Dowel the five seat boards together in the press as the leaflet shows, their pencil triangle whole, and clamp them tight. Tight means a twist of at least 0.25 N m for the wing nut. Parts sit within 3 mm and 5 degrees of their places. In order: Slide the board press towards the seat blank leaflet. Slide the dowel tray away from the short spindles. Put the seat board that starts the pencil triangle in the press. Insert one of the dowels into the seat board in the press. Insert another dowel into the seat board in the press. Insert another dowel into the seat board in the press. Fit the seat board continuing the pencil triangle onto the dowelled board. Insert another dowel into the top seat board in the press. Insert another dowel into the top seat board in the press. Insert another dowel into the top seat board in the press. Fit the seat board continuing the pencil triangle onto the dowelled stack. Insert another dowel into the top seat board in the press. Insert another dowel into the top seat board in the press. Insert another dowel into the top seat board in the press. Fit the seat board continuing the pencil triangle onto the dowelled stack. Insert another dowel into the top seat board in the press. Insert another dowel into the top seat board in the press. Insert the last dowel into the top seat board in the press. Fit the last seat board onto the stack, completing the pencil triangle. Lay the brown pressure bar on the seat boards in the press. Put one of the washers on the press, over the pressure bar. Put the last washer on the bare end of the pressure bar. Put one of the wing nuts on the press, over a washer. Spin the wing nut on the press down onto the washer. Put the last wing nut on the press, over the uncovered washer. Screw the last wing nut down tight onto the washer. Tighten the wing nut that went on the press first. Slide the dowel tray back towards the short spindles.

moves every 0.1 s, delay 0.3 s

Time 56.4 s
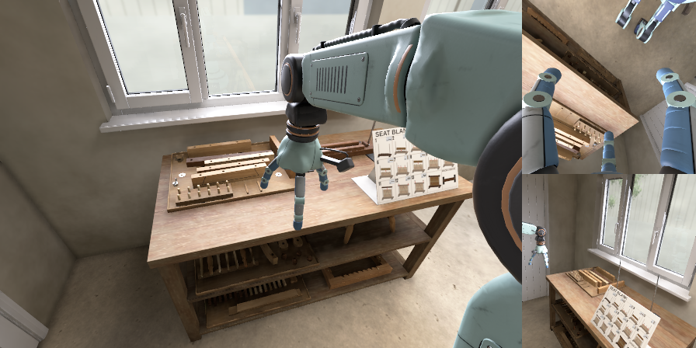C535 R520584350500600500412500453142t500418647i571541647m429541647e543511266 E473536

hold
R500498500
R500493500e500494500
R500487500e501487500
R500482500e501481500
R500478500e501480500
R500474500e501480500
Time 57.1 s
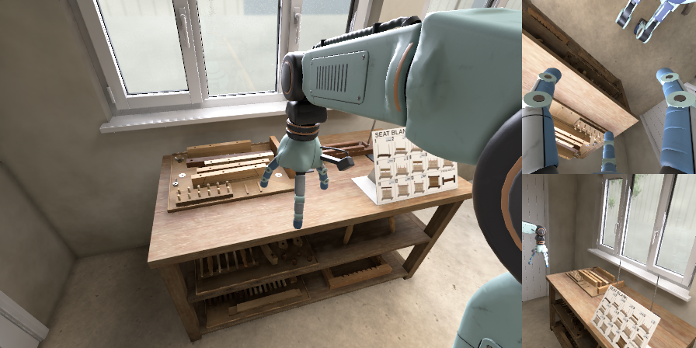C535 R520584350500600500412500453142t500418647i571541647m429541647e543512267 E473536

R500475501e500480500
R500478501e500480500
R500479500e500480500
R499481500e500480500
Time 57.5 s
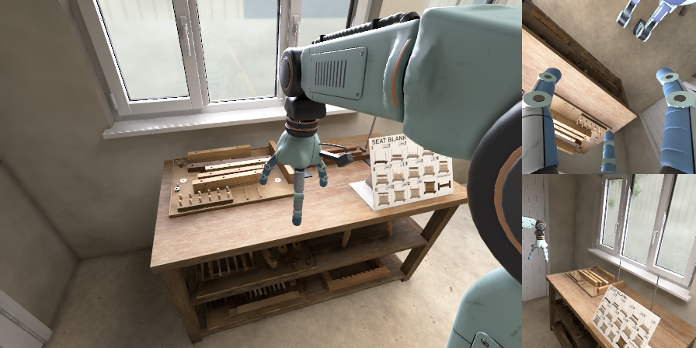C535 R520582351500600500412500453142t500418647i571541647m429541647e542513267 E473536

R499480500e500479500
R500479501e500478500
R500478501e500477499
R500478500501500500500e501476499
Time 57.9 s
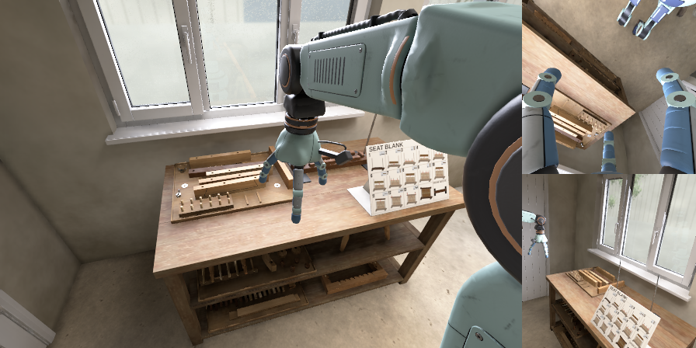C535 R519582351500600500412500453142t500418647i571541647m429541647e542513268 E473536

R500478500e501476499
R500479501e500476500
R500480501e500476501
R500481500e500476501
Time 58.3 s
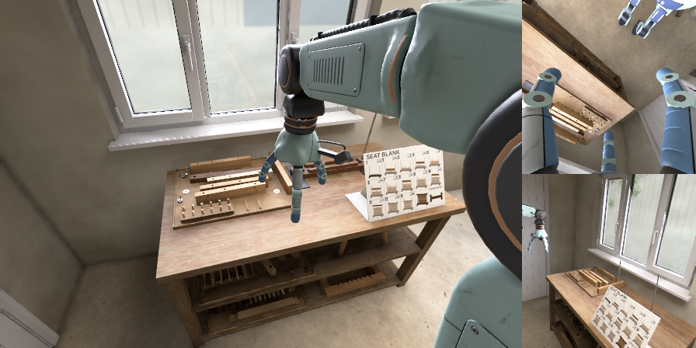C535 R519582352500600501412500453142t500418647i571541647m429541647e542512268 E473536

R500484500e500477501
R500490499499500500500e500479502
hold
R500501500
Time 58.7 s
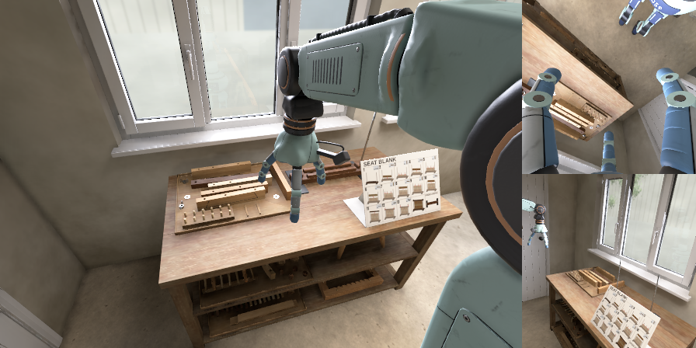C535 R519582353500600501412500453142t500418647i571541647m429541647e542512269 E473536

hold
R502496496
hold
hold
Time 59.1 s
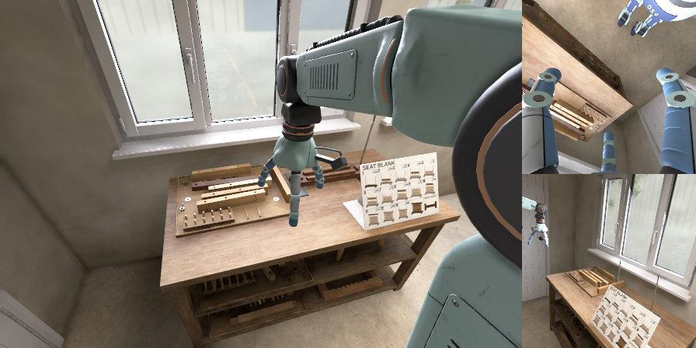C535 R519586352500600500412500453142t500418647i571541647m429541647e542510269 E473536

E512509
E539529
E570553
E590568
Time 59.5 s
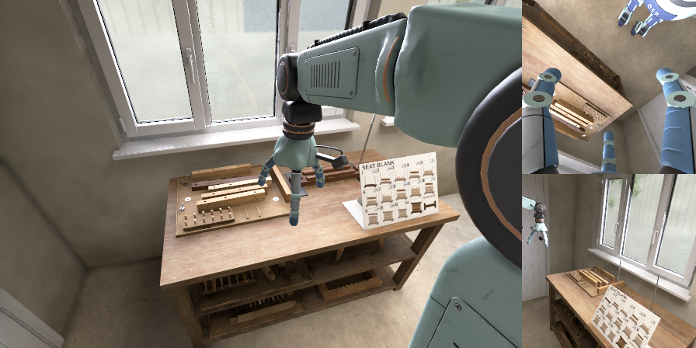C535 R519585353500600500411500454142t500418647i571541647m429541647e542510269 E473536

E590568
E567551
hold
hold
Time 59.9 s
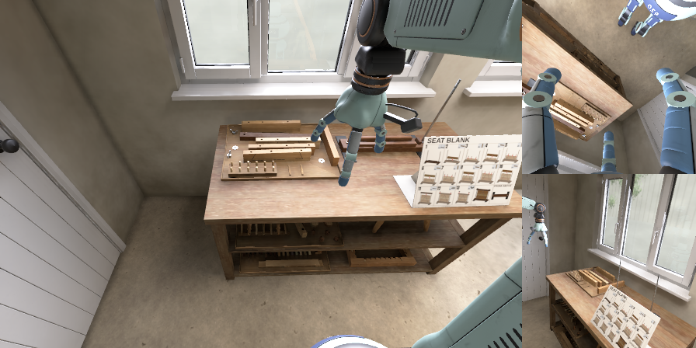C545 R547581348500600500403500475142t500418647i571541647m429541647e550506262 E487546

hold
hold
hold
hold
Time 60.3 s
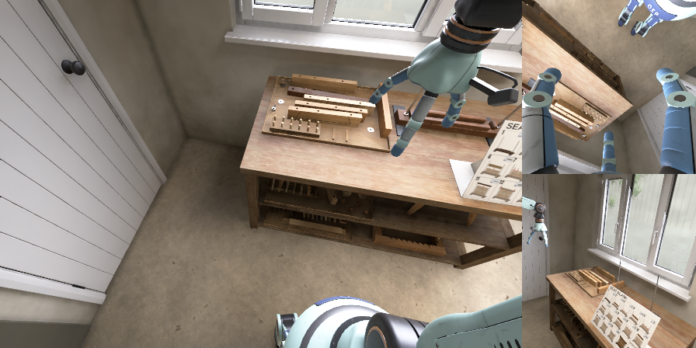C555 R572578337500600500400500498142t500418647i571541647m429541647e556503252 E500556

hold
B501499499
B504496498
B509491496
B514486494
B518481492
B522478490
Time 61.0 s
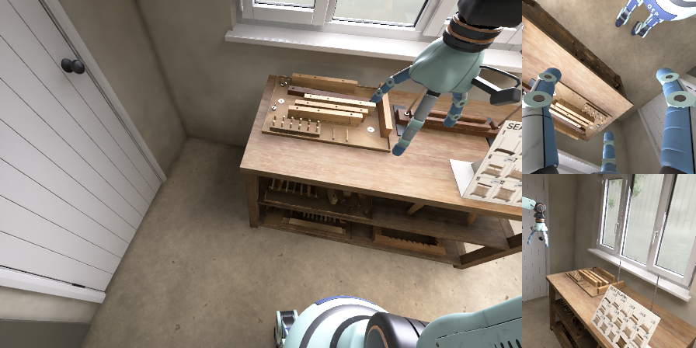C555 R573578337500600500400500498142t500418647i571541647m429541647e556503252 E500556

B525474489
B528471487
B531468486
B533466485
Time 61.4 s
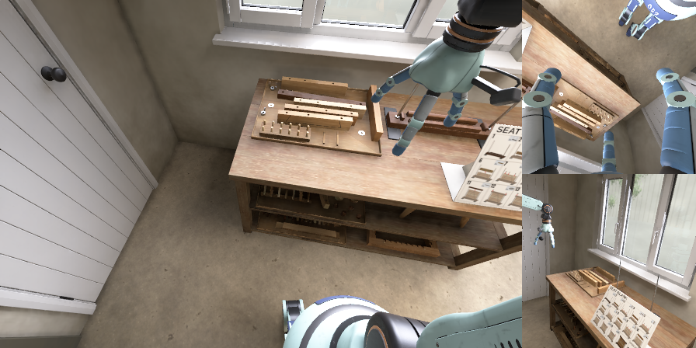C555 R573578337500600500400500498142t500418647i571541647m429541647e555503251 E500556

B535464484
B536463483
B537462483
B537462483
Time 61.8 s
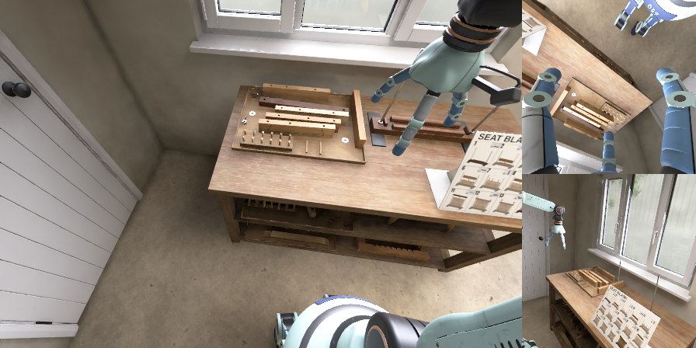C555 R573578337500600500400500498142t500418647i571541647m429541647e556503252 E500556

B536462483
B536463483
B534464484
B532467485
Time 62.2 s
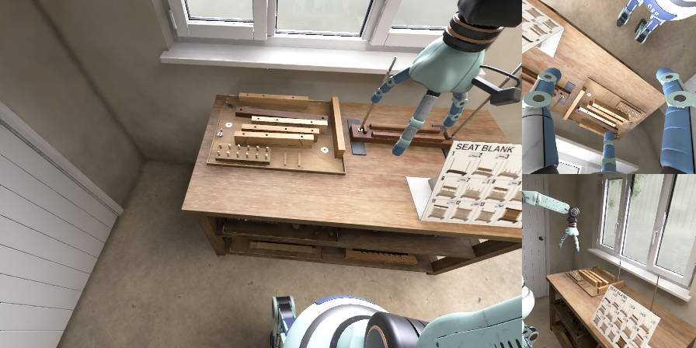C555 R573578337500600500400500498142t500418647i571541647m429541647e554503250 E500556

B529470487
B527473488
B524476489
B520480491
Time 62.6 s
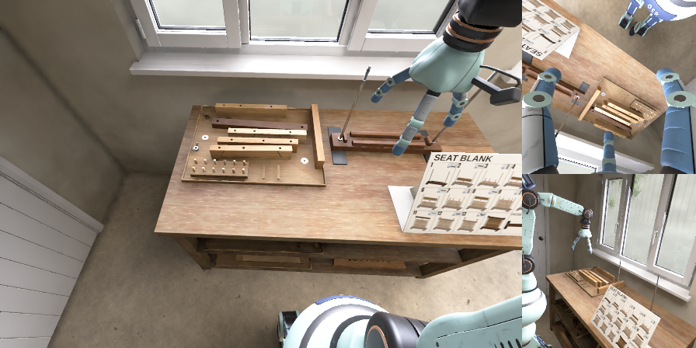C555 R573578337500600500400500498142t500418647i571541647m429541647e554503250 E500556

B515484493
B511488495
B507493497
hold
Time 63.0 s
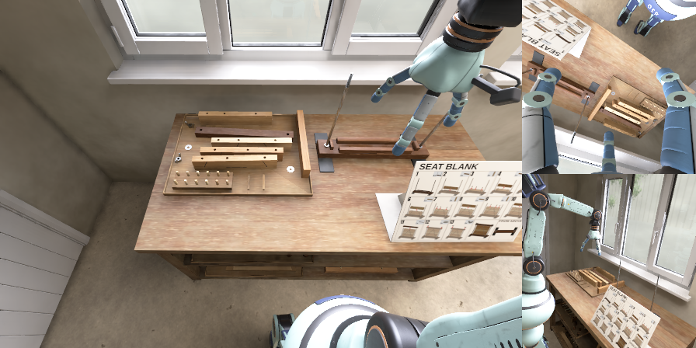C556 R573578337500600500400500498142t500418647i571541647m429541647e555503251 E500556

hold
hold
hold
hold
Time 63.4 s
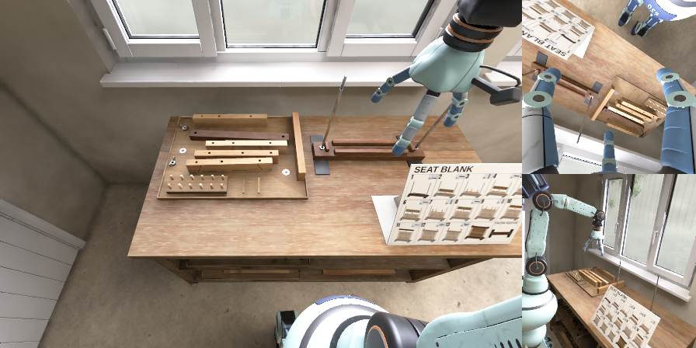C555 R573578337500600500400500498142t500418647i571541647m429541647e556503252 E500556

hold
hold
hold
R504508505500504500500t500507500i494497500m506497500
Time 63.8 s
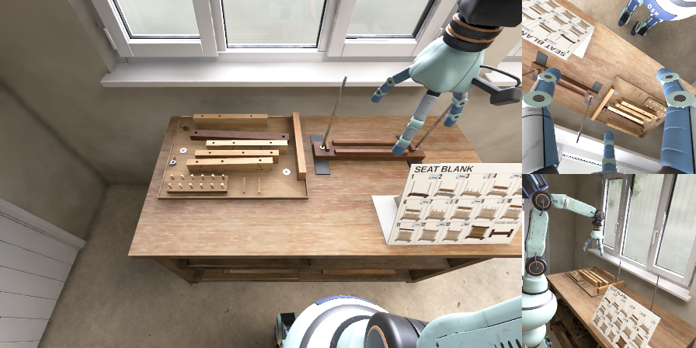C555 R573578337500600500400500498142t500418647i571541647m429541647e556503252 E500556

R508517512500508500500t500512500i490494500m510494500
R512527520501512500500t500511500i490494500m510494500
R515534525501516500500t500509499i491495499m509495499
R518542530501520500500t500506500i491495500m509495500
R520547534502522499500t500505500i490495500m510495500
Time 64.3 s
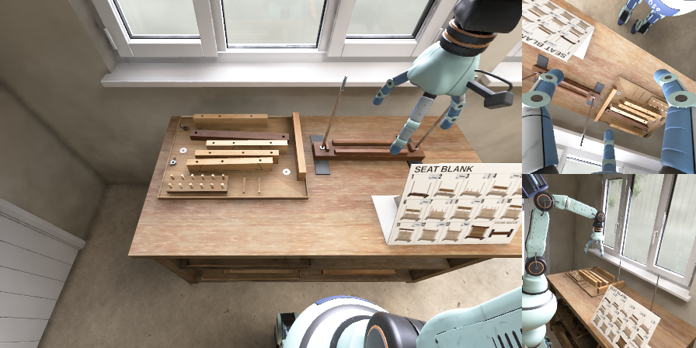C555 R574581339500600500400500504135t500424647i565538647m435538647e557504256 E500556

R521550537502523499500t500505500i490494500m510494500
R521550537502523500500t500507500i490494500m510494500
R521550537503523500500t500508500i490494500m510494500
R521549535503523500500t500508500i490494500m510494500
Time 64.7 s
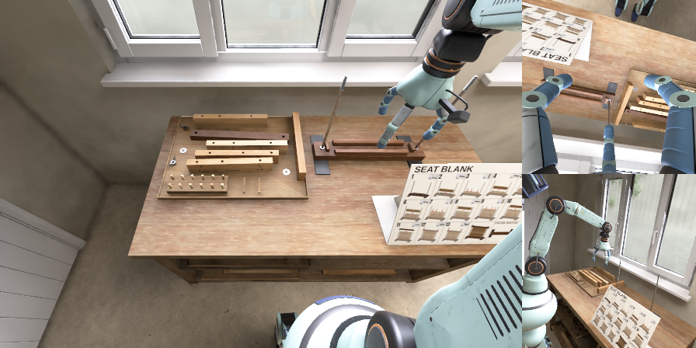C555 R582599352500600501405500532111t500434647i554531647m446531647e561508272 E500556

R521550536503524500500t500508500i490494500m510494500
R521551537503524500500t500508500i490494500m510494500
R520550536502523500500t500509500i489494500m511494500
R520549535502523500500t500510500i490494500m510494500
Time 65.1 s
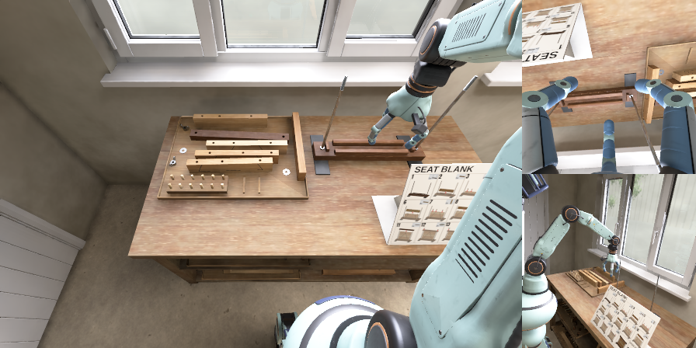C555 R590620368501600503421499562087t500443647i542524647m458524647e568518292 E500556

R521550535503523500500t500512500i495497500m505497500
R521551536503523500500t500512500i496498500m504498500
R521550535503523501500t500512500
R520549534503522501500t500506498i489494496m511494496
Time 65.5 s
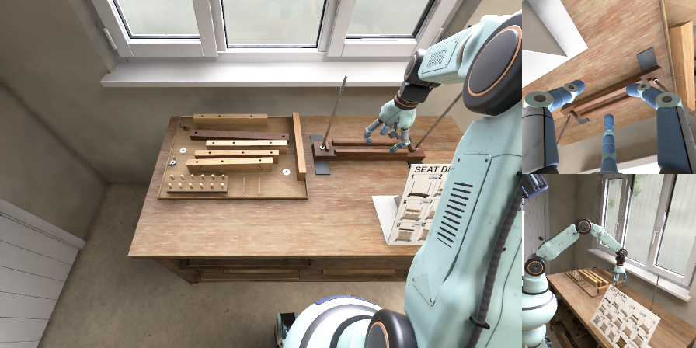C555 R599642383501600504448497585062t500454647i531518647m469518647e575535309 E500556

R518543531503520500500t500504500i499500500m501500500
R515536526503516500500
R511526519503512500500
R507517513502508500500
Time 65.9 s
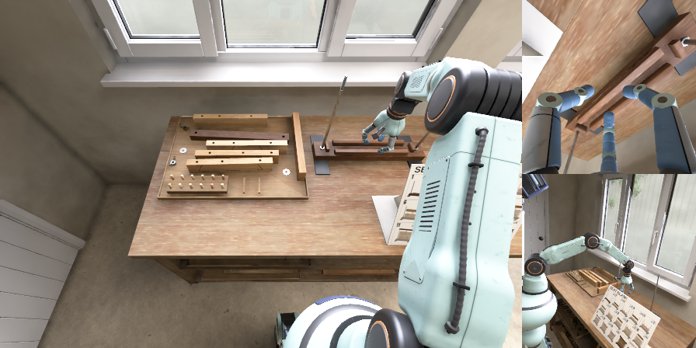C555 R608664398502600506479495598046t500467647i526515646m474515646e582559323 E500556

R504507507502504500500
R501502503i501500500m499500500
hold
R500500500500500500500
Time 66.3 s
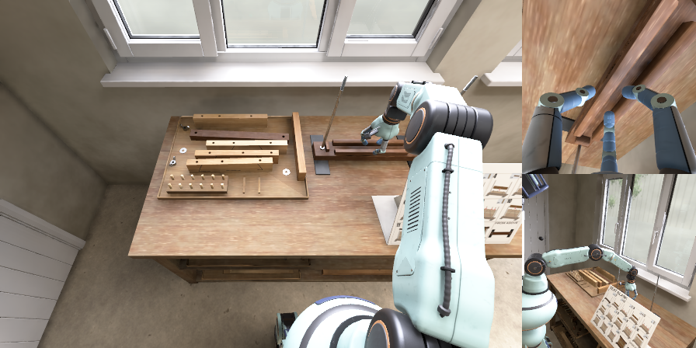C555 R613676407503600508498492600045t500469647i526516647m474516647e585577328 E500556

R500500500
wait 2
R502508501
R504516502
R504518501
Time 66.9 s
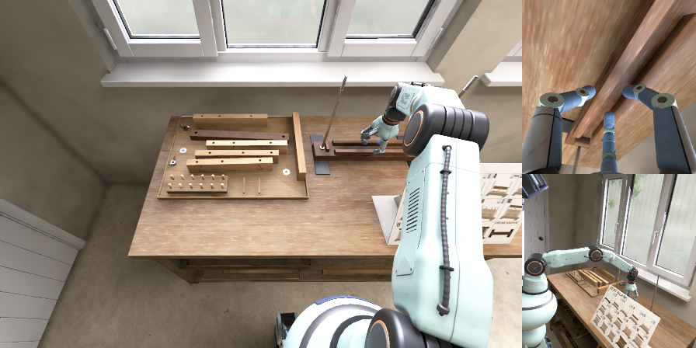C555 R613677408503600509499491600046t500469647i527516647m473516647e585578328 E500556

R502515501
hold
R500503500
hold
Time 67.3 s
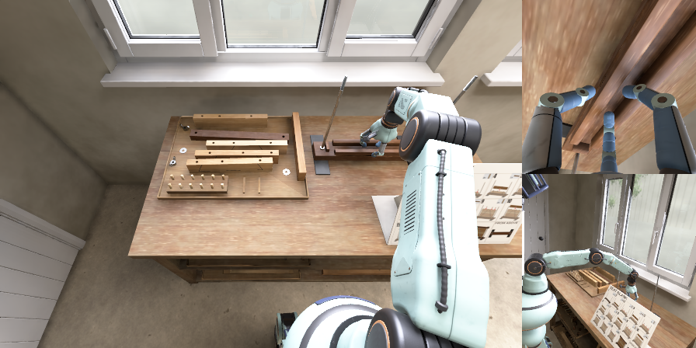C555 R614682408503600508499492600046t500469647i527516647m473516647e586583329 E500556

Rt500505500i495497500m505497500
hold
Rt500505500
Rt500501500i499499500m501499500
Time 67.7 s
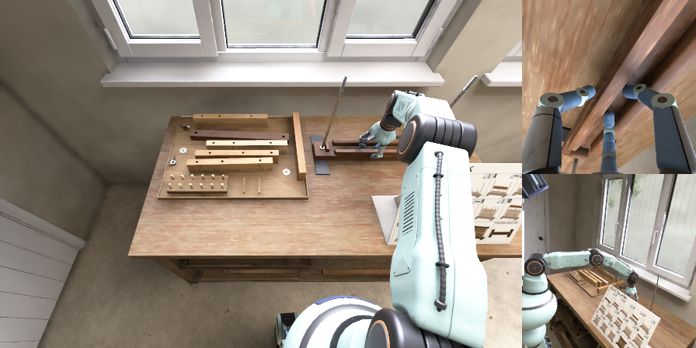C555 R615684408503600509499491600046t500469647i527516647m473516647e586585329 E500556

Rt500508497i491495496m509495496
Rt500503500i498499500m502499500
Rt500507498i491495497m509495497
Rt500512495i487491493m513491493
Rt500519491i479487487m521486487
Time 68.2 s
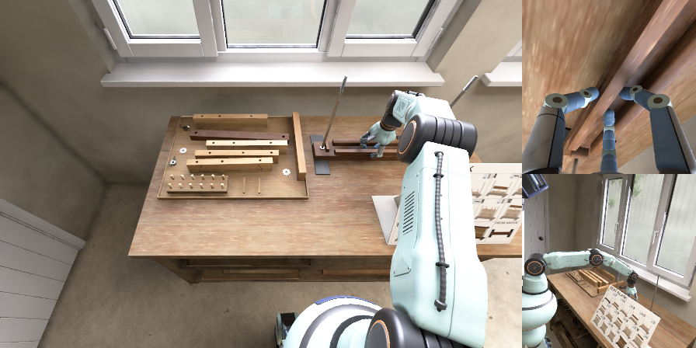C555 R615684408503600509499491600034t500475646i521512646m479512646e586585329 E500556

Rt500526485i474482480m526482480
Ri477483481m522483481
R498500496t500529484i481483485m519483484
R497500492i482483485
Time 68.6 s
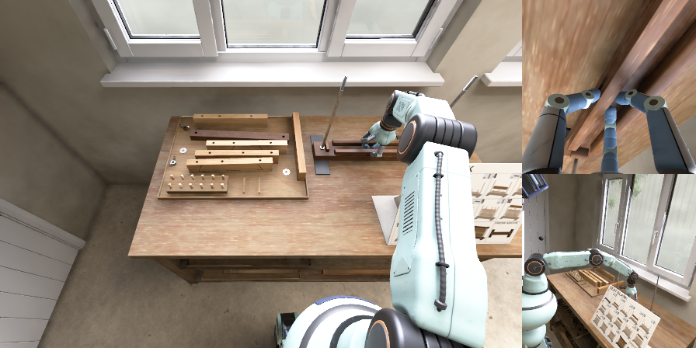C555 R615684408503600509499491600018t500478646i511510642m490510642e586585329 E500556

R495500486m519481483
R493501482t500525486i483479483
R491502479t500522488m519477482
R492502479t500521489i484480486m518480485
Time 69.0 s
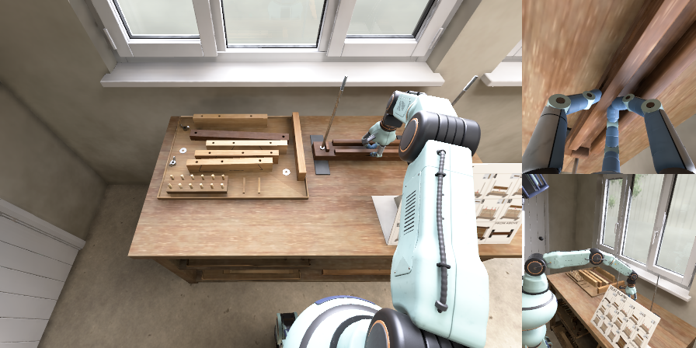C555 R614684408503599510499490600014t500481645i505511641m494511641e586582328 E500556

R492502480t500520489i486481487m516481486
R493502480t500519490i487482488m515482487
R492502479t500517491i489482490m513483489
R492502478t500516492i490483491m512483490
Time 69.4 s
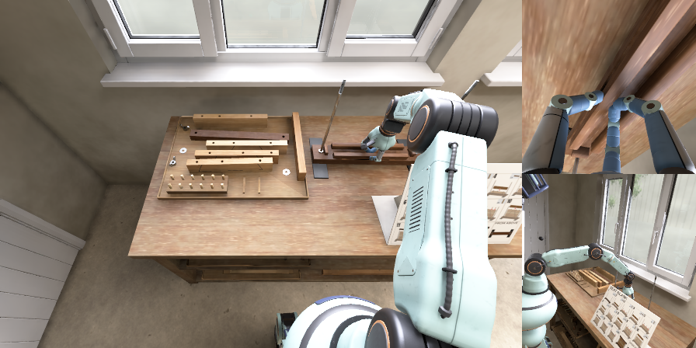C555 R612684401503599510499490599015t500483645i504513641m494513642e585573327 E500556

R492502478t500515493i491484492m511484491
R493502479t500514493i492484492
R493502482i493485493m509485492
R495502486t500513494i494485494m508485493
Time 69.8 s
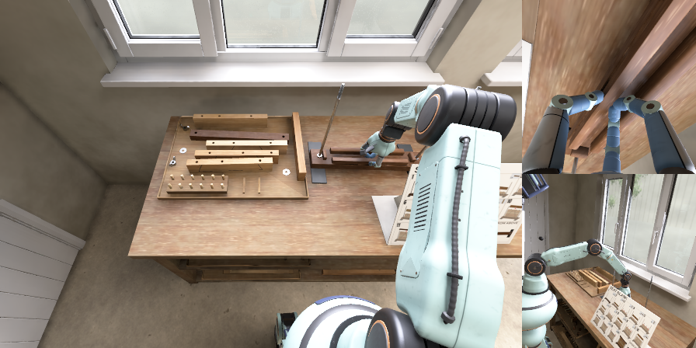C555 R609684394503599510499490599015t500483645i504514642m494513642e584566325 E500556

R496502491t500512495i495486495m507486494
Rt500511495i496486495
Rm506487495
Rt500509495i498487496m505487495
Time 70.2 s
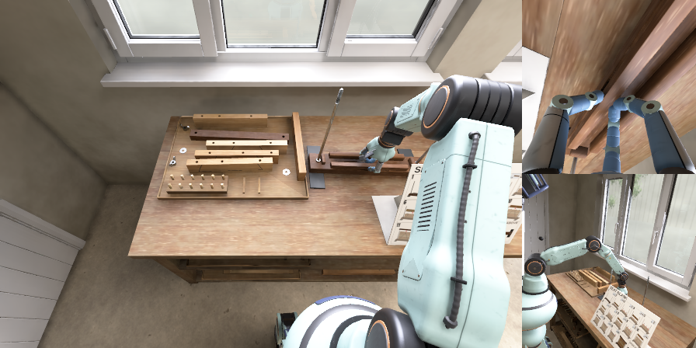C555 R607683388503599510499490599015t500483645i504514642m493513643e583561323 E500556

Rt500509496i499488497m504488496
Rt500508496i500488498m503489497
Rt500506497i498495498m503492498
R500501499t500502499i500497499m501497499
R501498502t500499500i501500500m499500500
R501490503t500497500i502501500m497501500
R499481502499499500500t500495500i504503500m496503500
R494479499500495499500t500488500i514505502m487504502
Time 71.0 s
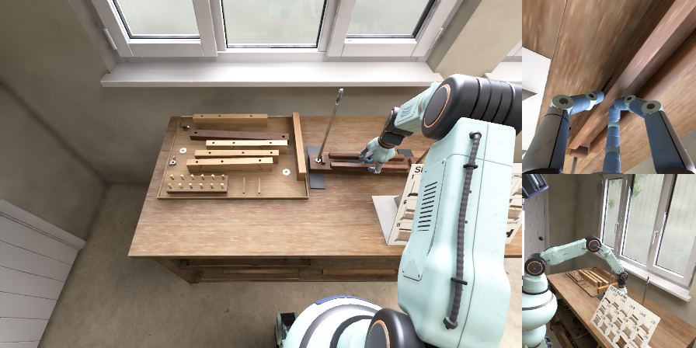C555 R607683388503600509499491600016t500483645i505514642m493514643e583561323 E500556

R486483495500490499500t500493501i513500503m489500503
R473490490499482499500i513499504m489499503
R460495486499473499500i508498502
R449499483499465498500i505499501
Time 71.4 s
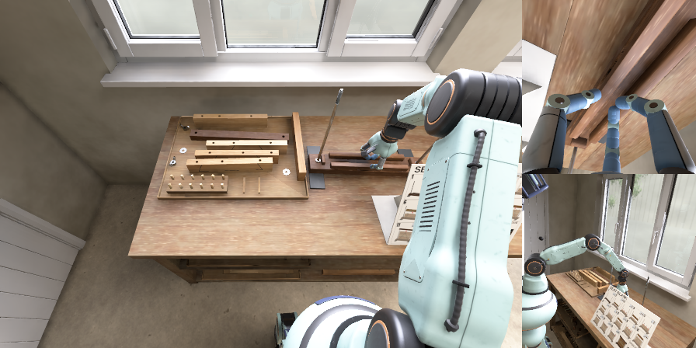C555 R606677389503600509496491600026t500476646i510516643m488516644e582557322 E500556

R442500480499460498500m498499500
R440499479499459498500i501499500
R440497480499459498500
R440497481499458497500m499500500
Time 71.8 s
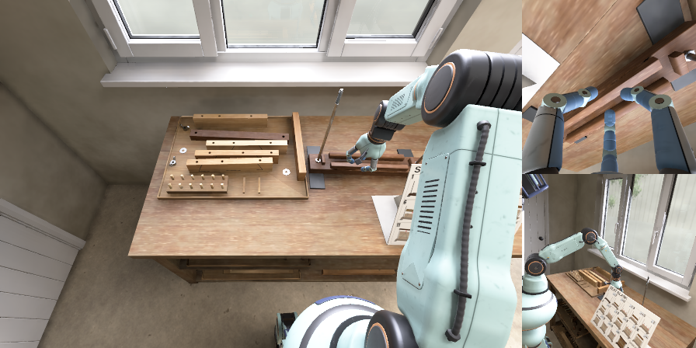C555 R590674383502600509459492591038t500472646i523515646m478515646e574548319 E500556

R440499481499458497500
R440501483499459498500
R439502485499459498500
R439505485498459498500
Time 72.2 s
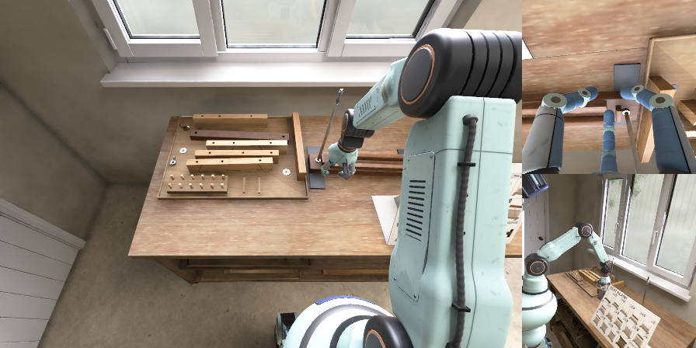C555 R564673374501600509413496549039t500472647i524514646m476514646e560541316 E500556

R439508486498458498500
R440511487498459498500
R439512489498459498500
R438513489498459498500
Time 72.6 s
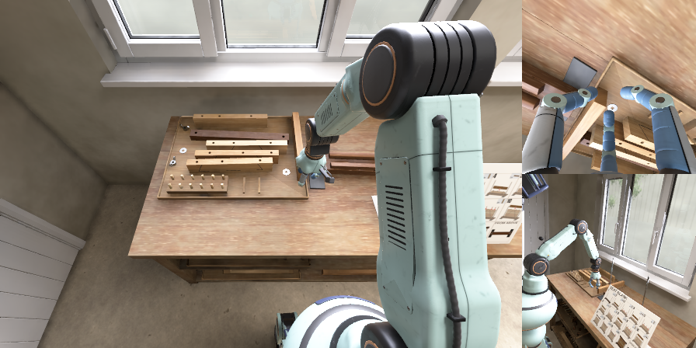C555 R538674366500600508401501489040t500472647i524514646m476514646e545539314 E500556

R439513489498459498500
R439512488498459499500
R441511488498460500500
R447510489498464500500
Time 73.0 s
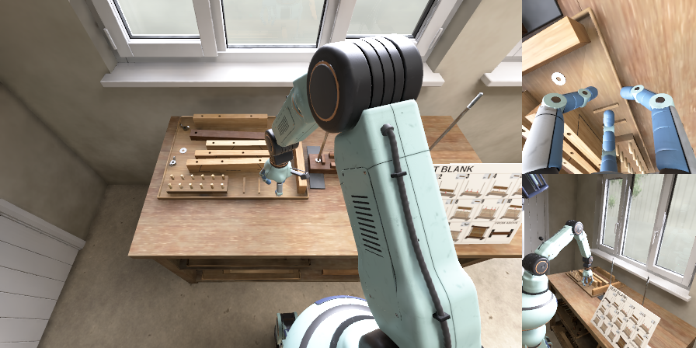C555 R511679361500600505426503432040t500472647i524514646m476514646e529543314 E500556

R455509491498469500500
R467506494499478500500
R478504496499485501500
R489502498500493501500
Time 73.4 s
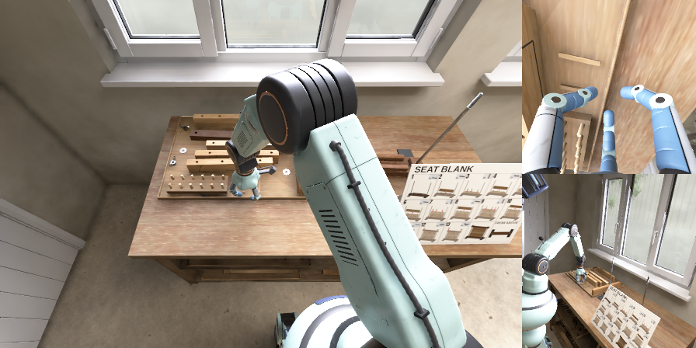C555 R486684355501600501477502403040t500472647i524514646m476514646e514551312 E500556

hold
hold
hold
R500508499
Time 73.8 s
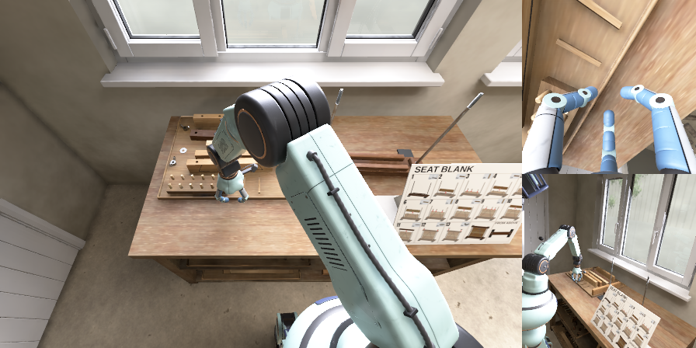C555 R476686353500600500501500400040t500472647i524514646m476514646e508555310 E500556

R499516499
R499519500
R500516500
R500509500
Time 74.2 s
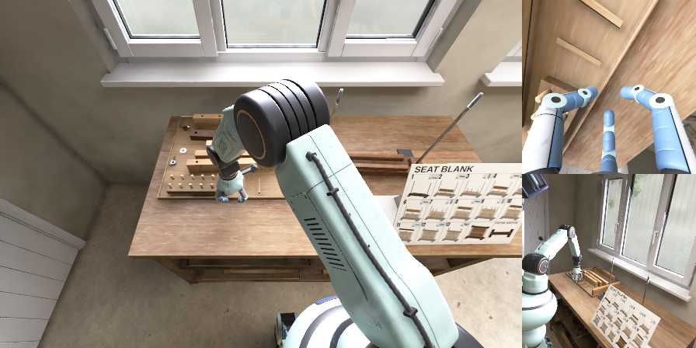C555 R475687353500600500501500400040t500472647i524514646m476514646e508555311 E500556

R500503500
hold
Rt500499500
hold
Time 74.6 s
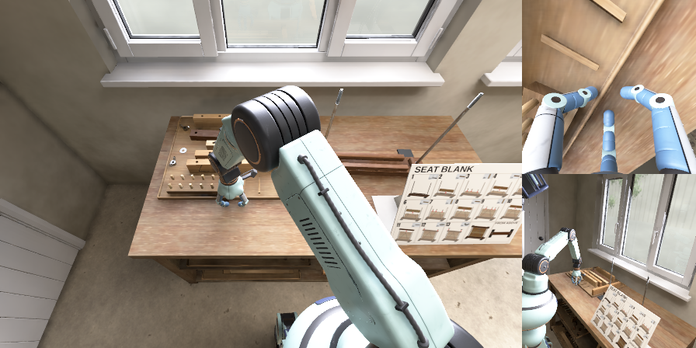C555 R475694353500600500501500400039t500473646i524514646m476514646e506560312 E500556

R500501497
R500501495
R500501494
R500501493
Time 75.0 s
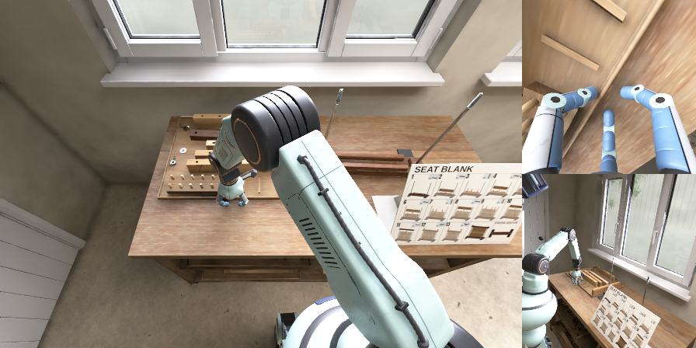C555 R475694352500600501501501400040t500472646i524514646m476514646e506560312 E500556

R500502492t500502500
R500502490
R500502488t500507499
R500502486t500510498
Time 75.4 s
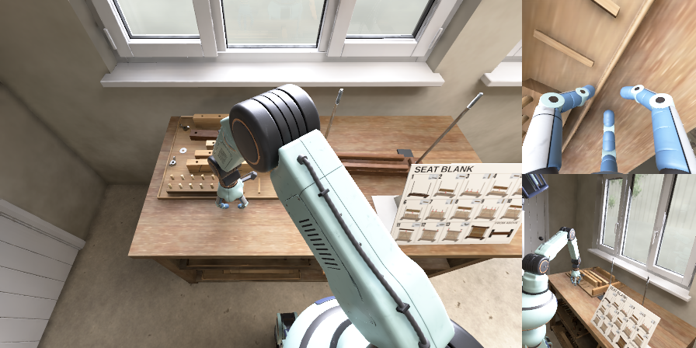C555 R475694350500600501501501400043t500468647i524514646m476514646e506559312 E500556

R500502483t500515497
R500502479t500520496
R500502477t500524495
R500502476t500527494
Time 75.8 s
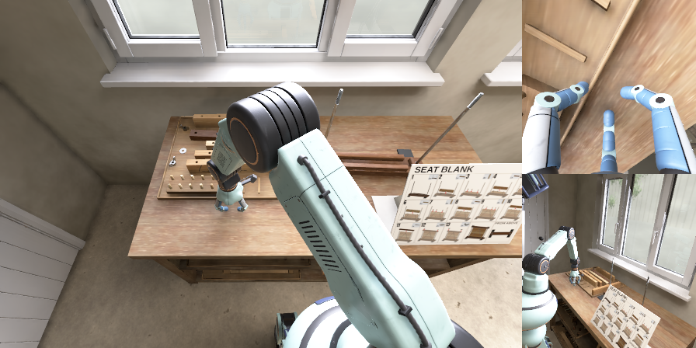C555 R475693347500600502501502400049t500458649i524514646m476514646e505557310 E500556

R501502477t500528492
R501502477t500528491
R501502477t500526491
R500501478t500524491
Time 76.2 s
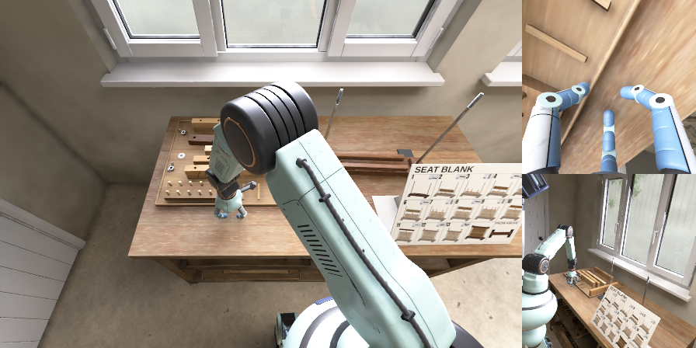C555 R475693339500600502501502400046t500463649i524514646m476514646e504555307 E500556

R500501478
R500501478
R501501478
R501502478t500516493
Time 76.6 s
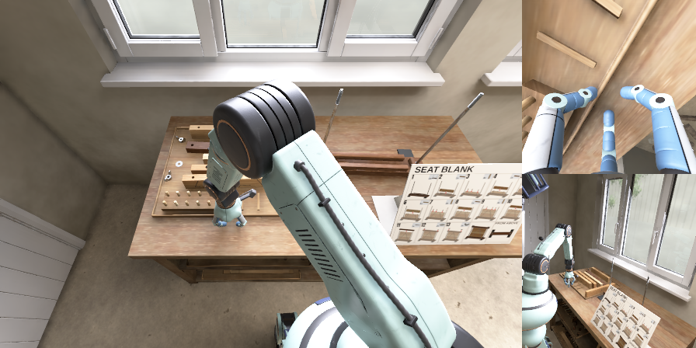C555 R475694332500600501501501400039t500474646i524514646m476514646e502553305 E500556

R501502478
R500502478t500515494
R500502477
R500502477t500514494
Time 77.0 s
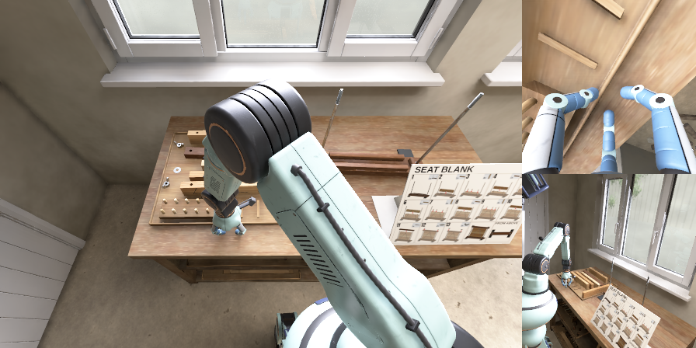C555 R475694325500600502501502400038t500475646i524514646m476514646e501551302 E500556

R501502478
R501502478
R501502477t500514494
R501502477t500514495
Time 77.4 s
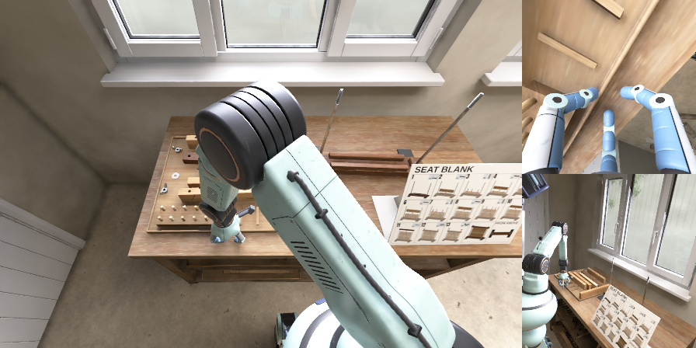C555 R474694318500600502501502400038t500474646i524514646m476514646e499550299 E500556

R501502477
R501502478
R501502479
R501502480
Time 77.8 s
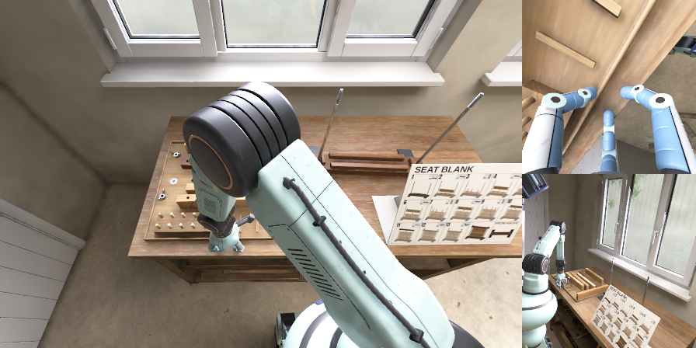C555 R474694310500600502501502400040t500472646i524514646m476514646e496548296 E500556

R502502483
R502502486
R502502490
hold
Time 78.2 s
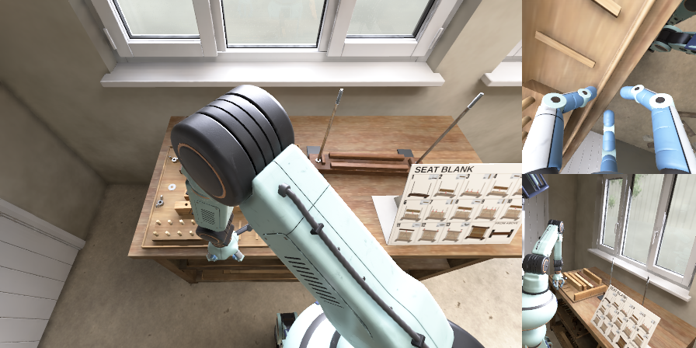C555 R474694304500600501501501400040t500472646i524514646m476514646e495547293 E500556

hold
R500501500
R499497504
R500489503
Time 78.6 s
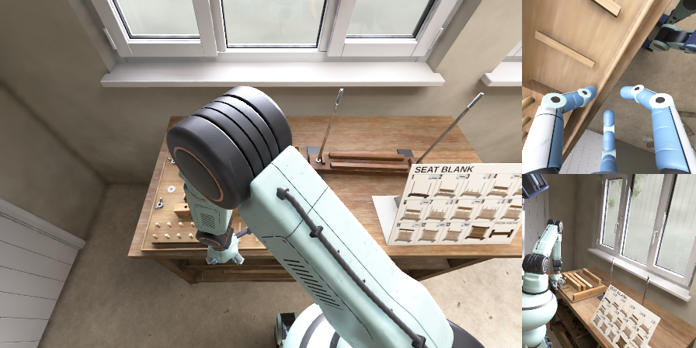C555 R474694302500600501501501400040t500472647i524514646m476514646e494547291 E500556

R500481501
R496474502499500499500t500503498
R490470507499501498500t500486504i504502500m496502500
R478469516497501497500t500471505i514508500m486508500
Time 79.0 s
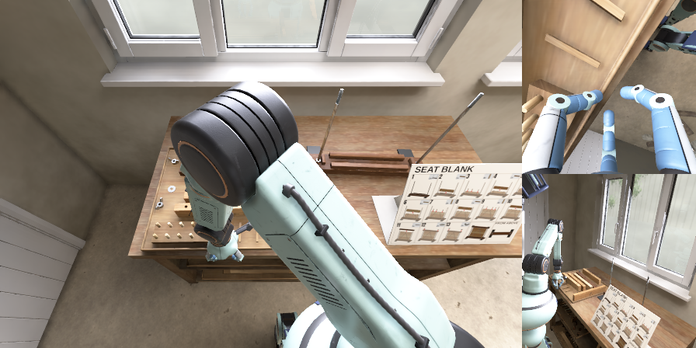C555 R474691304500600501501501400032t500484642i524514646m476514646e495545292 E500556

R466470523495499496500t500463504i524514500m476514500
R456476528492495496500t500459501i531518500m469518500
R452482529489492496500t500466500i528516500m472516500
R450488530487491497500
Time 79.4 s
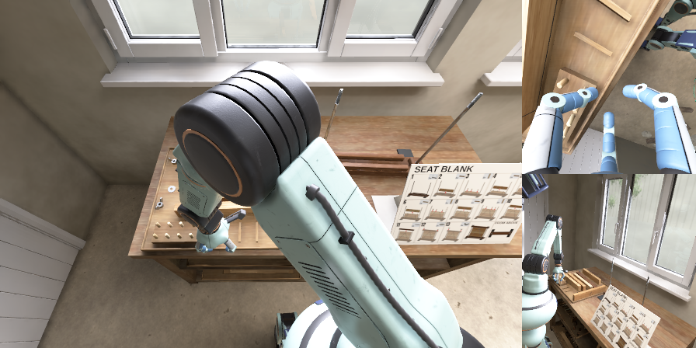C555 R467678309503600498500498400054t500467646i531518647m469518647e499538289 E500556

R449491531486491498500t500490500i509505499
R455498527486492498500
R463503522487493498500t500499500
R474505516490495499500
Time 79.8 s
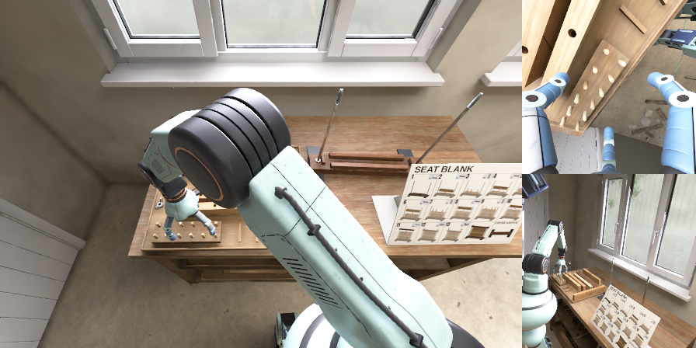C555 R446670321510598482511481402126t500428647i561535647m439535647e494548293 E500556

R484505511493497500500t500501500
R493504506
R498502502
hold
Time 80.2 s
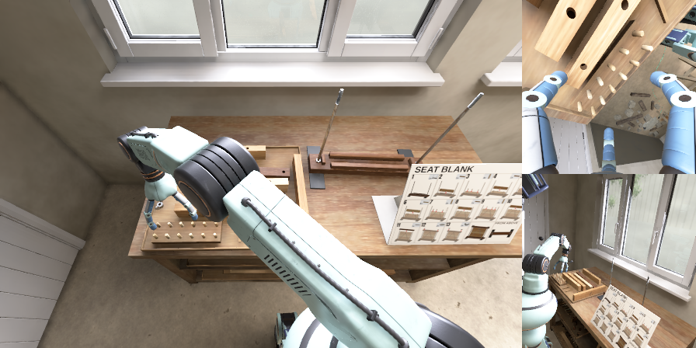C555 R432670328516593467520464409130t500427647i563536646m437536647e485574299 E500556

hold
R500501500
hold
hold
R501507500
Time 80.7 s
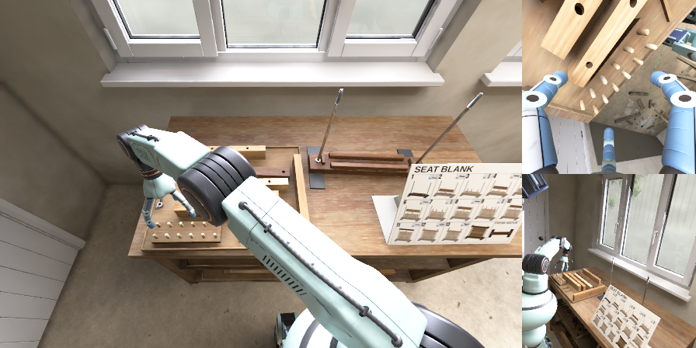C555 R431670329515593465520463409129t500427647i563536646m437536647e484581301 E500556

R501514501
R501520502
R501522501
R501521500
R500518500
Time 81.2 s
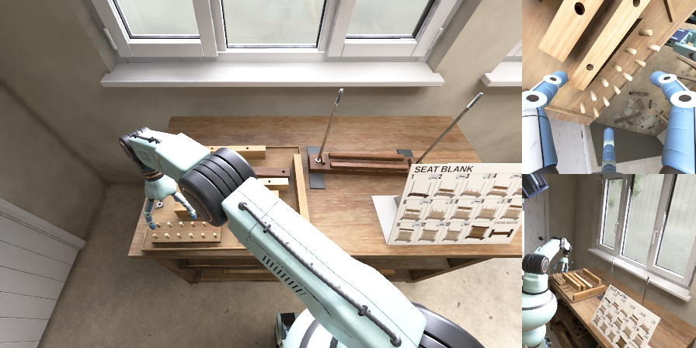C555 R431673330515593465520463409129t500427647i563536646m437536647e484583301 E500556

R500512499
R500506498
R500503495
R500501493
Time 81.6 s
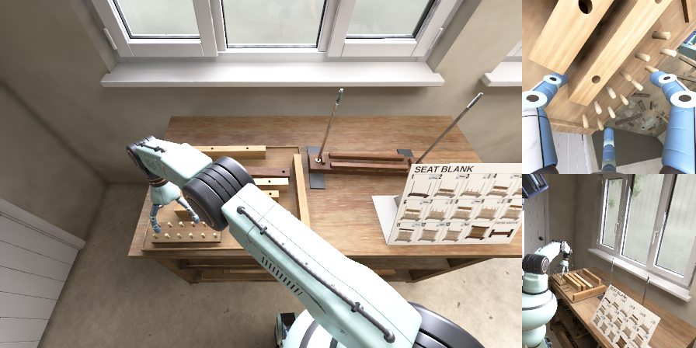C555 R431682330515592465520463409129t500427647i563536646m437536647e484590301 E500556

R500500493
R500500493
R500500492
R500500492
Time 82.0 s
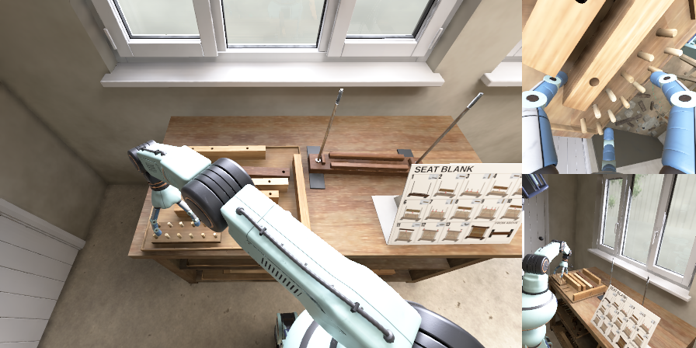C555 R431684328515593465520463409129t500427647i563536646m437536647e483589301 E500556

R500499493
R500500494t500501500
R501500496
hold
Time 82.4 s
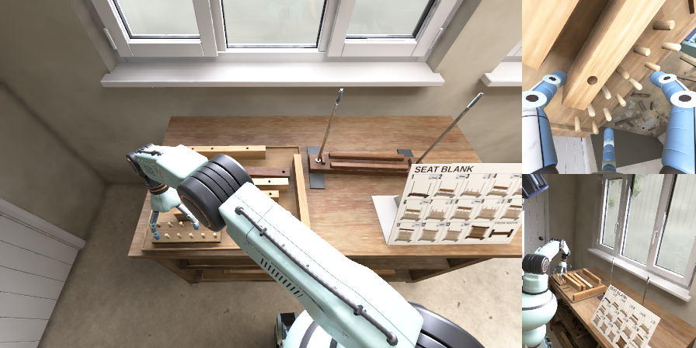C555 R431684325515593465520463409130t500427647i563536646m437536647e483585300 E500556

R500500500
hold
hold
R500500499
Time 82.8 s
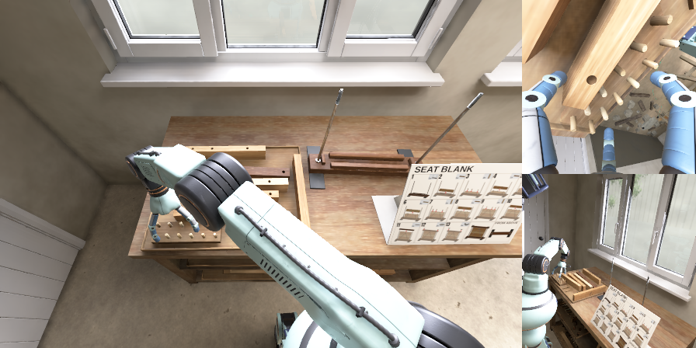C555 R432684323515593465520463409130t500427647i563536646m437536647e483584299 E500556

R500500498t500501500
R500500497
hold
R500499499
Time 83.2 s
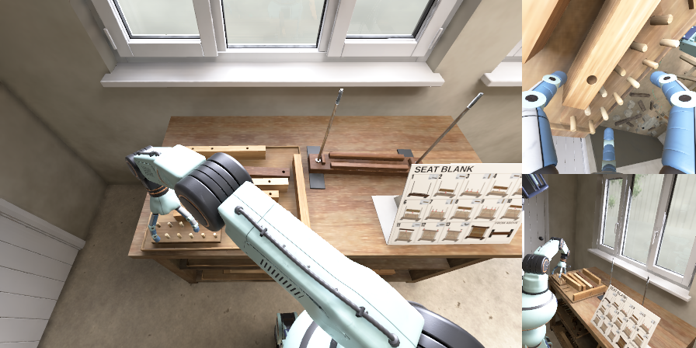C555 R432684323515593465520463409130t500427647i563536646m437536647e483584299 E500556

R500499500
R500498503t500502500
R500495505
R499487504t500501500
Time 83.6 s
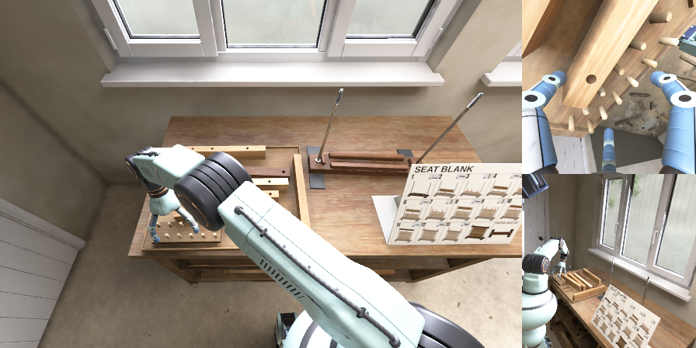C555 R432684322515593465520463409130t500426646i563536646m437536647e483583299 E500556

R499479501t500499500
R500474500
R501472500500502499500
R503479501502508497500
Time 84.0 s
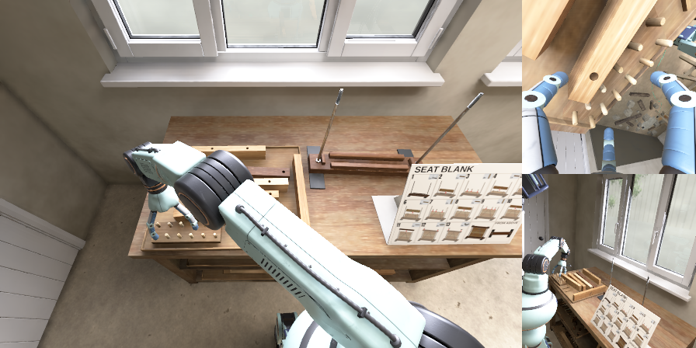C555 R431680324515593465520463409128t500428646i563536646m437536647e483582299 E500556

R506489502505516495500
R509497504507524493500
R511501506509531492500t500506500i495497500m504498499
R512503506510535491500t500513500i489494500m510495499
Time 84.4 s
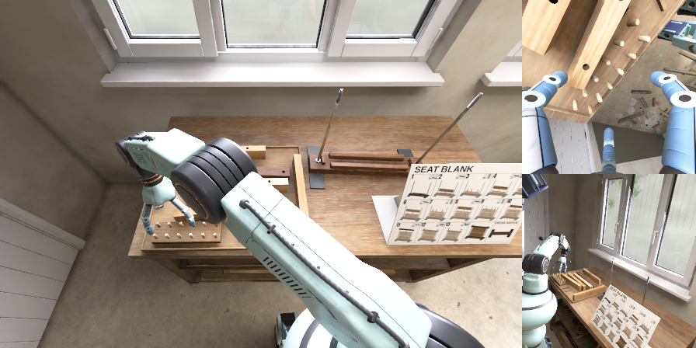C555 R432670324515593467511465407129t500427646i563536646m437536647e485574298 E500556

R513502506511538491500i489494500m510495500
R513502506511539492500t500508500i489494500m511494500
R514501506510540493500t500504500i489494500m511493500
R514500507509540494500t500503500i489494500m510494500
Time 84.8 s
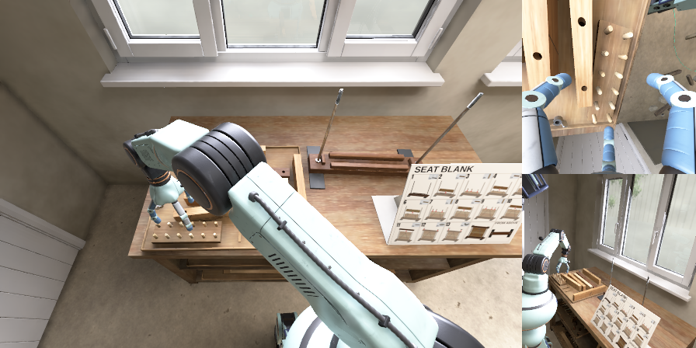C555 R437670327512596473463479410114t500436646i556533647m444533646e488566298 E500556

R514500507510540495500t500505500i489494500m510494500
R513501506509540495500t500508500i490494500m511494500
R513501506508541496500t500509500i490494500m510494500
R513501507509541497500t500509500i490494500m510494500
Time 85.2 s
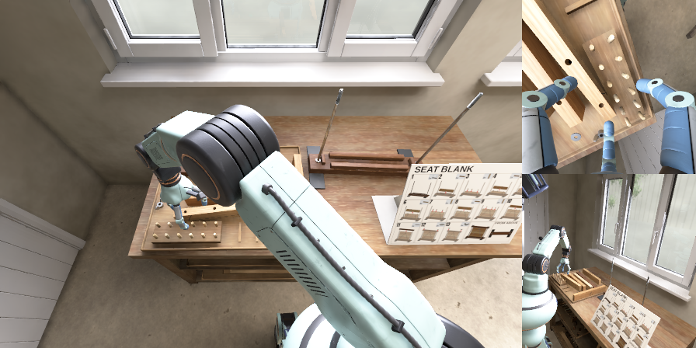C555 R443671330508598482416497446091t500442646i544526646m455526646e491558298 E500556

R514501507509541498500t500511500i491495500m509495500
R514501506508541500500t500512500i496497500m504498500
R513501506507541501500t500512500i497498500m504498500
R513501506506541501500t500502500i496498499m504498499
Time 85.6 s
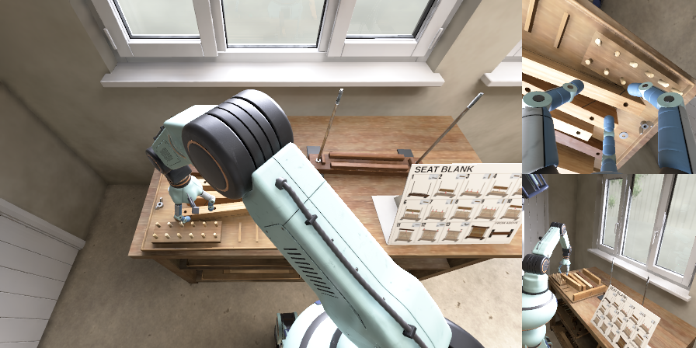C555 R448671333505600492400505504067t500452646i532519647m467519647e495552297 E500556

R513502506506541502500t500510497i483490494m517490494
R513504506506541503500t500503499i496498499m503498499
R513505506506540503500t500514496i488493495m512493495
R511506505505536503500t500500502i509505503m492505503
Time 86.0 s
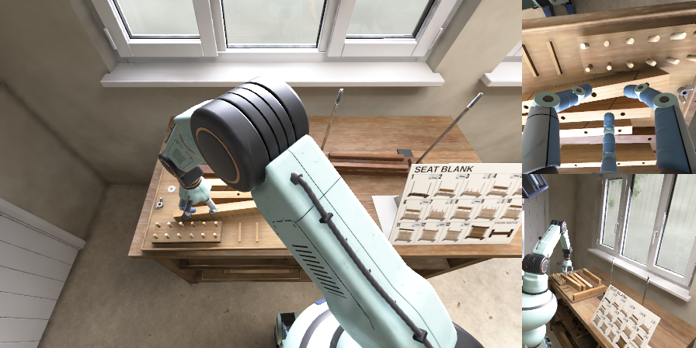C555 R454672336501600501421500562051t500463647i527516646m472516646e499547297 E500556

R509507504504530503500m493504503
R507506503503522502500
R505504502503515502500
R503502501502508501500
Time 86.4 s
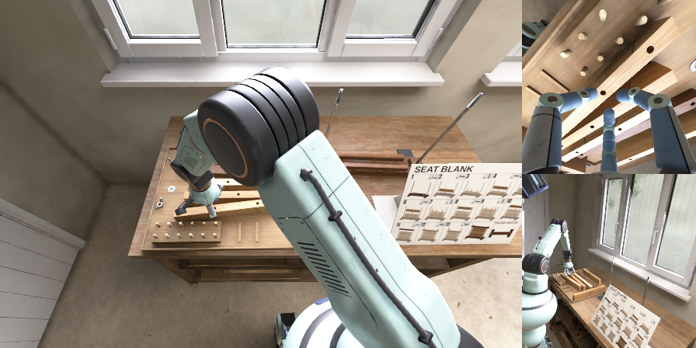C555 R459674339498600509467491594035t500471645i521512644m479512644e501544297 E500556

hold
hold
hold
hold
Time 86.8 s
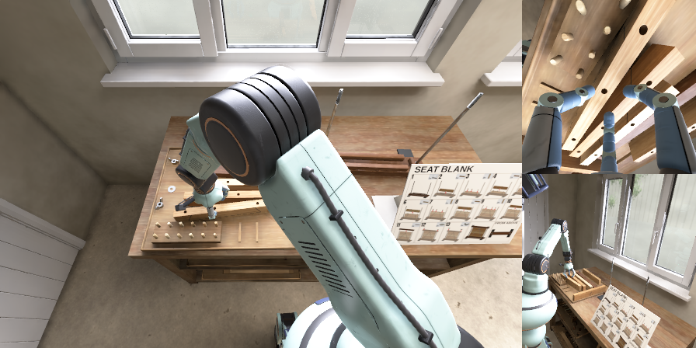C555 R461676340498599512486487598048t500468647i528516646m473516647e501544298 E500556

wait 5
R499508499
R497517498
R497520499
R499518500t500506500i496498500m505497500
R501511500
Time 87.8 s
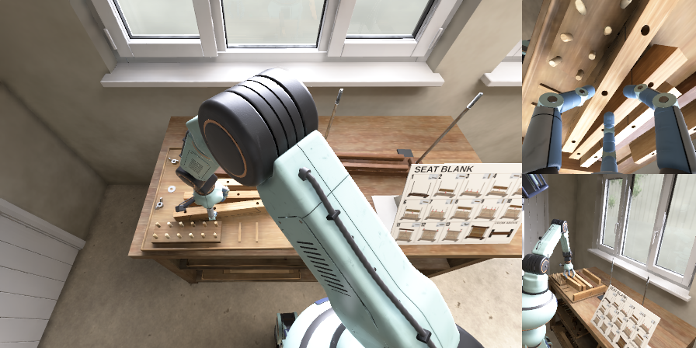C555 R461678340498599512485488598048t500468647i528516646m473516647e501545298 E500556

R501505500i496498500
Rt500501500i496497500m503498500
Rt500507497i493495497m508495496
Rt500514494i485491493m516490492
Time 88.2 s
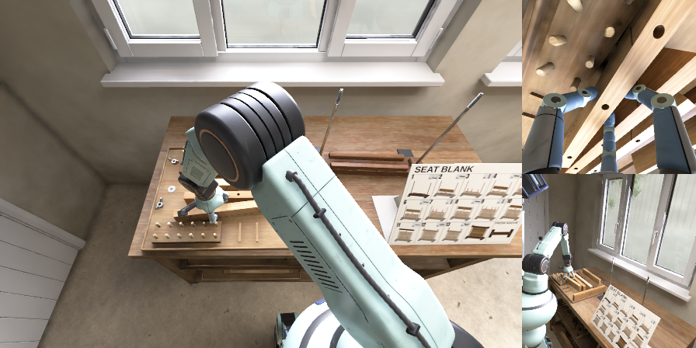C555 R460685340498599512485488598041t500472647i525515646m476515647e498550300 E500556

Rt500520491i478486488m523485487
Ri481487489
R500499500t500521491
R500498500500501500500i492489494m508488494
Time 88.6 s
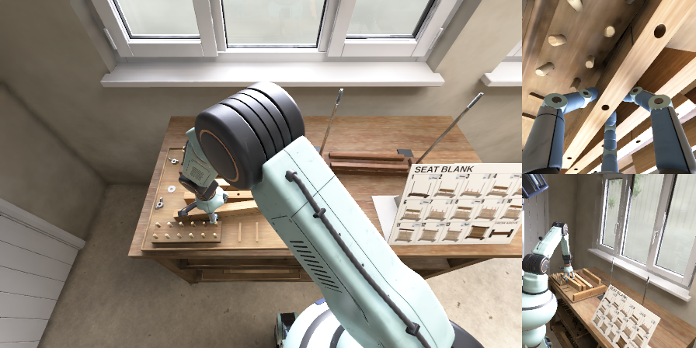C555 R460685340498599512485488598031t500474646i518513644m484513644e498551300 E500556

R500495499i495489496m506488495
R500491498500501500500
R500486498500502500500i496488497m505487495
R500481498500502500500
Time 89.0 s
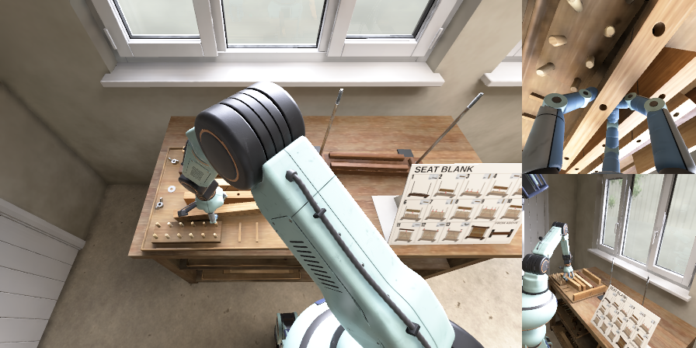C555 R460684339499599512486488598021t500473646i508512641m493512641e499551300 E500556

R500476498
R501473498500501500500i498487496m505486494
R501472499
R500471499
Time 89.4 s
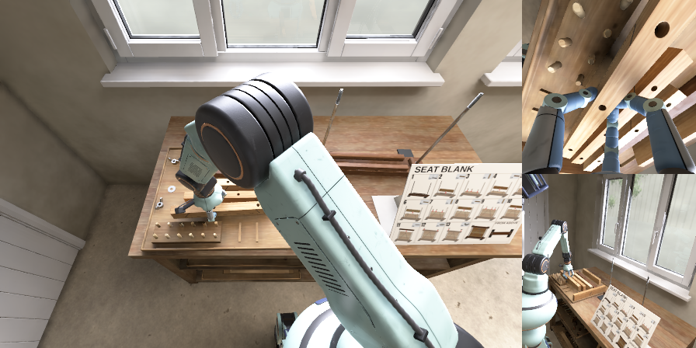C555 R460678339499599512489488599020t500473647i508511641m492511642e500546298 E500556

R499475500i500487497m504486494
R500481500
R500489500i494490495m508489493
hold
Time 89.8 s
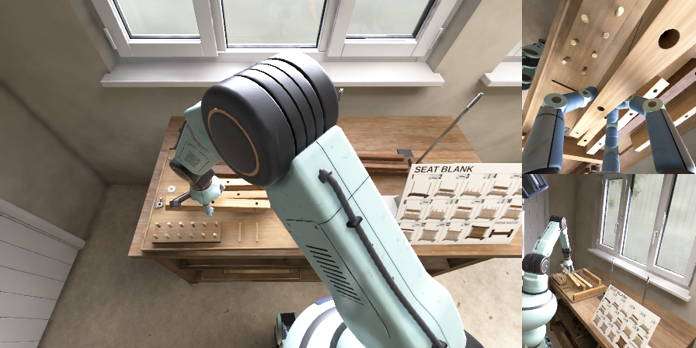C555 R461666338498599513489487599020t500473647i507511641m492511642e504539294 E500556

R500499500500501499500
hold
hold
R501502500499500500500
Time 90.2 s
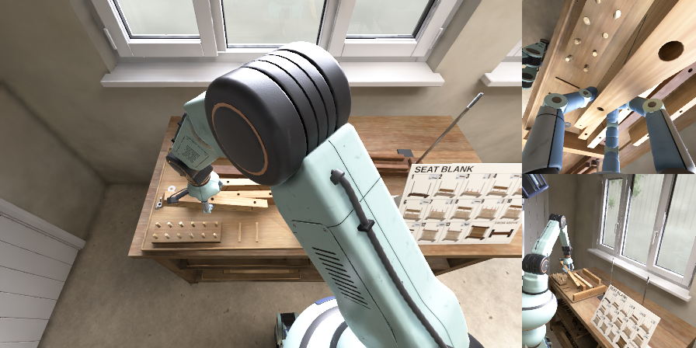C555 R461663338499599512489488599020t500473647i506511641m493511642e506536292 E500556

R503507500498501500500
R505511501497502500500
R506512501496501500500
R506513501496501500500
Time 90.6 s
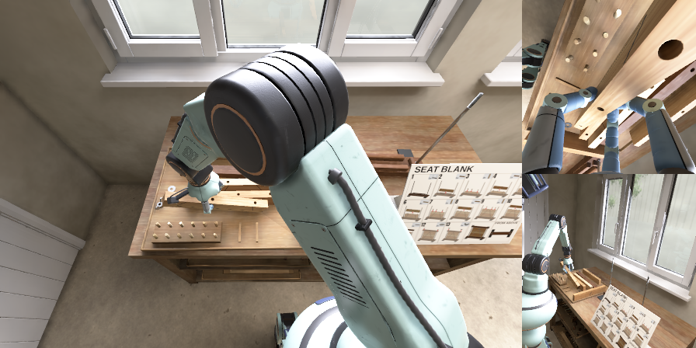C555 R461664338499599511490489599020t500473647i506511641m493511641e505536293 E500556

R506514501496502500500
R506515500496502500500
R505514500496502500500
R505514501496502500500
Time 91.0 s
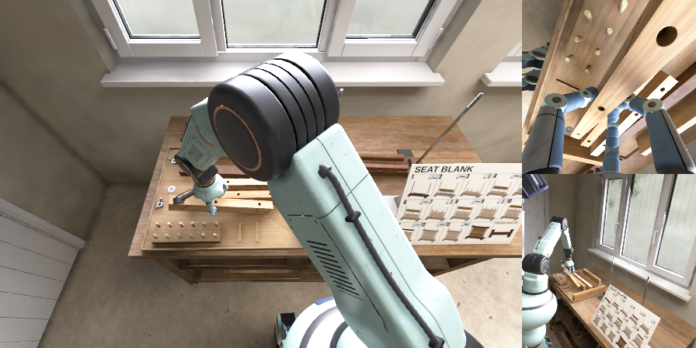C555 R463669339499600506492494600020t500473647i507511641m493512641e505540296 E500556

R506513501497501500500i494489494m505488495
R506512500497501500500
R504509500497501500500
hold
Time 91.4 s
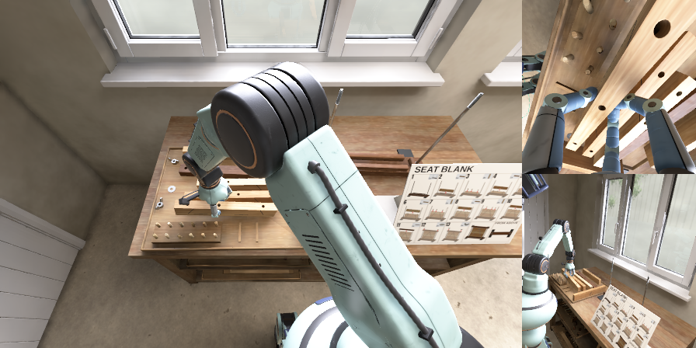C555 R466676339500600500495500600019t500473647i507511641m494512641e504545300 E500556

R501501500
hold
hold
hold
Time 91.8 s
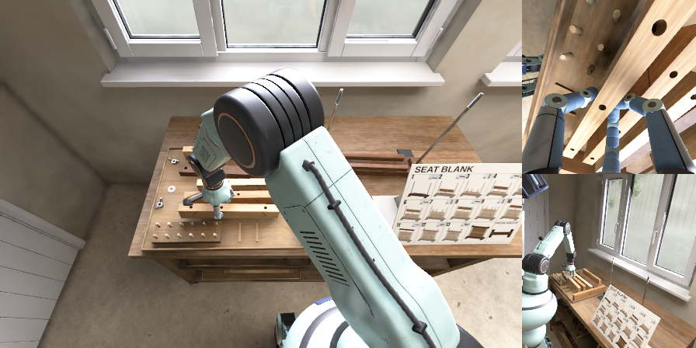C555 R467680339500600497496503600019t500473647i507511641m494512641e504548303 E500556

R500502500
R500506499500501501500
R500508499
R500507499500501500500
R500506499m504488496
R500505499
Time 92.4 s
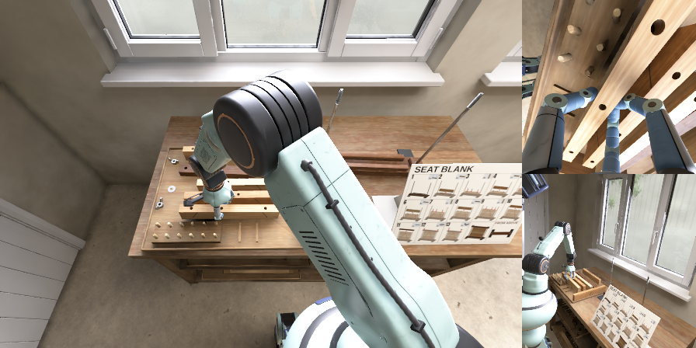C555 R467682338500600497497503600019t500473647i507511641m494512641e504549303 E500556

hold
R500501500t500517493i494493495m503491497
Rt500506498i498497498m501497499
Rt500499500i501500500m499501500
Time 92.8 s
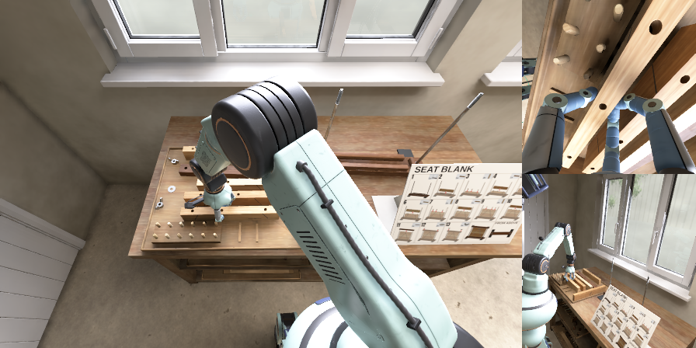C555 R467684338500600497497503600019t500473647i507511641m494511641e503551304 E500556

Rt500497500i503501500m497501500
Rt500495499i504502500m496502500
Rt500495499i513504503m488503503
Rt500498500i517505505m484505505
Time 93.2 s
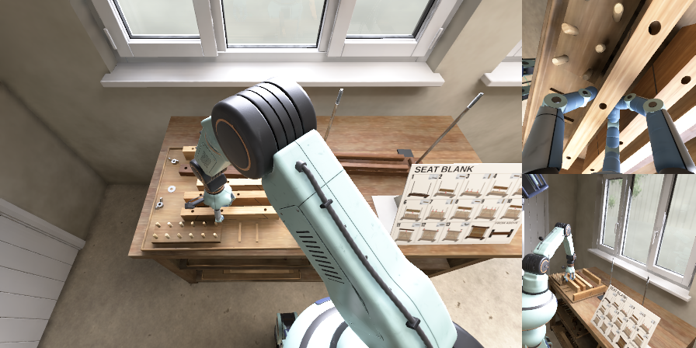C555 R467685338500600497497503600022t500472647i507512641m493513641e502551304 E500556

Rt500502500i516502505m483502505
Rt500499500i512502503m487502503
Ri506500501
hold
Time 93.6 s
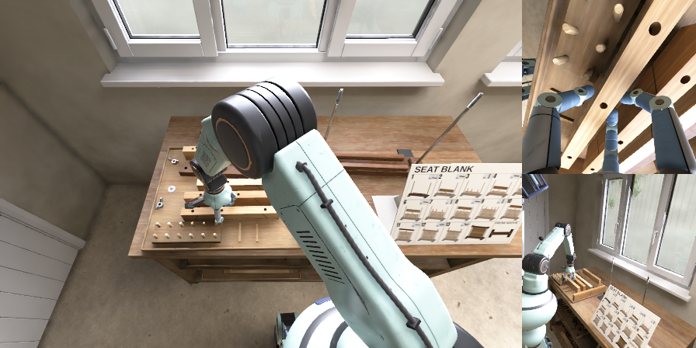C555 R467685338500600497497503600040t500467646i520516645m481516645e503551304 E500556

hold
R501500500m499500500
R504499500
R508499500501500500500
R512499500502500500500
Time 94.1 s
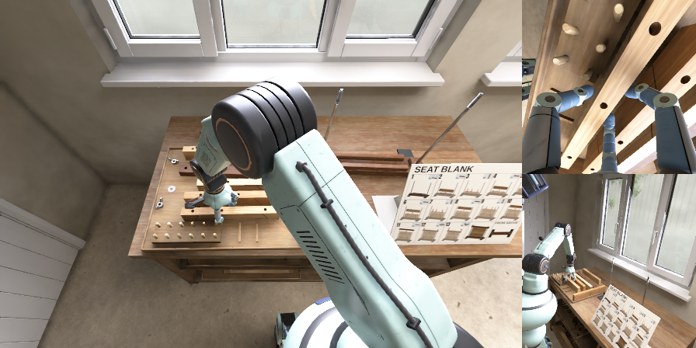C555 R467685338500600497497503600051t500466646i529517646m471517646e503551304 E500556

R514498501502499500500
R514499500
R510499500
R506499500
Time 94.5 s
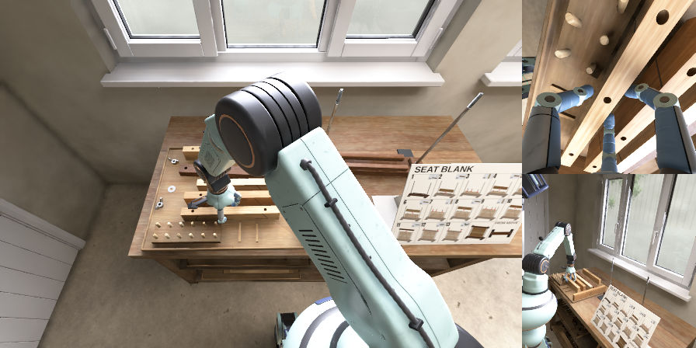C555 R470684338500600499497501600051t500466646i529517646m471517646e504550304 E500556

hold
hold
hold
R500500500501500500500
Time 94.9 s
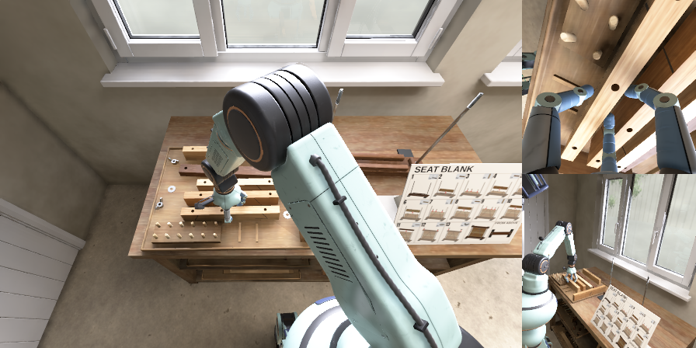C555 R475684339500600499497501600051t500466646i529517646m471517646e506548304 E500556

hold
hold
R500501500t500504500i498498500m503498500
Rt500503499i496497499m504497499
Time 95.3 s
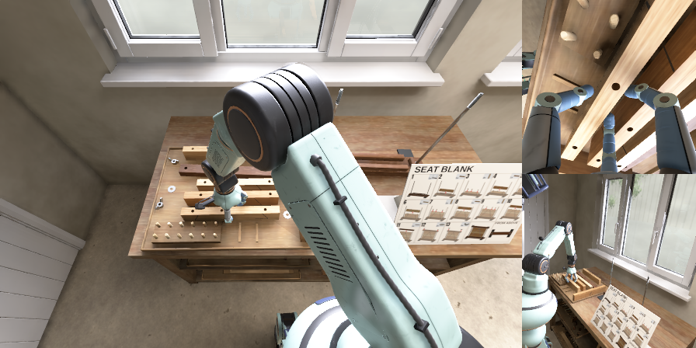C555 R475684338500600500497500600051t500466646i529517646m471517646e506547304 E500556

R500501500t500504500i497498500m503498500
R500501500t500504500i496498500m504498500
Rt500503501m503498501
Rt500504500i496498500m504498500
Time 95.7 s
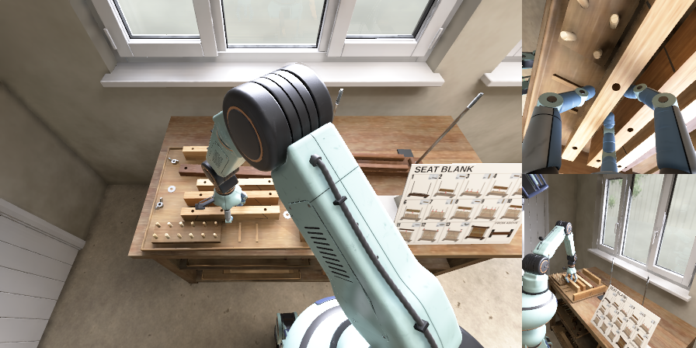C555 R475684338500600500497500600046t500469646i527515646m473515646e506548304 E500556

Rt500502499i496498499m504498499
Rt500508497i490494496m510494495
Rt500513495i484490492m516490492
Rt500514494i485490492m515489492
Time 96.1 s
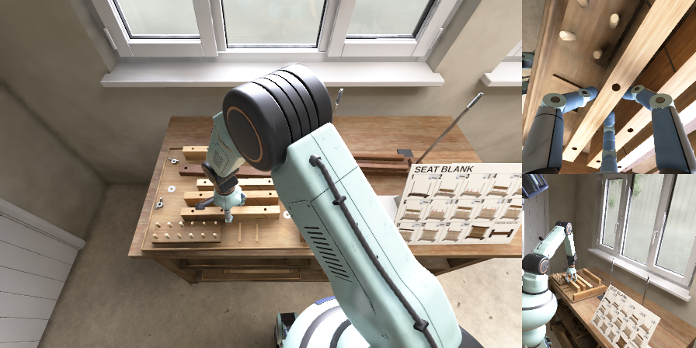C555 R475684338500600500497500600039t500472647i523514646m476514647e506548304 E500556

Rt500516494i489490494m511489495
R500499500t500518493i495490497m505490497
R500495501t500517494i498490498m503490498
R500489500i498489498m502489497
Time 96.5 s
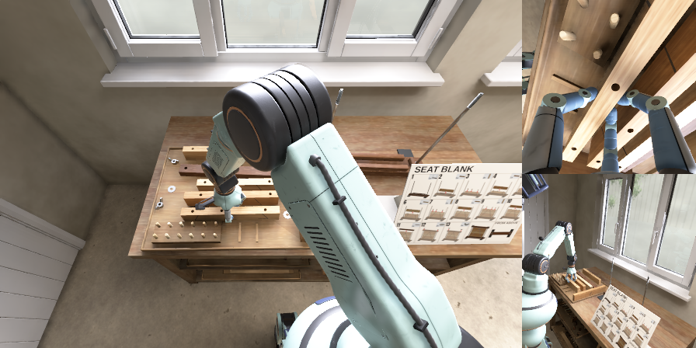C555 R475684338500600500497500600025t500473646i513512642m487512643e506548304 E500556

R500480500
R500472500i498488497m502488497
R500465500
R500464499i500488497m501488497
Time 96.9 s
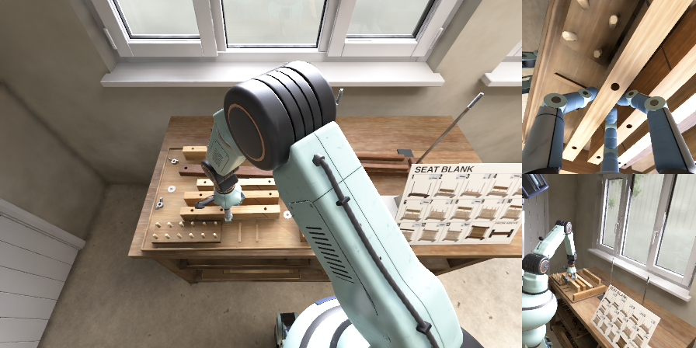C555 R475681338500600500497500600025t500473647i513511643m487511643e507546304 E500556

R500470499
R500477500t500518492m500488497
R500487501i501488497m499488497
R500495501
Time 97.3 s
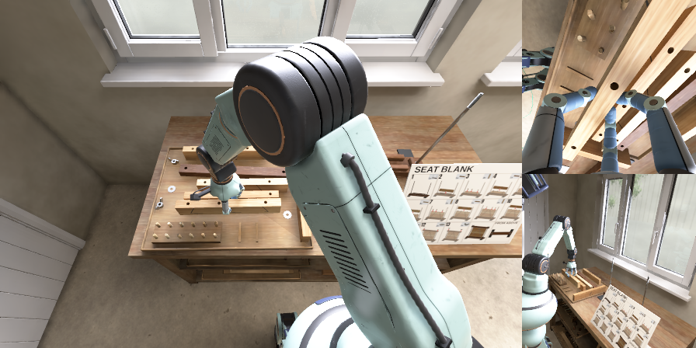C555 R475667338500600501497499600025t500472647i513510643m487510644e511537299 E500556

Rt500519492i502488498m498488498
hold
R502499500
R509499503499499500500
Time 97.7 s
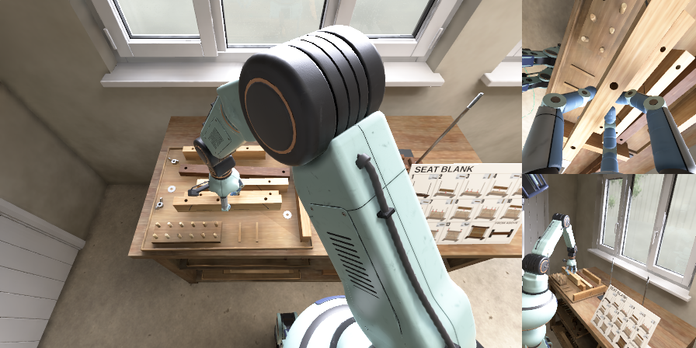C555 R475663338500600500497500600025t500471647i513510643m487510644e513534297 E500556

R519498506
R531498511500499500500
R541498515500498500500
R550499518499497500500
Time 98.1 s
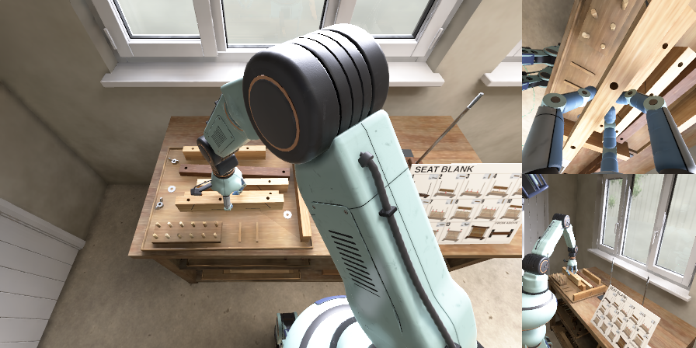C555 R478663340500600500496500600025t500471647i513510644m486510644e514534297 E500556

R556498520
R559498522499498500500
R560498523499497499500
R560499522499497499500
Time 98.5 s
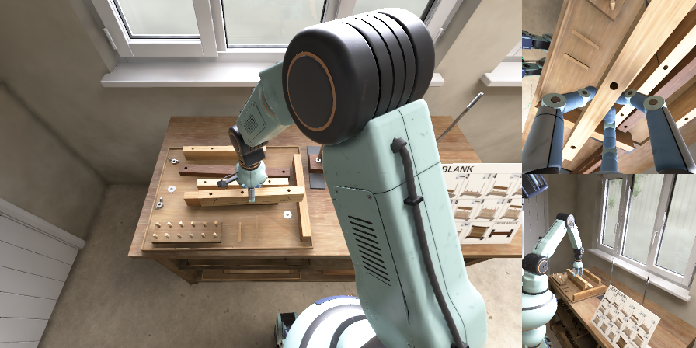C555 R496663347499600499493501600025t500471647i513509644m486510644e523532301 E500556

R559499521500497500500
R559499521500497500500
R559498522500497499500
R559499522499497499500
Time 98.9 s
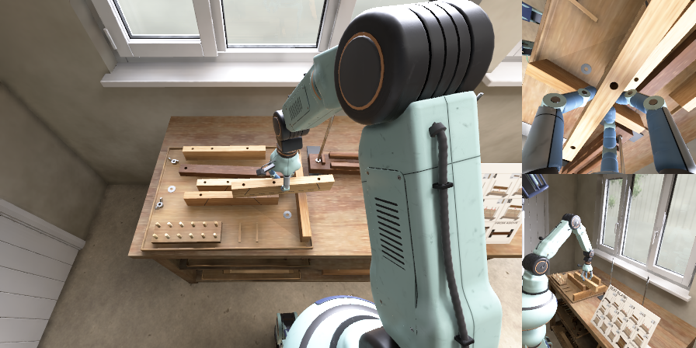C555 R522662357499600498489502599025t500471647i513509644m486510644e536531306 E500556

R558500523
R558500523500499500500
R558499523500498500500
R559499522500497499500
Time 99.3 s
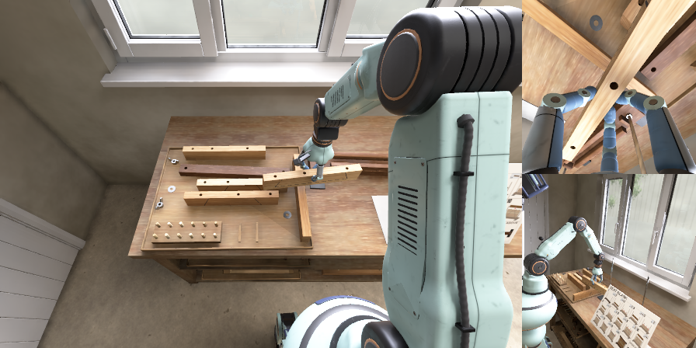C555 R548662366499600497484503599025t500471647i513509644m486510644e550534310 E500556

R560500521500495499500
R560501520499495499500
R559501521t500518493i491493494m510493494
R555500525500505499500
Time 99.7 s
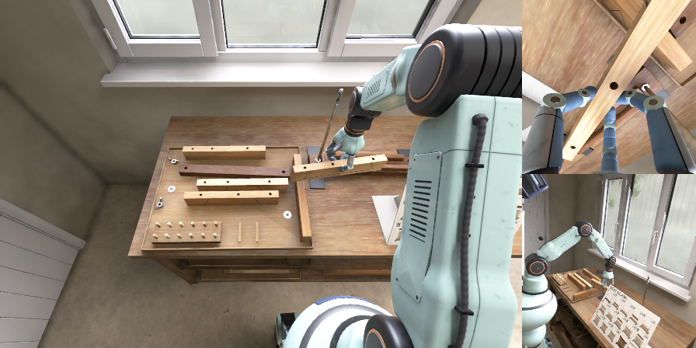C555 R573663377499600496481503598025t500471647i513509644m486509644e563540315 E500556

R548499527501512499500
R537502526501516498500i494491495m506491495
R525506521501516498500m503490496
R513510513501511499500
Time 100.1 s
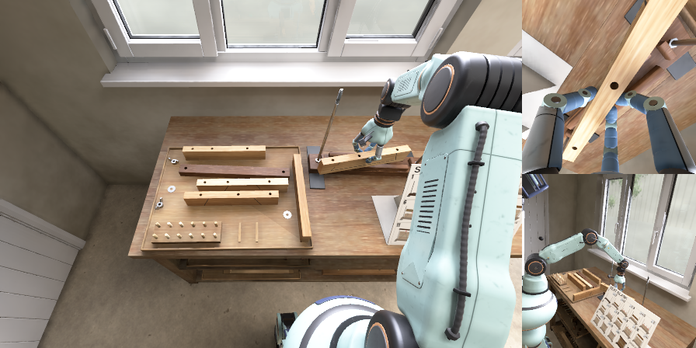C555 R597663387499600495483504598023t500472647i511511642m490511643e576551320 E500556

R505512505i496490496
R501508501i495492496m505492496
hold
hold
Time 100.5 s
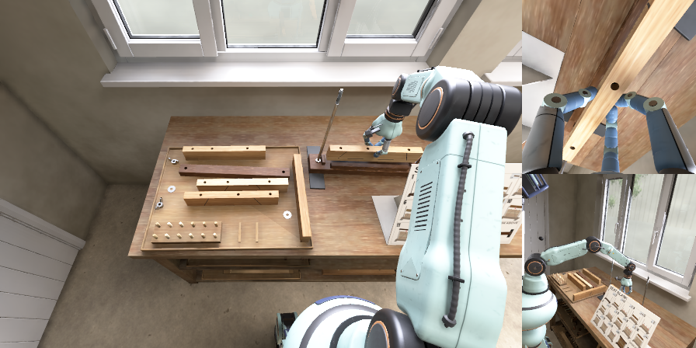C555 R607667394499600496501504600022t500472647i510511642m490511642e582563324 E500556

hold
hold
hold
hold
R500499501499501500500
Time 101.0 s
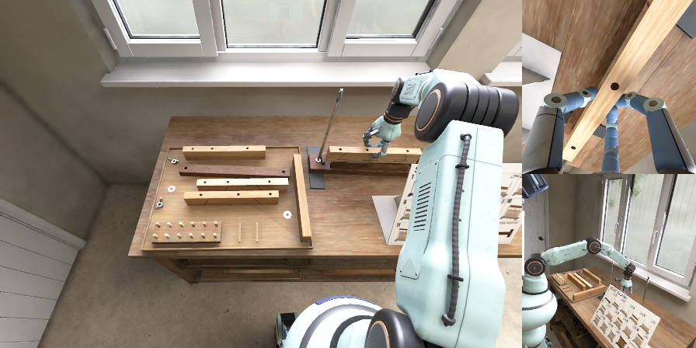C555 R607668395500600497501503600022t500472647i510511642m490511642e582564325 E500556

R500499503498501500500
R501500503
R501502502499500501500
R500504501
R500504500
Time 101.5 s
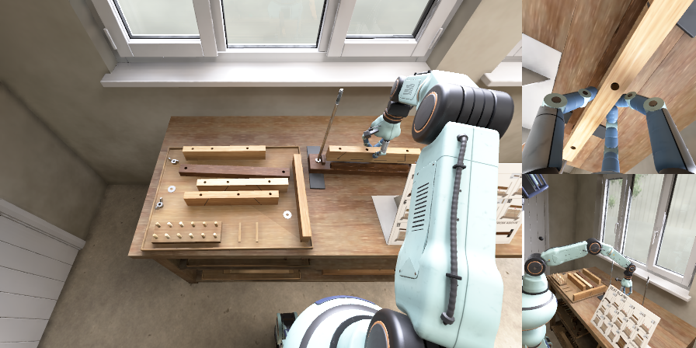C555 R607668396499600495502505600022t500473647i510511642m490511642e582566325 E500556

R500503500
R500503500
R500504500
R500504499
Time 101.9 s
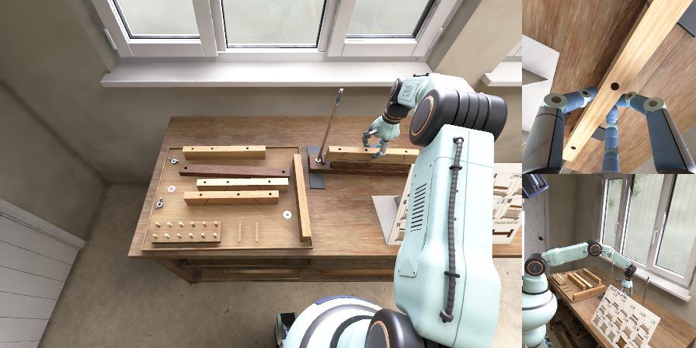C555 R607670396499600494502506600022t500473647i510511642m490511642e583568326 E500556

R500504499
R500504499
R499504499
R499504499
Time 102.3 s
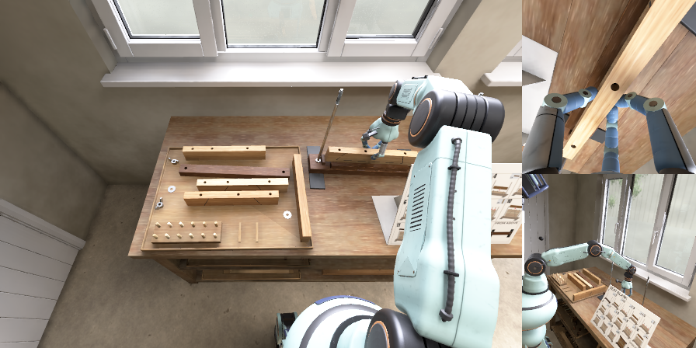C555 R607672396499600494502506600022t500473647i509512642m491511642e583570326 E500556

R499505499
R500499500500500500500
R499498499
hold
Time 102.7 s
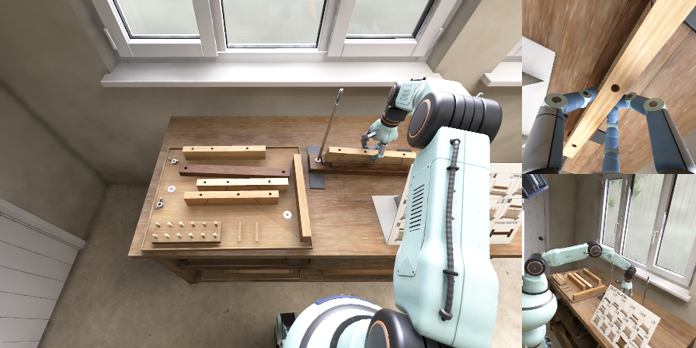C555 R607674396499600495502505600022t500474646i509512641m491512642e583571327 E500556

hold
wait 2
R499494500t500515494i497490497m504490496
R499489500
R500487500
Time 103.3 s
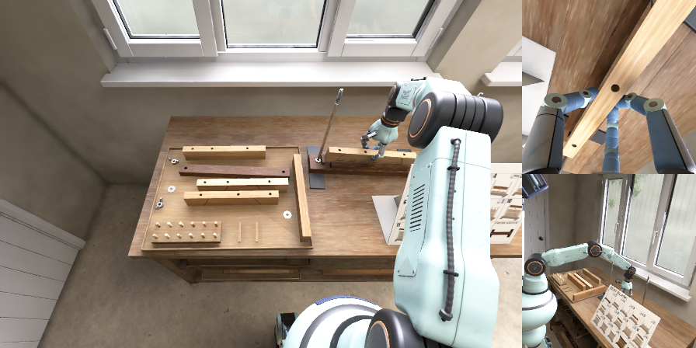C555 R607673396499600495502505600021t500474646i508512641m491512642e583570326 E500556

R501488500
R500493499498500497500
R499497499497499495500
R498500499498499496500
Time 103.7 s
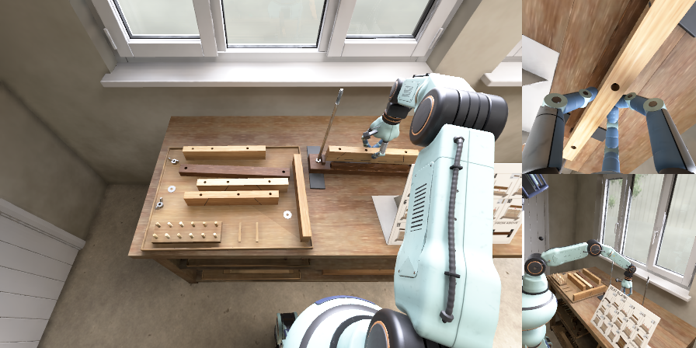C555 R607670396499600495502505600021t500473646i509512642m491512642e583568326 E500556

hold
hold
R500498500
hold
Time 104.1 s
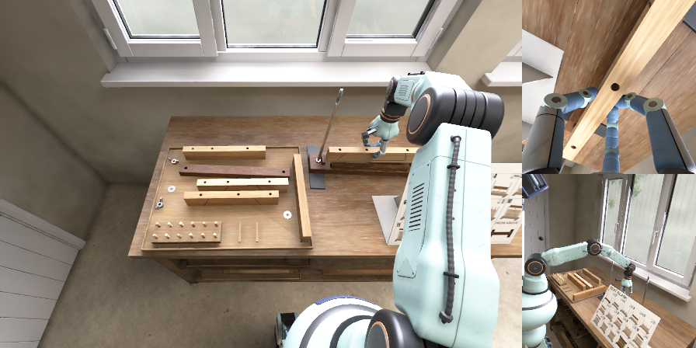C555 R607669395504600492502508600021t500473646i509512642m491512642e581568326 E500556

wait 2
Ri497489496m503490496
R500499501500500501500
R501499501500500502500
R501499501500501502500i496491496m504491496
R501500501
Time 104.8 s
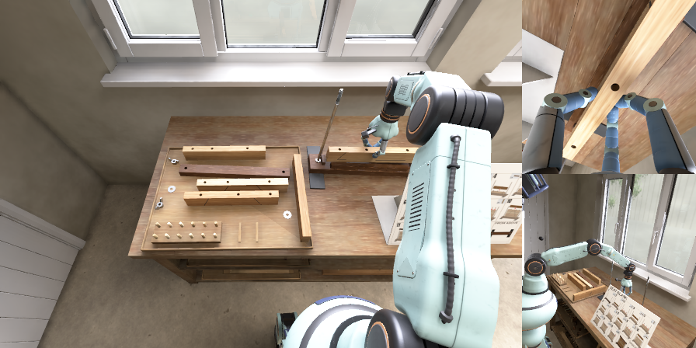C555 R607669396504600492502508600021t500473647i509512642m491512642e581567326 E500556

R501502501500500501500
R500504500
R500504499
R500504499
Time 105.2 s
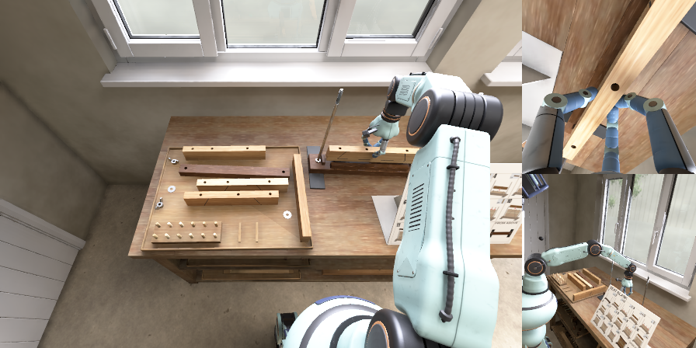C555 R607669396501600492502508600021t500473647i509512642m492512642e582569326 E500556

R500504500
R499505500
R499505500
R500505500
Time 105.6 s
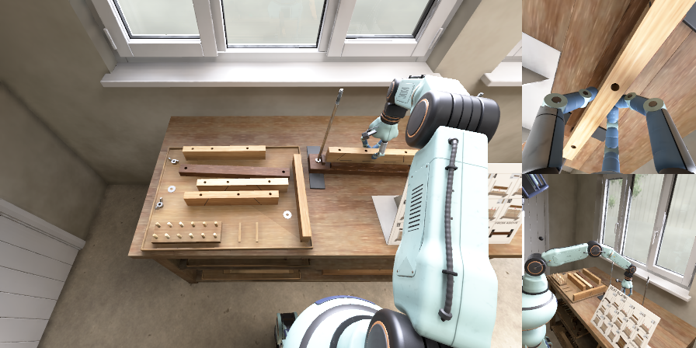C555 R607672396501600492502508600021t500473647i508512642m492512642e582570327 E500556

R500504500
R500505499
R500499500
hold
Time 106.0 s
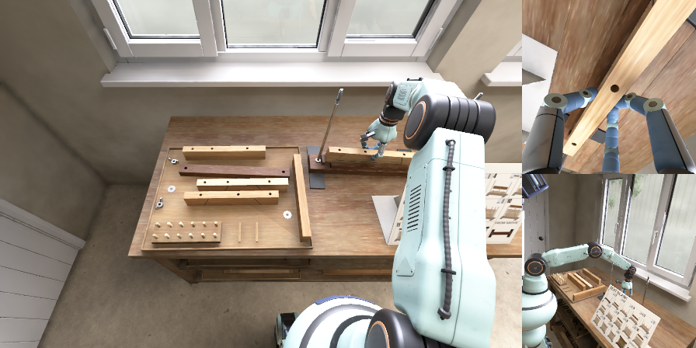C555 R607674396501600492502508600021t500473647i508512641m492512642e582572327 E500556

hold
hold
Ri498491498
hold
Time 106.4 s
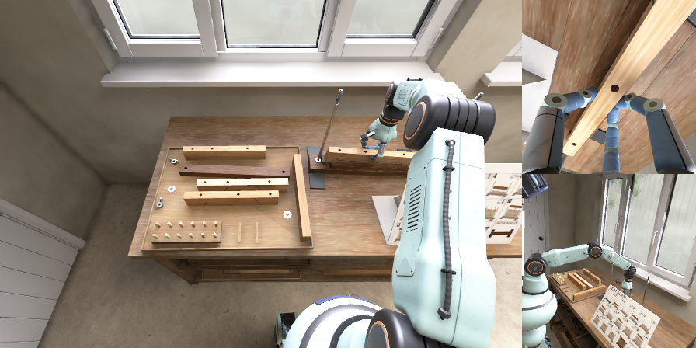C555 R607674396501600492502508600021t500473646i508512641m492512641e582572327 E500556

hold
R499496500
R499491500
R500487500
R501486500
R500490500500500498500i497490496
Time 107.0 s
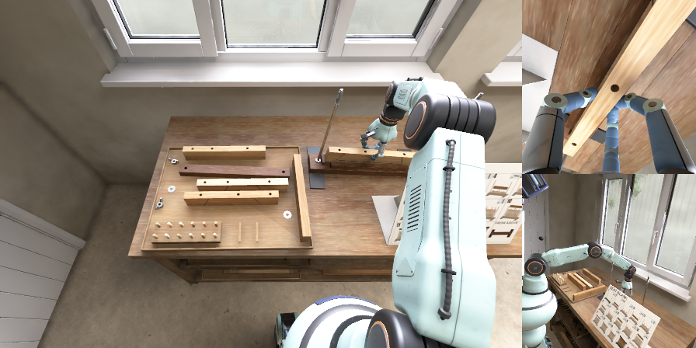C555 R607673396501600492502508600021t500473647i508512642m492512642e582572327 E500556

R499496499499499496500
R499499499499499496500
hold
R500498500500500499500
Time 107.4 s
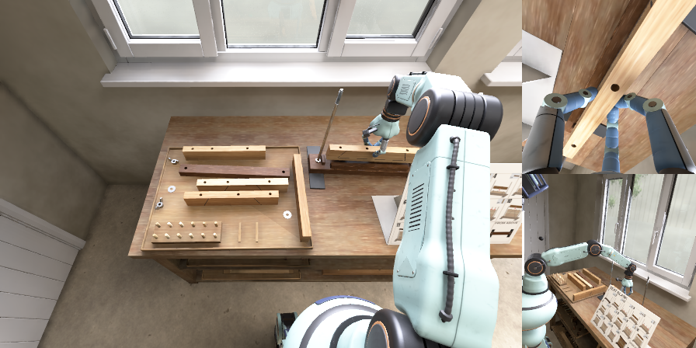C555 R607669396503600492502508600021t500473647i508512642m492512642e582569327 E500556

hold
hold
R500499500
hold
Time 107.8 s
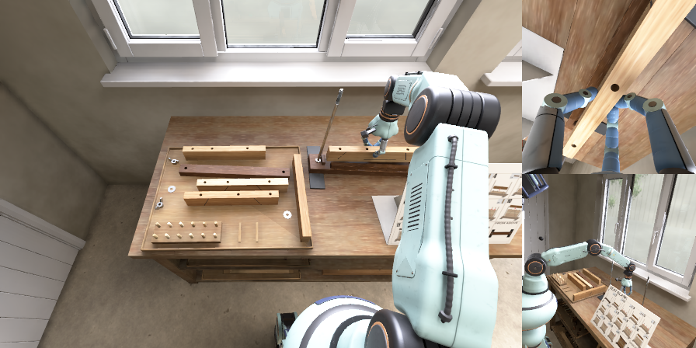C555 R607669396506599492501508600021t500473647i508512642m492512642e580568327 E500556

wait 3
R500499500500501501500
R500499501500501502500
R500499501500500502500
R500501500
R500503499m503491497
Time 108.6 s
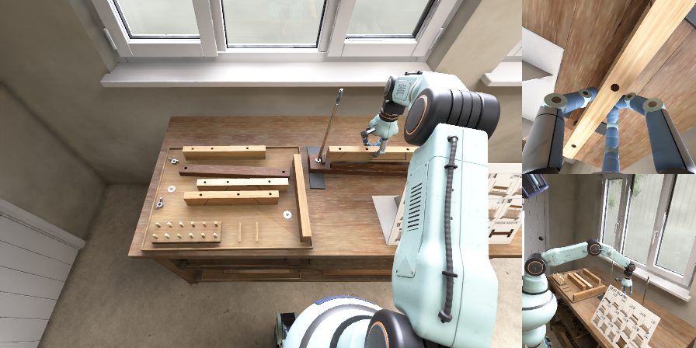C555 R607669396505600492502508600021t500473647i508512642m492512642e581568327 E500556

R500504499
R500504500
R500504500
R500504500
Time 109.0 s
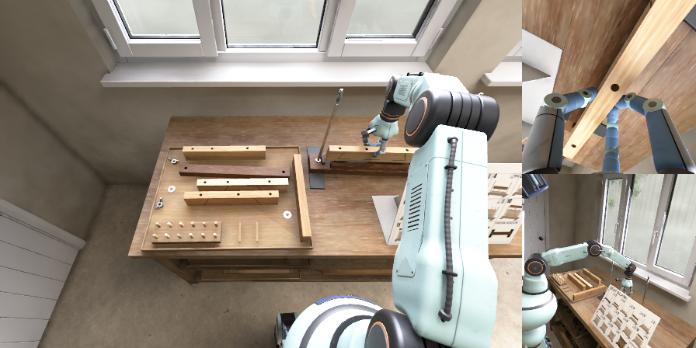C555 R607669396504600492502508600021t500473647i508512642m492512642e581570327 E500556

R500503500
R500503500
R500504500
R500504500i498489496
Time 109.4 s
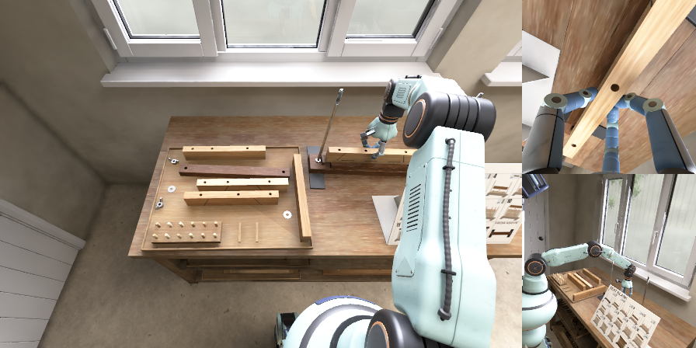C555 R607672396504600492502508600021t500473647i508512642m492512642e581571327 E500556

R500504500
R500504500
R500504500
R499503500
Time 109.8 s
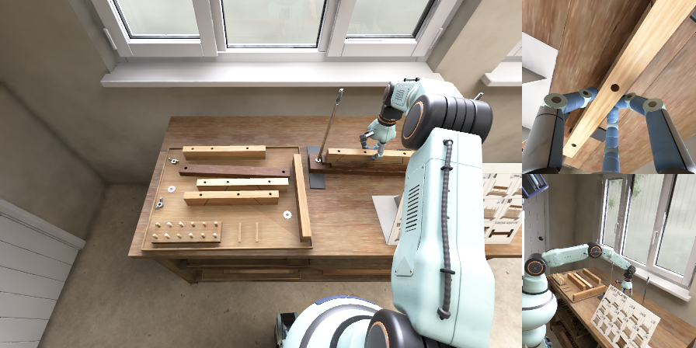C555 R608674396504600492502508600021t500473647i508512642m492512642e582573328 E500556

R499502500
hold
R500499500
hold
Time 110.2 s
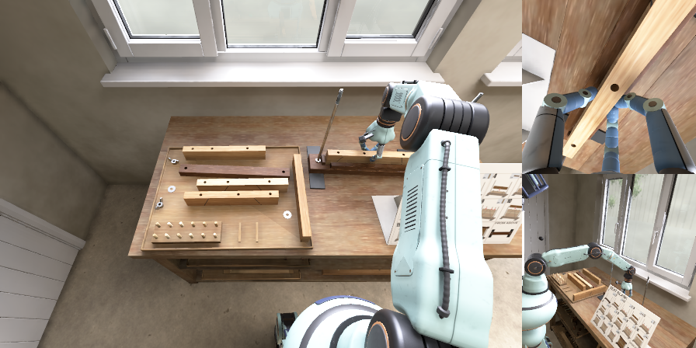C555 R608676397504600492502508600021t500473647i508511641m492511642e582574328 E500556

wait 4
Ri498491497m503493497
Rt500508498i499496499m501496499
Rt500499500i501500500m499500500
R499499500t500497500i502501500m498501500
R500497499t500496499i504502500m496502500
R500489499t500491499i515506502m485506502
R500480499t500493500i520507504m480507504
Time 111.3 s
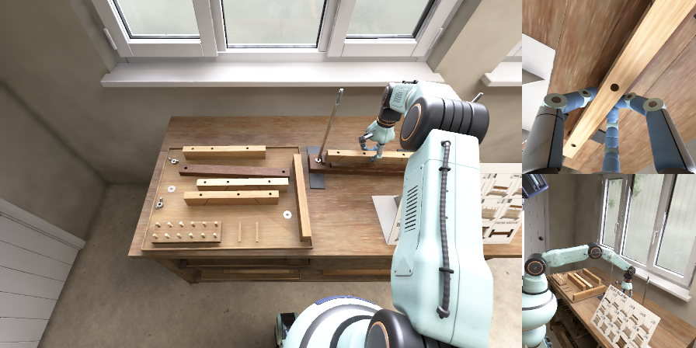C555 R608676397504600492502508600022t500472647i508512642m492512642e582574328 E500556

R497478498500500501500t500497500i519505504m481505504
R491479496t500506500i504497503m496497503
R479484490501500501500t500512500i494493501m506493501
R466490483501500502500t500512500i492494501
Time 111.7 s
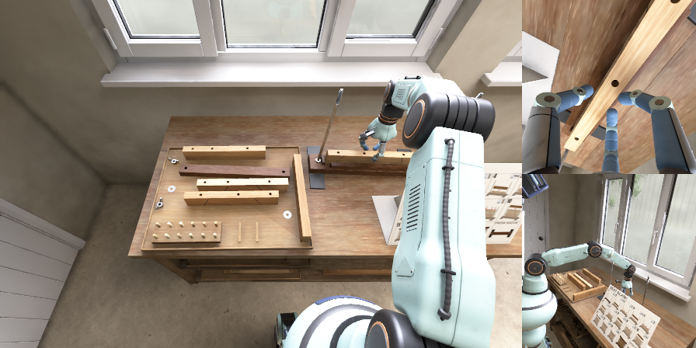C555 R607671396504600492502508600042t500464646i520516643m480516644e581570327 E500556

R454496476501499502500t500502500i499499500m502499500
R447501471501499502500t500506498i492495497m508495497
R444503469t500502499i497498499m503499499
R443505469500500501500t500509497i490494496m510495496
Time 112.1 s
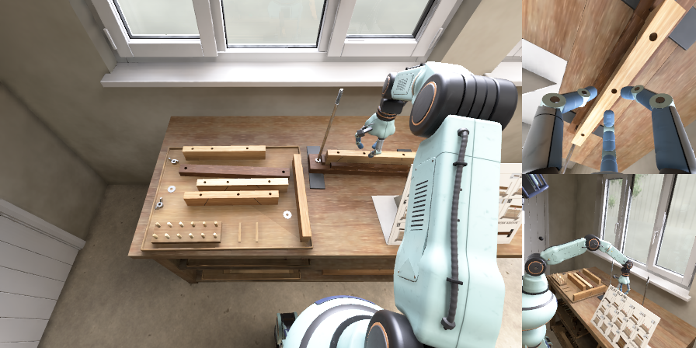C555 R599664392502600493502507600037t500473647i523513646m477513646e577558324 E500556

R443506469500499500500t500512496i487492494m513493494
R444507469t500499501i501500501m499500501
R443507470501500501500t500501500i497498500m503498500
R443506470t500493504i508505505m491505505
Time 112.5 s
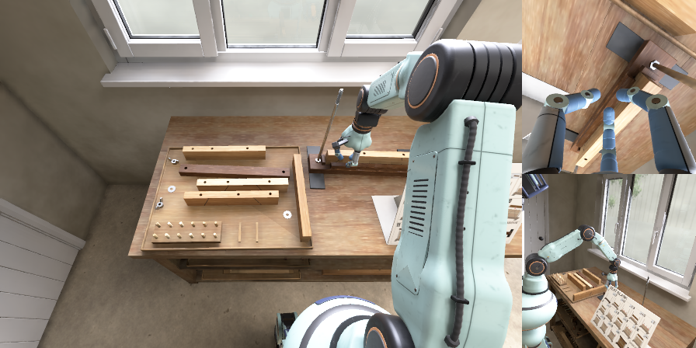C555 R575665379501600495501505600026t500478645i518510645m483510645e565544318 E500556

R443505470t500497502
R443505469500499501500
R444506470i503502501
R443506470501500501500
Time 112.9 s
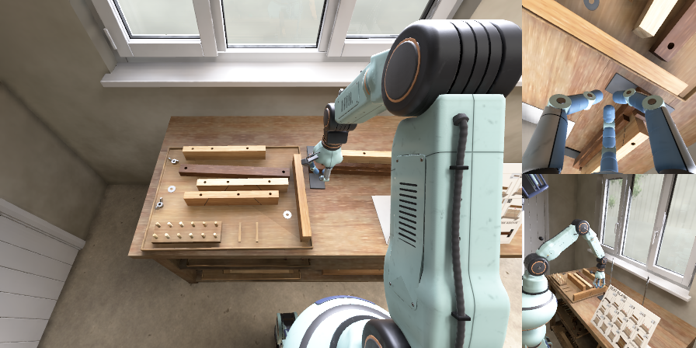C555 R554668367501600496500504600017t500481644i513507644m487508644e552537314 E500556

R443506470
R443506470
R442506470
R443507470500499501500
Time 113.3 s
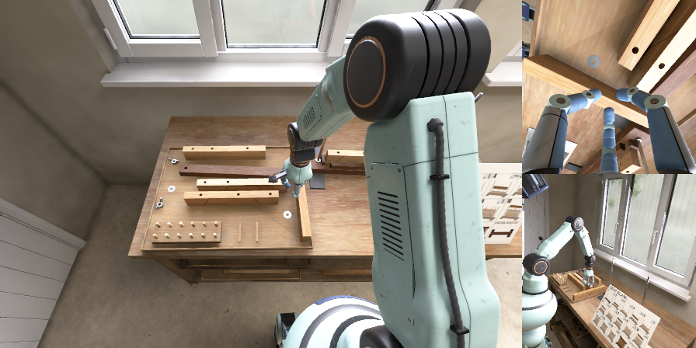C555 R526671351500600497499503600028t500478647i519511647m481511647e538534309 E500556

R442508470501499501500
R443508470
R443508470
R444508471501500501500
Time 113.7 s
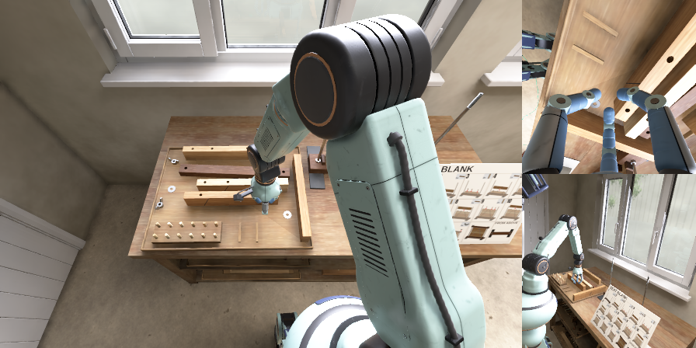C555 R501674338500600498499502600028t500478647i519511647m481511647e523535304 E500556

R451507474
R460506478
R471505484
R481504490
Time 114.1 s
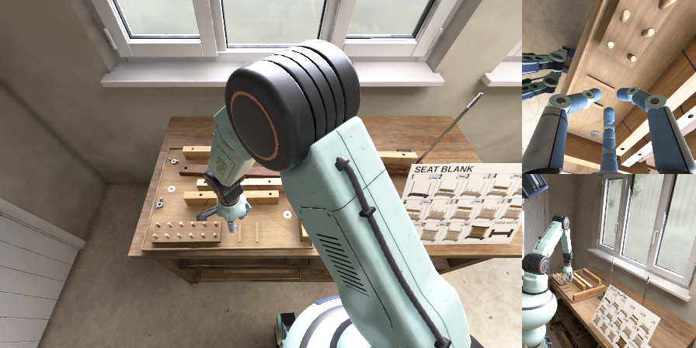C555 R477677324500600500499500600028t500478647i519511647m481511647e507538297 E500556

R490501496500500500500
hold
hold
hold
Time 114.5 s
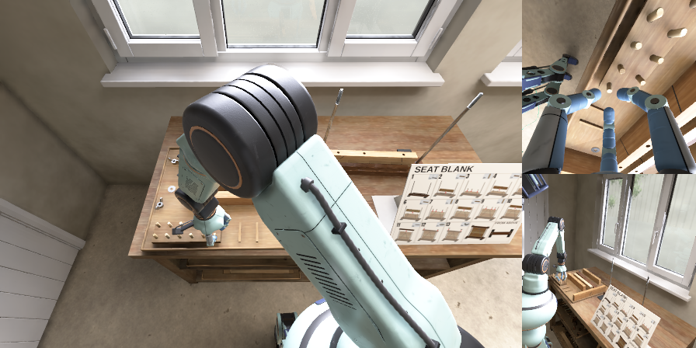C555 R463679317500600500499500600028t500478647i519511647m481511647e499541292 E500556

hold
R501507501
R502514501
R501517501
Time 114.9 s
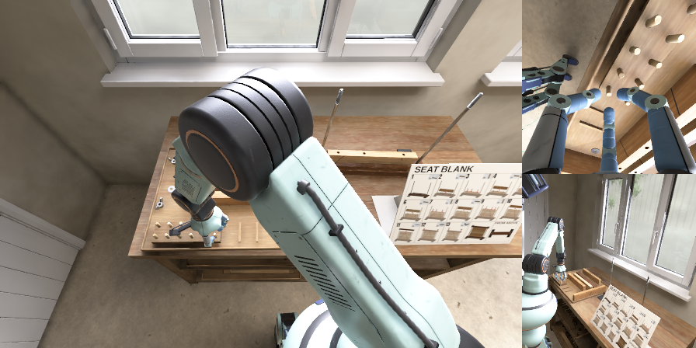C555 R463679317500600500499500600028t500478647i519511647m481511647e498541292 E500556

R500515501t500505500i496498500m504498500
R500509500
R500504500t500505500i496498500m504497500
Rt500505500i495497500m504497500
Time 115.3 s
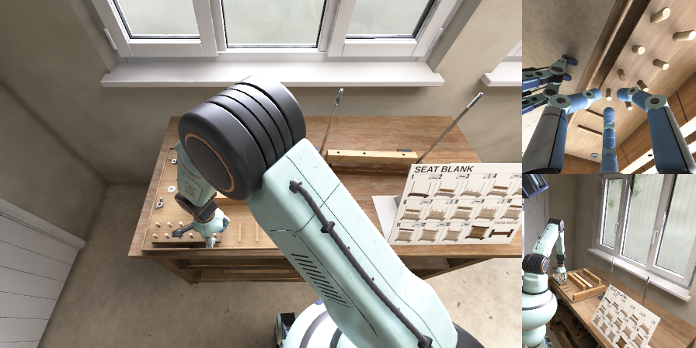C555 R463684317500600500499500600028t500478647i519511647m481511647e497545293 E500556

Rt500505500m504497500
Rt500505500i495497500m505498500
R501498500t500505500i495497500m505498500
R501494500t500505500i495497500m505498500
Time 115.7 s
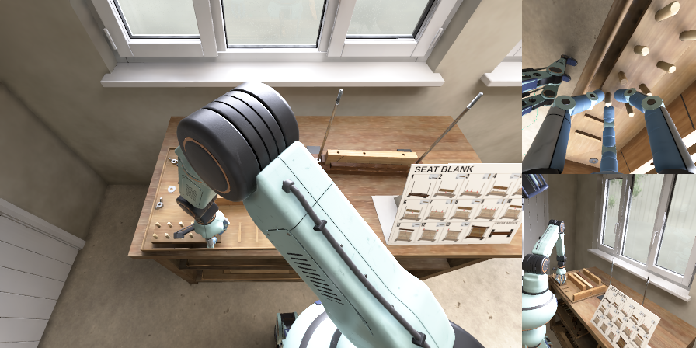C555 R463687317500600500499500600018t500484647i515509647m485508647e496547294 E500556

R500488499t500505500i495497500m505497500
R499482499t500504497i494496496m506496496
R499477500t500508494i487493491m512492491
R500478500t500512492i482490487m517490487
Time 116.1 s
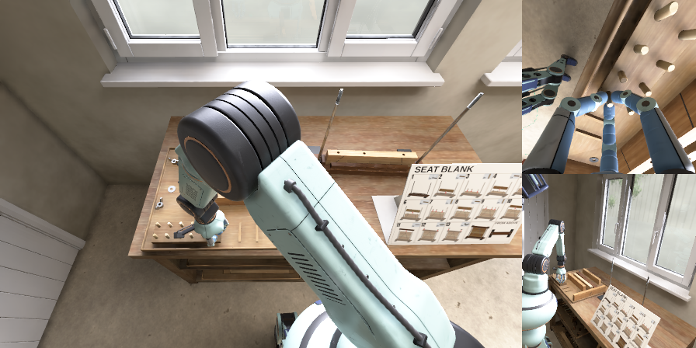C555 R463686317500600500499500600008t500489647i511506648m489507647e496546294 E500556

R501482500i484491489m516491489
R500490500i484492490
Rm515492491
hold
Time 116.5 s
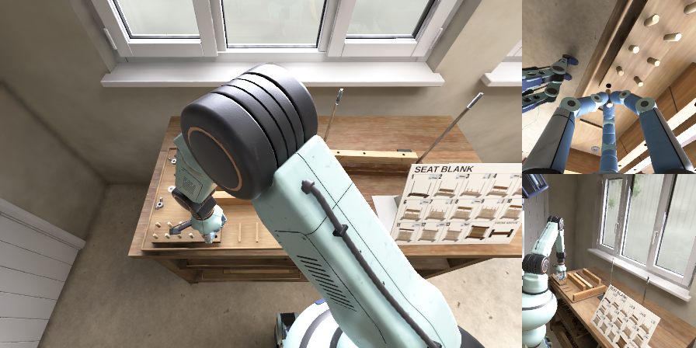C555 R463677317500600500499500600005t500490646i509505646m491505646e500540291 E500556

hold
R509499505
R519498511500500501500
R530497518501500501500
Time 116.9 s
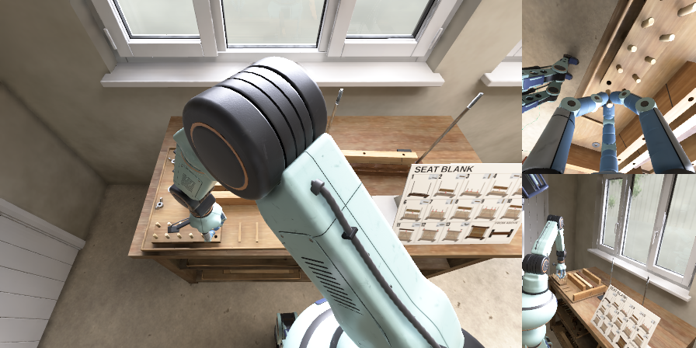C555 R463674317500600500499500600004t500490646i509505646m491505646e501538290 E500556

R539496524
R547494529501500501500
R552492531
R555492532501500501500
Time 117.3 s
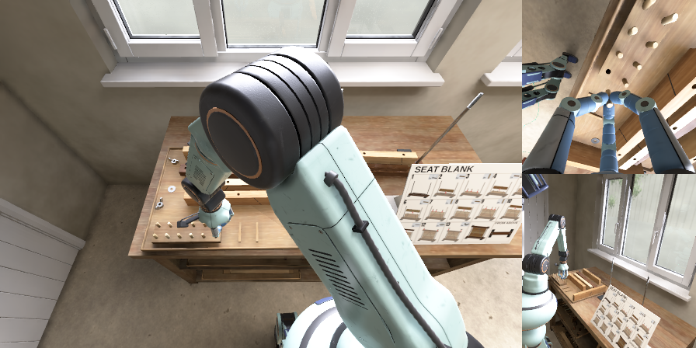C555 R471674321499600501499499600004t500490646i509505646m491505646e505536293 E500556

R555493532
R555494531501500500500
R555493531502500500500
R555493530502500500500
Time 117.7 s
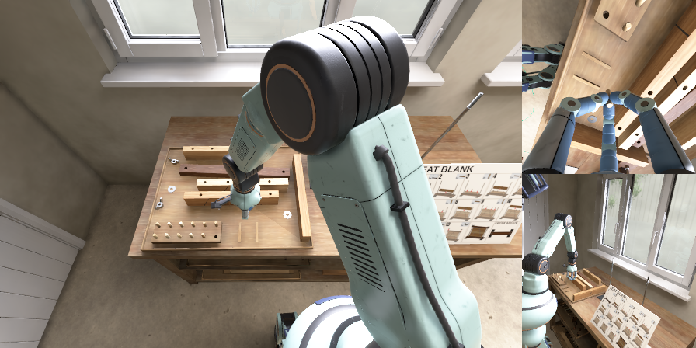C555 R492671335497600502499498600004t500490646i509505646m491505646e520532300 E500556

R554494530501500501500
R554494532501500501500
R554493534
R553493534501500500500
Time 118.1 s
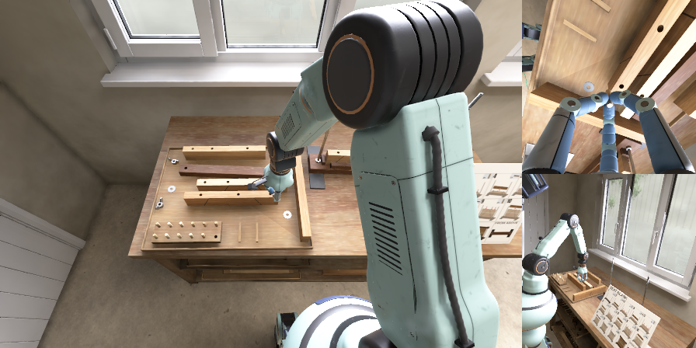C555 R516668349496600503499497600004t500490646i509505646m491505646e535531305 E500556

R553493533502500500500
R555493531502500500500
R555493529501501501500
R553493531
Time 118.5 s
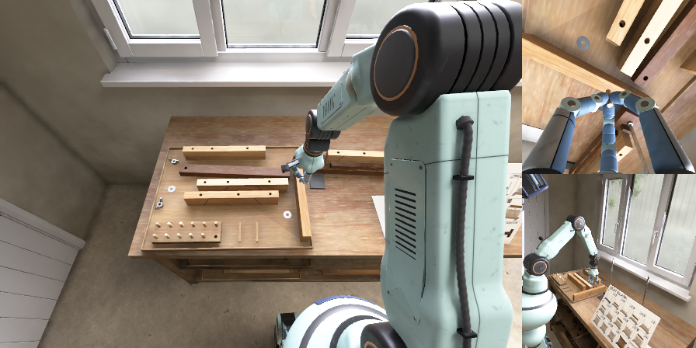C555 R539665363494600504499496600004t500490646i509505646m491505646e548532309 E500556

R550491535501500499500
R538491540500500497500
R524492542499500496500
R512497537499500495500
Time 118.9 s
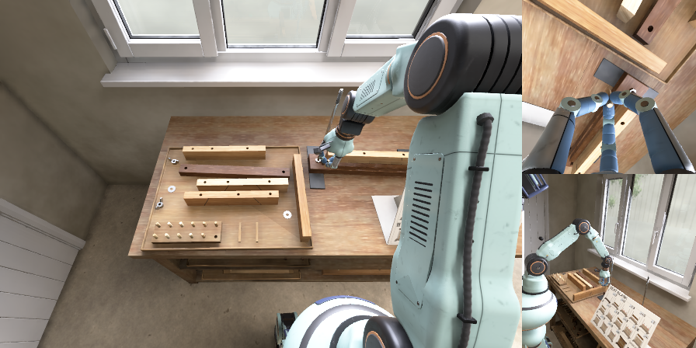C555 R562661377492600505499494600004t500490646i509505646m491505646e561537313 E500556

R505503528499500496500
R501510515500500497500
R501513505
R500509501
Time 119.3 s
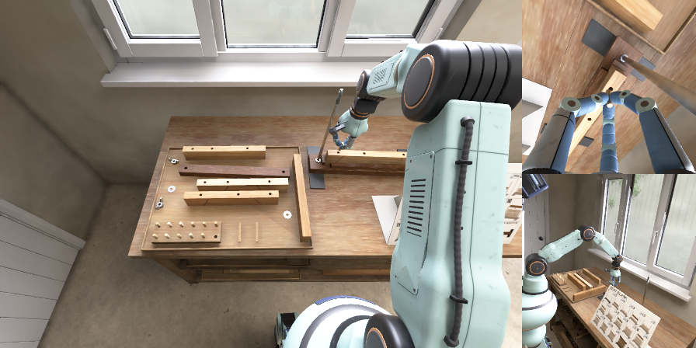C555 R574658394497600504499496600004t500490646i509505646m491505646e566547320 E500556

hold
hold
hold
hold
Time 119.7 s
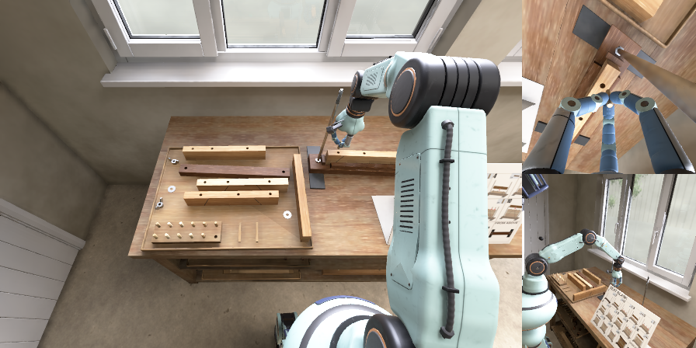C555 R575663398499600504499496600004t500491646i509505646m491505646e565553323 E500556

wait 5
R501499494
R501499490
R501499492i483493490m516493491
hold
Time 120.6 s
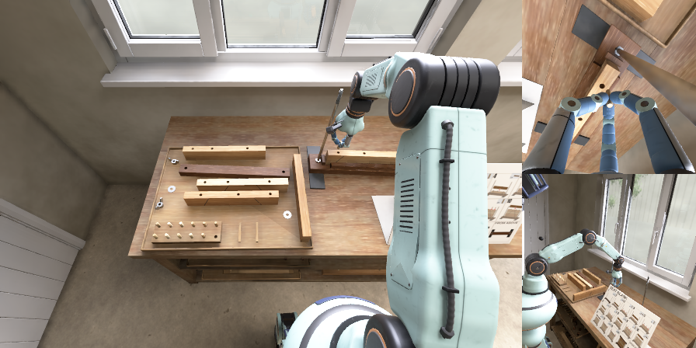C555 R575663398499600504499496600004t500491646i509505646m491505646e565553323 E500556

hold
hold
hold
hold
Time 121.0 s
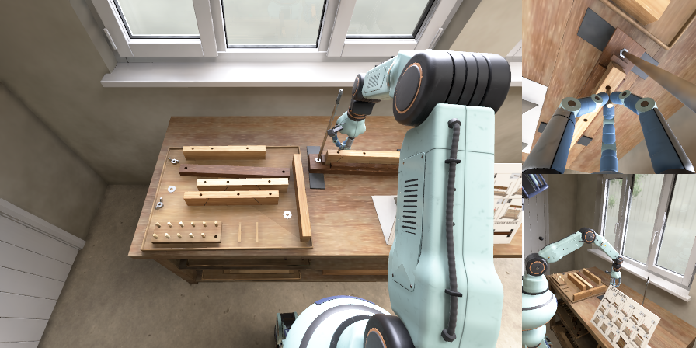C555 R575662396499600504499496600004t500491646i509505646m490505646e566550322 E500556

hold
R499501500501500500500
R499502499501500499500
R499503498501500499500
R499505499
R500506500
R500506500
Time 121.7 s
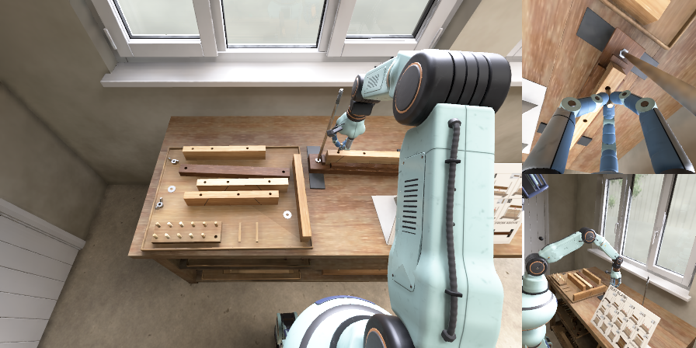C555 R575663395500600505499495600004t500491646i509505646m490505646e565550322 E500556

R500505500
R500505500
R500506500
R500506500
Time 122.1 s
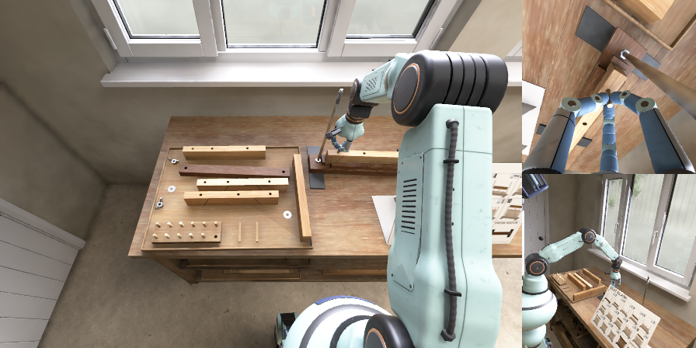C555 R575665395500600505499495600004t500491646i509505646m490505646e565551322 E500556

R500506500
R500506500
R500506500
R500506500
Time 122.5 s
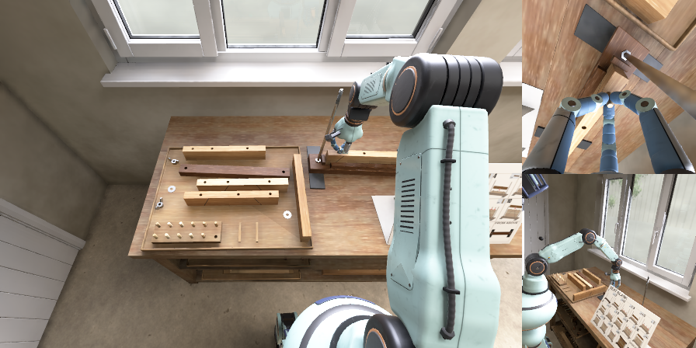C555 R575668395500600505499495600004t500491646i509505646m490505646e565552323 E500556

R500504500
hold
R500503500
hold
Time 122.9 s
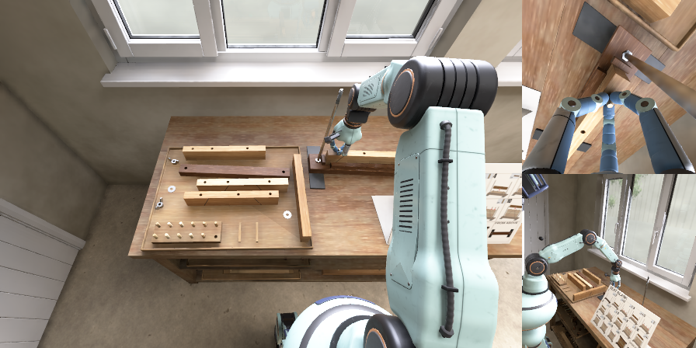C555 R575670395500600505499495600004t500491646i509505646m490505646e565554324 E500556

hold
R500500500
hold
hold
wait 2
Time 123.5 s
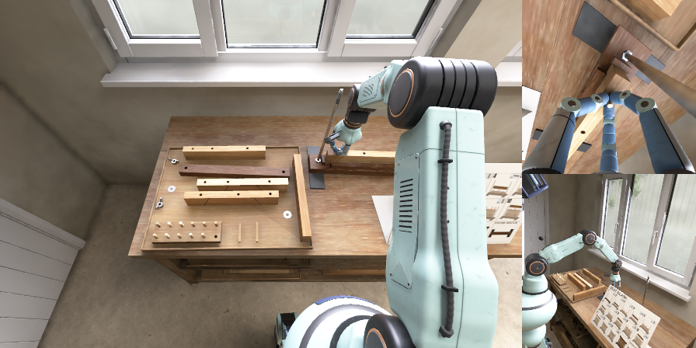C555 R575670395500600506499494600004t500491646i509505646m490505646e565554324 E500556

hold
Rt500505498i491496495m509496496
R500500500t500501500i499500500m501500500
R500499500t500498500i502501500m498501500
R500497500t500496500i503502500m496502500
R500490500t500491499i507504499m493504499
R500482499t500491500i507504499m493504499
R502481494500502502500t500494500i505503500m496503500
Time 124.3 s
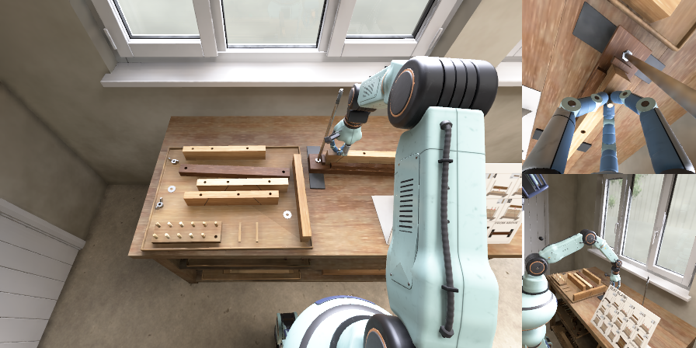C555 R575670395500600506499494600007t500490646i510506647m489506647e565554324 E500556

R503485487501504504500t500496501i504502501m497502501
R501496475501506506500
R495505465501507507500
R479509463500505505500t500499500i501501500
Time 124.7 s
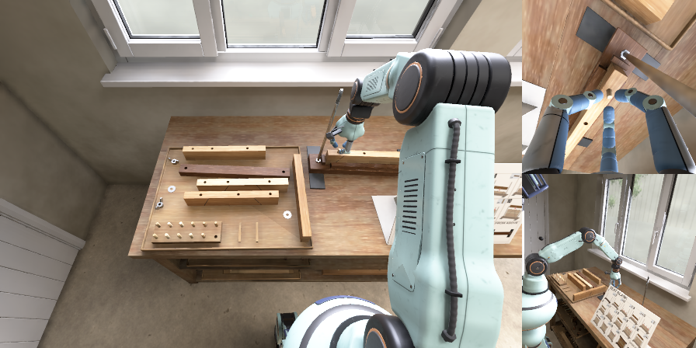C555 R575664394499600506500494600023t500481646i517510646m483510646e566549321 E500556

R462510466
R448509470499499500500
R442507474499498499500
R440507473499498498500
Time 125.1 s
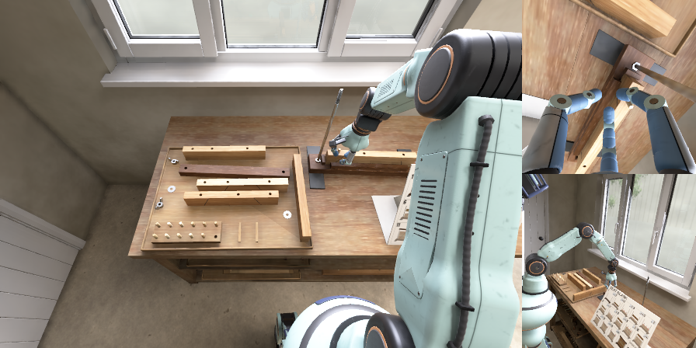C555 R572664381492599508509493599027t500479647i519511647m482511647e566541316 E500556

R440507471498498498500
R442506471498498499500
R442506471
R441507471499499499500
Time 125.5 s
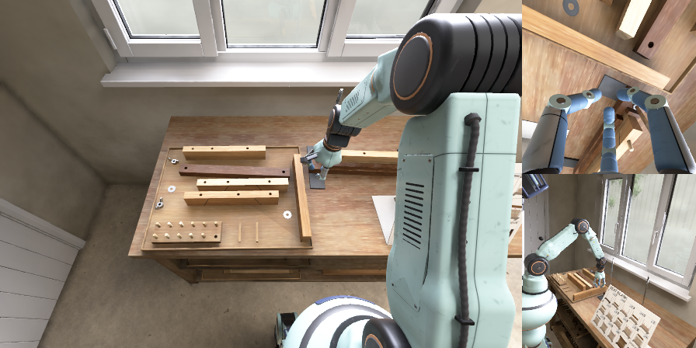C555 R548668368493600507507494600027t500478646i519511647m482511647e553535312 E500556

R441507472498498499500
R439508473498498499500
R440508473499498499500
R441508473499498499500
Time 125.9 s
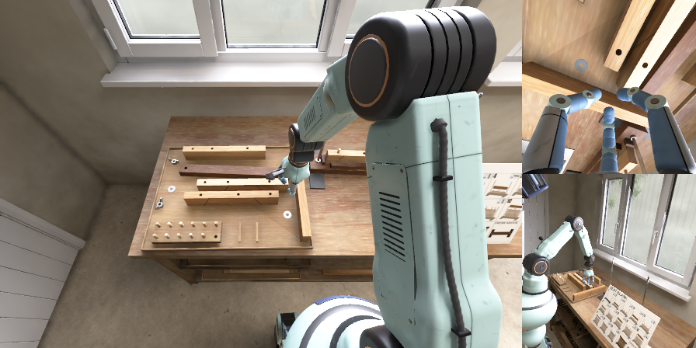C555 R526670357495600505505495600027t500478646i519511647m482511647e538534309 E500556

R440508473
R440510474498499500500
R442510474498498499500
R448509477
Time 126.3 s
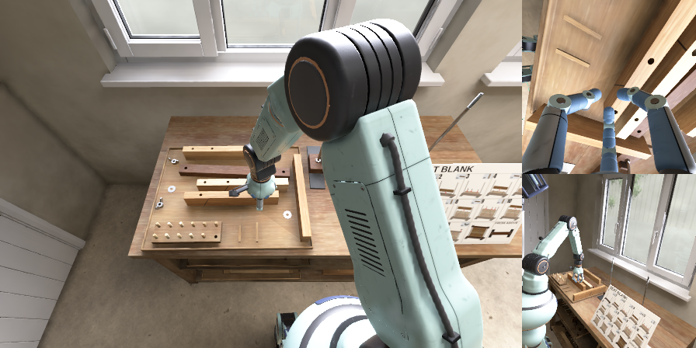C555 R497674343498600503502497600027t500478646i519511647m482511647e522536304 E500556

R457507481499499500500
R469505486
R479504490
R489502495
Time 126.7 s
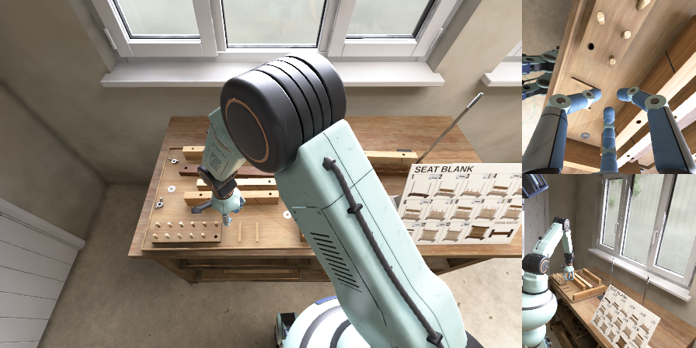C555 R473678331500600501500499600027t500478646i519511647m482511647e506542299 E500556

hold
hold
hold
hold
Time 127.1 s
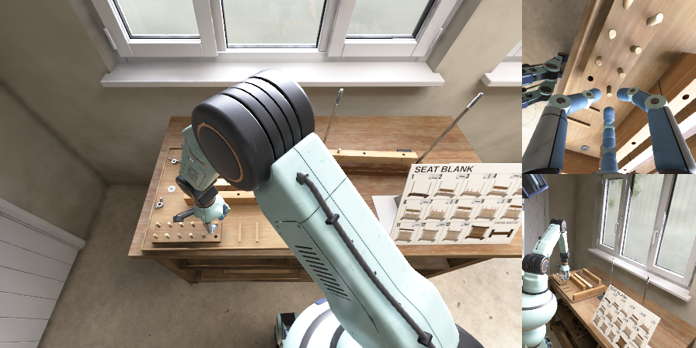C555 R463680326500600501499499600027t500478646i519511647m482511647e500545296 E500556

R501507501
R502513502
R501515502
R500514501500499500500t500505500i495497500m505497500
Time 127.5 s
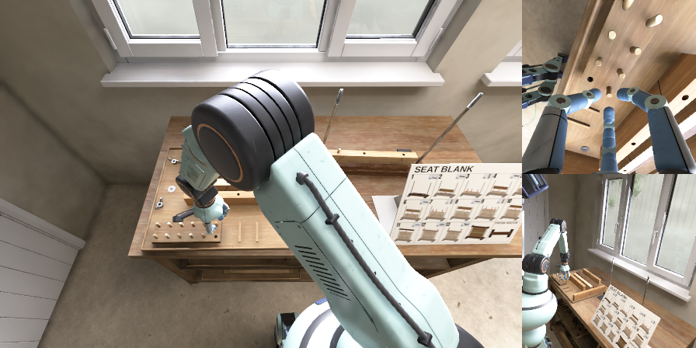C555 R462680326500600500499499600027t500478646i519511647m482511647e500545296 E500556

R500509500
R500504500m505497500
Rt500505500i495497499m505497499
R501501500i495497500m505497500
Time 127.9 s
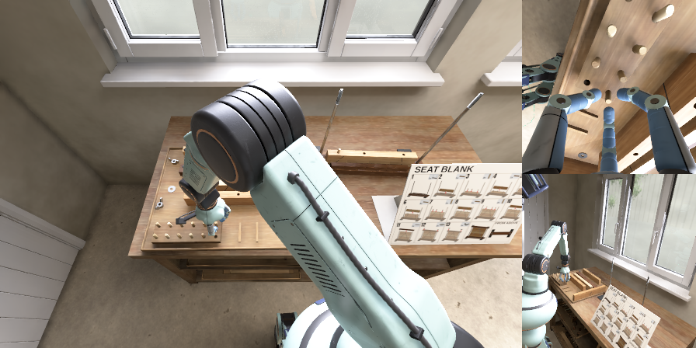C555 R463686327500600500498500600026t500479646i519511647m482510647e498549298 E500556

Rt500504500m505497500
R500499500t500505500i496498500m504497500
R500493500i495497500m505497500
R500487499t500501500i498499499m503499499
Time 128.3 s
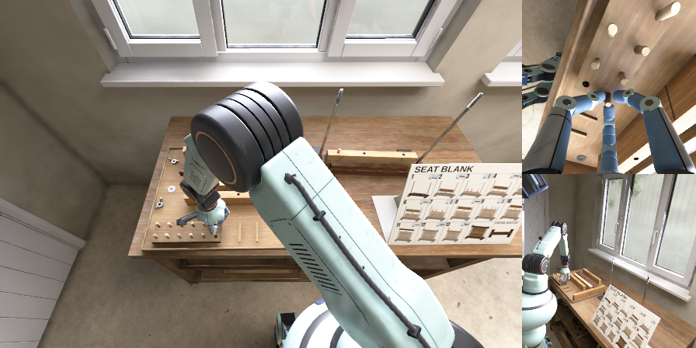C555 R463687327500600500498500600012t500486646i512507646m488507647e498550299 E500556

R500482499t500505497i492495495m509495495
R499478500t500510494i486492491m514492490
R500479500t500513493i483490489m517490488
R500483500t500512493m516491489
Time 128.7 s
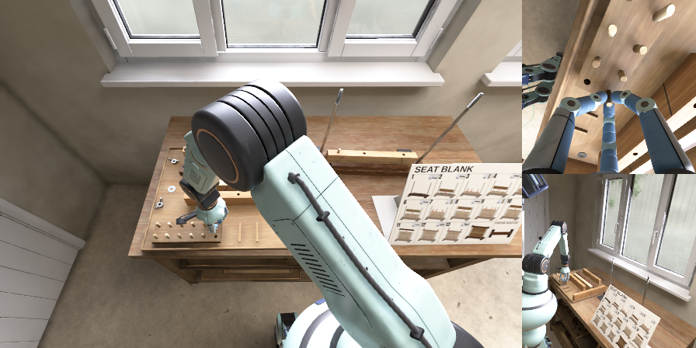C555 R463684327500600500498500600007t500488647i510506648m491505648e499548298 E500556

R500490500
hold
hold
hold
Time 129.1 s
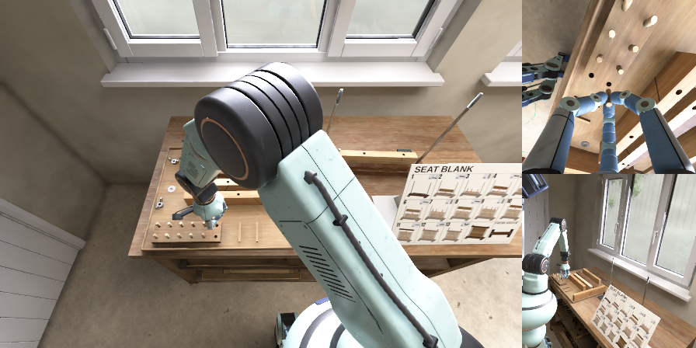C555 R463676327500600501498499600004t500489646i509505646m492504646e501542295 E500556

R510498505
R521496511
R534494516
R544493520
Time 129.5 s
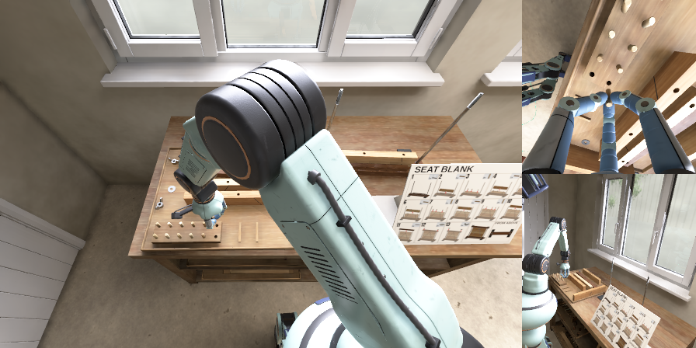C555 R463675327500600500498500600004t500489646i509505646m492504646e502541295 E500556

R552492524
R558492526
R560492528
R561492529
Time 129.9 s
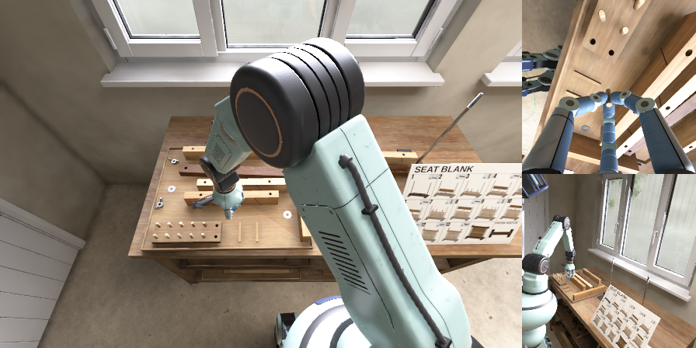C555 R479672335499600500498500600004t500489646i509505646m492504646e510537298 E500556

R560492528
R561493529
R561494530
R561494530
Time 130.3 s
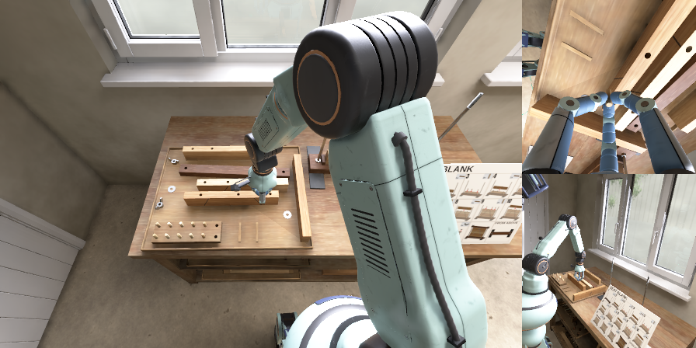C555 R505668347499600500498500600004t500489646i509505646m492504646e526534304 E500556

R560494529
R560494528
R561494529
R560495529
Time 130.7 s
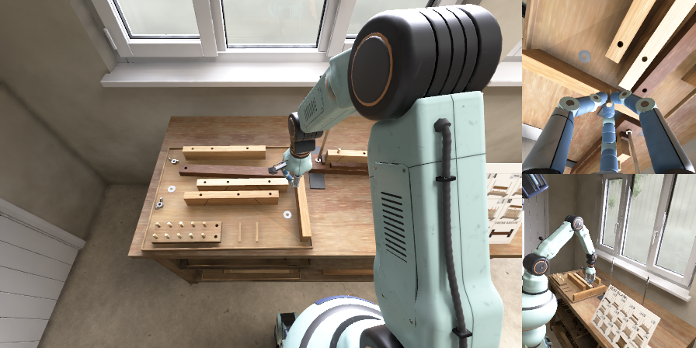C555 R531666360499600500498500600004t500489646i509505646m492504646e541533309 E500556

R561495530
R561494530
R561493529
R560492528
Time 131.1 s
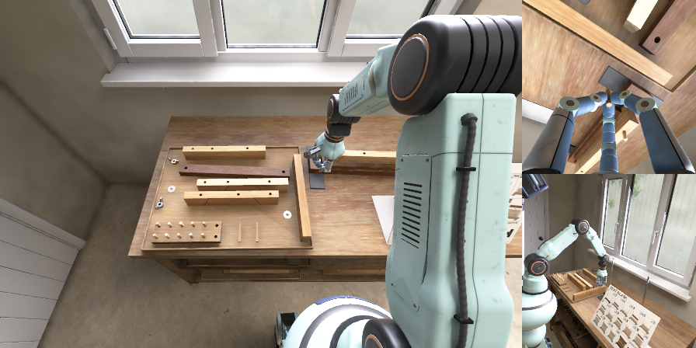C555 R558663373499600500498500600004t500489646i509505646m492504646e555537313 E500556

R557492527
R552493524
R542497519i485490489m515493490
R530503515
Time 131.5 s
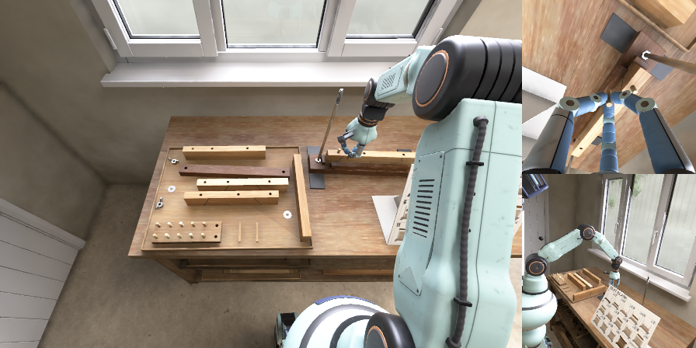C555 R584660386499600500498500600004t500489646i509505646m492504646e568544318 E500556

R516510509
R505514503
R501510500
hold
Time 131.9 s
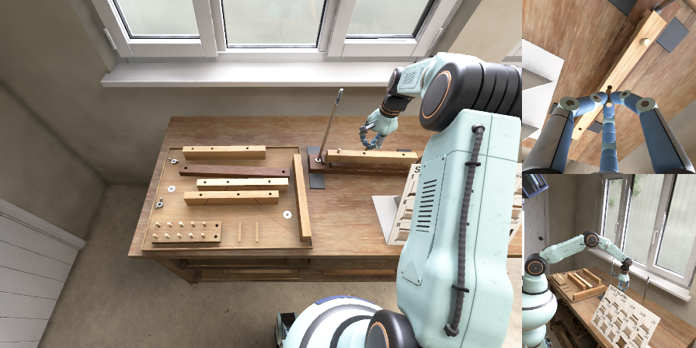C555 R600660394499600500498500600004t500489646i509505646m493504646e578554321 E500556

hold
hold
hold
hold
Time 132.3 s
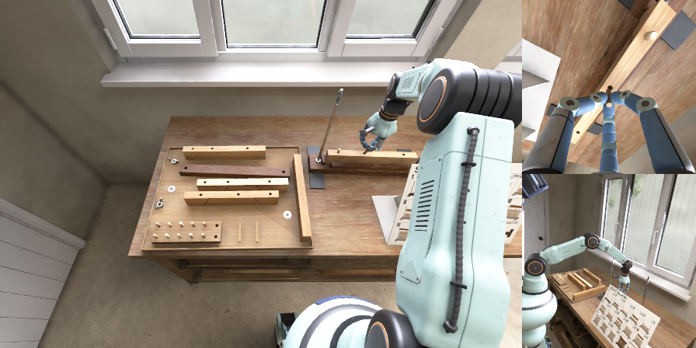C555 R601663395500600500498500600004t500489646i509505646m493504646e579557323 E500556

hold
R499501500
R498502501501501500500
R498503501
R499504501
R499505500
R500505500
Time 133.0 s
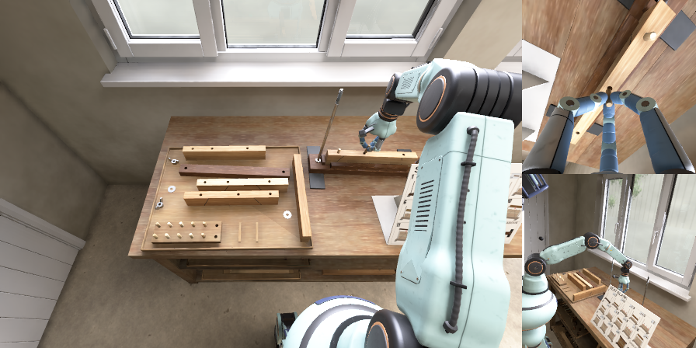C555 R600663395500600501499499600004t500489646i509505646m493504646e578557323 E500556

R500505500
R500506500
R500506500
R500506500
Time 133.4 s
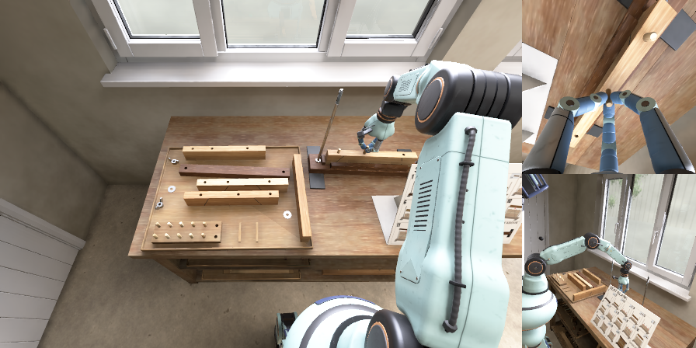C555 R600665395500600501499499600004t500489646i509505646m493504646e578558323 E500556

R500506500
R500506500
R500506500
R499506500
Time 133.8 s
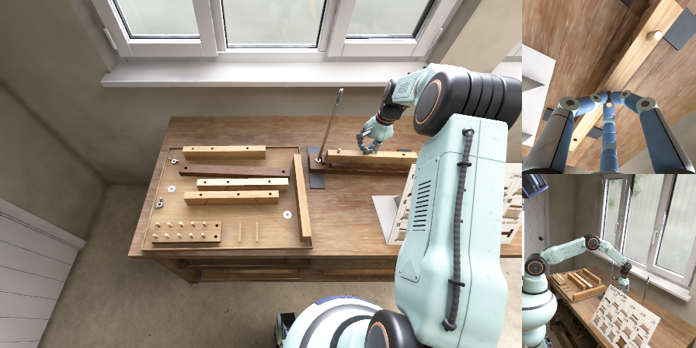C555 R600668395500600501499499600004t500489646i509505646m493504646e579559324 E500556

R499504500
hold
hold
Rt500506497i492495495m508496496
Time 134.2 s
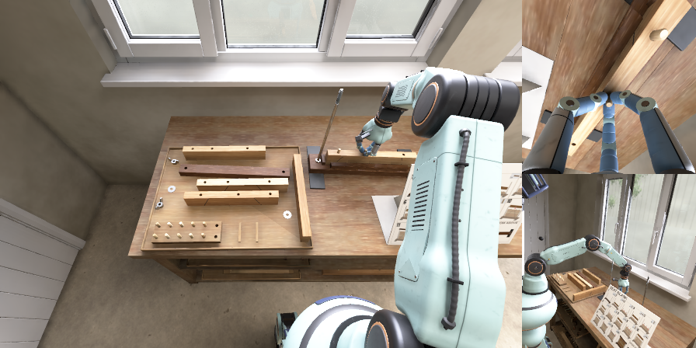C555 R600670395500600501499499600004t500489646i509505646m493504646e579560324 E500556

R499501500t500501500i499500500m501500500
Rt500498500i502501500m498501500
R499499500t500496500i503502500m496502500
R500491500t500492500i507504500m491505500
R499481500t500491500i507504500m491506500
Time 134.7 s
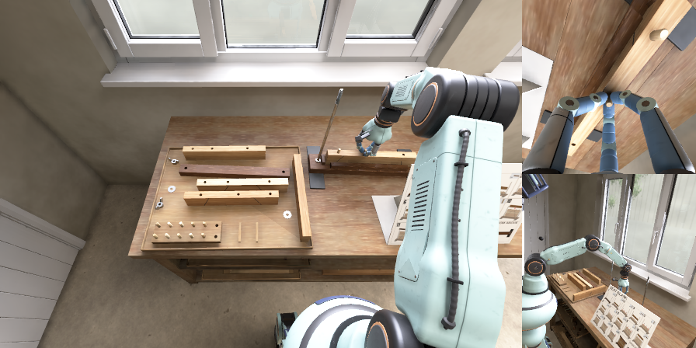C555 R600670395500600501499499600005t500489646i510505646m492504646e579560324 E500556

R495478498t500495500i505503500m494504500
R488482494t500497500i504502500m496503500
R476489487
R463495481500499499500
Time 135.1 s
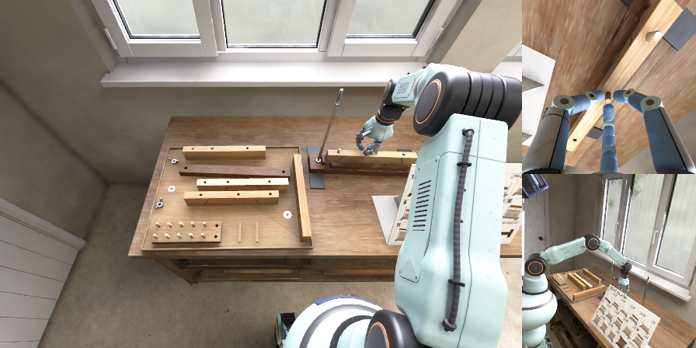C555 R600666395500600501499499600020t500481646i515509646m485508646e578558323 E500556

R452500475
R445503471
R443506470
R443508470
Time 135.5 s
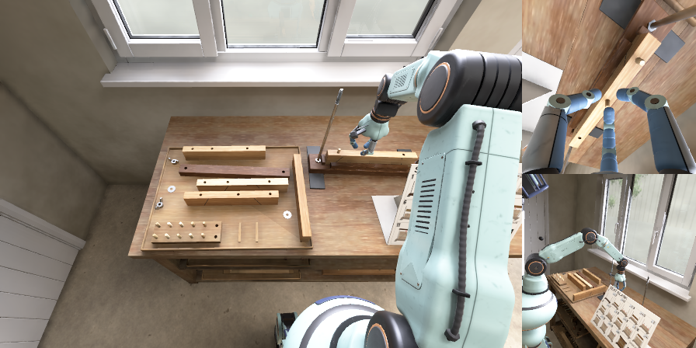C555 R590661390501600502499498600027t500478646i519511646m481511646e573548319 E500556

R443509471499500501500
R443509471
R443508471
R442508471
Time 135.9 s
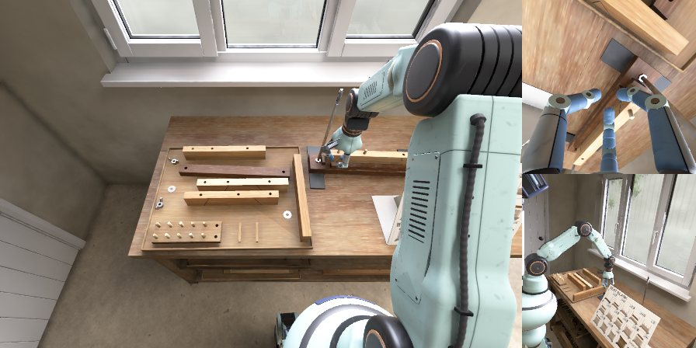C555 R566663377501600502498498600028t500478646i519511646m481511646e560539315 E500556

R442508472
R443507472
R443507471499500501500
R442507470
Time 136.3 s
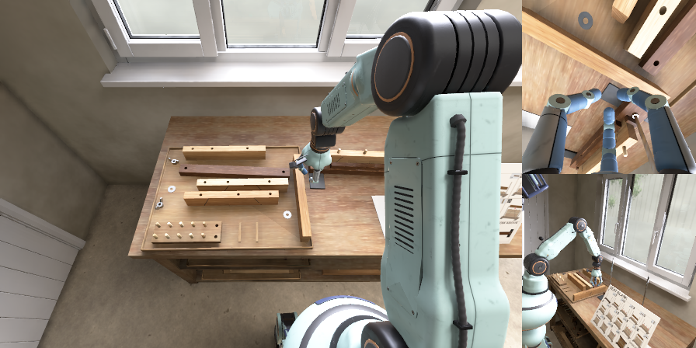C555 R541667363501600501498499600028t500478646i519511646m481511646e547535311 E500556

R443508470
R443509471
R442509471
R443507471
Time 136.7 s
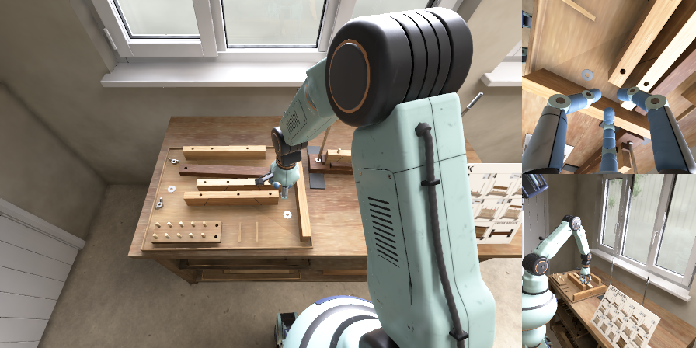C555 R516670350501600501498499600028t500478646i519511646m481511646e533534307 E500556

R443507470
R443508470
R443508471499500501500
R444509472
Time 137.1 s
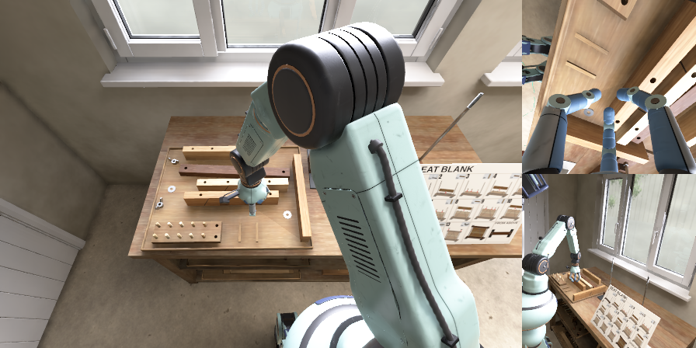C555 R492674337501600501498499600028t500478646i519511646m481511646e517536302 E500556

R451507475
R458506478
R471504484
R481502490
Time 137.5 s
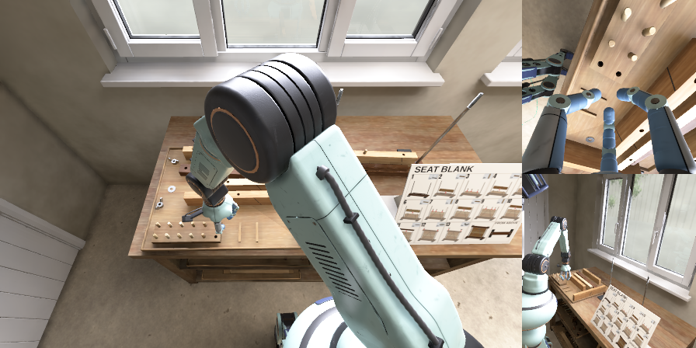C555 R467677324501600500498500600028t500478646i519511646m481511646e502541295 E500556

R491501496
R497501499
R500500500
hold
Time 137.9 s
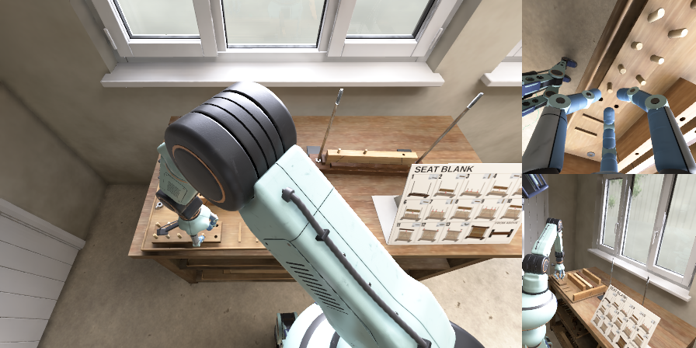C555 R454679317501600500498500600028t500478646i519511646m481511646e494544290 E500556

hold
hold
R501507501
R502514502
R502517501
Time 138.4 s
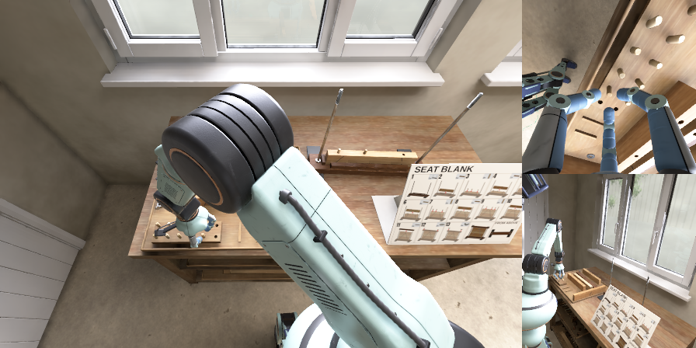C555 R453679316500600500498500600028t500478646i519511646m481511646e494545290 E500556

R501515500t500504500i496498500m504498500
R500509500
R500504500
R500501500t500504500i496498500m504498500
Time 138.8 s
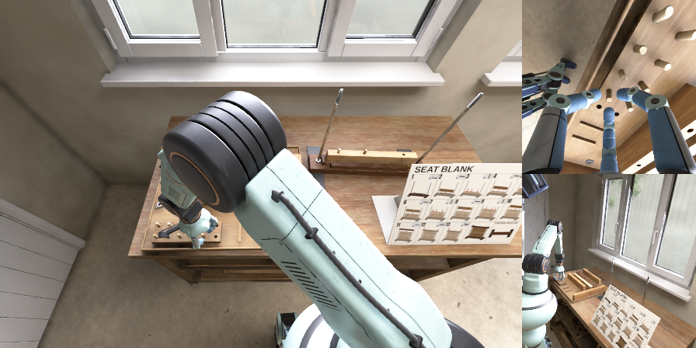C555 R453685316500600500498500600028t500478646i519511646m481511646e493548291 E500556

R500501500i496498500m504498500
R500500500t500504500i496498500m504498500
R500498500t500504500i496498500m504497500
R500493500t500504500i496498500m504497500
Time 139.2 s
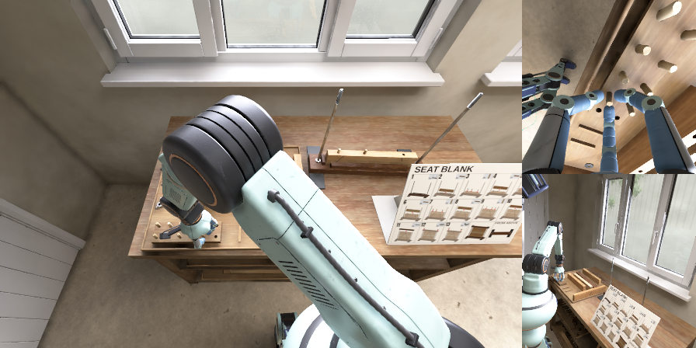C555 R453687317500600500498500600018t500483646i514508646m486509646e492550292 E500556

R500488499t500504500i496498500m504497500
R500482500t500504500i496497500m504497500
R500478500t500502499i496498498m504498498
R500479500t500507496i490494493m510494493
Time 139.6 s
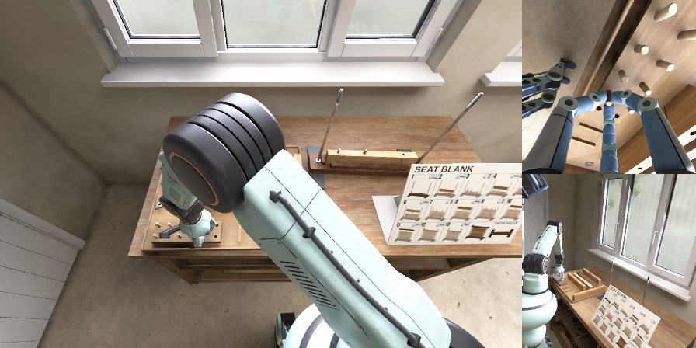C555 R453685317500600500498500600008t500488646i510506647m490506647e492549292 E500556

R500482500t500511493i485491489m516491489
R500490500t500512493i485491489m516491489
Ri485491490m515492490
hold
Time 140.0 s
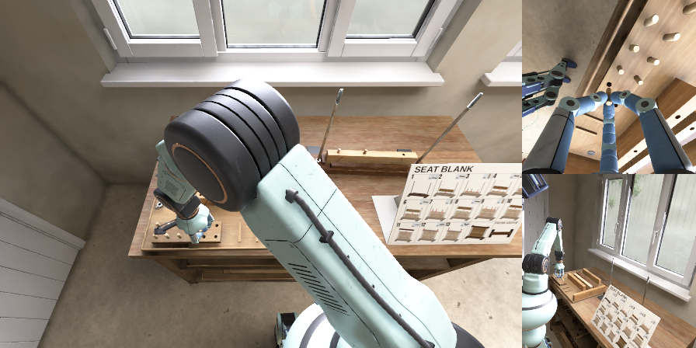C555 R453676316500600500498500600005t500489646i509505646m491505646e495543290 E500556

hold
R509499504
R520498508
R533497513
R542496517
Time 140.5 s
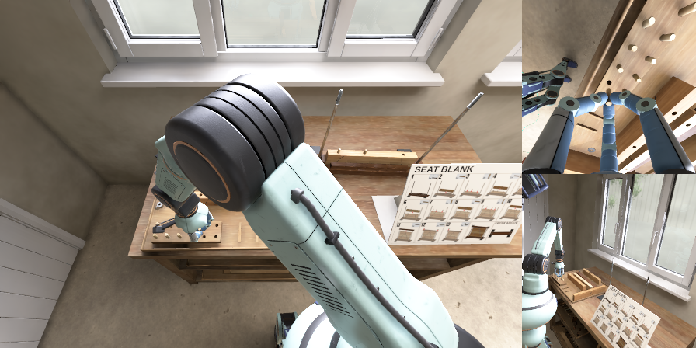C555 R453674316500600500498500600004t500489646i509505646m491505646e496541289 E500556

R550496521
R556495523
R559495524
R559495524
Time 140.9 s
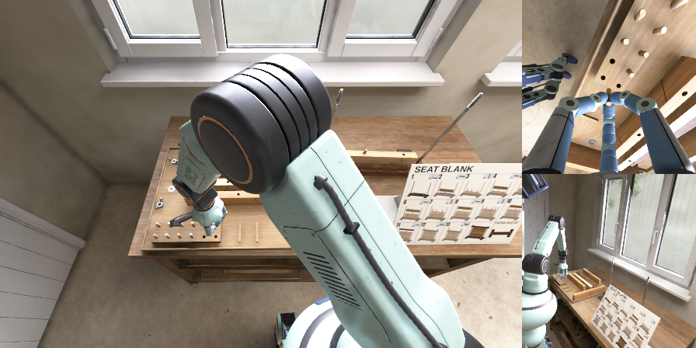C555 R466673322500600500498500600004t500489646i509505646m491505646e503538293 E500556

R558495524
R559495524
R560494523
R560495522
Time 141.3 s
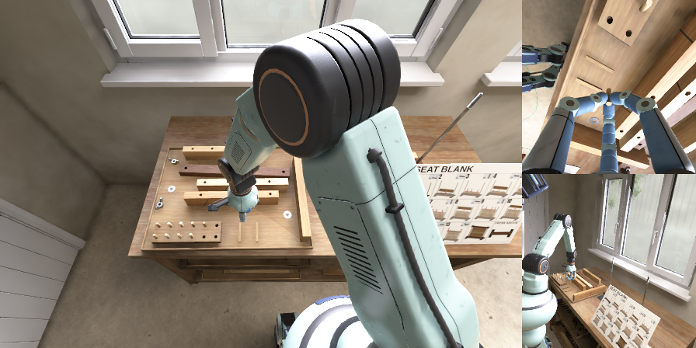C555 R491671332499600500498500600004t500489646i509505646m491505646e518533299 E500556

R559495523
R559494524
R559494524
R558494524i486491491m514492491
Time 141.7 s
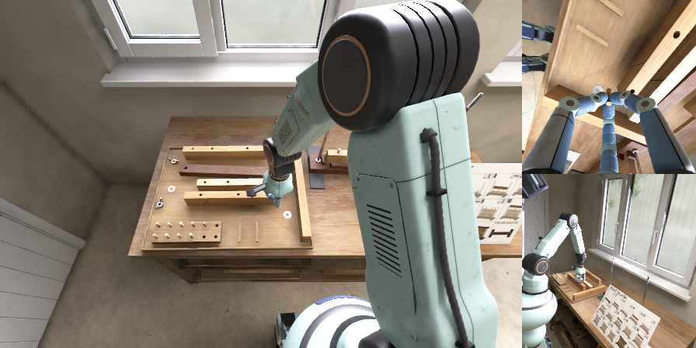C555 R517669343499600500498500600004t500489646i509505646m491505646e533530304 E500556

R558495524
R558495524
R560494524
R560494524
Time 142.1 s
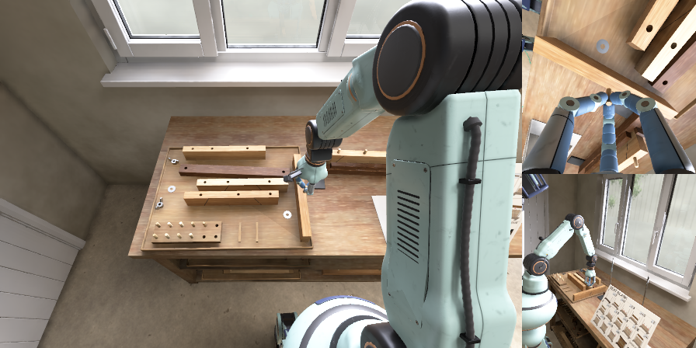C555 R542666353499600500498500600004t500489646i509505646m491505646e548530307 E500556

R559495524
R558495525
R558495524
R559495524
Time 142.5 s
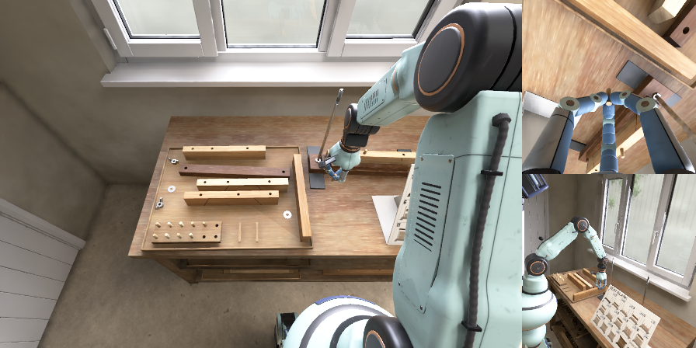C555 R568664364499600500498500600004t500489646i509505646m491504646e562533310 E500556

R558495524
R558494524
R559493523
R558493522
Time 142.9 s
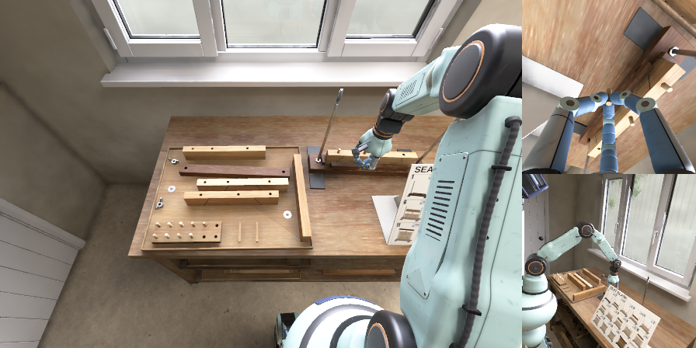C555 R593661375499600500498500600004t500489646i509505646m491504646e575540314 E500556

R556493521
R550494520
R540499516
R528505512
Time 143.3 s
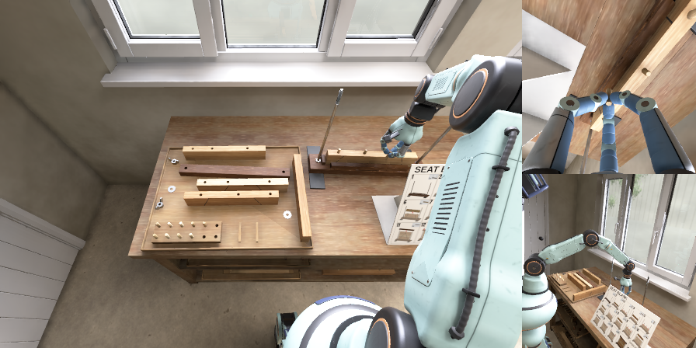C555 R619658386500600500498500600004t500489646i509505646m491504646e588553317 E500556

R516511507
R505513503
R501509501
hold
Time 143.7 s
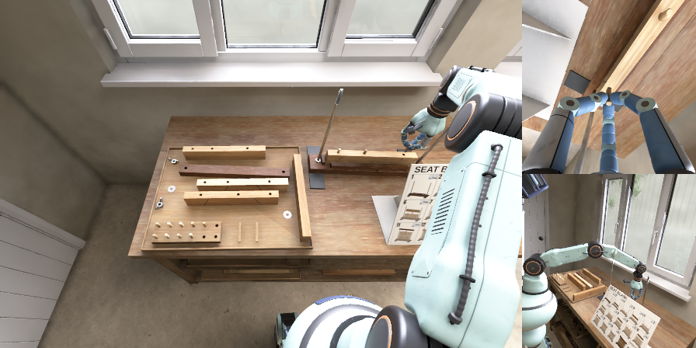C555 R636658393500600500498500600004t500489646i509505646m491504646e597569320 E500556

R500500500500500499500
hold
hold
hold
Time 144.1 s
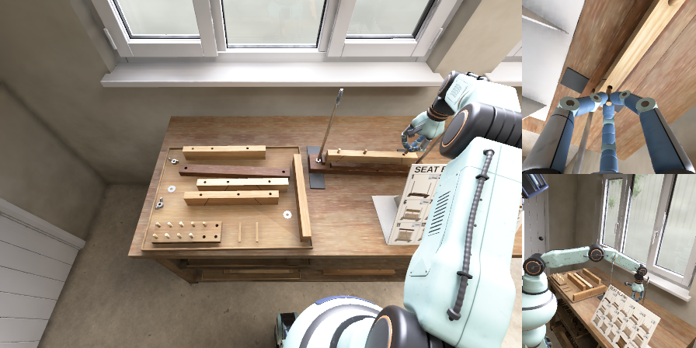C555 R638662393500600500498500600004t500489646i509505646m491504646e598573321 E500556

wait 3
Ri487490491m515494491
hold
hold
R499501501
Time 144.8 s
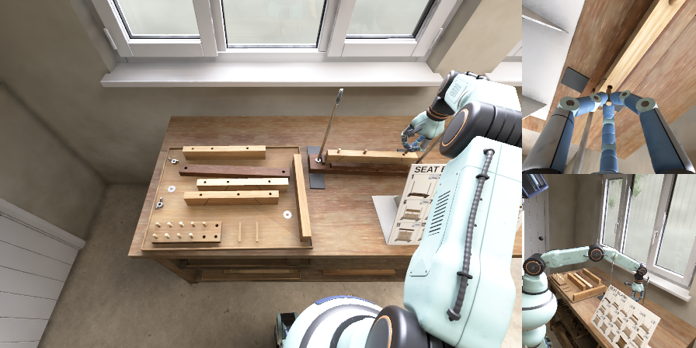C555 R638662393501600500498500600004t500489646i509505646m491504646e597572321 E500556

R499503501
R499504501501500500500
R500504501
R500505500
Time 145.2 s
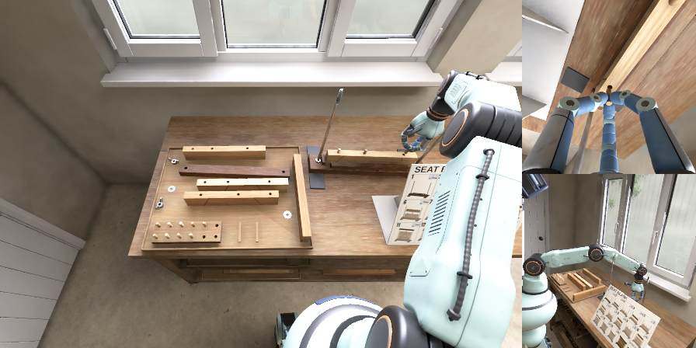C555 R638662394501600500498500600004t500489646i509505646m492505646e597572321 E500556

R500506500
R500506500
R500505500
R500505500
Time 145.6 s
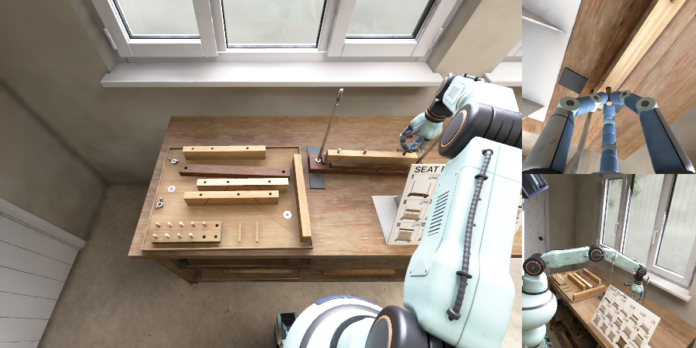C555 R638664394501600501498499600004t500489646i509505646m492505646e597573321 E500556

R500506500
R500506500i486491491m514493492
R500506500
R500506500
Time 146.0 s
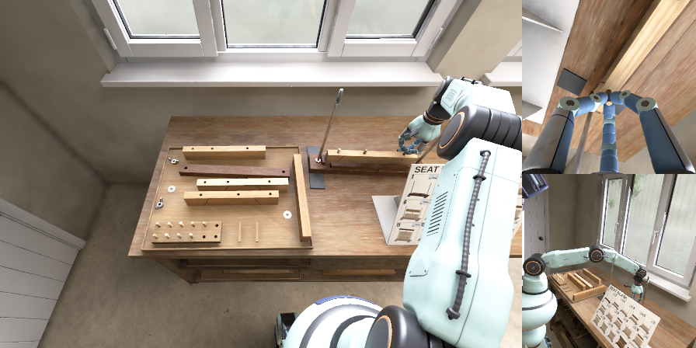C555 R638666394501600501498499600004t500489646i509505646m492505646e598574322 E500556

R500506500
R500504500
hold
hold
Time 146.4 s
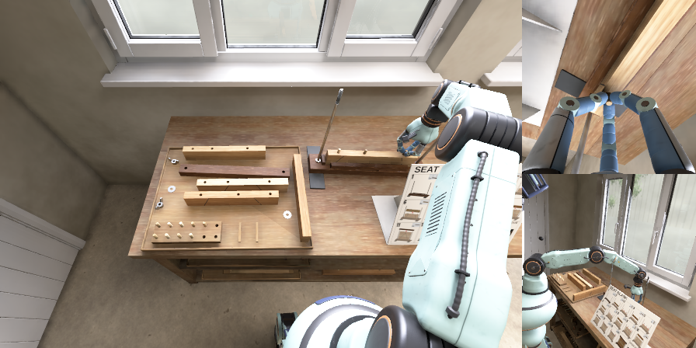C555 R638669394501600501498499600005t500489646i509505646m492505646e598576322 E500556

R500501500t500506497i493496496m507496496
Rt500499500i499500500m501500500
R500500500t500498500i502501500m498501500
R500498500t500496500i503502500m496502500
R500490500t500493500i507504500m492504500
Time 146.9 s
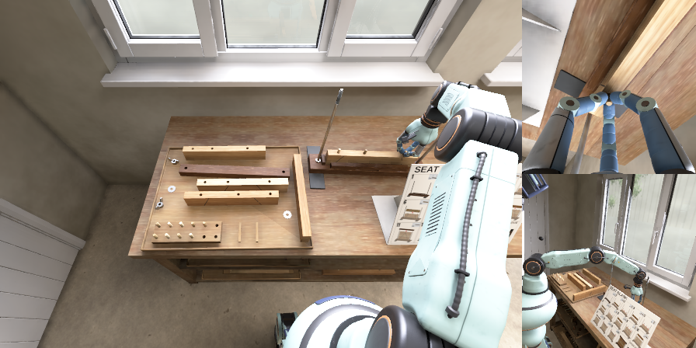C555 R638669394501600501498499600005t500489646i509505646m491505646e598576322 E500556

R499482500t500492500i507504500m492505500
R492480499t500495500i505503500m495503500
R482484497t500495500i505503500m494504500
R468488495t500488501i511507501m489506501
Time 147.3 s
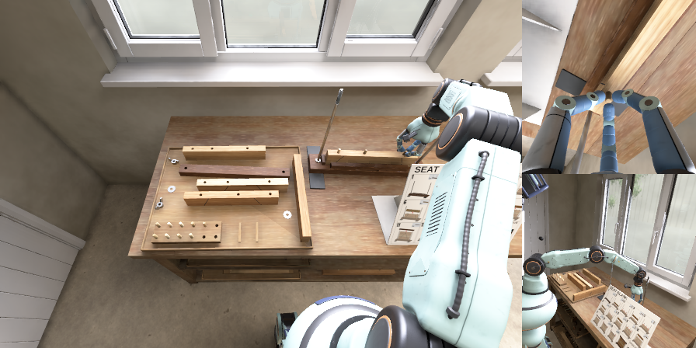C555 R638666394501600501498499600016t500483646i514508646m486507646e598575322 E500556

R455492492500499499500
R444496488i508505500
R438500485m497502500
R437503484
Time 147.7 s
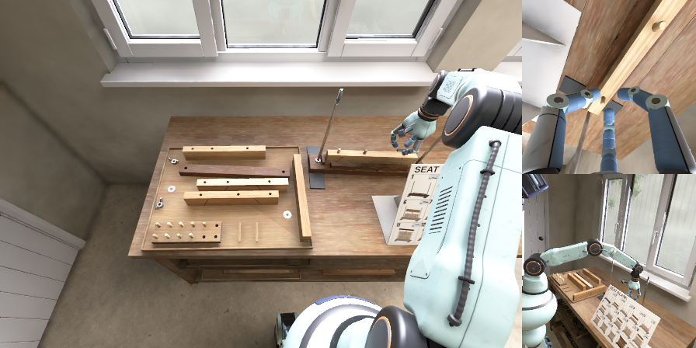C555 R627660392501600501498499600036t500473646i522513647m477513647e593564320 E500556

R439505485
R438507485
R438507486
R437506486
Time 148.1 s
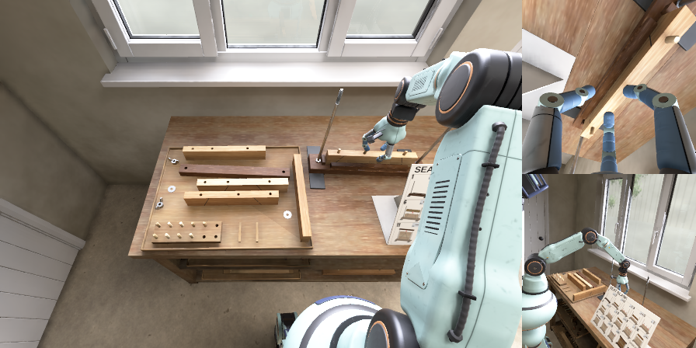C555 R601661385502600501497499600048t500468647i528516646m473516647e580548318 E500556

R437506486499500502500
R438506486
R439506485
R439505485
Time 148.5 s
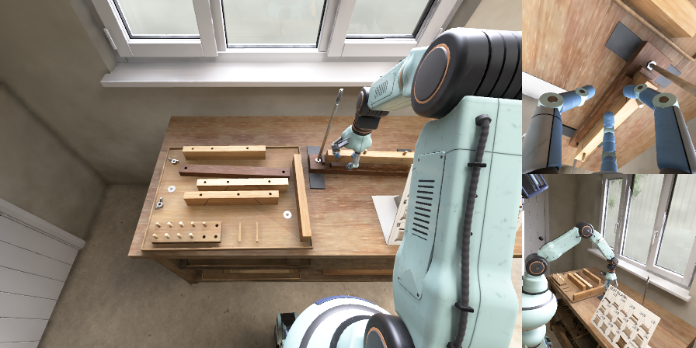C555 R574663379502600501497499600048t500468647i528516646m473516647e566541316 E500556

R438506485
R438506485
R438505485
R438505485
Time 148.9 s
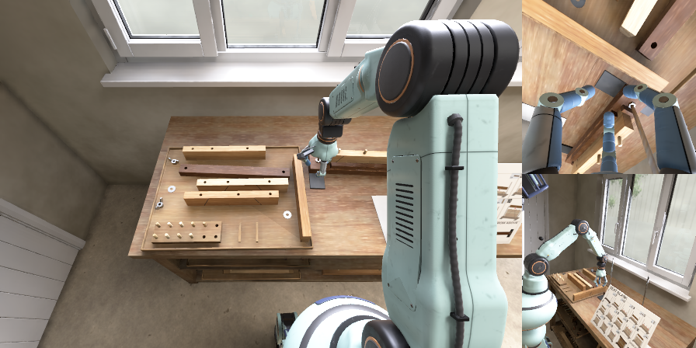C555 R547666372501600501497499600048t500468647i528516646m473516647e552538314 E500556

R438507484
R438508485
R438508485
R438508485
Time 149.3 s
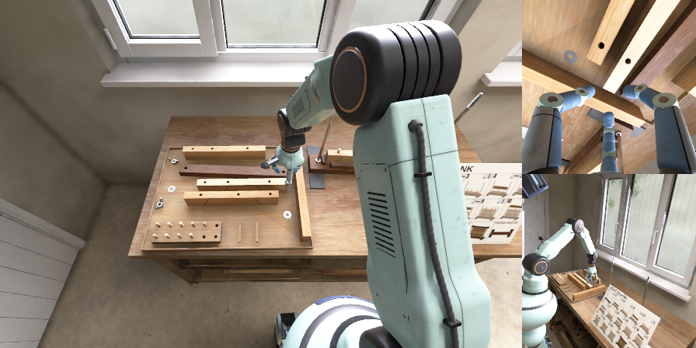C555 R520668365501600501498499600048t500468647i528516646m473516647e537538312 E500556

R440508485
R447508487500500502500
R456508490
R468507494
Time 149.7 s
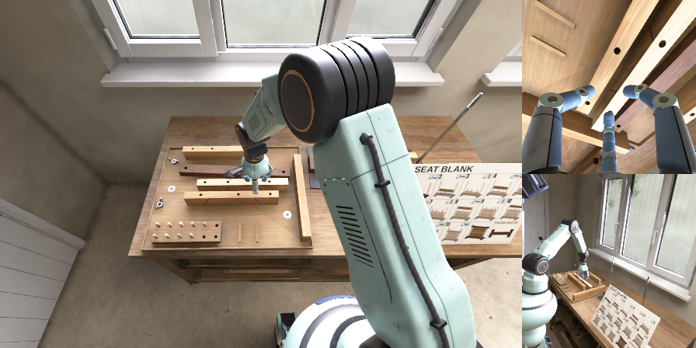C555 R493672358501600501498500600048t500468647i528516646m473516647e522542310 E500556

R478505496
R489502498
hold
hold
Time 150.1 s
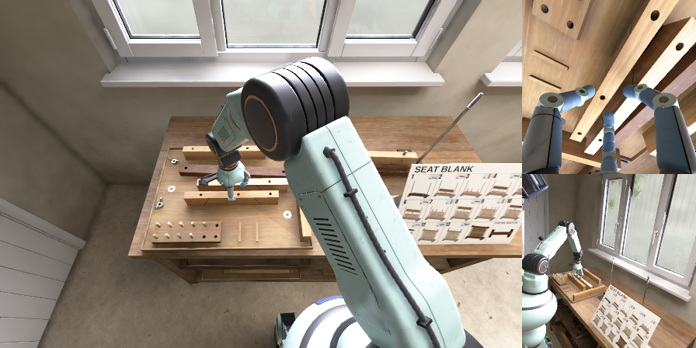C555 R476675354500600500498500600048t500468647i528516646m473516647e511547308 E500556

hold
hold
R500509502
R500517503
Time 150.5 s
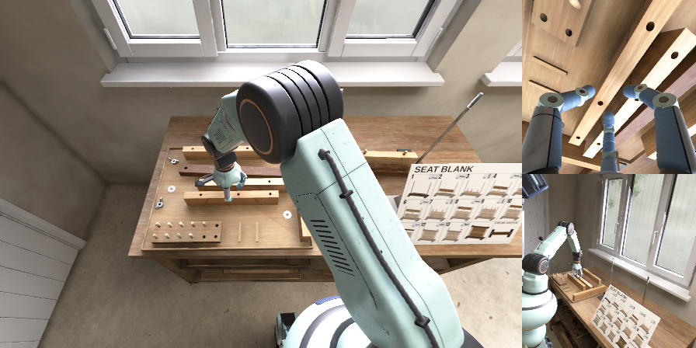C555 R474675353500600500498500600048t500468647i528516646m473516647e510548307 E500556

R499519503
R499518501t500506500i496498500m505497500
R500512499
Rt500506500i496498500m505497500
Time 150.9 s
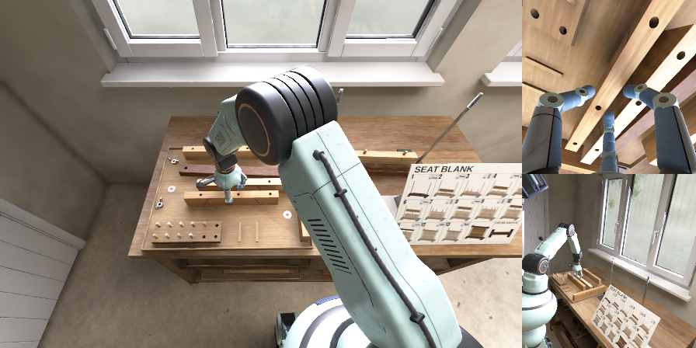C555 R474680354500600500498500600048t500468647i528516646m473516647e509551309 E500556

R500501500t500501499i499499500m501499499
Rt500506498i494496498m508495497
Rt500512495i487492494m514491493
Rt500516493i482489491m519488490
R500497500t500516493i486490493m514489492
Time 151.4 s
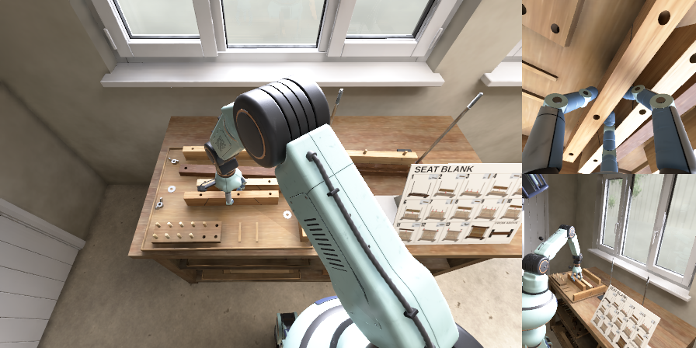C555 R474684354500600500498500600040t500473647i524515646m476514647e508554310 E500556

R500492500t500518493i492490496m508489495
R500484501t500517493i497490498m503489498
R501475501i499490498m502488498
R501468500i499489497m502487497
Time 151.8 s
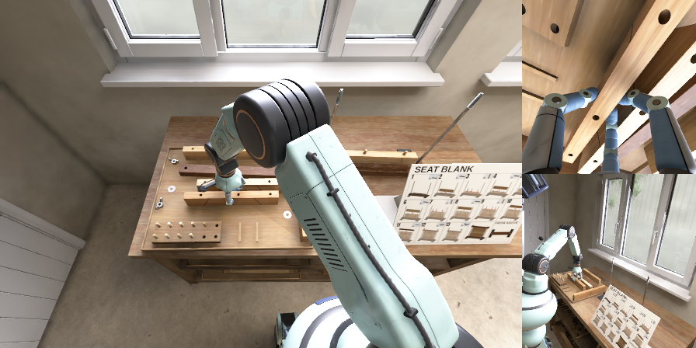C555 R474684354500600500498500600025t500474646i513512642m488512642e508554310 E500556

R500464499499500500500
R499466499i499488497m502486496
R500473500
R500482500i500488498m501486497
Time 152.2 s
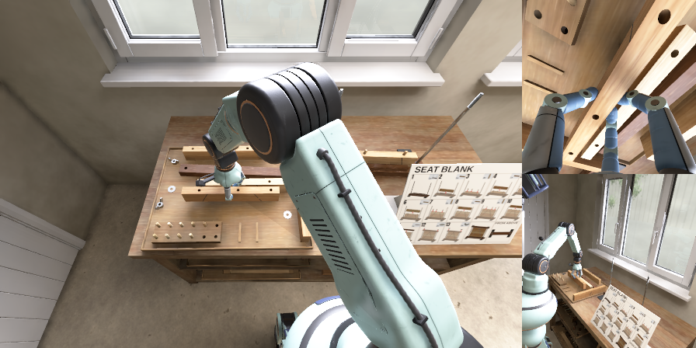C555 R474675354500600501498499600025t500473646i513512643m488512644e510548307 E500556

hold
R500498500t500519492i501488498m499487497
hold
Ri502488498m498486497
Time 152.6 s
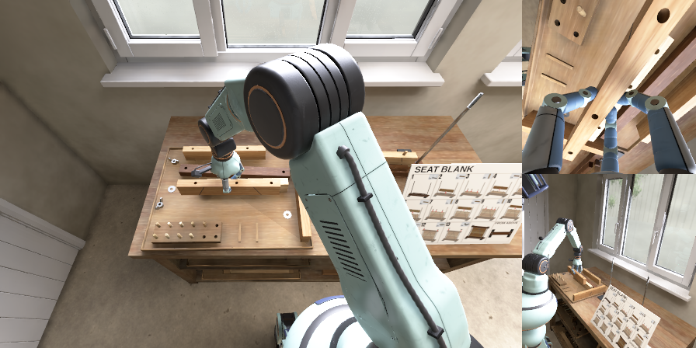C555 R474663354500600500498500600025t500473647i513511643m488511644e513541304 E500556

R505498501500499500500
R514497504
R526496507500499499500
R538495509500498499500t500519493i492493495m509492494
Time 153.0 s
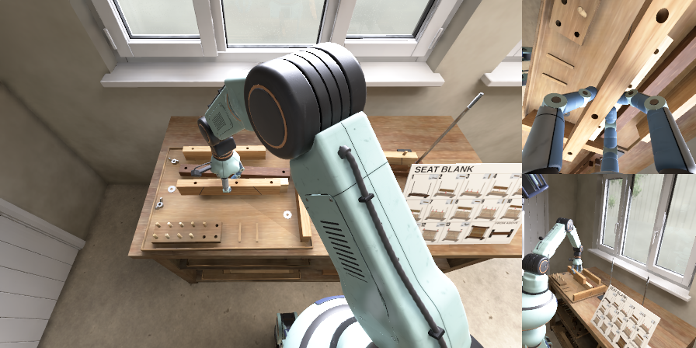C555 R474663354500600500498500600025t500472647i514510643m487510644e513541304 E500556

R547494512500498500500
R555493514500498500500
R560492515500497499500
R560492515500497499500
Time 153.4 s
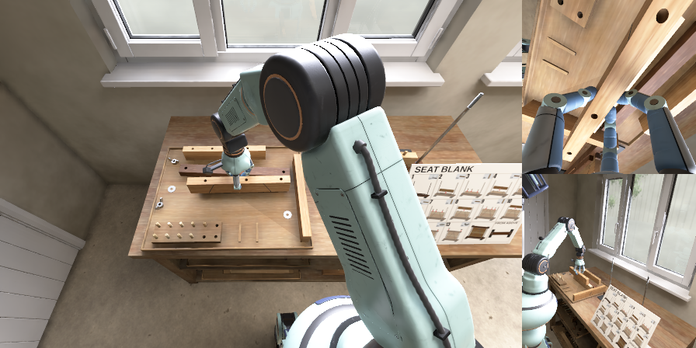C555 R485662357500600500495500600025t500472647i513510643m487510644e519538305 E500556

R559493515500497499500t500517493i495490495m506489495
R560493515500497498500
R560493515500497498500
R561493516500497499500
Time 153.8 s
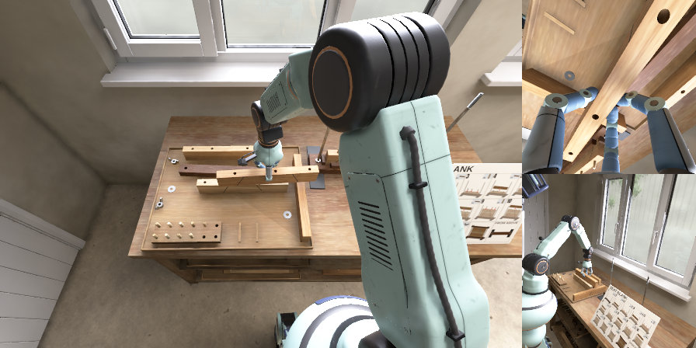C555 R509659364500600500491500600023t500473647i512512643m490512643e532534307 E500556

R561492516500497499500i496490496m505488495
R560492516
R558493516500498499500
R557494516499498498500
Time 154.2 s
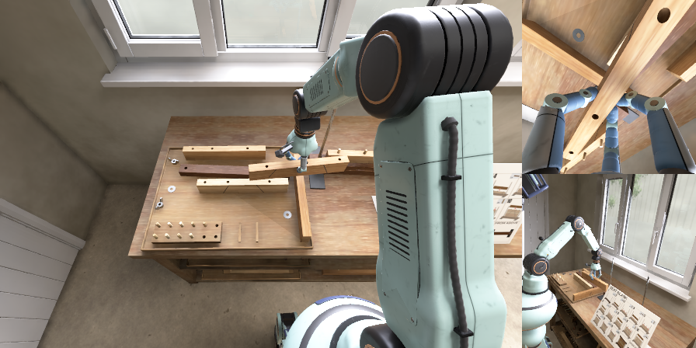C555 R536657371501600500487500599023t500473647i511512642m490512643e545533309 E500556

R558493515499498498500
R559492515499496499500
R559493515499495499500i497489496m504487495
R559494516499496498500
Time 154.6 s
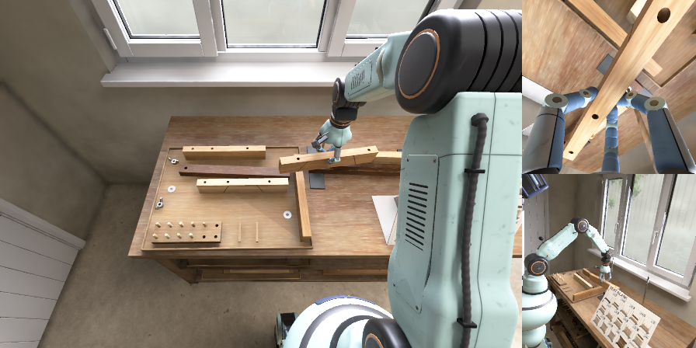C555 R561654378502600500483501599023t500473647i511511642m490512643e557535312 E500556

R556494519499501499500
R551493523500509500500
R542496523500516501500
R531500521500518501500
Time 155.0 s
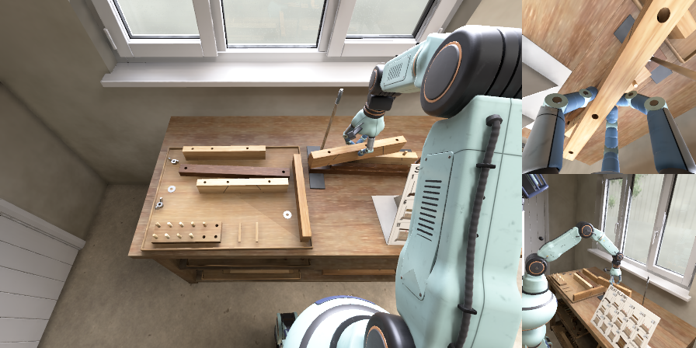C555 R587651385503600498477503597023t500473647i511511642m490511643e569541315 E500556

R520505515500515500500m503487496
R509510508501508500500
R502510502
R500504500
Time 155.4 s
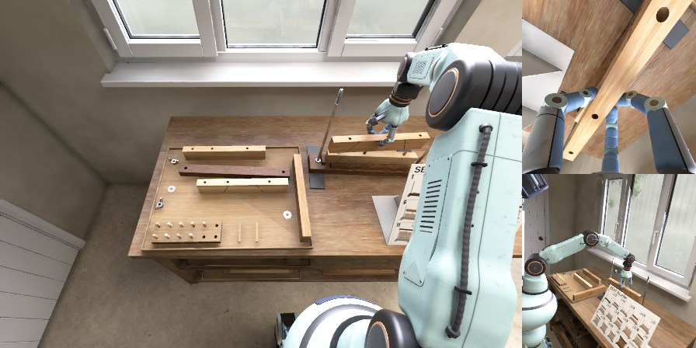C555 R605650395501600497497503600023t500473647i512511642m490511643e579554321 E500556

Rt500519492i498490497m502487496
hold
hold
hold
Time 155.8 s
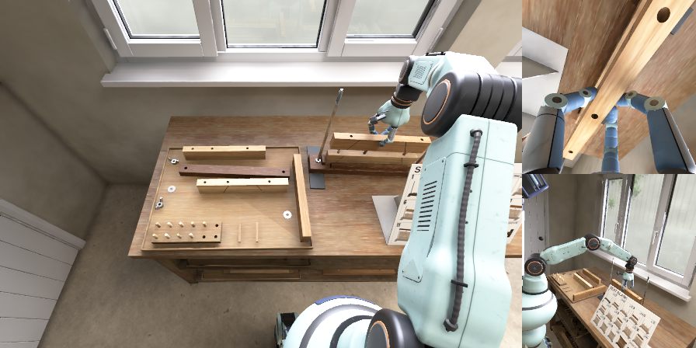C555 R608654397501600497504503600023t500473647i511511642m490511643e581558323 E500556

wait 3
R499499499499500499500
R499499499498500499500i499489497m501487496
R499499499498500499500
R499500499
R499502499
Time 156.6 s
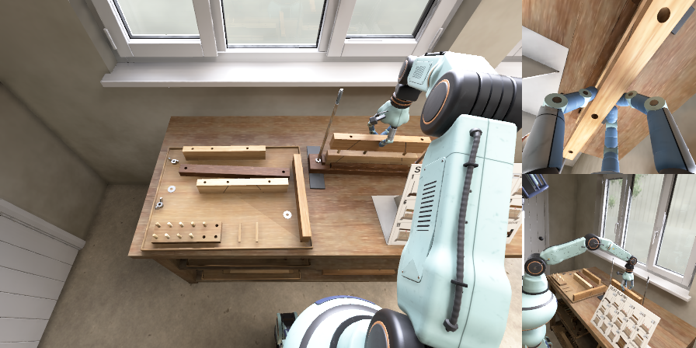C555 R607654397502600496504503600023t500473647i512511642m490511643e581558323 E500556

R500503500499500500500
R500504500
R500504500i500489498
R500504500
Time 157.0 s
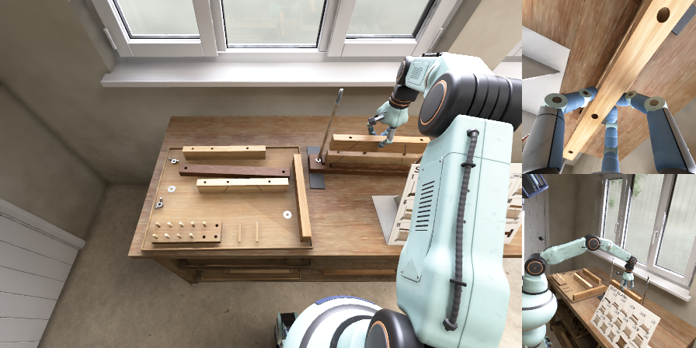C555 R607655396502600495504505600023t500473647i512511642m490511643e581559323 E500556

R500504500
R500504500
R500504499m500486497
R500504499
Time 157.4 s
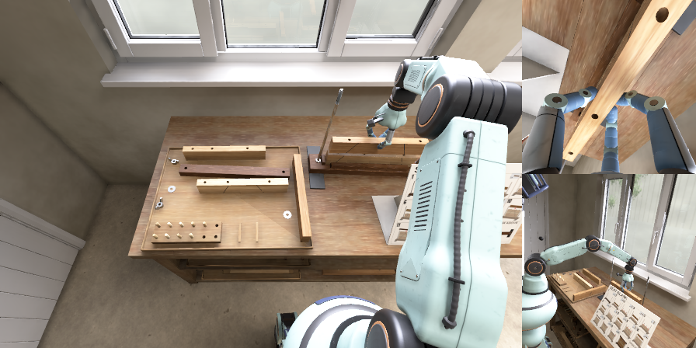C555 R607657397502600494504506600023t500473647i512511643m490511643e581561324 E500556

R500504499
R500504499
R500504500
R500504500
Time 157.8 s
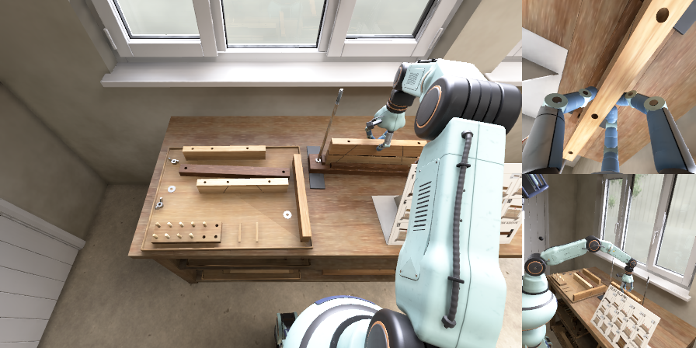C555 R607659396502600494504505600023t500473647i512511643m490511643e581562324 E500556

R500503500
hold
R500499500
Rt500520491i501490498m499486497
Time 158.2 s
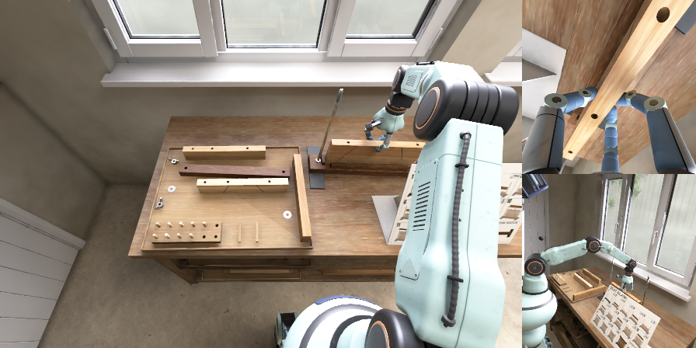C555 R607661397502600495504505600023t500472647i512511643m489511643e581563325 E500556

hold
hold
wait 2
R500500499t500510496i500496499m501496498
R500499499t500500501i499500500m501500500
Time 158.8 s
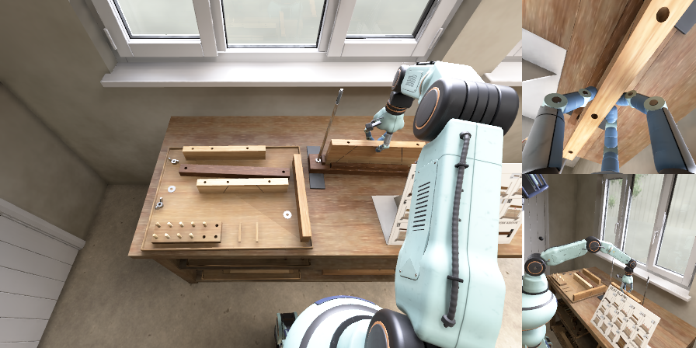C555 R607661397502600494504505600023t500472647i512510643m489511643e581563325 E500556

R500498499t500498500i502501500m498501500
R500496500t500496500i504501501m496501501
R500489500t500491499i513505502m485506502
R499480499t500491499i518506503m480507503
R495477497t500497499i518506502m481506502
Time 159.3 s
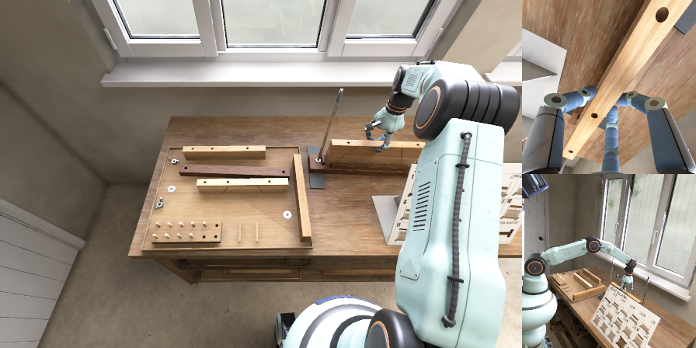C555 R607660396502600494504506600026t500470648i512512643m489512643e581563324 E500556

R490479494501499500500t500509500i502498502m499497502
R477484488t500512500i492494501m508494501
R463489482502498501500t500512500i491495501m509494500
R451496476502497501500t500502499i498499499m502498499
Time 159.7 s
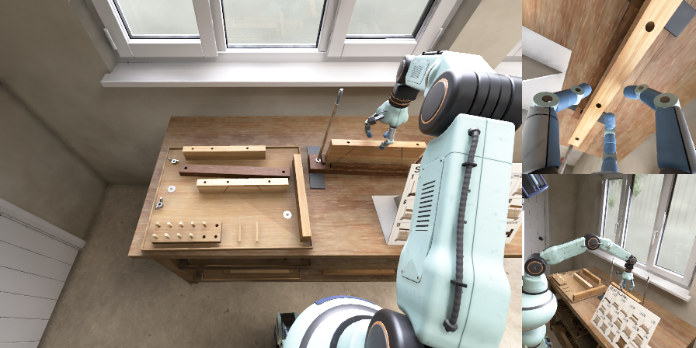C555 R606652396502600495504505600055t500463647i530517646m470518646e580558323 E500556

R444502472502497501500t500508498i493496497m508495497
R442507471501497501500t500502499i497498499m503498499
R441511472t500508498i490494497m510494497
R440513473500498501500t500510496i486492494m514492494
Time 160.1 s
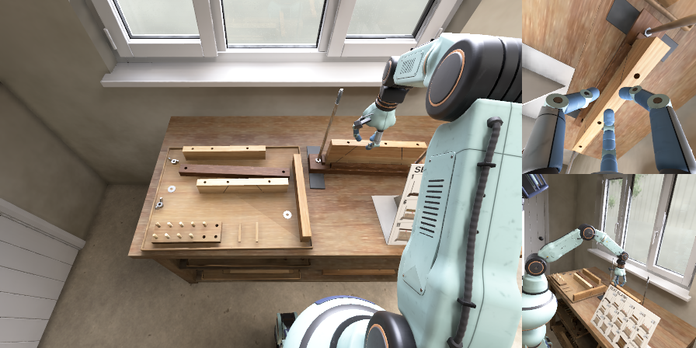C555 R589649387502600498500502600035t500474646i522513646m478513646e572543316 E500556

R440514473t500500501i500500501m501500500
R440514474t500503500i496498499m504498499
R440514474500500501500t500494504i509505505m491506505
R439514474t500496502
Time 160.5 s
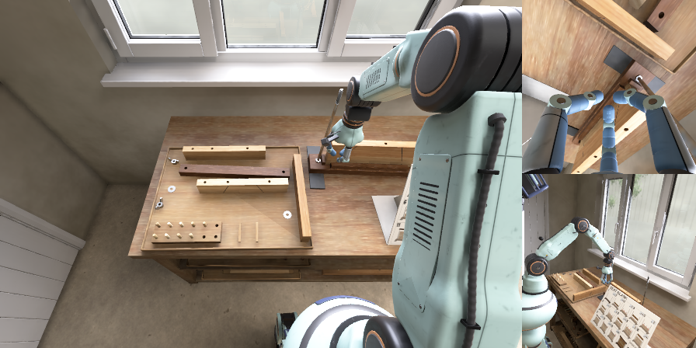C555 R563654374501600500497500600011t500484643i511506642m489506642e560534310 E500556

R439514475m493504503
R440514476
R439514476
R438513476
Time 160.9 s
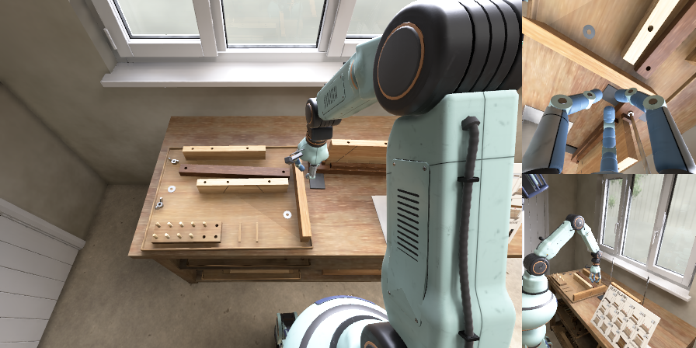C555 R537660363501600500497500600024t500479647i517510646m483510646e547531308 E500556

R439513476500501501500
R439513476
R439514476
R439514475
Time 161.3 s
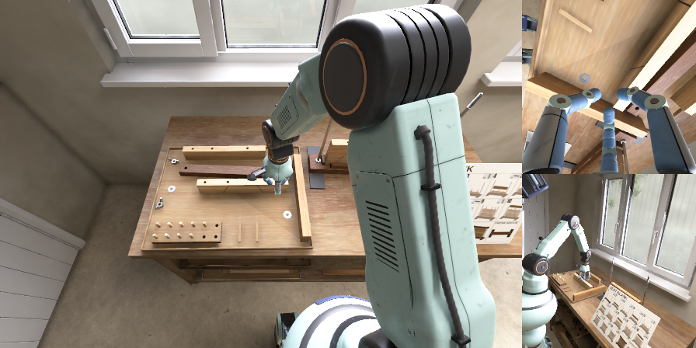C555 R510666351501600500497500600028t500478647i519511647m481511647e532532306 E500556

R440514475
R440513476
R441513476500501501500
R448511479
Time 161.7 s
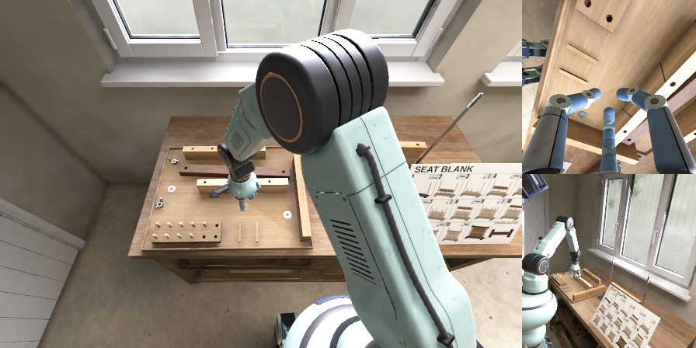C555 R484672340501600500498500600028t500478647i519511647m481511647e516537302 E500556

R456509482
R467507487
R478505491
R490503496
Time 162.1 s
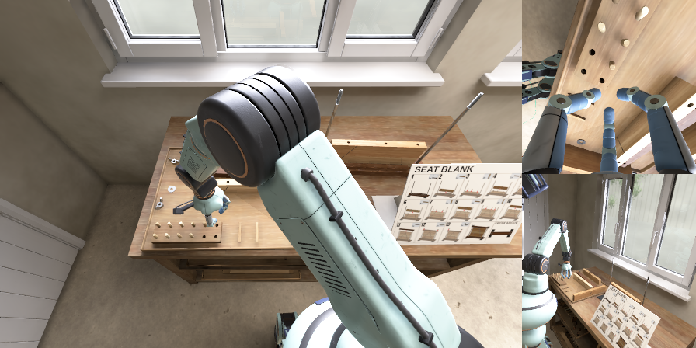C555 R460677330501600500499500600028t500478647i519511647m481511647e501544297 E500556

R497501499500500501500
hold
hold
hold
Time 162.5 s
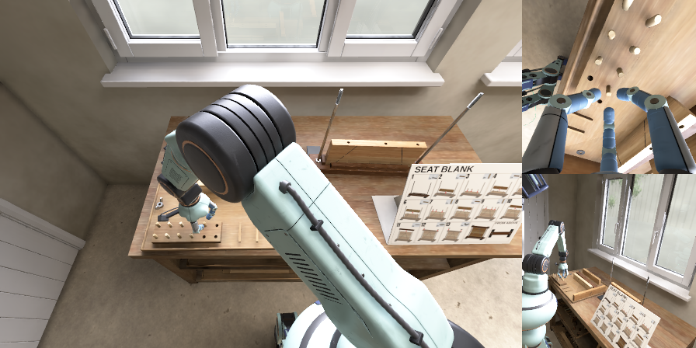C555 R452679326501600500499500600028t500478647i519511647m481511647e495548295 E500556

R501507501
R501514501
R501517501
R500516500t500506500i495498500m505497500
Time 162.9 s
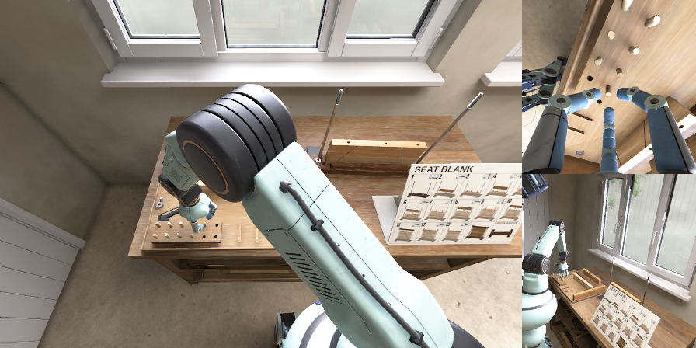C555 R452679327500600500499500600028t500478647i519511647m481511647e495548295 E500556

R500511499
Ri495497500
R500501500t500506500i495497500m505497500
Rt500505500i495497500m505497500
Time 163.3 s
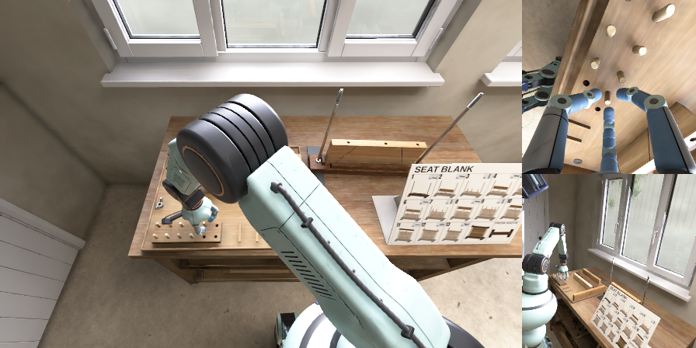C555 R453686327500600500499500600024t500481647i517510647m483510647e494553296 E500556

Rt500505500i495497500m505497500
R500498500t500506500i495497500m505497500
R500494500t500506500i495497500m505497500
R500488500t500503498i495497497m505497497
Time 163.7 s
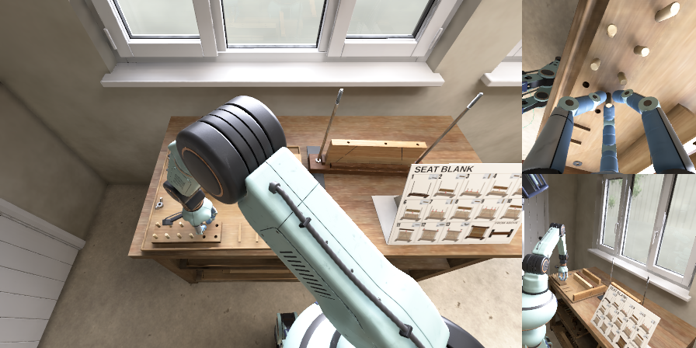C555 R453687327500600500499500600011t500487647i512507647m488507647e493553297 E500556

R500482500t500507495i489493493m511493493
R500478500t500512492i483490488m517490488
R500478500t500513492i483491488
R500483500
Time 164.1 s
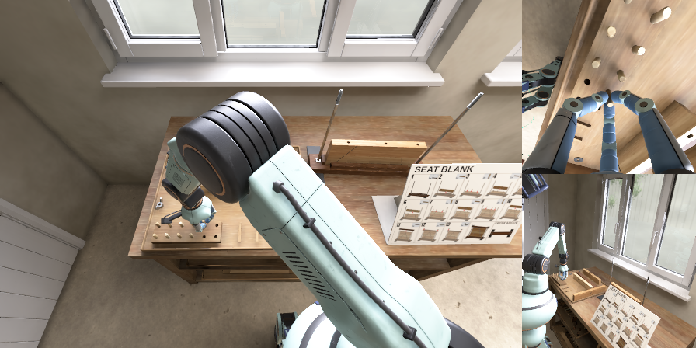C555 R453683327500600500499500600006t500489648i510506648m490506648e494551296 E500556

R500490500i484492489
hold
hold
hold
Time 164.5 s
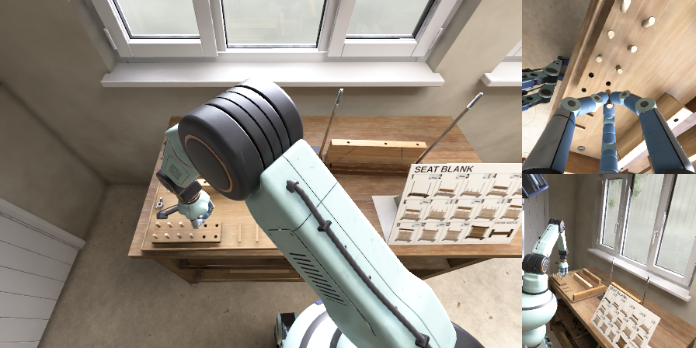C555 R453675327500600500499500600004t500490646i509505646m491505647e497545294 E500556

R510498504
R521495509
R533493515501499501500
R543491519501498501500
R552489522
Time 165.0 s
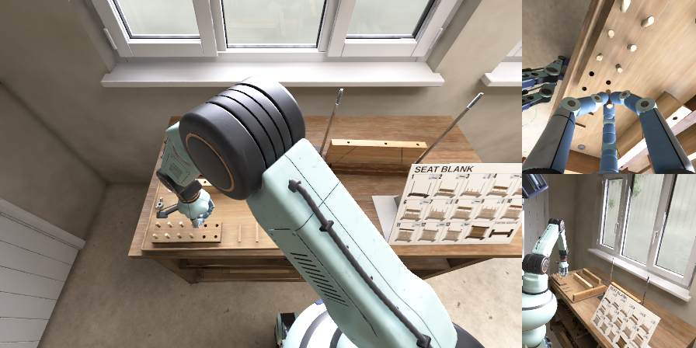C555 R454674327500600500499500600004t500490646i509505646m491505647e498544294 E500556

R557488524501499500500
R559488526501498500500
R559488526501498500500
R560487526501498500500
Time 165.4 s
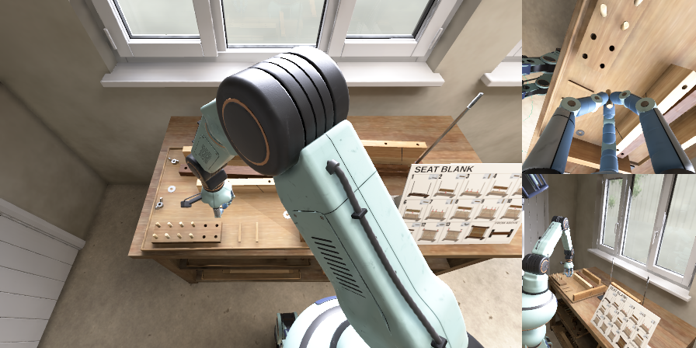C555 R472670335499600501497499600004t500490646i509505646m491505647e509538298 E500556

R559487526501498500500
R559486526
R559487526501499500500
R559487526502498500500
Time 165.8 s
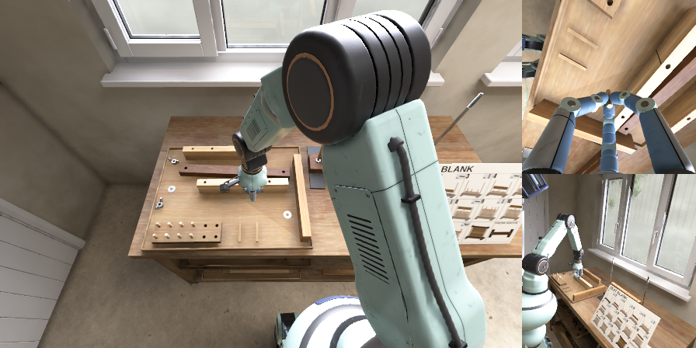C555 R497665347497600502494497600004t500490646i509505646m491505647e525532302 E500556

R559487526
R559486527501499499500
R559486527501499499500
R560487526501498500500
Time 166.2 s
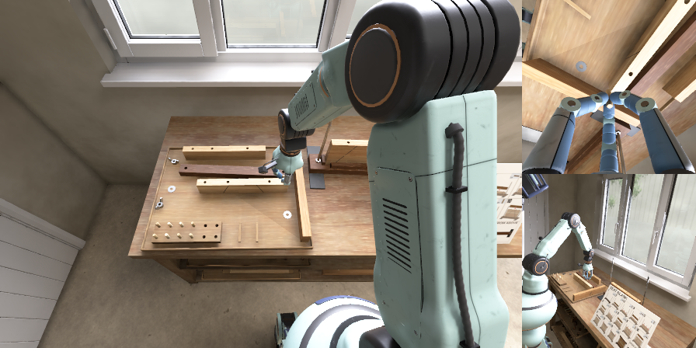C555 R523659359496600504492496600004t500490646i509505646m491505647e540529304 E500556

R560488524501498500500t500511494i485492490m517491488
R559486526501499500500
R556485528
R548484533500500498500
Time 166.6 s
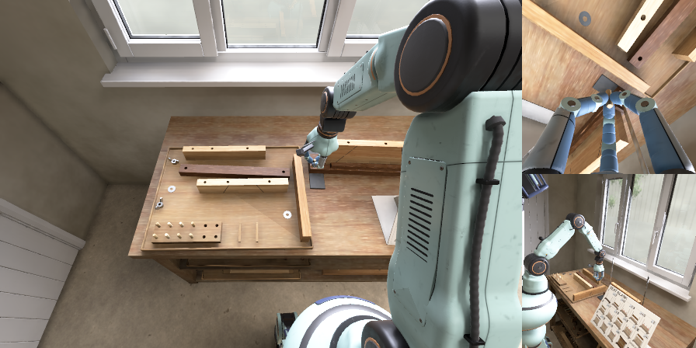C555 R548653371495600505489494599004t500490646i509505646m491505647e553529306 E500556

R538484537500501496500
R525490533499502496500
R516498526499502497500
R508507515
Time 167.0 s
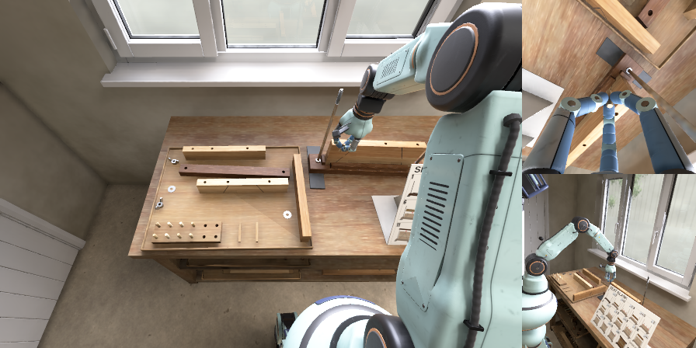C555 R572647384495600505488494599004t500490646i509505646m491505646e564534310 E500556

R503512506500500499500
R500509501
R499504500
hold
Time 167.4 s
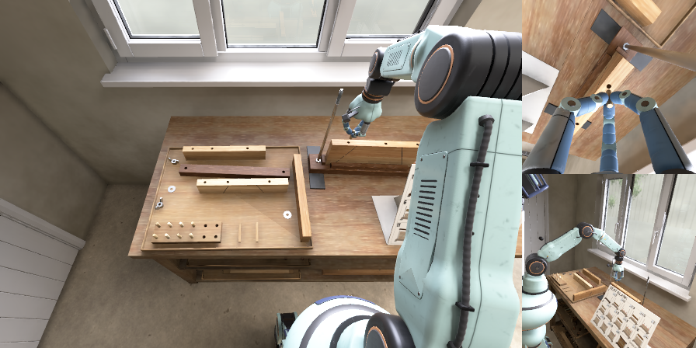C555 R580645395499600504490496599004t500490646i509505646m491505646e567542316 E500556

hold
hold
hold
hold
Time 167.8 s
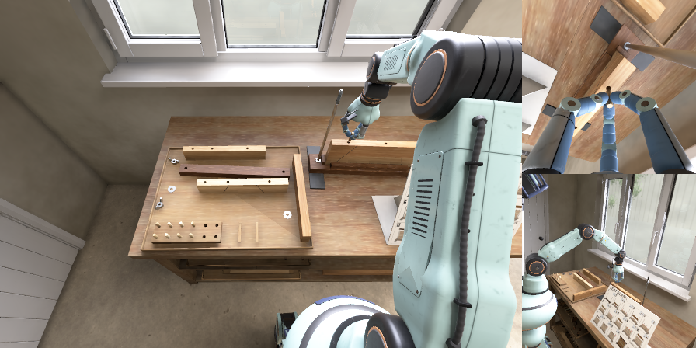C555 R580648395500600504490496599004t500490646i509505646m491505646e567544317 E500556

hold
R500502500499500500500
R500504500
R500505500
R500505500
R500506500
R500506500
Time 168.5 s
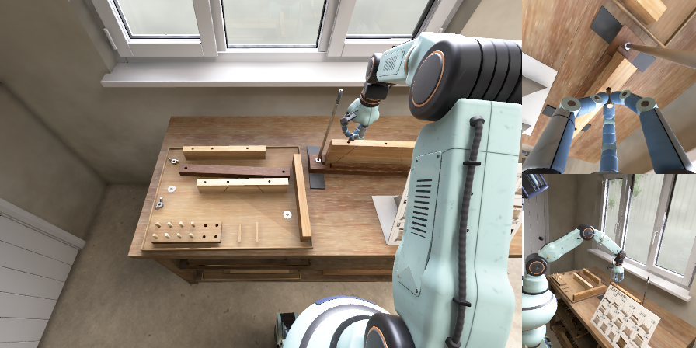C555 R580649395500600503490497599004t500490646i509505646m491505646e567544318 E500556

R500505500
R500505500
R500506500
R500506500
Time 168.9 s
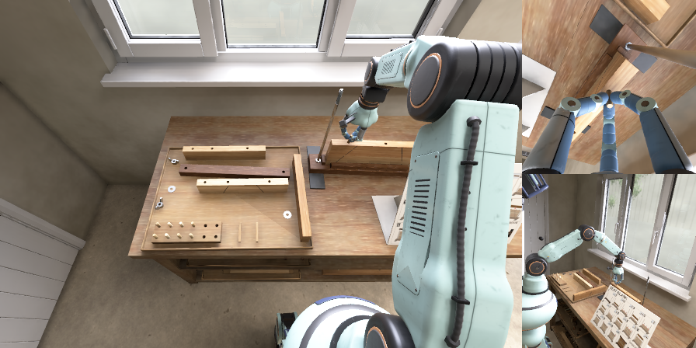C555 R580651395500600503490497599004t500490646i509505646m491505646e568545319 E500556

R500506500
R500505500
R500505500
R500504500
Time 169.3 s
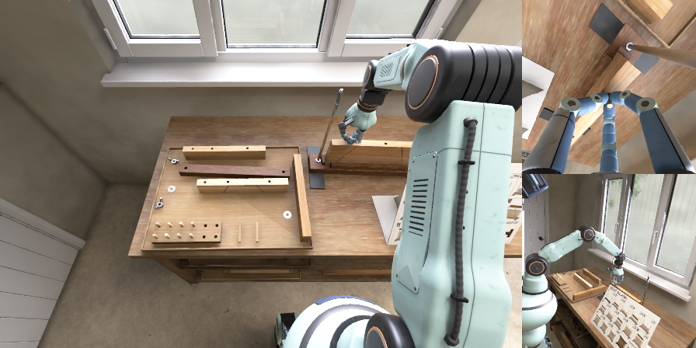C555 R580654395500600503490497599004t500490646i509505646m491505646e568547319 E500556

hold
hold
Rt500506497i491496496m508495495
R500502501t500499500i499500500m501500500
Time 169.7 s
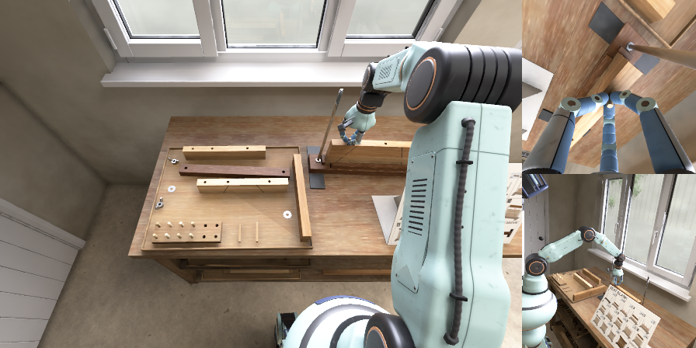C555 R580655395500600503490497599004t500491646i509505646m491505646e568547320 E500556

R500501501t500498500i502501500m498501500
R500499500t500496500i504502500m497502500
R500491500t500492500i507504500m493504500
R500482500t500491500i507505500m493504500
R499480495500501501500t500494500i505503500m495503500
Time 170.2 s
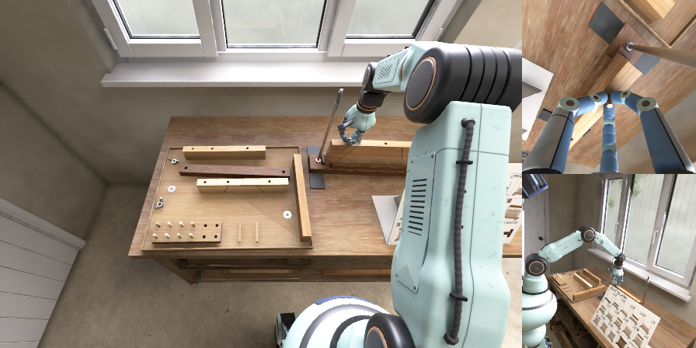C555 R580655395500600503490497599008t500489646i511506646m489506646e568547320 E500556

R498485488500502502500t500496500i504502500m496502500
R494495477501503504500i502501500
R487504466501504505500
R473511462500504504500
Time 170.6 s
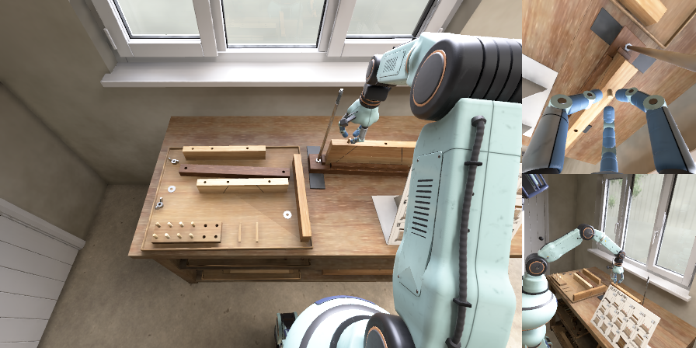C555 R580648394499600503491497600024t500480646i517510646m483510646e568544318 E500556

R459514464500503503500
R449513468
R443512471499500499500
R442512474
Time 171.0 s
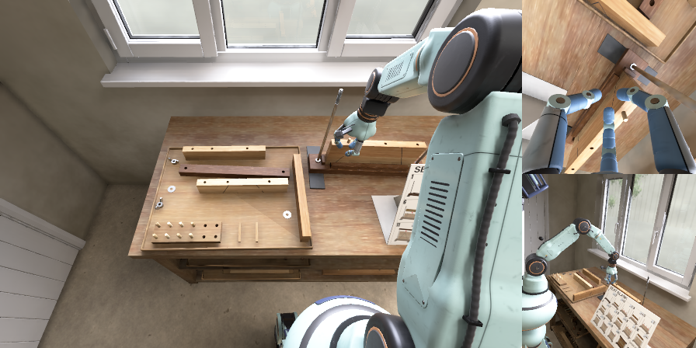C555 R571651379493600505497495600027t500479646i519511646m481511646e566535311 E500556

R442512474499500499500
R444511473
R443511473499500500500
R443512473499500500500
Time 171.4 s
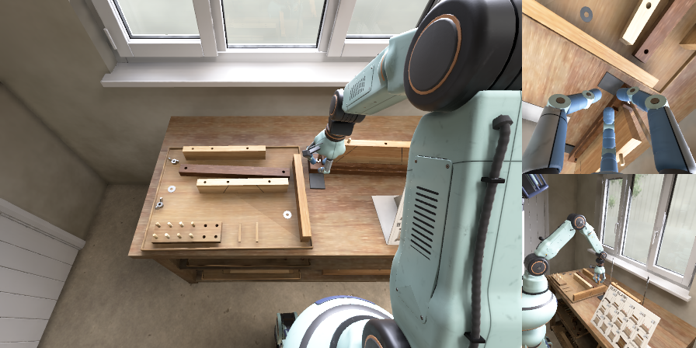C555 R547656367495600504497495600027t500479646i519511646m481511646e555529306 E500556

R443513474499500500500
R442513474499500500500
R441513475499500500500
R441513474499500500500
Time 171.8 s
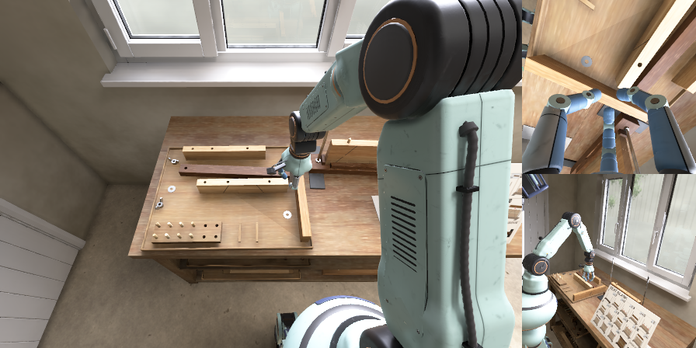C555 R523661354496600504497496600027t500479646i519511646m481511646e541528304 E500556

R442513474499500499500
R443512474
R442513473499501500500
R443513473
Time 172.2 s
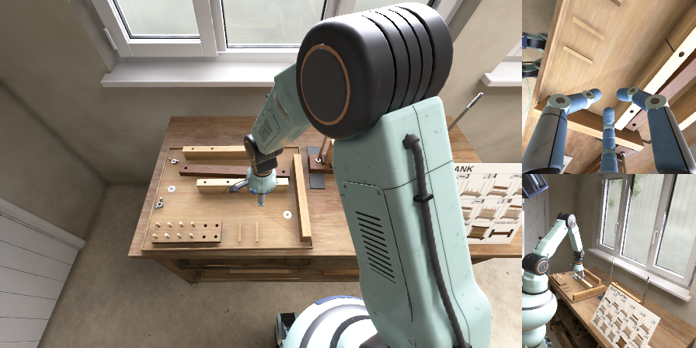C555 R498667343497600502497497600027t500479646i519511646m481511646e526531301 E500556

R443513473499500500500
R443513474499500500500
R444512475499500500500
R450511477
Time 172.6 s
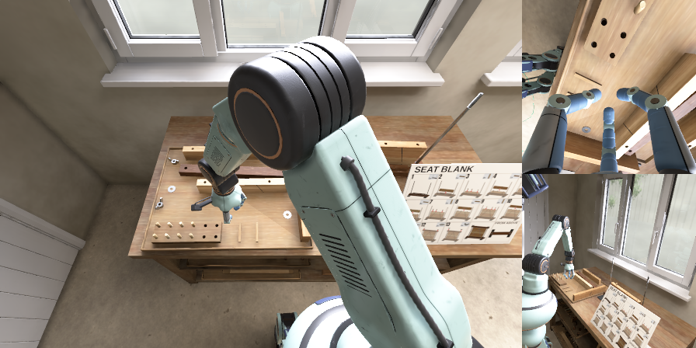C555 R473673331499600502498498600027t500479646i519511646m481511646e510537297 E500556

R458509480499500500500
R470507486
R480505491
R490502495
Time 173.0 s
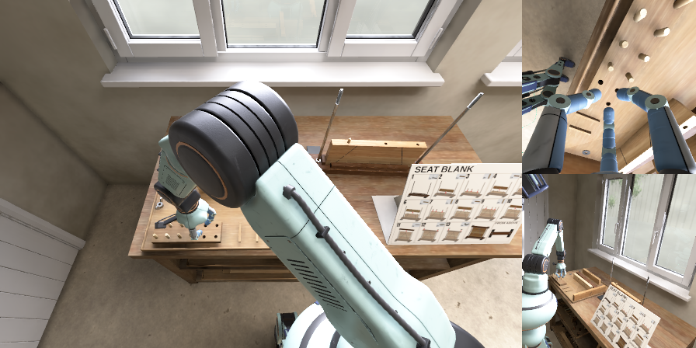C555 R450678320500600501498499600027t500479646i519511646m481511646e495545291 E500556

hold
hold
hold
hold
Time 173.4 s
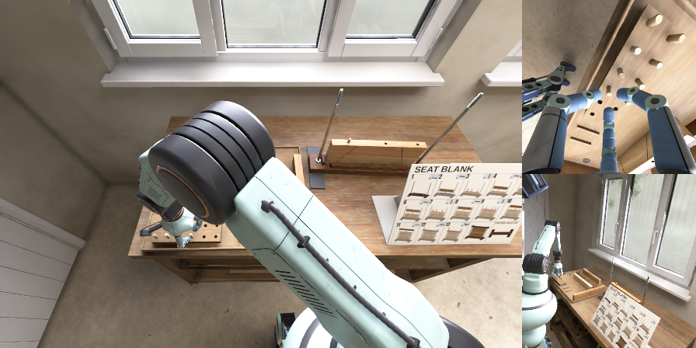C555 R443679316500600500498500600027t500479646i519511646m481511646e490549289 E500556

R500507501
R500514501
R500517500
R500515500t500503500i496498500m504498500
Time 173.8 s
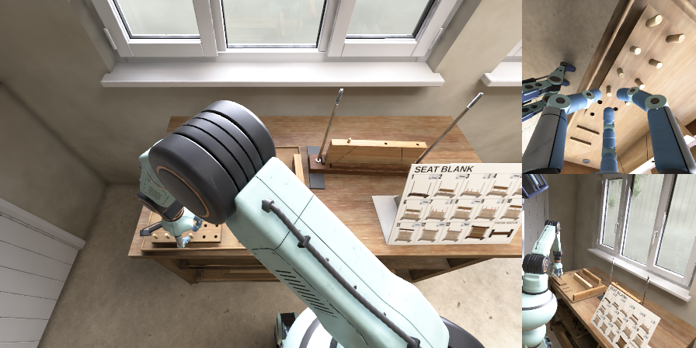C555 R443680316500600500498500600027t500479646i519511646m481511646e490549289 E500556

R500509501
R500504501t500503500
R500502500t500503501i496498500m504498500
Rt500503501i496498500m504498500
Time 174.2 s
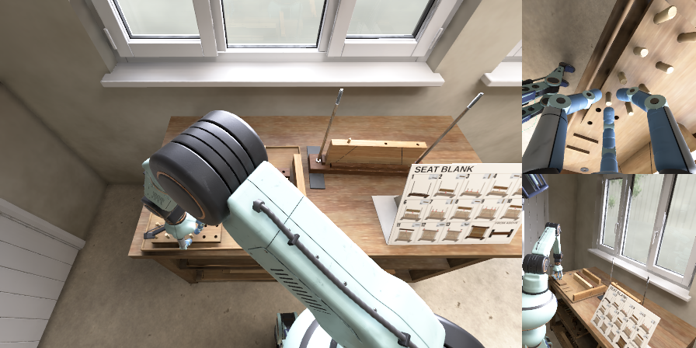C555 R443686316500600500498500600025t500480646i518510646m482510646e488553290 E500556

Rt500504500i496498500m504498500
R500498500t500505500i496498500m504498500
R500493500t500505500i496498500m504498500
R501488500t500505500i496498500m504498500
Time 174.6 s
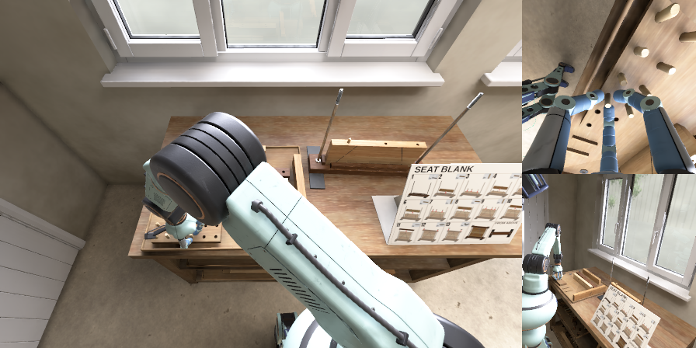C555 R443687316500600500498500600015t500484647i513508646m487508646e487554290 E500556

R500482500t500505500i496497500m504497500
R500478500t500503499i496497498m504497498
R500479499t500507495i490494493m510494493
R500482500t500512493i484491489m516491489
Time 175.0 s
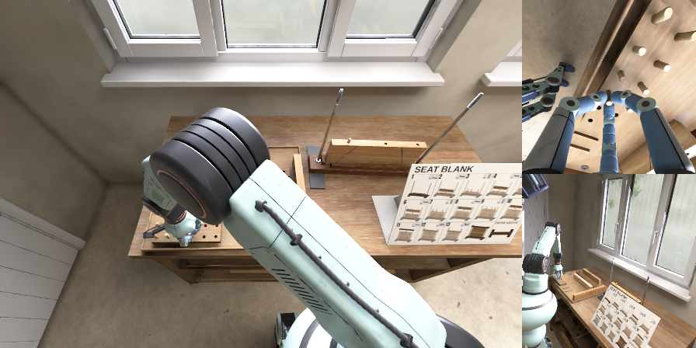C555 R443683316500600500498500600008t500488647i510506647m490506647e488552290 E500556

R500490500t500513492i484491489m516491489
R500497500i485491490
hold
hold
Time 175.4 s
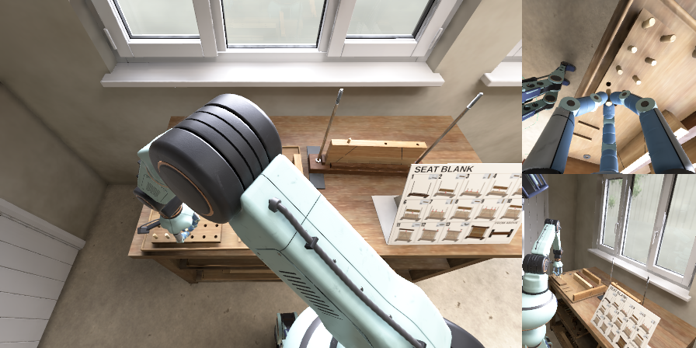C555 R443675316500600500498500600005t500489646i509505646m491505646e491546288 E500556

R509498504t500512494
R520496509
R533493515
R542491519
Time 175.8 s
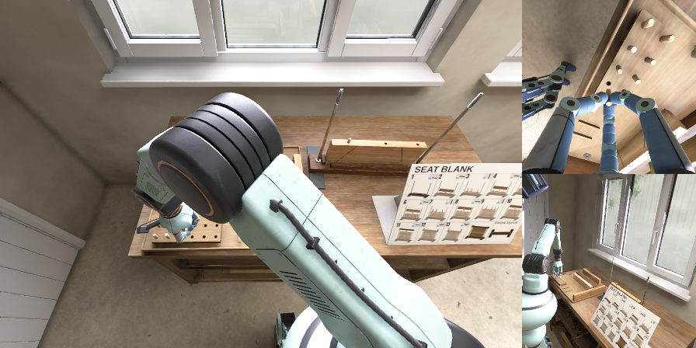C555 R443675316500600500498500600004t500489646i509505646m491505646e491546288 E500556

R551490522
R556490523
R558489524
R559489526
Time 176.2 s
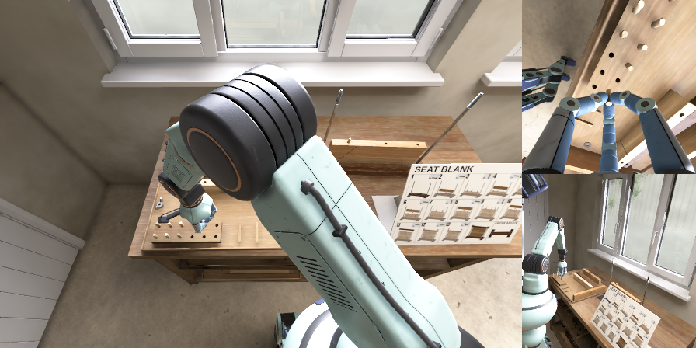C555 R459671324500600500498500600004t500489646i509505646m491505646e499540291 E500556

R559489526
R559489527
R559488527
R559489526
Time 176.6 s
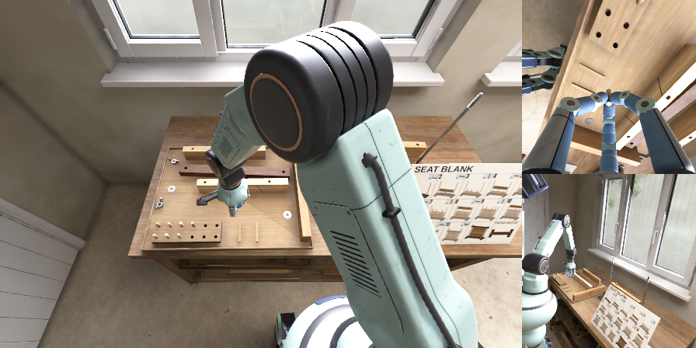C555 R484667335499600500498500600004t500489646i509505646m491505646e514533297 E500556

R559489525
R559490525
R559489526
R559489526
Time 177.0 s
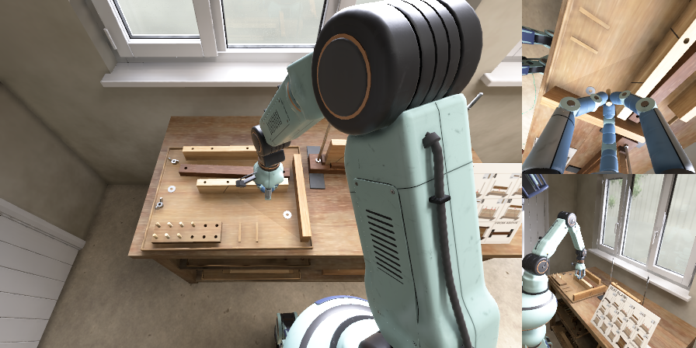C555 R509662346499600500498500600004t500489646i509505646m491505646e530529301 E500556

R559489526
R559489526
R559490526
R559490527
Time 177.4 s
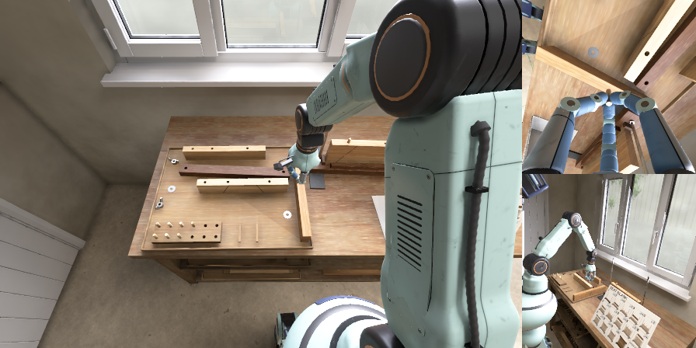C555 R535657358499600500498500600004t500489646i509505646m491505646e544527303 E500556

R558490526
R559489526
R559489526
R558488527
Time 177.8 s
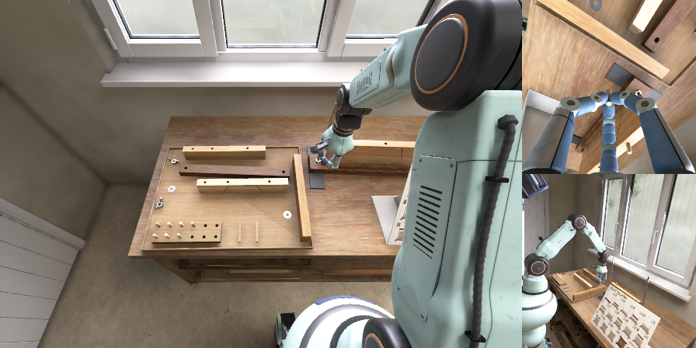C555 R560652370499600500498500600004t500489646i509505646m491505646e556529306 E500556

R557488526
R556488525
R554488524
R550490522
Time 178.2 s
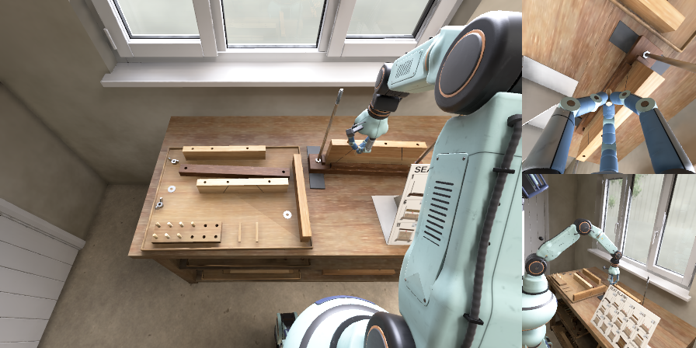C555 R586647381499600500498500600004t500489646i509505646m491505646e568535311 E500556

R540496518
R530503514
R516510508
R505513503
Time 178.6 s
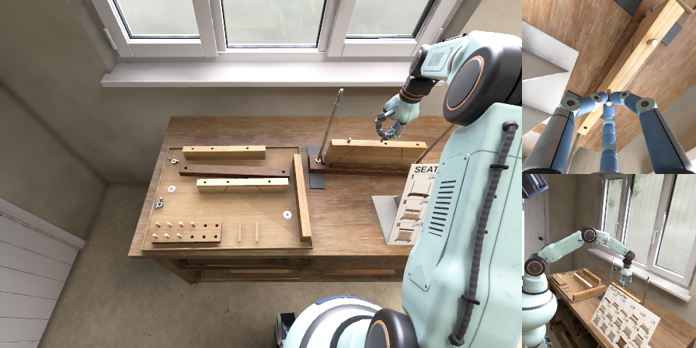C555 R608643392499600499498500600004t500489646i509505646m491505646e580545316 E500556

R501509500
hold
hold
hold
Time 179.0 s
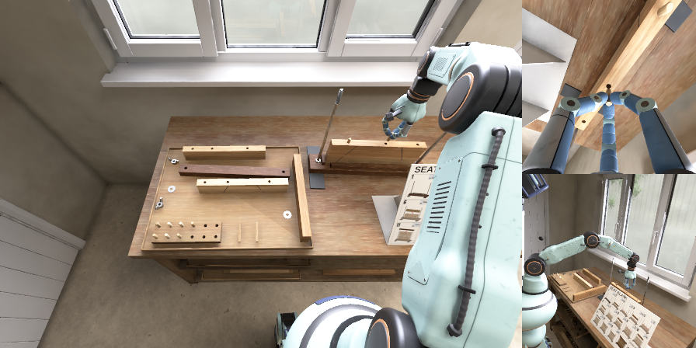C555 R614647395500600500498500600004t500489646i509505646m491505646e584553319 E500556

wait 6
R499501500
R498502499
R498504499
R499505500
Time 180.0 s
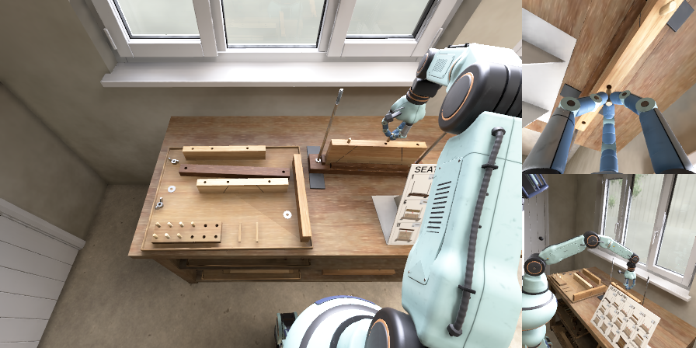C555 R614647394500600500498500600004t500489646i509505646m491505646e584553319 E500556

R500506500
R500505500
R500505500
R499505500i486491490m515493490
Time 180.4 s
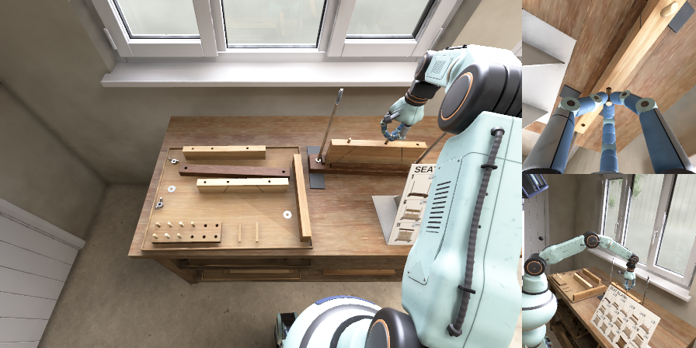C555 R614648394500600500498500600004t500489646i509505646m491505646e584554319 E500556

R500505500
R500505500
R500506500
R500506500
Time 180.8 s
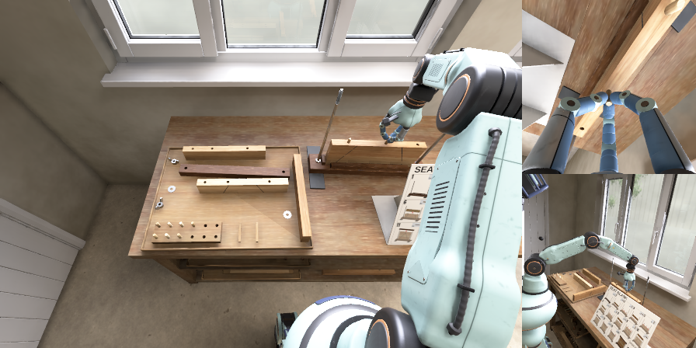C555 R614651394500600500498500600004t500489646i509505646m491505646e584555320 E500556

R500505500
R500505500
R500505500
hold
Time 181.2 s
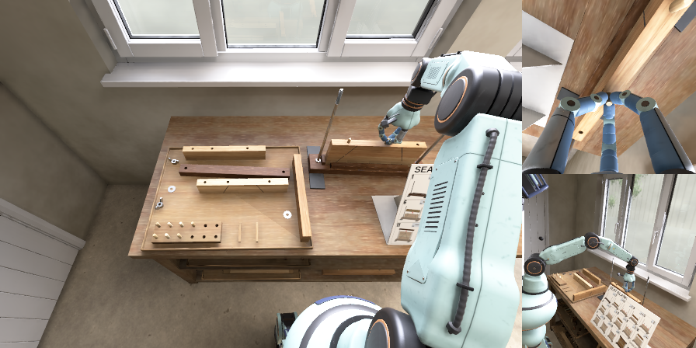C555 R614653394500600500498500600004t500489646i509505646m492505646e584556320 E500556

hold
R500501500t500509495i489493493m511494494
R500500500t500503498i496498498m504498498
Rt500499500i501500500m499501500
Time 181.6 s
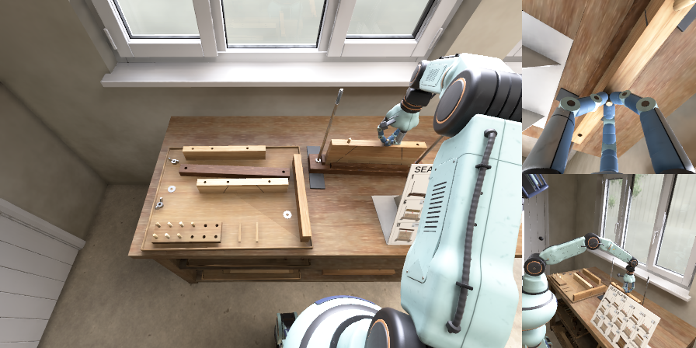C555 R614654394500600500498500600005t500489646i509505646m491505646e585556321 E500556

R499498500t500497500i503501500m497502500
R500489500t500495500i504502500m496502500
R499481500t500492500i507504500m493504500
R492481497
R482486494t500494501i505504501m494503501
R468492489i503502501m496502501
R456497485t500498500
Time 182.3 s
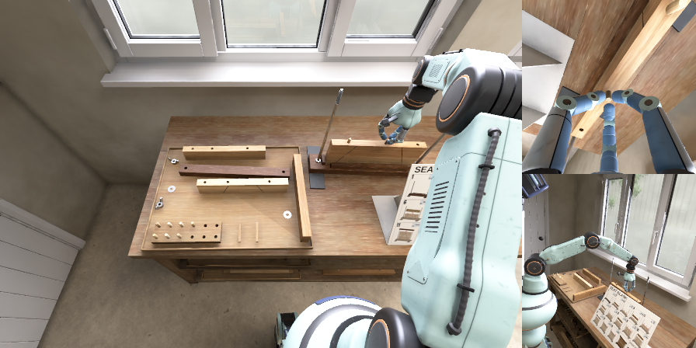C555 R614650394500600500498500600015t500484646i513507646m487507646e584554319 E500556

R447503481500500500500
R442507478
R439510477500500500500
R440512477
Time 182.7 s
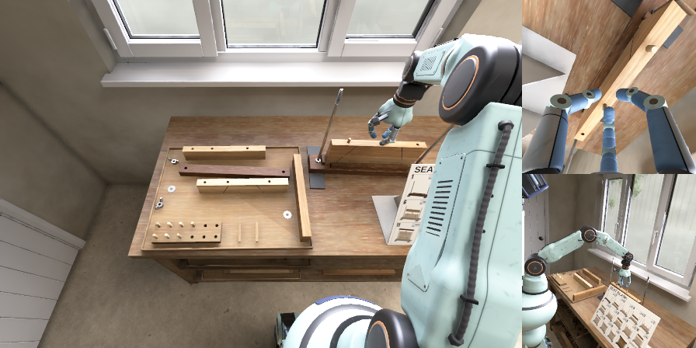C555 R601646390500600500498500600027t500478647i518510647m482510647e577544316 E500556

R441513477
R441513477
R440513476
R439513476
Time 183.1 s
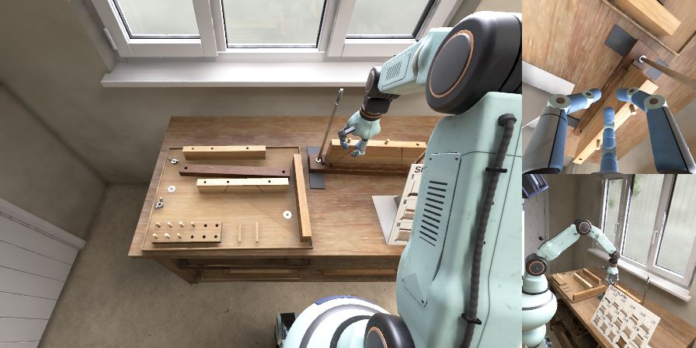C555 R575651379501600501498499600027t500478646i518510647m481511647e564535311 E500556

R439512477
R439511477
R439512477
R440513477
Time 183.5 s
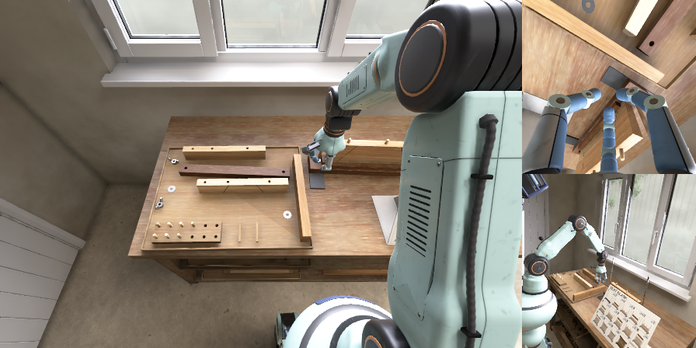C555 R549656369501600501498499600027t500478646i518510647m481511647e552531308 E500556

R440514477
R439514477
R439514477
R440514478
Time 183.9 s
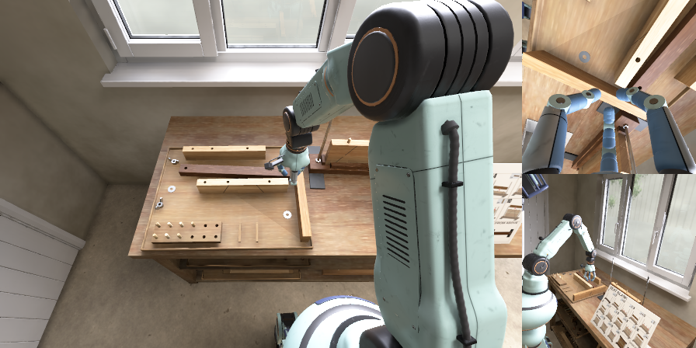C555 R523662358501600501498499600027t500478646i518510647m481511647e538531306 E500556

R440514477
R440513477
R440512477
R440512478
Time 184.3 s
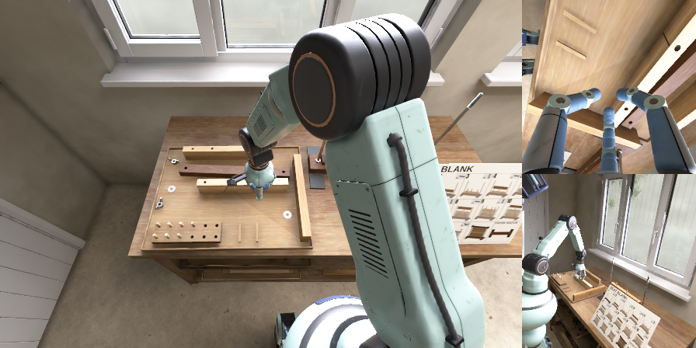C555 R500667349501600501498499600027t500478646i518510647m481511647e523535304 E500556

R441512479
R442513478
R448511480
R456509484
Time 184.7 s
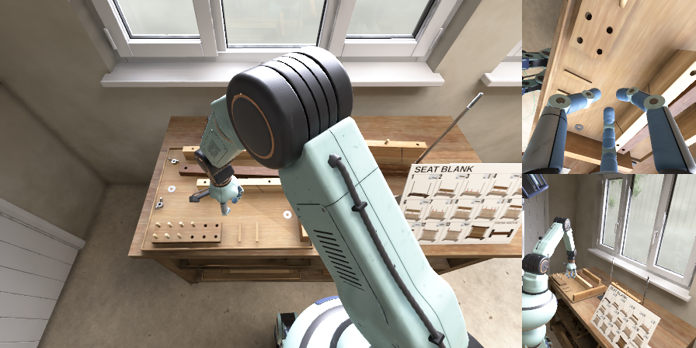C555 R471673337501600501499499600027t500478646i518510647m481511647e507541300 E500556

R468507488
R480505492
R490502496
hold
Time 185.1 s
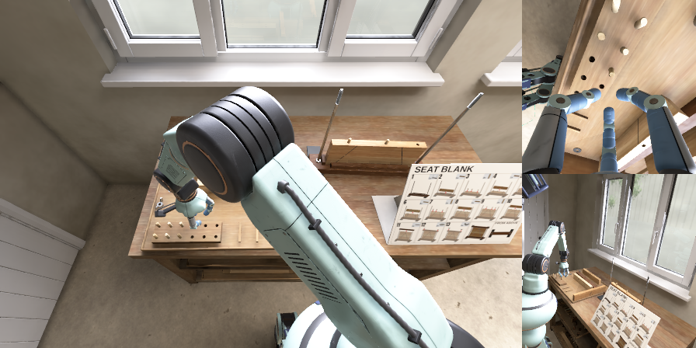C555 R448678329501600501498500600027t500478646i518510647m481511647e494550294 E500556

R500500500500500501500
hold
hold
hold
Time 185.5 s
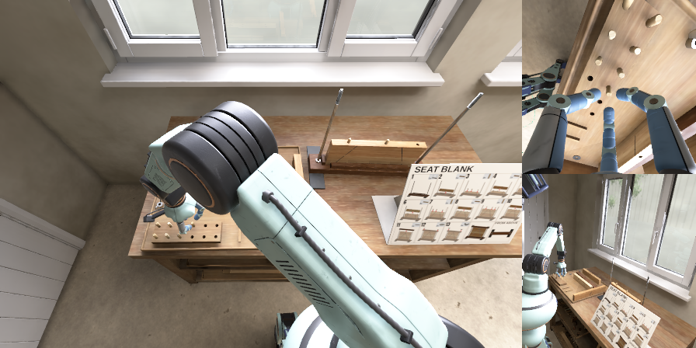C555 R442679326501600500498500600027t500478646i518510647m481511647e491553293 E500556

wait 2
R500506500
R501513500
R501517500
R500516499t500505500i495497500m505497500
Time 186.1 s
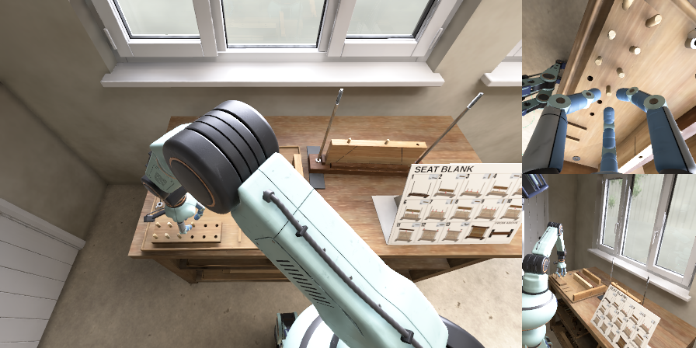C555 R442679326500600500498500600027t500478646i518510647m481511647e491552293 E500556

R500510499
R500504500t500505500i495497500
Rt500505500i495497500m505497500
R500501500t500505500i495497500m505497500
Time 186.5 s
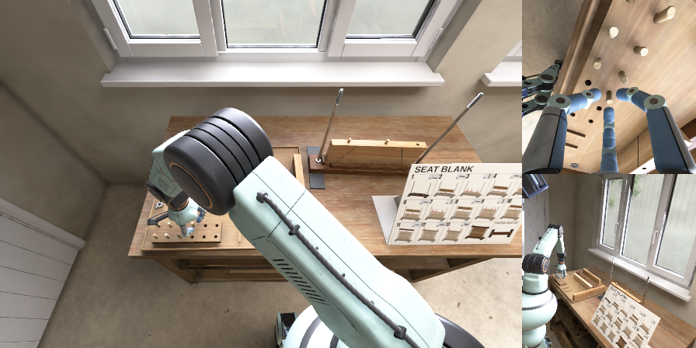C555 R443686326500600500498500600026t500479646i518510647m482510647e489556294 E500556

Rt500505500i495497500m505497500
R500499500t500505500i494497499m505497499
R500493500t500505500i494497499m505497499
R500488500t500503498i495497497m505497497
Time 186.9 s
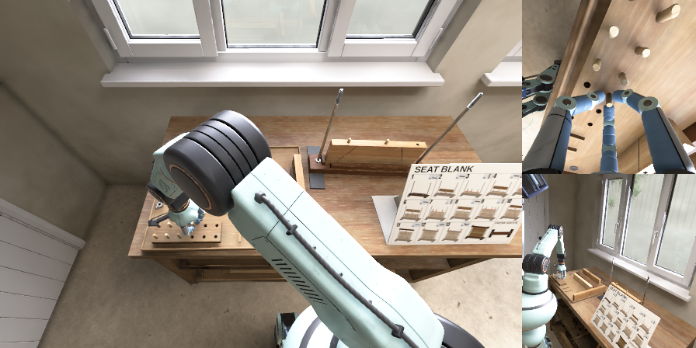C555 R443687326500600500498500600012t500485647i512507647m488507647e489557295 E500556

R500482500t500507495i489493493m511494493
R500477500t500512492i483490488m517490488
R500478500
R500483500m516491490
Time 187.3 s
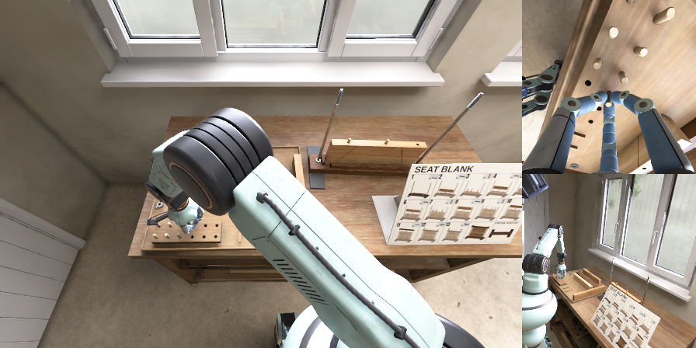C555 R443684326500600500498500600007t500488647i509505648m490506648e490555294 E500556

R500490500
hold
hold
hold
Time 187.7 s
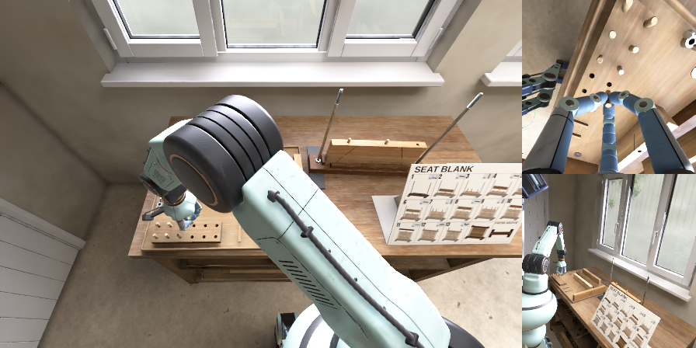C555 R443675326500600501498499600004t500489646i508504647m491505646e492549292 E500556

R509499503
R520497506
R532494511500499500500
R542493514500498500500
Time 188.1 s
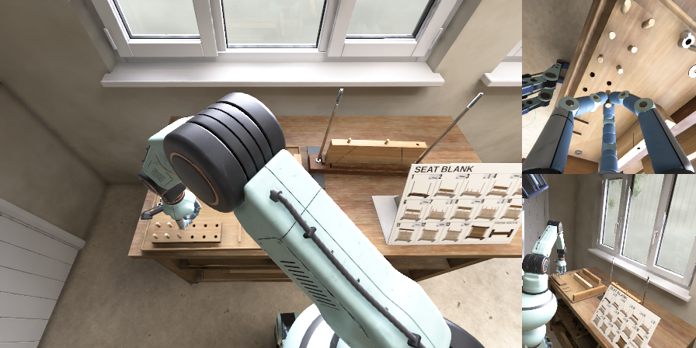C555 R443674326500600500498500600004t500489646i508504647m491505646e492549292 E500556

R552493517499498500500
R557492518499498500500
R559491519500498499500
R559490519500498499500
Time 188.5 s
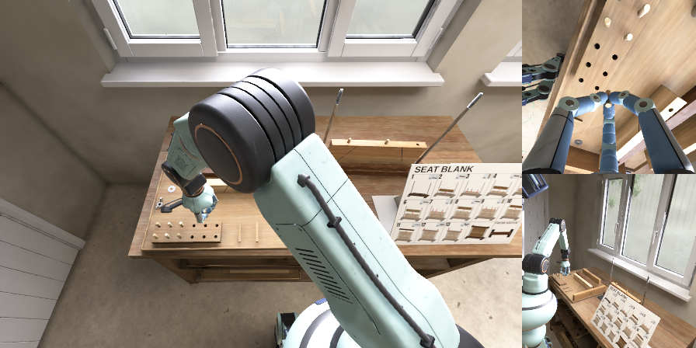C555 R459672331500600500496500600004t500489646i508504647m491505646e500543295 E500556

R559490519500498499500
R560490519500498499500
R560491520500498499500
R560491520500497499500
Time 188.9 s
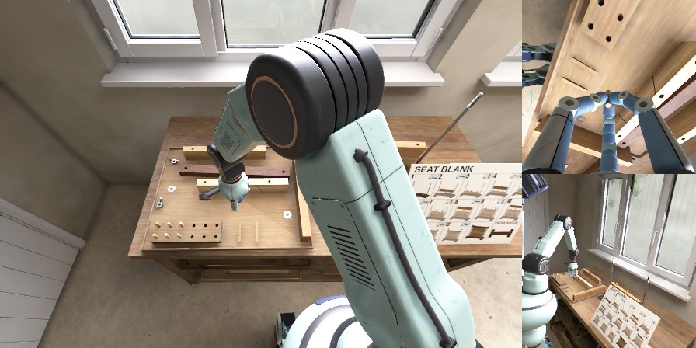C555 R484668340499600500493500600004t500489646i508504647m491505646e514536300 E500556

R560491519
R560490519500498499500
R560490519500498499500
R559490518500498499500
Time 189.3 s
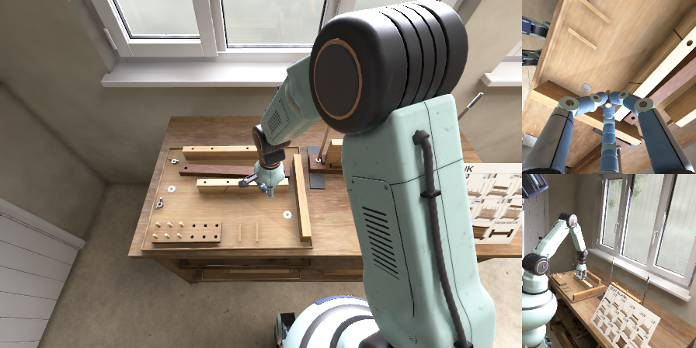C555 R510664349500600500490500599004t500489646i508504647m491505646e529531303 E500556

R559489519500498499500i484492489m515490490
R559489520501498499500
R559491520500498499500
R560492520500497499500
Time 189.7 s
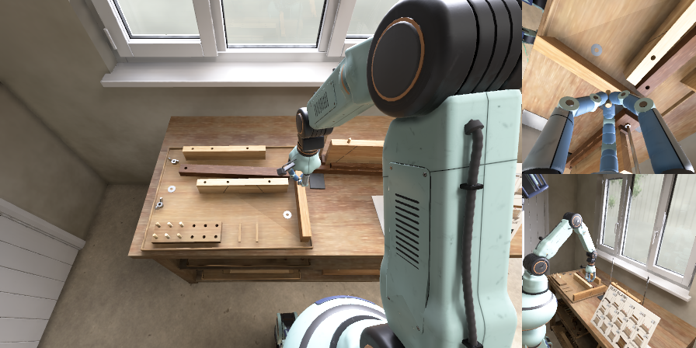C555 R536660357500600500487500599004t500489646i508504647m491505646e544528305 E500556

R559492520
R560491520500498500500
R560491520500498500500
R559492521501498499500
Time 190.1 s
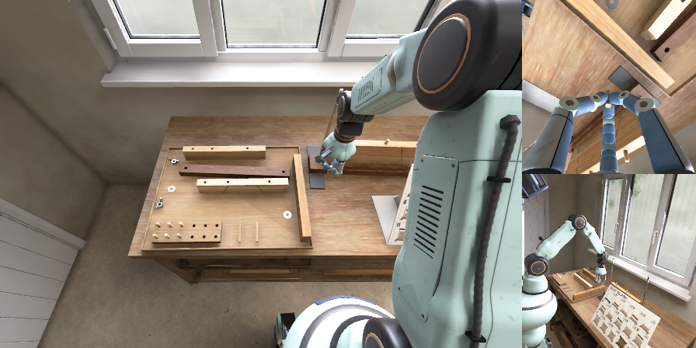C555 R562655366500600500483500599004t500489646i508504646m491505646e557529306 E500556

R559492521501498499500
R560491521500498499500
R560491520500498499500
R559490519500497499500
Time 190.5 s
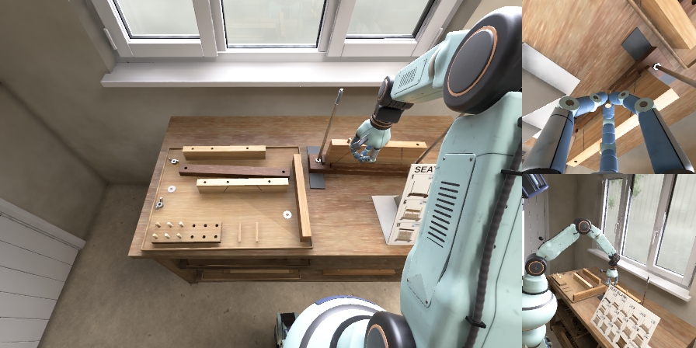C555 R588652375499600500480500598004t500489646i508504646m491504646e569534309 E500556

R559489518
R558489517501498499500
R556491517501498499500
R552493516500498499500
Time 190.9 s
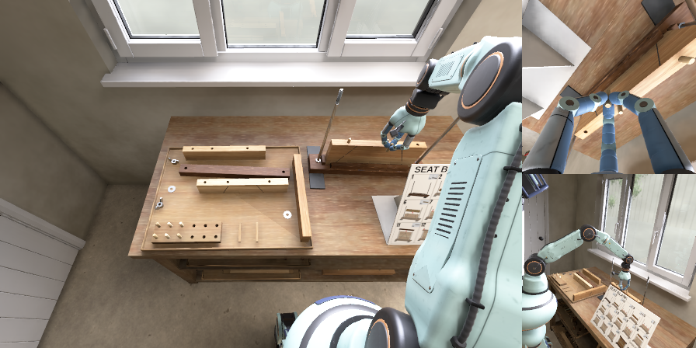C555 R613647384499600499476501597004t500489646i508504646m491504646e582543313 E500556

R541498514
R529504511501499500500
R516509506
R506512502
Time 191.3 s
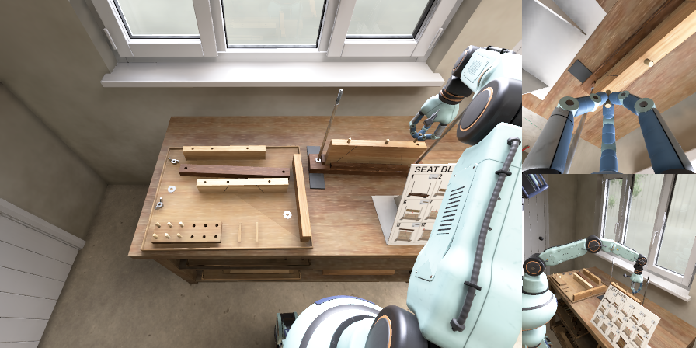C555 R637643391500600499474501596004t500489646i508504646m491504646e595559317 E500556

R500509501
hold
hold
hold
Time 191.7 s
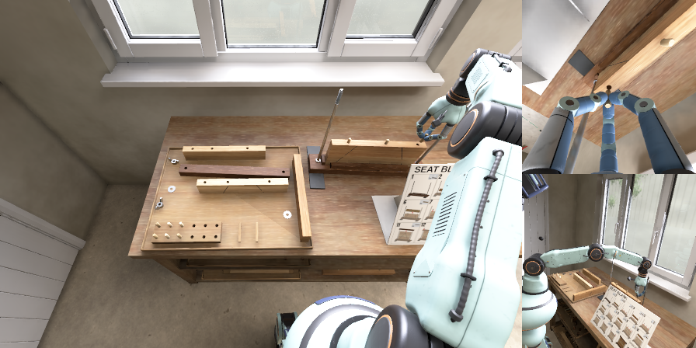C555 R643647394499600500473500596004t500489646i508504646m491504646e600571319 E500556

hold
hold
Ri485492491
hold
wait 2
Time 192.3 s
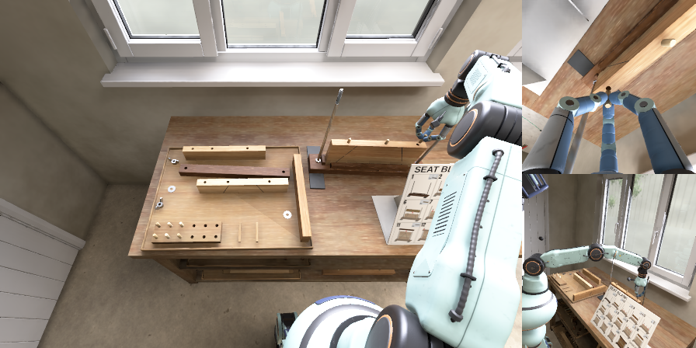C555 R643648394500600500473500596004t500489646i508504646m491504646e600571320 E500556

R500502499
R499504499
R499505500
R500505500
R500506500
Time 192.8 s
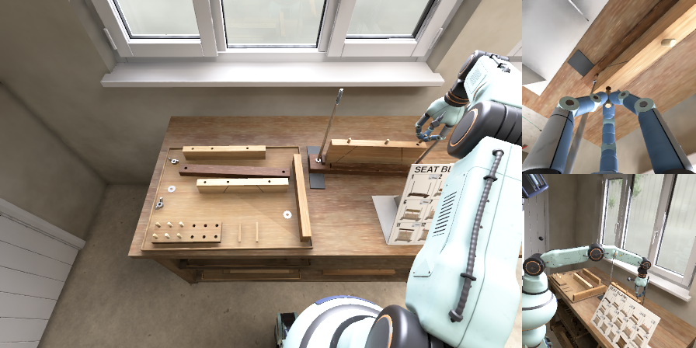C555 R643648394500600500473500596004t500489646i508504646m491504646e600571319 E500556

R500506500
R500506500
R500506500
R500506500
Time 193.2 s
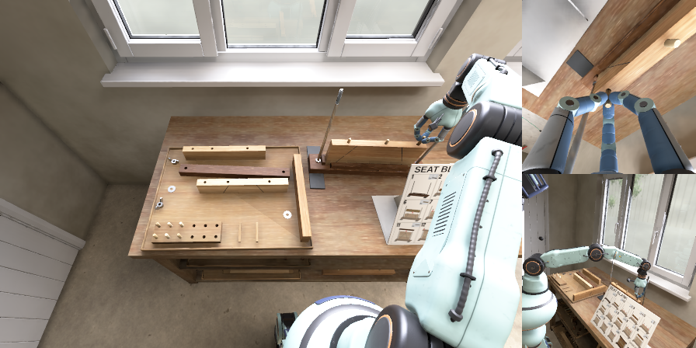C555 R643650394500600500473500596004t500489646i508504646m491504646e600571320 E500556

R500506500
R500505500
R500505500
R500505500
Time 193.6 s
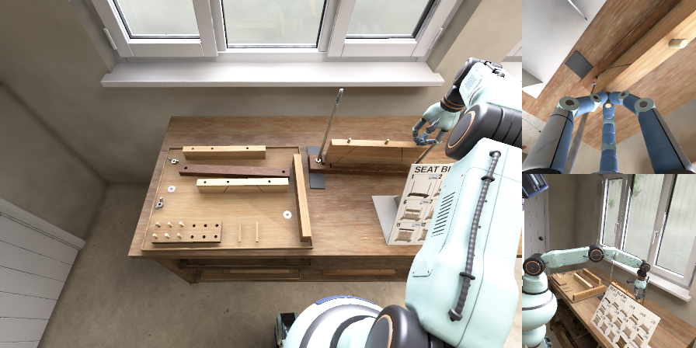C555 R642652394500600500473500596004t500489646i508504646m491504646e600572320 E500556

R500504500
hold
hold
Rt500506497i492496495m508495495
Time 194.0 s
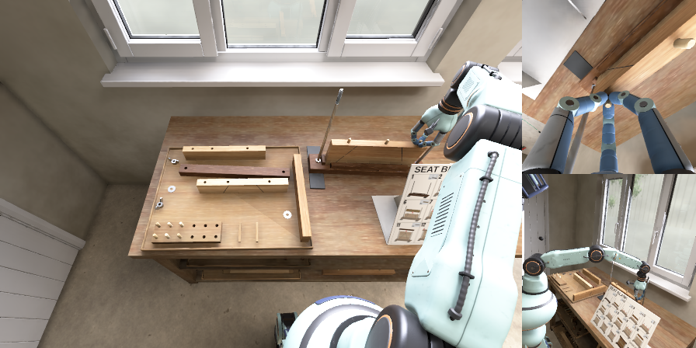C555 R642655394500600500473500596004t500489646i508504646m491504646e600574320 E500556

R500501500t500501500i499500500m501500500
R500500500t500498500i502501500m498501500
R500498500t500496500i504502500m496502500
R500490501t500492500i509505500m493504500
R500481500t500492500i509506500m493505500
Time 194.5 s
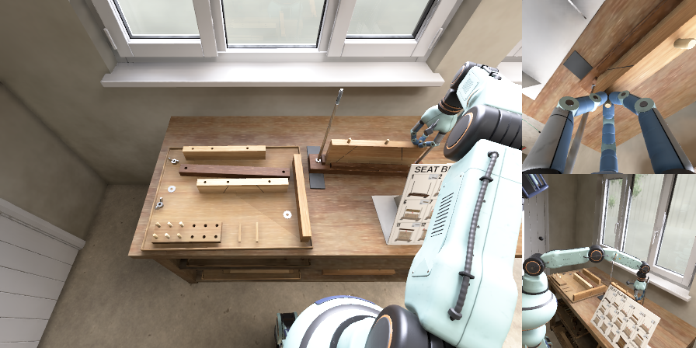C555 R642655394500600500473500596005t500488646i508504646m490505646e600573320 E500556

R495478498t500496500i506504500m495504500
R488482495500501499500t500496500i505504500m495504500
R474486493500503499500t500485500i513508500m486508500
R461491489501504499500t500483500i514509500m485508500
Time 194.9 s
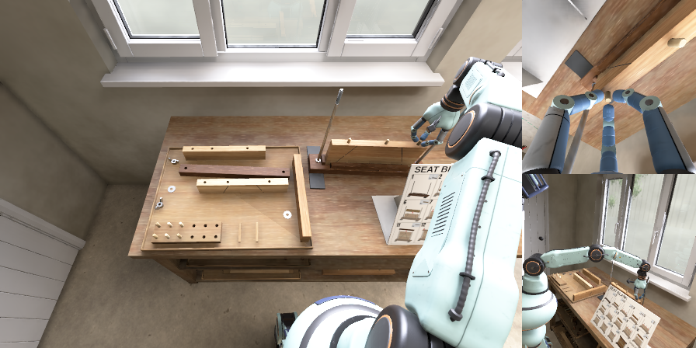C555 R642651394500600500473500596020t500481646i515508646m485508646e600571320 E500556

R449496486501504499500t500487500i512507500m488507500
R441499484501505500500
R439502485500505500500
R438505486500505500500
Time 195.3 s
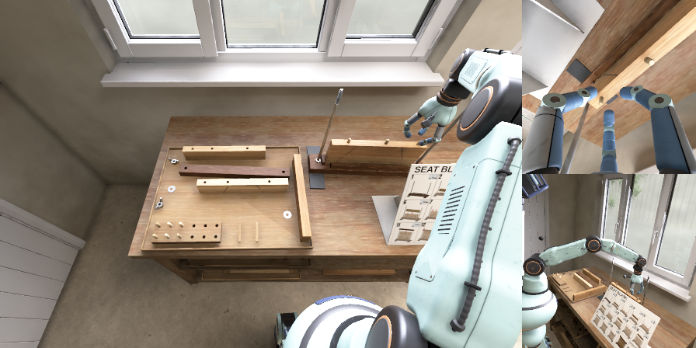C555 R632645390501600501476499597046t500468646i526515647m474515647e593555316 E500556

R437508488500504500500
R438510490500503500500
R438513492499502501500
R439515493499502501500
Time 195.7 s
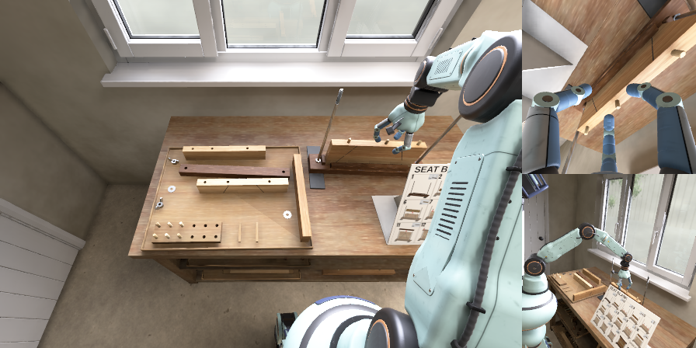C555 R606646384503600503484498599058t500463646i532519646m468519647e578539312 E500556

R439516492500502501500
R438516491500502501500
R438516492
R438516494499501501500
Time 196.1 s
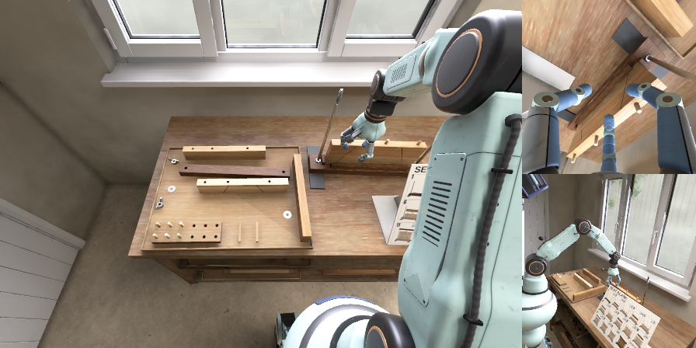C555 R579651379503600502488498599059t500463646i532519646m468519647e566535311 E500556

R439516494499502502500
R439516494500502502500
R439516493500502501500
R439515493499502501500
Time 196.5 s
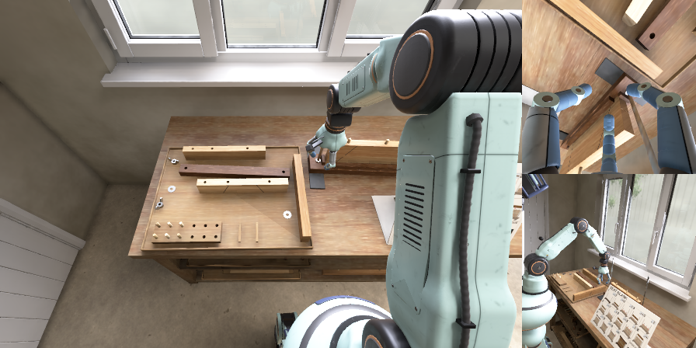C555 R552658376503600502490499599059t500463646i532519646m468519647e553535312 E500556

R439515494
R439516494500501501500
R439516494500502501500
R440515493
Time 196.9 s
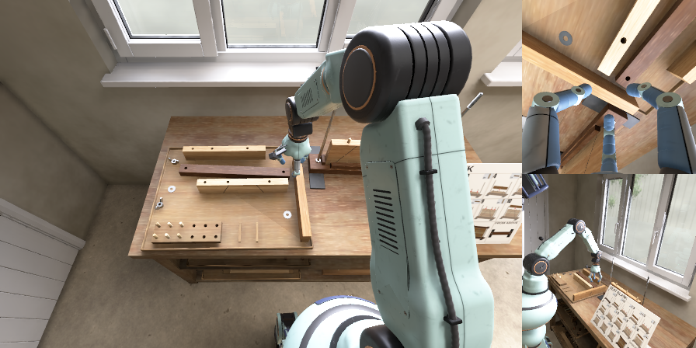C555 R525665372502600501493499600059t500463646i532519646m468519647e539539314 E500556

R447513494500502501500
R456511495
R469508497500501502500
R479505498
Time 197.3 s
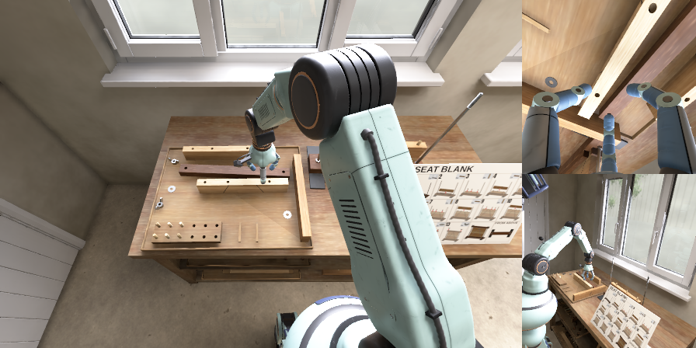C555 R499672369502600500495500600059t500463646i532519646m468519647e524547314 E500556

R490503499
hold
R500500500
hold
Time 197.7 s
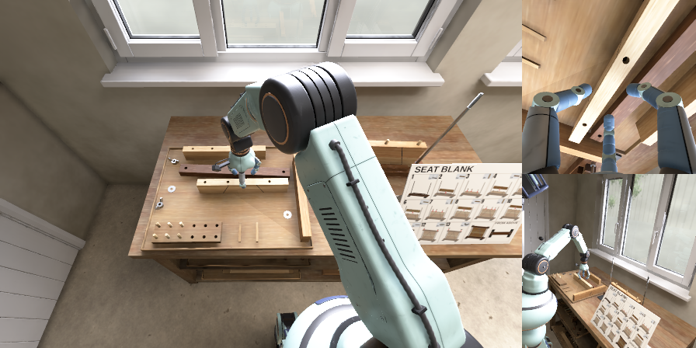C555 R484675367500600500497500600059t500463646i532519646m468519647e516552314 E500556

hold
R500508501
R500516502
R500519502
R499517501t500505500i495497500m505497500
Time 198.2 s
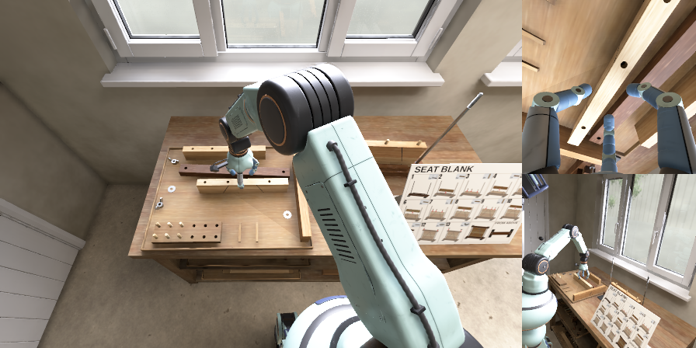C555 R483676367500600500497500600059t500463646i532519646m468519647e516552314 E500556

R500511500t500511500i490494500m510494500
R500505500t500508500i493496500m507496500
Rt500504499i494497498m506497498
Rt500509497i489493495m512493495
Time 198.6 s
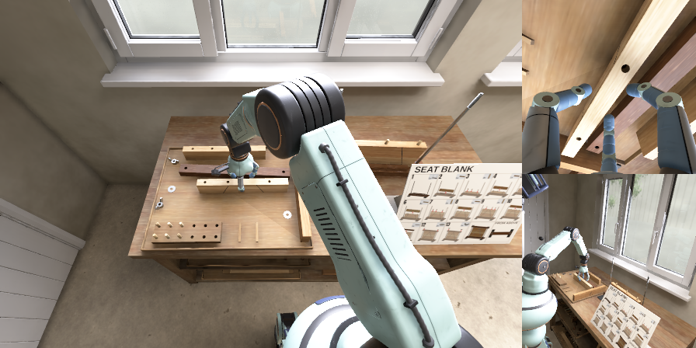C555 R483683368500600500497500600057t500464646i532519646m468518647e514558316 E500556

Ri489493496
Rt500513495i486491494m514491494
R500499500t500514495
R500495500t500517494i491491495m509491496
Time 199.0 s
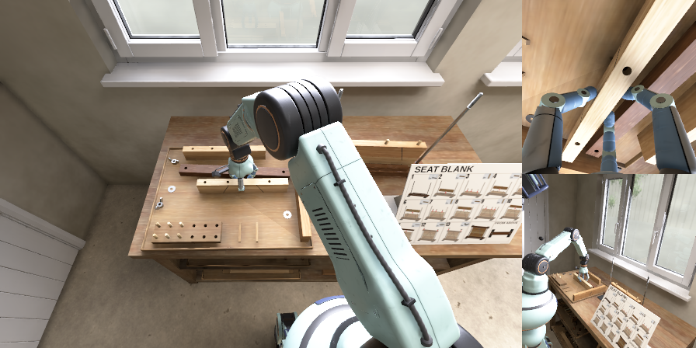C555 R483684368500600500497500600038t500472646i522513645m478513645e514559316 E500556

R500489500i494490497m506490497
R500479500t500517493i496490497m504490497
R500472499t500517493m504489496
R499466499i496489496
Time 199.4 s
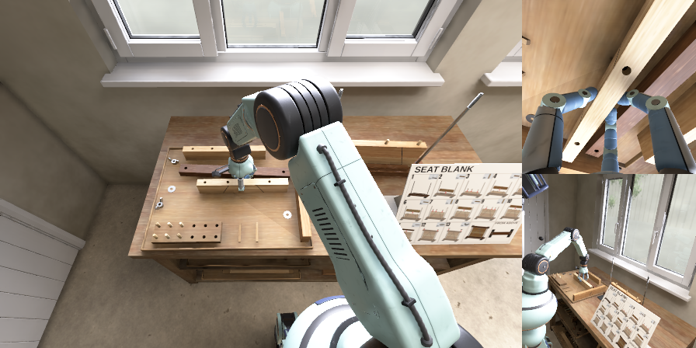C555 R483684368500600500497500600026t500473646i514512643m487512643e514558316 E500556

R499464500t500516493i497488496m503488496
R500469500
R501476500
R500487500i498488497m502488497
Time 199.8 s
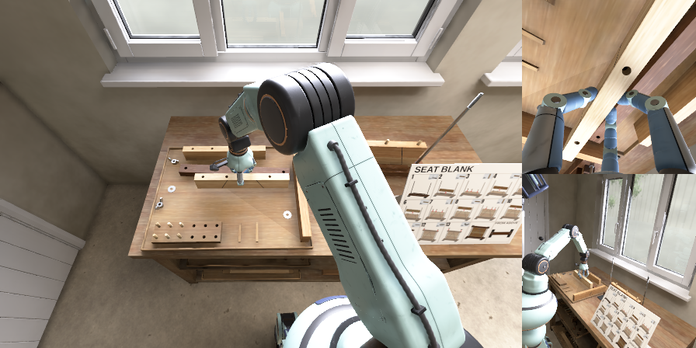C555 R483673368500600501497499600026t500473646i513511643m487511643e516551313 E500556

R500495500t500516494i491492495m509493495
hold
hold
R510497501t500516494i494491495m505491495
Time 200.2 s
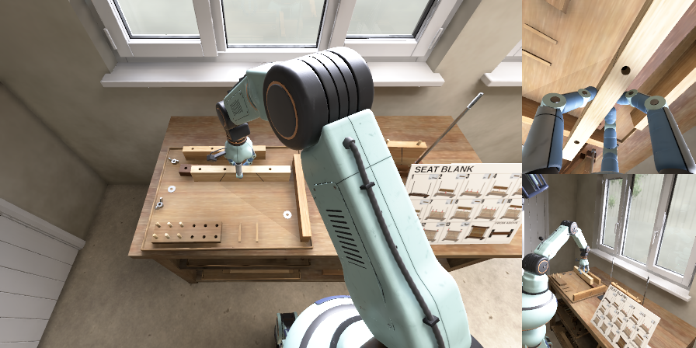C555 R483663368500600501497499600026t500472646i514510643m486510643e518545310 E500556

R522494502500499500500i494492495m505492496
R535491504
R545489505500499499500
R555487505500498499500
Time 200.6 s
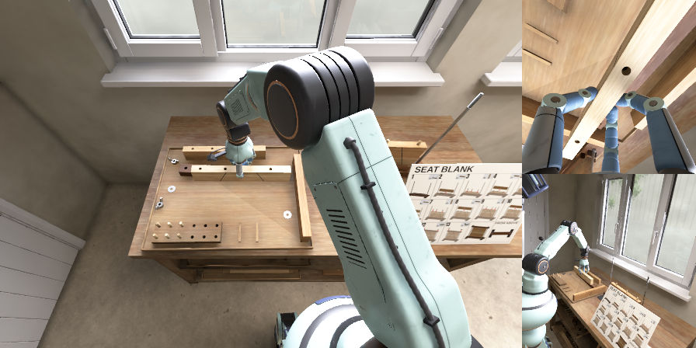C555 R485663368500600500497500600023t500472646i510511643m490511642e519544310 E500556

R560485506500498499500
R562484507500498499500
R562484507500498499500
R562485506500497499500
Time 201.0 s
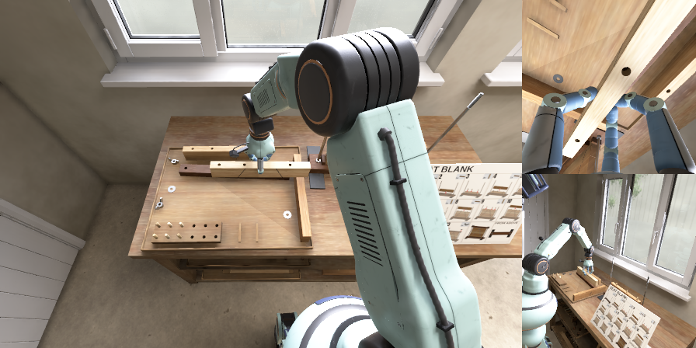C555 R503659370500600501495499600022t500473646i509511642m490511642e529538310 E500556

R562485506501497499500
R562484507501498499500
R561483508500498499500
R560483510500499498500
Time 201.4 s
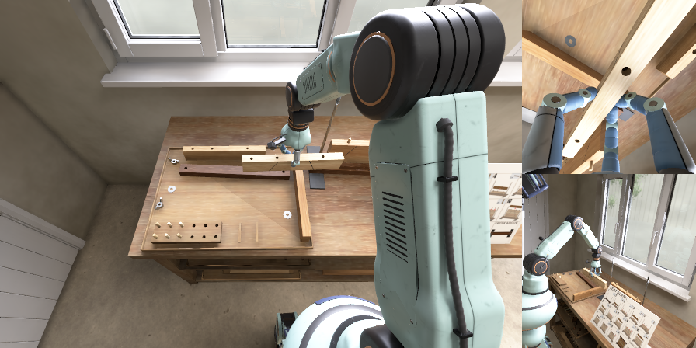C555 R530652373500600501491499600022t500473646i509511642m490511642e543532308 E500556

R559484511499499498500
R559485511499498498500
R560485511499497497500
R560484513498496497500
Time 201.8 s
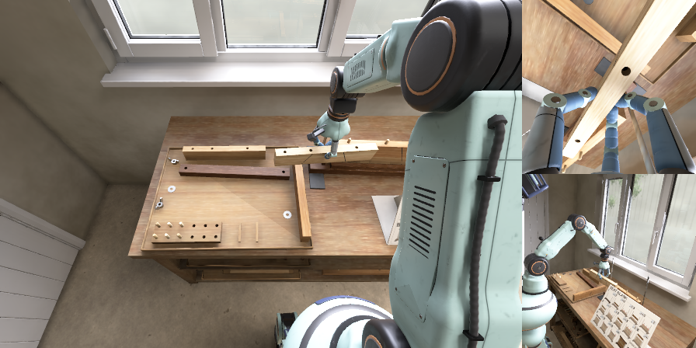C555 R557646377501600502488498599022t500473646i509511642m490511642e556530307 E500556

R559485515498496498500
R555487520498502500500
R550489525499509501500
R537495526500513502500
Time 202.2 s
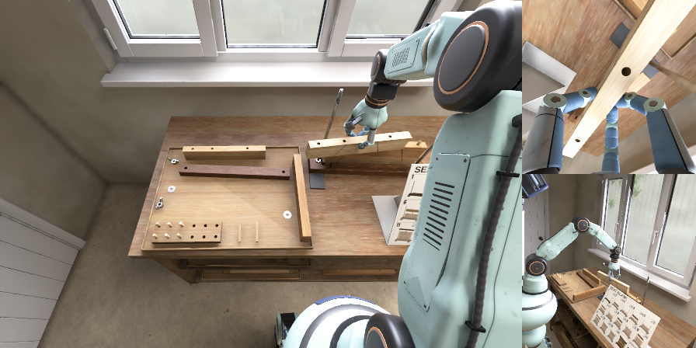C555 R583639383504600500484500599022t500473646i509511642m490511642e567533309 E500556

R526500522500513502500
R513506514500509501500
R505510506
R501507501
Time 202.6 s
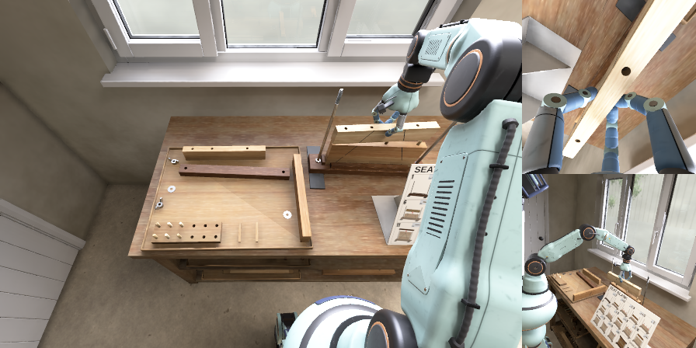C555 R604635393502600498494502600022t500473646i509511642m491511642e577545316 E500556

R500502500
hold
hold
R500498500500501500500
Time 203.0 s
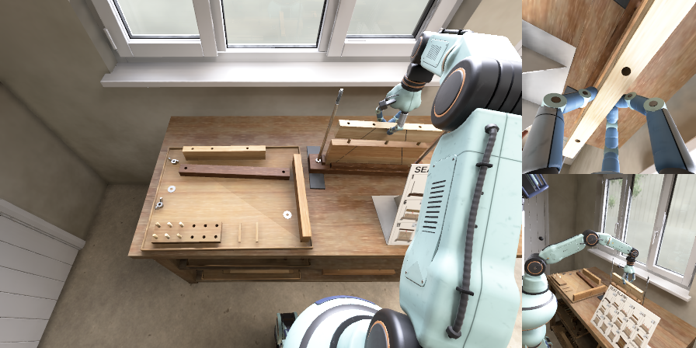C555 R608639397500600497502503600022t500473646i509511642m491511642e580552319 E500556

hold
R500499499
hold
hold
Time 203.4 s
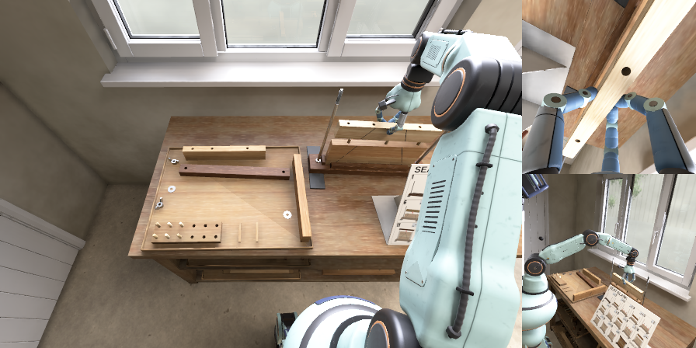C555 R608639397500600498503502600022t500473646i509511642m491511642e580552319 E500556

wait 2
R499498499499500499500
R499498499498500498500
R499498499498500497500
R499500499
R499502499
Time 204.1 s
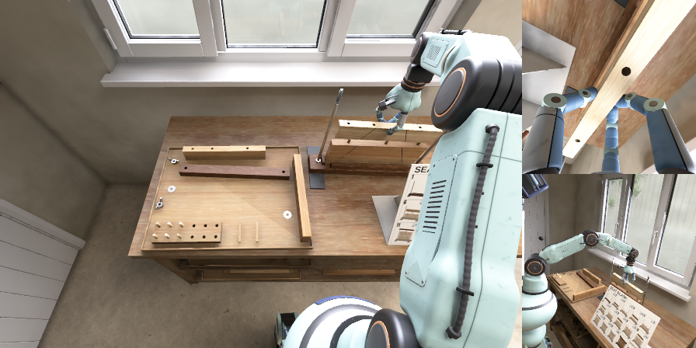C555 R608639397501600497503503600022t500473646i509511642m491511642e580551319 E500556

R500503500
R500504500
R500504500
R500504500
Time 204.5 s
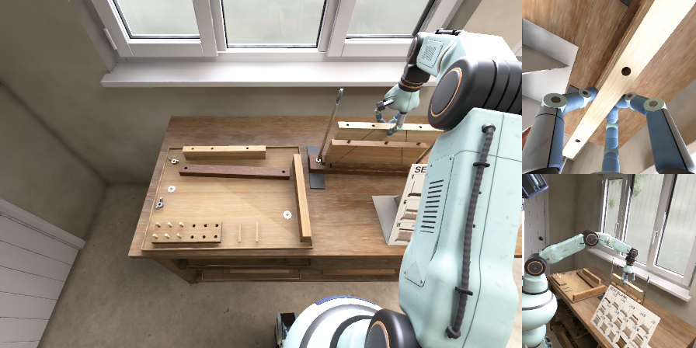C555 R607639396504600495503504600022t500473646i509511642m491511642e579552320 E500556

R500504500
R499504500
R499504499
R500504499
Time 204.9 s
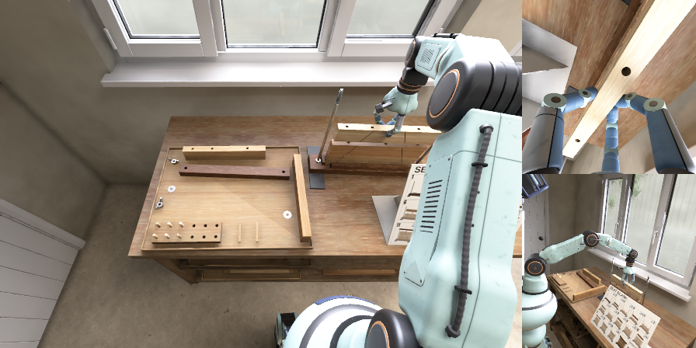C555 R607641396504600495503504600022t500473646i509511642m491511642e579553320 E500556

R500504500
R500504500
R500503500
R500503499
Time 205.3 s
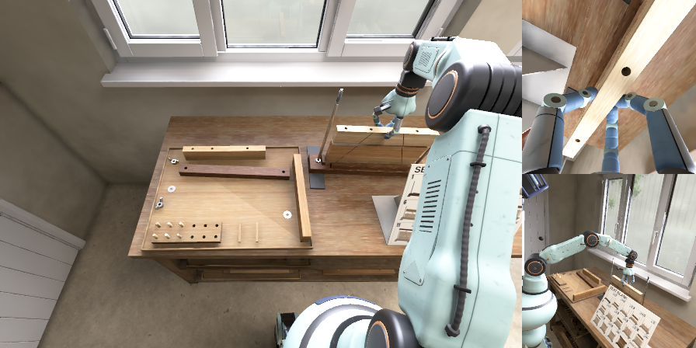C555 R607644396504600495503504600022t500473646i509511642m491511642e580553321 E500556

R500502499
hold
R500501500499500500500
hold
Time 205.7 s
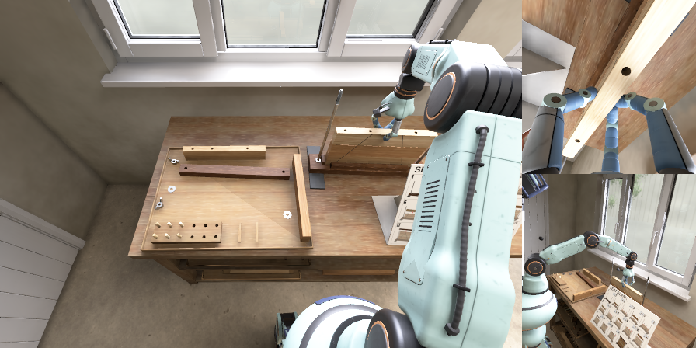C555 R607646396504600496503504600022t500473646i509511641m491511642e580554321 E500556

hold
Rt500514495i498495498m503495498
Rt500505498i506500502m494500502
R500500500t500495500i517506505m484506504
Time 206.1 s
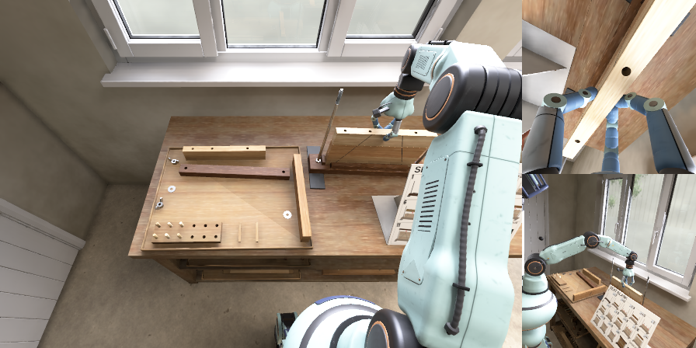C555 R607646396504600495503505600022t500473646i509511641m491511642e580555321 E500556

R500497500t500491500i520508505m480508504
R500489500t500491501i520507504m480507504
R499480499i511502502m488502502
R496476498501499500500t500499500i505499500m495499500
R491478495t500507500i495495500m505495500
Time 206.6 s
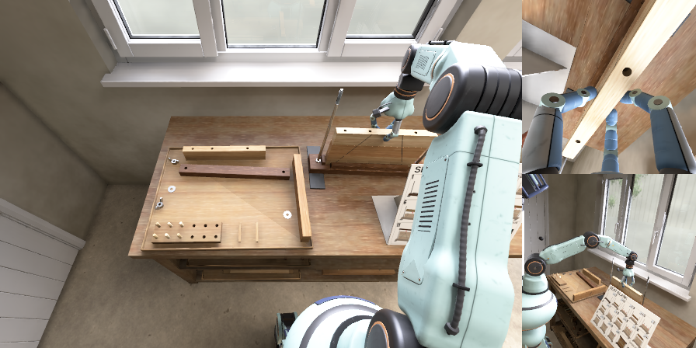C555 R607646396504600495503505600039t500469646i521516645m479516645e580555321 E500556

R478483489501497501500t500513500i489493500m511494500
R465489482502495501500t500512500i489494500m510494500
R453495476502495501500t500503499i497498499m503499499
R444500472502495501500t500508497i490495496m509495496
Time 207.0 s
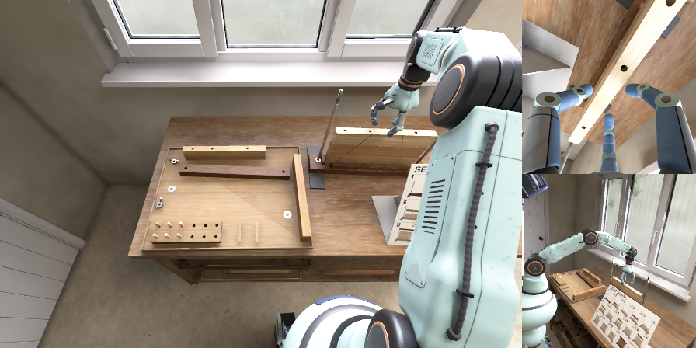C555 R606637395504600496502504600054t500465647i531518647m469517646e578549318 E500556

R442506472502496501500t500503499i496498499m503498499
R441512473501497501500t500509498i490494497m510494497
R441516475500498502500t500511496i487492494m513492494
R442519476t500498502i502501502m499501502
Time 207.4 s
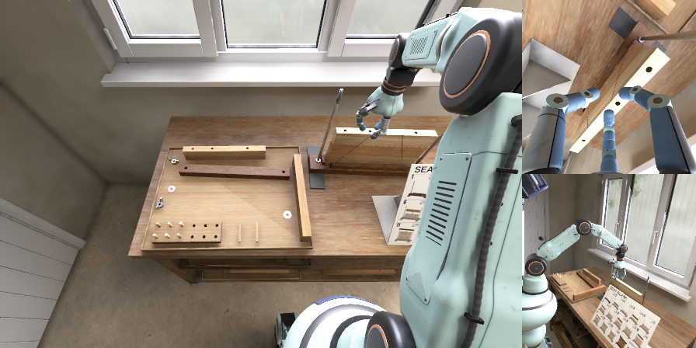C555 R586634385503600499494501600033t500476646i521512646m478513646e568533309 E500556

R442519475
R442518475
R442517475499501501500
R442517475t500499500i502501500
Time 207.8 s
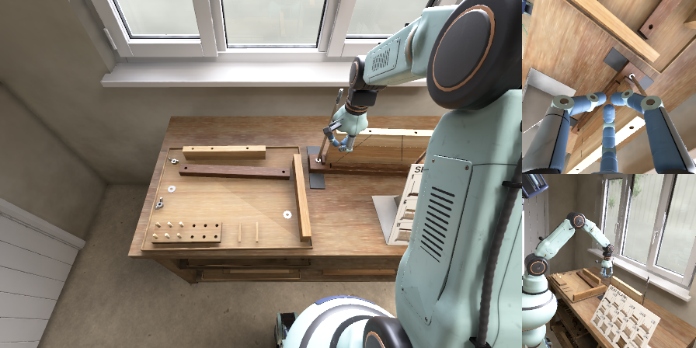C555 R561641374502600501491499600009t500486643i510505642m489506642e557526303 E500556

R441517475500501501500
R441517475500502501500
R441517475
R441517476499501501500
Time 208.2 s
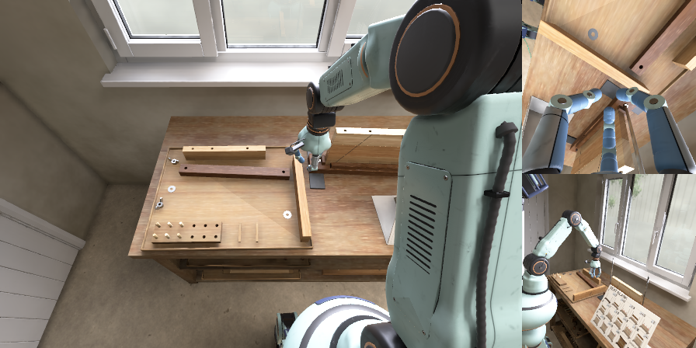C555 R536648362501600500492500600027t500479647i518510647m482511647e546525301 E500556

R442518476
R442518476500501501500
R443517476
R442517475500501501500
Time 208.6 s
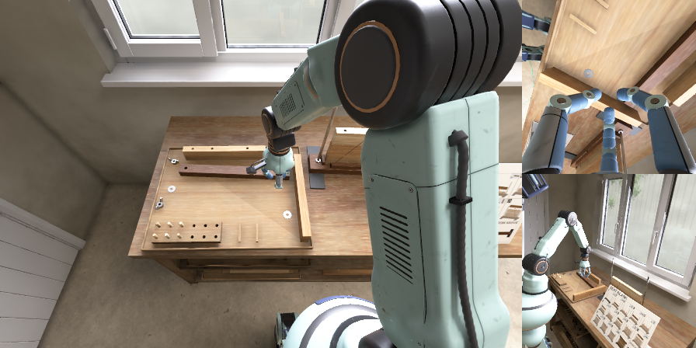C555 R510656351501600500494500600027t500478647i519511646m481511647e533527300 E500556

R441517475
R441517475500501501500
R441517474
R442518475500501501500
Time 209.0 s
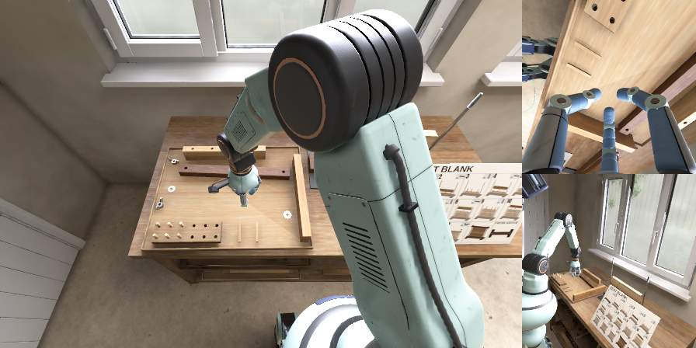C555 R485664340501600500496500600027t500478647i519511646m481511647e517532298 E500556

R442518475
R443517476500501501500
R449515478
R457513483
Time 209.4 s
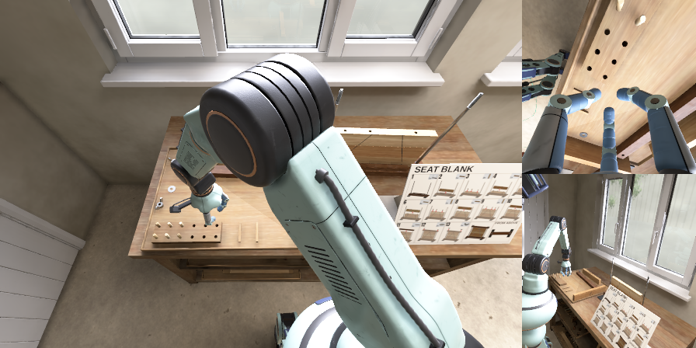C555 R460671328501600500497500600027t500478647i519511646m481511647e501541294 E500556

R469509488
R479506492
R490503497
R497501499
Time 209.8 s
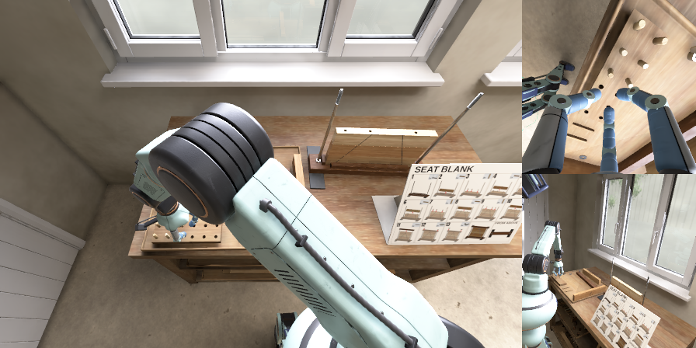C555 R438678318501600500498500600027t500478647i519511646m481511647e488551289 E500556

hold
R500500500500500501500
hold
hold
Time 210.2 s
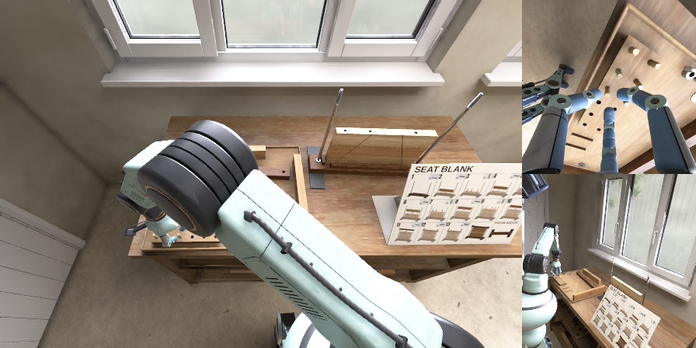C555 R432679316501600500498500600027t500478647i519511646m481511647e485554287 E500556

hold
R502506499
R503513499
R502517499
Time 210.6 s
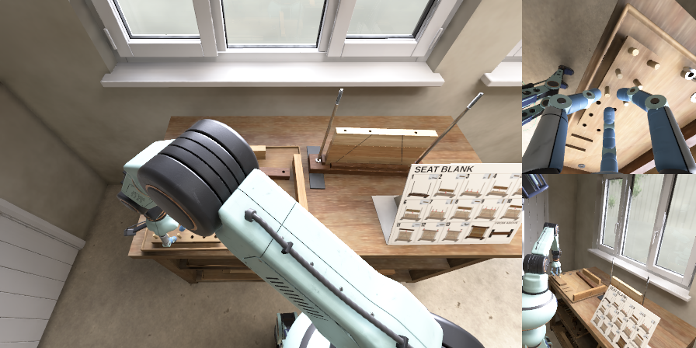C555 R432679316500600500498500600027t500478647i519511646m481511647e485554287 E500556

R500515500t500505500i496498500m504497500
R500510500
R500504500t500505500i496498500m504497500
Rt500506500i496498500m505497500
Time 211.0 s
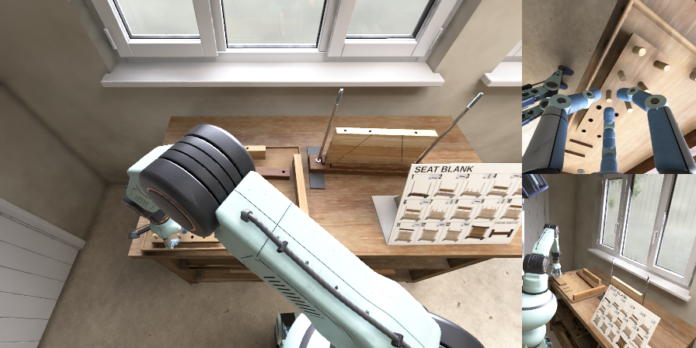C555 R433685316500600500498500600027t500478647i519511646m481511647e484557288 E500556

R500501500t500505500i496498500m505498500
R500500500t500505500i496498500m505498500
R500498500t500506500i496497500m505497500
R500493500t500505500i496497500m505497500
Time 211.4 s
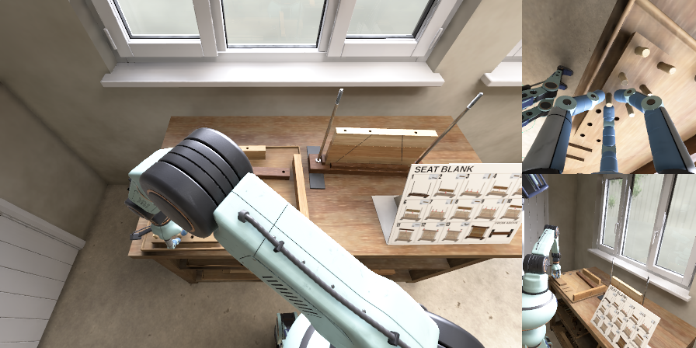C555 R433687316500600500498500600015t500485647i514508647m486508647e483559288 E500556

R501488500t500502500i498499500m503498500
R500482500t500505497i493496496m507496496
R500478500t500510494i487493492m513492491
R500478500t500514492i483490489m517490488
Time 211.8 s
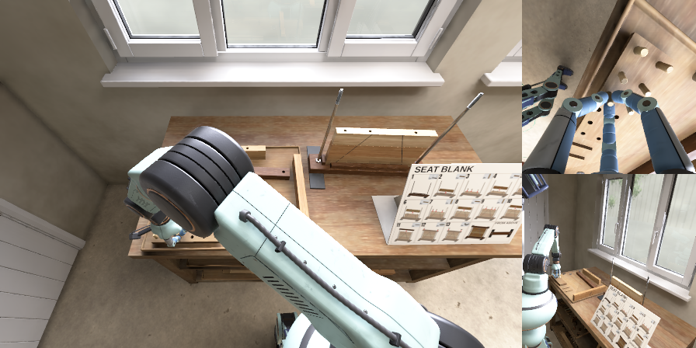C555 R433685316500600500498500600007t500490648i512507647m490506648e484558288 E500556

R500482500
R500490500t500512493
hold
hold
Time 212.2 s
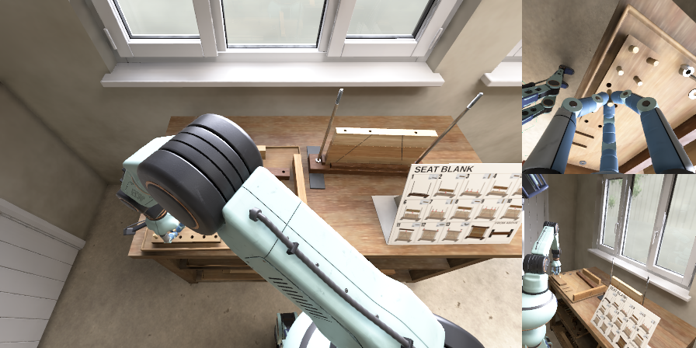C555 R433676316500600501498499600004t500491647i510506646m492505647e486552287 E500556

hold
R509497504500499500500
R519494509500496500500
R530490514500493501500
R540489518500491501500
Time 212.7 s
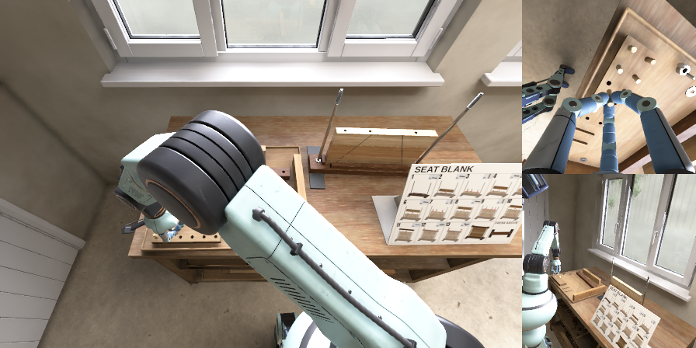C555 R433674316500600500498500600004t500491646i510506646m492505647e487550286 E500556

R549486522501490501500
R555485524501488501500
R557483525501487501500
R557483524501487501500
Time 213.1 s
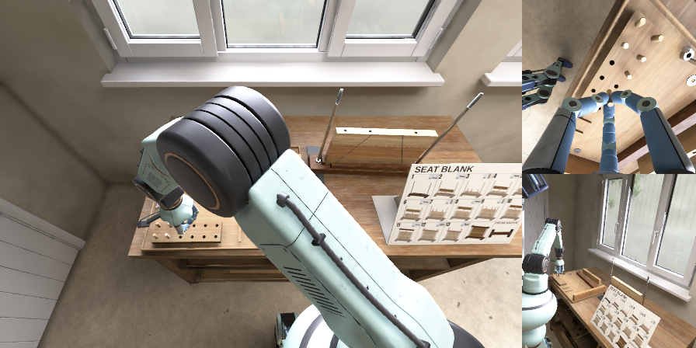C555 R445671322499600500489499599004t500491646i510506646m492505646e495543289 E500556

R556483525502488500500
R555483526502488500500
R555483526501487501500m516492489
R556484526501487501500
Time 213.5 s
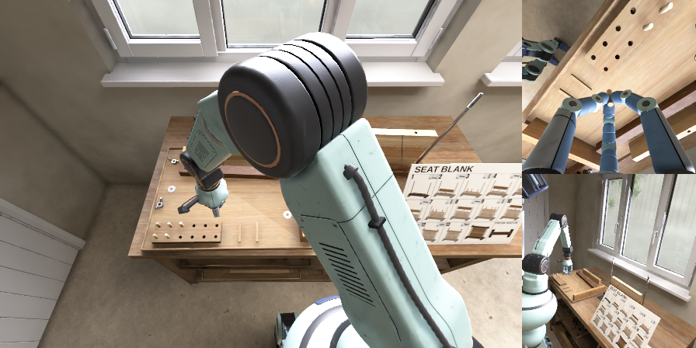C555 R469664332496600502471497596004t500491646i510506646m492505646e511533294 E500556

R555484525502488500500
R555483525502488500500
R555483525502487500500
R556483526502487500500i484491489m516493490
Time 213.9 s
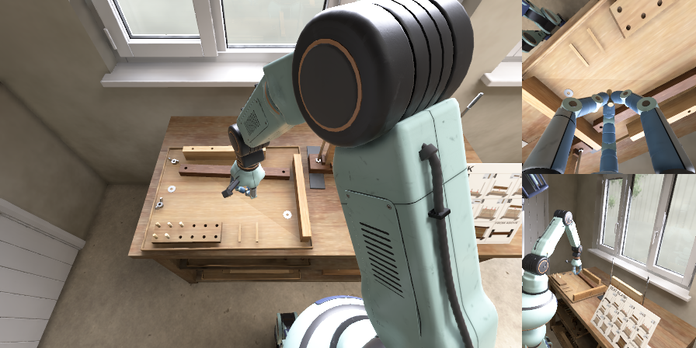C555 R493656344493600503453494588004t500491646i510506646m492505646e526526296 E500556

R556484527502487500500
R556483527502487500500
R556483525502488500500
R557484524502488500500
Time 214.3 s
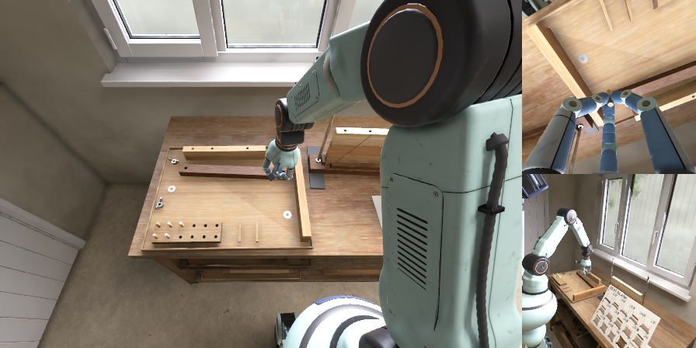C555 R517649355491599504438491578004t500491646i511506646m492505646e540522297 E500556

R556485523503488501500
R556484524503488501500
R553482528502487500500
R548481532501486497500
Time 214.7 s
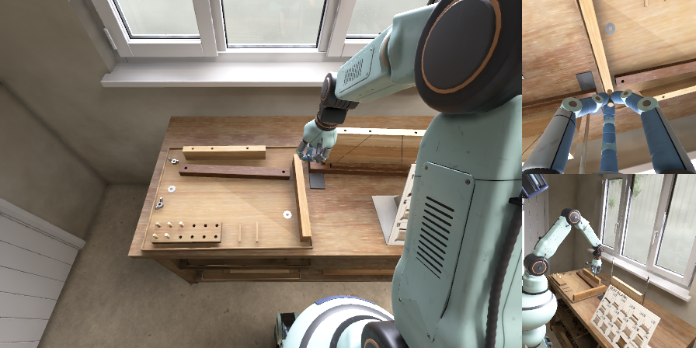C555 R541642367489599505424488564004t500491646i511506646m492505646e552522298 E500556

R537481537499487494500
R526483538497488492500
R517489535497490491500
R509497527497493493500
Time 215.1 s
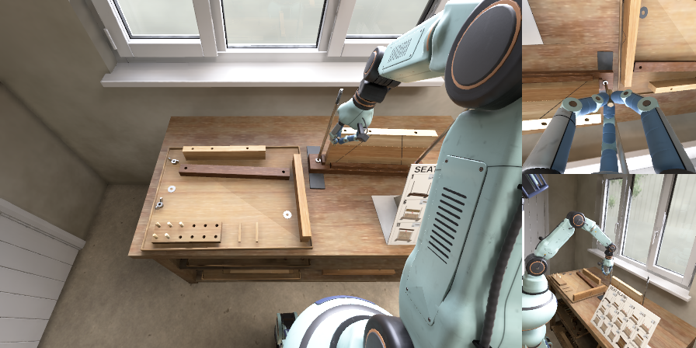C555 R564634379487599506413486548004t500491646i511506646m492505646e562526303 E500556

R503506515498496496500
R501512505500498498500
R500509501
hold
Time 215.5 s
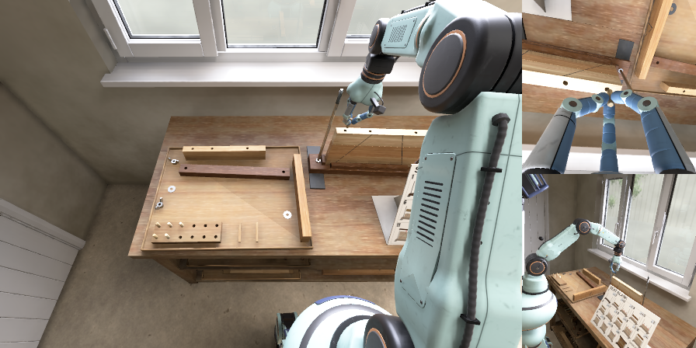C555 R573629394497600500406498534004t500492646i511506646m492505646e564537313 E500556

hold
hold
hold
hold
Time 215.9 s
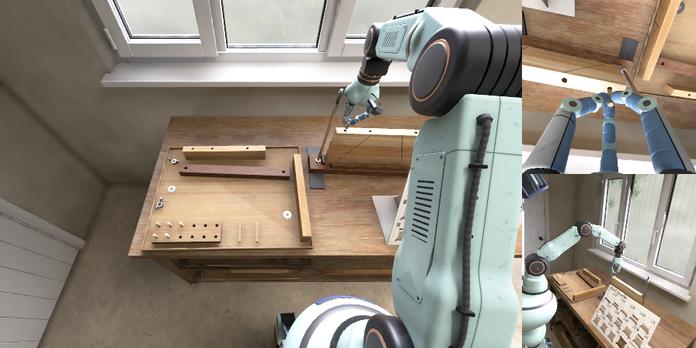C555 R573632395499600499405499533004t500492646i511506646m492505646e564539315 E500556

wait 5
R500502499t501511494i483492489m516494490
R500504499
R500505500
R500506500
R500506500
R500505500
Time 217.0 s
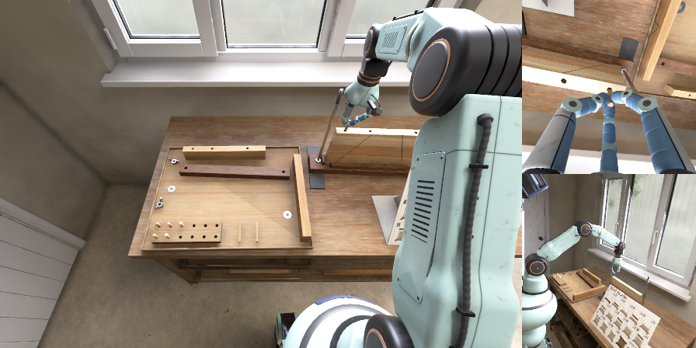C555 R573633395499600500406499533004t500492646i511506646m492505646e564539315 E500556

R500505500
R500506500
R500500500
Rt501510495i483492490m516494491
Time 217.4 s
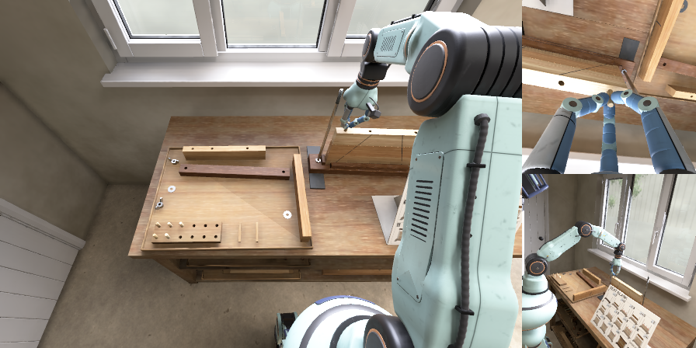C555 R573635395499600500406499533004t500492646i511506646m492505646e564540315 E500556

hold
hold
hold
hold
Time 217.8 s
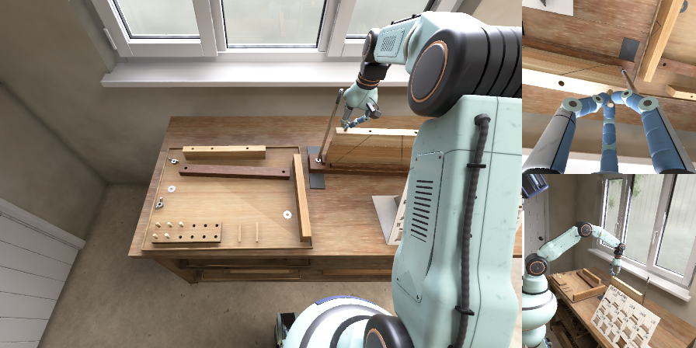C555 R573635395499600500406499533004t500492646i511506645m492505646e564540315 E500556

R501496501
R501492501
R501493500
hold
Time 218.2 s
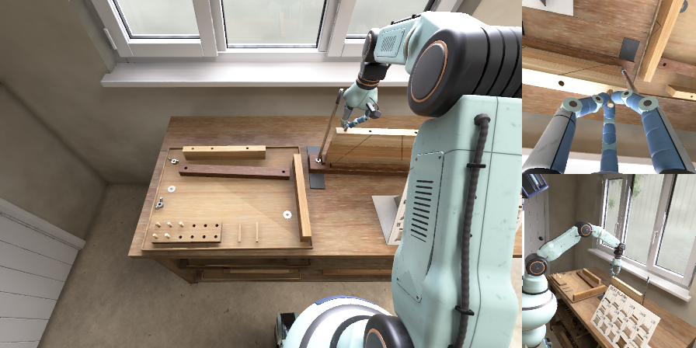C555 R573635395499600500406499533004t500492646i511506645m492505646e564540315 E500556

hold
R500500500
hold
hold
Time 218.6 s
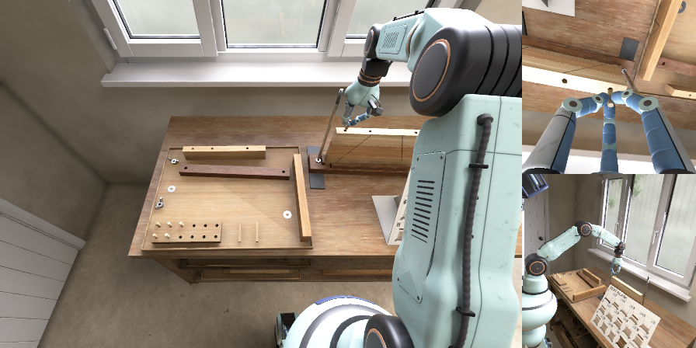C555 R574633395499600500406499533004t500492646i511506646m492505646e564539315 E500556

hold
R500496500
R500493500t501510495
R500495500t501510495
Rt501510495
Rt501510495
R500500500t501510495
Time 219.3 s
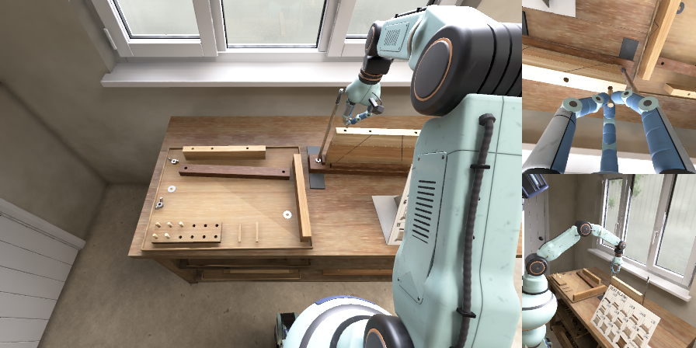C555 R574631395499600500406499533004t500492646i511506646m492505646e564539314 E500556

Rt501510495
Rt501510495
Rt501510495
Rt501510495
Rt501509495
Rt501509495i482492490
Rt501509495
R500501500t501509495
R500503501501500499500t501509494
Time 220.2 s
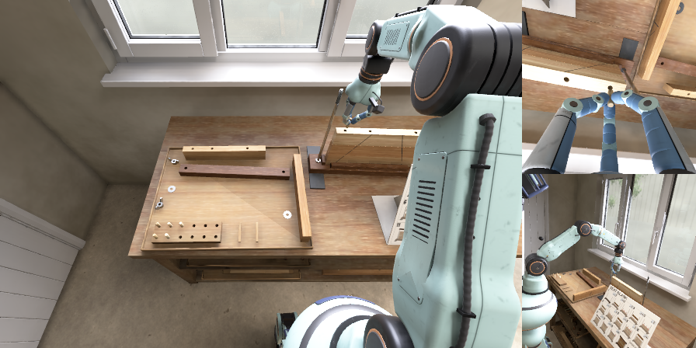C555 R574631395499600500406499533004t500492646i511507646m492506646e564538314 E500556

R500505501t501509494
R500505500t501509495
R500505499t501509495
R500505500t501509495
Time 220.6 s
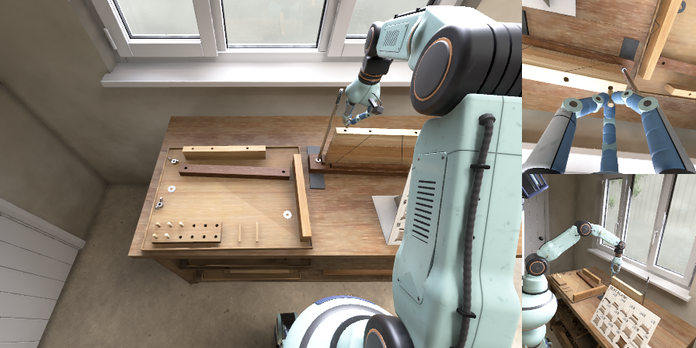C555 R574632395500600500405500533004t500492646i511507646m492506646e564538314 E500556

R500505500t501509495
R500505501t502509495
R500505501t502509495
R500505500t502509495
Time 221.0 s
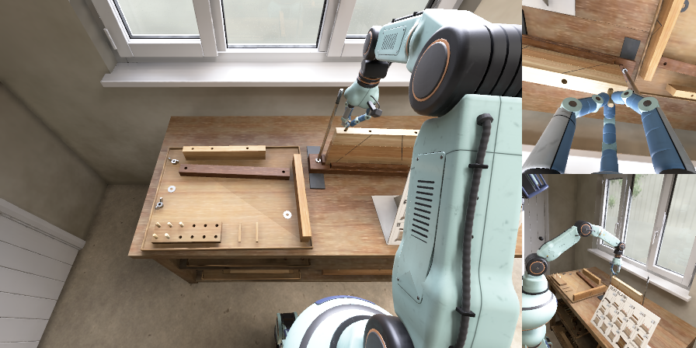C555 R574634395500600500406500533004t500492646i511507646m492506646e564539315 E500556

R500506499t502509496m516494491
R500500500t502509496
Rt502508496
Rt502509495i482491489
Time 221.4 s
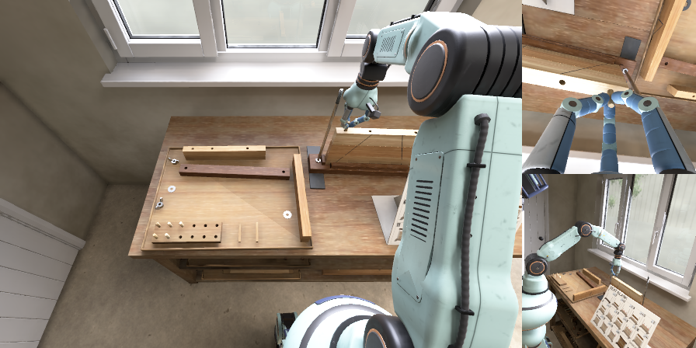C555 R574635395500600501406500533004t500492645i511507646m492506646e564540315 E500556

Rt502509495
Rt502509495
Rt502509495
Rt502509495
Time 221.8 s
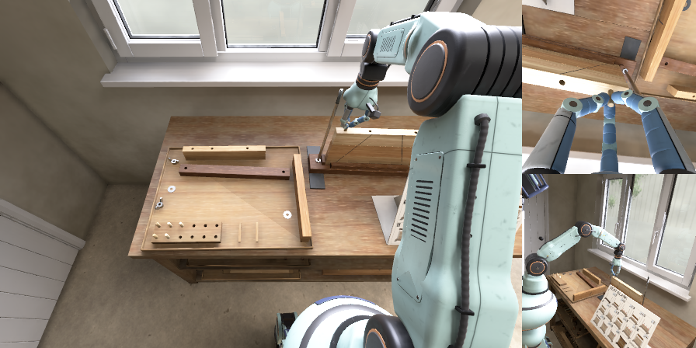C555 R574635395500600500406500533004t500492646i511507646m492506646e564540315 E500556

R500496500t502508496
R500491500t502508496
R500492500t502508496
Rt502509495
Rt502509495
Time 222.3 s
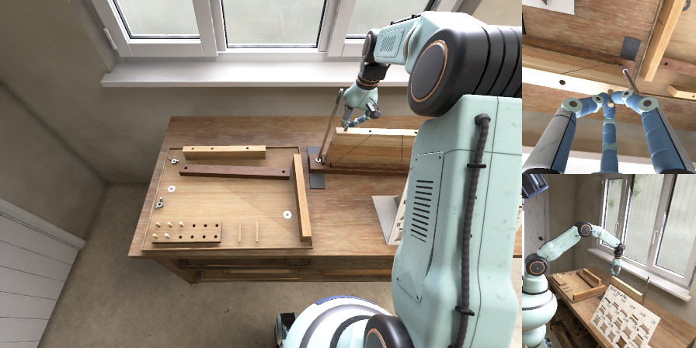C555 R574635395500600500406500533004t500492646i511507646m492506646e564539315 E500556

Rt502509495
Rt502508496
Rt502508496
Rt502508496
Rt502508496
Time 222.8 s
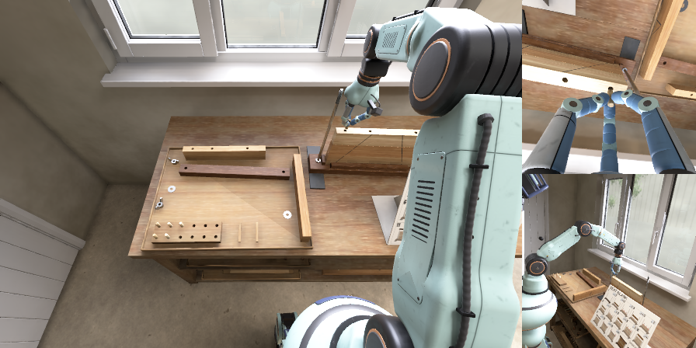C555 R574633395500600501406500533004t500492646i511507646m492506646e564539314 E500556

Rt502508496i481492489
Rt502508496
Rt502508496
R500501500t502508495
R500502501500500501500t502508495
R499504501t502508495
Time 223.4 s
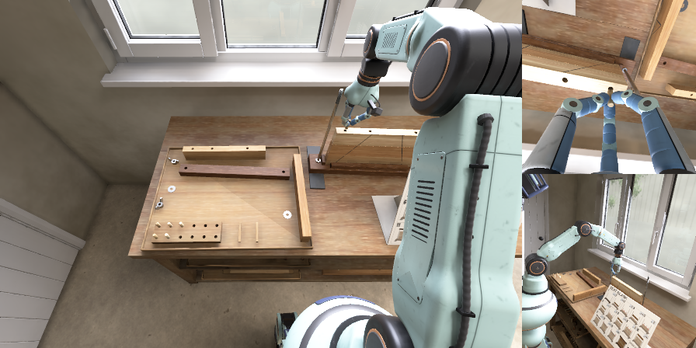C555 R574633395500600501406500533004t500492646i511507646m492506646e564539314 E500556

R500505500t502508496
R500505500t502508496
R500505500t502508496
R500506500t502508496
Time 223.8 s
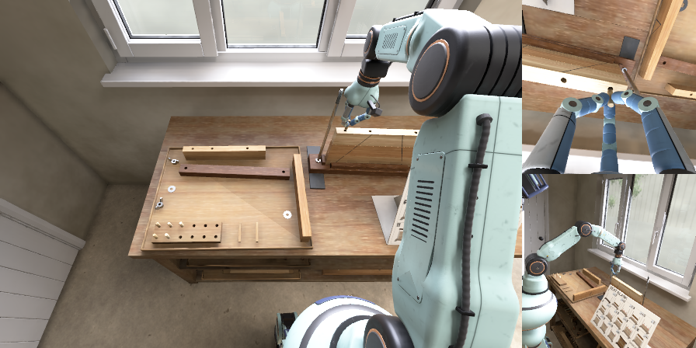C555 R573634396499600500406499533004t500492646i511507646m492506646e564539315 E500556

R500506500t502508496
R500506500t502508496
R500505500t502508496
R500505500t502508496
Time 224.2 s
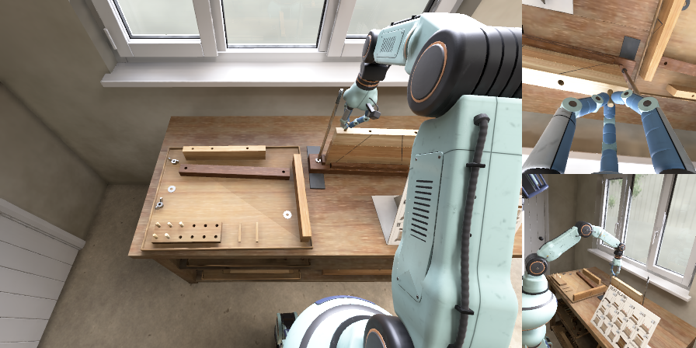C555 R573636395499600500406499533004t500492646i511507646m492506646e564540315 E500556

R500505500t502508496m516495491
R500506500t502508496
R500506500t502508496
R500504499t502508496
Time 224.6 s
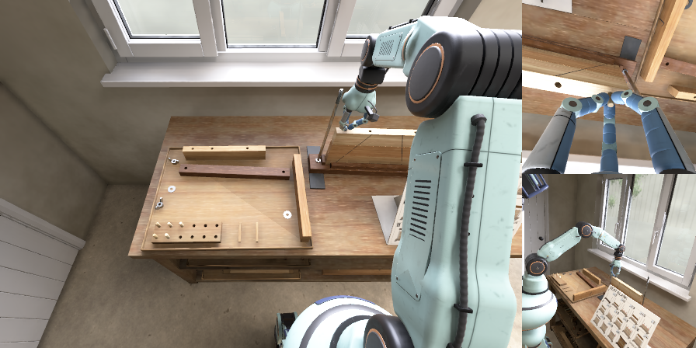C555 R573638395499600500406499533004t500492646i511507646m492506646e564541316 E500556

R500502499t502508496i482491489
Rt502508496
Rt502508496
Rt502508496i483492490m514495492
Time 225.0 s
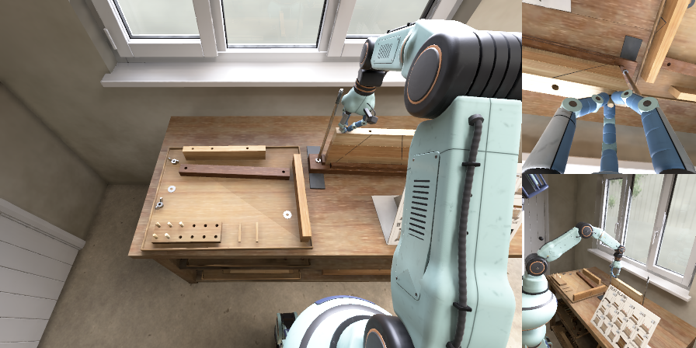C555 R573640396499600501406499533004t500492646i511507646m492506646e564542317 E500556

Rt501503498i492496496m507498497
R500501500t500499500i501500500m499500500
Rt500497500i502501500m498501500
R500500500t500496500i504502500m496503500
R500493500t500490500i507505500m492505500
R500483500t500490500i508505500m491505500
R499479495500501501500t500493500i503502500m494503500
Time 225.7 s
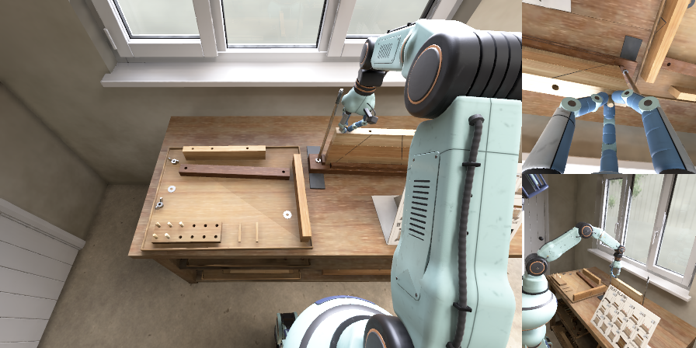C555 R573640396499600501406499533007t500490646i512507646m491506646e564542317 E500556

R497483489501503503500t500496501i501500501m496501501
R493491477503505505500i500500501
R487499465504508506500
R476507457504509507500
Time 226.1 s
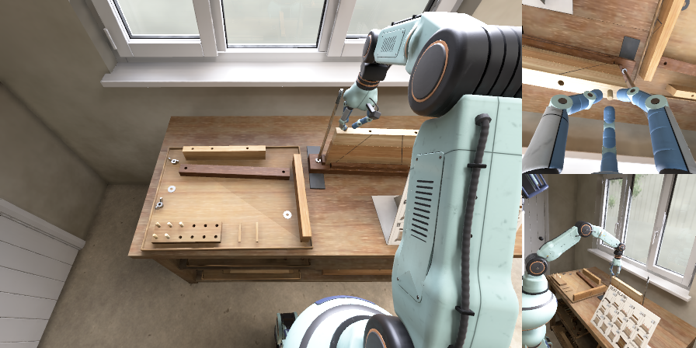C555 R573634395499600501406498533026t500480646i519511646m483511646e564539314 E500556

R464514455504508506500
R453518461502505503500
R446519471
R442520478498499499500
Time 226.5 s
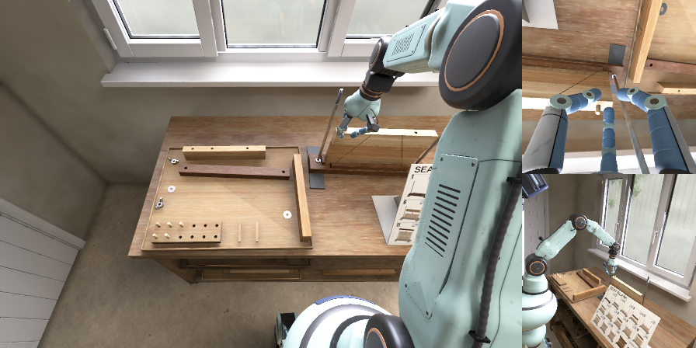C555 R567634381490599507410488543028t500478647i519511647m481511647e563527303 E500556

R441519480498498498500
R441519479498498498500
R441519478499498499500
R440519478499498499500
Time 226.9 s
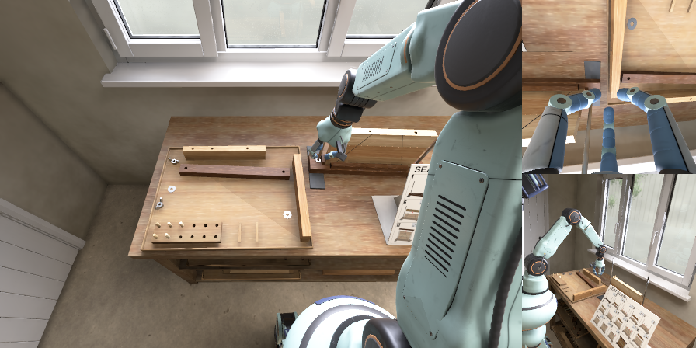C555 R545642367489599509412486546028t500478647i519511647m481511647e554521297 E500556

R440518479499498499500
R440519480499498499500
R442519481498497499500
R441520481
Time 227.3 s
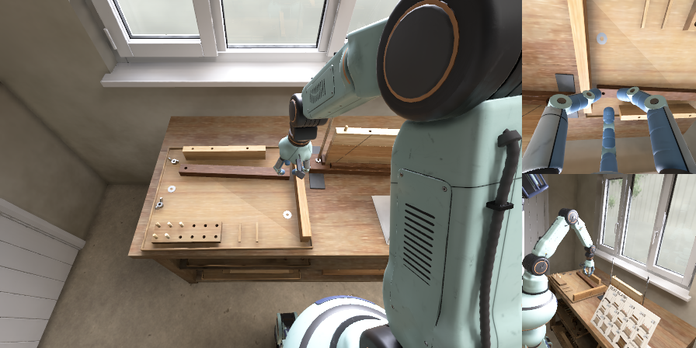C555 R519650357492599507411490544028t500478647i519511647m481511647e541523298 E500556

R440520481499498499500
R441519481499497499500
R441520480499497499500
R441520480499498499500
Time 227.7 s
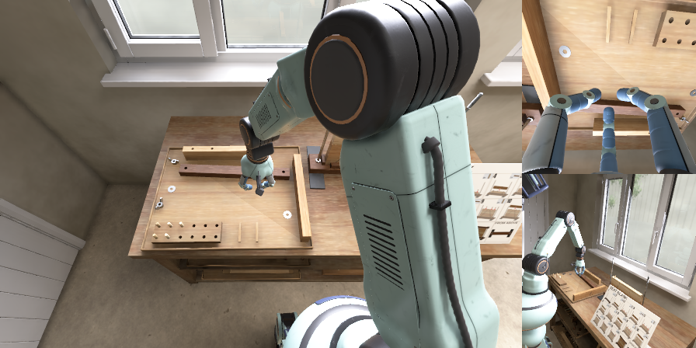C555 R493659348495600504409493541028t500478647i519511647m481511647e525529299 E500556

R441520480499498499500
R441520480499498500500
R442520480498498500500
R447518482498497499500
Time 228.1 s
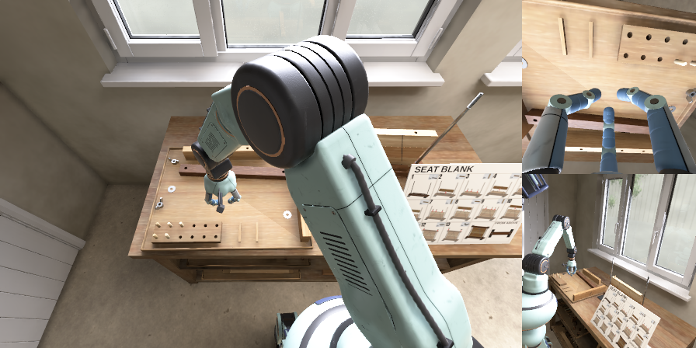C555 R468667339498600503407497538028t500478647i519511647m481511647e508538298 E500556

R453516485
R465511489500499500500
R476508492500499500500
R487504496
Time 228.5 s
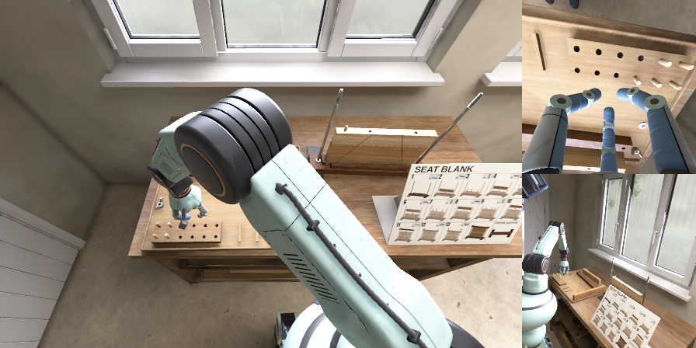C555 R443676330500600500406500534028t500478647i519511647m481511647e493551294 E500556

hold
R500500500
hold
hold
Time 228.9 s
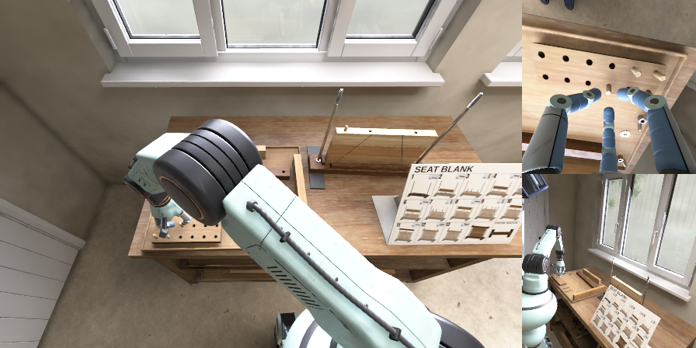C555 R432680326501600500406501533028t500478647i519511647m481511647e486558292 E500556

R502506499
R504513498
R503516499
R501515500t500506500i495497500m505497500
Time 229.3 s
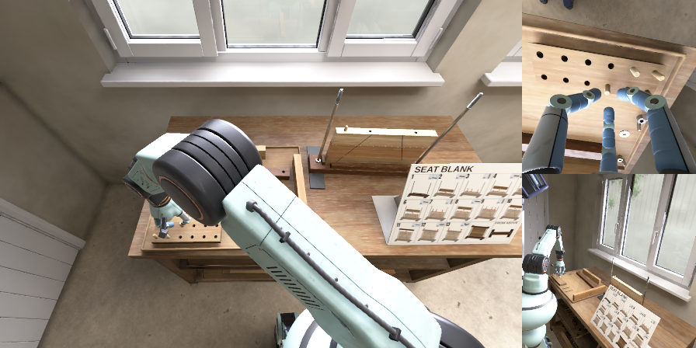C555 R432680326500600500406500533028t500478647i519511647m481511647e486558292 E500556

R501509500
R501504500t500506500m505497500
R500501500t500506499i495497499m506497499
R500501500t500506500i495497500m506497500
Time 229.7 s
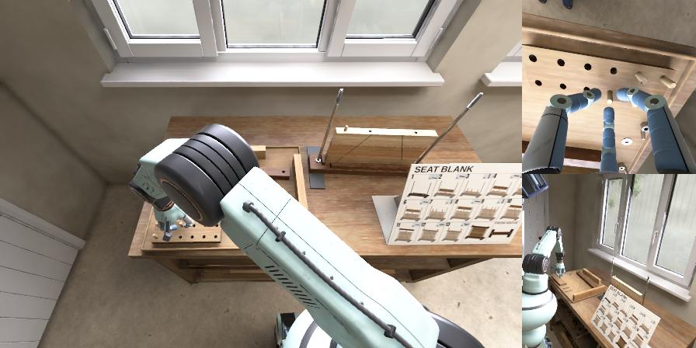C555 R433686326500600500406500533026t500479647i518511647m482510647e485562293 E500556

Rt500505500i495497500
R500499500t500505500i496497500m505497500
R500494500t500501499i498499499m502499499
R500488500t500506497i492495495m508495495
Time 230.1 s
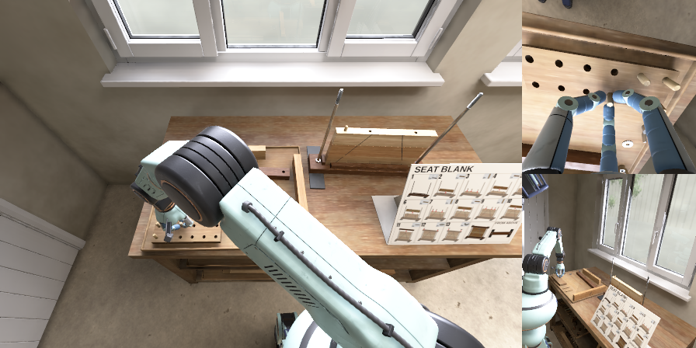C555 R433687326500600500406500533011t500487646i512507647m488507647e485562293 E500556

R500482500t500510494i486492491m514492491
R500477500t500513493i483490489m517490489
R500478499m516491489
R499482500
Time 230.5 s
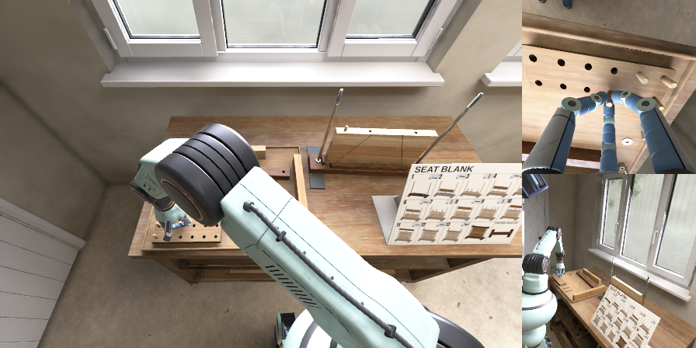C555 R433684326500600500406500533007t500489647i510506647m490505647e486560293 E500556

R500491500
R500497501
hold
hold
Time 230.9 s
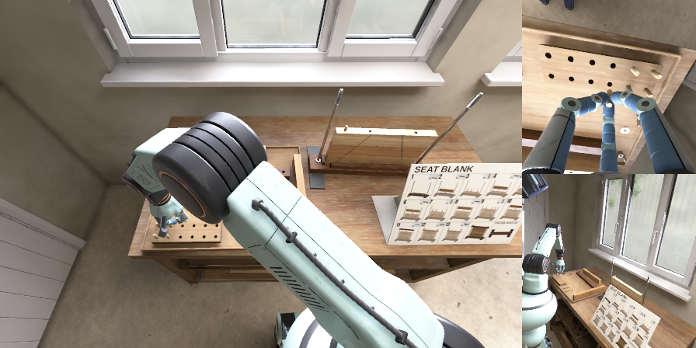C555 R433675326500600500406500533004t500490646i509506646m491504646e488554291 E500556

R509497503
R521494507
R534490512
R545487516
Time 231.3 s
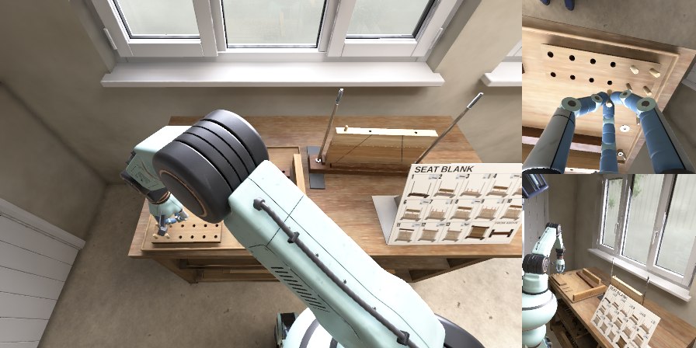C555 R433674326500600500406500533004t500490646i509506646m491504646e488554291 E500556

R553485519
R558484521500501500500
R561483522
R561484522
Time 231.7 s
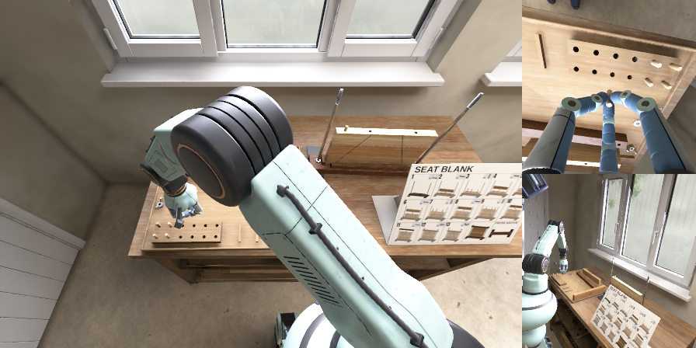C555 R447670331500600500406500533004t500490646i509506646m491504646e496546294 E500556

R561483523i485490490m515492491
R560482523501500500500
R560482523
R561482522
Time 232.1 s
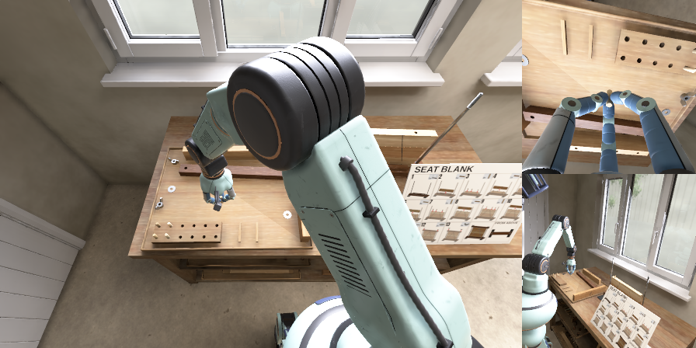C555 R472663341499600501406499534004t500490646i510506646m491504646e512536298 E500556

R561482522
R561482522501501499500
R561482522
R560483522
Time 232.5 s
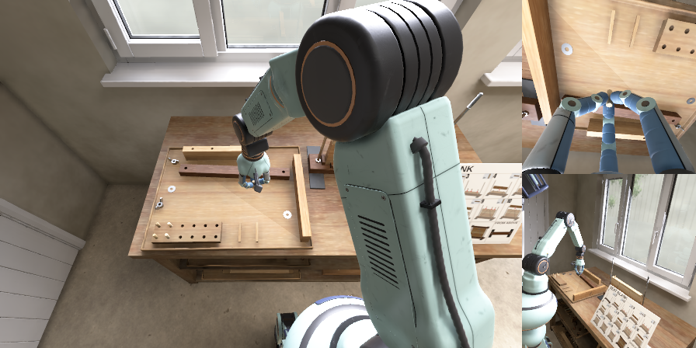C555 R498656351498600501406498534004t500490646i510505646m491505646e528528299 E500556

R560483523
R559483523
R560483523
R561484523501501499500
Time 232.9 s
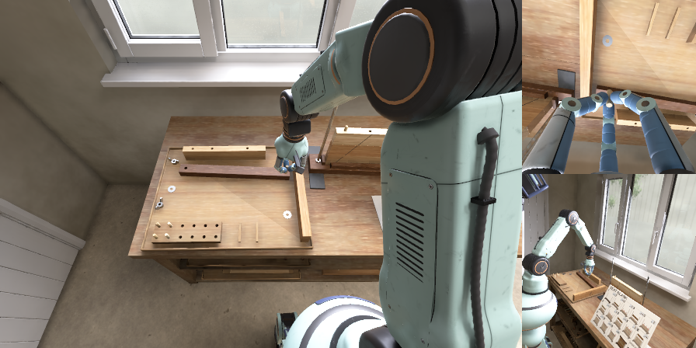C555 R525648361498600502406497535004t500490646i510505646m491505646e542524300 E500556

R559484524
R558483526500500499500
R557482528499499499500
R557483529
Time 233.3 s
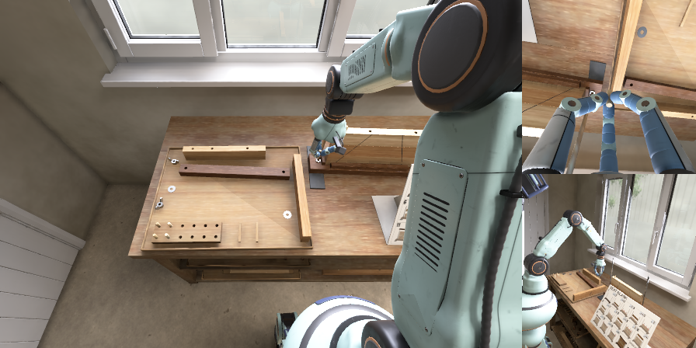C555 R551641371498600503406497535004t500490646i510505646m491505646e554524301 E500556

R554484530499499499500
R548487528499499499500
R538493524499499498500
R528499518i484492490
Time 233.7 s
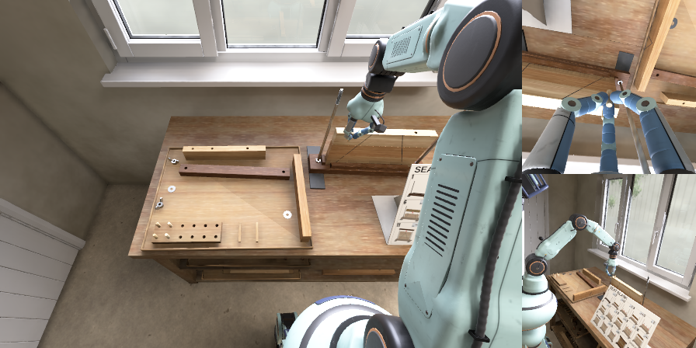C555 R576633383498600502406498534004t500490646i510505646m491505646e565530306 E500556

R515507511
R505512504
R501510501
hold
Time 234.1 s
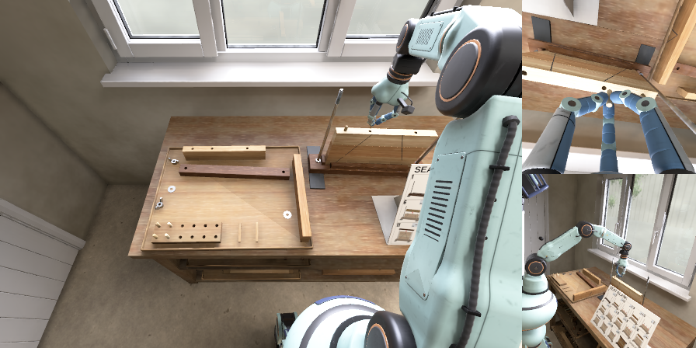C555 R593629394500600500406500533004t500490646i510505646m491505646e572540314 E500556

hold
hold
hold
hold
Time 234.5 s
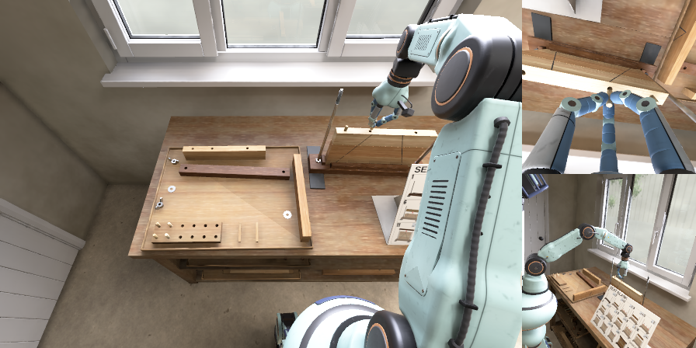C555 R594633395500600500406500533004t500490646i510505646m491505646e573542315 E500556

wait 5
R500502499
R500504499
R500505500
R500505500
R500505500
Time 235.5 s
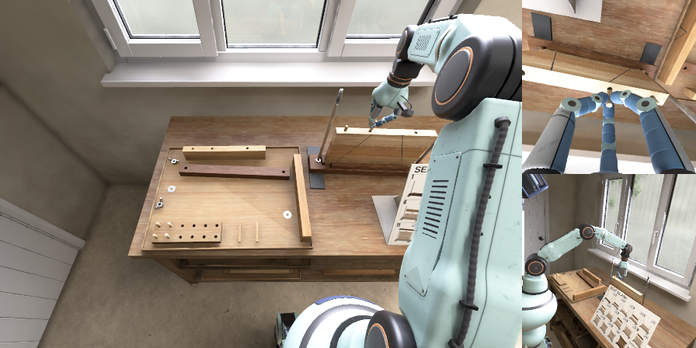C555 R594633395500600500406500533004t500490646i510505646m491505646e573542315 E500556

R500506500
R500506500
R500506500
R500506500
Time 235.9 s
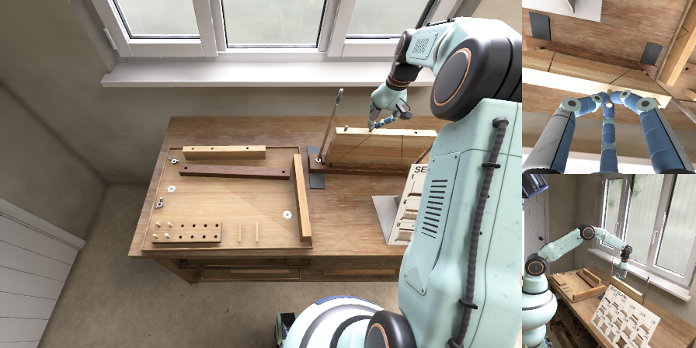C555 R594636395500600500406500533004t500490646i510505646m491505646e573543316 E500556

R500506500
R500505500
R500505500
R500505500
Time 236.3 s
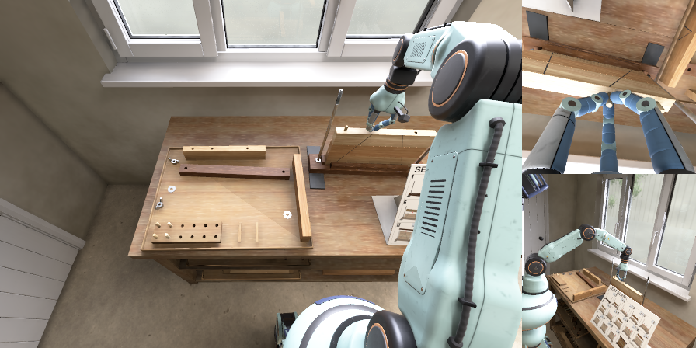C555 R594638395500600500406500533004t500490646i510505646m491505646e574544316 E500556

R500504500
hold
hold
Rt500506497i491496496m508496496
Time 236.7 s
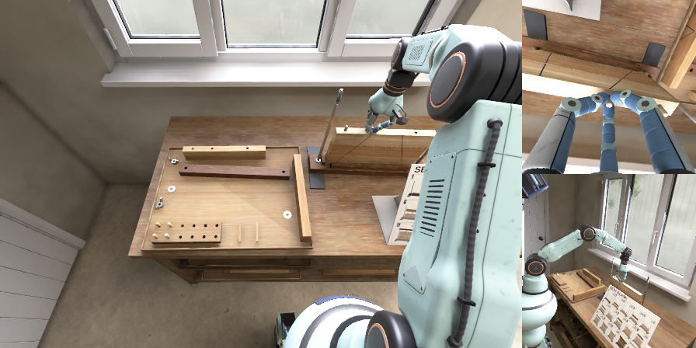C555 R594640395500600500406500533004t500490646i510505646m491505646e574544317 E500556

Rt500501500i499500500m501500500
R500501500t500498500i502501500m498501500
R500499500t500496500i504502500m496502500
R500491500t500491500i508504500m492505500
R500482499t500491500i507504500m492505500
R495480496500501500500t500494500i504503500m495504500
R489485492500503500500t500496500i503502500m496502500
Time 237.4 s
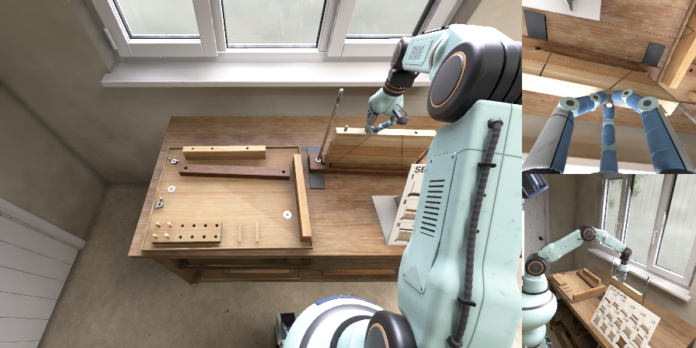C555 R594640394500600500406500533011t500487646i512507646m488506647e574544317 E500556

R477493486500506500500m498501500
R465501478500508500500
R455507472500510500500
R449510469500511500500
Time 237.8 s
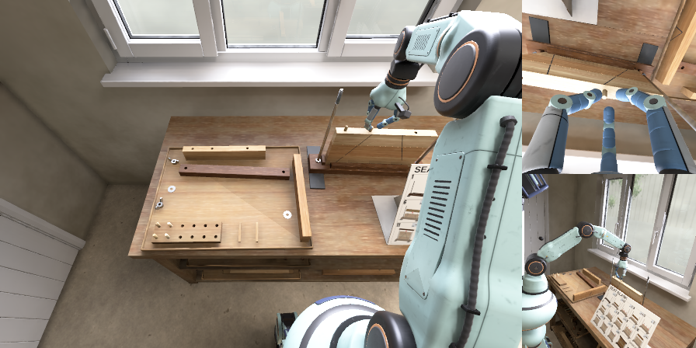C555 R591632392500600501407500536026t500479647i518510646m482510647e572540314 E500556

R446513470500512501500
R446515473500512501500
R444516475500512501500
R443516476500511501500
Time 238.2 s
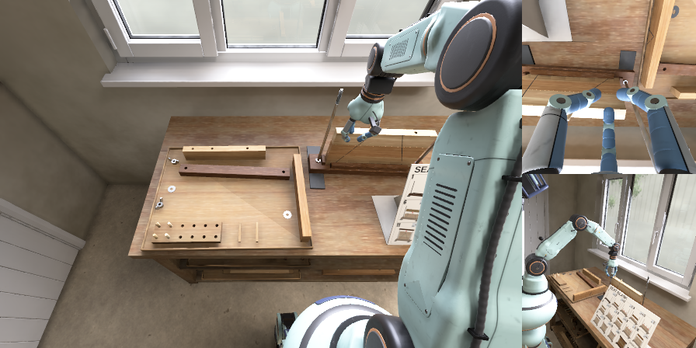C555 R571636380501600501413500550028t500478647i519511646m481511647e563529306 E500556

R442517476499511501500
R442517476499511500500
R441517476500512500500
R442517477500512501500
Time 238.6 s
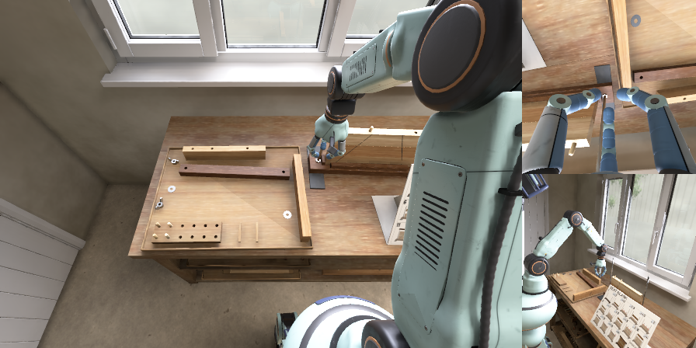C555 R547643368501600501423499564028t500478647i519511646m481511647e553525301 E500556

R442517477500511501500
R442517478500511501500
R442517477500512502500
R443517477499512501500
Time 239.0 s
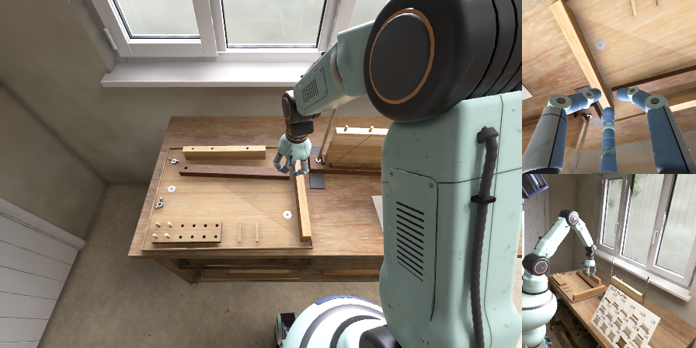C555 R522650358501600501436500577028t500478647i519511646m481511647e541525300 E500556

R443517477499511501500
R441517477500511501500
R442516477500511501500
R441516476500512501500
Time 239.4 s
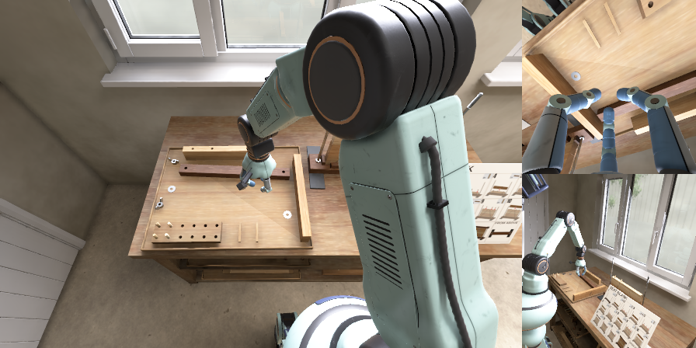C555 R497658347501600501450500587028t500478647i519511646m481511647e527528299 E500556

R441517477500512501500
R442518477500511501500
R443517477500511501500
R442517477500511502500
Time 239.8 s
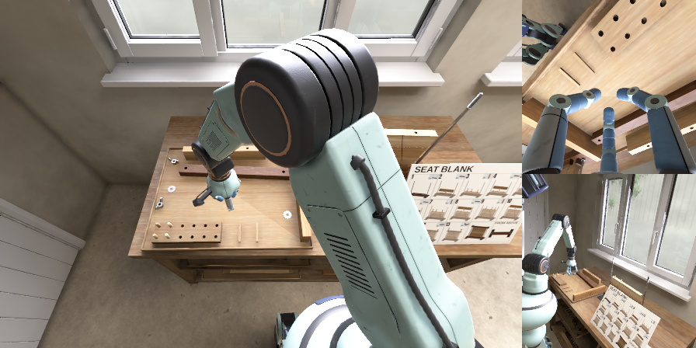C555 R471665337501600501466500594028t500478647i519511646m481511647e512535297 E500556

R441517477500511502500
R443517478499511501500
R449515480499510501500
R458512484500508501500
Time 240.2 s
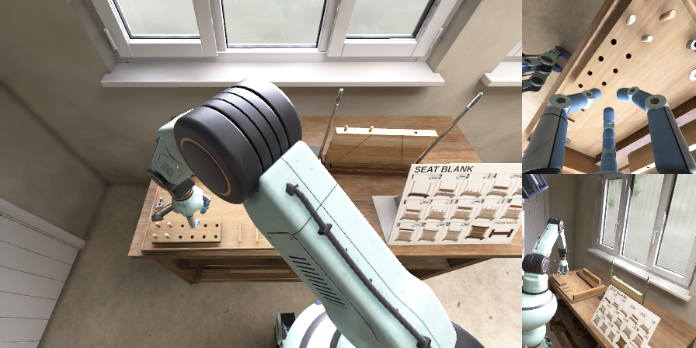C555 R446673326501600501482500598028t500478647i519511646m481511647e496545292 E500556

R470508488500506501500
R480506492500504501500
R490503497
hold
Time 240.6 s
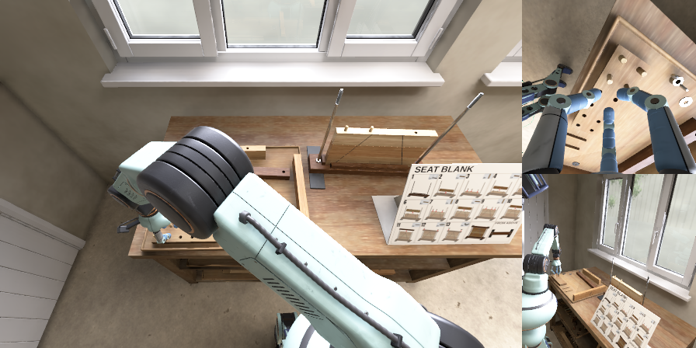C555 R426678317501600500496500600028t500478647i519511646m481511647e484557287 E500556

hold
hold
hold
R502507500
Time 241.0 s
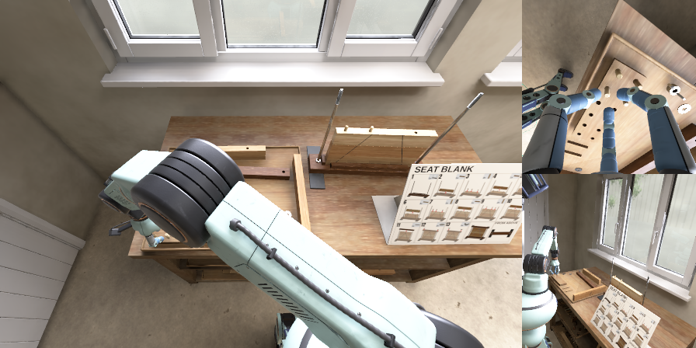C555 R422680316500600500498500600028t500478647i519511646m481511647e481561286 E500556

R504514499
R503517499
R501515500t500505500i496498500m504498500
R500509500
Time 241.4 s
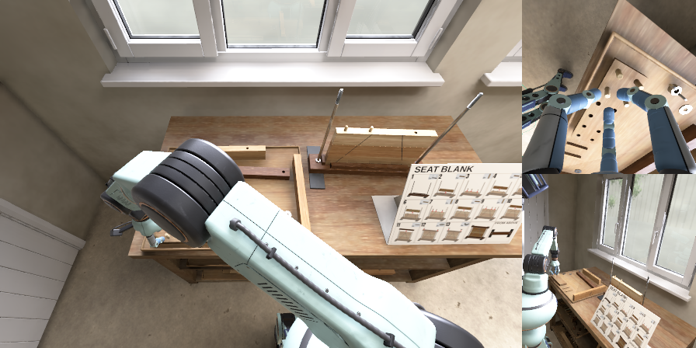C555 R423682316500600500498500600028t500478647i519511646m481511647e481561286 E500556

R500504500t500505500i496498500m504498500
Rt500505500i496498500m505498500
R500501500t500505500i496498500m505498500
Rt500505500i496498500m505497500
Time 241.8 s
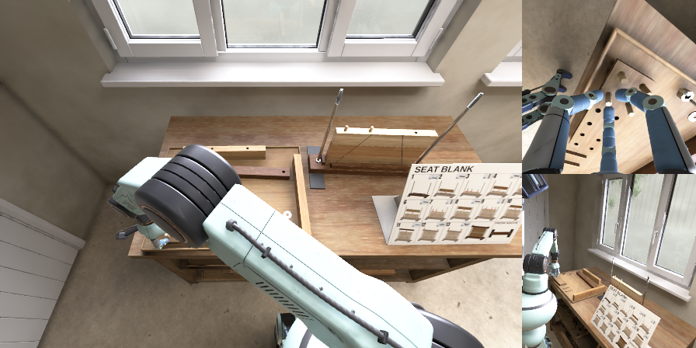C555 R423687316500600500498500600021t500482647i516509647m484509647e480565287 E500556

R500499500t500505500i496497500m505497500
R501493500t500505500i496497500m505497500
R501488500t500505500i495497500m505497500
R500481500t500503498i496498497m504497497
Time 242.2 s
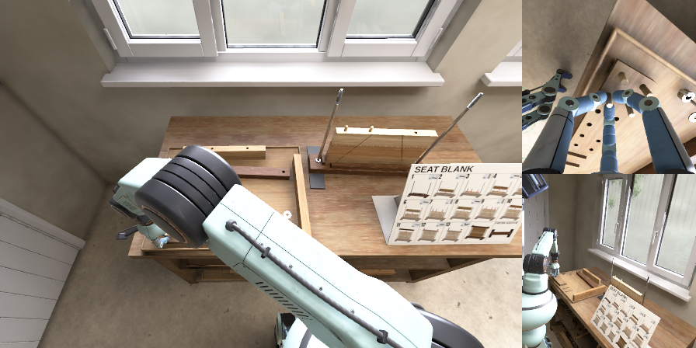C555 R423687316500600500498500600010t500488647i512507647m489507647e480565287 E500556

R500477500t500507495i489494493m510494493
R500478500t500512492i484491488m516490488
R500482500t500513493m516491489
R500490499
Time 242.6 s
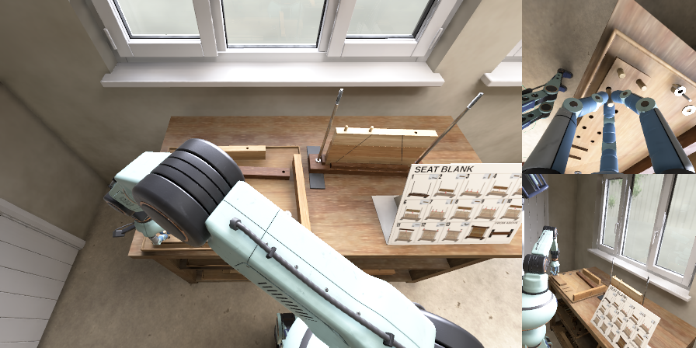C555 R423681316500600500498500600007t500490647i511506647m490506648e481561286 E500556

hold
hold
hold
R509498504
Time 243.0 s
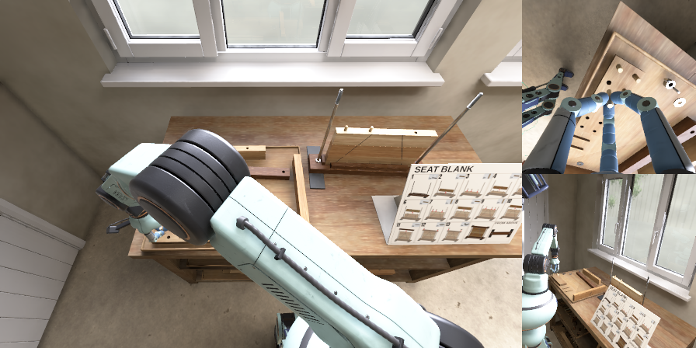C555 R423674316500600500498500600004t500491646i510506646m491505646e483556285 E500556

R520495508
R533492513
R543490516
R551488519
R556488520
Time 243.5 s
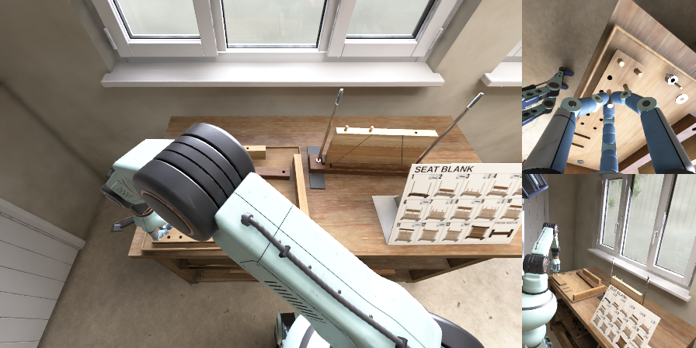C555 R427674317500600500498500600004t500491646i510506646m491505646e485554286 E500556

R559487521
R559487521
R559486520
R558487519501500499500
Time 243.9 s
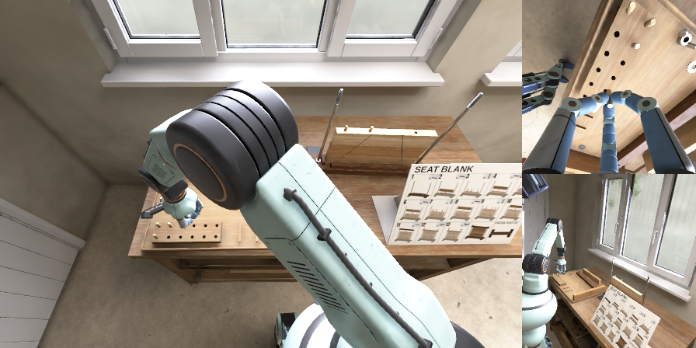C555 R448669325499600500498500600004t500491646i510506646m491505646e497542291 E500556

R558487520
R559487520
R558486521
R558486521
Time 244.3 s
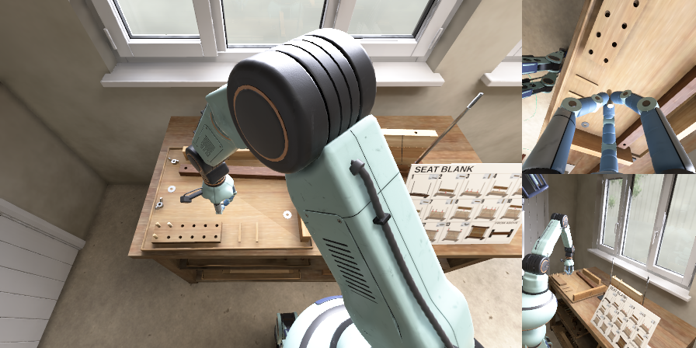C555 R474663334499600501498499600004t500491646i510506646m491505646e512533295 E500556

R559486521
R558487521m516493490
R558487522
R559486522
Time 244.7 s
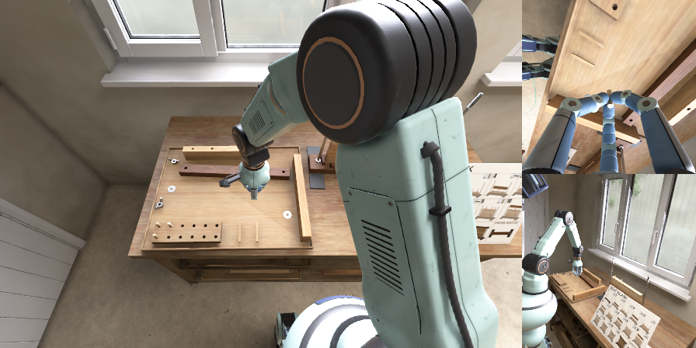C555 R499657344499600501498499600004t500491646i510506646m491505646e527526297 E500556

R559486521
R559486520
R559487520
R558487520501500498500
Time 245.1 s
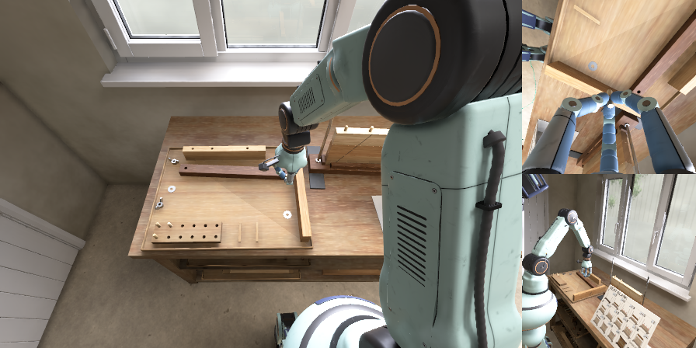C555 R525651353499600501498499600004t500491646i510506646m491505646e541523298 E500556

R559487521
R559487521
R560487522
R559488521
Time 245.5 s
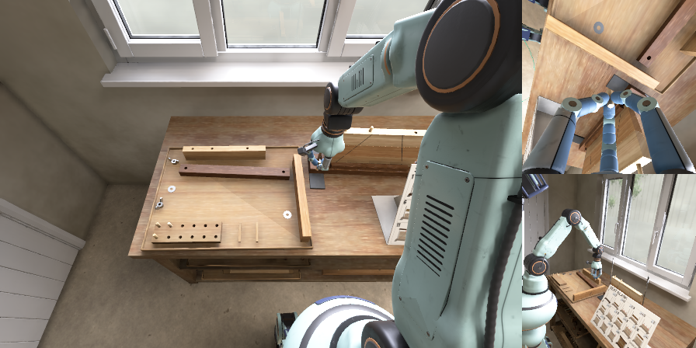C555 R550645362500600501498499600004t500491646i510506646m491505646e553523299 E500556

R559488521
R558488521
R559487521
R558487520
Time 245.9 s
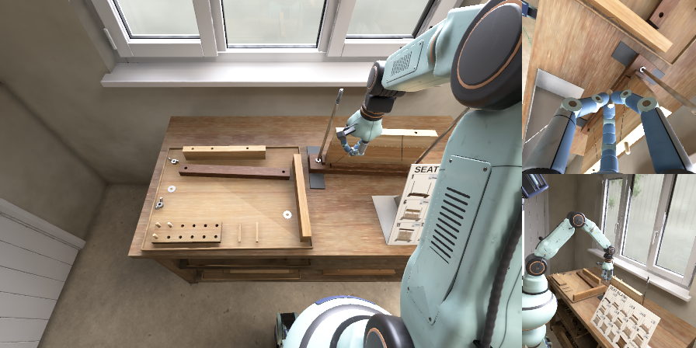C555 R576640372500600501498499600004t500492646i510506646m491505646e564526302 E500556

R558486520
R558486521501501499500
R554489521
R549492519
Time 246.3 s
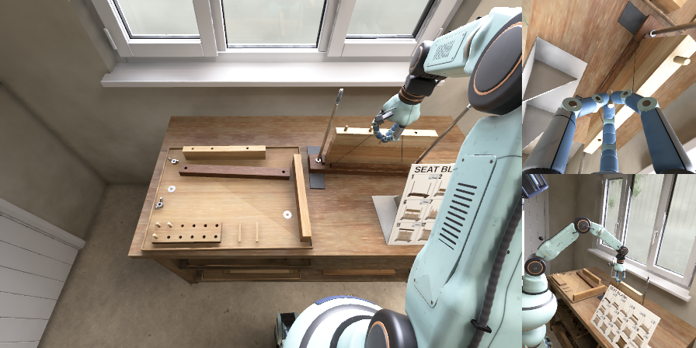C555 R601634381500600501498499600004t500492646i510506646m491505646e576533307 E500556

R540497516
R529503512
R515510506
R505513502i484492491m516494491
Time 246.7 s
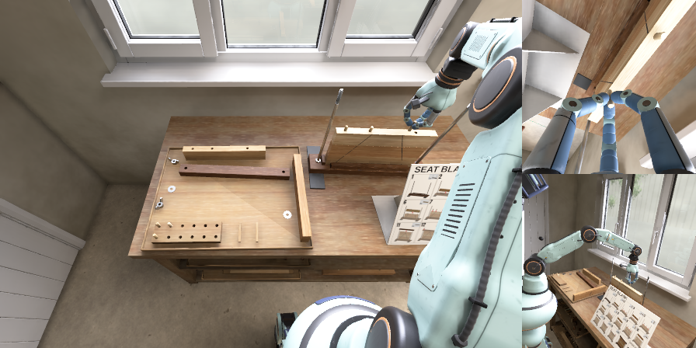C555 R625629390500600502499498600004t500492646i511506646m491505646e588546313 E500556

R501509501
hold
R500500500501500500500
Rt500510494i483492490m516493490
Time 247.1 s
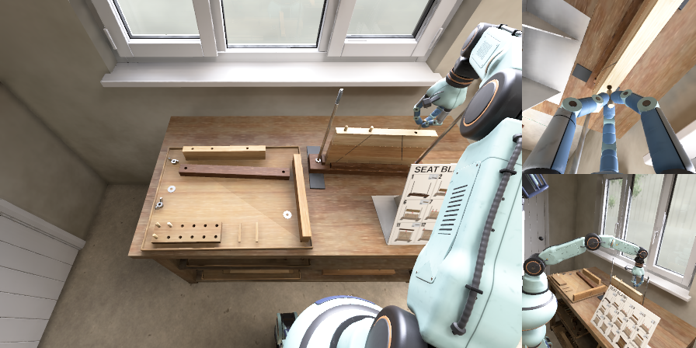C555 R633632393501600502499498600004t500492646i511506646m491505646e593555316 E500556

R500500500
hold
hold
hold
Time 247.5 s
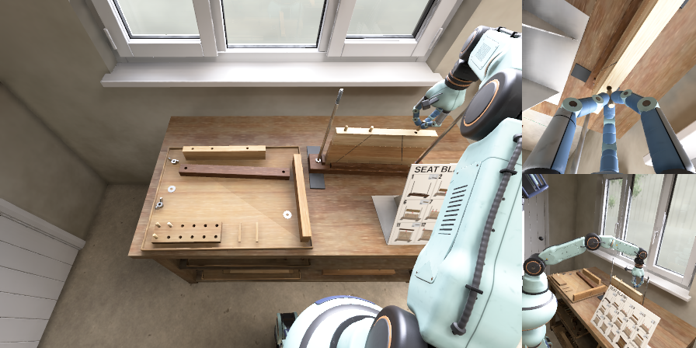C555 R633633394501600503499497600004t500492646i511506646m492506646e593555316 E500556

R500501499
R499502499501500501500
R499504499
R500505499
R501505500
R500505500
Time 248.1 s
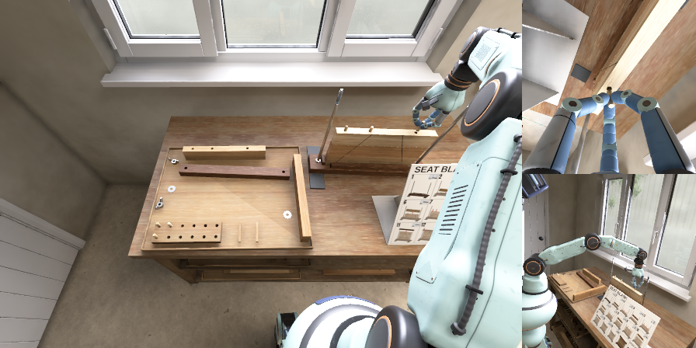C555 R633633393500600503499497600004t500492645i511506646m492506646e593554316 E500556

R500506500
R500506500
R500506500
R500506500
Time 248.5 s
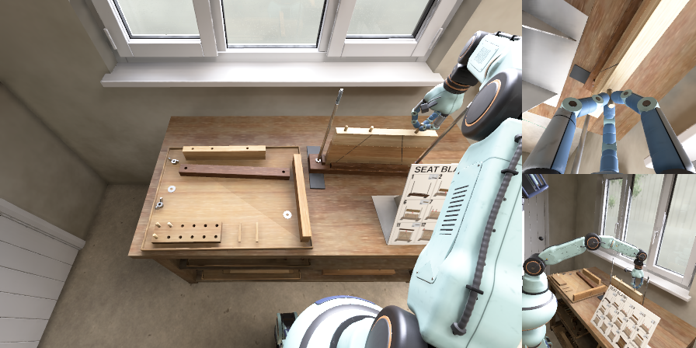C555 R633636393500600504499496600004t500492645i511506646m492506646e593555316 E500556

R500506500t501510495i482492490m517494490
R500505500
R500505500
R500505500
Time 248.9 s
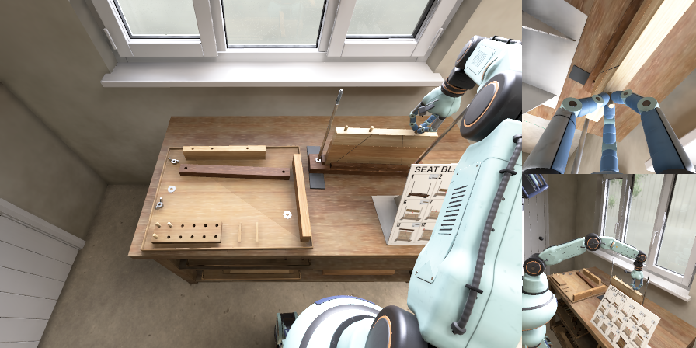C555 R633638393500600504499496600004t500492645i511506646m492506646e593555316 E500556

R500504500
R500503500
hold
hold
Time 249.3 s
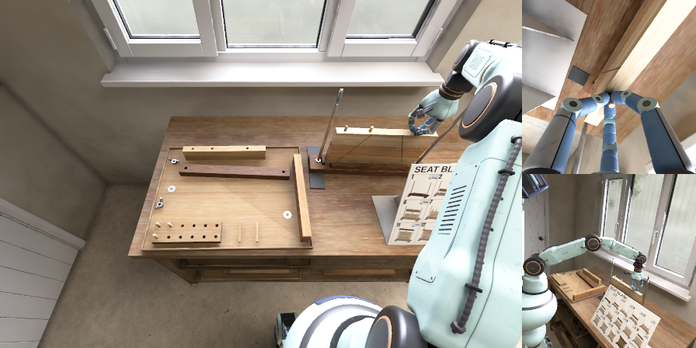C555 R633640393500600504499496600004t500492646i511506646m492506646e593556317 E500556

Rt500505497i491496495m509497495
Rt500499500i499500500m501500500
R500502500t500498500i502501500m498501500
R500500500t500496500i504502500m496502500
R500491500t500490500i507504500m492504500
R499481500500499500500t500488500i508505500m491504500
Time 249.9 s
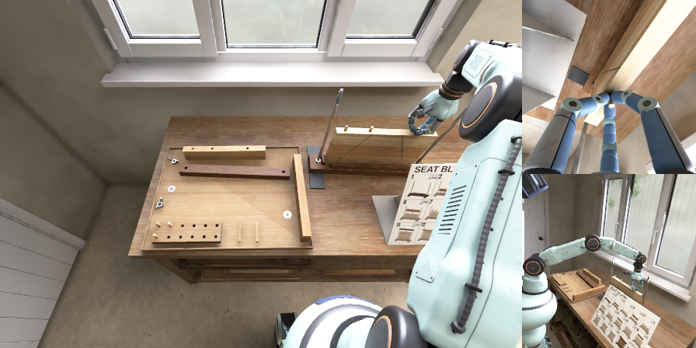C555 R633640393500600504499496600005t500492646i511506646m491506646e593556317 E500556

R494478498501496500500t500492500i504502500m494503500
R487481496502492499500t500494500i504502500m495503500
R473486492504483498500t500485501i512507501m487508501
R459492487506474497500t500484501i514508501m486508501
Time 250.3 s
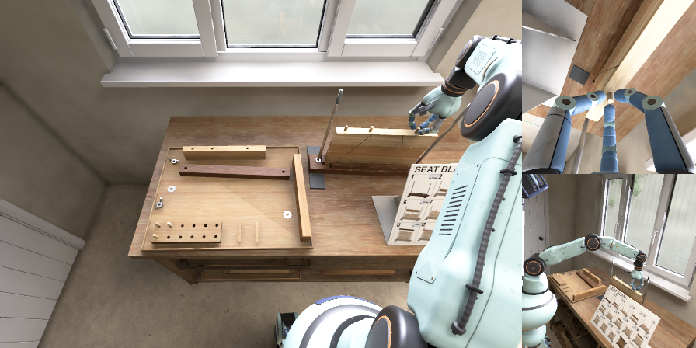C555 R633636393500600504498496600020t500483646i517510646m485509646e593555316 E500556

R448497483507468496500i511507500
R441501479507464495500
R438506478507463494500t500498500
R438510480506463494500
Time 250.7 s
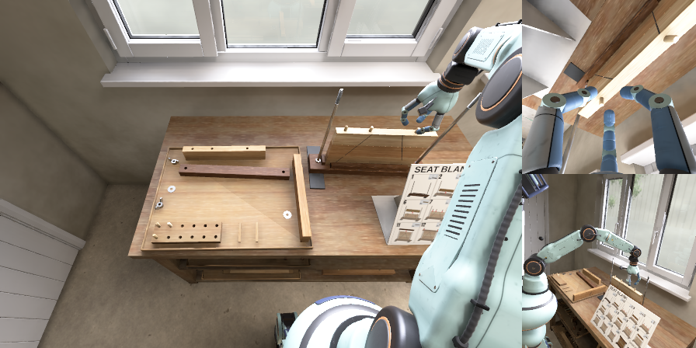C555 R622630390501599510474491596046t500468647i527515647m474516647e585540309 E500556

R439514483505464493500
R439517487504465493500
R438519491504465492500
R438520495503465491500
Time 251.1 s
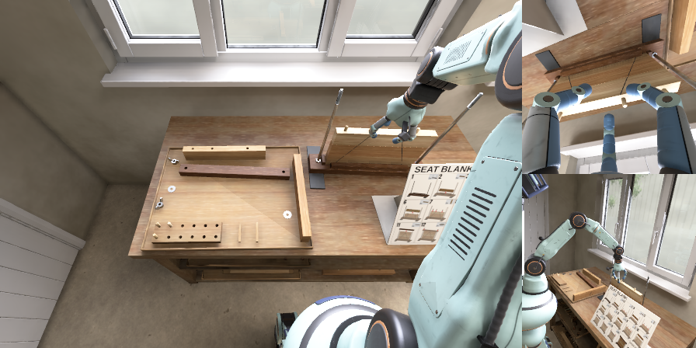C555 R599632382502598521432486572058t500463647i532519647m468519647e572524298 E500556

R438520500502467491500
R438521505501469492500
R439520511500470492500
R439521515500471492500
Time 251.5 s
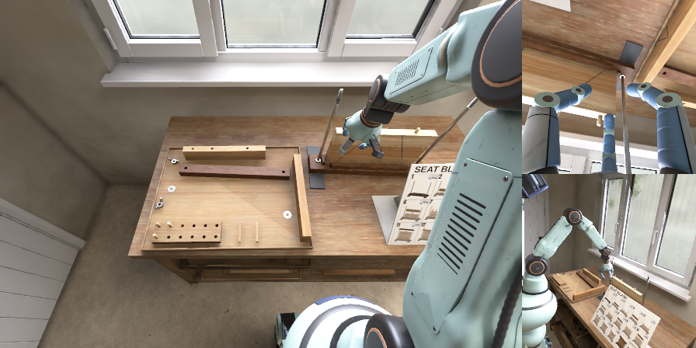C555 R569640377501596529402495519058t500463647i532519647m468519647e561521296 E500556

R440521518500473492500
R440521518499473493500
R440521519499473493500
R441520519499473493500
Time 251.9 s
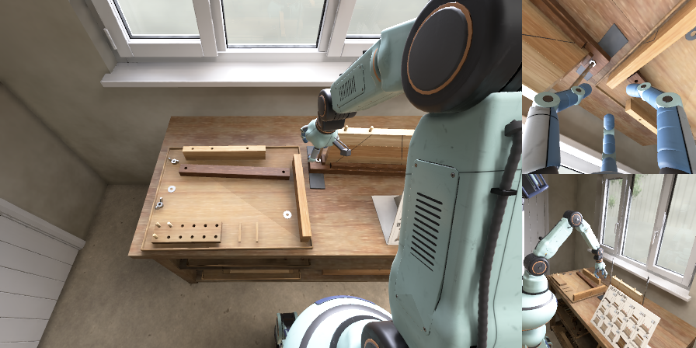C555 R542649380500596529404508473058t500463647i532519647m468519647e549526303 E500556

R441520518499473493500
R440520519499473493500
R442520520499473493500
R442520520500473493500
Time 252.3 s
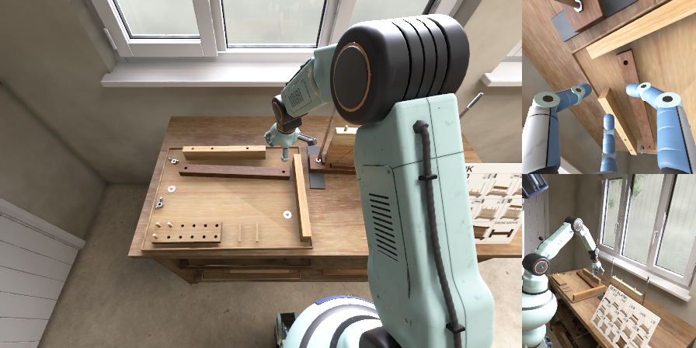C555 R516658388500596527424518438058t500463647i532519647m468519647e535538311 E500556

R442520520500473494500
R442520519499474494500
R448518517500477495500
R457514514500480496500
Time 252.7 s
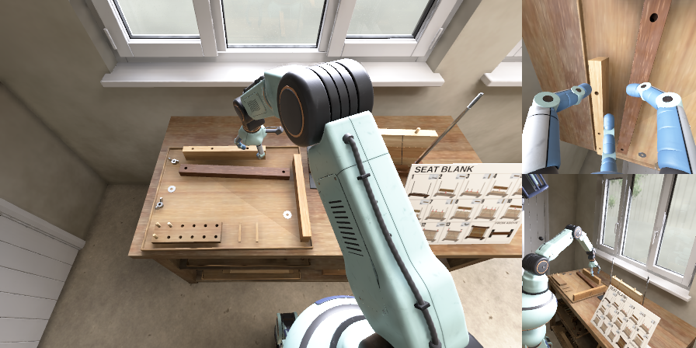C555 R490667396500597525458523412058t500463647i532519647m468519647e521555317 E500556

R468510511500485497500
R480507508500490498500
R490504504
hold
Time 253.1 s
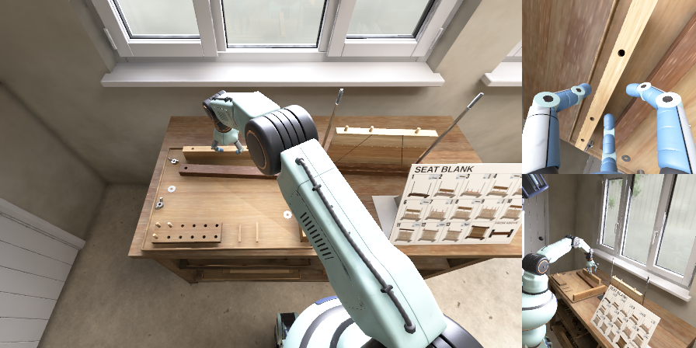C555 R467675403500597524493524403058t500463647i532519647m468519647e509578320 E500556

hold
hold
hold
R502508500
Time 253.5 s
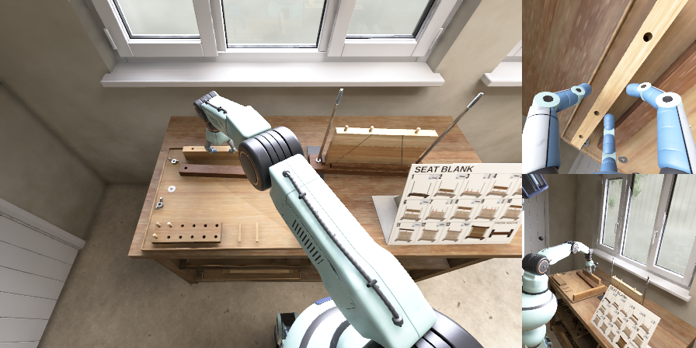C555 R462677405500597523502523403058t500463647i532519647m468519647e506588320 E500556

R503516499
R502519499
R500517500t500506500i495497500m506496499
R499512500t500502500i498499500m503498499
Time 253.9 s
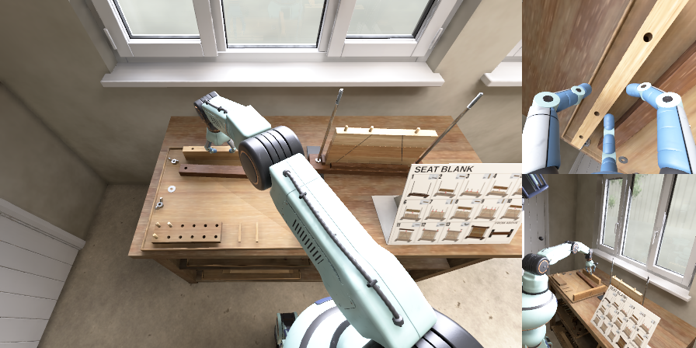C555 R462678405500597524502524403058t500463647i532519647m468519647e506588321 E500556

R500505500501499500500t500507498i492495498m509494497
R500501500t500512496i485491495m516490494
Rt500516495i480488492m520488492
Rt500513496
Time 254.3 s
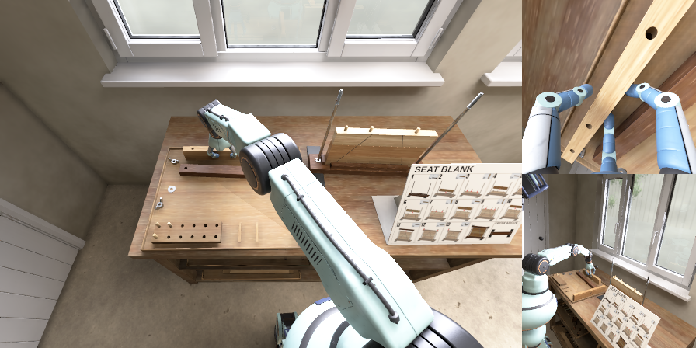C555 R462685404500597524502524403052t500466647i529517647m471517647e506593321 E500556

Rt500514496i488491495m512490495
hold
R500500500t500515495m507491496
R500496500
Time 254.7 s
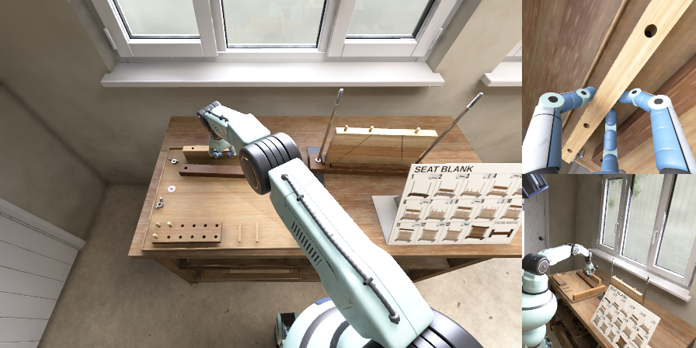C555 R462685404499597524503524403029t500472645i515513642m486513642e506592321 E500556

R500490500
R500480500
R500471500
R500465499
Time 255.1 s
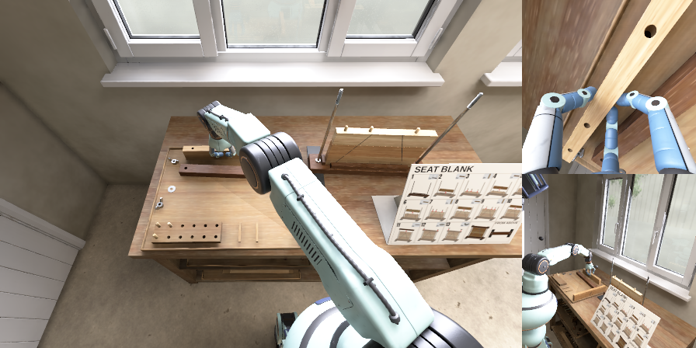C555 R462684404499597524503524403025t500473646i512513642m489513642e506592321 E500556

R500465500
R500469500
R500477500
R500486500
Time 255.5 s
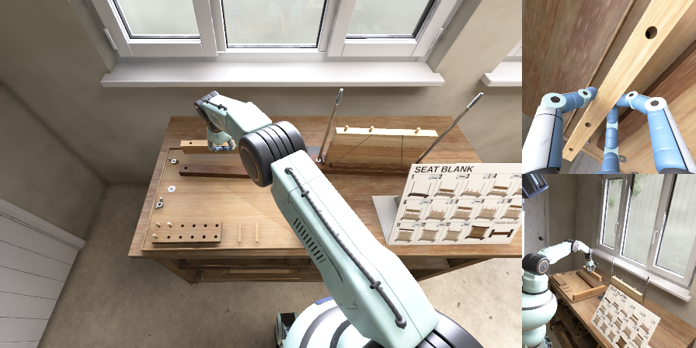C555 R462674404499597524503524403024t500473646i511512642m490512642e507583320 E500556

hold
hold
hold
R508491499500505501500
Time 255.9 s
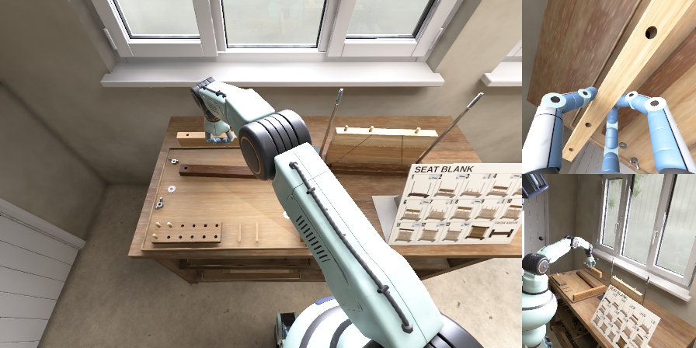C555 R462664404499597524503524403023t500473646i511512642m490512642e507577319 E500556

R516483497499510502500
R526473495499515503500
R533466494498519504500
R541458494498524505500
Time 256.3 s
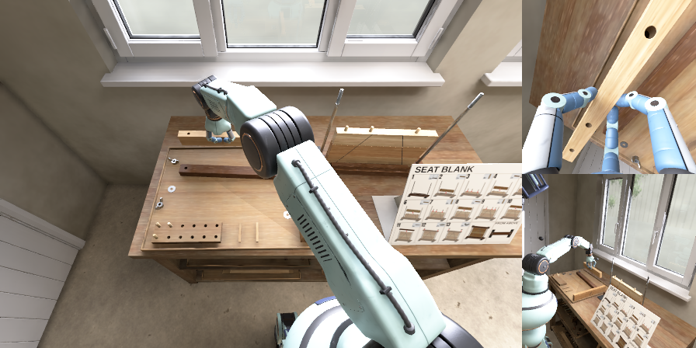C555 R465662404500597524498524403023t500473646i511512642m490512642e508575319 E500556

R546454493498527505500
R547453492498528505500
R548452492498528504500
R548452492498528504500
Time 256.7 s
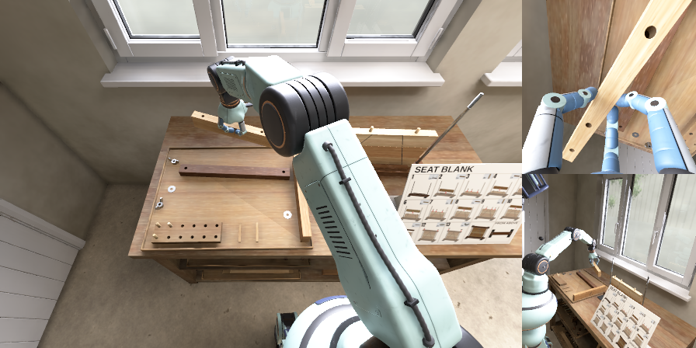C555 R480647402500598522467521408023t500473646i511512642m490512642e516557317 E500556

R548453492498528504500
R548453492498528504500
R547453492498528504500
R547453492498528503500
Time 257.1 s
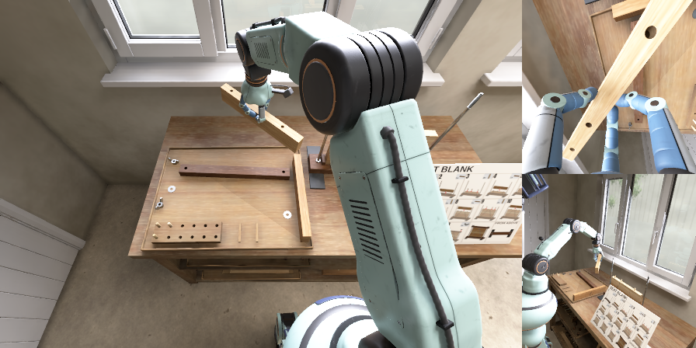C555 R501627399502598519431515430023t500473646i511512642m490512642e528540311 E500556

R547453492498527502500
R547454493498528503500
R548457493498529503500
R553460494498531503500
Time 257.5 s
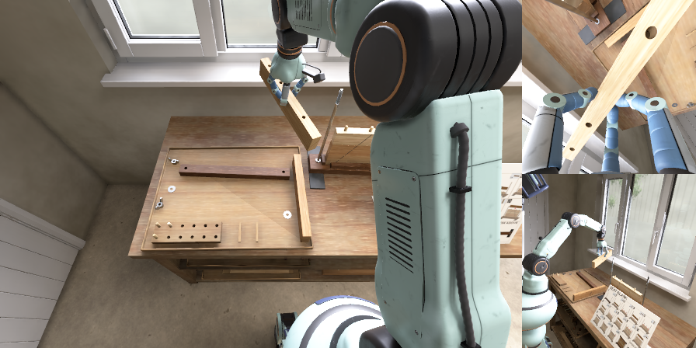C555 R521607395503599516407509464023t500473646i511512642m490512642e539529304 E500556

R557465494498533503500
R559478495498533502500
R561490496498532502500
R561504497497529502500
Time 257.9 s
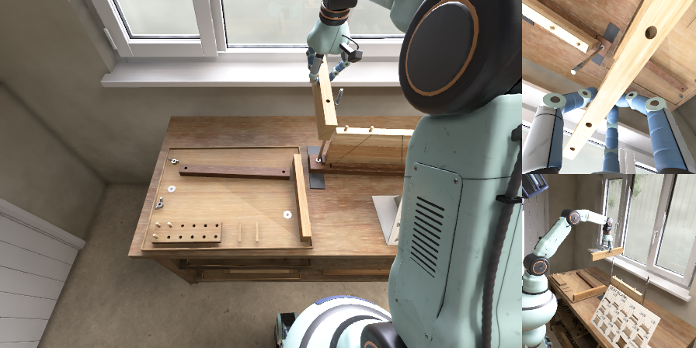C555 R543589393504599512400503507023t500473646i510512642m490512642e548523299 E500556

R560515498496526502500
R557526500496524501500
R555532502497525501500
R552536504497530501500
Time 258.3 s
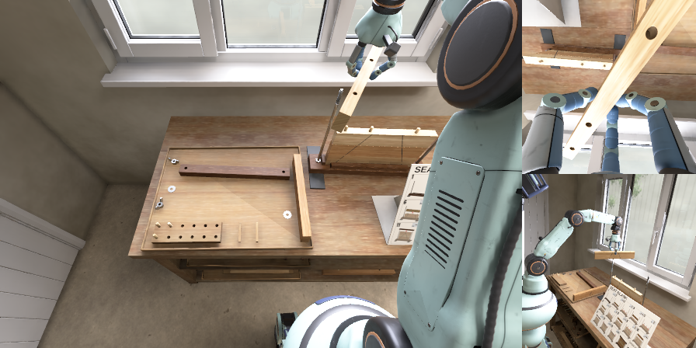C555 R569588391504600506414501551023t500473646i510512642m491512642e558524300 E500556

R549535506497535501500
R543534507497538500500
R535531508498538500500
R526531508499534500500
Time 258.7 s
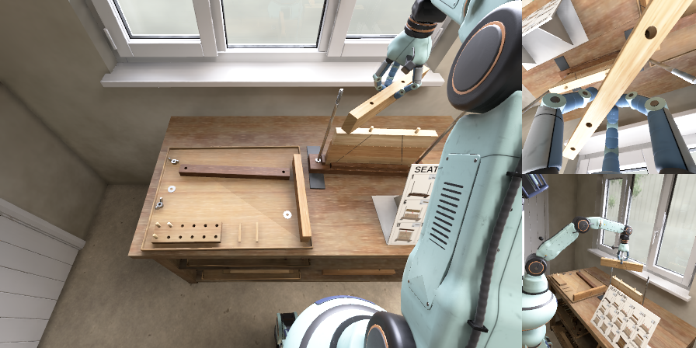C555 R592602393502600499442502582023t500473646i510512642m491512642e569532308 E500556

R519531506499528499500
R511526503499517499500
R504519501500506500500
R500509500
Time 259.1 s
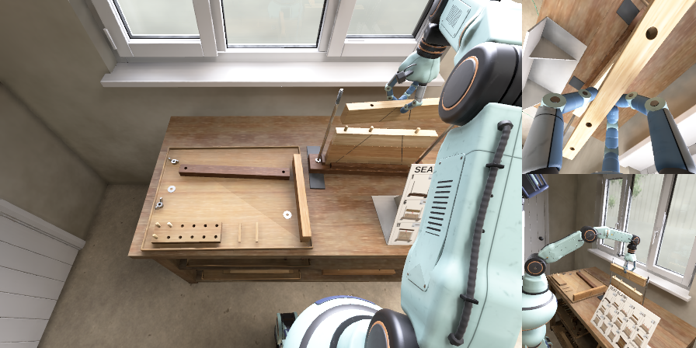C555 R606617396500600495492505600023t500473646i510512642m491512642e578546316 E500556

hold
hold
hold
hold
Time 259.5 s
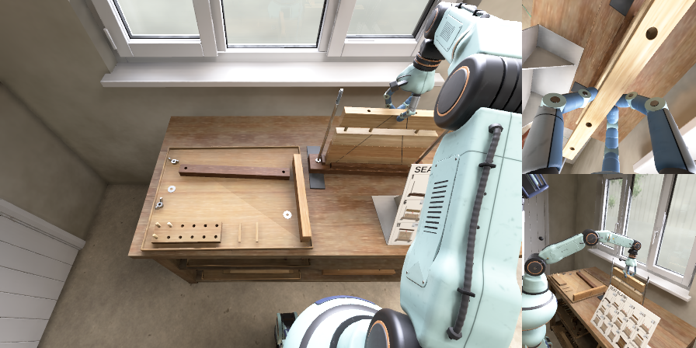C555 R608624397500600494502506600023t500473646i510512642m491512642e581551319 E500556

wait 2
R499499500499501499500
R498499499498501499500
R497500499498500499500
R499502499
R500504500
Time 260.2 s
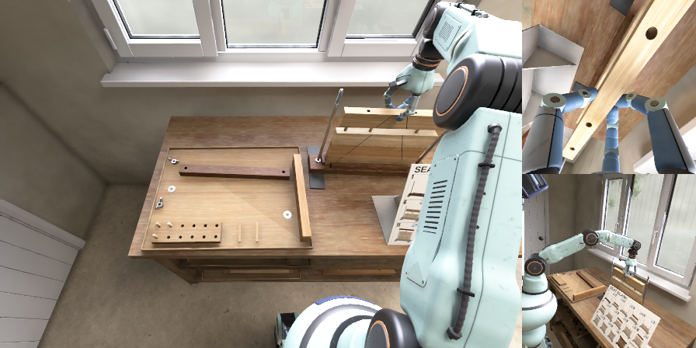C555 R608624397501600493503507600023t500473646i510512642m491512642e580551319 E500556

R500504500
R500504500
R500504500
R500505500
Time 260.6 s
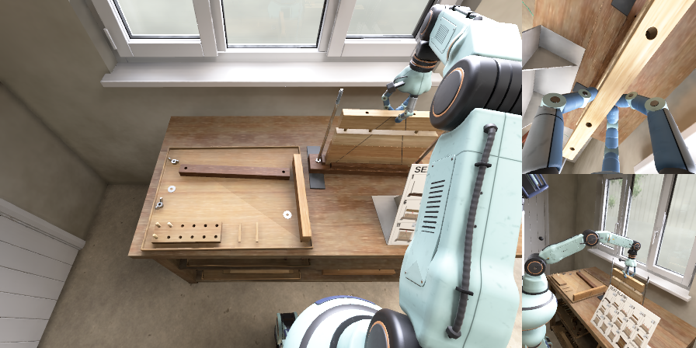C555 R608625396501600492503508600023t500473646i510512642m491512642e580552319 E500556

R499506500
R499505500
R499504500
R500505500
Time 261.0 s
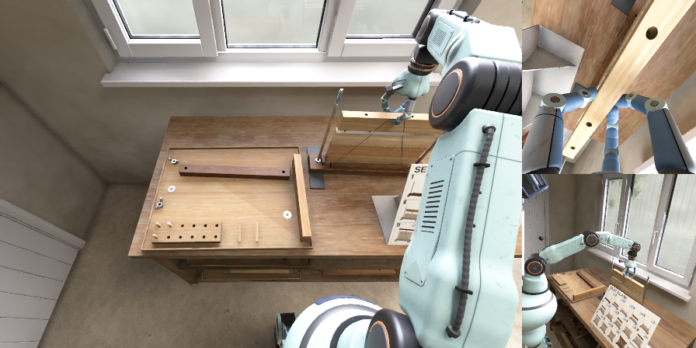C555 R608628396501600492503508600023t500473646i510512641m491512641e580552320 E500556

R500505500
R500503500
hold
hold
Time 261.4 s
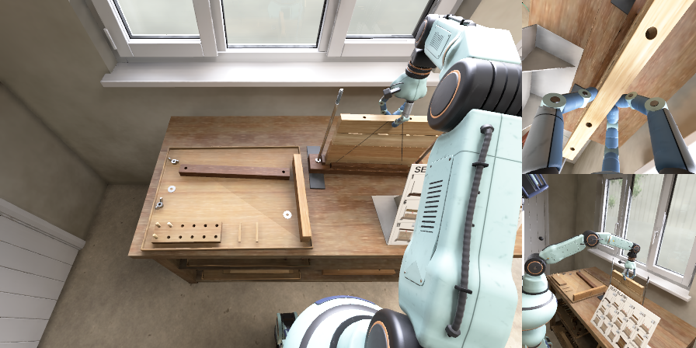C555 R608630396501600492503508600022t500473646i510512641m491512641e580553320 E500556

R500502500t500511495i498495498m502495498
Rt500504498i506500502m494500502
R500501500t500495501i516506505m484506505
R500499500t500492501i519508505m480508505
R500490500t500491502i519507504m480507504
R499481500t500494501i511502502m489502502
R495478497t500498500i504499500m495499500
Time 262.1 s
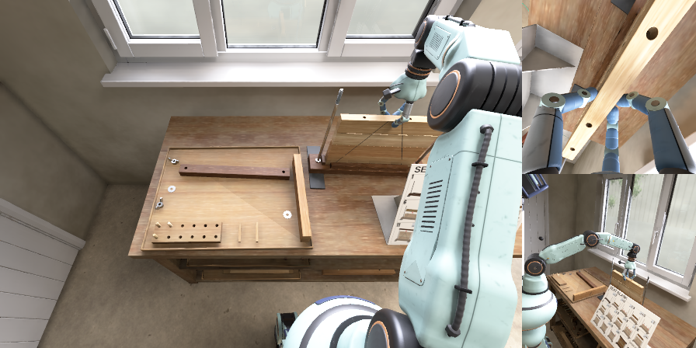C555 R608631397501600492503508600028t500472645i514514643m487514643e580553320 E500556

R489480494501499500500t500507500i495495500m505495500
R477485487501498500500t500513500i489493500m511493500
R464490480502497500500t500512500
R453495475502496500500t500502499i497498499m503498499
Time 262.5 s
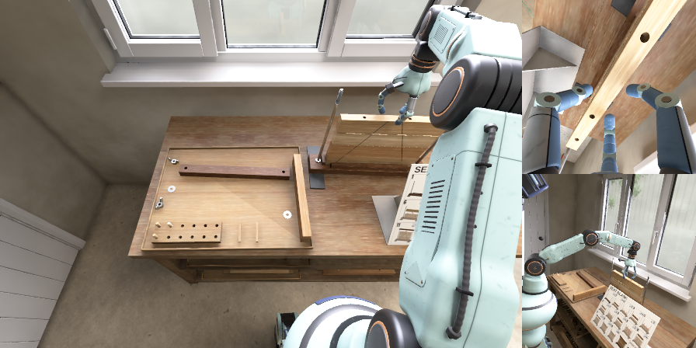C555 R607624396501600492503508600057t500464647i531519647m469519647e579550319 E500556

R446500473502496500500t500507497i490494496m509495496
R443507474502497500500t500503499i496497498m504498498
R442513476501497501500t500510497i489494496m511494496
R443518479t500512496i486492494m514492494
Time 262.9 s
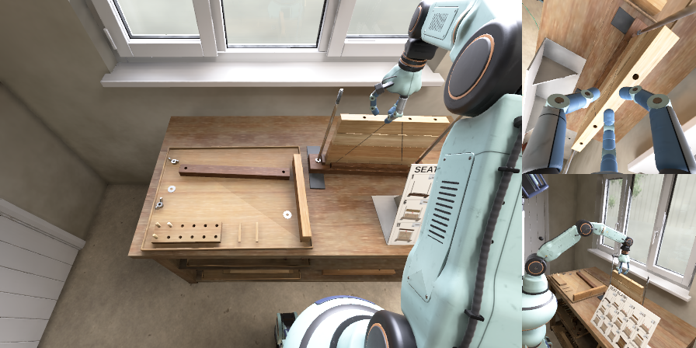C555 R592620388502600495498505600034t500476647i522513647m478513647e571535310 E500556

R444521480500499502500t500512495i485492493m515491493
R444522481t500497502i503502502m497502502
R443522481t500489505i512507506m488507506
R443521481500501501500t500489505
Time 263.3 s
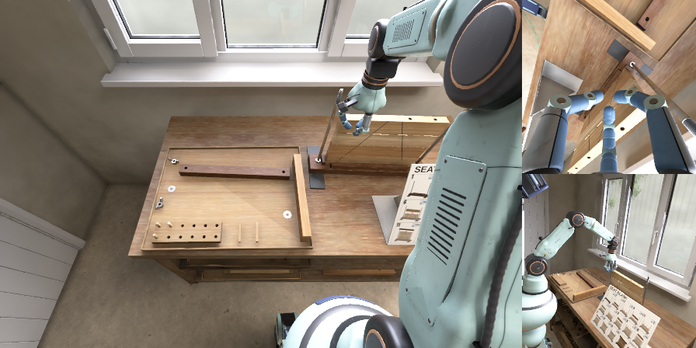C555 R568625377502600498494503600014t500484643i512507643m487507643e560524301 E500556

R443521481
R442521480501501501500
R442521480
R443520481500501501500
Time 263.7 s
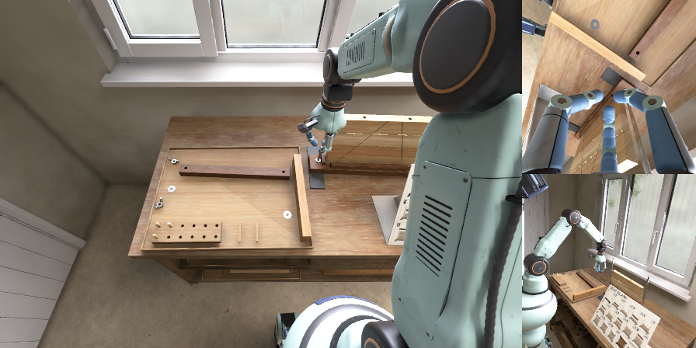C555 R543634368501600498494502600023t500480646i516509645m484509645e550523299 E500556

R443520481
R441521481500501501500
R442521481
R443521481
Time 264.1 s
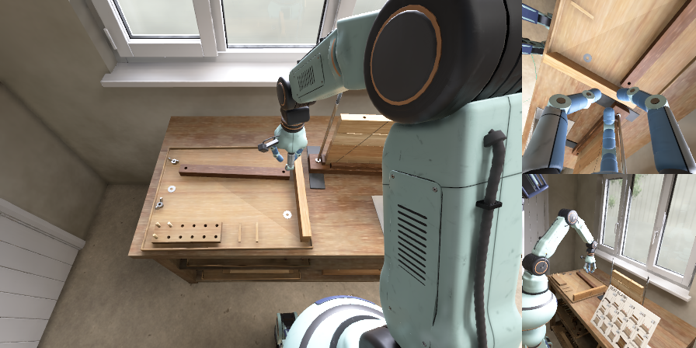C555 R518643360501600499496501600028t500478647i519511646m481511646e539524298 E500556

R442521480500501501500
R443521481
R442522481
R442522481501500501500
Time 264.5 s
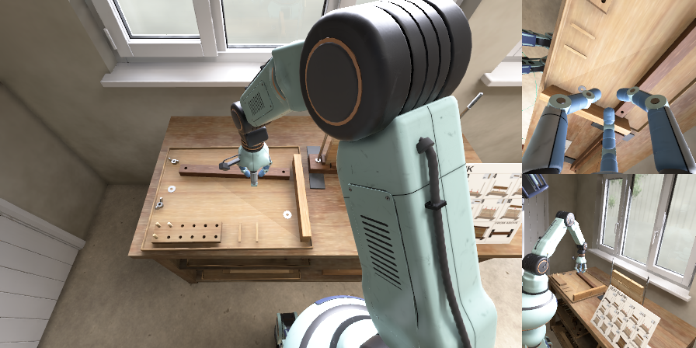C555 R493653351501600499497501600028t500478647i519511646m481511646e525529299 E500556

R443521481
R442522480
R443521480
R443521481500501501500
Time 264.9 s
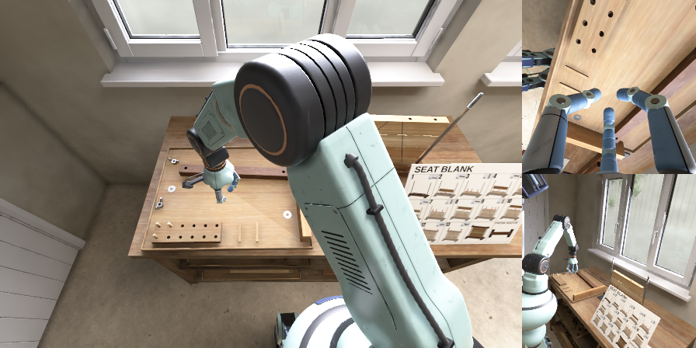C555 R468662342501600499498501600028t500478647i519511646m481511646e509538298 E500556

R445520482
R451518484
R459515488
R470511492
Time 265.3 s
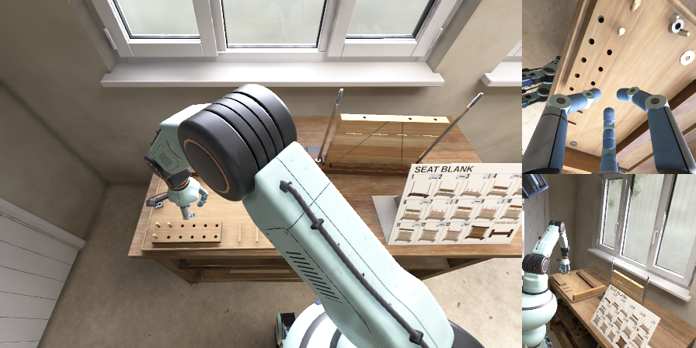C555 R443671333501600499498501600028t500478647i519511646m481511646e494550295 E500556

R480508494
R490504497
hold
hold
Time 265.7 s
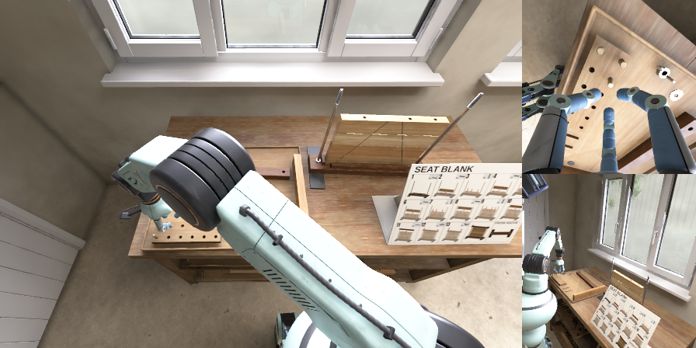C555 R425678327501600499499501600028t500478647i519511646m481511646e484562291 E500556

hold
hold
R501507500
R502514500
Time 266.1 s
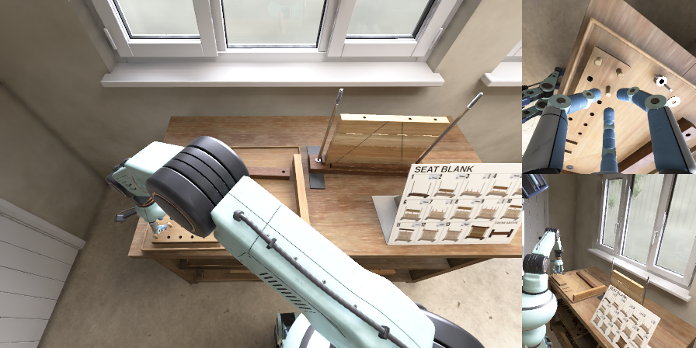C555 R422679326500600500499500600028t500478647i519511646m481511646e482564290 E500556

R501517500
R500515500t500505500i496498500m503498500
R500510500
R500504501501500500500t500505500
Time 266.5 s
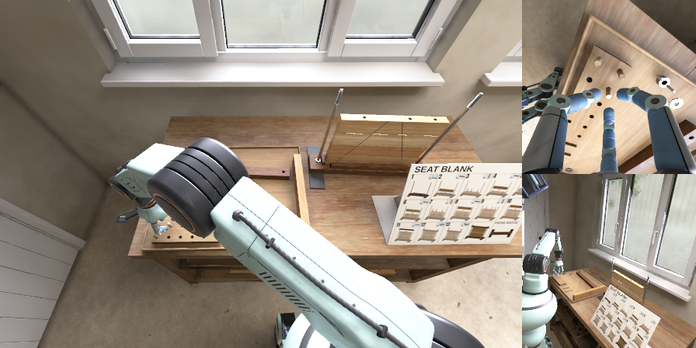C555 R423682326500600499499501600028t500478647i519511646m481511646e482566291 E500556

Rt500505500i496498500m504498500
R500501500t500505500i496498500
R500500500t500505500i496498500m503498500
R500498500t500505500i496498500m504498500
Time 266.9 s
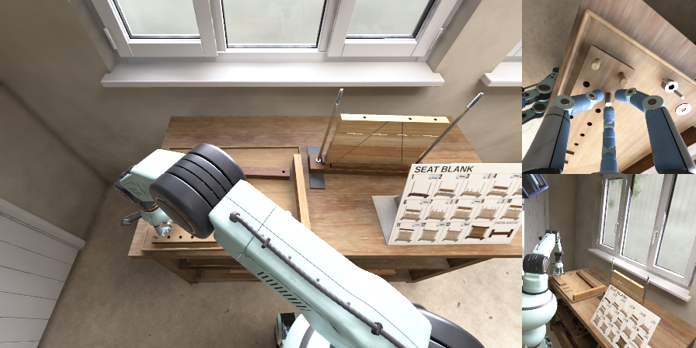C555 R423687326500600500499500600020t500483647i516509646m483509646e481569291 E500556

R500493500t500505500i496498500
R500488499t500505500i496497500m504498500
R500482500t500500499i496497500m504498500
R501478500t500503498i497498498m503498498
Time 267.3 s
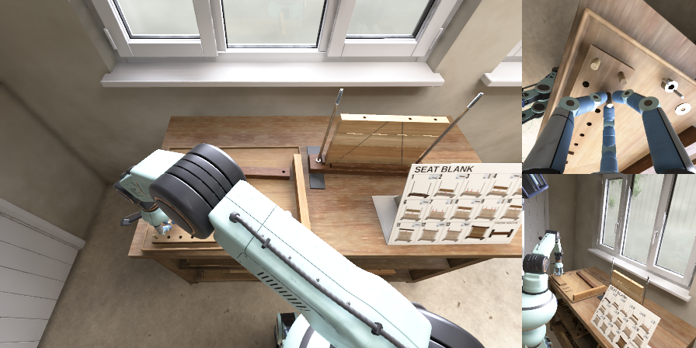C555 R423686326500600500499500600011t500488647i512507646m487508646e481569291 E500556

R501478500t500508495i491495494m509494494
R500483500t500513493i485492490m515491490
R500490500t500513493i484492489m516491490
Ri485492490
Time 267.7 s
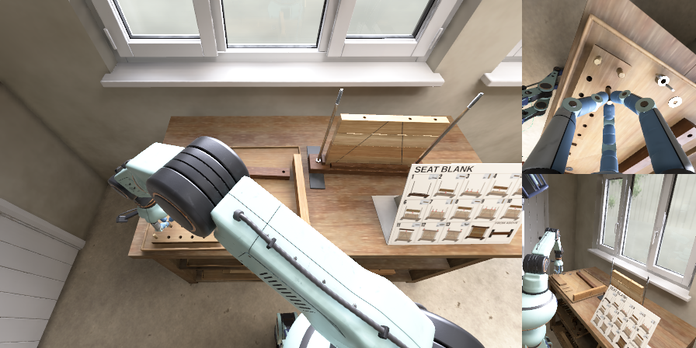C555 R423679326500600500499500600007t500490647i510505647m488507647e482564290 E500556

hold
Rt500511494
R501500501
R509497503
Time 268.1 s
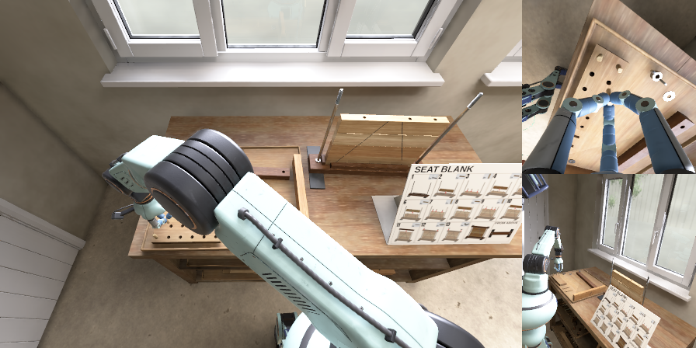C555 R423674326500600500499500600004t500492646i509505646m489506646e483561290 E500556

R519493506
R531487511
R541483514500499500500
R549480517501499500500
R554479519i485493490
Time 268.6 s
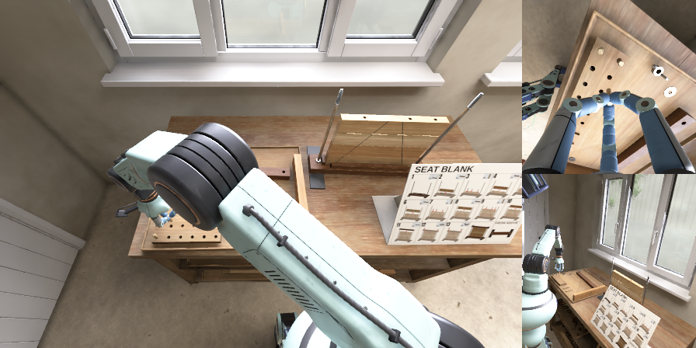C555 R427673327500600500499500600004t500492646i509505646m489506646e486557291 E500556

R556479520
R556479520500499500500
R557478521501499500500
R557477520501499499500
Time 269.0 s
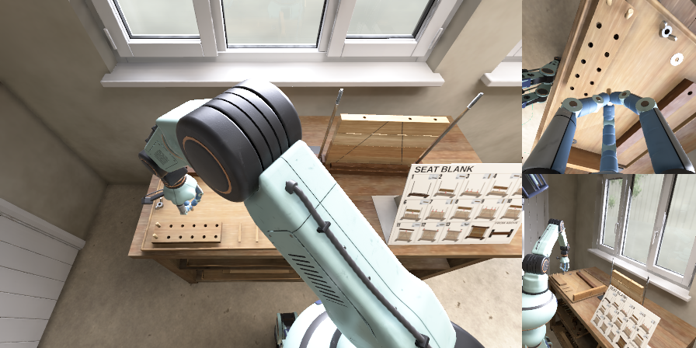C555 R447665335499600502498498600004t500492646i509505646m489506646e498544294 E500556

R557477520501499499500i484494491m516491490
R556478519
R557478520500499499500
R557479520501499499500
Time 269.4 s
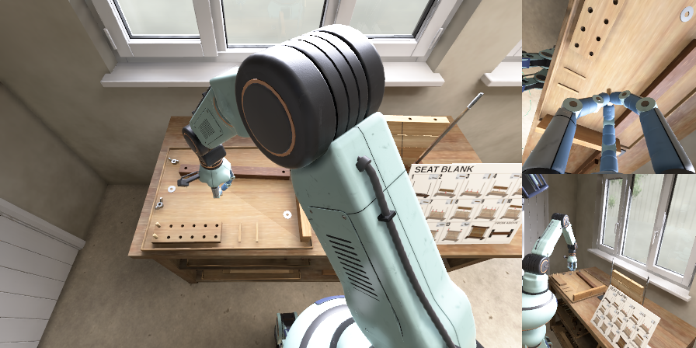C555 R472655344498600503496497600004t500492646i508505645m489506646e514532295 E500556

R557479520501499500500
R556479520
R556479520501500499500
R557479521501499499500
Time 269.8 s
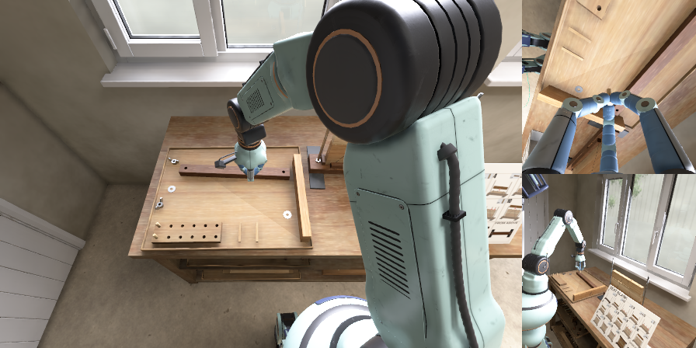C555 R496646353498600504495496600004t500493646i508505646m489506646e529524295 E500556

R556478520
R556478520
R556478518501499500500
R558477518502499500500t500510495m517491489
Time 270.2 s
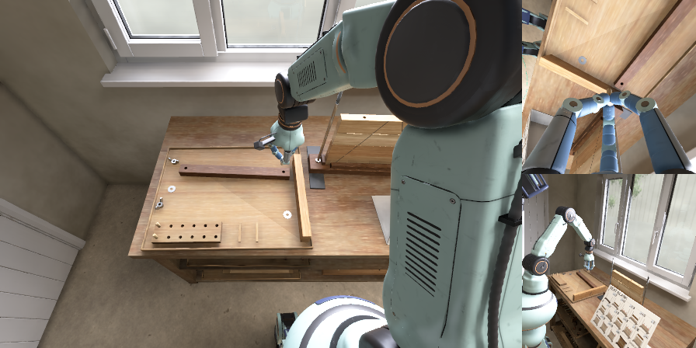C555 R521637362497600505494495600004t500493645i508505646m489506646e542520293 E500556

R558476519
R555477521
R553477526
R551478530500501498500
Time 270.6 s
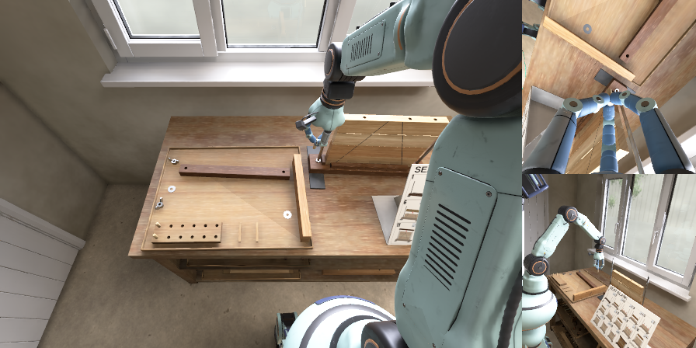C555 R546627370496600506492493599004t500493645i508505646m489506646e552518293 E500556

R547481532499503498500
R540485533499504498500
R530492529499504498500
R520499522499503498500i483494490m517492489
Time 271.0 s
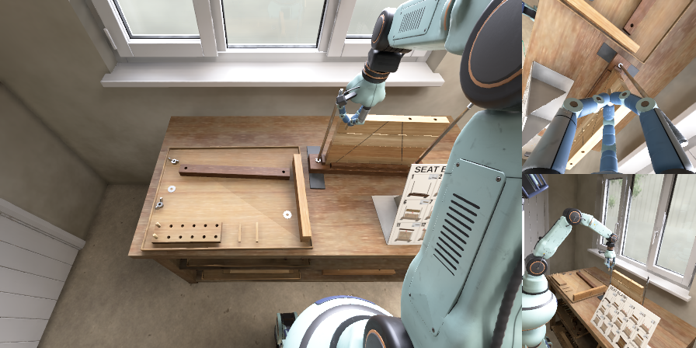C555 R569616382497600506493493600004t500493646i509505646m489506646e561522297 E500556

R510507512
R504512504
R501509500
R500503500
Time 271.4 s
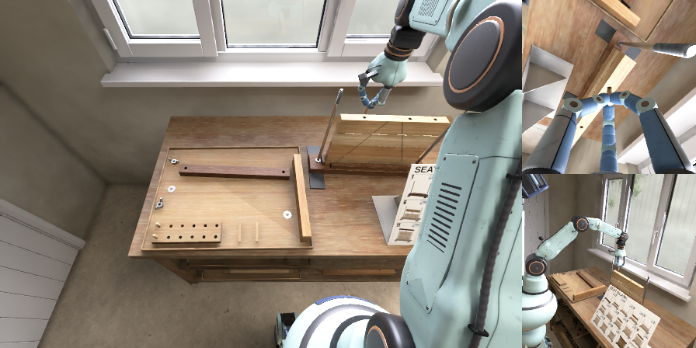C555 R582612394499600504498496600004t500493646i508505646m489506646e567531308 E500556

hold
hold
hold
hold
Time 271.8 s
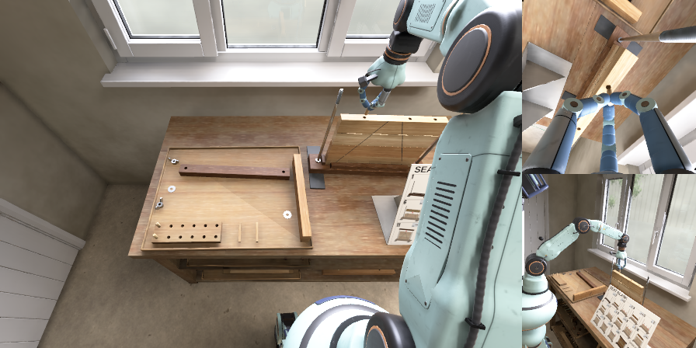C555 R584616395500600504498496600004t500493646i508505646m489506646e567533309 E500556

Rt500509495i483494490m518493489
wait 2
R500501500
R500502499499501500500
R499504499
R499505499499500499500
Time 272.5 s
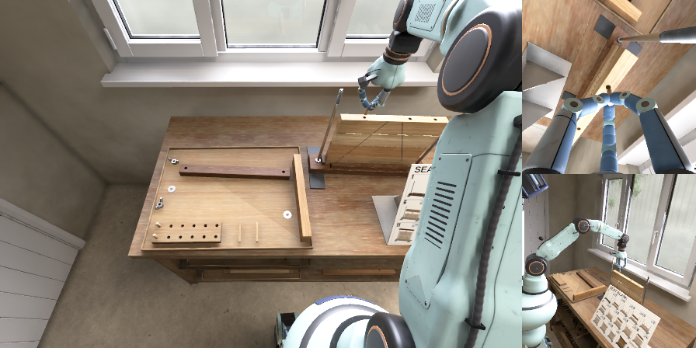C555 R584616395500600504498496600004t500493646i508505646m489506646e567533309 E500556

R500505499t499508496i483495490
R500506500
R500506500
R500506500
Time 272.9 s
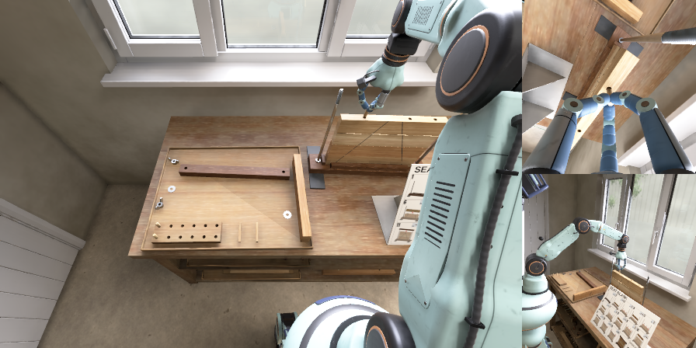C555 R583617394501600503499497600004t500493646i508505646m489506646e567534310 E500556

R500506500
R500506500
R500505500
R500505500
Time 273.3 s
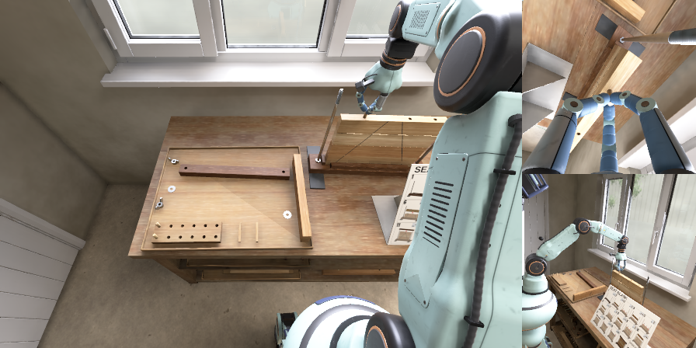C555 R583620394501600503499497600004t500493646i508505646m489506646e567534310 E500556

R500505500
R500505500
R500504500
hold
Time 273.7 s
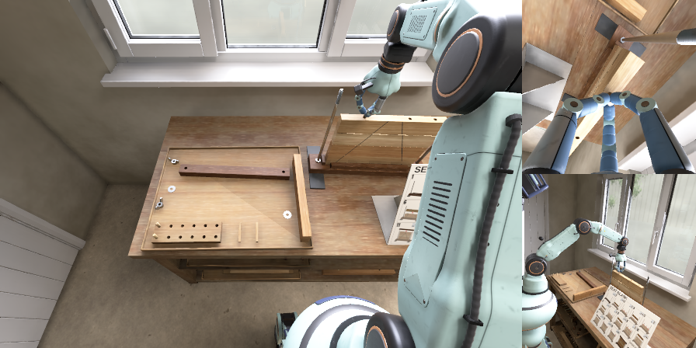C555 R583622394501600503499497600004t500493646i508505646m489506646e567535311 E500556

hold
Rt500504498i491497495m510496495
R500500500t500499500i499500500m501500500
Rt500498500i502501500m498501500
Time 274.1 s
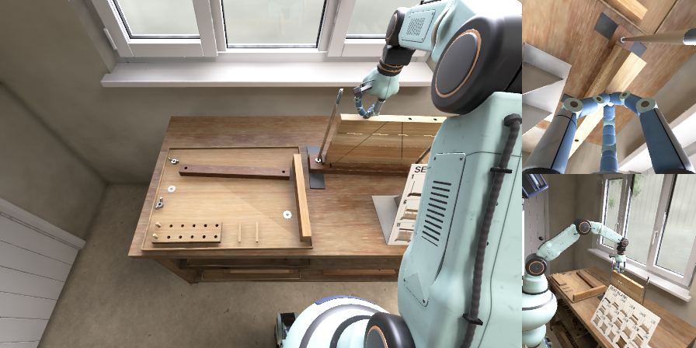C555 R583623394501600503499497600004t500493646i508505646m489506646e567535311 E500556

R500498500t500496500i503502500m497502500
R500490500t500489500i507504500m493504500
R499483498i508505500m492505500
R495485490501500501500i506503500m496503500
R489493481501499502500t500495500i504502500
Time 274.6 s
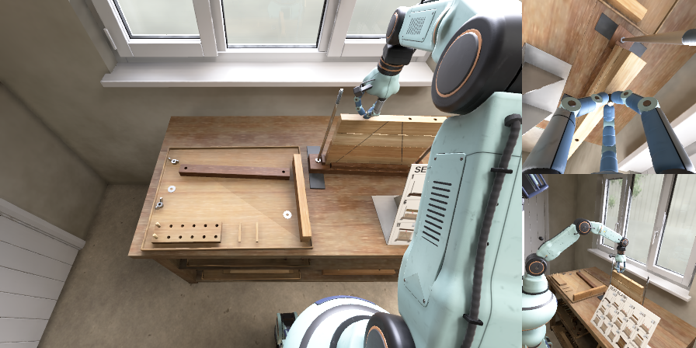C555 R583623394501600503499497600010t500490646i511507646m486508646e567535311 E500556

R480502471502499502500i502501501
R470510464502499503500t500498501
R460516462
R453519465501499502500m500500501
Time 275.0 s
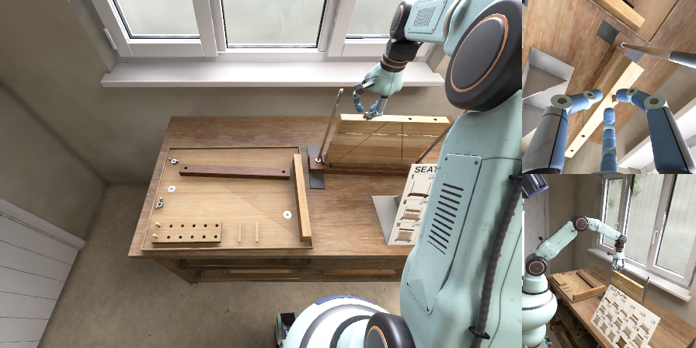C555 R580618389499600505498495600026t500480646i518510646m481511646e566530306 E500556

R447520471500500501500
R444520476
R442521479498500500500
R442521481
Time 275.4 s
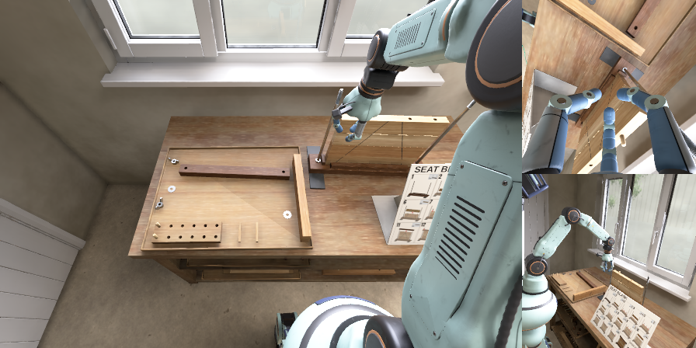C555 R562625373496600507497493600028t500478647i519511647m481511646e560519294 E500556

R441521481499500500500
R441521480499500500500
R442520478
R443520477
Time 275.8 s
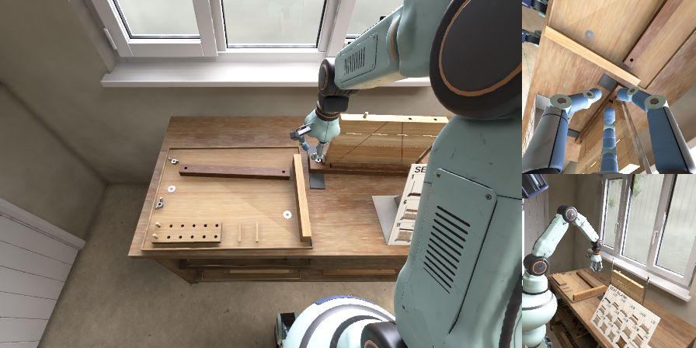C555 R537634363497600506498494600028t500478647i519511647m481511647e550518292 E500556

R443520478499500501500
R443521478
R443522479499500500500
R442522479
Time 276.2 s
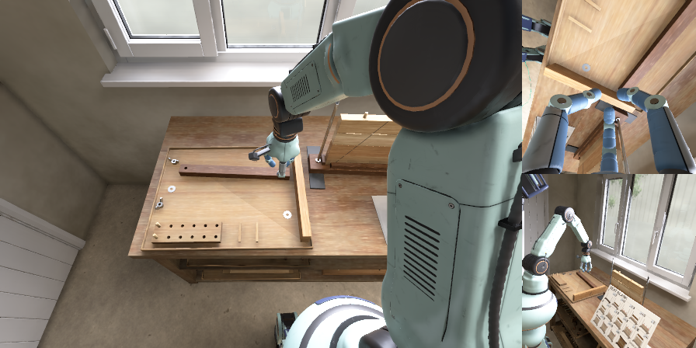C555 R512643353498600505498495600028t500478647i519511647m481511647e539520292 E500556

R442521479
R442521479499500501500
R442521480
R442521480499500500500
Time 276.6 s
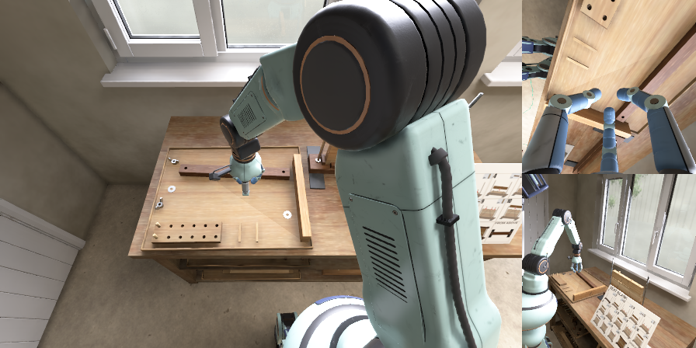C555 R487653344499600504498496600028t500478647i519511647m481511647e524525294 E500556

R442521479
R442521479499500501500
R441520480
R441519480499500501500
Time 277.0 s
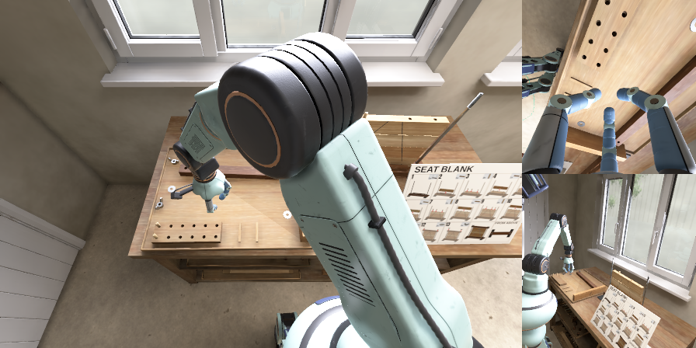C555 R462662334500600502498498600028t500478647i519511647m481511647e508534293 E500556

R442520480
R444521480499500500500
R450519482
R457516485
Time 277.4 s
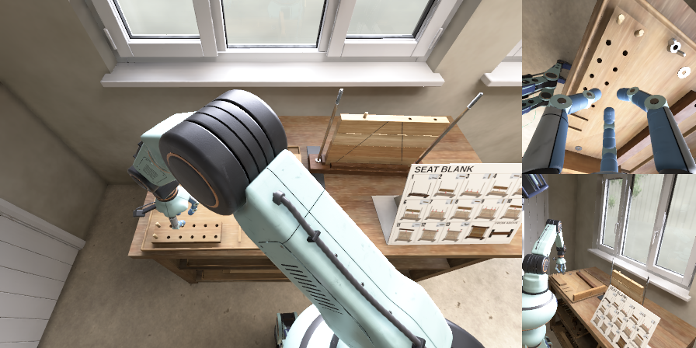C555 R437670324500600501498499600028t500478647i519511647m481511647e493547290 E500556

R469511490
R481507493500501501500
R491504497
hold
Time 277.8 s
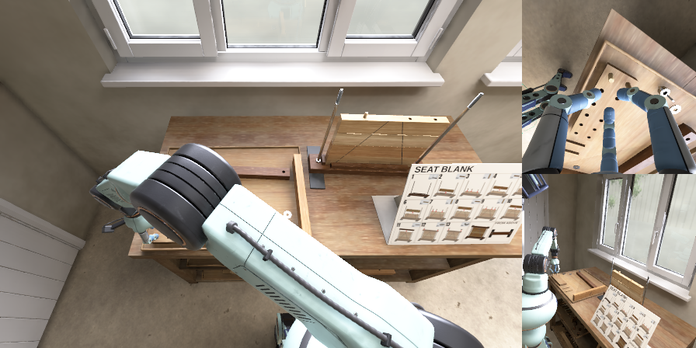C555 R416678317501600500498500600028t500478647i519511647m481511647e480563286 E500556

R500500500
hold
hold
hold
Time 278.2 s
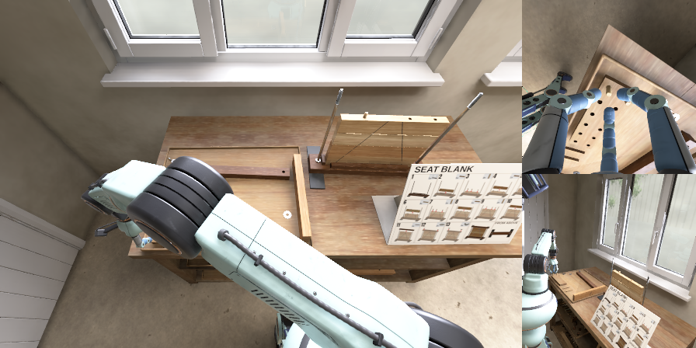C555 R413679315500600500499500600028t500478647i519511647m481511647e477567284 E500556

R501507500
R502514500
R501517501
R500515501t500506500i495497500m505497500
R500510500
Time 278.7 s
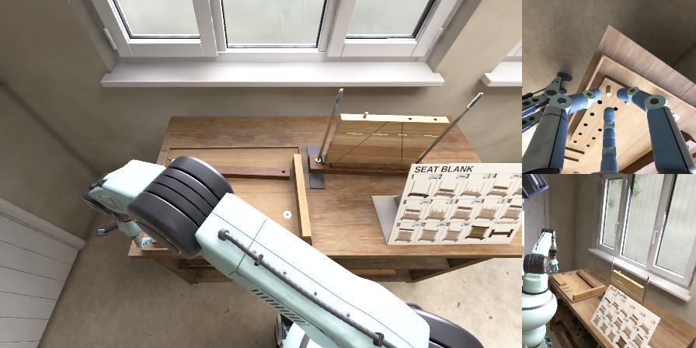C555 R413680315500600500499500600028t500478647i519511647m481511647e477568284 E500556

Rt500506500i495497500m505497500
R500501500t500506499i495497499m505496499
Rt500506500i495497500m505497500
Rt500505500i495497500m505497500
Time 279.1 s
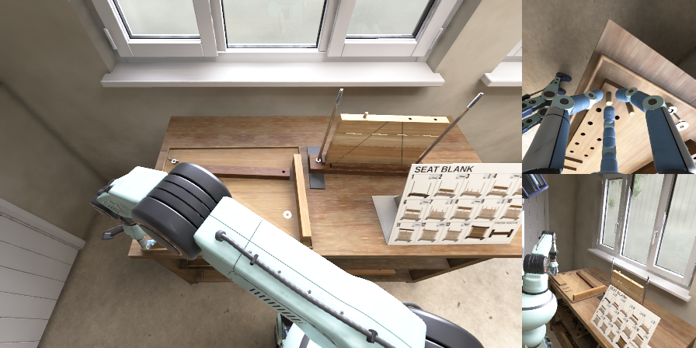C555 R413687315500600500499500600021t500482647i516509647m484510647e476572285 E500556

R500498500t500505500i496497500m505497500
R500493500t500501499i499499499m502499499
R500488500t500505497i493496496m507496496
R500482500t500510494i486493491m513492491
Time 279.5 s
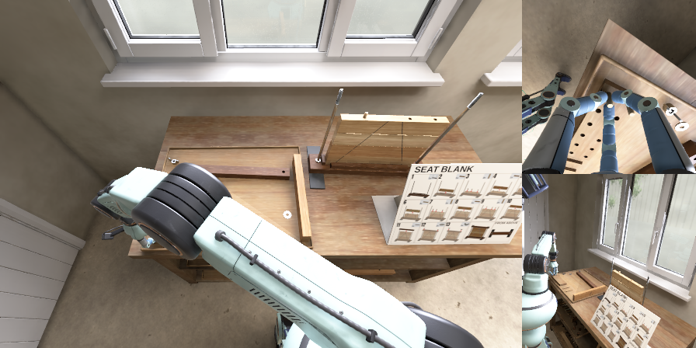C555 R413687315500600500499500600009t500489647i511507647m489506647e476572285 E500556

R500478500t500514493i483490489m517490489
R500478500t500513493
R500482500i484491490m516491490
R499490500
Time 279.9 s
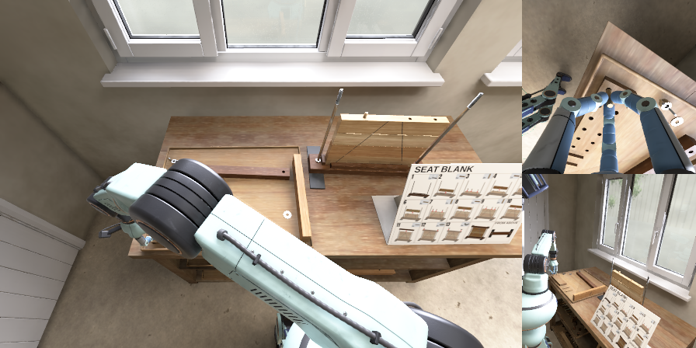C555 R413682315500600500499500600006t500490646i510505647m490506647e477568285 E500556

R500497500
hold
R500500500
R501500500
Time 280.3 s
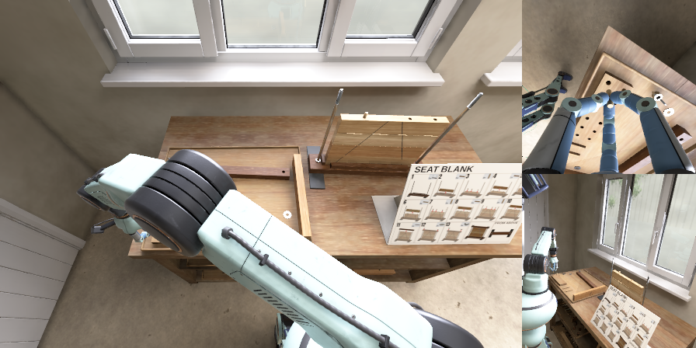C555 R413674316500600500499500600004t500491646i510505646m491505646e478564284 E500556

R509497503
R520494507
R532490512
R541487515
R549484518
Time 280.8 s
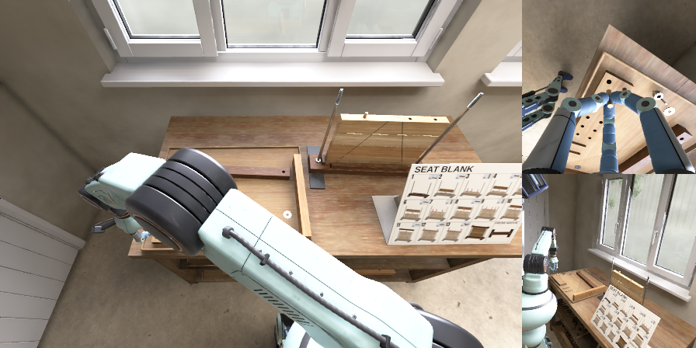C555 R415674316500600500499500600004t500491646i510505646m491505646e479562284 E500556

R555483520
R557482521
R557481522501500499500
R557481522
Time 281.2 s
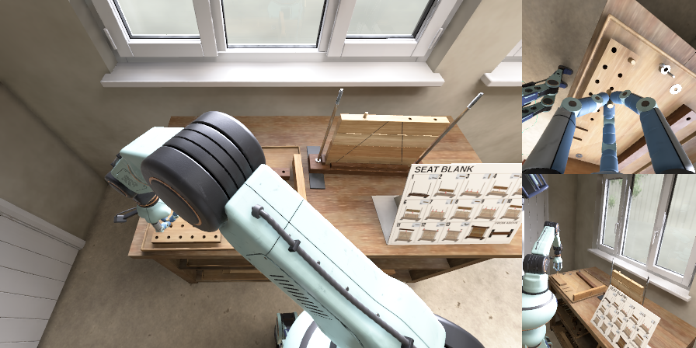C555 R432669322499600500499500600004t500491646i510505646m491505646e489550288 E500556

R557481522
R558481522t500511494i483492490
R559482523
R559482522
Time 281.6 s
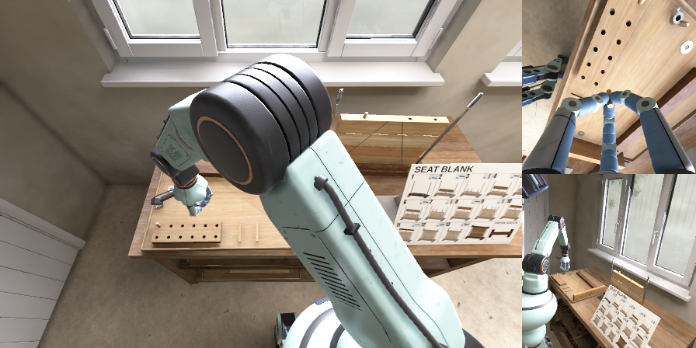C555 R456661332499600501499499600004t500491646i510505646m491505646e504537292 E500556

R559481520
R558481520501500499500
R558482522
R557482522
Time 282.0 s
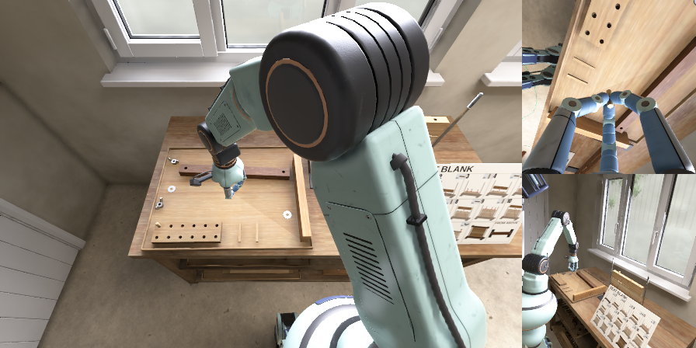C555 R481653342499600501499499600004t500491646i509505646m491505646e520528294 E500556

R557482521
R558482522
R558482522
R558482522
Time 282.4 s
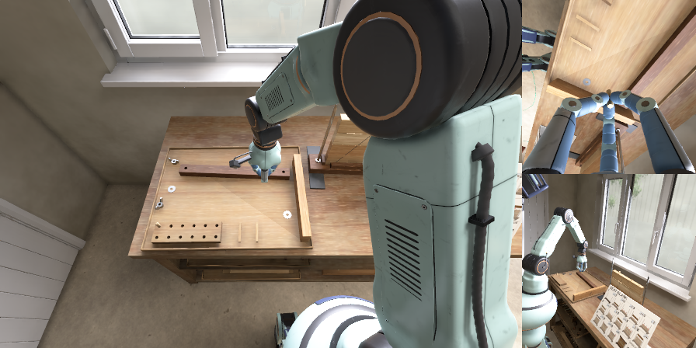C555 R506645351499600502499498600004t500491646i509505646m491505646e534522293 E500556

R558482522501500498500
R558482522
R557481522
R558481522
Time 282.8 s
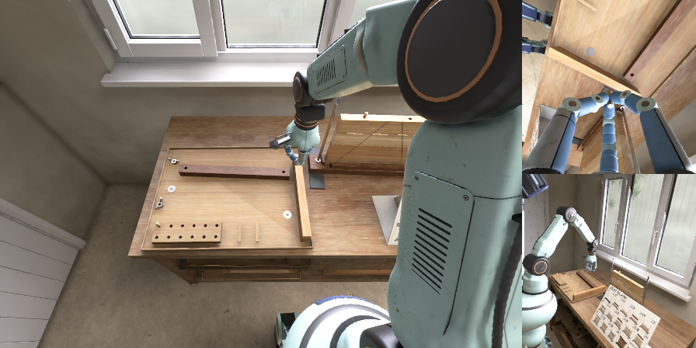C555 R531637361499600502499498600004t500491646i509505646m491505646e546519294 E500556

R558481522
R558481521
R557481520501500499500
R558481520
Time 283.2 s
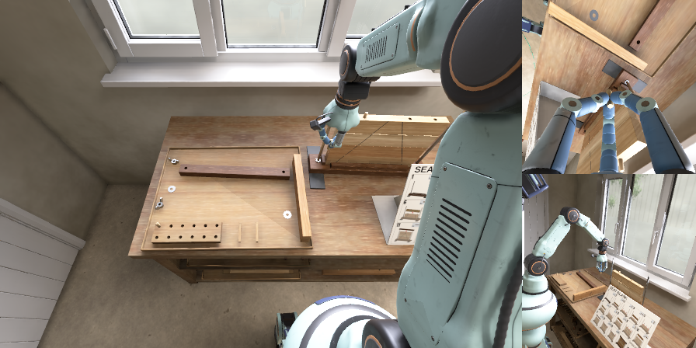C555 R557629371500600503499497600004t500491646i509505646m491505646e556520295 E500556

R558482520
R558484520
R558486519
R556489518
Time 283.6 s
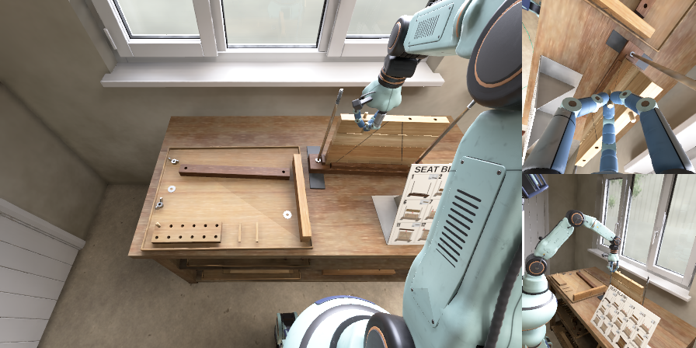C555 R582620380500600503499497600004t500491646i509505646m491505646e566524299 E500556

R551492518
R541498515m517493490
R530505511
R516511507
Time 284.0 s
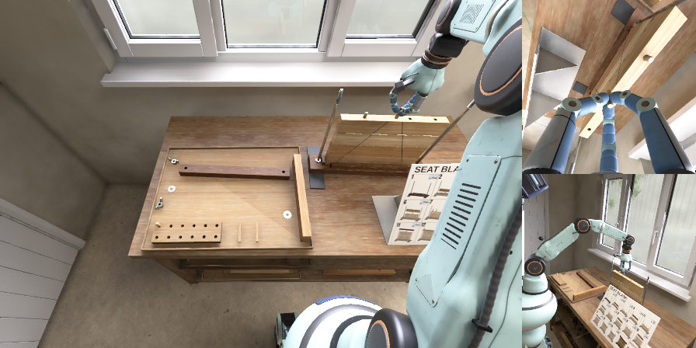C555 R607614389500600503499497600004t500491646i509505646m491505646e577533307 E500556

R505514503
R501509501
hold
hold
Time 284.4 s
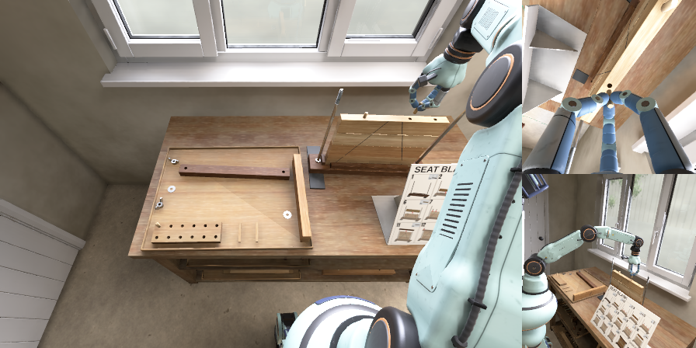C555 R620615394501600503499497600004t500491646i510505646m491505646e585544312 E500556

hold
hold
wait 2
R499501500
R498502500501500500500
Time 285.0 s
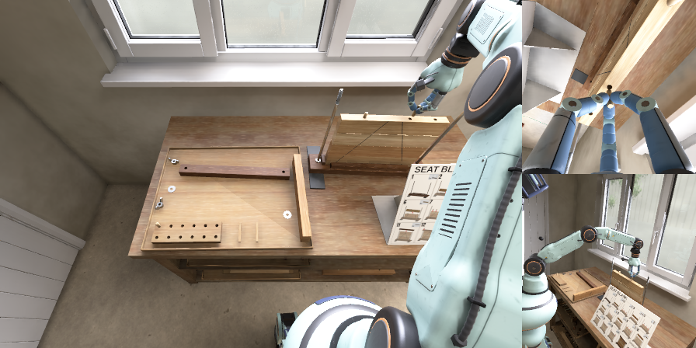C555 R621617394501600504499496600004t500491646i510505646m491505646e585544313 E500556

R498504500i482493489
R499505500
R499506500
R500506500
R500505500
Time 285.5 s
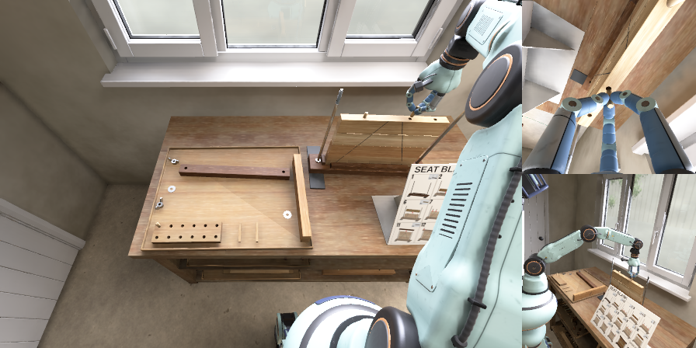C555 R620619394501600505499496600004t500491646i509506646m491505646e585543313 E500556

R500505500
R500506500
R500506500
R500506500
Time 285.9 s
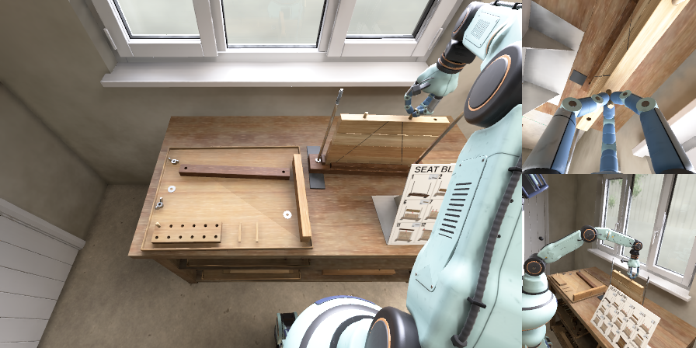C555 R620621394501600504499496600004t500491646i509506646m491505646e585544313 E500556

R499506500
R500506500
R500506500
hold
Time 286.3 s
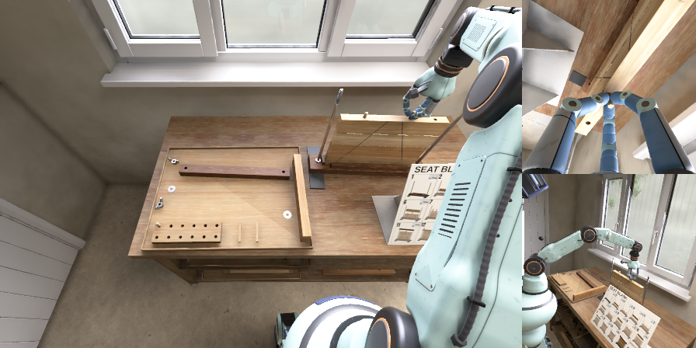C555 R620624394501600504499496600004t500491646i509506646m491505646e585544313 E500556

R500502501
hold
hold
hold
Rt500508496i487494492m514495492
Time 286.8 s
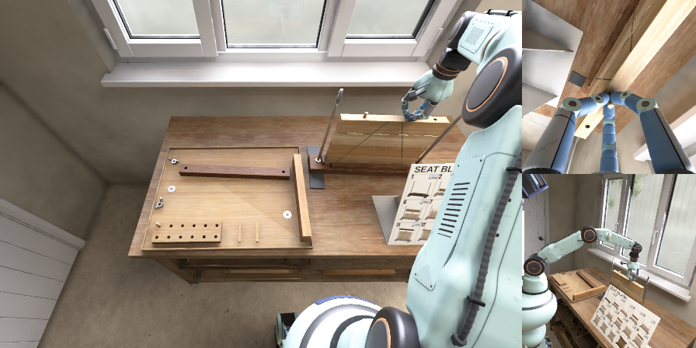C555 R620625394501600504499496600004t500492646i509506646m491505646e585545313 E500556

R500501500t500503499i495498498m505498498
R500500500t500499500i501501500m499500500
R500498501t500497500i503502500m497501500
R500490501t500495500i504502500m496502500
R499482500t500490500i507504500m493505500
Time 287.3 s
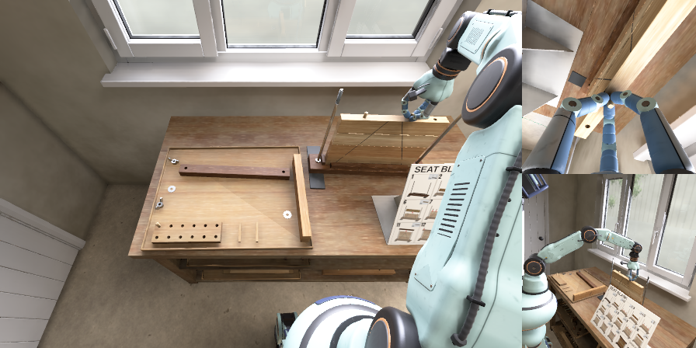C555 R620625394501600504499496600005t500491646i510506646m490506647e585545313 E500556

R494480497m494504500
R486484495i504502500
R472492491t500496500i503501500m497502500
R459499488500499500500i502501500
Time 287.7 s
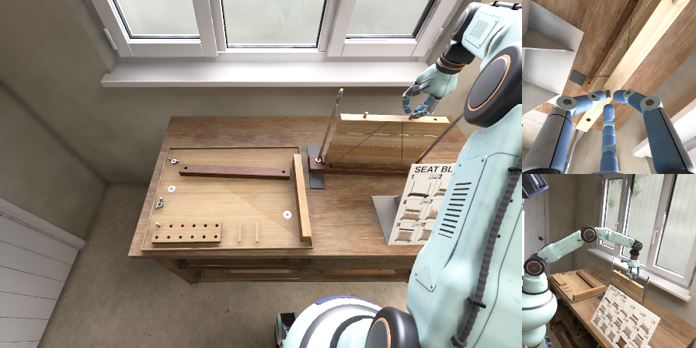C555 R620620394501600505499495600018t500484646i515509646m485508647e585544313 E500556

R448504484
R441508482500499500500
R439512481
R440515480499500500500
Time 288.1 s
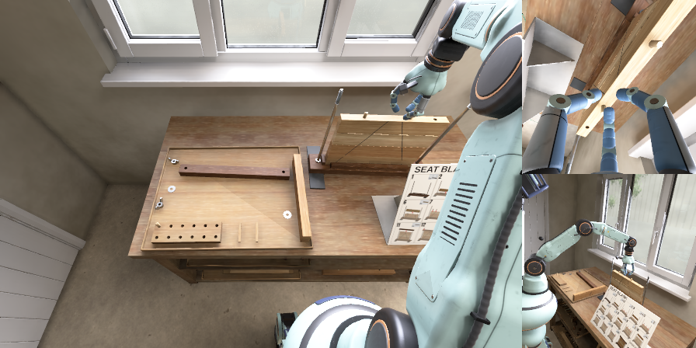C555 R606617389501600505498495600027t500478646i519511647m481511647e578535308 E500556

R441518480
R441520481499500501500
R440521481
R439521482499500501500
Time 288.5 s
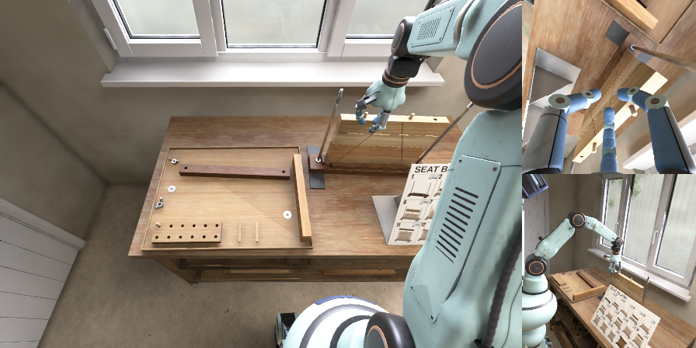C555 R580623381502600505497495600028t500478646i519511647m481511647e566525301 E500556

R441520481
R441520481
R441519482
R440518482499500501500
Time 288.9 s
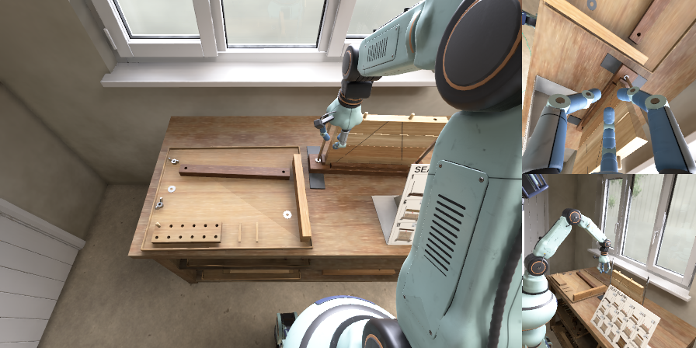C555 R554632372502600504497496600028t500478646i519511647m481511647e555522298 E500556

R440518482
R441519482
R441520482
R441520482499500501500
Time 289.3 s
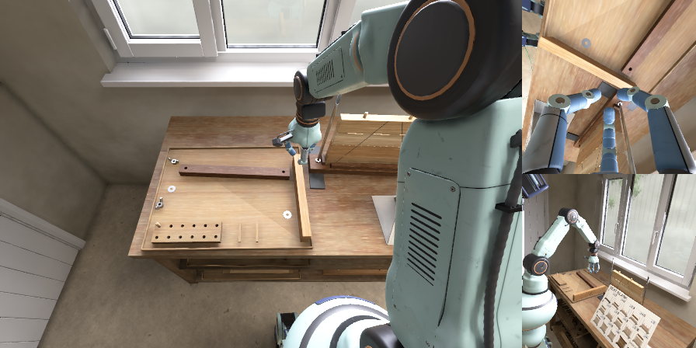C555 R528640363502600503497497600028t500478646i519511647m481511647e544522297 E500556

R442520482
R441520481
R440520481
R440520482
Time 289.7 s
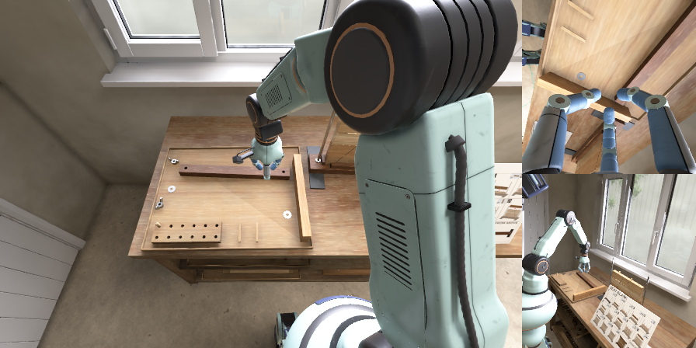C555 R502649355502600502498498600028t500478646i519511647m481511647e532526298 E500556

R441520483499500502500
R440520483
R440520483
R440521482
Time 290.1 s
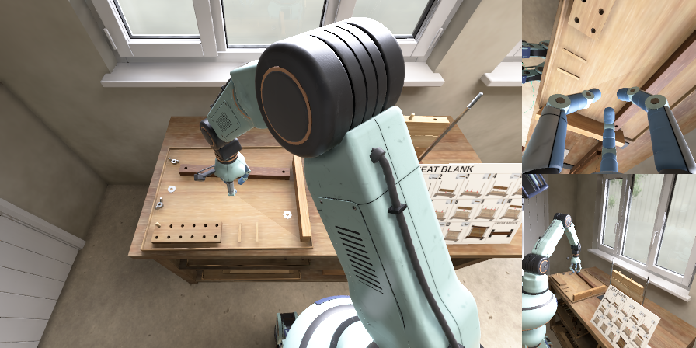C555 R476658346502600502498498600028t500478646i519511647m481511647e516533298 E500556

R439521481500501501500
R439520481
R441520483
R442519483499500501500
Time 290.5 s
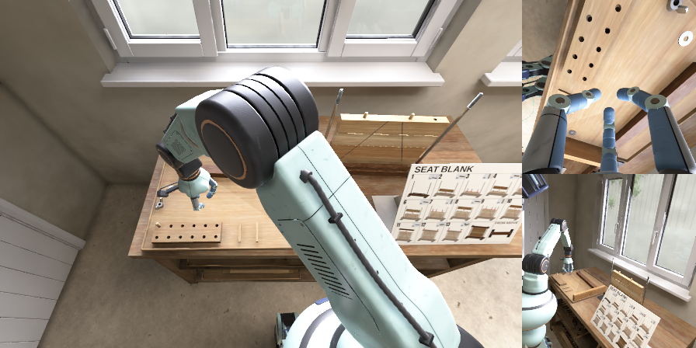C555 R450667338501600501498499600028t500478646i519511647m481511647e501544297 E500556

R448517484
R457514487
R469510491
R480507495
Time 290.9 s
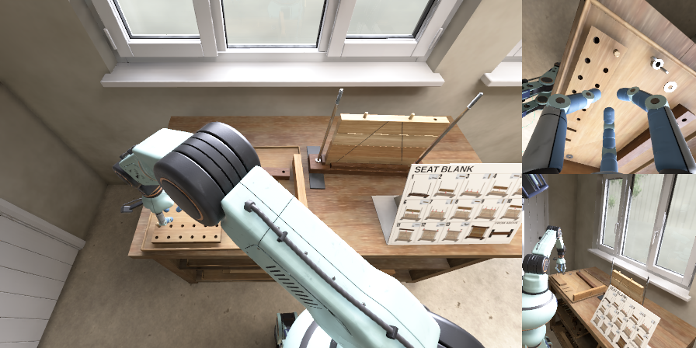C555 R425675330501600500499500600028t500478646i519511647m481511647e486560292 E500556

R490504498
hold
hold
hold
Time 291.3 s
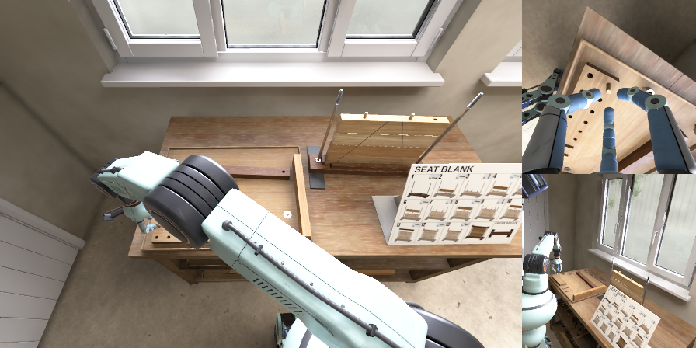C555 R413679326501600500498500600028t500478646i519511647m481511647e478573289 E500556

hold
R501506500
R501513499
R501517499
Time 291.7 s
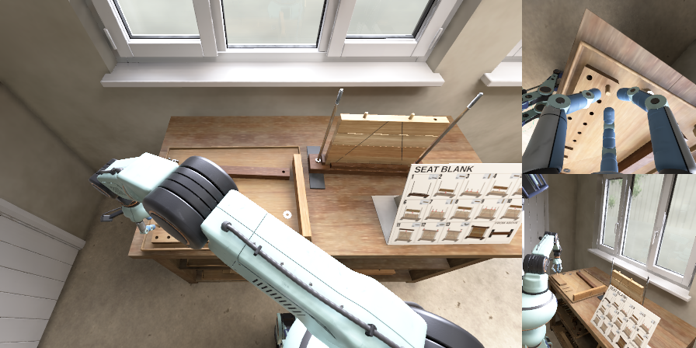C555 R413679326500600500499500600028t500478646i519511647m481511647e478573289 E500556

R500515500t500504500i496498500m504497500
R500510500
R500504500t500504500i496497500m505497500
Rt500504501i496497500m505497500
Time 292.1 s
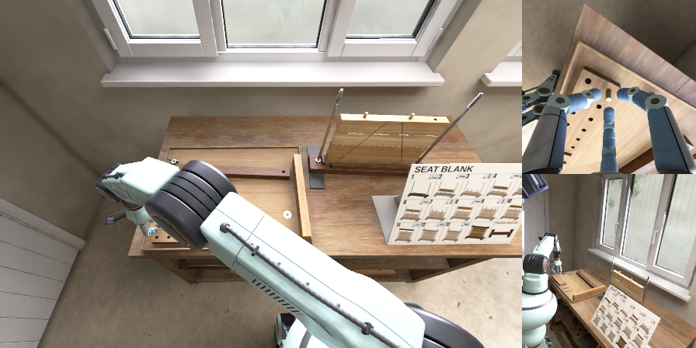C555 R413685325501600500499500600028t500478646i519511647m481511647e477576289 E500556

R500501500t500504501i496497500m505498500
R500500500t500504500i495498500m505497500
R500498500t500506500i495498500m505497500
R500494499t500506500i495498500m505497500
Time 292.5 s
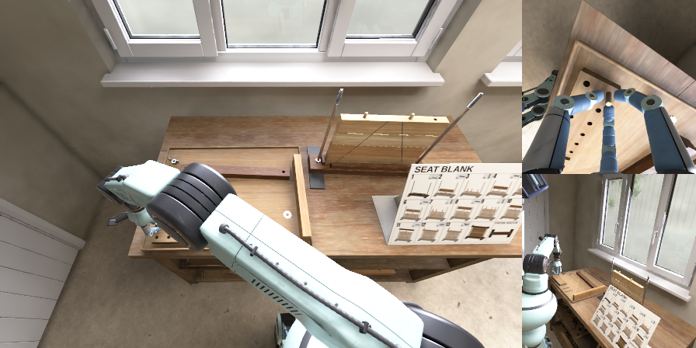C555 R413687325500600500499500600017t500483647i515508647m486508647e477578289 E500556

R500488499t500505500i495497500m505497500
R500482500t500503498i496497497m505497497
R500478500t500507495i490493493m511494493
R500478500t500512492i484490488m516491488
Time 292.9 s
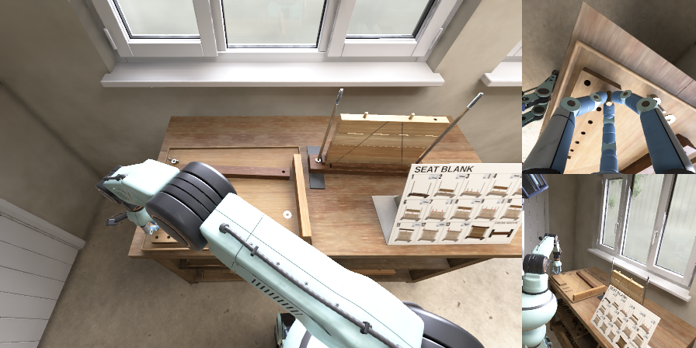C555 R413685325500600500498500600007t500488648i510507648m491505648e477577289 E500556

R500482500t500513492m517491488
R500489500t500513493i484491490m516491489
hold
hold
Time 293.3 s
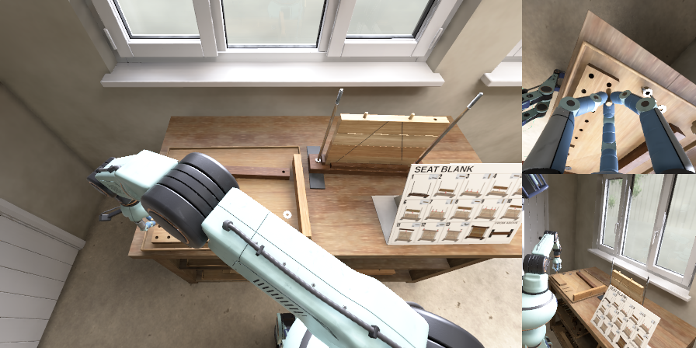C555 R413676325500600500498500600004t500489646i509505646m492504646e478571289 E500556

hold
B500498500
B499491501
B499483501
B499478501
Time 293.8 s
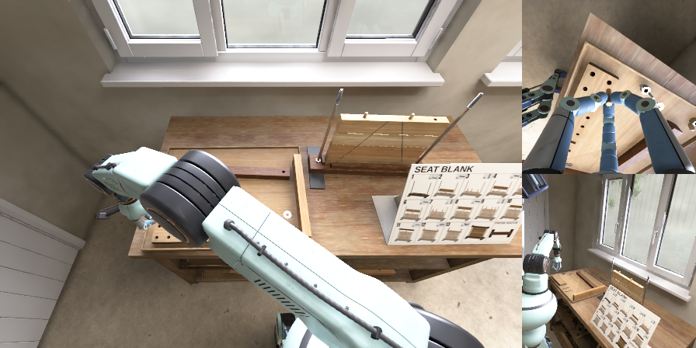C555 R413674325500600500498500600004t500489646i509505646m492504646e479569288 E500556

B499479501
B499485501
hold
hold
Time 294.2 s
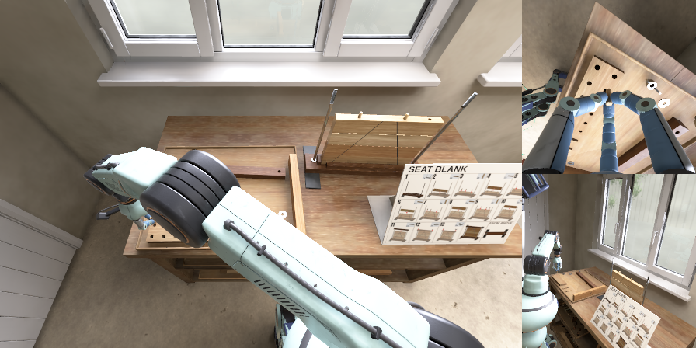C555 R413674325501600500499500600004t500489646i509505646m492504646e479569288 E500556

hold
hold
hold
hold
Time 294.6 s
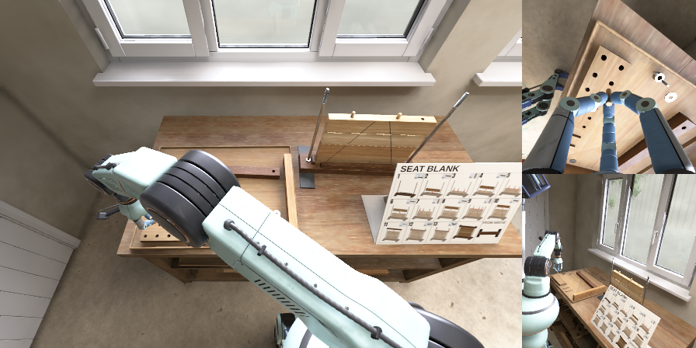C555 R413674325500600500498500600004t500489646i509505646m492504646e479569288 E500556

hold
R501500501
R510497503
R521494506
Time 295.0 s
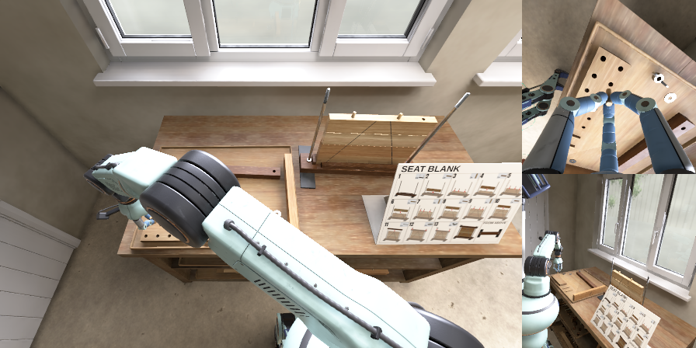C555 R413674325500600500498500600004t500489646i509505646m492504646e479569288 E500556

R533490509
R543486512
R553483514
R559482516
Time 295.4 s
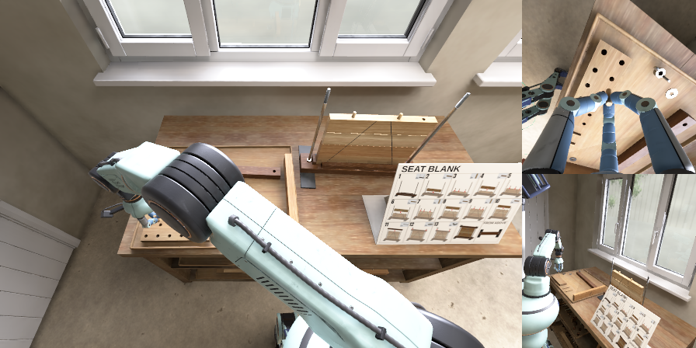C555 R417673327500600500499500600004t500489646i509505646m492504646e481565289 E500556

R562482517
R561483518
R561483518
R561482518t500512494i485490490m515492490
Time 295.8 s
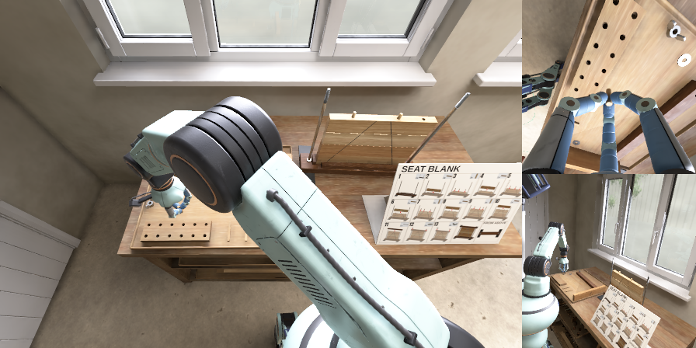C555 R439666333500600500499500600004t500489646i509505646m492504646e494549293 E500556

R561481519
R562481520
R561481519
R561482519
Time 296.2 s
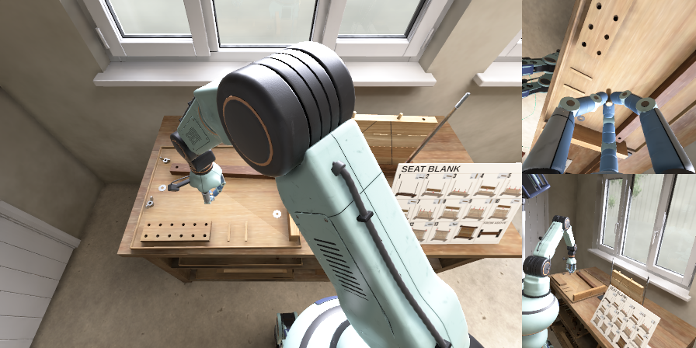C555 R465659341499600500498500600004t500489646i509505646m492504646e509536296 E500556

R560482518
R560482518
R560481518
R561481518
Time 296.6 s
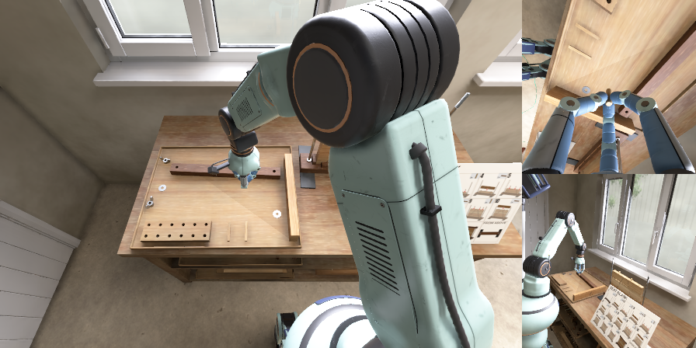C555 R492651350500600500498500600004t500489646i509505646m492504646e525527297 E500556

R561482518
R561482519
R561482519
R561482519
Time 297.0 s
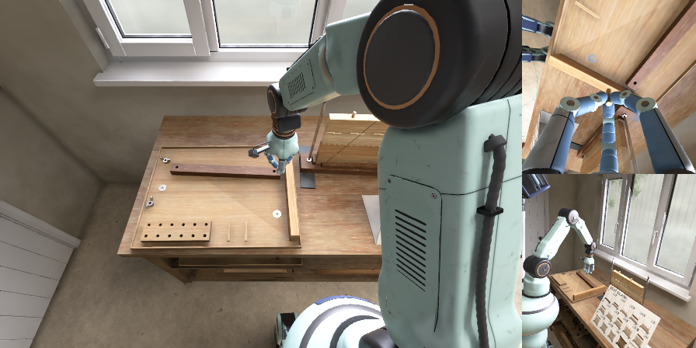C555 R519643358500600500498500600004t500489646i509505646m492504646e539522296 E500556

R561482519
R561482519
R561482519
R561481519
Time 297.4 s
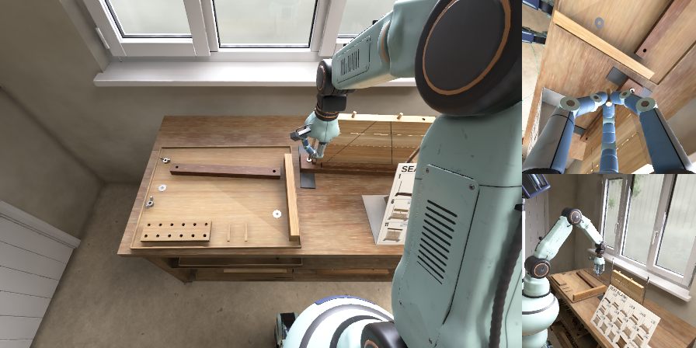C555 R545635366500600500498500600004t500489646i509505646m492504646e551521296 E500556

R560481518
R560481518
R561482518
R561482519500501499500
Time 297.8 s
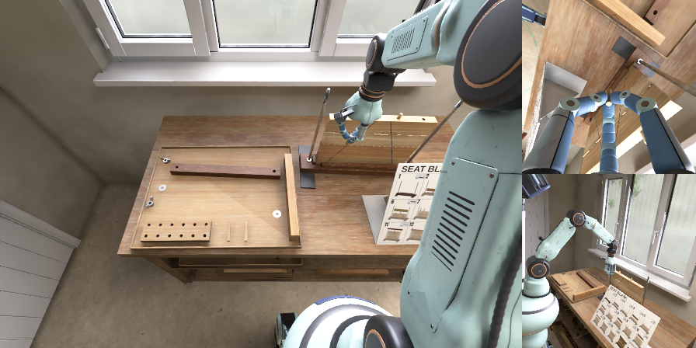C555 R571627374500600500498500600004t500489646i509505646m492504646e562523299 E500556

R560483519
R561483520
R559486520
R553490518
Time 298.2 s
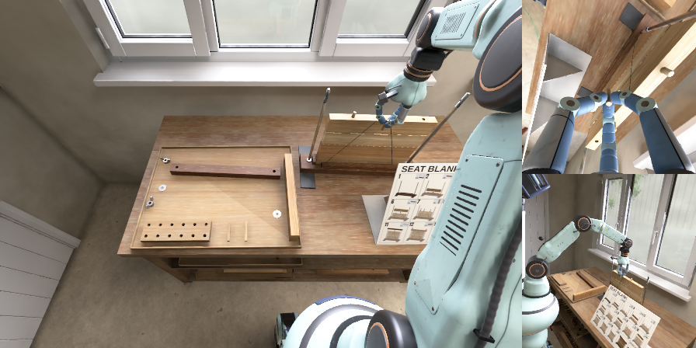C555 R598618383500600500499500600004t500489646i509505646m492504646e573529304 E500556

R543497515
R531503512
R517510507
R505514504
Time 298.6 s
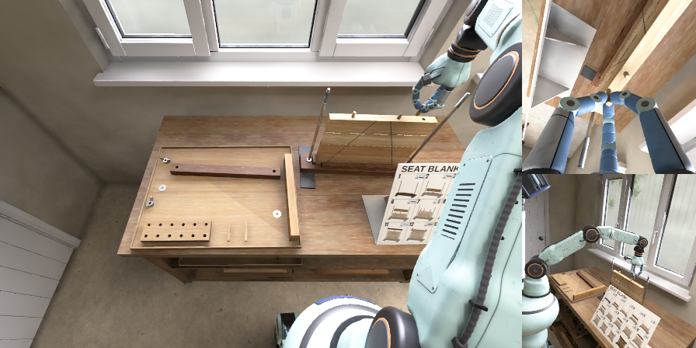C555 R623612391500600499499501600004t500489646i509505646m492504646e586545313 E500556

R500509501
R499503500
hold
R500501501
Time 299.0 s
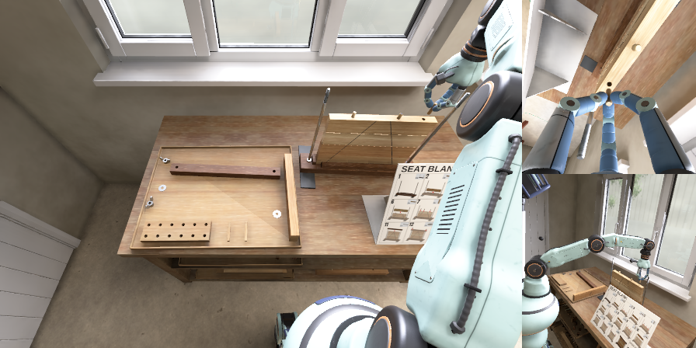C555 R632615394500600500499500600004t500489646i509505646m492504646e592556317 E500556

hold
hold
hold
hold
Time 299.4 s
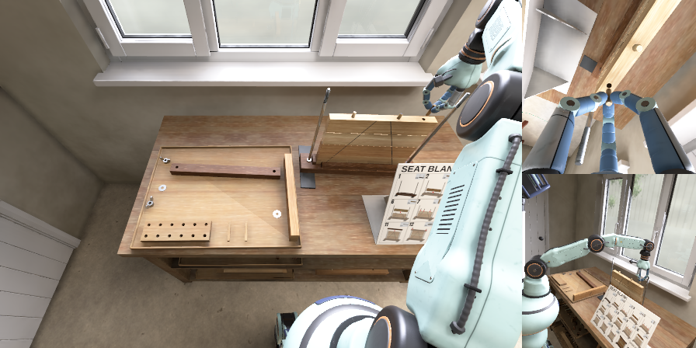C555 R632616395501600500499500600004t500489646i509505646m492504646e592556317 E500556

R499501499
R498503499m515494491
R498504499
R499505500
R500505500
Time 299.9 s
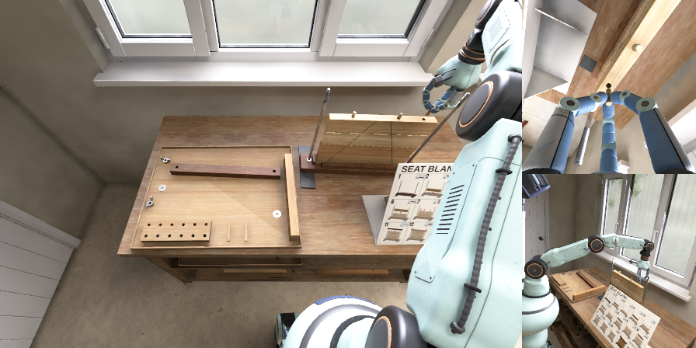C555 R631616394501600500499500600004t500489646i509505646m492504646e592556317 E500556

R500505500
R500505500
R499505500
R499506500
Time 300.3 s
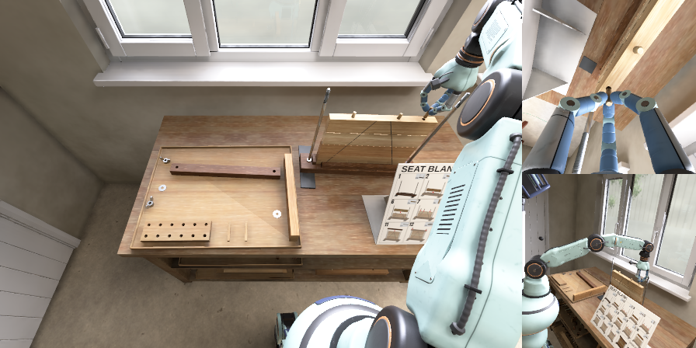C555 R631618394501600500499500600004t500489646i509505646m492504646e592555317 E500556

R500505500
R500505500
R500505500
R499505500
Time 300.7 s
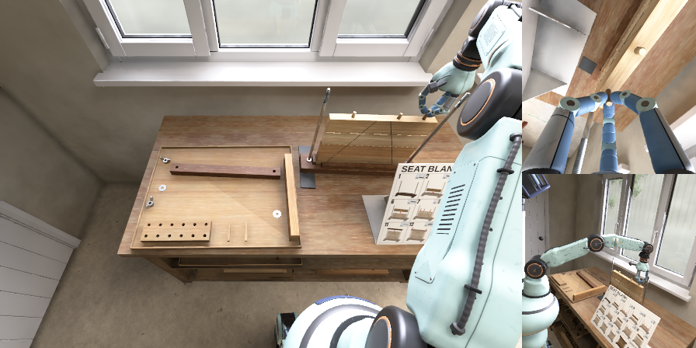C555 R631621394501600500499500600004t500489646i509505646m492504646e592555317 E500556

R499506500
R500506500
R500505500
R499503500
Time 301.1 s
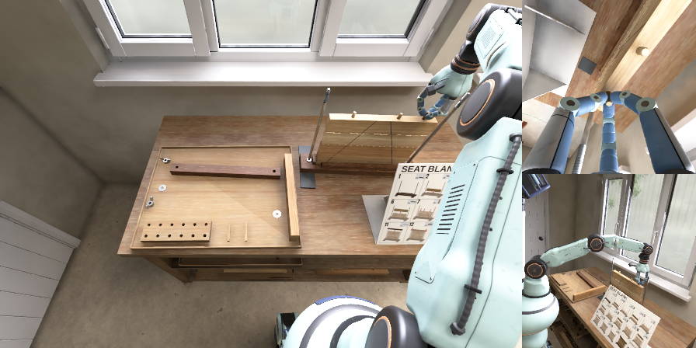C555 R631623394501600500499500600004t500489646i509505646m492504646e592555317 E500556

hold
hold
R499500500t500506497i492495495m508496496
R500499500t500499500i500499500m501500500
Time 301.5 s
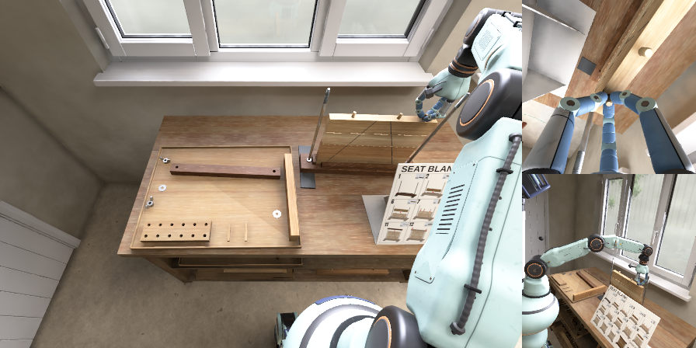C555 R631625394501600500499500600004t500489646i509505646m492504646e592555317 E500556

Rt500498500i502501500m498501500
R499497500t500496500i503502500m497502500
R499489500t500492500i507504500m491505500
R499481500t500492500m491506499
R494479496501498500500t500496500m493504500
R486481491502495499500t500496500i505503500m495504500
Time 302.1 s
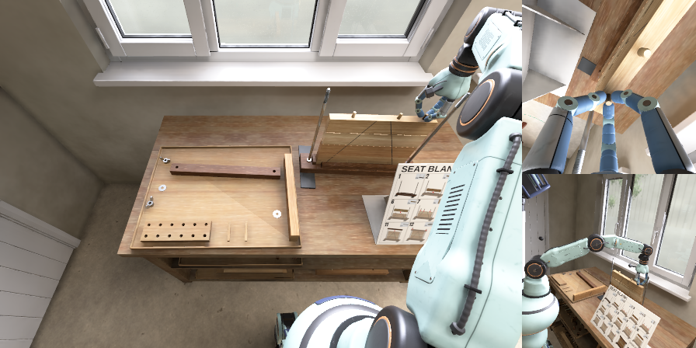C555 R631624394501600500499500600011t500486646i512506646m489505647e592555317 E500556

R472487483502492498500t500486500i513508500m487508500
R460496476503488498500t500483500i515509500m486509500
R452508472503485498500m488507500
R448519471502483498500t500494500
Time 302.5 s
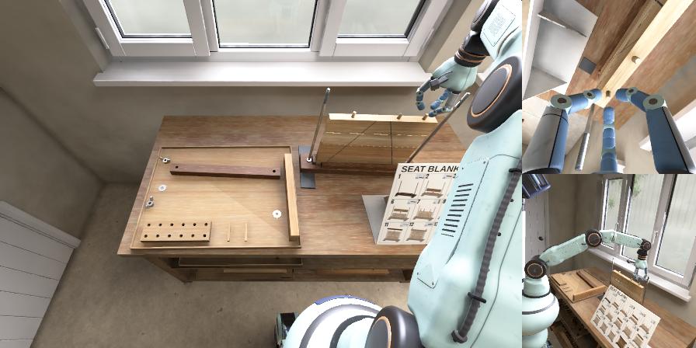C555 R626615391502600502494498600027t500478646i518510647m481511646e589548313 E500556

R448528474500482499500
R448532477500480500500
R448535482500479500500
R447536485500478499500
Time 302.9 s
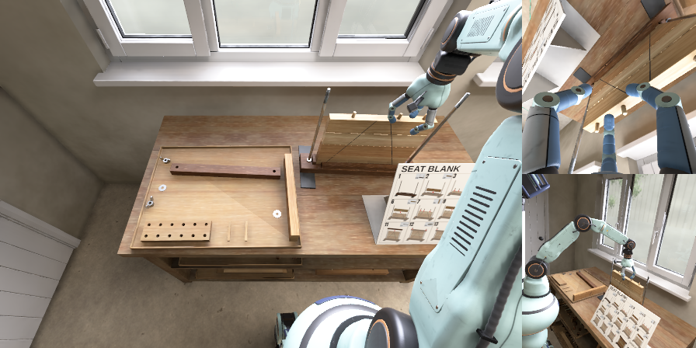C555 R606621380504600507471494596058t500463647i532518647m468519646e576527301 E500556

R447536489499476499500
R447536492499476499500
R447537496498475499500
R447537498497474500500
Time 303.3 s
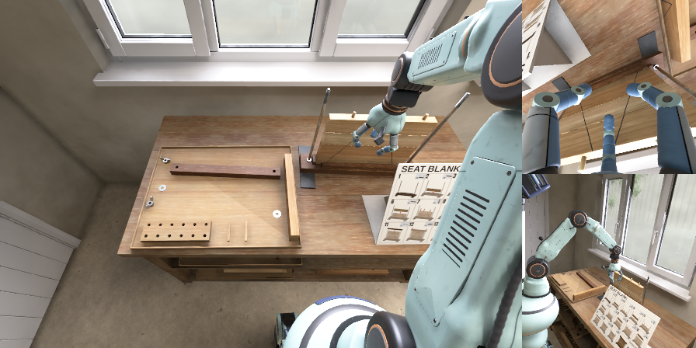C555 R583636372503600508442495581059t500463647i532519647m468519646e567523298 E500556

R447537502497474500500
R448537505497474500500
R448538506497474500500
R449537505498474501500
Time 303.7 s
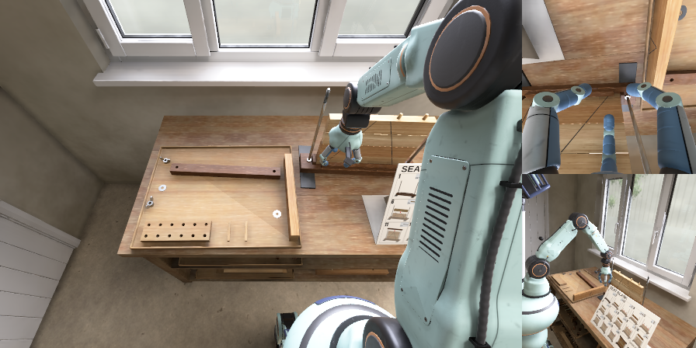C555 R560652370502600506416499554059t500463647i532519647m468519646e558527304 E500556

R455532504498477501500
R462525504498481501500
R472518503499486501500
R482513501500491501500
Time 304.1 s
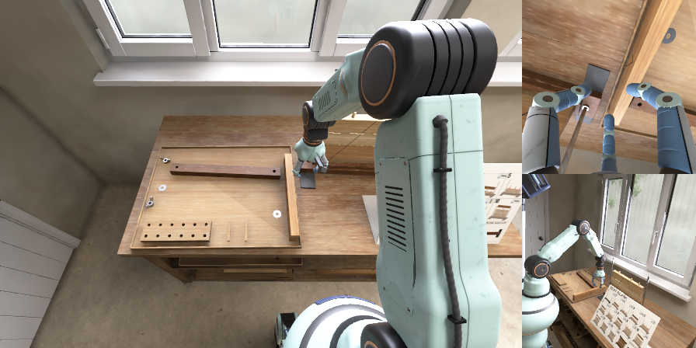C555 R537668372501600502401501517059t500463647i532519647m468519646e547538314 E500556

R491507500500496501500
hold
R500500501500500500500
hold
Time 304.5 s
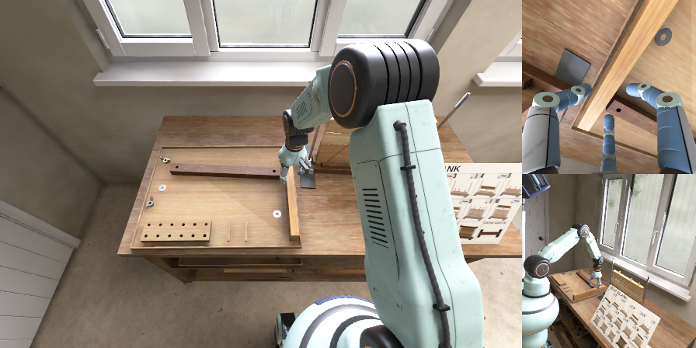C555 R526676372500600500400500499059t500463647i532519647m468519646e539546318 E500556

hold
hold
R500498491
R500496481
R499495470
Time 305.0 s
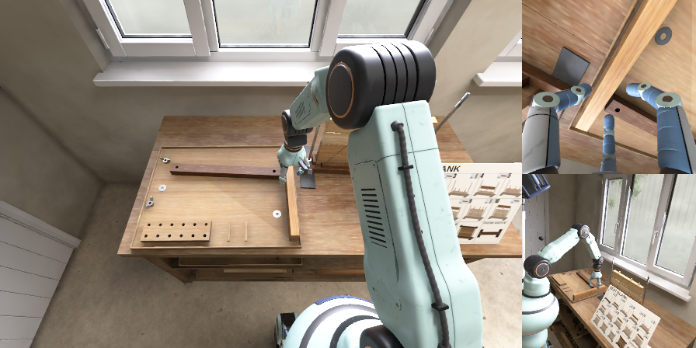C555 R526676373500600500400500498059t500463647i532519647m468519646e539546318 E500556

R499496462
R500500461
R501504464
R501505473
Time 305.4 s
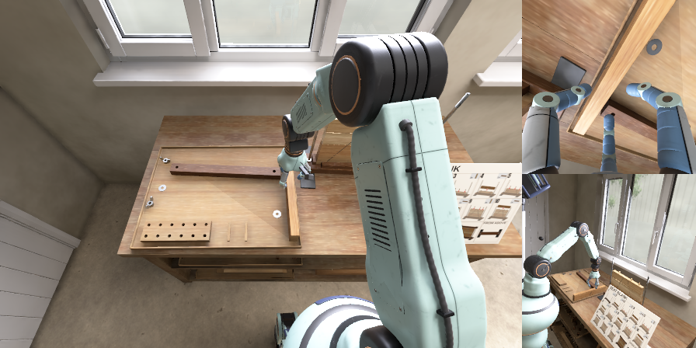C555 R526674365500600500400500498059t500463647i532519647m468519646e539542315 E500556

R501503482
R500502491
hold
R500500500
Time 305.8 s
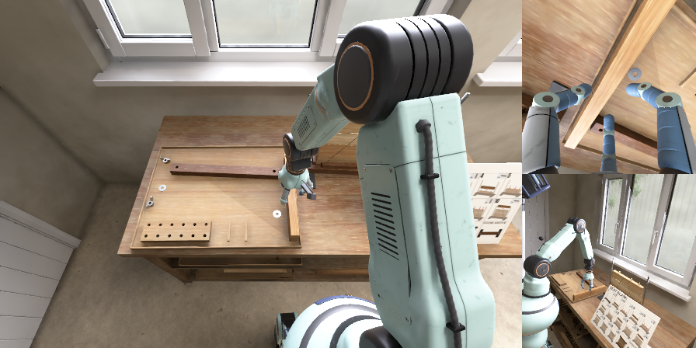C555 R526675350500600501400500498059t500463647i532519647m468519646e538536311 E500556

hold
hold
R500505509
R500511519
R500515524
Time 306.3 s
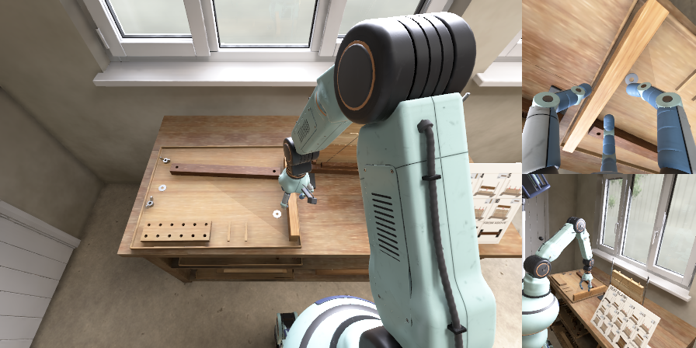C555 R527676348500600500400500498059t500463647i532519647m468519646e538535310 E500556

R501514523
R501513514
R500511505t500506500i495497500m505497500
R500507500t500512500i489494500m510494500
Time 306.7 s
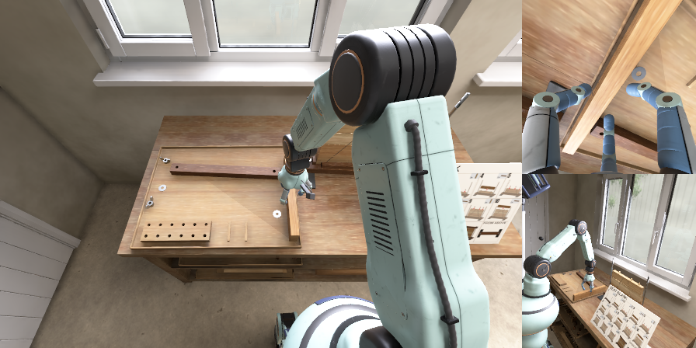C555 R526680354500600500400500498059t500463647i532519647m468519646e538541314 E500556

R500503500t500509500i493496500m507496500
Rt500505498i494496498m506496498
Rt500509497i487493495m512493496
Rt500515494i481489491m518489492
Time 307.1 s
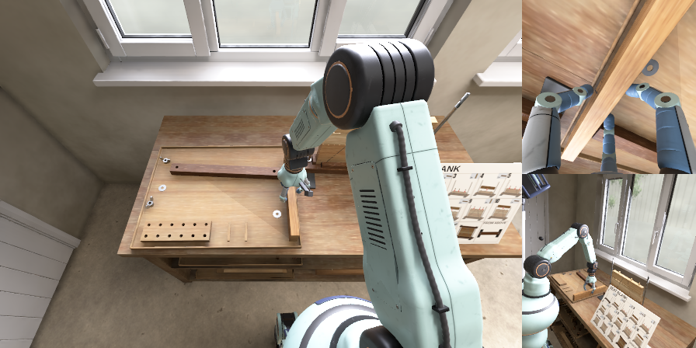C555 R527684358500600500400500498054t500465647i531518647m470518646e537545318 E500556

Rt500515495m517489493
R500499499t500516494i490489495m511489494
R500495499t500518493i497490497m505490496
R500489500t500517493i499489498m502489497
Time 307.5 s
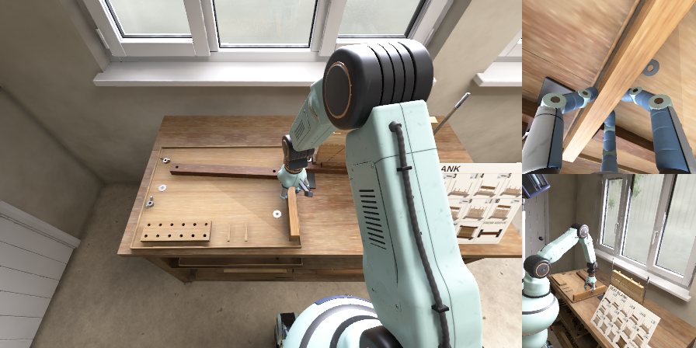C555 R527685358500600500400500498031t500474646i517513644m482513644e537546318 E500556

R500479500
R500472500t500516494i499488498m501488498
R499466500
R500465500t500517493i500487497m500487497
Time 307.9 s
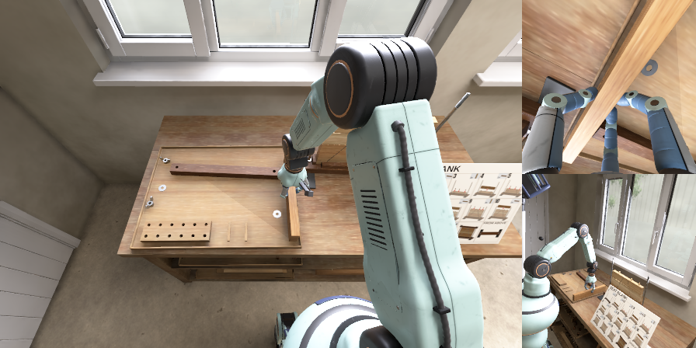C555 R527683358500600500400500498025t500473646i512512643m487512643e538544317 E500556

R500469500
R500477500i501488497m499488497
R500487500
Ri503488498m498488498
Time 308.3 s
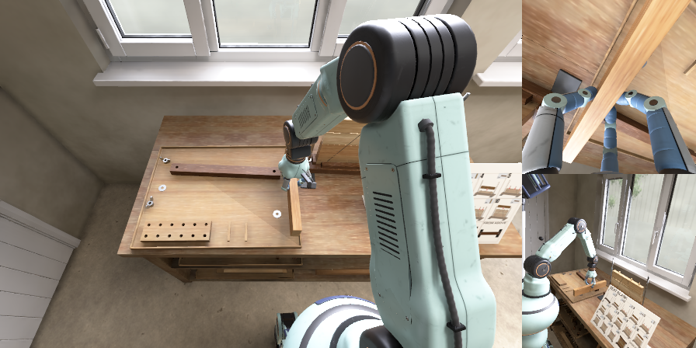C555 R527669358500600500400500498025t500472647i513510644m487511644e539535310 E500556

hold
hold
R503490496503501499500
R506479491506502498500
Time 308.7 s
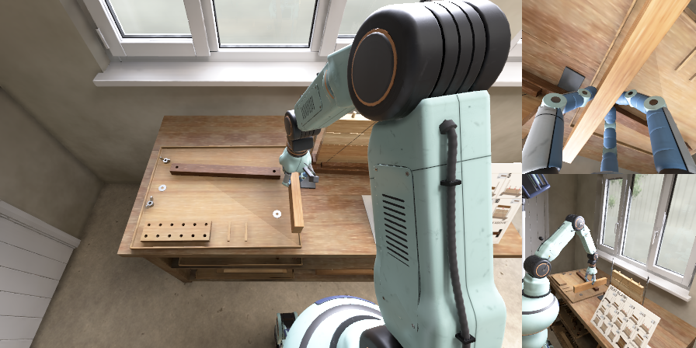C555 R527663358500600500400500498025t500472647i513510643m487510643e540531307 E500556

R510466486510504496500
R513456482514506495500
R517448479516508495500
R521443480517511496500t500520491m497488497
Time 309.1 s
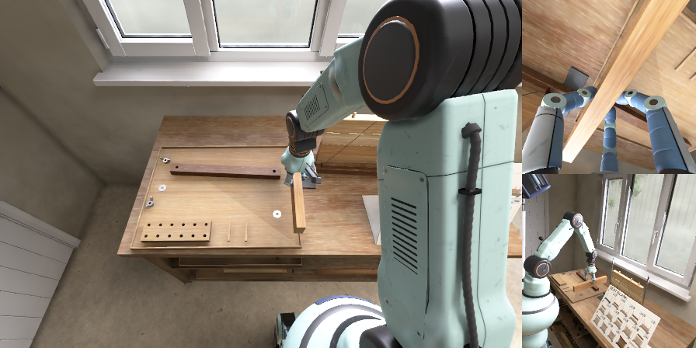C555 R529657356502600506400502501025t500472647i513510643m487510644e541527302 E500556

R527446489515516498500
R532452500511520501500
R540461517505525506500
R546470530499529509500
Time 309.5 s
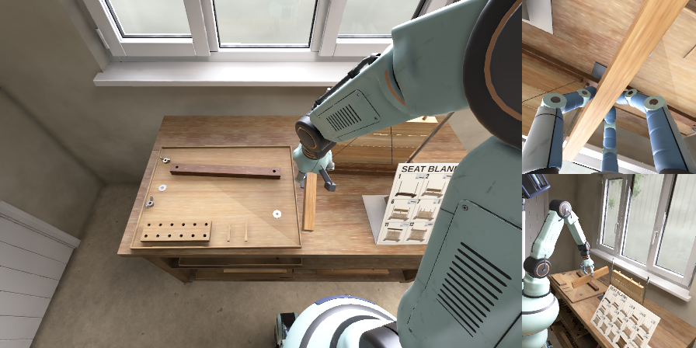C555 R537635349510595529401505516025t500472647i514510644m487510643e546511279 E500556

R549475539496531511500
R549478541495531511500
R549479541494531510500
R549480540493531509500
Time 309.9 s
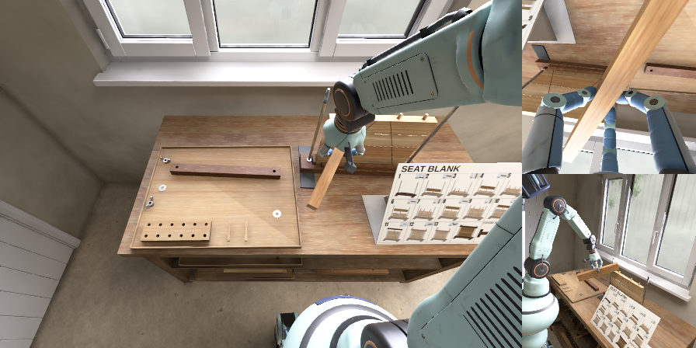C555 R555620357512595529415495553026t500472647i514510644m486510643e552507269 E500556

R548482540493530507500
R548483541493529506500
R545484541492528506500
R541486540492527506500
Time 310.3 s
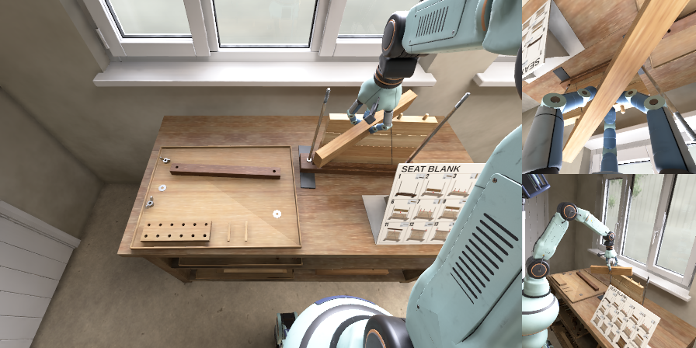C555 R576611374508599514449492586026t500471647i514510644m486510643e559513284 E500556

R533492535494524505500
R525498528495518504500
R514505515497510502500
R505511506500505500500t500518493i491493494m509493494
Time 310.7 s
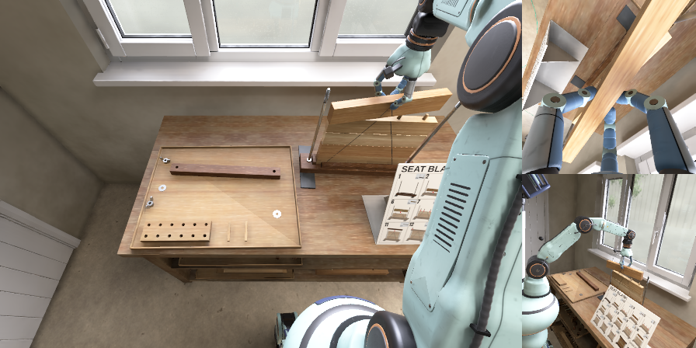C555 R594605391501600499489501599026t500472647i514510644m486510643e570530306 E500556

R501506501
R500501500
R500499500500499500500
Ri495491496m505491497
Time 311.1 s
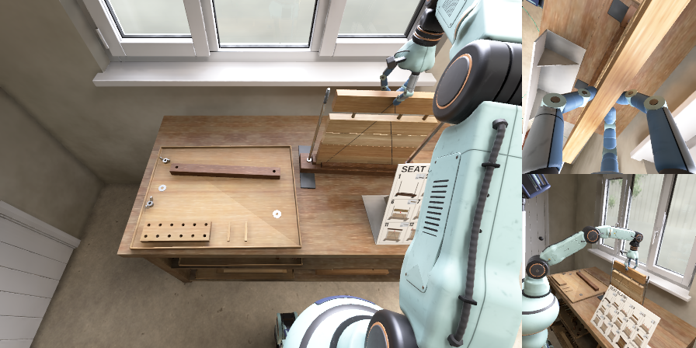C555 R599609397498600495504505600025t500472647i513511643m487511643e576545316 E500556

Ri494491496m506492497
hold
hold
hold
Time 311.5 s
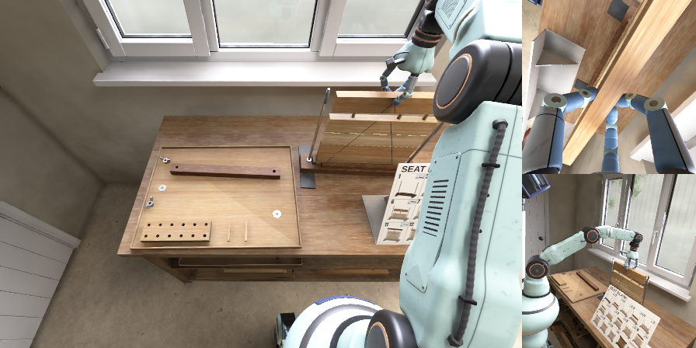C555 R599609397498600495503505600023t500473647i510511642m489511642e576545316 E500556

hold
hold
R500498499
R500498498500501500500
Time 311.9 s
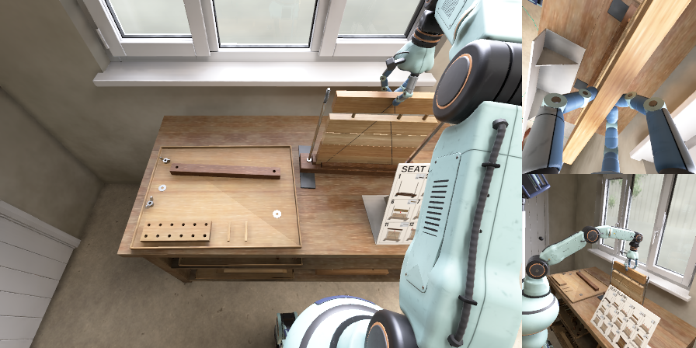C555 R599609397498600496503504600022t500473647i510511642m490511642e576545316 E500556

R500499498
R500502499
R500504500
R500504500i495491496m504491496
R500503500
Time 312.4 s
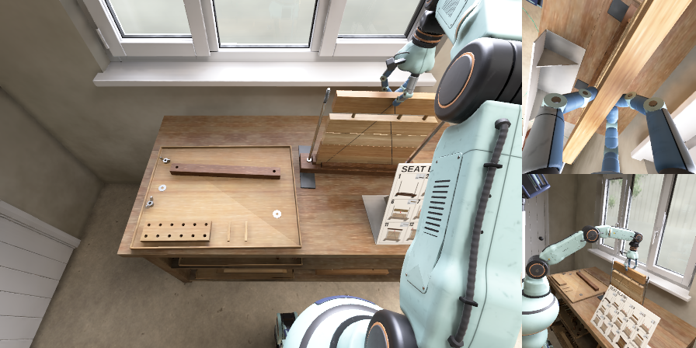C555 R599609397498600496504504600022t500473647i510511642m490511642e576544316 E500556

R500504499
R500504499
R500503500
R500504500
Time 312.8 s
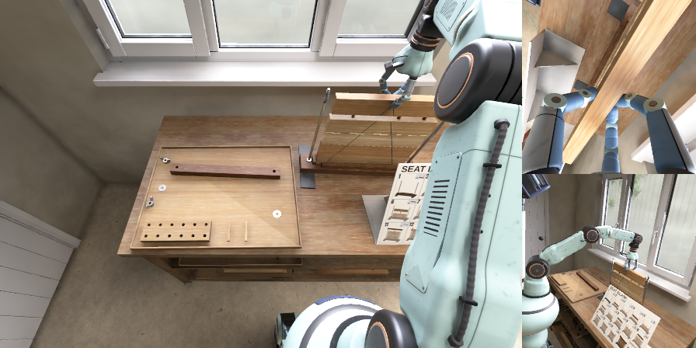C555 R599611397498600496504504600022t500473647i510511642m490511642e576545316 E500556

R500504500
R500503499
R500503499
R500504500
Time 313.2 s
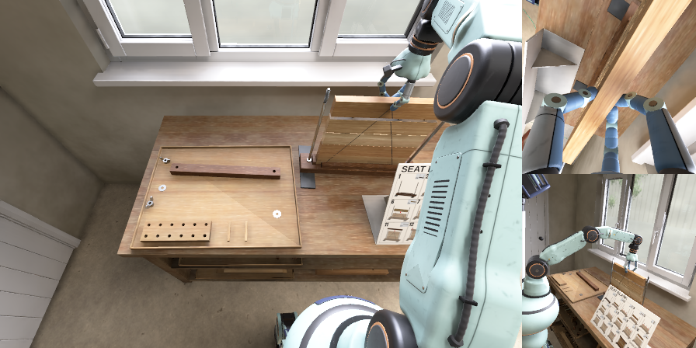C555 R599614397498600496504504600022t500473647i510511642m490511642e576545316 E500556

R500504500
R500503500
hold
hold
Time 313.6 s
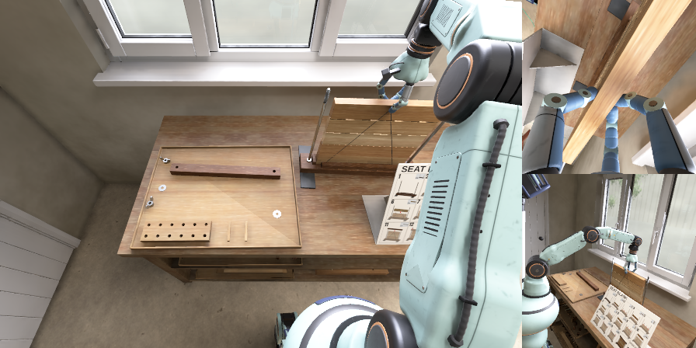C555 R599616397498600496504504600022t500473647i510511642m490511642e576545316 E500556

R500501499t500509497i498495498m502495498
Rt500499500i499500500m501500500
R500500500t500498500i502501500m498501500
R500498500t500496500i504502501m496502501
R500489500t500491500i515506502m486505502
R499480499t500491500i520507503m481507503
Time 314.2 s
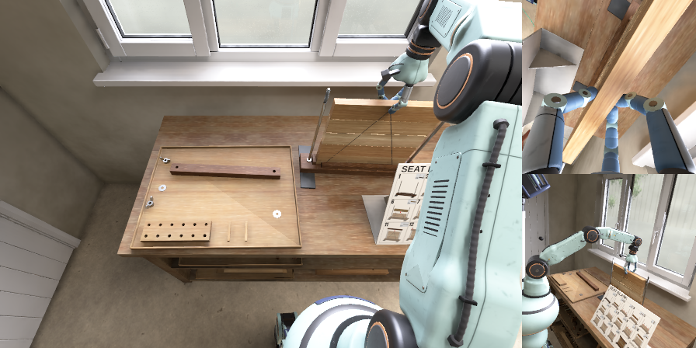C555 R599616397498600496504504600023t500472647i510512642m490512642e576545316 E500556

R495477499500497499500t500497500i518505503m482505503
R489479499500492499500t500499500
R477485496500484499500t500492500i512505502m487505502
R465491493500475499500i509504501
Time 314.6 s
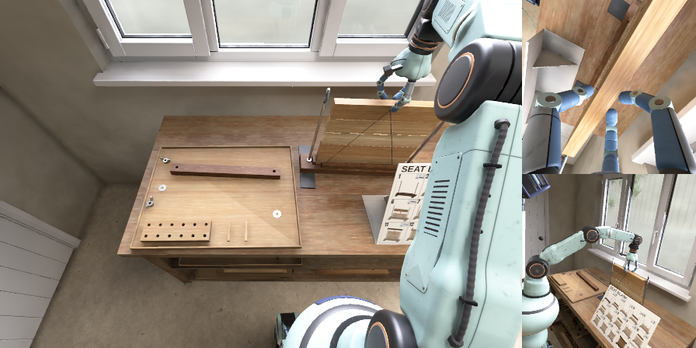C555 R599612397498600496504505600043t500464647i521516644m480516644e576544316 E500556

R456495490500467499500
R451498489499462499500m497501500
R446499491498461498500
R443500495498462498500
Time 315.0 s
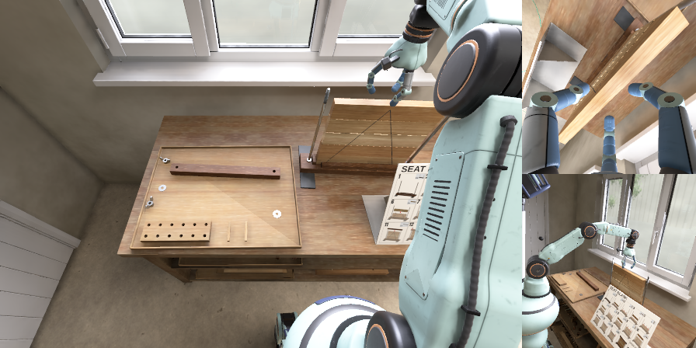C555 R589605395500600496480504598068t500457647i536522647m464521647e570538313 E500556

R441501504497470497500
R441502510498477497500
R446511508498481498500
R452520499498482500500
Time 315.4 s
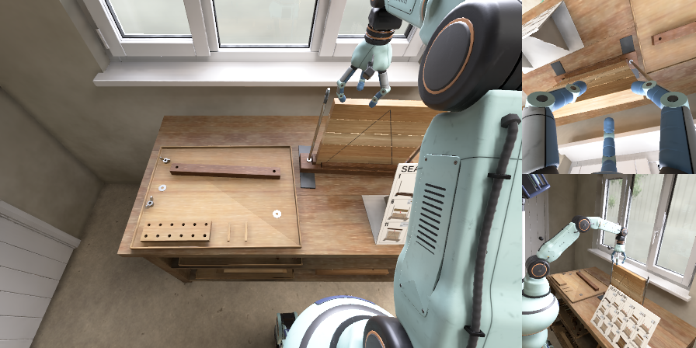C555 R567604391506600496430507571074t500455647i539523647m461523647e558530308 E500556

R459533489498478502500
R463543483498472504500
R468549486499467505500
R472552492499463506500
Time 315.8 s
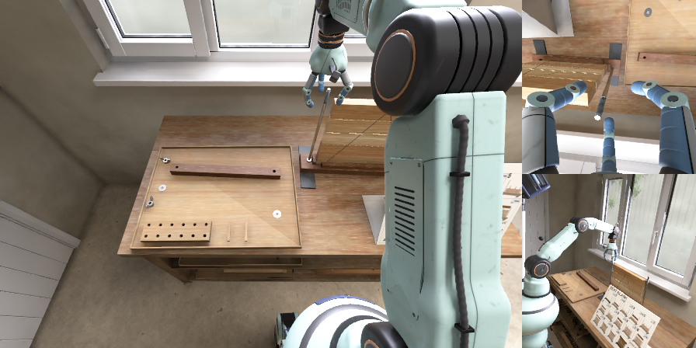C555 R543609392511599495412512546074t500455647i539523647m461522647e547534310 E500556

R474553496499460506500
R476551498500460505500
R478547498500463504500
R479543497500467504500
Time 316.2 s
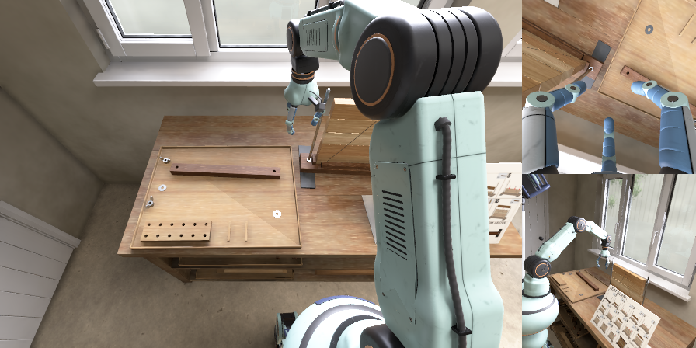C555 R529630387507600497400506498074t500455647i539523647m461522647e542535310 E500556

R484533498501474504500
R489524499501481503500
R494513499501490501500
hold
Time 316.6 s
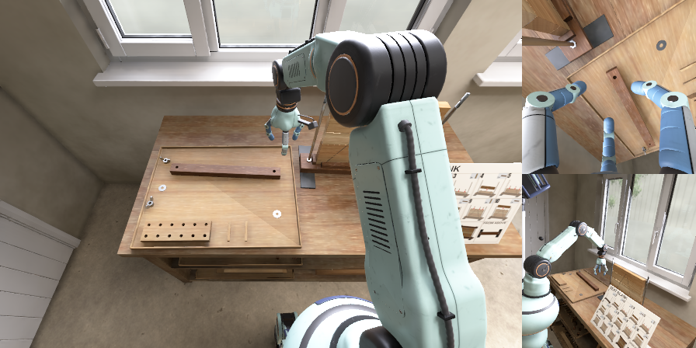C555 R519651386502600498416500445074t500455647i539523647m461522647e537543315 E500556

hold
hold
hold
B500504500
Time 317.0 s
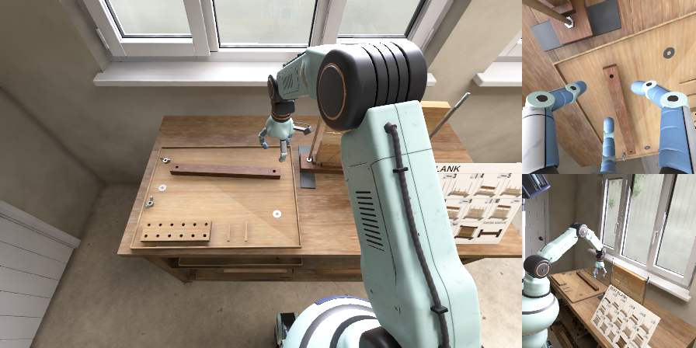C555 R516657385500600499427499431074t500455647i539523647m461522647e535545317 E500556

B500512499
B501520499
B501526499
B501529498
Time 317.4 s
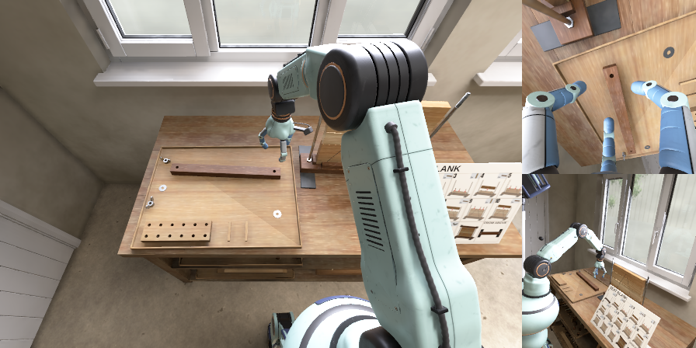C555 R515657385500600499427499432074t500455647i539523647m461522647e535545317 E500556

B501531498
B501531498
B501528499
B501522499
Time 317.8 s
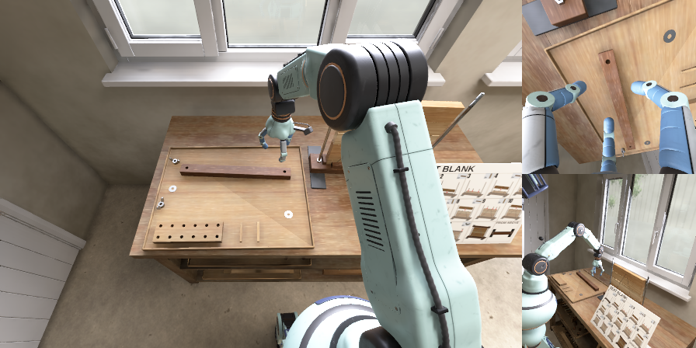C555 R516657385500600499427499432074t500455647i539523647m461522647e537545317 E500556

B501516499
B501508499
hold
hold
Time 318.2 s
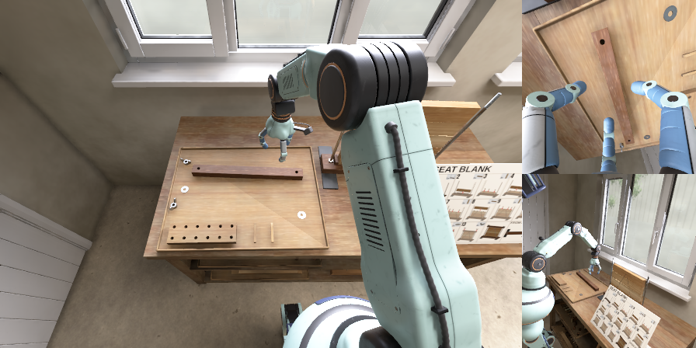C555 R516657385500600499427499432074t500455647i539523647m461522647e537545317 E500556

hold
hold
hold
hold
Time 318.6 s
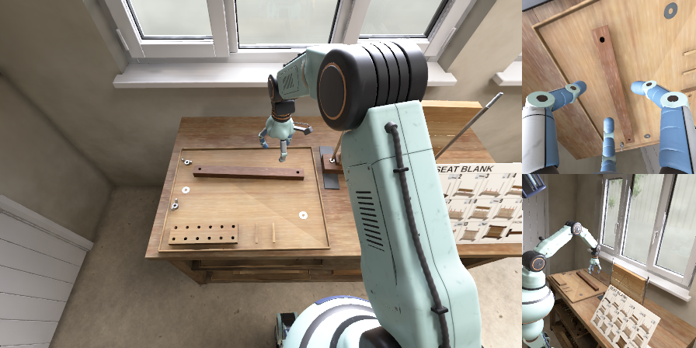C555 R515657385500600499427499432074t500455647i539523647m461522647e535545317 E500556

hold
R494506499500495500500
R486513498500488500500
R477522497500482500500
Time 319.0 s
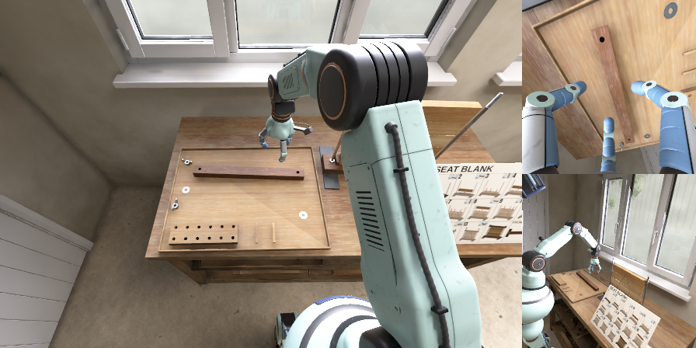C555 R516657385500600499427499432074t500455647i539523647m461522647e535545317 E500556

R470528497501476500500
R464534495501471500500
R461537494501469500500
R464534495501471500500
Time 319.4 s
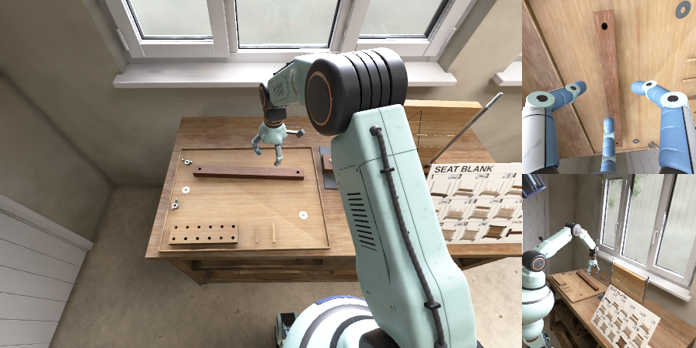C555 R508664384500600499443499418074t500455647i539523647m461522647e532549318 E500556

R470527496500476501500
R479519497500483501500
R486513498501488501500
R493506499501494500500
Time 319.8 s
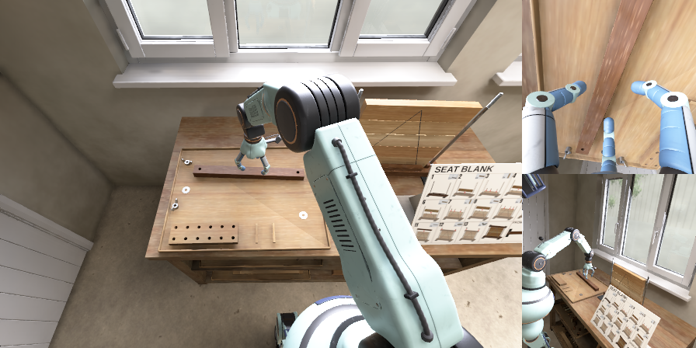C555 R493679382501600500483500402074t500455647i539523647m461522647e522560321 E500556

hold
R500500500
hold
hold
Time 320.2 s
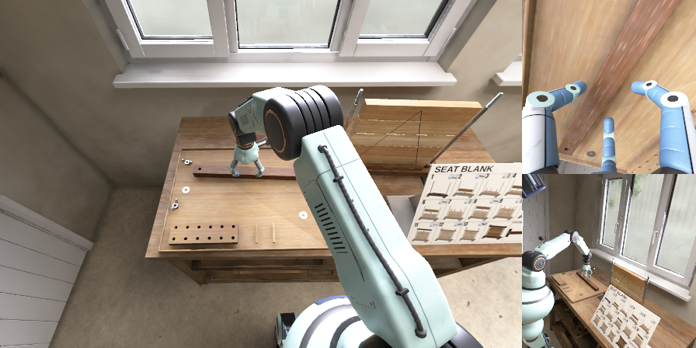C555 R488683381501600500498500400074t500455647i539523647m461522647e518565321 E500556

R500508501
R500516501
R500520501
R500518501t500506500i495497500m505497500
R500512500t500502500i498498500m503499500
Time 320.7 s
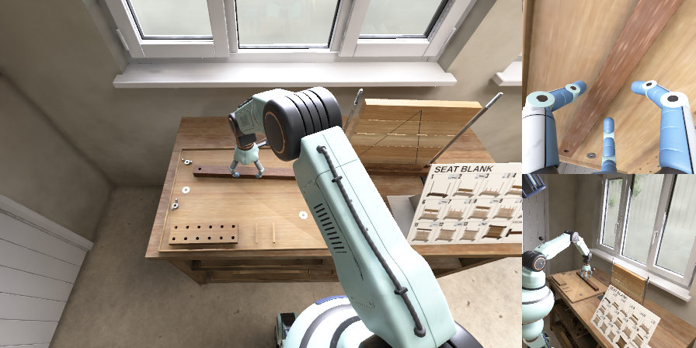C555 R488686381501600500497500400074t500455647i539523647m461522647e517566322 E500556

Rt500509499i489493498m511494498
R500501499t500505500i495497500m505497500
Rt500511500i491495500m509495500
Rt500506500i497498500m503498500
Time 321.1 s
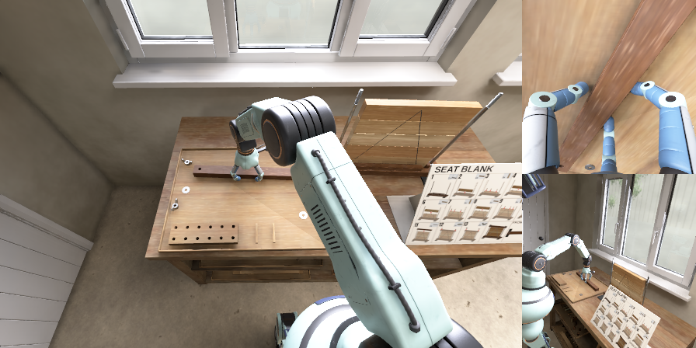C555 R488692381501600500497500400068t500458647i536521647m464521647e517572323 E500556

Rt500508498i490494497m510494497
Rt500515494i482489492m517489492
R500499500t500520493i478486490m521486490
R500495500t500520493i485488493m515487493
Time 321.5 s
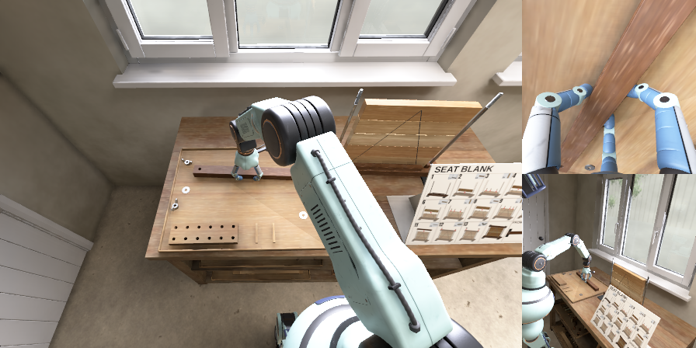C555 R488692381501600500497500400053t500464647i529517647m471517647e517572323 E500556

R501489500t500524492i490486495m510486495
R500481500i495486496m505486496
R500475501t500523492i496485496m505485496
R500474500i496484495m504484495
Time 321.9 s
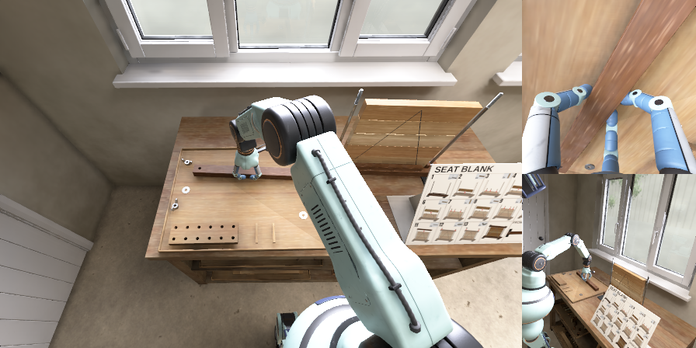C555 R488691381501600500497500400036t500465646i515515642m484515642e517571323 E500556

R500478500i497483496m504484496
R500487500
Rt500523492i488488493m512488493
hold
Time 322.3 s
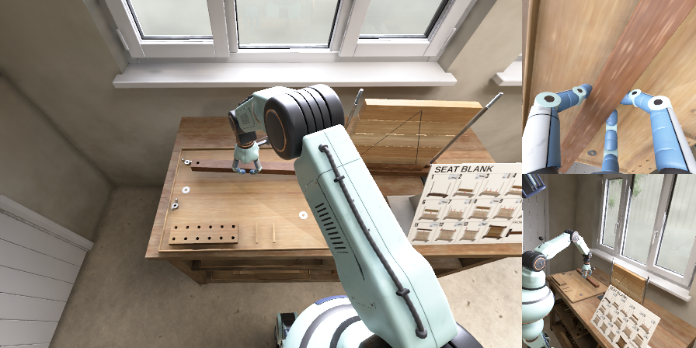C555 R488681381500600500497500400036t500464647i516514643m484514643e518565321 E500556

hold
R502493498501507500500i491488493m508488494
R505487495501516500500i494487494
R509480492502525500500m505487495
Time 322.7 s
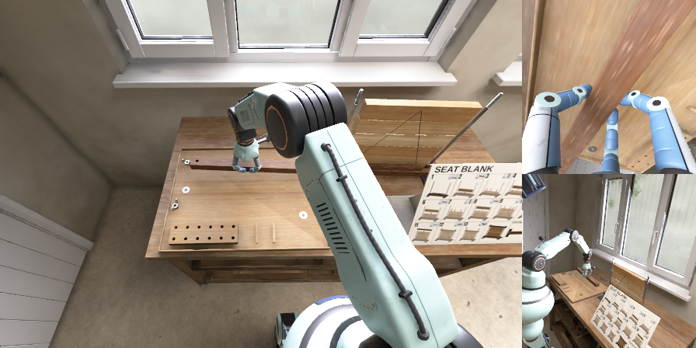C555 R488680381501600500497500400033t500464647i513515643m487514642e518563320 E500556

R512476490503533500500
R514471489504539500500i495487495m504486495
R516469487504543500500
R516468487504544501500
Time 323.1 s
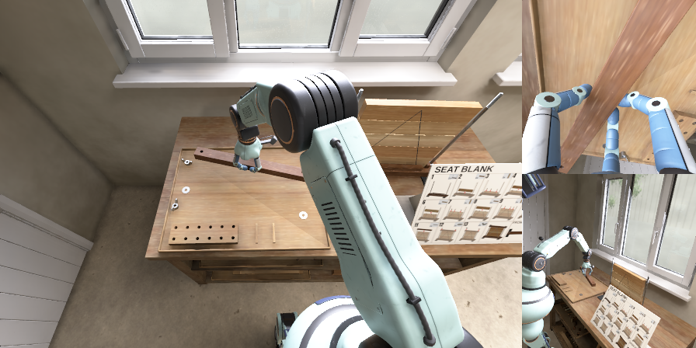C555 R491674379501600502470503405032t500464647i511514642m489514642e520557318 E500556

R515468487504544502500i496486495m504485495
R514469487504544502500
R514469487504544503500
R514468487505543503500i497485495m503485495
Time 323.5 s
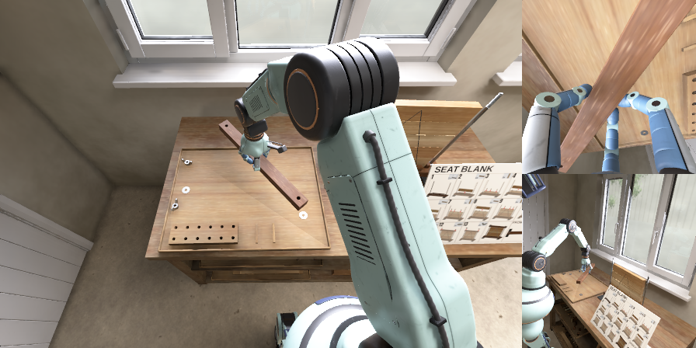C555 R497661374502600508419507442032t500464647i511514642m488514642e524543311 E500556

R516468488505543503500
R517469489505543505500
R520470490505544506500
R523471492504544506500
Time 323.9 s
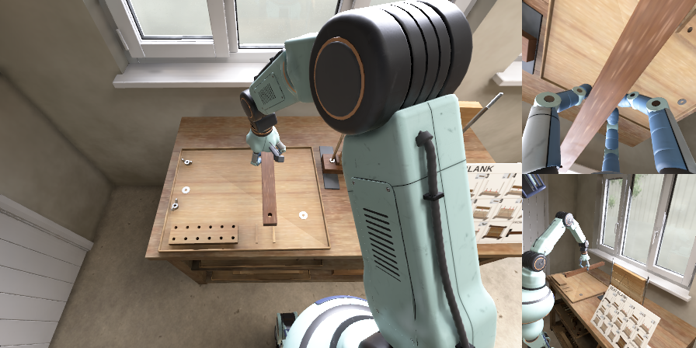C555 R504647368504599513400504505032t500464647i512514642m488514642e529530302 E500556

R526471494504544506500i498485496m502484496
R529471496504543507500
R531471498505543508500
R534472499505543509500
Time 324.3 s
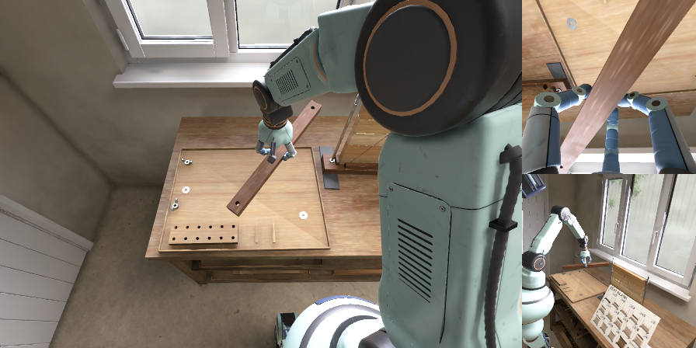C555 R513634365505598517424493565032t500464647i512514642m488514642e536520292 E500556

R536473501504543509500i499485496m501484496
R539473503503543510500
R540472504504543510500
R542472504504543510500
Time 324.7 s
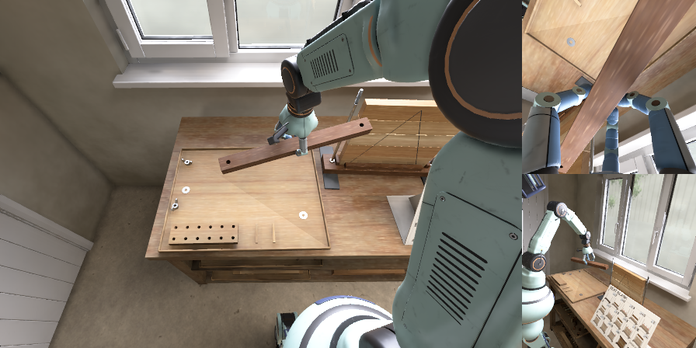C555 R525624364505598521472481594032t500463647i512513642m488513642e544513283 E500556

R543473504503542511500t500525491i500486496m500484496
R544474506503542511500
R544475507502542511500
R544477507501543511500i501485497m499484496
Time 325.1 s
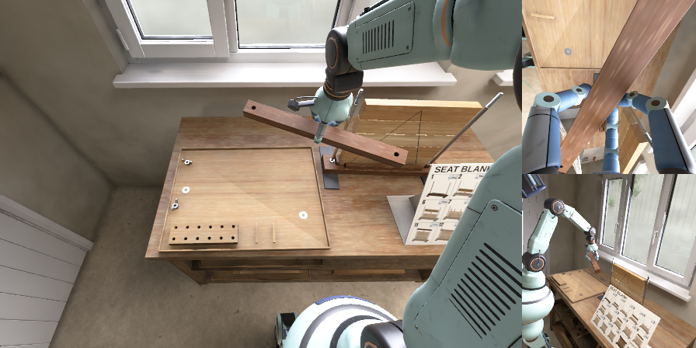C555 R545611367503597523546478586032t500463647i512513642m488513642e551510276 E500556

R545478508501543511500
R545480510500543511500
R544483511499543510500
R544487512498543510500
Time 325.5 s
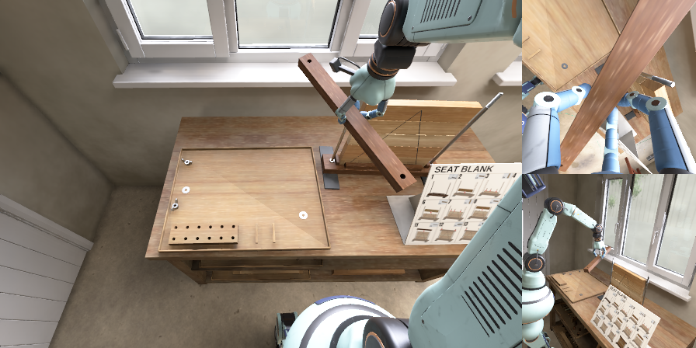C555 R564601370502597524591489540032t500463647i512513642m488513642e556508274 E500556

R543489513497543509500
R543491514496543508500i502485497m498484496
R542492514496543507500
R542493514496543506500
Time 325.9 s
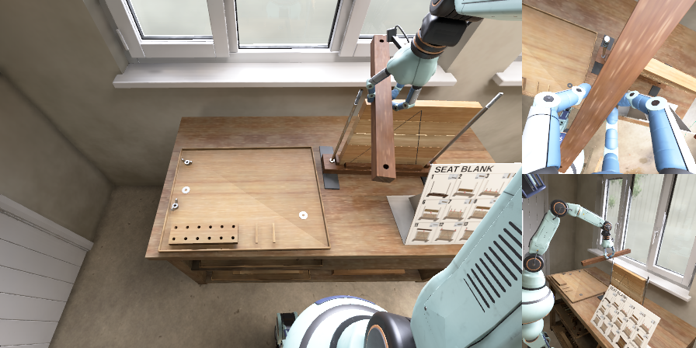C555 R583594375501598521597505476032t500463647i512513642m488513642e562511279 E500556

R542494514495543506500
R542495516494543505500t500524492i493490494m508490494
R541497516494542503500
R535500514495535501500
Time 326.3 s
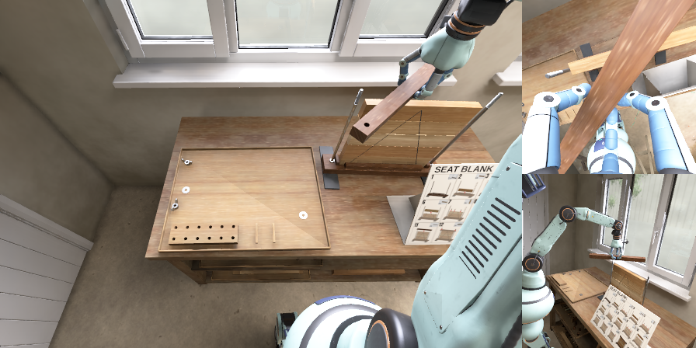C555 R602591381501599513562510422032t500463647i512513642m487513642e570518290 E500556

R527504510496527500500
R517509506498517500500
R509512503500509500500
R503507502
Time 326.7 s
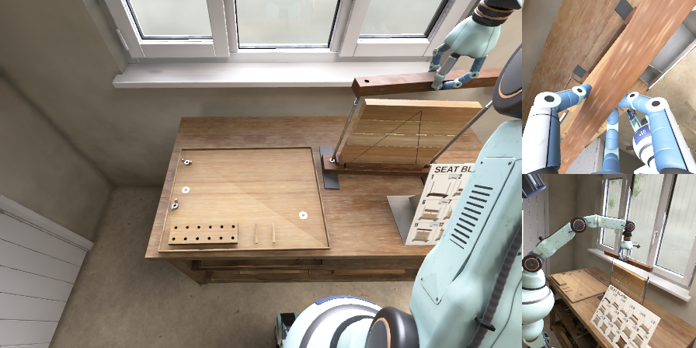C555 R618591387501600503510503401032t500464647i511514641m489514642e581532304 E500556

hold
R499499500
hold
hold
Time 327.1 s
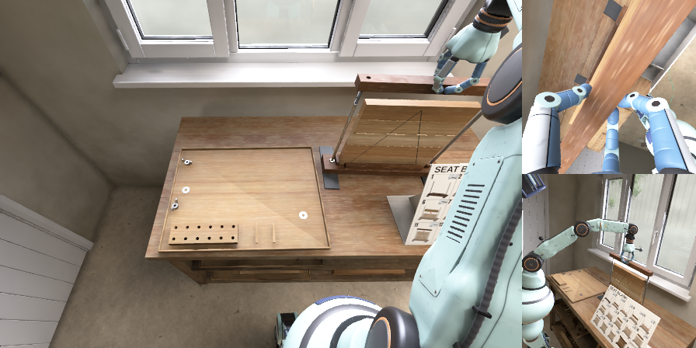C555 R621595389501600502497502400032t500464647i511514641m489514641e584538308 E500556

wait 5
R500499501
R500500503
R500500504501500500500
R500500505
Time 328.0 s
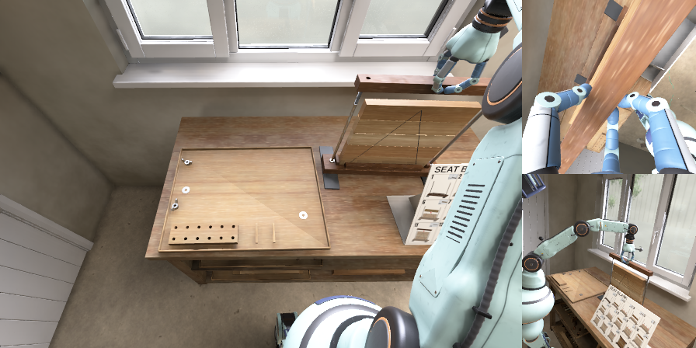C555 R621595389501600502498502400032t500464647i511514641m489514641e584538308 E500556

R500500505502500500500
R500501505
R500501504
R500503502
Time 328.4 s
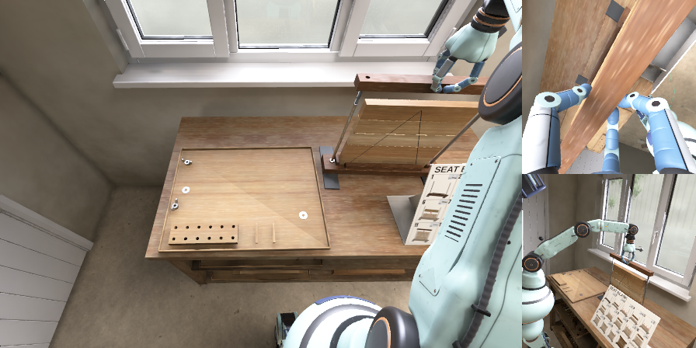C555 R621595390501600503498503400032t500464647i511514641m489514641e585540309 E500556

R499505500
R499504499
R500504500t500523492i495487495m506488495
R500504500
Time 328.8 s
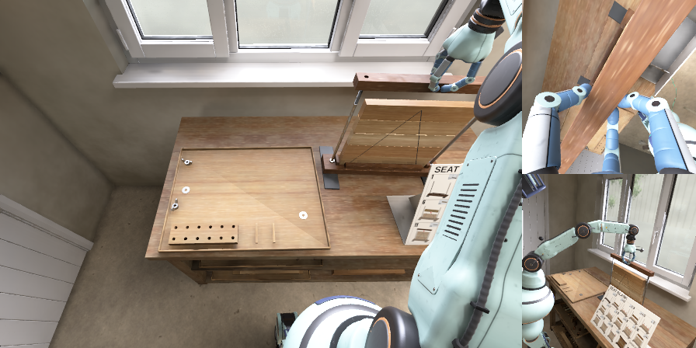C555 R621597392501600504498504400032t500464647i511514641m489514641e585541310 E500556

R500505500
R500504500
R500504500i494489495m506489495
R500504499
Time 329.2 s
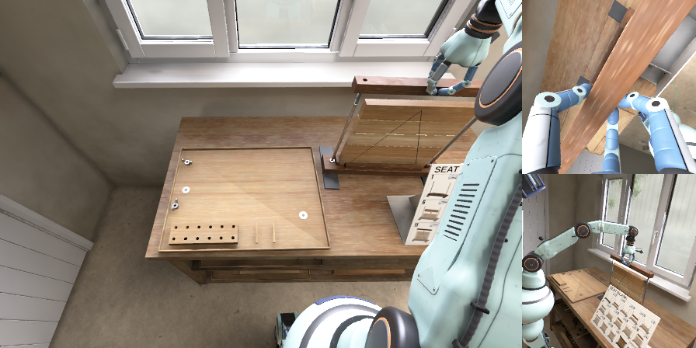C555 R621599392501600504498504400032t500464647i511514641m489514641e585541310 E500556

R500505499
R500505500
R500504500
R500504500
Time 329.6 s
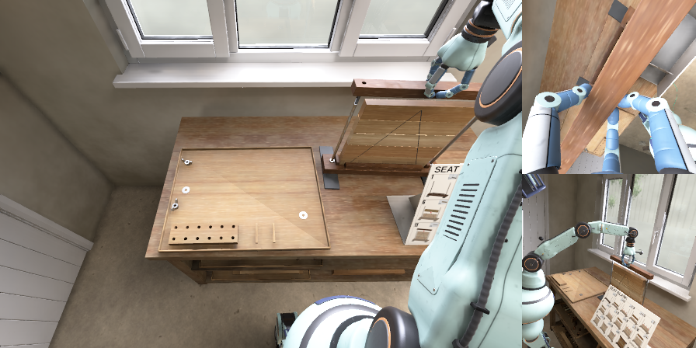C555 R621601392501600504498504400032t500464647i511514641m489514641e585540310 E500556

R500504500
R499505500
R499504500
R500504500
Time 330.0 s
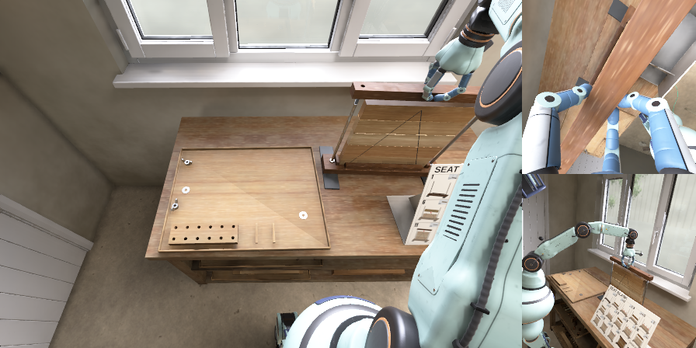C555 R621604392501600504498504400032t500464647i511514641m489514641e585540310 E500556

R500504500
R500505500
R500505500
R500504500
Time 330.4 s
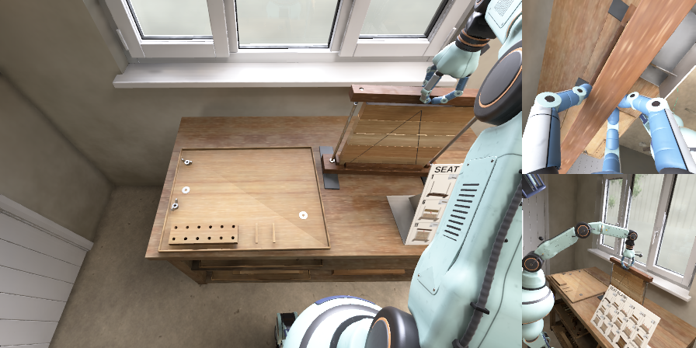C555 R621606392501600504498504400032t500464647i511514641m489514641e585540310 E500556

R500503500
hold
hold
Rt500517494i494493496m506493496
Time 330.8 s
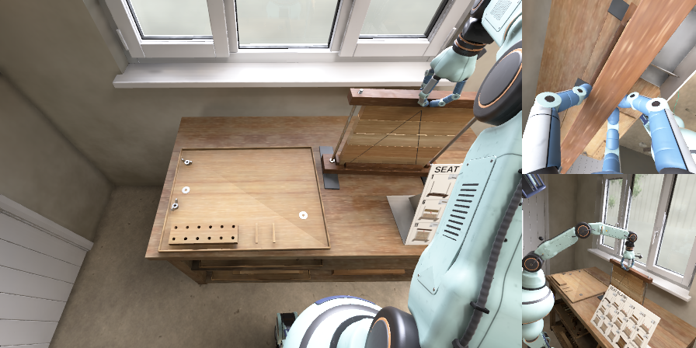C555 R621609392501600504498504400032t500465647i510515641m489515641e585541310 E500556

Rt500506499i498497499m502497499
R500500500t500499500i501500500m499500500
R500498499t500496500i504501500m497501500
R500490499t500495500i505502501m495502501
R500482500t500488500i522509504m478509504
R497478500501499500500i523506504m477506504
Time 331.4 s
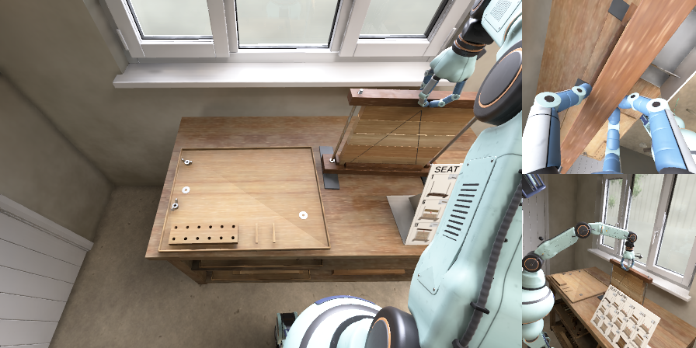C555 R621609392501600505498505400034t500463647i510516641m489516641e585540310 E500556

R492479500501498500500t500508500i506495504m494495504
R479483499501496500500t500512500i495491502m505491502
R465488498502494500500t500512499i492492501m508493501
R453491497503492500500t500514499m504497500
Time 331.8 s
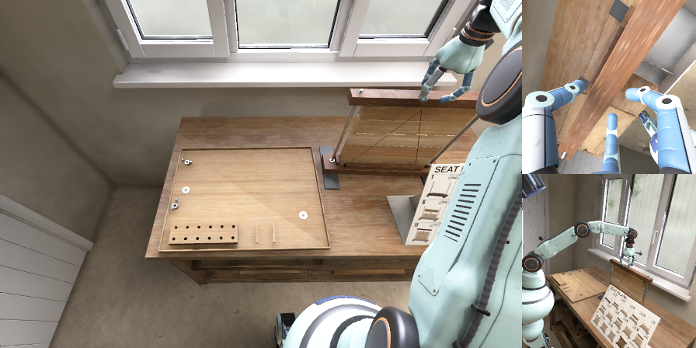C555 R620601392501600505499505400065t500452647i529522645m471522645e584539309 E500556

R444492496504490500500t500504499i497498499m502498499
R439493495504489500500t500509498i490494496m510493496
R437494495504488500500t500505500i498499500m502498500
R438499494503489500500t500503501m500500501
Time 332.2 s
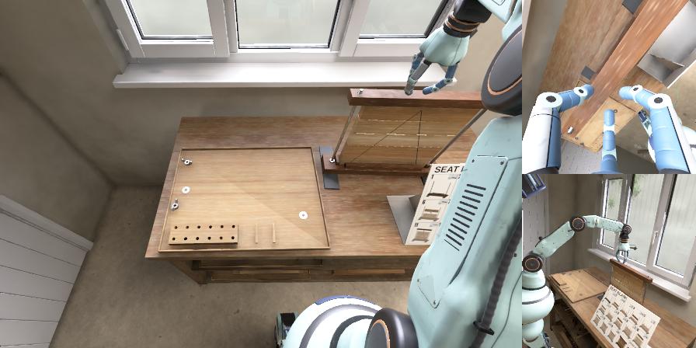C555 R604596391501600509509509401040t500469647i523513647m477514647e577531304 E500556

R438506493502489500500t500502501
R441516492501490499500t500504499i494497498m506497498
R444525491500490499500t500502500i501501500m499501500
R448532491499490499500
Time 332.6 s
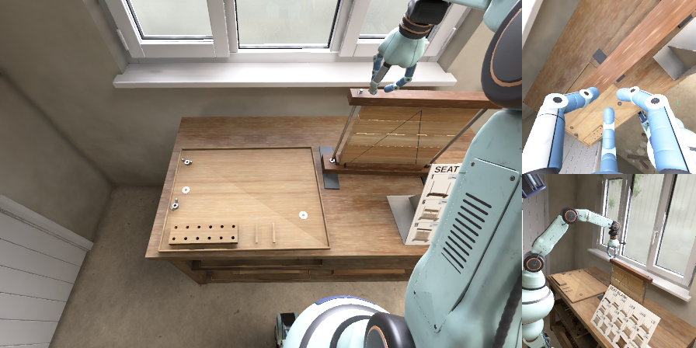C555 R577595388500599515525514404031t500475646i519511646m480511646e564520295 E500556

R451535491498490499500
R451538491497490499500
R452539492497490499500
R452540493497489499500
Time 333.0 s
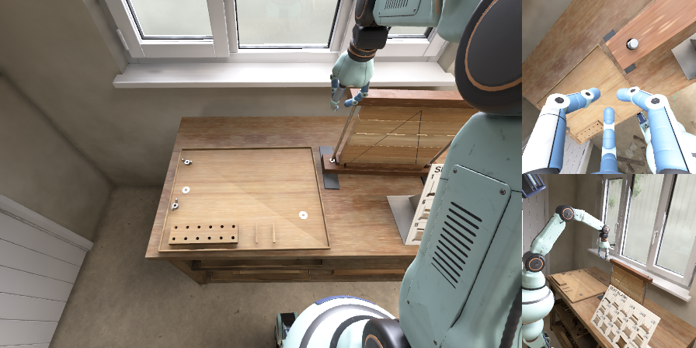C555 R553607384500599514540513409030t500477646i519511646m480511646e555518292 E500556

R453539494498489500500
R452540493498488500500
R452541493498488499500
R453541494498489499500
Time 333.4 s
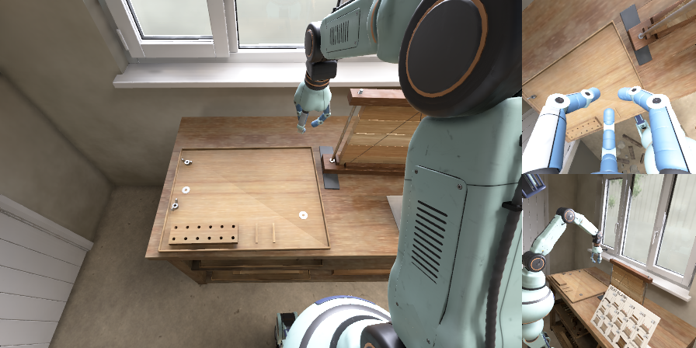C555 R532624380500600510554508416032t500476647i520512646m479512646e547522297 E500556

R453541494497489500500
R453540494497488500500
R454539493498488500500
R457537493498489500500
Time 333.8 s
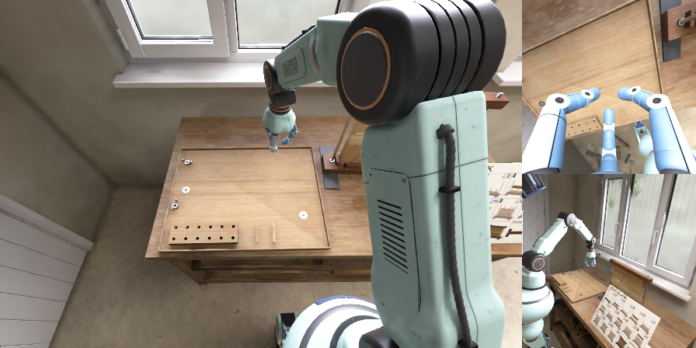C555 R511642377501600506568504427032t500476647i520512646m479512646e536530304 E500556

R462533495498491501500
R470526496499493501500
R479517497500495501500
R489509498500497500500
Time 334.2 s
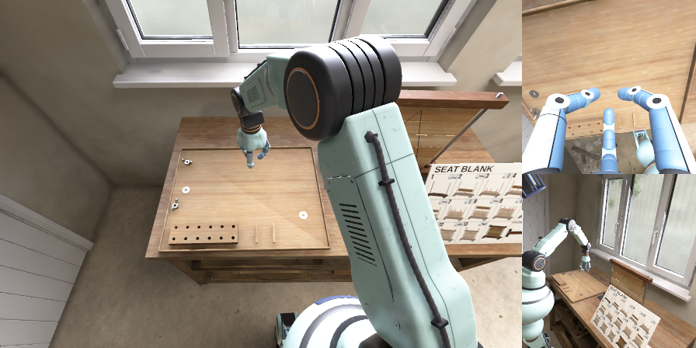C555 R492659374501600502580500440032t500476647i520512646m479512646e524542310 E500556

R496503499
hold
hold
hold
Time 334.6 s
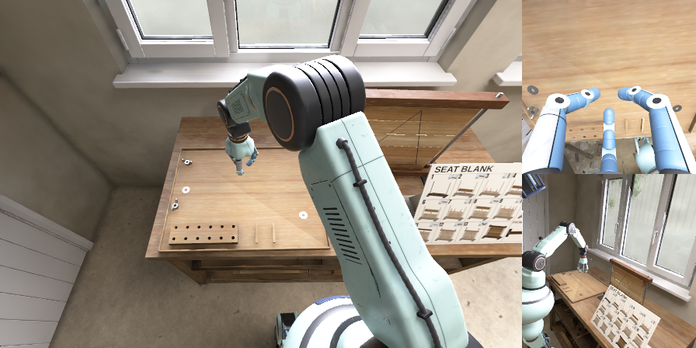C555 R484665372501600501584500445032t500476647i520512646m479512646e518549313 E500556

hold
B500502500
B499509501
B497517502
B497522502
B497521501
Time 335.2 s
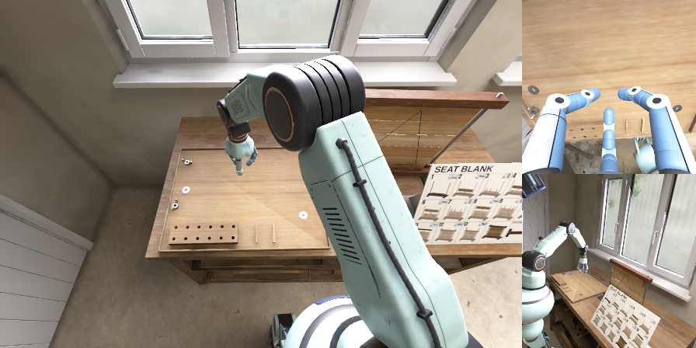C555 R484665372501600501583500445032t500476647i520512646m479512646e517549312 E500556

B498515501
hold
hold
R501500500 B500500500
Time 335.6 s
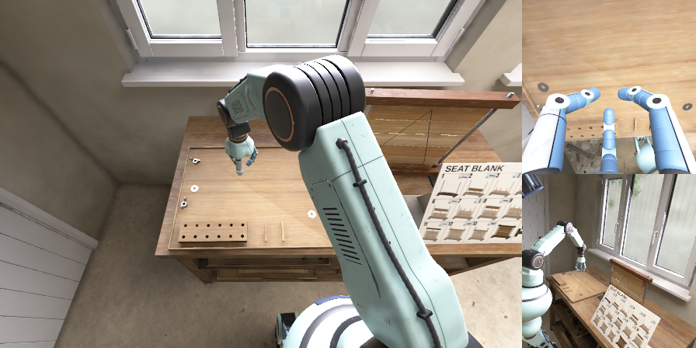C555 R484665373501600501583500445032t500476647i520512646m479512646e518549313 E500556

R492504499500498500500
R481508498500496500500
R471513497500494500500
R464517496500493500500
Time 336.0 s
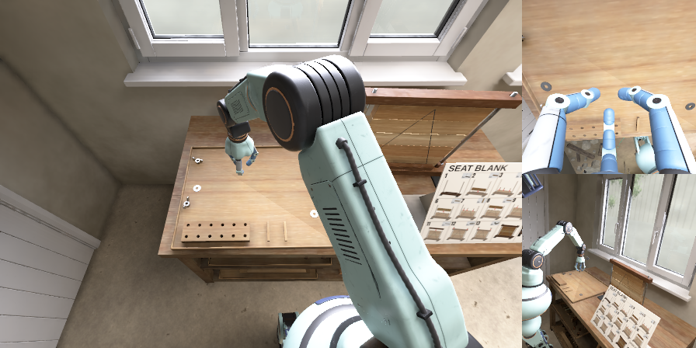C555 R483665372501600501583500445032t500476647i520512646m479512646e517549312 E500556

R455521494500491500500
R449523493499489500500
R448524493499489501500
R450524494500490501500
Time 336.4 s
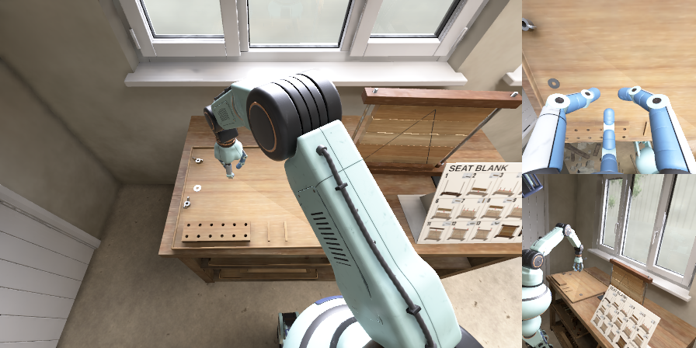C555 R472670371501600501588500452032t500476647i520512646m479512646e510556313 E500556

R456521495500491501500
R463517496500492501500
R474512497501494501500
R483509499501496501500
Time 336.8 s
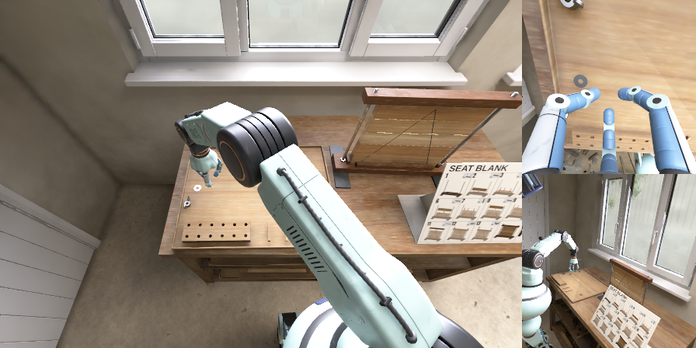C555 R451680368501600500594499466032t500476647i520512646m479512646e498572312 E500556

R491504499
R497501500
hold
hold
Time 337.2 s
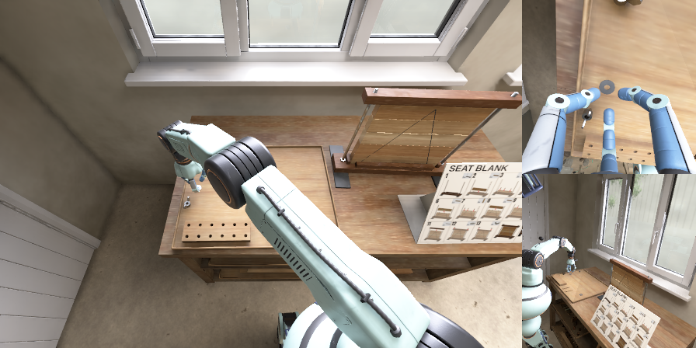C555 R438686366501600500597499475032t500476647i520512646m479512646e492586310 E500556

hold
R501508502t500504500i497498500m503498500
R502515502t500505498i495497498m506497498
R502517502t500503500i497498500m503498500
R501514501t500506498i493496497m507496497
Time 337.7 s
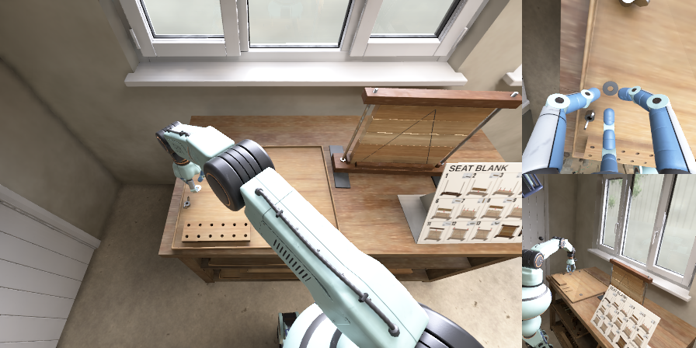C555 R437686366500600500597500476032t500476647i520512646m479512646e492586310 E500556

R500509500t500500501i500500501m500500501
Rt500505499i494496498m506496498
Rt500497501i503501502m497501502
hold
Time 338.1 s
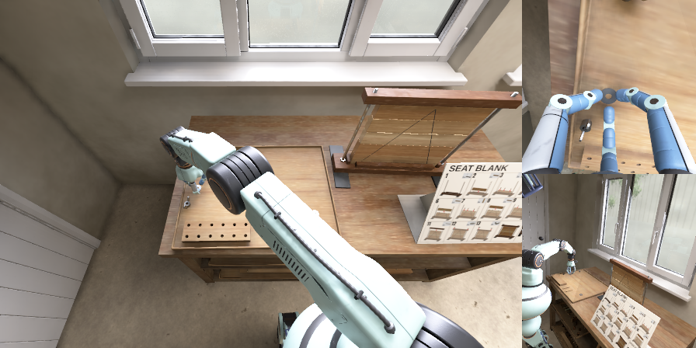C555 R438692367500600500597500476023t500480646i517510645m483510646e492592310 E500556

Rt500496501i504502502m496502502
hold
Ri501501500m499501500
R500501500t500505500i495498500m504498500
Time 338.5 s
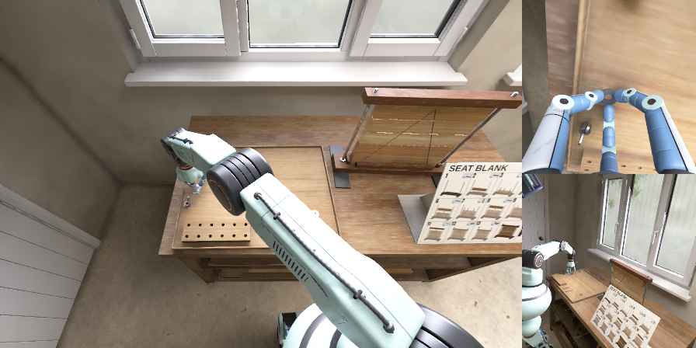C555 R438694367500600500597500476020t500482646i516509646m484509646e492593310 E500556

Ri495498500
hold
Rt500505500i495497500m505498500
Rt500505500i495497499m505497499
Ri494497499
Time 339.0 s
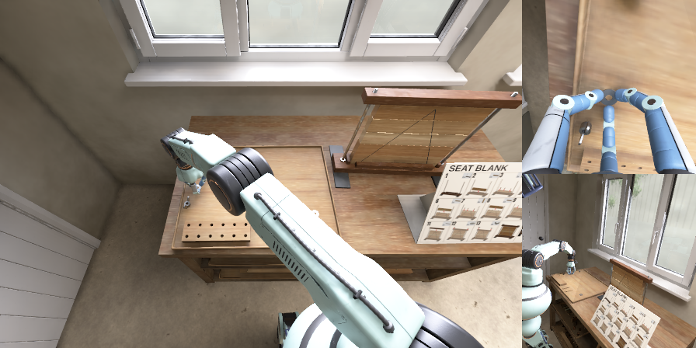C555 R438693367500600500597500476019t500483647i515509647m485508647e492593310 E500556

Rt500501499i498498499m502499499
Rt500504497i493496496m507496496
Rt500507496i490494494m510494494
hold
hold
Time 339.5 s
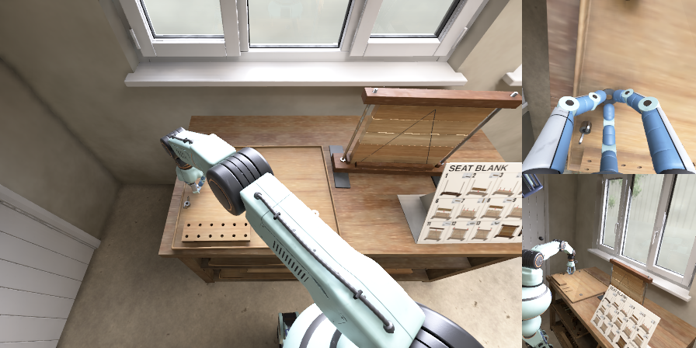C555 R438693367500600500597500476014t500486647i513508647m486507647e492593310 E500556

R500500500
R500499500
R500495500
R500490499
R500485499
R500483500
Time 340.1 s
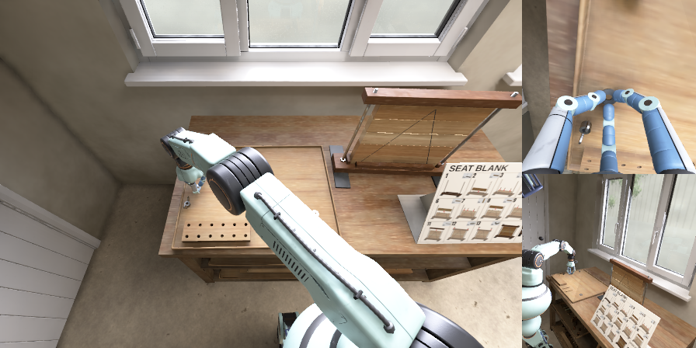C555 R438693367500600500597500476014t500486647i513507647m486507647e492592310 E500556

R500484500
R500487500
R500492500
hold
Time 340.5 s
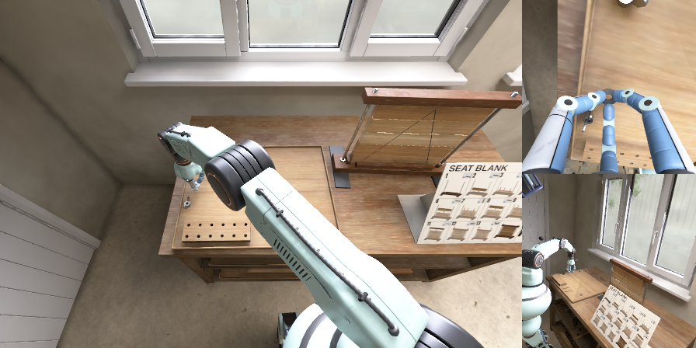C555 R438686367500600500597500476014t500486647i513507647m486507647e492587310 E500556

hold
hold
R509494502
R519487504
R530479506
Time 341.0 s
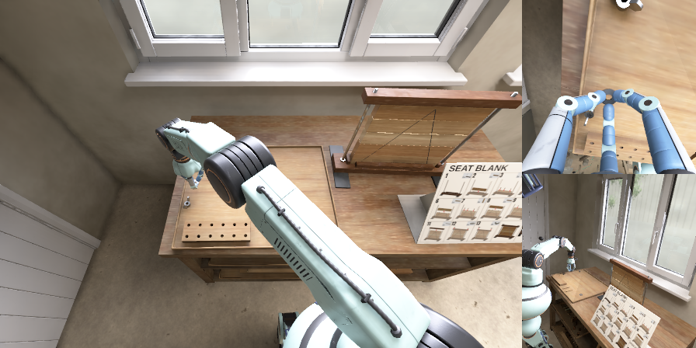C555 R438684367500600500597500476014t500486647i513507647m486507647e493584310 E500556

R540474507
R548468508
R552465509
R554463509499500499500
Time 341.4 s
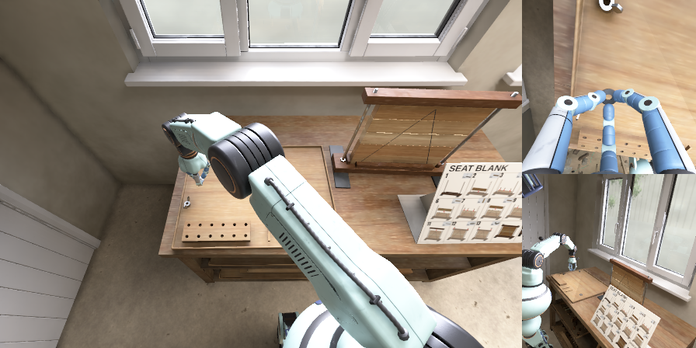C555 R446679368500600501597500476014t500486647i513507647m486507647e497575311 E500556

R555463509
R555463510
R554464511
R555464511
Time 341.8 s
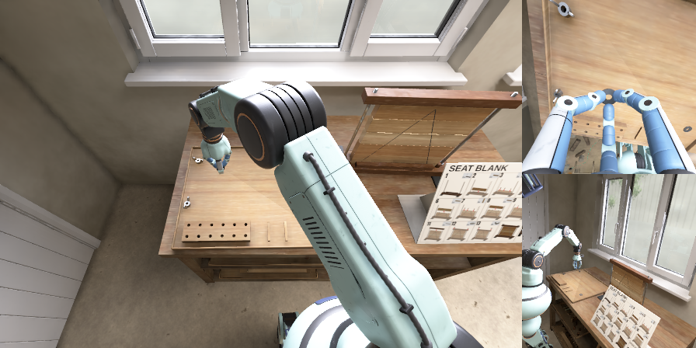C555 R467664372500600500597500476014t500486647i513507647m486507647e510555312 E500556

R555464510
R554464510
R555463509
R554463510
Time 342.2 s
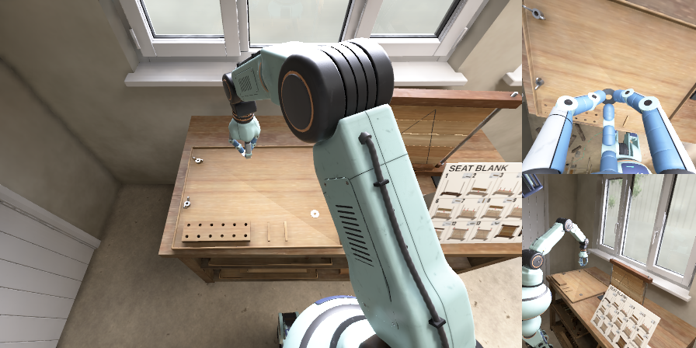C555 R491648377500600500597500476014t500486647i513507647m486507647e524541310 E500556

R554464510
R553465510
R554464510
R553464510
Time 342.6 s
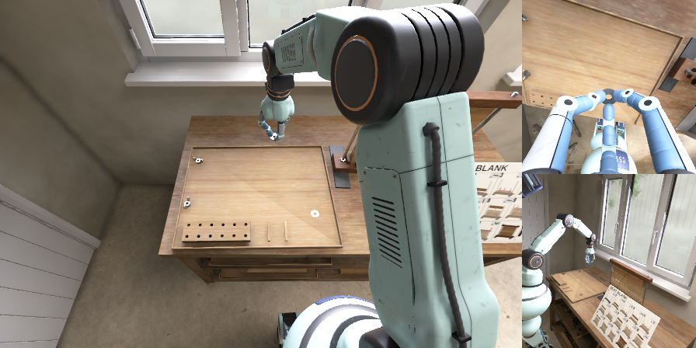C555 R515632382500600500597500476014t500486647i513507647m486507647e537532307 E500556

R553464510
R554465510
R555465510
R555468510
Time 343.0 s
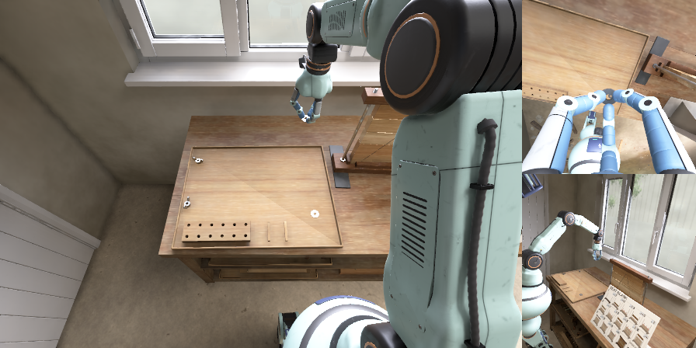C555 R538616386500600500597500476014t500486647i513508647m486507647e548527304 E500556

R555472510
R551478510
R544484509
R532490507
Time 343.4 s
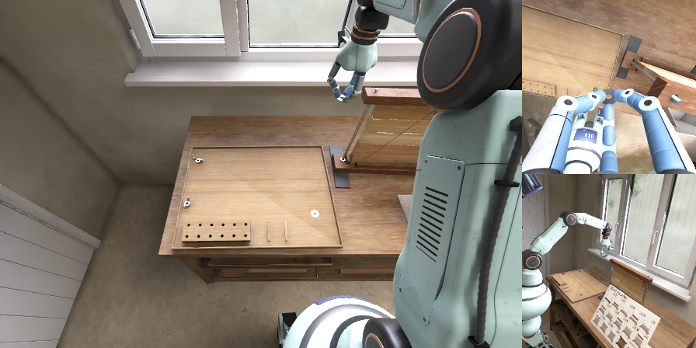C555 R562601391500600500597500476014t500486647i513508647m486507647e558528305 E500556

R522494505
R510498503
R503500501
hold
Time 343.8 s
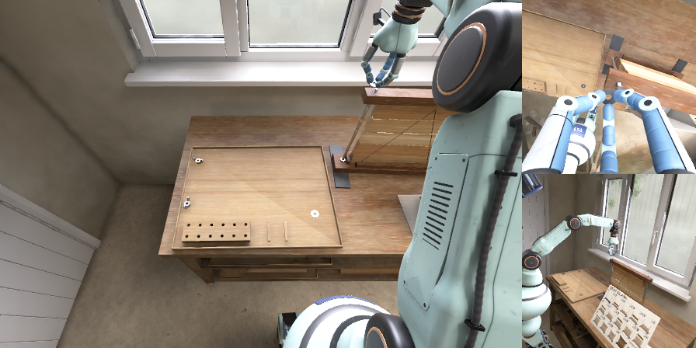C555 R581594395500600500597500476014t500486647i513508647m487507647e566533309 E500556

hold
hold
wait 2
R500501501
R500503502
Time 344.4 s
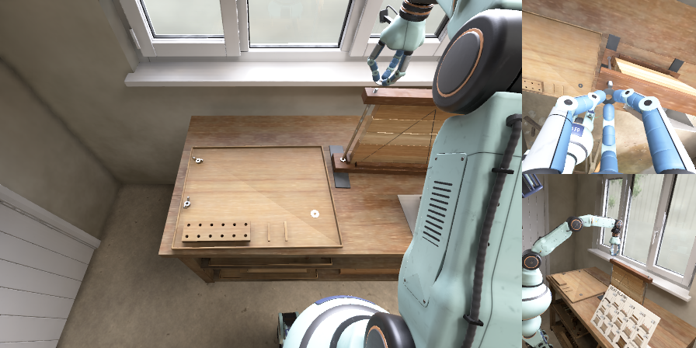C555 R584593396501600500597499476014t500486647i513508647m487507647e567535310 E500556

R500505502
R501505502
R501505502
R501505502
R500505502
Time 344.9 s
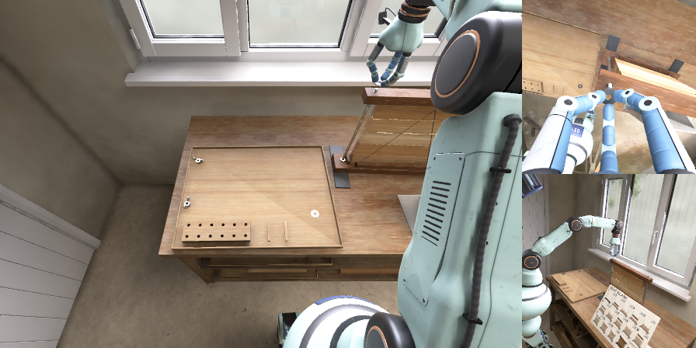C555 R584595396501600500597499476014t500486647i513508647m487507647e567535311 E500556

R500505501
R500506500
R500505500
R500505500
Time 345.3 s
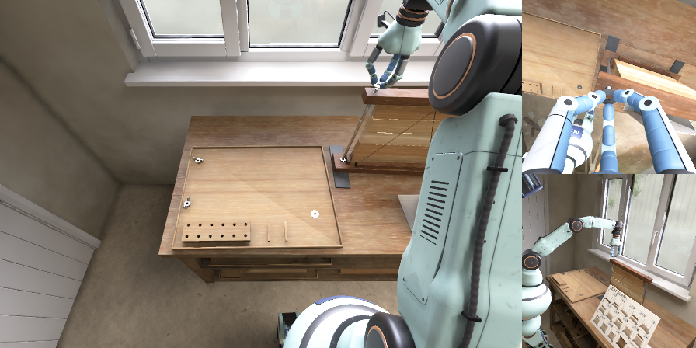C555 R584597397500600500597499476014t500486647i513508647m487507647e568536312 E500556

R500506500
R500506500
R500505500
R500505500
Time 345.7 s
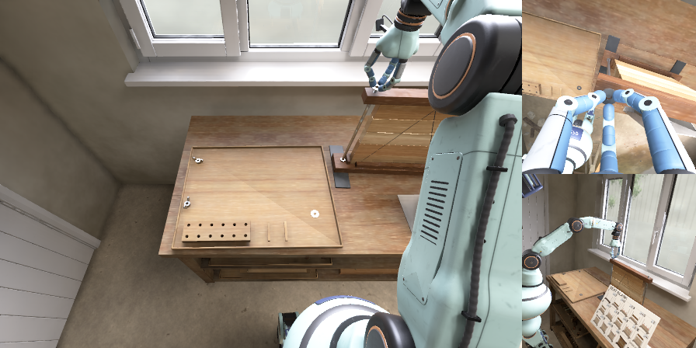C555 R584599397500600500597499476014t500486647i513508647m487507647e568536312 E500556

R500505500
R500504500
hold
hold
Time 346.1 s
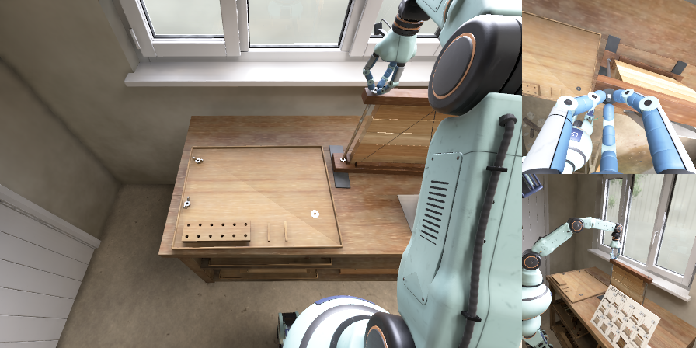C555 R584602397500600500597499476014t500486647i513508647m487507647e568536312 E500556

Rm510495495
R500500500t500504497i494496496m506497496
R500499500t500497499i501500498m500501498
R500496500t500493500i505503500m495503500
R500488500t500492501i506504500m494504501
R499482500t500494501
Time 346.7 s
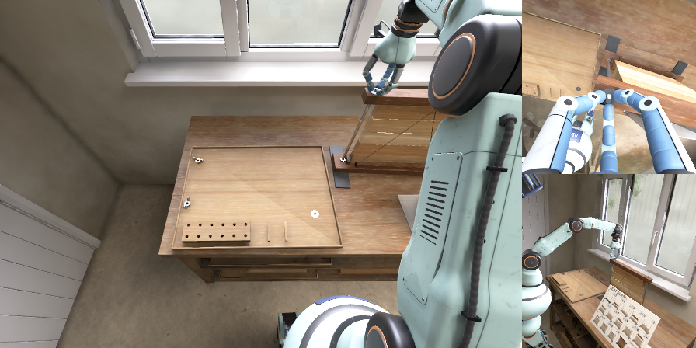C555 R584602397501600500597499476014t500486647i513508647m487507647e568536312 E500556

R493482499t500498500m497502500
R485486497501499500500t500498500i503502500m497502500
R472497492501498500500i502501500
R461510487501498500500
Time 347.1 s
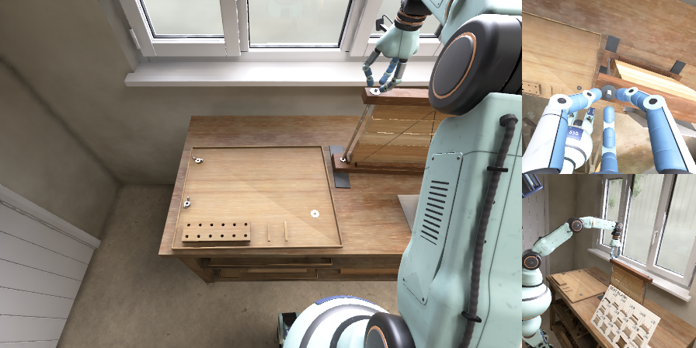C555 R584598397501600500597499476027t500478647i518510647m482510647e568536312 E500556

R457525481
R458537477
R460543474500501501500
R461544474
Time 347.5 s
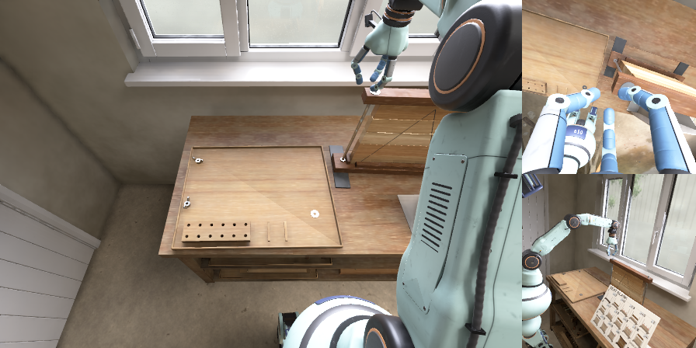C555 R573596394501600501597500478032t500476647i521512647m479512647e562530307 E500556

R460542475499501500500
R457542475
R457542476
R459542476500500501500
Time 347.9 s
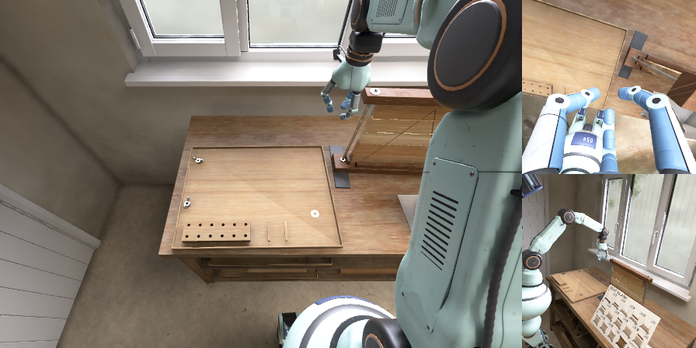C555 R555614383500600502597500477032t500476647i521512647m479512647e555523300 E500556

R459542475
R459542475
R458542474
R458542475500501501500
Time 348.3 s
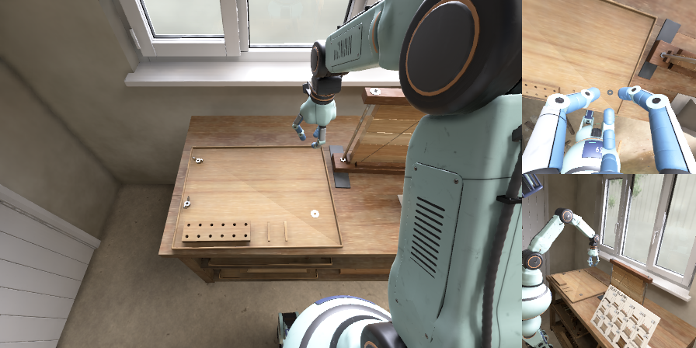C555 R537633372501600501597499476032t500476647i521512647m479512647e547523299 E500556

R461539476
R466534479
R474527484
R482519489
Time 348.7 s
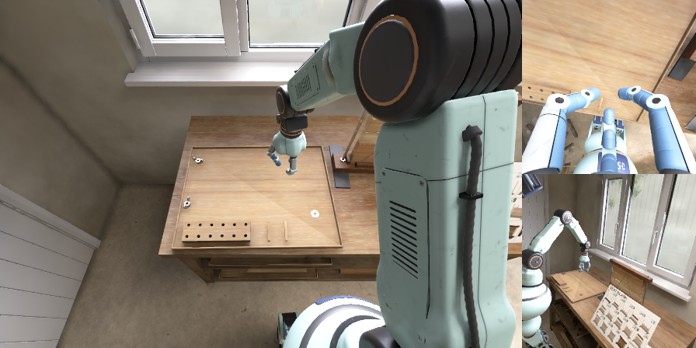C555 R519651361501600500597500476032t500476647i521512647m479512647e538527302 E500556

R490510494
R497504498499500500500
hold
hold
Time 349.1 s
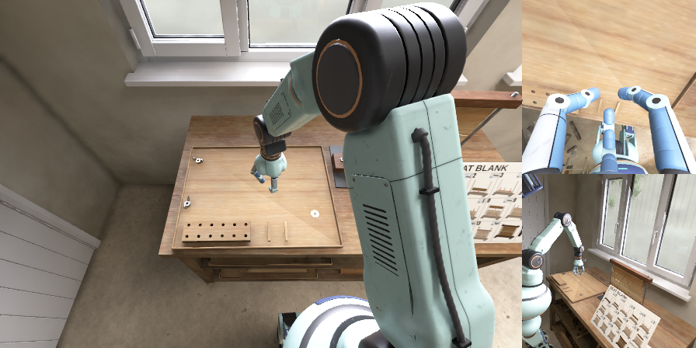C555 R507663353500600501597500476032t500476647i521512647m479512647e530532304 E500556

hold
B500498500
B500494500
B500489500
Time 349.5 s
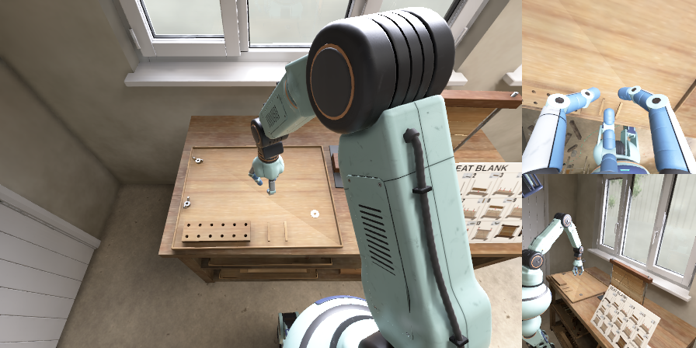C555 R506664353500600500597500476032t500476647i521512647m479512647e529533305 E500556

B500485500
B500481500
B501477500
B501474500
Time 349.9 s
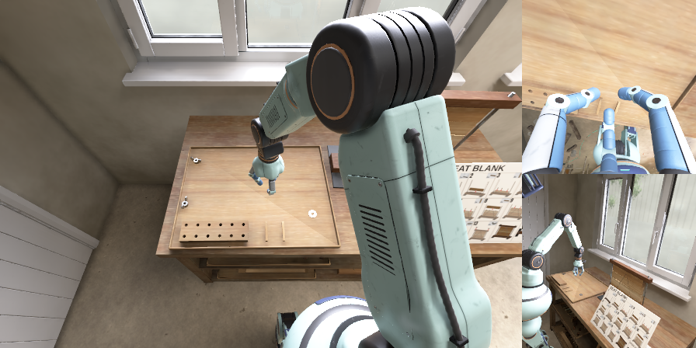C555 R506664353500600500597499476032t500476647i521512647m479512647e529533305 E500556

B501471500
B500468500
B500466500
B500465500
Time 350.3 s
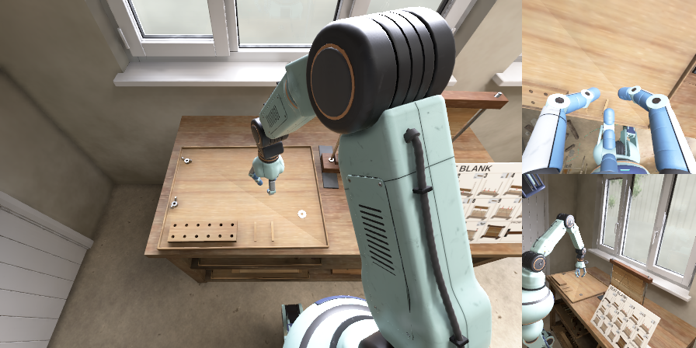C555 R506664353500600500597500476032t500476647i521512647m479512647e528533305 E500556

B501463500
B501463500
B501462500
B501462500
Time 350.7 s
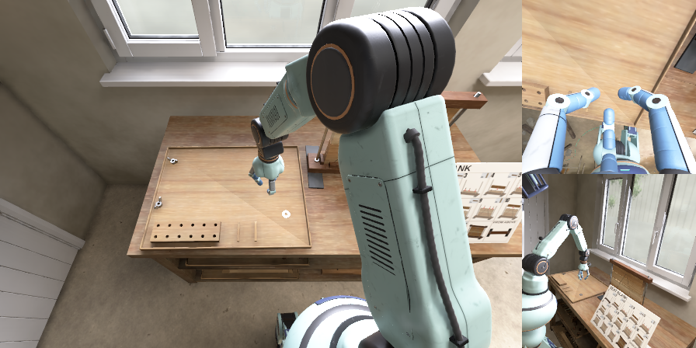C555 R506664353500600500597500476032t500476647i521512647m479512647e527533305 E500556

B500463500
B500465500
B501467500
B501469500
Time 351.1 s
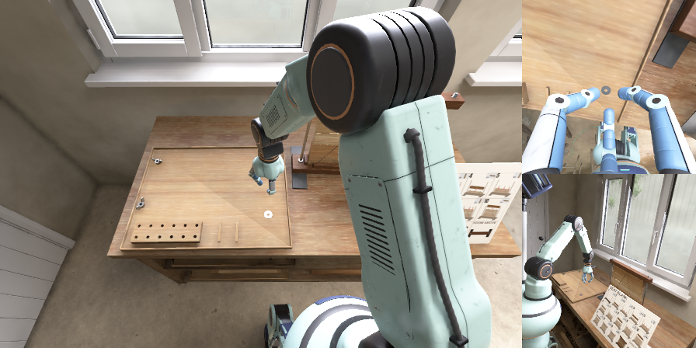C555 R506664353500600500597500476032t500476647i521512647m479512647e527533305 E500556

B500471500
B500475500
B500478501
R499500500 B501482500
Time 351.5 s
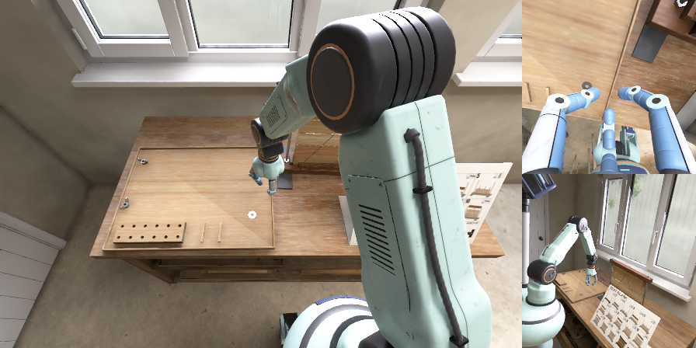C555 R506664353500600500597500476032t500476647i521512647m479512647e527533305 E500556

B501486500
B500491500
B500495500
hold
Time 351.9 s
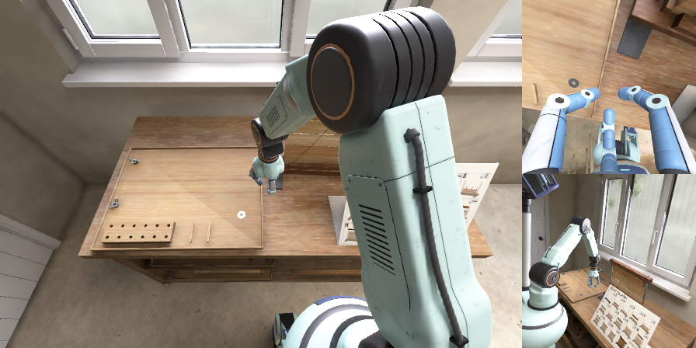C555 R506664353500600500597500476032t500476647i521512647m479512647e528533305 E500556

hold
hold
hold
hold
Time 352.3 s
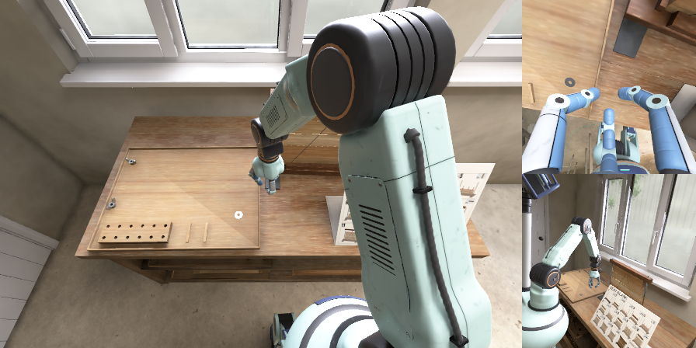C555 R506664353500600500597500476032t500476647i521512647m479512647e529533305 E500556

R494505497
R487512493
R479518488
R474523484
R468527481
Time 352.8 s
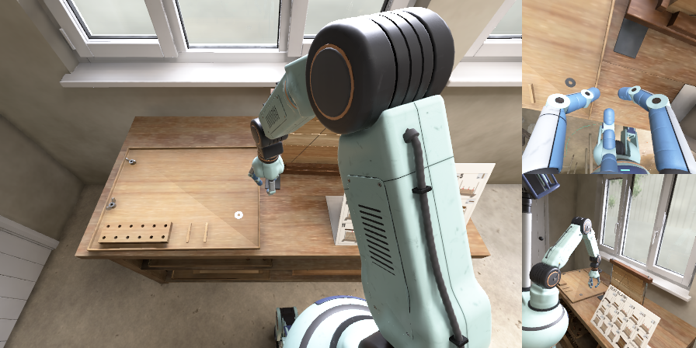C555 R505665352500600500597500476032t500476647i521512647m479512647e528533305 E500556

R465530480
R468528483
R474525485
R482518489
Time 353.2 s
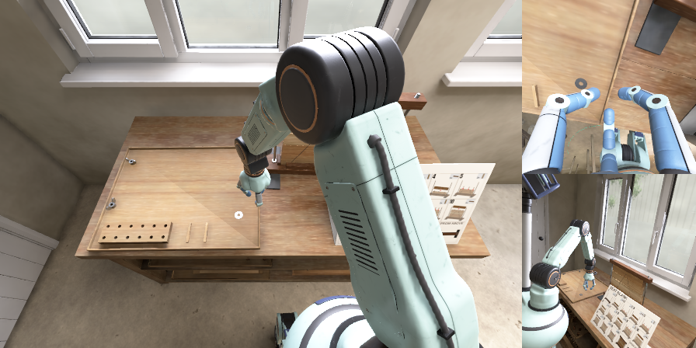C555 R494674346501600499597499476032t500476647i521512647m479512647e520539306 E500556

R488512493
R494505497
hold
hold
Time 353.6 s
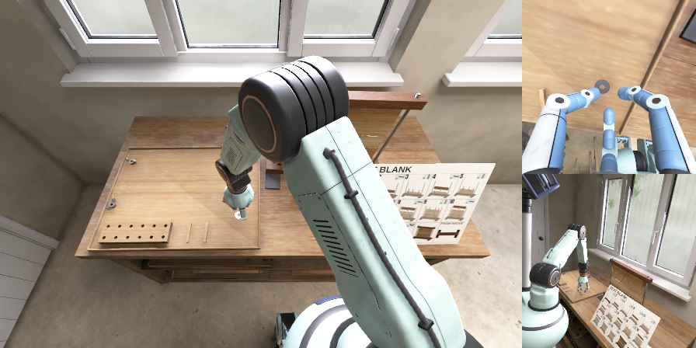C555 R483685339501600500597499476032t500476647i521512647m479512647e510547306 E500556

R500500500
hold
hold
R499508501t500504500i496498500m504498500
R498515502t500504498i495497498m505497498
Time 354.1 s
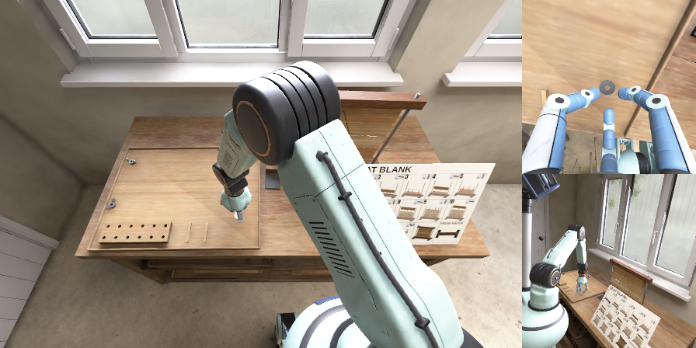C555 R482686338500600500597500476032t500476647i521512647m479512647e509548306 E500556

R498517502t500503500i497498500m503498500
R499514501t500503499i496498498m504497498
R500508500t500498501i501501501m499500501
Rt500503499i496498499m504498499
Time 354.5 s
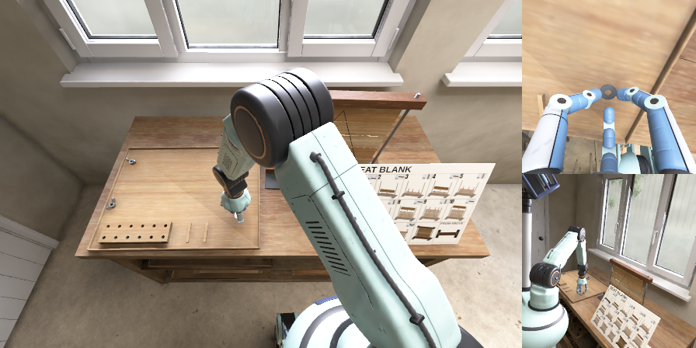C555 R481691339500600499597499476025t500480646i518510646m482510646e508550308 E500556

Rt500500501i501501501m499501501
hold
Ri502501501
R500501500500501500500t500499500
Rt500506500i496498500m504498500
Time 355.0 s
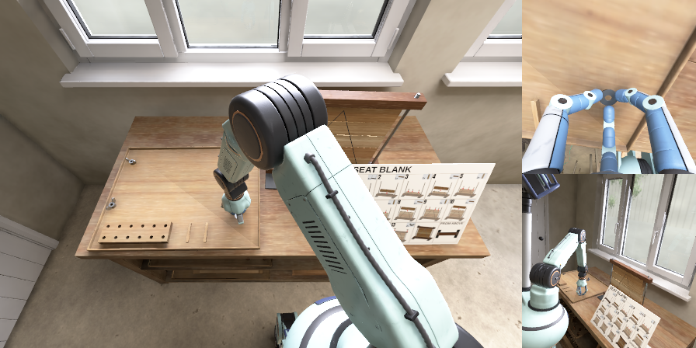C555 R481693339500600500597500476021t500481646i516509646m484509646e507553309 E500556

hold
Ri496497500
R500501500t500506500i496497500m505497500
Rt500506500i496497500
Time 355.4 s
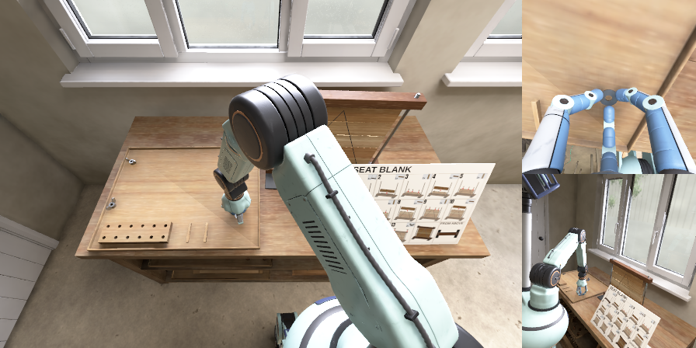C555 R481693339500600500597500475020t500483647i516509647m484509647e507554309 E500556

Rt500506500i499499500m501500500
Rt500503498i495497497m505497497
Rt500506495i491494494m509494494
R501502500500500500500t500506495i490494494m510493494
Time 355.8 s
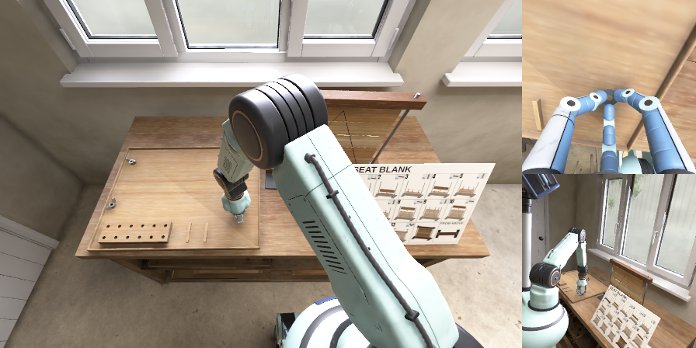C555 R481693339500600500597500475014t500488648i514508648m486508648e507553309 E500556

R500502500
hold
R500500500
R500499500
R499498500
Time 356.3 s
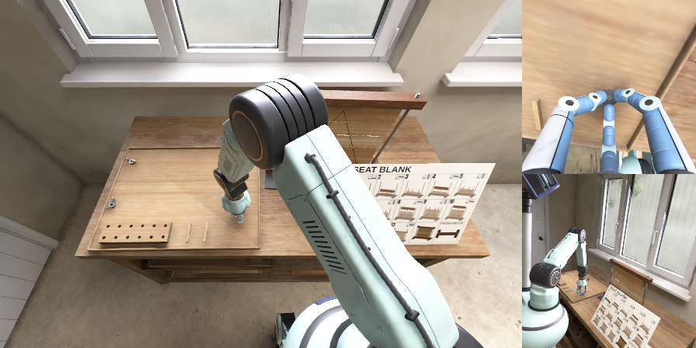C555 R481693339500600500597500475014t500487647i514508647m486508647e507553309 E500556

R500495499
R500491500
R500486500
R500483500
R500483500
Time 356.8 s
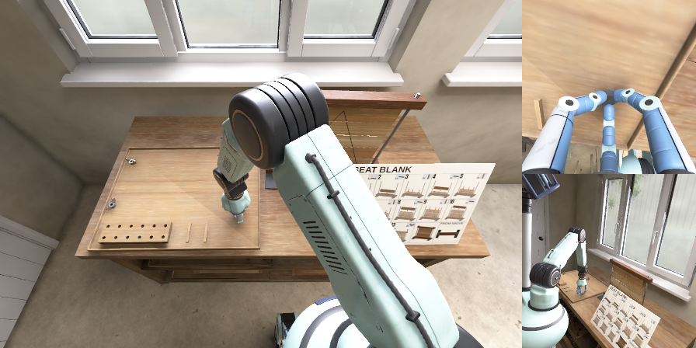C555 R481692339500600500597500475014t500487647i514508647m486508647e507552308 E500556

R500486500
R500492500
hold
hold
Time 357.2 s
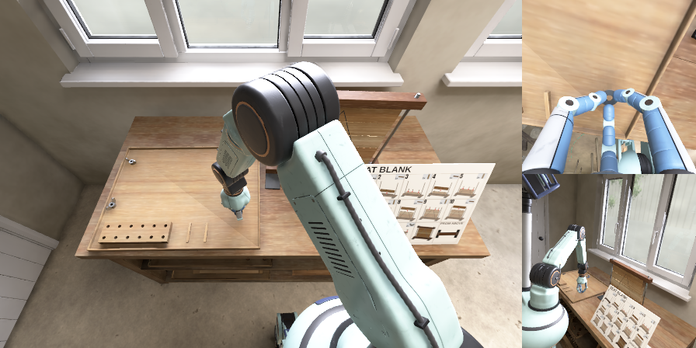C555 R481685339500600500597500475014t500487647i514508647m486508647e509547306 E500556

R508494502
R517487504
R528480507501499500500
R537474511
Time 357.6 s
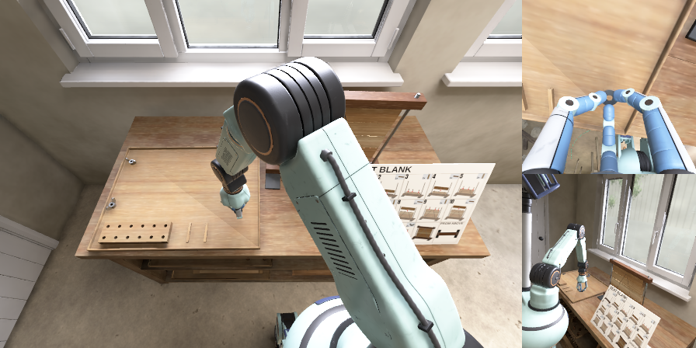C555 R481683339500600500597500475014t500487647i514508647m486508647e509546305 E500556

R543467513
R547463514501499500500
R550462514
R550463514501499499500
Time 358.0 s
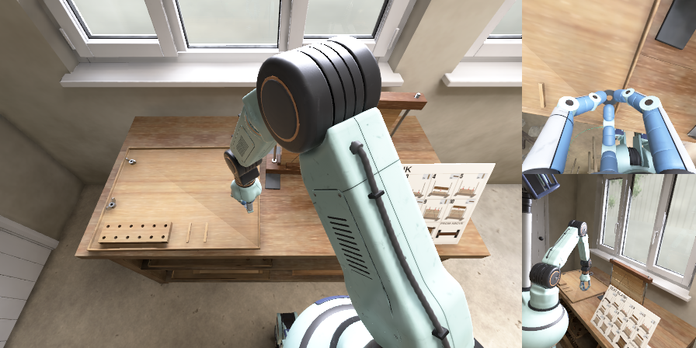C555 R492675342500600501597501476014t500487647i514508647m486508647e518538305 E500556

R549463515
R549463514501500499500
R551462515
R551462514501499499500
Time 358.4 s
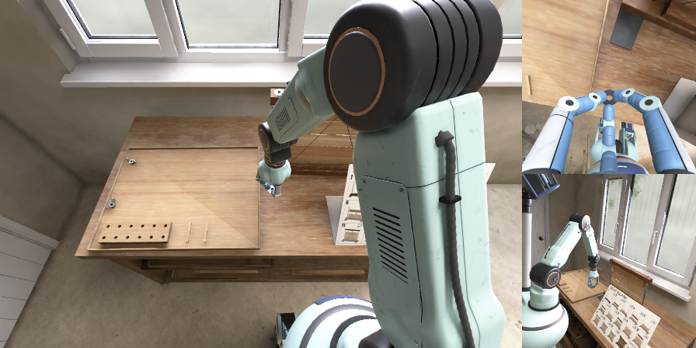C555 R513659349499600503597502477014t500487647i514508647m486508647e534526300 E500556

R551462515
R551463516
R550463517
R550463517
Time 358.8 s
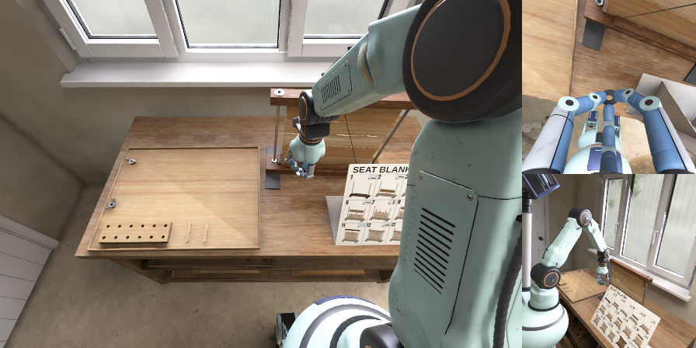C555 R534643355499600504597502478014t500487647i514508647m486508647e547518292 E500556

R550464517
R551464518
R551465518499501499500
R552466518
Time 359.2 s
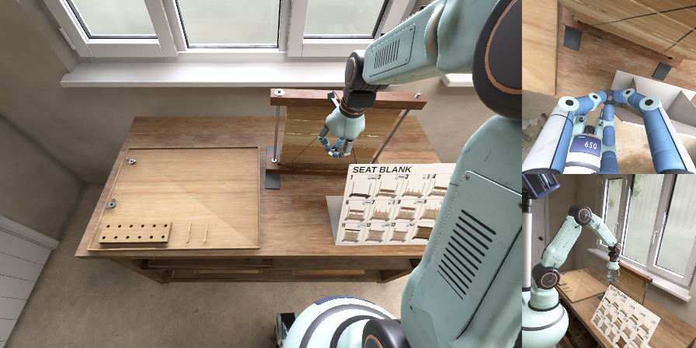C555 R556626362499600505598502478014t500487647i514508647m486508647e556515288 E500556

R552467519498501499500
R551467521
R551471524499501500500
R551476527499501500500
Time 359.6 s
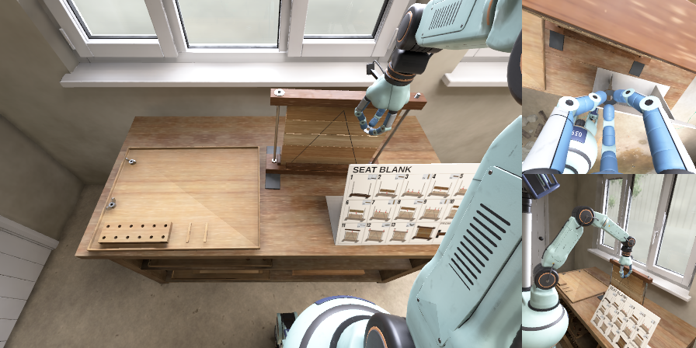C555 R579611370500600504597501477014t500487647i514508647m486508647e563516289 E500556

R545483526498501499500
R538488524
R527493518
R518496512500500500500
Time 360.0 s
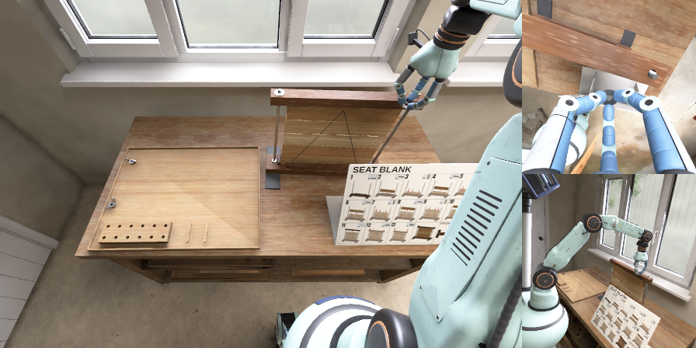C555 R601598381499600501597501476014t500487647i514508647m485508647e573524298 E500556

R508499507
R502500503
hold
hold
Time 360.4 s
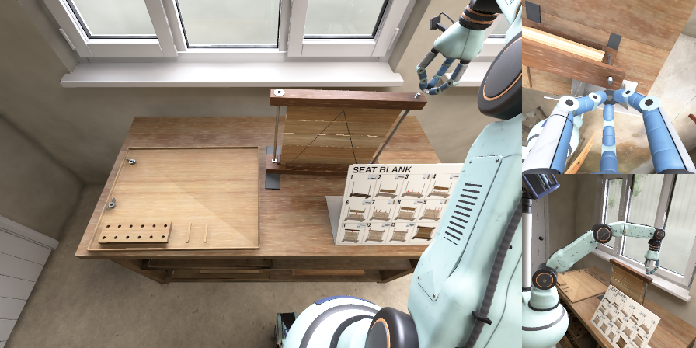C555 R614593388500600500597500475014t500487647i514508647m485508647e581536308 E500556

hold
hold
hold
hold
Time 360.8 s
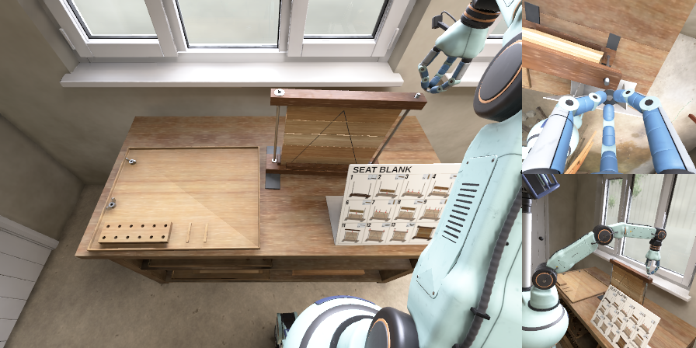C555 R614593389500600500597500475014t500487647i514508647m485508647e581537309 E500556

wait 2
R500501501
R499503502
R498504503
R497504504
R497504504
R498504503
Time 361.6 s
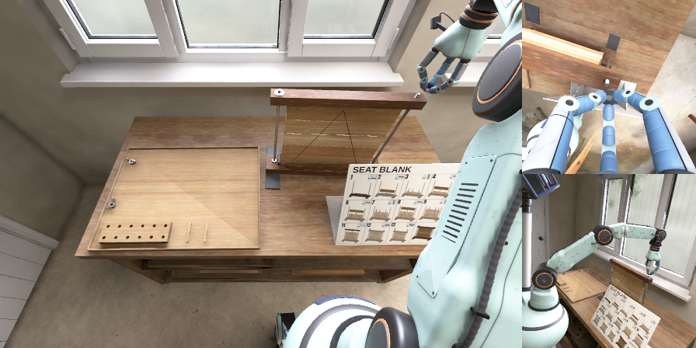C555 R614594390500600500597500475014t500487647i514508647m485508647e581538309 E500556

R498503503
R498503503
R498504502
R499505501
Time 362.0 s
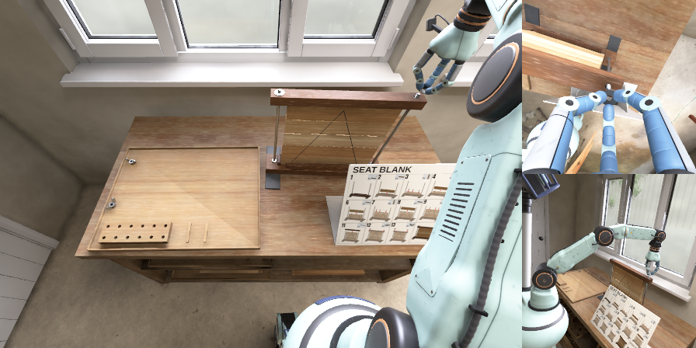C555 R613596391500600500597500475014t500487647i514508647m485508647e581539310 E500556

R500505500
R500505500
R500505500
R499505500
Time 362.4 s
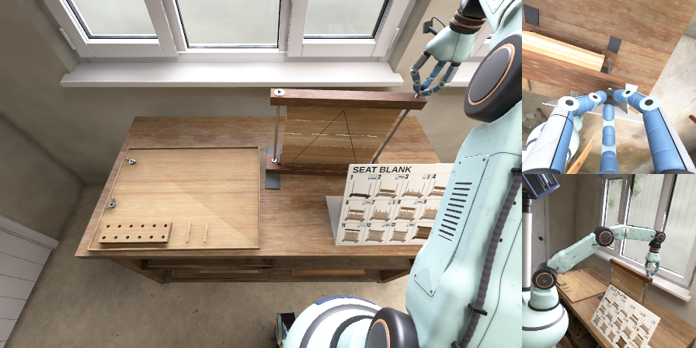C555 R612598392500600500597500475014t500487647i514508647m485508647e581540311 E500556

R500505500
R500505501
R500506500
R500506500
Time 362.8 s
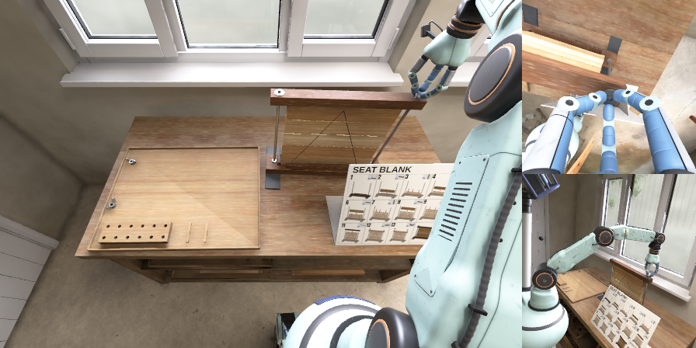C555 R612600392500600500597500475014t500487647i514508647m485508647e581539311 E500556

R500504500
R500502500
hold
hold
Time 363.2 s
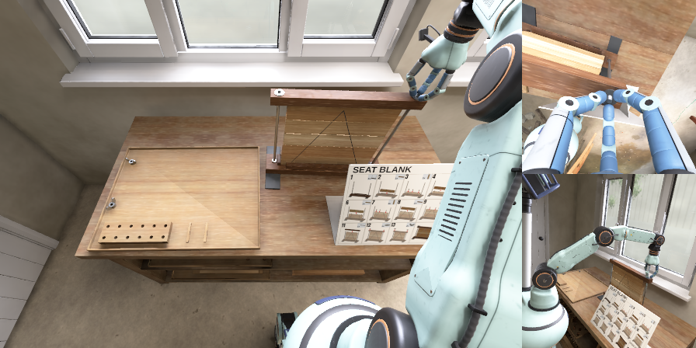C555 R612602392500600500597500475014t500487647i514508647m485508647e581539311 E500556

Rt500506497i492495495m509496495
R500501500t500500499i497498498m504499498
R500500500t500493500i503502499m498502499
R500497500t500491500i505503500m495503500
R500489501t500491500i506504500m494504500
R499482500500499500500t500496500i504503500m496502500
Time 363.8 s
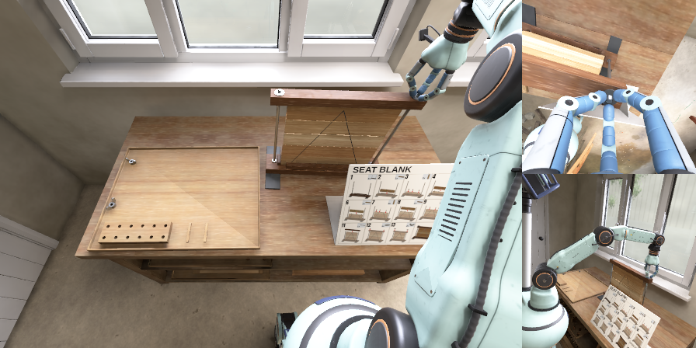C555 R612602392500600500597500475015t500487646i514507647m486508647e581539311 E500556

R495482498500495500500i501501500
R488484494500490500500t500494500i505503500m495503500
R478490489501482500500
R468496485501473500500t500495500
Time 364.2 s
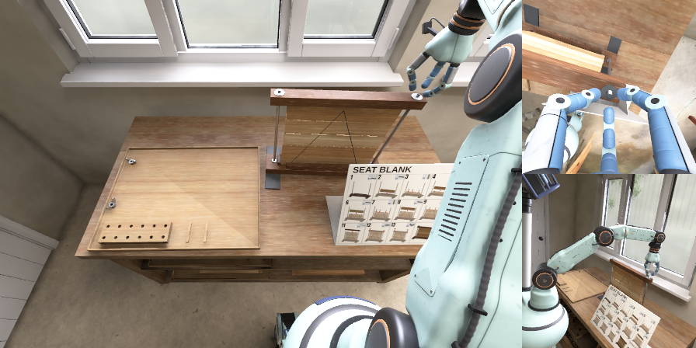C555 R612597392500600500597500477028t500478646i519511646m481511646e581539311 E500556

R461501481501467499500
R456506479502463499500
R453509478501461500500
R452512479500460500500
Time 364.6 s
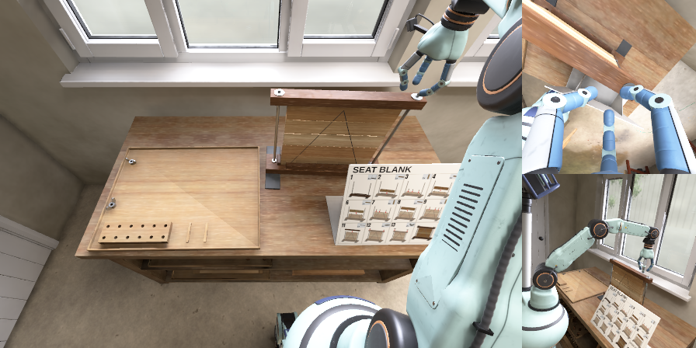C555 R601594387500600501600500509039t500472646i523513646m476513646e575530305 E500556

R453516482500460499500
R452519484500460499500
R452522486500461500500
R451526488500461500500
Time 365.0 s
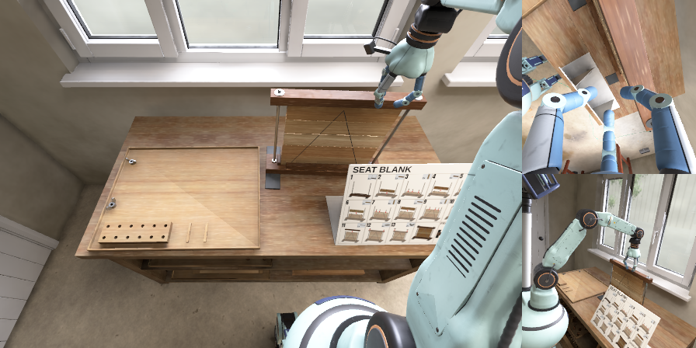C555 R581598377500600503578498563040t500472646i524514646m476514646e565519293 E500556

R452529491500460499500
R452530493499461499500
R451531493499461499500
R451531493499460500500
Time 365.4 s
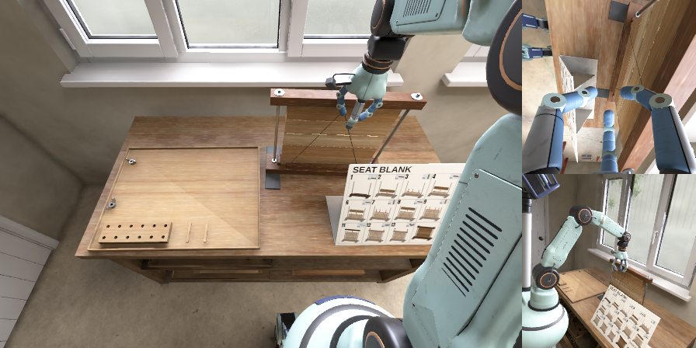C555 R559609371500600504529496596040t500472646i524514646m476514646e557515288 E500556

R451530494500460500500
R451530494500461500500
R451529494500461500500
R451530494499460500500
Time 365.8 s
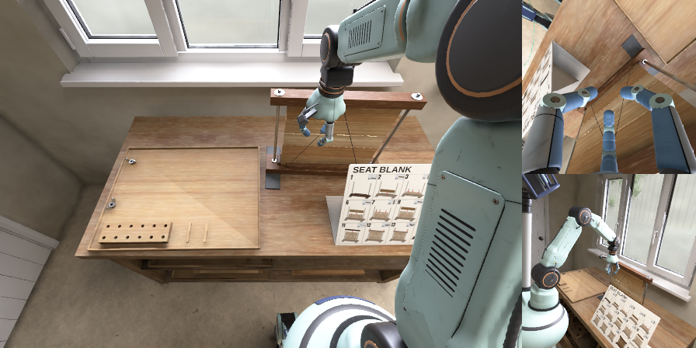C555 R538622368500600502469498595040t500472646i524514646m476514646e550517291 E500556

R451530494499460500500
R451531494500460500500
R451531494500461500500
R451531493500460500500
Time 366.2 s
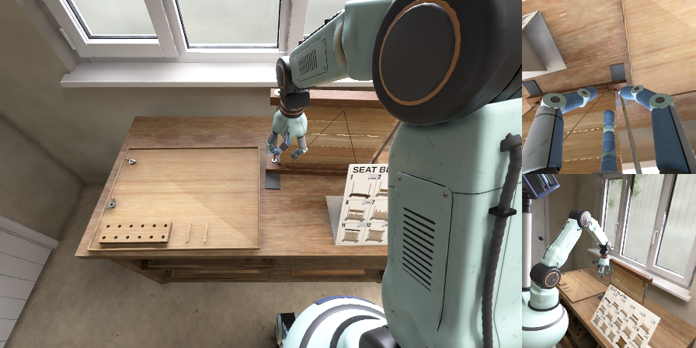C555 R517635365500600501421499561040t500472646i524514646m476514646e541522296 E500556

R452530494500461500500
R453531494500461500500
R456528494499464501500
R459525494499467501500
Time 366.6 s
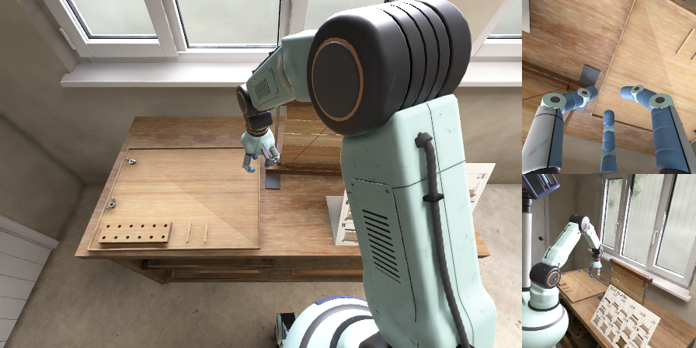C555 R496649362501600501400500506040t500472646i524514646m476514646e529530301 E500556

R468519495500475501500
R478514496500482501500
R489507498500491501500
hold
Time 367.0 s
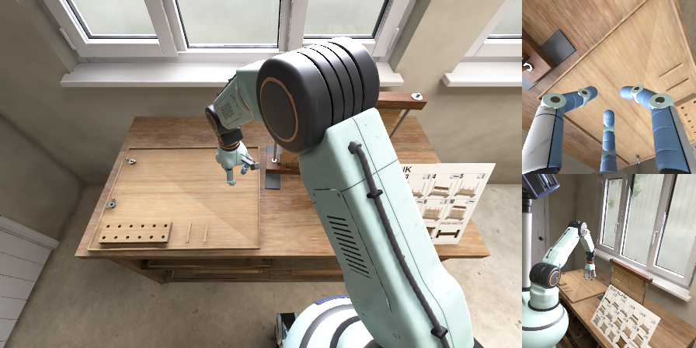C555 R477661359501600499410500455040t500472646i524514646m476514646e516540305 E500556

hold
R500499500500500500500
hold
R500500500
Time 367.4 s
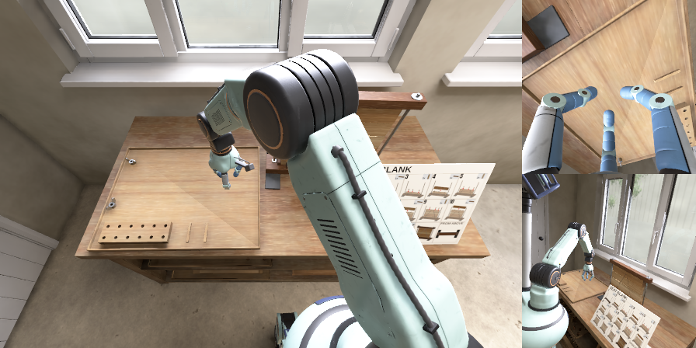C555 R473663358500600499416500445040t500472646i524514646m476514646e512544306 E500556

B500502500
B500506500
B500511500
B500516500
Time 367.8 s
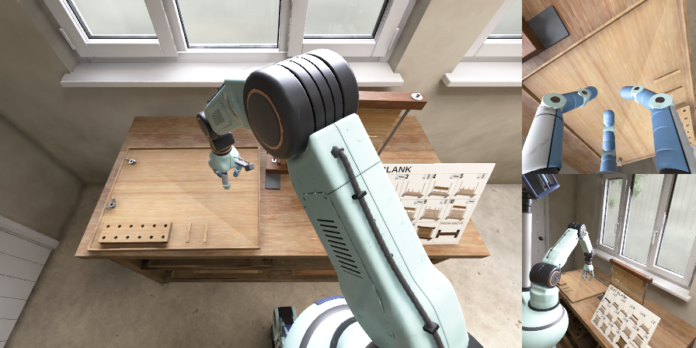C555 R473663358500600499416500445040t500472646i524514646m476514646e512544306 E500556

B500520500
B500524500
B500528499
B499530499
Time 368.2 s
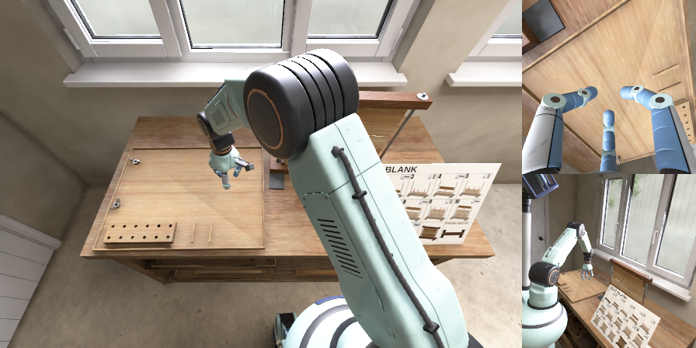C555 R473663358500600499416499445040t500472646i524514646m476514646e513544306 E500556

B499533500
B500535500
B500536500
B500537499
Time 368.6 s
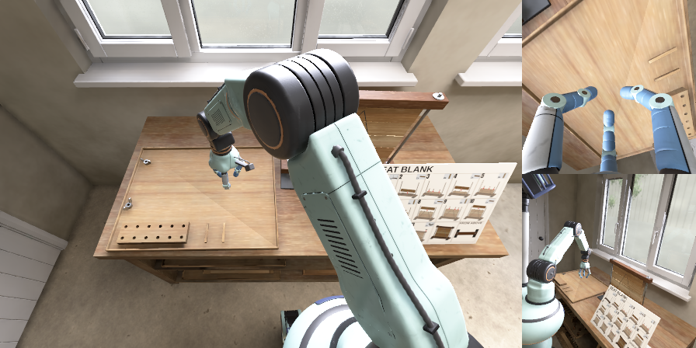C555 R473663358500600499416500445040t500472646i524514646m476514646e514544306 E500556

B500537499
B499537500
B499536500
B500535500
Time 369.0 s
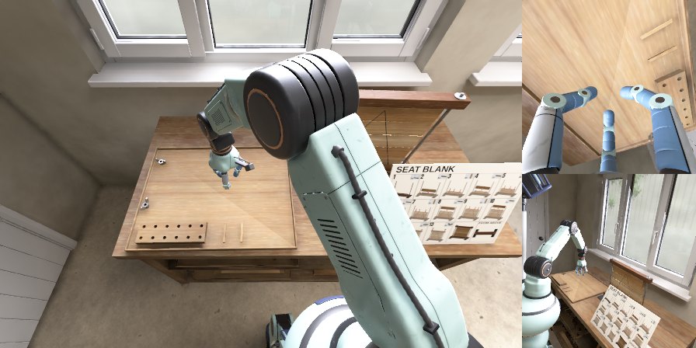C555 R473663358500600499416500445040t500472646i524514646m476514646e514544306 E500556

B500533500
B500531500
B500528499
B500524499
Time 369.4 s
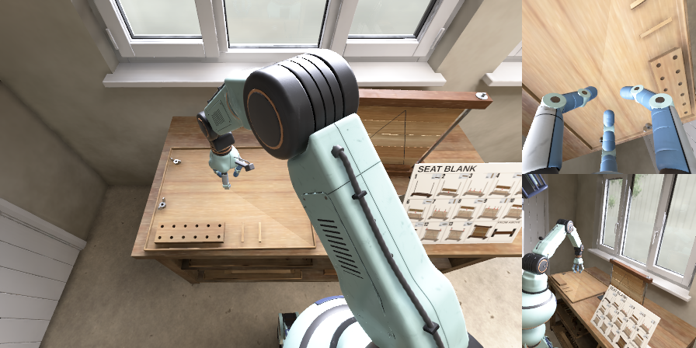C555 R473663358500600499416500445040t500472646i524514646m476514646e514544306 E500556

B499520500
B499516500
B500512500
B500508500
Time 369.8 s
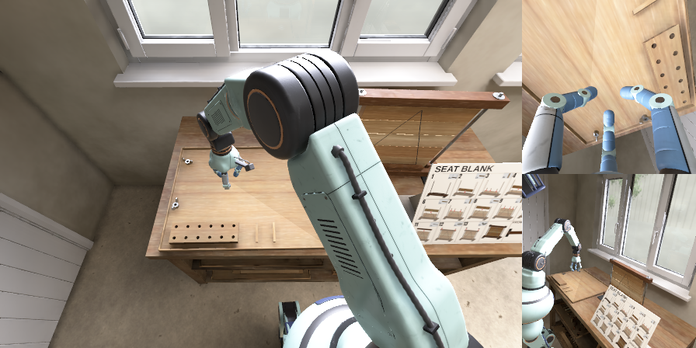C555 R473663358500600499416500445040t500472646i524514646m476514646e513544306 E500556

hold
hold
hold
R492504498500493500500
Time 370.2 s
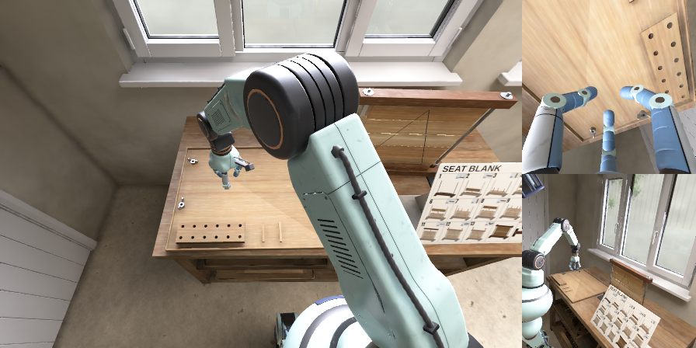C555 R473663358500600499416500445040t500472646i524514646m476514646e513544306 E500556

R481509496500485500500
R471514493500477500500
R463518491500470500500
R455522489500464501500
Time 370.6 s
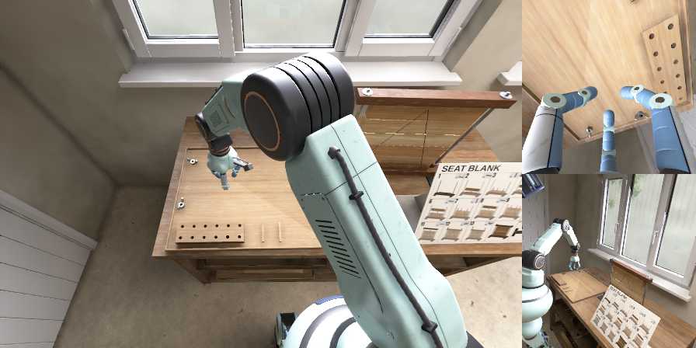C555 R470664357500600499421500439040t500472646i524514646m476514646e511544306 E500556

R450523488500460501500
R450524487501459501500
R451524488501459501500
R456521489500463501500
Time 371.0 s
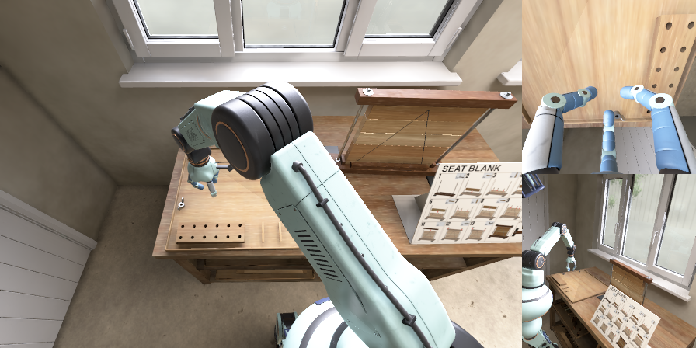C555 R454672353500600499457499410040t500472646i524514646m476514646e502553305 E500556

R462518491500469501500
R473513494500478501500
R482509496500485501500
R491504498501493501500
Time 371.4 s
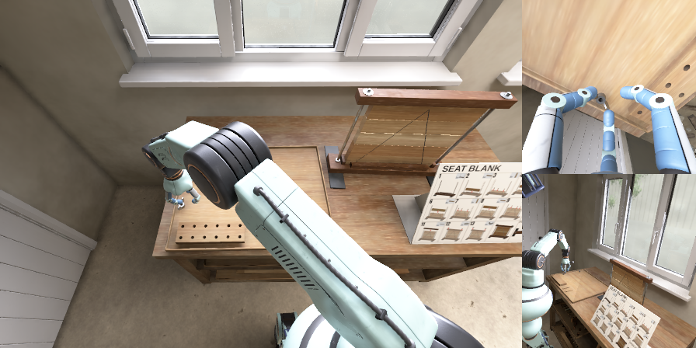C555 R434682348501600499514499401040t500472646i524514646m476514646e490569302 E500556

hold
R500500500500500500500
hold
hold
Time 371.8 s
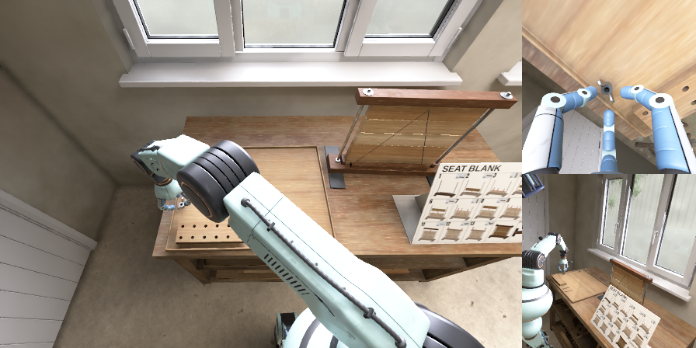C555 R427685346500600500532500405040t500472646i524514646m476514646e485577301 E500556

hold
hold
R500507502500498501500t500505500i496498500m504498500
R500515504500497501500
R500519503500498500500m504498500
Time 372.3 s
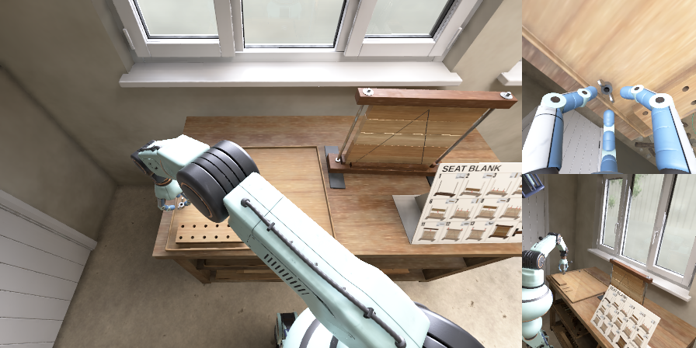C555 R427685346500600499532499405040t500472646i524514646m476514646e485577301 E500556

R500518500i498499499m502499499
R500511500t500505498i493496497m507496497
R500504500t500504500i496498500m503498500
Ri498499501
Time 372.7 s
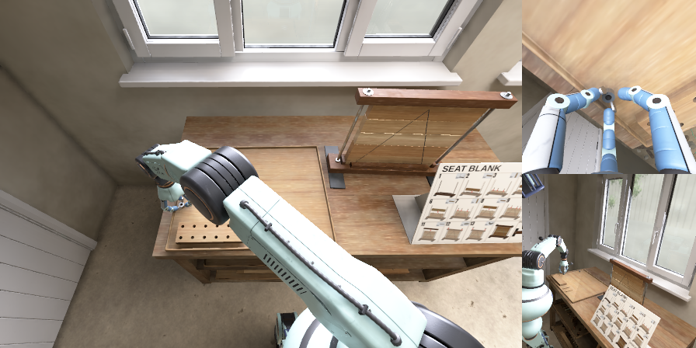C555 R427691347500600499535499406031t500477646i520512646m480512646e485582301 E500556

Rt500499500i502501501m498501501
Rt500504498i495497498m504497498
Rt500506498i493496497m506496498
Rt500504499i495497498m504497499
R500496500t500503499i496498498m503498499
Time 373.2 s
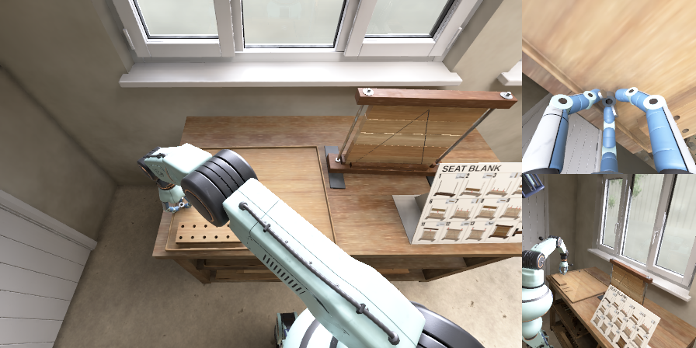C555 R427693347500600499535499406023t500480646i517510646m484510646e485584302 E500556

R501491500t500503499i494497498m504498498
R501484500t500505498i493496497m506497497
R500479500
R500478500m507497497
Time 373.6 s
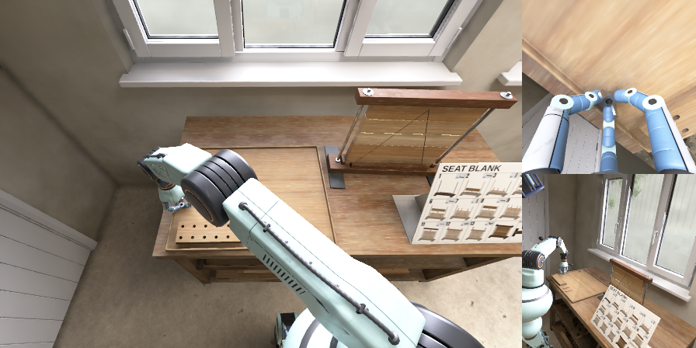C555 R427693347500600499535500406018t500483645i515509645m486508645e485584302 E500556

R500482500i493495496
R500490500t500505498
R500497500i492495496
hold
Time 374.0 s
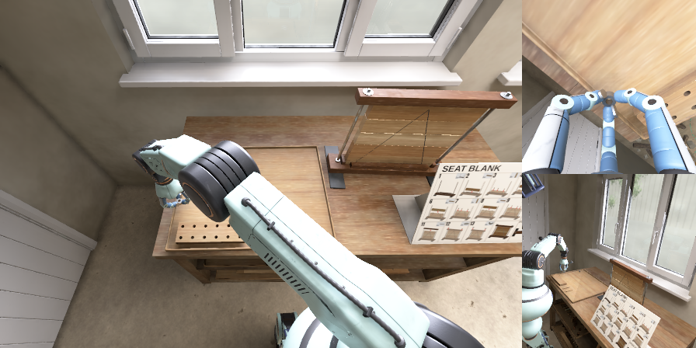C555 R427685347500600500535500406017t500483645i514509645m486507645e486577301 E500556

Rt500506498m507497497
R501499501t500506497
R508495503500501500500i491494495m508497496
R517489506500503500500t500506497m508496496
R528483510500505500500
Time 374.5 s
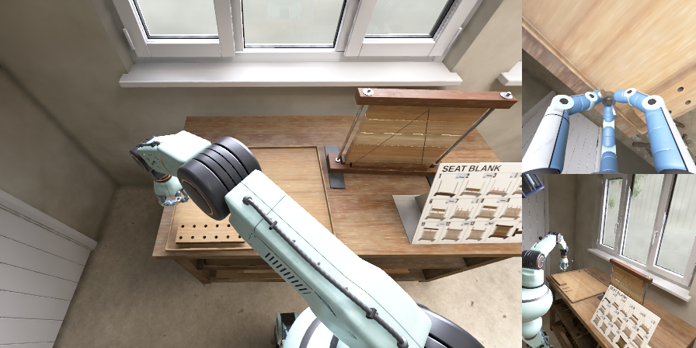C555 R427682347500600499535500406016t500483645i515508645m487507645e486575301 E500556

R537478512500507500500t500507497i490494495
R544473515500508500500m508496496
R549469516500509499500
R552468517500509499500m509496496
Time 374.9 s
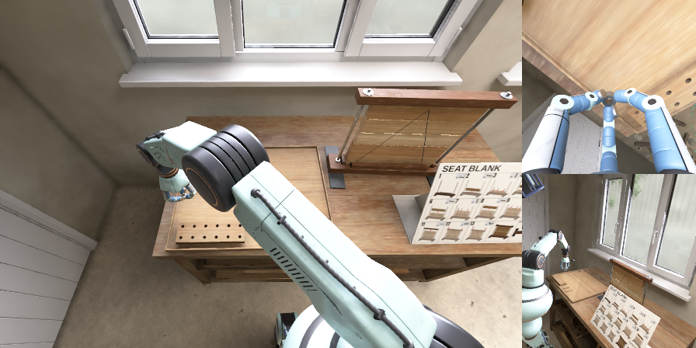C555 R434678350500600500531500405016t500484645i515508645m487507644e490568302 E500556

R552469517499509499500
R552468517499509499500
R552468517500509499500
R553468516500510499500
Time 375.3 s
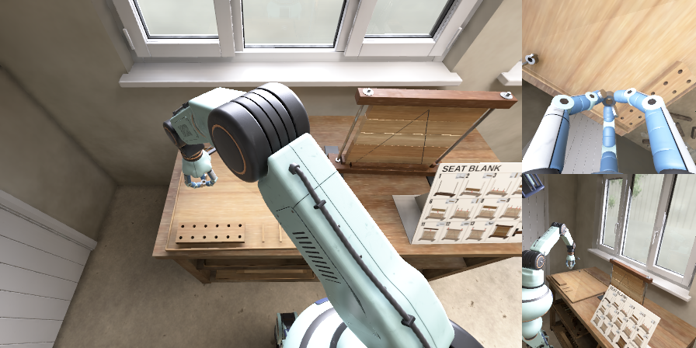C555 R454665357499600500519500402016t500484645i514508645m487507644e503552305 E500556

R552469516499509499500
R552468517500509499500
R551469516500509499500
R551468516500510500500
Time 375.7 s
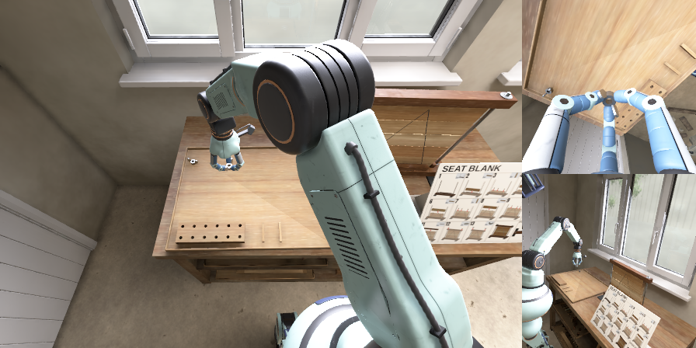C555 R477652364499600500505500400016t500484645i514508645m488508645e517539305 E500556

R552468517499510500500
R552468518499509499500
R551469518500509499500
R551468518500509499500
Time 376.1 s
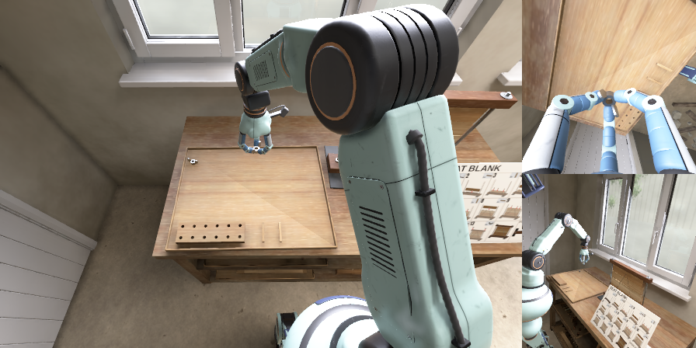C555 R499638372499600500491500400016t500484645i514508645m488508645e530531303 E500556

R552468517500509499500
R552469516500509499500
R552468516500509499500
R552469516500509500500
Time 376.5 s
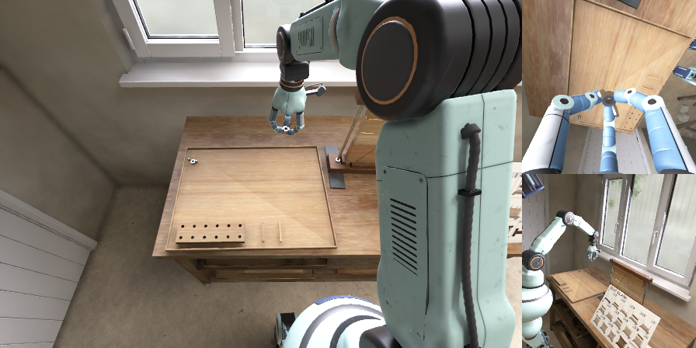C555 R522624380499600500477499403016t500484645i514508645m488508645e542527302 E500556

R553469517500509500500
R553471517500509499500
R552473517500509499500i490493495m507495496
R547478515500509499500
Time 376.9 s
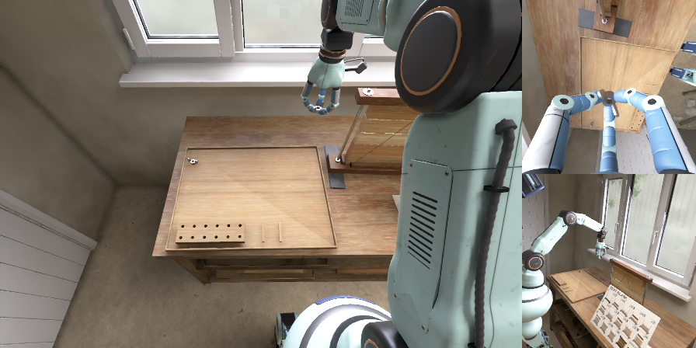C555 R545610387499600500464500407016t500484645i514508645m488508645e551526303 E500556

R539484512500507500500
R529490508500505500500
R519495506500503499500
R509498503
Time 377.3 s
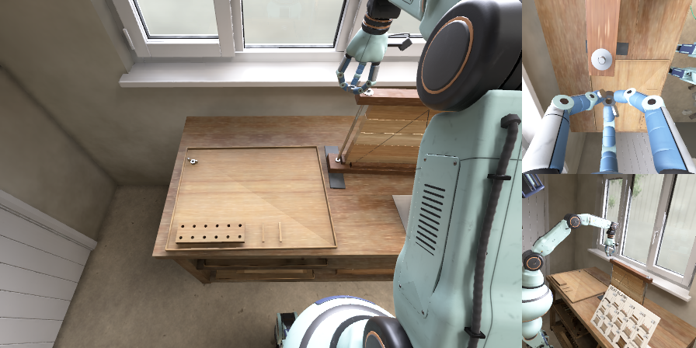C555 R566598395500600500451500413016t500484645i514508645m488507645e560531308 E500556

hold
hold
hold
hold
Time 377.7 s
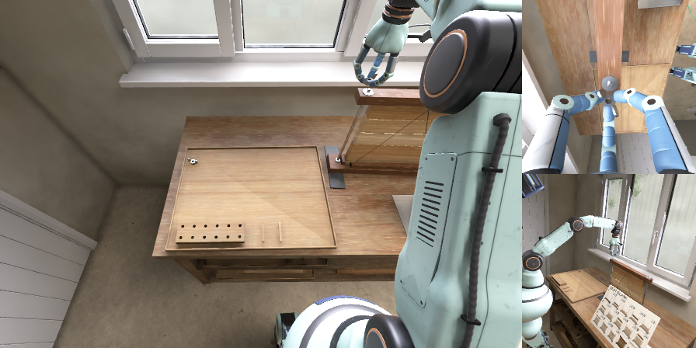C555 R576595397500600500447500415016t500484645i514508645m488507645e564535311 E500556

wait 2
R504504499
R507508498
R506510498
R503509499
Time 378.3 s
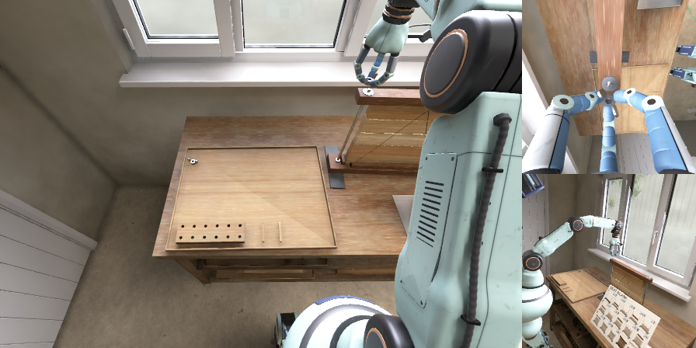C555 R576595397500600500447500415016t500484645i514508645m488507645e564535311 E500556

R501505500
hold
hold
hold
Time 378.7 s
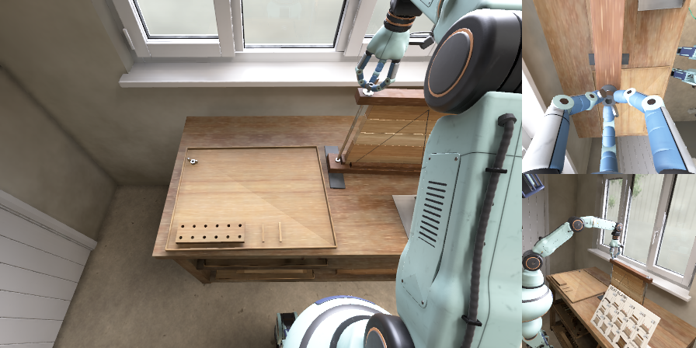C555 R578599397500600500447500415016t500484645i514508645m488507645e565535311 E500556

R500501500i491492495
R500502500500504500500
R500502500500522500500
R500502501500542500500
R500501501500551500500
R501502501500553500500
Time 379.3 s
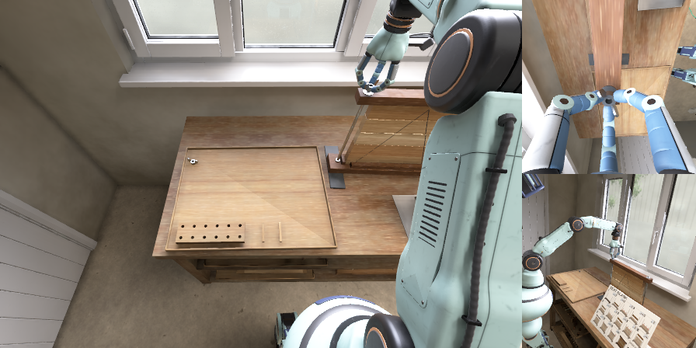C555 R578600397500600500445500416016t500483645i515508645m488507644e565535311 E500556

R501502501500553500500
R501502500500553500500t501508496i489494494m505494496
R501502500500538500500
R500502500500516500500
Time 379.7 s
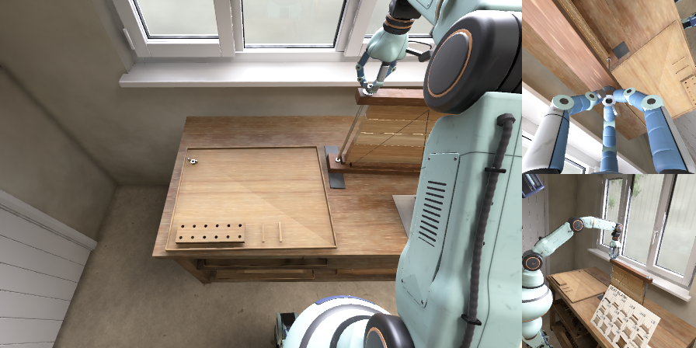C555 R578600397500600500404500471015t500483645i515507645m489508644e565535311 E500556

hold
hold
R500499500
R500498500
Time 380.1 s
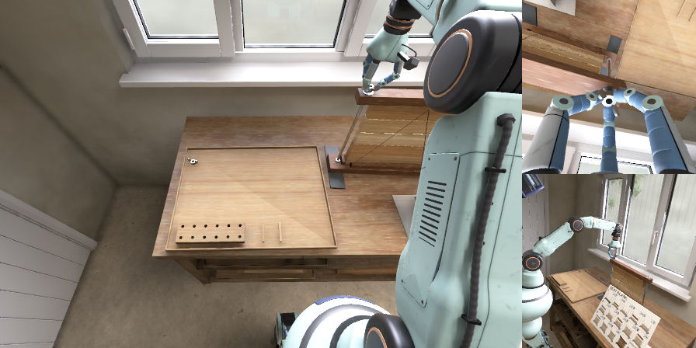C555 R578600397500600500403500525015t500484645i514508645m488507644e565535311 E500556

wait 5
Rt500504498i495497497m503498498
Rt500501500i499500500m501500500
Rt500498500i502501500m498501500
Rt500496500i503502500m496502500
Rt500489500i510506500m489506501
Rt500484501i512507501m486508502
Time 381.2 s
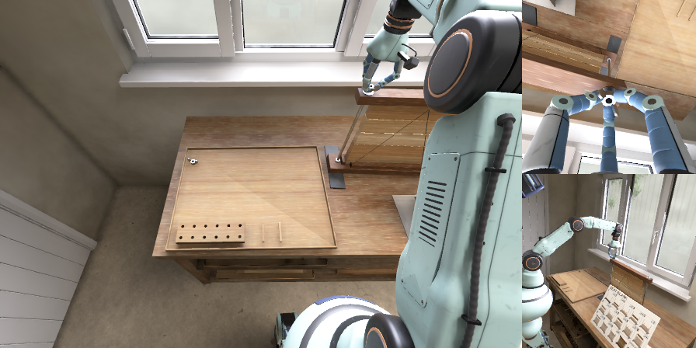C555 R578600397500600500403500524017t500483645i515508645m488507644e565535311 E500556

Rt500488501
Rt500494501m493504501
hold
hold
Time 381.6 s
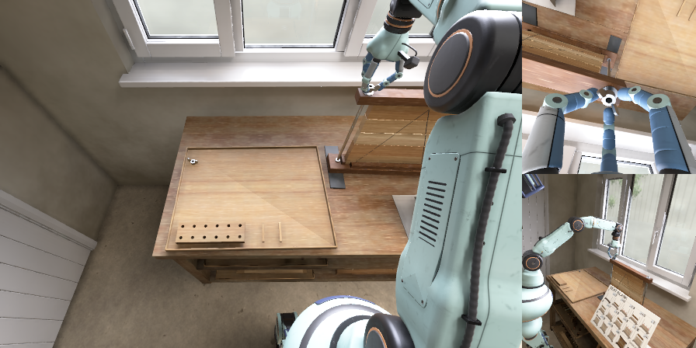C555 R578600397500600500403500524036t500473646i523513646m479512645e565535311 E500556

R496497501t500494500i506504500m494504500
R489493503
R485493498500496500500
R486496487500488500500m497501500
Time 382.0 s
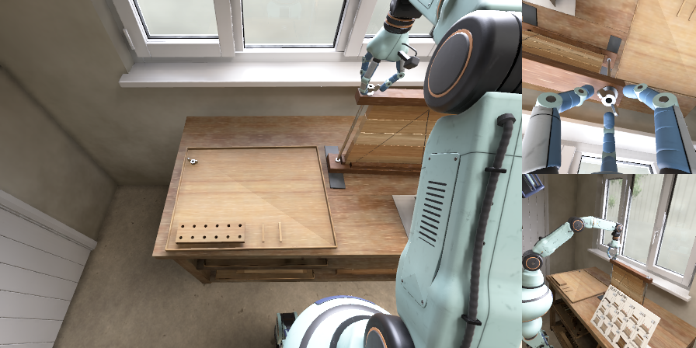C555 R578600397500600500403500524049t500467647i528516646m472516646e565535311 E500556

R487498480500483500500
R483499482500482501500
R480500490500482501500t500502500
R480500498499482500500t500503500
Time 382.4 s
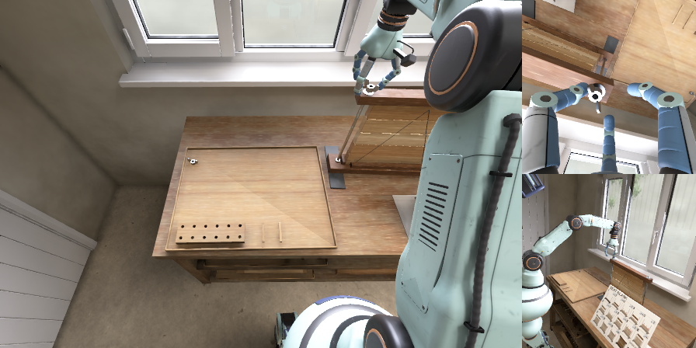C555 R573598394500600500401500513063t500460647i534520646m467519646e563532308 E500556

R484500505499482500500
R490500511500482500500t500505499
R498501513500482500500
R505501514500481500500t500503499
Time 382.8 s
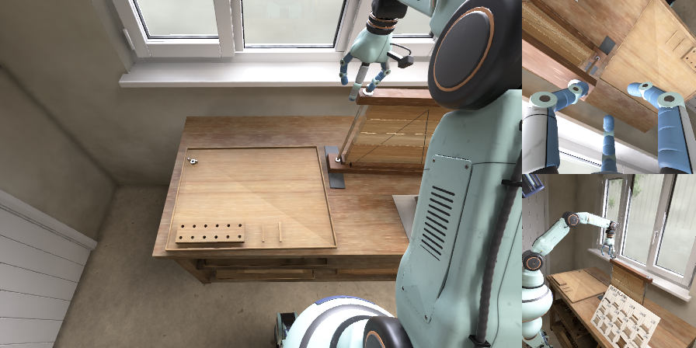C555 R565598391500600500401500485064t500458647i534520646m466519646e559527304 E500556

R512501512500484500500t500501500
R518501509500489500500
R521501503500494500500t500497501
R521501497t500495501
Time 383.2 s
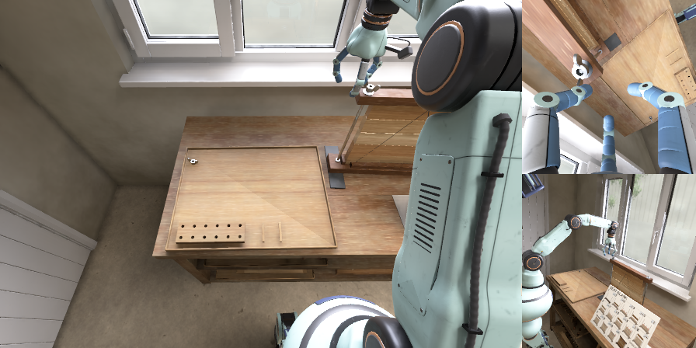C555 R565598396500600499409500459060t500465646i534520646m466519646e559532309 E500556

R518501491t500494501
R513501485t500494501
R506500481t500495501
R499499479t500496501
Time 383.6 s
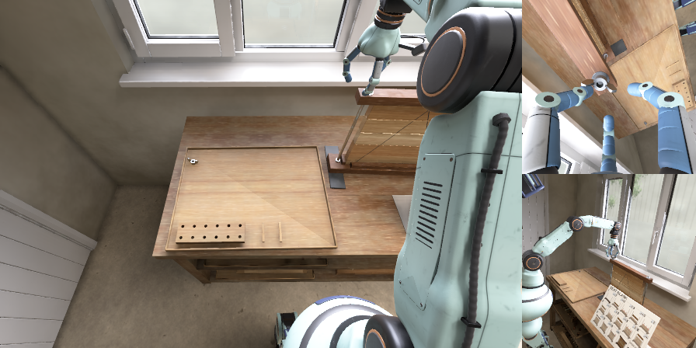C555 R573598396500600499412500452060t500465646i534520646m466519646e562534311 E500556

R492499482
R485500487t500501500
R481500494t500503499
R480500500t500505499
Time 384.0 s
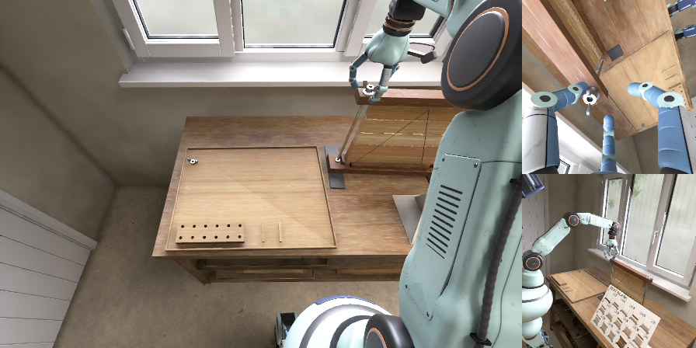C555 R574598389500600500412500452065t500457647i534520646m466519646e563528304 E500556

R482500507t500506499
R485500514t500507499
R492501519t500506499
R500501521t500504499
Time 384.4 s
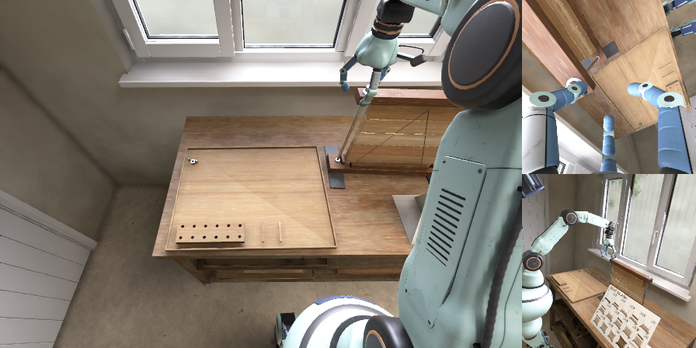C555 R567598387500600499412500452065t500456647i534520646m466519646e560524301 E500556

R508501519t500501500
R514501515
R518501508t500497501
R520501501t500495501
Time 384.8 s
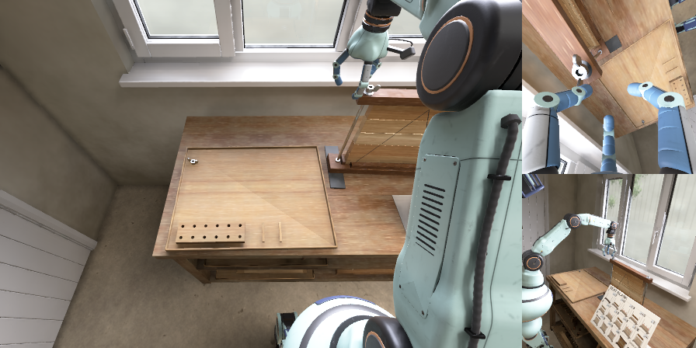C555 R565598394500600499412500453059t500465646i534520646m466519646e559530307 E500556

R519501494t500494501
R516500487t500493501
R510500482t500494501
R503500479
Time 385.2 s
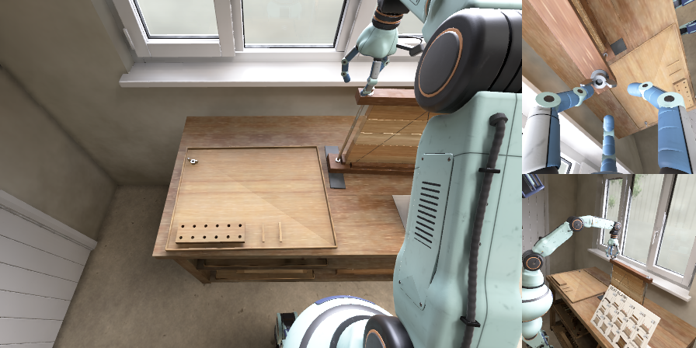C555 R572598397500600499412500452059t500465646i534520646m466519646e562535311 E500556

R495500481t500498501
R488499484
R483499491t500502500
R481500499t500504499
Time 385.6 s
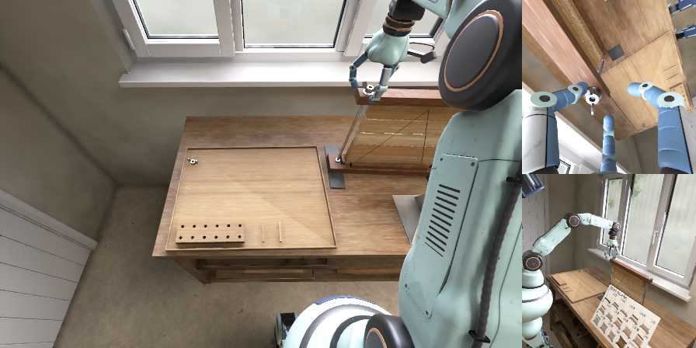C555 R575599390500600500412500452064t500457647i534520646m466519646e563528305 E500556

R484500503t500506499
R492500503t500506499
Rt500506499
R499500500t500506499
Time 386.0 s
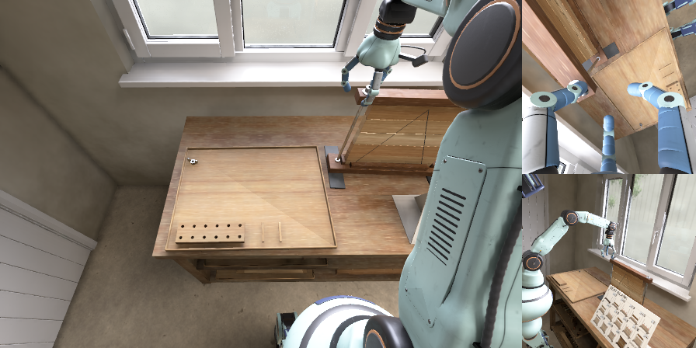C555 R568598387500600499412500452065t500457647i534520646m466519646e560525301 E500556

hold
R496500503
R490500509
R490501515
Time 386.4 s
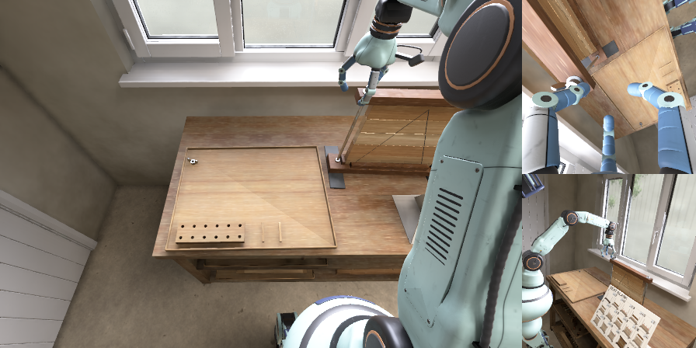C555 R567598387500600499412500453062t500461647i534520646m466519646e560525302 E500556

R495501520
R504501519
R511502517t500498500
R516502511
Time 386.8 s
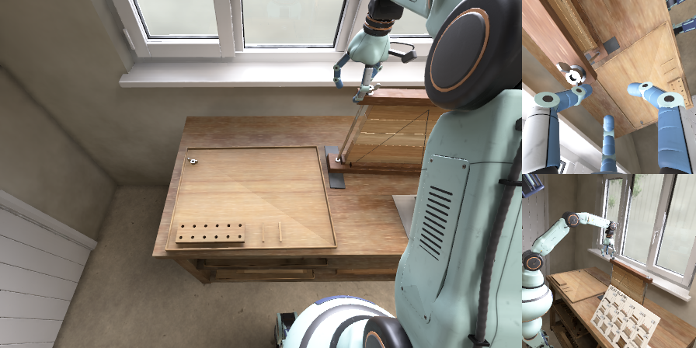C555 R564598391500600499412500453060t500464646i534520646m466519646e559528305 E500556

R520501505t500495501
R520501497t500494501
R518501490t500493501
R513500484t500494501
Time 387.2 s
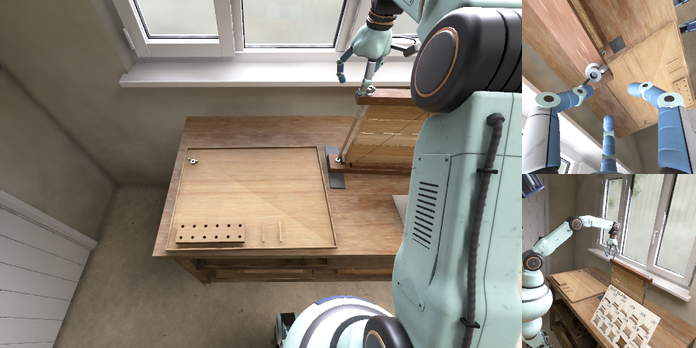C555 R569599397500600499412500452059t500466645i534520646m466519646e561534311 E500556

R506499480t500495501
R498499480
R491500482
R485500488t500502500
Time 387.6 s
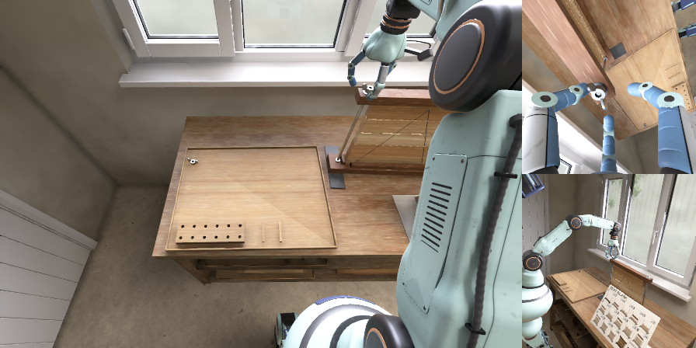C555 R575599393500600500412500452063t500459647i534520646m466519646e563531308 E500556

R481500494t500503500
R480500502t500505499
R481500509t500506499
R486500515t500507499
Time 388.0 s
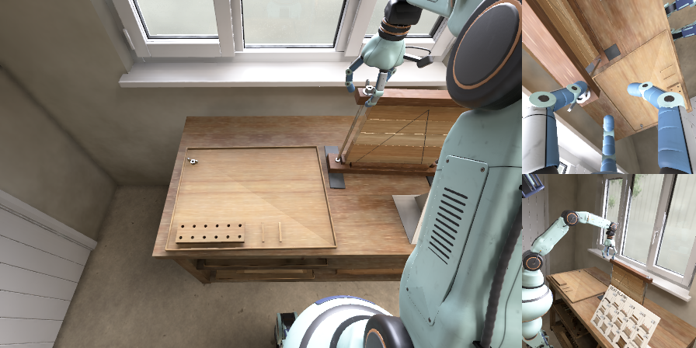C555 R571599386500600500412500452066t500456647i534520646m466519646e562525301 E500556

R492500519t500507499
R500501520t500504500
R508502519
R515502514
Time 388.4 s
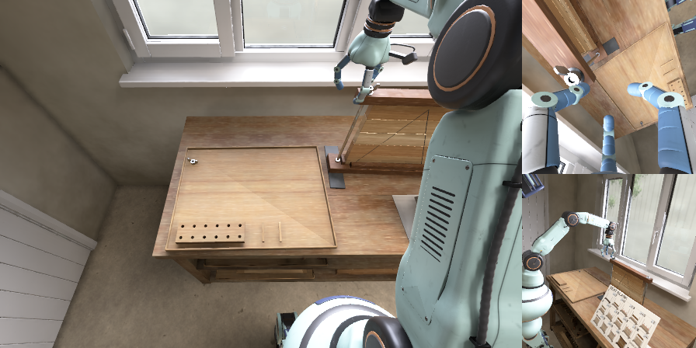C555 R564599390500600499412500453062t500461646i534520646m466519646e559527304 E500556

R519501507t500497501
R515498502t500495501
R505494501t500494501
R499492501t500493501
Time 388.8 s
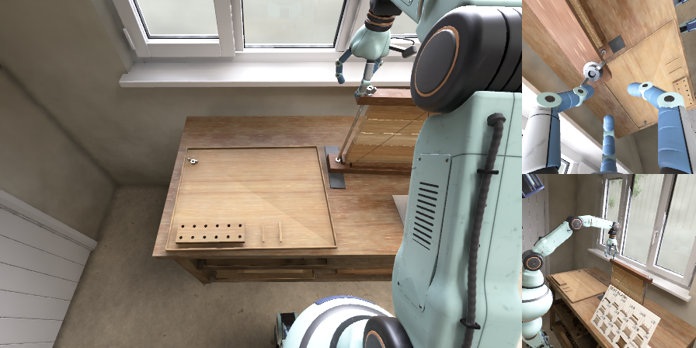C555 R568599397500600499412500452058t500467646i534520646m466519646e560534311 E500556

R499491501
R507492500t500505500i490494500m509495500
R519495500t500504499i496498500m503498500
R525497500t500515496i485491495m515492495
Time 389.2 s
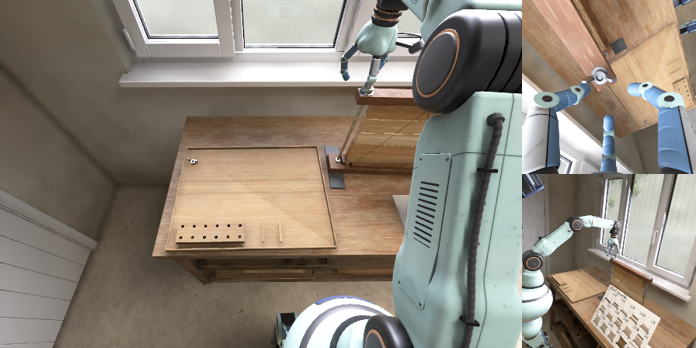C555 R570596398500600499412500452062t500461647i534520646m466519646e562535311 E500556

R523499500t500506500i496498500m504498500
R516500500i497498501
R507500500t500501502m499501503
Rt500510497i488493496m512493496
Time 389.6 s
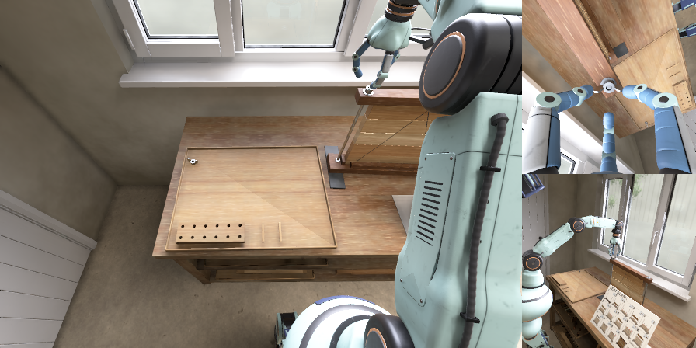C555 R578594398500600499412500452043t500469645i524514645m475514644e564536312 E500556

Rt500501500i499499500m501500500
Rt500499500i502501500
hold
hold
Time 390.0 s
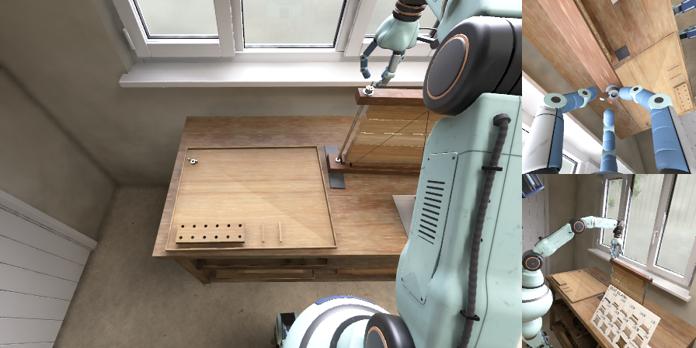C555 R581594398500600499412500452031t500475645i520511645m480512645e567537313 E500556

hold
hold
R490499504
R478499507500499500500
R466505510500497499500
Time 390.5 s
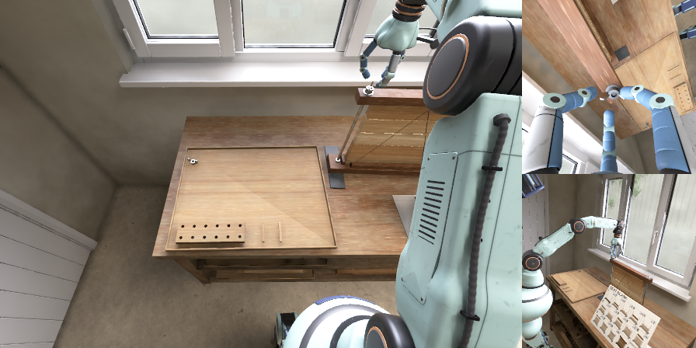C555 R581594398500600499412500452040t500472646i524514646m476514646e566537313 E500556

R458512512
R454527508501500500500
R454540502501503500500
R456548497500505501500
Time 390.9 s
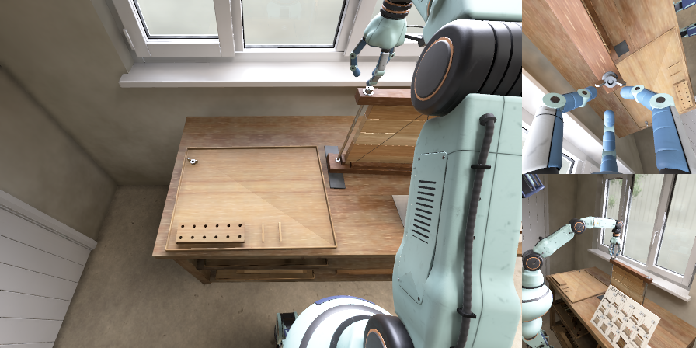C555 R572595400501600500413500451040t500472646i524514646m476514646e563539314 E500556

R458552495500507501500
R461549495500507501500
R466542495500506501500
R473534496500505501500
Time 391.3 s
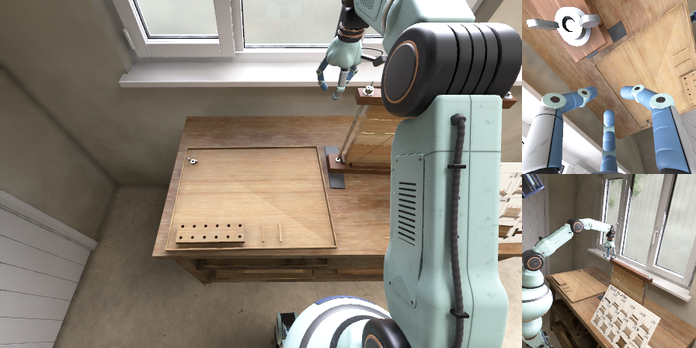C555 R553610402501600500411501454040t500472646i524514646m476514646e554539316 E500556

R481524497
R490513498501501500500
R497504499501501500500
hold
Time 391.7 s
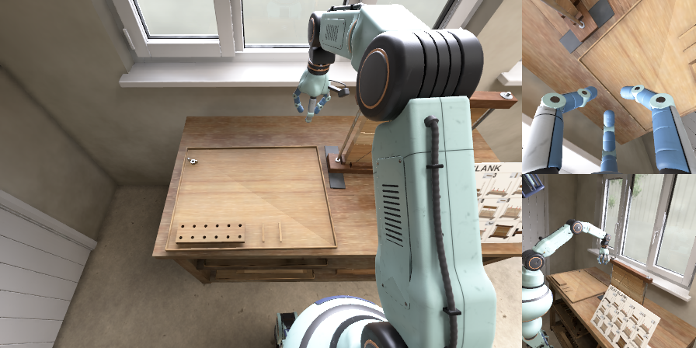C555 R538629399500600499407500462040t500472646i524514646m476514646e547542317 E500556

hold
hold
B500502500
B500507500
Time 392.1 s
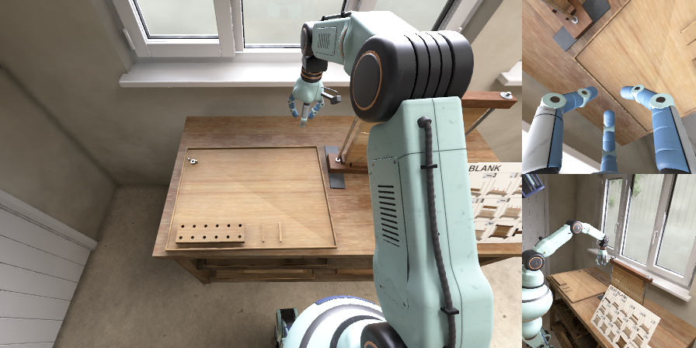C555 R535633399500600500407500463040t500472646i524514646m476514646e546542317 E500556

B500512500
B500517500
B500521500
R500500500 B499525500
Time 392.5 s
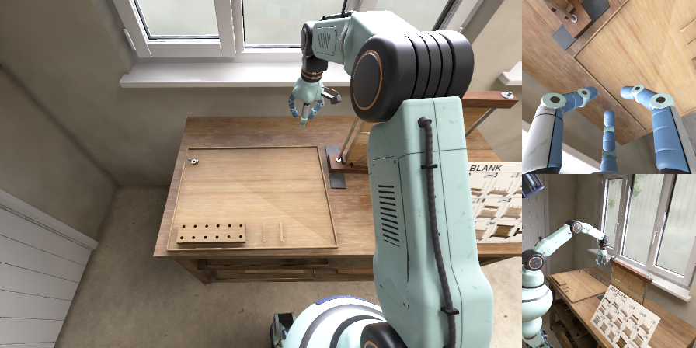C555 R535633399500600500407500463040t500472646i524514646m476514646e545542317 E500556

B499529501
B499532501
B500534500
B500535500
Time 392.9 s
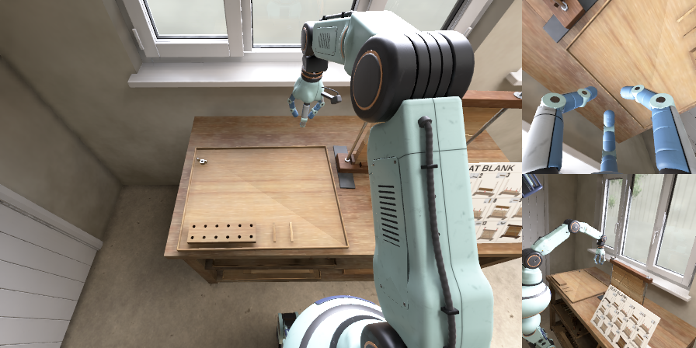C555 R535633399500600500407500463040t500472646i524514646m476514646e547542317 E500556

B500536500
B499537500
B499537501
B499536501
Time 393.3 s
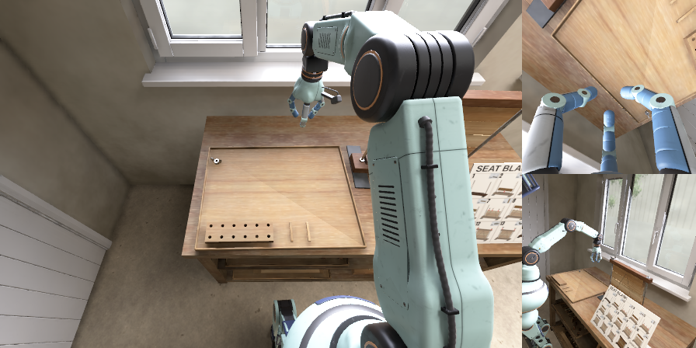C555 R535633399500600500407500463040t500472646i524514646m476514646e548542317 E500556

B500534500
B500532500
B500530500
B499527500
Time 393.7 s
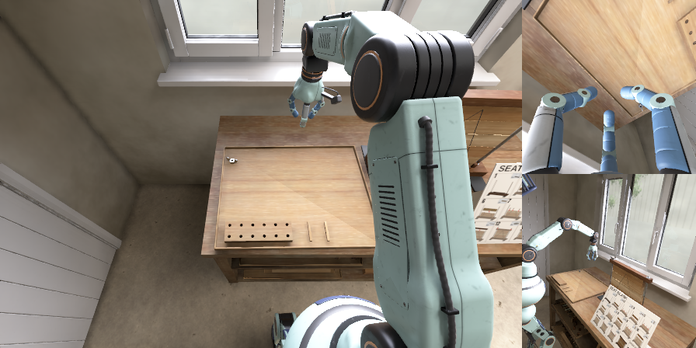C555 R535632399500600500407500463040t500472646i524514646m476514646e548542317 E500556

B499522500
B500518501
B500514501
B500509500
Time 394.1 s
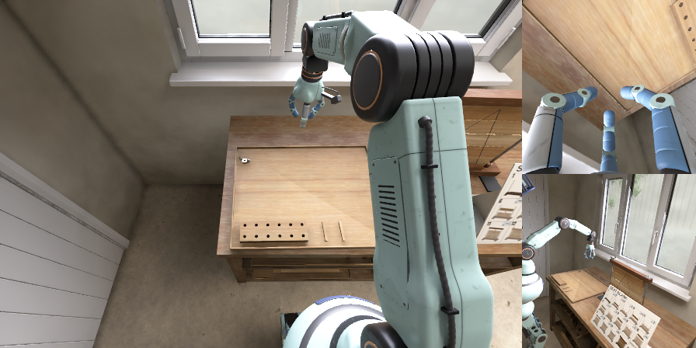C555 R536632399500600500407500463040t500472646i524514646m476514646e548542317 E500556

hold
hold
hold
hold
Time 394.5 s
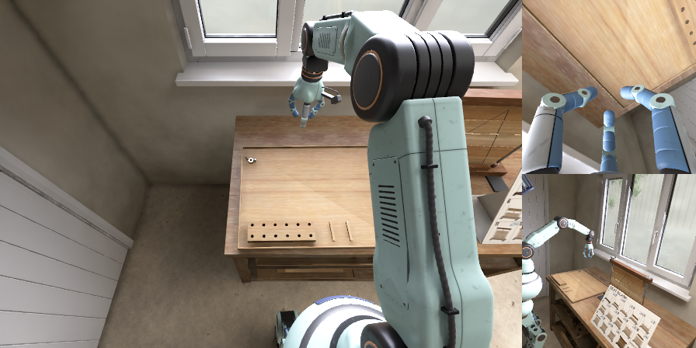C555 R536632399500600500407500463040t500472646i524514646m476514646e547542317 E500556

hold
hold
hold
R494507500
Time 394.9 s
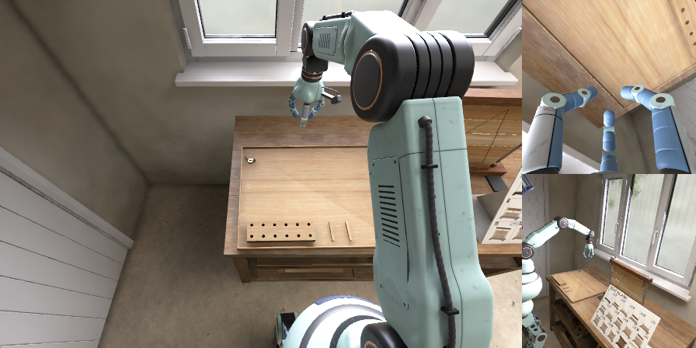C555 R535633399500600500407500463040t500472646i524514646m476514646e546542317 E500556

R486516500500501500500
R477526500500502500500
R470534501500502500500
R464541501500503500500
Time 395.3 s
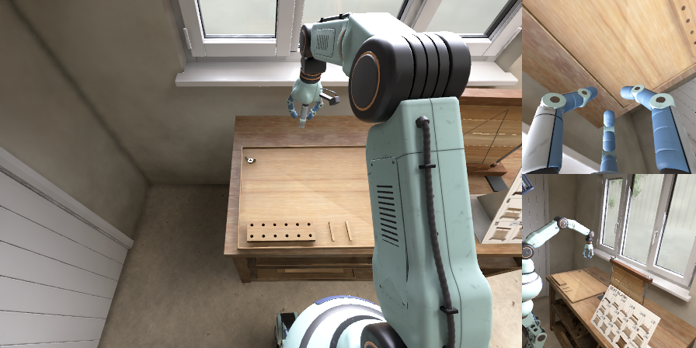C555 R533635399500600500407500464040t500472646i524514646m476514646e545543317 E500556

R460546501500503500500
R459548501500503500500
R459548501501503500500
R459548501501503501500
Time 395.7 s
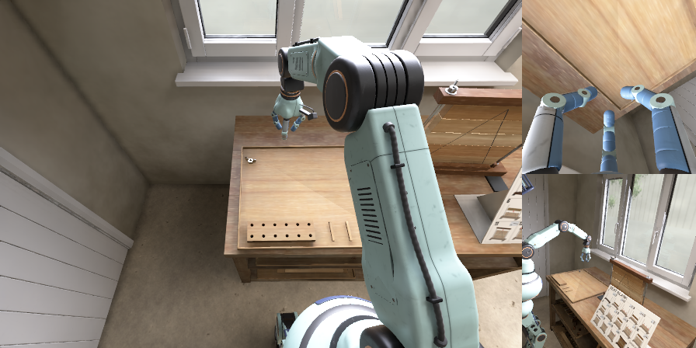C555 R520650399500600499406500467040t500472646i524514646m476514646e539551321 E500556

R460545501501503501500
R465540501500503501500
R471534501500503500500
R479525501501502500500
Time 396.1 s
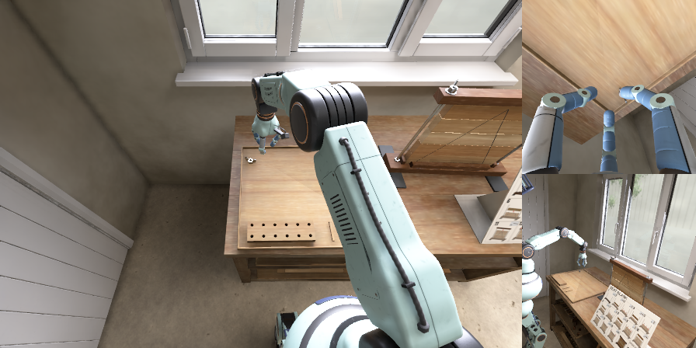C555 R502671399500600500404500472040t500472646i524514646m476514646e528567326 E500556

R486516501
R493507500
hold
hold
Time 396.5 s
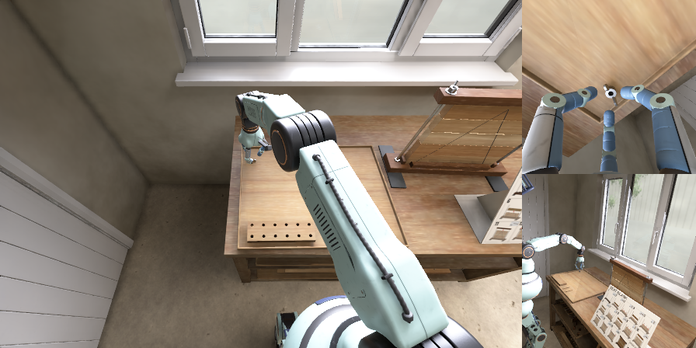C555 R491684399501600500403501475040t500472646i524514646m476514646e521583327 E500556

hold
hold
hold
hold
hold
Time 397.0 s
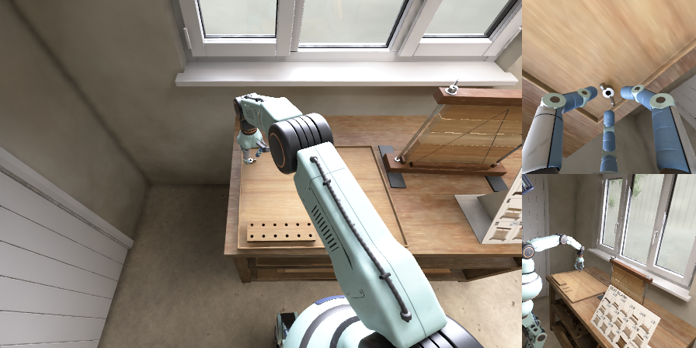C555 R490685399500600500403500475040t500472646i524514646m476514646e520585327 E500556

R499509502500501500500t500504500i497498500m503498500
R498517503
R499519502500501500500t500500501i500500501m500499500
R500516501t500503499i495498499m504497499
R500511500t500504500i496498500m503498500
R500504500t500505500
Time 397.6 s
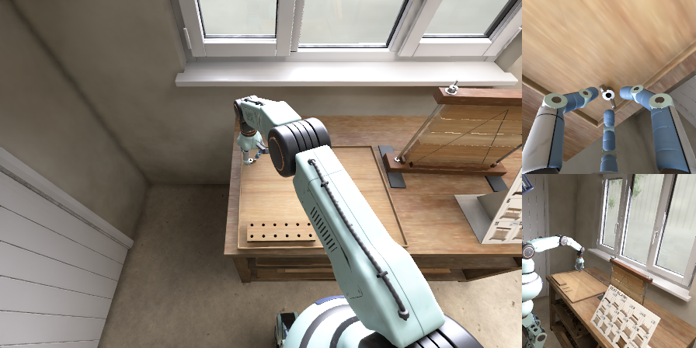C555 R489689400500600500403500476036t500475646i523513646m478513646e520589327 E500556

Rt500504501i497498501m503499501
Rt500501500i499499500m501500500
Rt500505498i493496498m506496498
Rt500510496i488493494m512493495
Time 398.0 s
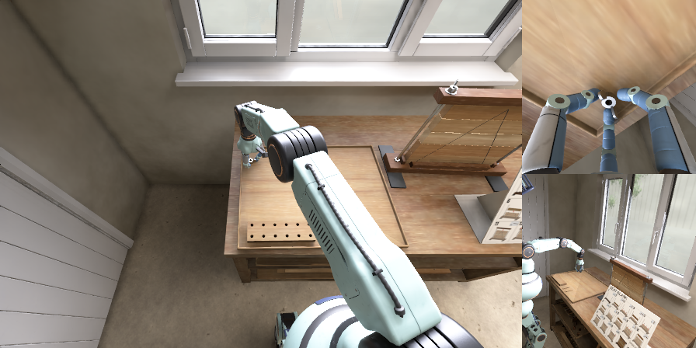C555 R489694400500600500403500476028t500478646i519511646m481511646e520593328 E500556

Rt500511495i486492493m514492493
R500498500m511495495
R500493500t500507497m510495495
R500487500
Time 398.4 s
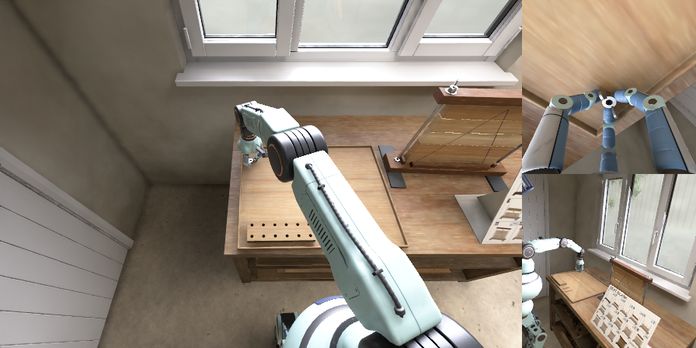C555 R489694400500600500403500476018t500483645i515509645m485508645e520593328 E500556

R500481500
R500478500m510496495
R500480500
R500486500
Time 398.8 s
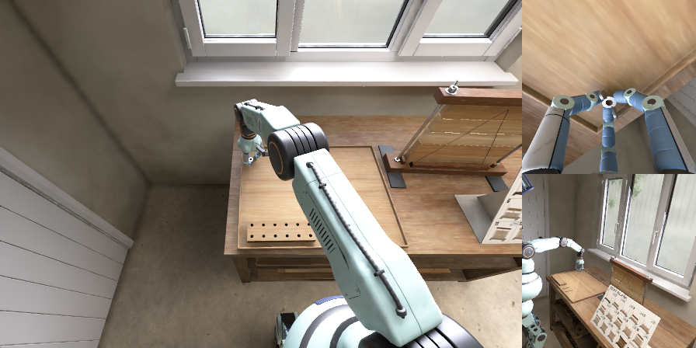C555 R489691400500600500403500476016t500484645i514508645m486507645e520590328 E500556

R500493500
hold
hold
R507493497500499500500
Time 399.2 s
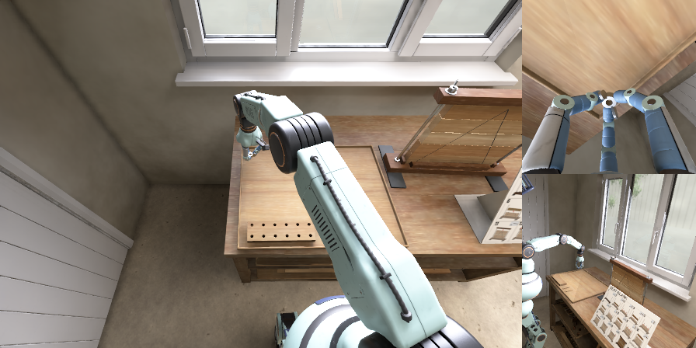C555 R489683400500600500403500476016t500484645i514508645m486507645e520584327 E500556

R516485494500498500500
R527474493500496500500
R536467490499495500500
R543461488499494500500
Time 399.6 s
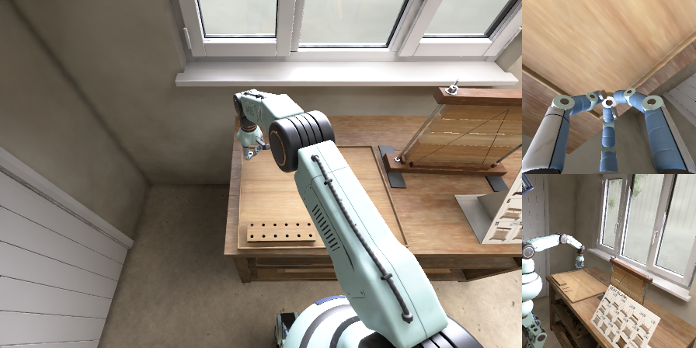C555 R490681399500600500403500476016t500484645i514508645m486507645e521581327 E500556

R547458486500493500500
R548456486500493500500
R548454486499493500500
R548455486499493499500
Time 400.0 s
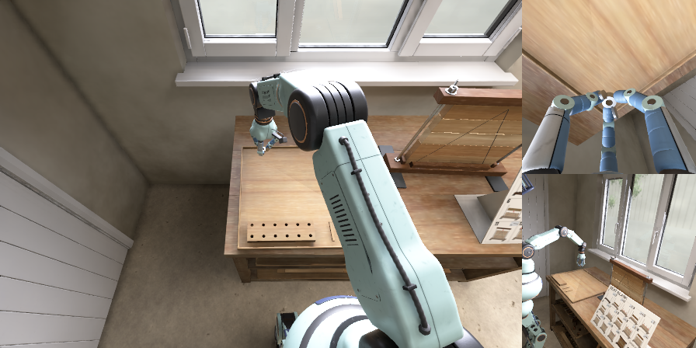C555 R505668396500600500405500469016t500484645i514508645m486507645e529562324 E500556

R548456486499493499500m511497495
R548456487499493499500
R548455488499493499500
R549455487499493500500
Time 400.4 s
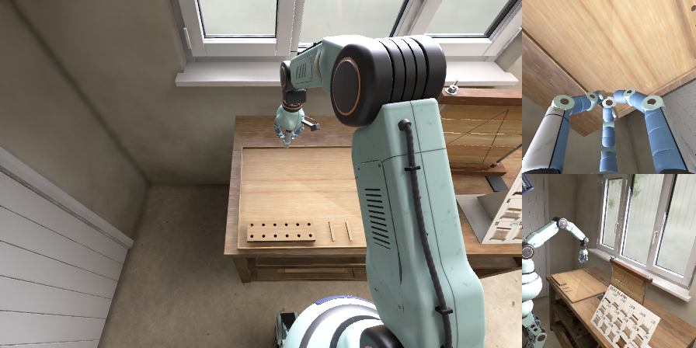C555 R526649390499600501409500459016t500484645i514508645m486507645e541542316 E500556

R548456486499494500500
R548456486499494499500
R548456486499493499500
R545459487499493499500
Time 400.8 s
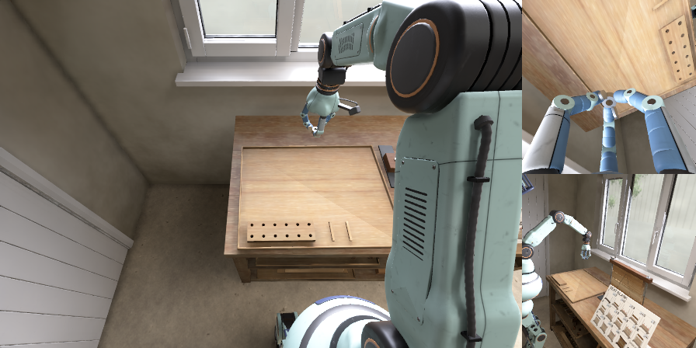C555 R547630384499600501414500450016t500485645i514508645m487508645e552529306 E500556

R540464488499494499500
R531472491500496500500
R523480494500497500500
R512490497
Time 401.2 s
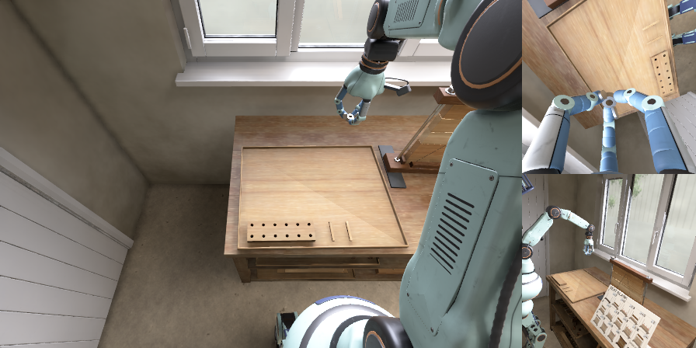C555 R567611378500600500419500442016t500485645i514508645m487508645e560521296 E500556

hold
hold
R500500500
hold
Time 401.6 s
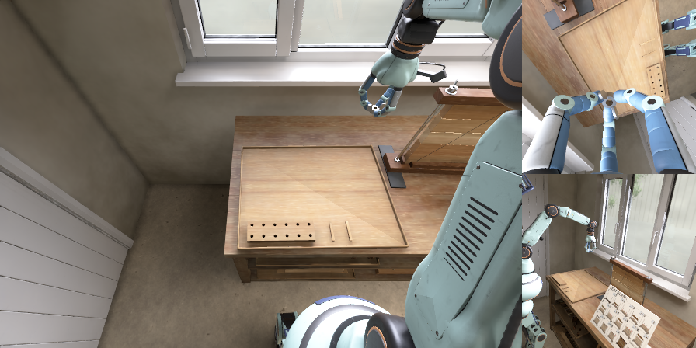C555 R577602376499600500422500438016t500485645i514508645m487508645e563518292 E500556

B500498500
B500496500
B500494500
B500491500
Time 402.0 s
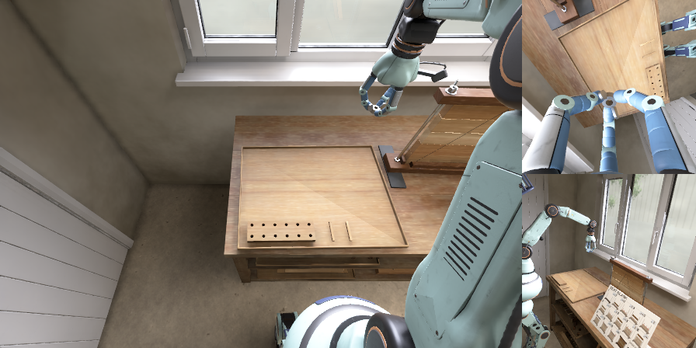C555 R577602376500600500422500438016t500485645i514508645m487508645e563518292 E500556

B500488500
B500485500
B500483500
Rt501507497i488494494m510497496 B500481500
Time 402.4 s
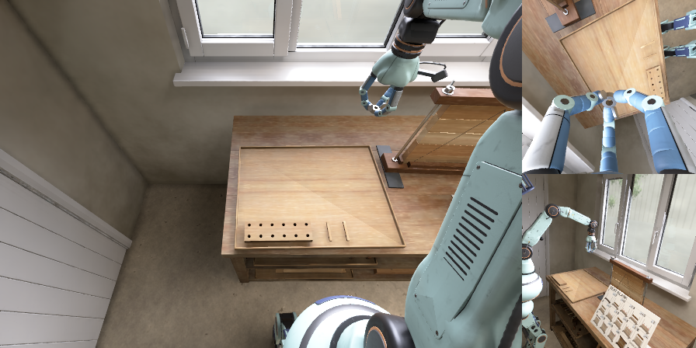C555 R577602376500600500422500438016t500485645i514508645m487508645e563518292 E500556

B500479500
B500476500
B500474500
B499472500
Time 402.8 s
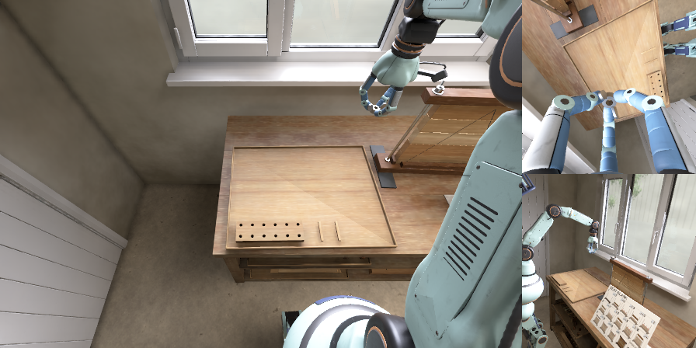C555 R577602376500600500422500438016t500485645i514508645m487508645e562518292 E500556

B499470500
B500469500
B500467500
B500465501
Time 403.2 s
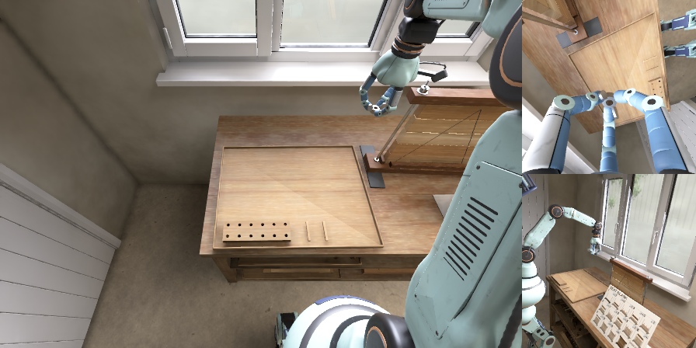C555 R577602376500600500422500438016t500485645i514508645m487508645e561518292 E500556

B500464501
Rt501506497i487493493 B500463500
B500462500
B500461500
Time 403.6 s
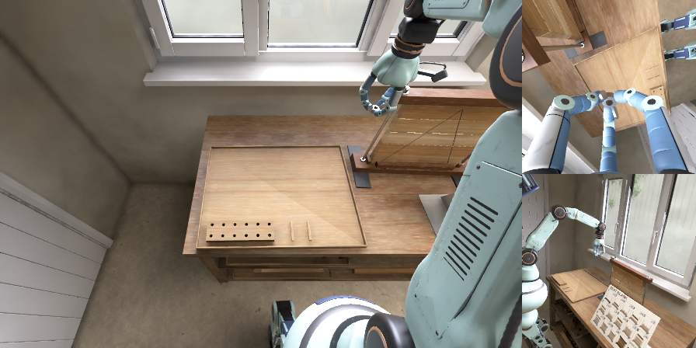C555 R577602376500600500422500438016t500485645i514508645m487508645e561518292 E500556

B499461500
B499461500
B500460500
B500460500
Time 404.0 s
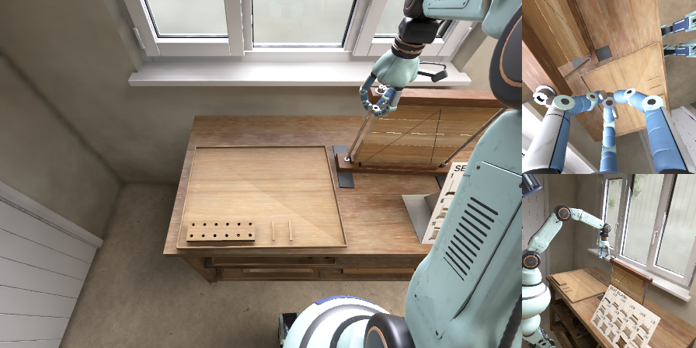C555 R577602376500600500422500438016t500485645i514508645m487508645e561518292 E500556

B500460500
B500460500
B500461500
B500462500
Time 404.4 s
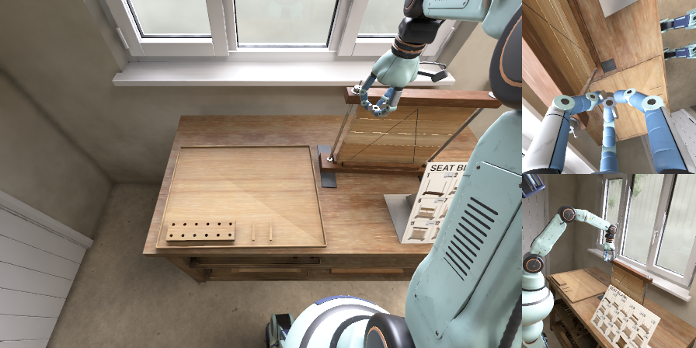C555 R577602376500600500422500438016t500485645i514508645m487508645e561518292 E500556

B500463500
B499463501
B499464501
B500466500
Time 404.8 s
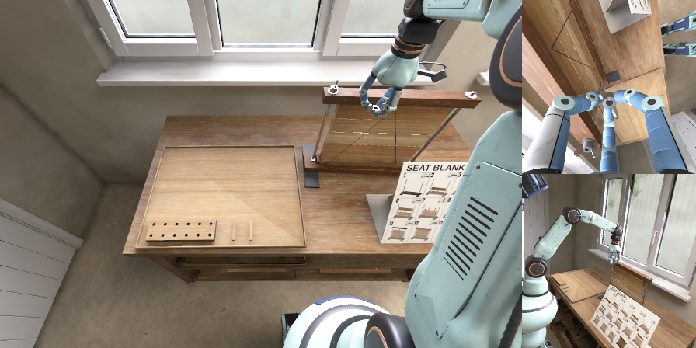C555 R577602376500600500422500438016t500485645i514508645m487508645e561518292 E500556

B500467500
B500469500
B500471500
B500473500
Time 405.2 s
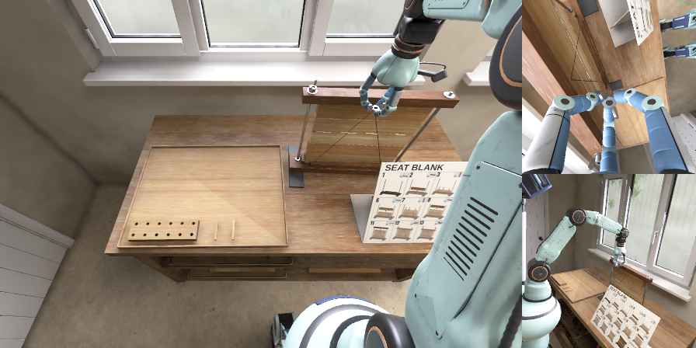C555 R577602376500600500422500438016t500485645i514508645m487508645e561518293 E500556

B500475500
B500477500
B500479500
B499481500
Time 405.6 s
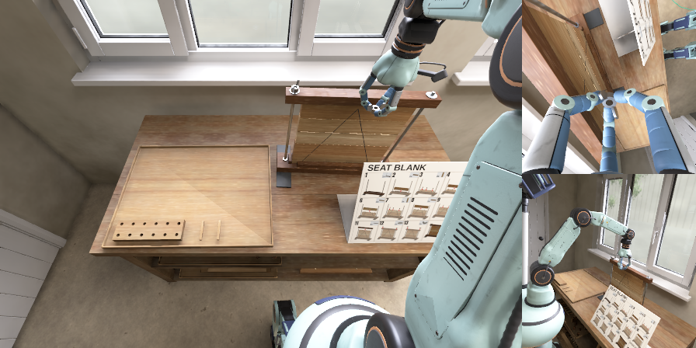C555 R577602376500600500422500438016t500485645i514508645m487508645e561518292 E500556

B499484500
B500487500
Rt501506498i486493493 B500489500
B500492500
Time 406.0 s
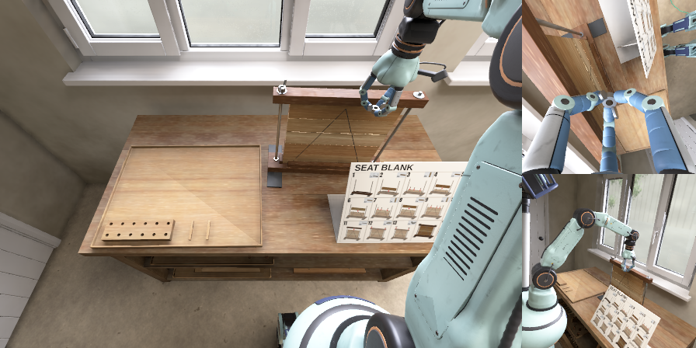C555 R577602376500600500422500438016t500485645i514508645m487508645e562518292 E500556

B500494500
hold
hold
hold
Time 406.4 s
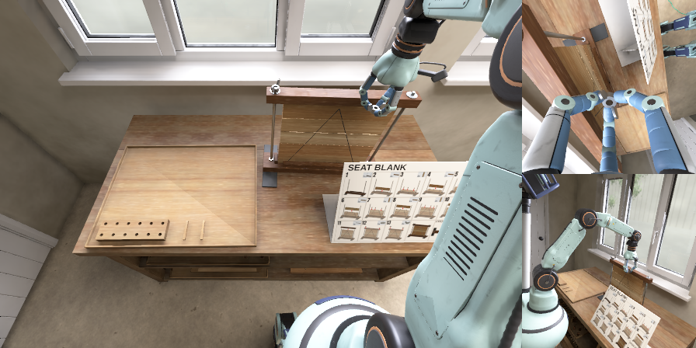C555 R577602376500600500422500438016t500485645i514508645m487508645e562518292 E500556

R507498504500499500500
R516495509500498500500
R526492514500497500500
R533490518500496500500
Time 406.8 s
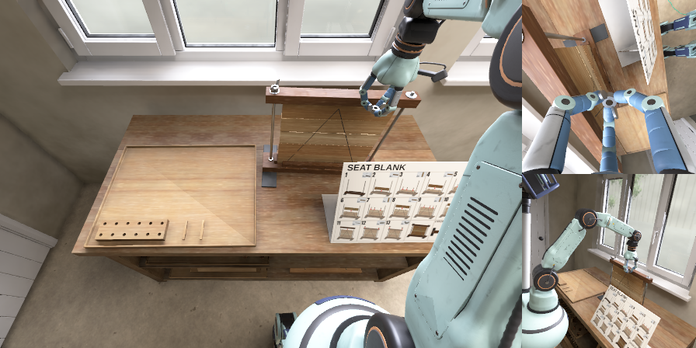C555 R577602376500600500422500438016t500485645i514509645m487508645e563518292 E500556

R538490522500495500500
R542490525500495500500
R539494524500495500500
R533497521501496499500
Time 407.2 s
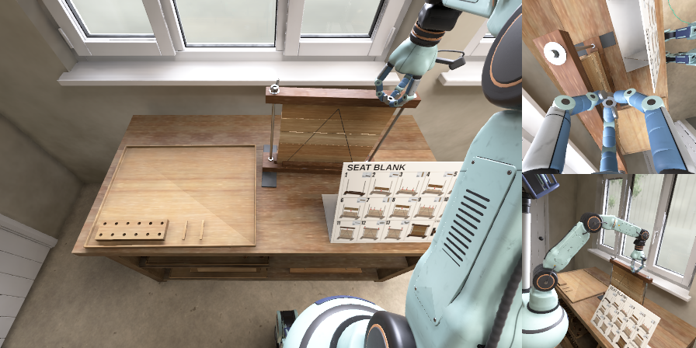C555 R589598383500600500425499434016t500485645i514509645m487508645e567523298 E500556

R523498515501497499500
R515498509
R507499505500499500500
hold
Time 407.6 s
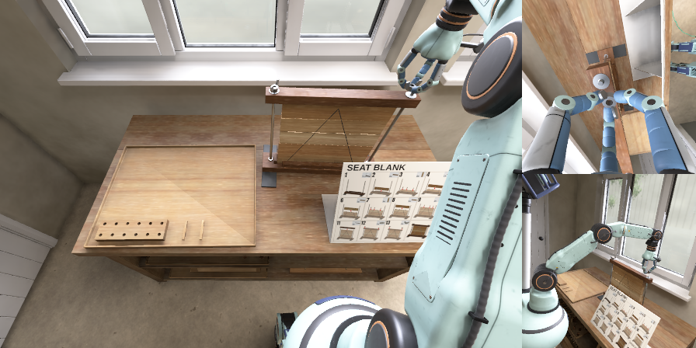C555 R605596392500600500430500429016t500485645i514509645m487508645e576535309 E500556

hold
hold
hold
hold
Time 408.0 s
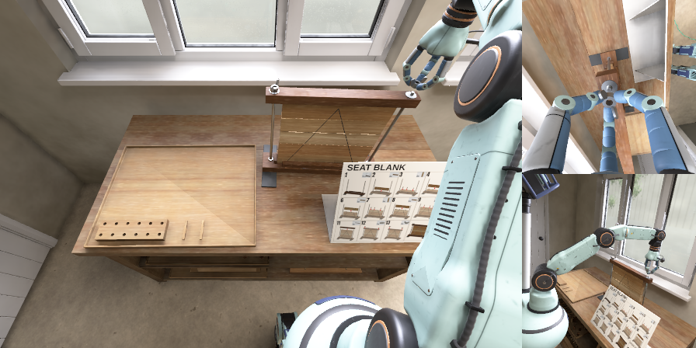C555 R607595394500600500431500428016t500485645i514509645m487508645e579541313 E500556

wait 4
R503504500
R505509499
R504510499
R502508500
hold
R500502500
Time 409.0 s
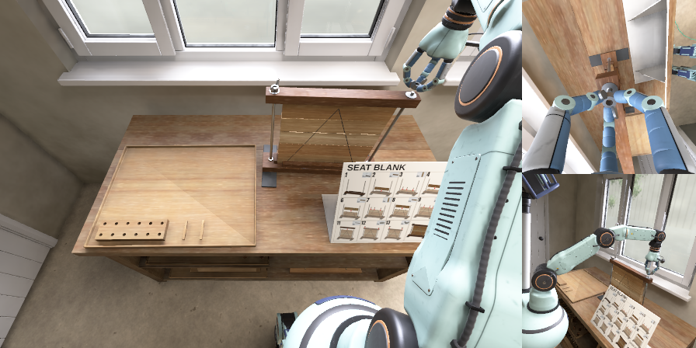C555 R608597394500600500431500428016t500485645i514509645m487508645e580541312 E500556

hold
hold
hold
R500500500
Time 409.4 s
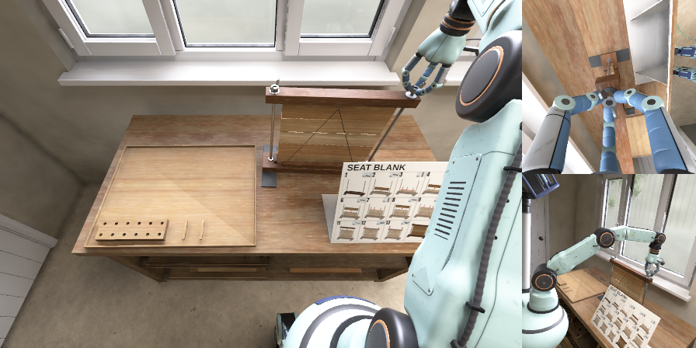C555 R609600394500600500431500428016t500485645i514509645m487508645e580541312 E500556

R500501500500504500500
R500502500500522500500
R500502499500542500500
R501502499500551500500t501506497i488493493m510498495
R501502499500553500500
R500502499500553500500
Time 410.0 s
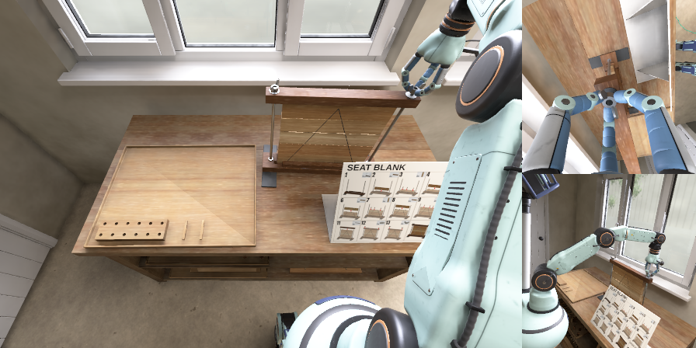C555 R609600394500600500421500438016t500485645i514509645m487508645e580541312 E500556

R500502499500552500500
R500502499500537500500
R500502499500516500500t501505498i488494494
hold
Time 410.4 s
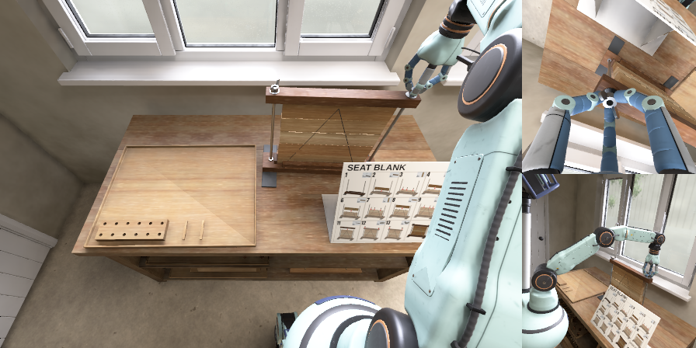C555 R609601394500600500401500512016t500485645i514509645m487509645e580540312 E500556

hold
R500499500
R500498499
Rt501505497i487493493
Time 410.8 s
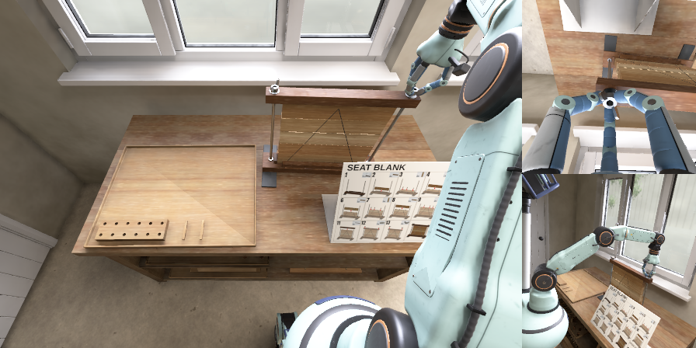C555 R609601394500600501410500544016t500485645i514509645m487509645e579539311 E500556

hold
hold
hold
hold
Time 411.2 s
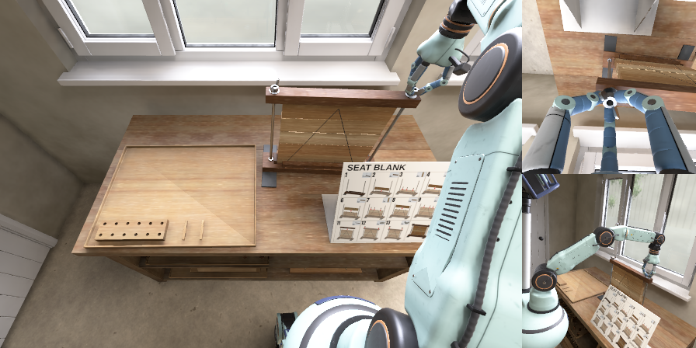C555 R609601393500600500410500544017t500485645i515509646m486509645e579540311 E500556

Rt501503499i493496497m505498498
Rt500500501i499500500m501500500
Rt500498500i502501500m498501500
Rt500496500i504502500m497502500
Rt500488500i510505500m490506500
Rt500482501i513507501m485508501
Ri510505501m488506501
Rt500493501m493503501
Ri502501500
hold
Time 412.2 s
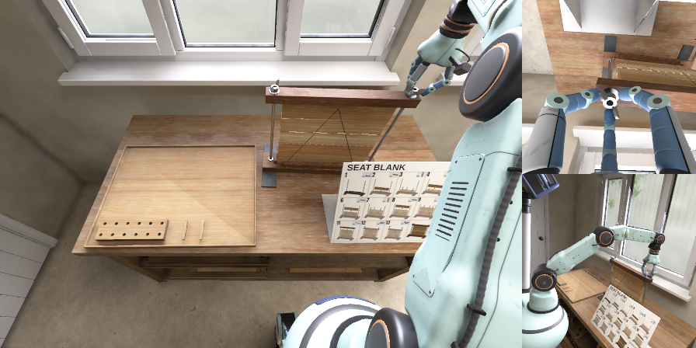C555 R609600393500600500410500543036t500474646i523513646m478514645e579539311 E500556

R496497503t500495500i506503500m495503500
R489493507t500494500
R484493503500496500500i505503500
R483497491499489500500
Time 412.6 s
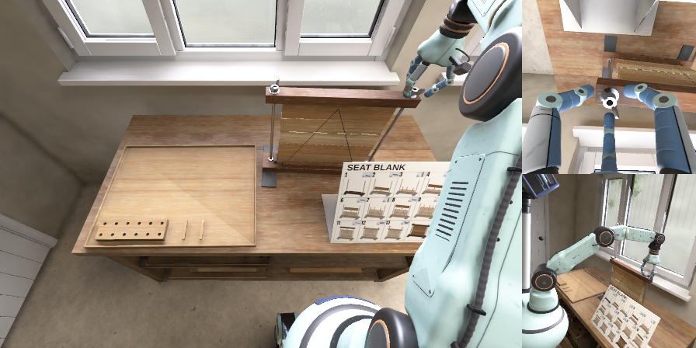C555 R609600393500600500410500543050t500467647i528516646m471517646e579539311 E500556

R482499485500483500500m499500500
R480500487500482500500
R479499495500482500500t500502500
R481500503500481500500
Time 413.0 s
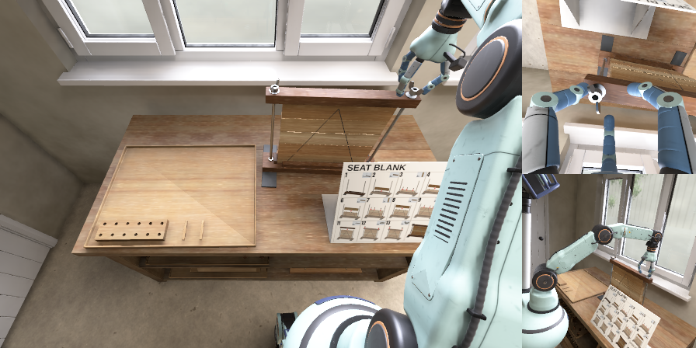C555 R602598392500600500406500533062t500460647i534519647m467520646e576537310 E500556

R486500509499481500500t500504499
R493500513499482500500t500505499
R501500514500482501500t500505499
R509501512501482501500
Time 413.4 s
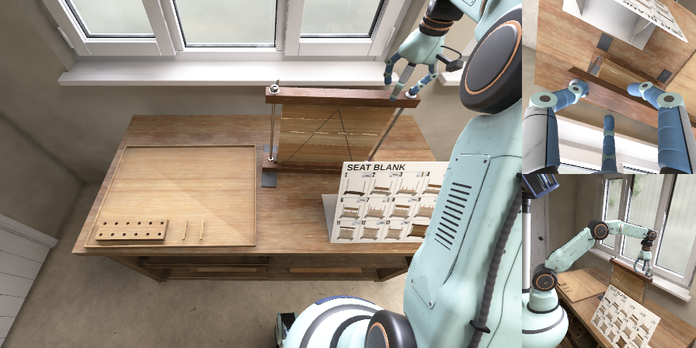C555 R594598391500600500400500505064t500458647i534519647m467519646e572532307 E500556

R515501509500486500500
R519501506500493500500
R520502500t500496501
R519501493t500495501
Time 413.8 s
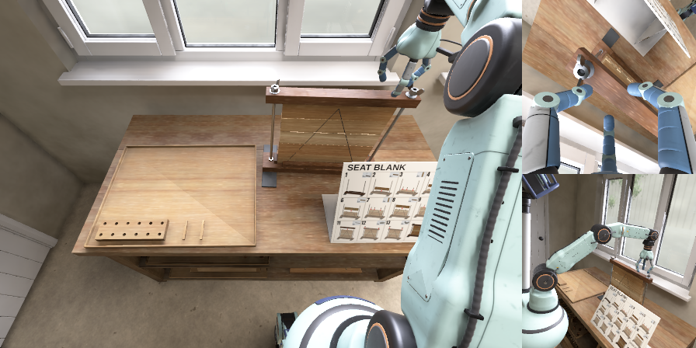C555 R596598396500600500402500479059t500465646i534520647m467519646e573537312 E500556

R515501486t500494501
R509500481t500494501
R501499480
R493499480t500497501
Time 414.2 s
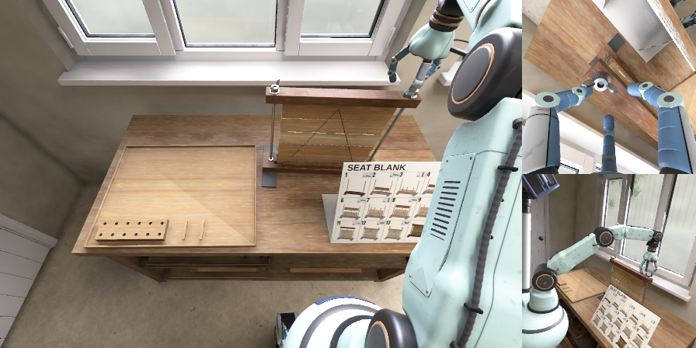C555 R603598395500600500403500476060t500464646i534520647m467519646e577540313 E500556

R487500485
R482500491t500501500
R481500499t500503499
R481500506t500505499
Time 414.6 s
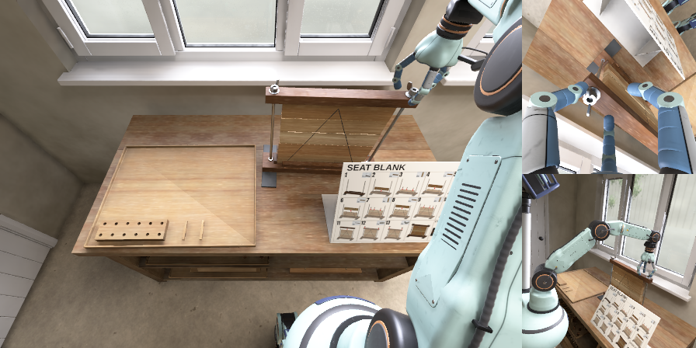C555 R603598387500600500403500476065t500457647i534520647m467519646e576532305 E500556

R484500512t500506499
R489500517t500507499
R497500520t500506499
R505501520t500504499
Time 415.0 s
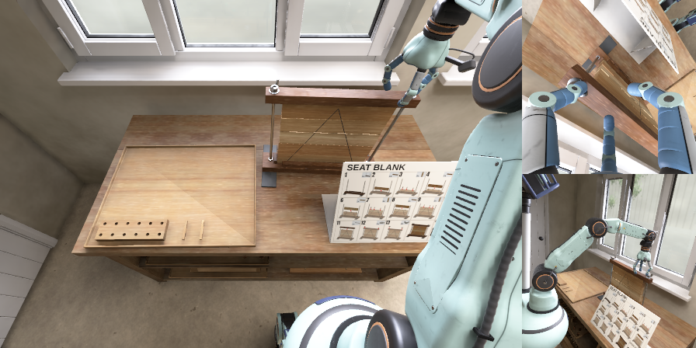C555 R595598387500600500403500476065t500457647i534520647m467519646e572529304 E500556

R512501517t500501500
R517501512
R520501504t500497501
R520501496t500495501
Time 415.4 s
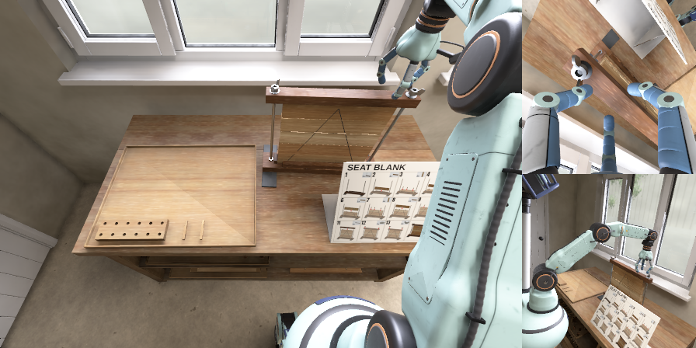C555 R595598395500600500403500476059t500465646i534520647m467519646e572535310 E500556

R517501489t500494501
R512501484t500493501
R505500480t500494501
R498500480
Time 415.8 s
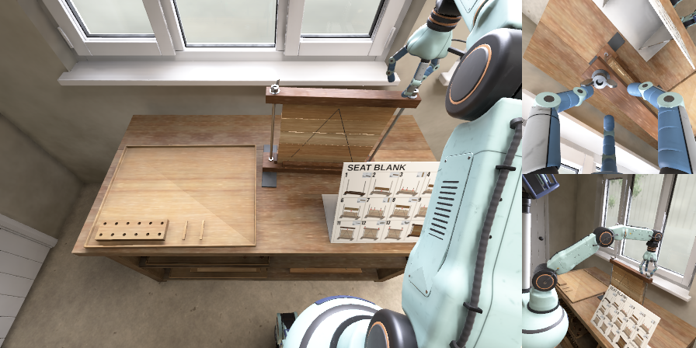C555 R603598396500600500403500476059t500465646i534520647m467519646e576540313 E500556

R490500483
R484500488
R481499495t500502500
R482500503t500504500
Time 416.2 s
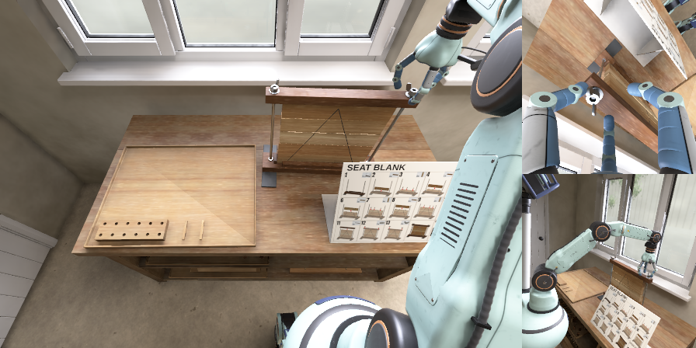C555 R604599388500600500403500476064t500457647i534520647m467519646e576533307 E500556

R486500506t500505499
R493500504t500506499
Rt500507499
hold
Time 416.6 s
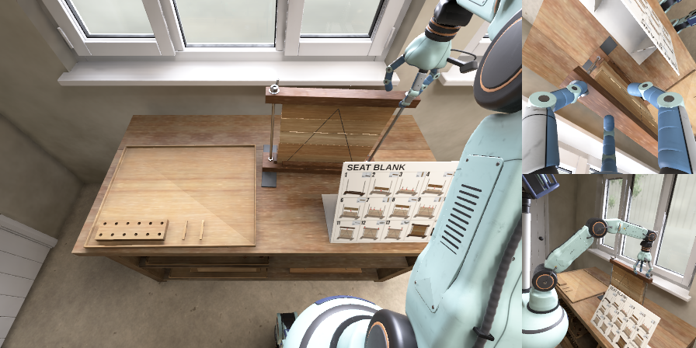C555 R596599387500600500403500476065t500456647i534520647m467519646e572529304 E500556

R499500501t500505499
Rt500504499
R496500506
R492500513
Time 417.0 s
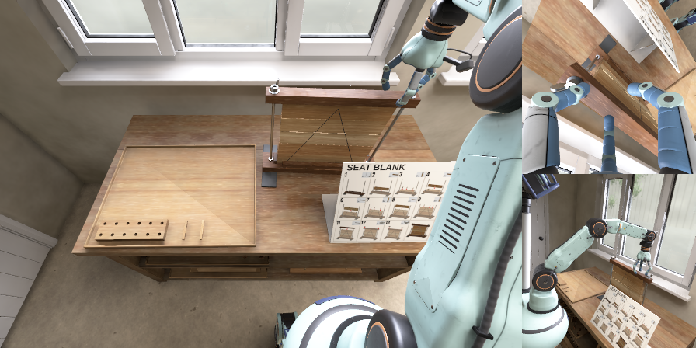C555 R595599387500600500403500476062t500461647i534520647m467519646e572529304 E500556

R495500518
R502500520t500501500
R511501517
R517502513t500498501
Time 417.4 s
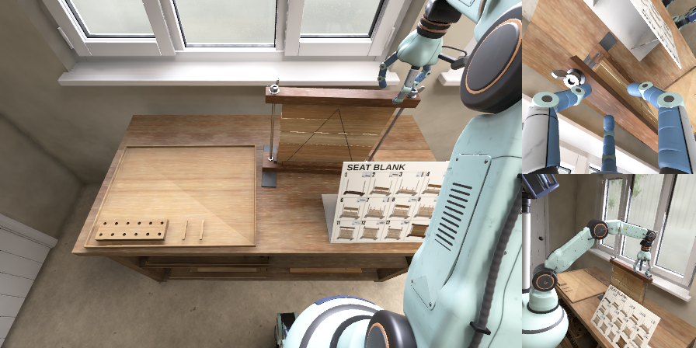C555 R593599391500600500403500476060t500464646i534520647m467519646e571531306 E500556

R520502506t500496501
R520502499t500495501
R518501491t500494501
R514500484t500494501
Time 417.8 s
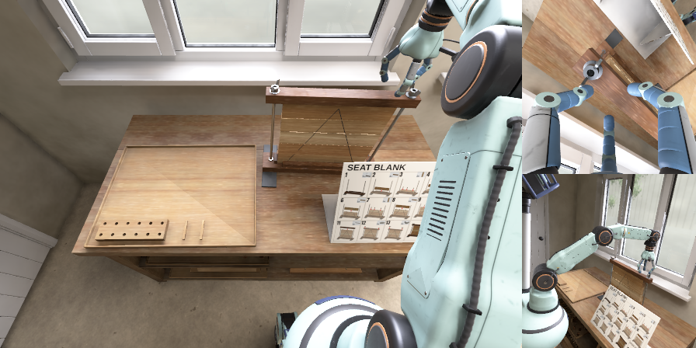C555 R598599397500600500403500476058t500466646i534520647m467519646e574540313 E500556

R506500480t500495501
R499500479t500496501
R492500482
R486500487
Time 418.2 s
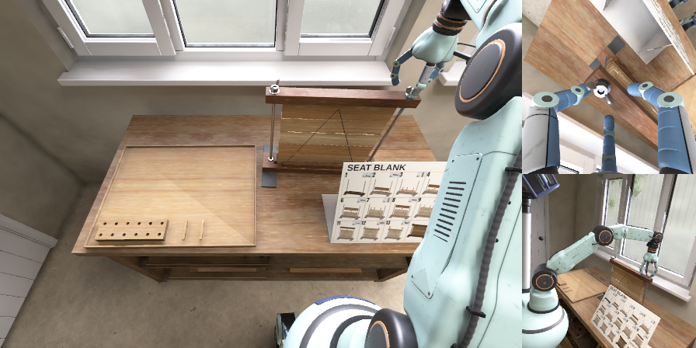C555 R605599393500600500403500476062t500461647i534520647m467519646e577538311 E500556

R481500494t500502499
R479499500t500503499
R482500508t500505499
R485500514t500506499
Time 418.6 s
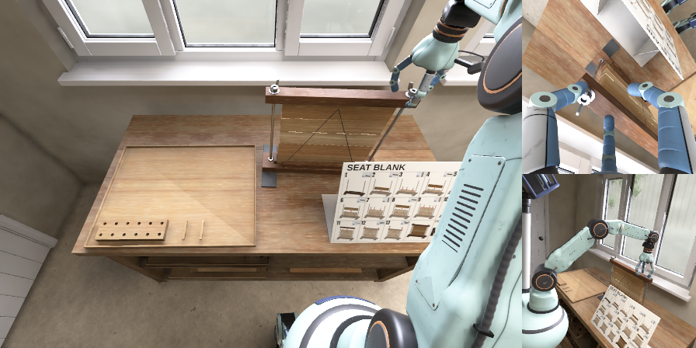C555 R601599386500600500403500476065t500456648i534520647m467519646e574530304 E500556

R492500518t500507499
R499500521t500506499
R507501519
R514501516
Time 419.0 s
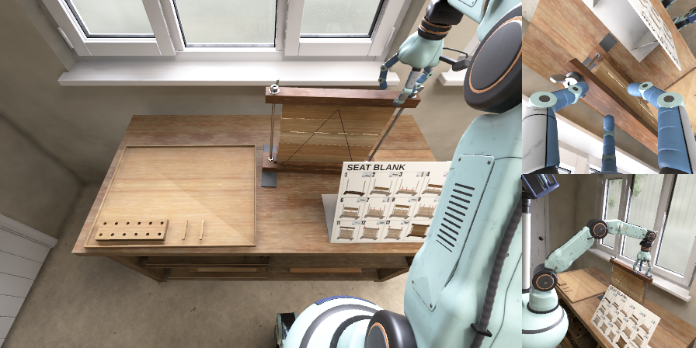C555 R594599390500600500403500476063t500459647i534520647m467519646e571530305 E500556

R518501508
R519501500t500497501
R513498498t500495501
R504494501t500494501
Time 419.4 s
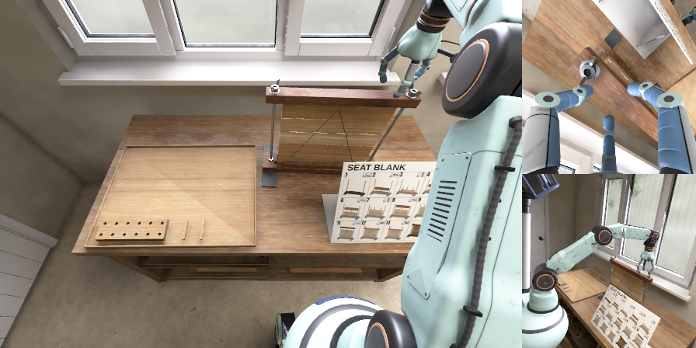C555 R597599397500600500403500476059t500466645i534520647m467519646e574539312 E500556

R499492502t500494501
R499491501t500500501i498499500m502499500
R509493498t500508500i493496500m507496500
R521496495t500510498i488493497m511493497
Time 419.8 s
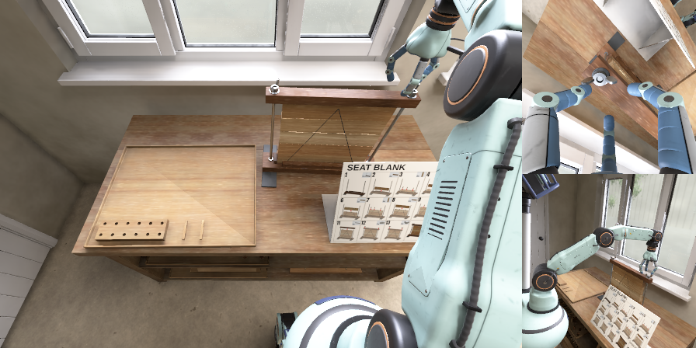C555 R601598397500600500403500476061t500462646i534520647m467519646e576541314 E500556

R525498493t500506500i496498500m504498500
R522498494t500505500i496498500m503498500
R513499497m501500502
R505500499t500510497i487492496m513493496
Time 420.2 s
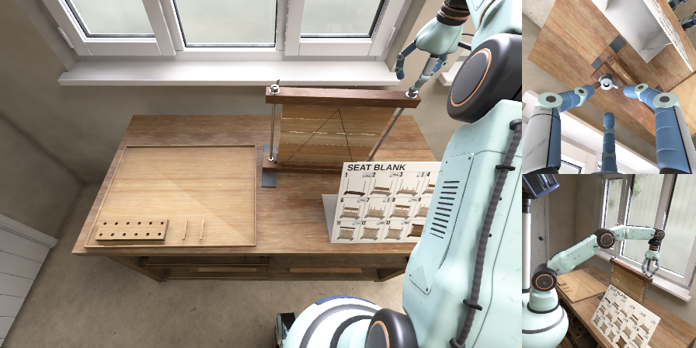C555 R606595396500600500403500476046t500468646i526515645m474515645e578542314 E500556

Rt500501500i500500501m500500501
Ri501500501m499500501
Ri505503502
hold
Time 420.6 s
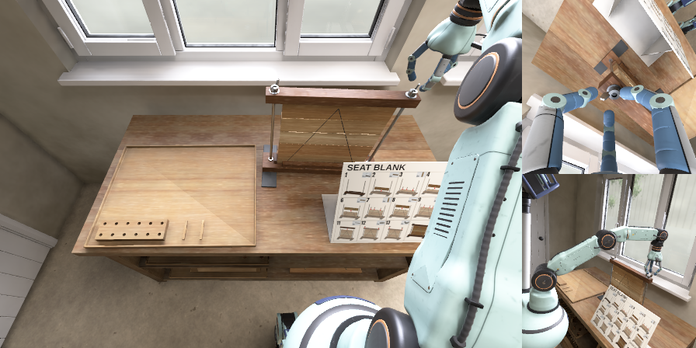C555 R611595394500600500403500476032t500475645i521512645m479512645e581543314 E500556

hold
R500505499500506500500i499500500m502499499
R501510498500511500500t500508498i490494497m511494496
R501512499500509500500t500504500i496498500m504498500
R500511500t500509497i488493495m512493495
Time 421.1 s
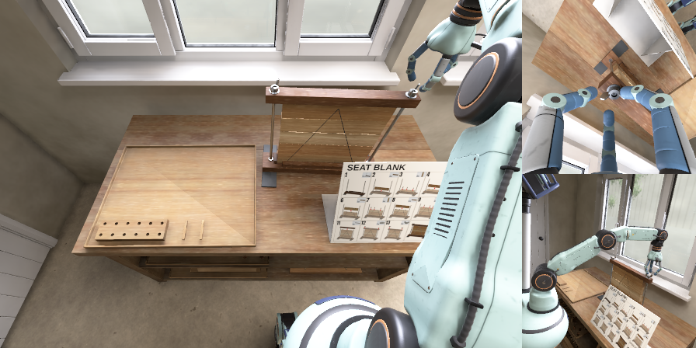C555 R611595394500600500403500476040t500472646i524514647m476514647e581543314 E500556

R500507500t500499501i502501501m498502501
Rt500499501m497502501
hold
hold
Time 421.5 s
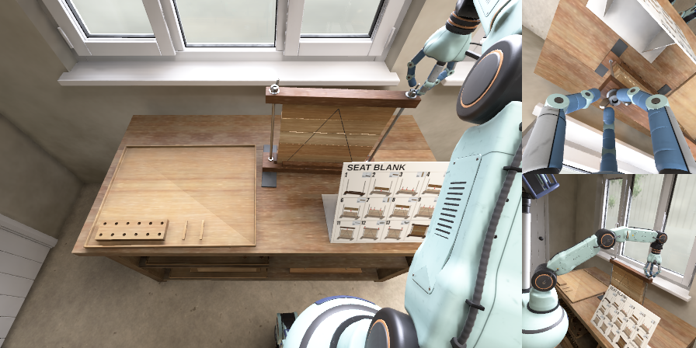C555 R611599394500600500401500487026t500478645i518510645m482510645e581542313 E500556

R500500499500521500500
R500500496500542500500
R499500495500550500500
R498500495500552500500
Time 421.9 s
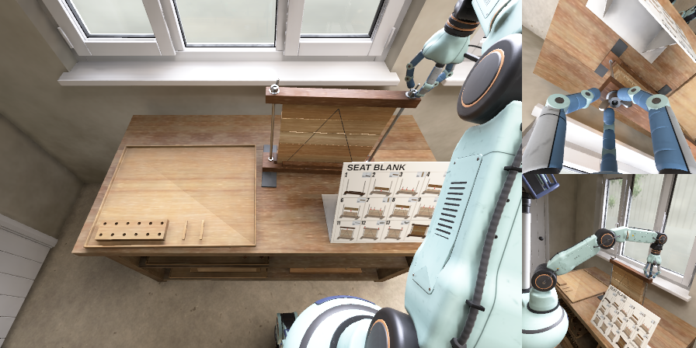C555 R612600394500600500401500487030t500477646i520512646m480512646e581542313 E500556

R497500496500551500500
R496500496500549500500
R496501497499543500500m501498500
R497500499499536500500i499502501
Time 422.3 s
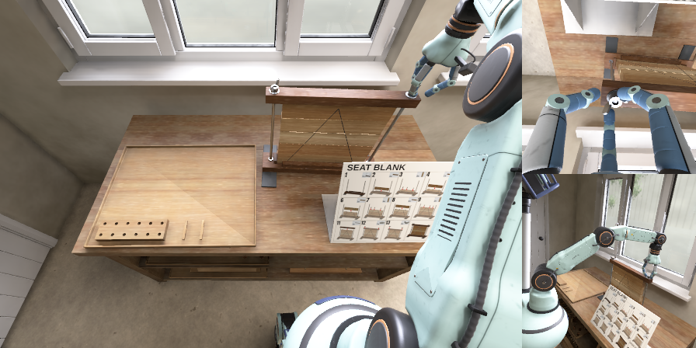C555 R611600392500600500416500554031t500477646i521511646m479513646e580539311 E500556

R497500500500533500500
R497500499500533500500m501498500
R497500499500533500500i499502500m501498500
R497501500500532500500i499502500
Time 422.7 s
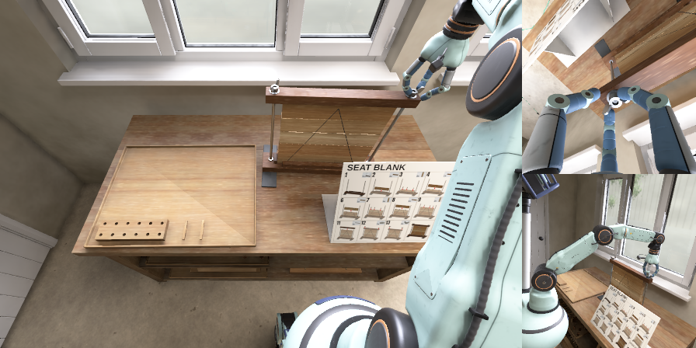C555 R610600391500600500465500594032t500477646i521511646m479513647e579537310 E500556

R497501501500532500500
R497500501500533500500i499503500
R497500501500532500500
R498501502500532500500i498503500m501497499
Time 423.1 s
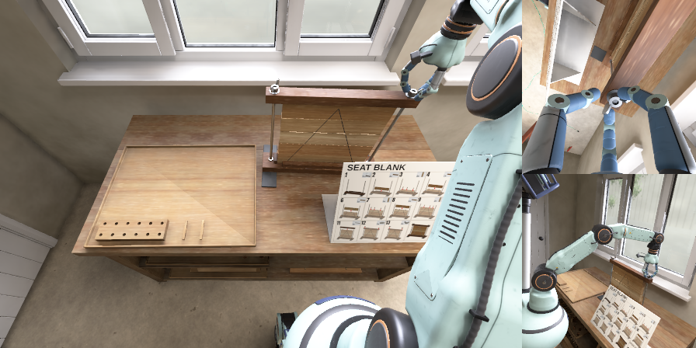C555 R608600391500600500513500599031t500477646i521511647m479513647e578536309 E500556

R498501502500533500500
R498501502500533500500m501496499
R498500503500533500500i498504500
R499500503500533500500
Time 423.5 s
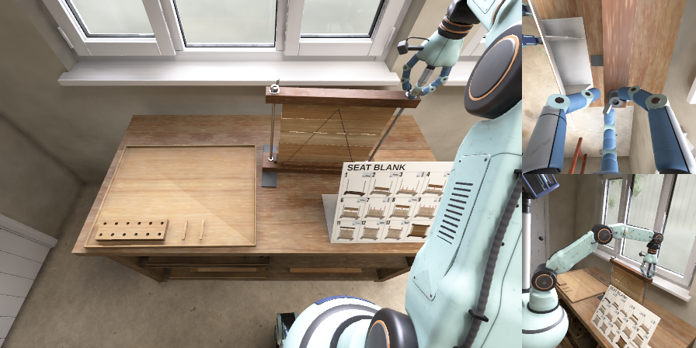C555 R607600391500600500558500581032t500477646i521511647m479513647e578536309 E500556

R499501503500533500500i497505500m502495499
R499501502500532500500i497506500
R500501503500533500500i497507500m502494498
R500501503501534500500i497508500m502492498
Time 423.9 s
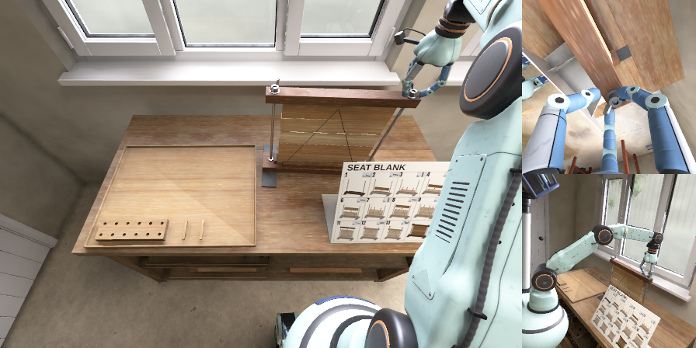C555 R606600392500600500590500544032t500477646i521509647m479514647e578537310 E500556

R501501503501533500500
R501500503500532501500i497510500m503490498
R501501502500524501500
R501501501500516500500m503488497
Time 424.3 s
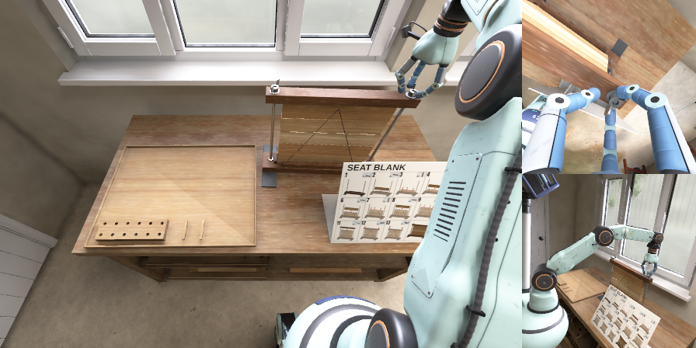C555 R606600394501600500600499498032t500477646i521508646m478515647e578539311 E500556

R501500500500513500500i497512501m504487497
R501501500500512500500i497513501m504486497
R501501500500512500500
R501501500500512500500i497514501m505485496
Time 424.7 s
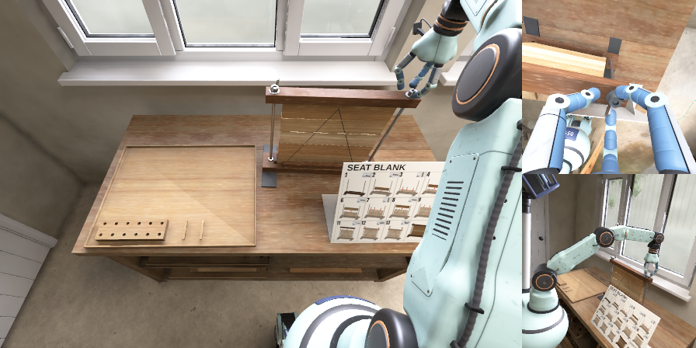C555 R606600395500600500593500463033t500477646i521506646m478516647e578540313 E500556

R501501500500512500500i496515501m505484496
R501501500500512500500i496516501m505483496
R501500500501512501500m505483495
R501500500501512501500i496517501m505483495
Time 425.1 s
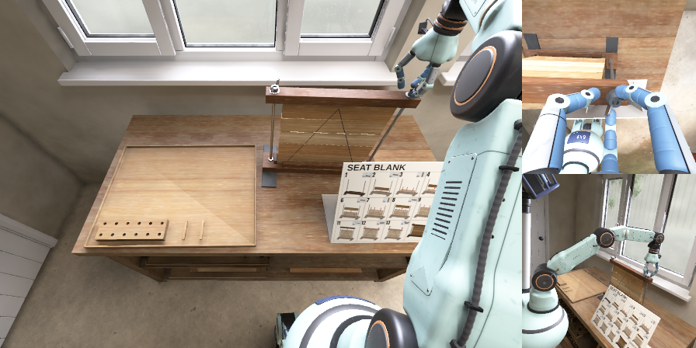C555 R606600395500600500586500449032t500477646i522506646m479516647e578541313 E500556

R500500500500497500500i496518501m505482495
R499500499499492499500i496519501m506482495
Ri496519500
hold
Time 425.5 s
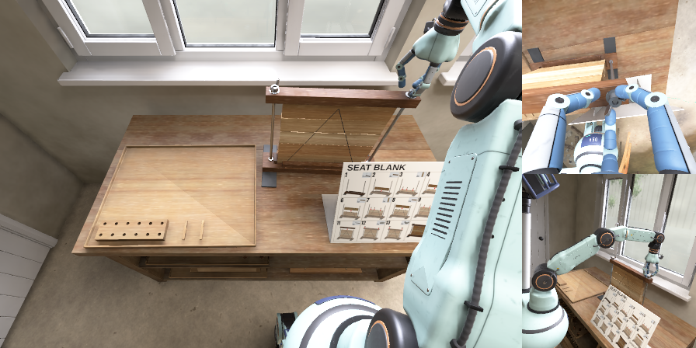C555 R606600396500600500577500436032t500477646i522507646m479515647e579541313 E500556

Ri495518500m506484494
R500500499500499501500t500497500i498519500m504485494
R500500499500492501500i498520500
R499500499500485500500m503486494
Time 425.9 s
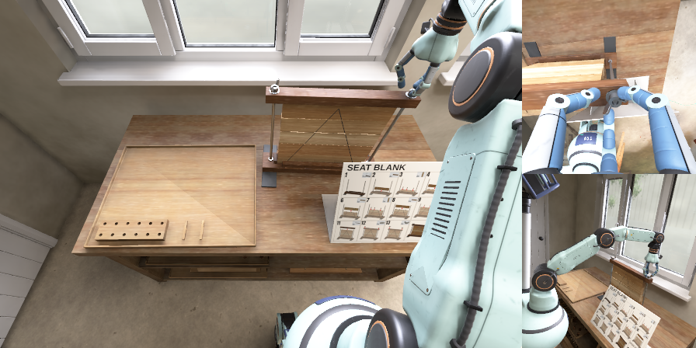C555 R606600395501600499582499442032t500477646i521511646m479512647e578542313 E500556

R499498498500481500500m503487495
R500494497i500516500
R501484498500514500500i500515500m503490496
R499477499500526500500
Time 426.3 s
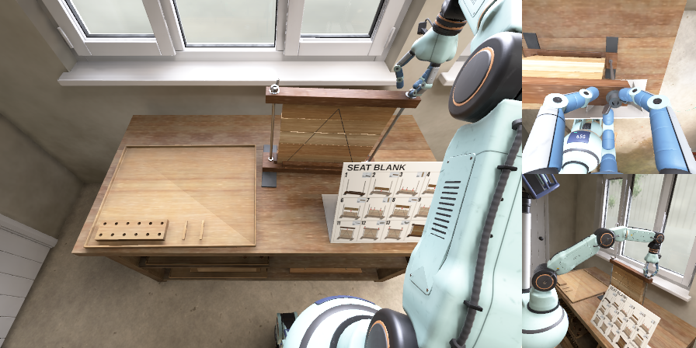C555 R606600395501600499589499454034t500474647i520515646m478511646e578541313 E500556

R496478499500512500500i497511499m504491497
R492485498500492500500t500498500i499502499m499506502
R484492500500476500500i503488500m496512504
R478496502500467500500i503487500m496513504
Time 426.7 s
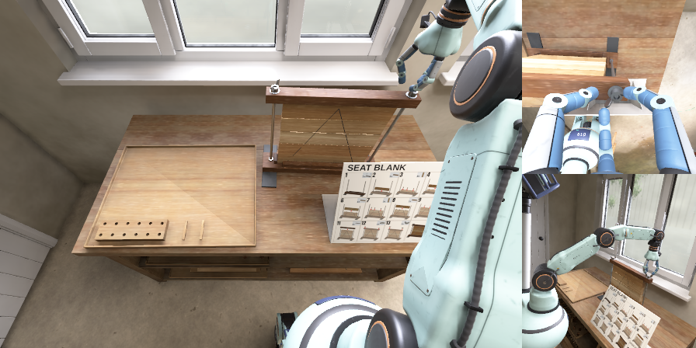C555 R605595395500600499585499448038t500474646i523523648m479502643e578541313 E500556

R474499502500462500500i502490500
R473500501500459501500i501494500
R472500500500458501500m499502500
R472499501500457501500
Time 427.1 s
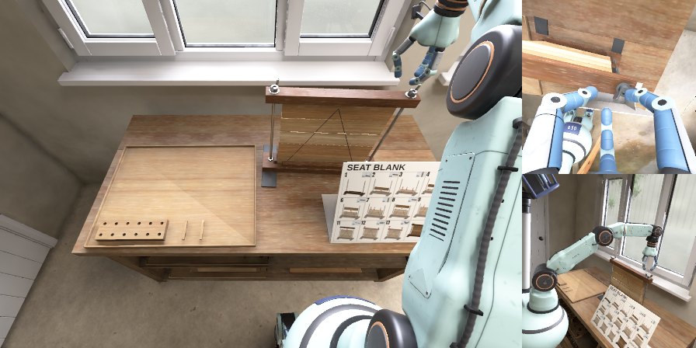C555 R599590395500600500597499474040t500472647i524520647m477510646e575539312 E500556

R472499501500457501500
R473499501500458501500
R473498501501458500500
R472499501501458500500
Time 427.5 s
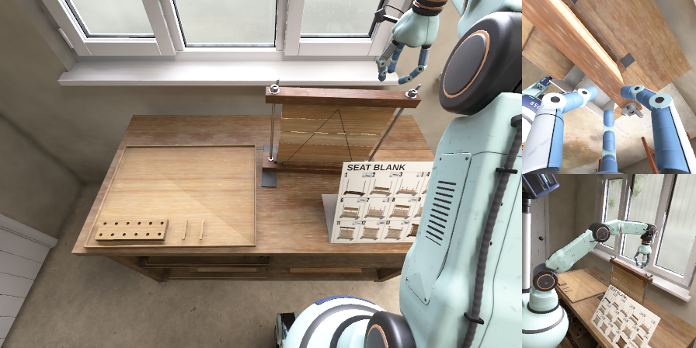C555 R587590395500600500593500537040t500472647i525514647m476514647e569535311 E500556

R472498501500457501500
R472498502500457501500
R472498502500457501500
R472498501501457500500
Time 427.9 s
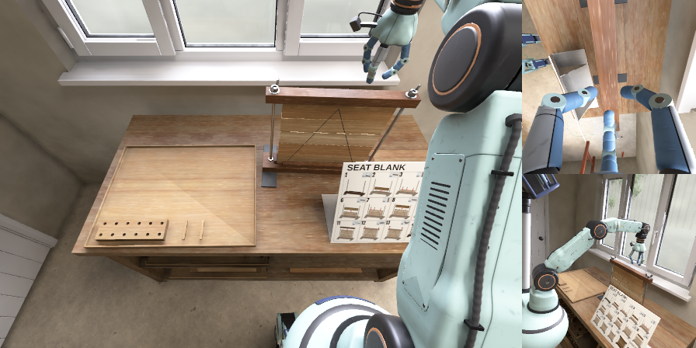C555 R575590395500600500553500585040t500472647i525514647m476514647e564533309 E500556

R472499501501458500500
R472499501501458500500
R473499502500458501500
R472498502500457501500
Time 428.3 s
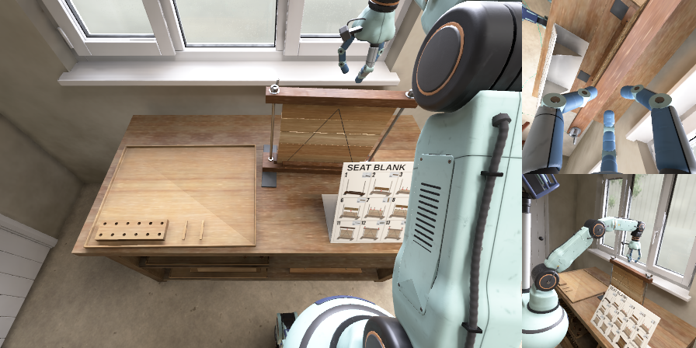C555 R563589396499600500491500600040t500472647i525514647m476514647e559532309 E500556

R473498502501458500500
R472498501501458500500
R472498501501457500500
R473498502501458501500
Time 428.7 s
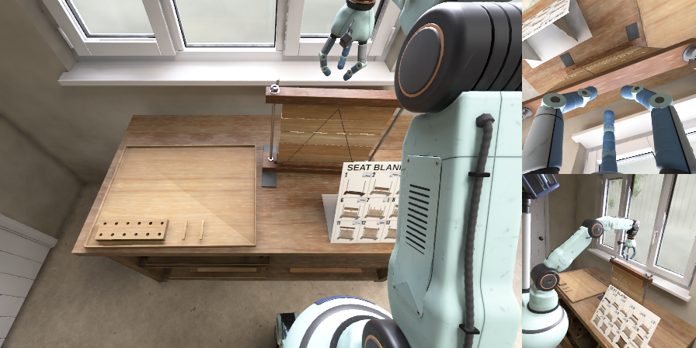C555 R551588396498600500433499574040t500472647i525514647m476514647e554533310 E500556

R473498502501458501500
R473499501501458500500
R473500500501458500500
R472501501501457500500
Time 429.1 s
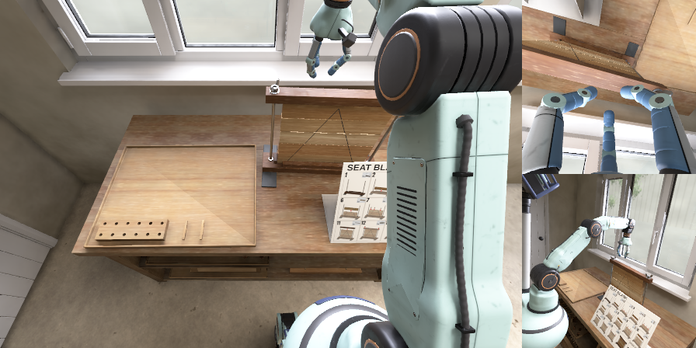C555 R538587397498600500402498520040t500472647i525514647m476514647e549534310 E500556

R473504502501457500500
R472506502501457500500
R471507501501458499500
R472509501501460499500
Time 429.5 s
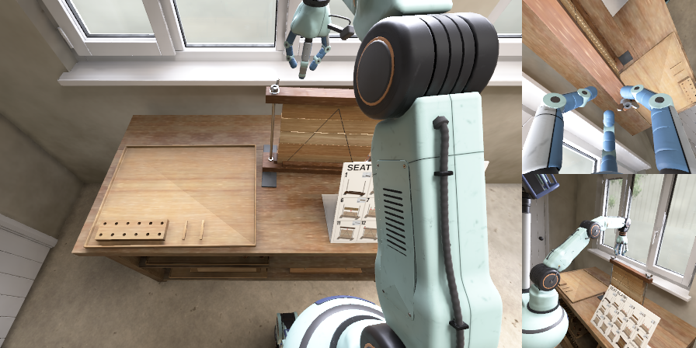C555 R527587397498600500410498457040t500472647i525514647m476514647e543536312 E500556

R475510501501464499500
R480509501501471499500
R486507501500479500500
R491505500500487500500
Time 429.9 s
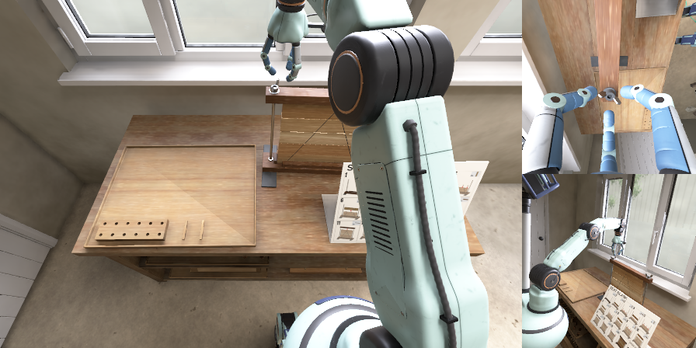C555 R516590397499600500446499416040t500472647i525514647m476514647e537541314 E500556

hold
R499500500500499500500
hold
hold
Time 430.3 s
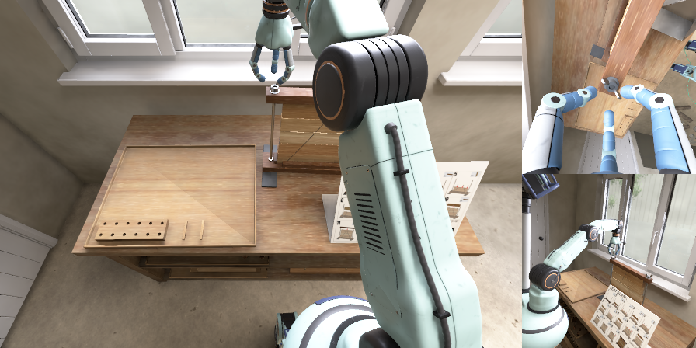C555 R508594397499600500484500401040t500472647i525514647m476514647e533543315 E500556

hold
hold
hold
R500501497500499500500t500501500i498499499m501499500
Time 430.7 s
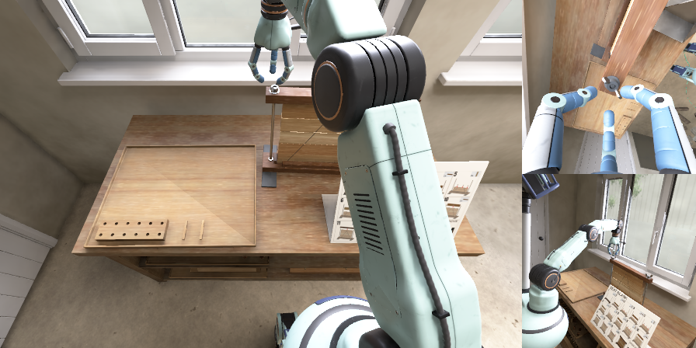C555 R507594398499600500485500401040t500472647i525514647m476514647e533544315 E500556

R501502494t500508497i488494495m510494496
R501506495500499500500t500504500i496498500m504498500
R500510499t500509497i488494495m512493495
R500513501t500500502i503502502m498501502
R500513501t500507497i491495496m509495496
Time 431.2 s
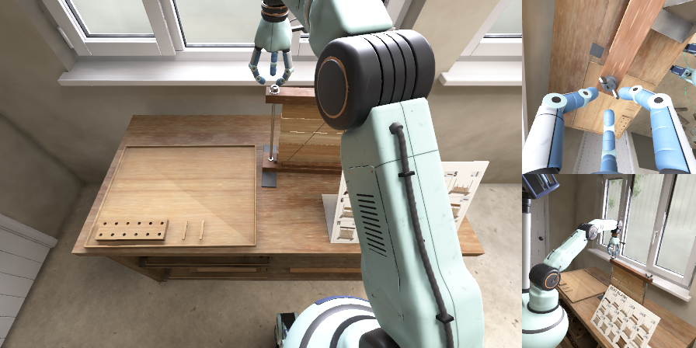C555 R508594396500600500486500401036t500474646i522512646m477513646e534541314 E500556

R500508500t500497502i505503503m495503503
Ri504502502
Ri506503503
hold
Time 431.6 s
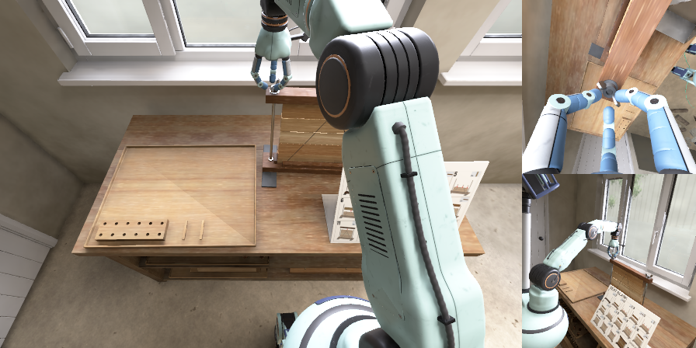C555 R508600396500600500487500401020t500481645i515509644m485509644e534540313 E500556

R500500501500504500500
R499500502500521500500
R499500504500540500500
R500500505500550500500
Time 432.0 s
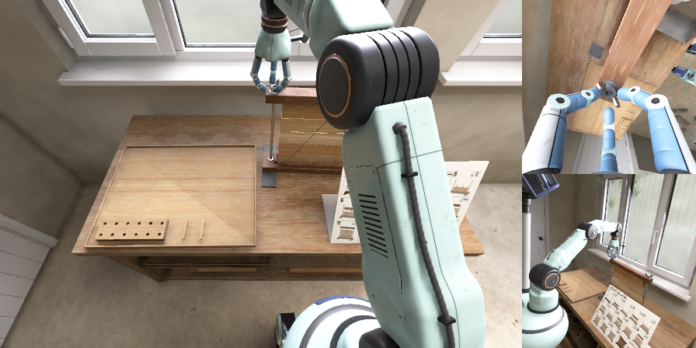C555 R508600396499600500486500401030t500477647i520511647m480511647e534540313 E500556

R501500505500551500500
R502500505500551500500
R503500504500549501500i498501499
R504500503500543501500t500499500i497501499
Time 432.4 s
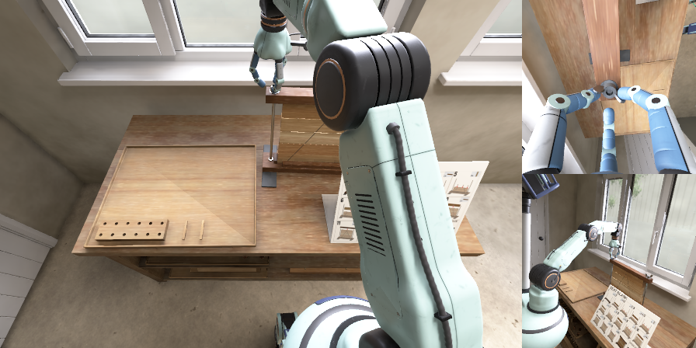C555 R507600398500600501433500426031t500477647i522511647m480512647e533542314 E500556

R503500502499537500500i496501499
R503500501499534500500i495501499
R503500500500533500500
R503500500500533500500i494501499
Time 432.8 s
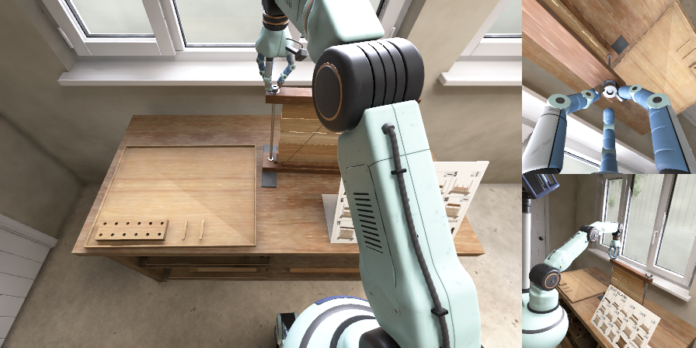C555 R508600400499600501401499485032t500478646i523511647m480512647e534545316 E500556

R503500500500533500500t500498501i493501499
R503500500500533500500i493501498
R502500499500533500500i492501498
R502500499500533500500
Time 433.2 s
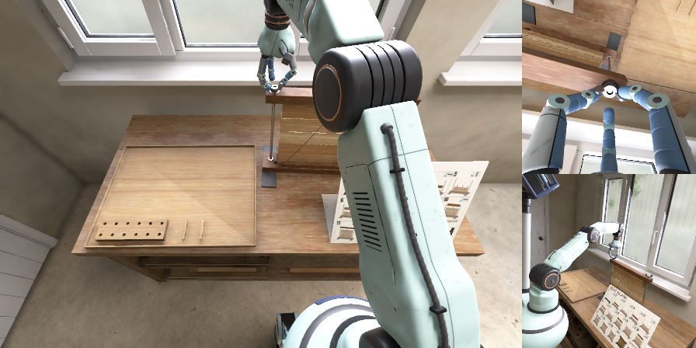C555 R510600400500600500406500533032t500477646i523511647m480512647e534546317 E500556

R502500499500532500500t500498500i491502498
R501501499500524500500
R500501499500516500500i490502497
R500500499500512500500i489502497
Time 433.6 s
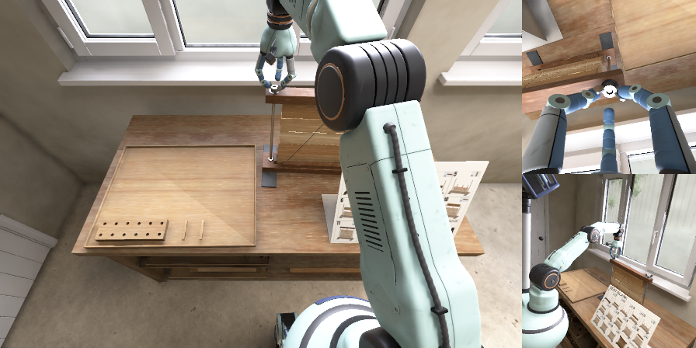C555 R511600400500600500432500573032t500477647i524511647m480512647e534545317 E500556

R499500499501511500500i488502497
R499500499501512500500t500497501
R499500499500512500500i487503497
R499500500500511500500
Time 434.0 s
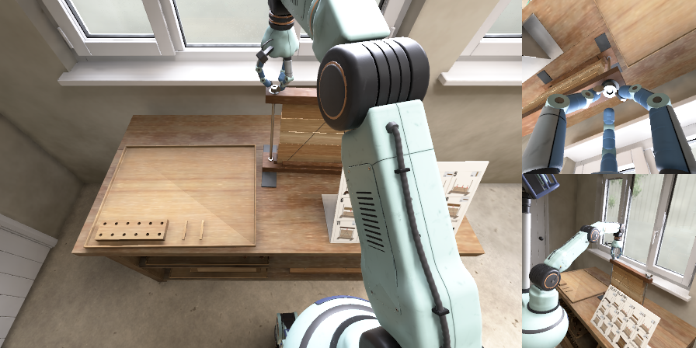C555 R512600400500600500451500587032t500477646i524511647m480512647e535545316 E500556

R499500499500512500500i486503496
R499500499500512500500i485503496
R499501499500512500500i485503496
R499501499500512500500i484504495
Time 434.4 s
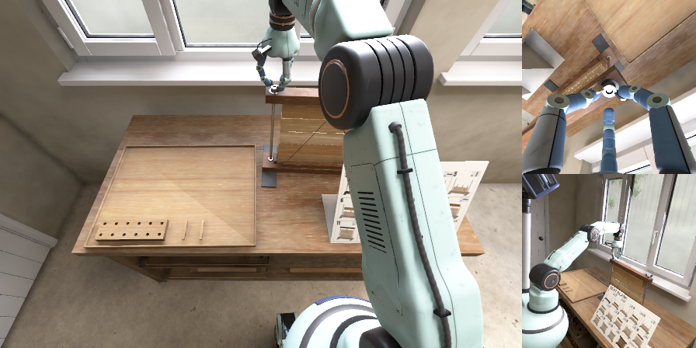C555 R512600400500600500465500594033t500476646i524511647m480512647e535544316 E500556

R499500499500512500500
R499500499500512500500t500497501i483504495
R499500501500496500500
R499500501i482504495
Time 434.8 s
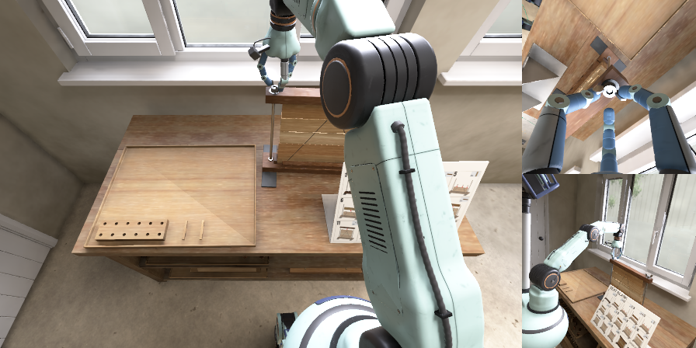C555 R513600399499600500481500598032t500477646i523511647m480512647e536543315 E500556

hold
Rt500498501
hold
R501500500500505500500
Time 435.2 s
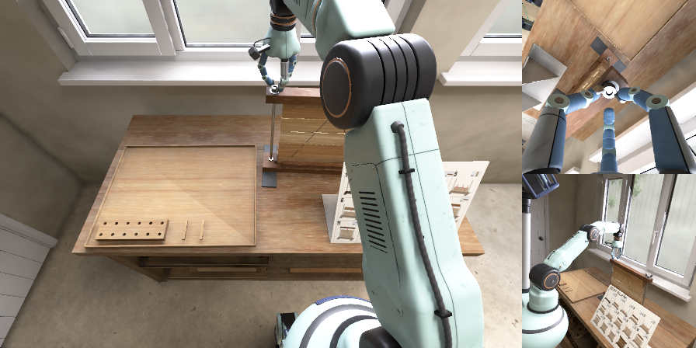C555 R513600399499600500479500598031t500476646i520512647m480512647e536543316 E500556

R501500500500513500500
R502500499500518500500
R501500499500521500500t500497501i482503494
R501500499500518499500
Ri479503493
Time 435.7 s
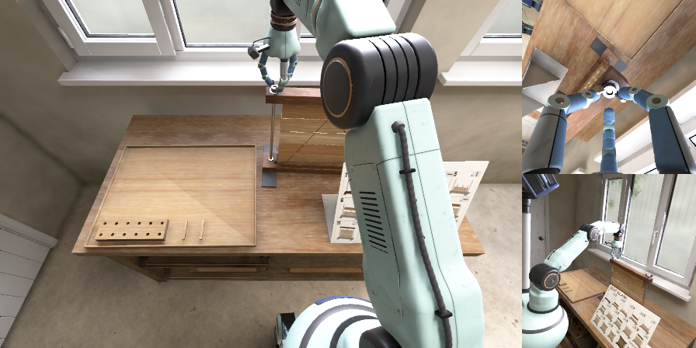C555 R513600399499600499486500599032t500477647i522512647m480512647e536543315 E500556

R498501500500504500500
Ri475503492
Ri474503492
R498501501500499499500t500495501i473503491
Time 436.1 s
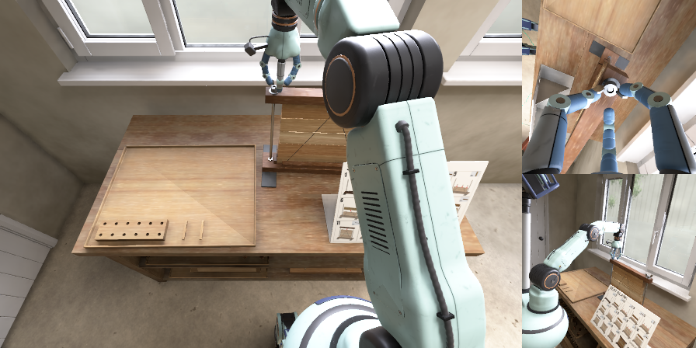C555 R514600398499600500507500600034t500478647i527510648m480512647e536542315 E500556

R497501502500492499500i472503491
R497501502500484500500t500492501i474505491m498501500
R498500502501478500500t500492501i475506490
R499499502501476499500t500492501
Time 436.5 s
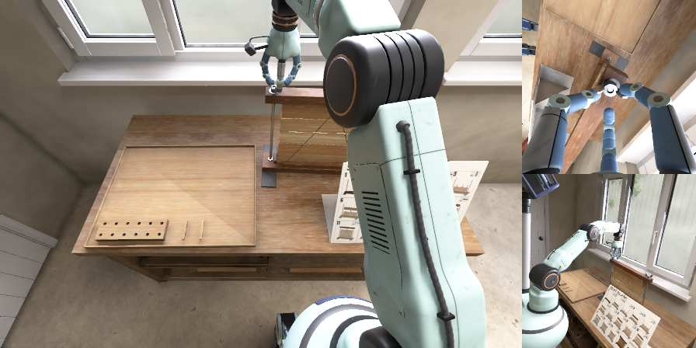C555 R513600398499600500505500600033t500478647i526511648m480512647e536542315 E500556

R499498503500477499500t500493501i481504492
R501493503500482500500t500496501i484504493
R503485502t500501500i487503495
R501479500501498500500t500505500i490501496
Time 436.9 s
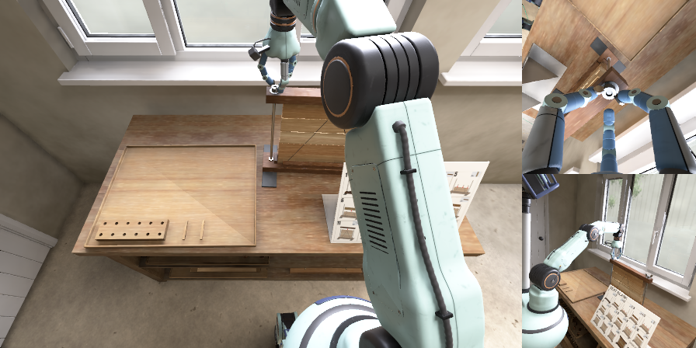C555 R512600399499600500474500596034t500472647i516515645m478512647e536543315 E500556

R496480495t500505499i496498498
R485485487501501499500t500512499i507490505m509495500
R473492478t500514499i511490506m511494500
R464502470501501499500t500513500i510491506
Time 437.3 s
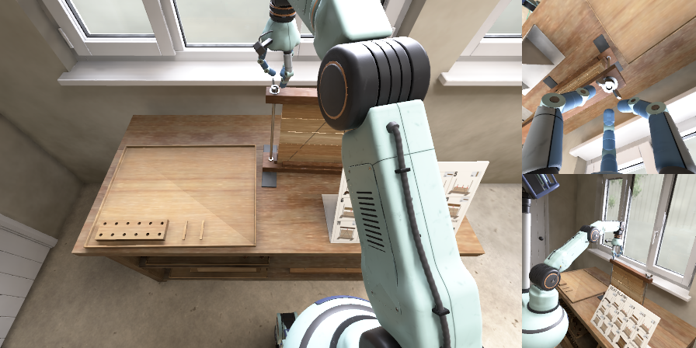C555 R512595399499600500458500591034t500470647i503520640m478513647e535544316 E500556

R459514465502502499500t500505500i503494503
R459526463501504500500t500503500i499496501
R463536463500505500500t500504498i496497498m505497497
R467541465500505500500t500501500i498499500m500499500
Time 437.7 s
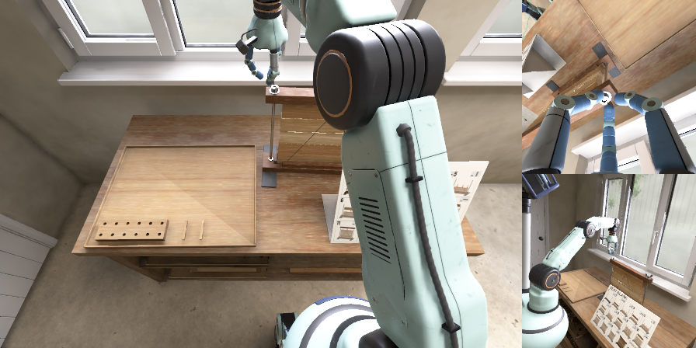C555 R502591391501600502459499591016t500484647i512510646m487508647e531536308 E500556

R469543465499505501500m499500500
R469542466499505501500m498501501
R468541465499505501500
R467540465500505501500
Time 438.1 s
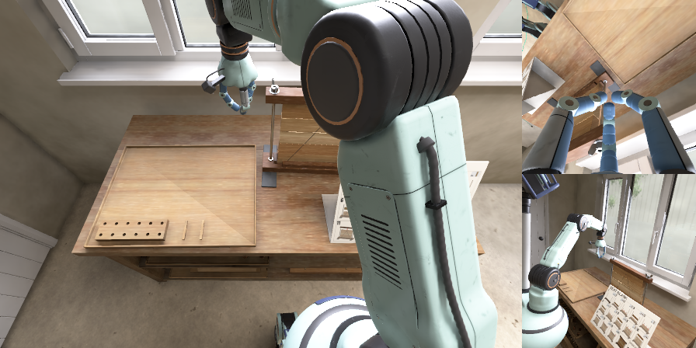C555 R486606375502600503465498594007t500488646i511506646m491505645e526528298 E500556

R467541464500505501500
R468541464500505500500
R468540465500505500500
R468541464499505501500
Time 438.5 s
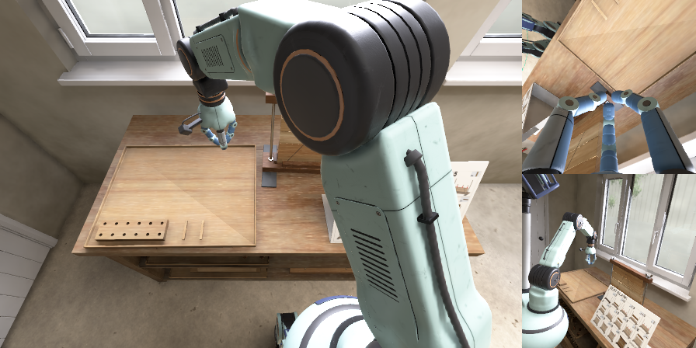C555 R472624359501600502473498596010t500487647i511507647m489506646e520528294 E500556

R468541465499505501500
R468541465499505501500
R467542465500505501500
R467542465500505501500
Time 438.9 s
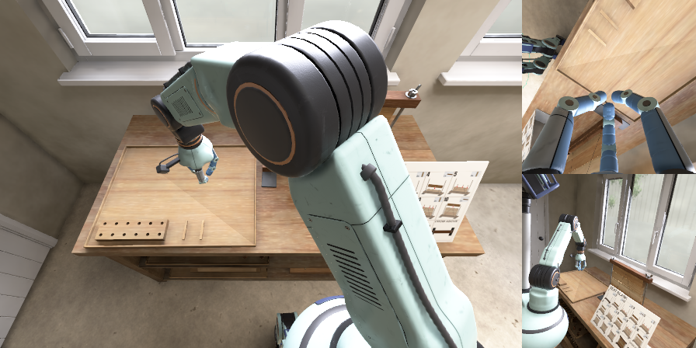C555 R458642343502600502480499598010t500487647i511507647m489506646e510532292 E500556

R468541465500505501500
R468542465499505501500
R468542466499504501500
R470540467500504501500
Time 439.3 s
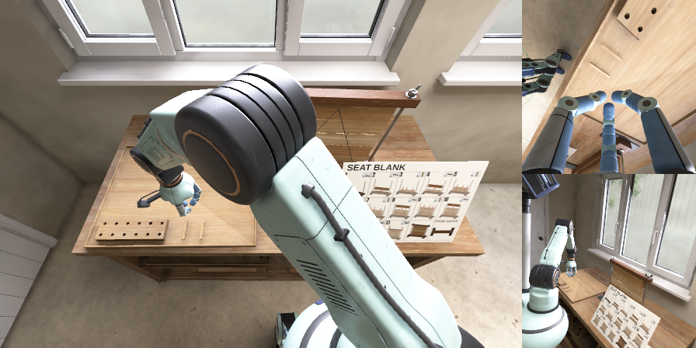C555 R444660328501600501488499599010t500487647i511507647m489506646e497541289 E500556

R475534471500504501500
R480526477500503501500
R486518485500502501500
R492511491500502501500
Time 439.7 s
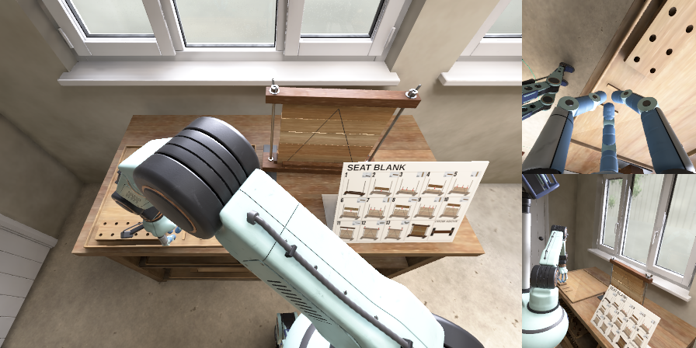C555 R431678312501600500495500600010t500487647i511507647m489506646e484553285 E500556

R497504496
hold
R500500500
hold
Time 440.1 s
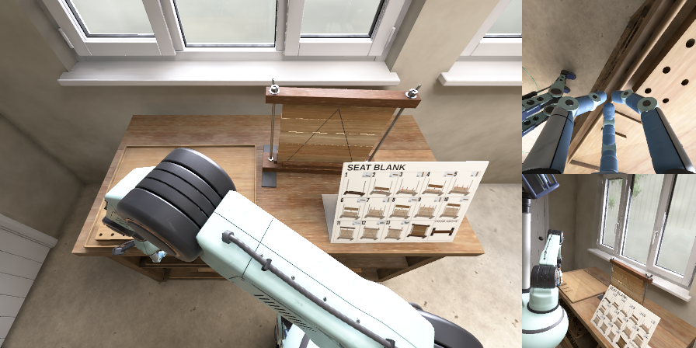C555 R424687305501600501499499600010t500487647i511507647m489506646e479561282 E500556

R500504499
R502510495
R502515494499500500500
R501516496
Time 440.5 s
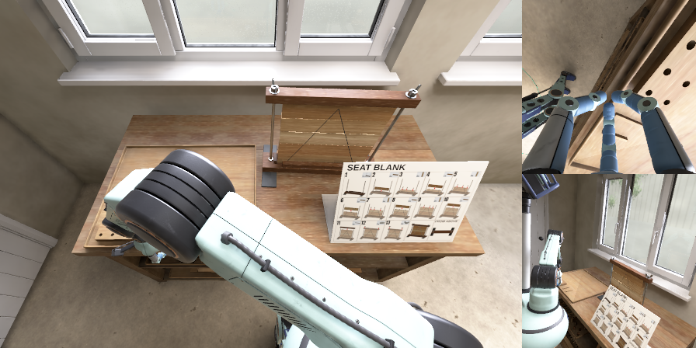C555 R424687305500600500499500600010t500487647i511507647m489506646e478561282 E500556

R500512501
R500506506
R500501511
R500500516
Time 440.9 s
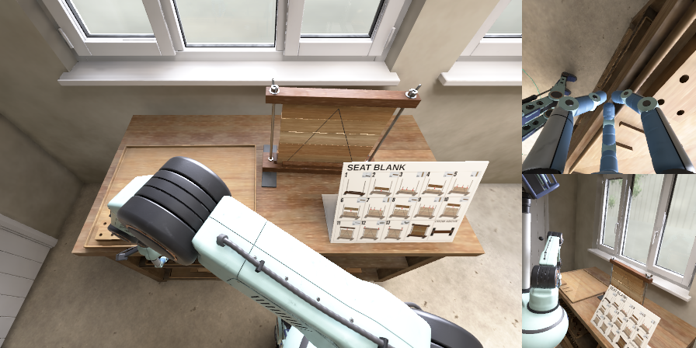C555 R425694303500600500499500600010t500487647i511507647m489506646e477564282 E500556

R500500521i500504500
R501501524m500503501
R500501525i501505501
R500501524i501506501m500504501
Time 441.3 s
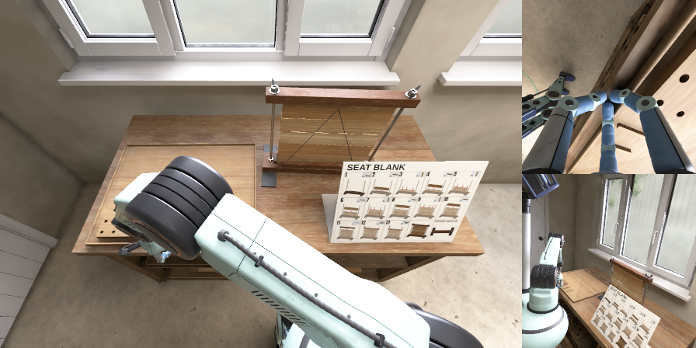C555 R424694307500600500499500600008t500487647i511503646m489504646e477567284 E500556

R501501524i501506502m500504501
R501501524i501506502m500504501
R501501524i501506502
R501501524i501506502
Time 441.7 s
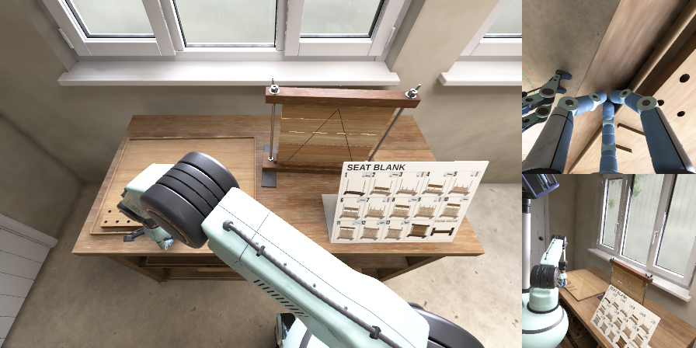C555 R424694318500600499499501600009t500487647i511504646m489505646e478570288 E500556

R501501524i501506501m499503501
R500501524i501506501
R500501524i501506501
R501501524
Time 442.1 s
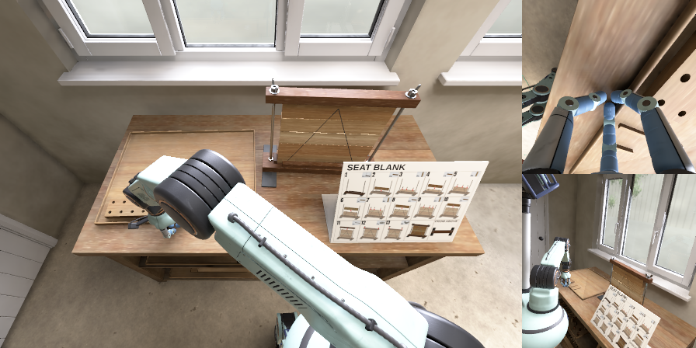C555 R425694327500600499499501600010t500487647i511505647m489507647e480574293 E500556

R501501524m499501500
R501501524
R500501523
R500501521i502506502m499500500
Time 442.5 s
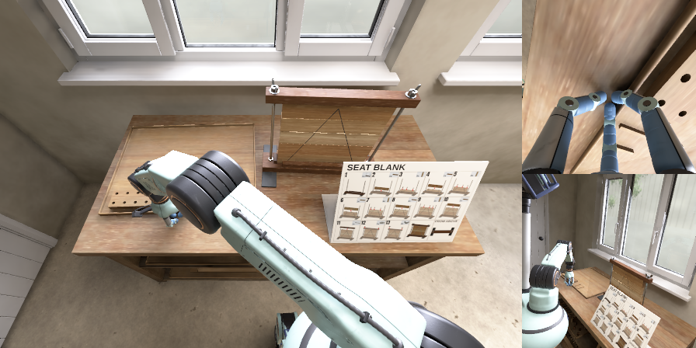C555 R425694337500600499499501600010t500487647i511506646m489508647e482579297 E500556

R501501518
R501501513m500499500
R501501510
Rm501499500
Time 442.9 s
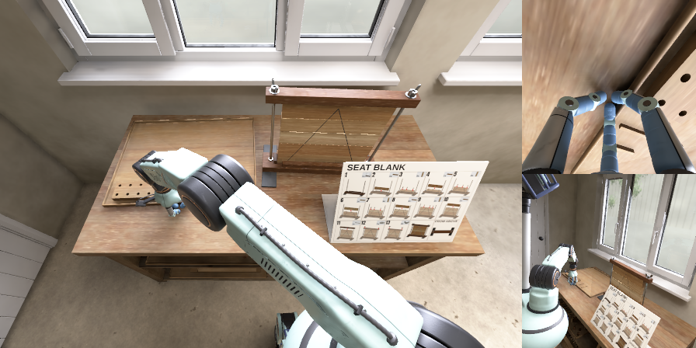C555 R424694345500600499499501600011t500487647i511506646m488508647e483586300 E500556

hold
Ri502506501
hold
R500501500
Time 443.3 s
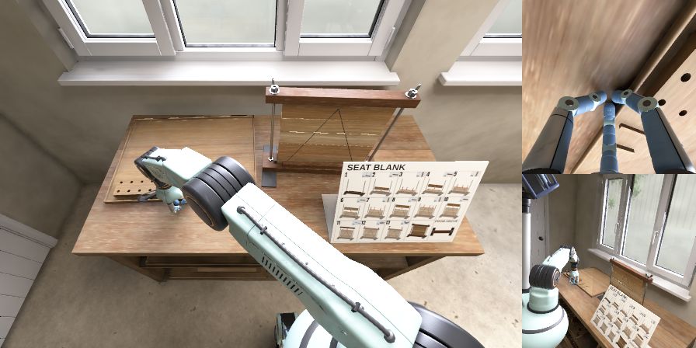C555 R425694348500600500499500600010t500487647i511506647m489507647e484589302 E500556

R500499497
R500494496
R500486497500500500500
R500478497i500497500
R500471493i499495499
R500465486t500489500i508500499m490505500
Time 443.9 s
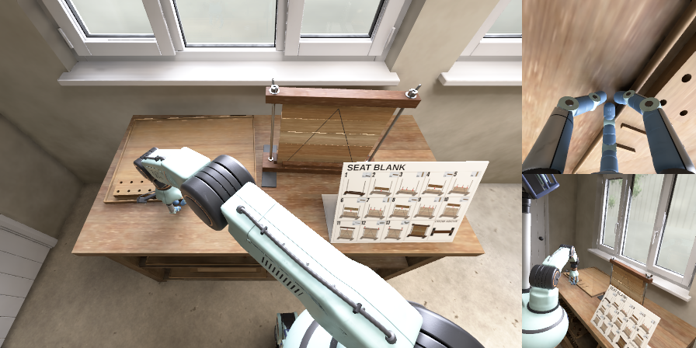C555 R425693347500600500499500600013t500487647i512511647m489507647e484587301 E500556

R500460478t500477500i518509499m480511500
R500459473t500472500i524513500m475514500
R500462474
R500470479
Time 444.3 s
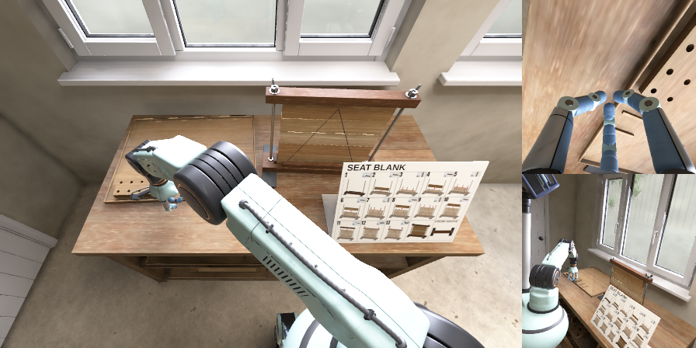C555 R425681344500600500499500600014t500485647i513508647m488508647e485574299 E500556

R500479486
R500487492
R500494496
hold
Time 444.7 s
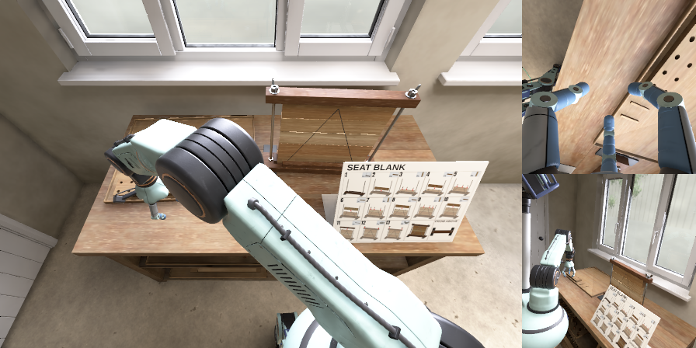C555 R425666333500600500499500600067t500458647i536520647m464521647e487558292 E500556

hold
hold
hold
hold
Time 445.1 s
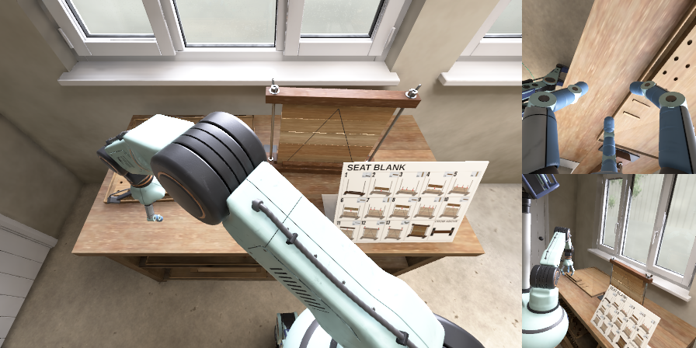C555 R425662331500600500499500600070t500457647i537521647m463522647e487554291 E500556

hold
hold
hold
hold
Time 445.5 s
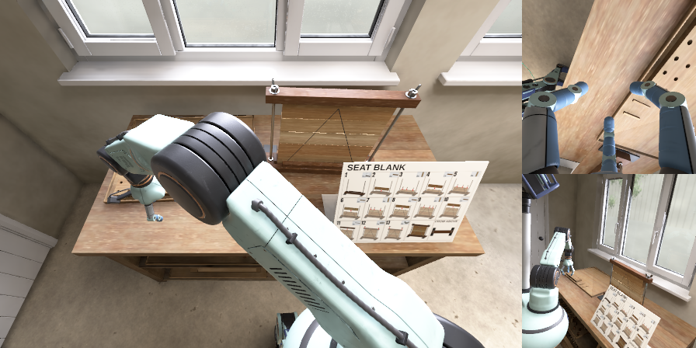C555 R425662331500600500499500600070t500457647i537521647m463522647e487555291 E500556

hold
hold
hold
hold
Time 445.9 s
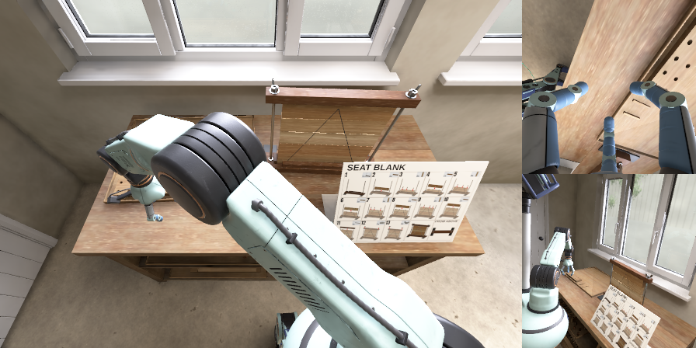C555 R425662331500600500499500600070t500457647i537521647m463522647e487555291 E500556

done
